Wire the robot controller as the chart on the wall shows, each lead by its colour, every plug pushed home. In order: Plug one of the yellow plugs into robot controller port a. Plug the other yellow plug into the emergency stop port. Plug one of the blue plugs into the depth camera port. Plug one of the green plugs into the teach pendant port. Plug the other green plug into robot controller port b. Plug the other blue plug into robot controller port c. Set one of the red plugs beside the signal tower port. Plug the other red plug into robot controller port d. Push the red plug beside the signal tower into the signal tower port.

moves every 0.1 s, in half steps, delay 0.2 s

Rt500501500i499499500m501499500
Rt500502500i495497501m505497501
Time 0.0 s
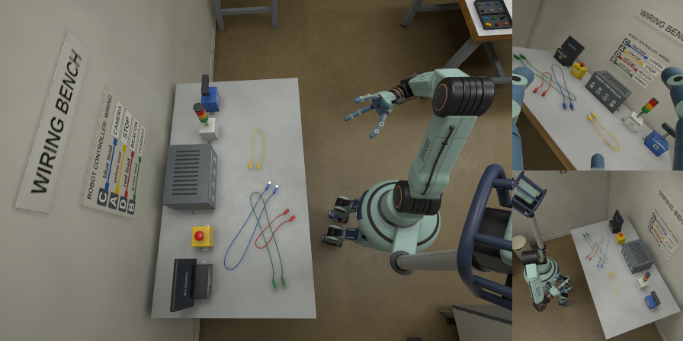C568 R583711384414507450450495586142t500418647i571541647m429541647e622644357

Rt500521506i480489506m520489506
Rt500529507i480489505m520489505
Rt500529506i480489504m520489504
Rt500533501i480488502m520488502
Rt500536495i481489500m519489500
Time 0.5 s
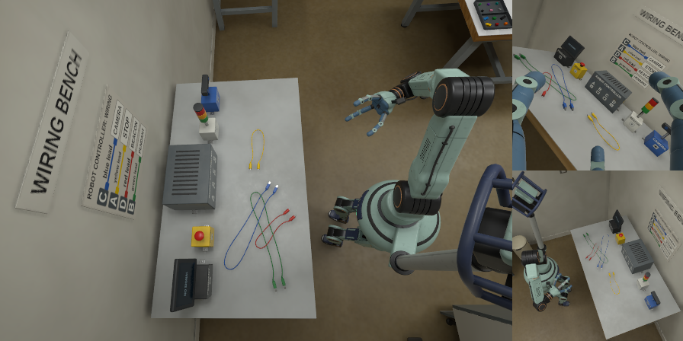C568 R583711384414507450450495586114t500435652i557533651m443533651e622644357

Rt500536491i484491499m516491499
Rt500534486i489494498m511494498
Rt500531481i492496497m508496497
Rt500528478i494496497m506496497
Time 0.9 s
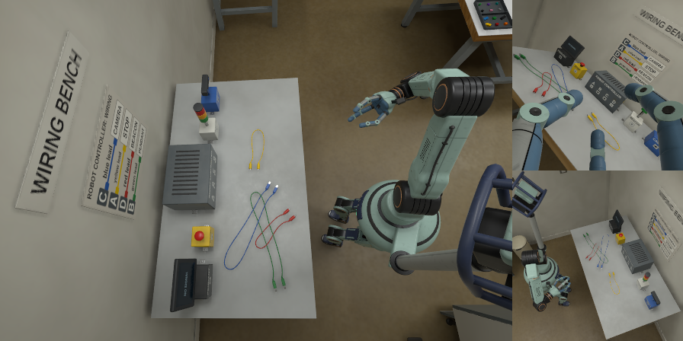C568 R583711384414507450450495586052t500478650i535520652m465520652e622644357

Rt500524477i495497497m505497497
Rt500519479i496497497m504497497
Rt500514480i497498498m503498498
Rt500508484 B500498505
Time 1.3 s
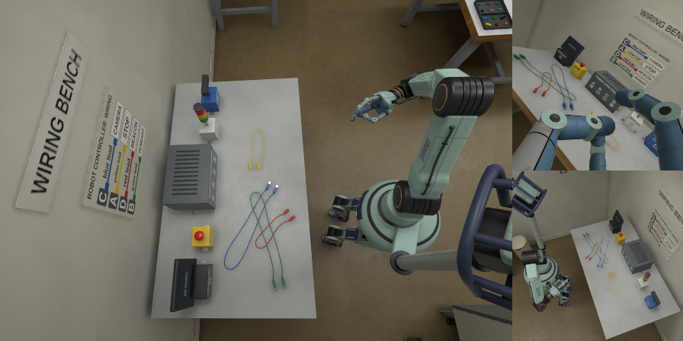C568 R583711384414507450450495586034t500515625i526515649m474515649e622644357

B501492518
B502484534
B503477548
B504472559
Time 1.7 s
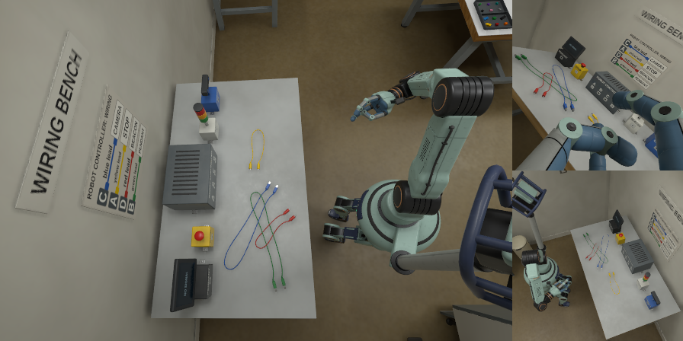C568 R581711383415508448448495585039t500529604i523513647m477513647e621644359

B504470565
B504470566
B504472561
B503476552
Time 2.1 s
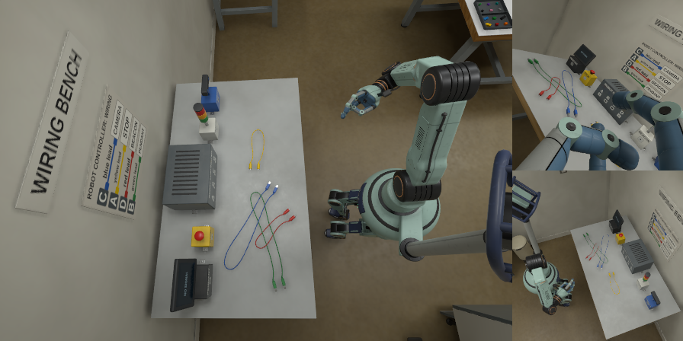C568 R572711388425507435434495575039t500529602i523513647m477513647e615644370

B502483537
B501491522
hold
hold
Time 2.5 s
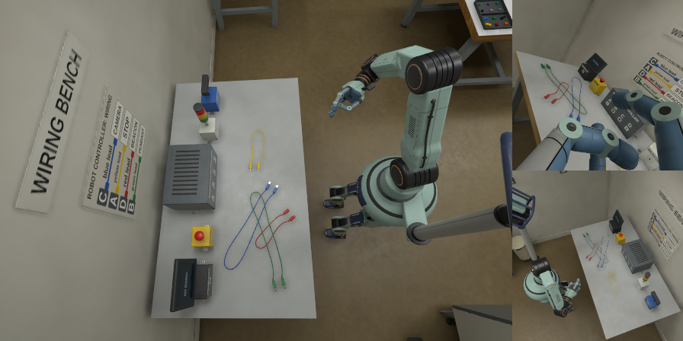C568 R562711390436507424423496564039t500529603i523513647m477513647e608644379

hold
hold
hold
hold
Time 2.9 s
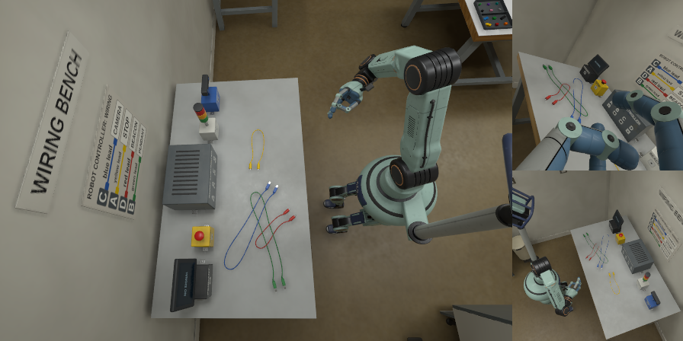C568 R562711389437507423422495563039t500529602i523513647m477513647e608644379

hold
hold
hold
R500502500
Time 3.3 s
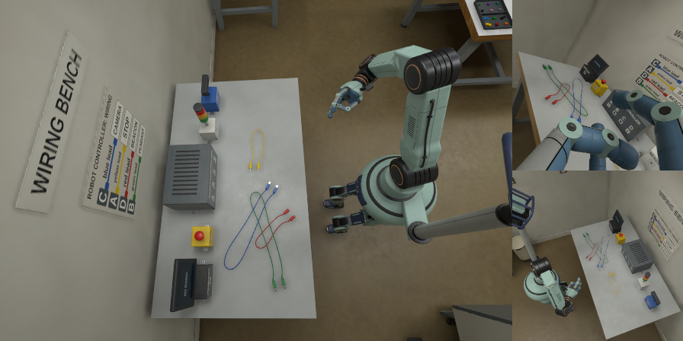C568 R562711389437507423422495563039t500529602i523513647m477513647e608644379

R500512500e498512499
R503524500e498526496
R504534501e498540493
R503540500500500500500e498546493
R498548499e496548499
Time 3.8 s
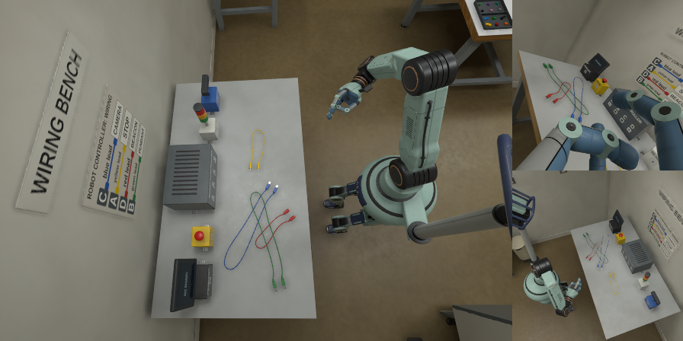C568 R562714390437508423422496563039t500529603i523513647m477513647e608647379

R497548500e496546502
R499542502e498542499
R500536500e498540496
R500538500e497542497
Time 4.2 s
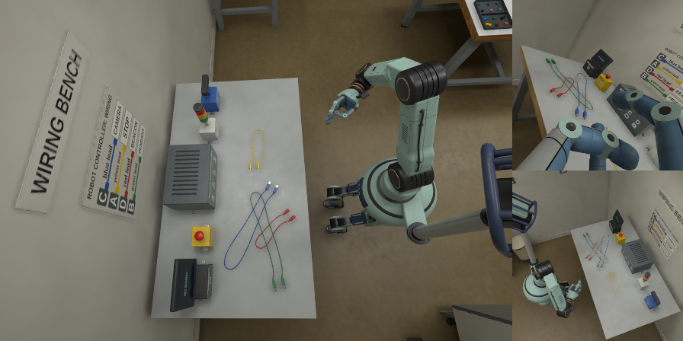C568 R562725390437508423422496563039t500529602i523513647m477513647e607657379

R500540500e498542499
R498542499e497542500
R498540499e497540497
R499542502e497542500
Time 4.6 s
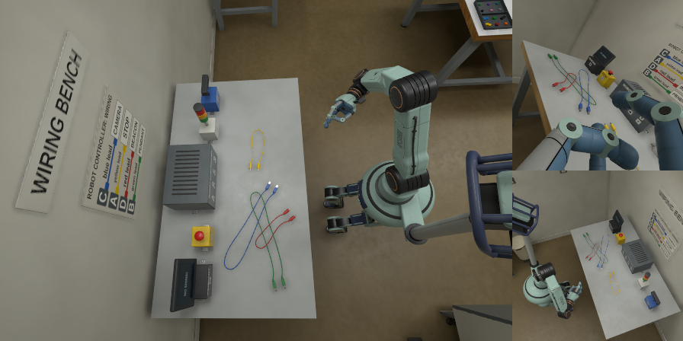C568 R562733390437508423422496563039t500529603i523513647m477513647e606666378

R499542502e496542502
R500540500e496540499
R498540499e496540499
R500540500e496540499
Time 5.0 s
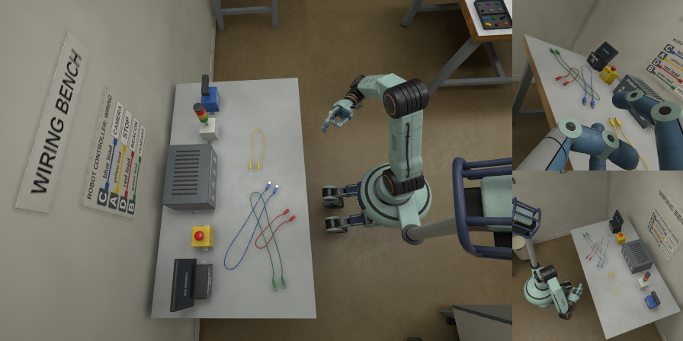C568 R562742390437508423422496563039t500529602i523513647m477513647e605676378

R500542500e494540498
R498544499e493542497
R496540499501500498500e492542494
R496528499e493534489
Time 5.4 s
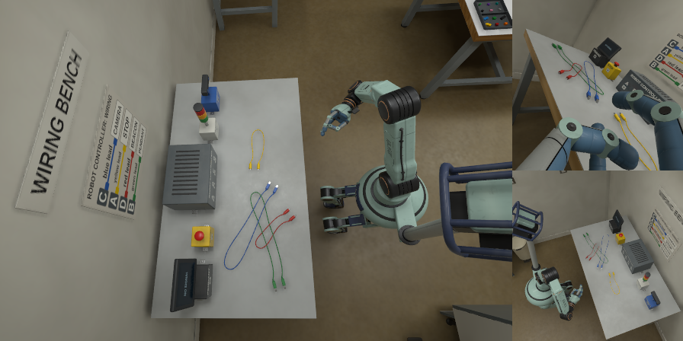C568 R562751390437508423422496563039t500529602i523513647m477513647e604684378

R497516500e497520495
hold
hold
hold
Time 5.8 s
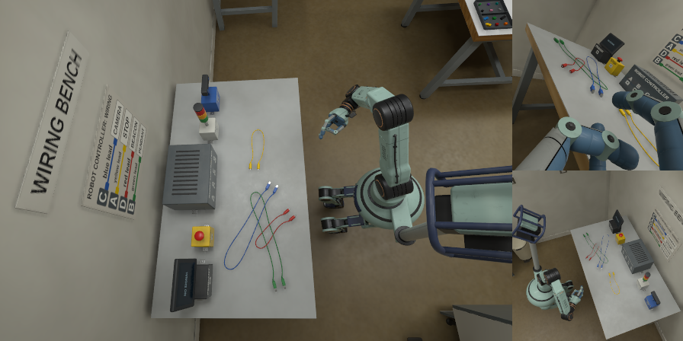C568 R561758389437509423422496563039t500529602i523513647m477513647e603692376

hold
hold
R510476516513506503500
R516452531528508507500
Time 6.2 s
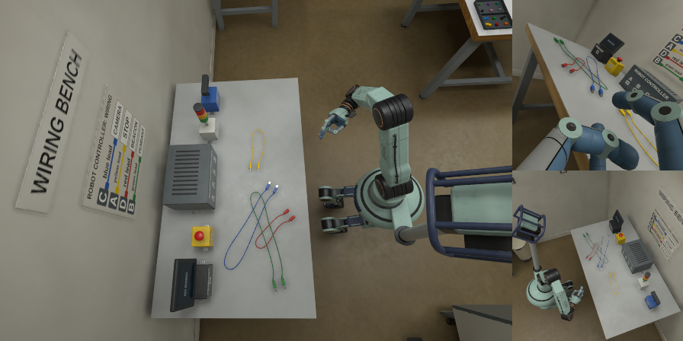C568 R561758389437509423422496563039t500529602i523513647m477513647e603692377

R496448530541498510500
R465460521546482514500
R429488502541466516500
R406516483536458516500
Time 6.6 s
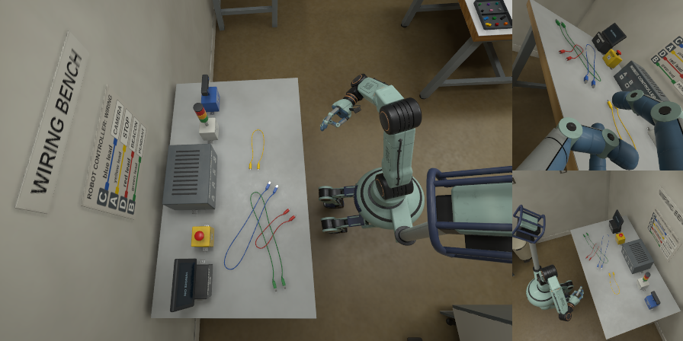C568 R561749395436523426423477559039t500529603i523513647m477513647e606688370

R399526475533456519500
R402528472532456524500
R402526472534456528500
R403526473535458530500
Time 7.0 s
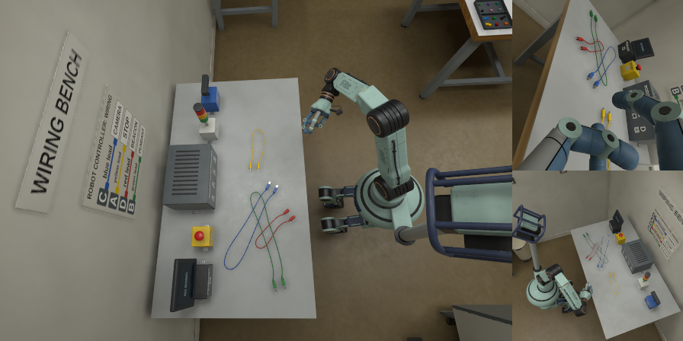C568 R542752391458537417414453522039t500529602i523513647m477513647e597691370

R403528473533460532500
R402528472532460534500
R403528470531460535500
R403528470529462537500
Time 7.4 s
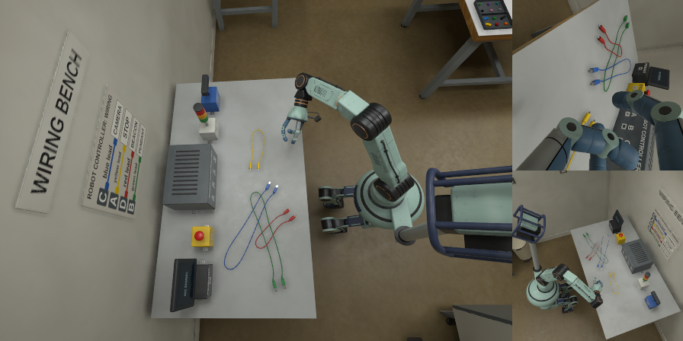C568 R521758386476551418427434480039t500529603i523513647m477513647e586697372

R399530469527462537500
R396532470527462537500
R397536471525466536500
R407540471520470532500
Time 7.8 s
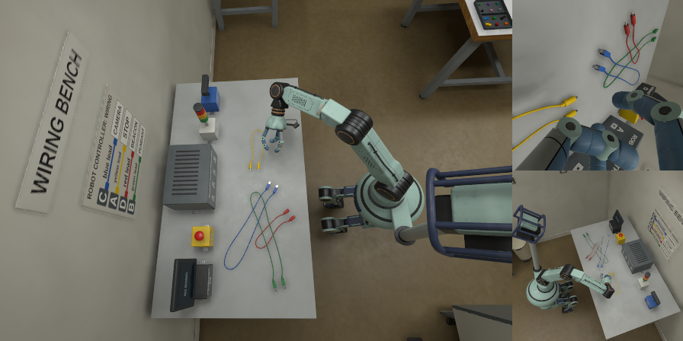C568 R499764380485563424458427447039t500529602i523513647m477513647e574706372

R431552480512478523500
R455560489506486512500
R478540495502494504500
R494514498
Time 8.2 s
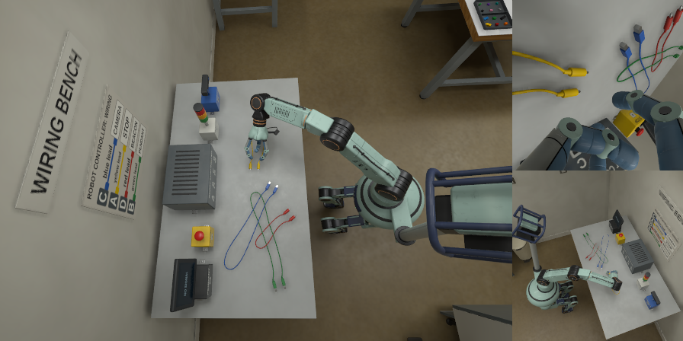C568 R481774375488570430485429431039t500529602i523513647m477513647e562718372

hold
hold
hold
hold
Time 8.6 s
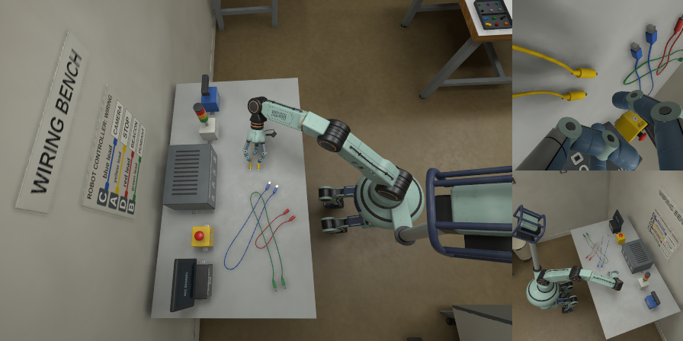C568 R480777374488570430487429431039t500529603i523513647m477513647e560722372

R505520497502496501500
R511540493500490503500
R512546492499488502500
R511544493500490500500
R509540492500492500500
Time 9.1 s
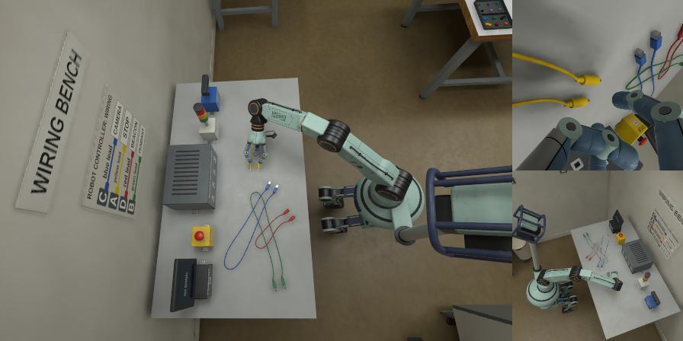C568 R481782374490571430490429430039t500529602i523513647m477513647e559723372

R508536493500494500500
R504530498
R500524500501498498500
R500512500
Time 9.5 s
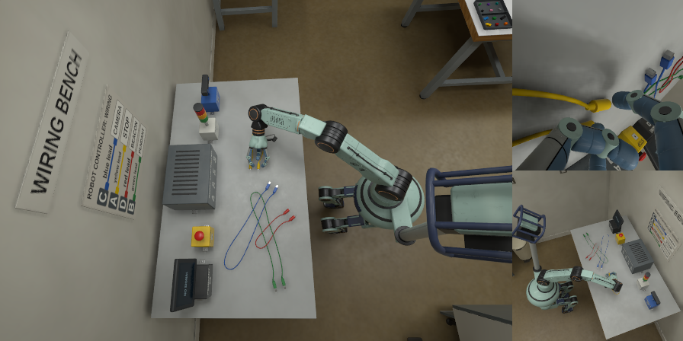C568 R483790372494570429495429430039t500529603i523513647m477513647e558725372

hold
R500506497i499496499m500497499
Ri500494499m501495499
R500504497i500492499m501493499
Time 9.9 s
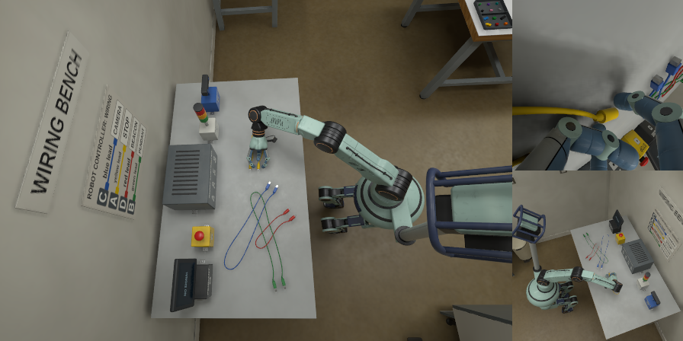C568 R483793372495570429495429430040t500529602i523515647m477515647e557726372

R498498499i500491499m501492499
R500494500i499490499m502492499
R500494500
Ri499504501m500504501
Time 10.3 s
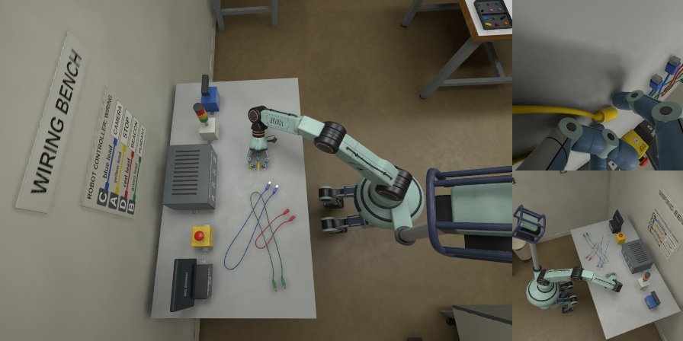C568 R483793372495570429495429430038t500529602i523513646m477512646e557726372

Ri500510501m499510501
Ri500515501
Ri490498500m510496500
Ri485488494m515489494
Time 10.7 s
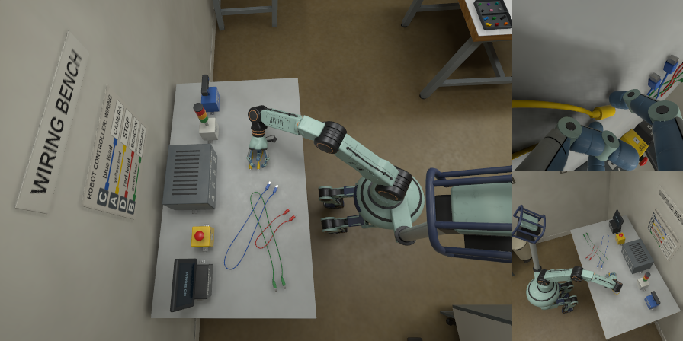C568 R483792372495571429495429430037t500529602i522512647m478512647e557726372

Ri486485492m516488492
Ri485487491m516489491
Ri485489489m515490489
Ri485490489m516492489
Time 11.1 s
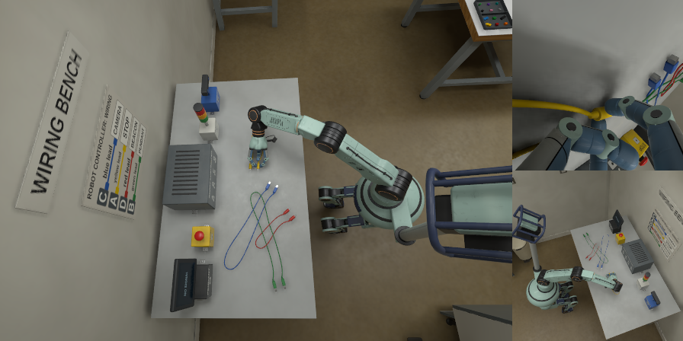C568 R483792372495571429495429430023t500529602i512508644m488507644e557726372

Ri484493489m516494489
Ri485495491m516497491
Rt500499498
hold
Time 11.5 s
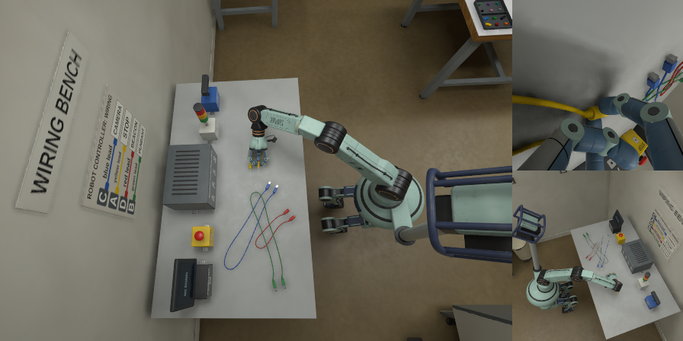C568 R483791372495571429495429430019t500529603i512502642m489501641e557726372

hold
hold
R498474499506504502500
R498444493514510501500
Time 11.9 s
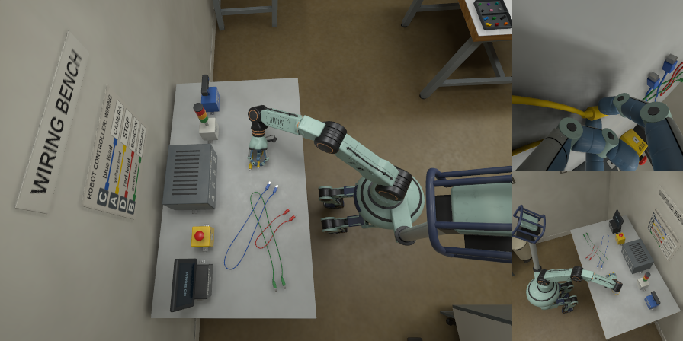C568 R483791372495571429495429430018t500528601i512502642m489502641e557726372

R493434477523524493500
R485446462531536484500
R478462451534544481500
R479478447532548482500
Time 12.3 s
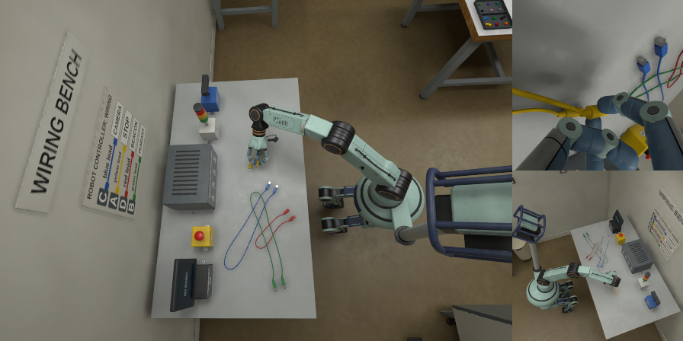C568 R482781369489579440483439423018t500528601i513501641m489501641e562716367

R479484447530550488500
R479486447529554493500
R479488447524556499500
R479488447521556506500
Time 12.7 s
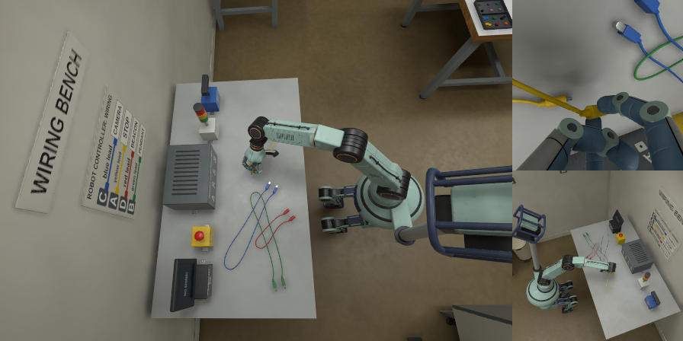C568 R477776358481592466448461424018t500528601i513501641m489501641e568704352

R479488447516556513500
R480488445511556519500
R478488444504554527500
R477488440496550530500
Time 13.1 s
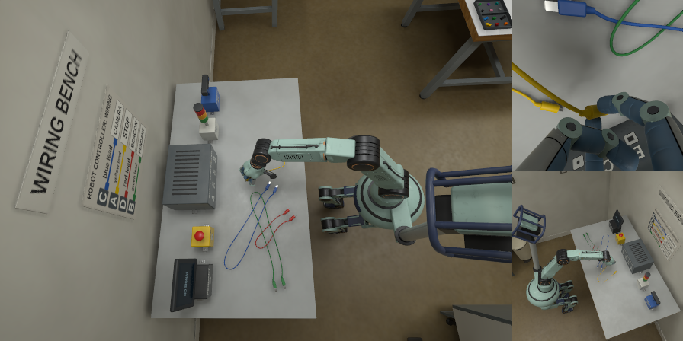C568 R471774347466593491422466447018t500528601i513501641m489501641e575696342

R472488436487546536500
R468488435480542538500
R457490442474534535500
R451494455475526531500
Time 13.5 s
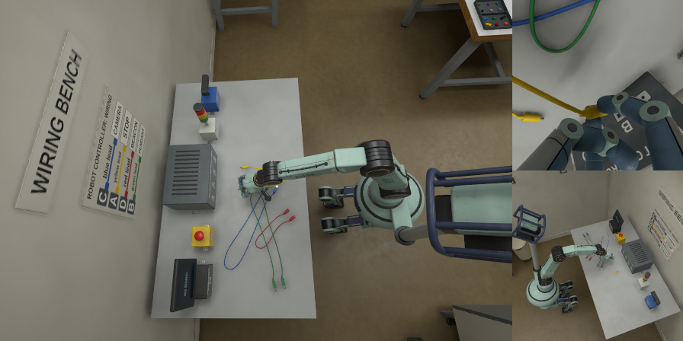C568 R465771334443582503419445479018t500528601i513501641m489501641e581691335

R466498475482514519500
hold
hold
hold
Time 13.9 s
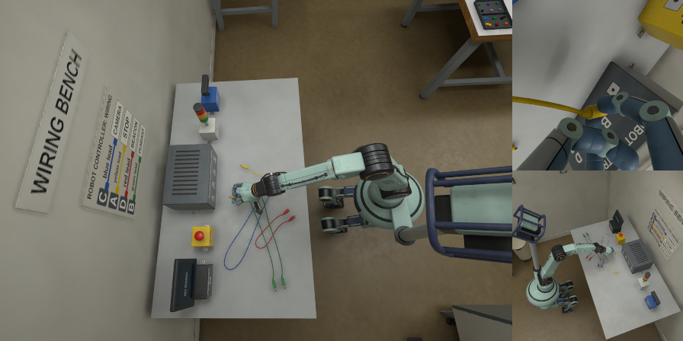C568 R456769326430571501429430501018t500528601i513500641m489501641e580692332

hold
hold
R514480489
R526464480
R520472485
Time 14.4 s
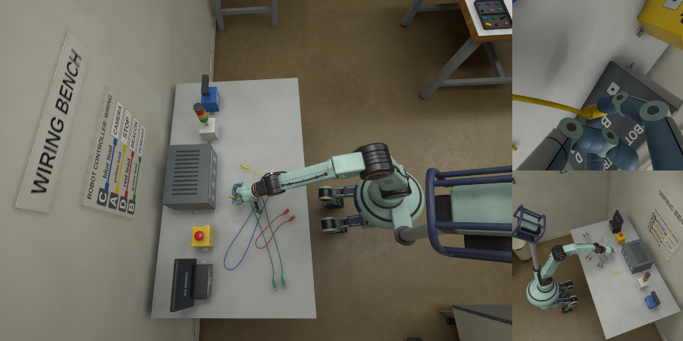C568 R456769326429571501429429501018t500528601i513500641m489501641e580692332

R505492497
hold
hold
R482520503
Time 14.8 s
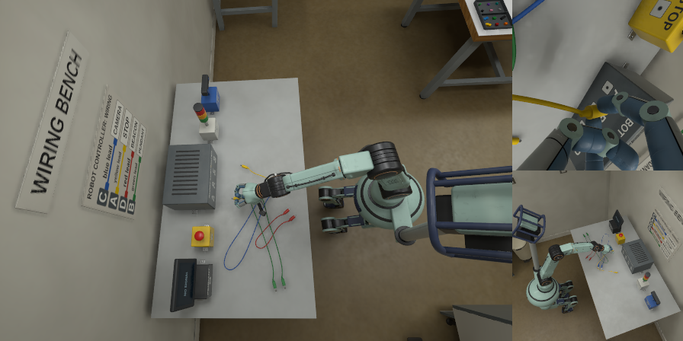C568 R460764323429571501429429501018t500528601i513500641m489501641e585689332

R461538507
R451546509501502498500
R456544510
R458542510
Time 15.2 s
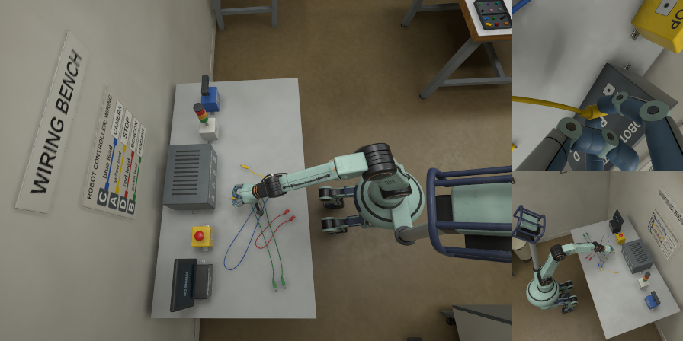C568 R456768324430571501429430501018t500528600i513500641m489501641e580692332

R456542510
R458534507498500499500
R462522505
R469510503
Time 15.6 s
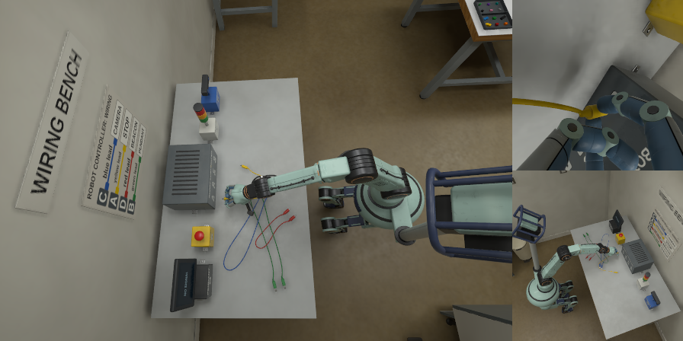C568 R446778326430572502428430501018t500528601i513500641m489501641e569700331

R473504501
R484500500
hold
hold
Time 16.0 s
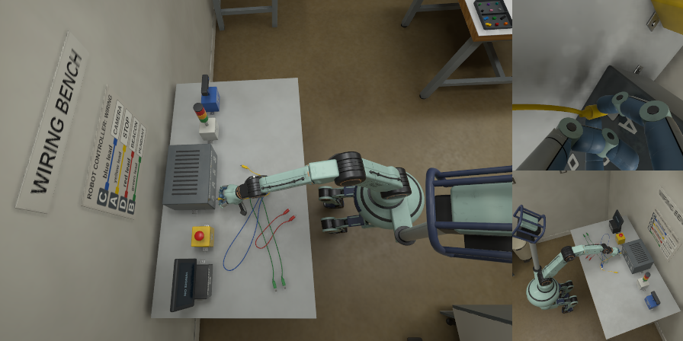C568 R439781327431572501428431501018t500528601i513500641m489501641e563706332

hold
R494500501
R492500501
R489500501
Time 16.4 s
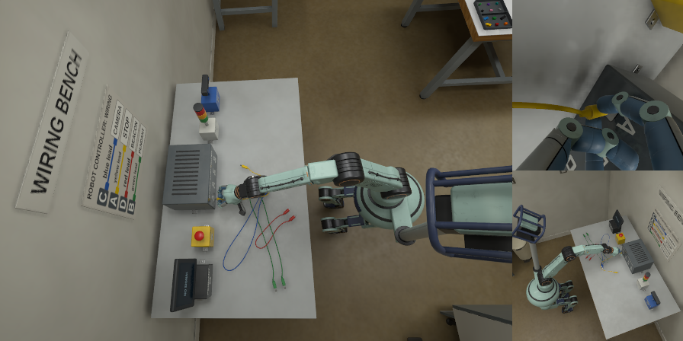C568 R438781327431572501428431501018t500528601i513500641m489501641e563706332

R490498500
R493500499501500498500
R496498499501498496500
R496500499500496497500
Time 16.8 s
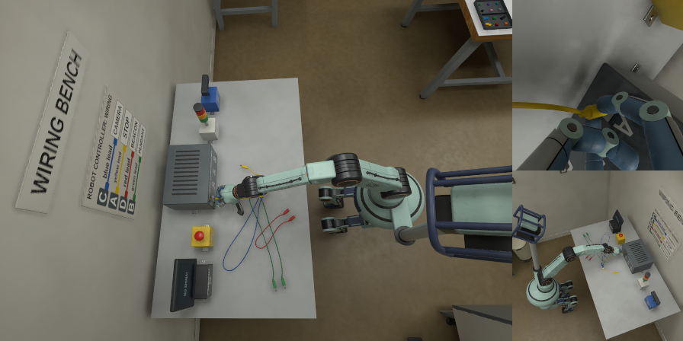C568 R436781327431572501428431501018t500528601i512500641m489500641e561708332

R496500502499494502500
R496502502499496507500
R496502499500500510500
R497502497499504507500
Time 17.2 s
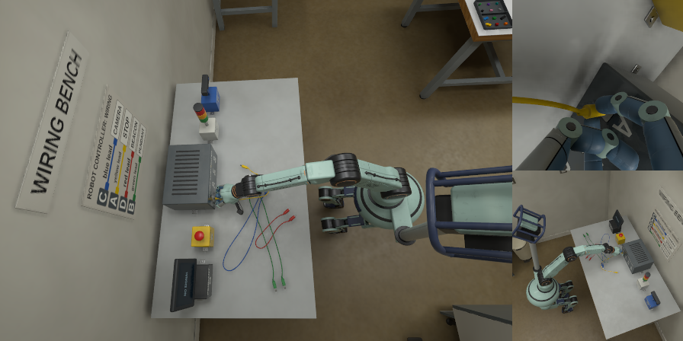C568 R435781328432573500427432500018t500528601i512499641m489499641e561709332

R497502495500508503500
R497500495501508498500
R495498496499508494500
R493498499499504492500
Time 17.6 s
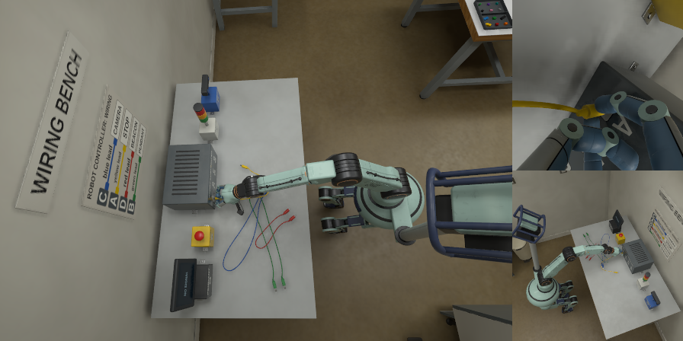C568 R435781327428570502430428502018t500528601i512498641m489499640e561708332

R493498499499496492500
R494500501499492494500
R494500501500490500500
R494502501501492506500
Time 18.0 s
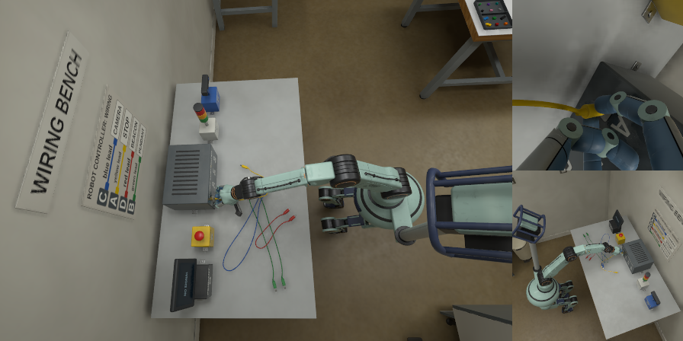C568 R435780327432573503427432503018t500528601i512498640m488498640e560709331

R494502501501494508500
R494504501500500510500
R497502497500506510500
R498502496500508503500
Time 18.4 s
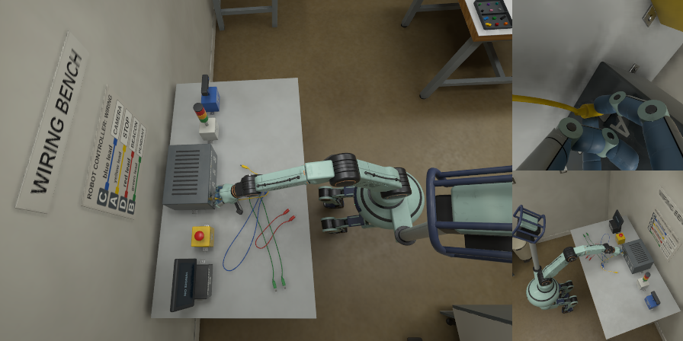C568 R435781328431572499428431499018t500528601i512498640m488497640e560709332

R498500496500508497500
R500500497498502496500
R501500498499496494500
hold
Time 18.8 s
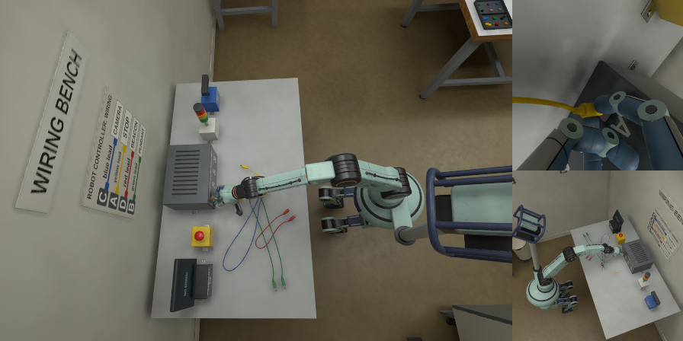C568 R434781327429570503430429502018t500528601i512498640m489498640e560709331

hold
hold
R499496502500494490500
R497494503499490482500
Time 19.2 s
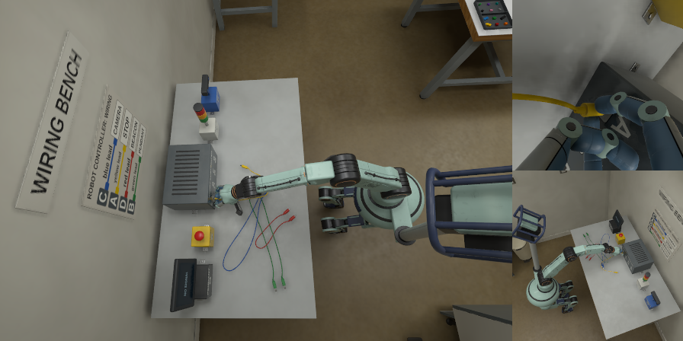C568 R435781327430572502428430501018t500528601i512499641m489499641e560709331

R497496500499492486500
R496498499499496492500
R497498500500494497500
R496500502499492502500
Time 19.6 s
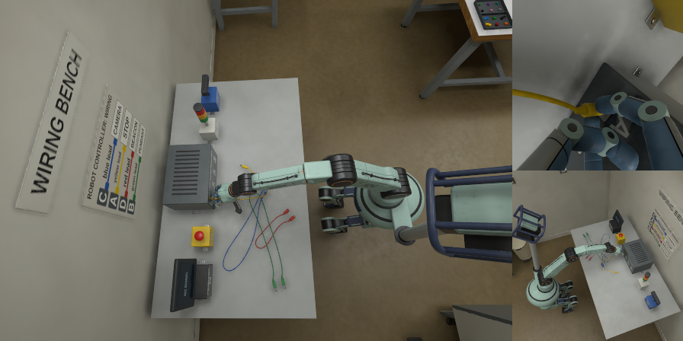C568 R435780328437578498422437498018t500528601i512499641m489499641e558711332

R496502502499496507500
R496504499500500510500
R497504497499506507500
R495502496500510503500
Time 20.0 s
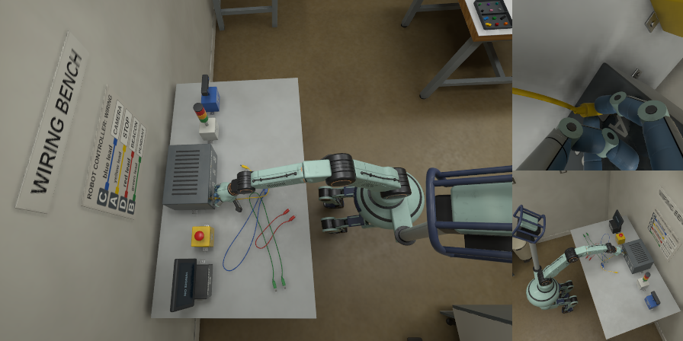C568 R434780328437577496423437495018t500528601i512498640m489499640e558712333

R495500496501508498500
R493500497501506496500
R491500498501502493500
R493498499500498490500
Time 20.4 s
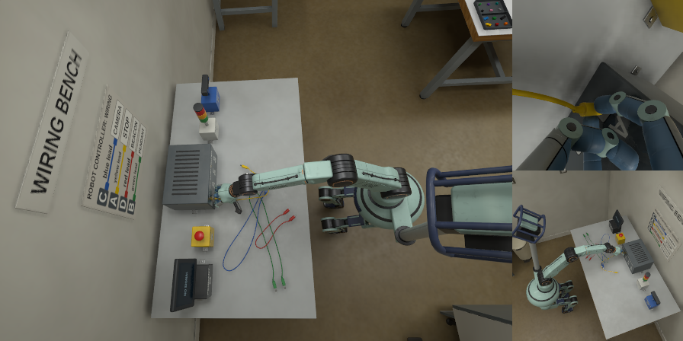C568 R434780328435576499424435499018t500528601i512498640m489498640e558711332

R496502502499494494500t500500499m511499494
R497504503498490499500i491499495
R499504502499490504500t500500501
R500506503499496507500
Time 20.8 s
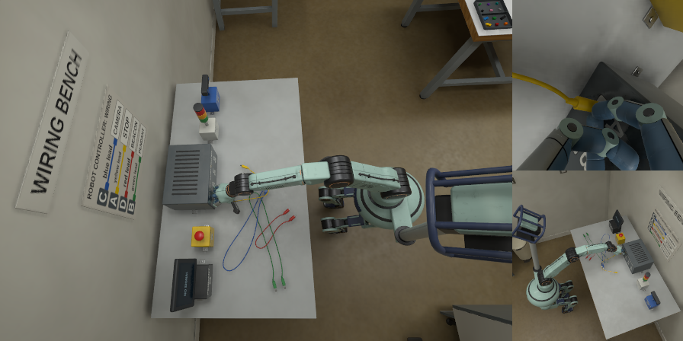C568 R433780328439579499421439498010t500528600i506499638m495500638e556714332

R504506501499502504500
R506504499500506500500t500500502
R503504500501506498500
hold
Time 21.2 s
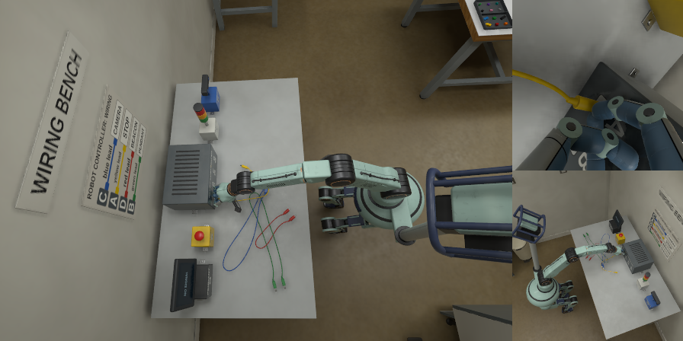C568 R433780328437577496423436496010t500528601i506499638m495500638e557712333

Rt500500498
hold
Ri500505505m499504505
Ri513512508m485511508
Ri513512508m485511508
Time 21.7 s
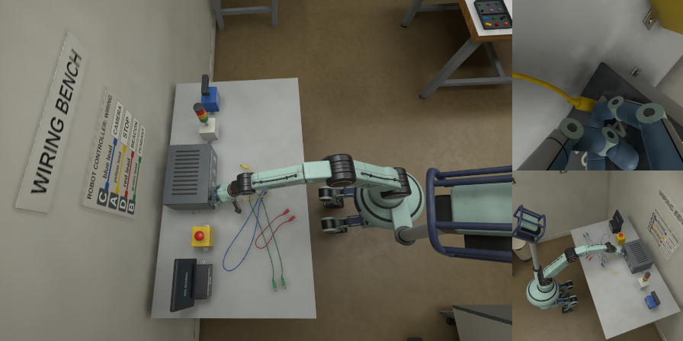C568 R434780328437578498422437498010t500528601i506499638m495500638e558712332

Rt500500501m485511506
Ri507505502m487510504
Rt500500502i508507503m485513505
Ri510509503m484516505
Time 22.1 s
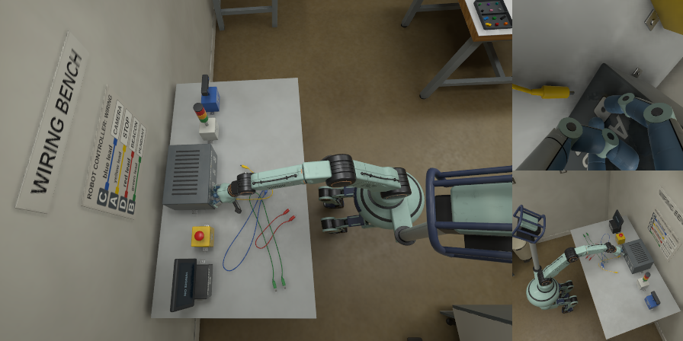C568 R434780328437578498422437498026t500528601i516508645m484507644e558712332

Ri510510504m486518505
Ri509511504m488519504
Ri506510504m491520504
Ri503510503m493520503
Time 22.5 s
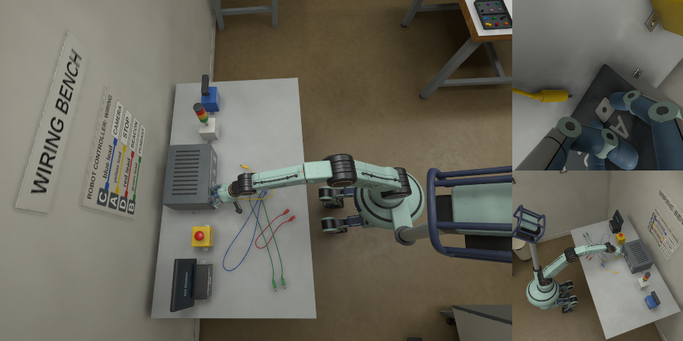C568 R435780327437578498422437498034t500528603i522511647m479510646e558712332

hold
hold
R499498502
R512498502
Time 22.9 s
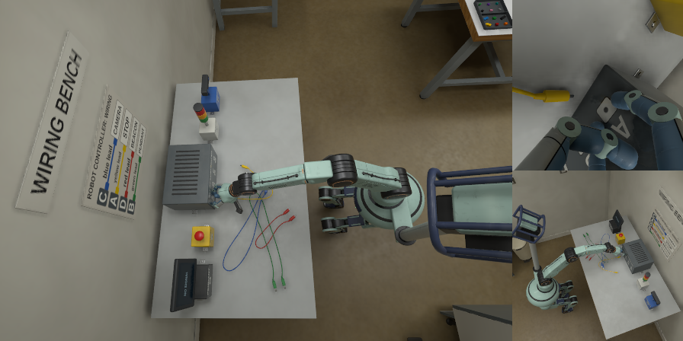C568 R435780327438578498422437498036t500528603i522513648m478511647e558711332

R521490499502500504500i496496497m503497499
R527482499501502506500i494490496m506489498
R531470497499504507500i495491496m508482496
R531460497501506508500i499498499m503494499
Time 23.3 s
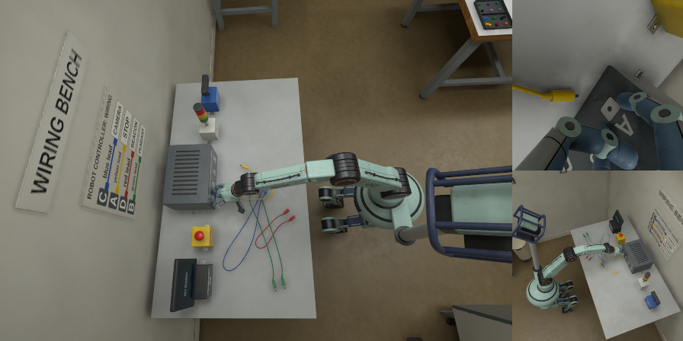C568 R438780328436577498423436498044t500528603i524519649m476522649e561708332

R530454498501508511500m500501500
R527458499500506510500m498505501
R517474498501504506500
hold
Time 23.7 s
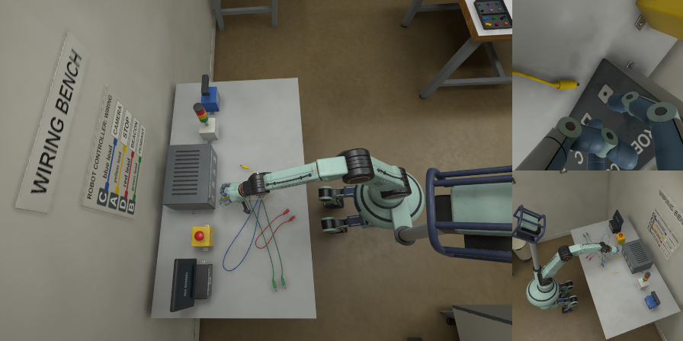C568 R445771327431572501428431501030t500528603i519511646m482508646e570699332

R498500499500500500500
hold
hold
Ri504502501m496502500
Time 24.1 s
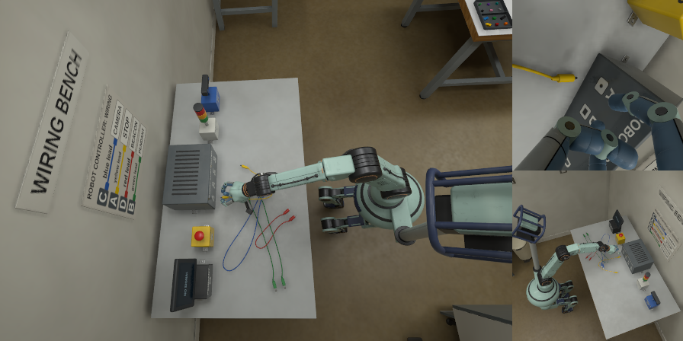C568 R447768327429570502430429502032t500528603i519511646m481511647e573697332

hold
Rm497502500
Ri501501500
hold
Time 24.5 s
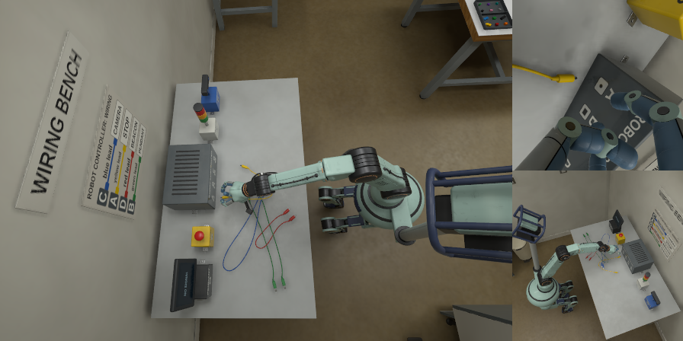C568 R447768327429571502430429502037t500528603i522513647m478513647e573697332

hold
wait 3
R501526511501494493500
R501554521500488487500
R498564524500486487500
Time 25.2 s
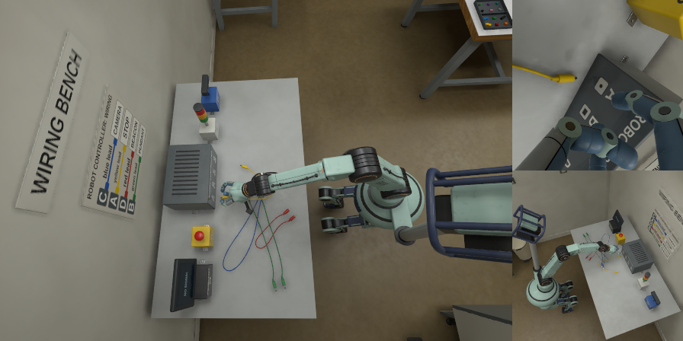C568 R447768327429571502430429502038t500528603i523513647m477513647e573697332

R499558520500486487500
R500536513
R501512506500496497500
hold
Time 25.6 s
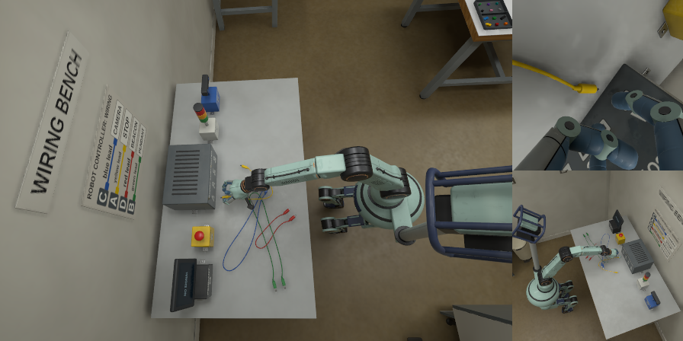C568 R447780331436577496423436495038t500528603i523513647m477513647e568701334

hold
R494522498
R487540497500498500500
R490542497
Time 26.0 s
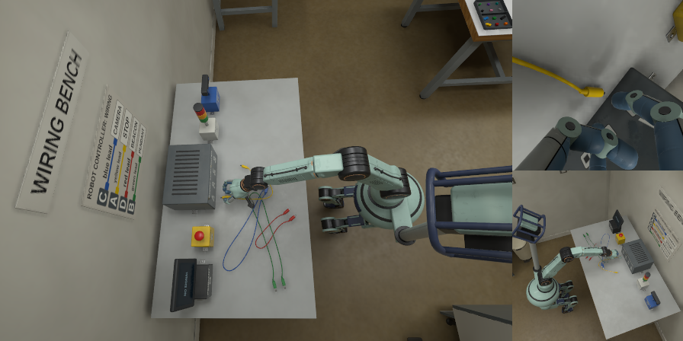C568 R447782332437578495422437493038t500528603i523513647m477513647e567702335

R496532499
R500516500
hold
hold
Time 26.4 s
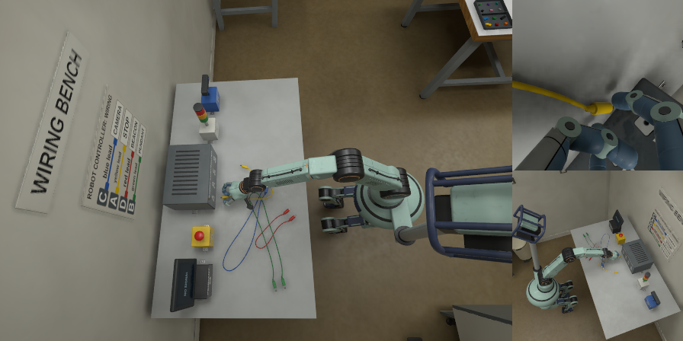C568 R445790331438578494422437492038t500528603i523513647m477513647e563706335

R500500500
Ri491495500m508495500
Ri485491495m514492496
Ri483490492m517490492
Ri483490491m517490491
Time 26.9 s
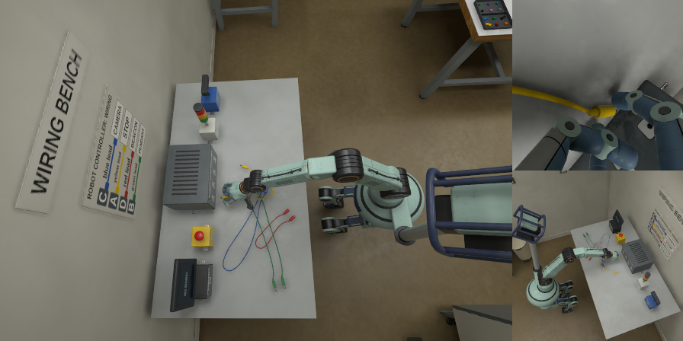C568 R445791331437578494423437492036t500528603i522513647m478513647e563706335

Ri484491489m516491489
Ri483494489m517493489
Rm517495489
Rt500500498i483498490m517497490
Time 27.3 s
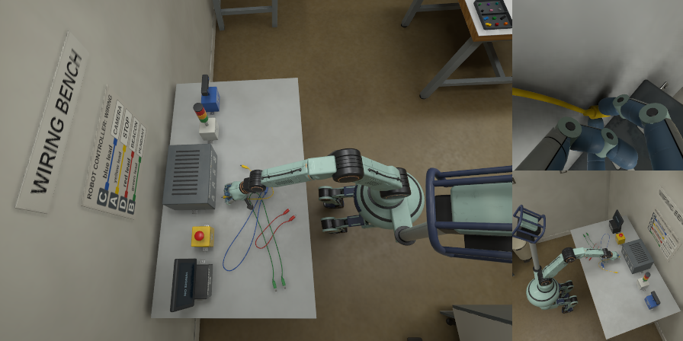C568 R445790331437578494423437492018t500528603i511503643m488504643e563706335

hold
Rt500500498
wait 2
R501472498500500503500
R504440498499502504500
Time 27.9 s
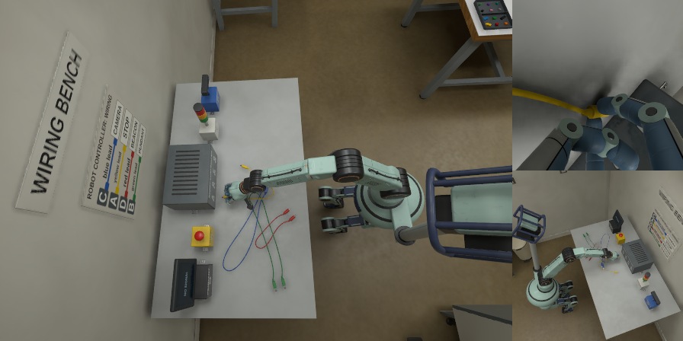C568 R445790331437578494423437492018t500528600i511502642m488503642e563706335

R512420492499508502500
R517416485500512497500
R506424479500514497500
R495436478500516497500
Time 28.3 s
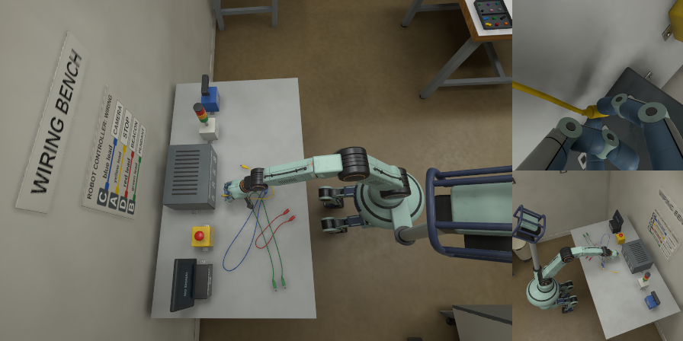C568 R446780331436577496424436495018t500528600i511501642m488502642e568701334

R493464487
hold
hold
hold
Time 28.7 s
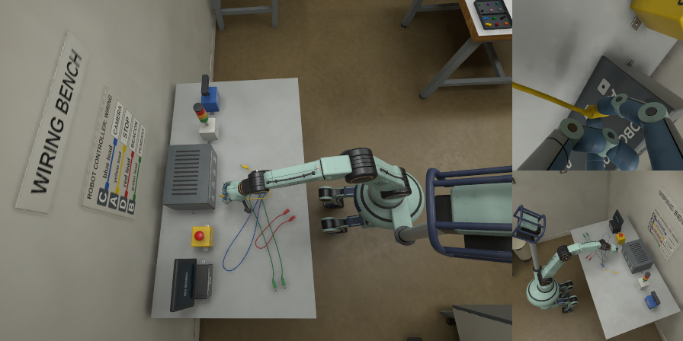C568 R447766327437578502422437502018t500528600i511501642m488502642e570699332

R494524501502500501500
R490548500500500503500
R487558500
R487552503500500503500
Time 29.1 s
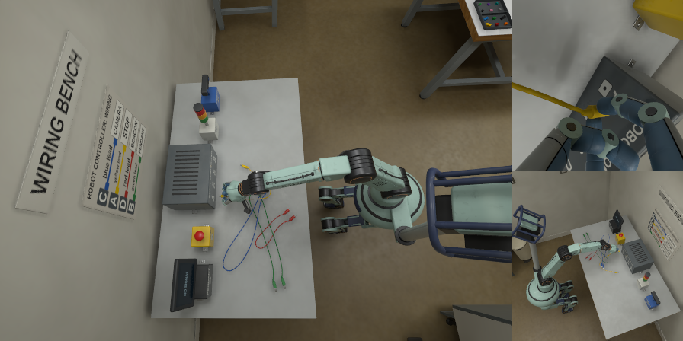C568 R446770327437577502423437502018t500528600i511501642m488502642e570700332

R483542502
R479526501
R476512501
R479504501
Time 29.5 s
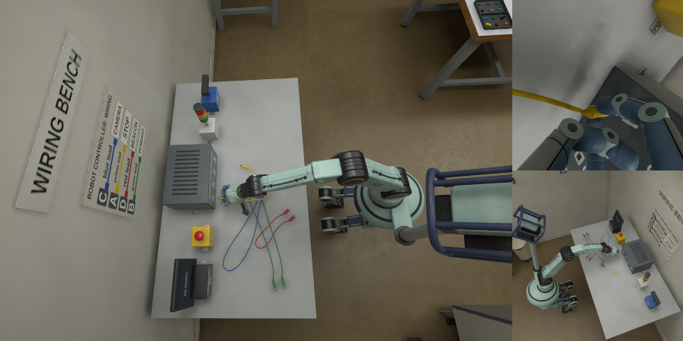C568 R442780327436576502424436502018t500528600i511501642m488502642e565704332

R487500500
hold
hold
hold
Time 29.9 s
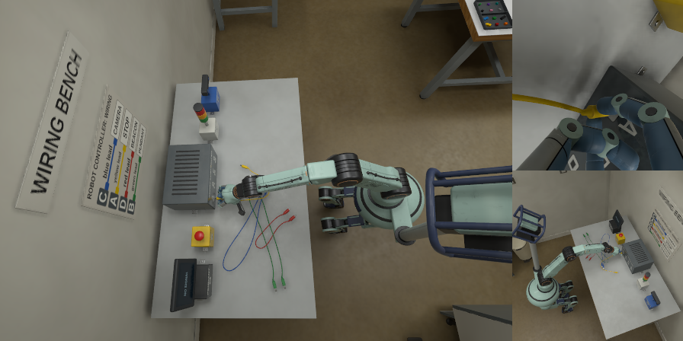C568 R439781327436576502424436502018t500528600i511501642m488502642e562707331

R497502500
R492502501
R489500501
R489500501
R493498499500500497500
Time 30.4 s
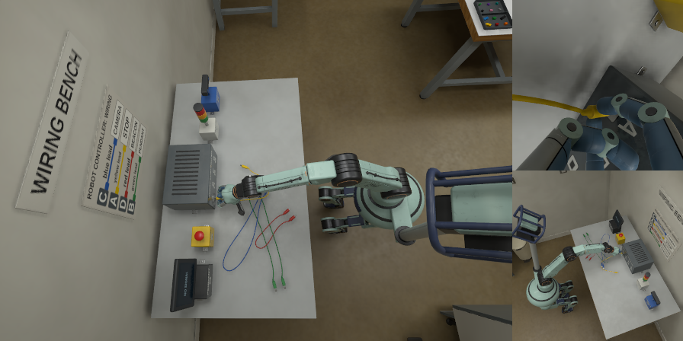C568 R438781327436576502424436502018t500528600i511501642m488502642e561708331

R493498499
R494500501500496497500
R496500502500494500500
R496502502499496507500
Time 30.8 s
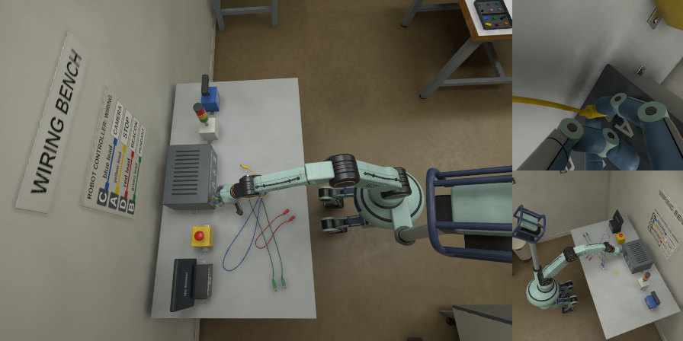C568 R436781327437577502423437502018t500528600i511500641m488501641e559710331

R496502499500500510500
R497502497501504508500
R495502496499508504500
R494500495498510499500
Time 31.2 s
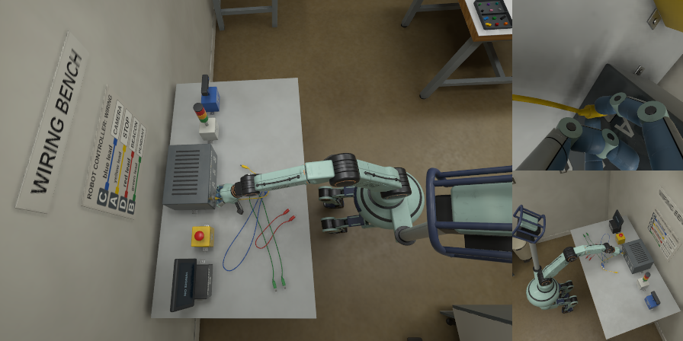C568 R436781328434575500425434500018t500528600i511499641m488500641e560709332

R493498497499508494500
R493496499502502491500
R493496502500496490500
R493498502499492494500
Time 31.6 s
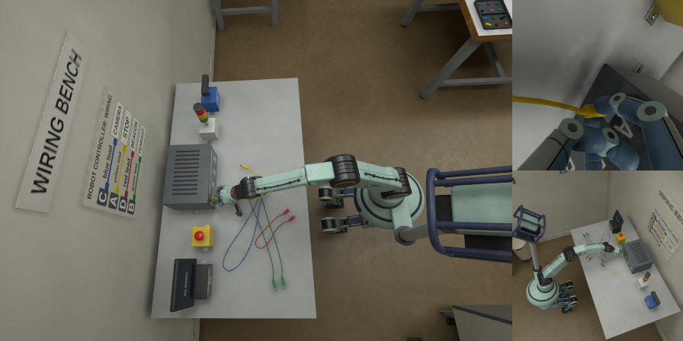C568 R436781327435576504424435505018t500528600i511498641m488499641e559710331

R493500502499490502500
R496502502499492507500
R496502502501496508500
R496502499501502508500
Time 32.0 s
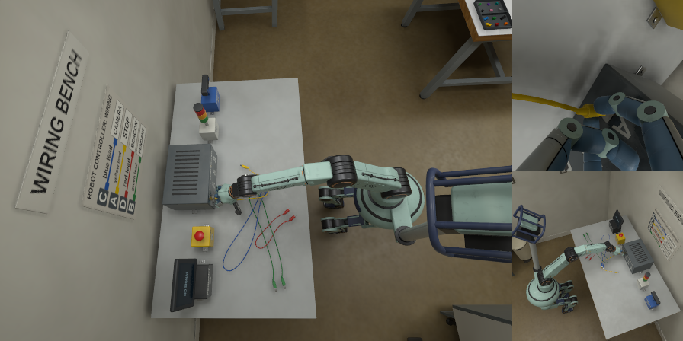C568 R435781328438578501422438501018t500528600i511498640m488499641e558711332

R496502499501506508500
R495502496499508504500
R495500496498508499500
R498498499500502497500
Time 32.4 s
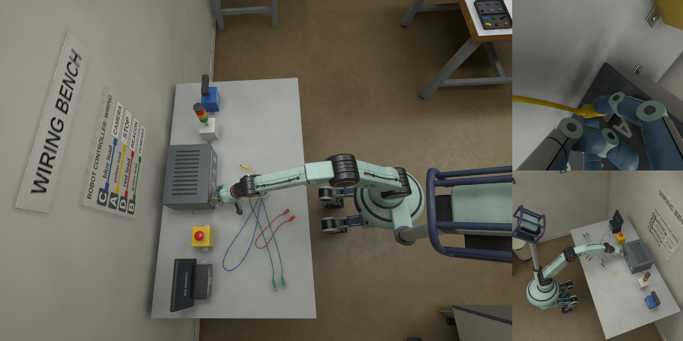C568 R435781328433575502425433501018t500528600i511497640m488499641e560710332

R500498500501496496500
hold
hold
R500500500
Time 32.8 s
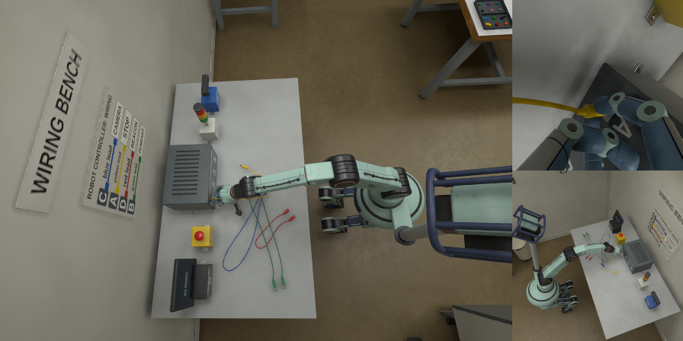C568 R435781327435576503424435502018t500528600i511498641m488499641e559710331

hold
hold
R499500502500498497500
R499498502499496494500
R497498500499496494500
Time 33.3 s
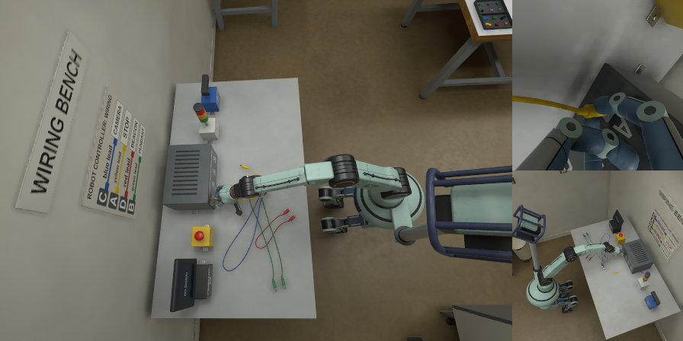C568 R436781327436576502424436502018t500528600i511498641m488500641e559710331

R497498500499498494500
R497498500500496497500
R496500502499494502500
R496500502499496507500
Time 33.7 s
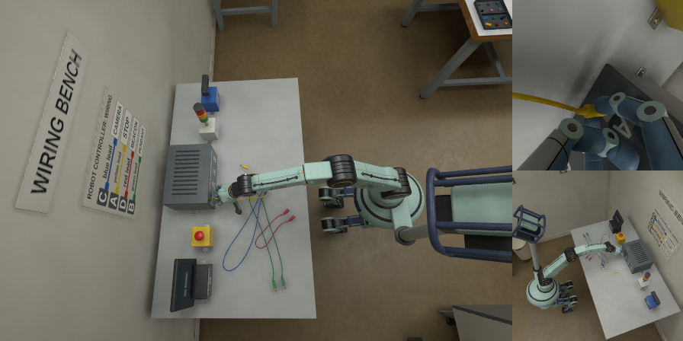C568 R435780328439579500421439500018t500528600i511498641m488500641e558712332

R496502499500500510500
R497502497501504508500
R495502496501508506500
R493500497498510499500
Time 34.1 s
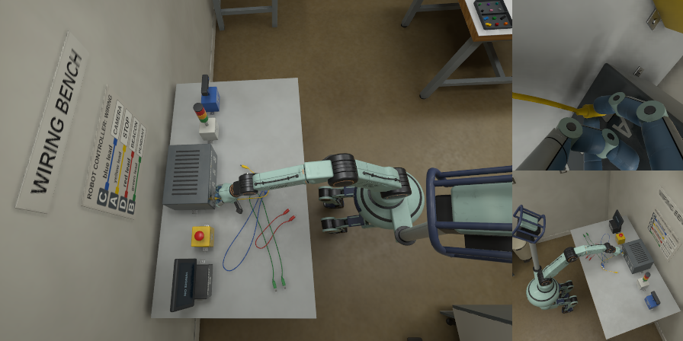C568 R435781328435576499424435499018t500528600i511498641m488499641e559710332

R493498497499508494500
R491498498501502493500
R492498501500496490500
R493498502499492494500
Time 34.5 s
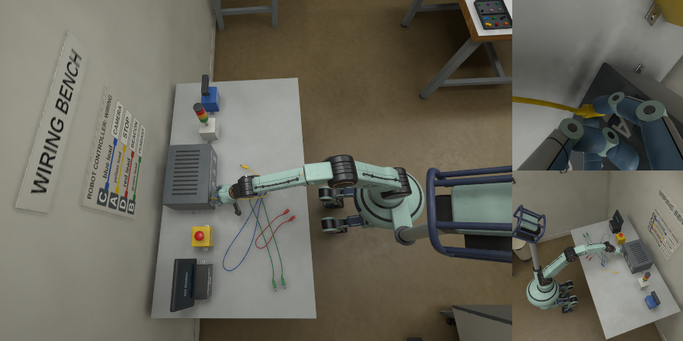C568 R435780327437578503422437503018t500528600i511497640m488499641e558711331

R493500502500490500500
R494500501501492506500
R497502500500496510500
R501504498499502507500
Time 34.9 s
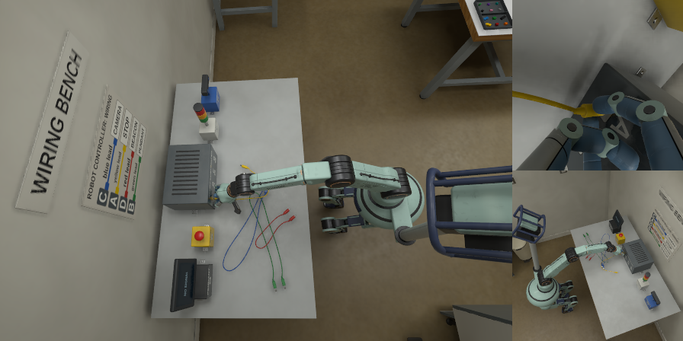C568 R435780328439580499420439499018t500528600i511497640m488499641e557713332

R504506498500506500500t500500502
hold
hold
Rt500500499
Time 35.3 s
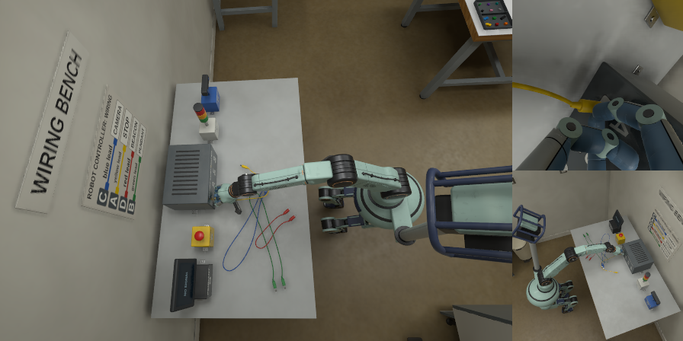C568 R435780328437577500423437500010t500528601i505500638m494502639e558711332

Rt500500498
Ri502504505m497503505
Ri515511508m486509508
hold
Rt500500501i515510506m488508505
R500500500500502500500t500500502i508505503m495504502
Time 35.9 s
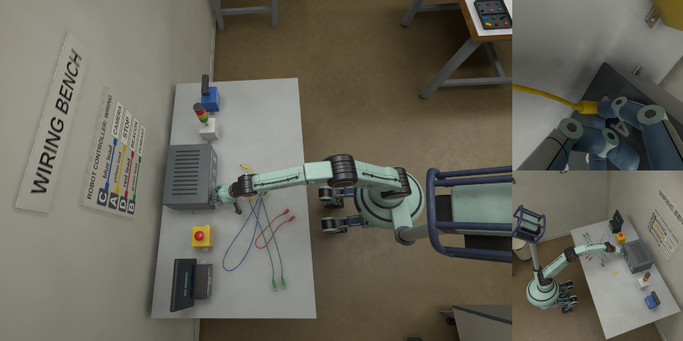C568 R435780328437577500423437500020t500528600i512506644m488507644e558711332

Ri504503501m496503501
Ri503504501m496504501
Ri502505501
Ri501506501m496505501
Rm497505501
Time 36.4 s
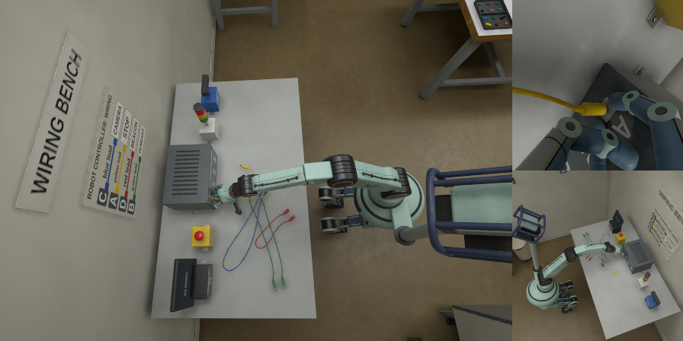C568 R435781328437578501422437501033t500528602i520511646m480511646e558711332

Ri500506501m498505501
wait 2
R512502502
R526508500
R534512502i500497499m502497499
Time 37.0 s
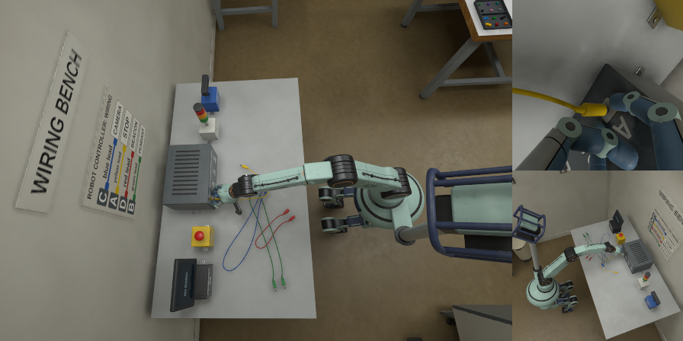C568 R435781328437578501422437501034t500528602i520512647m479512646e558711332

R532510502i500495499m502496499
R520506501
hold
hold
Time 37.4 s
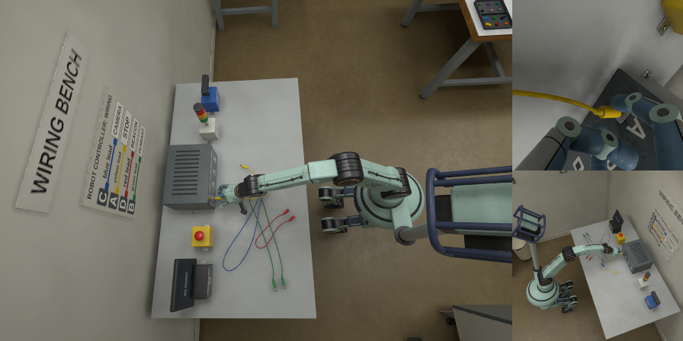C568 R442783328437577501423437501035t500528602i520513647m479513647e563706332

hold
Ri492495500m509495500
Ri492495501m508495501
Ri492495501m508495501
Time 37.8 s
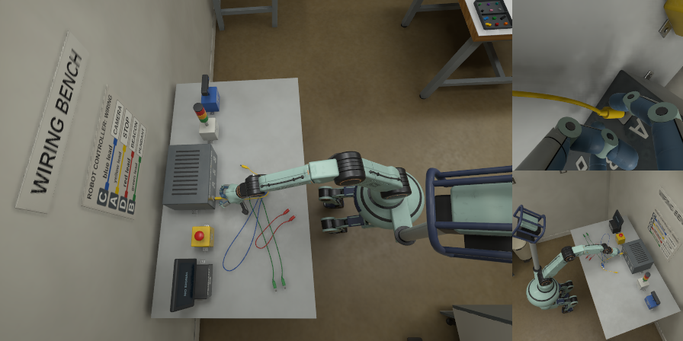C568 R442783328437577501423437501034t500528602i520511646m480512646e563706332

Ri491495499m508495499
hold
Rm505497499
Ri495498499m506497499
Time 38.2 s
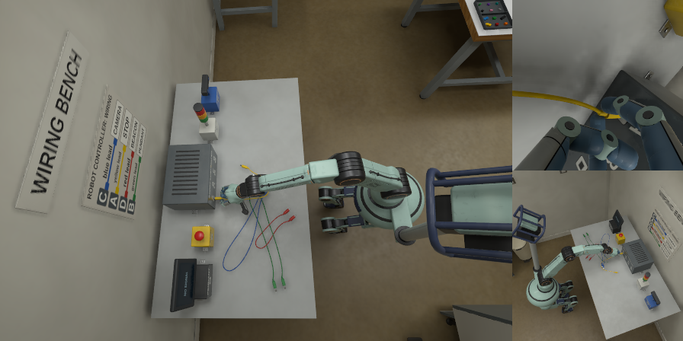C568 R442783328437578501422437501019t500528602i510506647m489506647e563706332

Ri493497498m509496498
Ri490497497m511495496
Rt500500498i488497495m513495494
Ri486498494m514496492
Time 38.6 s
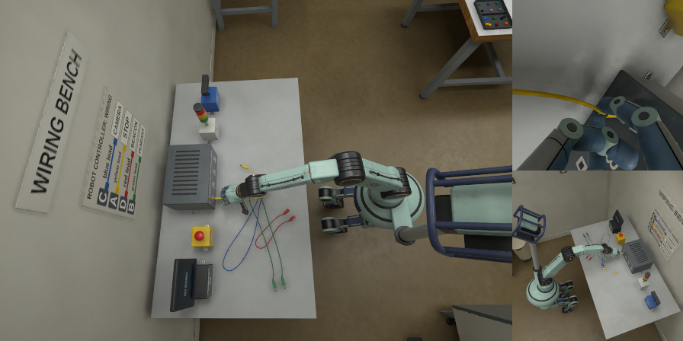C568 R442783328437578501422437501016t500528602i510504648m491504648e563706332

Ri485500492m514498492
hold
R498496499
R498494499
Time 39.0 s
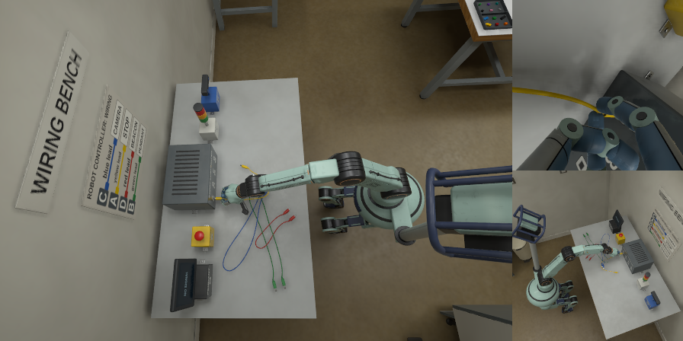C568 R442783328437578501422437501015t500528600i509502647m491503648e563706332

R496492499
R493492499
R490494500t500500502i497504500m504503499
R487498500i496507500m505506499
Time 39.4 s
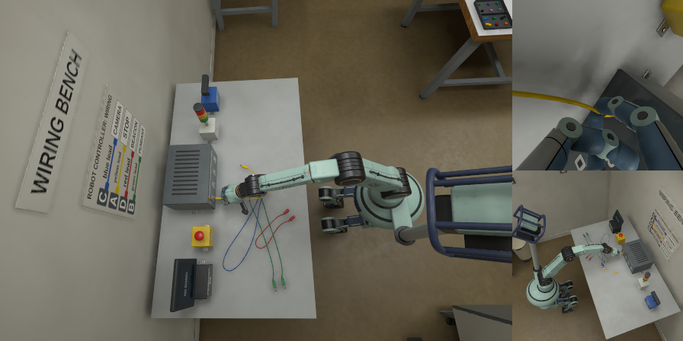C568 R442782328437578501422437501014t500528600i508501646m491502647e563706332

R484498500t500500499i494511500m508509498
R482498501i493513500m510511498
R480496499
R480498499m511511498
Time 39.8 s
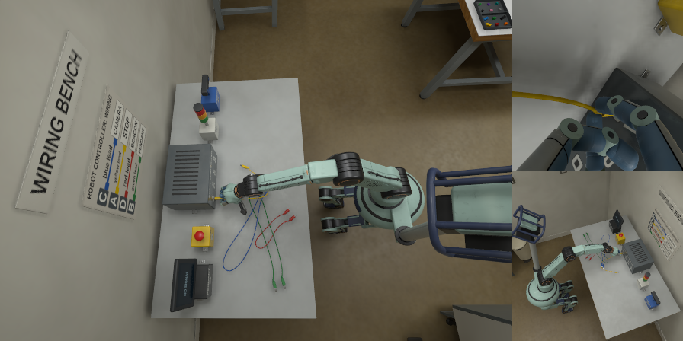C568 R441781328437578501422437501015t500528601i509500646m490501646e562707332

R483498499
R483496499t500500502i496504500m504503500
R483496499i494507500m506505500
R483498502t500500502i493512500m509509500
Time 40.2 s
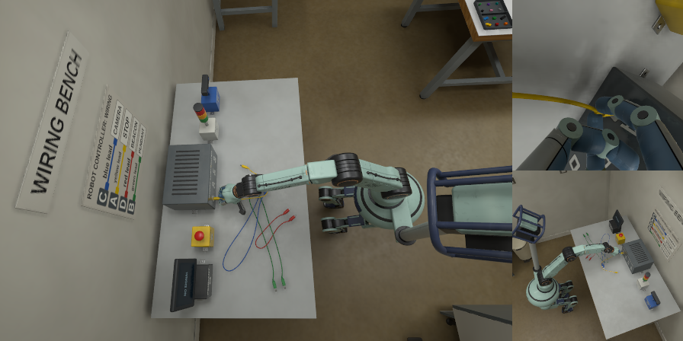C568 R440781327438578501422438501015t500528600i509501646m491502647e561708332

Rm509512500
R489502504i495514501
R497504500t500500499i495515502m507513500
R507506498
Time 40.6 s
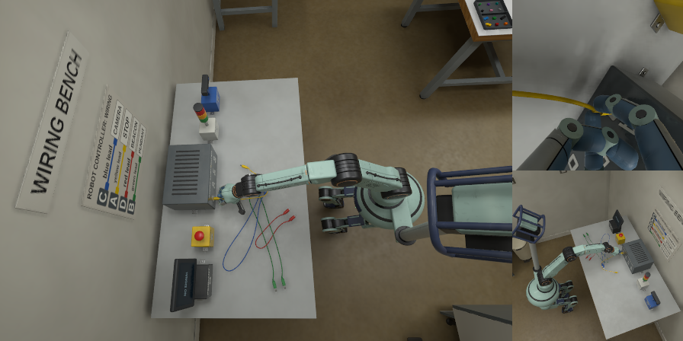C568 R439780328438578501422438501015t500528602i510498646m492499646e561708332

R506504499
hold
R494500501i495497497m504496497
Ri493495495m505494495
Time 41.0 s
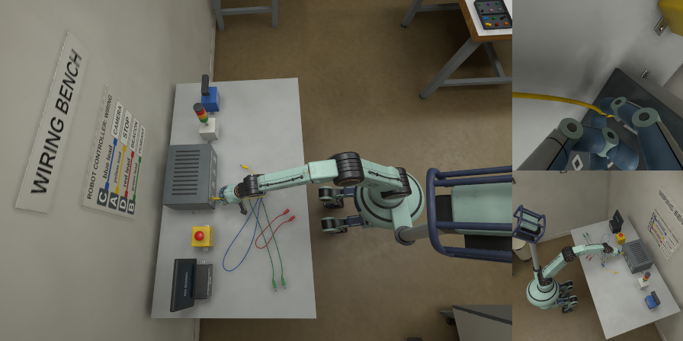C568 R441781328437578501422437501018t500528601i510506648m491507648e562706332

Rt500500501i507504499m492503499
Ri507507499m493507499
Ri506509499m495510499
Ri509510501m490510502
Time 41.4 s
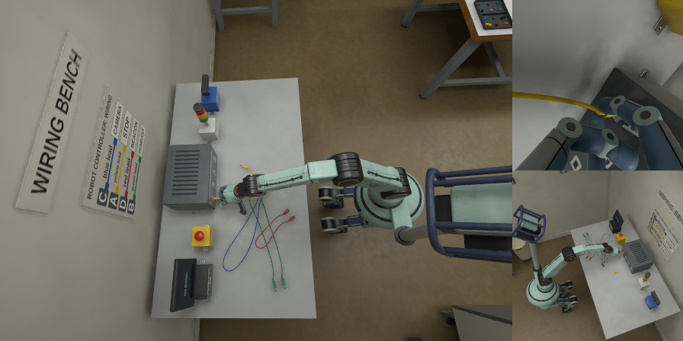C568 R440781327437578501422437501019t500528602i511505647m489505646e562707332

Rt500500499i509505502m492504502
Rt500500498i507502501m493501501
Ri503499500
Ri501499499m499499499
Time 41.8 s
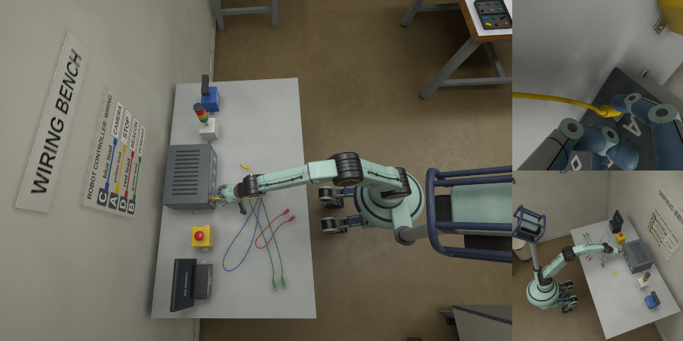C568 R440781328437578501422437501036t500528602i521514648m479514648e562707332

hold
Rt500500501
Rt500500502
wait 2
R512470502499500502500
R526444506499502504500
R547444525501508506500
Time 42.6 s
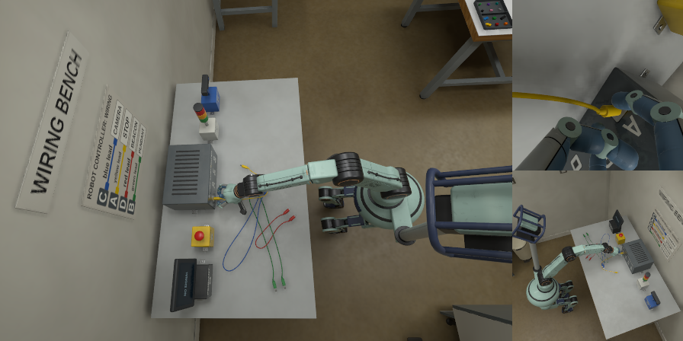C568 R441781328437578501422437501037t500528602i523513647m478513647e562707332

R558462547500516503500
R564486567500522500500
R568506581501528498500
R570514585501530498500
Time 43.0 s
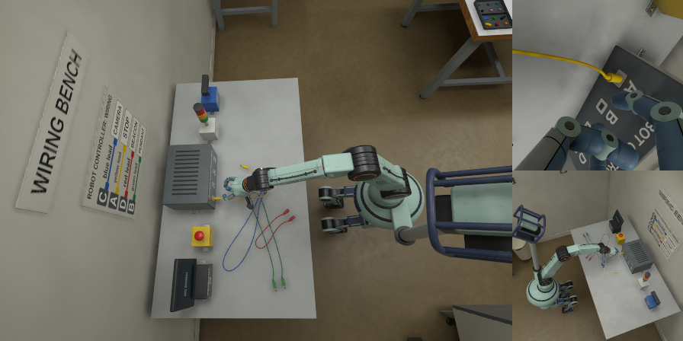C568 R451770335434575506425434507037t500528602i523513647m478513647e573697333

R570514588500530500500
R567518585500528500500
R562524576500524497500
R547540559499520494500
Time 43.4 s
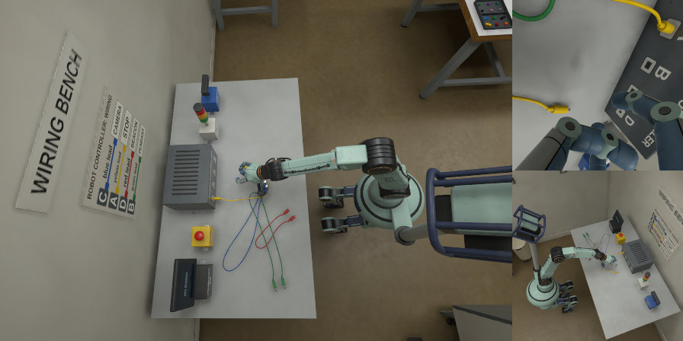C568 R467773354437575520429434523038t500528602i523513647m478513647e583690336

R531552541499516492500
R515538520
hold
R502500501
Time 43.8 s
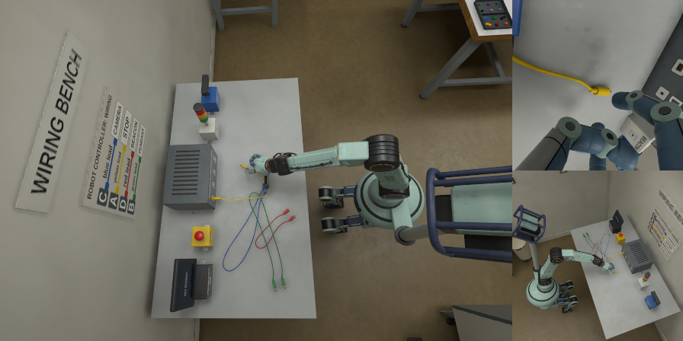C568 R476782365443577527430437533037t500528602i523513647m478513647e586689338

hold
R497502500
R483512505502498501500
R470522509500496503500
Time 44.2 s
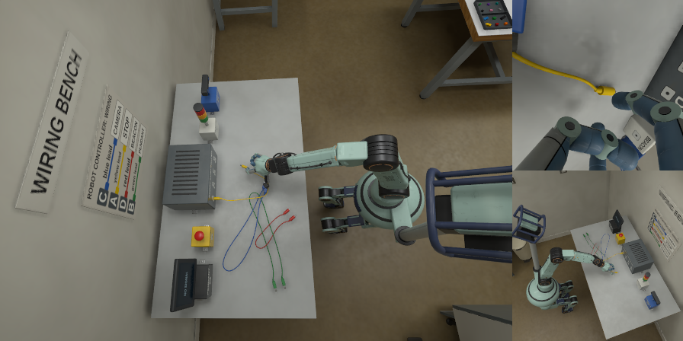C568 R476782366443578527430437533038t500528602i523513647m478513647e585689338

R464526509500494503500
R470526509502494504500
R482526506
R493524502
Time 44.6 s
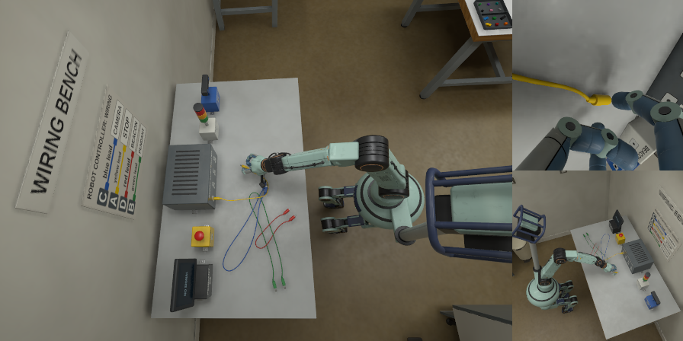C568 R470787367441577526430436530037t500528602i523513647m478513647e580692340

R497514500
R500506500
hold
hold
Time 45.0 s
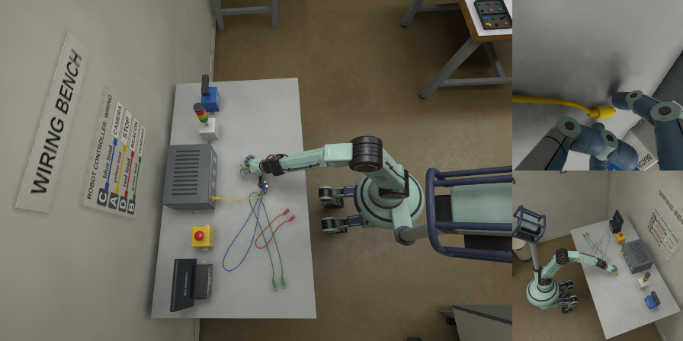C568 R468791368440576526430435530038t500528602i523513647m478513647e576695340

Ri491495500m508495500
Ri485491494m515491494
Ri483490492m517490492
Ri483490490m517490490
Ri484492489m516492489
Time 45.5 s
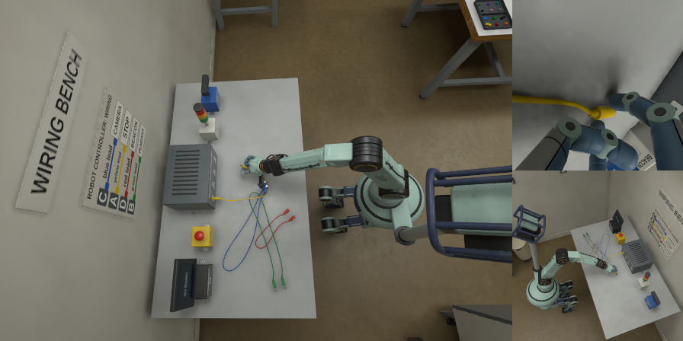C568 R468791368440576526430435530028t500528602i516510646m483510646e576695340

R500500500i483494489m517494489
Rm517496490
Ri483497491m517498491
Rt500500498
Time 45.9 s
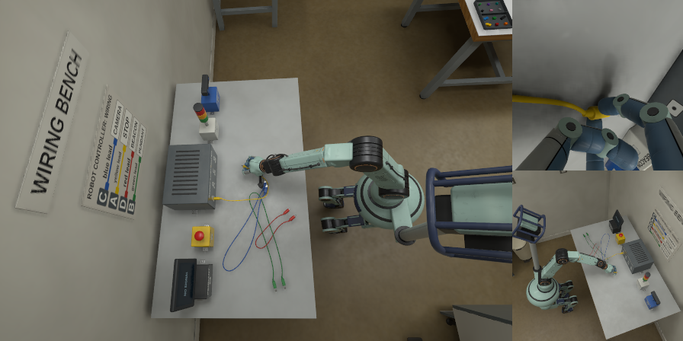C568 R468791368440576526430435530018t500528602i512502642m488502642e576695340

hold
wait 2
R504474495500498503500
R509446492501498506500
R512432489501500508500
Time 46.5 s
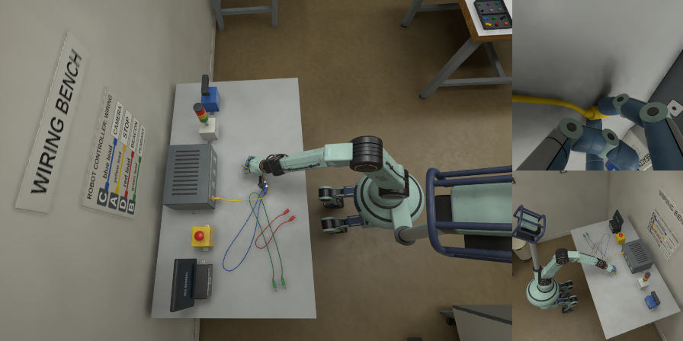C568 R468791368440576526430435529018t500528600i512502642m488502642e576695340

R510432488504500508500
R509434489502500507500
R509434489502500507500
R508432483502498507500
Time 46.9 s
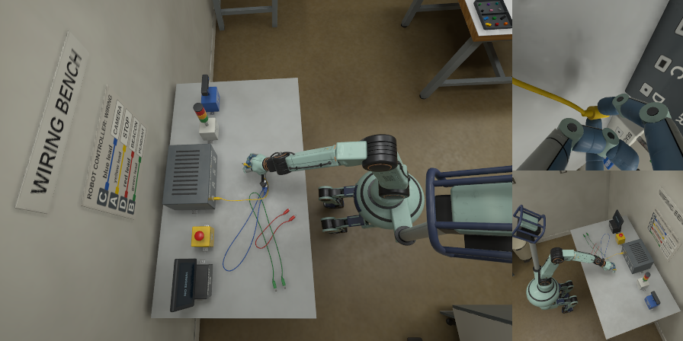C568 R471776365435571526434430528018t500528600i512502642m488502642e584689339

R507436472503496505500
R497454446502492501500
R486476419500488497500
R477496404499486494500
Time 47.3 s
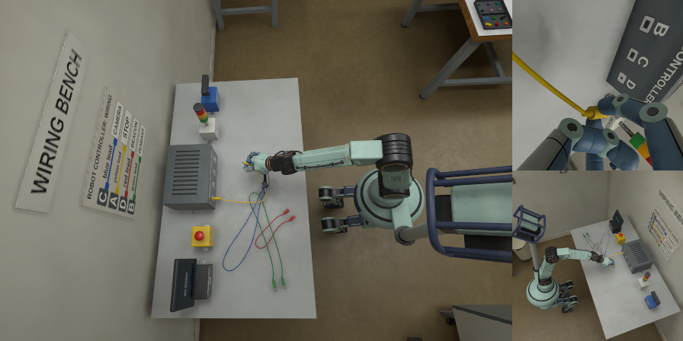C568 R472762360432568526437427525018t500528600i512502642m488502642e593685337

R475508397499484492500
R475512397498484490500
R477512399498484490500
R475512397499484492500
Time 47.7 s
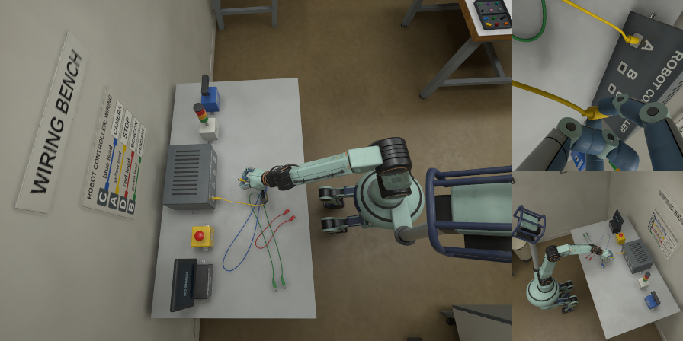C568 R467761339433572519431430518018t500528600i512502642m488502642e591686334

R475512397499484492500
R475512397499484492500
R475512400499484494500
R476512403498486496500
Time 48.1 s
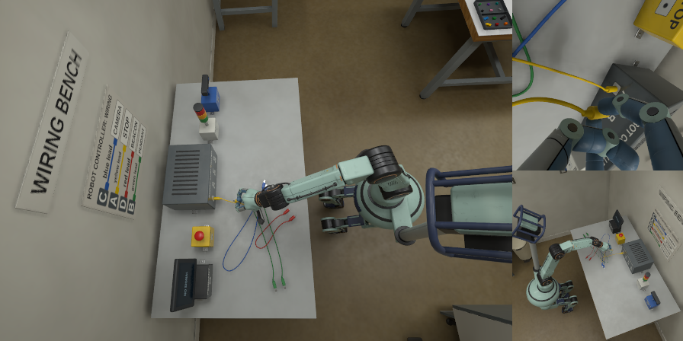C568 R462764316436576511424436510018t500528600i512502642m488502642e583690329

R472512408497486497500
R461510425497490500500
R456508446497494503500
R471504472
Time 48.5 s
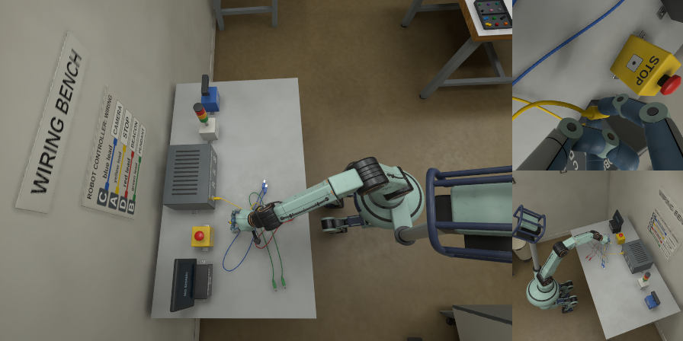C568 R455767295438578504422438503018t500528600i512502642m488502642e575696322

R491500492
hold
hold
R488522490
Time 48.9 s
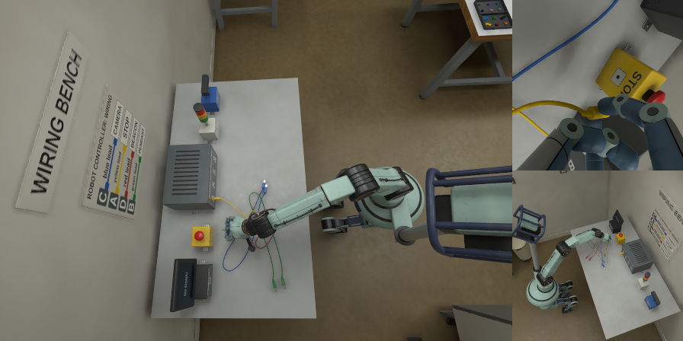C568 R450767290437578502422437502018t500528600i512502642m488502642e569702318

R476544478499502502500
R472554475499504502500
R472550475
R472538480502502501500
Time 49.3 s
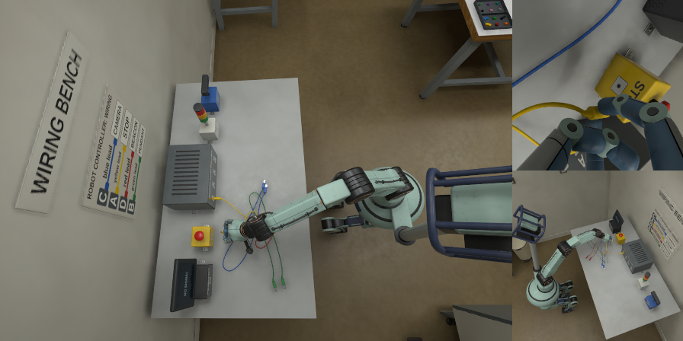C568 R447773287437577502423437503018t500528600i512502642m488502642e566705317

R470528486
R471514495
R476506501499500502500
R486500501
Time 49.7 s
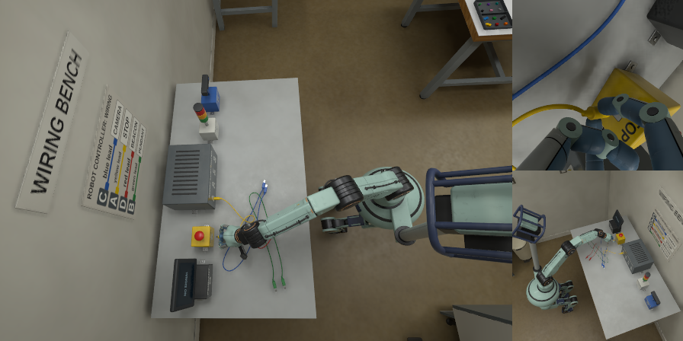C568 R440781283437577504423437504018t500528600i512502642m488502642e560714313

hold
hold
hold
R497498500
R492500501
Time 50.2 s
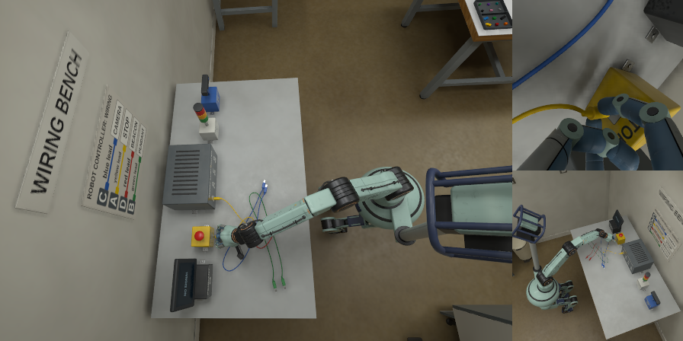C568 R438781284436577503423436504018t500528600i512502642m488502642e557717312

R489500501
R489500501
R492500501500500497500
R494500501499500494500
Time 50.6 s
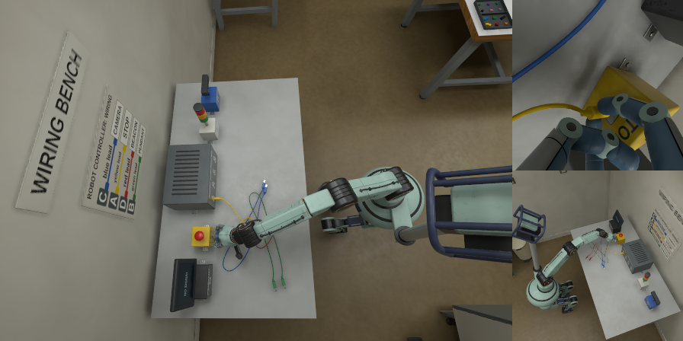C568 R436781284436577503423436504018t500528600i512501642m488501642e556718312

R496500502500496497500
R495502503502494501500
R495502503501496506500
R496504502500500510500
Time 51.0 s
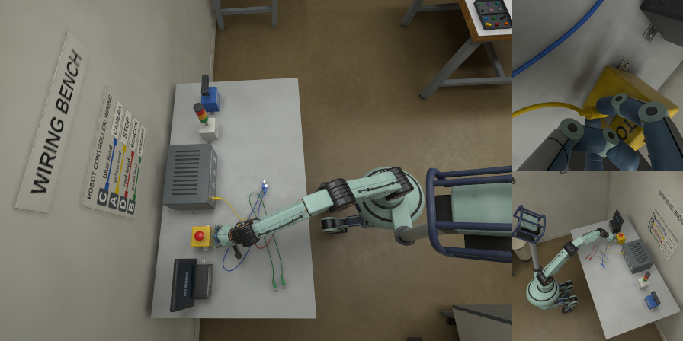C568 R436781284438578502422438503018t500528600i511500641m488500641e555720312

R496504499499506507500
R495504496500508503500
R494502498501510498500
R493500499499508494500
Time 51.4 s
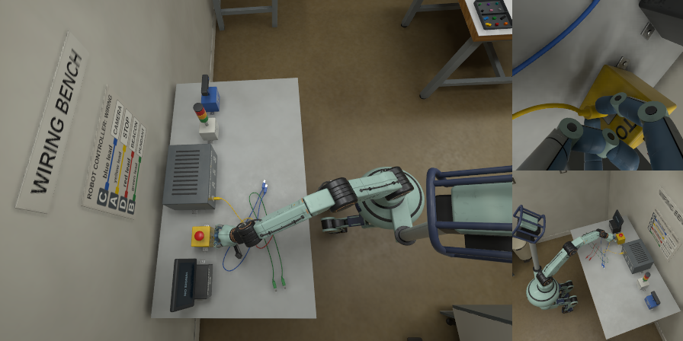C568 R435781284434575503425434504018t500528600i512499641m488500641e556718312

R493500499499502492500
R493500502499496492500
R495500503499492494500
R493500505498490499500
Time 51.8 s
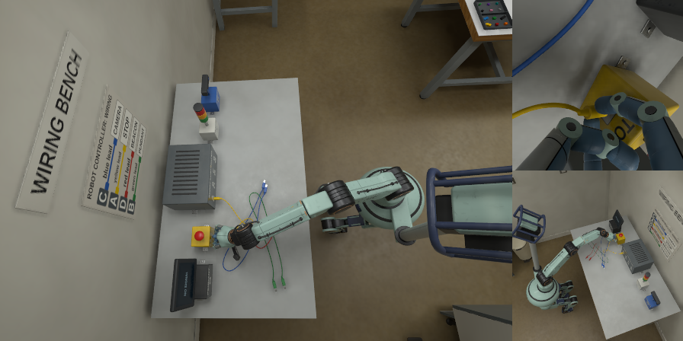C568 R435781284438578505422437507018t500528600i511499641m488499641e555722311

R493502505499492504500
R495504503501496508500
R496506499502502510500
R496506499501506508500
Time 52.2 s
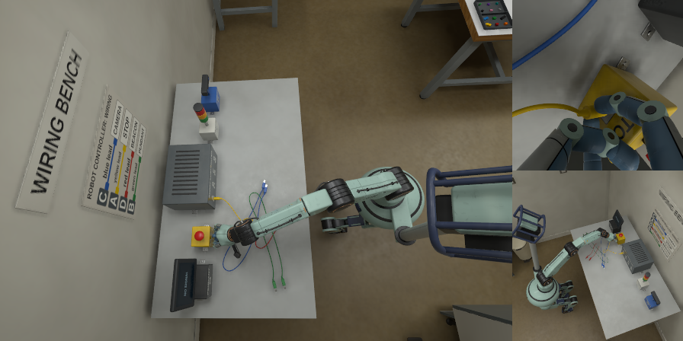C568 R435780284437578501422437503018t500528600i512498641m488499641e554721312

R496504499500508503500
R496502499498508499500
R498500499498502496500
R500500500499496494500
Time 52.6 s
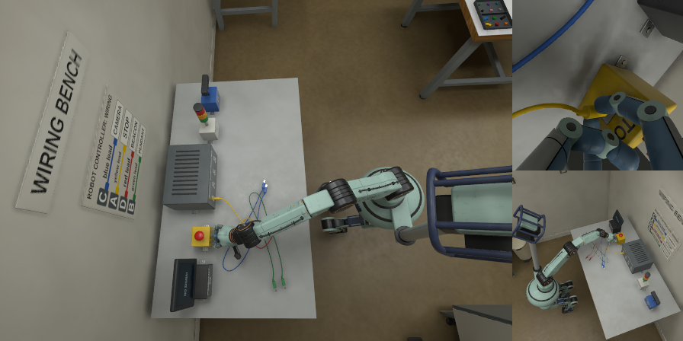C568 R434781284434575505425434505018t500528600i512498641m488499641e556720311

hold
hold
hold
Ri508505499m492505499
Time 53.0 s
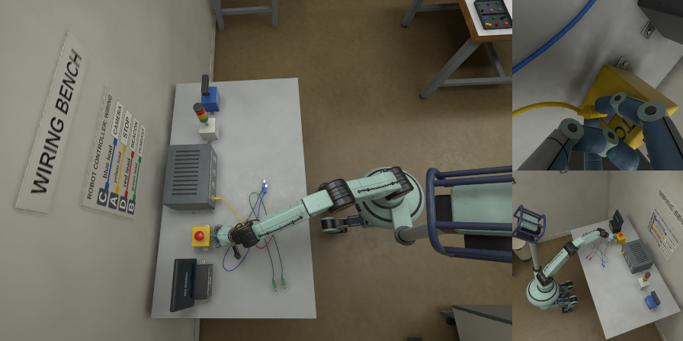C568 R435781284436577504423436505018t500528600i512499641m488499641e555720311

hold
Rt500500501i508504499m492505499
Ri510507501m490507501
Rt500500501i506507504m494507504
Rt500500502i501506505m500505505
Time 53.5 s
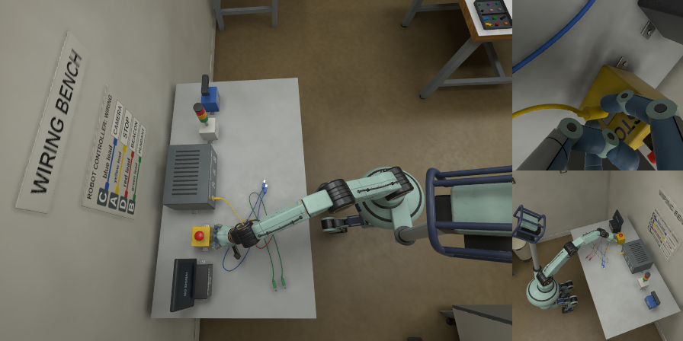C568 R434781284436577504423436505027t500528600i518503640m482504640e555721311

Ri496503503m504502503
Ri497502503m503501503
hold
Ri500501502m500501502
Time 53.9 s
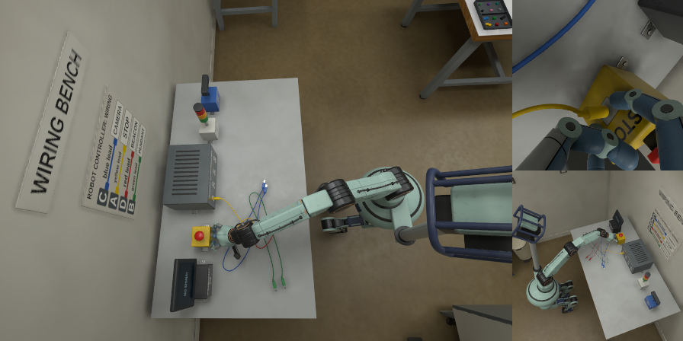C568 R435781284436577504423436505034t500528602i522510644m479510644e555721311

R500500500i500502503
Ri500503503
R504500501i500505503
R523502500i501506502
R541504500i501505500
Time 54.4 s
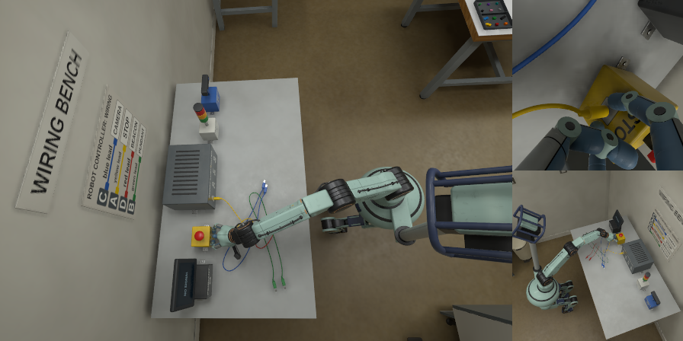C568 R435781284436577503423436505033t500528603i519510647m480511647e555720311

R534502499i500500499
Ri500497498
R501502498
Ri500497499
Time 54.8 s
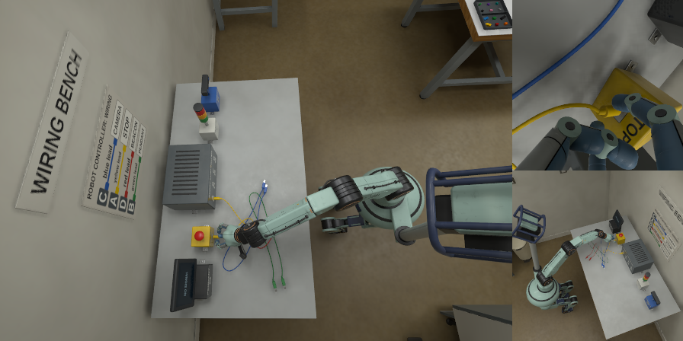C568 R441781284436577503424436505035t500528603i520515648m480511647e559714313

Ri492494500m509496500
Ri492495501m508496501
Ri492495501m508496501
Ri492495499m508495500
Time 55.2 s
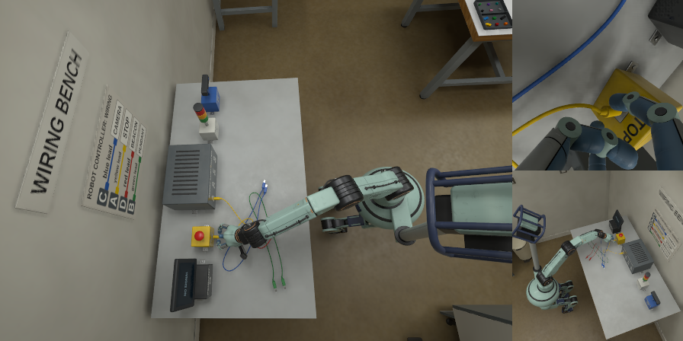C568 R441781284436577503423436505032t500528603i519511647m481511647e560714313

hold
Ri490495497m511494497
Ri488495496m513494495
Ri486495495m515495494
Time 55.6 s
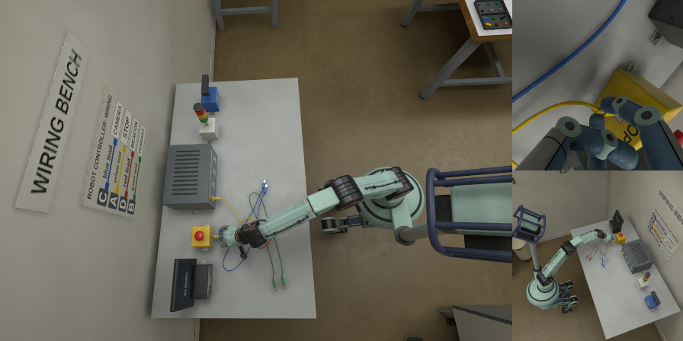C568 R441781284436577503423436505018t500528603i510505648m489505648e560714313

Ri484496493m517496491
Ri483498491m517498491
Ri484502492m517501492
hold
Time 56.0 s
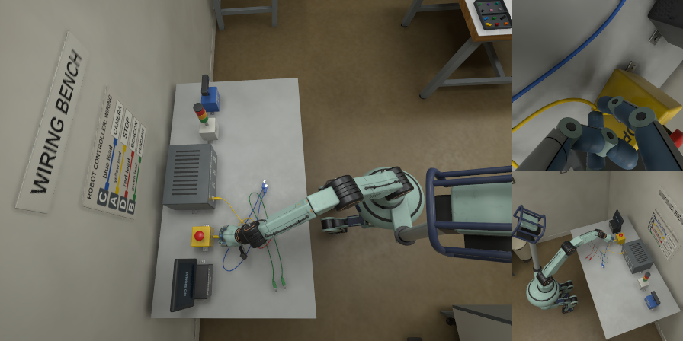C568 R441781284436577503423436505016t500528603i509503649m490503649e560714313

hold
R494498501
R490498500
R487498500
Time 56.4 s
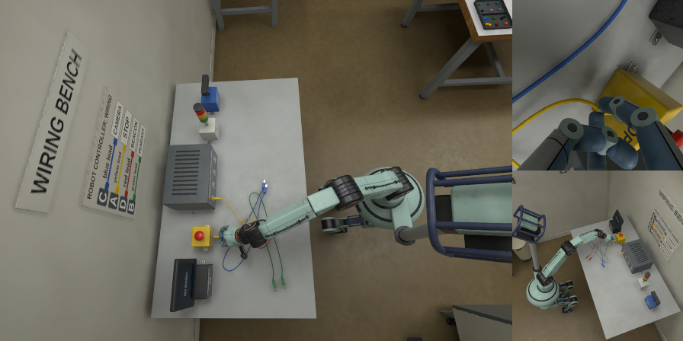C568 R441781284436577504423436505016t500528603i510504649m491504649e560714313

R484498500
R482498501t500500499i496503499m504503498
R482498501i494507498m506507497
R482498501i492512498m508513497
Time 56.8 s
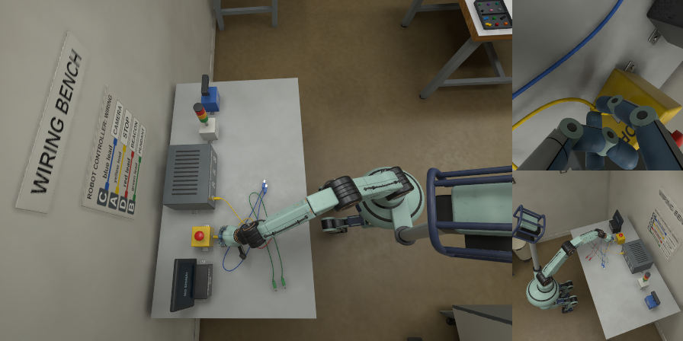C568 R440781284437577504423436505016t500528603i510500647m490500648e559715312

R483498502i493513499m508512497
R484496500t500500501i493513501
R484498500i493513502m510511500
hold
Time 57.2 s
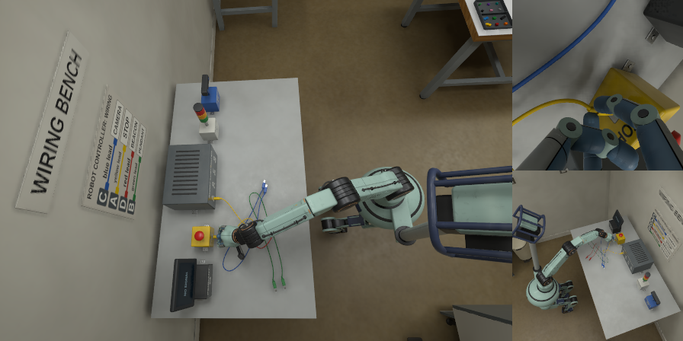C568 R439781283437577504423437505017t500528602i509499645m488498645e557717312

R496504502t500500498i501491499m503495501
R497504503i501488498m504488500
R500506503i500491498m501493500
R511510499i498491497m500493499
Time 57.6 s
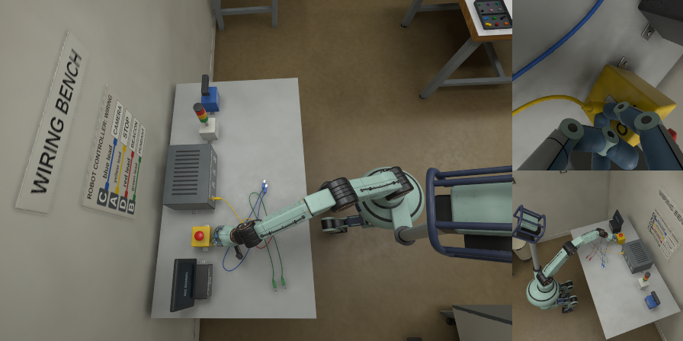C568 R437780284436577504423436505019t500528602i507511648m493509647e557718312

R520512498t500500501i495492496m500493497
R515510497i493492494m499493496
Rt500500502i490496494m500496497
Ri488500494m503500496
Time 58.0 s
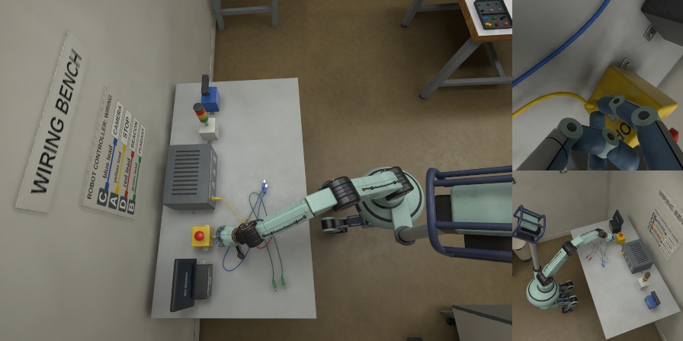C568 R439780284436576503424436505016t500528601i510502647m491503648e558716312

Ri487504496m508503496
R500502503t500500498i508505499m491505500
Ri509503500m491504499
Ri510501499m490502499
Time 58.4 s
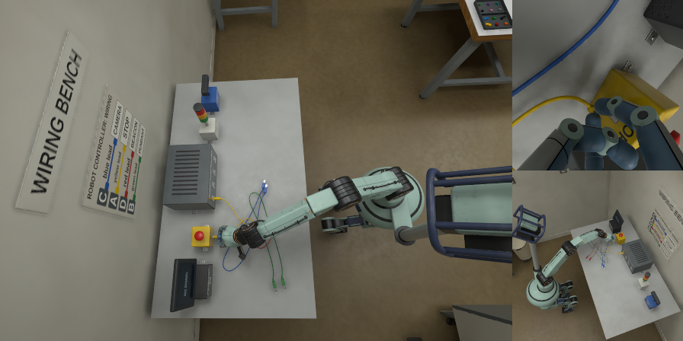C568 R440781283436577503423436505016t500528603i507501645m488502646e559715312

Ri509502499m489505500
Ri509508500m494506501
Rt500500501i507509502m498507501
Rm501505501
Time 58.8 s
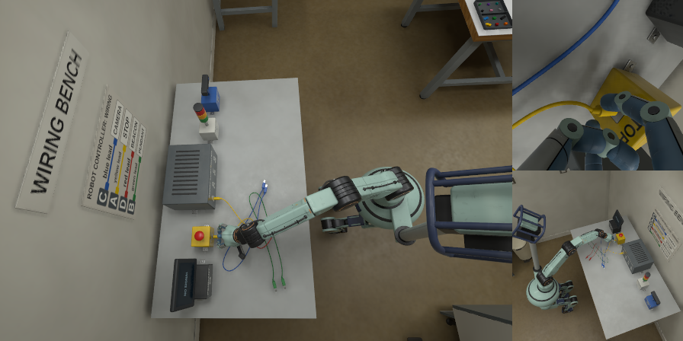C568 R439781284436577503423436505029t500528600i517503644m478505645e558715312

Rt500500502i502504502
hold
hold
R507504501
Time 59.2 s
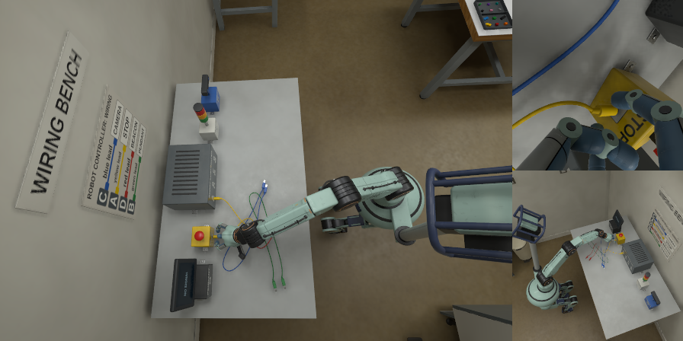C568 R440781284436577503423436505038t500528602i523513646m476513647e558715312

R512508502
R510506500
hold
R500502500
hold
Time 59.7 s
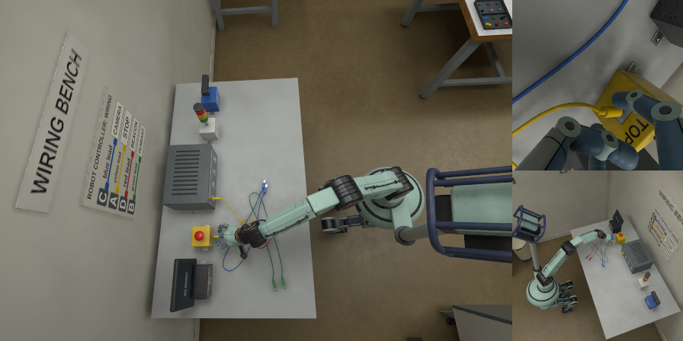C568 R441782284436577503423436505039t500528603i523513647m476513647e559714313

Ri492496500m509496500
Ri492496502m508496502
Ri492496501m508496501
Ri491495501m509495501
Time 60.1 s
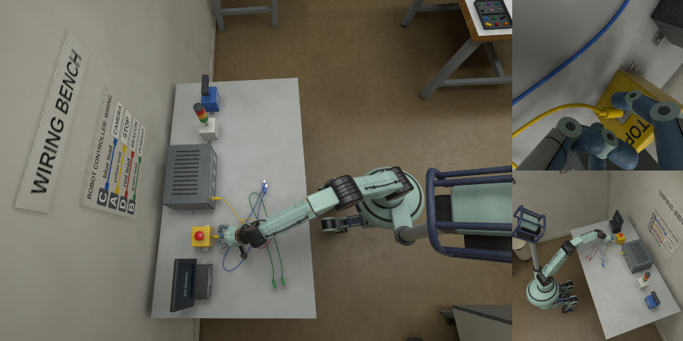C568 R441782284436577503423436505034t500528603i521512647m480511647e559714313

Ri490494499m510494499
hold
Ri492496497m508496497
Ri490496495m510496495
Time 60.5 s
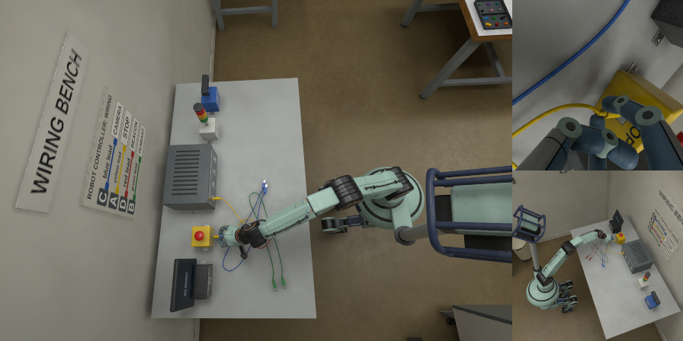C568 R441782284436577503423436505020t500528603i511506648m489506648e559714313

Ri488497494m512496494
Ri487498493m514496492
Rt500500499i486500493m515497492
Rt500500498i485501493m516498491
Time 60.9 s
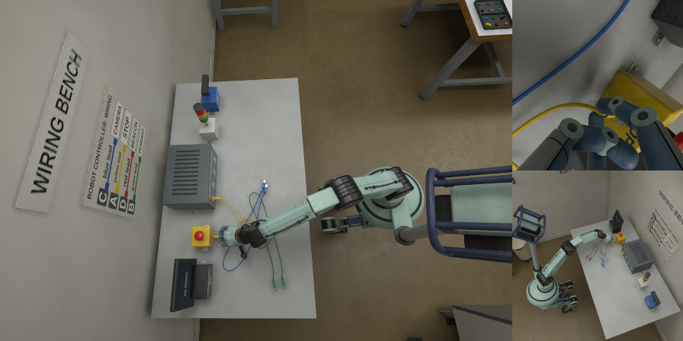C568 R441782284436577503423436505015t500528603i508502647m491503647e559714313

hold
hold
R498496499i498502500m502501500
R497494497t500500501i497503500m504501499
R495492496i496505500m506502499
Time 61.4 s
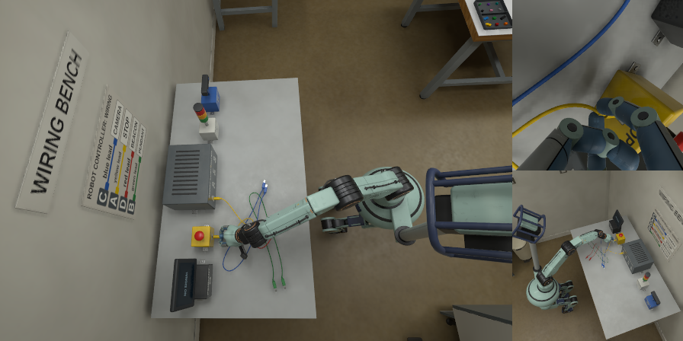C568 R441782284436577504423436505015t500528601i508503647m491503647e559714313

R491494498t500500502i494506499m509503498
R487496500i492507498m512504497
R486498501i490508498m513505496
R483500502
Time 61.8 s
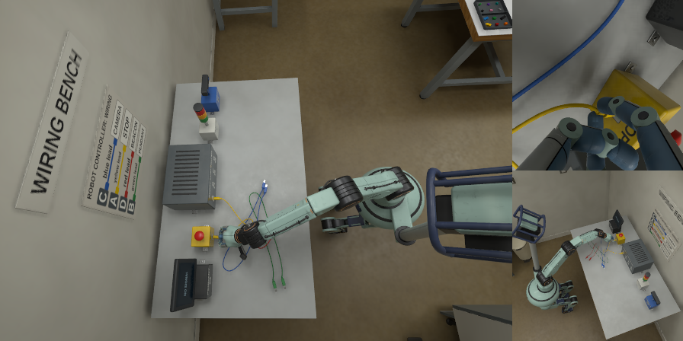C568 R441781283436577504423436505015t500528602i509503647m491502647e559714312

R479500501
R477498502t500500498i497504500m502506500
R479500501i496506499m504510499
R483498499i495510500m505514499
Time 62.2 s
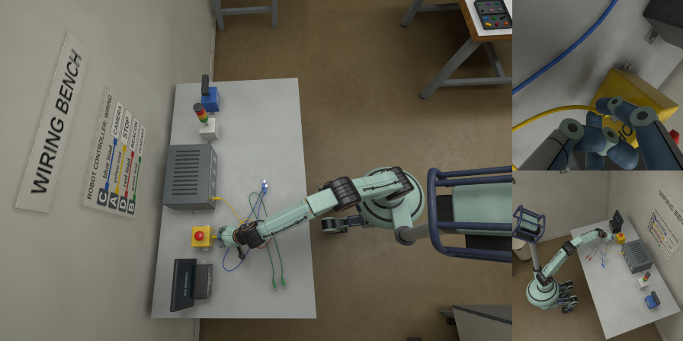C568 R439781283437577504423437505014t500528603i508501647m492500647e558716312

R486498499i496515501m504515501
R486496501t500500501i498516502m503515502
R485498503i500517504m503515504
hold
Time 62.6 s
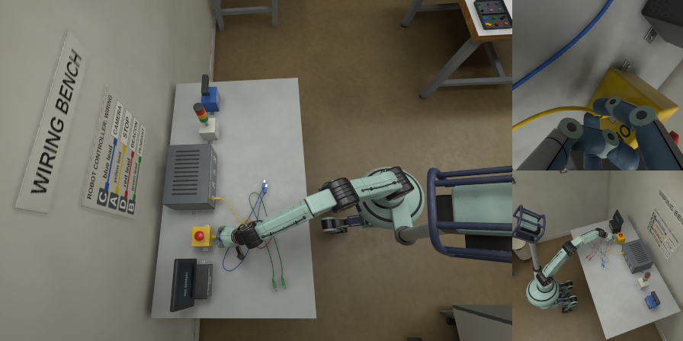C568 R438780283437578504423437505014t500528601i507499645m490498645e557718312

R486498504
R496502502
R503504500
R503504500
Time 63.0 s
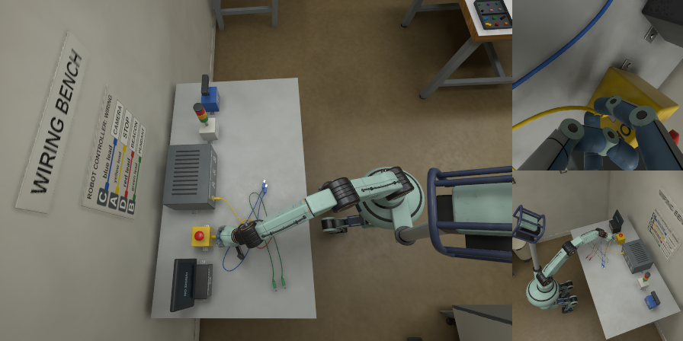C568 R439780284437577504423437505014t500528602i508500646m491499646e557717312

Rt500500499i498501499m504503499
Ri496498497m508501496
Ri495497496m511500494
Rt500500501i499500498m505503496
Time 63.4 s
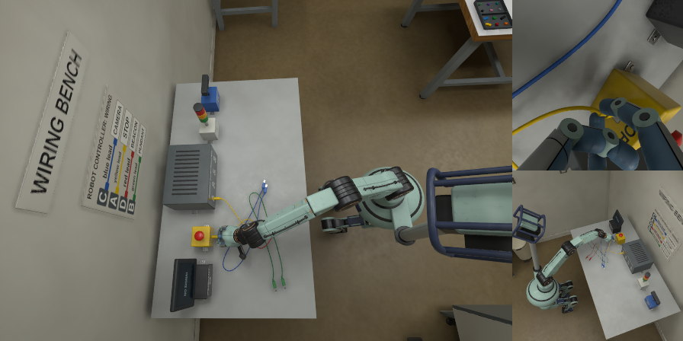C568 R440781283436577504423436505017t500529601i509505647m490504648e559715312

Ri507506499m494508499
Ri507507499
Ri506508499m494507499
Rt500500499i510508501m491507500
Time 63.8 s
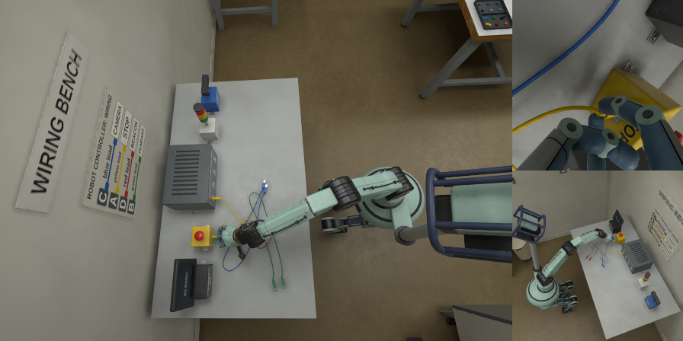C568 R439781284436577504423436505020t500528602i512505645m489505645e558715312

Rt500499498i508504502m487506502
Rm491503502
Rm496501502
Rm501499500
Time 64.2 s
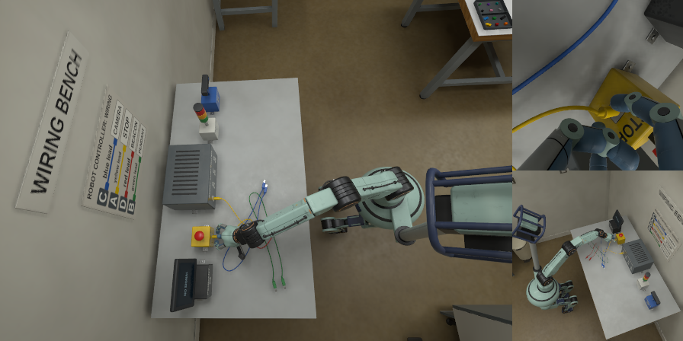C568 R439781283436577503423436505037t500528601i521513646m478513646e558715312

Rt500500501
Rt500501502
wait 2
R511472499
R524446502497504500500
R540440517493516499500
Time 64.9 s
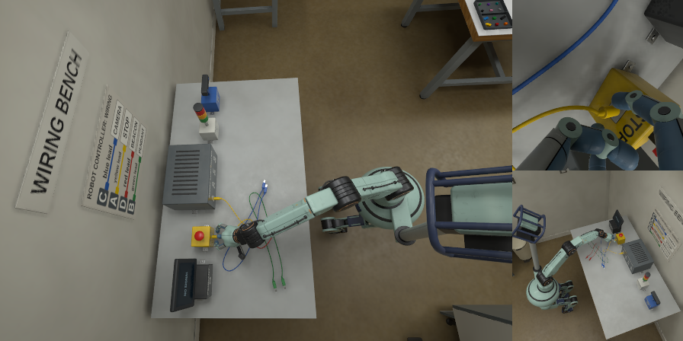C568 R440781283436577504423436505038t500529602i522513647m477513647e558715312

R549456537492528494500
R554476554492542488500
R556494564493552484500
R557504567493556484500
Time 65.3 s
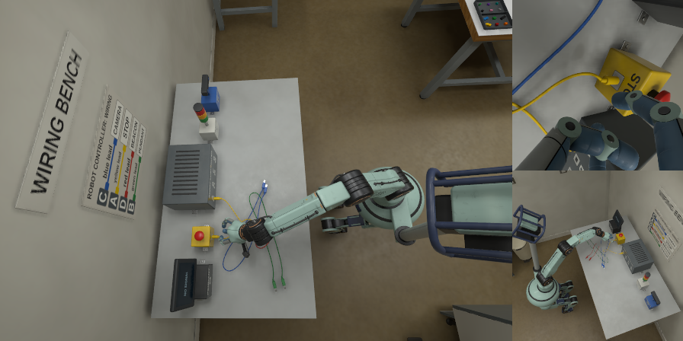C568 R449769289439579509424438520038t500529602i523513647m477513647e565706315

R552506563496556486500
R549506560499558489500
R546504558501560493500
R546504555502560494500
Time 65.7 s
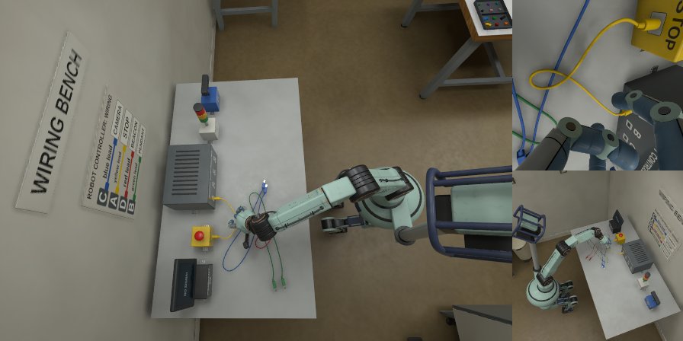C568 R461770303455585527433448553038t500529602i523513647m477513647e569702317

R546506555504560495500
R544506556507560498500
R546506558511560499500
R544506556514558499500
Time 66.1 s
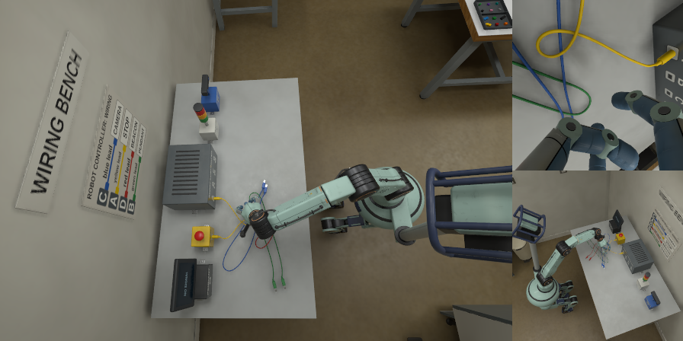C568 R472771316473586544461449576038t500528602i523513647m477513647e569702318

R546508558516556500500
R548514562518556499500
R548520562521554499500
R538536549521544496500
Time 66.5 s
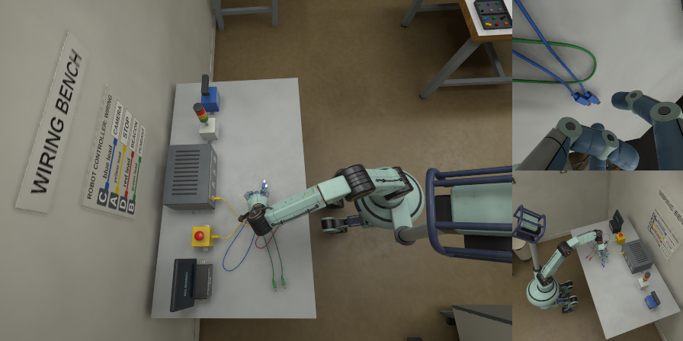C568 R483772329495581559496441580038t500529602i523513647m477513647e567704319

R526550534519534492500
R513536519512518494500
hold
hold
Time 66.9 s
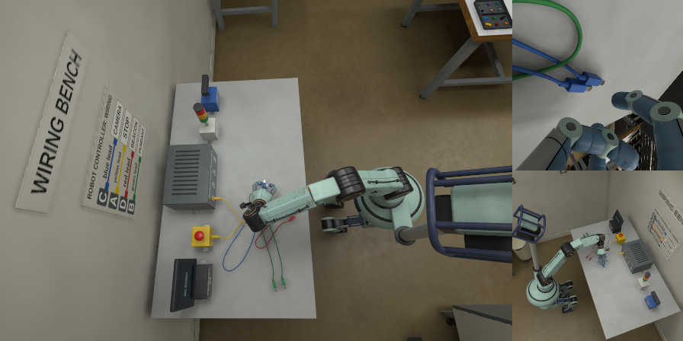C568 R491780339516572568517430570038t500529602i523513647m477513647e561709319

hold
R490516515501502498500
R486530530
R487536528
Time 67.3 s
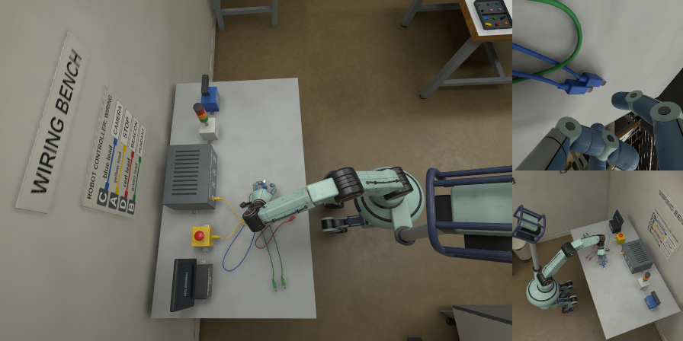C568 R491781339517571569517429569038t500529602i523513647m477513647e560711319

R492534519
R495534509
R497530503
R500516500
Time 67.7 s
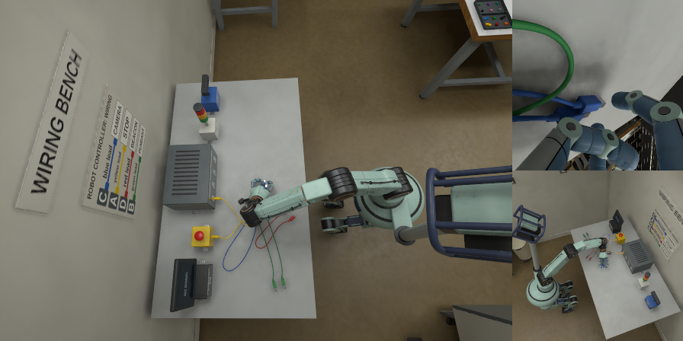C568 R489788344518570569517429568038t500529602i523513647m477513647e557715321

hold
hold
R500500500
Ri491495500m508496500
Rm509495501
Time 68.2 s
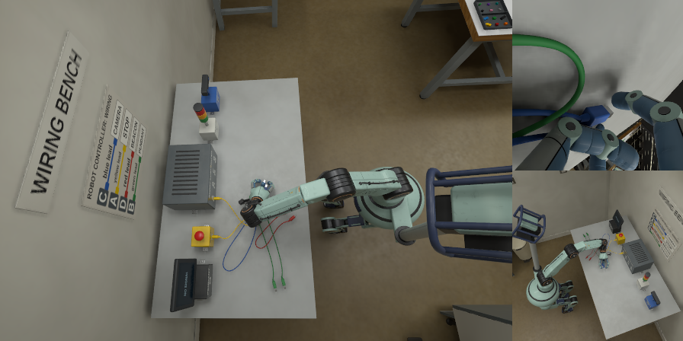C568 R488791345517570569517429568038t500529602i523513647m477513647e556716321

Ri490494500m509495501
Ri489494498m511494499
Ri489493497m512493496
Ri488492496m513492495
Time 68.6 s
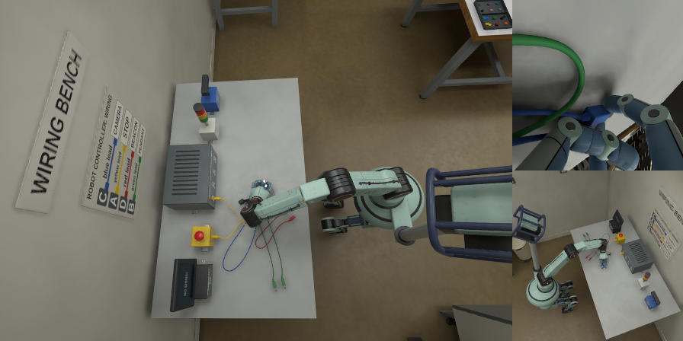C568 R488791345517570569517429568026t500529602i514509647m485509648e556716321

Ri488492495m513493494
hold
Ri488493494
Rm512496495
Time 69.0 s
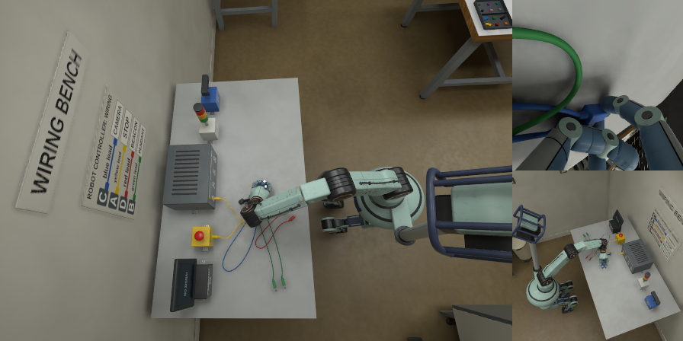C568 R488791345517570569517429568021t500529602i512506648m488506648e556716321

hold
hold
hold
R489500504498494499500
R478496508498488499500
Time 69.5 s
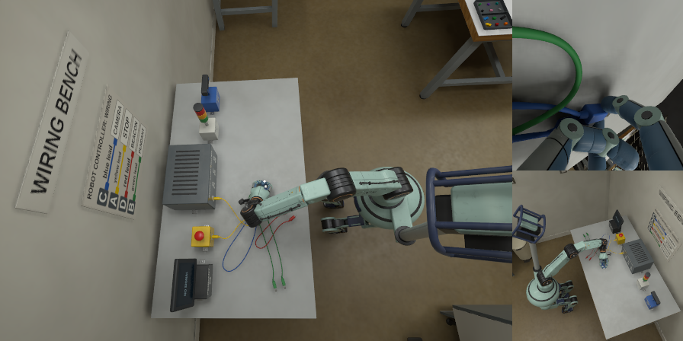C568 R488791345517570569517429568021t500529602i512506648m488506648e556716321

R476498511500480500500
R479500514500472500500
R479500514499470502500
R479500514499470502500
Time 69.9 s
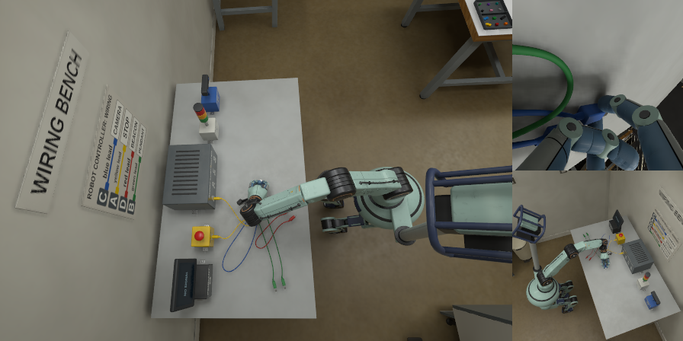C568 R484790346510570570509429570020t500529602i511503647m487504648e556716321

R479500514500468500500
R479502514500468500500
R481506513500472500500
R486508511500476500500
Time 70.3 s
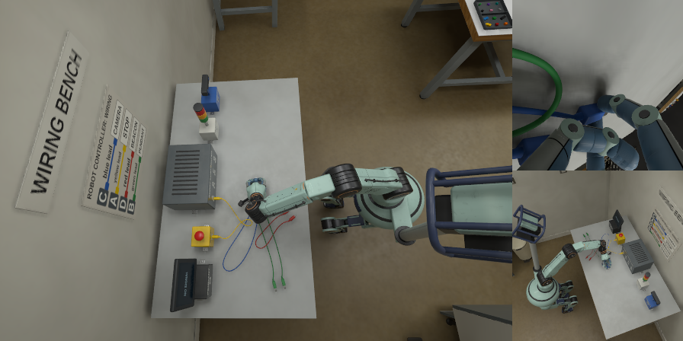C568 R479790350493570571492429570019t500529602i511502647m487504648e560711323

R489508507
hold
hold
Ri491496495m514497494
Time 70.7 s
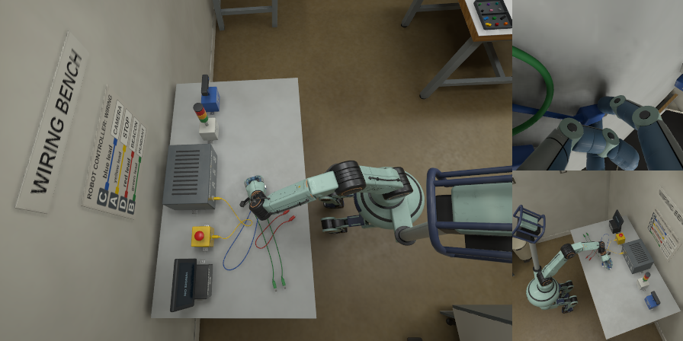C568 R476790351483570569483429568020t500529602i510503647m486504648e562708324

Ri506504500m494504500
Ri508505499m492505499
Rt500500499i508505499
Rt500499498i509504499m491504499
Ri510504500m492503501
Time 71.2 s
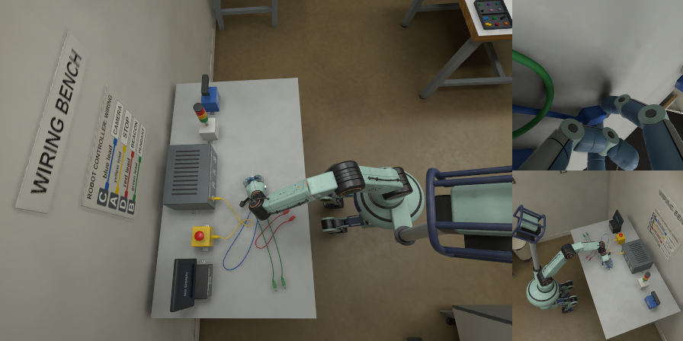C568 R476791351483570569483429568026t500528602i514507646m482508648e562708324

Ri507504501m497502501
Ri503503501m500502500
Rt500500501i500502501m502502499
R500500500500498500500t500501502
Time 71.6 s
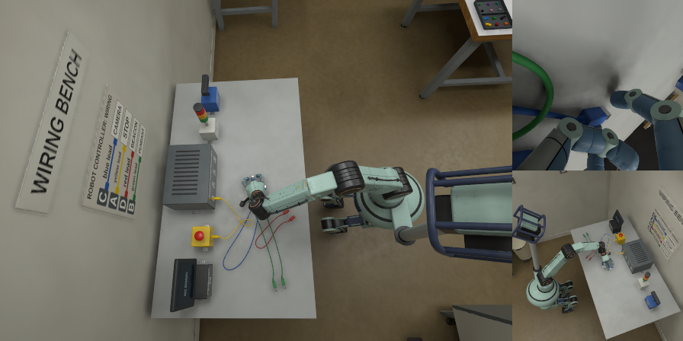C568 R476791351483570569483429568038t500528600i524511646m475511648e562708324

Rt500501502i499501500
hold
hold
R504474495500504500500m500501500
R510452488500510500500
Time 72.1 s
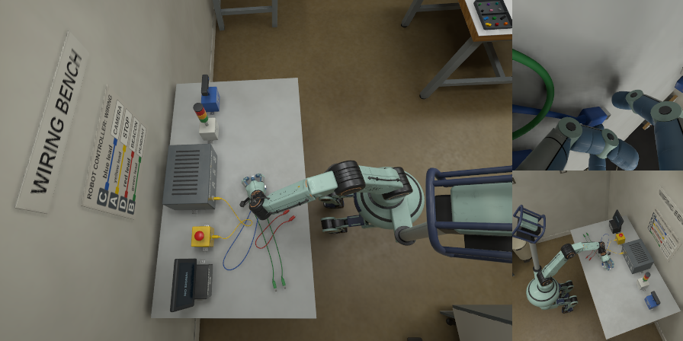C568 R476791351483570569482429568038t500529602i523513647m477513647e562708324

R518462471500522500500
R526482455500532500500
R533492447500538500500
R536494446500540500500
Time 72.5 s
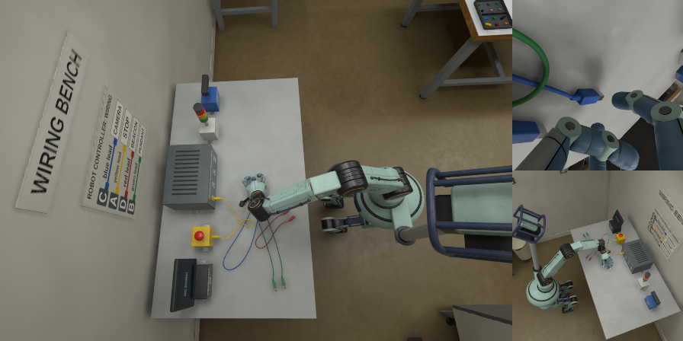C568 R478784348489570570488429569038t500529602i523513647m477513647e563707323

R534494448501540498500
R532496451501538498500
R520500469500524500500
hold
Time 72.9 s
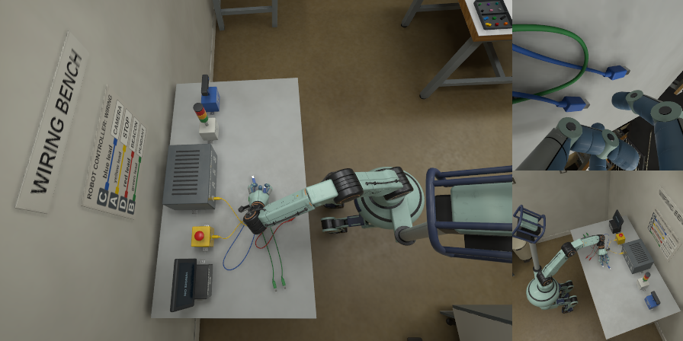C568 R486782337509571570509429570038t500529602i523513647m477513647e559712317

hold
hold
R498512506499496486500
R498522512496494473500
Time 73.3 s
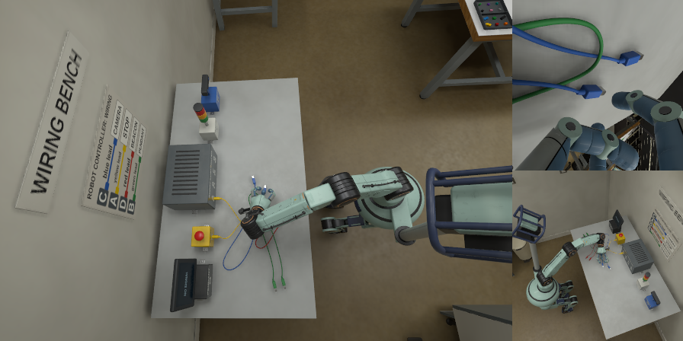C568 R489782333516571569516429569038t500529602i523513647m477513647e558715316

R497530510494492472500
R498530509496492476500
R501528506499496486500
R500524503
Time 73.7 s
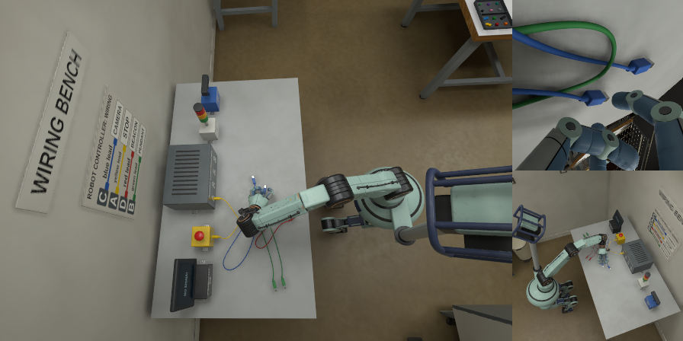C568 R489787334524569568503430571038t500529602i523513647m477513647e554720316

R500514500
hold
hold
Ri501497500
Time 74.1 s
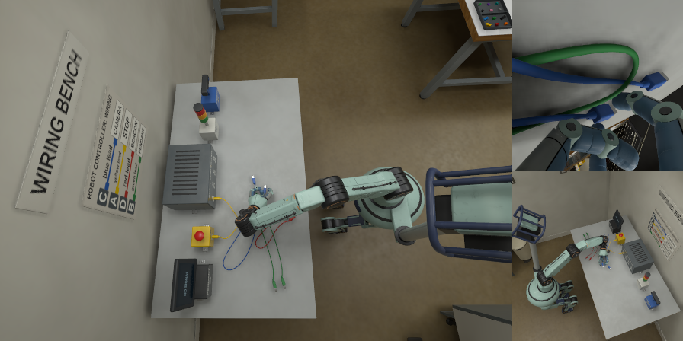C568 R489791335527568568497430571038t500529602i522514646m477513647e552724316

Ri502495500
R500504500i502494500
R500506500i502493500
Ri503492500
Ri503491500
Ri504489500
hold
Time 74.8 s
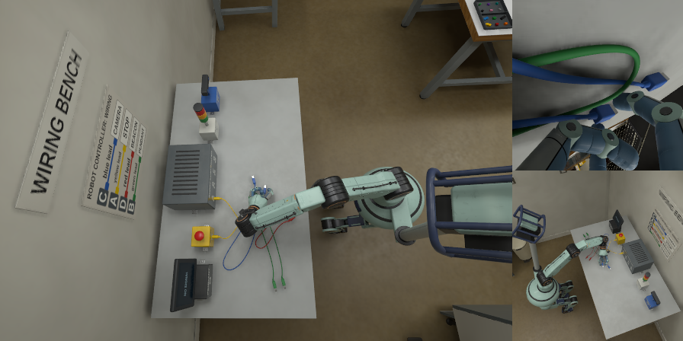C568 R489791335527568568498430571039t500529602i523514647m477513647e552724316

R500504500i504489500
R500492500i504489500
R500482500
R500480500i502493499
R500488500i498503499
R500502500i497508500
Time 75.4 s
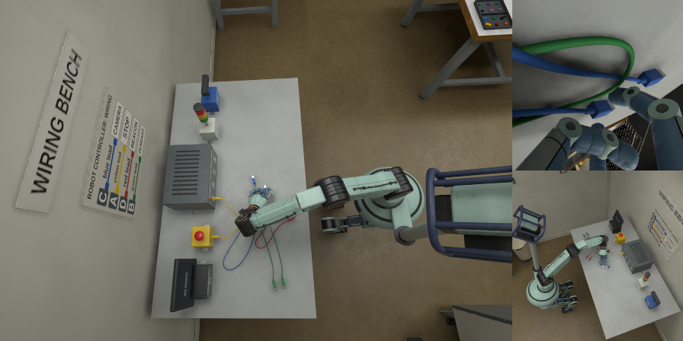C568 R489789335527568568497430571038t500529602i526505647m477513647e552723316

R500516500i497508500
R499514502i499506500
hold
R500500500
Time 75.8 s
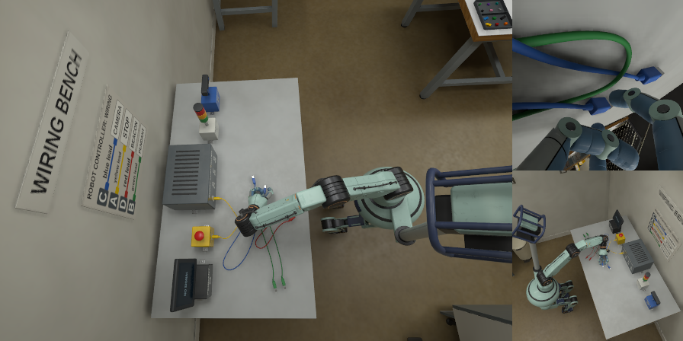C568 R489789335527568568497430572038t500529602i523510646m477513647e552723316

hold
Ri494496501m508495499
Ri489493496m511493496
Ri487492494m513492494
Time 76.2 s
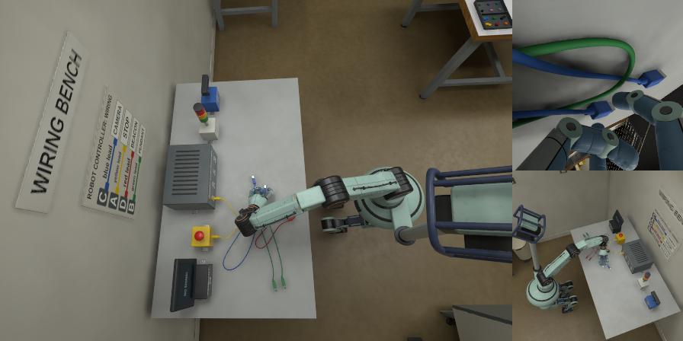C568 R489790335527568568497430572038t500529602i523513646m477513647e552723316

Ri487493493m513493493
Ri487493492m513493492
Ri487494492m513494492
Ri487496492m513495492
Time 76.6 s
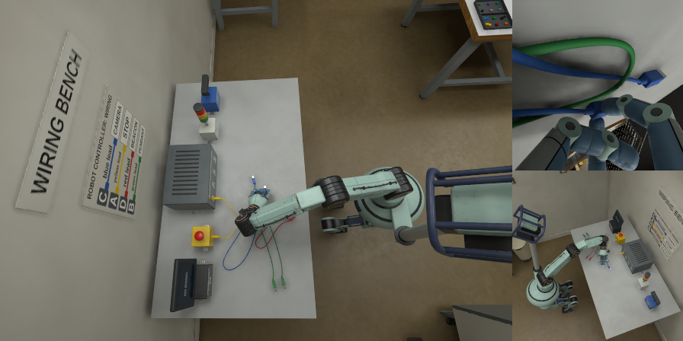C568 R489790335527568568497430572021t500529602i513506642m488506643e552723316

Rm513497493
Rt500500499
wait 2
R482478503494500508500
R465454508487498513500
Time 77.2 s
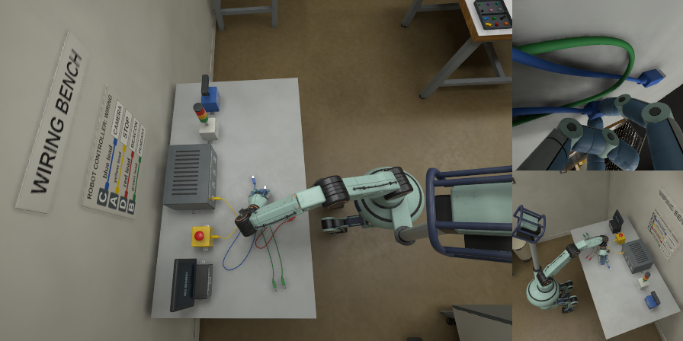C568 R489790335527568568497430572020t500529601i512504641m488504641e552723316

R462442513476488511500
R462442513467474506500
R462442513461464504500
R463446511458458504500
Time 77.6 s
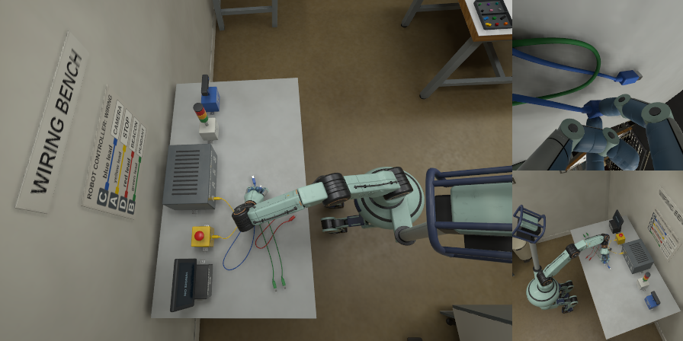C568 R483782336520576561499438578019t500529601i512504641m488503641e553720319

R464450512462454505500
R466450514467452509500
R469456516470450512500
R470460525473448514500
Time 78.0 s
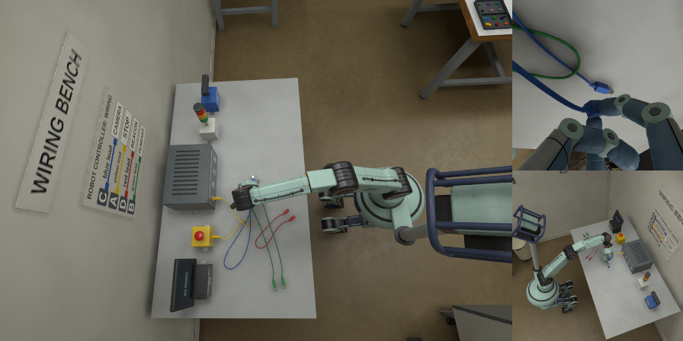C568 R474771339502592540474462589019t500529601i512504641m488502641e559711326

R473470540477448515500
R477484554482448516500
R481496565485446519500
R487506570490446522500
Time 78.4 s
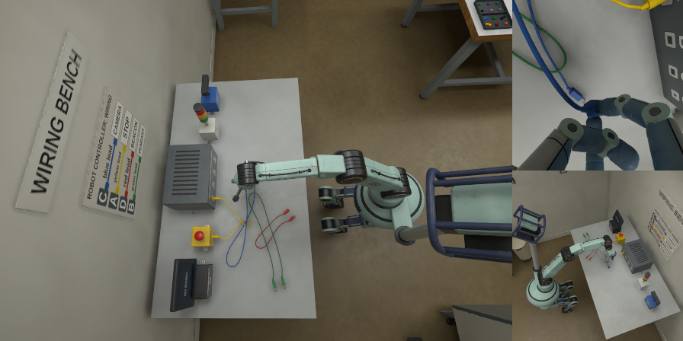C568 R467762343482597518444475579019t500528601i512504641m488502641e565704334

R490512576496446527500
R491514581503450531500
R490516582511456534500
R489518584518460535500
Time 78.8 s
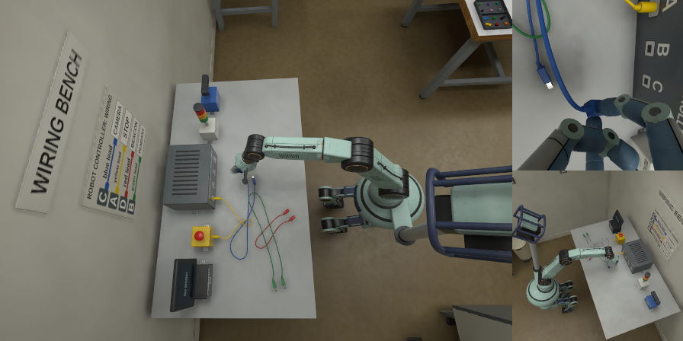C568 R463763358463593499421469552019t500529601i512504641m488502641e571698343

R487518590525466536500
R483518591529474534500
R471516577531480528500
R462514557529486521500
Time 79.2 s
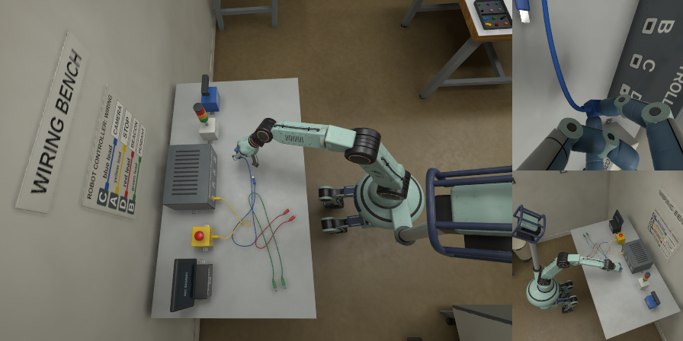C568 R460766376441581495420444522019t500529601i512504641m488502641e575696349

R472508531518492512500
hold
hold
hold
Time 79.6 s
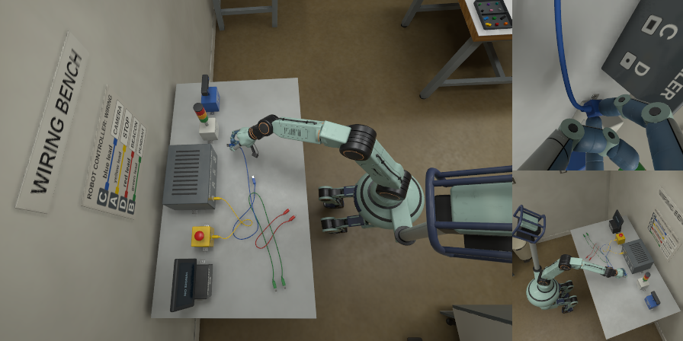C568 R454769390430571502429430501019t500529601i512504641m488502641e573699353

R498502499
hold
R498502499
hold
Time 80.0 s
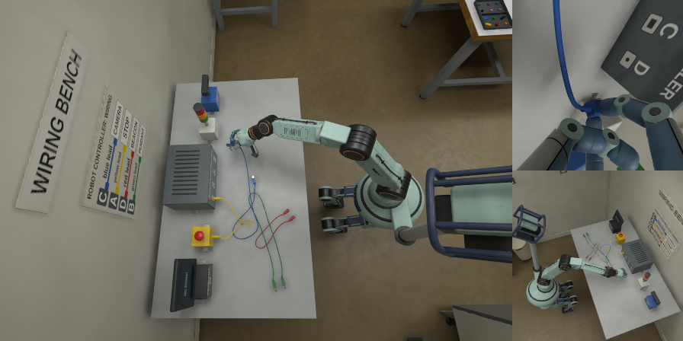C568 R453769390429571502429429501019t500529601i512504641m488502641e573699353

R500500497
hold
hold
hold
hold
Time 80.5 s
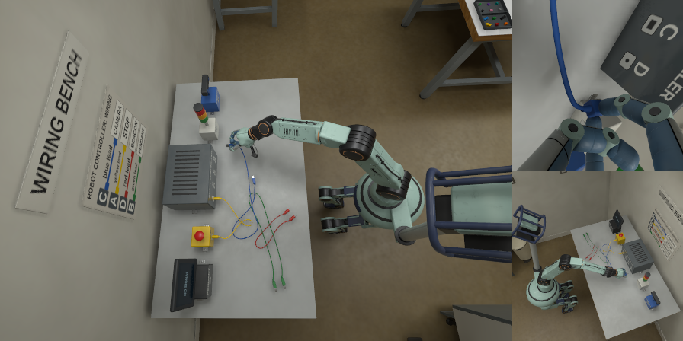C568 R453769389429571502429429501019t500529601i512504641m488502641e573699353

B500497500
B500493500
B501488500
B501485500
B501482500
B501479500
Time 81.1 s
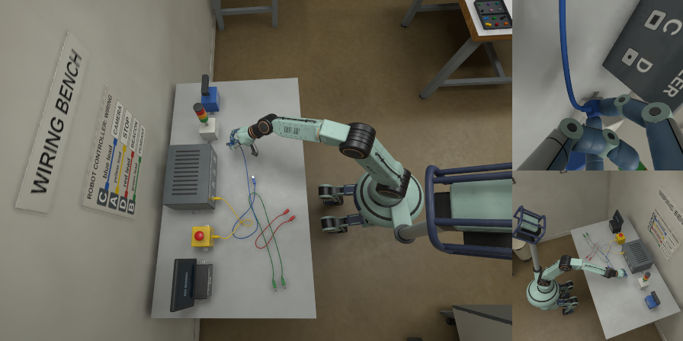C568 R453769392429571502429429501019t500529601i512504641m488502641e573699356

B501475500
B501472500
B502470500
B502468500
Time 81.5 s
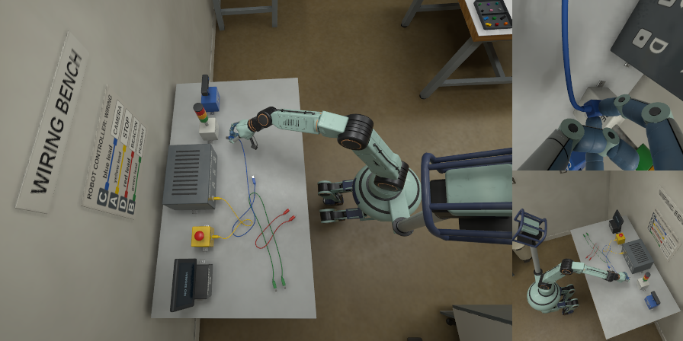C568 R453769401429571502429429501019t500528601i512504641m488502641e572699365

B502466500
B502465500
B502463500
B502462500
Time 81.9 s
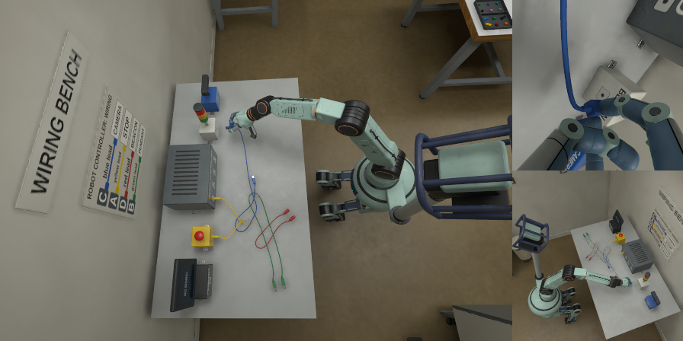C568 R452769415429571502429429501019t500529601i512504641m488502641e571699379

B502462500
B502462500
B502462500
B502463500
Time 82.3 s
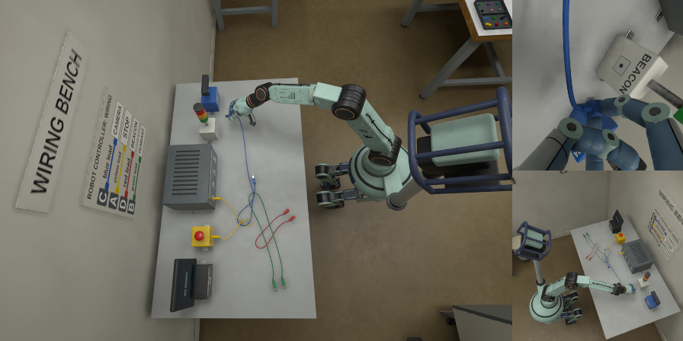C568 R451769432429571502429429501019t500529601i512504641m488502641e571699396

B502464500
B502465500
B501467500
B501469500
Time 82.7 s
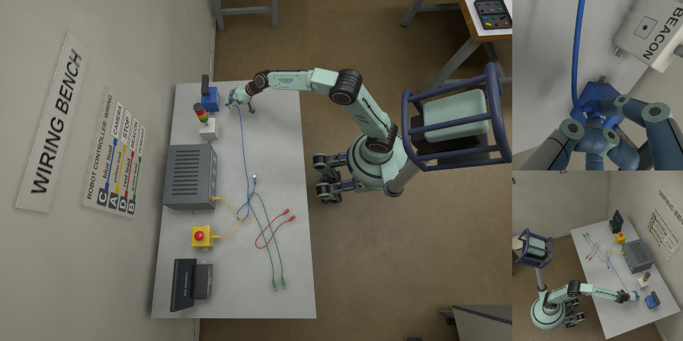C568 R451769448429571502429429501019t500529601i512504641m488502641e570699412

B501472500
B502475500
B502477500
R498500499 B501480500
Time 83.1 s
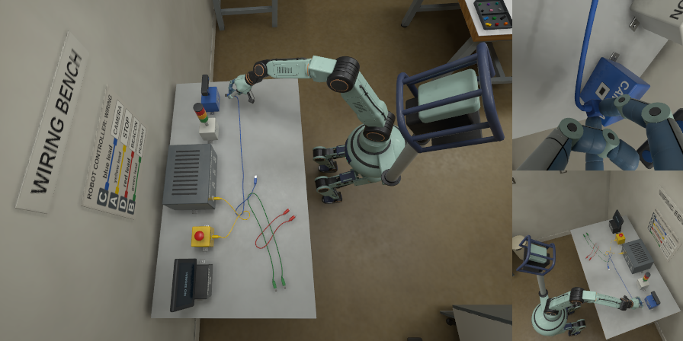C568 R450769462429571502429429501019t500529601i511504641m488502641e570699426

B500484500
B500488500
B501491500
B501494500
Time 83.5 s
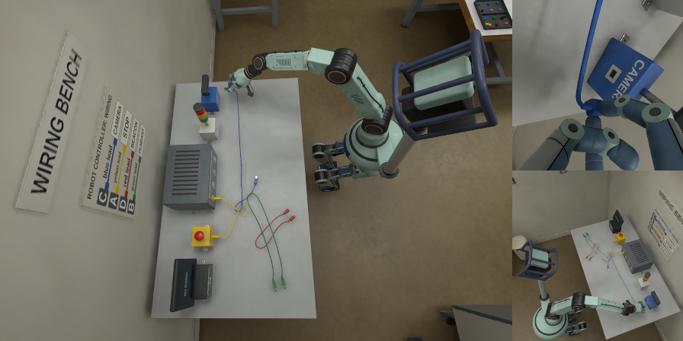C568 R450769471429571502429429501019t500528601i511504641m488501641e569699435

hold
hold
hold
hold
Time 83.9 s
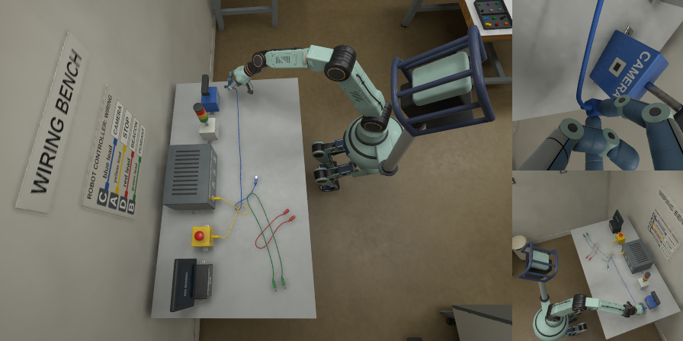C568 R449769474429571502429429501019t500529601i511504641m488501641e569699438

hold
hold
hold
hold
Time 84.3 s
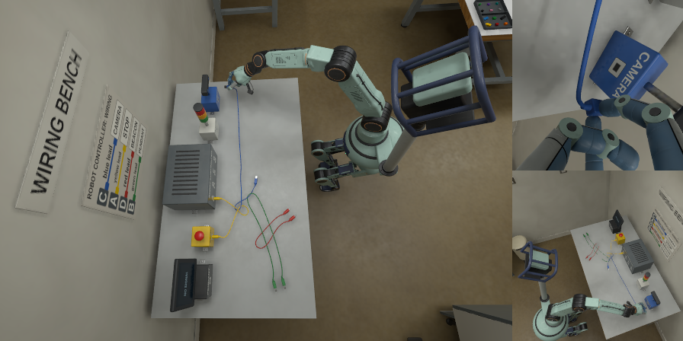C568 R449769473429571502429429501019t500529601i511504641m488501641e569699437

R499510504474502497500
R497518507448504497500
R496520512440500498500
R497518510438498501500
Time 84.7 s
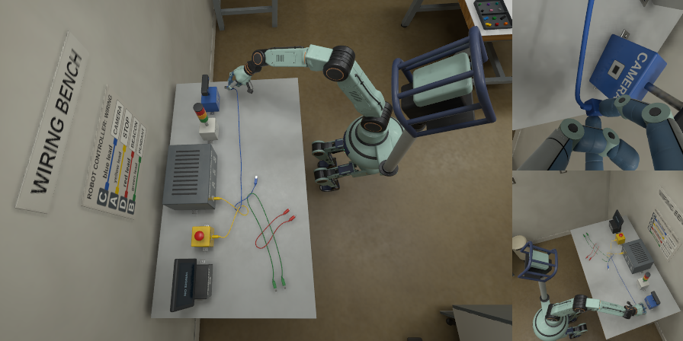C568 R449770473430571494428431511019t500529601i511504641m488501641e568701439

R498516509438496504500
R498516509438492507500
R498518509437490511500
R498520509439488515500
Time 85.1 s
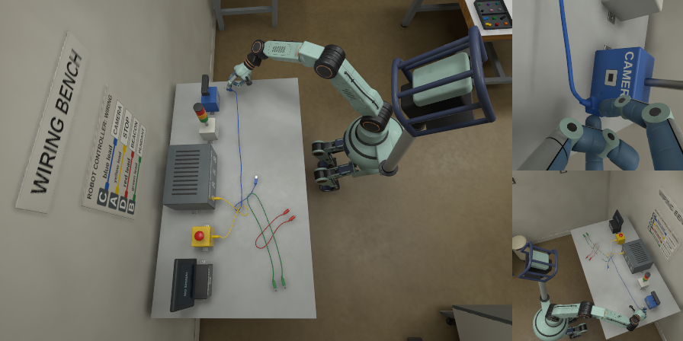C568 R449774474430561462428442539019t500529601i511504641m488501641e562710450

R498522509441486519500
R498522509448484520500
R499516507466488514500
R500506503487496507500
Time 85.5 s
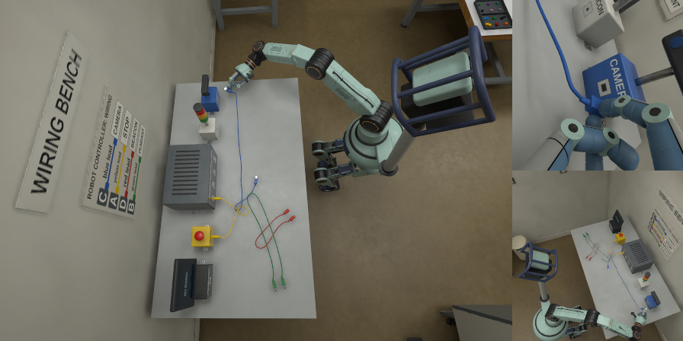C568 R448777475431531435429456555019t500528601i511504641m488501641e556727463

hold
hold
hold
hold
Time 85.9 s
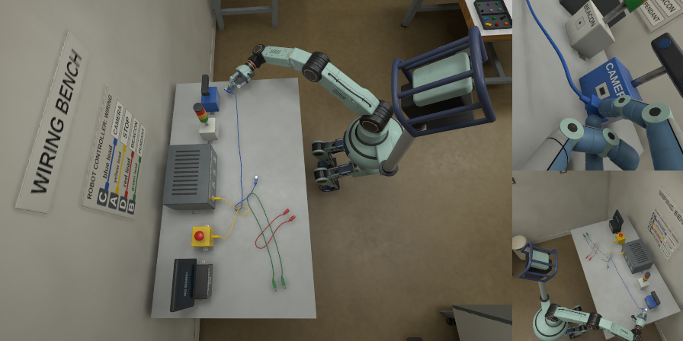C568 R448778475432521430429458557019t500529601i511504641m488501641e554737468

R503500500
R518496494504504498500
R534492486514508496500
R538496472525516492500
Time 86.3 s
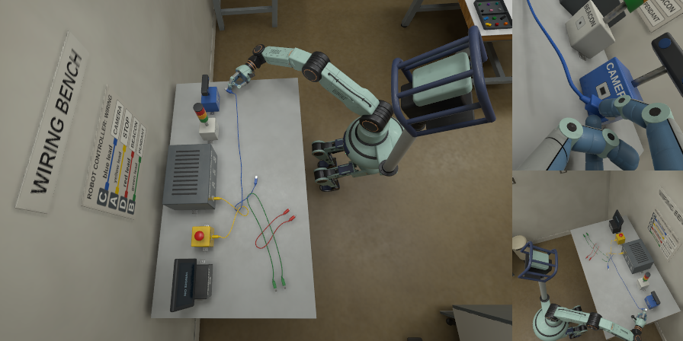C568 R449778475431521430429458557019t500529601i511504641m488501641e554737468

R533506460536522488500
R529510454540522486500
R529510454540522486500
R531510456540524486500
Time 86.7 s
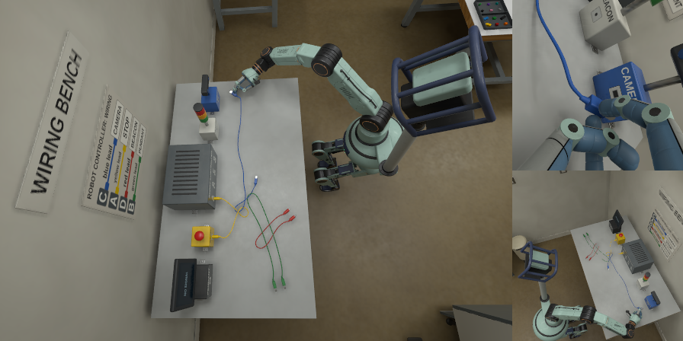C568 R456779469425538446434450557019t500529601i511504641m488501641e561716458

R531510456541524484500
R529510454541524484500
R527510457538522487500
R519508474525514492500
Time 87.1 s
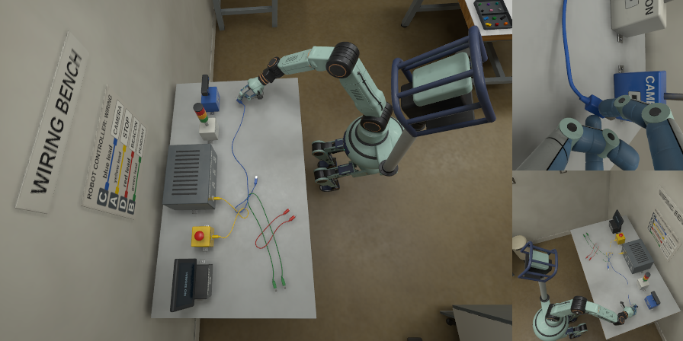C568 R462782460422557475439440552019t500529601i511504641m488501641e571699441

hold
hold
hold
hold
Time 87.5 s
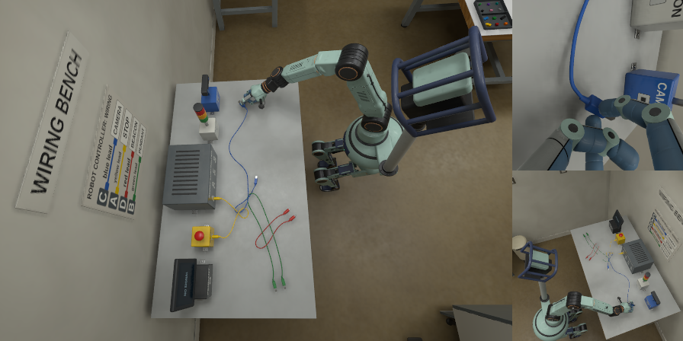C568 R466783456423563490440436548019t500528601i511504641m488501641e577693432

hold
R500498500
hold
hold
hold
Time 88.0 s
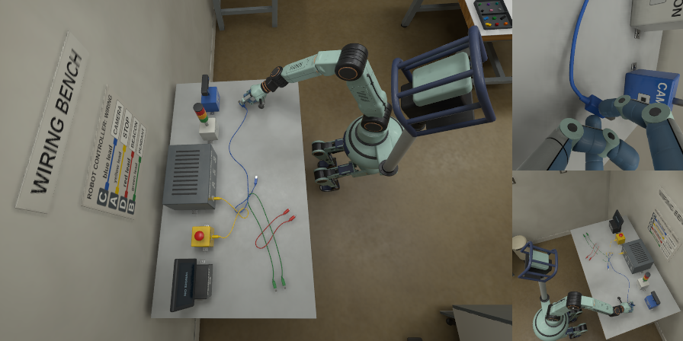C568 R466783456423564490440436548019t500529601i511504641m488501641e577693433

hold
R500510503493498499500
R500522503483494499500
R499528504479494501500
R499526504482494501500
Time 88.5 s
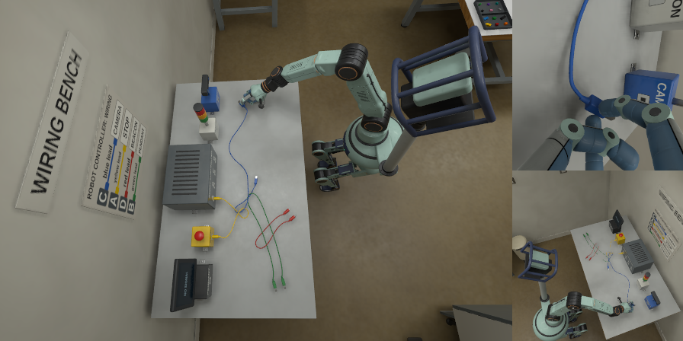C568 R466784456424563488440437549019t500528601i511504641m488501641e576693433

R500514503487496500500
hold
hold
hold
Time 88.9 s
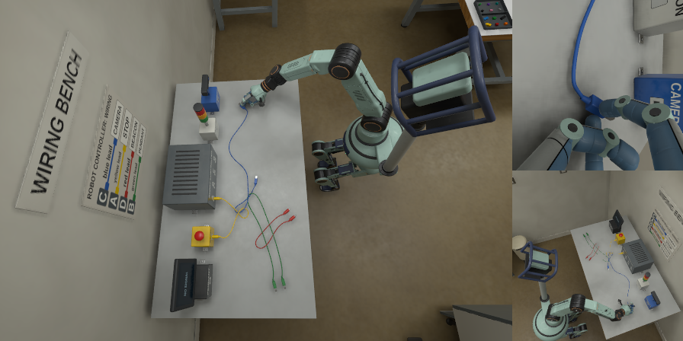C568 R465789457424561477438444554019t500529601i511505641m488501641e572697438

R500502500i505503499m495503499
Rt500500501i506504499m495505499
Ri506504499m495505499
Rt500499498i506503498m495505498
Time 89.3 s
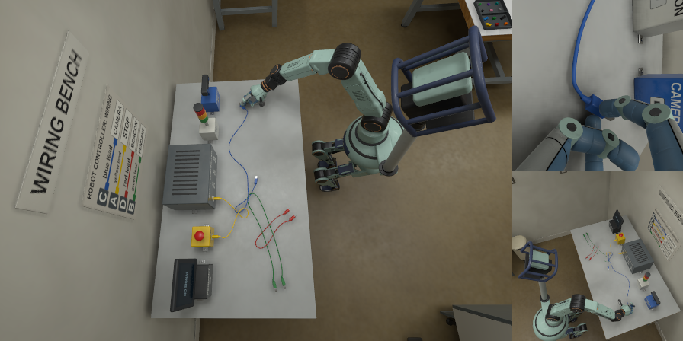C568 R466789457424561476438444555019t500529601i511505640m488501641e572697438

Ri510506503m490508503
Ri506504505m493506505
Ri501502503m498503503
Ri499500503m500502503
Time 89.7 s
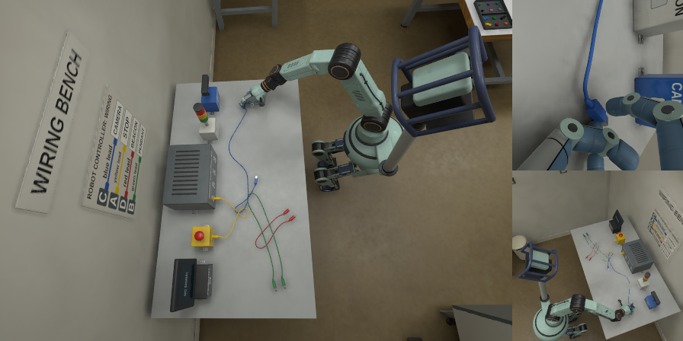C568 R466789457424561476438444555030t500528600i518510639m481508639e572697438

Ri500500503m500502503
Rt500500501
Ri502501502
Rt500501502
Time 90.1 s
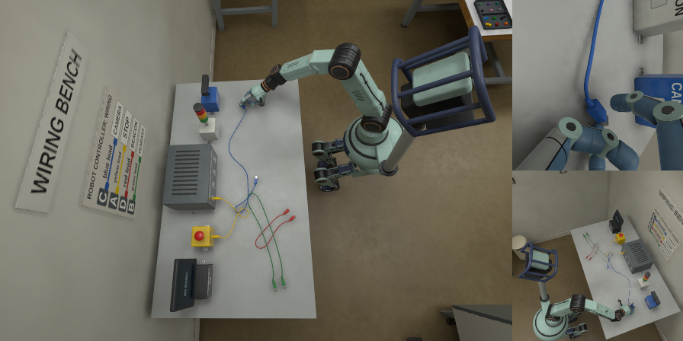C568 R466789457424561476438444555036t500528600i521512644m477512645e572697438

R500496500503500500500t500501502
R501480496509508495500
R503466490518516491500
R504472485523520490500
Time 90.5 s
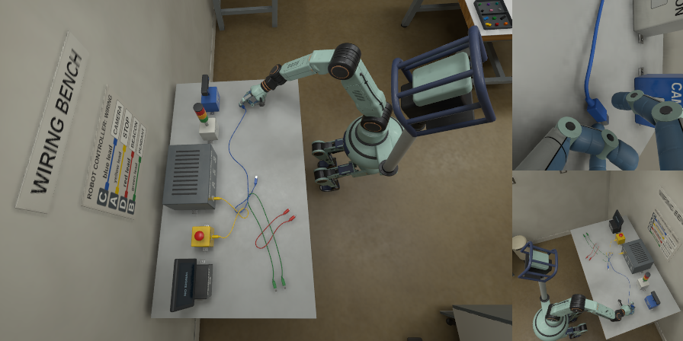C568 R466788457424561477438444554038t500528602i523513646m477513646e572697437

R503488487527522489500
R504498488526522487500
R505498491522518489500
R501496493515512494500
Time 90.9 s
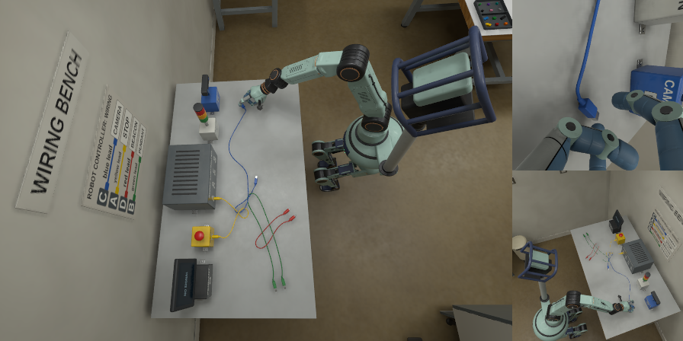C568 R466784455428569498441439553039t500529602i523513646m477514646e578691430

R498498496510508498500
hold
hold
hold
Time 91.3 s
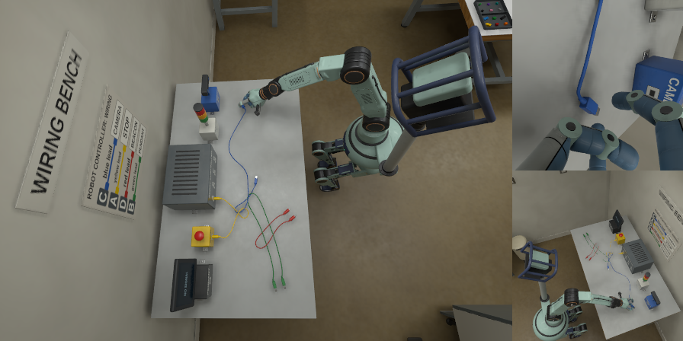C568 R467783454431572514443436552039t500529602i523513646m477513646e579690426

hold
Ri500500501
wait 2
R497498497495504491500
R495496496491508482500
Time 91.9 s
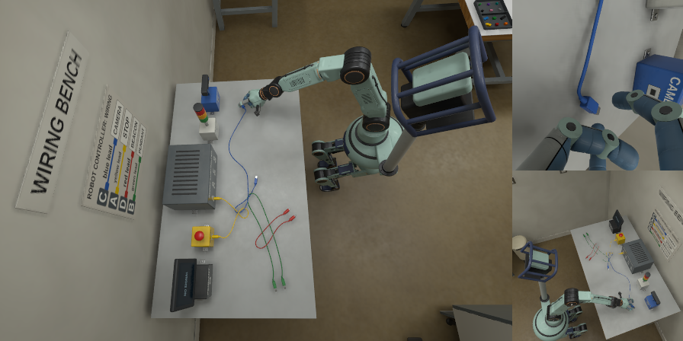C568 R467783454432572514443436552039t500529602i523513647m477513646e579690426

R497498497494514479500
R497498497496518479500
R497498497505522481500
R498500496512526482500
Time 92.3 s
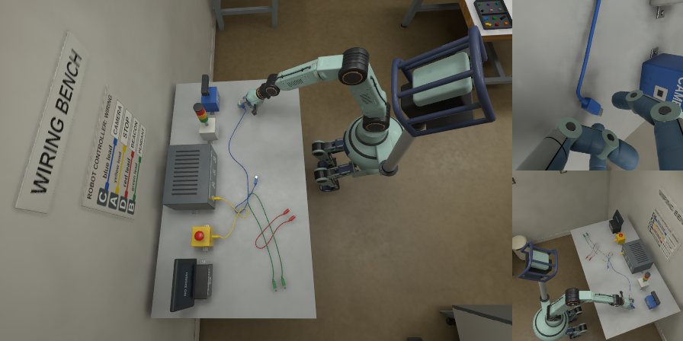C568 R466783453441579514440445558039t500529602i523513647m477514646e577692426

R498500496519530487500
R497498497525532492500
R497500495532532498500
R497500495533530504500
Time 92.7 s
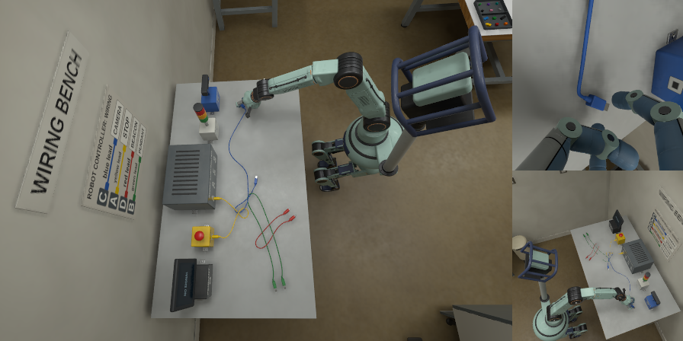C568 R466783453456584531445447565039t500529602i523513647m477514646e572695424

R497498495522518505500
hold
hold
hold
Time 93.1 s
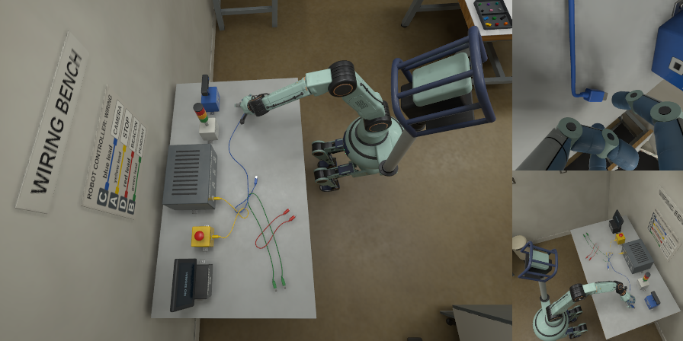C568 R466782453463575555458434562039t500529602i523513647m477514646e567698419

R498524509503500503500
R495544516505498504500
R494546513
R498534506
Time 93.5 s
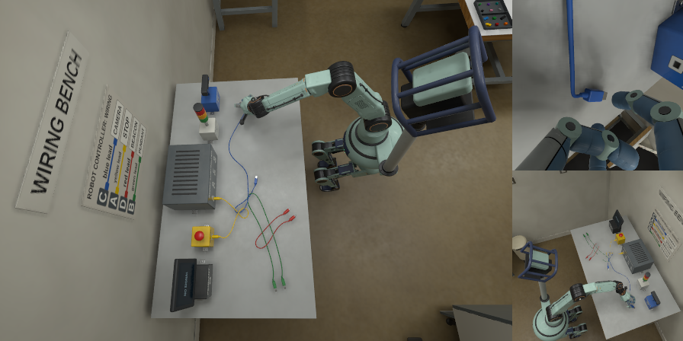C568 R466784453463574556459432562039t500529602i523513647m477514646e566699419

R502518501
R500506500
hold
hold
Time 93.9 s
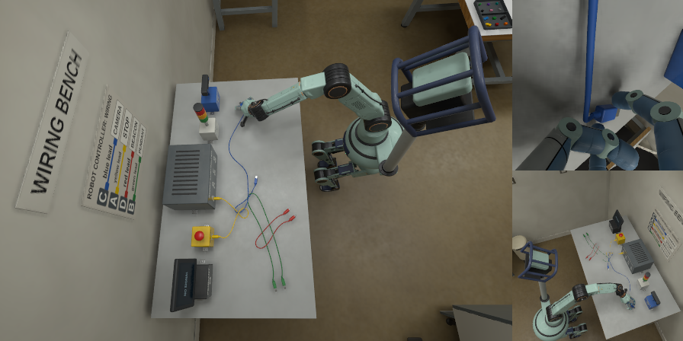C568 R465791455462573557459431560039t500529602i523513647m477514646e563702419

Ri492496499m508495500
Ri486492495m513492496
Ri483490492m517490492
Ri483490491m517490491
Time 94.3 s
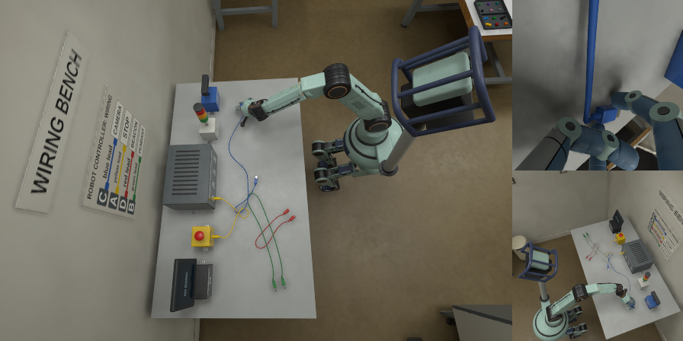C568 R465791455462573557459431560034t500529602i520511647m480512647e563702419

Ri484492490m517492490
Ri483494489m518494489
Ri482495490m518495490
Ri483497490
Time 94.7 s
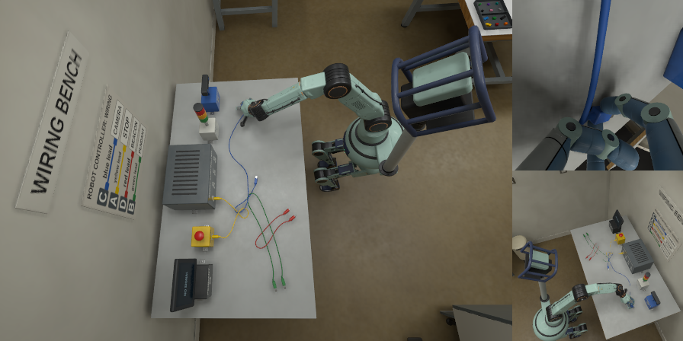C568 R465791455462573557459431560022t500529602i513504643m486505643e563702419

Ri483497491
Rt500499498
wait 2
R496476505499498502500
R488450511496494502500
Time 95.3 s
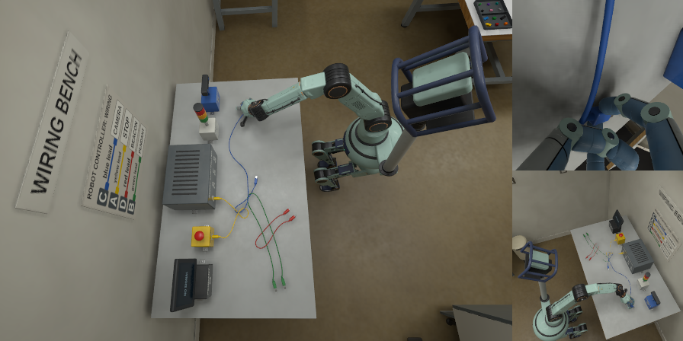C568 R465791455462573557459431560021t500528600i513503642m486505643e563702419

R483444517492484494500
R480458522489474486500
R477470522487466484500
R477474522486460486500
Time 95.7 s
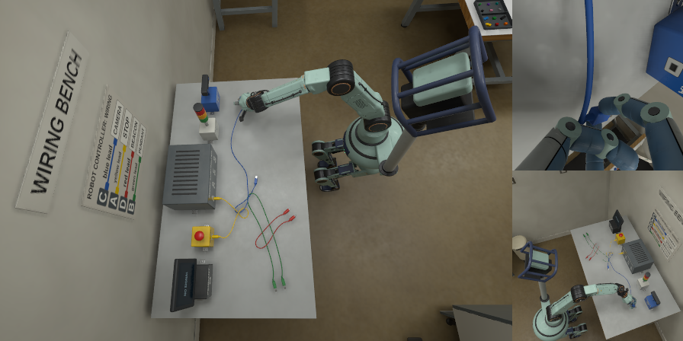C568 R462782458459576551452435559021t500528600i512503642m486503643e566699421

R480476522488456490500
R480478522491454495500
R481480521494454501500
R481480521495454506500
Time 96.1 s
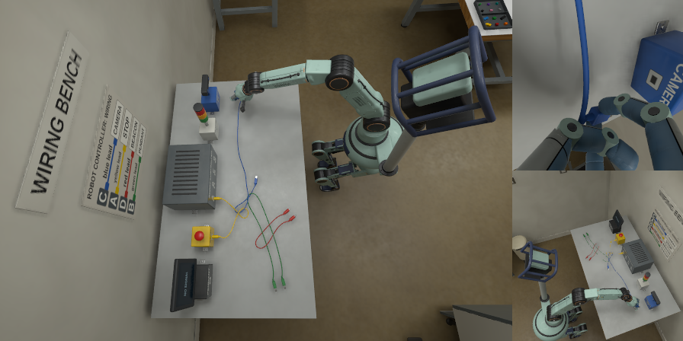C568 R457777462455584530430446547020t500528600i512503642m486503643e567699427

R480480522498454512500
R480480522501454514500
R476476527508456519500
R475474528510460523500
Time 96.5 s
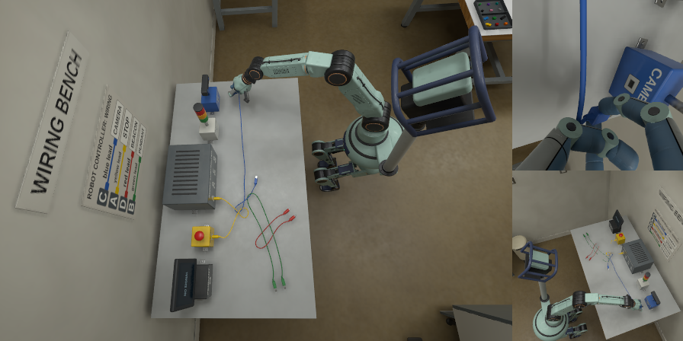C568 R453772466444582511421443522020t500528600i512503642m486503643e567699432

R483482517506476515500
R493492505502492507500
R498500499
hold
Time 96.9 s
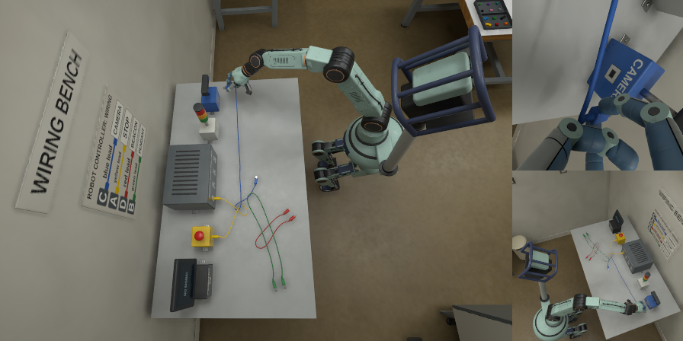C568 R448768470433574501426433501020t500527600i512503642m486503643e567700437

hold
hold
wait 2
R496522489495498503500
R494546479489498507500
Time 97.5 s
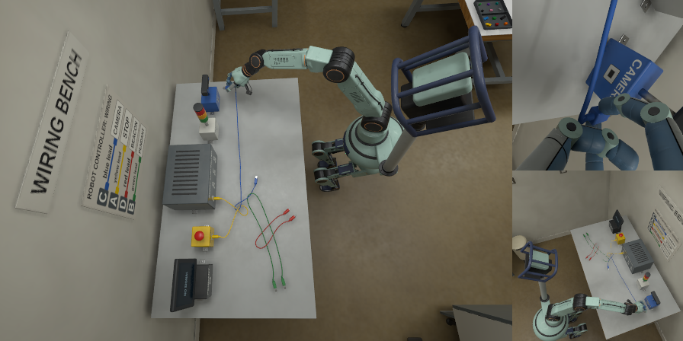C568 R448768470433574501426433501020t500528600i512503642m486503643e568700437

R492556475489498507500
R490552477489498507500
R484538482489498507500
R479526488
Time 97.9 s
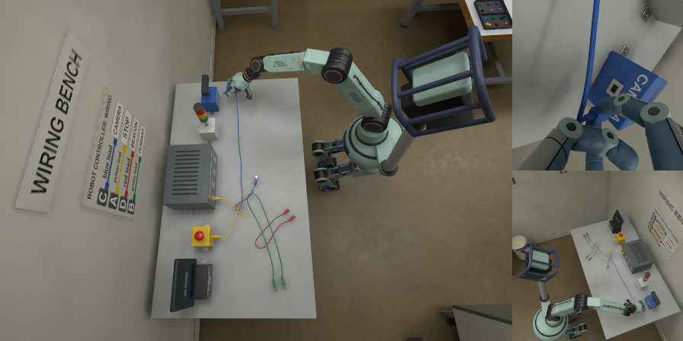C568 R447776466430571495429430504020t500527600i512503642m486503643e566702437

R477512494497500503500
R481504498499500502500
R484500500
R489500501
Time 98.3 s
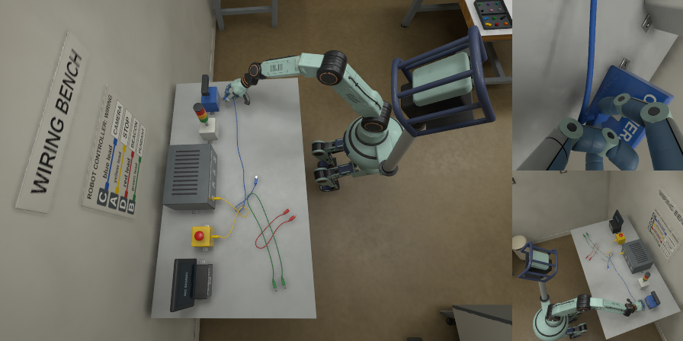C568 R442782463428569491431428507020t500528600i512503642m486503643e562706438

R492500501
R493500499
R491500498
R490498500
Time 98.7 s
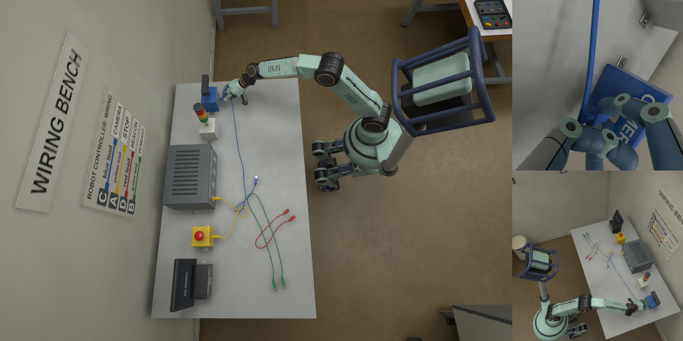C568 R440782464428568491431428507020t500528600i512503642m486503643e560708439

hold
hold
hold
hold
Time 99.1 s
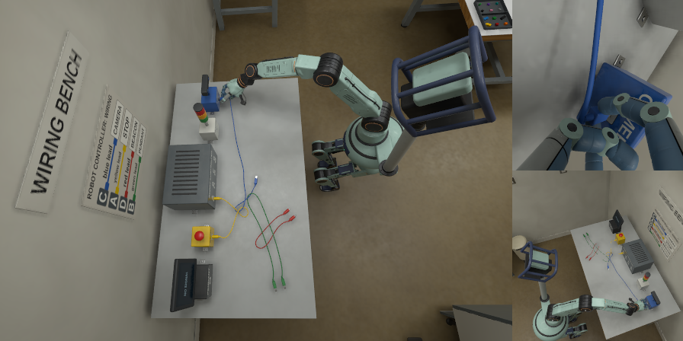C568 R438782464427568491431428507020t500528600i512502641m486502643e559709439

hold
R494502501499500502500
R490502500500500503500
R489502501500498503500
R490502500500496500500
R491502498500502500500
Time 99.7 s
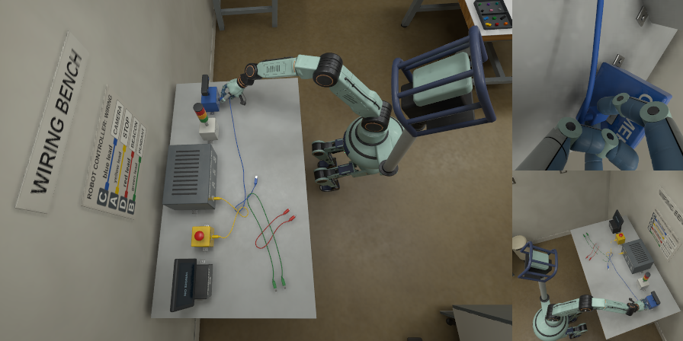C568 R438782464427568491432427507020t500528600i512501641m486501643e559710439

R493502497500510500500
R494500498500506500500
R494500501500498500500
R499502502500496500500
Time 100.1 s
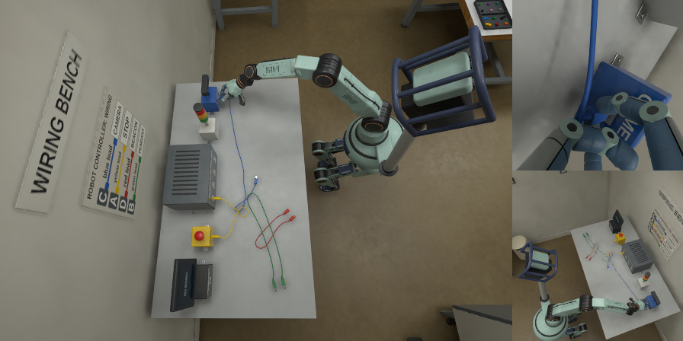C568 R437782463427567493432427509020t500527600i512500640m486501642e558710439

R500502500
R500502500
hold
hold
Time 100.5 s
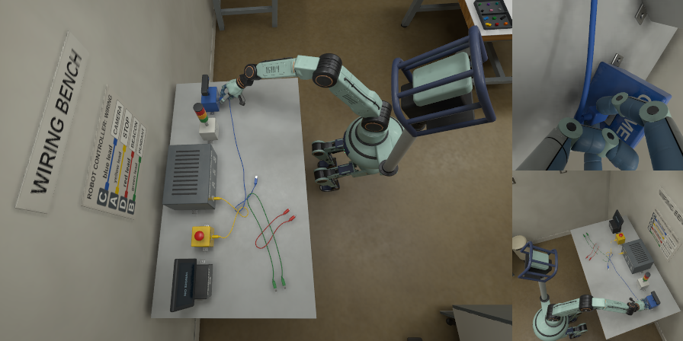C568 R437782463427567492432427508020t500528600i512500641m486501642e558710439

Rt500501502i495501497m506501496
Ri507505499m493506499
Rt500500499i507506499
Ri507506498m493507498
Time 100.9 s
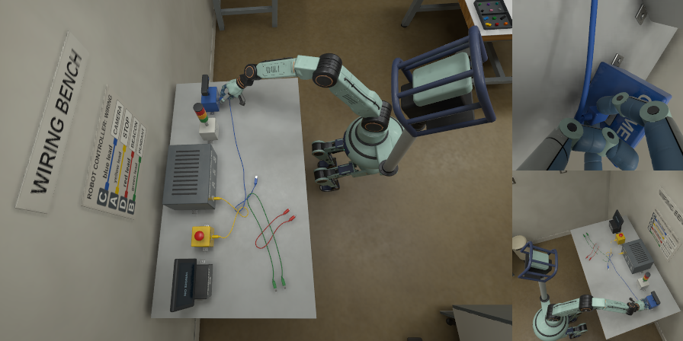C568 R437782463427567492432427508021t500528601i513501641m485501642e558710439

Ri510508501m491507501
Ri505505505m497505504
Rt500500501i498502504m503502504
Ri495500503
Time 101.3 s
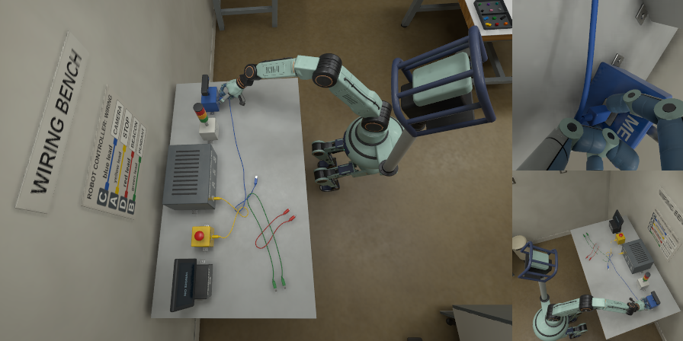C568 R437782463427567492432427508035t500528600i522509640m476509641e558710439

Rt500500502i497500503m504500502
hold
Rm500501502
Ri500501501
hold
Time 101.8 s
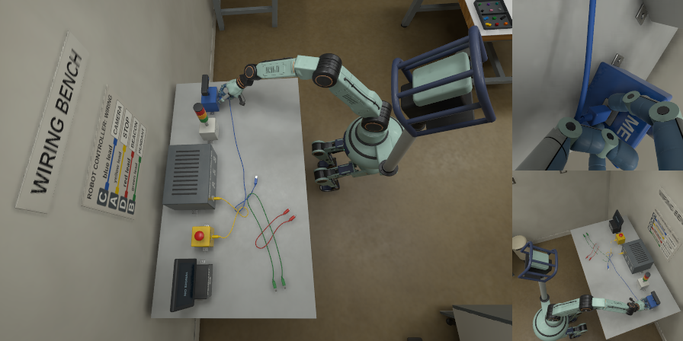C568 R437782463427567492432427508033t500528602i520511646m480511646e558710439

hold
R504500501
R524500502
R542500503
R534498502t500501500
hold
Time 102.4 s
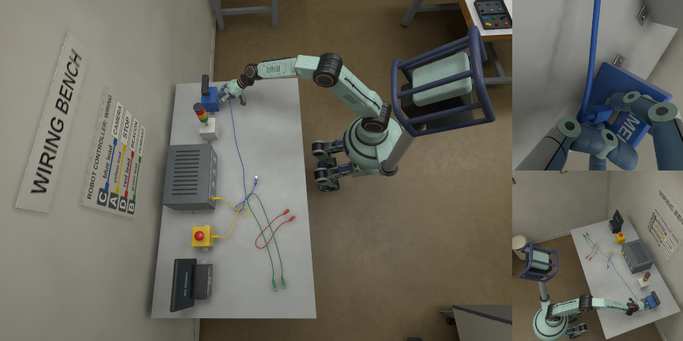C568 R439782464427567492432427508034t500528602i520512646m480512647e560708439

hold
hold
Ri491495500m509495500
Ri492495501m508495501
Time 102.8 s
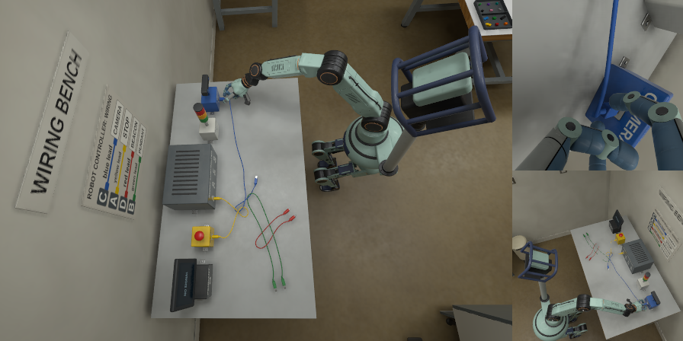C568 R443782464427567492432427507034t500529602i520512646m480512647e562705438

Ri492495501m508495501
Ri492495499m508495499
Ri490496499m511495498
Ri490497499m511495497
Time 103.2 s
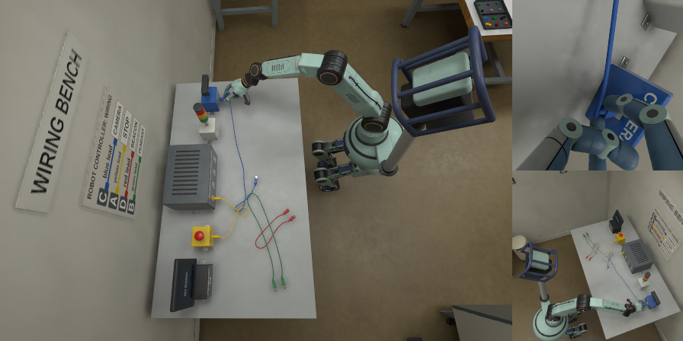C568 R443782464427567492432427508024t500529602i514508648m486508648e562705438

Ri489499499m512497497
Ri485499495m516496494
Ri482500492m518497491
Ri482502492m519498491
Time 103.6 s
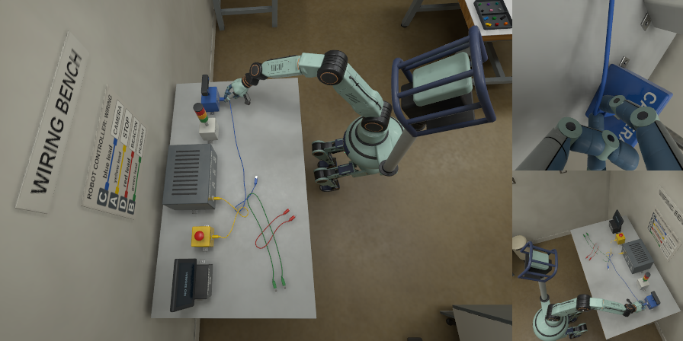C568 R443782464427567492432427507018t500529602i511503649m489504649e562705438

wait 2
R494500501
R490498500
R487498500
R483498499
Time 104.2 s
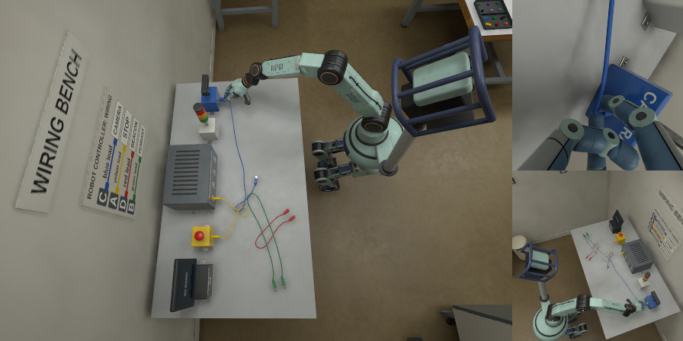C568 R443782464427567492432427507018t500529602i511503649m490504649e562705438

R480500499
R480500499i494507497m505506497
R482500501i493513497m505512497
R483502499t500499499i493514498m504515498
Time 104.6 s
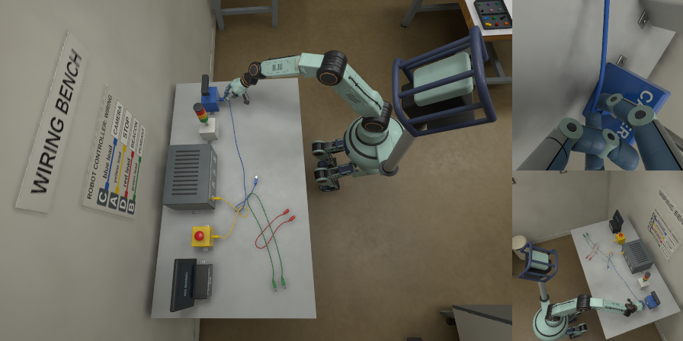C568 R442781464427568492432427507017t500529602i512499648m490499648e562706439

R484500497t500499498i491512496m507513497
Ri488510497m511511498
R487498500i487509498m514509498
hold
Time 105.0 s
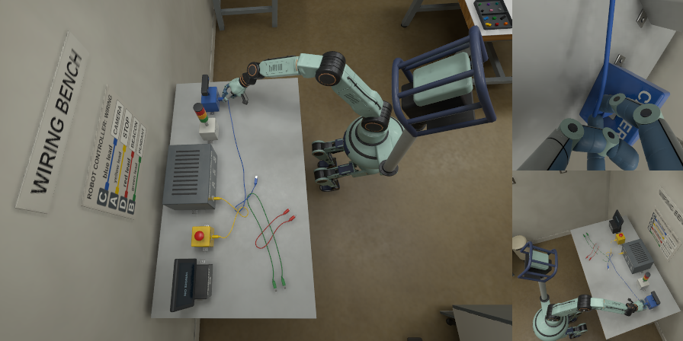C568 R441781464427568491432427508019t500528601i511501646m488504646e561707439

R489498501
R489502501
R497504500
R508508499
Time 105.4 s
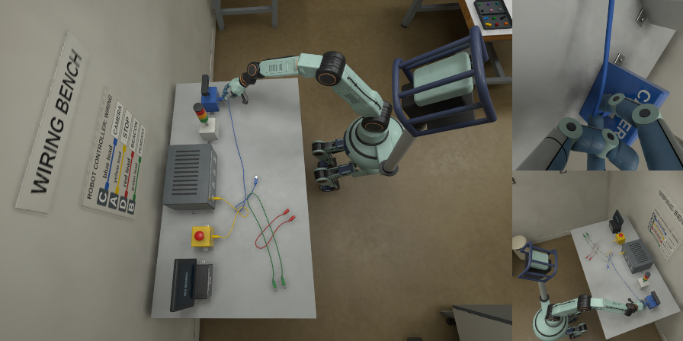C568 R441780464427568492432427508018t500528600i512500646m489504647e561707439

R506506499
hold
hold
Ri510506501m491505501
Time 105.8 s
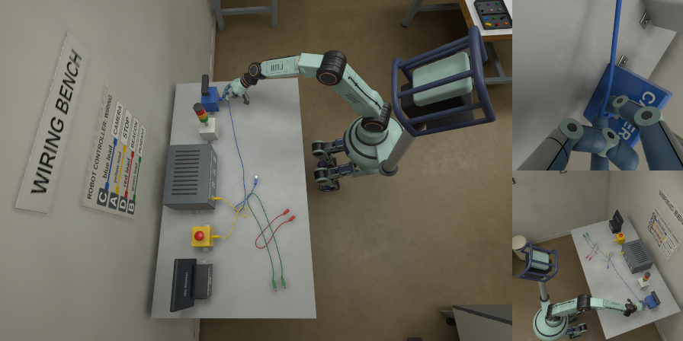C568 R442782464427568492432427508021t500528600i512506648m490510648e562706439

Ri508505499m492505499
hold
R498500499t500500501i508504499m491505500
Rt500500502i506503500m494501500
Ri504502500m496499500
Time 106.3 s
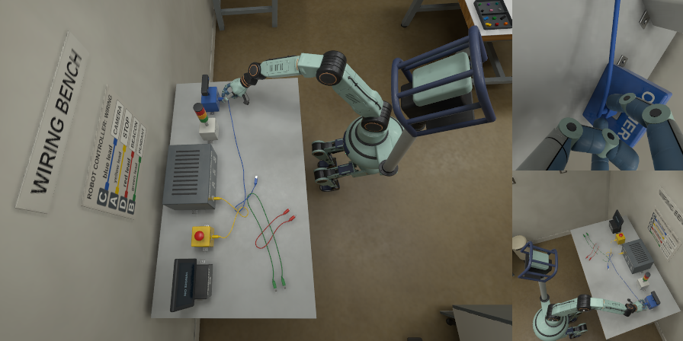C568 R442782464427568492432427508031t500528600i518511648m483514648e562706439

Ri501501500
Rm499498499
Ri500500499
hold
hold
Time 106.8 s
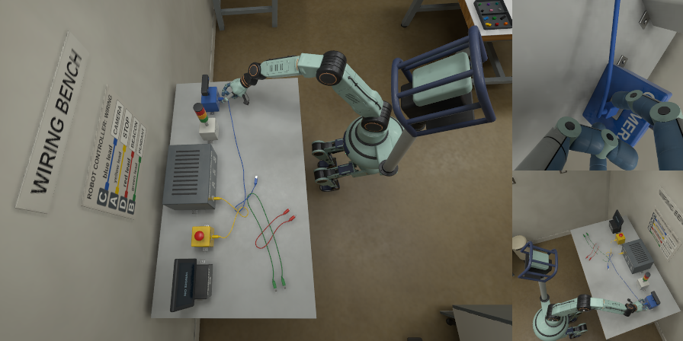C568 R442782464427567492432427508037t500528602i523513647m477513647e562706439

hold
R511472499500500503500
R526444493502498504500t500501500
R540442473504492501500
R546456450506484499500
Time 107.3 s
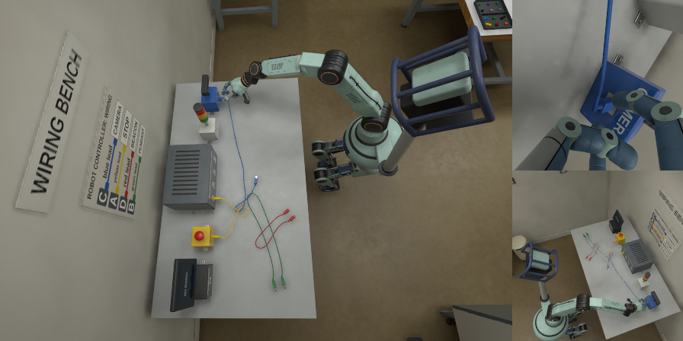C568 R443777464426566492433426507038t500528602i523513646m477513647e563705438

R549476427505478497500
R552494411505472491500
R550504404505466491500
R550506404503464493500
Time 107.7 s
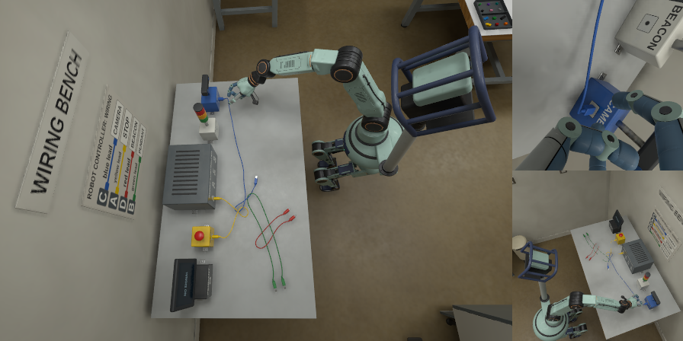C568 R454769451428568485432427496038t500529602i523513646m477513647e573695433

R550506404505462494500
R550504404505460494500
R548506405505458497500
R550506404505456497500
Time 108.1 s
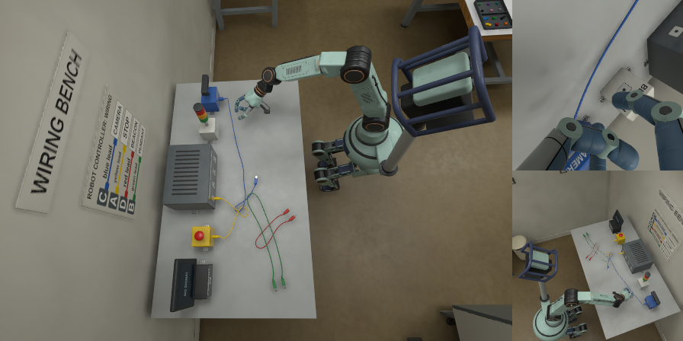C568 R465771430437572470433431474038t500529602i523513646m477513647e579690427

R550506404504454498500
R550504404504452498500
R548504405503452500500
R550506404500452500500
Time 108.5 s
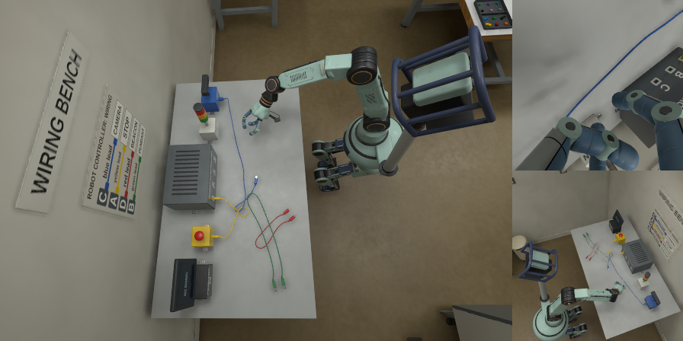C568 R476772408451574455444433451038t500529602i523513646m477513647e583688423

R550506404499452502500
R548506405499452502500
R548506403499452502500
R548506403497452503500
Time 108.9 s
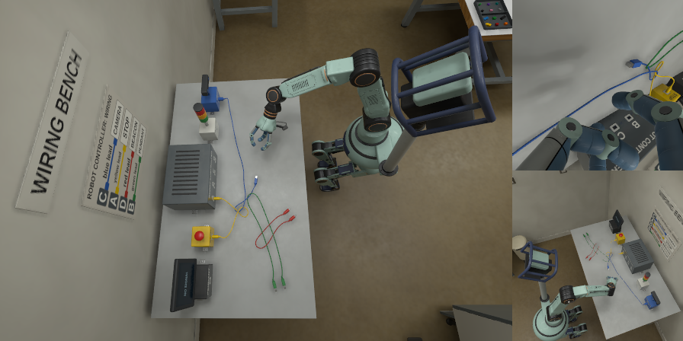C568 R488773387468575441466433434038t500529602i523513646m477513647e584687421

R550504404495454503500
R550506404495454503500
R547510407496458502500
R542518413494462501500
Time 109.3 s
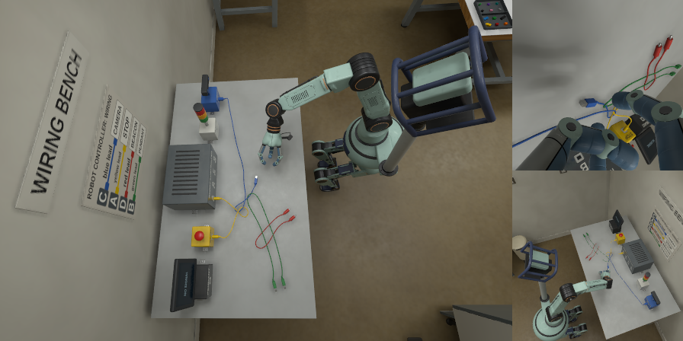C568 R499774366489573433492432427038t500529602i523513646m477513647e583688417

R533534434495470496500
R520546457498480493500
R509534479498490493500
hold
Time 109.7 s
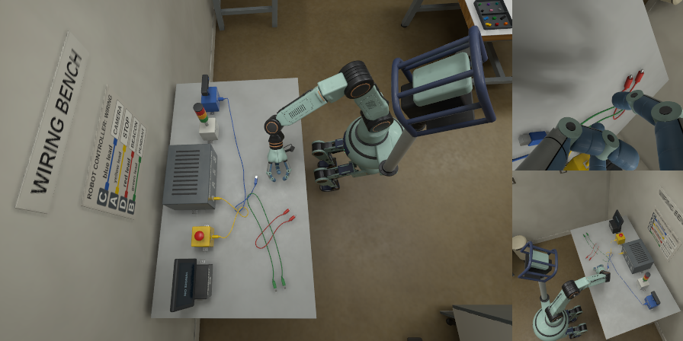C568 R508780349507571430510430429038t500529602i523513646m477513647e577692412

hold
R500500500
hold
B500502500
B500504500
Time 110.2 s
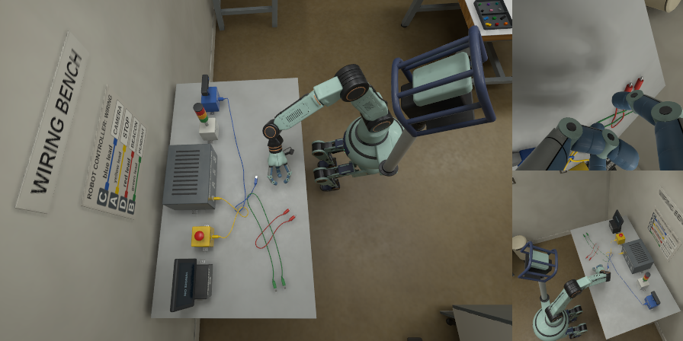C568 R508782347511571430510429430038t500529602i523513646m477513647e573694410

B500507500
B500511500
B500514500
B500517500
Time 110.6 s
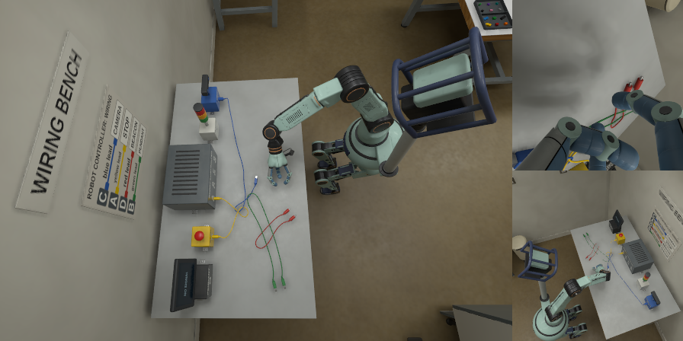C568 R508783346511571430510429430038t500529602i523513646m477513647e573694409

B501519500
B501522500
B500524501
B500527501
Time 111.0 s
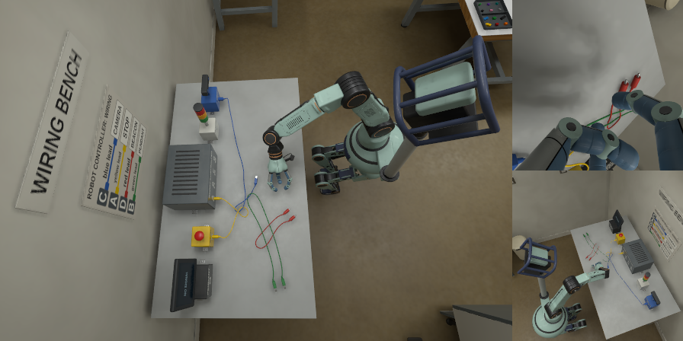C568 R508782339511571430510429430038t500529602i523513646m477513647e573694402

B501529500
B501531500
B500533500
B500535500
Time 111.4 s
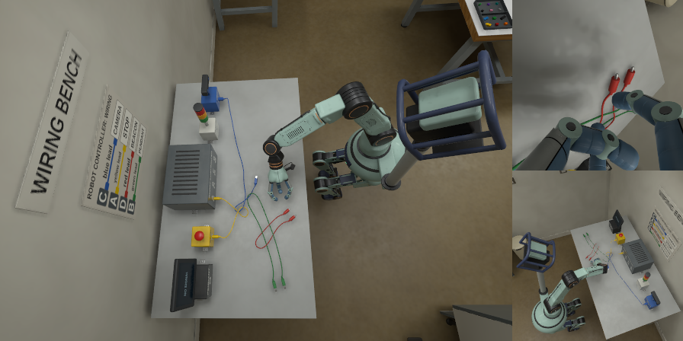C568 R508782327511571430510429430038t500529602i523513646m477513647e573694390

B501536501
B501537501
B501538500
B500538500
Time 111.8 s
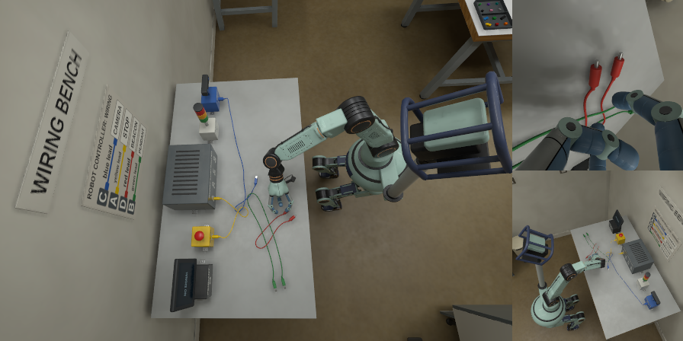C568 R508782312511571430511429430038t500529602i523513646m477513647e573694375

B500538501
B501539501
B501539500
B501539500
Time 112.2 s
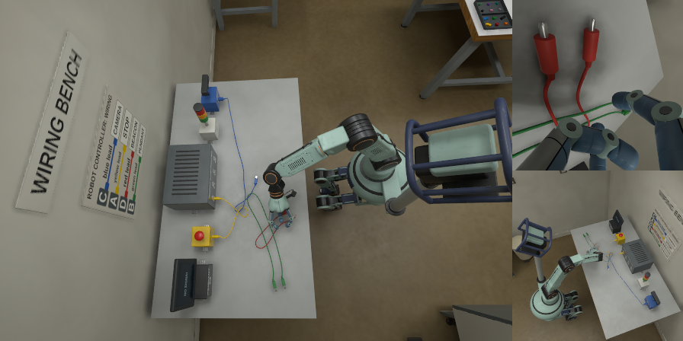C568 R508782295511571430511429430038t500529602i523513646m477513647e572694358

B501538500
B500537500
B500536501
B501535501
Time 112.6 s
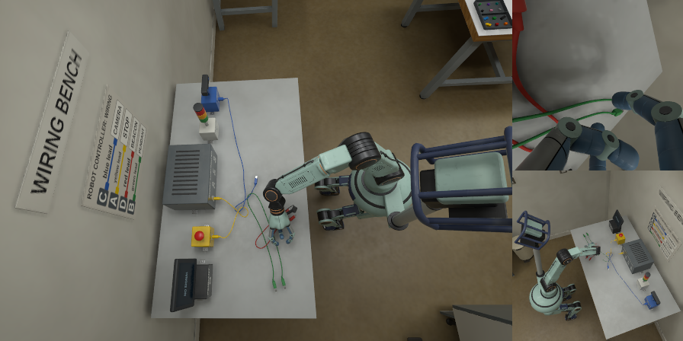C568 R507782277511571430511429430038t500529602i523513646m477513647e572694341

B501534500
B500532500
B500529500
B501527500
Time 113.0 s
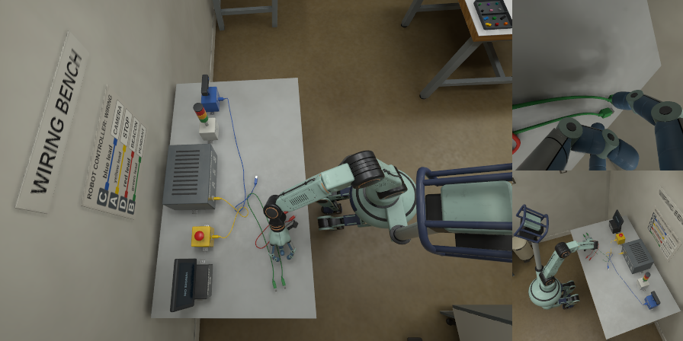C568 R507783261511571430511429430038t500529602i523513646m477513647e572694325

B501525500
B500523501
B500520501
B500518500
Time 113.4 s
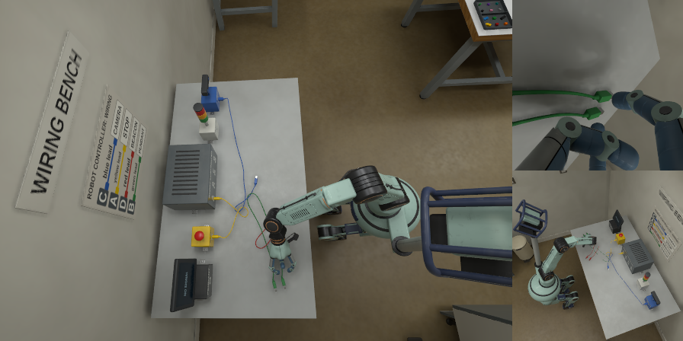C568 R507783249511571430511429430038t500529602i523513646m477513647e571694313

B500515500
B500512500
B500509500
B500506500
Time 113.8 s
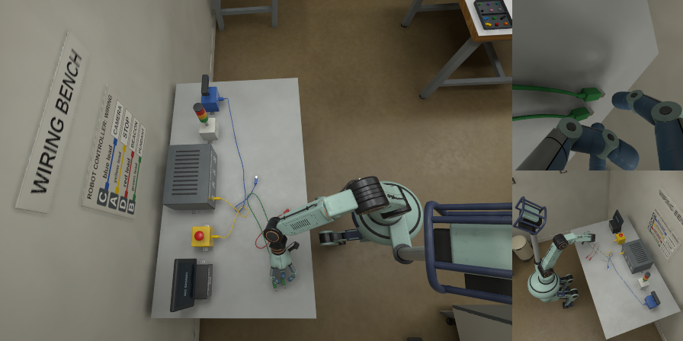C568 R507783241511571430511429430038t500529602i523513646m477513647e571694305

hold
hold
hold
hold
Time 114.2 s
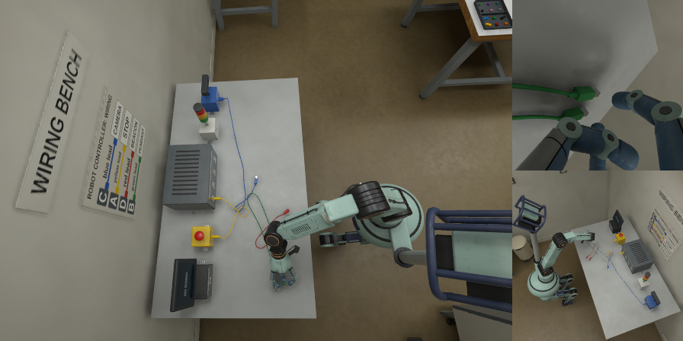C568 R507783238511571430511429430038t500529602i523513646m477513647e571694302

hold
hold
hold
hold
R500512500497496513500
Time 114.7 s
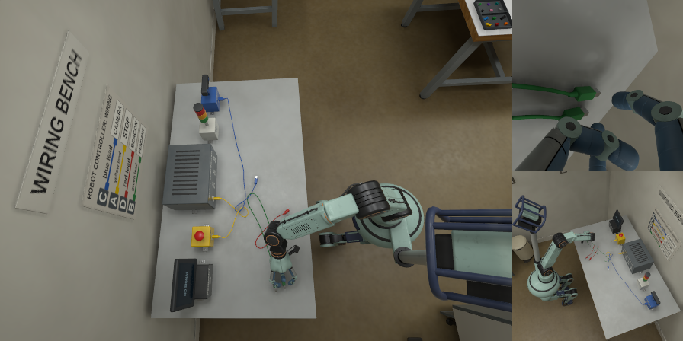C568 R507783238511571430511429430038t500529602i523513646m477513647e571694302

R499524502497490526500
R500532503496490527500
R500532503497492523500
R499530502499496514500
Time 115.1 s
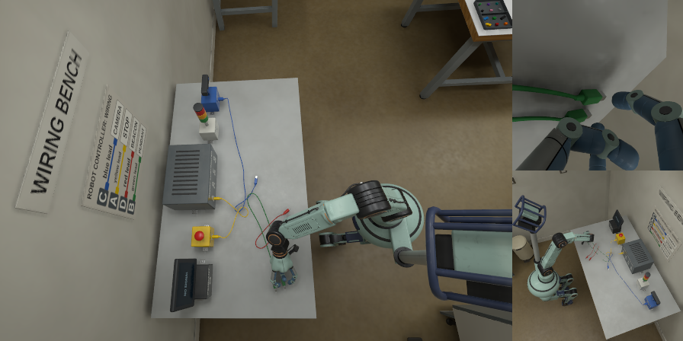C568 R506786238506570429523430432038t500529602i523513646m477513647e572694302

R500524500
R500514500
hold
Ri501498501
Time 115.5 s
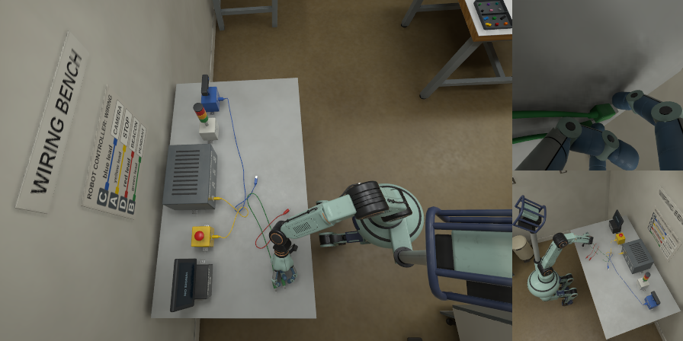C568 R506792238502570428530431434038t500529602i523514646m477513647e571695302

Ri502496501
Ri502495501
R501504498i503493501
R501506498i504492501
Ri505491500
R498508499i506490500
Ri507491499
hold
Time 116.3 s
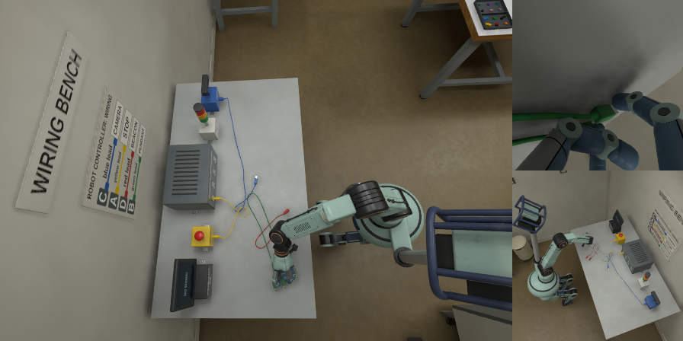C568 R506792239502569428530431434038t500529602i522514647m477513647e571695302

R501504498
R501492498
R500480500i506491500
R500480500
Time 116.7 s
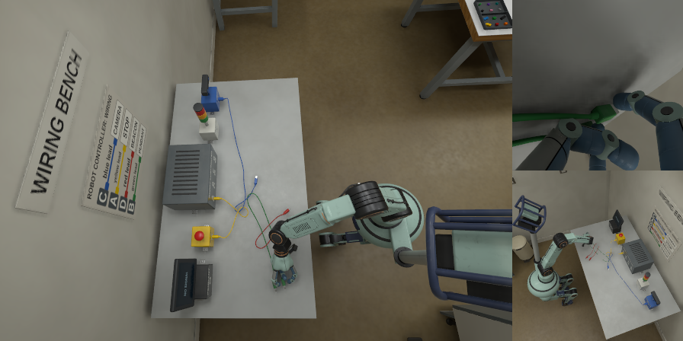C568 R506792238502569428530431434039t500529602i523514646m477513647e570695302

R500486500i502497499
R500502500
R500516500
R500514500
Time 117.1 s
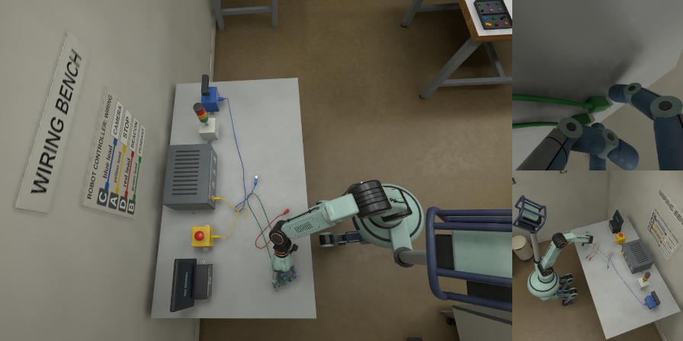C568 R506788238502570428530431434040t500529602i529505646m477513647e572693302

Ri501499500
Ri503496500
Ri504495499
Ri500504501m507496500
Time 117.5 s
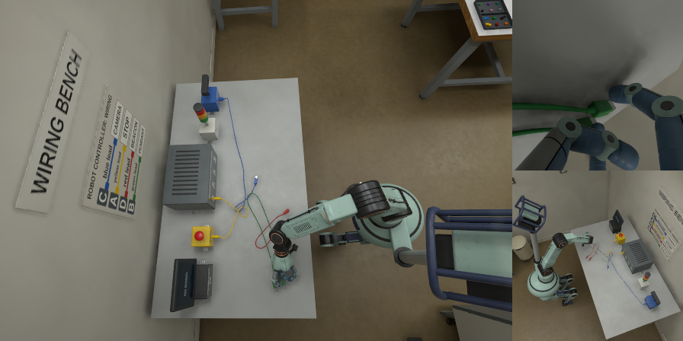C568 R506790239502570428530431434040t500529602i528506645m477513647e571694302

Ri497507502m512493496
Ri496508502m513492494
Ri491502502m513492493
Ri488497498m513493492
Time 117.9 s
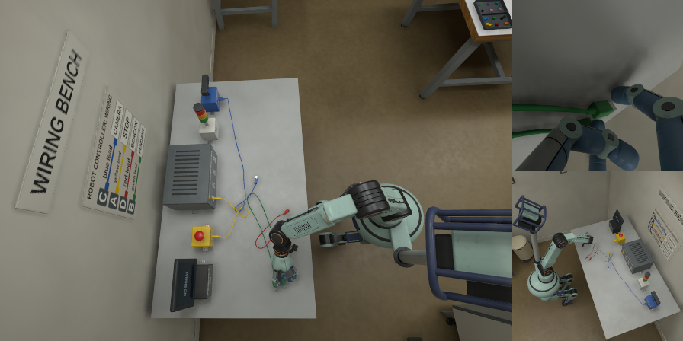C568 R506790238502570428530431434034t500529602i527510646m485509645e571694302

Ri486493494m512493491
Ri486493494m512494491
Ri486494493m512495490
Ri486495493m514499490
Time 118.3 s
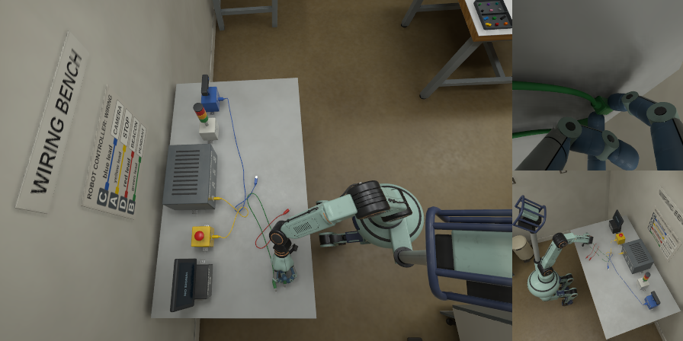C568 R506790238502570428530431434020t500529602i519510645m496499637e571694302

Ri486495493
Ri489493494m508504497
Rt500499498i492492495m499507504
Ri496492497m495509508
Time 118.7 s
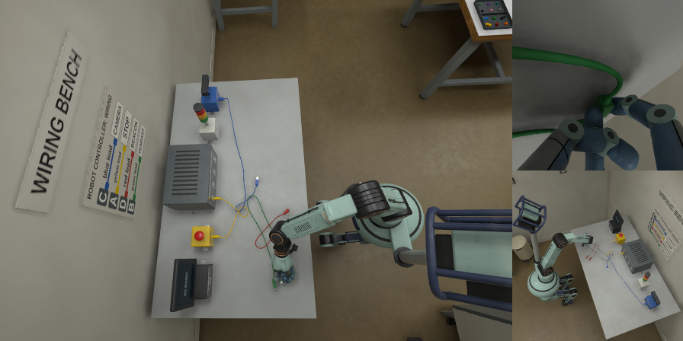C568 R506790238502570428530431434021t500529602i514512644m505493628e571694302

Rt500499498i501499500m498502504
Ri506503499m489506510
Ri506503498m488506509
Ri506503498m488507509
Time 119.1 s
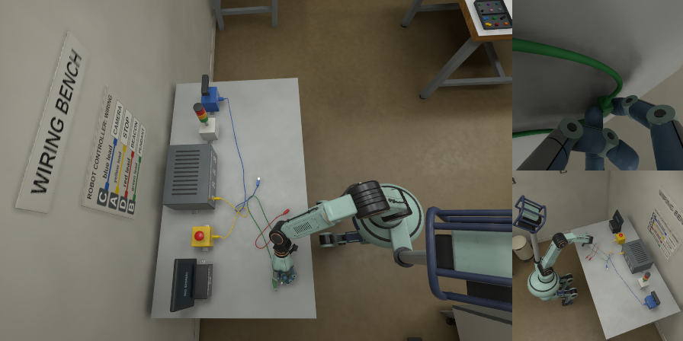C568 R506790238502570428530431434021t500528600i516513645m503494631e571694302

Rt500500501i507504499m488508508
Rt500500502i504501502m489509507
Rt500501502i501498503m490509505
Ri498496502m491509503
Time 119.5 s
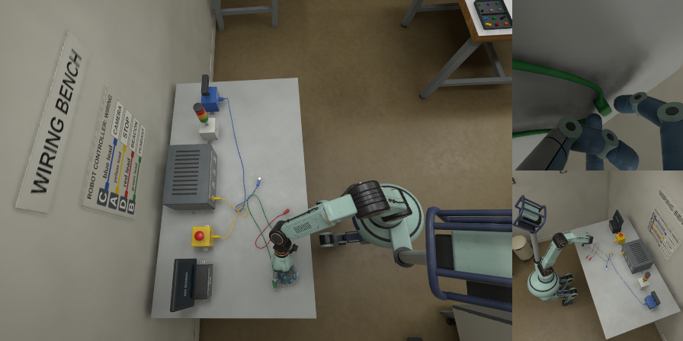C568 R506790238502570428530431434029t500528600i523517643m489502642e571694302

Rt500500498i498497502m493507502
hold
hold
hold
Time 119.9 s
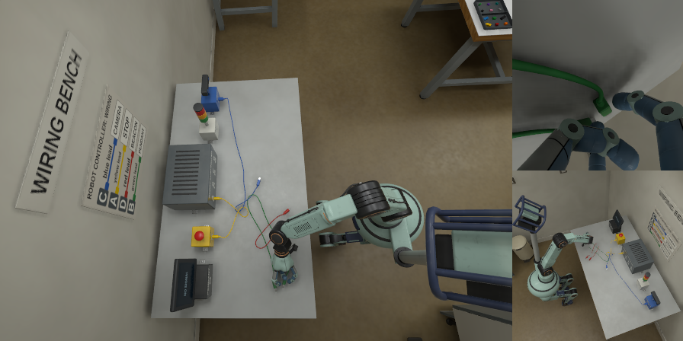C568 R506790238502570428530431434037t500528601i523514646m479512646e571694302

R499486504502498488500
R495470509503498477500t500500501
R493464512506500474500
R494466511505500475500t500500502
R497480507503500484500
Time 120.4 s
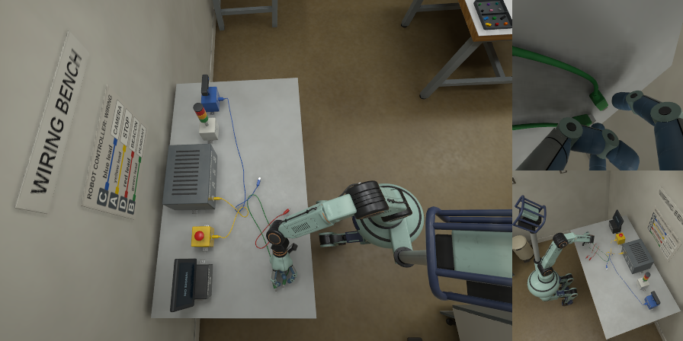C568 R506787239508570429525430433038t500528600i522514647m477513647e570695302

Rt500500502
hold
hold
R483512489500502513500
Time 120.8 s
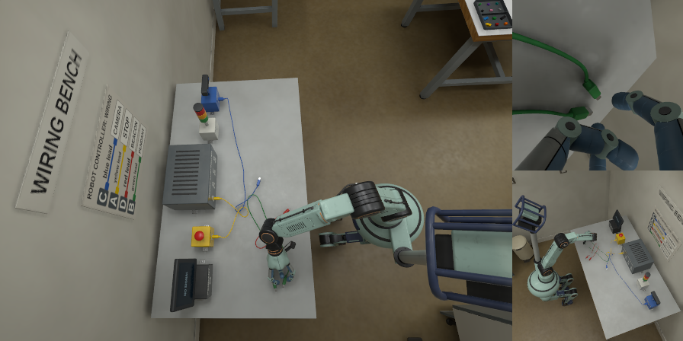C568 R506783241516571431516429431038t500528602i522514647m477513647e569696302

R467524481498504524500
R464528478496504527500
R468528482495502525500
R480530489499502514500
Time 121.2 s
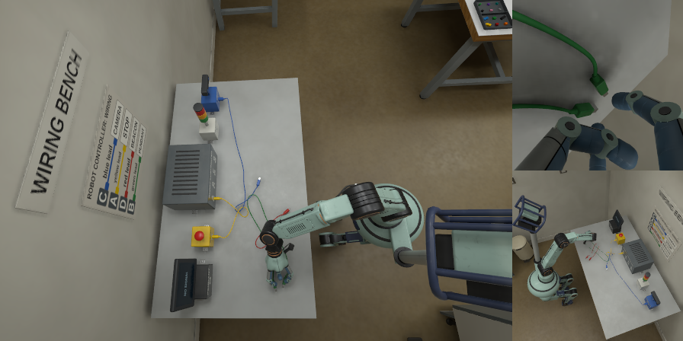C568 R502785239509571430522430432038t500528603i522514647m477513647e568697301

R493526497501502506500
R500514500i501500500
hold
R500504500i503497500
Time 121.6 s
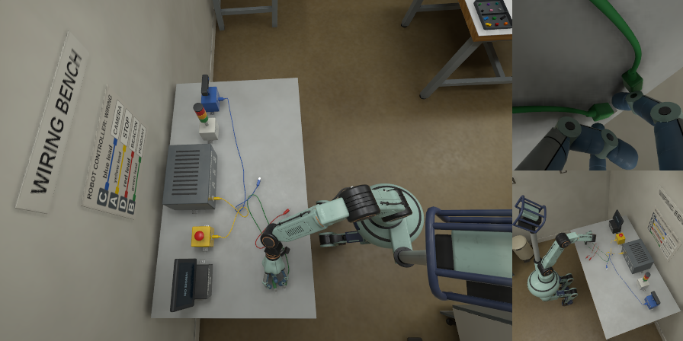C568 R497791236500571429529432432038t500528603i522514647m477513647e566699300

Ri505495500
R501500498i506493500
R501490498i507492500
R500478500i507492500
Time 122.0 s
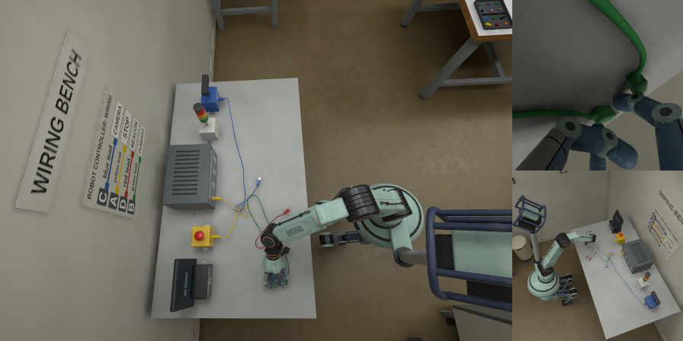C568 R497792237500571429529432432038t500528603i522515646m477513647e566699300

R500478500i503496501
Ri497503501
R500506500i495506500
R500516500
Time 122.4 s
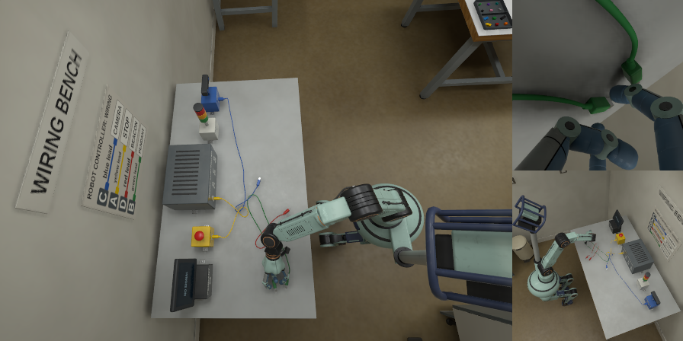C568 R497788236500571429529432432040t500528603i529507646m477513647e567697301

R500514500
Ri499501500
Ri499501500
hold
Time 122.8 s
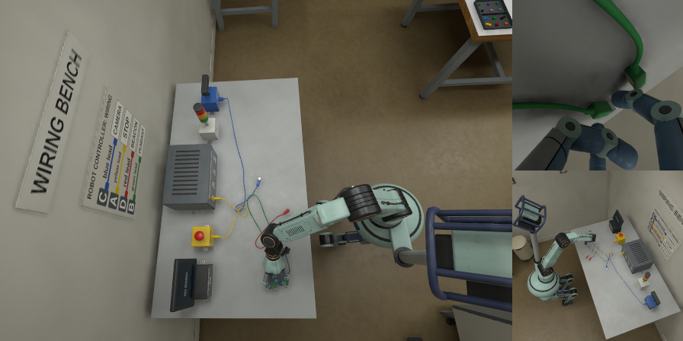C568 R497790236500571429529432432038t500528603i524512647m477513647e566698300

Ri492496500m507496501
Ri489494497m512493496
Ri487492494m513492494
Ri487492493m513492493
Ri487493492m513493492
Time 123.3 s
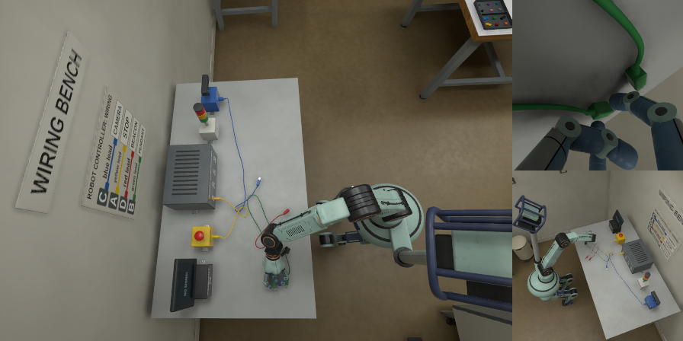C568 R497790236500571429529432432030t500528603i518510646m482511647e566698300

Ri487494492m513494492
Ri486496492m513496492
Rm513497493
Rt500500498i487498493
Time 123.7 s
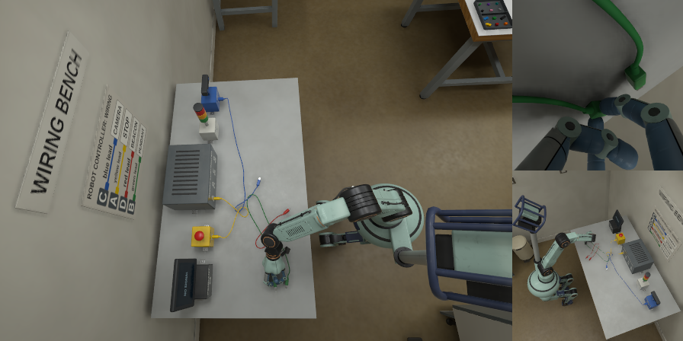C568 R497790236500571429529432432019t500528603i512504642m488504642e566698300

Rt500500497
hold
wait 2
R490474500503504503500
R480448499505510504500
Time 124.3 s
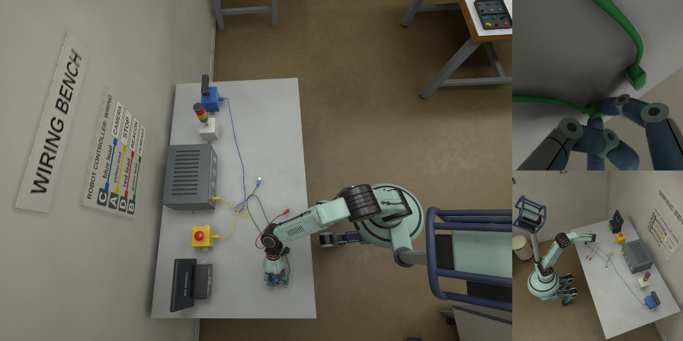C568 R497790236500571429529432432019t500528600i512504642m488504642e566698300

R468442495511520499500
R458450492519530492500
R447464486523540488500
R443478485523548485500
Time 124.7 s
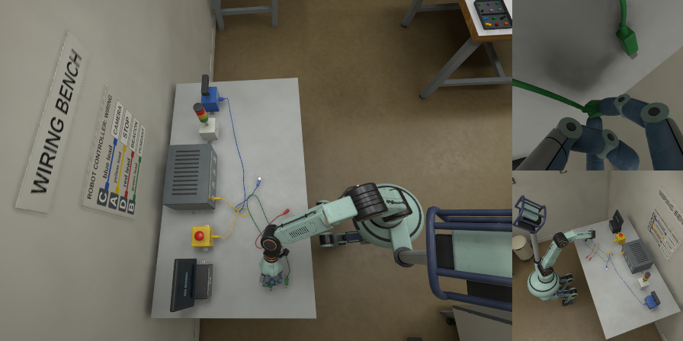C568 R491780236493575435521437425019t500528600i512504642m488503642e570695300

R443488485520552488500
R444490483518556491500
R449494484514558496500
R450494485510562500500
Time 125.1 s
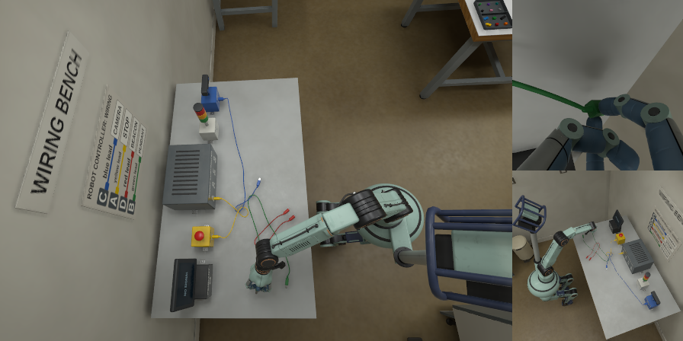C568 R479776234480586453486450415019t500528600i512504642m488502642e568697296

R452494487505562504500
R452494487499562507500
R452496487495560509500
R450496488493560512500
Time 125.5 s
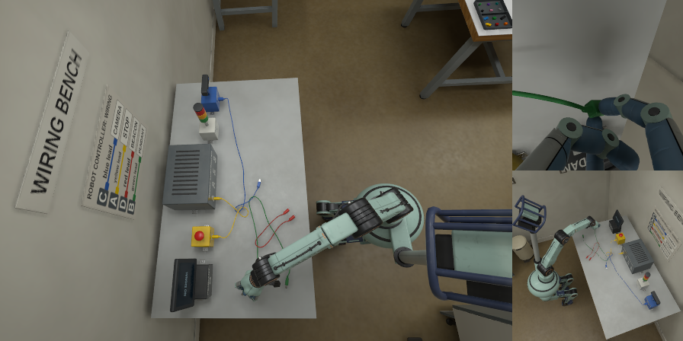C568 R467774231462588471449454427019t500528600i512504642m488502642e566701289

R449496493487558516500
R449494503485556519500
R457488522483554517500
R464488538482552519500
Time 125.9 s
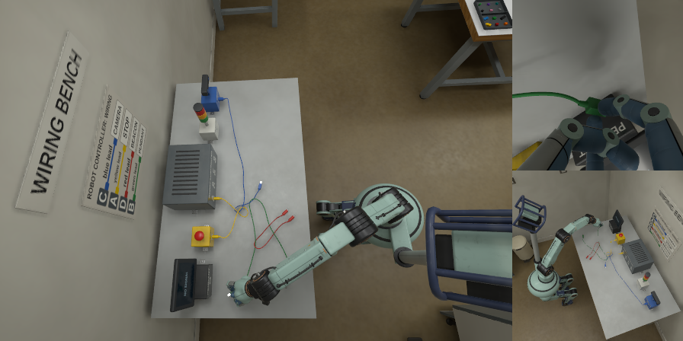C568 R455773230444582485428444459018t500528600i511503641m488503642e563706284

R473486553483548517500
R480486553485538516500
R488492534490522510500
R496498512
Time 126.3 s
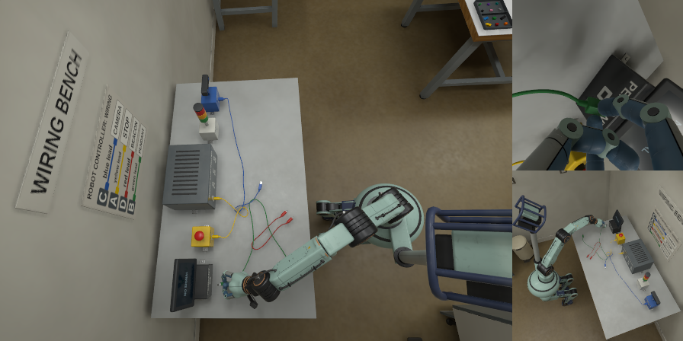C568 R447769239431573498428431494018t500528600i511503641m488503642e563706283

hold
hold
R509512502494492482500
R516522503486482466500
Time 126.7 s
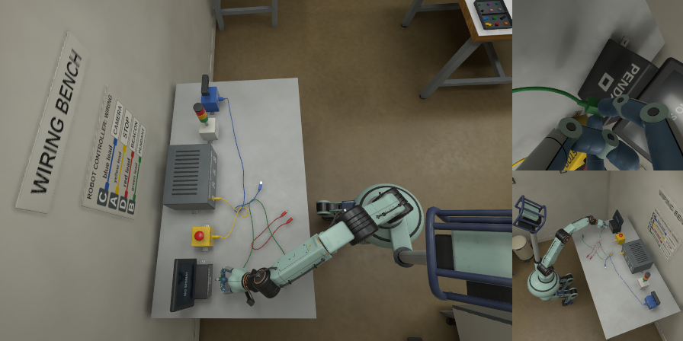C568 R446768242429571500429429501018t500528600i511503641m488503642e563705285

R515522504479474462500
R513520503472470467500
R513518503466466472500
R513518503460462480500
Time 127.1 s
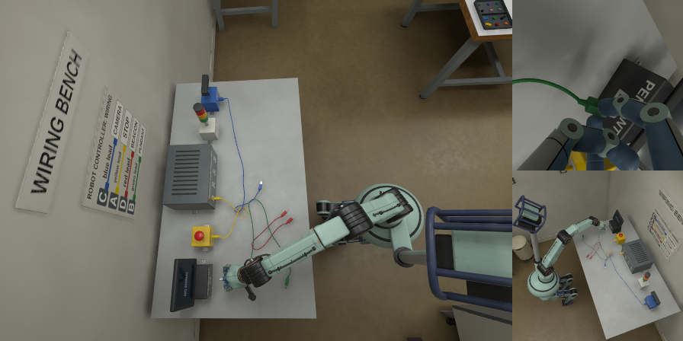C568 R450773242447583483416446497018t500528600i511503641m488503642e561706288

R510518503453464488500
R512518504448468494500
R512520504445474502500
R515524504441480506500
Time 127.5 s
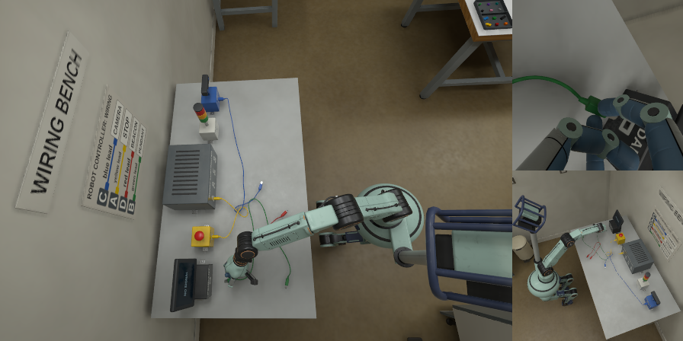C568 R453777241467578447411455489018t500528600i511503641m488502642e556709295

R517530504448492510500
R517536504458500510500
R512538502476500504500
R504534501491500498500
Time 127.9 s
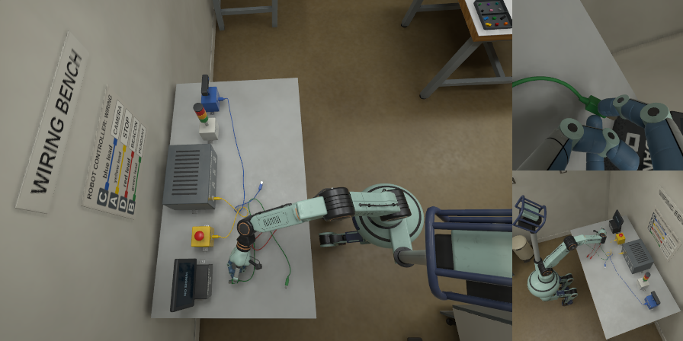C568 R457782241471550418415448498018t500528600i511503641m488502642e552712303

R503520500498500496500
hold
hold
hold
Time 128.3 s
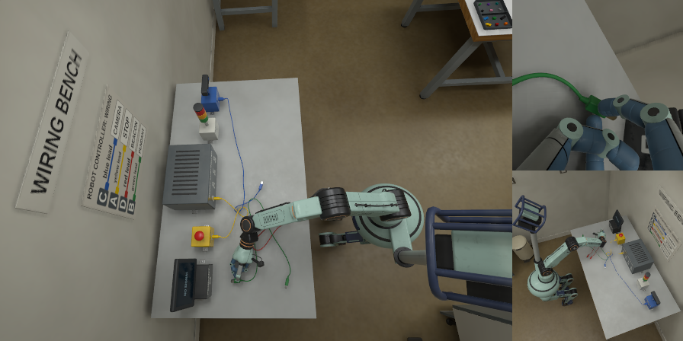C568 R458788241471545415415448502018t500528600i511503641m488502642e550715304

Rt500500502i505503499m495503499
Ri506504499m494504499
hold
Rt500500498i507505500m493505500
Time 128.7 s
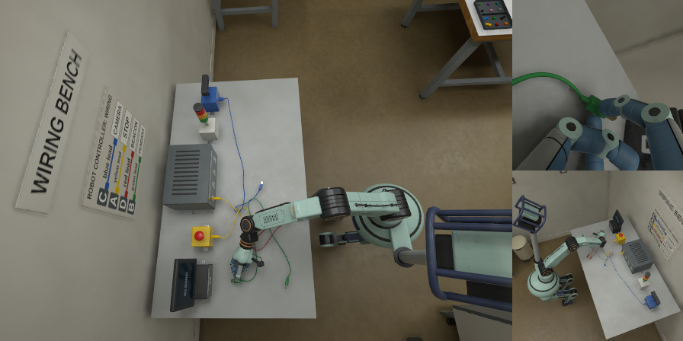C568 R458788241471545415414448502019t500528601i511504640m488503641e549715304

Ri510507504m491508504
Ri506505504m494507504
Ri502503503m498504503
Ri500501503m500502503
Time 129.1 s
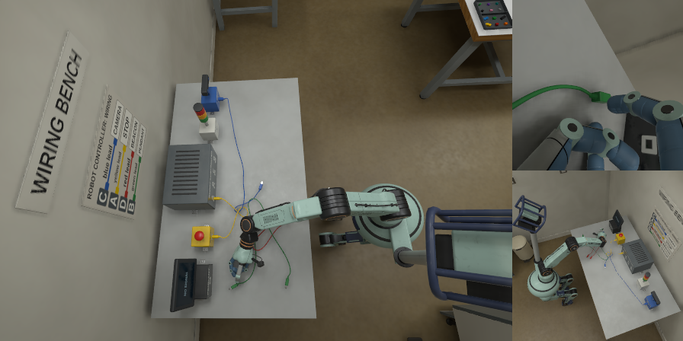C568 R458788241471545415415448502034t500528599i521511642m479510642e549715304

Rt500500501i501501503m500501502
hold
Rt500500502
Rt500500502
R500498500503500500500t500500502
R501488498514500499500i499500500
R503476497528500500500
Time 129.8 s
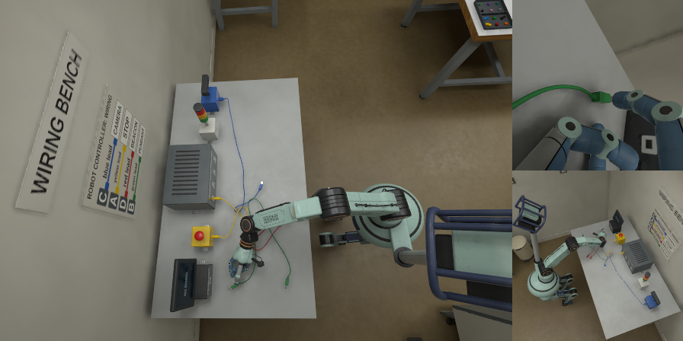C568 R458788241471545415414448501039t500528601i524513647m477513646e549715304

R504478495541502500500
R505484497550506499500
R507488495552512503500
R507490495549514509500
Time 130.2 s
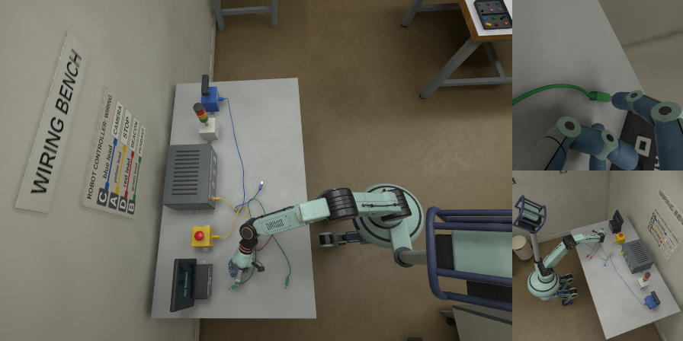C568 R459784241471564429414450490038t500528602i523513647m477513646e554710301

R509492495546516514500
R511496496540514520500
R512498494534512525500
R512500494527508527500
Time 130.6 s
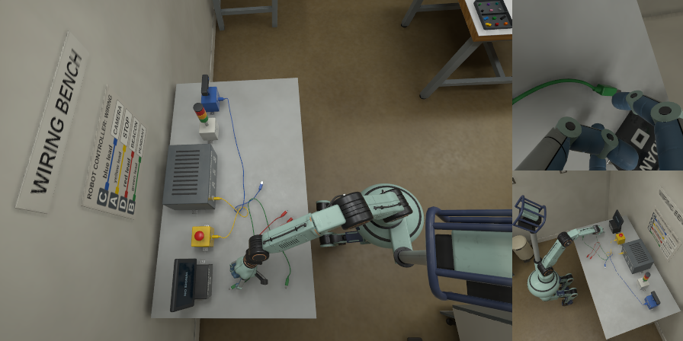C568 R460783241459581458417448482038t500528602i523513647m477513646e561703295

R514500496521504528500
R515500497515500525500
R511500496507498516500
hold
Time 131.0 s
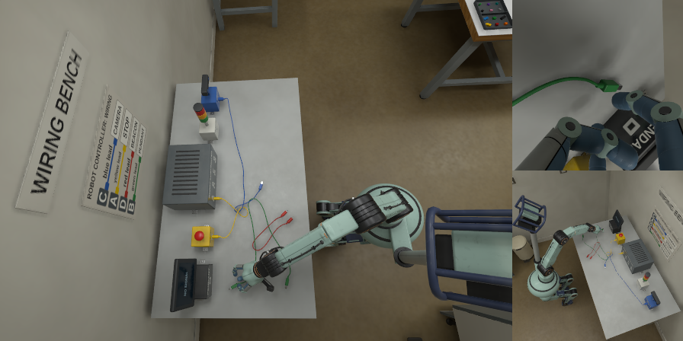C568 R462782240441577475428436475038t500528602i523513647m477513646e568698292

hold
hold
hold
hold
R487510487507494503500
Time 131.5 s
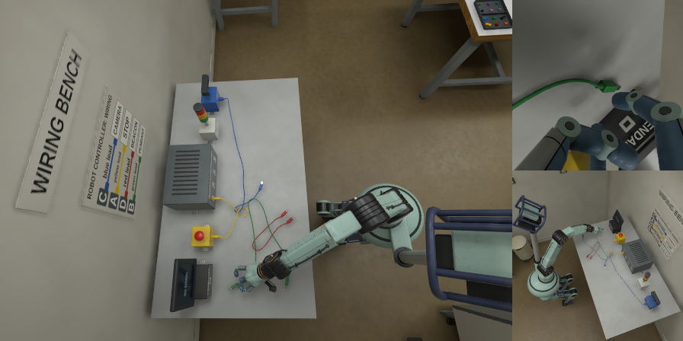C568 R463782240437574476431433473038t500528602i523513647m477513646e570697292

R476518476515488507500
R473524470517486508500
R476522476515488507500
R486524486509492505500
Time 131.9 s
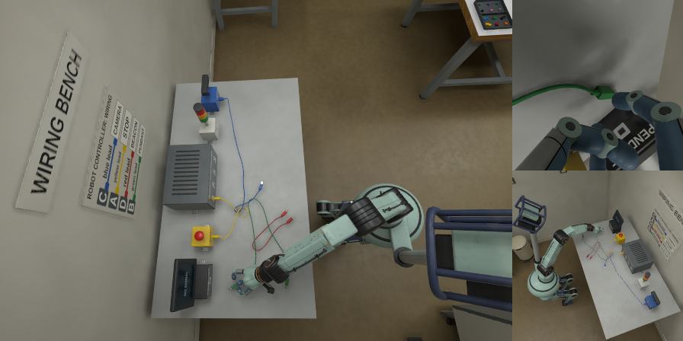C568 R459785236436574478435433464038t500528602i523513647m477513646e567700290

R494524495
R498514499502500501500
R500506500
hold
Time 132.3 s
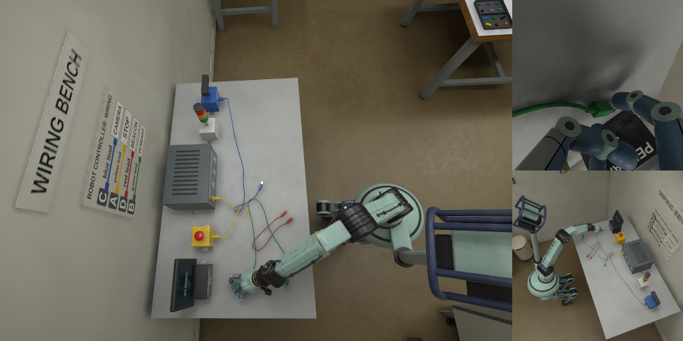C568 R457790234436574479439434457038t500528602i523513647m477513646e563704286

R500500500
Ri493496501m506497501
Ri488493496m511494497
Ri487492494m513492494
Ri487492493m513492493
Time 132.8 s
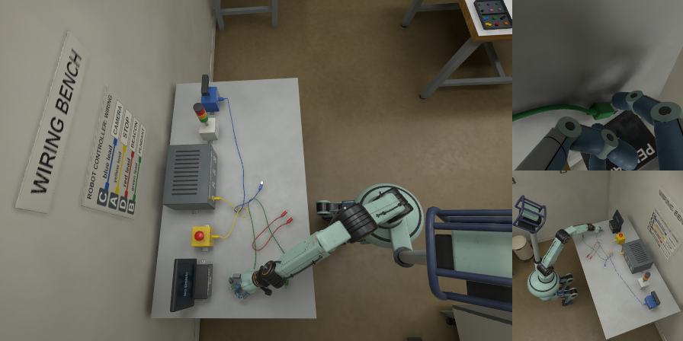C568 R457790234435573479439434457037t500528602i522513647m477513646e563705286

Ri488493492m513493492
Ri487494492m513494492
Ri487496492m514496492
Rm513498493
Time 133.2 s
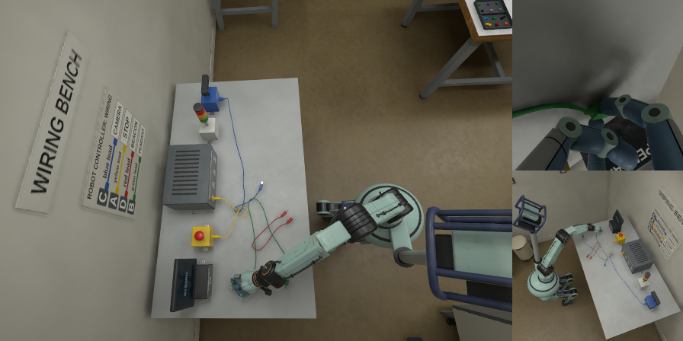C568 R457790234435573479439434457020t500528602i512505643m487505642e563704286

Rt500500498i487498494
Rt500499497
hold
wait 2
R495476503497502503500
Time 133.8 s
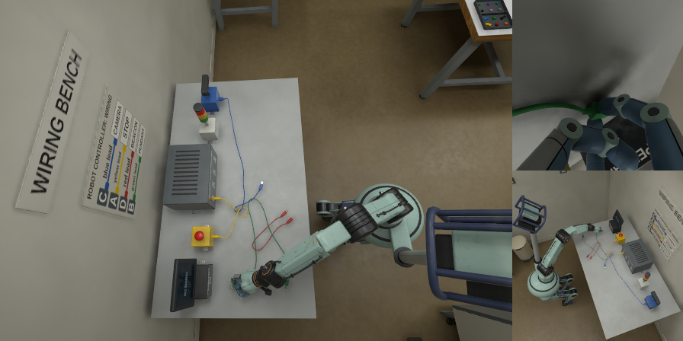C568 R457790234435573479439434457019t500527599i512503642m488504641e563704286

R491452508496504505500
R484442513494516501500
R476444517493532497500
R471450517489542494500
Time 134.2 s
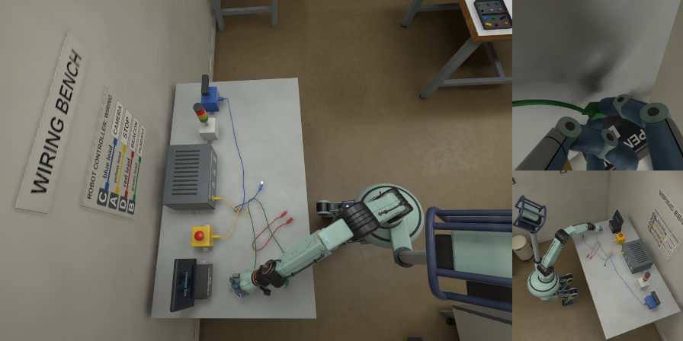C568 R455783235433572480439432460018t500527599i511503642m488504641e565703287

R469452519488546493500
R470452522488544493500
R471456520490538497500
R481474513494522501500
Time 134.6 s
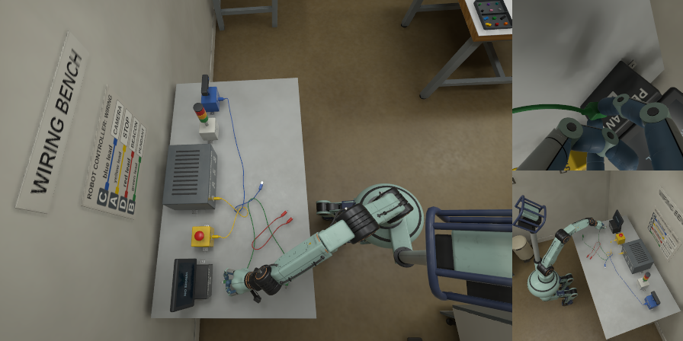C568 R449772240433574495427433488018t500527599i511503642m488504641e564704286

R493490505497508500500
hold
hold
hold
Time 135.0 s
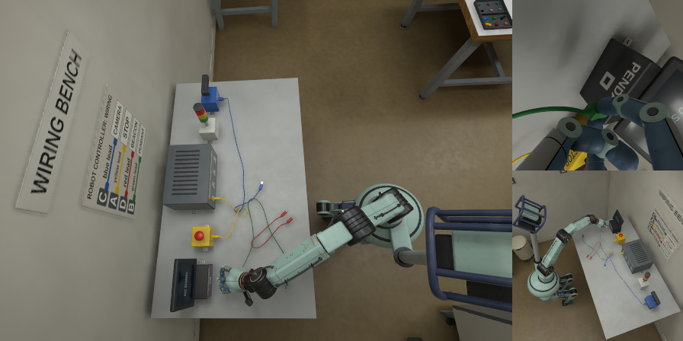C568 R446767242434575501425434501018t500527599i511502642m488504641e562707284

hold
hold
hold
hold
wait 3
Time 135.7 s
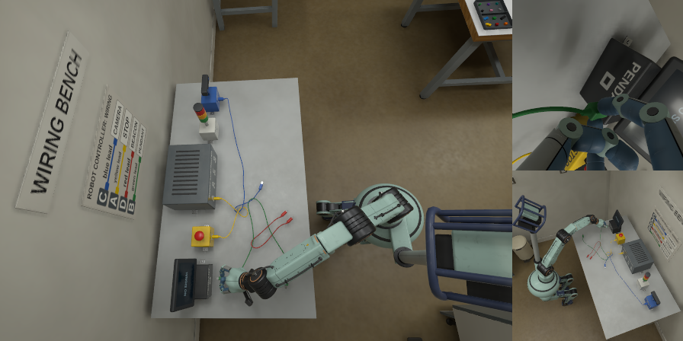C568 R446767242433575501425433501018t500527599i511502642m488504641e562707284

hold
hold
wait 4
R498506509484500485500
R496514517467498471500
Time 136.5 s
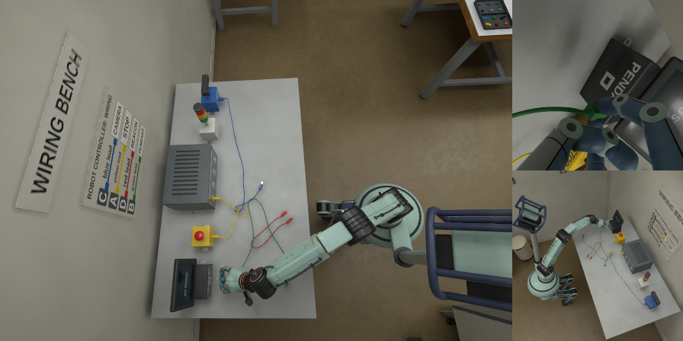C568 R446767242433575501425433501018t500527599i511502642m488504641e562707284

R496514520456494469500
R496510517451490471500
R497508516448488476500
R496508515444488480500
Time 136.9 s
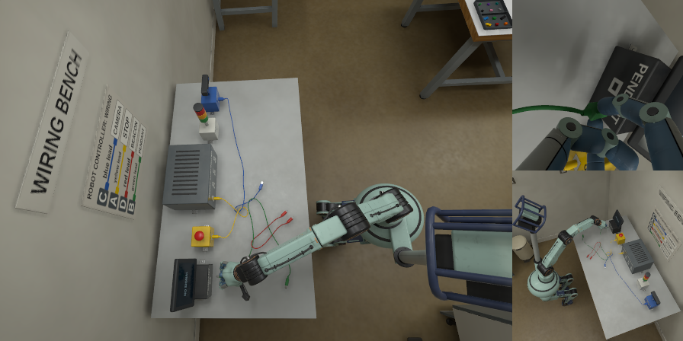C568 R446770245446583484416448511018t500527599i511502642m488504641e559708289

R497510516442490486500
R497510516441494491500
R497510516440498495500
R499512514439504499500
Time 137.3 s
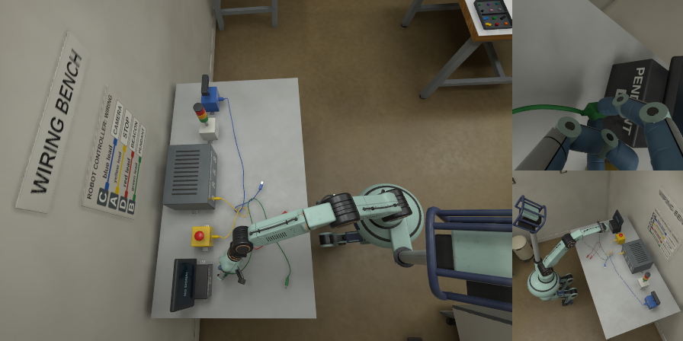C568 R446772247461576448408468521018t500527599i511502642m488504641e554711298

R499514514442510502500
R500514513442518505500
R503514513445526507500
R501516514451532509500
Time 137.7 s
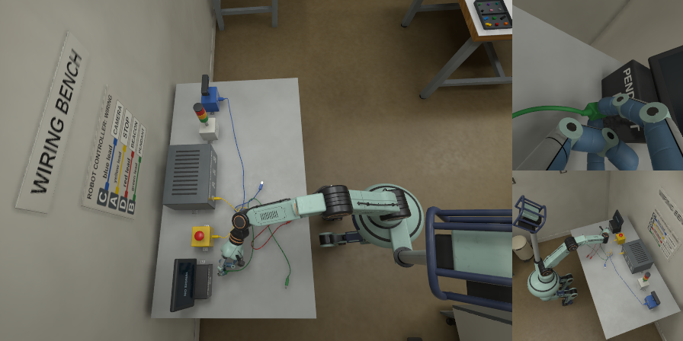C568 R446774249461547421408481535018t500527599i511502642m488504641e551713306

R501518514460540511500
R501520514470544509500
R504514511482530506500
hold
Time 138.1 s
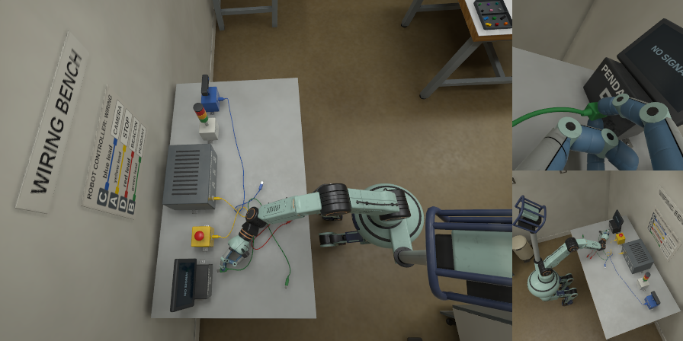C568 R446776251440514421420493560018t500527599i512502642m488504641e551713306

hold
hold
R495506471500500497500
R491512444498500496500
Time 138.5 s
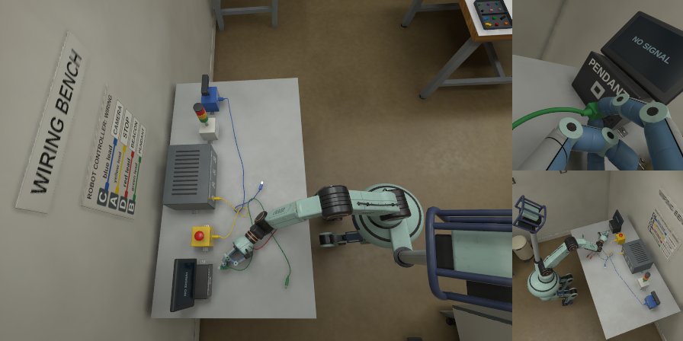C568 R446778253430506429429496570018t500527599i512502642m488504641e551713305

R487516440497500495500
R483516451498498496500
R480510471500498497500
R478506490
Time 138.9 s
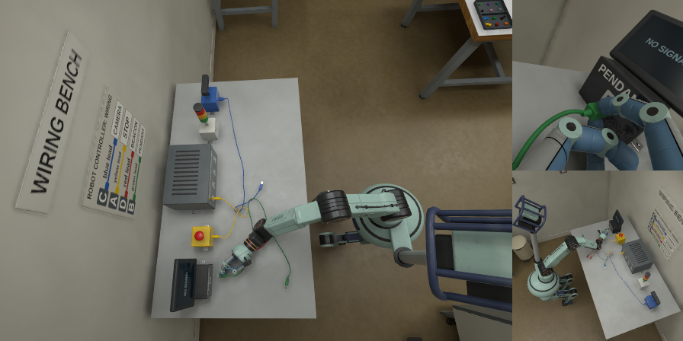C568 R444780243430507429429498570018t500527599i512502642m488504641e549716300

R481504498
R484504500
R489504501t500501502
R489504501t500500499m509499496
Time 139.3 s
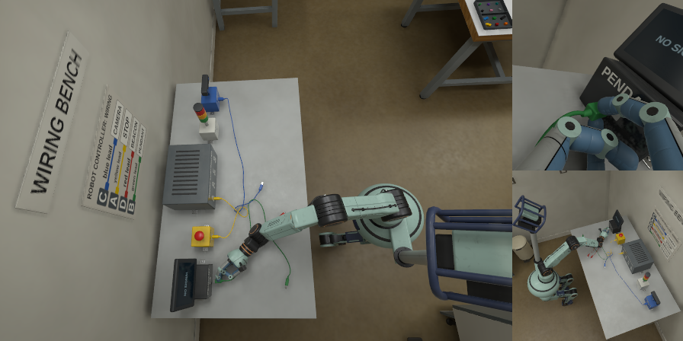C568 R440781240431508428428499569018t500527599i512502642m488504641e547720299

R489504501
R490504500
R493504499
Rt500500501
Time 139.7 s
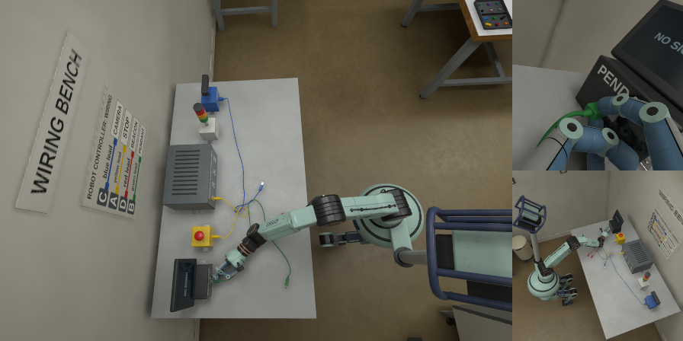C568 R437781240431509428428499569018t500527599i512502642m488504641e546721299

hold
R496504499
R496504499497500500500
R491504498493502502500
R488506498489504504500
R486508499492500504500
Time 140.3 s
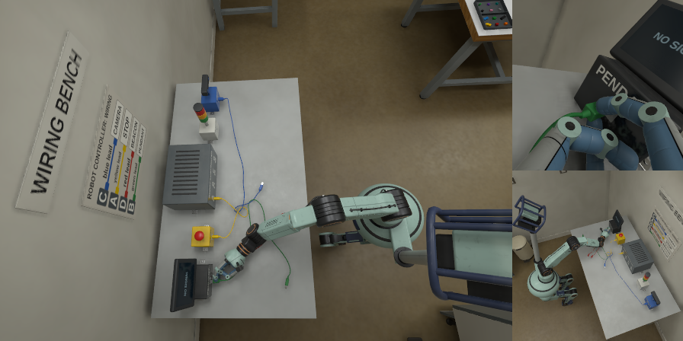C568 R437781240431508428428499569018t500527599i511500641m488503641e546722299

R486510499496496505500t500500499
R485510496496502505500m509504497
R488510493497510503500m509504497
R489508494500506500500
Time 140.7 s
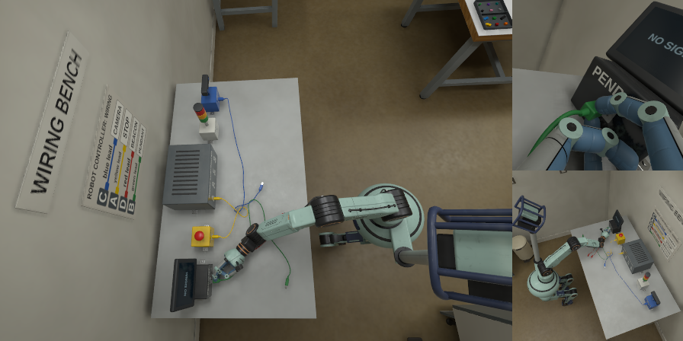C568 R436781240431505428428500569018t500527599i512499641m488499640e545724299

R491508495507496498500t500501501m506501498
R497504500517496498500t500501502m506500497
R501502498524498499500
R503500497516498500500t500500502
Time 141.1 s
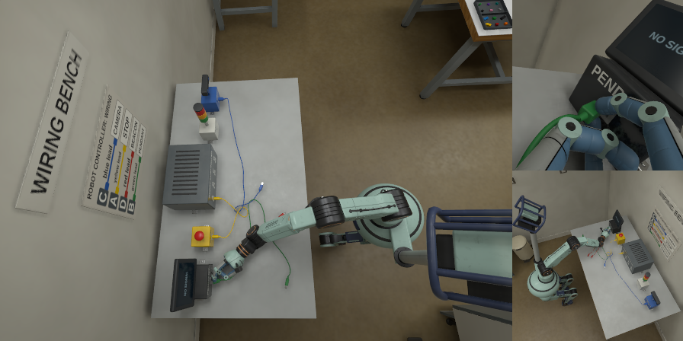C568 R435781240429507430430498571018t500527599i511499640m487501641e545723298

Rm509500496
Rt500499499
Rt500499498i490499495m508501497
R502500501
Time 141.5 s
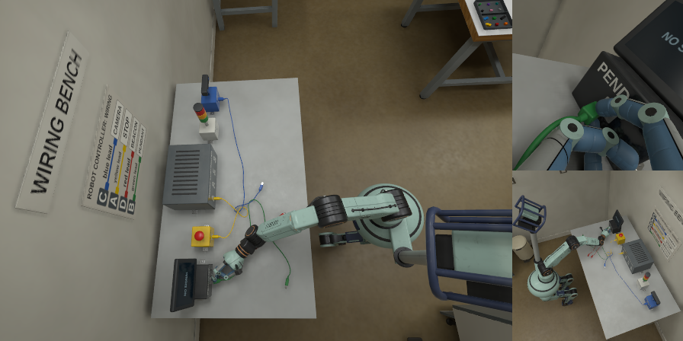C568 R435782239430516431429490570019t500528601i509501641m485501642e547720298

R507500501500502500500m508502497
R516500500500504500500
R516500500497510500500
R511500499493516502500
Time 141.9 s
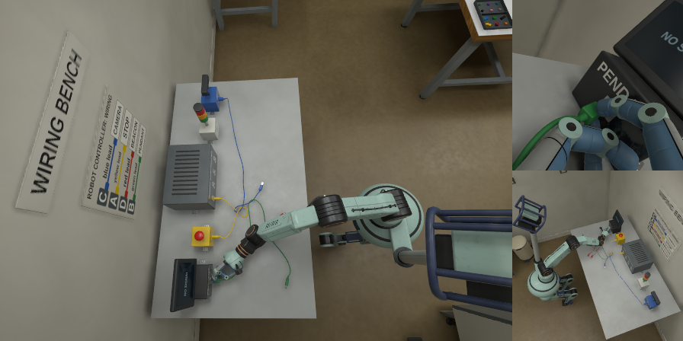C568 R436782240429515431429490570018t500527599i509501640m485502642e547719298

R508500499492520501500
R508502499492520501500
R508502499492520501500
R508502499493520502500
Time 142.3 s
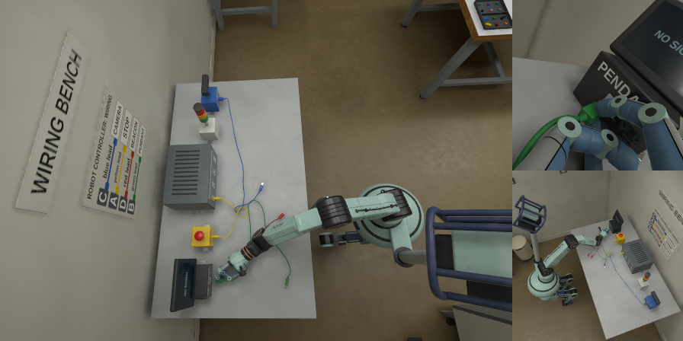C568 R439781240422512438437493578018t500527599i509501641m485502642e550716296

R504504501496514502500t500500499
hold
R500504500m507499497
R500504500498500499500t500500501m506499497
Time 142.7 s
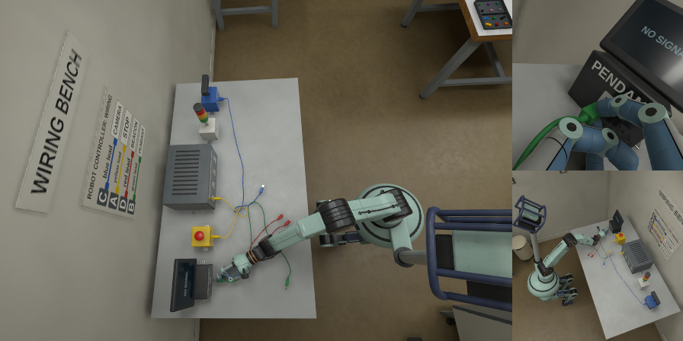C568 R440781240415508448448496585018t500527599i510501641m486504642e551715293

hold
Rt500501502
hold
R496502499494498495500
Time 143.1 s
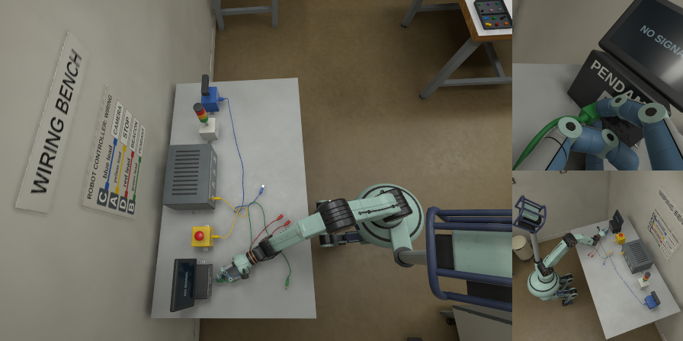C568 R440781240415509449448496585018t500527599i510501641m486504642e551715293

R491500498488498490500
R488498498486498489500
R488498498486496489500
R493498499
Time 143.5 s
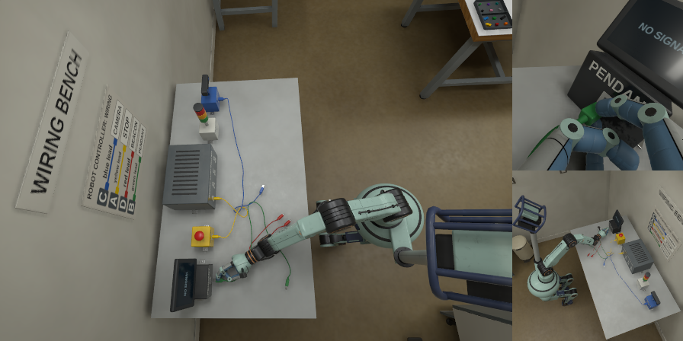C568 R439781240416510447447503585019t500528600i509501641m485504642e551715293

hold
hold
R497498500495500496500
R496498499492502491500t500500501m507499497
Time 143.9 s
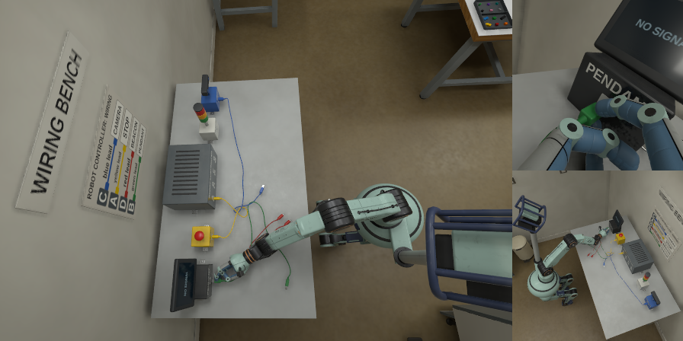C568 R438780240417511445446509584019t500528600i509501641m484504642e551716294

R494498501493502492500
R496498499t500500502
R494500501
R493500499
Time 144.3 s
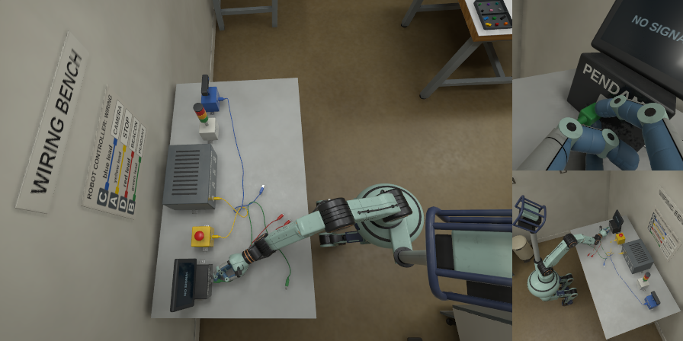C568 R437780240417512446448515584019t500528601i509501640m484504642e551715294

R493500499
R494500501
hold
hold
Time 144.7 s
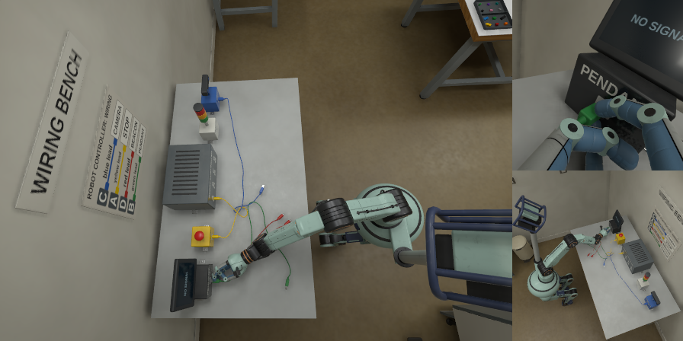C568 R435780240417512446448515584019t500528602i508501640m484504642e550716294

hold
hold
hold
hold
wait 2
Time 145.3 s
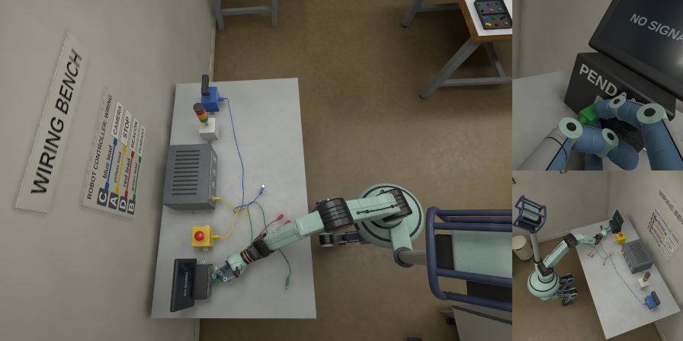C568 R435780240417513446448515584019t500528602i508500640m483504642e550716294

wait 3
R498500499499502502500
R496500499498504506500
R494502498498506506500
R493502499498506506500
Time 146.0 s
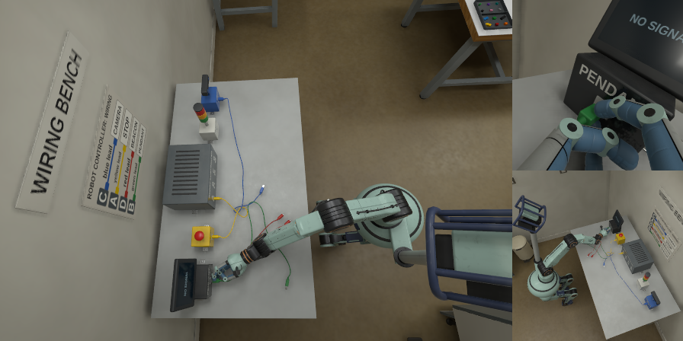C568 R435780240417512446448515584019t500528602i508500640m483503642e550717294

Rm507500498
R493504497m507501498
Rt500500497
R494504498t500499497
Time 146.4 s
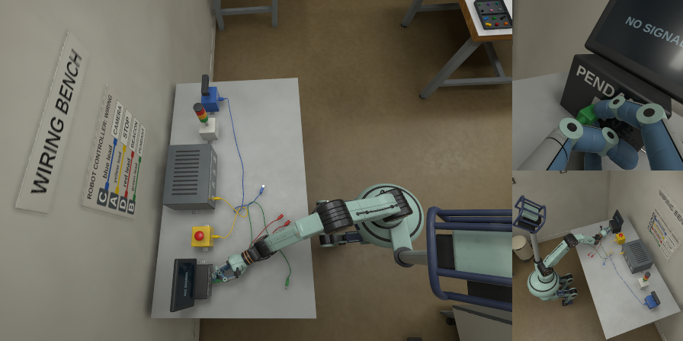C568 R435780240415509449450514586019t500528602i507500640m483502641e550717293

hold
hold
hold
hold
hold
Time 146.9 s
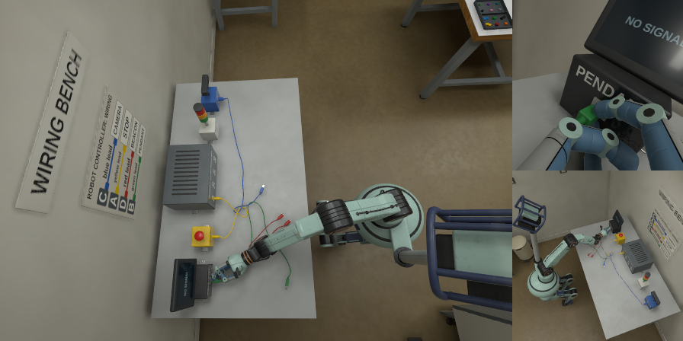C568 R434780240414509449451514586018t500527599i507500639m483502641e550717293

hold
hold
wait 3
R496502499508498509500
R498502499516498515500
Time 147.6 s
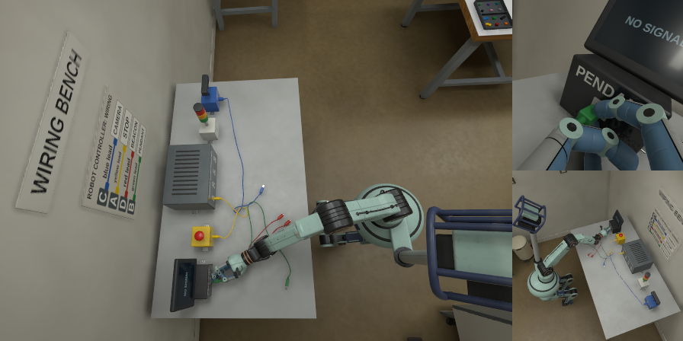C568 R434780240414509449451514586018t500527599i507500639m483502641e550717293

R497502500516496515500
R494502501511494512500
R493500499505500507500
R491500498502506504500
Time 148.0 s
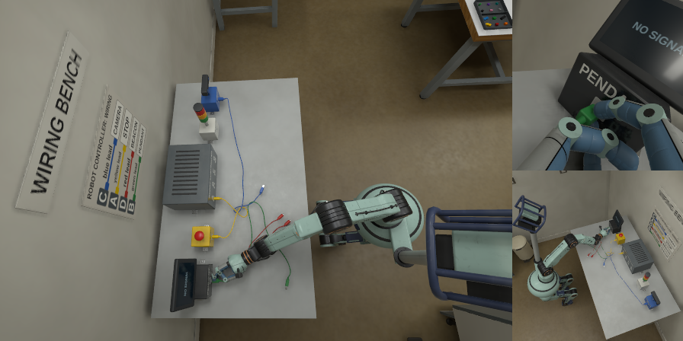C568 R434780240415507448448501585018t500527599i507500639m482501641e549718293

R490500497500502503500
R490500500499496502500
hold
R494502498500502500500
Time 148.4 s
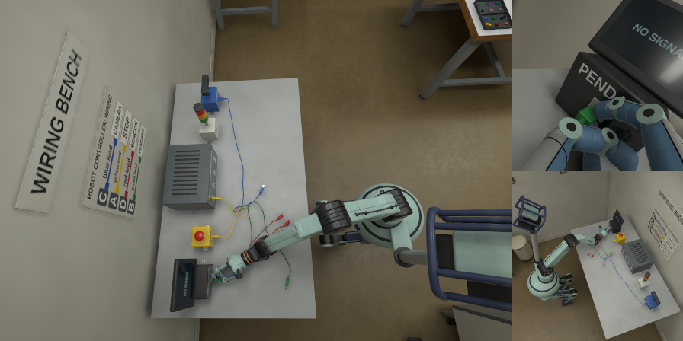C568 R434780240414506449449499586018t500527600i506500638m482501641e549719293

R497502497
R500500497
hold
hold
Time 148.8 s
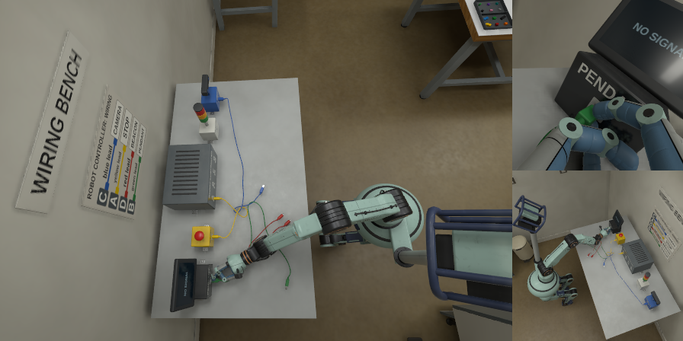C568 R434780240414507449449499586018t500527599i506500638m482501642e549719293

hold
hold
hold
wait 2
R498500499502500501500t500500499m508501498
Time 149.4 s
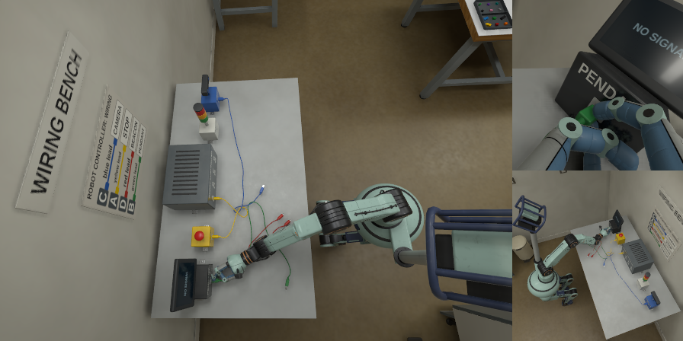C568 R434780240414507449449499586018t500527599i506500639m482502642e549719293

Rm507501498
Ri503502503m499502500
Rt500500501i507504500m494504499
Ri506504499
Rt500501502i506504499m495504498
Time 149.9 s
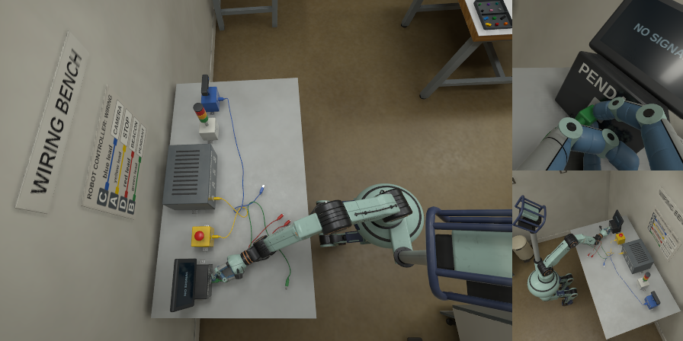C568 R434780240414507449449498586019t500527598i506500639m481502642e549719293

Rt500501502i508505501m495505498
Rt500501502i510505503m495506498
Ri509505503m495506499
Rt500499498m492506500
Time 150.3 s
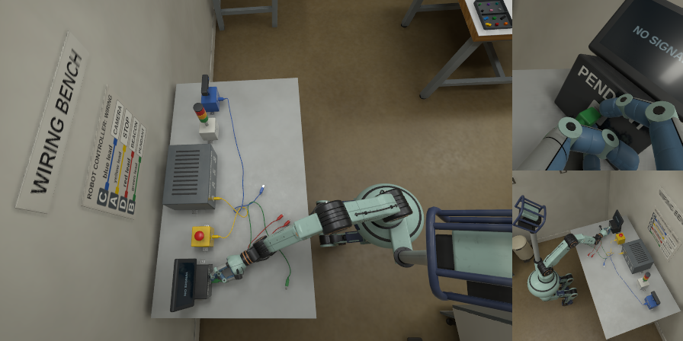C568 R434779240414507449449498586027t500528600i513505639m478503640e549718293

Rm488505503
Rm485503504
Rm484500503
Rm484498502
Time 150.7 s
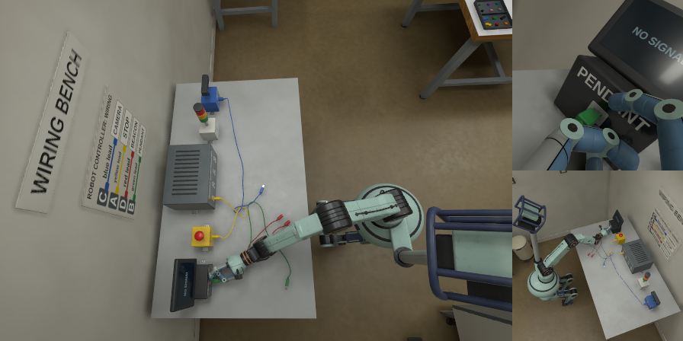C568 R434779240414507449449498586035t500528599i522509641m476508639e549718293

Rt500500501m485496501
hold
R508514499506494499500t500501503m489497500
R527516496521480499500
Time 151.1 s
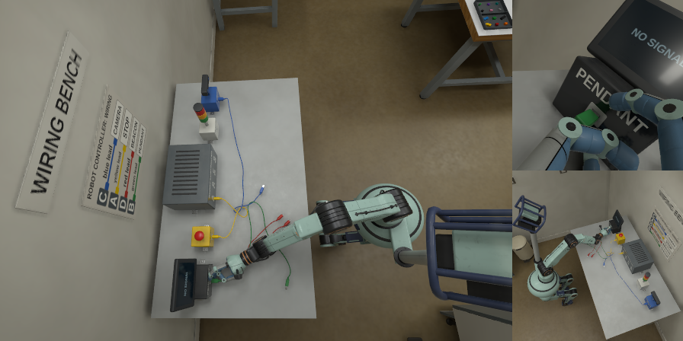C568 R433778240414506449449497586040t500527599i522510642m468507643e549718293

R535514495535472498500
R534510496539470496500
R524504496542472493500m492499500
R511500499547476489500m491498500
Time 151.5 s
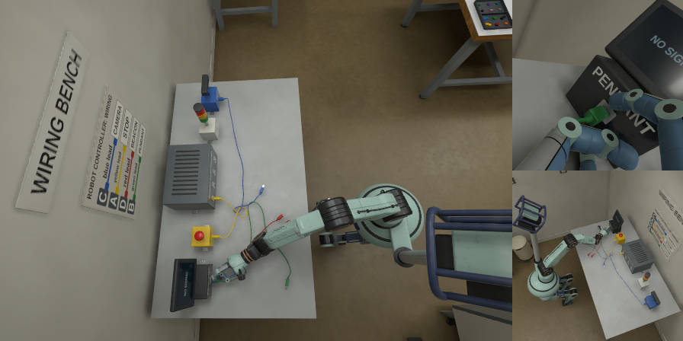C568 R438780239421516440438484577044t500528602i522510642m462505643e551715295

R502496501547480489500m491498500
R499494502543484488500i499500502
R500494500542486490500i499501503
R503498500542490496500i497501503
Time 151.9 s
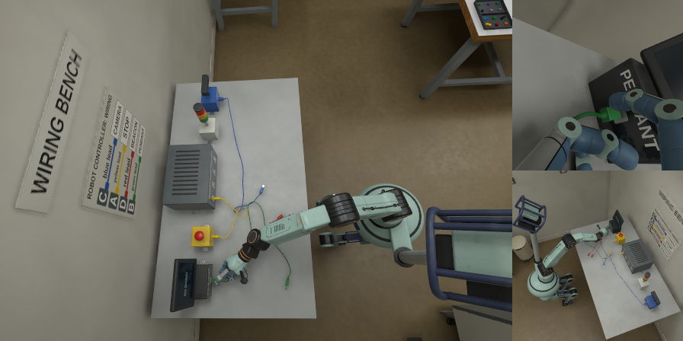C568 R441781238434542437424466556050t500528602i522510642m454503643e554711297

R501500498542496498500i498501503m499500500
R501500498543500501500
R501500496542502503500
R501500496543504504500
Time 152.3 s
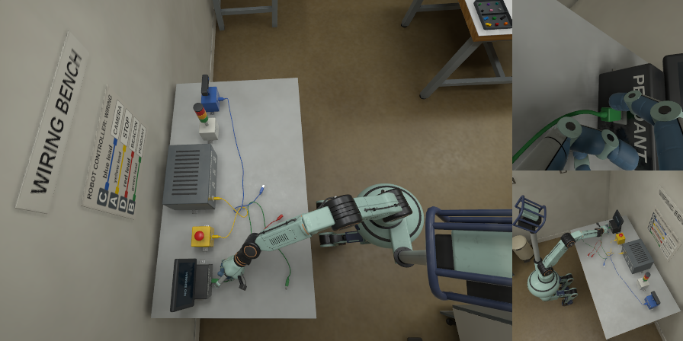C568 R441781239441562449420454538051t500528602i521511645m451502643e555710295

R501502498547504505500
R500502497552502506500
R500502497553502507500
R500502497554504510500
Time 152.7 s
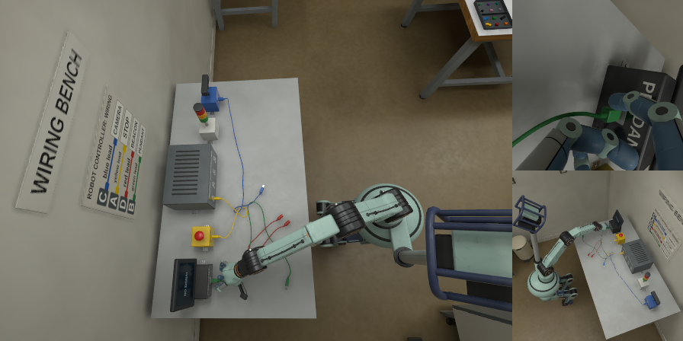C568 R441781238438573473422442522051t500528602i520511646m451502643e557710289

R498500499538504507500
R500502500
hold
hold
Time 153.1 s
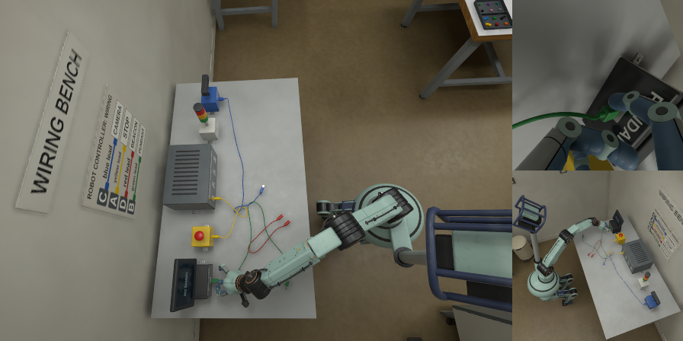C568 R441781238433574500426433502051t500528602i520511646m451502643e556715281

hold
hold
R502498501
R503496503
R502496501
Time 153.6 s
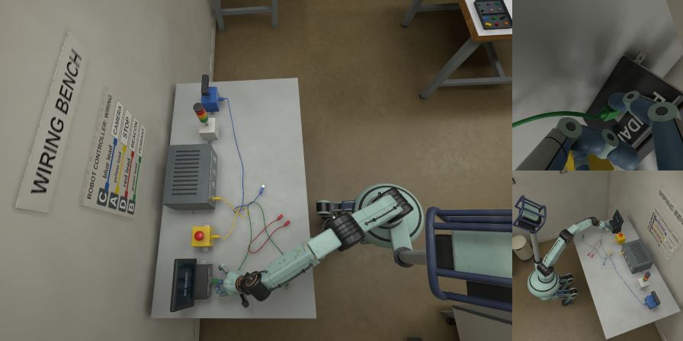C568 R441781239433574501426433501051t500528602i520511646m451502643e556715280

hold
R500500500
hold
Ri491496501m507511504
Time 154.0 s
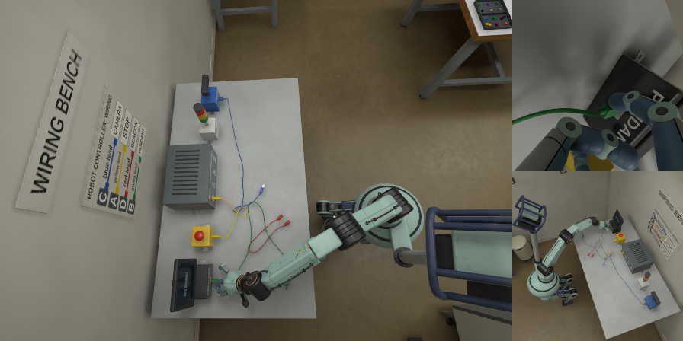C568 R441780239433574501426433501051t500528602i520511646m451502643e556714280

Ri492496501m515508506
Ri492496501m515508505
Ri492495499m514507504
Rm513503502
Ri495497499m512500501
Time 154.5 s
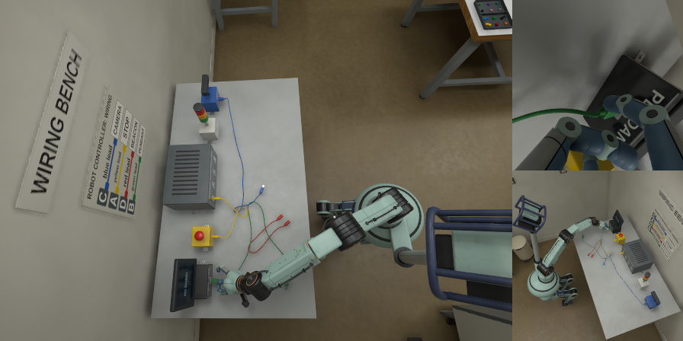C568 R441780239433574501426433501040t500528602i513508648m462512648e556714280

Ri497498499m512495500
Ri496499499m512493499
Ri495499499m512493498
Rm513493497
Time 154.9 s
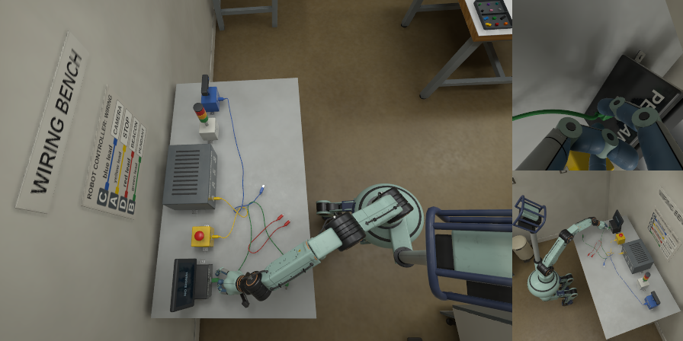C568 R441780239433574501426433501027t500528602i508504647m476514650e556714280

Ri495500499m514493496
Ri494501497m513494495
Ri492502496
Ri491503495
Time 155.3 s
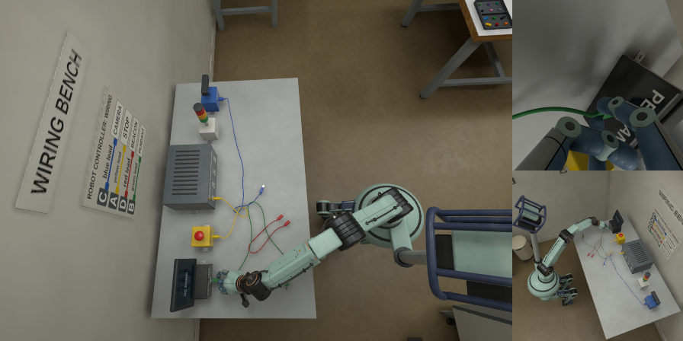C568 R441780239433574501426433501020t500528602i509503648m485507650e556714280

Ri489504494
R494502501i487504494m509498497
R490502500
R487502500
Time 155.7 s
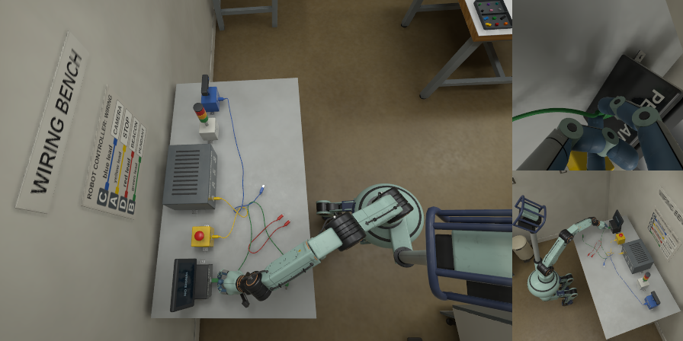C568 R441780239433574501426433501019t500528602i509504647m487505649e556714280

R484500500
R482502501t500500499i498501501
R480502502i497503502
R482502501i495505502
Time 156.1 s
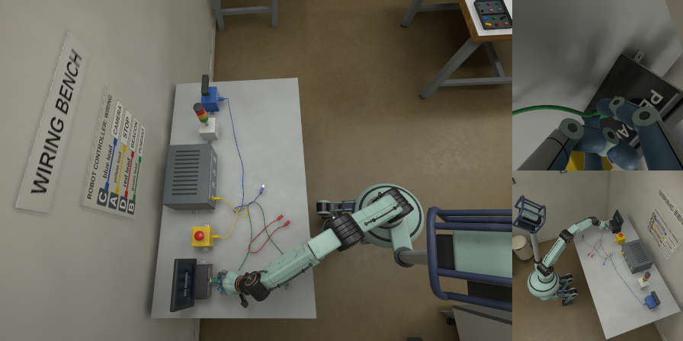C568 R440780239433575501425433501018t500528602i508503646m485500648e555716280

R483500499t500500501i493511502
R484500497i493514502
Ri496515502
R486504501
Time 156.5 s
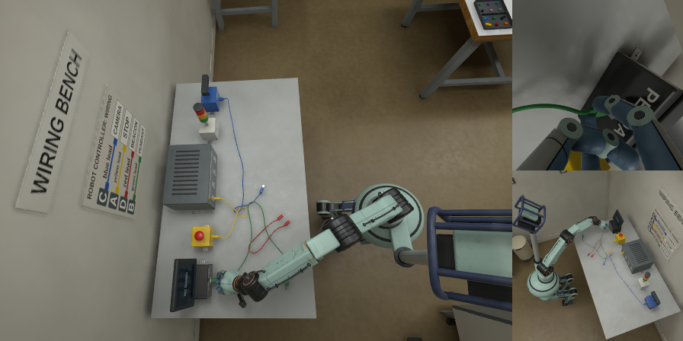C568 R439779239434575501425434501018t500529601i508498646m486495647e554717279

R488502506t500500499i499508499
R488504506t500499498i499512499
R493506505i497516498
R506508502i496515499
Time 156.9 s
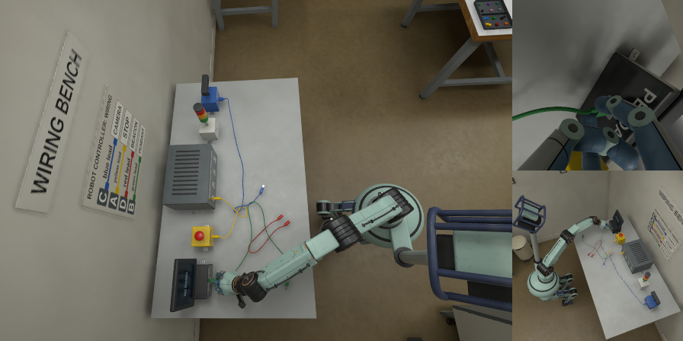C568 R438779239434575501425434501018t500528602i509500647m487496647e554718279

R510508500i492513500
R506506499t500500501i487510499
hold
hold
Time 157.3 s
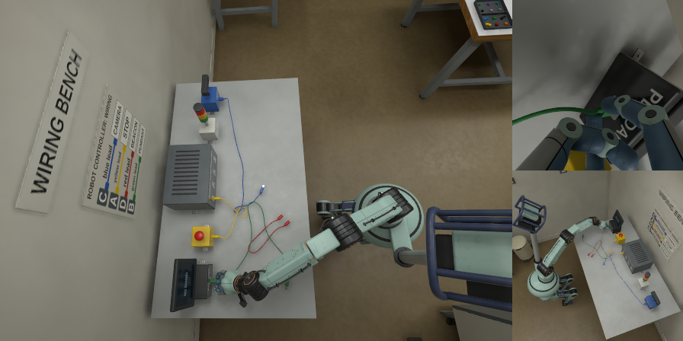C568 R439780239433575501426433501019t500528600i512508647m489503648e555716280

R496500502500500500500
Rt500501501i495491497
Ri509504500m491505500
Rt500500499i508504499m492505499
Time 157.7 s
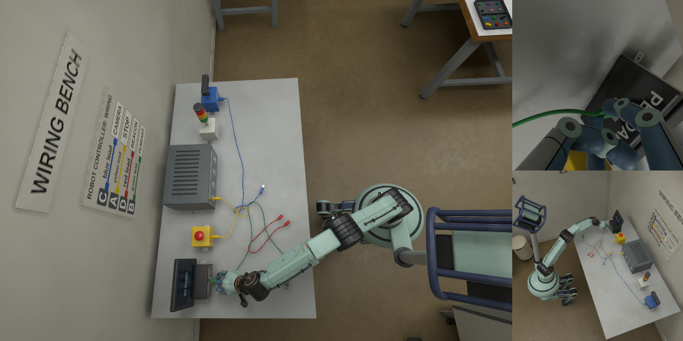C568 R440781239433574501426433501020t500528601i510509648m488504649e555716280

Ri506509499m493506499
Ri505511499m490506501
Ri507506500m495504501
Rt500500501i506501501m497503500
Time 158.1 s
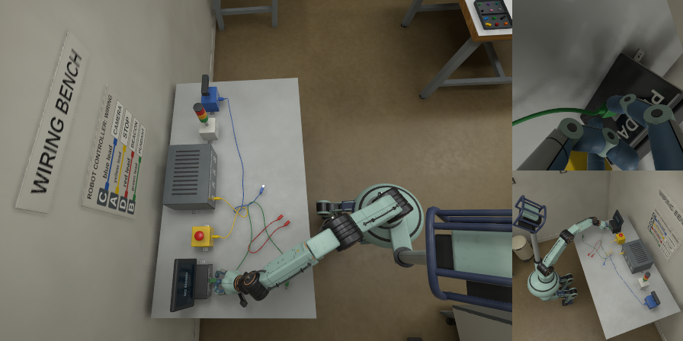C568 R439781239433574501426433501030t500528601i516512647m481508648e555716280

Ri504497501m500502499
Rt500501502i502497500m500502498
hold
hold
hold
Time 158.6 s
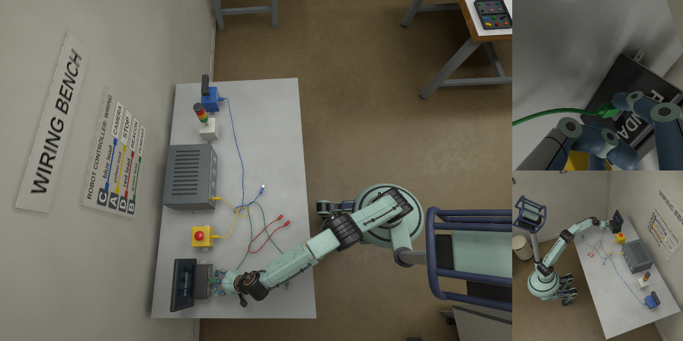C568 R439781239433574501426433501038t500528602i523514647m478513647e555716280

hold
R513472500500496500500
R528446500500492500500
R552444503502480494500
R569458504507466485500
R580478506509454479500
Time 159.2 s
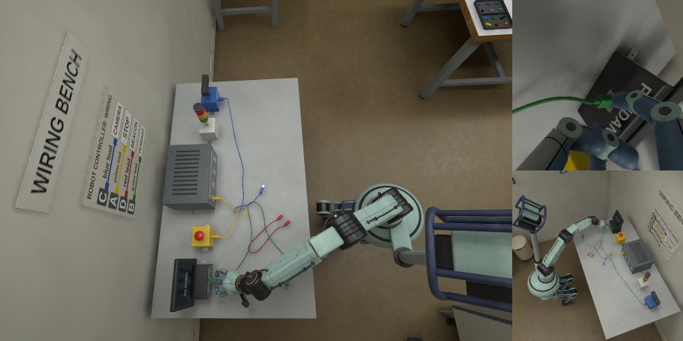C568 R442775239433574499426433499038t500529603i523514647m477513647e558711282

R585496507509448476500
R585506507506444479500
R577508506501442483500
R577508506497442487500
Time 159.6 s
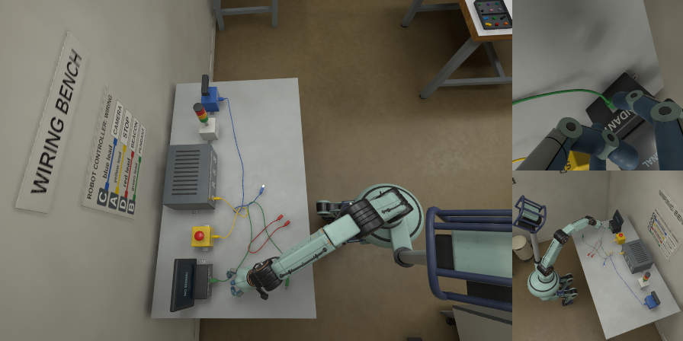C568 R460770239446583484423444470039t500529603i523514647m477513647e568699290

R575508506493444492500
R575508506490446497500
R575508506486450501500
R577510506483452505500
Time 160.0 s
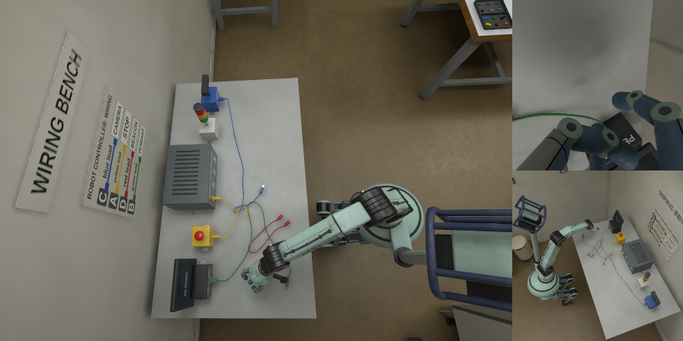C568 R477771240464586464438449440039t500529603i523514647m477513647e575692297

R580510506482454509500
R585514507480460512500
R586522508481466513500
R569540507485474509500
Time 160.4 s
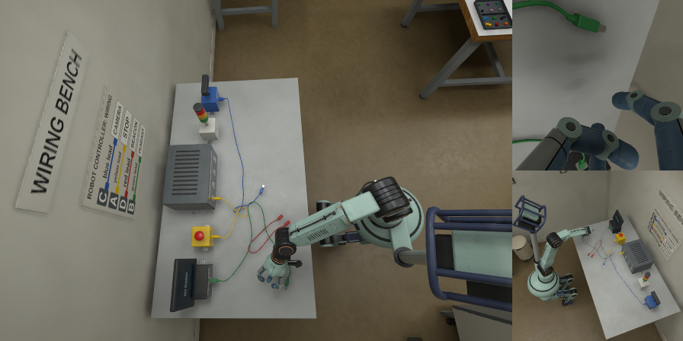C568 R495773241477580444465440429039t500529603i523514647m477513647e583687303

R546552504490482502500
R522536502494490501500
hold
R503500500
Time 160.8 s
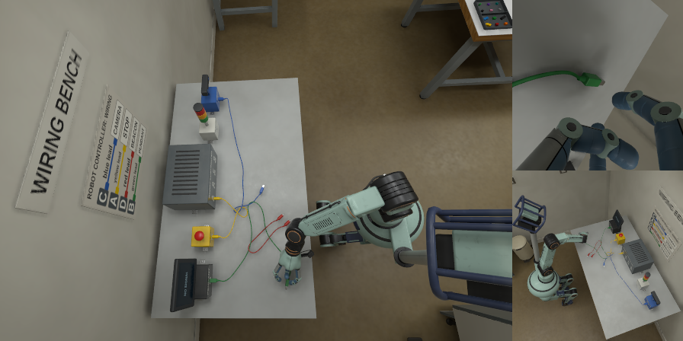C568 R510781241483571432484430431039t500529603i523514647m477513647e587685305

hold
R500504497
R503522490501502498500
R505542484503504500500
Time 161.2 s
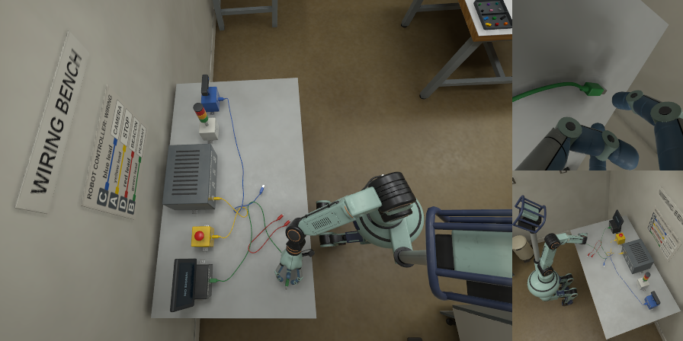C568 R511782241485570431485429431039t500529603i523514647m477513647e586685305

R506544487502504501500
R502536494
R501520498
hold
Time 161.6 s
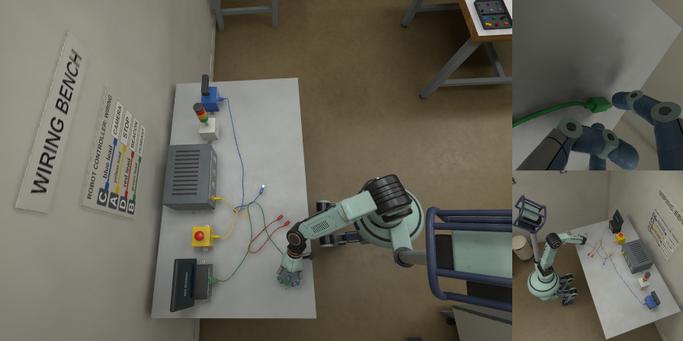C568 R512789239483571432483430431039t500529603i523514647m477513647e583687304

hold
hold
Ri492495500m508495500
Ri486492496m514492496
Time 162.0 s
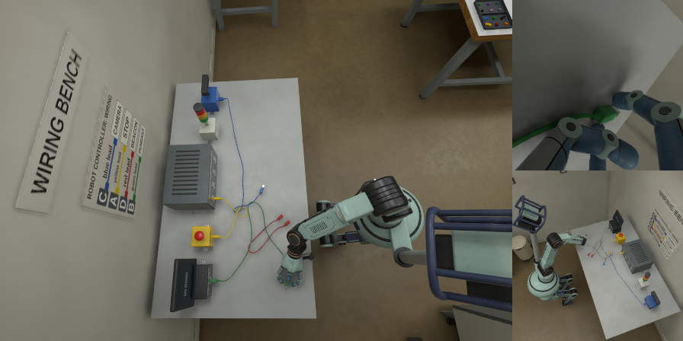C568 R512792238483571432483430431039t500529603i523514647m477513647e581688303

Ri483490492m517490492
Ri483490491m517490491
Ri484491490m516491490
Ri483493489m517493489
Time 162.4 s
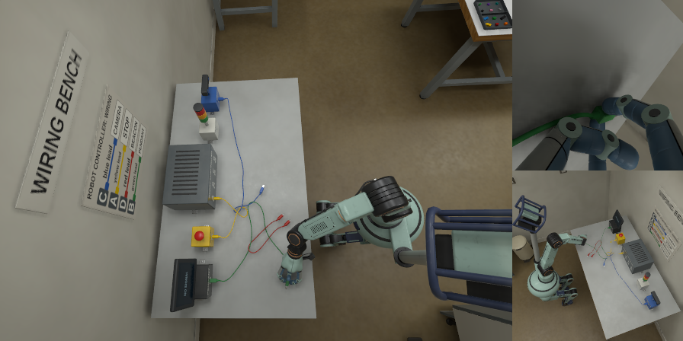C568 R512792238483571432483430431022t500529603i512506644m488506643e581688303

Rm517495489
Ri483496490m517496490
Rt500499498
hold
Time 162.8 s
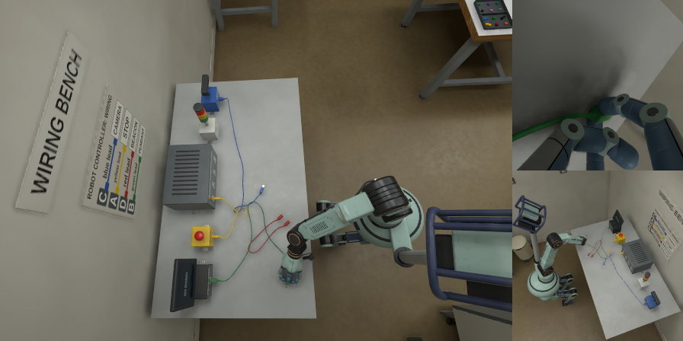C568 R512791238483571431483429431019t500528602i512503642m488503642e582688303

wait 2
R487480513499504504500
R471456526500508510500
R468444530500510510500
R467442528500512510500
R467444528498514509500
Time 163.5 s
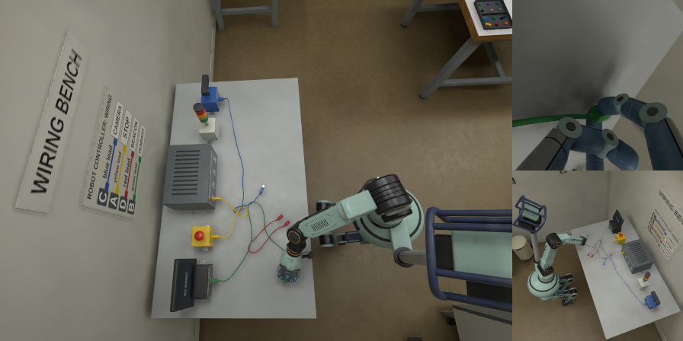C568 R509787241478570432484429432018t500528601i512502642m488502642e584686305

R466446529499514507500
R464448538501518506500
R461452551500522503500
R456468570501528498500
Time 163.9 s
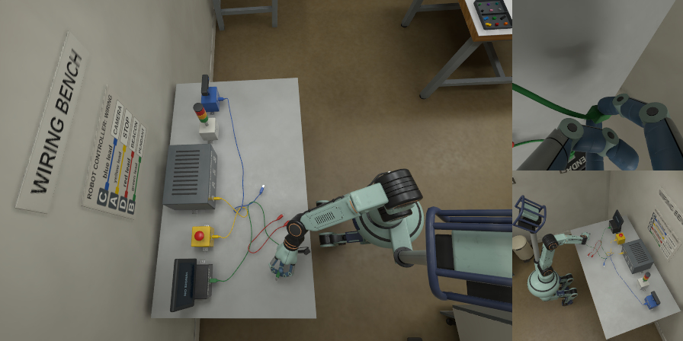C568 R501774248467568434482427434018t500528601i512502642m488502642e591683307

R454486586504534495500
R452498595503538493500
R452500597502538491500
R454502599502538491500
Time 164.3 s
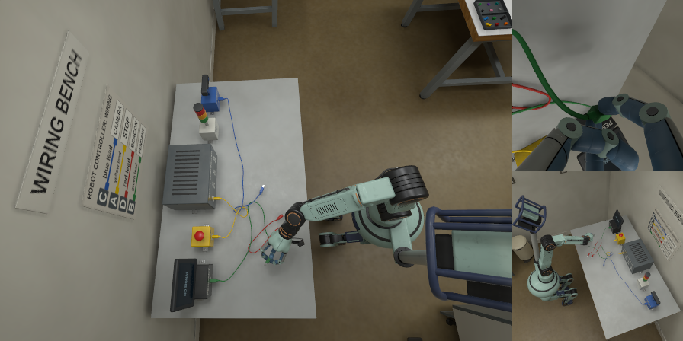C568 R492767263455569443468428438018t500528601i512502642m488502642e594682309

R454504599502540491500
R455504597501540493500
R454502599501540493500
R452504597501538496500
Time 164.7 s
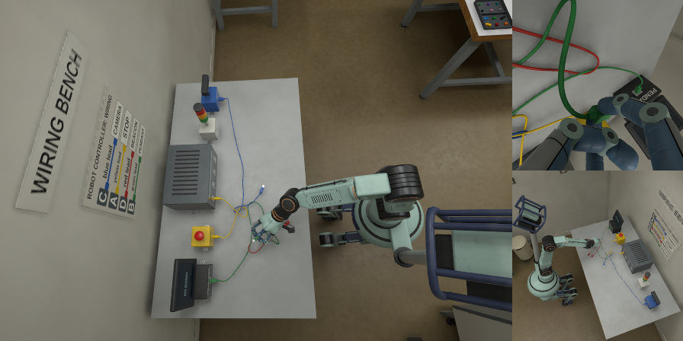C568 R481767285446573458447431450018t500528601i512502642m488502642e592683311

R451502599500538497500
R454502599498538499500
R454502599498538499500
R453504596500534500500
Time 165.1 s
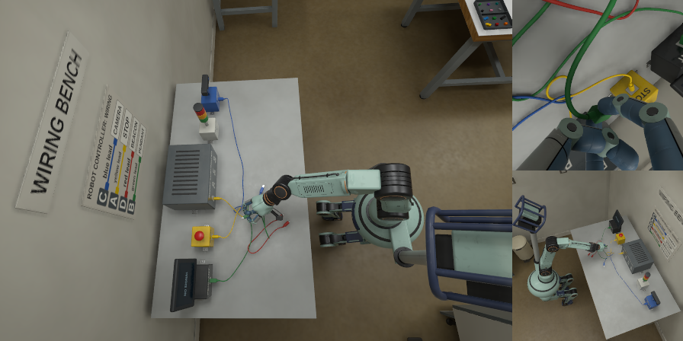C568 R471768307439575474432434469018t500528601i512502642m488502642e587685313

R452504597500532503500
R452504595499530504500
R450504591499528504500
R446502572501520506500
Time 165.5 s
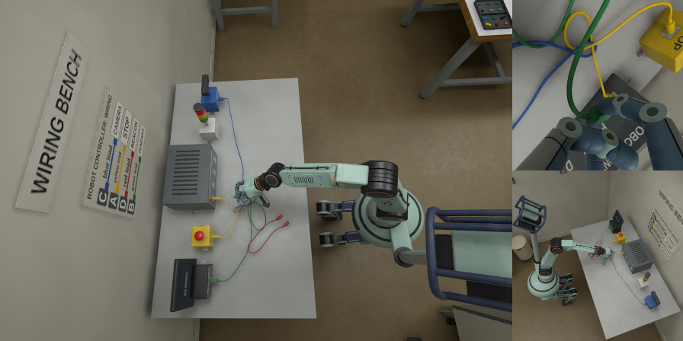C568 R460768329434574490427433488018t500528601i512502642m488502642e579689317

R446502551501514508500
R464502525
hold
hold
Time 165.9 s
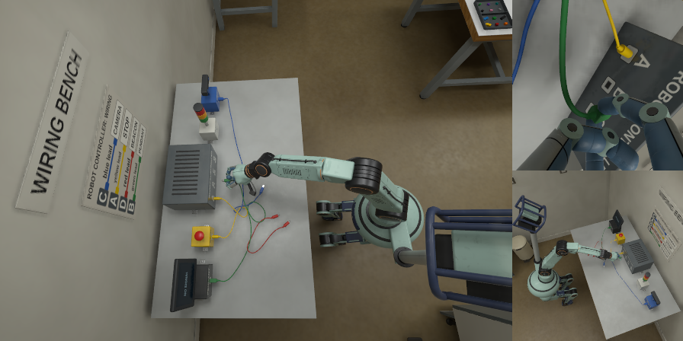C568 R449769346430572500428430500018t500528601i512502642m488502642e570695322

hold
R500500500
R500502503493502499500
R501508508473508496500
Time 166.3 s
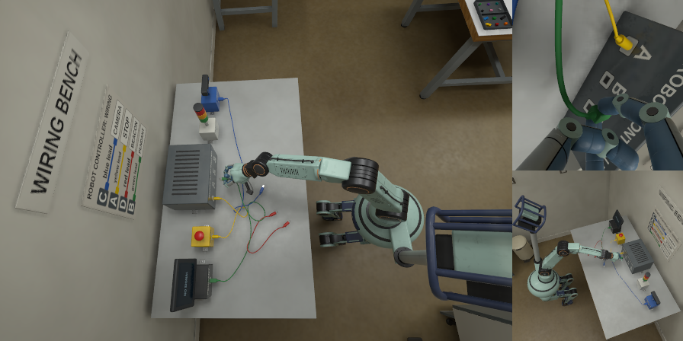C568 R447769347430571501429430501018t500528601i512502642m488502642e569696322

R499514514454512493500
R497514516447512493500
R499512514443512495500
R500512513441510496500
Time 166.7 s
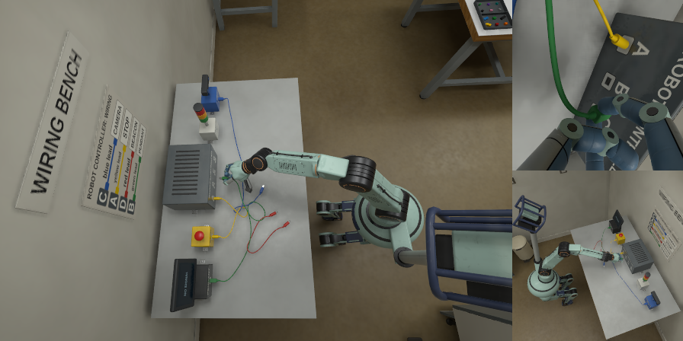C568 R447770348431572491428433518018t500528601i512502642m488502642e567698325

R500512513442508499500
R500512513442506502500
R500512513442504505500
R501514511442502505500
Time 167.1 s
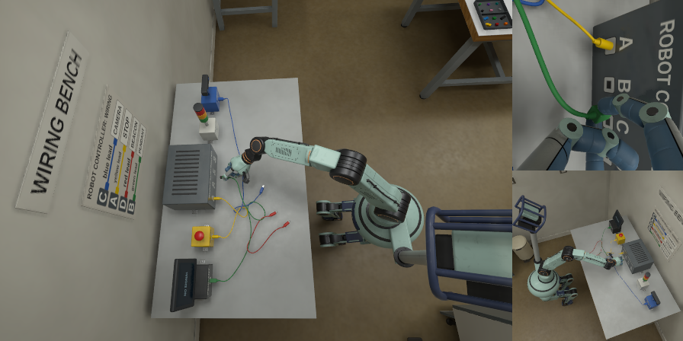C568 R447773350432565466428451549018t500528601i512502642m488502642e562704334

R500514513442502507500
R500516513444502509500
R501518511443502510500
R501520511442502515500
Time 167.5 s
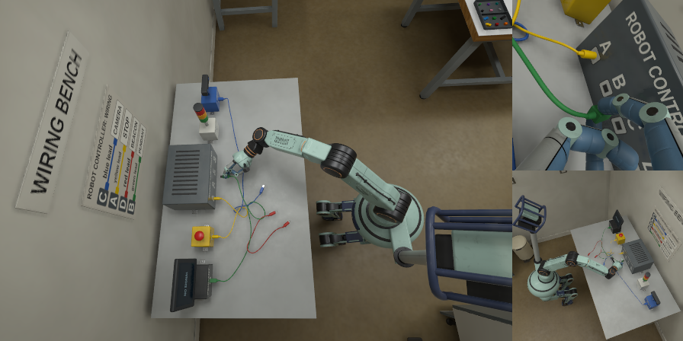C568 R447775352429543444431474568018t500528601i512502642m488502642e558714343

R501520511449502515500
R499514507472502509500
R502504501490500502500
R501500498
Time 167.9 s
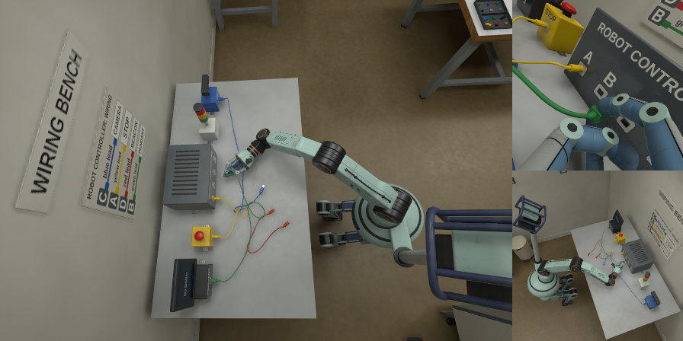C568 R447777354426511434433498575018t500528601i512502642m488502642e553726351

hold
R498502499
R497506482
R493512458500498497500
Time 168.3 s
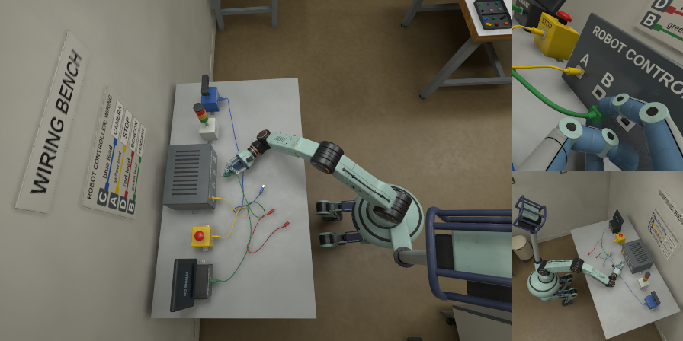C568 R447778355426507434433500575018t500528601i512502642m488502642e552728352

R487514449498498496500
R482512452498498496500
R480510468
R479508485500500497500
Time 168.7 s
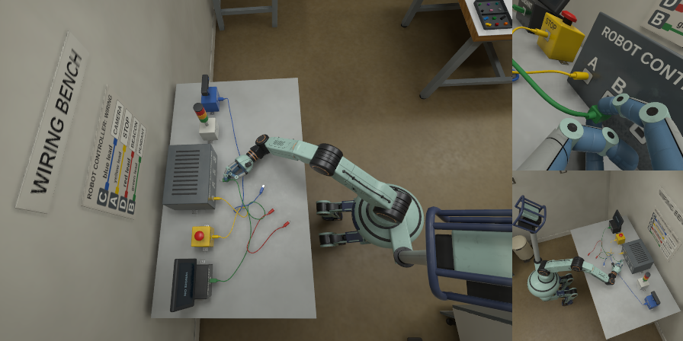C568 R445780347426508433433502574018t500528601i512502642m488502642e551727349

R484504497
R493500499
hold
hold
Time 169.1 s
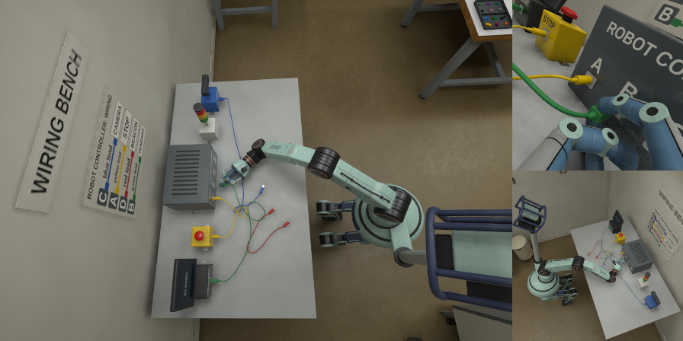C568 R441781343427509433433503574018t500528601i512502642m488502642e549729347

R497500500499500502500
R493500502497500503500
R492500501
R492500501
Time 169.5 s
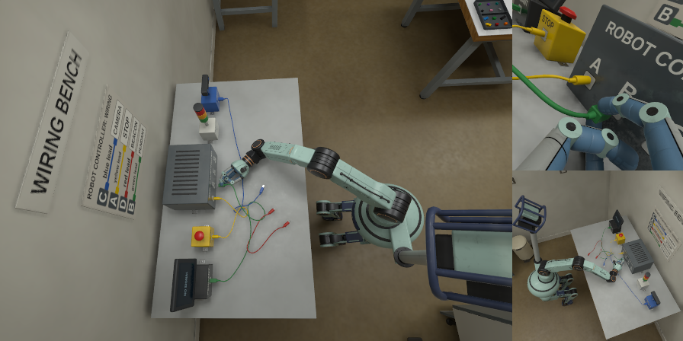C568 R441781343427508433433503574018t500528601i512502642m488502642e549729347

R493502499499502502500
R494502501
R494500501
R493500499
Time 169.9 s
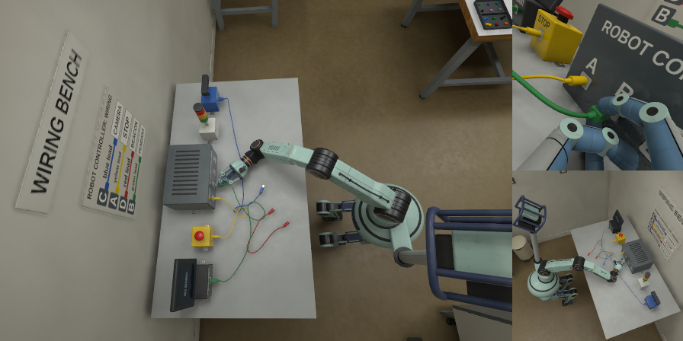C568 R439781343426507433433503574018t500528601i512502642m489502642e548731347

R494502501
hold
hold
R497502500503498505500t500500502
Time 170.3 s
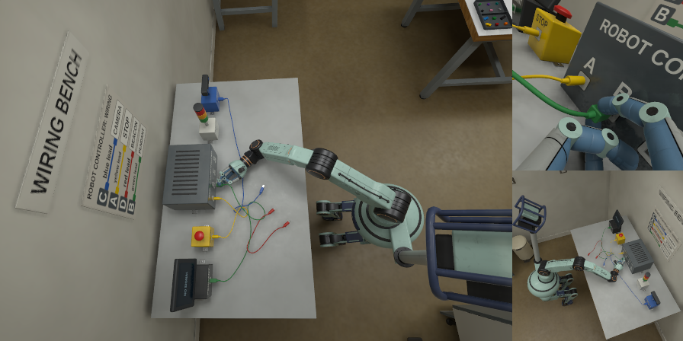C568 R438781343426507433433503574018t500528601i512502642m489501642e547732347

R497504500510496510500t500500501m511499495
R496506502510496513500t500500498
R494506501507496513500
R493506499502502510500i484498492
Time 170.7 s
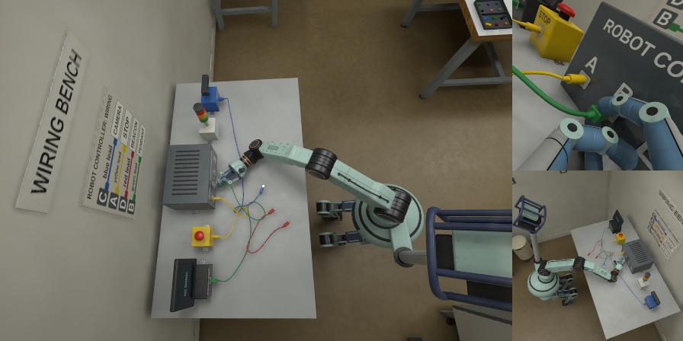C568 R438782343427507432432496573018t500528602i511502642m488500642e547733347

R491506498499506504500m513501494
R491506498499502502500
R488506498500494500500
R490506500498496499500
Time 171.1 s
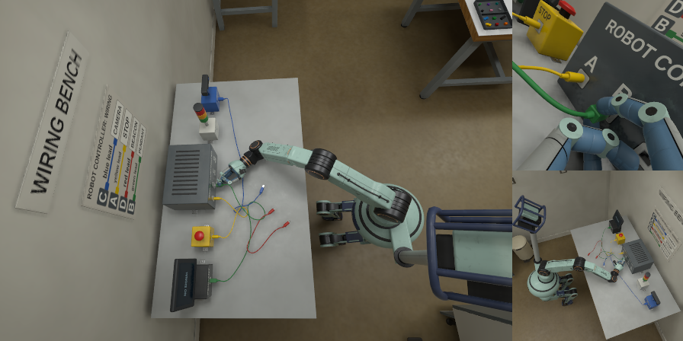C568 R437782343425504433433490574018t500528599i511501641m488499641e547734347

R493506499497502500500
R498504499499502502500
R501504498
R501504498
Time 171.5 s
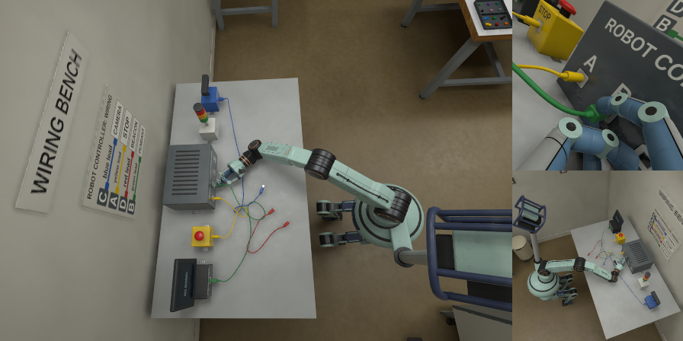C568 R436782343426505433433490573018t500528599i511500641m488498641e546735348

hold
hold
Ri502502499m494503499
Ri506503499
Rt500500501i506503499m494504499
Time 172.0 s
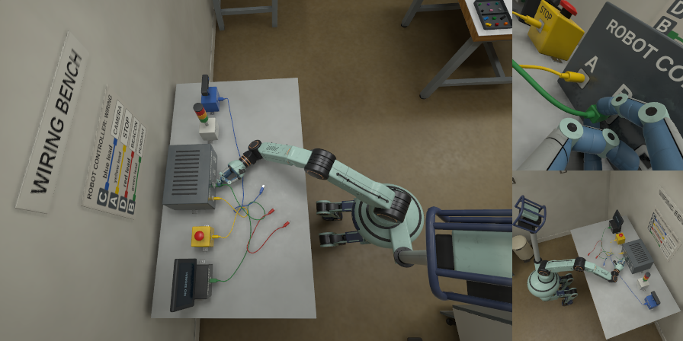C568 R437782343426505432432490573018t500528599i511501642m488499642e546734348

Ri506503499m494504499
R499508502498500499500t500500502i506503499m494503499
Rt500500502i507504500m493502499
Rm492501498
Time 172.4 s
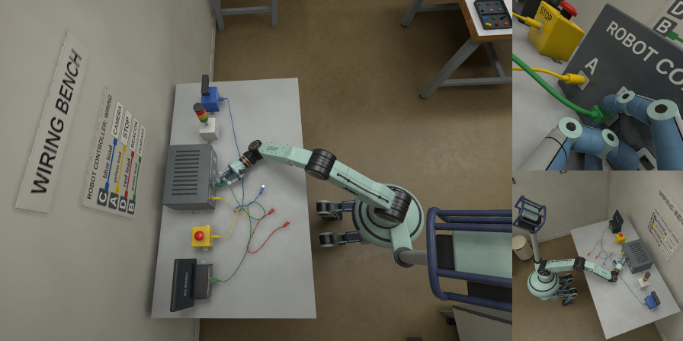C568 R437781343426505433432490573023t500528600i517505640m487501639e547734347

Rt500500498m491500499
Rm489500500
Rm486501504
Rm484502506
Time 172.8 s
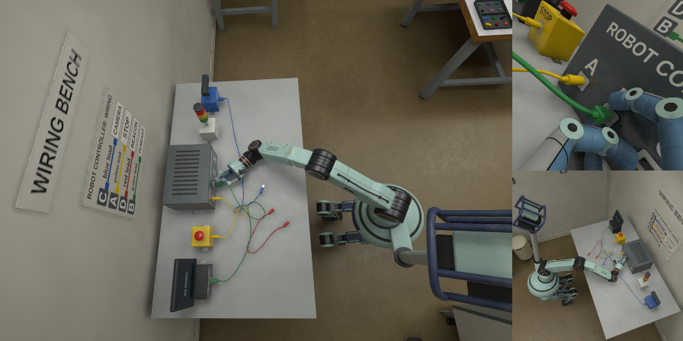C568 R437781343426505433432489573027t500528601i523508640m487501635e547734347

hold
Rt500500501m485503505
Rm486504504
Rt500500502m488504503
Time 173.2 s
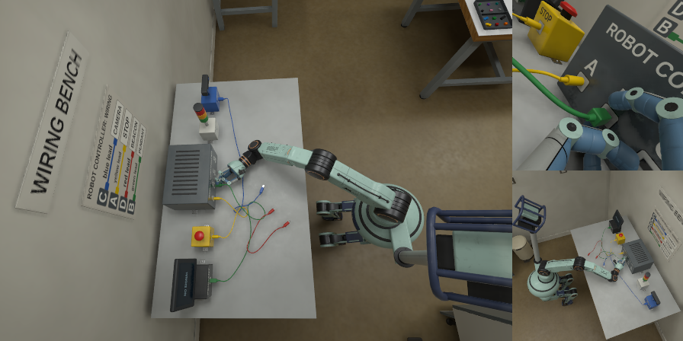C568 R437781342426505432432489573031t500528599i523508640m483501639e547734347

R506510505506500499500t500500503m487505502
R522502502527500499500m490505499
R528494500544500497500t500500501m492503497
R520490498551500497500m492504497
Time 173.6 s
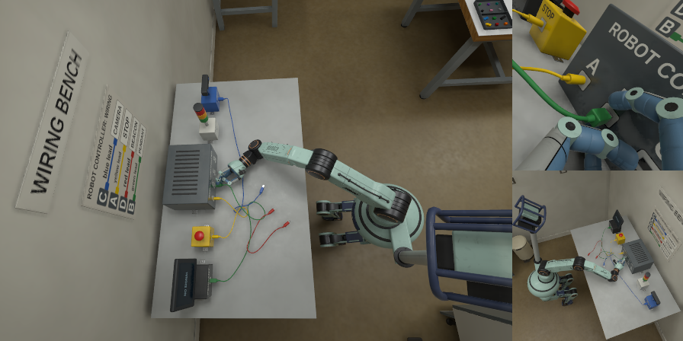C568 R438781343426509433432485572034t500528602i523508640m478505642e547732347

R507492498554500497500i498501503m502503503
R500496497557500497500i496502503m509501503
R500496497557500497500i495501503m511501503
R501496496555500496500i497502503m508500503
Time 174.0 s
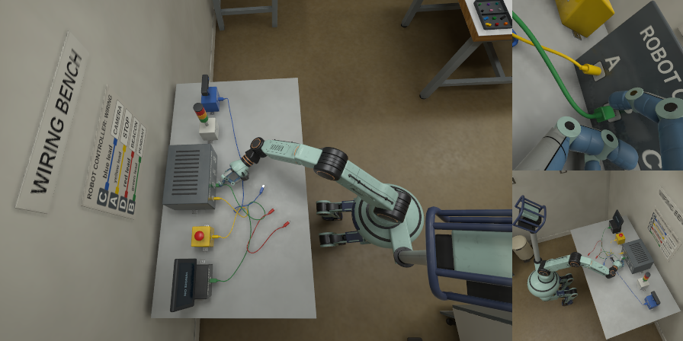C568 R441781343427535442432460562039t500528602i523509642m471509641e553719342

R501496498555500496500i499501503m503501503
R501496496557500497500m501502503
R501498496557502497500m500501502
R501500496555502496500
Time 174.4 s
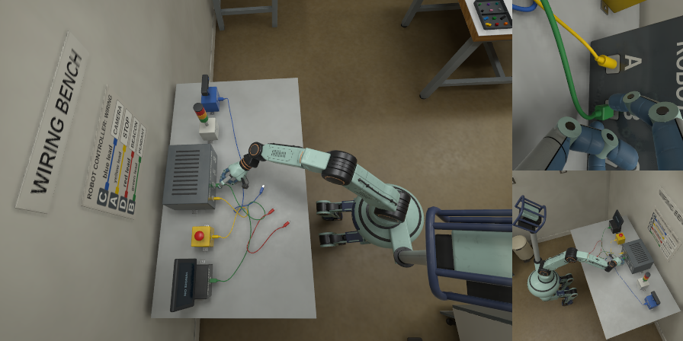C568 R441780343427557462431439540033t500528602i520511646m480510645e557710335

R501500496555502496500
R501500496555500496500
R501498496547500497500
R500498497527500499500
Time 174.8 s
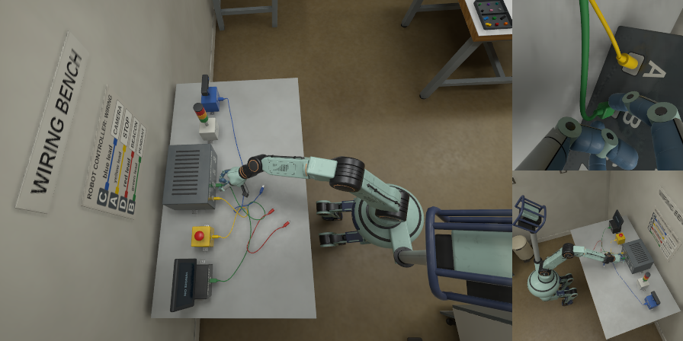C568 R441780343429569489430430512033t500528602i520511646m480511646e561703326

hold
hold
hold
hold
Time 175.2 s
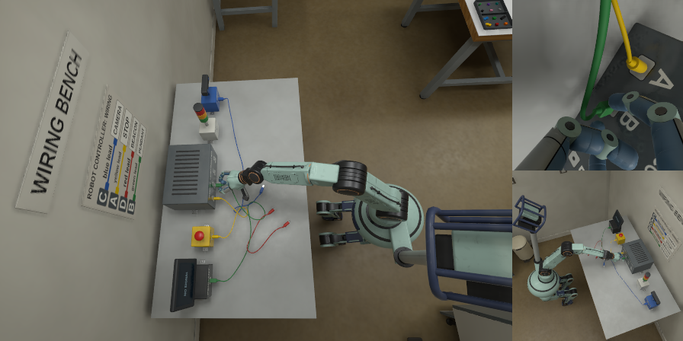C568 R441780343429571501429429500033t500528602i520511646m480511646e562702322

R502506501
R502508504
hold
R502502501
hold
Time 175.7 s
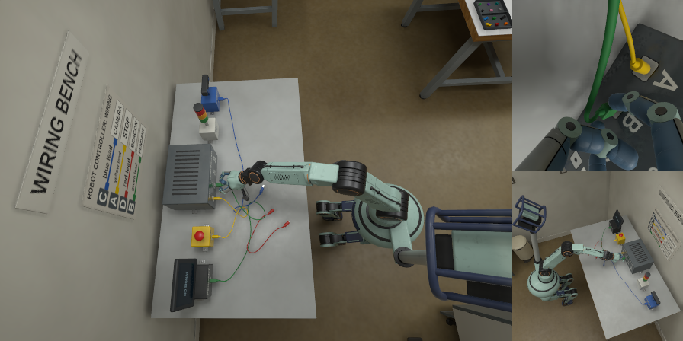C568 R442781343429571501429429500033t500528602i520511646m480511646e562702322

hold
Ri491495500m508496500
Ri492496501m508496501
Ri492496501m508496501
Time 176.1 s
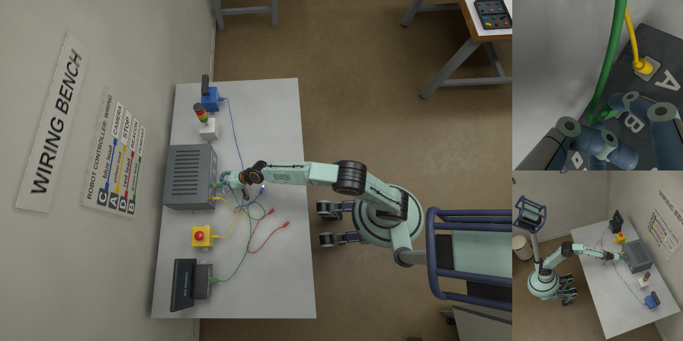C568 R442781343429571501429429500033t500528602i520511646m480511647e562702322

Ri491495499m509495499
Ri491496499m509495499
Ri489497499m510496499
Ri487498497m512497498
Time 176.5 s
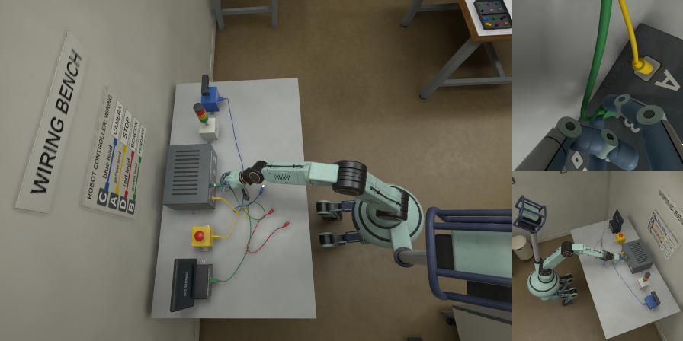C568 R442781343429571501429429500023t500528602i514506649m486507649e562702322

Rm514498496
hold
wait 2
R494502498
R491504498
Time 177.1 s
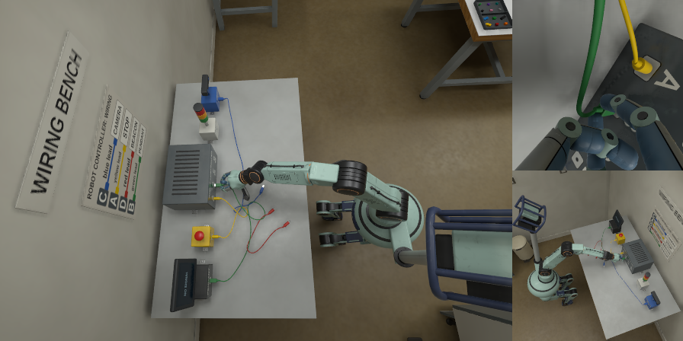C568 R442781343429571501429429500021t500528602i513505650m487505651e562702322

R488504498
R486502499
R484500500
R483498499
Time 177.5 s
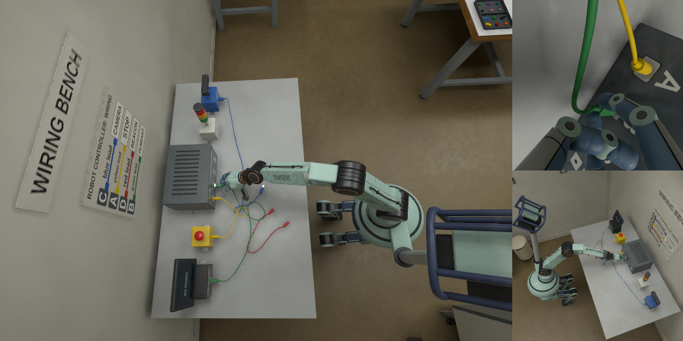C568 R441782343430571501429430500020t500528602i513502650m487501650e562702322

R483498499
hold
R493498499
hold
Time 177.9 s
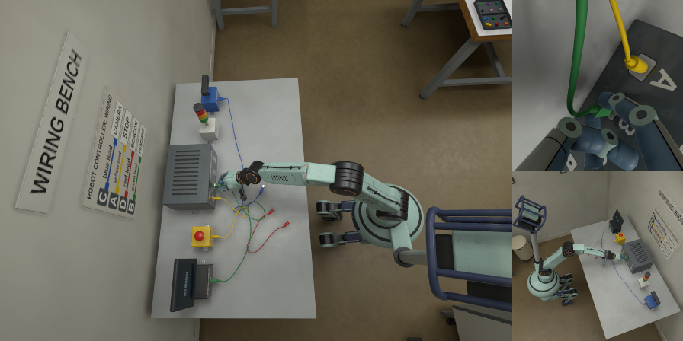C568 R439781343430571501429430500020t500528602i514502650m487500650e560704323

hold
R493500502
hold
R496502502
R506506502
R514508501
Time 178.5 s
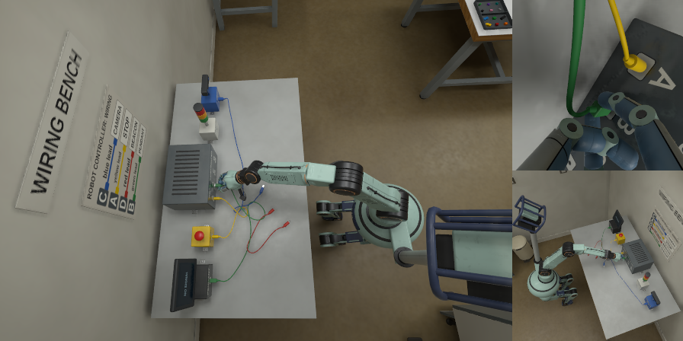C568 R438781343430571501429430500020t500528602i514501650m487500649e560704323

R513506500
hold
hold
hold
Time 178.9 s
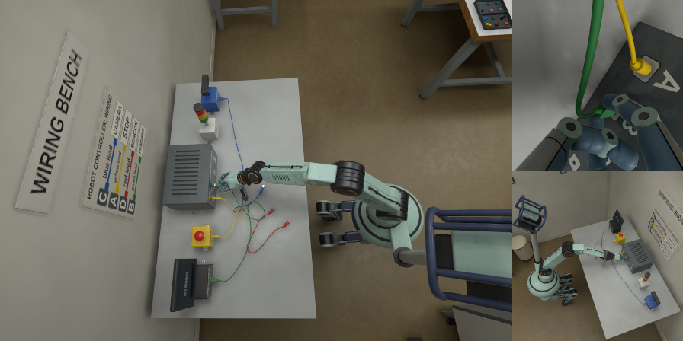C568 R440782343429571501429429500023t500528602i514507651m487506651e561703323

Ri506504500m494504500
Ri508505499m492505499
Ri508505499m492505499
Ri508505499m492505499
Ri503502498m495503498
Ri501501497m498502498
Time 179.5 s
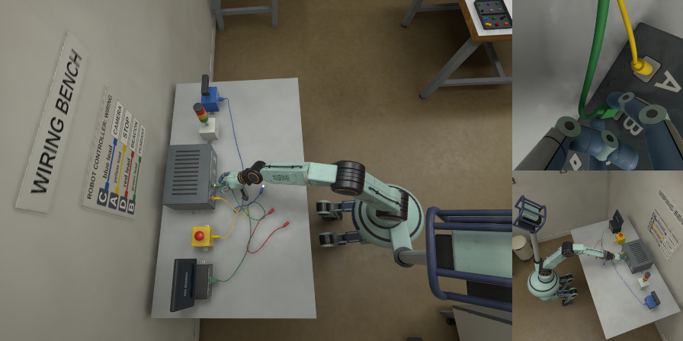C568 R441782343429571501429429500032t500528602i520511651m482510650e561703322

Rm499501498
Ri500500498
hold
Rm500500499
hold
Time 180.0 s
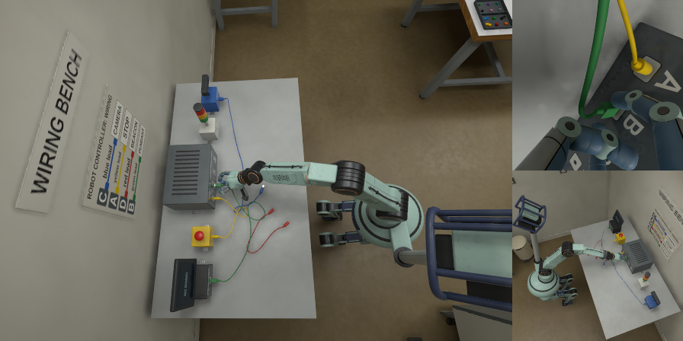C568 R441782343429571501429429500037t500528602i523513647m477513647e561703322

hold
R504502498
R507504498
hold
hold
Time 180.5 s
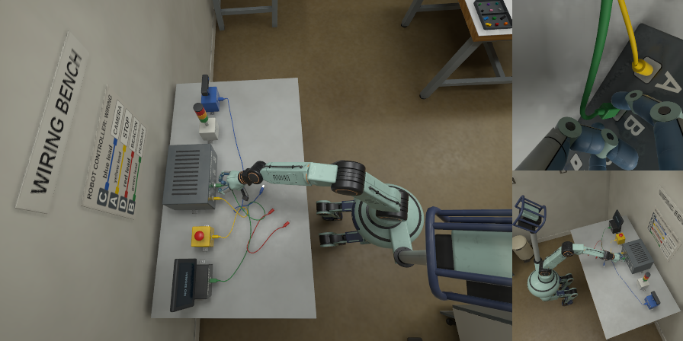C568 R441782343429571501429429500037t500528602i523513647m478513647e562702322

hold
hold
Ri492496501m508495501
hold
Ri492495501m508495501
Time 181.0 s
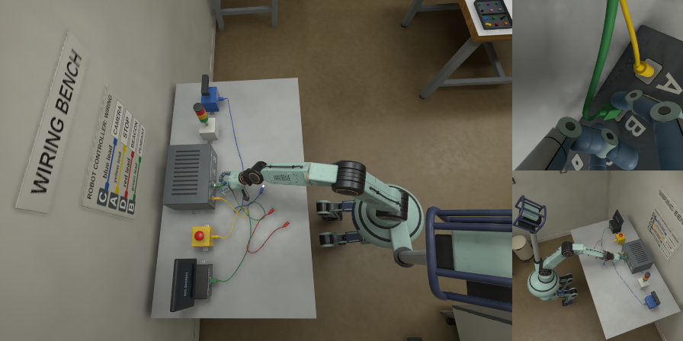C568 R441782343429571501429429500037t500528602i523513647m478513647e562702322

Ri490494499m510495499
Ri491495499m509495499
Ri489494498m511494498
Ri487494496m512495496
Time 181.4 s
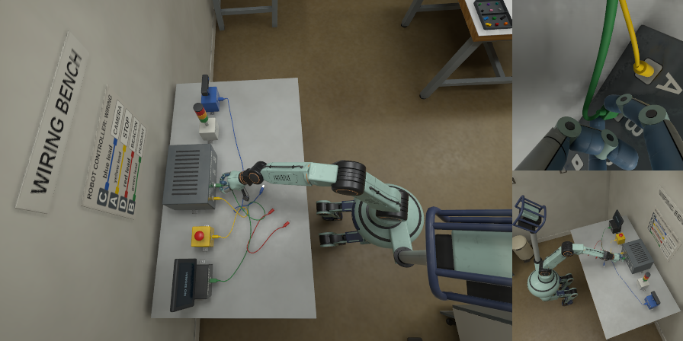C568 R441782343429571501429429500024t500528602i514508649m486507648e562702322

Ri486495495m514495495
Rm514496495
hold
Rm513497495
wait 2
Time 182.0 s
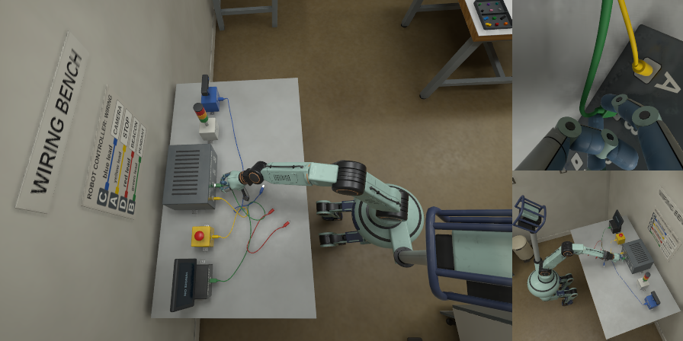C568 R442782343429571501429429500021t500528602i513505650m487505650e562702322

R499500502
R496498502
R492498501
R487498500
R484500500
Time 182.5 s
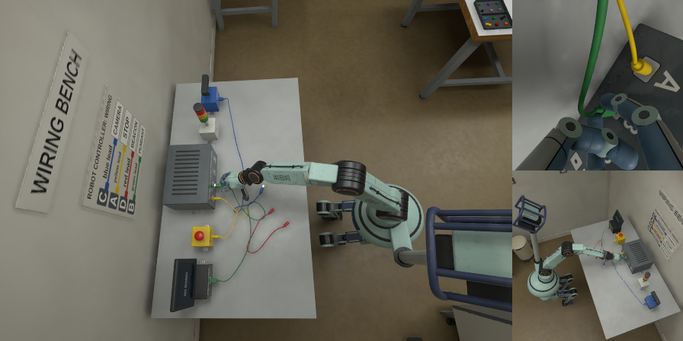C568 R441781343429571501429429500021t500528602i514504650m487503650e562702322

R484500500
R484500500
R487500500
R490500500
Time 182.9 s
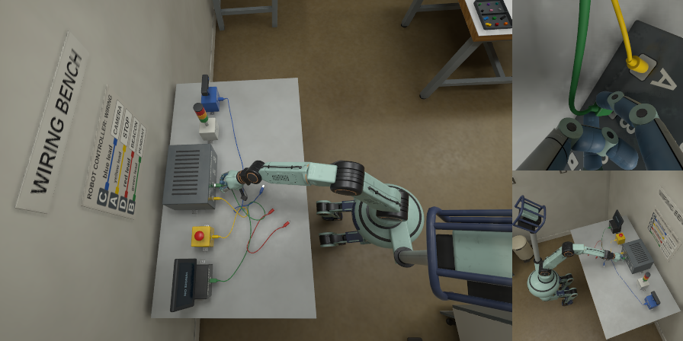C568 R439781343430571501429430500020t500528602i514499648m487498648e561703323

R493496499
hold
R494500501
R493502502
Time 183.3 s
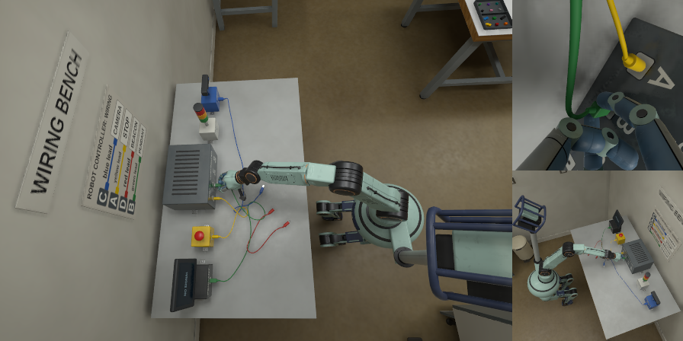C568 R438780343430571501429430500020t500528602i514500649m487499649e560704323

R496502502
R506504502
R516506500
R514506499
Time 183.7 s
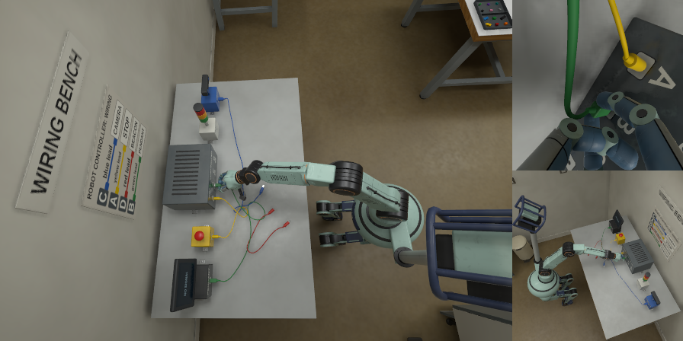C568 R438781343430571501429430500020t500528602i514500649m487500649e560704323

hold
hold
hold
Ri509505500m491505500
Ri508505499m492505499
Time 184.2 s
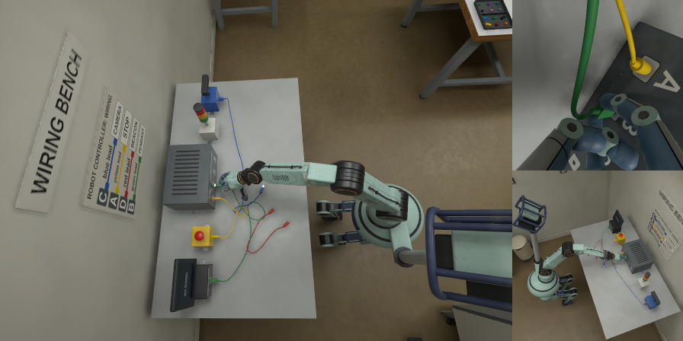C568 R440782343429571501429429500021t500528602i514504650m487504650e561703323

Ri508505499m492504499
Ri509506499m491506499
Ri504504499m496504499
Ri501503498m498504498
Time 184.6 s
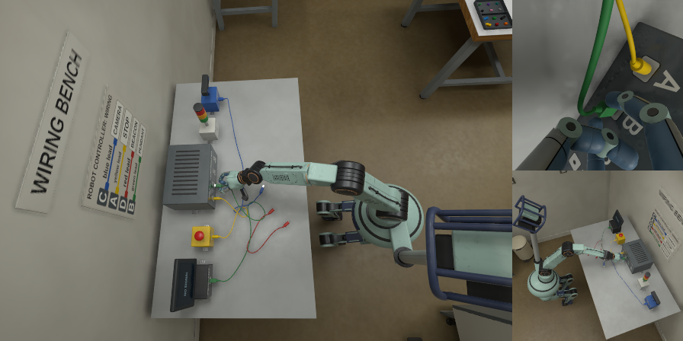C568 R440781343429571501429429500031t500528602i520508649m480508649e561703322

Rm501502498
Ri499501499
hold
hold
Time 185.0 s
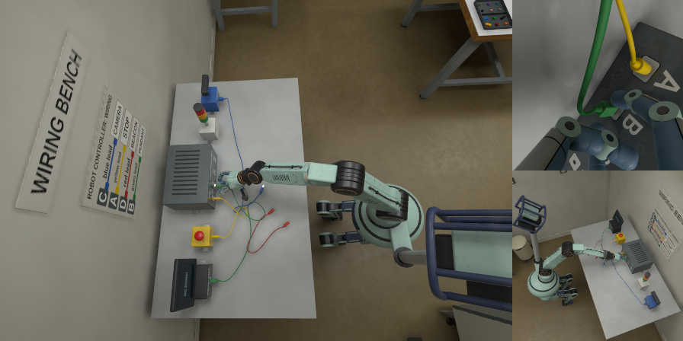C568 R440781343429571501429429500037t500528602i523512647m477512647e561703322

R504504498
R510506498
R507504498
hold
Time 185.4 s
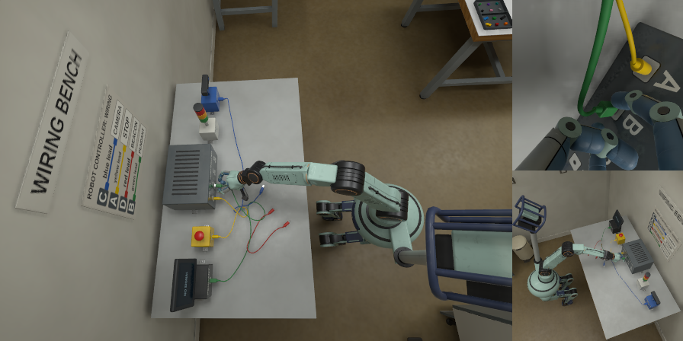C568 R441782343429571501429429500037t500528602i523513647m477513647e561702322

hold
hold
Ri492496501m508496501
hold
Ri492495501m508495501
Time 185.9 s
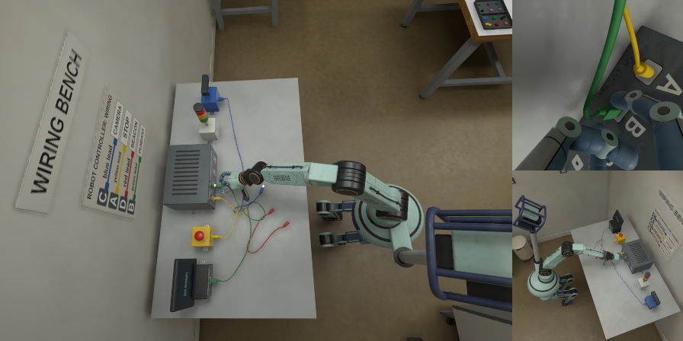C568 R442782343429571501429429500037t500528602i523513647m477513647e562702322

Ri490494499m510494499
Ri491495498m509495498
Ri488494496m511494497
Ri486494495m512495497
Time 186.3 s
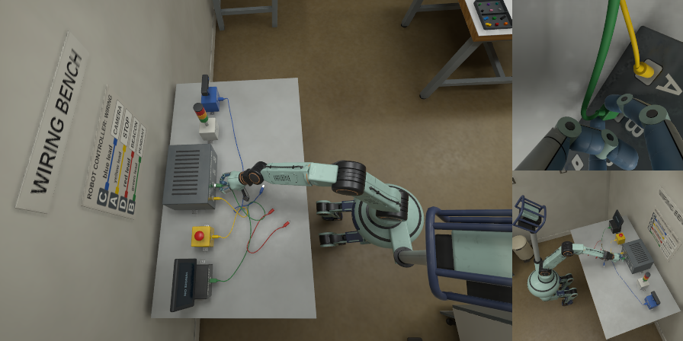C568 R442782343429571501429429500025t500528602i515508649m485508648e562702322

Rm514496496
hold
hold
hold
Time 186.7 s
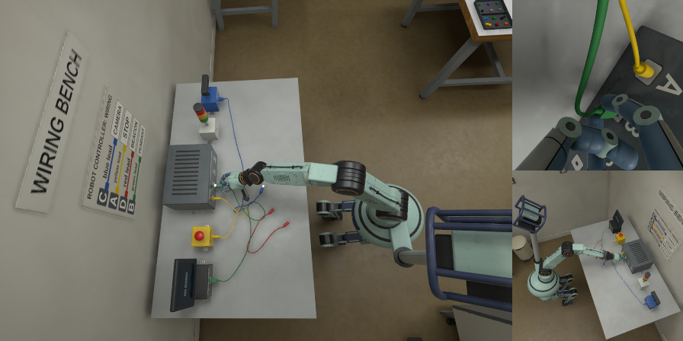C568 R441782343429571501429429500022t500528602i513505649m486505650e562702322

R500498500
R497494503
R496494505
R495494503
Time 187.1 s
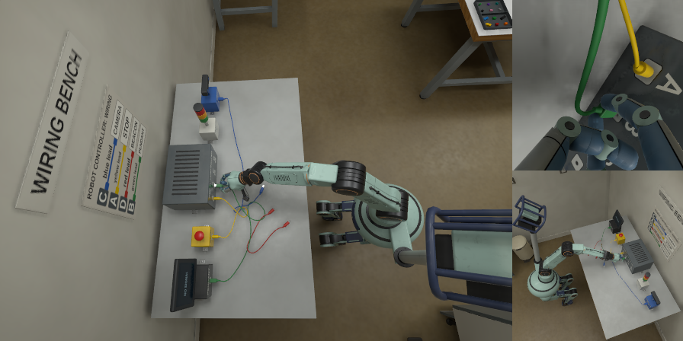C568 R441782343429571501429429500022t500528602i514505650m487505650e562702322

R492496501
R487498500
R484500500
R484500500
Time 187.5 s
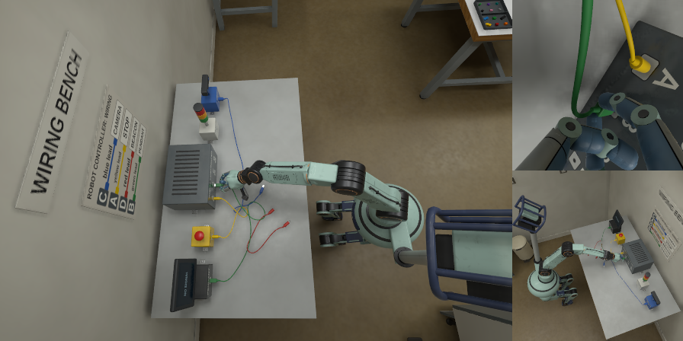C568 R440781343430571501429430500021t500528602i514502649m487502650e562703323

R486500499
R487500497
R488498498
R488498498
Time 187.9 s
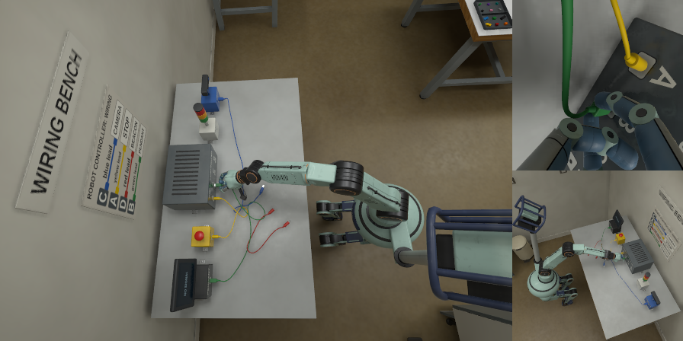C568 R439780343430571501429430500020t500528602i513497648m486499649e560704323

R490500500
R492502501
hold
R493504502
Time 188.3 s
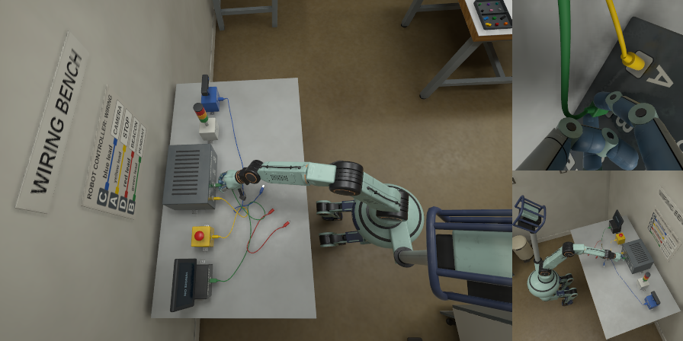C568 R438780343430571501429430500021t500528602i513497647m486499649e560704323

R504506501
R513510500
R510508500
R506504499
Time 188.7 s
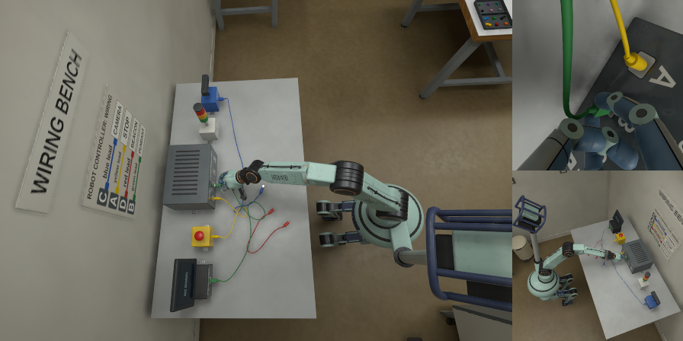C568 R439780344429571501429429500020t500528602i513499648m486502650e560704323

hold
hold
Rt500500499i507504500m493504500
Rt500501500i508505499m491505500
Ri508504499m492504499
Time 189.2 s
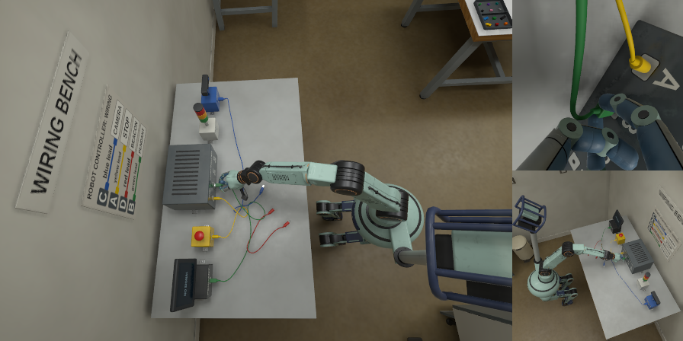C568 R440781343429571501429429500021t500528602i513503649m486505650e561703323

Ri509505499m492505499
Ri506506499m497504498
Rt500499500i503505499m499503498
Ri500504499
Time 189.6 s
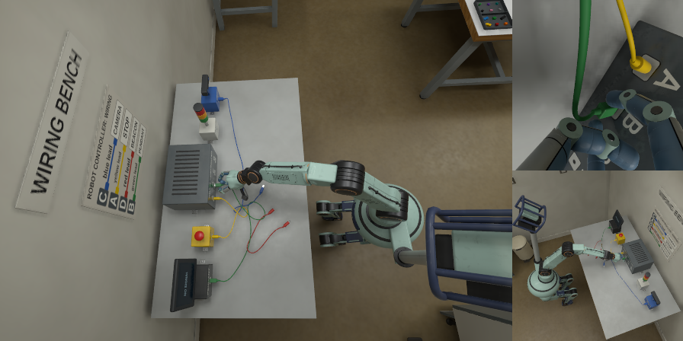C568 R440781343429571501429429500036t500529602i522508648m477510649e561703323

hold
Rm500501499
hold
hold
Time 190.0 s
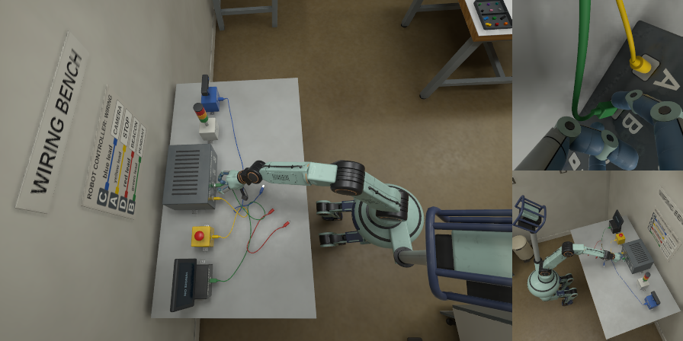C568 R440781343429571501429429500037t500528602i523513647m477512648e561703323

hold
R506502499
R511504499
R510502500
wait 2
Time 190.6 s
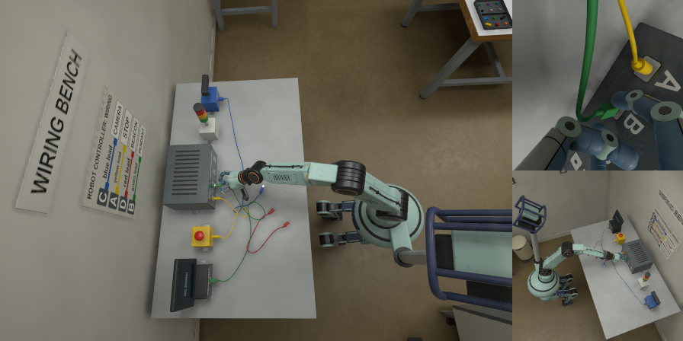C568 R441782343429571501429429500038t500528602i523513647m477513647e562702322

hold
Ri491495500m509495500
Ri492496501m508495501
Ri492496501m508495501
Ri491495500m509495500
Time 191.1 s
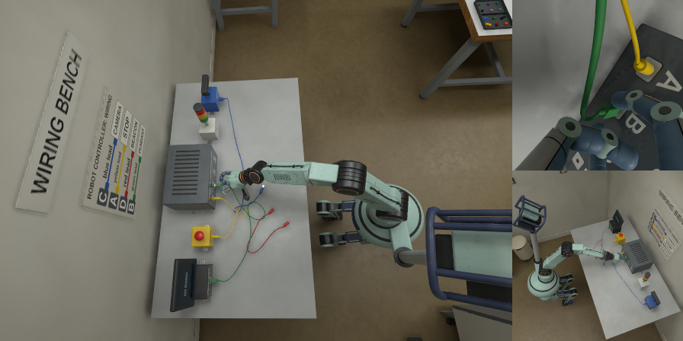C568 R442782343429571501429429500036t500528602i522512647m478512647e562702322

Ri491495499m509495499
Ri491495498m510494497
Ri488494497m513494496
Ri487495496m514496495
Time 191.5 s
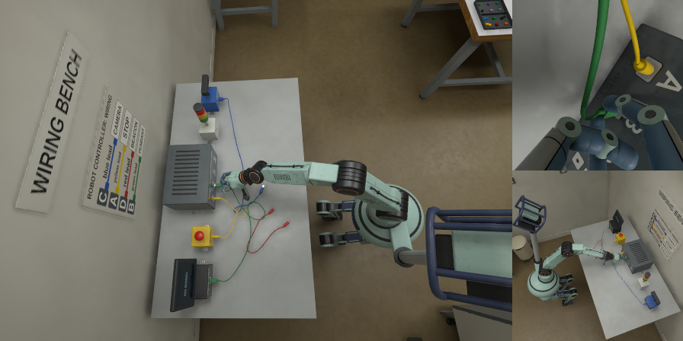C568 R442782343429571501429429500022t500528602i513507648m487507649e562702322

Ri485496495m517497493
Ri482497492m520497490
Rt500500499i480499491m521499490
Rt500500498i481502491m521501490
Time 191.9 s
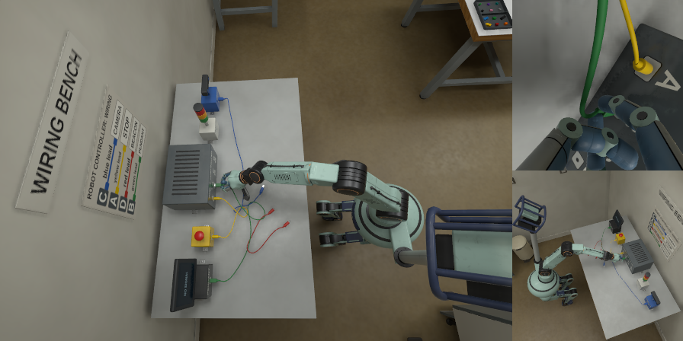C568 R442781343429571501429429500017t500528602i511503649m489503649e562702322

hold
R496500499
R493498499
R488496498
R484496500
R482498501
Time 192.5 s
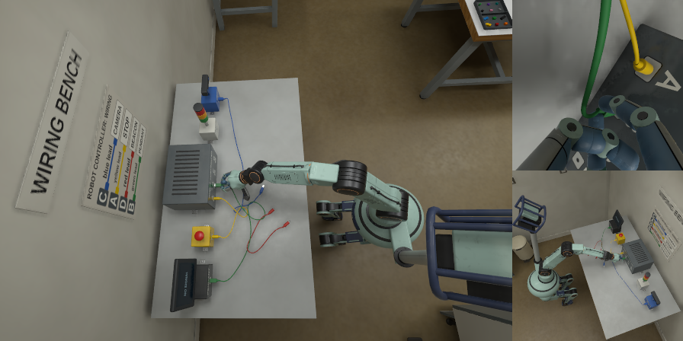C568 R442781343430571501429430501018t500528600i511504649m490504649e562702322

R480500499
R480500499t500500502i492506497m506506497
R477500500t500500499i489511496m509510497
R483500499i488510495m510511496
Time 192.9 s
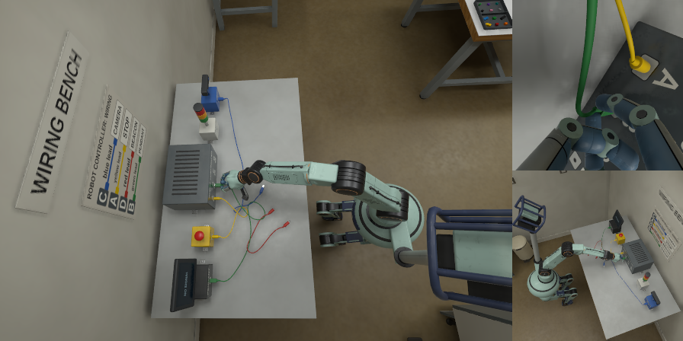C568 R441781343430571501429430500017t500528601i511499648m490500647e561703323

R484498500t500500499i487509495m512510496
R484496500i486508496m514509497
R484496500i484508497m516508498
hold
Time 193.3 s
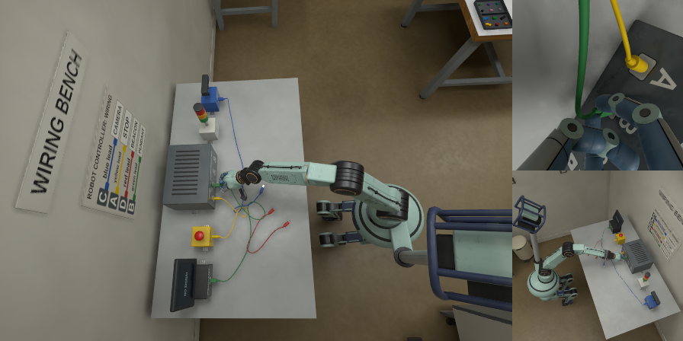C568 R439781343430571501429430500018t500528600i512500646m488500646e560704323

hold
R486500501
R487502503
R496506502
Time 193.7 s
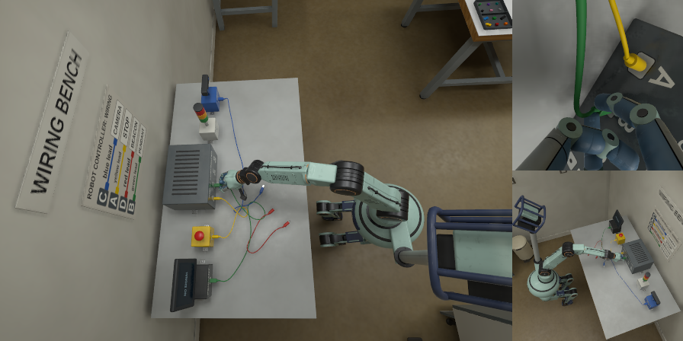C568 R439780343430571501429430501018t500528600i512498647m489498647e560704323

R504508501
R503506500
hold
hold
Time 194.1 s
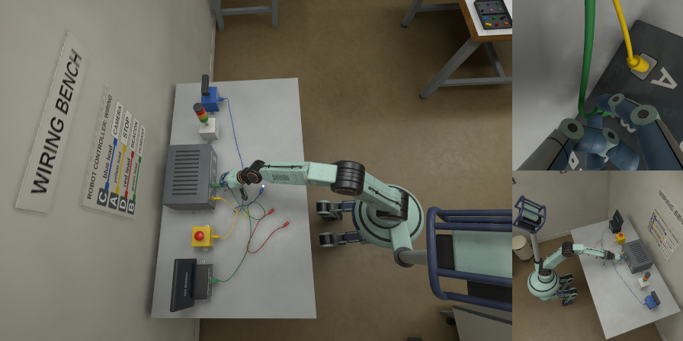C568 R440781343430571501429430500017t500528600i512502648m490503648e561703323

Ri509505501m490505501
Rt500500501i508505499m492505499
hold
Rt500500502i508505499m492505499
Ri507505500m492505500
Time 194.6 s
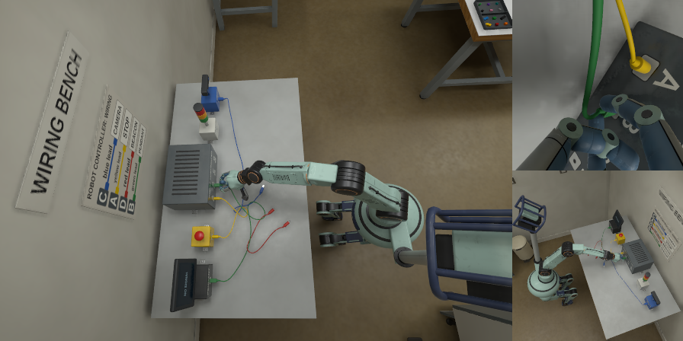C568 R440781343430571501429430500023t500528600i515506648m486506648e561703323

Ri504504500m495504500
Rm497503500
hold
Ri500501499m500501499
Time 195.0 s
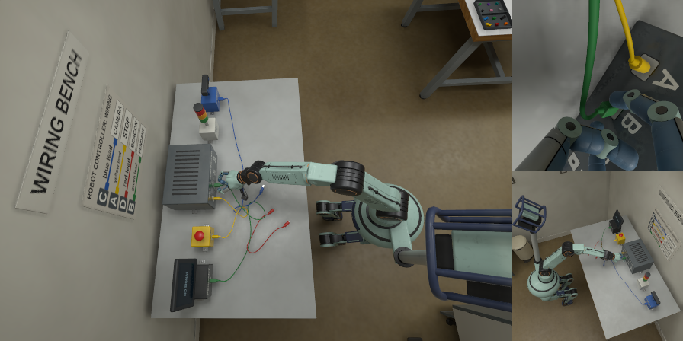C568 R440781343429571501429429500037t500528602i523511647m478512648e561703323

hold
hold
R513472500497504500500
R527446499490510500500
R542442493478520490500
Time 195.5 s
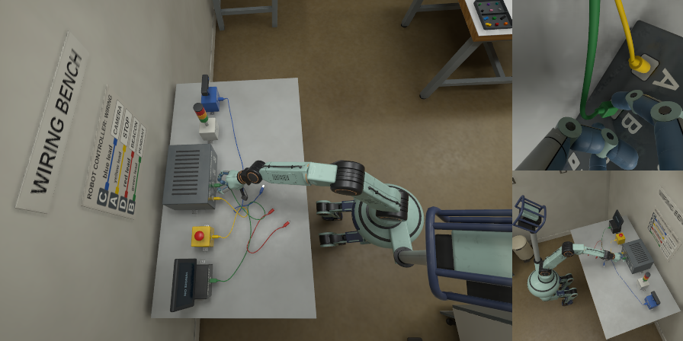C568 R440781343430571501429430501038t500528602i523513647m477513647e561703323

R547460489468530476500
R547480489467536471500
R544496490471540466500
R541502487476544466500
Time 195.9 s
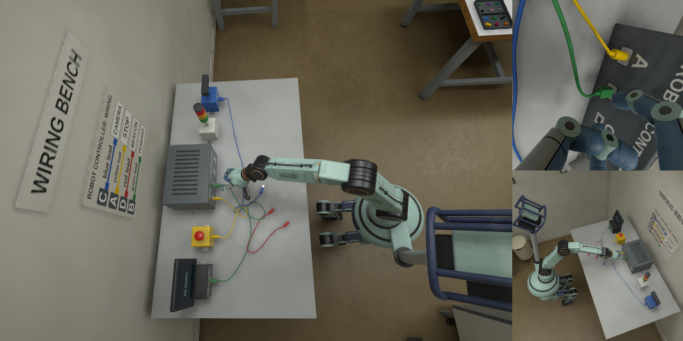C568 R450770342437578499425440526038t500528602i523513647m477514647e568696321

R538506487482548465500
R536508488488552467500
R534508486494554469500
R534506486500554472500
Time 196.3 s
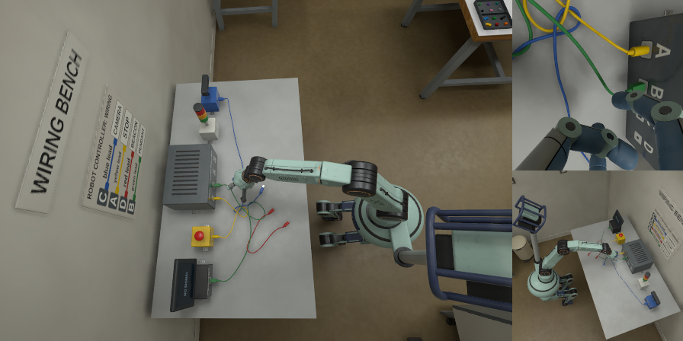C568 R459771339458591503428465560038t500528602i523513647m477514647e569696320

R531506487506554474500
R530508488510556478500
R530508488515556481500
R531508487521556484500
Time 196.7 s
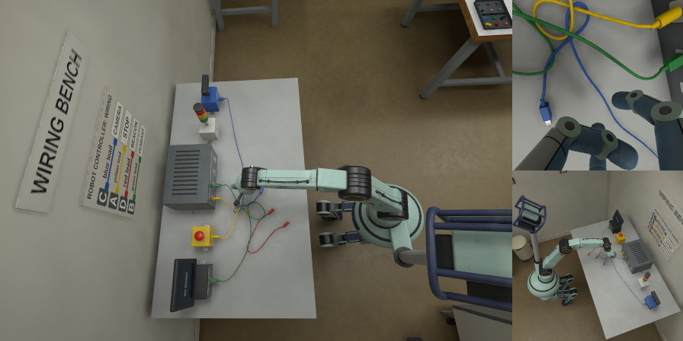C568 R467772337481597517454476585038t500528602i523513647m477514647e565699317

R531508487524556486500
R530512485529552490500
R531514487532550492500
R531518487535550495500
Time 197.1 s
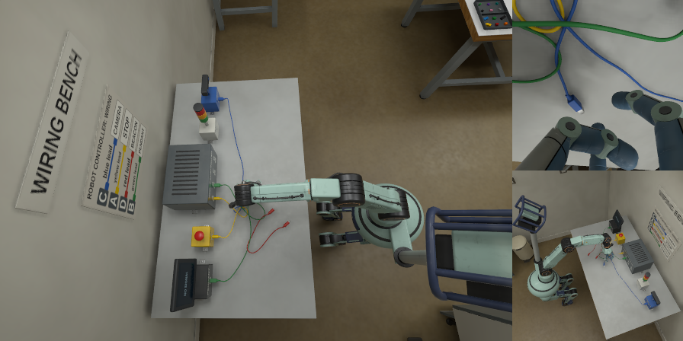C568 R475774335502594535489465593038t500528602i523513647m477514647e560703312

R529524490539546496500
R523536490542542498500
R516544490542538498500
R508530493527524499500
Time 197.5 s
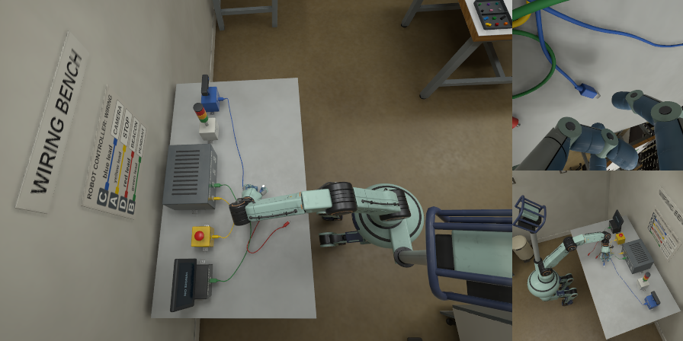C568 R482778333522580555520441578038t500528602i523513647m477514647e554710307

R503512500510508500500
hold
hold
R501520508
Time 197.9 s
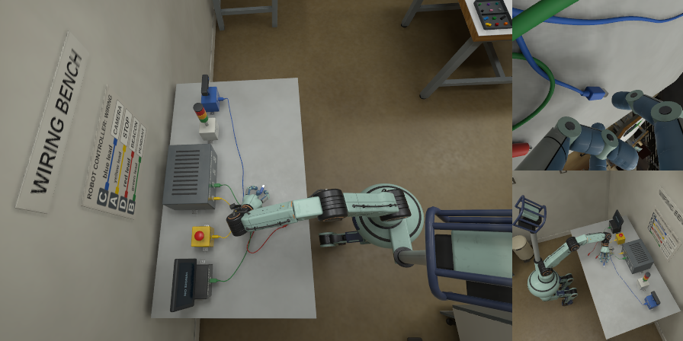C568 R484783333530571564530429564038t500528602i523513647m477514647e548718303

R505538517500496500500
R504540514
R502530504
R500518500
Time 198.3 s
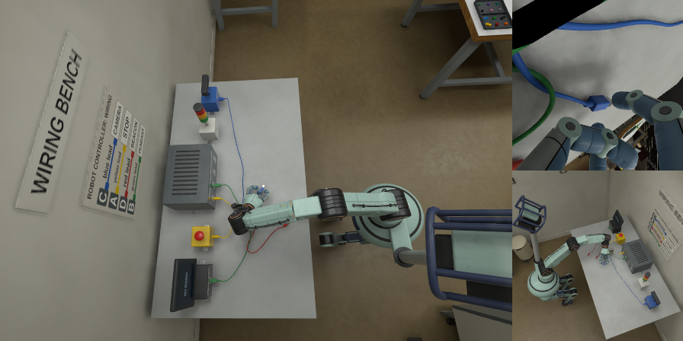C568 R484788335529570565529429564038t500528602i523513647m477514647e548718304

hold
hold
hold
Ri491495500m508495500
Ri485492495m514492496
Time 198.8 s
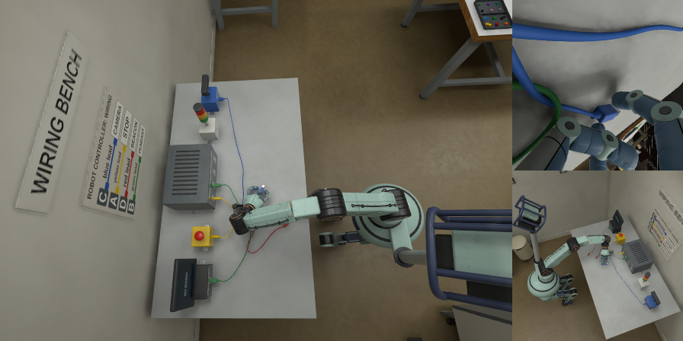C568 R484791335529571565529429564038t500528602i523513647m477514647e547718304

Ri483490492m517490492
Ri483491491m517490491
Ri484492489m516491489
Ri483494489m517493489
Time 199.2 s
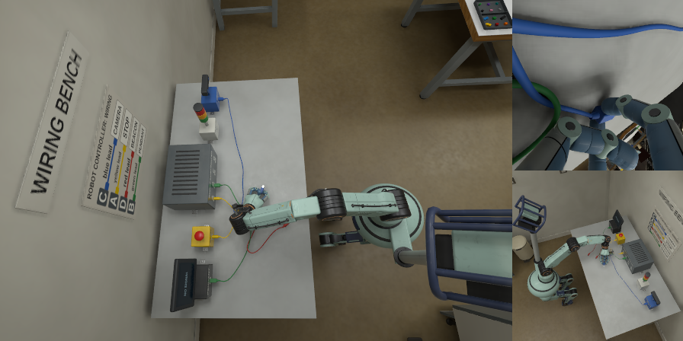C568 R484791335529571565529429564021t500528602i512505643m487506644e547718304

Rm517495489
Rt500500499i483497490m517496490
Rt500500498
Ri483497491
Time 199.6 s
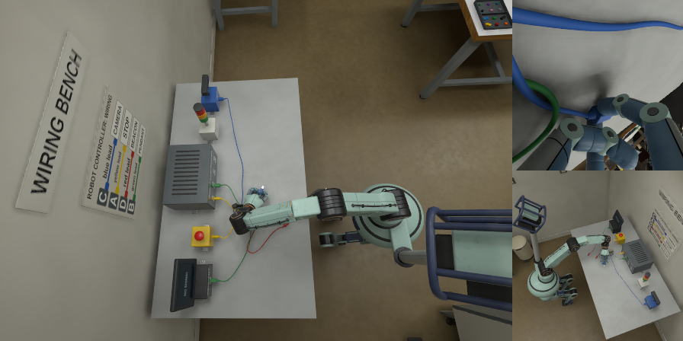C568 R484791335529571565529429564019t500528602i511502641m488503642e547718304

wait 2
R489480504496500505500
R478460505492496509500
R475452508478482505500
R477454512462468500500
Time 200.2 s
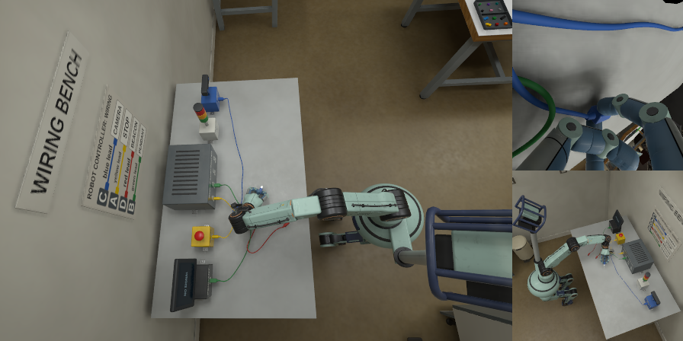C568 R483788335527572563531431566018t500528600i511502641m488502642e548718304

R476460520457460499500
R476470524460454499500
R476478527463452501500
R477482528466450504500
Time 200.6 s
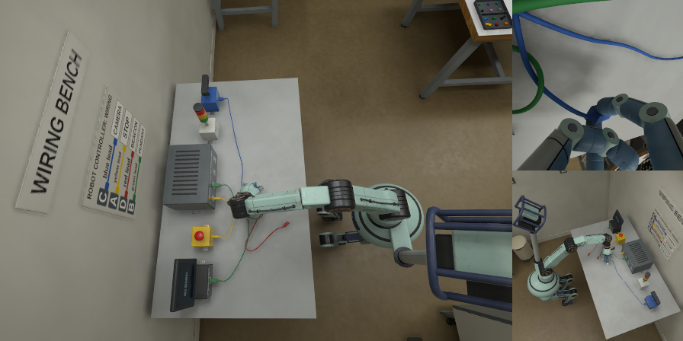C568 R477779338513587547511451587018t500528601i511502641m488502642e553710309

R478486531468446508500
R479488529471444510500
R479490529479444514500
R479490529483442517500
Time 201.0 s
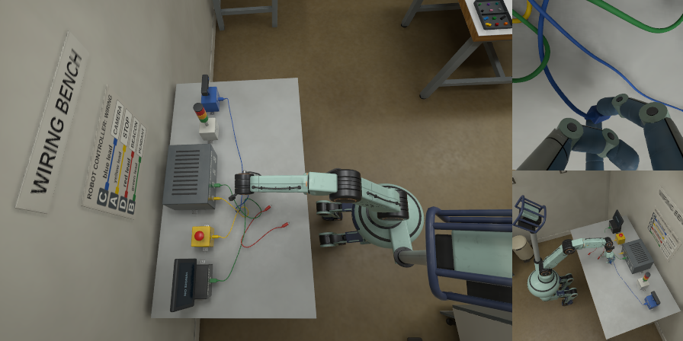C568 R472776344496596526476474594018t500528600i511502641m488502642e559704316

R480490531488444518500
R479490529492444522500
R476490530499444527500
R475490528505446529500
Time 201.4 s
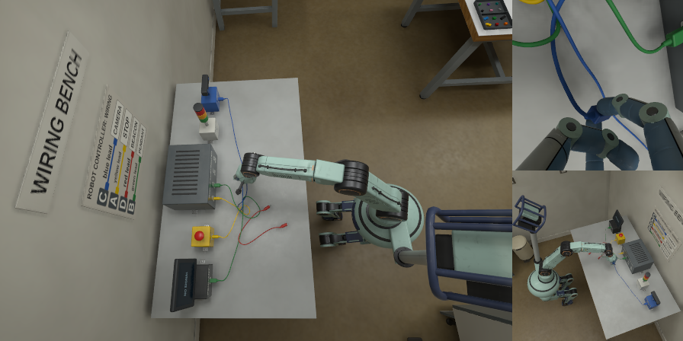C568 R467774350476597509441478578018t500528601i511502641m488502642e563701322

R474492525510448532500
R471492526515450533500
R469490526520456532500
R466492524525460530500
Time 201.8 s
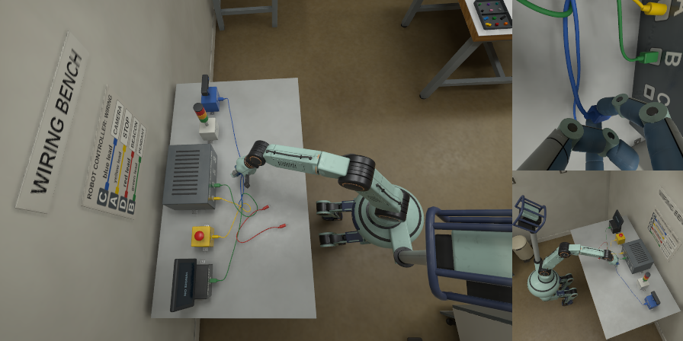C568 R460772355454589499422460548018t500528600i511502641m488502642e567698325

R466492519525466526500
R468492518525472523500
R468492518524478522500
R471494517522484518500
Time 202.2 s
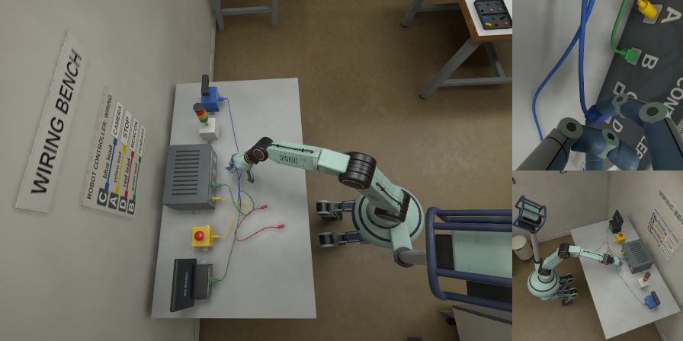C568 R452770360437578499423438516018t500528600i511502641m488501642e568698327

R481496511512492510500
R493500502505496504500
R500500500
hold
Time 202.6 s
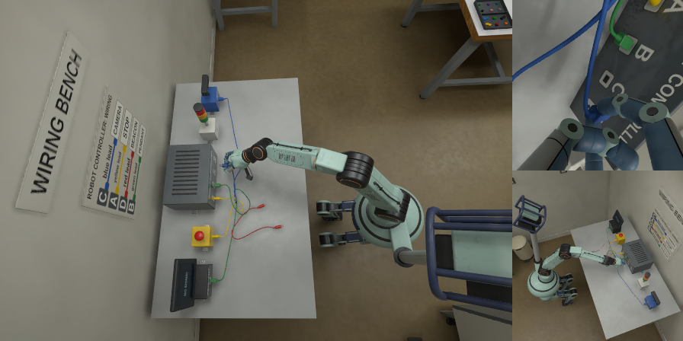C568 R447768363430571501429430501018t500528601i511502641m488501642e567699328

hold
hold
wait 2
R499508504476506498500
R499518507451512497500
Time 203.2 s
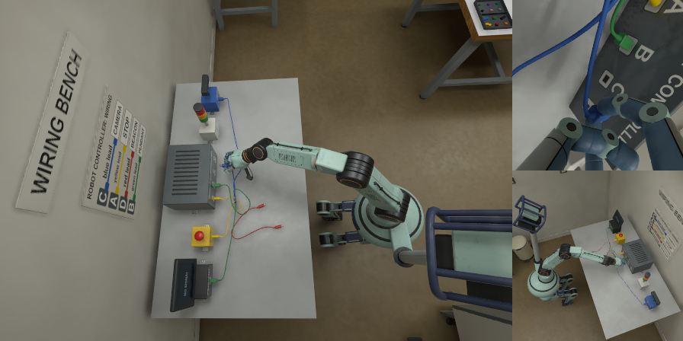C568 R447768363429571501429429500018t500528600i511502641m488501642e567699328

R498518509444514496500
R499516507443512497500
R501514508442510499500
R500514510442508499500
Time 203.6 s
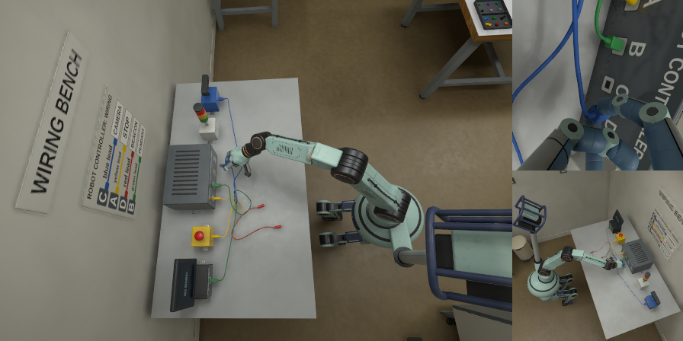C568 R447772363431570483429436529018t500528601i511502641m488501642e564703333

R500514510442506502500
R501514508441504503500
R501514508441502503500
R500514510441502506500
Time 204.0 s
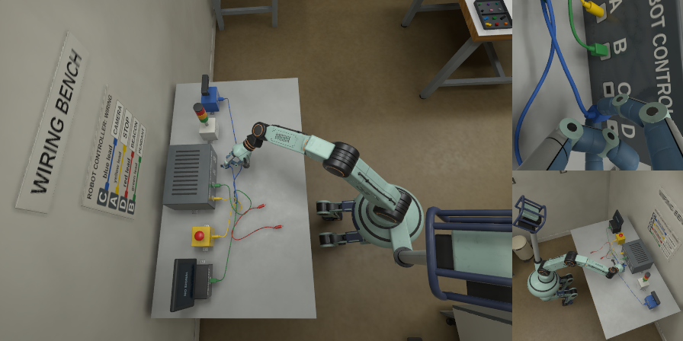C568 R447774364429558460431455557018t500528600i511502641m488501642e560711342

R501516511441502509500
R501518511441500509500
R500520513442496512500
R500520513446496513500
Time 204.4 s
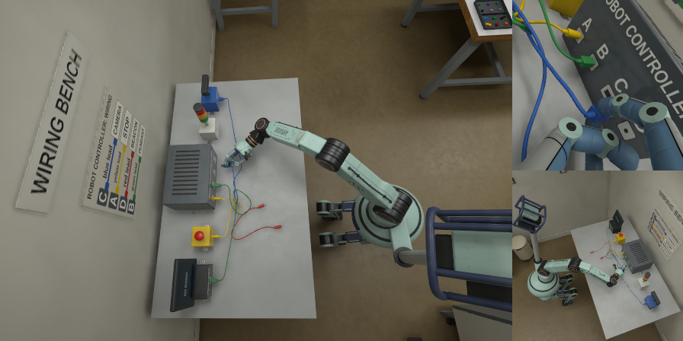C568 R447777366426532441434482573018t500528601i511502641m488501642e556722352

R502514510464498509500
hold
hold
hold
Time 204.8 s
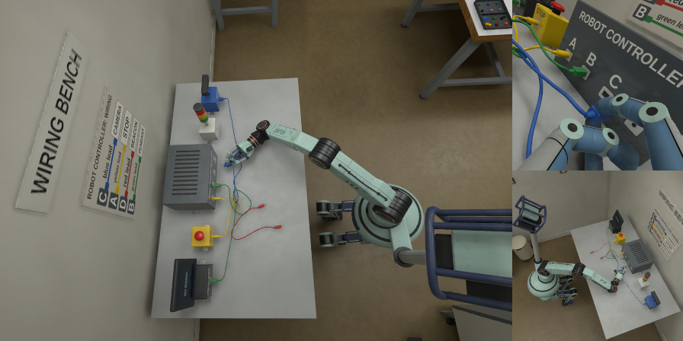C568 R447779368426507433433500574018t500528600i511501641m488501642e552736359

R493504484499496502500
R485506467499492502500
R481508464500492500500
R480508468500494500500
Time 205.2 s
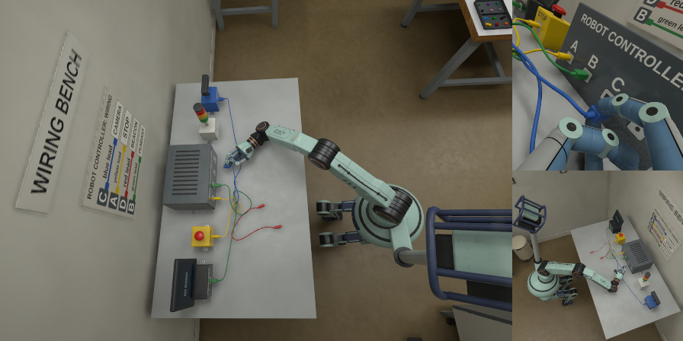C568 R446780365428506431431500573018t500528600i511501641m488501642e552737359

R478506480499496502500
R481504492
R488504498
R496502499
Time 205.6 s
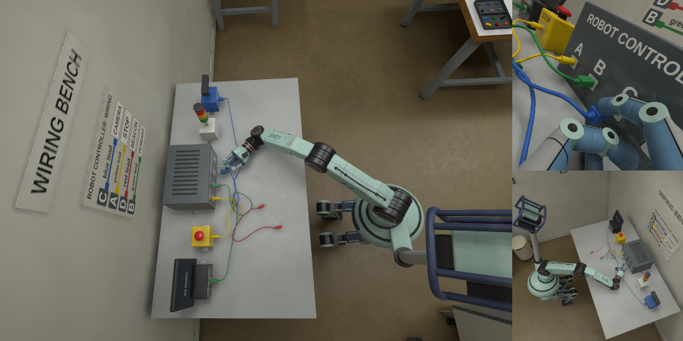C568 R442781359430506428428500570018t500528601i511501641m488501642e549741357

R498502499500500500500
hold
hold
R497502500498504499500
R493502499497508497500
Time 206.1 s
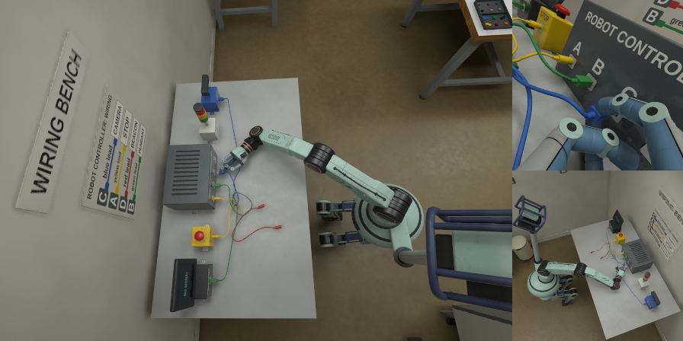C568 R441781359430506428428500570018t500528600i511501641m488501642e548743357

R491502498497508497500
R493502499498506499500
R492502501
R492502501
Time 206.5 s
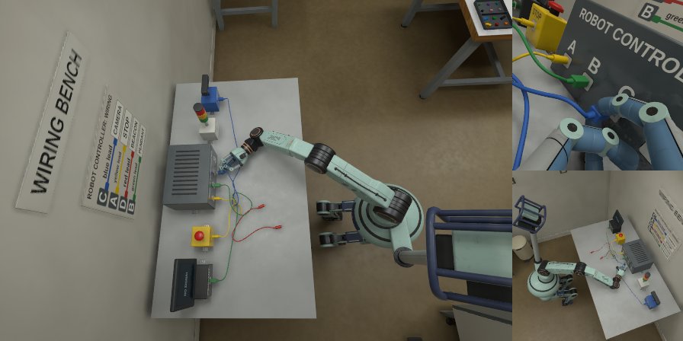C568 R439781359427506432432502573018t500528601i511501641m488501642e548741356

R493502499
R494502501
hold
hold
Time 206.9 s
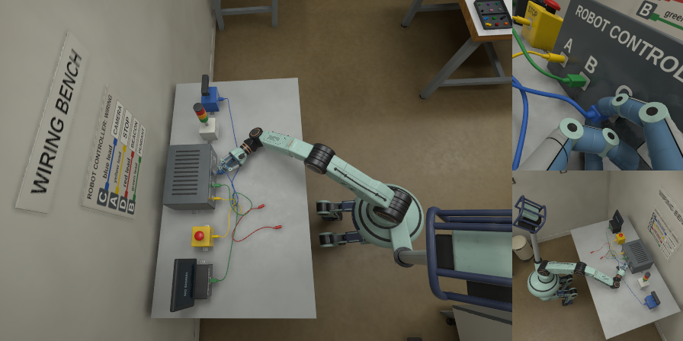C568 R438781359427507432432502574018t500528600i511501641m488501642e548741356

R496504499505498507500
R496506499511496514500t500500501m511499495
R494506501512494517500t500500502
R492506501509494515500t500500501i486499493m511500495
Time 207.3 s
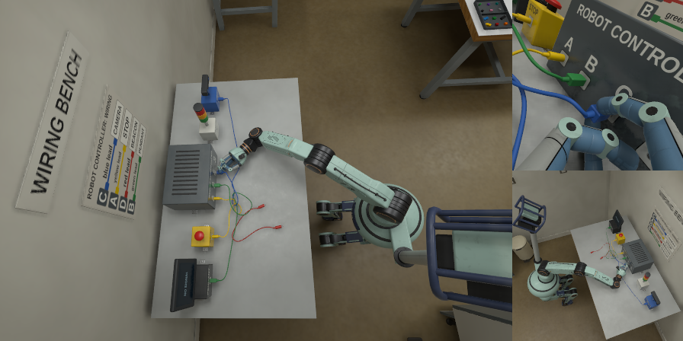C568 R438781359427506432432497573018t500528600i511501641m488500641e548742356

R490506500504502508500t500500498
R490504497502508504500m512502495
R490504497500502500500
R488504498497494500500
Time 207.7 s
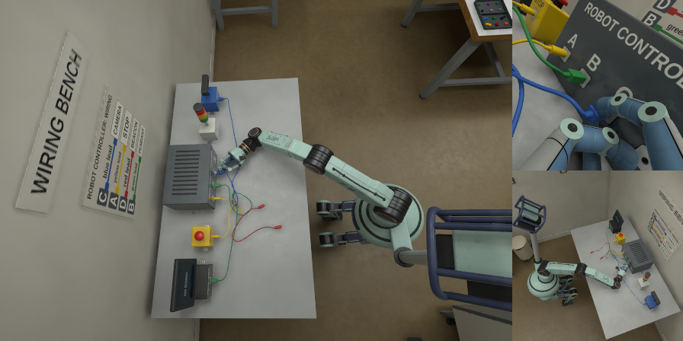C568 R437782360427505432432487572018t500528601i511500641m487498641e547745357

R492504501499496502500
hold
R497504497500502500500
R500504497
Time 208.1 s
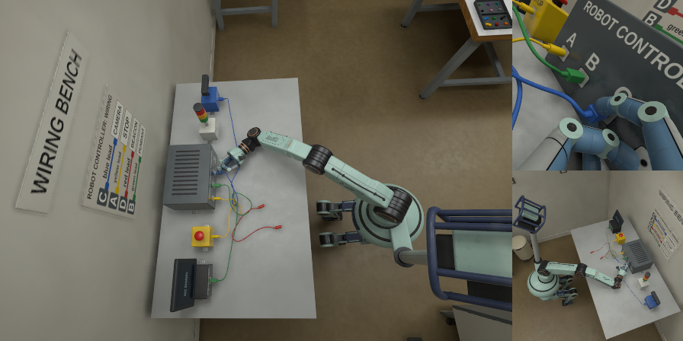C568 R436782360428505431431487571018t500528599i511499640m487498641e547746357

hold
hold
hold
hold
Rt500499499i506503499m494504499
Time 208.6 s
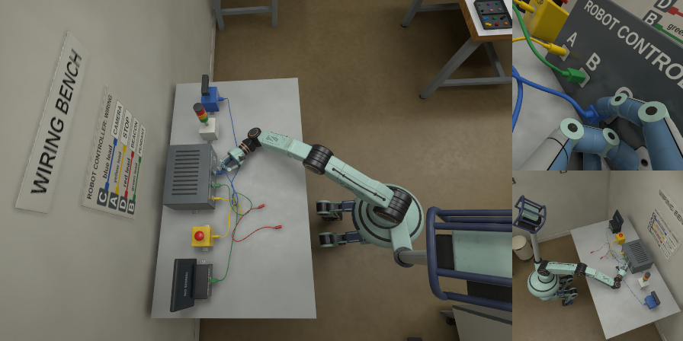C568 R436782359427505431431486572018t500528600i511500640m487499641e547745357

Rt500499500
Ri506503499
Rt500500501i506504499m494504499
Rt500501501i508505500m494504499
Rt500501502i508505502m494504499
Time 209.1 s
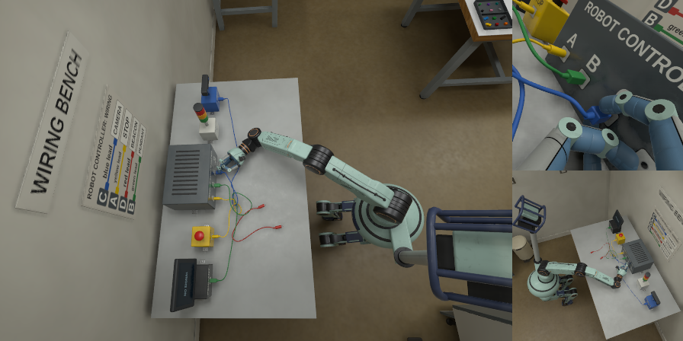C568 R436781359427506432432486572022t500527599i516502639m486500639e547744356

Rt500501502i506503502m494504499
Rm494504498
Rt500499498
Rm493505500
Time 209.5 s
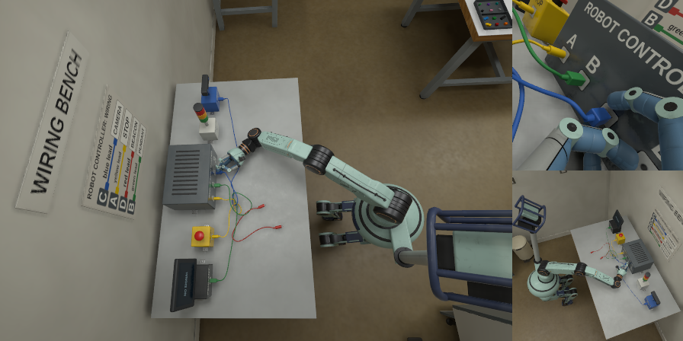C568 R436781359427506432432486572030t500528601i524507640m484500638e547744356

Rm491505503
Rm488506505
R503510505500500500500t500501501m484509507
R517504504518500499500t500501502m482507507
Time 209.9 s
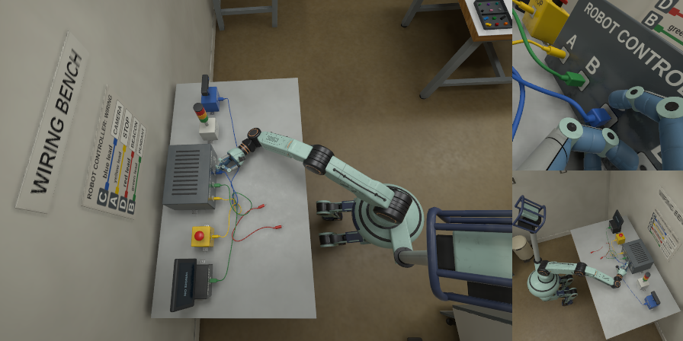C568 R436781358427506432432486572030t500527599i525508641m484501636e547744356

R534496502540500499500m481504505
R528492500551500497500t500500502m482500501
R513490497554500497500i498501502m499499500
R503496497554500497500t500500501i496502503m511501501
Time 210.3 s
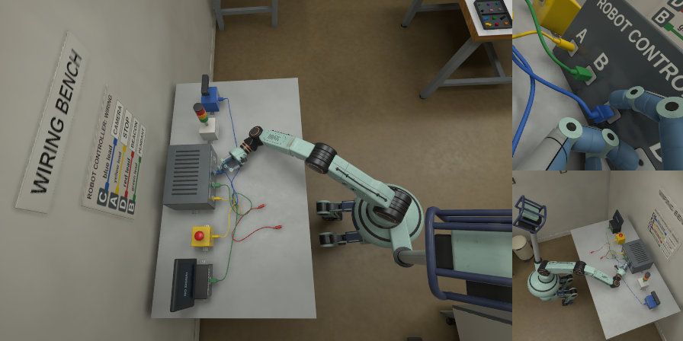C568 R440781359427517434432475569042t500528601i525508641m469509644e550735354

R501496498555502496500i495502503m514503502
R500496497553502494500i496502503m513502502
R501496496552500496500i498501503m508501501
R501496496555500496500i499501502m505500501
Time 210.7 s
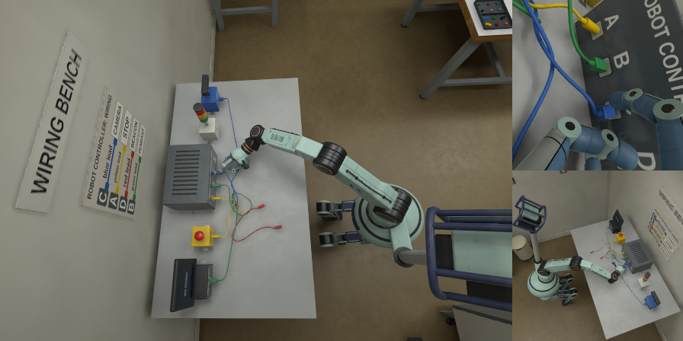C568 R442781359427543447432451554039t500528602i522510643m471510645e554721348

R501498496555502496500
R501498496555502496500
R503498497555502496500m501500500
R501498496557502497500
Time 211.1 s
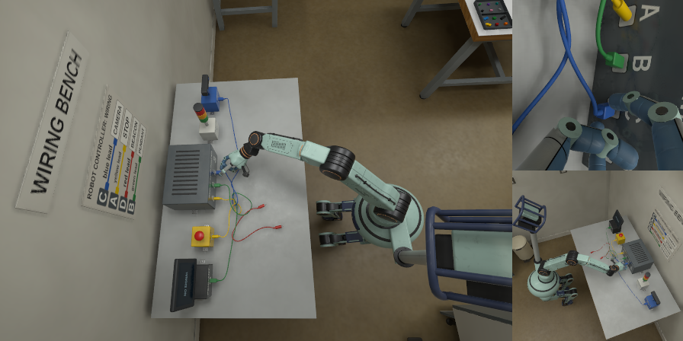C568 R442781359428562469431435531034t500528602i520511646m479511646e558712339

R501500496551502497500
R500500497532502498500
hold
hold
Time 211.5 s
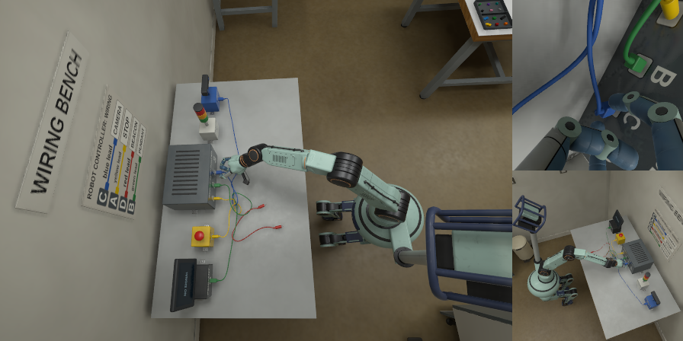C568 R442781359429570497430429504033t500528602i520511646m480511647e561705330

hold
R500502500
R499504504
hold
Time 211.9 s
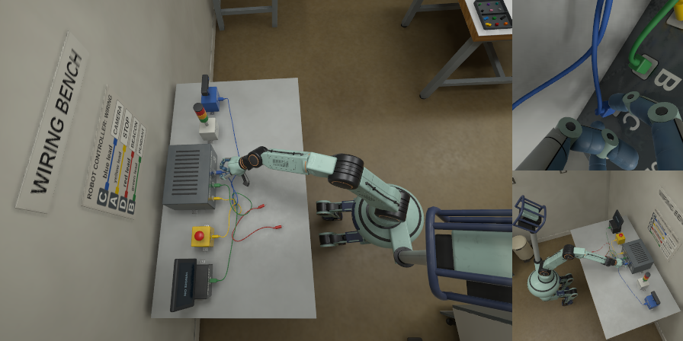C568 R442781359429571501429429501033t500528602i520511646m480511647e561704329

hold
hold
Ri492495501m508495500
Rm508496501
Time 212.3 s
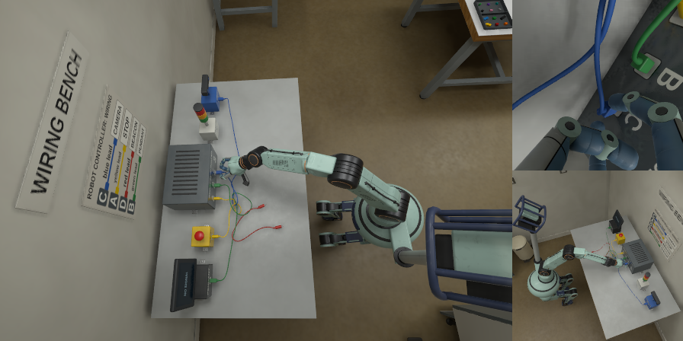C568 R442781360429571501429429501033t500528602i520511646m480511647e561705329

Ri492496501m508496501
Ri491495499m509495499
Ri490496499m510495499
Ri489497499m510496499
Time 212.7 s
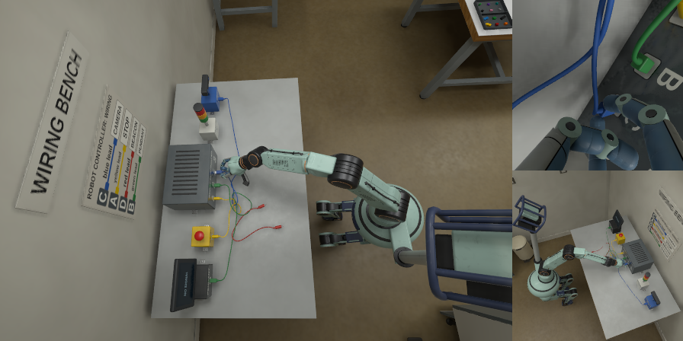C568 R442781360429571501429429501024t500528602i514507648m486508648e561705329

Ri486498497m513497497
Rm514498496
R500502500
hold
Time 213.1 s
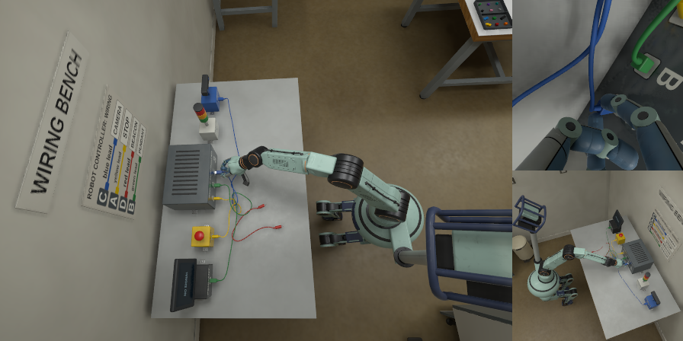C568 R442781360429571501429429501022t500528602i513505651m486505650e561705329

hold
R497502497
R495500493
R491500495
R487498497
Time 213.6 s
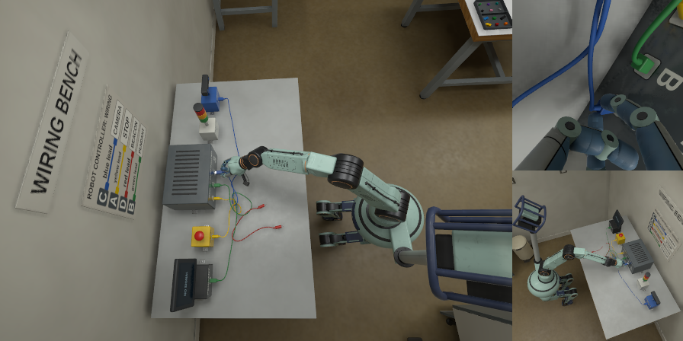C568 R442781360429571501429429501021t500528602i513505651m487504651e561705329

R486500499
R484500497
R481500498
R481500498
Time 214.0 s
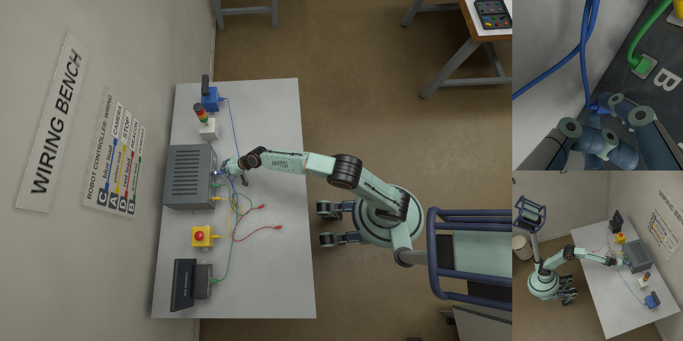C568 R441781359430571501429430501021t500528602i513501650m487500650e560706329

R488500498
R491498498
R491496498
hold
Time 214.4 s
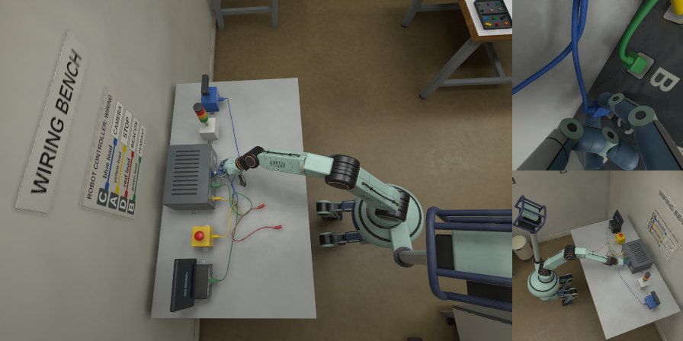C568 R438780359430571501429430501021t500528602i513502650m487501650e558707329

R493498499
hold
R493502502
R496502502
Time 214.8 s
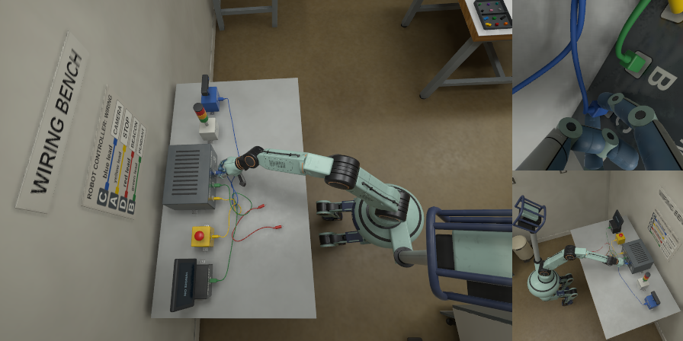C568 R438780359430571501429430501021t500528602i513501650m487500650e558707329

R506506499
R514508499
R511504499
hold
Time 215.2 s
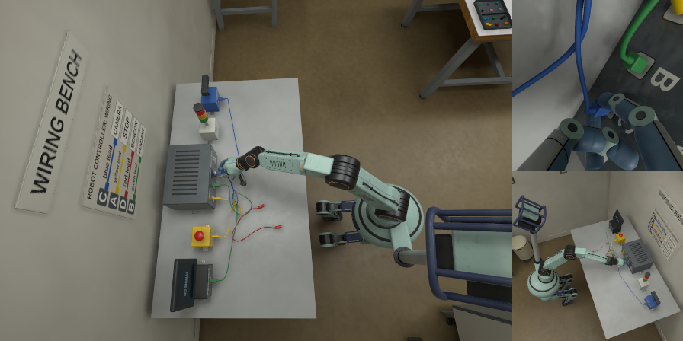C568 R439781359429571501429429501021t500528602i513504651m487503651e559707329

R503500500
hold
Ri506504500m494504500
Ri508505499m492505499
Ri508504499m492505499
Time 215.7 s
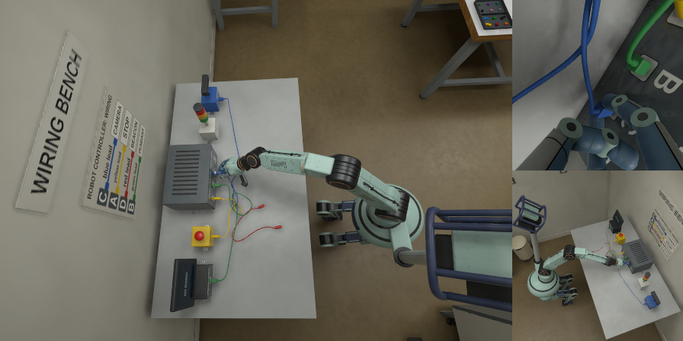C568 R440781359429571501429429501023t500528602i514507652m486506651e559706329

Ri508504499m492505499
Ri504503498m496503498
hold
Ri500501497m500501497
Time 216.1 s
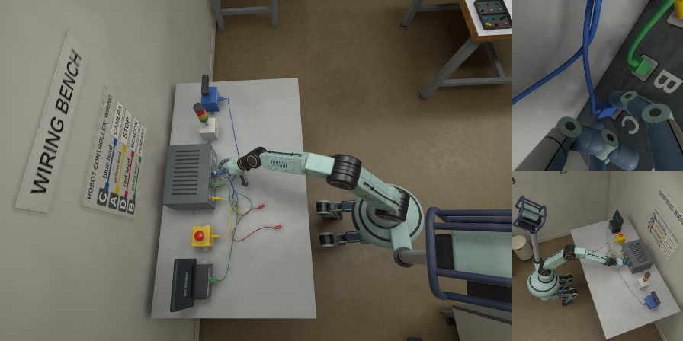C568 R440781359429571501429429501036t500528602i522512650m478512650e560706329

hold
hold
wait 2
R507502501
R513504500
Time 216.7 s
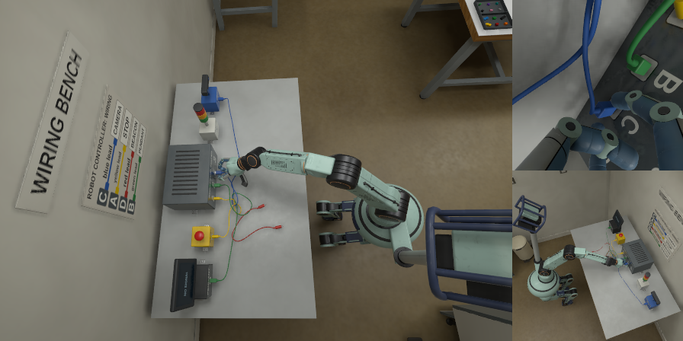C568 R440781359429571501429429501037t500528602i522513647m478513647e560706329

R510504500
hold
hold
hold
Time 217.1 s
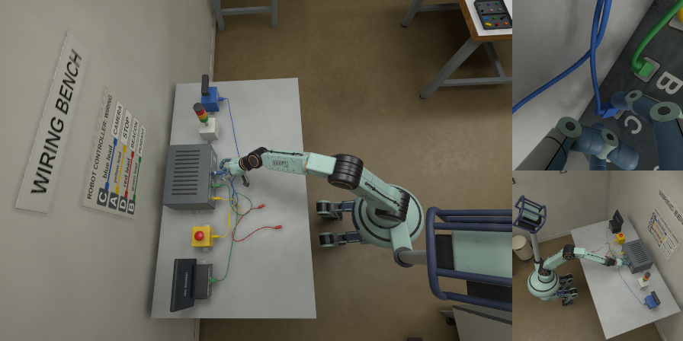C568 R442782359429571501429429501037t500528602i523513647m477513647e561705329

Ri492495501m508495501
hold
Ri492495501m508495501
Ri490494499m510494499
Ri491495498m509495498
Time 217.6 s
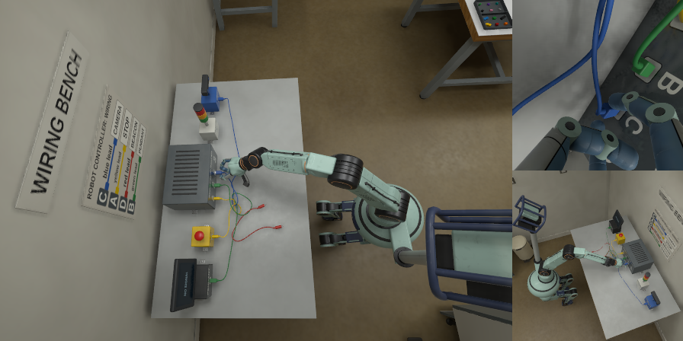C568 R442782359429571501429429501031t500528602i518510648m482510648e561705329

Ri488494497m511494497
Ri487495496m513495496
Ri486496495m514497496
Ri482497493m517498494
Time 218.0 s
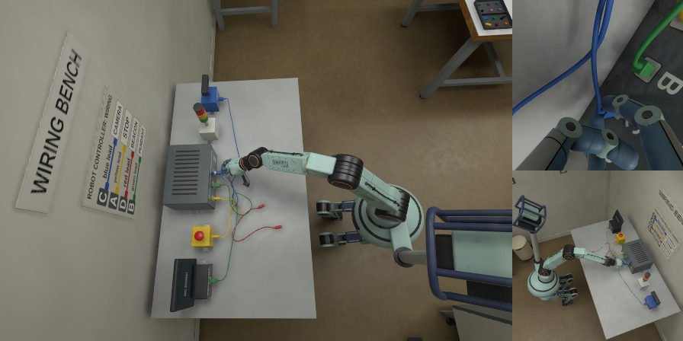C568 R442782359429571501429429501019t500528602i511504648m489504648e561705329

Ri480498490m520499491
Rt500500499i479500490m521500490
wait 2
R496498499
R493496499
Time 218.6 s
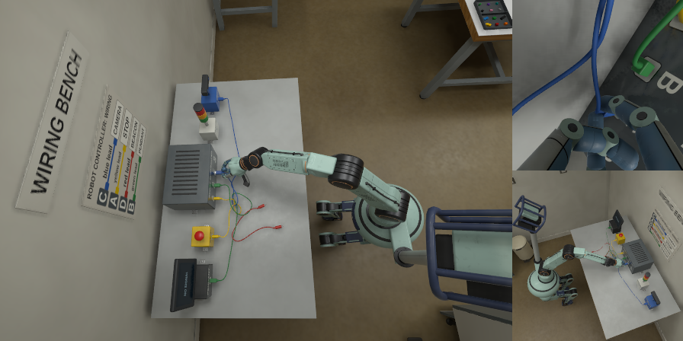C568 R442782359429571501429429501018t500528602i511503649m489504649e561705329

R490496500
R486496499
R483498499
R480498499
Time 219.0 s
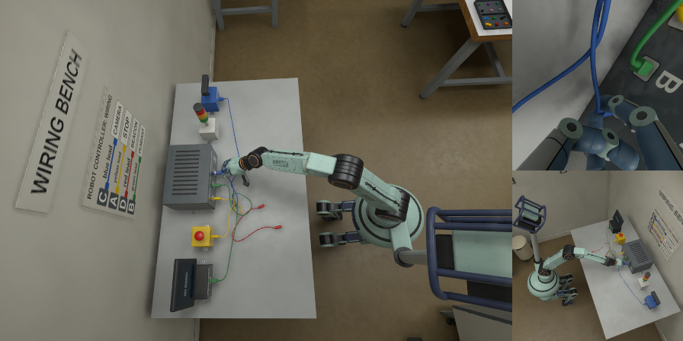C568 R442781359430571501429430501017t500528601i511502649m489502649e561705329

R479498501t500500501i495506498m505505498
R477498500t500500499i491511497m508511497
R481500498i492512497m508513497
R484498497i490511497m509512497
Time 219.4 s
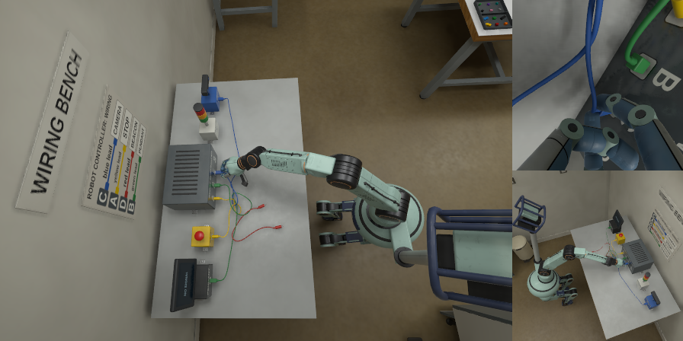C568 R440780359430571501429430501017t500528602i511499647m489499648e559706329

R484496497i489511497m511511497
R484494497i488510498m512510498
hold
R486496501
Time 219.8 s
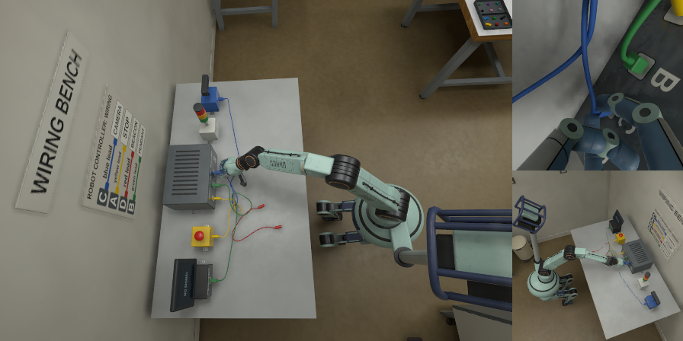C568 R439780359430572501428430501018t500528601i511499645m488499645e559707329

hold
R487500503
R497502500
R506506499
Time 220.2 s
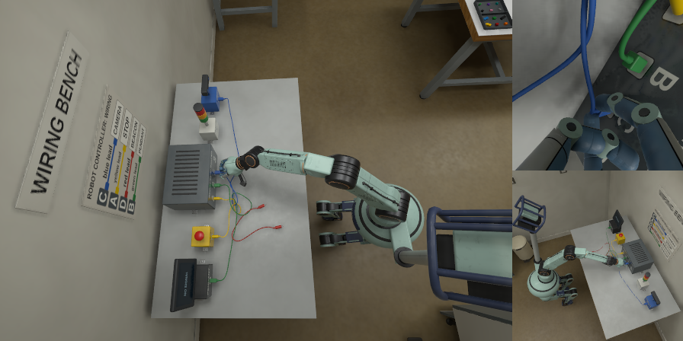C568 R439780359430572501428430501018t500528601i511498645m488499645e558707330

R506504499
hold
hold
hold
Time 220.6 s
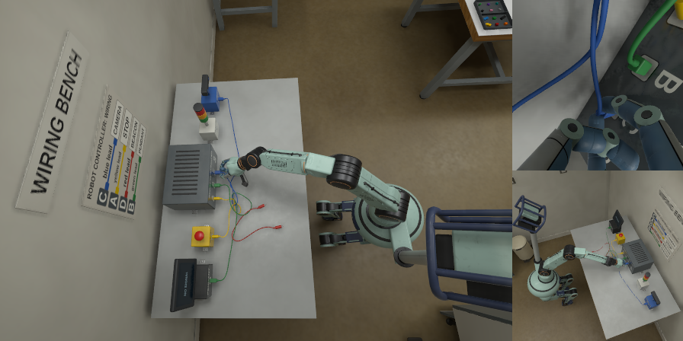C568 R441781359430571501429430501019t500528601i511505647m489505647e560706329

Rt500500501i508505499m492505499
hold
Rt500500502m492504499
Ri509505499m490505500
Ri508505501m493504501
Rt500500499i505504501m496503501
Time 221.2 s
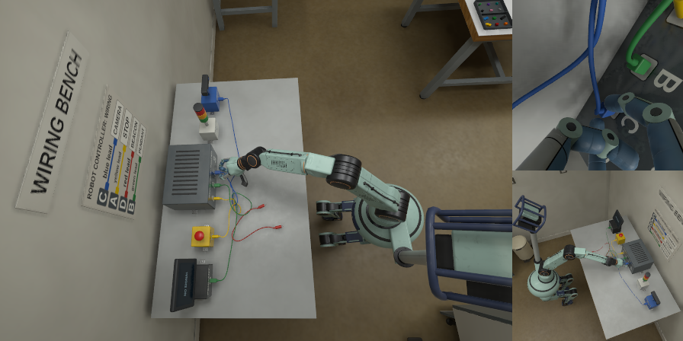C568 R440781359430571501429430501029t500528602i518509646m482509646e560706329

Rt500500498i501502501
hold
hold
R511470499494504501500
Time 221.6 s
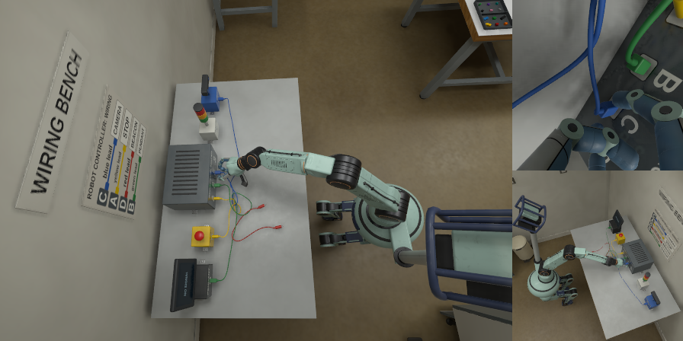C568 R440781359429571501429429501039t500528601i524513647m476513647e560706329

R525444497487510500500t500500501
R541444494474520494500
R546460491460530486500t500500502
R547478489455536479500t500500501
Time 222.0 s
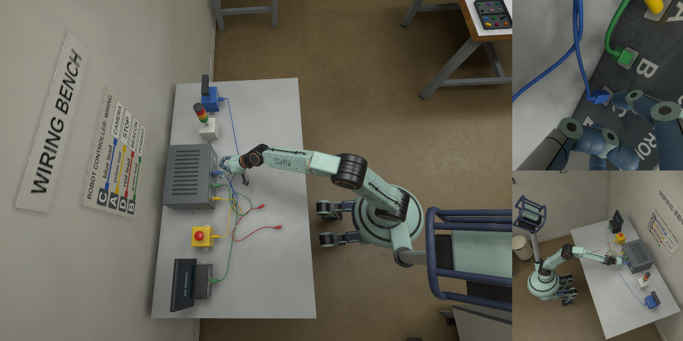C568 R444773359430571500429430510038t500528601i523513647m476513647e563702328

R544492487456538475500
R541500487459540472500
R538502487461542471500
R536504488464544471500
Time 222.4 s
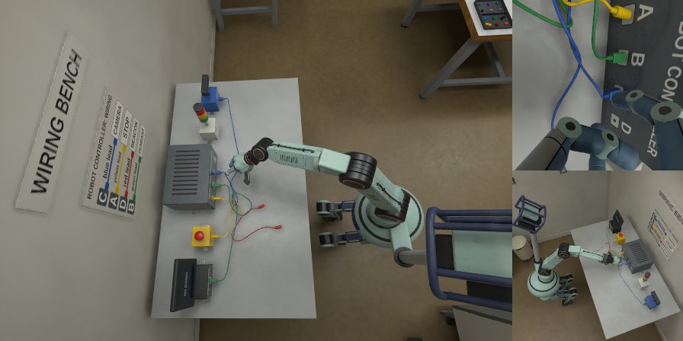C568 R454769356440580493428451550038t500528602i523513647m477513647e568698327

R534504489468544469500
R534504489472546467500
R533504488475548467500
R530504488478550467500
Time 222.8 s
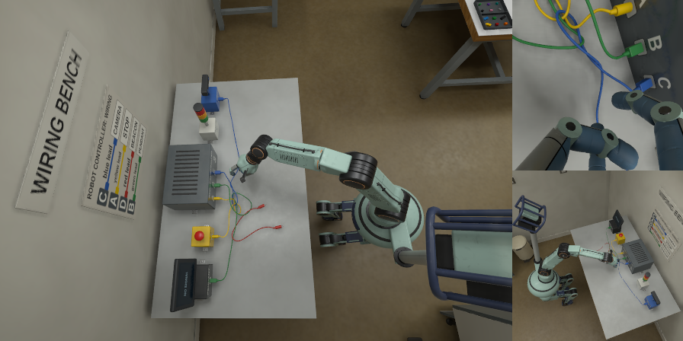C568 R463770353456589489444482581038t500528602i523513647m477513647e569697327

R530504488482550468500
R530502488485552467500
R530502488490552468500
R530504488494552467500
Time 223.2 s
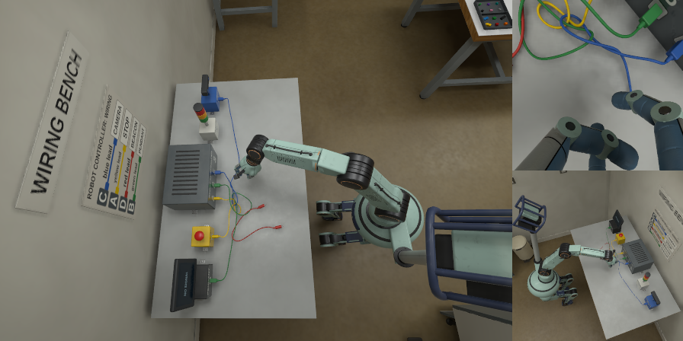C568 R470771351474596488477506597038t500528602i523513647m477513647e567699327

R530504488496554466500
R528504487501554467500
R530506488505554468500
R530504488508554468500
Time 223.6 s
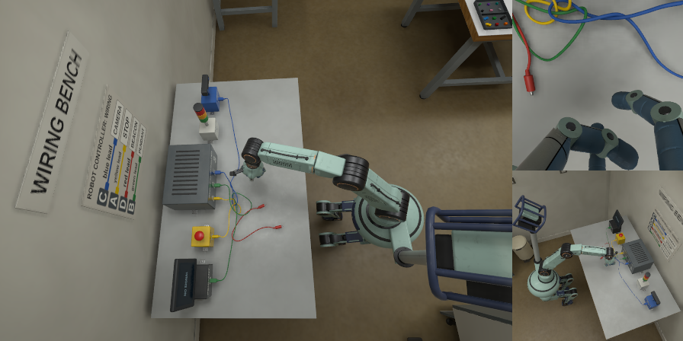C568 R478772348493599491520511597038t500528602i523513647m477513647e564701326

R530504488511554470500
R530506488514554470500
R531504487517552470500
R531508487522550469500
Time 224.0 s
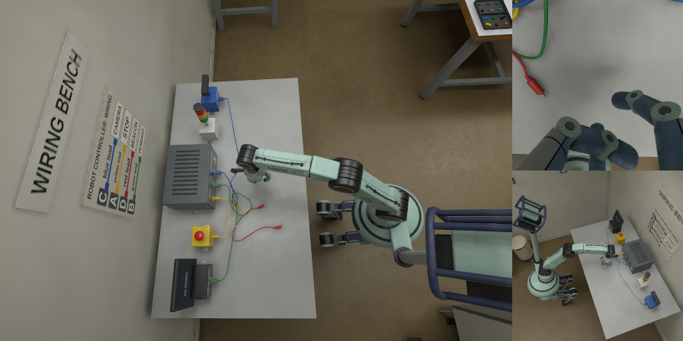C568 R485773346513599496559495581038t500528602i523513647m477513647e560704325

R533510485524550470500
R533516485527548470500
R533522488528546469500
R526534490531544468500
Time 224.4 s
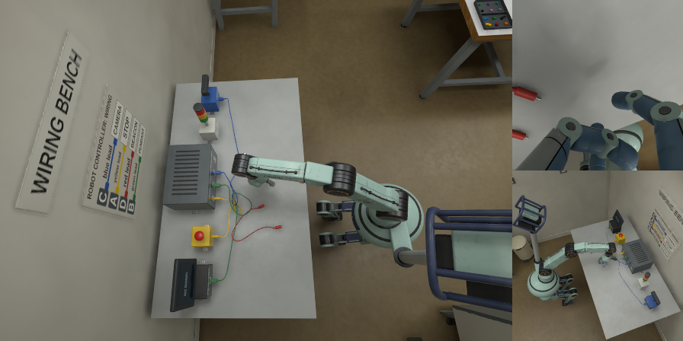C568 R493775343535594502581469550038t500528602i523513647m477513647e556708323

R518542494531538471500
R509530495522524482500
hold
hold
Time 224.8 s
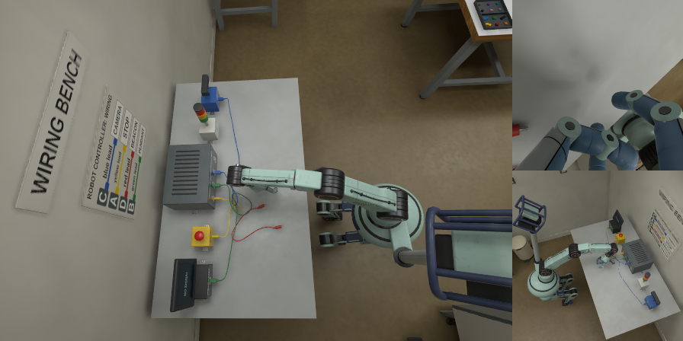C568 R498782341555583508582444515038t500528602i523513647m477513647e549717322

hold
hold
B500503500
B500508500
B500514500
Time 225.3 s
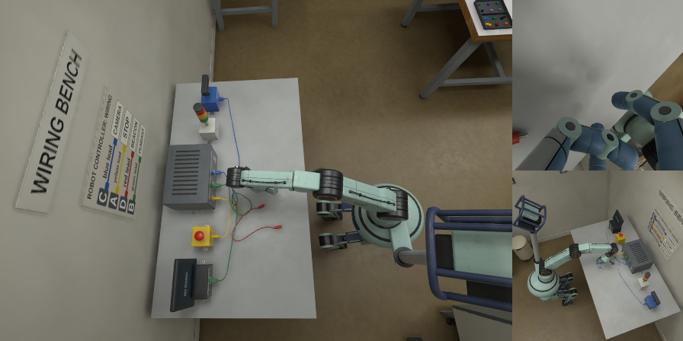C568 R499782341556582509581443512038t500528602i523513647m477513647e548718321

B500519500
B500523500
B501527500
B501531501
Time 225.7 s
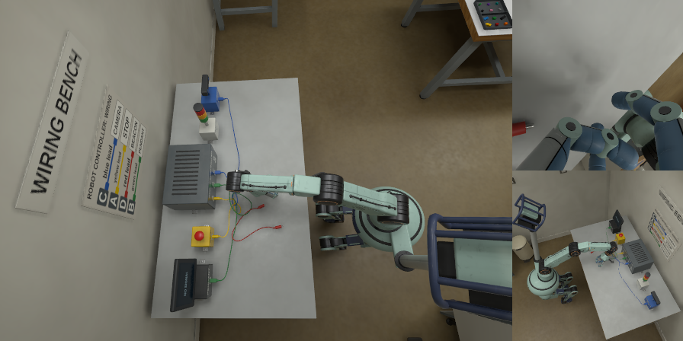C568 R499782336556582509581443512038t500528602i523513647m477513647e548718316

B500533501
B500534500
B500536500
B500535500
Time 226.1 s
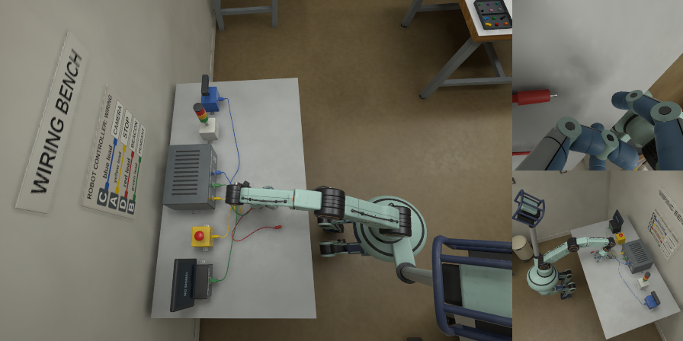C568 R498782322556582509581443512038t500528602i523513647m477513647e548718303

B501534500
B501532500
B500529500
B500526500
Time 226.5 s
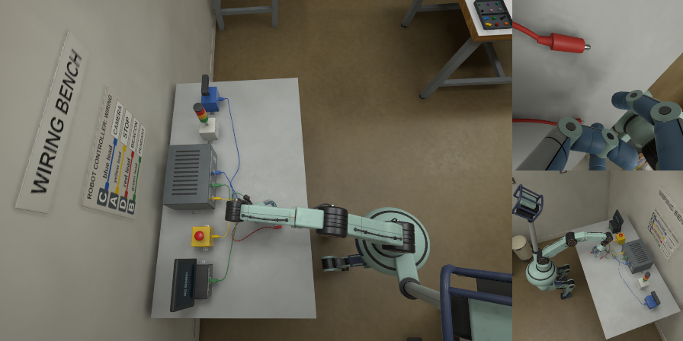C568 R498782307556582509581443512038t500528602i523513647m477513647e547718287

B500521501
B500516501
B500511500
B500506500
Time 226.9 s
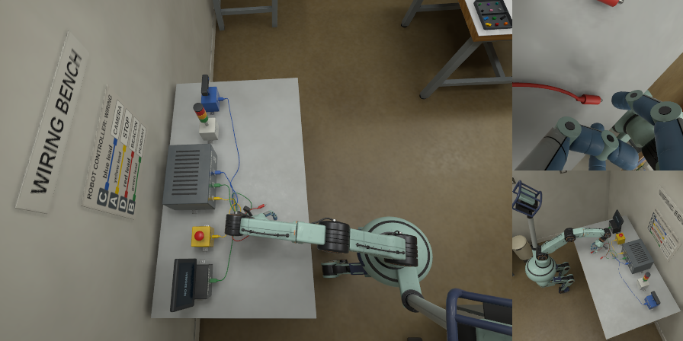C568 R498782295556582509581443513038t500528602i523513647m477513647e547718275

hold
hold
hold
hold
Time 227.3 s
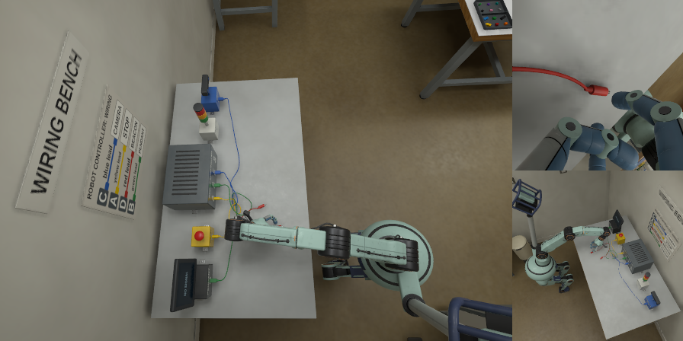C568 R498782292556582509581443513038t500528602i523513647m477513647e547718272

hold
hold
hold
R502504501
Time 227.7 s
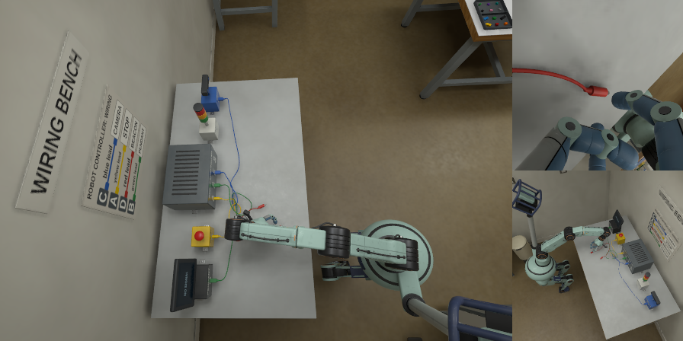C568 R498782292556582509581443513038t500528602i523513647m477513647e547718272

R510522503500496497500
R518540507499492494500
R515542504501494496500
R509534502
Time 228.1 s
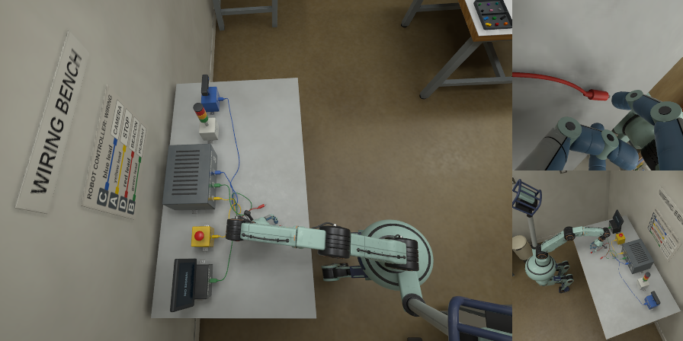C568 R500785292557581510580442514038t500528602i523513647m477513647e548718272

R504520501
R500506500
hold
hold
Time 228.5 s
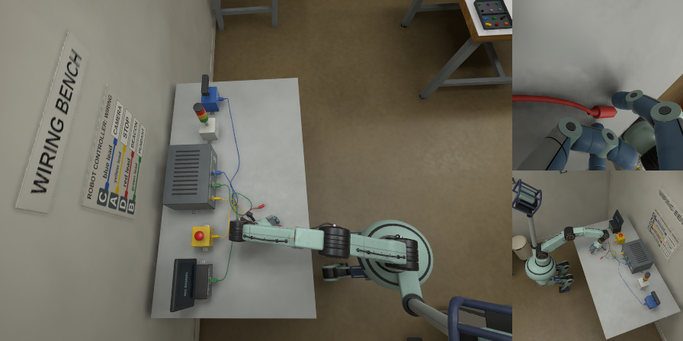C568 R501791293558581512579441515038t500528602i523513647m477513647e547718272

Ri491495500m509496500
Ri485492495m514492496
Ri483490492m517491492
Ri500499500m517490491
Ri488494496m508496500
Ri483492489m516492489
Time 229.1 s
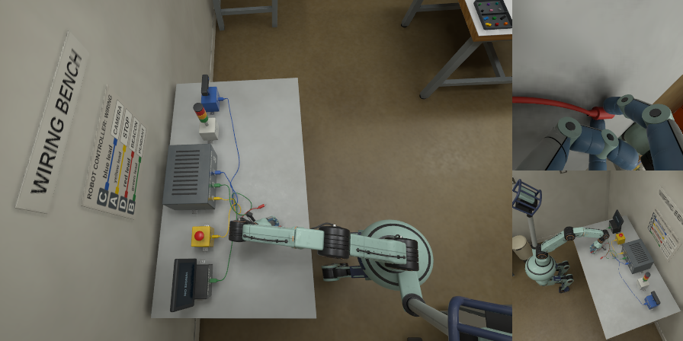C568 R501791293558581512579441515022t500528602i512507644m487507645e547718272

Rm516492489
Rt500500499i484493489m517493488
Rt500500498i485497492m518495490
Ri485499492
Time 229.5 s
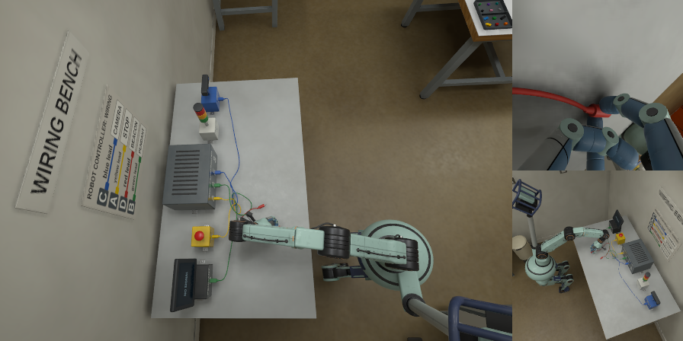C568 R501791293558581512579441515018t500528602i512502643m489502643e547718272

hold
hold
R493474499499490504500t500500501
R487444497498480509500
R484430495497476510500
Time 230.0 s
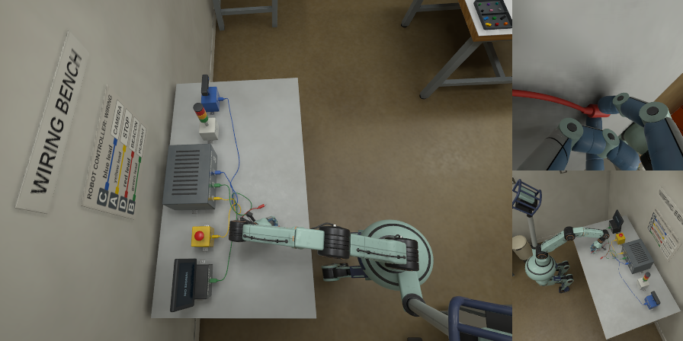C568 R501791293558581512579441515018t500528600i513502642m490501643e547718272

R481428495497472510500
R476428491498466506500
R470428486502458501500
R463432483504452498500
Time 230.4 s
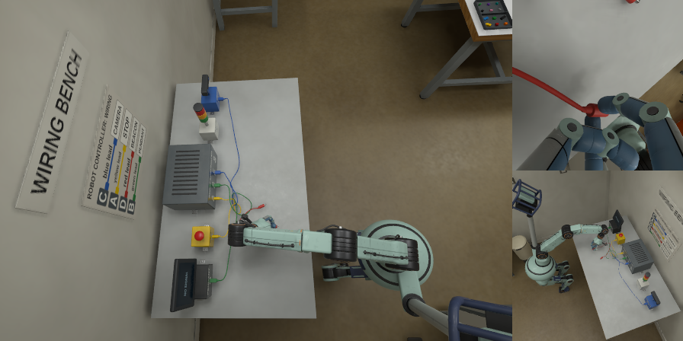C568 R498777292549585519579447531018t500528602i513502642m490500643e552712269

R461436479507448495500
R459438477509444492500
R456440478511444493500
R456442478513444493500
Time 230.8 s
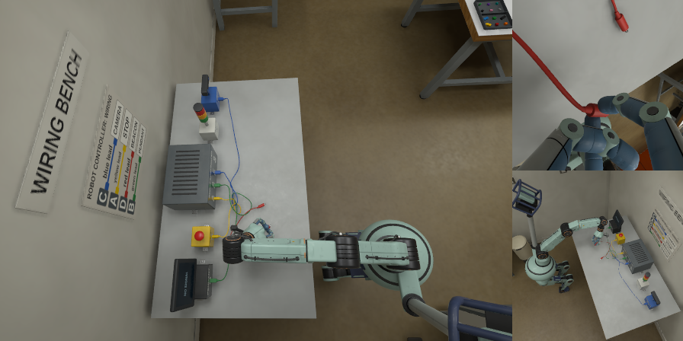C568 R490762289540584537563445555018t500528601i513502642m490499643e551712264

R458442479516446493500
R461442479521446496500
R462444480525448497500
R464442481528450500500
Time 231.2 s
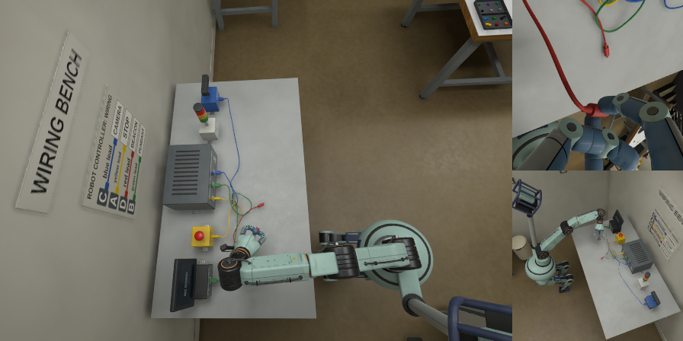C568 R480748285524577558533437570018t500528601i513502642m490499642e550714256

R464448481530452501500
R467446481533454504500
R468446482536454503500
R470446483536456506500
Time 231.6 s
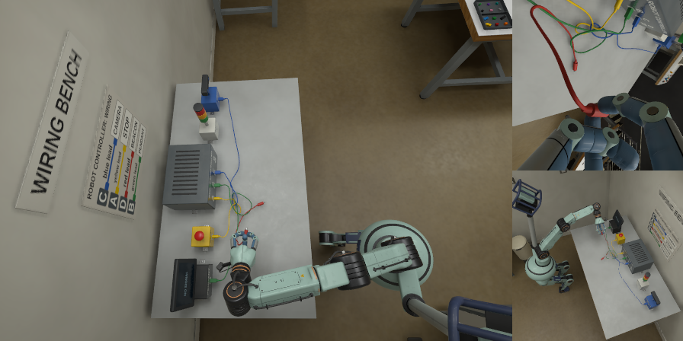C568 R471735282499563578507423563018t500528601i513502642m490499642e555708250

R471442485536456506500
R474438484535456508500
R477434487532460511500
R482434488528466513500
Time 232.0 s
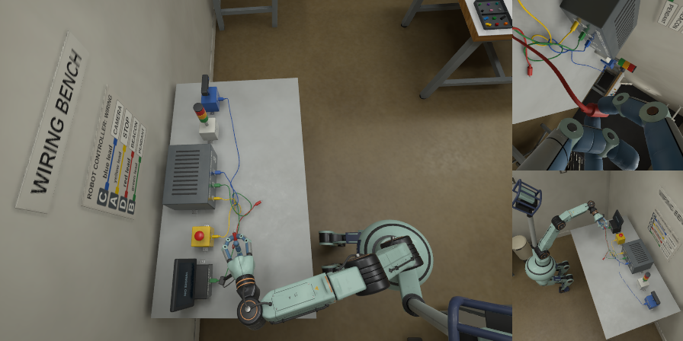C568 R464722278470540587492408539018t500528601i513502642m490499642e565699249

R486434489526470513500
R490434490521474512500
R495436491518478512500
R496436492517480514500
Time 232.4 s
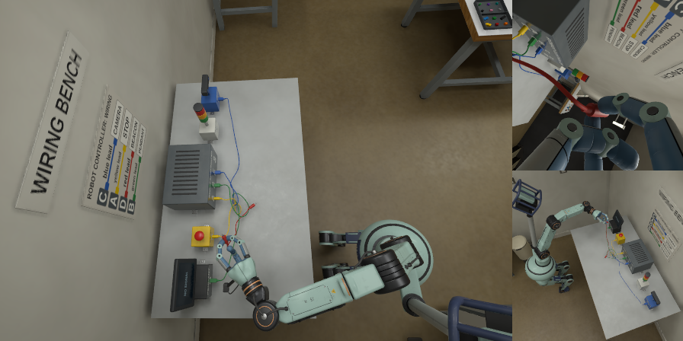C568 R459707275445517582492401515018t500528602i513502642m490499642e575692251

R496436492517482514500
R496438492516482513500
R496440492516482513500
R498462496
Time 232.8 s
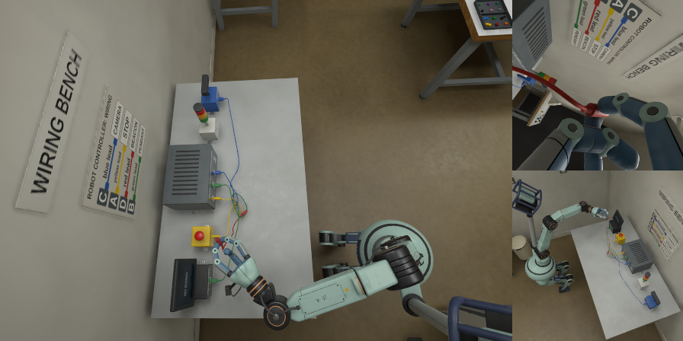C568 R457692273432501574500400501018t500528601i512502642m490499642e581688254

R498488499503496503500
hold
hold
hold
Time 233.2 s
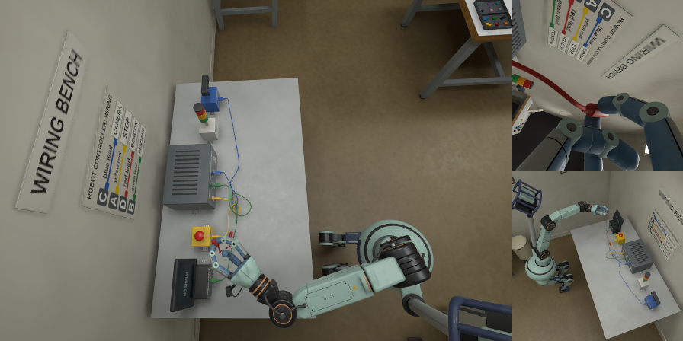C568 R456684271427492568506400494018t500528601i512502642m490499642e585686255

hold
hold
hold
hold
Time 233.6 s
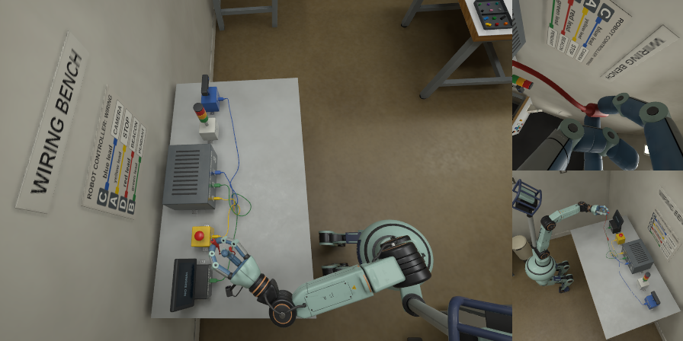C568 R456684271427492567506400494018t500528601i512502642m490499642e585686255

hold
hold
hold
hold
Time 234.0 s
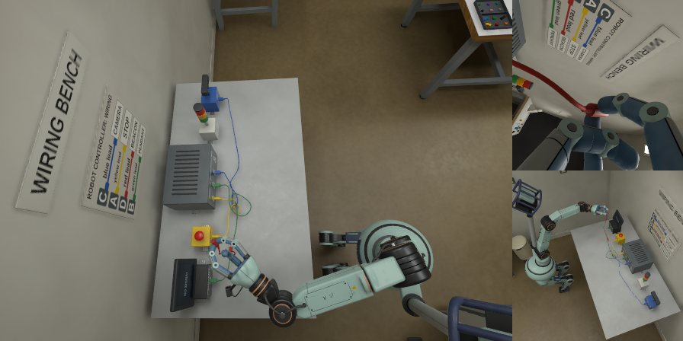C568 R456684271427492567506400494018t500528601i512502642m490499642e585686255

hold
hold
hold
R513476497498500499500
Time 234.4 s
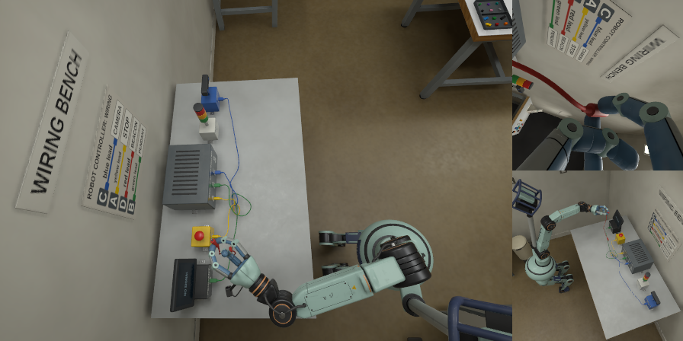C568 R456684271427492567506400494018t500528602i512502642m490499642e585686255

R524452496497500497500
R532444495495500496500
R537450496497500495500
R545456495497498495500
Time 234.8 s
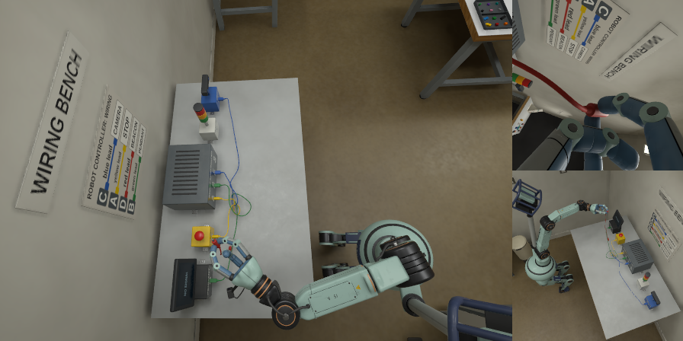C568 R459679271427493568505400495018t500528601i512502642m490499642e587685256

R553464494495498496500
R559476497495498496500
R562486496
R564490498498498496500
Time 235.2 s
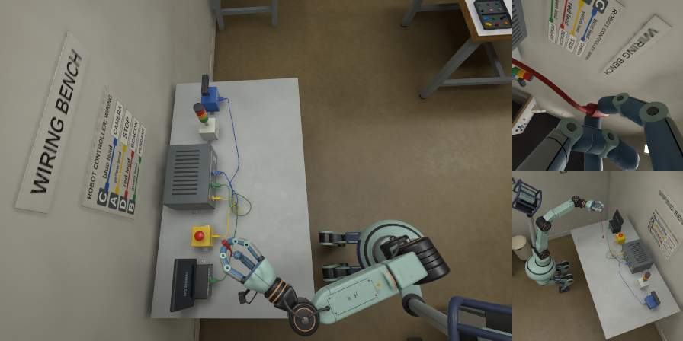C568 R469669270426498567502400499018t500528601i512502642m490499642e596681258

R564492498497498495500
R567492497495498496500
R561494498495500496500
R535498498
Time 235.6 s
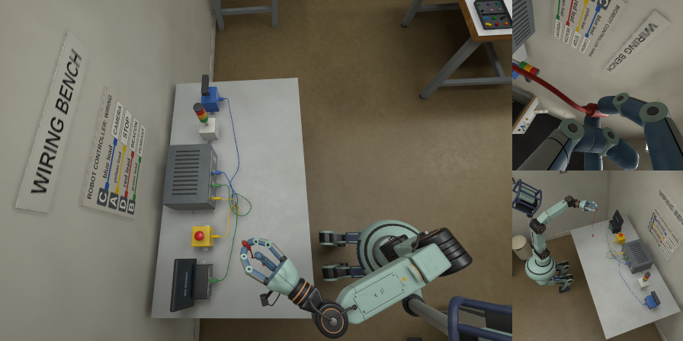C568 R483667269424501565499400500018t500528601i512502642m490499642e608678264

R508500499
hold
hold
hold
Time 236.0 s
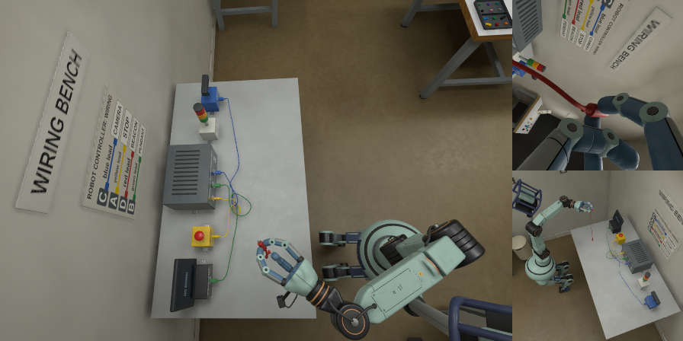C568 R491666268424503565497400502018t500528601i512502642m490499642e614678268

hold
R500500500
hold
hold
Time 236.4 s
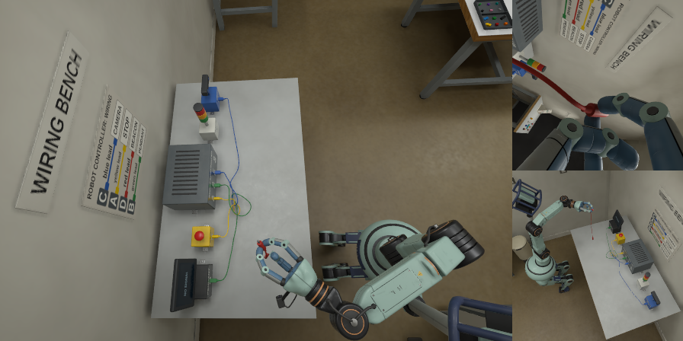C568 R491666269424504565497400502018t500528602i512502642m490499642e614678267

hold
hold
hold
hold
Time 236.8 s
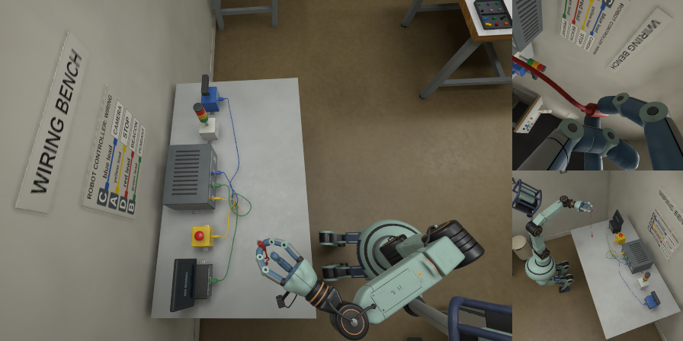C568 R491666269424504565497400502018t500528601i512502642m490499642e614678267

hold
hold
hold
hold
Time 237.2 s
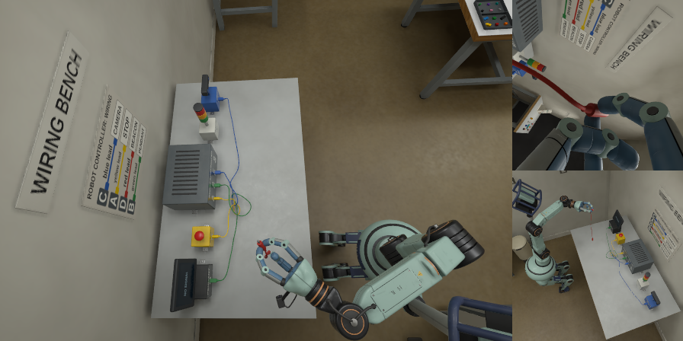C568 R491666269424504565497400502018t500528601i512502642m490499642e614678267

hold
hold
hold
hold
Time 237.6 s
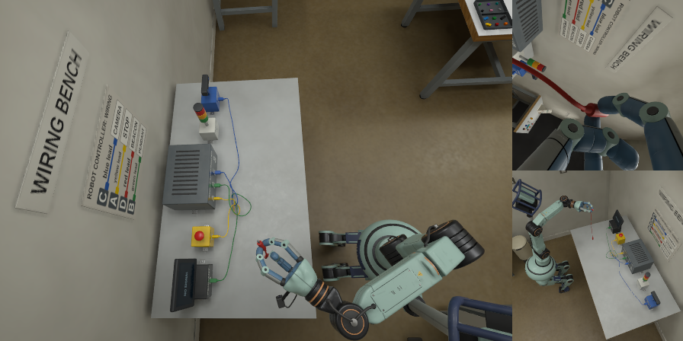C568 R491666269424504565497400502018t500528601i512502642m490499642e614678267

hold
hold
hold
hold
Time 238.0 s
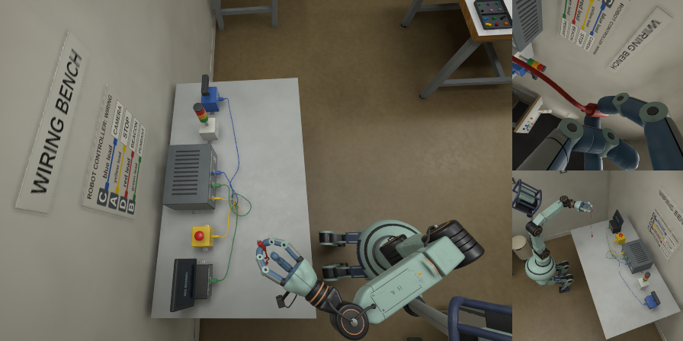C568 R491666269424504565497400502018t500528601i512502642m490499642e614678267

hold
hold
hold
hold
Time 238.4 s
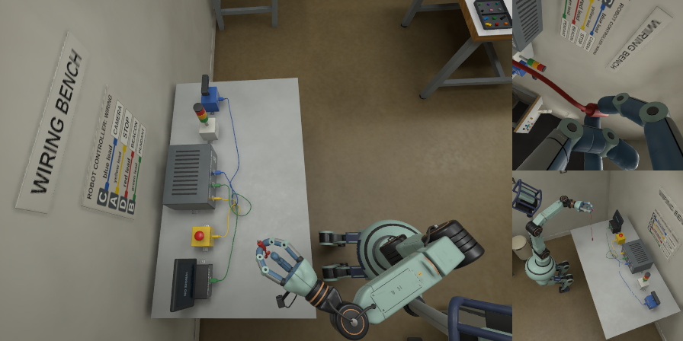C568 R491666269424504565497400502018t500528602i512502642m490499642e614678267

B500498500
B500495500
B500491500
B500488500
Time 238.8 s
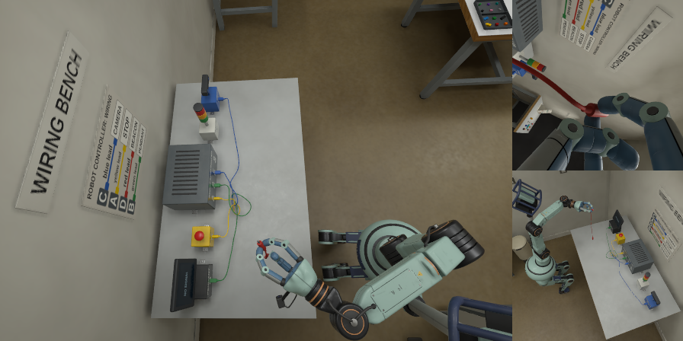C568 R491666269424504565497400502018t500528601i512502642m490499642e614678268

B500485500
B500483500
B500480500
B500477500
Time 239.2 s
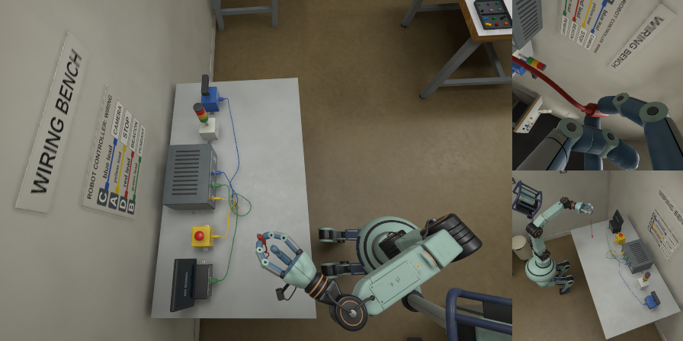C568 R491666274424504565497400502018t500528601i512502642m490499642e614678273

B499474500
B499471500
B500469500
B500467500
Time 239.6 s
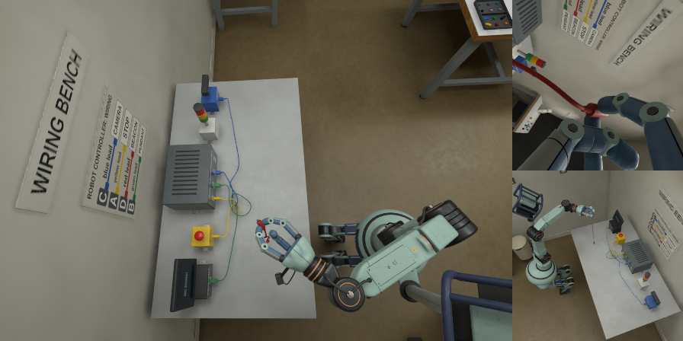C568 R491666283424504565497400502018t500528601i512502642m490499642e614678283

B500466500
B500465500
B500464500
B499462500
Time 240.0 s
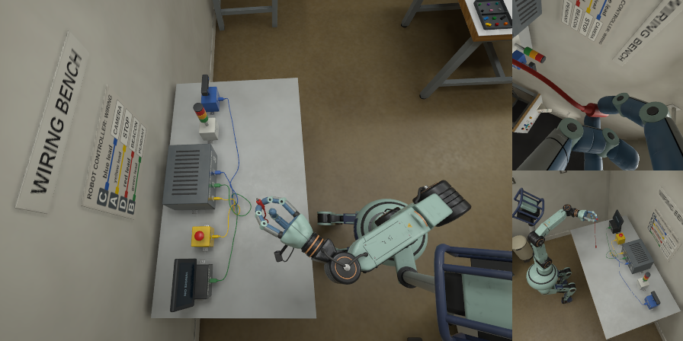C568 R491666298424504565497400502018t500528601i512502642m490499642e614678297

B499462500
B500461500
B500461500
B500461500
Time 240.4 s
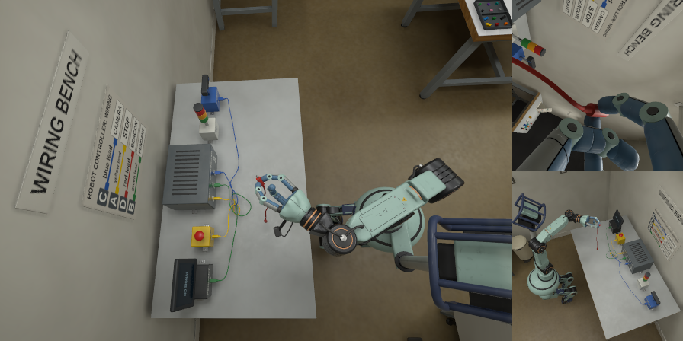C568 R492666314424504565497400502018t500528602i512502642m490499642e614678313

B500462501
B500463501
R500500500 B499464500
B499465500
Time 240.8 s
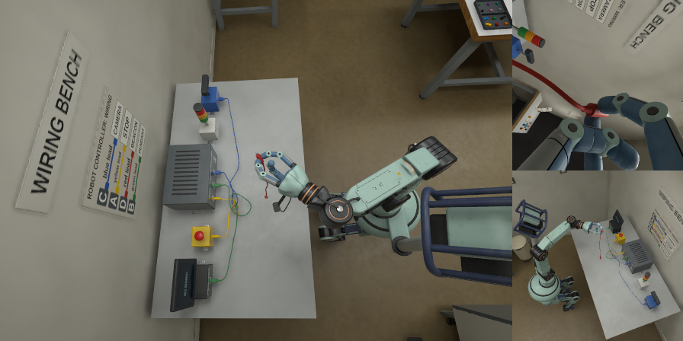C568 R492666332424504565497400502018t500528601i512502642m490499642e614678331

B500467500
B500468500
B500470500
B500473500
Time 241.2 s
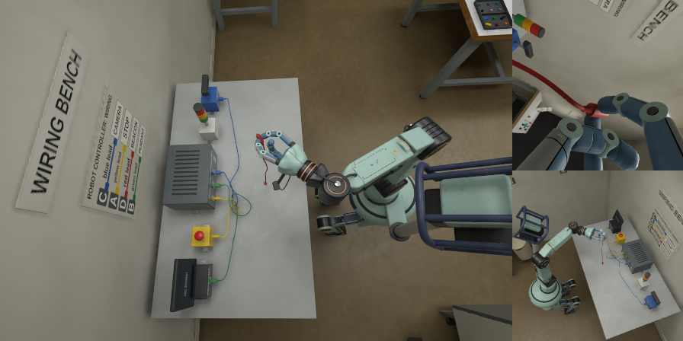C568 R492666347424504565497400503018t500528601i512502642m490499642e614678346

B500475500
B500478500
B499481500
B499484500
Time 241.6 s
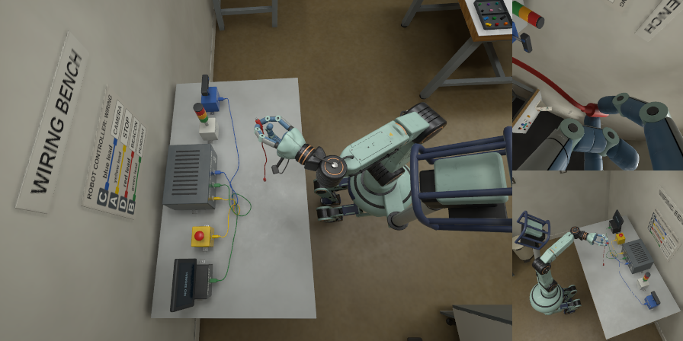C568 R492666359424504565497400502018t500528601i512502642m490499642e614678358

B500486500
B500490500
B500493500
hold
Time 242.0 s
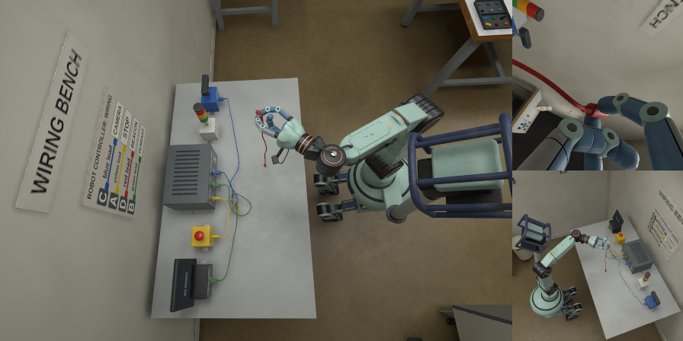C568 R492666367424504565497400502018t500528601i512502642m490499642e615678366

hold
hold
hold
hold
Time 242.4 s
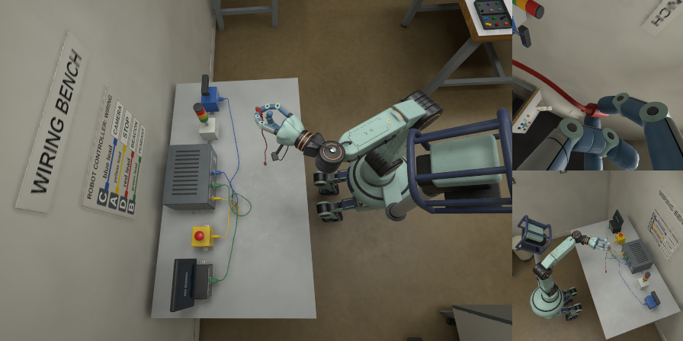C568 R492666369424504565497400502018t500528602i512502642m490499642e615678368

hold
hold
hold
R504524495494482488500
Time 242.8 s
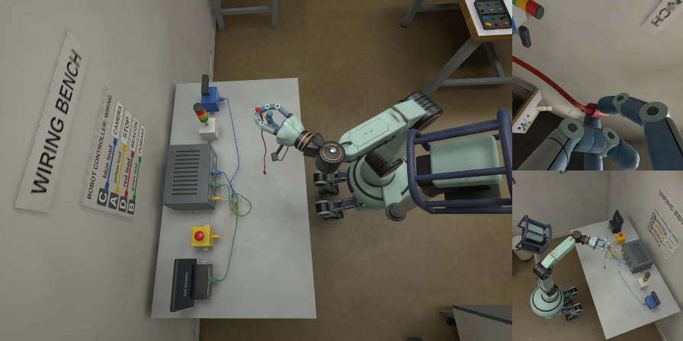C568 R492666368424504565497400502018t500528601i512502642m490499642e615678368

R508548491489466476500
R513554490487460472500
R510556488488458470500
R506558489488458470500
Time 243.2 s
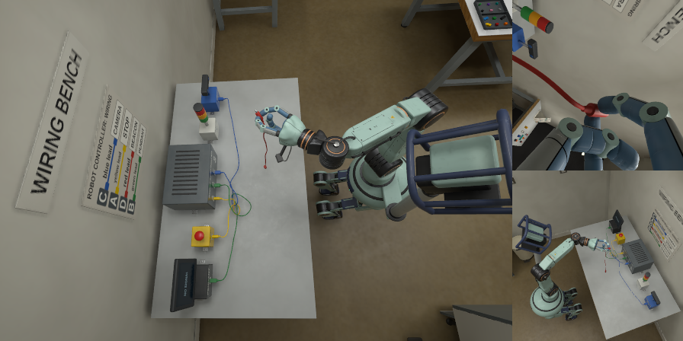C568 R492672367418513555488401505018t500528601i512502642m490499642e620677370

R505564494487460469500
R502566501487464472500
R494566508490466474500
R488568518490472477500
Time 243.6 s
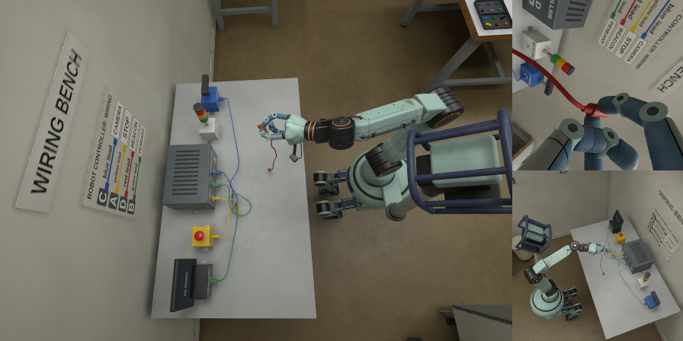C568 R494686364411536527464407506018t500528601i512502642m490499642e632677370

R481572526494478479500
R478574534497484482500
R474574538500488484500
R474574541500490484500
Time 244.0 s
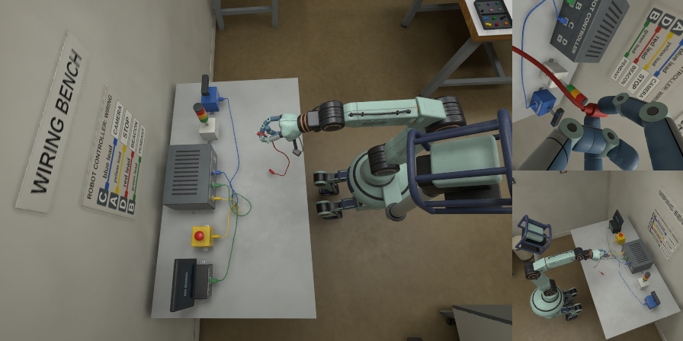C568 R491702367415552506448415503018t500528601i512502642m490499642e631677361

R473572543499490486500
R470570543500492487500
R468570546500496487500
R465566546500498487500
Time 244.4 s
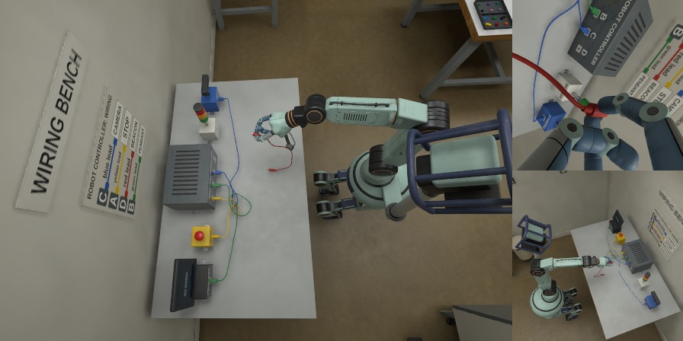C568 R486718376421562498438421499018t500528602i512502642m490499642e619677359

R464562548500498487500
R461558551502500488500
R458556551502502488500
R456556552500504490500
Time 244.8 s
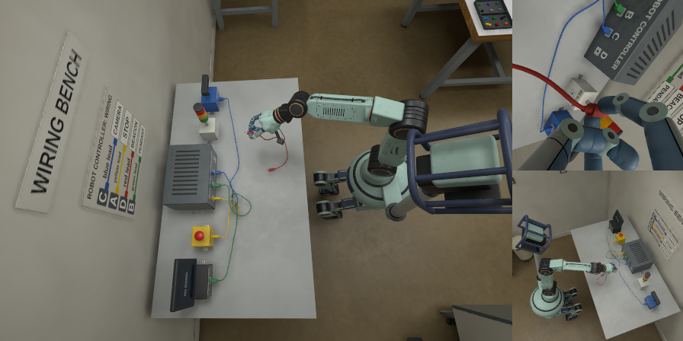C568 R478733386428569496431428497018t500528601i512502642m490499642e605679362

R454554553500504490500
R456552554500504490500
R456554554500506490500
R454552550502506491500
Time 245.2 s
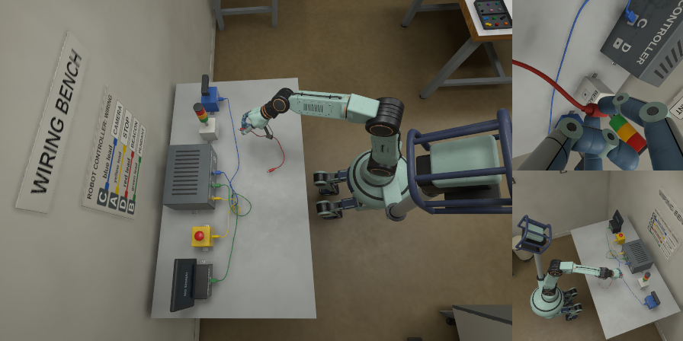C568 R469745398434575497425434498018t500528601i512502642m490499642e589684368

R454548550502504491500
R455542546501502493500
R453538542501502496500
R454534538
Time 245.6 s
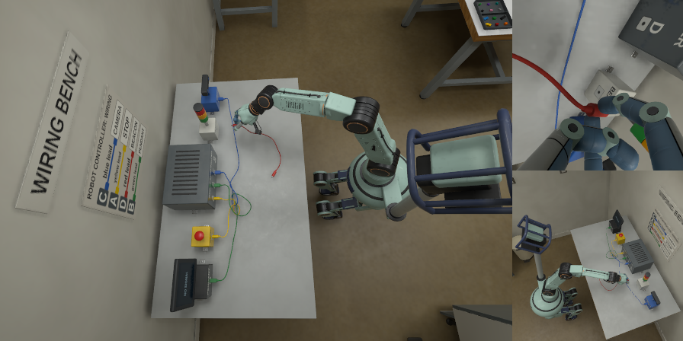C568 R459757410440580500420440500018t500528601i512502642m490499642e575693376

R454530535500502500500
R468518523500500500500
hold
R500500500
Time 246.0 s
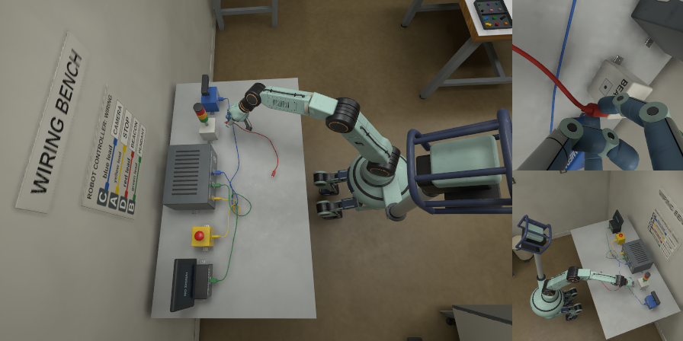C568 R449764418443582500418443501018t500528601i512502642m490499642e563703383

hold
hold
R494524501
R490550500501498498500
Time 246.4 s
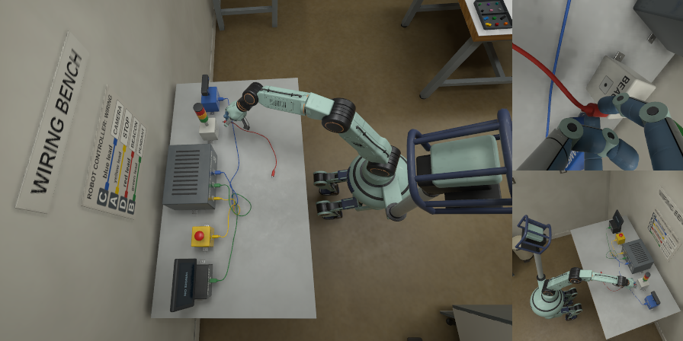C568 R447765420443582500418443501018t500528602i512502642m490499642e562705384

R487560497501496498500
R487556497500496500500
R483544499500496500500
R478530498
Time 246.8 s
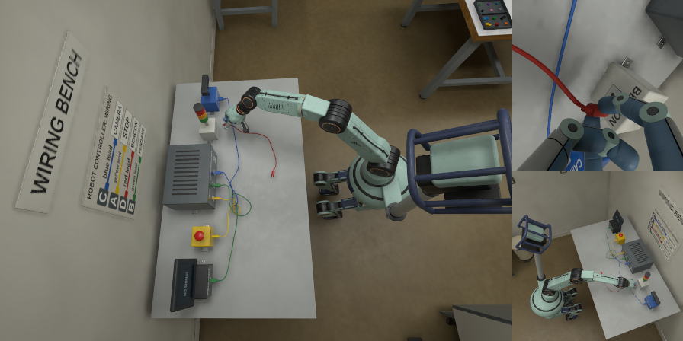C568 R446774419443582500418443499018t500528601i512502642m490499642e559708385

R476514498
R477506500
hold
hold
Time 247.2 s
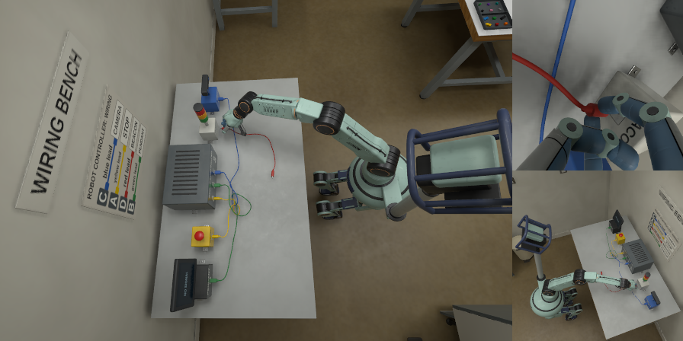C568 R441781419444583499418444498018t500528601i512502642m490499642e555713386

R500498500
hold
hold
R494498501
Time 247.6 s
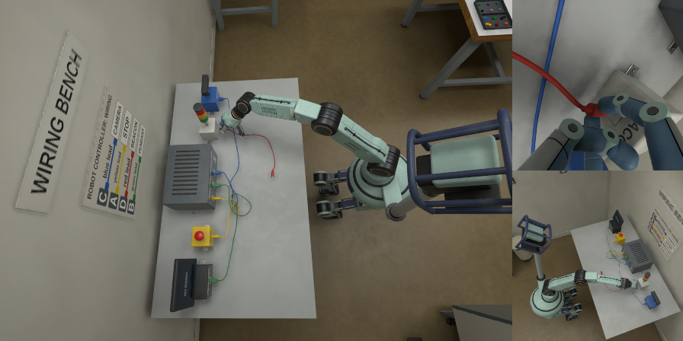C568 R439781419443582499418443498018t500528601i512502642m490499642e553715386

R490498500
R490500500
R490500500498500499500
R492500501500500497500
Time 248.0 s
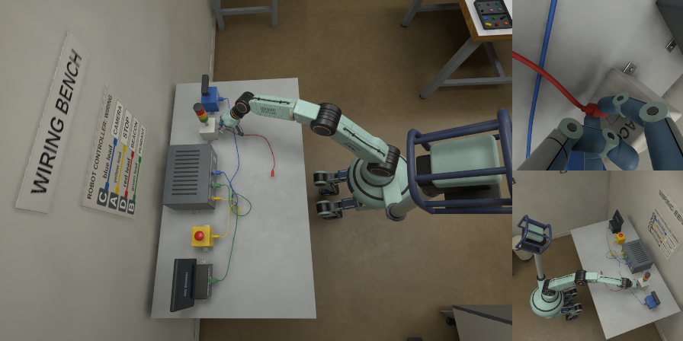C568 R438781419443582499418443498018t500528601i512502642m490499642e553716387

R494498501501500496500
R497500500500496497500
R497502503499492502500
R497502503501496506500
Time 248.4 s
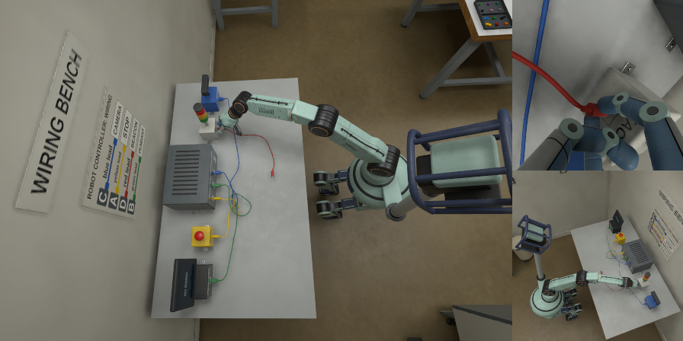C568 R437780419445584498416445497018t500528602i513501642m490498642e551719387

R499504502501500508500
R498504499499506507500
R496502499499510504500
R495500496500510500500
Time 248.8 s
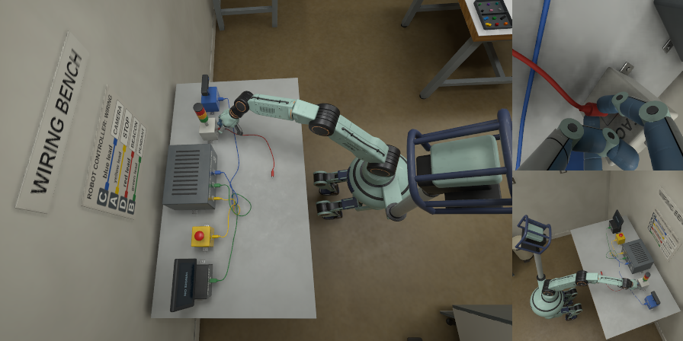C568 R437781419442581497419442496018t500528601i513500642m490498642e552718388

R496500499501508493500
R494498501500502490500
R493498502500496490500
R493500502499492494500
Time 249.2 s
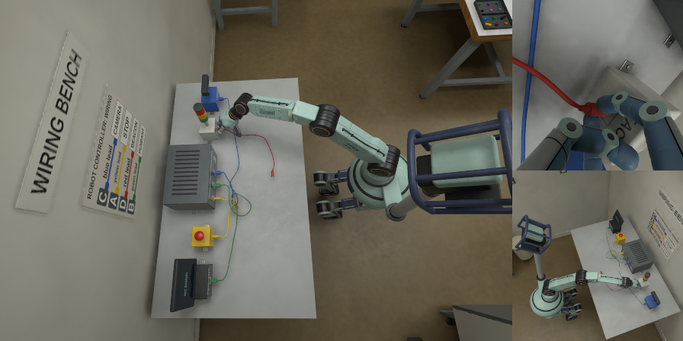C568 R436781419444583501417444501018t500528601i513500641m490497642e551718386

R495502503500490500500
R496504502501492506500
R496504502501496508500
R497506500500502510500
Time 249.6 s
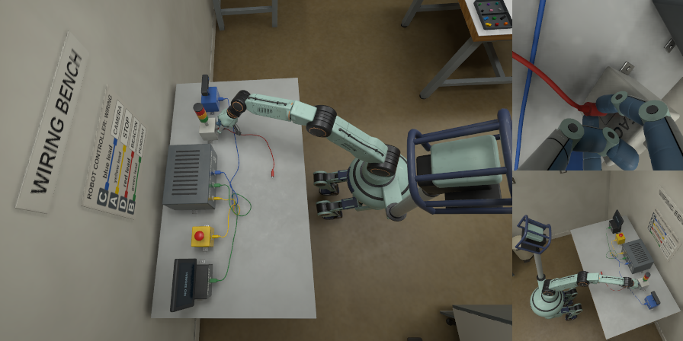C568 R436780419446584497416446496018t500528601i513499641m490497641e549721388

R497506500499506507500
R497502500500508503500
R496502499501510498500
R498500499501504496500
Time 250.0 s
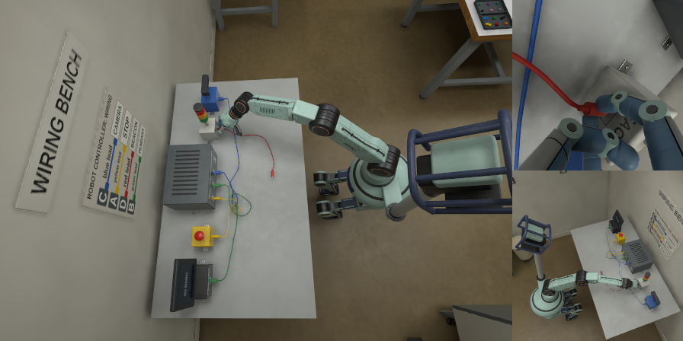C568 R436781419441581498419441497018t500528601i513499641m491496641e551718387

R502500501499496494500
hold
hold
hold
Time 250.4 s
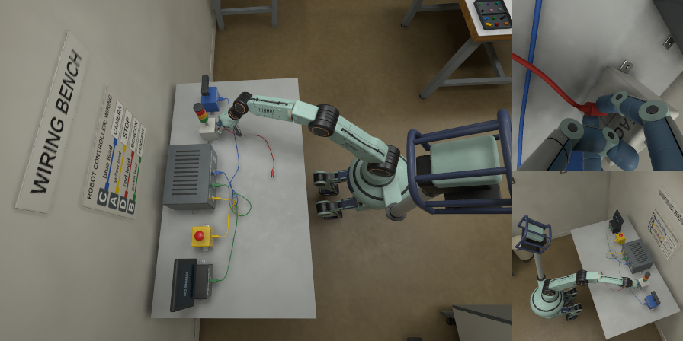C568 R436781419443582499418443498018t500528602i513500641m491497642e551718387

Rt500499499i508505499m492505500
hold
Ri507505499m493506499
Rt500500501i509507500m491507501
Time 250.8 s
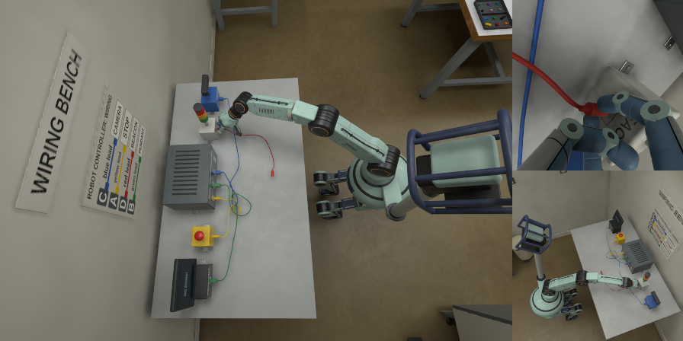C568 R436781419444583499417444498020t500528601i515501640m489499641e551719387

Ri504507504m493509504
Rt500501502i499505504m496507505
Ri495502503m499505504
Ri497501503m501502502
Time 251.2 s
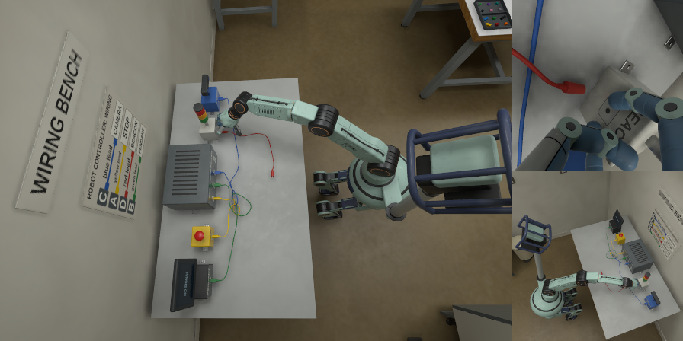C568 R436781419444583499417444498034t500528601i524509642m479507643e551719387

Rm502501501
Ri500501502
hold
Rm501502501
R503502500
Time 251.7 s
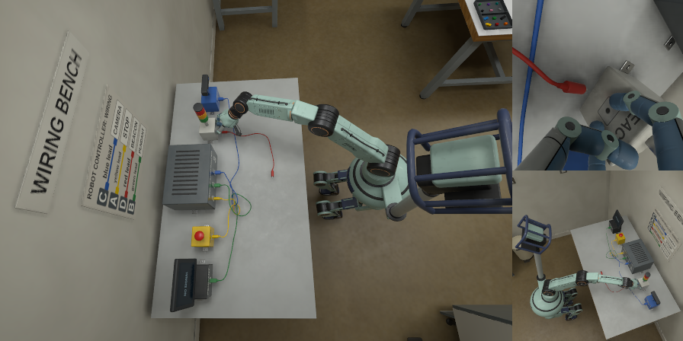C568 R436781419444583499417444498034t500529603i521511646m480511646e551719387

R515504497500506510500m501503500
R532508495501512521500
R543506494500514526500m500500499
R541506497501514521500m499499500
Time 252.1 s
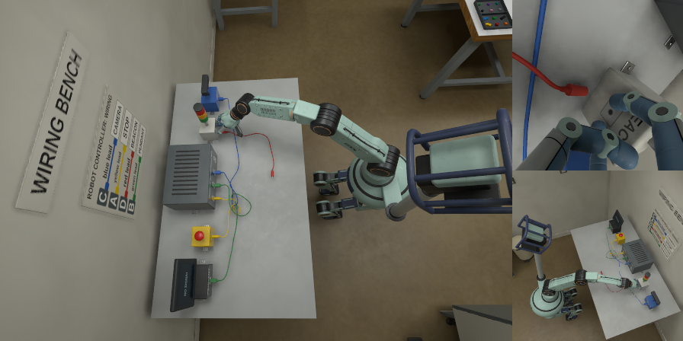C568 R438782419439579500421439501034t500529603i520512646m481513647e553716386

R526506500501510514500
R508504499m499499500
hold
hold
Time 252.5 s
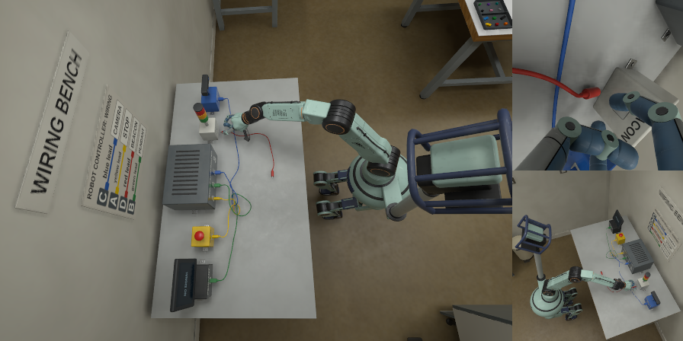C568 R445782418429570506430429506034t500529603i520512646m480512647e562704382

Ri503502500m497502500
hold
hold
hold
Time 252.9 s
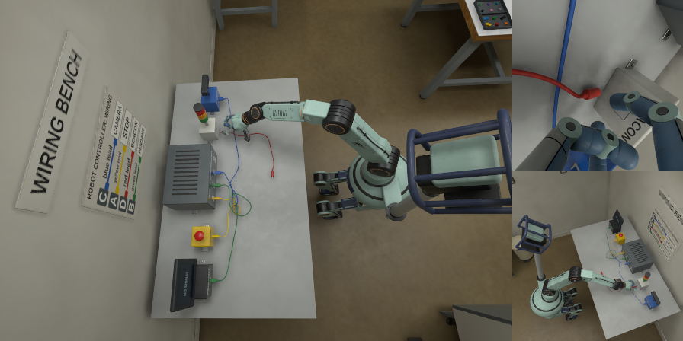C568 R445782418429570506430429506035t500529603i521512646m479512646e562704382

hold
hold
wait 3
R494510498499500489500
R490520497498500477500
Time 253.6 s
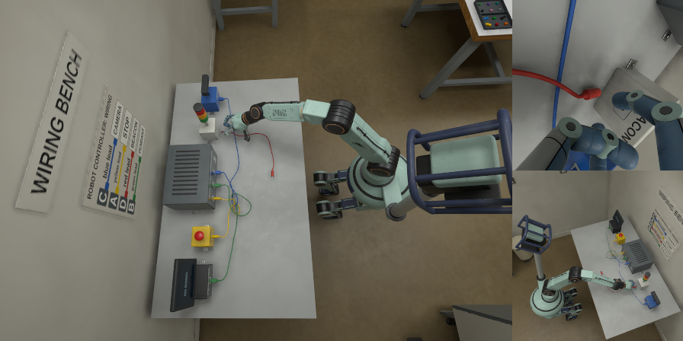C568 R445783418429570506430429506038t500529603i523513646m477514647e562704382

R489526501499500476500
R492526501499502482500
R496524499499502489500
R498520499
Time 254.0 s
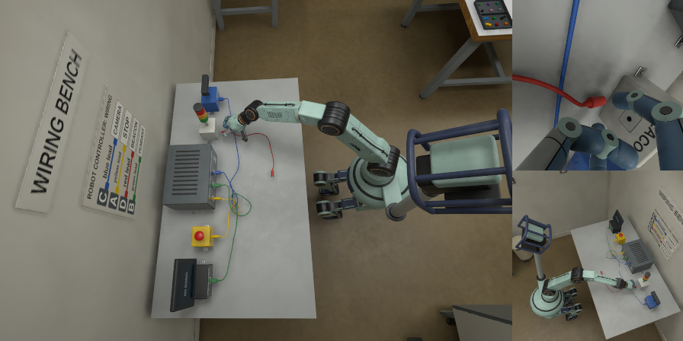C568 R443786418439579505422438507038t500528603i523513646m477514647e557709383

R500512500
hold
R500500500
hold
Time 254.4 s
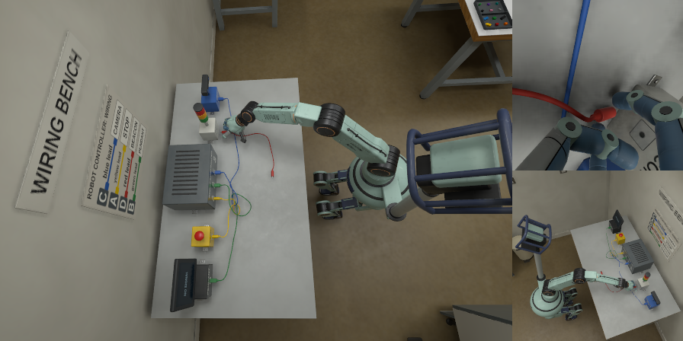C568 R443791418443582506419442508038t500529603i523513646m477514647e555712384

Ri492495500m509495500
Ri487492497m514491495
Ri483490492m517490492
Ri483490491m516490491
Ri483492490m516492490
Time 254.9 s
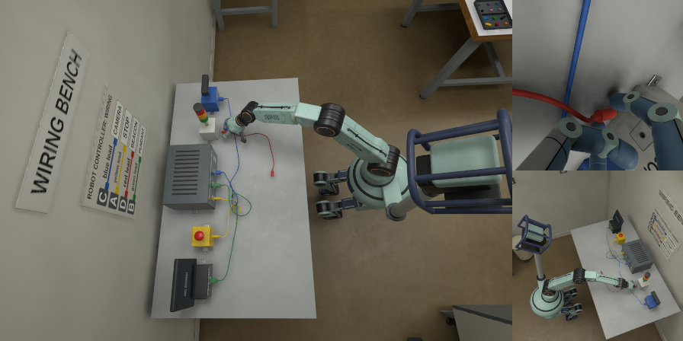C568 R443791418443582506419442508029t500529603i518510646m483510646e555712384

Ri482494489m517494489
Ri482497490m517497490
Rt500500499i482498490
Rt500500498
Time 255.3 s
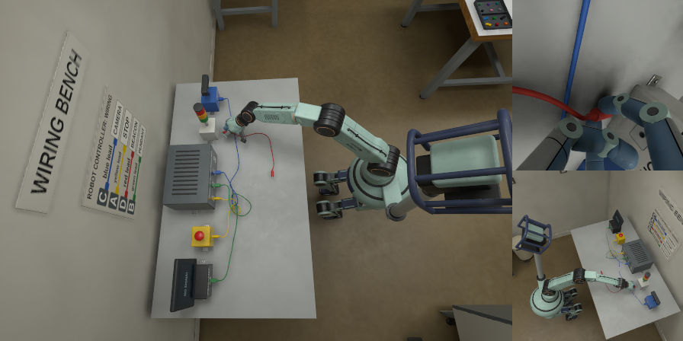C568 R443791418443582506419442508019t500528603i512502643m488502642e555712384

hold
hold
hold
R503474503500494510500
R509448505501490521500
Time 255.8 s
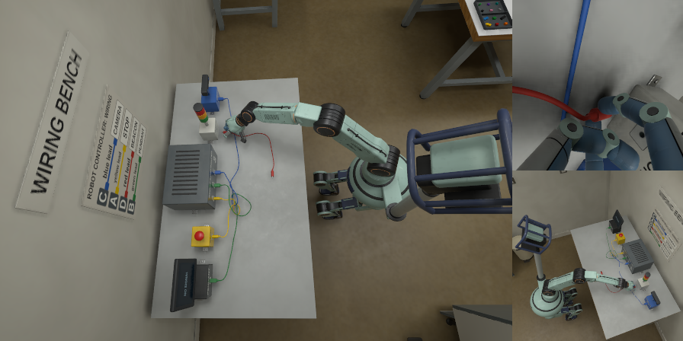C568 R443791418443582506419442508019t500529601i512502642m488501641e555712384

R511436506502490523500
R508436506501492518500
R499434504500494510500
R497432503501498506500
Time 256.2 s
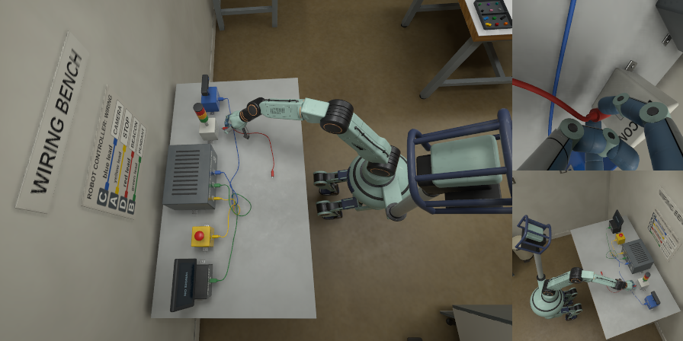C568 R444779419432573502427432502019t500528601i512502642m488501641e560706383

R502438501
R507454501500500500500
R514492499
R521524496
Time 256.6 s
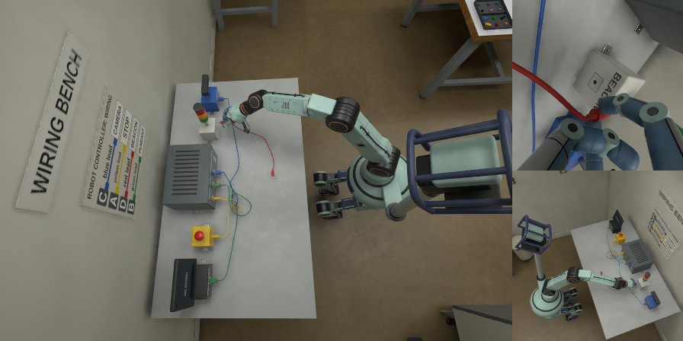C568 R444766419429570501430429501019t500529601i512502642m488501641e564702382

R515526497
hold
hold
R500500500
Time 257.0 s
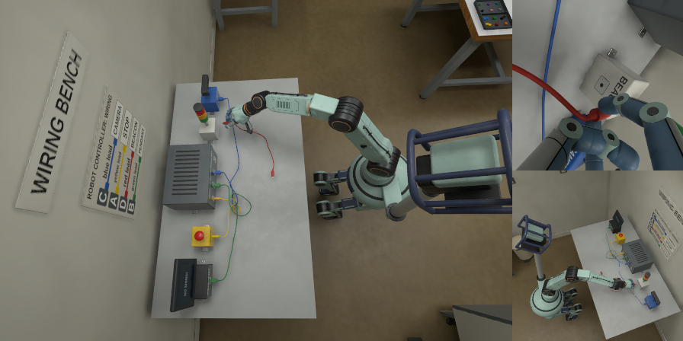C568 R448768419429570501430429501019t500529601i512502642m488501641e567700382

R500504500
R496522499500500503500
R491544498501498506500
R489554501499498507500
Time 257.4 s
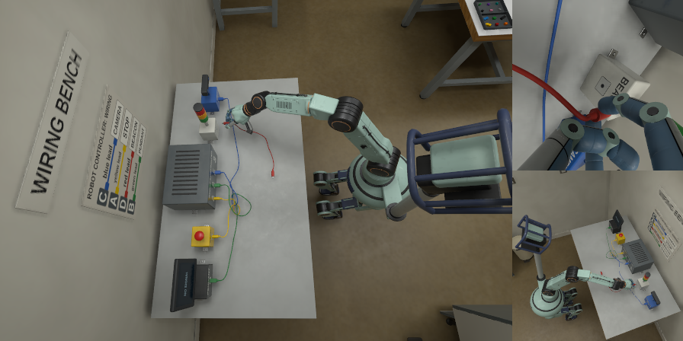C568 R447769419429570501430429501019t500528601i512502642m488501641e566700382

R489552501499498507500
R486538501
R479524501500500503500
R477512500
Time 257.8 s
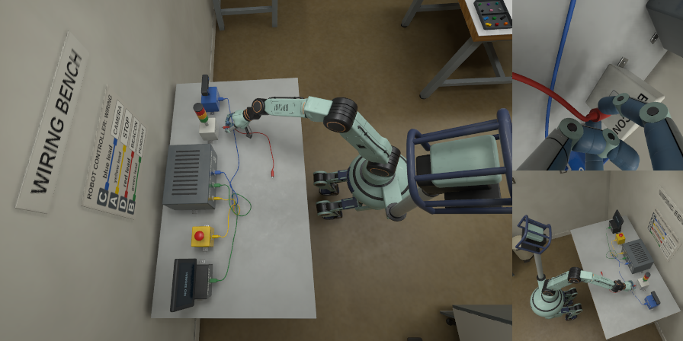C568 R445780419426567500433426500019t500529601i512502642m488501641e563703383

R479502501
R487500500
hold
hold
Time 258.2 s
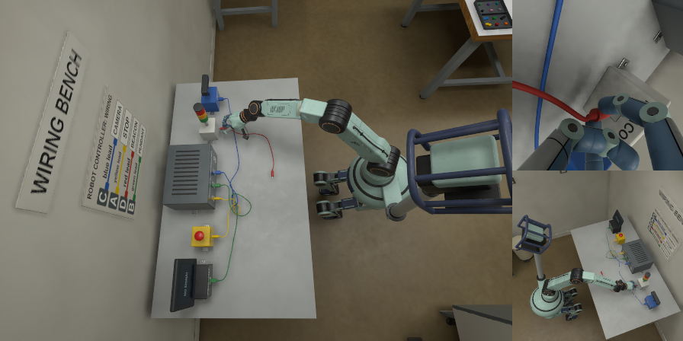C568 R440782419425566500434425500019t500528601i512502642m488501641e559707384

hold
R497498500
R492498501
R487500500
R488500498
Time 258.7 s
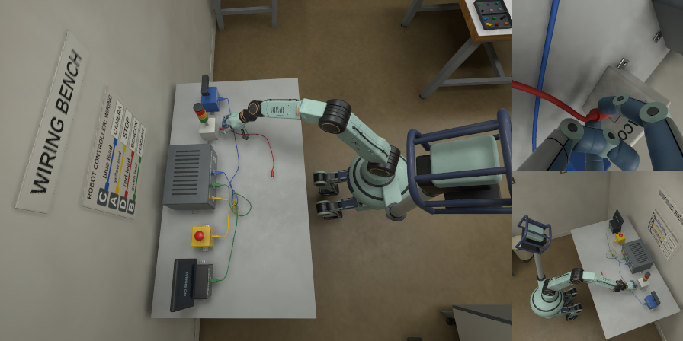C568 R440782419425566500434425500019t500529601i512502642m488501641e559708385

R493500499500500497500
R494498501501498496500
R496500502500496497500
R496500502499494502500
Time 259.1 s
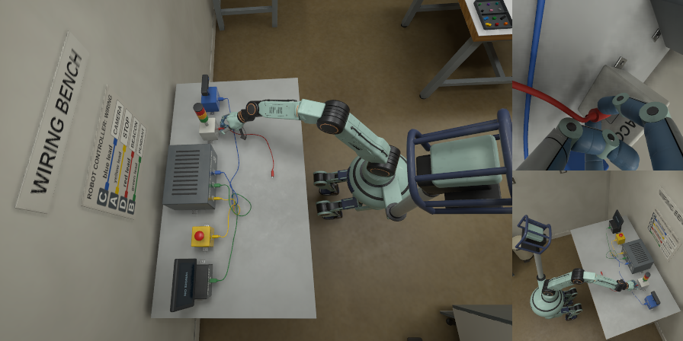C568 R438782419426567500433426500019t500528601i512502642m488501641e558709385

R496502502499494507500
R496504502500500510500
R497502500501506508500
R497502497500510503500
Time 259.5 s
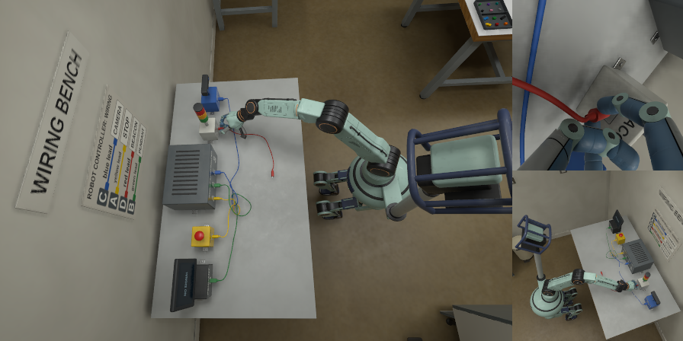C568 R437782419425566497434425498019t500528601i512501641m488500641e557710386

R494500498500510497500
R494498498501506493500
R493498499499502492500
R493498502499498492500
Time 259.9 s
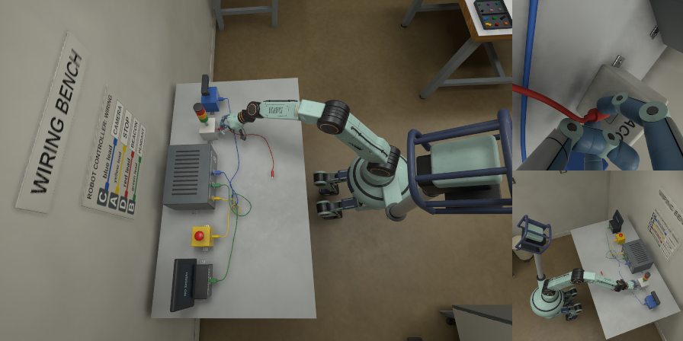C568 R437782419423564501436423501019t500529601i512501641m488500641e558709385

R493500505501494496500
R493502505501490498500
R493504502499492504500
R493504502500496510500
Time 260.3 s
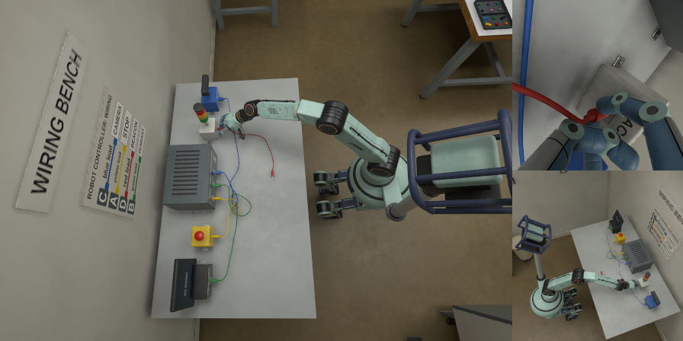C568 R437781419427568500432427500019t500528601i512500641m488499640e557710385

R494504501500500510500
R496504499499506507500
R496502499500510503500
R496500499501510498500
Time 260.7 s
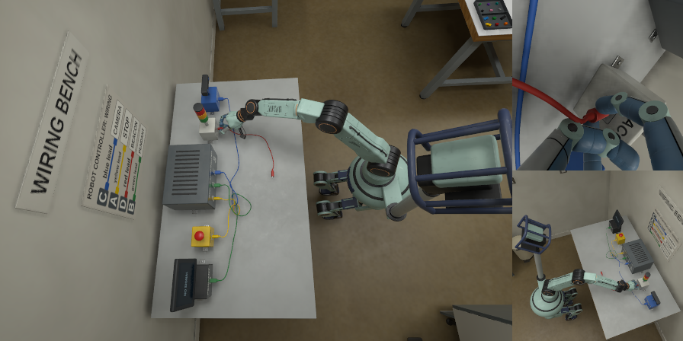C568 R436782419424565497435424498019t500529601i512500641m488498640e557711386

R496500499501502496500
R497500500499496494500
hold
hold
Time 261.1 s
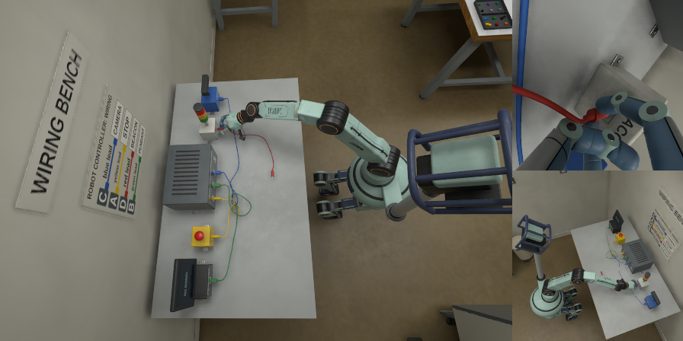C568 R436782418424565501435424501019t500528601i512500641m488499640e557710385

hold
Ri507505499m493505499
hold
Ri507506499m493506499
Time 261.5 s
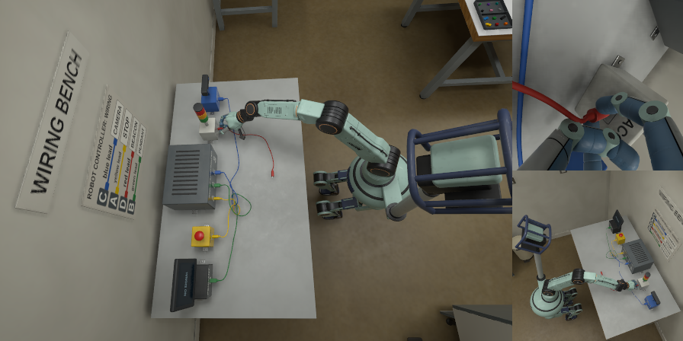C568 R436782419425566500434425500019t500529601i512500641m488499640e557710385

Rt500500501i509506500m491507500
Ri507507504m493507504
Rt500500502i501505505m499505505
Rt500500501i496502503m504502503
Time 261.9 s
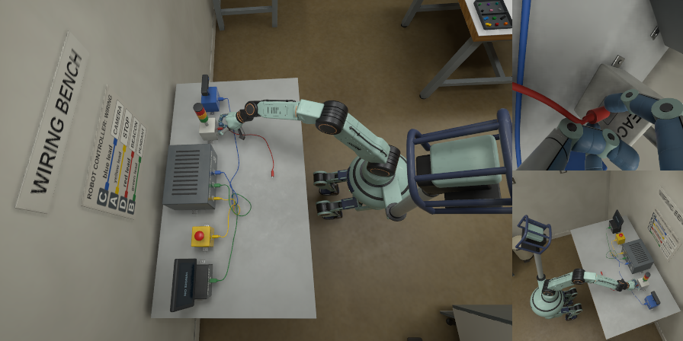C568 R436782419425566500434425500032t500529601i521506639m480506639e557710385

Ri496501503m504501503
Ri498501503m501502503
hold
Rm500501502
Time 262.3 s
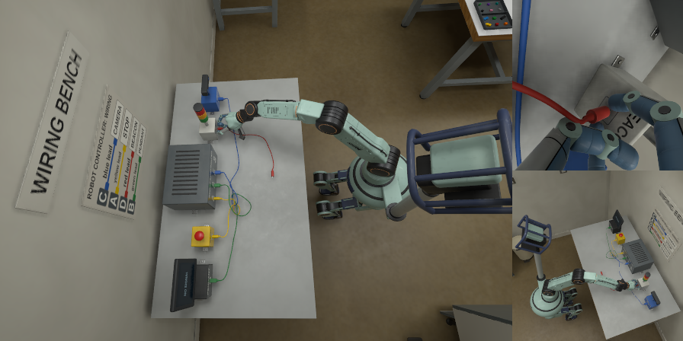C568 R436782419425566500434425500032t500529602i520510644m481510644e557710385

hold
R504500501
R526498500
R543498501
R533498501
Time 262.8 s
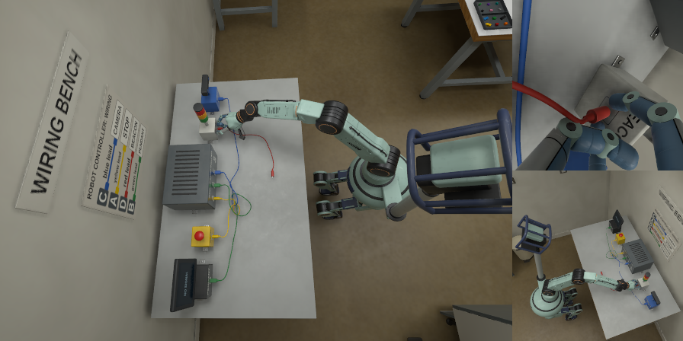C568 R436782419425566500434425500034t500529602i520511647m480511647e557710385

hold
hold
R500500500
Ri492495500m509495500
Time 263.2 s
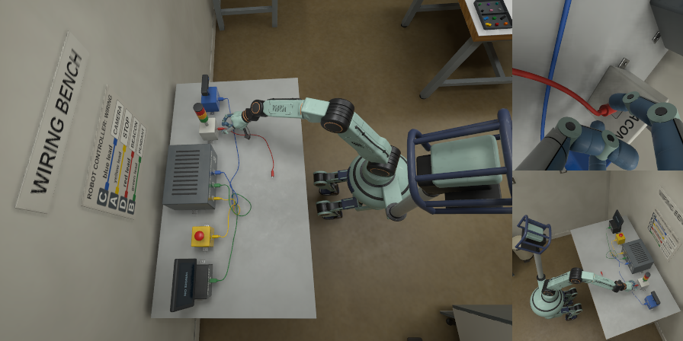C568 R442782419425566500434425500033t500529602i520511647m480511647e561706384

Ri492495501m508496501
Ri492495501m508495501
Ri492495499m508496499
hold
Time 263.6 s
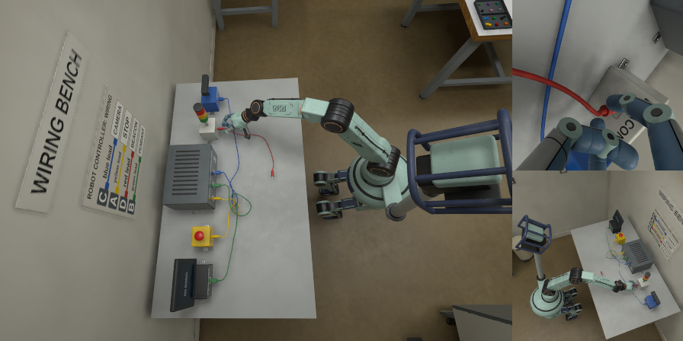C568 R442782419425566500434425500026t500529602i515509647m485508647e561706384

Ri491496498m508496498
Ri489496497m510496497
Ri486497496m513495496
Ri484497493m515496494
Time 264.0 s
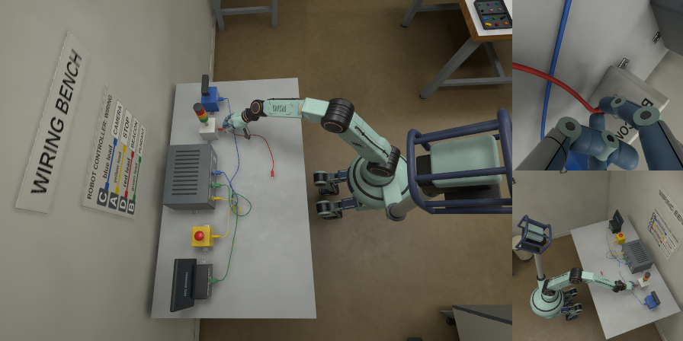C568 R443782419425566500434425500018t500529602i510504648m490505648e561706384

Rt500500499i482499491m518496491
Ri484502492m517499491
hold
hold
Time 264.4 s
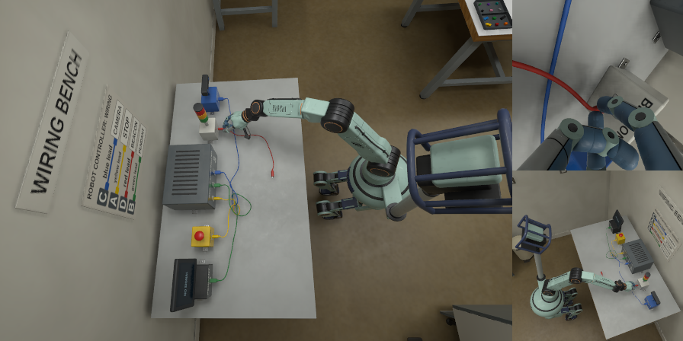C568 R443781419425566500434425500016t500529602i509503649m490503649e561706384

R496498499
R492498501
R487498500
R484500500
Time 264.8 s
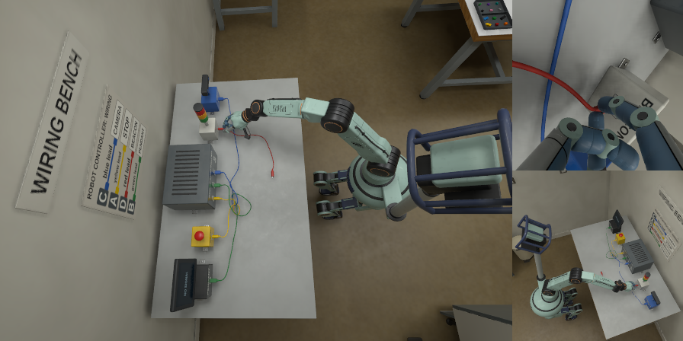C568 R442781419425566500434425500017t500529601i510503648m490503648e561706384

R483500499i496504498m504503498
R483500499t500499499i493507498m506508498
R483500499i491512497m509512498
R484500497i490511498m509512499
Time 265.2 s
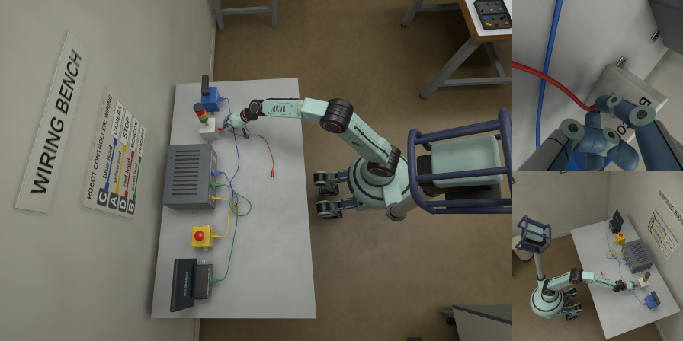C568 R441781419425566500434425500016t500529601i510499647m490499647e560707384

Ri490509497m509510498
R497498497t500500501i498498500m502499500
R498498499i500494500m500495500
R499500502t500501502i501491499m500492499
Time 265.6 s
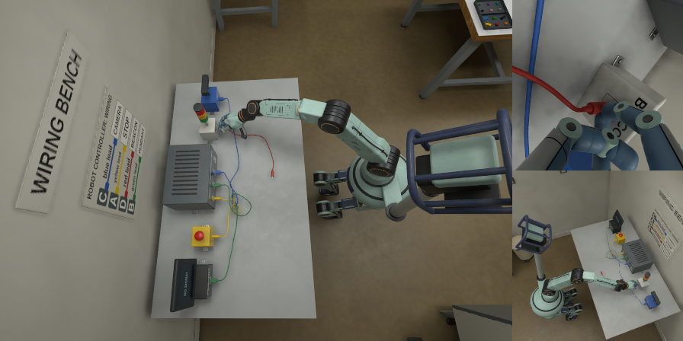C568 R438781419425566500434425500019t500528600i506512647m494511647e559708385

R500502503i500494499m500494499
R503504503m501492498
R512506502t500500498i499496499m501490497
R518506499i498495499m502489497
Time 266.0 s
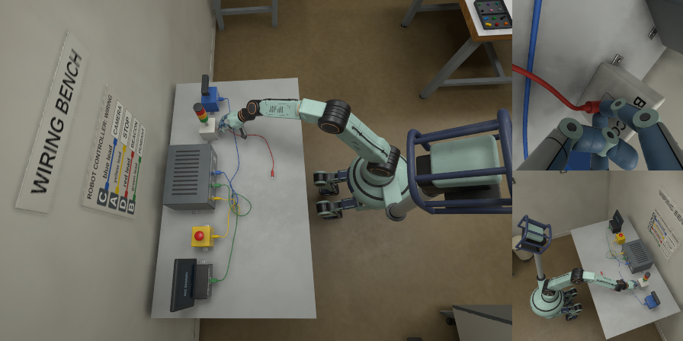C568 R438780419425566500434425500016t500528602i508506647m493507647e559708385

R516504500i497493498m503491497
Ri496494498m505496498
Ri496497498m507503498
Rt500500501i496500498m508510499
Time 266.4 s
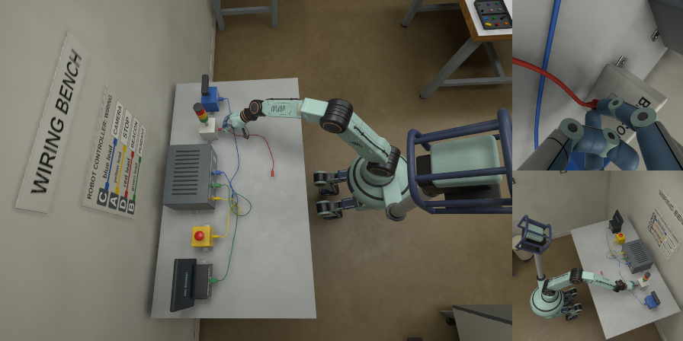C568 R441781419425566500434425500014t500528601i507503647m491498646e560706384

Rt500500502i508505500m492504500
R498502499
Ri508505500m490502500
Ri509506500m492505499
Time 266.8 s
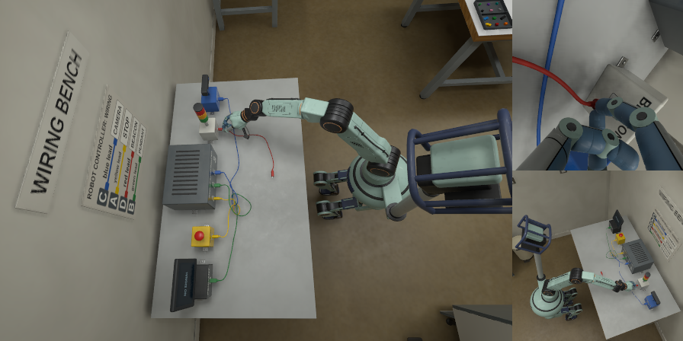C568 R441781419425566500434425500013t500528601i508502646m494503646e560706384

Rt500500498i509507500m493508500
Rm492509501
hold
Ri502502500m497504501
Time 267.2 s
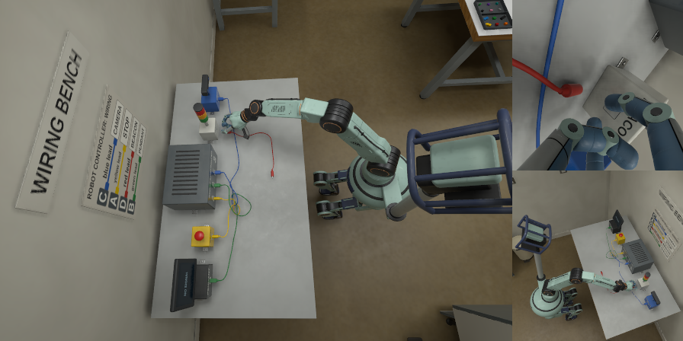C568 R441781419425566500434425500029t500528602i518509646m482506645e560707384

hold
Rt500500501
Rt500500502
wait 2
R511474499502498501500
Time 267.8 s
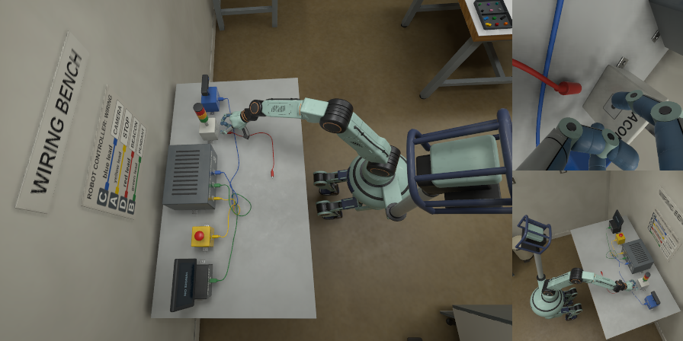C568 R441781419425566500434425500038t500528602i523513646m477513647e560706384

R525448495505496504500
R544442481507488501500
R555454467509476495500
R564476449510466490500
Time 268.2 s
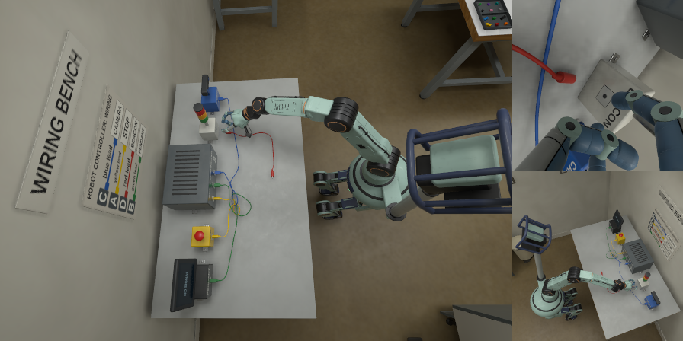C568 R445774418424565499435424497038t500528602i523513646m477513647e564703383

R571496434511456486500
R571506429510448485500
R569508430510444485500
R570508433509442489500
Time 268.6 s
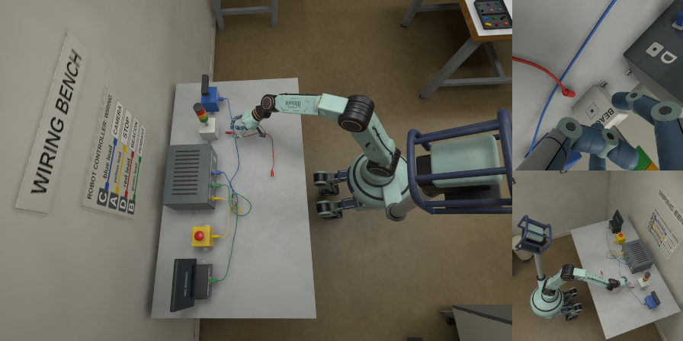C568 R460770405431571485434430472038t500528602i523513646m477513647e573694378

R567508433508440491500
R566508435505440491500
R567508433502440494500
R567508433498440496500
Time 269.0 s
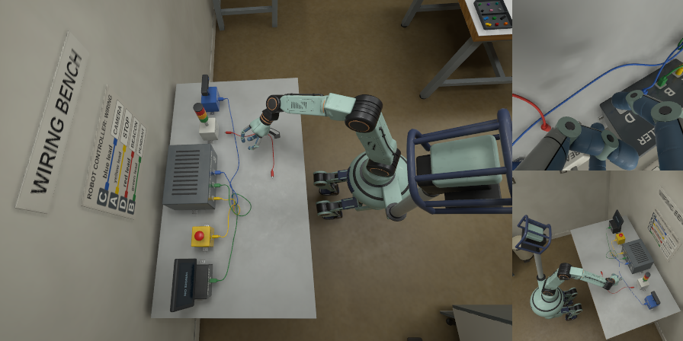C568 R475772390448577464448438441038t500528602i523513646m477513647e578690376

R569510430497440495500
R567514430492444494500
R564520434491448492500
R549538452489458491500
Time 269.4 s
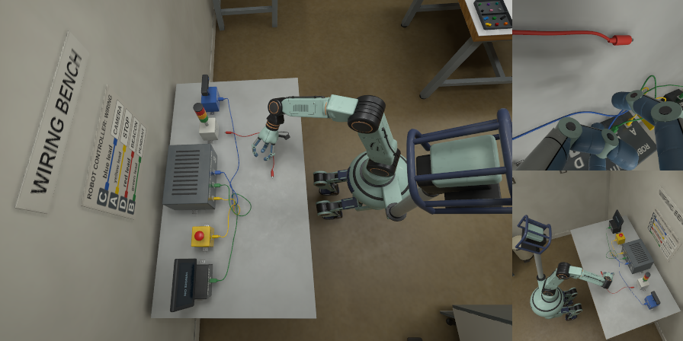C568 R491774375470578445476438425038t500528602i523513646m477513647e580689374

R531550468489470488500
R515536484492484491500
hold
R501500498
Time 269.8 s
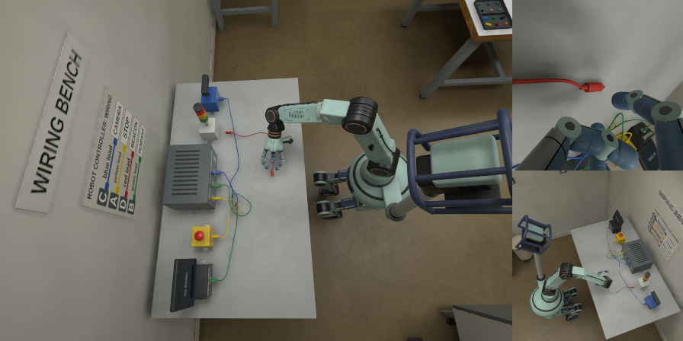C568 R500782365491575434491434426038t500528602i523513646m477513647e575692375

hold
hold
hold
R496522492500488500500
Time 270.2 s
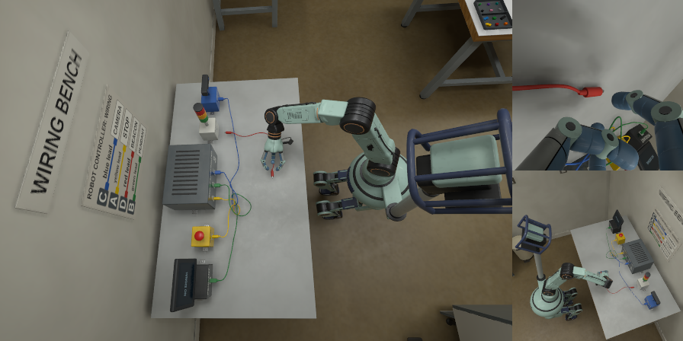C568 R501782365492574434492433426038t500528602i523513646m477513647e574693375

R494544482500478500500
R494546485498484499500
R498536493500494500500
R501520498500498500500
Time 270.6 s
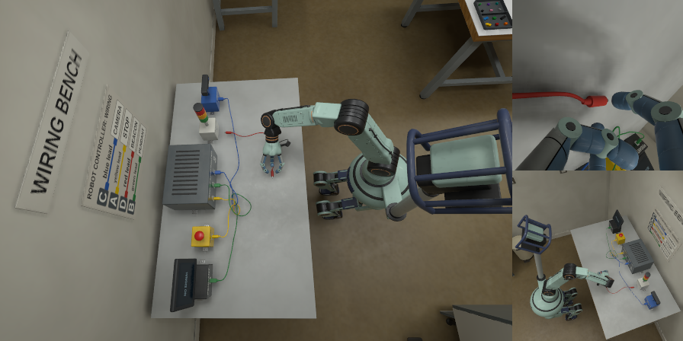C568 R500788362499574433499433426038t500528602i523513646m477513647e570696376

hold
hold
hold
Ri491495500m509495500
Ri486492495m515492495
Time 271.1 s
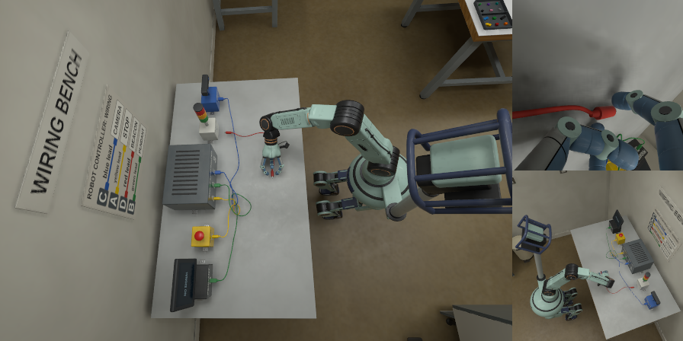C568 R500792362501574433500433426038t500528602i523513646m477513647e567698377

Ri483490492m517491492
Ri483491490m517491490
Ri484492489m516492489
Ri483494489m517494489
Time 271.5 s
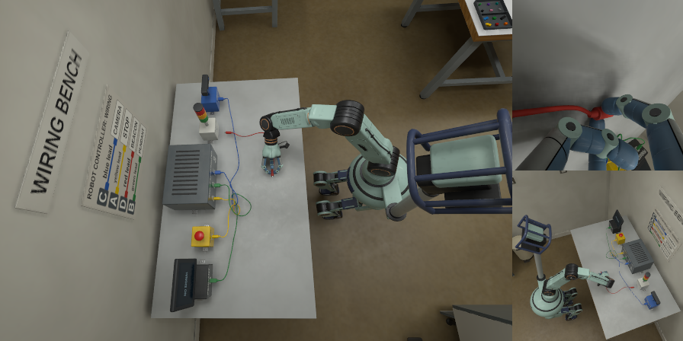C568 R500792362500574433500433426021t500528602i513506643m488506643e567698377

Ri483496489
Rt500500499i483497490m517497490
Rt500500498
hold
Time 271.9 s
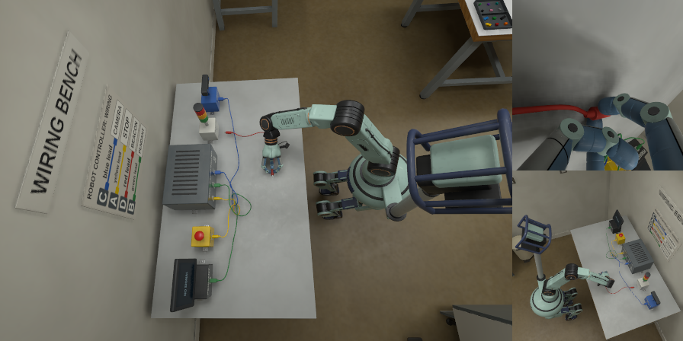C568 R500792362500574433500433426019t500528602i512503641m488503641e567698377

hold
hold
R485476496505500507500
R471450492510502510500
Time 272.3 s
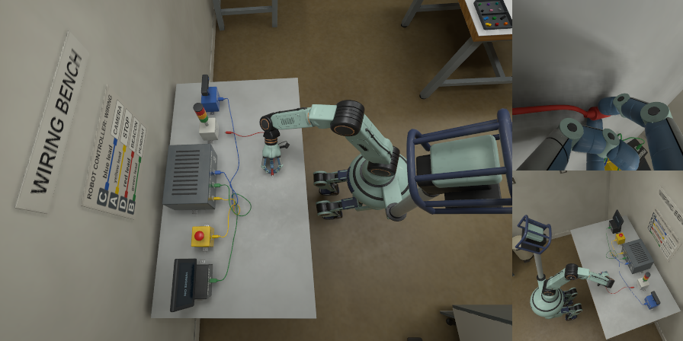C568 R500792362500574433500433426019t500528600i512503641m489503642e567698377

R462438490518516507500
R455440495524532502500
R448448497524544499500
R445458502523554498500
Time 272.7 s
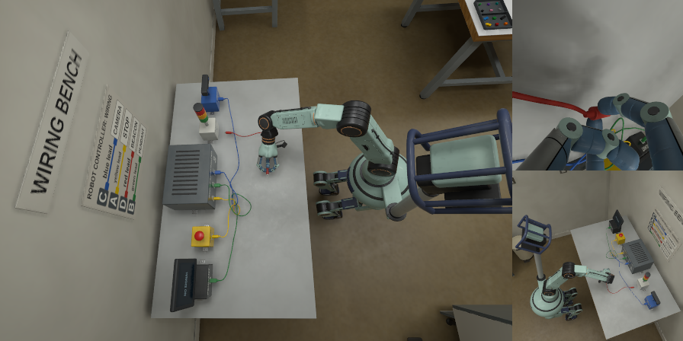C568 R493782361492580441497441419019t500528601i512502641m489502641e571695374

R445470504517556498500
R444474506513558500500
R445480507507560503500
R448480507505560507500
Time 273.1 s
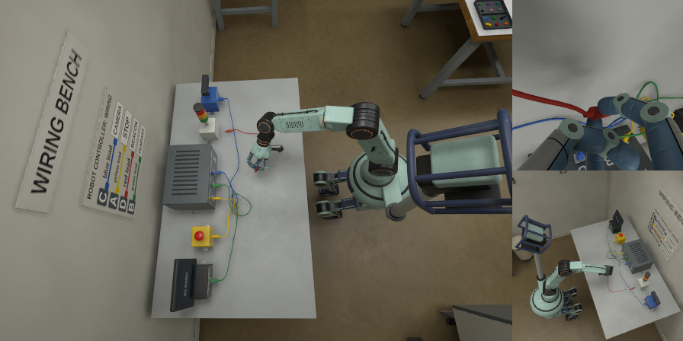C568 R480773362474588461463453420019t500528600i512502641m489503641e577690369

R449478505500560510500
R448478507496558512500
R446480510491558514500
R444480509486556517500
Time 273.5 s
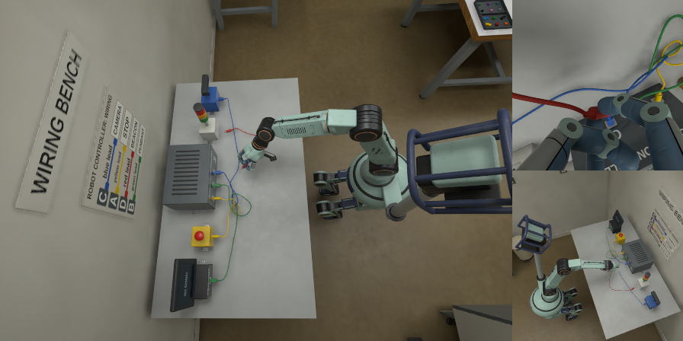C568 R468768364455587479434452443019t500528600i512502641m489503641e578689366

R438478509484554520500
R436480512481550521500
R443494523482542519500
R460514534487532513500
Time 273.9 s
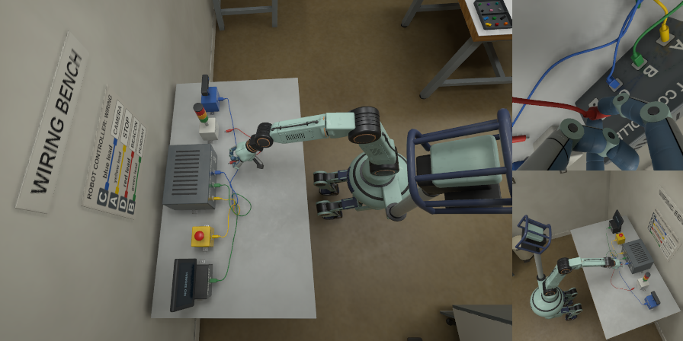C568 R454763366438578492424438479019t500528601i512502641m489502641e577690365

R479528539493522505500
R495534537500512497500
R501522524
hold
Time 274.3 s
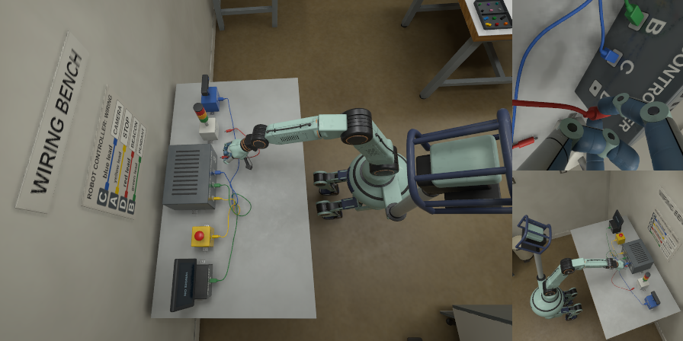C568 R447766374432574499426432500019t500528600i512502641m489502641e572694365

hold
hold
R496524499
R490546500500500503500
R488554498
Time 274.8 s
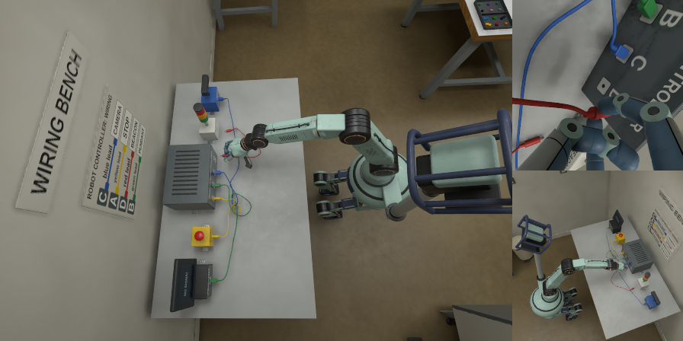C568 R447768376433574501426433501019t500528601i512502641m489502641e571694366

R490552500500500503500
R484538500
R477524500500500503500
R476510498
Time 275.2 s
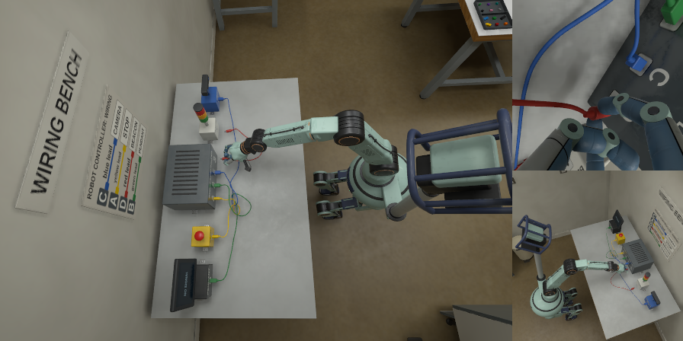C568 R445778375432573501427432501019t500528600i512502641m489502641e566698366

R480504499
R487498500
hold
R500500500
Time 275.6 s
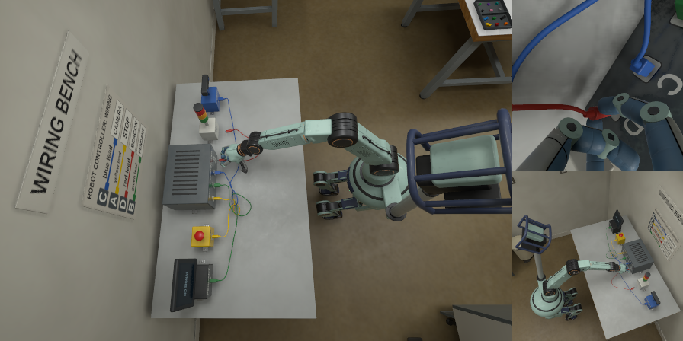C568 R440782375431572501428431501019t500528600i512502641m489502641e562701367

hold
hold
R496500499
R492500501
R490500500
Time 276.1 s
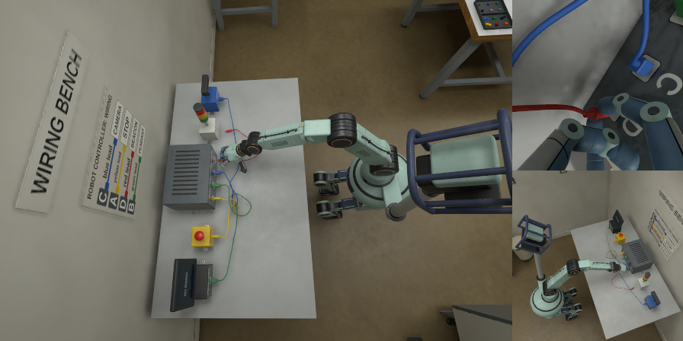C568 R439782375431572501428431500019t500528600i512502641m489502641e561702367

R490498500
R491498498500500497500
R493500499499498494500
R494500501500496497500
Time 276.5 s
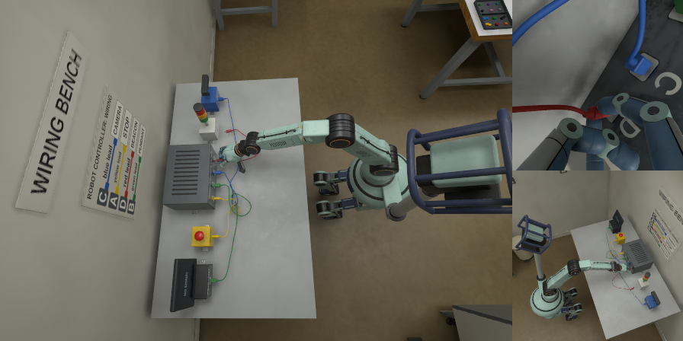C568 R437781376431572501428431500019t500528600i512501641m489502641e560703367

R496502502499494502500
R496502502499494507500
R496504502501500508500
R496504499499506507500
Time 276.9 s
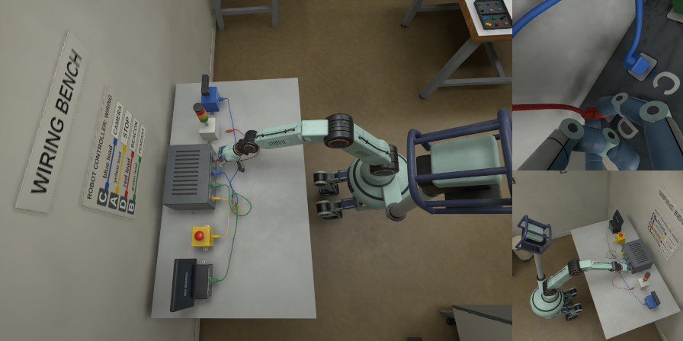C568 R437781376432573499427432499018t500528601i512500640m488500641e559704367

R495502496499508504500
R493500497501508498500
R493500497501508493500
R493500499499504492500
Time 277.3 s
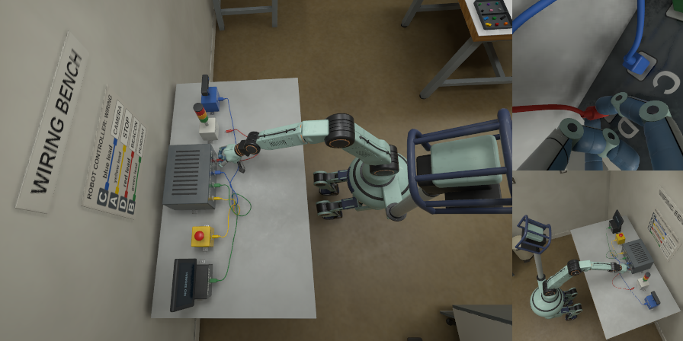C568 R437782375429570500430429501019t500528600i512500640m488500640e560703367

R492498501499498492500
R492500504499492494500
R492500504500490500500
R493502502501490506500
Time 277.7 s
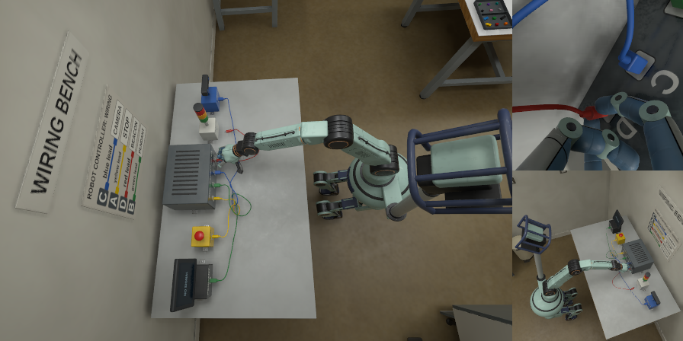C568 R436781375433574502426433503019t500528600i512499640m488499640e559705367

R493504502501494508500
R494504501501502508500
R494504498501506508500
R495502496499508504500
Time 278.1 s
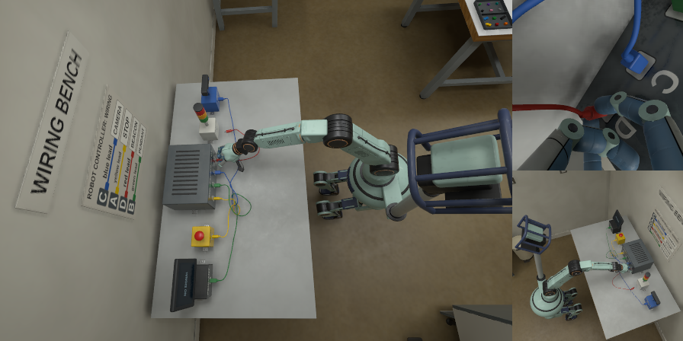C568 R436781376431572498428431498019t500528600i512498640m488498640e559705368

R494502498498508499500
R496502499501504496500
R497500500501496496500
hold
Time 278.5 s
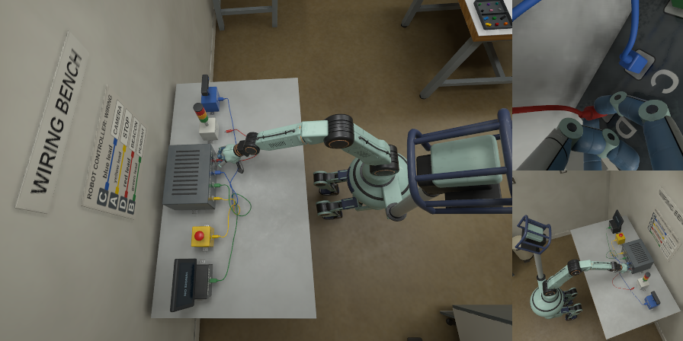C568 R436781375429571501429429502019t500528600i512498639m488498640e559704367

hold
hold
hold
Ri507505499m493505499
hold
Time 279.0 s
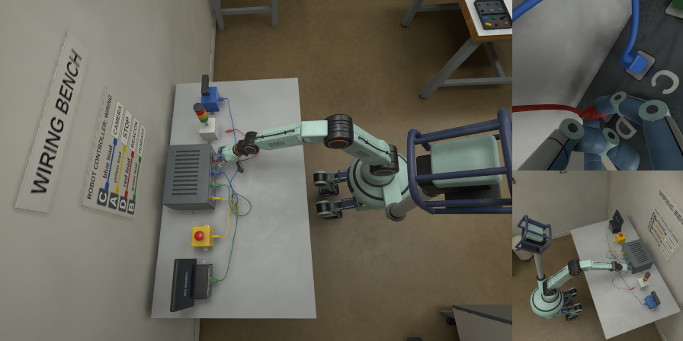C568 R436781375431572500428431500019t500528600i512498640m488499640e559704367

Ri507506499m493506499
Rt500500501i510507501m491507501
Ri506508505m493508505
Rt500500502i500505505m499505505
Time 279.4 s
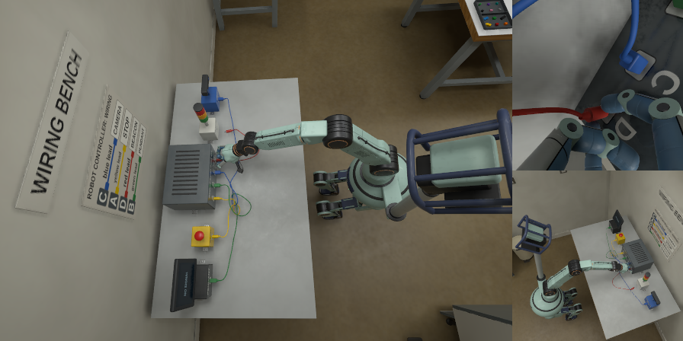C568 R435781375431572500428431500027t500528600i518503638m482504638e559704367

Ri495502503m504502503
Ri496501503m504501503
Ri499502503m501501503
hold
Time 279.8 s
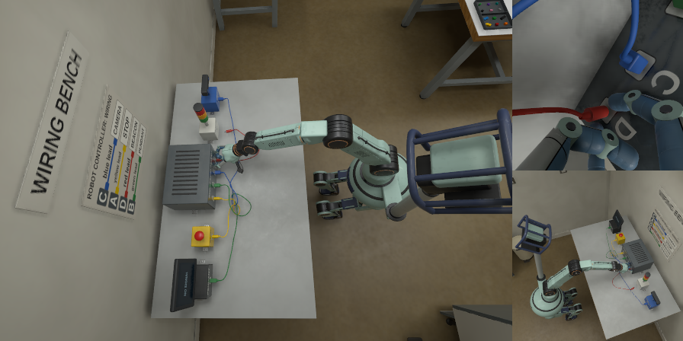C568 R435781375430572500428430500032t500528602i520509643m480510643e559704367

hold
R513500500i500501502m500501501
R526500500i501501502
R533500501i500500501
R530500501
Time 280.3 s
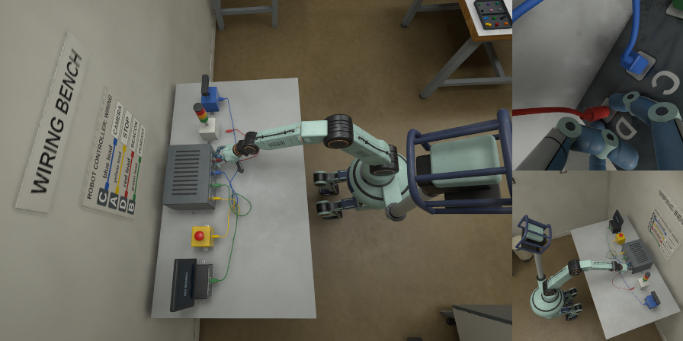C568 R436781375430572500428430500033t500528603i520511646m480511646e560704367

R517502501500500497500
Ri500500499
hold
hold
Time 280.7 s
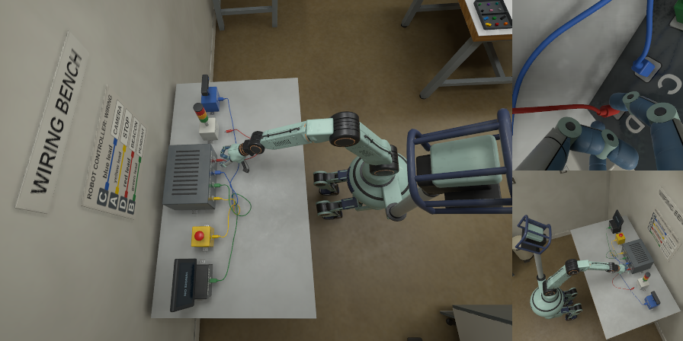C568 R442781375431572500428431500034t500528603i520512647m480512647e563700367

Ri492495500m508495500
Ri492495501m508495501
Ri492495501m508495501
Ri491495499m509495499
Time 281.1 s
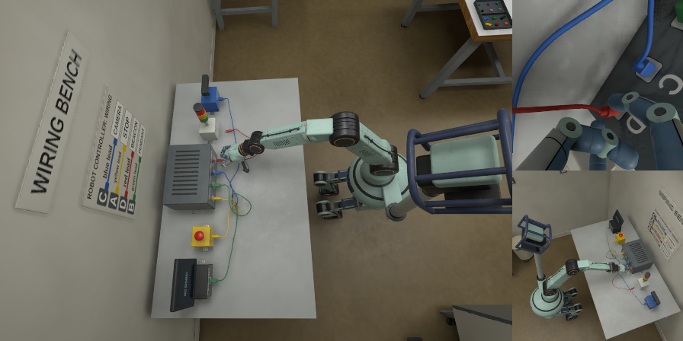C568 R442782376431573500427431501029t500528603i517510647m483510647e563700367

hold
Ri492496498m508496498
Ri490496497m510496497
Ri487496496m512496496
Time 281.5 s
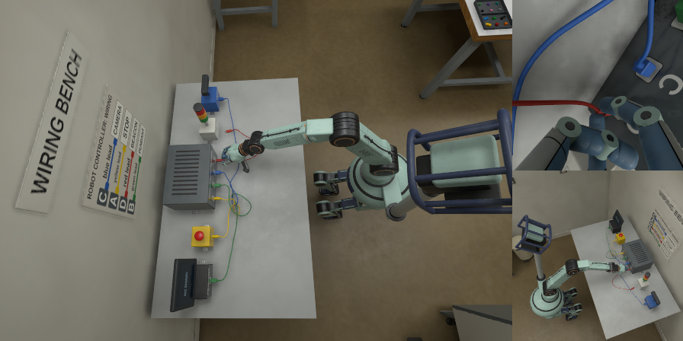C568 R442782376431573500427431501018t500528603i510505647m490505648e563700367

Ri485497494m515496494
Rt500500499i483498492m517497491
Ri483500492m516500492
hold
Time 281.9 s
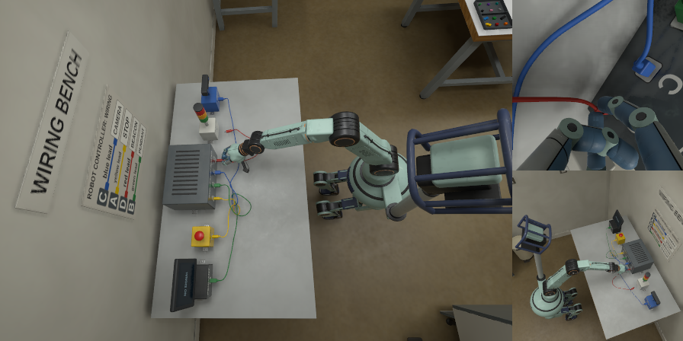C568 R442782375431572500428431501016t500528602i509503649m490503649e563700367

hold
R496498499
R493496499
R488496498
R484498500
R482498501
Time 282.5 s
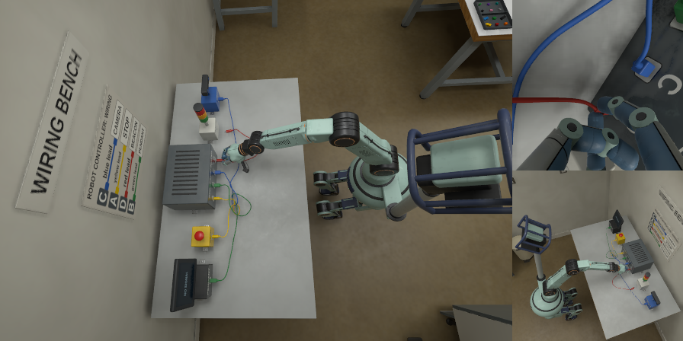C568 R442781375431573500427431501016t500528602i509502648m490503648e563700367

R482498501t500500499i496507498m506506498
R483498499i495513498m509511497
R481500498i497515499m509512497
R483500499t500500501i496515499
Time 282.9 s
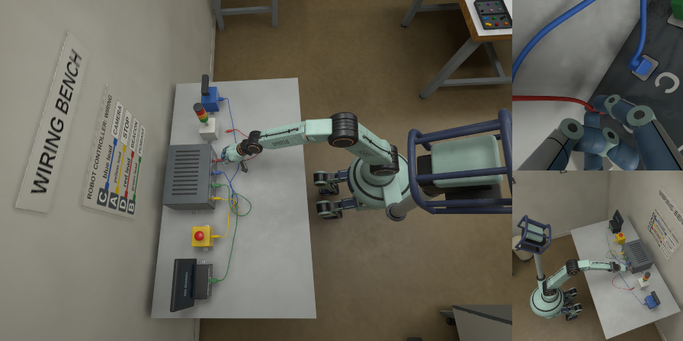C568 R440781375432573500427432501016t500528601i509497646m489498647e562701367

R486498499i494514500m510511498
R486498499i491512502m511511500
R487500500
Ri499493500m499495501
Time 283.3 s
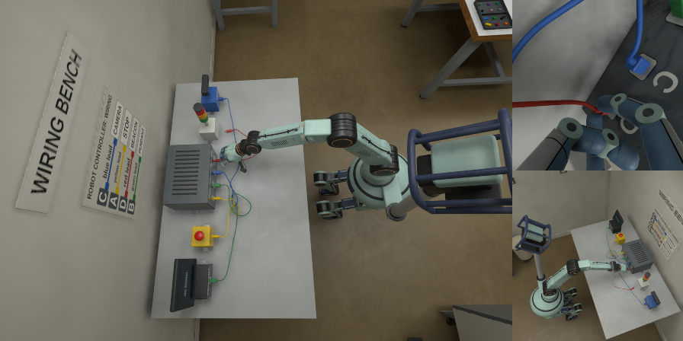C568 R439780375432573500427432501018t500528602i512503645m490501645e561702367

R499502502t500500499m498490500
Rt500499498m498491499
Ri498492498m499490498
Ri496489497m500490497
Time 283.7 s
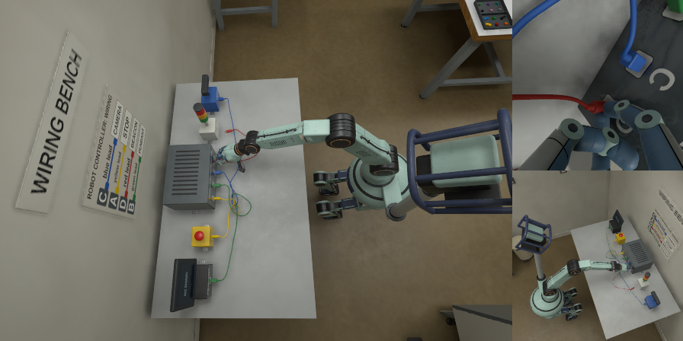C568 R437780376431572500428431500018t500528602i508509648m493508648e560703367

Rt500500501i495487495m501491496
Ri493486493m504496496
Ri498491496m500500498
Rt500501502i509503500m492505500
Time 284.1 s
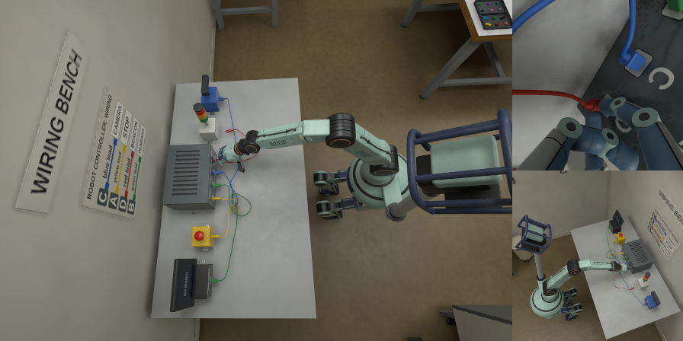C568 R437780376431572500428431500015t500527600i509504648m490498646e560703367

Ri507507500m492505500
Ri505510499m492505499
Rt500500498i506512500m490507501
Ri505506501m494508502
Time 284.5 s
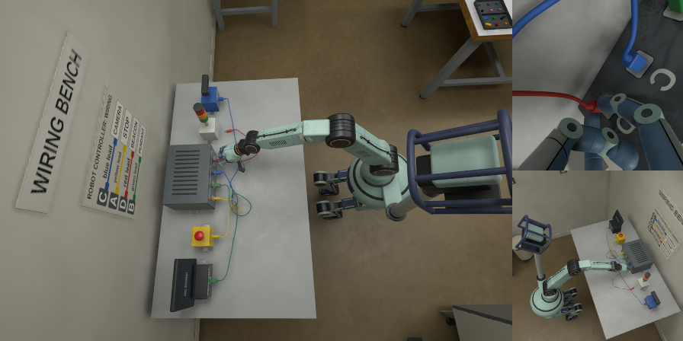C568 R437780376431572500428431501022t500528603i514503646m486501645e560703367

Ri505502501m497507502
Ri502499501m501505502
hold
Rt500500501
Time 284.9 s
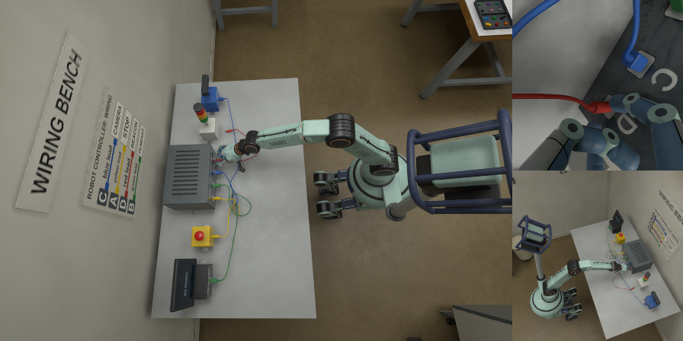C568 R437780376431573500427431501033t500528601i519512647m479509646e560703367

hold
Rt500500502
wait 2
R506504499
R513506497
R518508497
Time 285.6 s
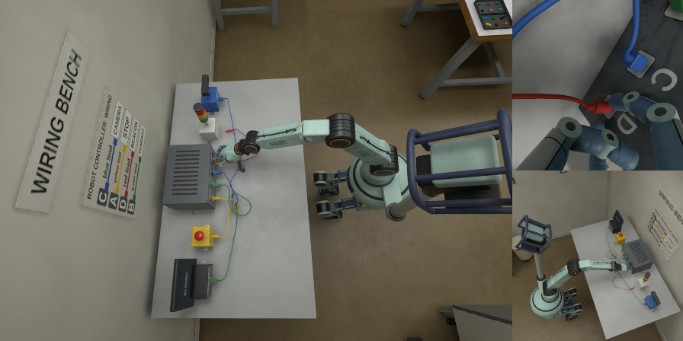C568 R438781376431573500427431501034t500529603i520512647m480511647e560703367

R518510497
R513508497
hold
hold
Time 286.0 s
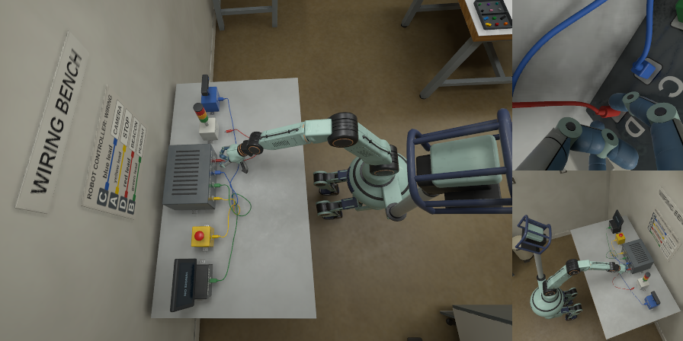C568 R441782375431572500428431501033t500528603i520512647m480511647e562701367

Ri497498500m503499500
Ri492495501m508496501
Ri492495501m508496501
Ri491495500m509495500
Ri492495499m508495499
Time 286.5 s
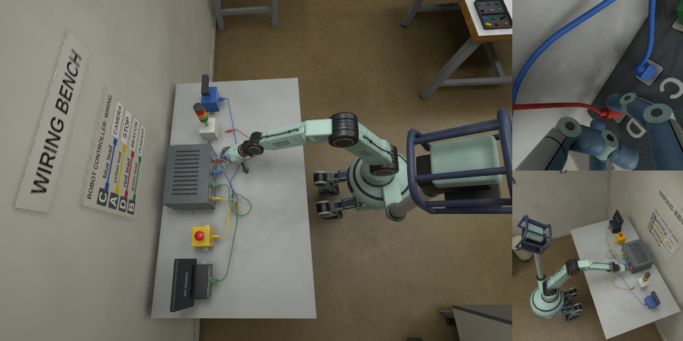C568 R441783375431573500427431501028t500529603i516509648m484509648e563701367

Ri495497498m509495497
Rm512494496
Ri495498498m515494494
Ri493497497m516493492
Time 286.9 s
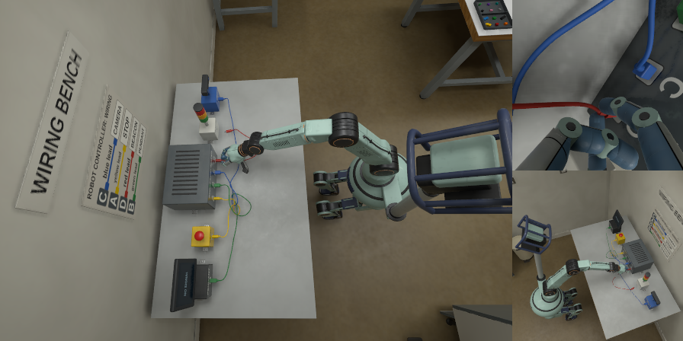C568 R441782375431572500428431501018t500528603i509505648m490505648e563701367

Rt500500499i489497495m516494491
Rt500500498i485496493m513496492
Ri482496491m510498494
Ri480497489m509500494
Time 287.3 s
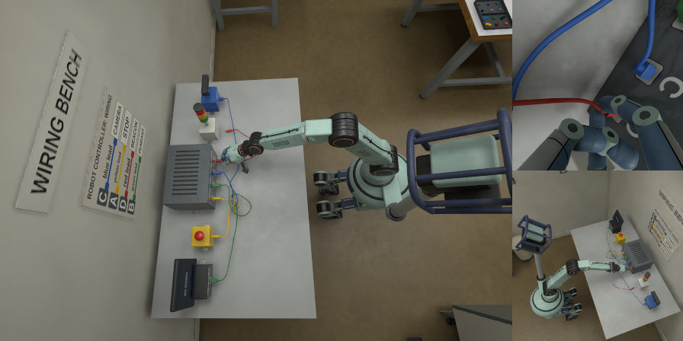C568 R441782375431572500428431501016t500528602i511504648m493503648e563701367

R499498502
R495496503
R490496502
R489498501t500500502i498501500m505501499
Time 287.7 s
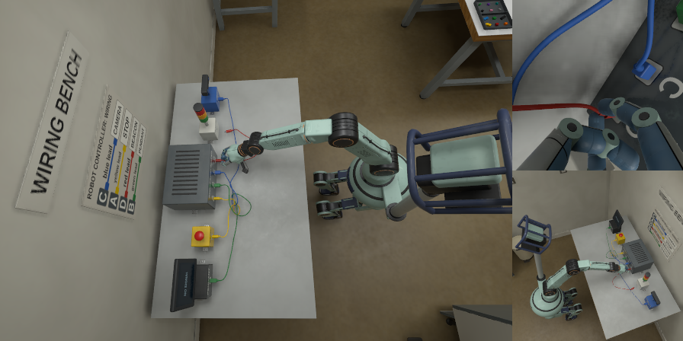C568 R441782375431573500427431501016t500528601i508504647m490504647e562701367

R487498500i497503501m508504500
R486496499i496506501m510507499
R486496499t500500498i494510501m512510499
Ri492513501m511511499
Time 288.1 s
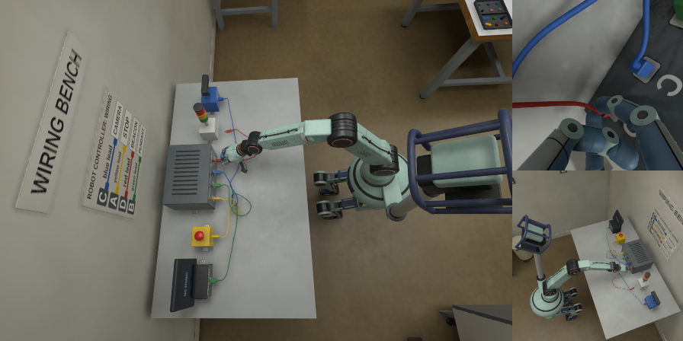C568 R440782375431573500427431501015t500528603i509500646m491500647e562702367

R486500499m510512499
R484500500
R485502503
hold
hold
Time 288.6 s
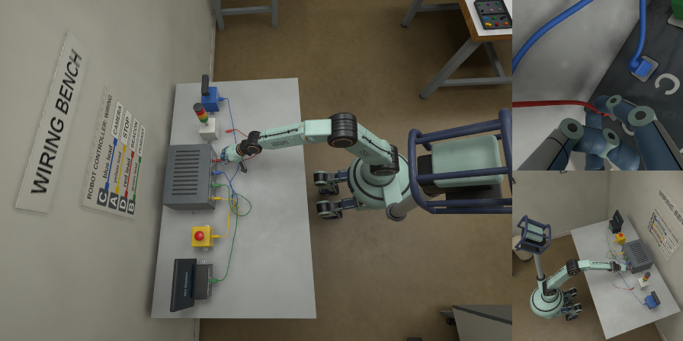C568 R440781375432573500427432501015t500528600i509500647m491499647e561702367

hold
hold
R490504502
R497504500
R503504500
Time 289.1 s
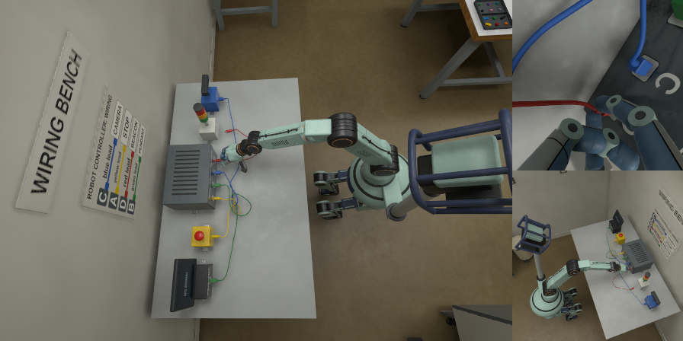C568 R440781375432573500427432501014t500528600i509500647m492500647e561702367

R503504500
R500502500
hold
hold
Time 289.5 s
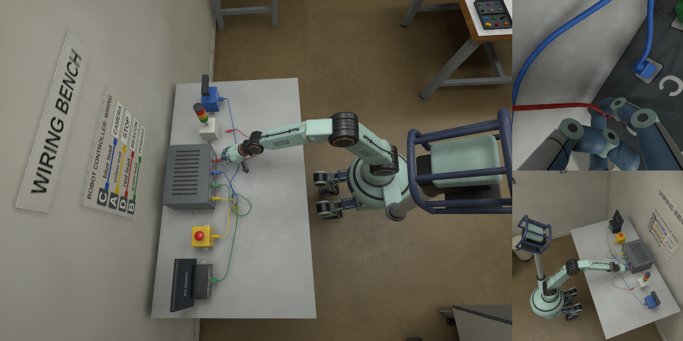C568 R442782375431573500427431501018t500528600i509507649m491507649e563701367

R494500501t500500502i510506501m491505501
Ri508505499m492505499
Ri508505500m492505500
Ri509505499m492505499
Rt500500499i507503500m493503500
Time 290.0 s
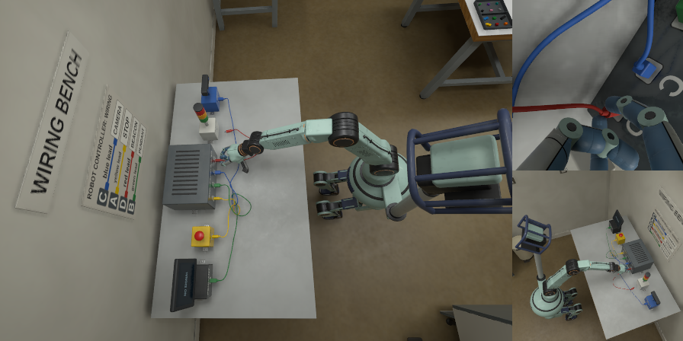C568 R441782375431573500427431501027t500528602i515511649m486511649e563701367

Rt500499498i505501499m495501499
Rm497500499
Rt500500499i501499498
Rm499500499
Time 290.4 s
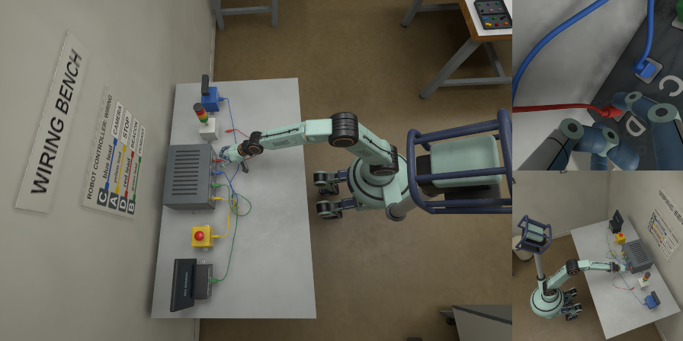C568 R441782375431573500427431501037t500528600i522514648m479514648e563701367

Rt500500501
Rt500500502
Rm499500500
R503496500
R512472502500500503500
R521448506502498504500
R525446530
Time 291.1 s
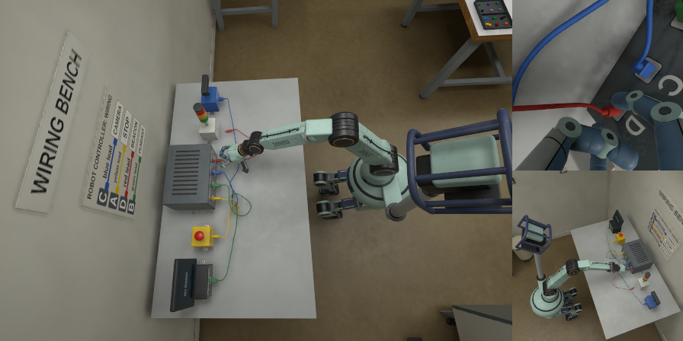C568 R442781375431572500428431501038t500528602i523514647m477514647e563701367

R525460559504496498500
R517482583505492494500
R510502598502490491500
R507512606501486493500
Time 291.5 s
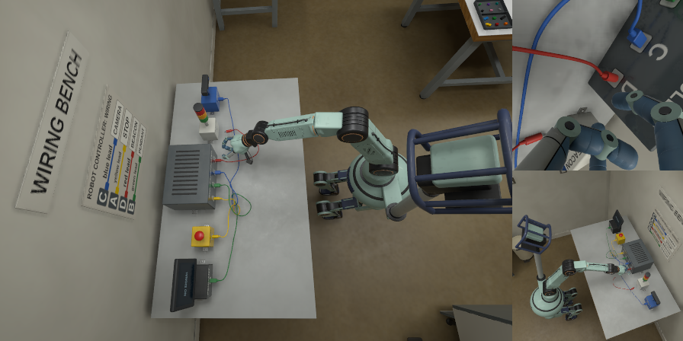C568 R447771384431572500428431497038t500528602i523514647m477514647e570695368

R508514607500484497500
R509516603500484500500
R509522594499484502500
R506540572496486502500
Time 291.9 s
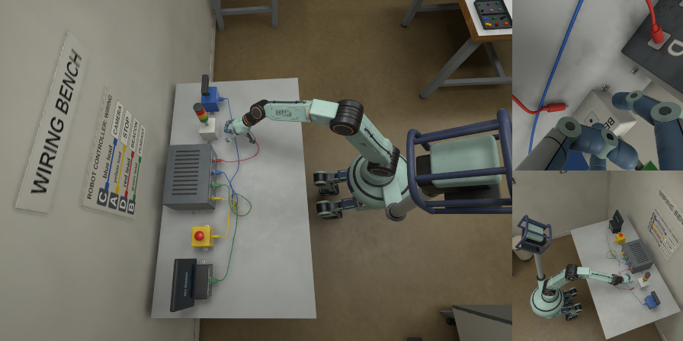C568 R449773407434575493426434489038t500528602i523514647m477514647e567699378

R503550547496490499500
R502536523
hold
R500500500
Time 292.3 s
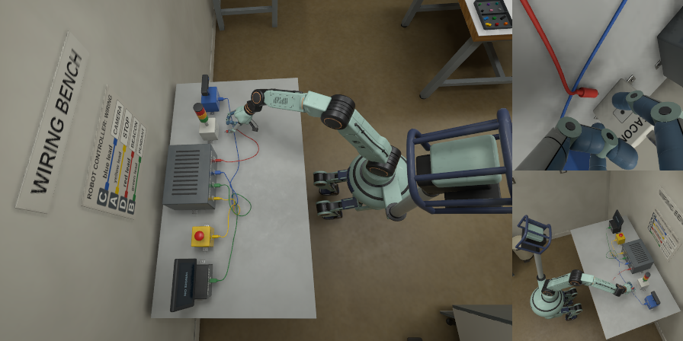C568 R450782421435575485427434483038t500528602i523514647m477514647e562706388

hold
R498504499
R491520498499504502500
R484538497499508504500
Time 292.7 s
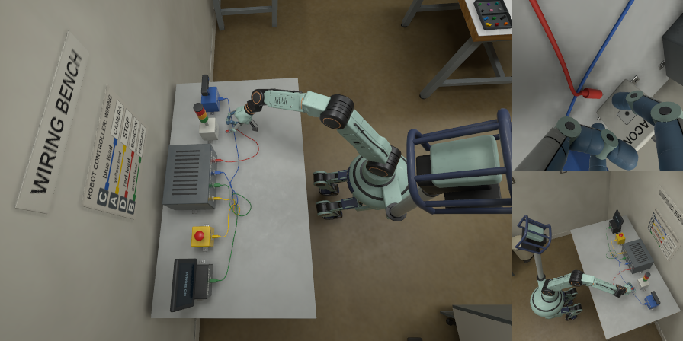C568 R450783421435575485427434483038t500528602i523514647m477514647e561707389

R487542500500506503500
R494534501
R499518502
R500506500
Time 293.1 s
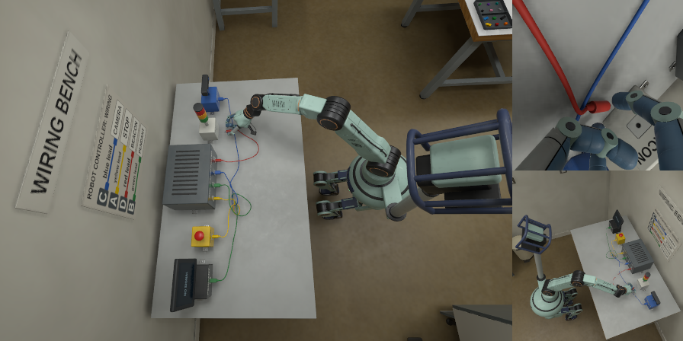C568 R448790421434574487428432486038t500528602i523514647m477514647e559710389

hold
hold
Ri491495500m508495500
Ri485491495m514492496
Ri483490492m517490492
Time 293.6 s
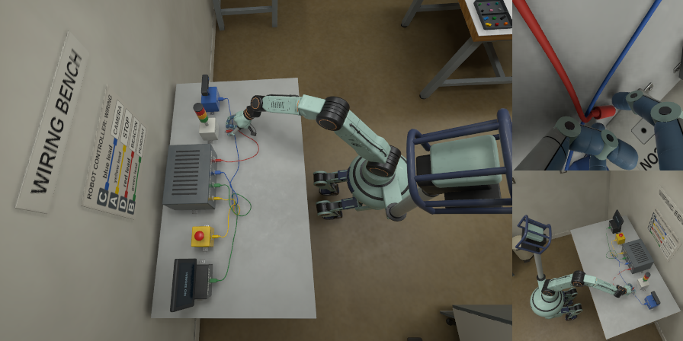C568 R448791421433574488428432486038t500528602i523513647m477514647e558710389

Ri484490491m517490491
Ri484491489m516491489
Ri483493489m517493489
Ri483496489
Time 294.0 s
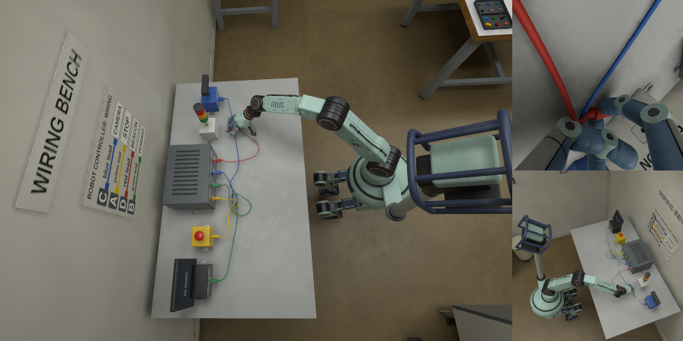C568 R448791421433573488428432486019t500528602i512504643m488505643e558710389

Rt500500499m517497490
Rt500500498
Ri483498490
hold
hold
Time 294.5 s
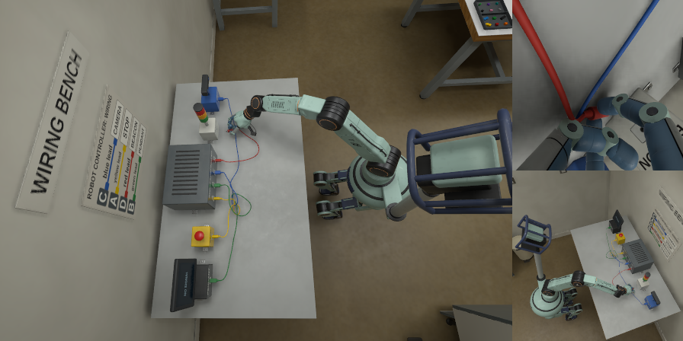C568 R448791421433573488428432486018t500528601i511502642m488503642e558710389

R500478500
R500452500500502500500
R497438500500504500500
R494438498498508499500
R490436497498512499500
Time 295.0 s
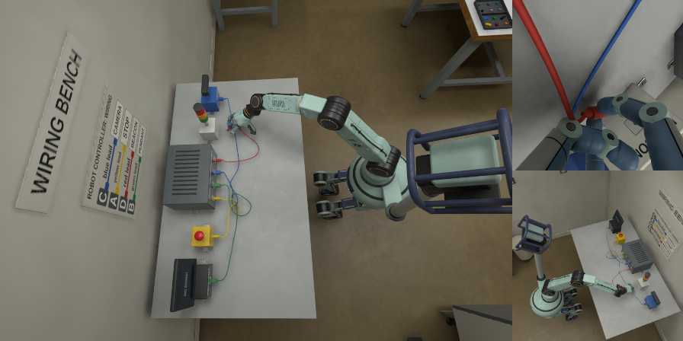C568 R448786421433573488428432487018t500528600i511502642m488502642e560709389

R487434497501516498500
R487434494501520498500
R489442494500520500500
R506478492500514500500
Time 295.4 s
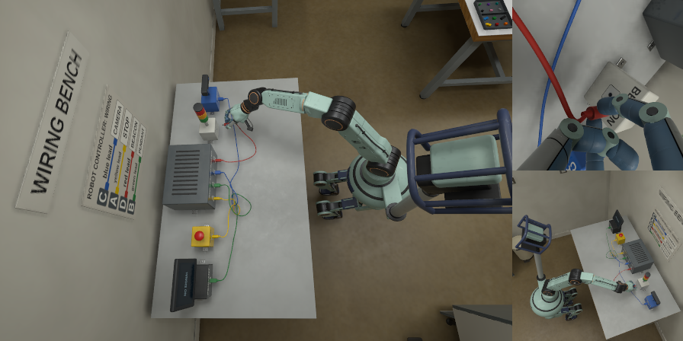C568 R446772421433574494426433493018t500528601i511502642m488502642e562705386

R519512489
R516520493
hold
hold
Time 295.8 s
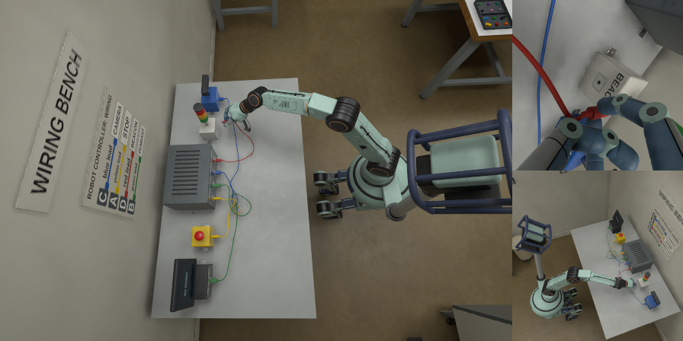C568 R447767419433574501426433501018t500528600i511502642m488502642e565701382

hold
R493522499
R488546498500502500500
R487556500
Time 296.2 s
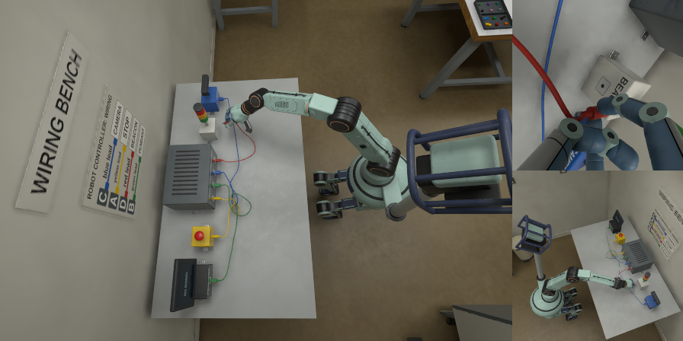C568 R447768419433574500426433501018t500528601i511502642m488502642e565701382

R487552500500500503500
R483538499500500503500
R477524500
R474510500
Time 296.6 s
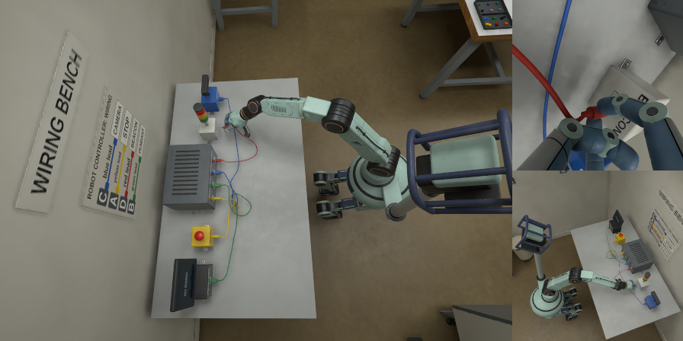C568 R444779419432574501426432501018t500528600i511502642m488502642e561705383

R480504499
R487498500
hold
R500500500
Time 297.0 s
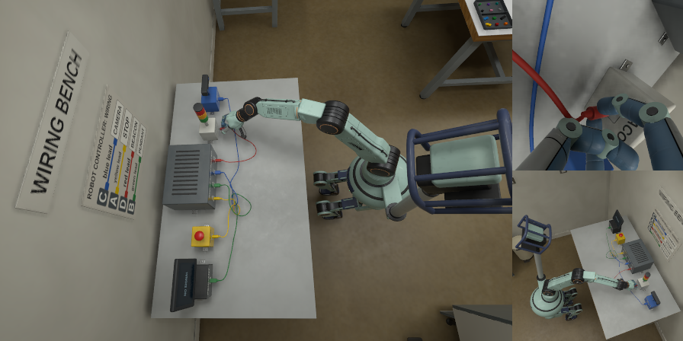C568 R439781419432574501426432501018t500528600i511502642m488502642e558709384

hold
hold
R496500499
R490500500
R489500501
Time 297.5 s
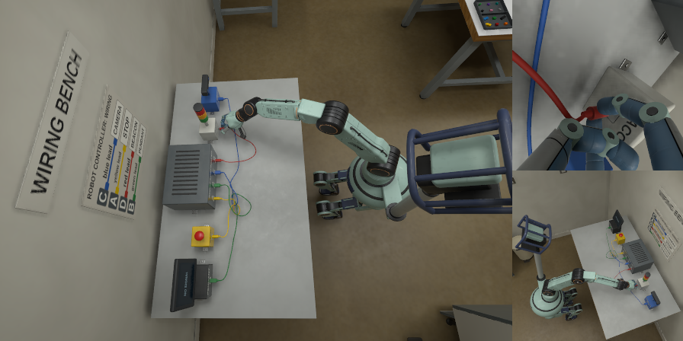C568 R439781419432573501427432501018t500528600i511502642m488502642e557710385

R490498500
R493500499500500497500
R493500499501500496500
R494500501500496497500
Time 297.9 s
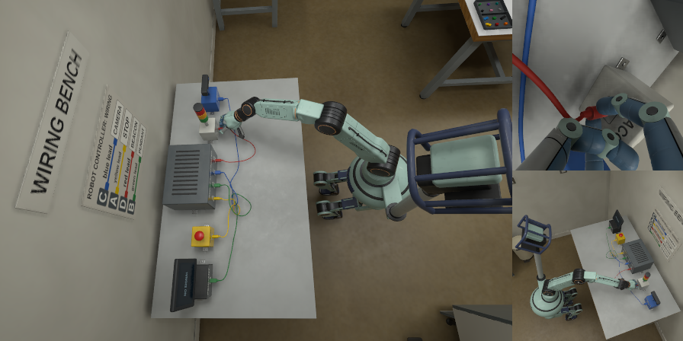C568 R437781419432574501426432501018t500528600i511501641m488501642e556711385

R496500502499494502500
R495502503499496507500
R494504501500500510500
R496502499501504508500
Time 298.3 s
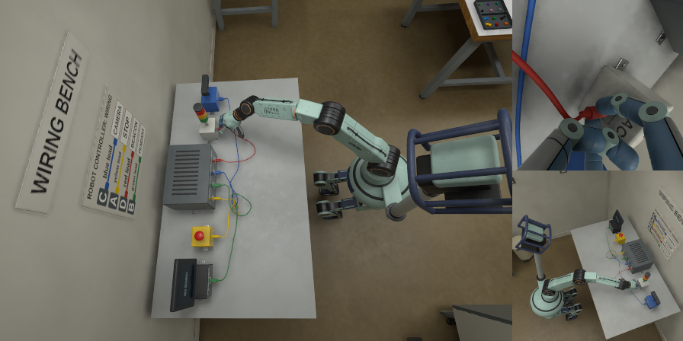C568 R437781419433574499426433500018t500528601i511500641m488500641e555713386

R495502496502508504500
R494502495500510497500
R493500497499508494500
R490498500499502492500
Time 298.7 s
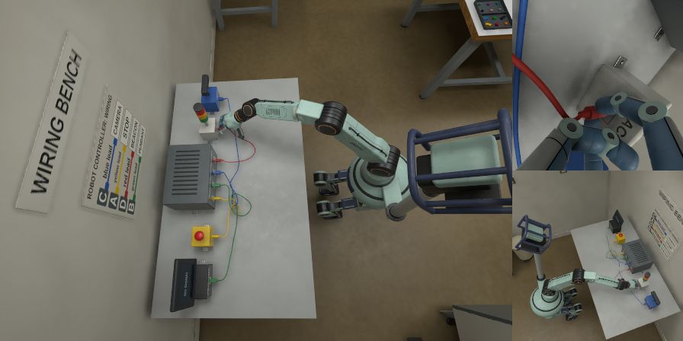C568 R436781418430571502429430502018t500528600i511499640m488500641e556711385

R492498501500496490500
R493500502499492494500
R493502502500490500500
R493504502501492506500
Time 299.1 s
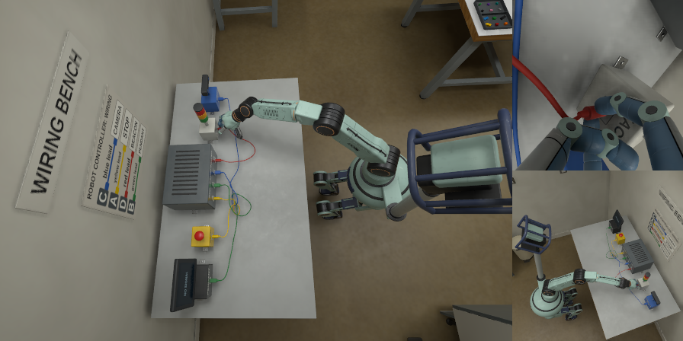C568 R436781418434575502425434502018t500528601i511499640m488499641e555713385

R493504502501496508500
R494504501500502510500
R494504498499506507500
R494502498500508503500
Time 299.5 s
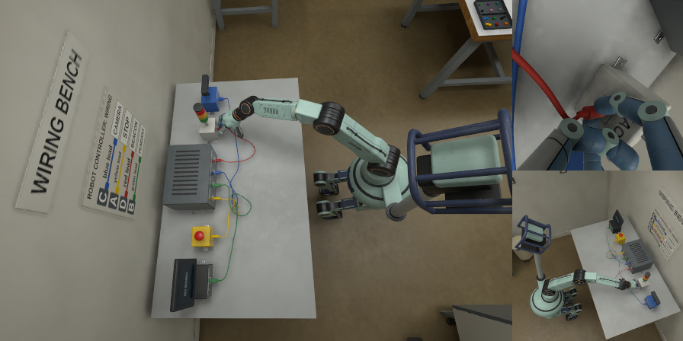C568 R435781419431573499427431499019t500528600i511498640m488498640e555713386

R494502498501508498500
R496500499500504497500
R497500500499496494500
hold
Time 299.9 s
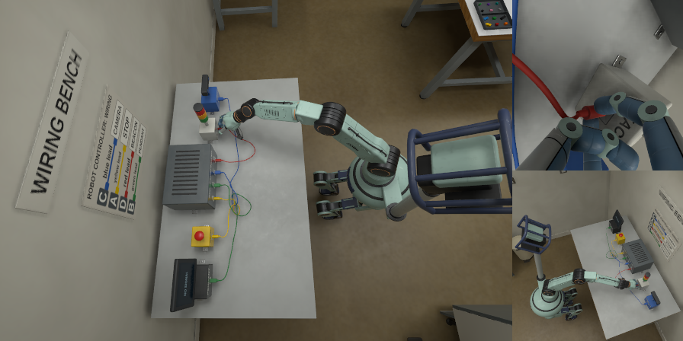C568 R435781418431572503428431503019t500528600i511498640m488498640e555712385

hold
hold
hold
Ri508505499m492505499
hold
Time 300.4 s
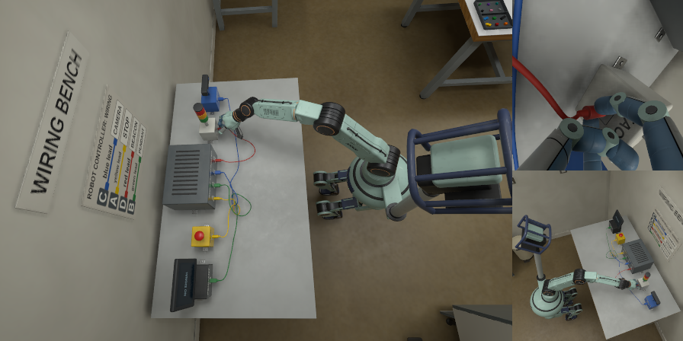C568 R436781418432573501427432502018t500528600i511499640m488499641e555713385

Ri508504499m492505499
Rt500500501i510507501m490507501
R502500501i506507505m494507504
Rt500500502i500506505m500506505
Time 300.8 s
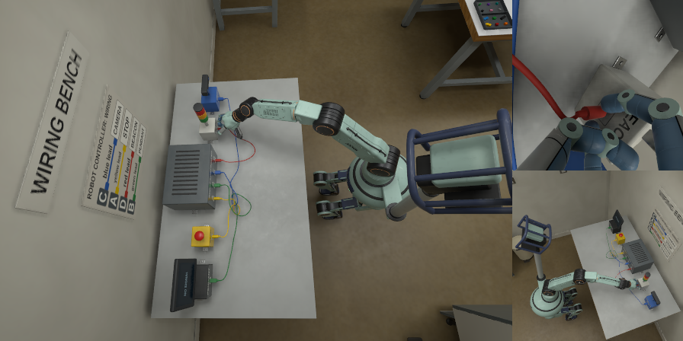C568 R435781418432573501427432502028t500528600i518503639m481503639e555713385

Ri496503503m505503503
Ri497502503m504502503
Ri499502503m502501503
hold
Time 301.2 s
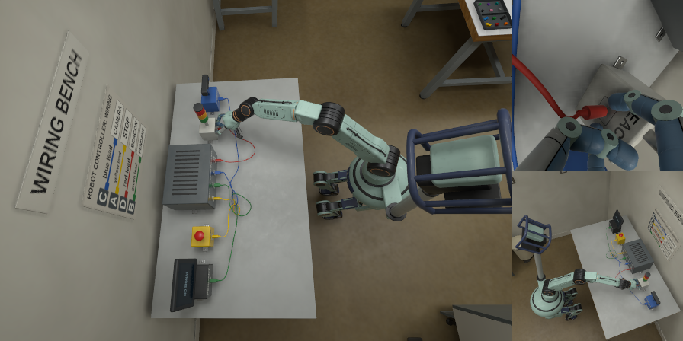C568 R435781419432573501427432501033t500528602i520510643m479510644e555713385

Ri500502503m500502503
Ri500503504m499503503
Ri500504504m499504503
R506504499500500497500i502506503m498505502
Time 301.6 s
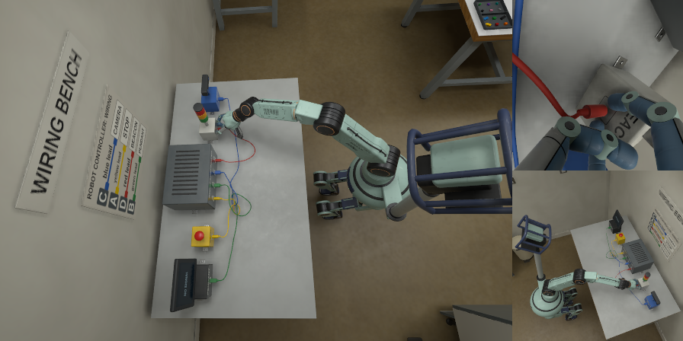C568 R436781419432573501427432501032t500528603i519510646m481510647e555713385

R513506500499500494500i503508501m497506500
R518506499501500493500i505506498m497504498
R521504499499500492500i503501498m500499498
R521502499499500492500i500496498m501497499
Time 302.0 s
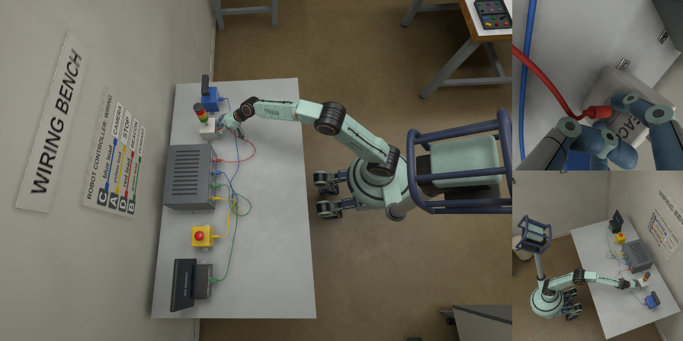C568 R438782419434575501425434501037t500528603i520515649m479515648e556712385

R520504501501500493500i498495499
Rm501498500
R503500500500500497500
hold
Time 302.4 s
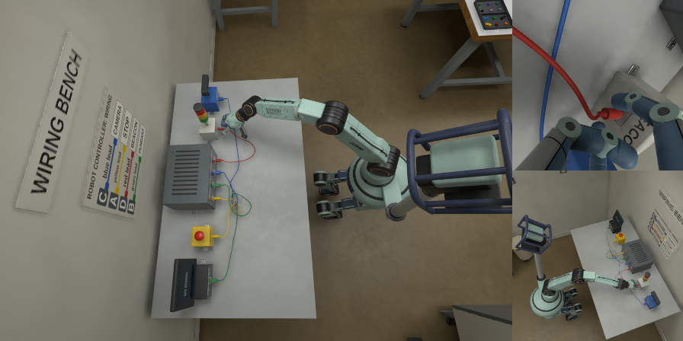C568 R442783419438578501422438501035t500528603i521513647m480513647e557710384

hold
Ri492495500m508495500
Ri492495501m508495501
Ri492495501m508495501
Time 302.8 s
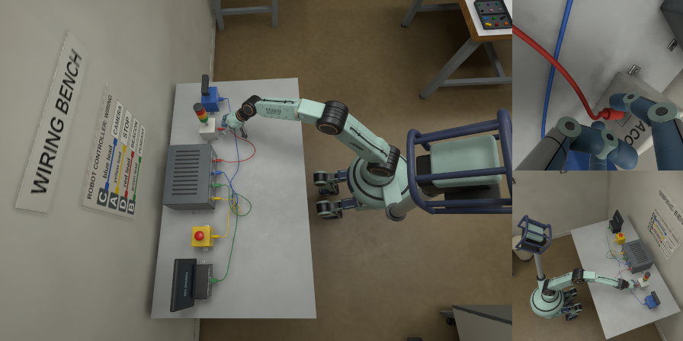C568 R442782419439579501421439502033t500528603i520512646m480512647e557710385

Ri491495500m509495500
Ri493496499m507496499
Ri488494497m512493496
Ri486495495m514493494
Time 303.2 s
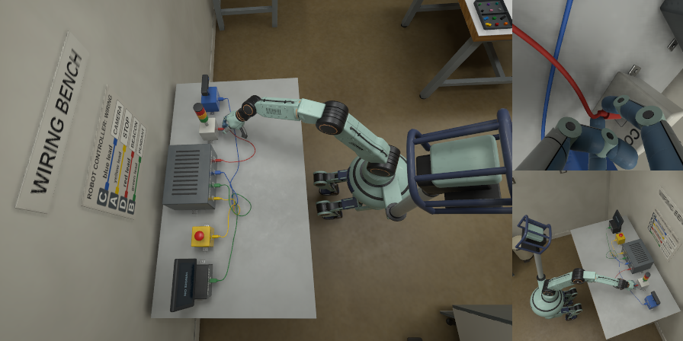C568 R442783418439579501421439502020t500528603i512506648m488506649e557710385

Ri485495494m516494493
Ri484497492m517496491
Rt500500498i485500492m517499491
Ri487504494m516503493
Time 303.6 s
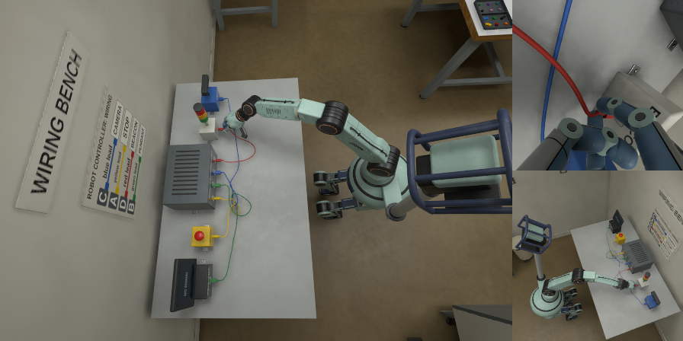C568 R442782418439579501421439502014t500528603i508502648m491502648e557710384

hold
hold
R497496500
R493494499
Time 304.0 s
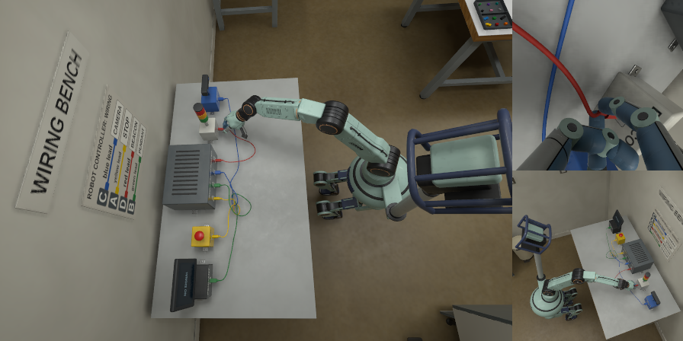C568 R443783419439579501421439502015t500528601i509504648m492504648e557710385

R489496501
R484498500
R483498499
R483498499t500500502i497503500m501504500
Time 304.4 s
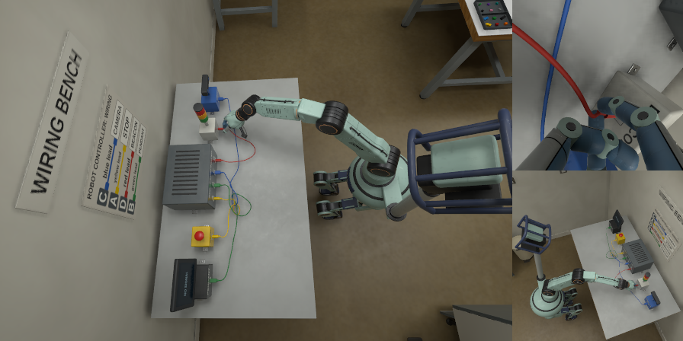C568 R442782419439579501421439502014t500528601i509502647m492502647e557710385

R483498499t500500499i495507499m501508499
R483498499i493512499m502513500
R484498497m503516500
R486498499i495514501m503515502
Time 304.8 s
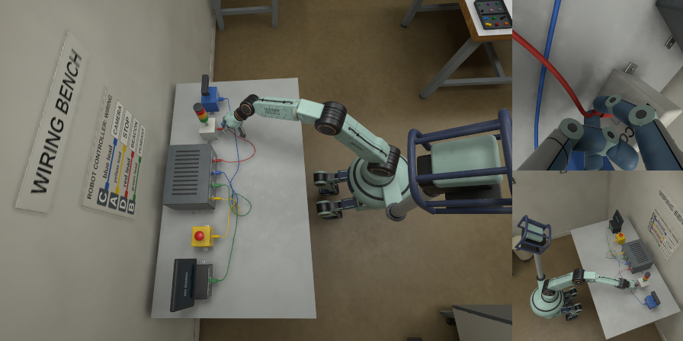C568 R440781419439579501421439502015t500528601i509498645m491498645e556712385

Rt500500501i496515502m505515502
R487498503
hold
R486500501
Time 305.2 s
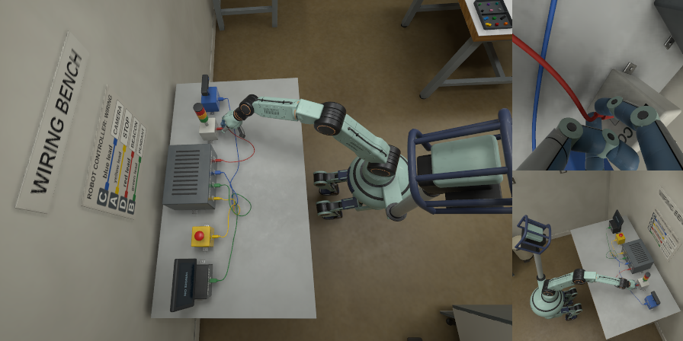C568 R440781419439580501420439502015t500528600i508501646m490501646e555712385

R486500501
hold
hold
hold
R492500501
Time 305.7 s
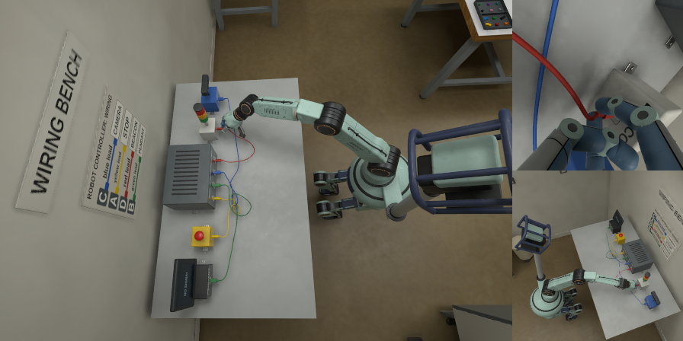C568 R440781419439580501420439502015t500528601i508501646m490501646e555712385

R497500500
R503502500
R506502499
hold
Rt500500502i498494498m504494498
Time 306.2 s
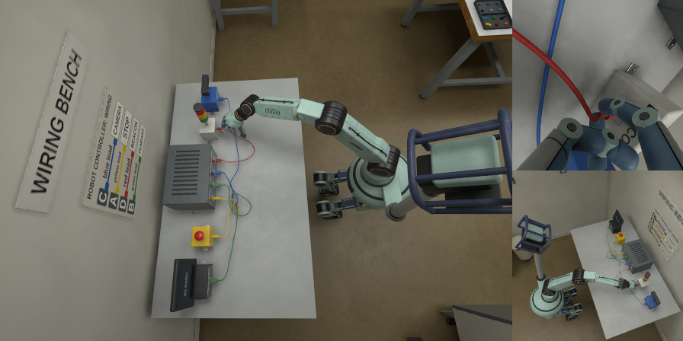C568 R441782419439579501421439502017t500528601i508506647m490506647e556711385

Ri497489496m507488496
Ri495486494m509485494
Rt500500498i492488493m510487493
Ri490494495m511492494
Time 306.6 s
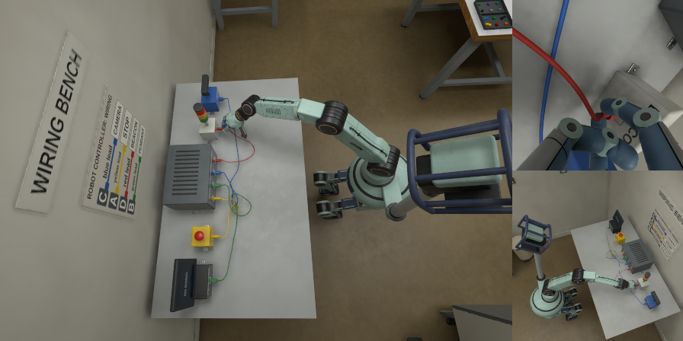C568 R442782419439579501421439502017t500528602i510505648m490505648e557710385

R503498500i494503499m506502498
Ri499508502m500508502
Ri500508502m498509502
Rt500500501
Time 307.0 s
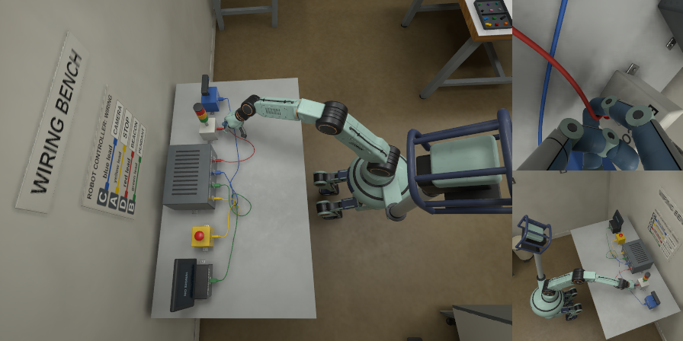C568 R442782419439579501421439502012t500528600i506495644m496494644e557710385

Ri501508502m497509502
Rt500500502i502512503m497512503
Ri507506500m493506500
Ri508504500m492504500
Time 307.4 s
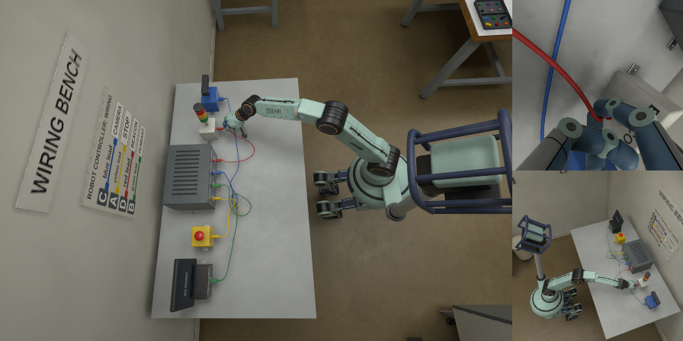C568 R442782419439579501421439502011t500528601i506500645m494500645e557710385

Rt500500498i510501499m489500499
Ri510502499m490502499
Ri510506500m490506500
Ri507507501m494506501
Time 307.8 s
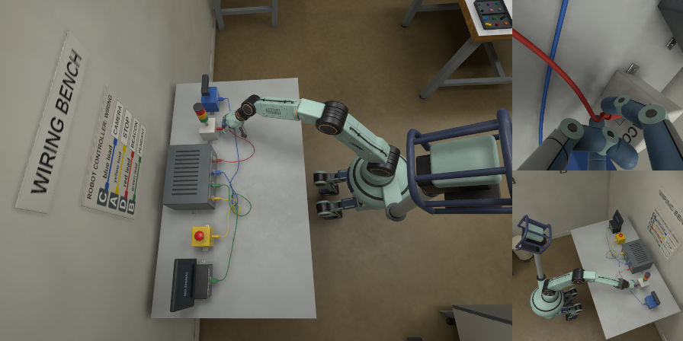C568 R442782419439579501421439502023t500528602i513506646m486506646e557710385

Rm497505501
Rt500500501i501503501
hold
Rt500500502
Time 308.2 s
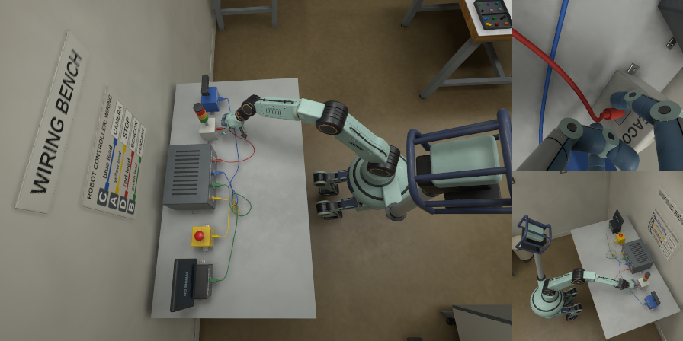C568 R442782419439579501421439502038t500528600i523512646m477512646e557710385

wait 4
R498500499
hold
hold
hold
R512474502502500501500
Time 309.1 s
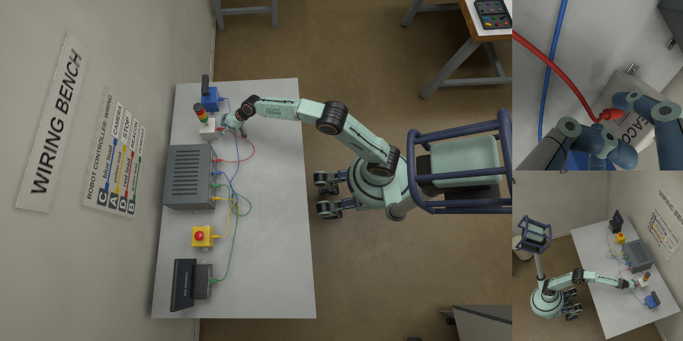C568 R442782418439579501421439502038t500528603i523513646m477513646e557710385

R523450500502500504500
R534442499501500506500
R538446500499498504500
R544452500499498504500
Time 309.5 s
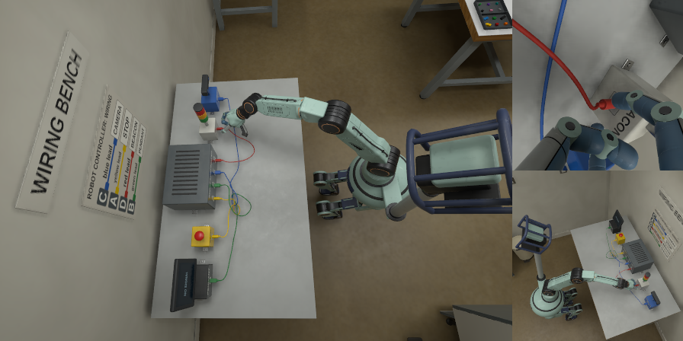C568 R444776419437578502422437501038t500528602i523513646m477513646e560706384

R551460500
R554466500499498502500
R557468500497498503500
R558470501499498504500
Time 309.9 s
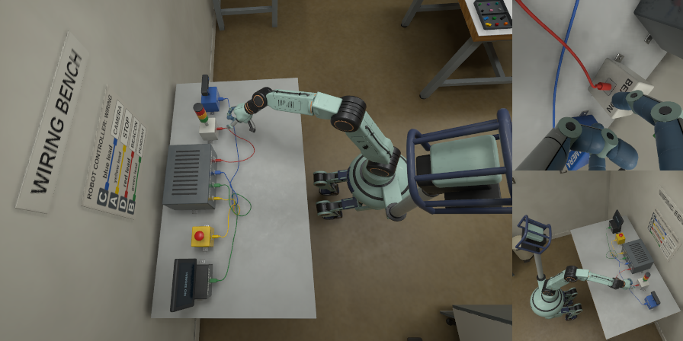C568 R454766418435576501424435501038t500528603i523513646m477513646e570697380

R560468499499498504500
R558468501499500504500
R558470501499502504500
R560470499500502503500
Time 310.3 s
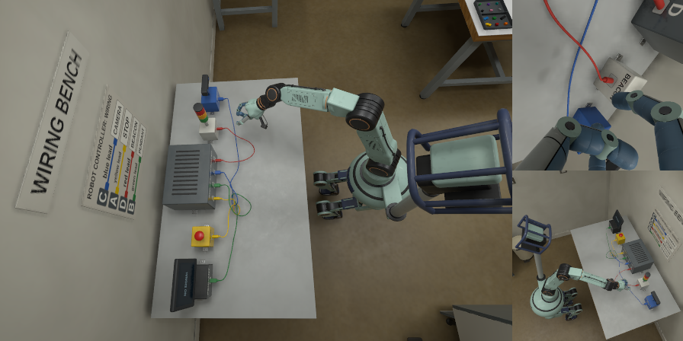C568 R467759418432573499427432500038t500528602i523513646m477513646e581689377

R554472500500502503500
R531482500502502501500
R510494500
hold
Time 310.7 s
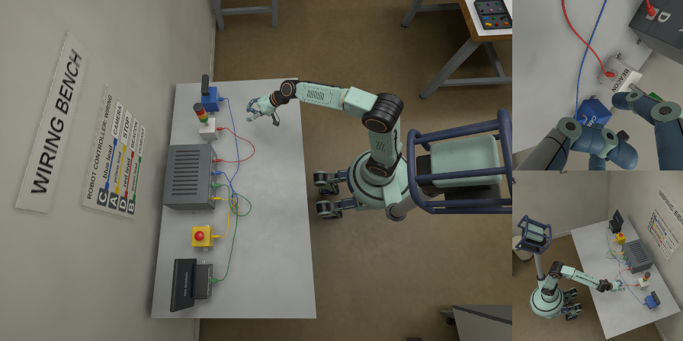C568 R479752418429571500429429501038t500528602i523513646m477513646e592683371

hold
hold
hold
hold
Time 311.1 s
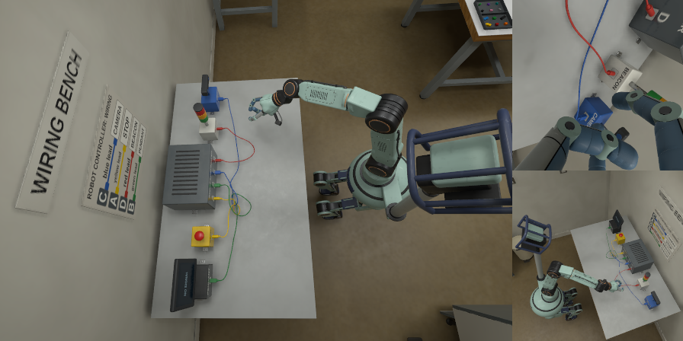C568 R481751418430571501429430501038t500528603i523513646m477513646e593683370

hold
hold
hold
hold
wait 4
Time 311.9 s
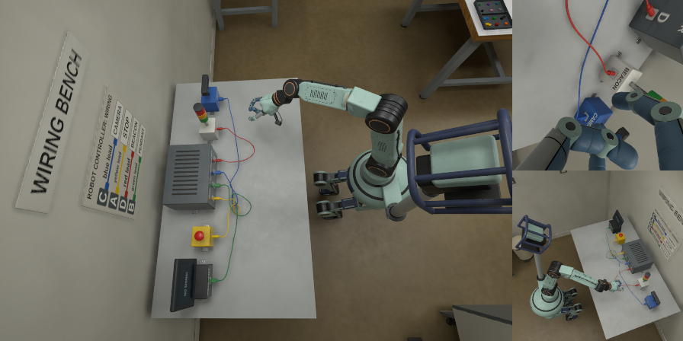C568 R481751418430571501429430501038t500528603i523513646m477513646e593683370

hold
hold
hold
hold
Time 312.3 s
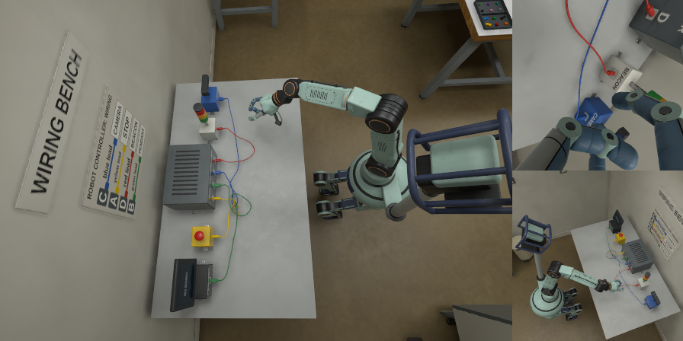C568 R481751418430571501429430501038t500528602i523513646m477513646e593683370

done
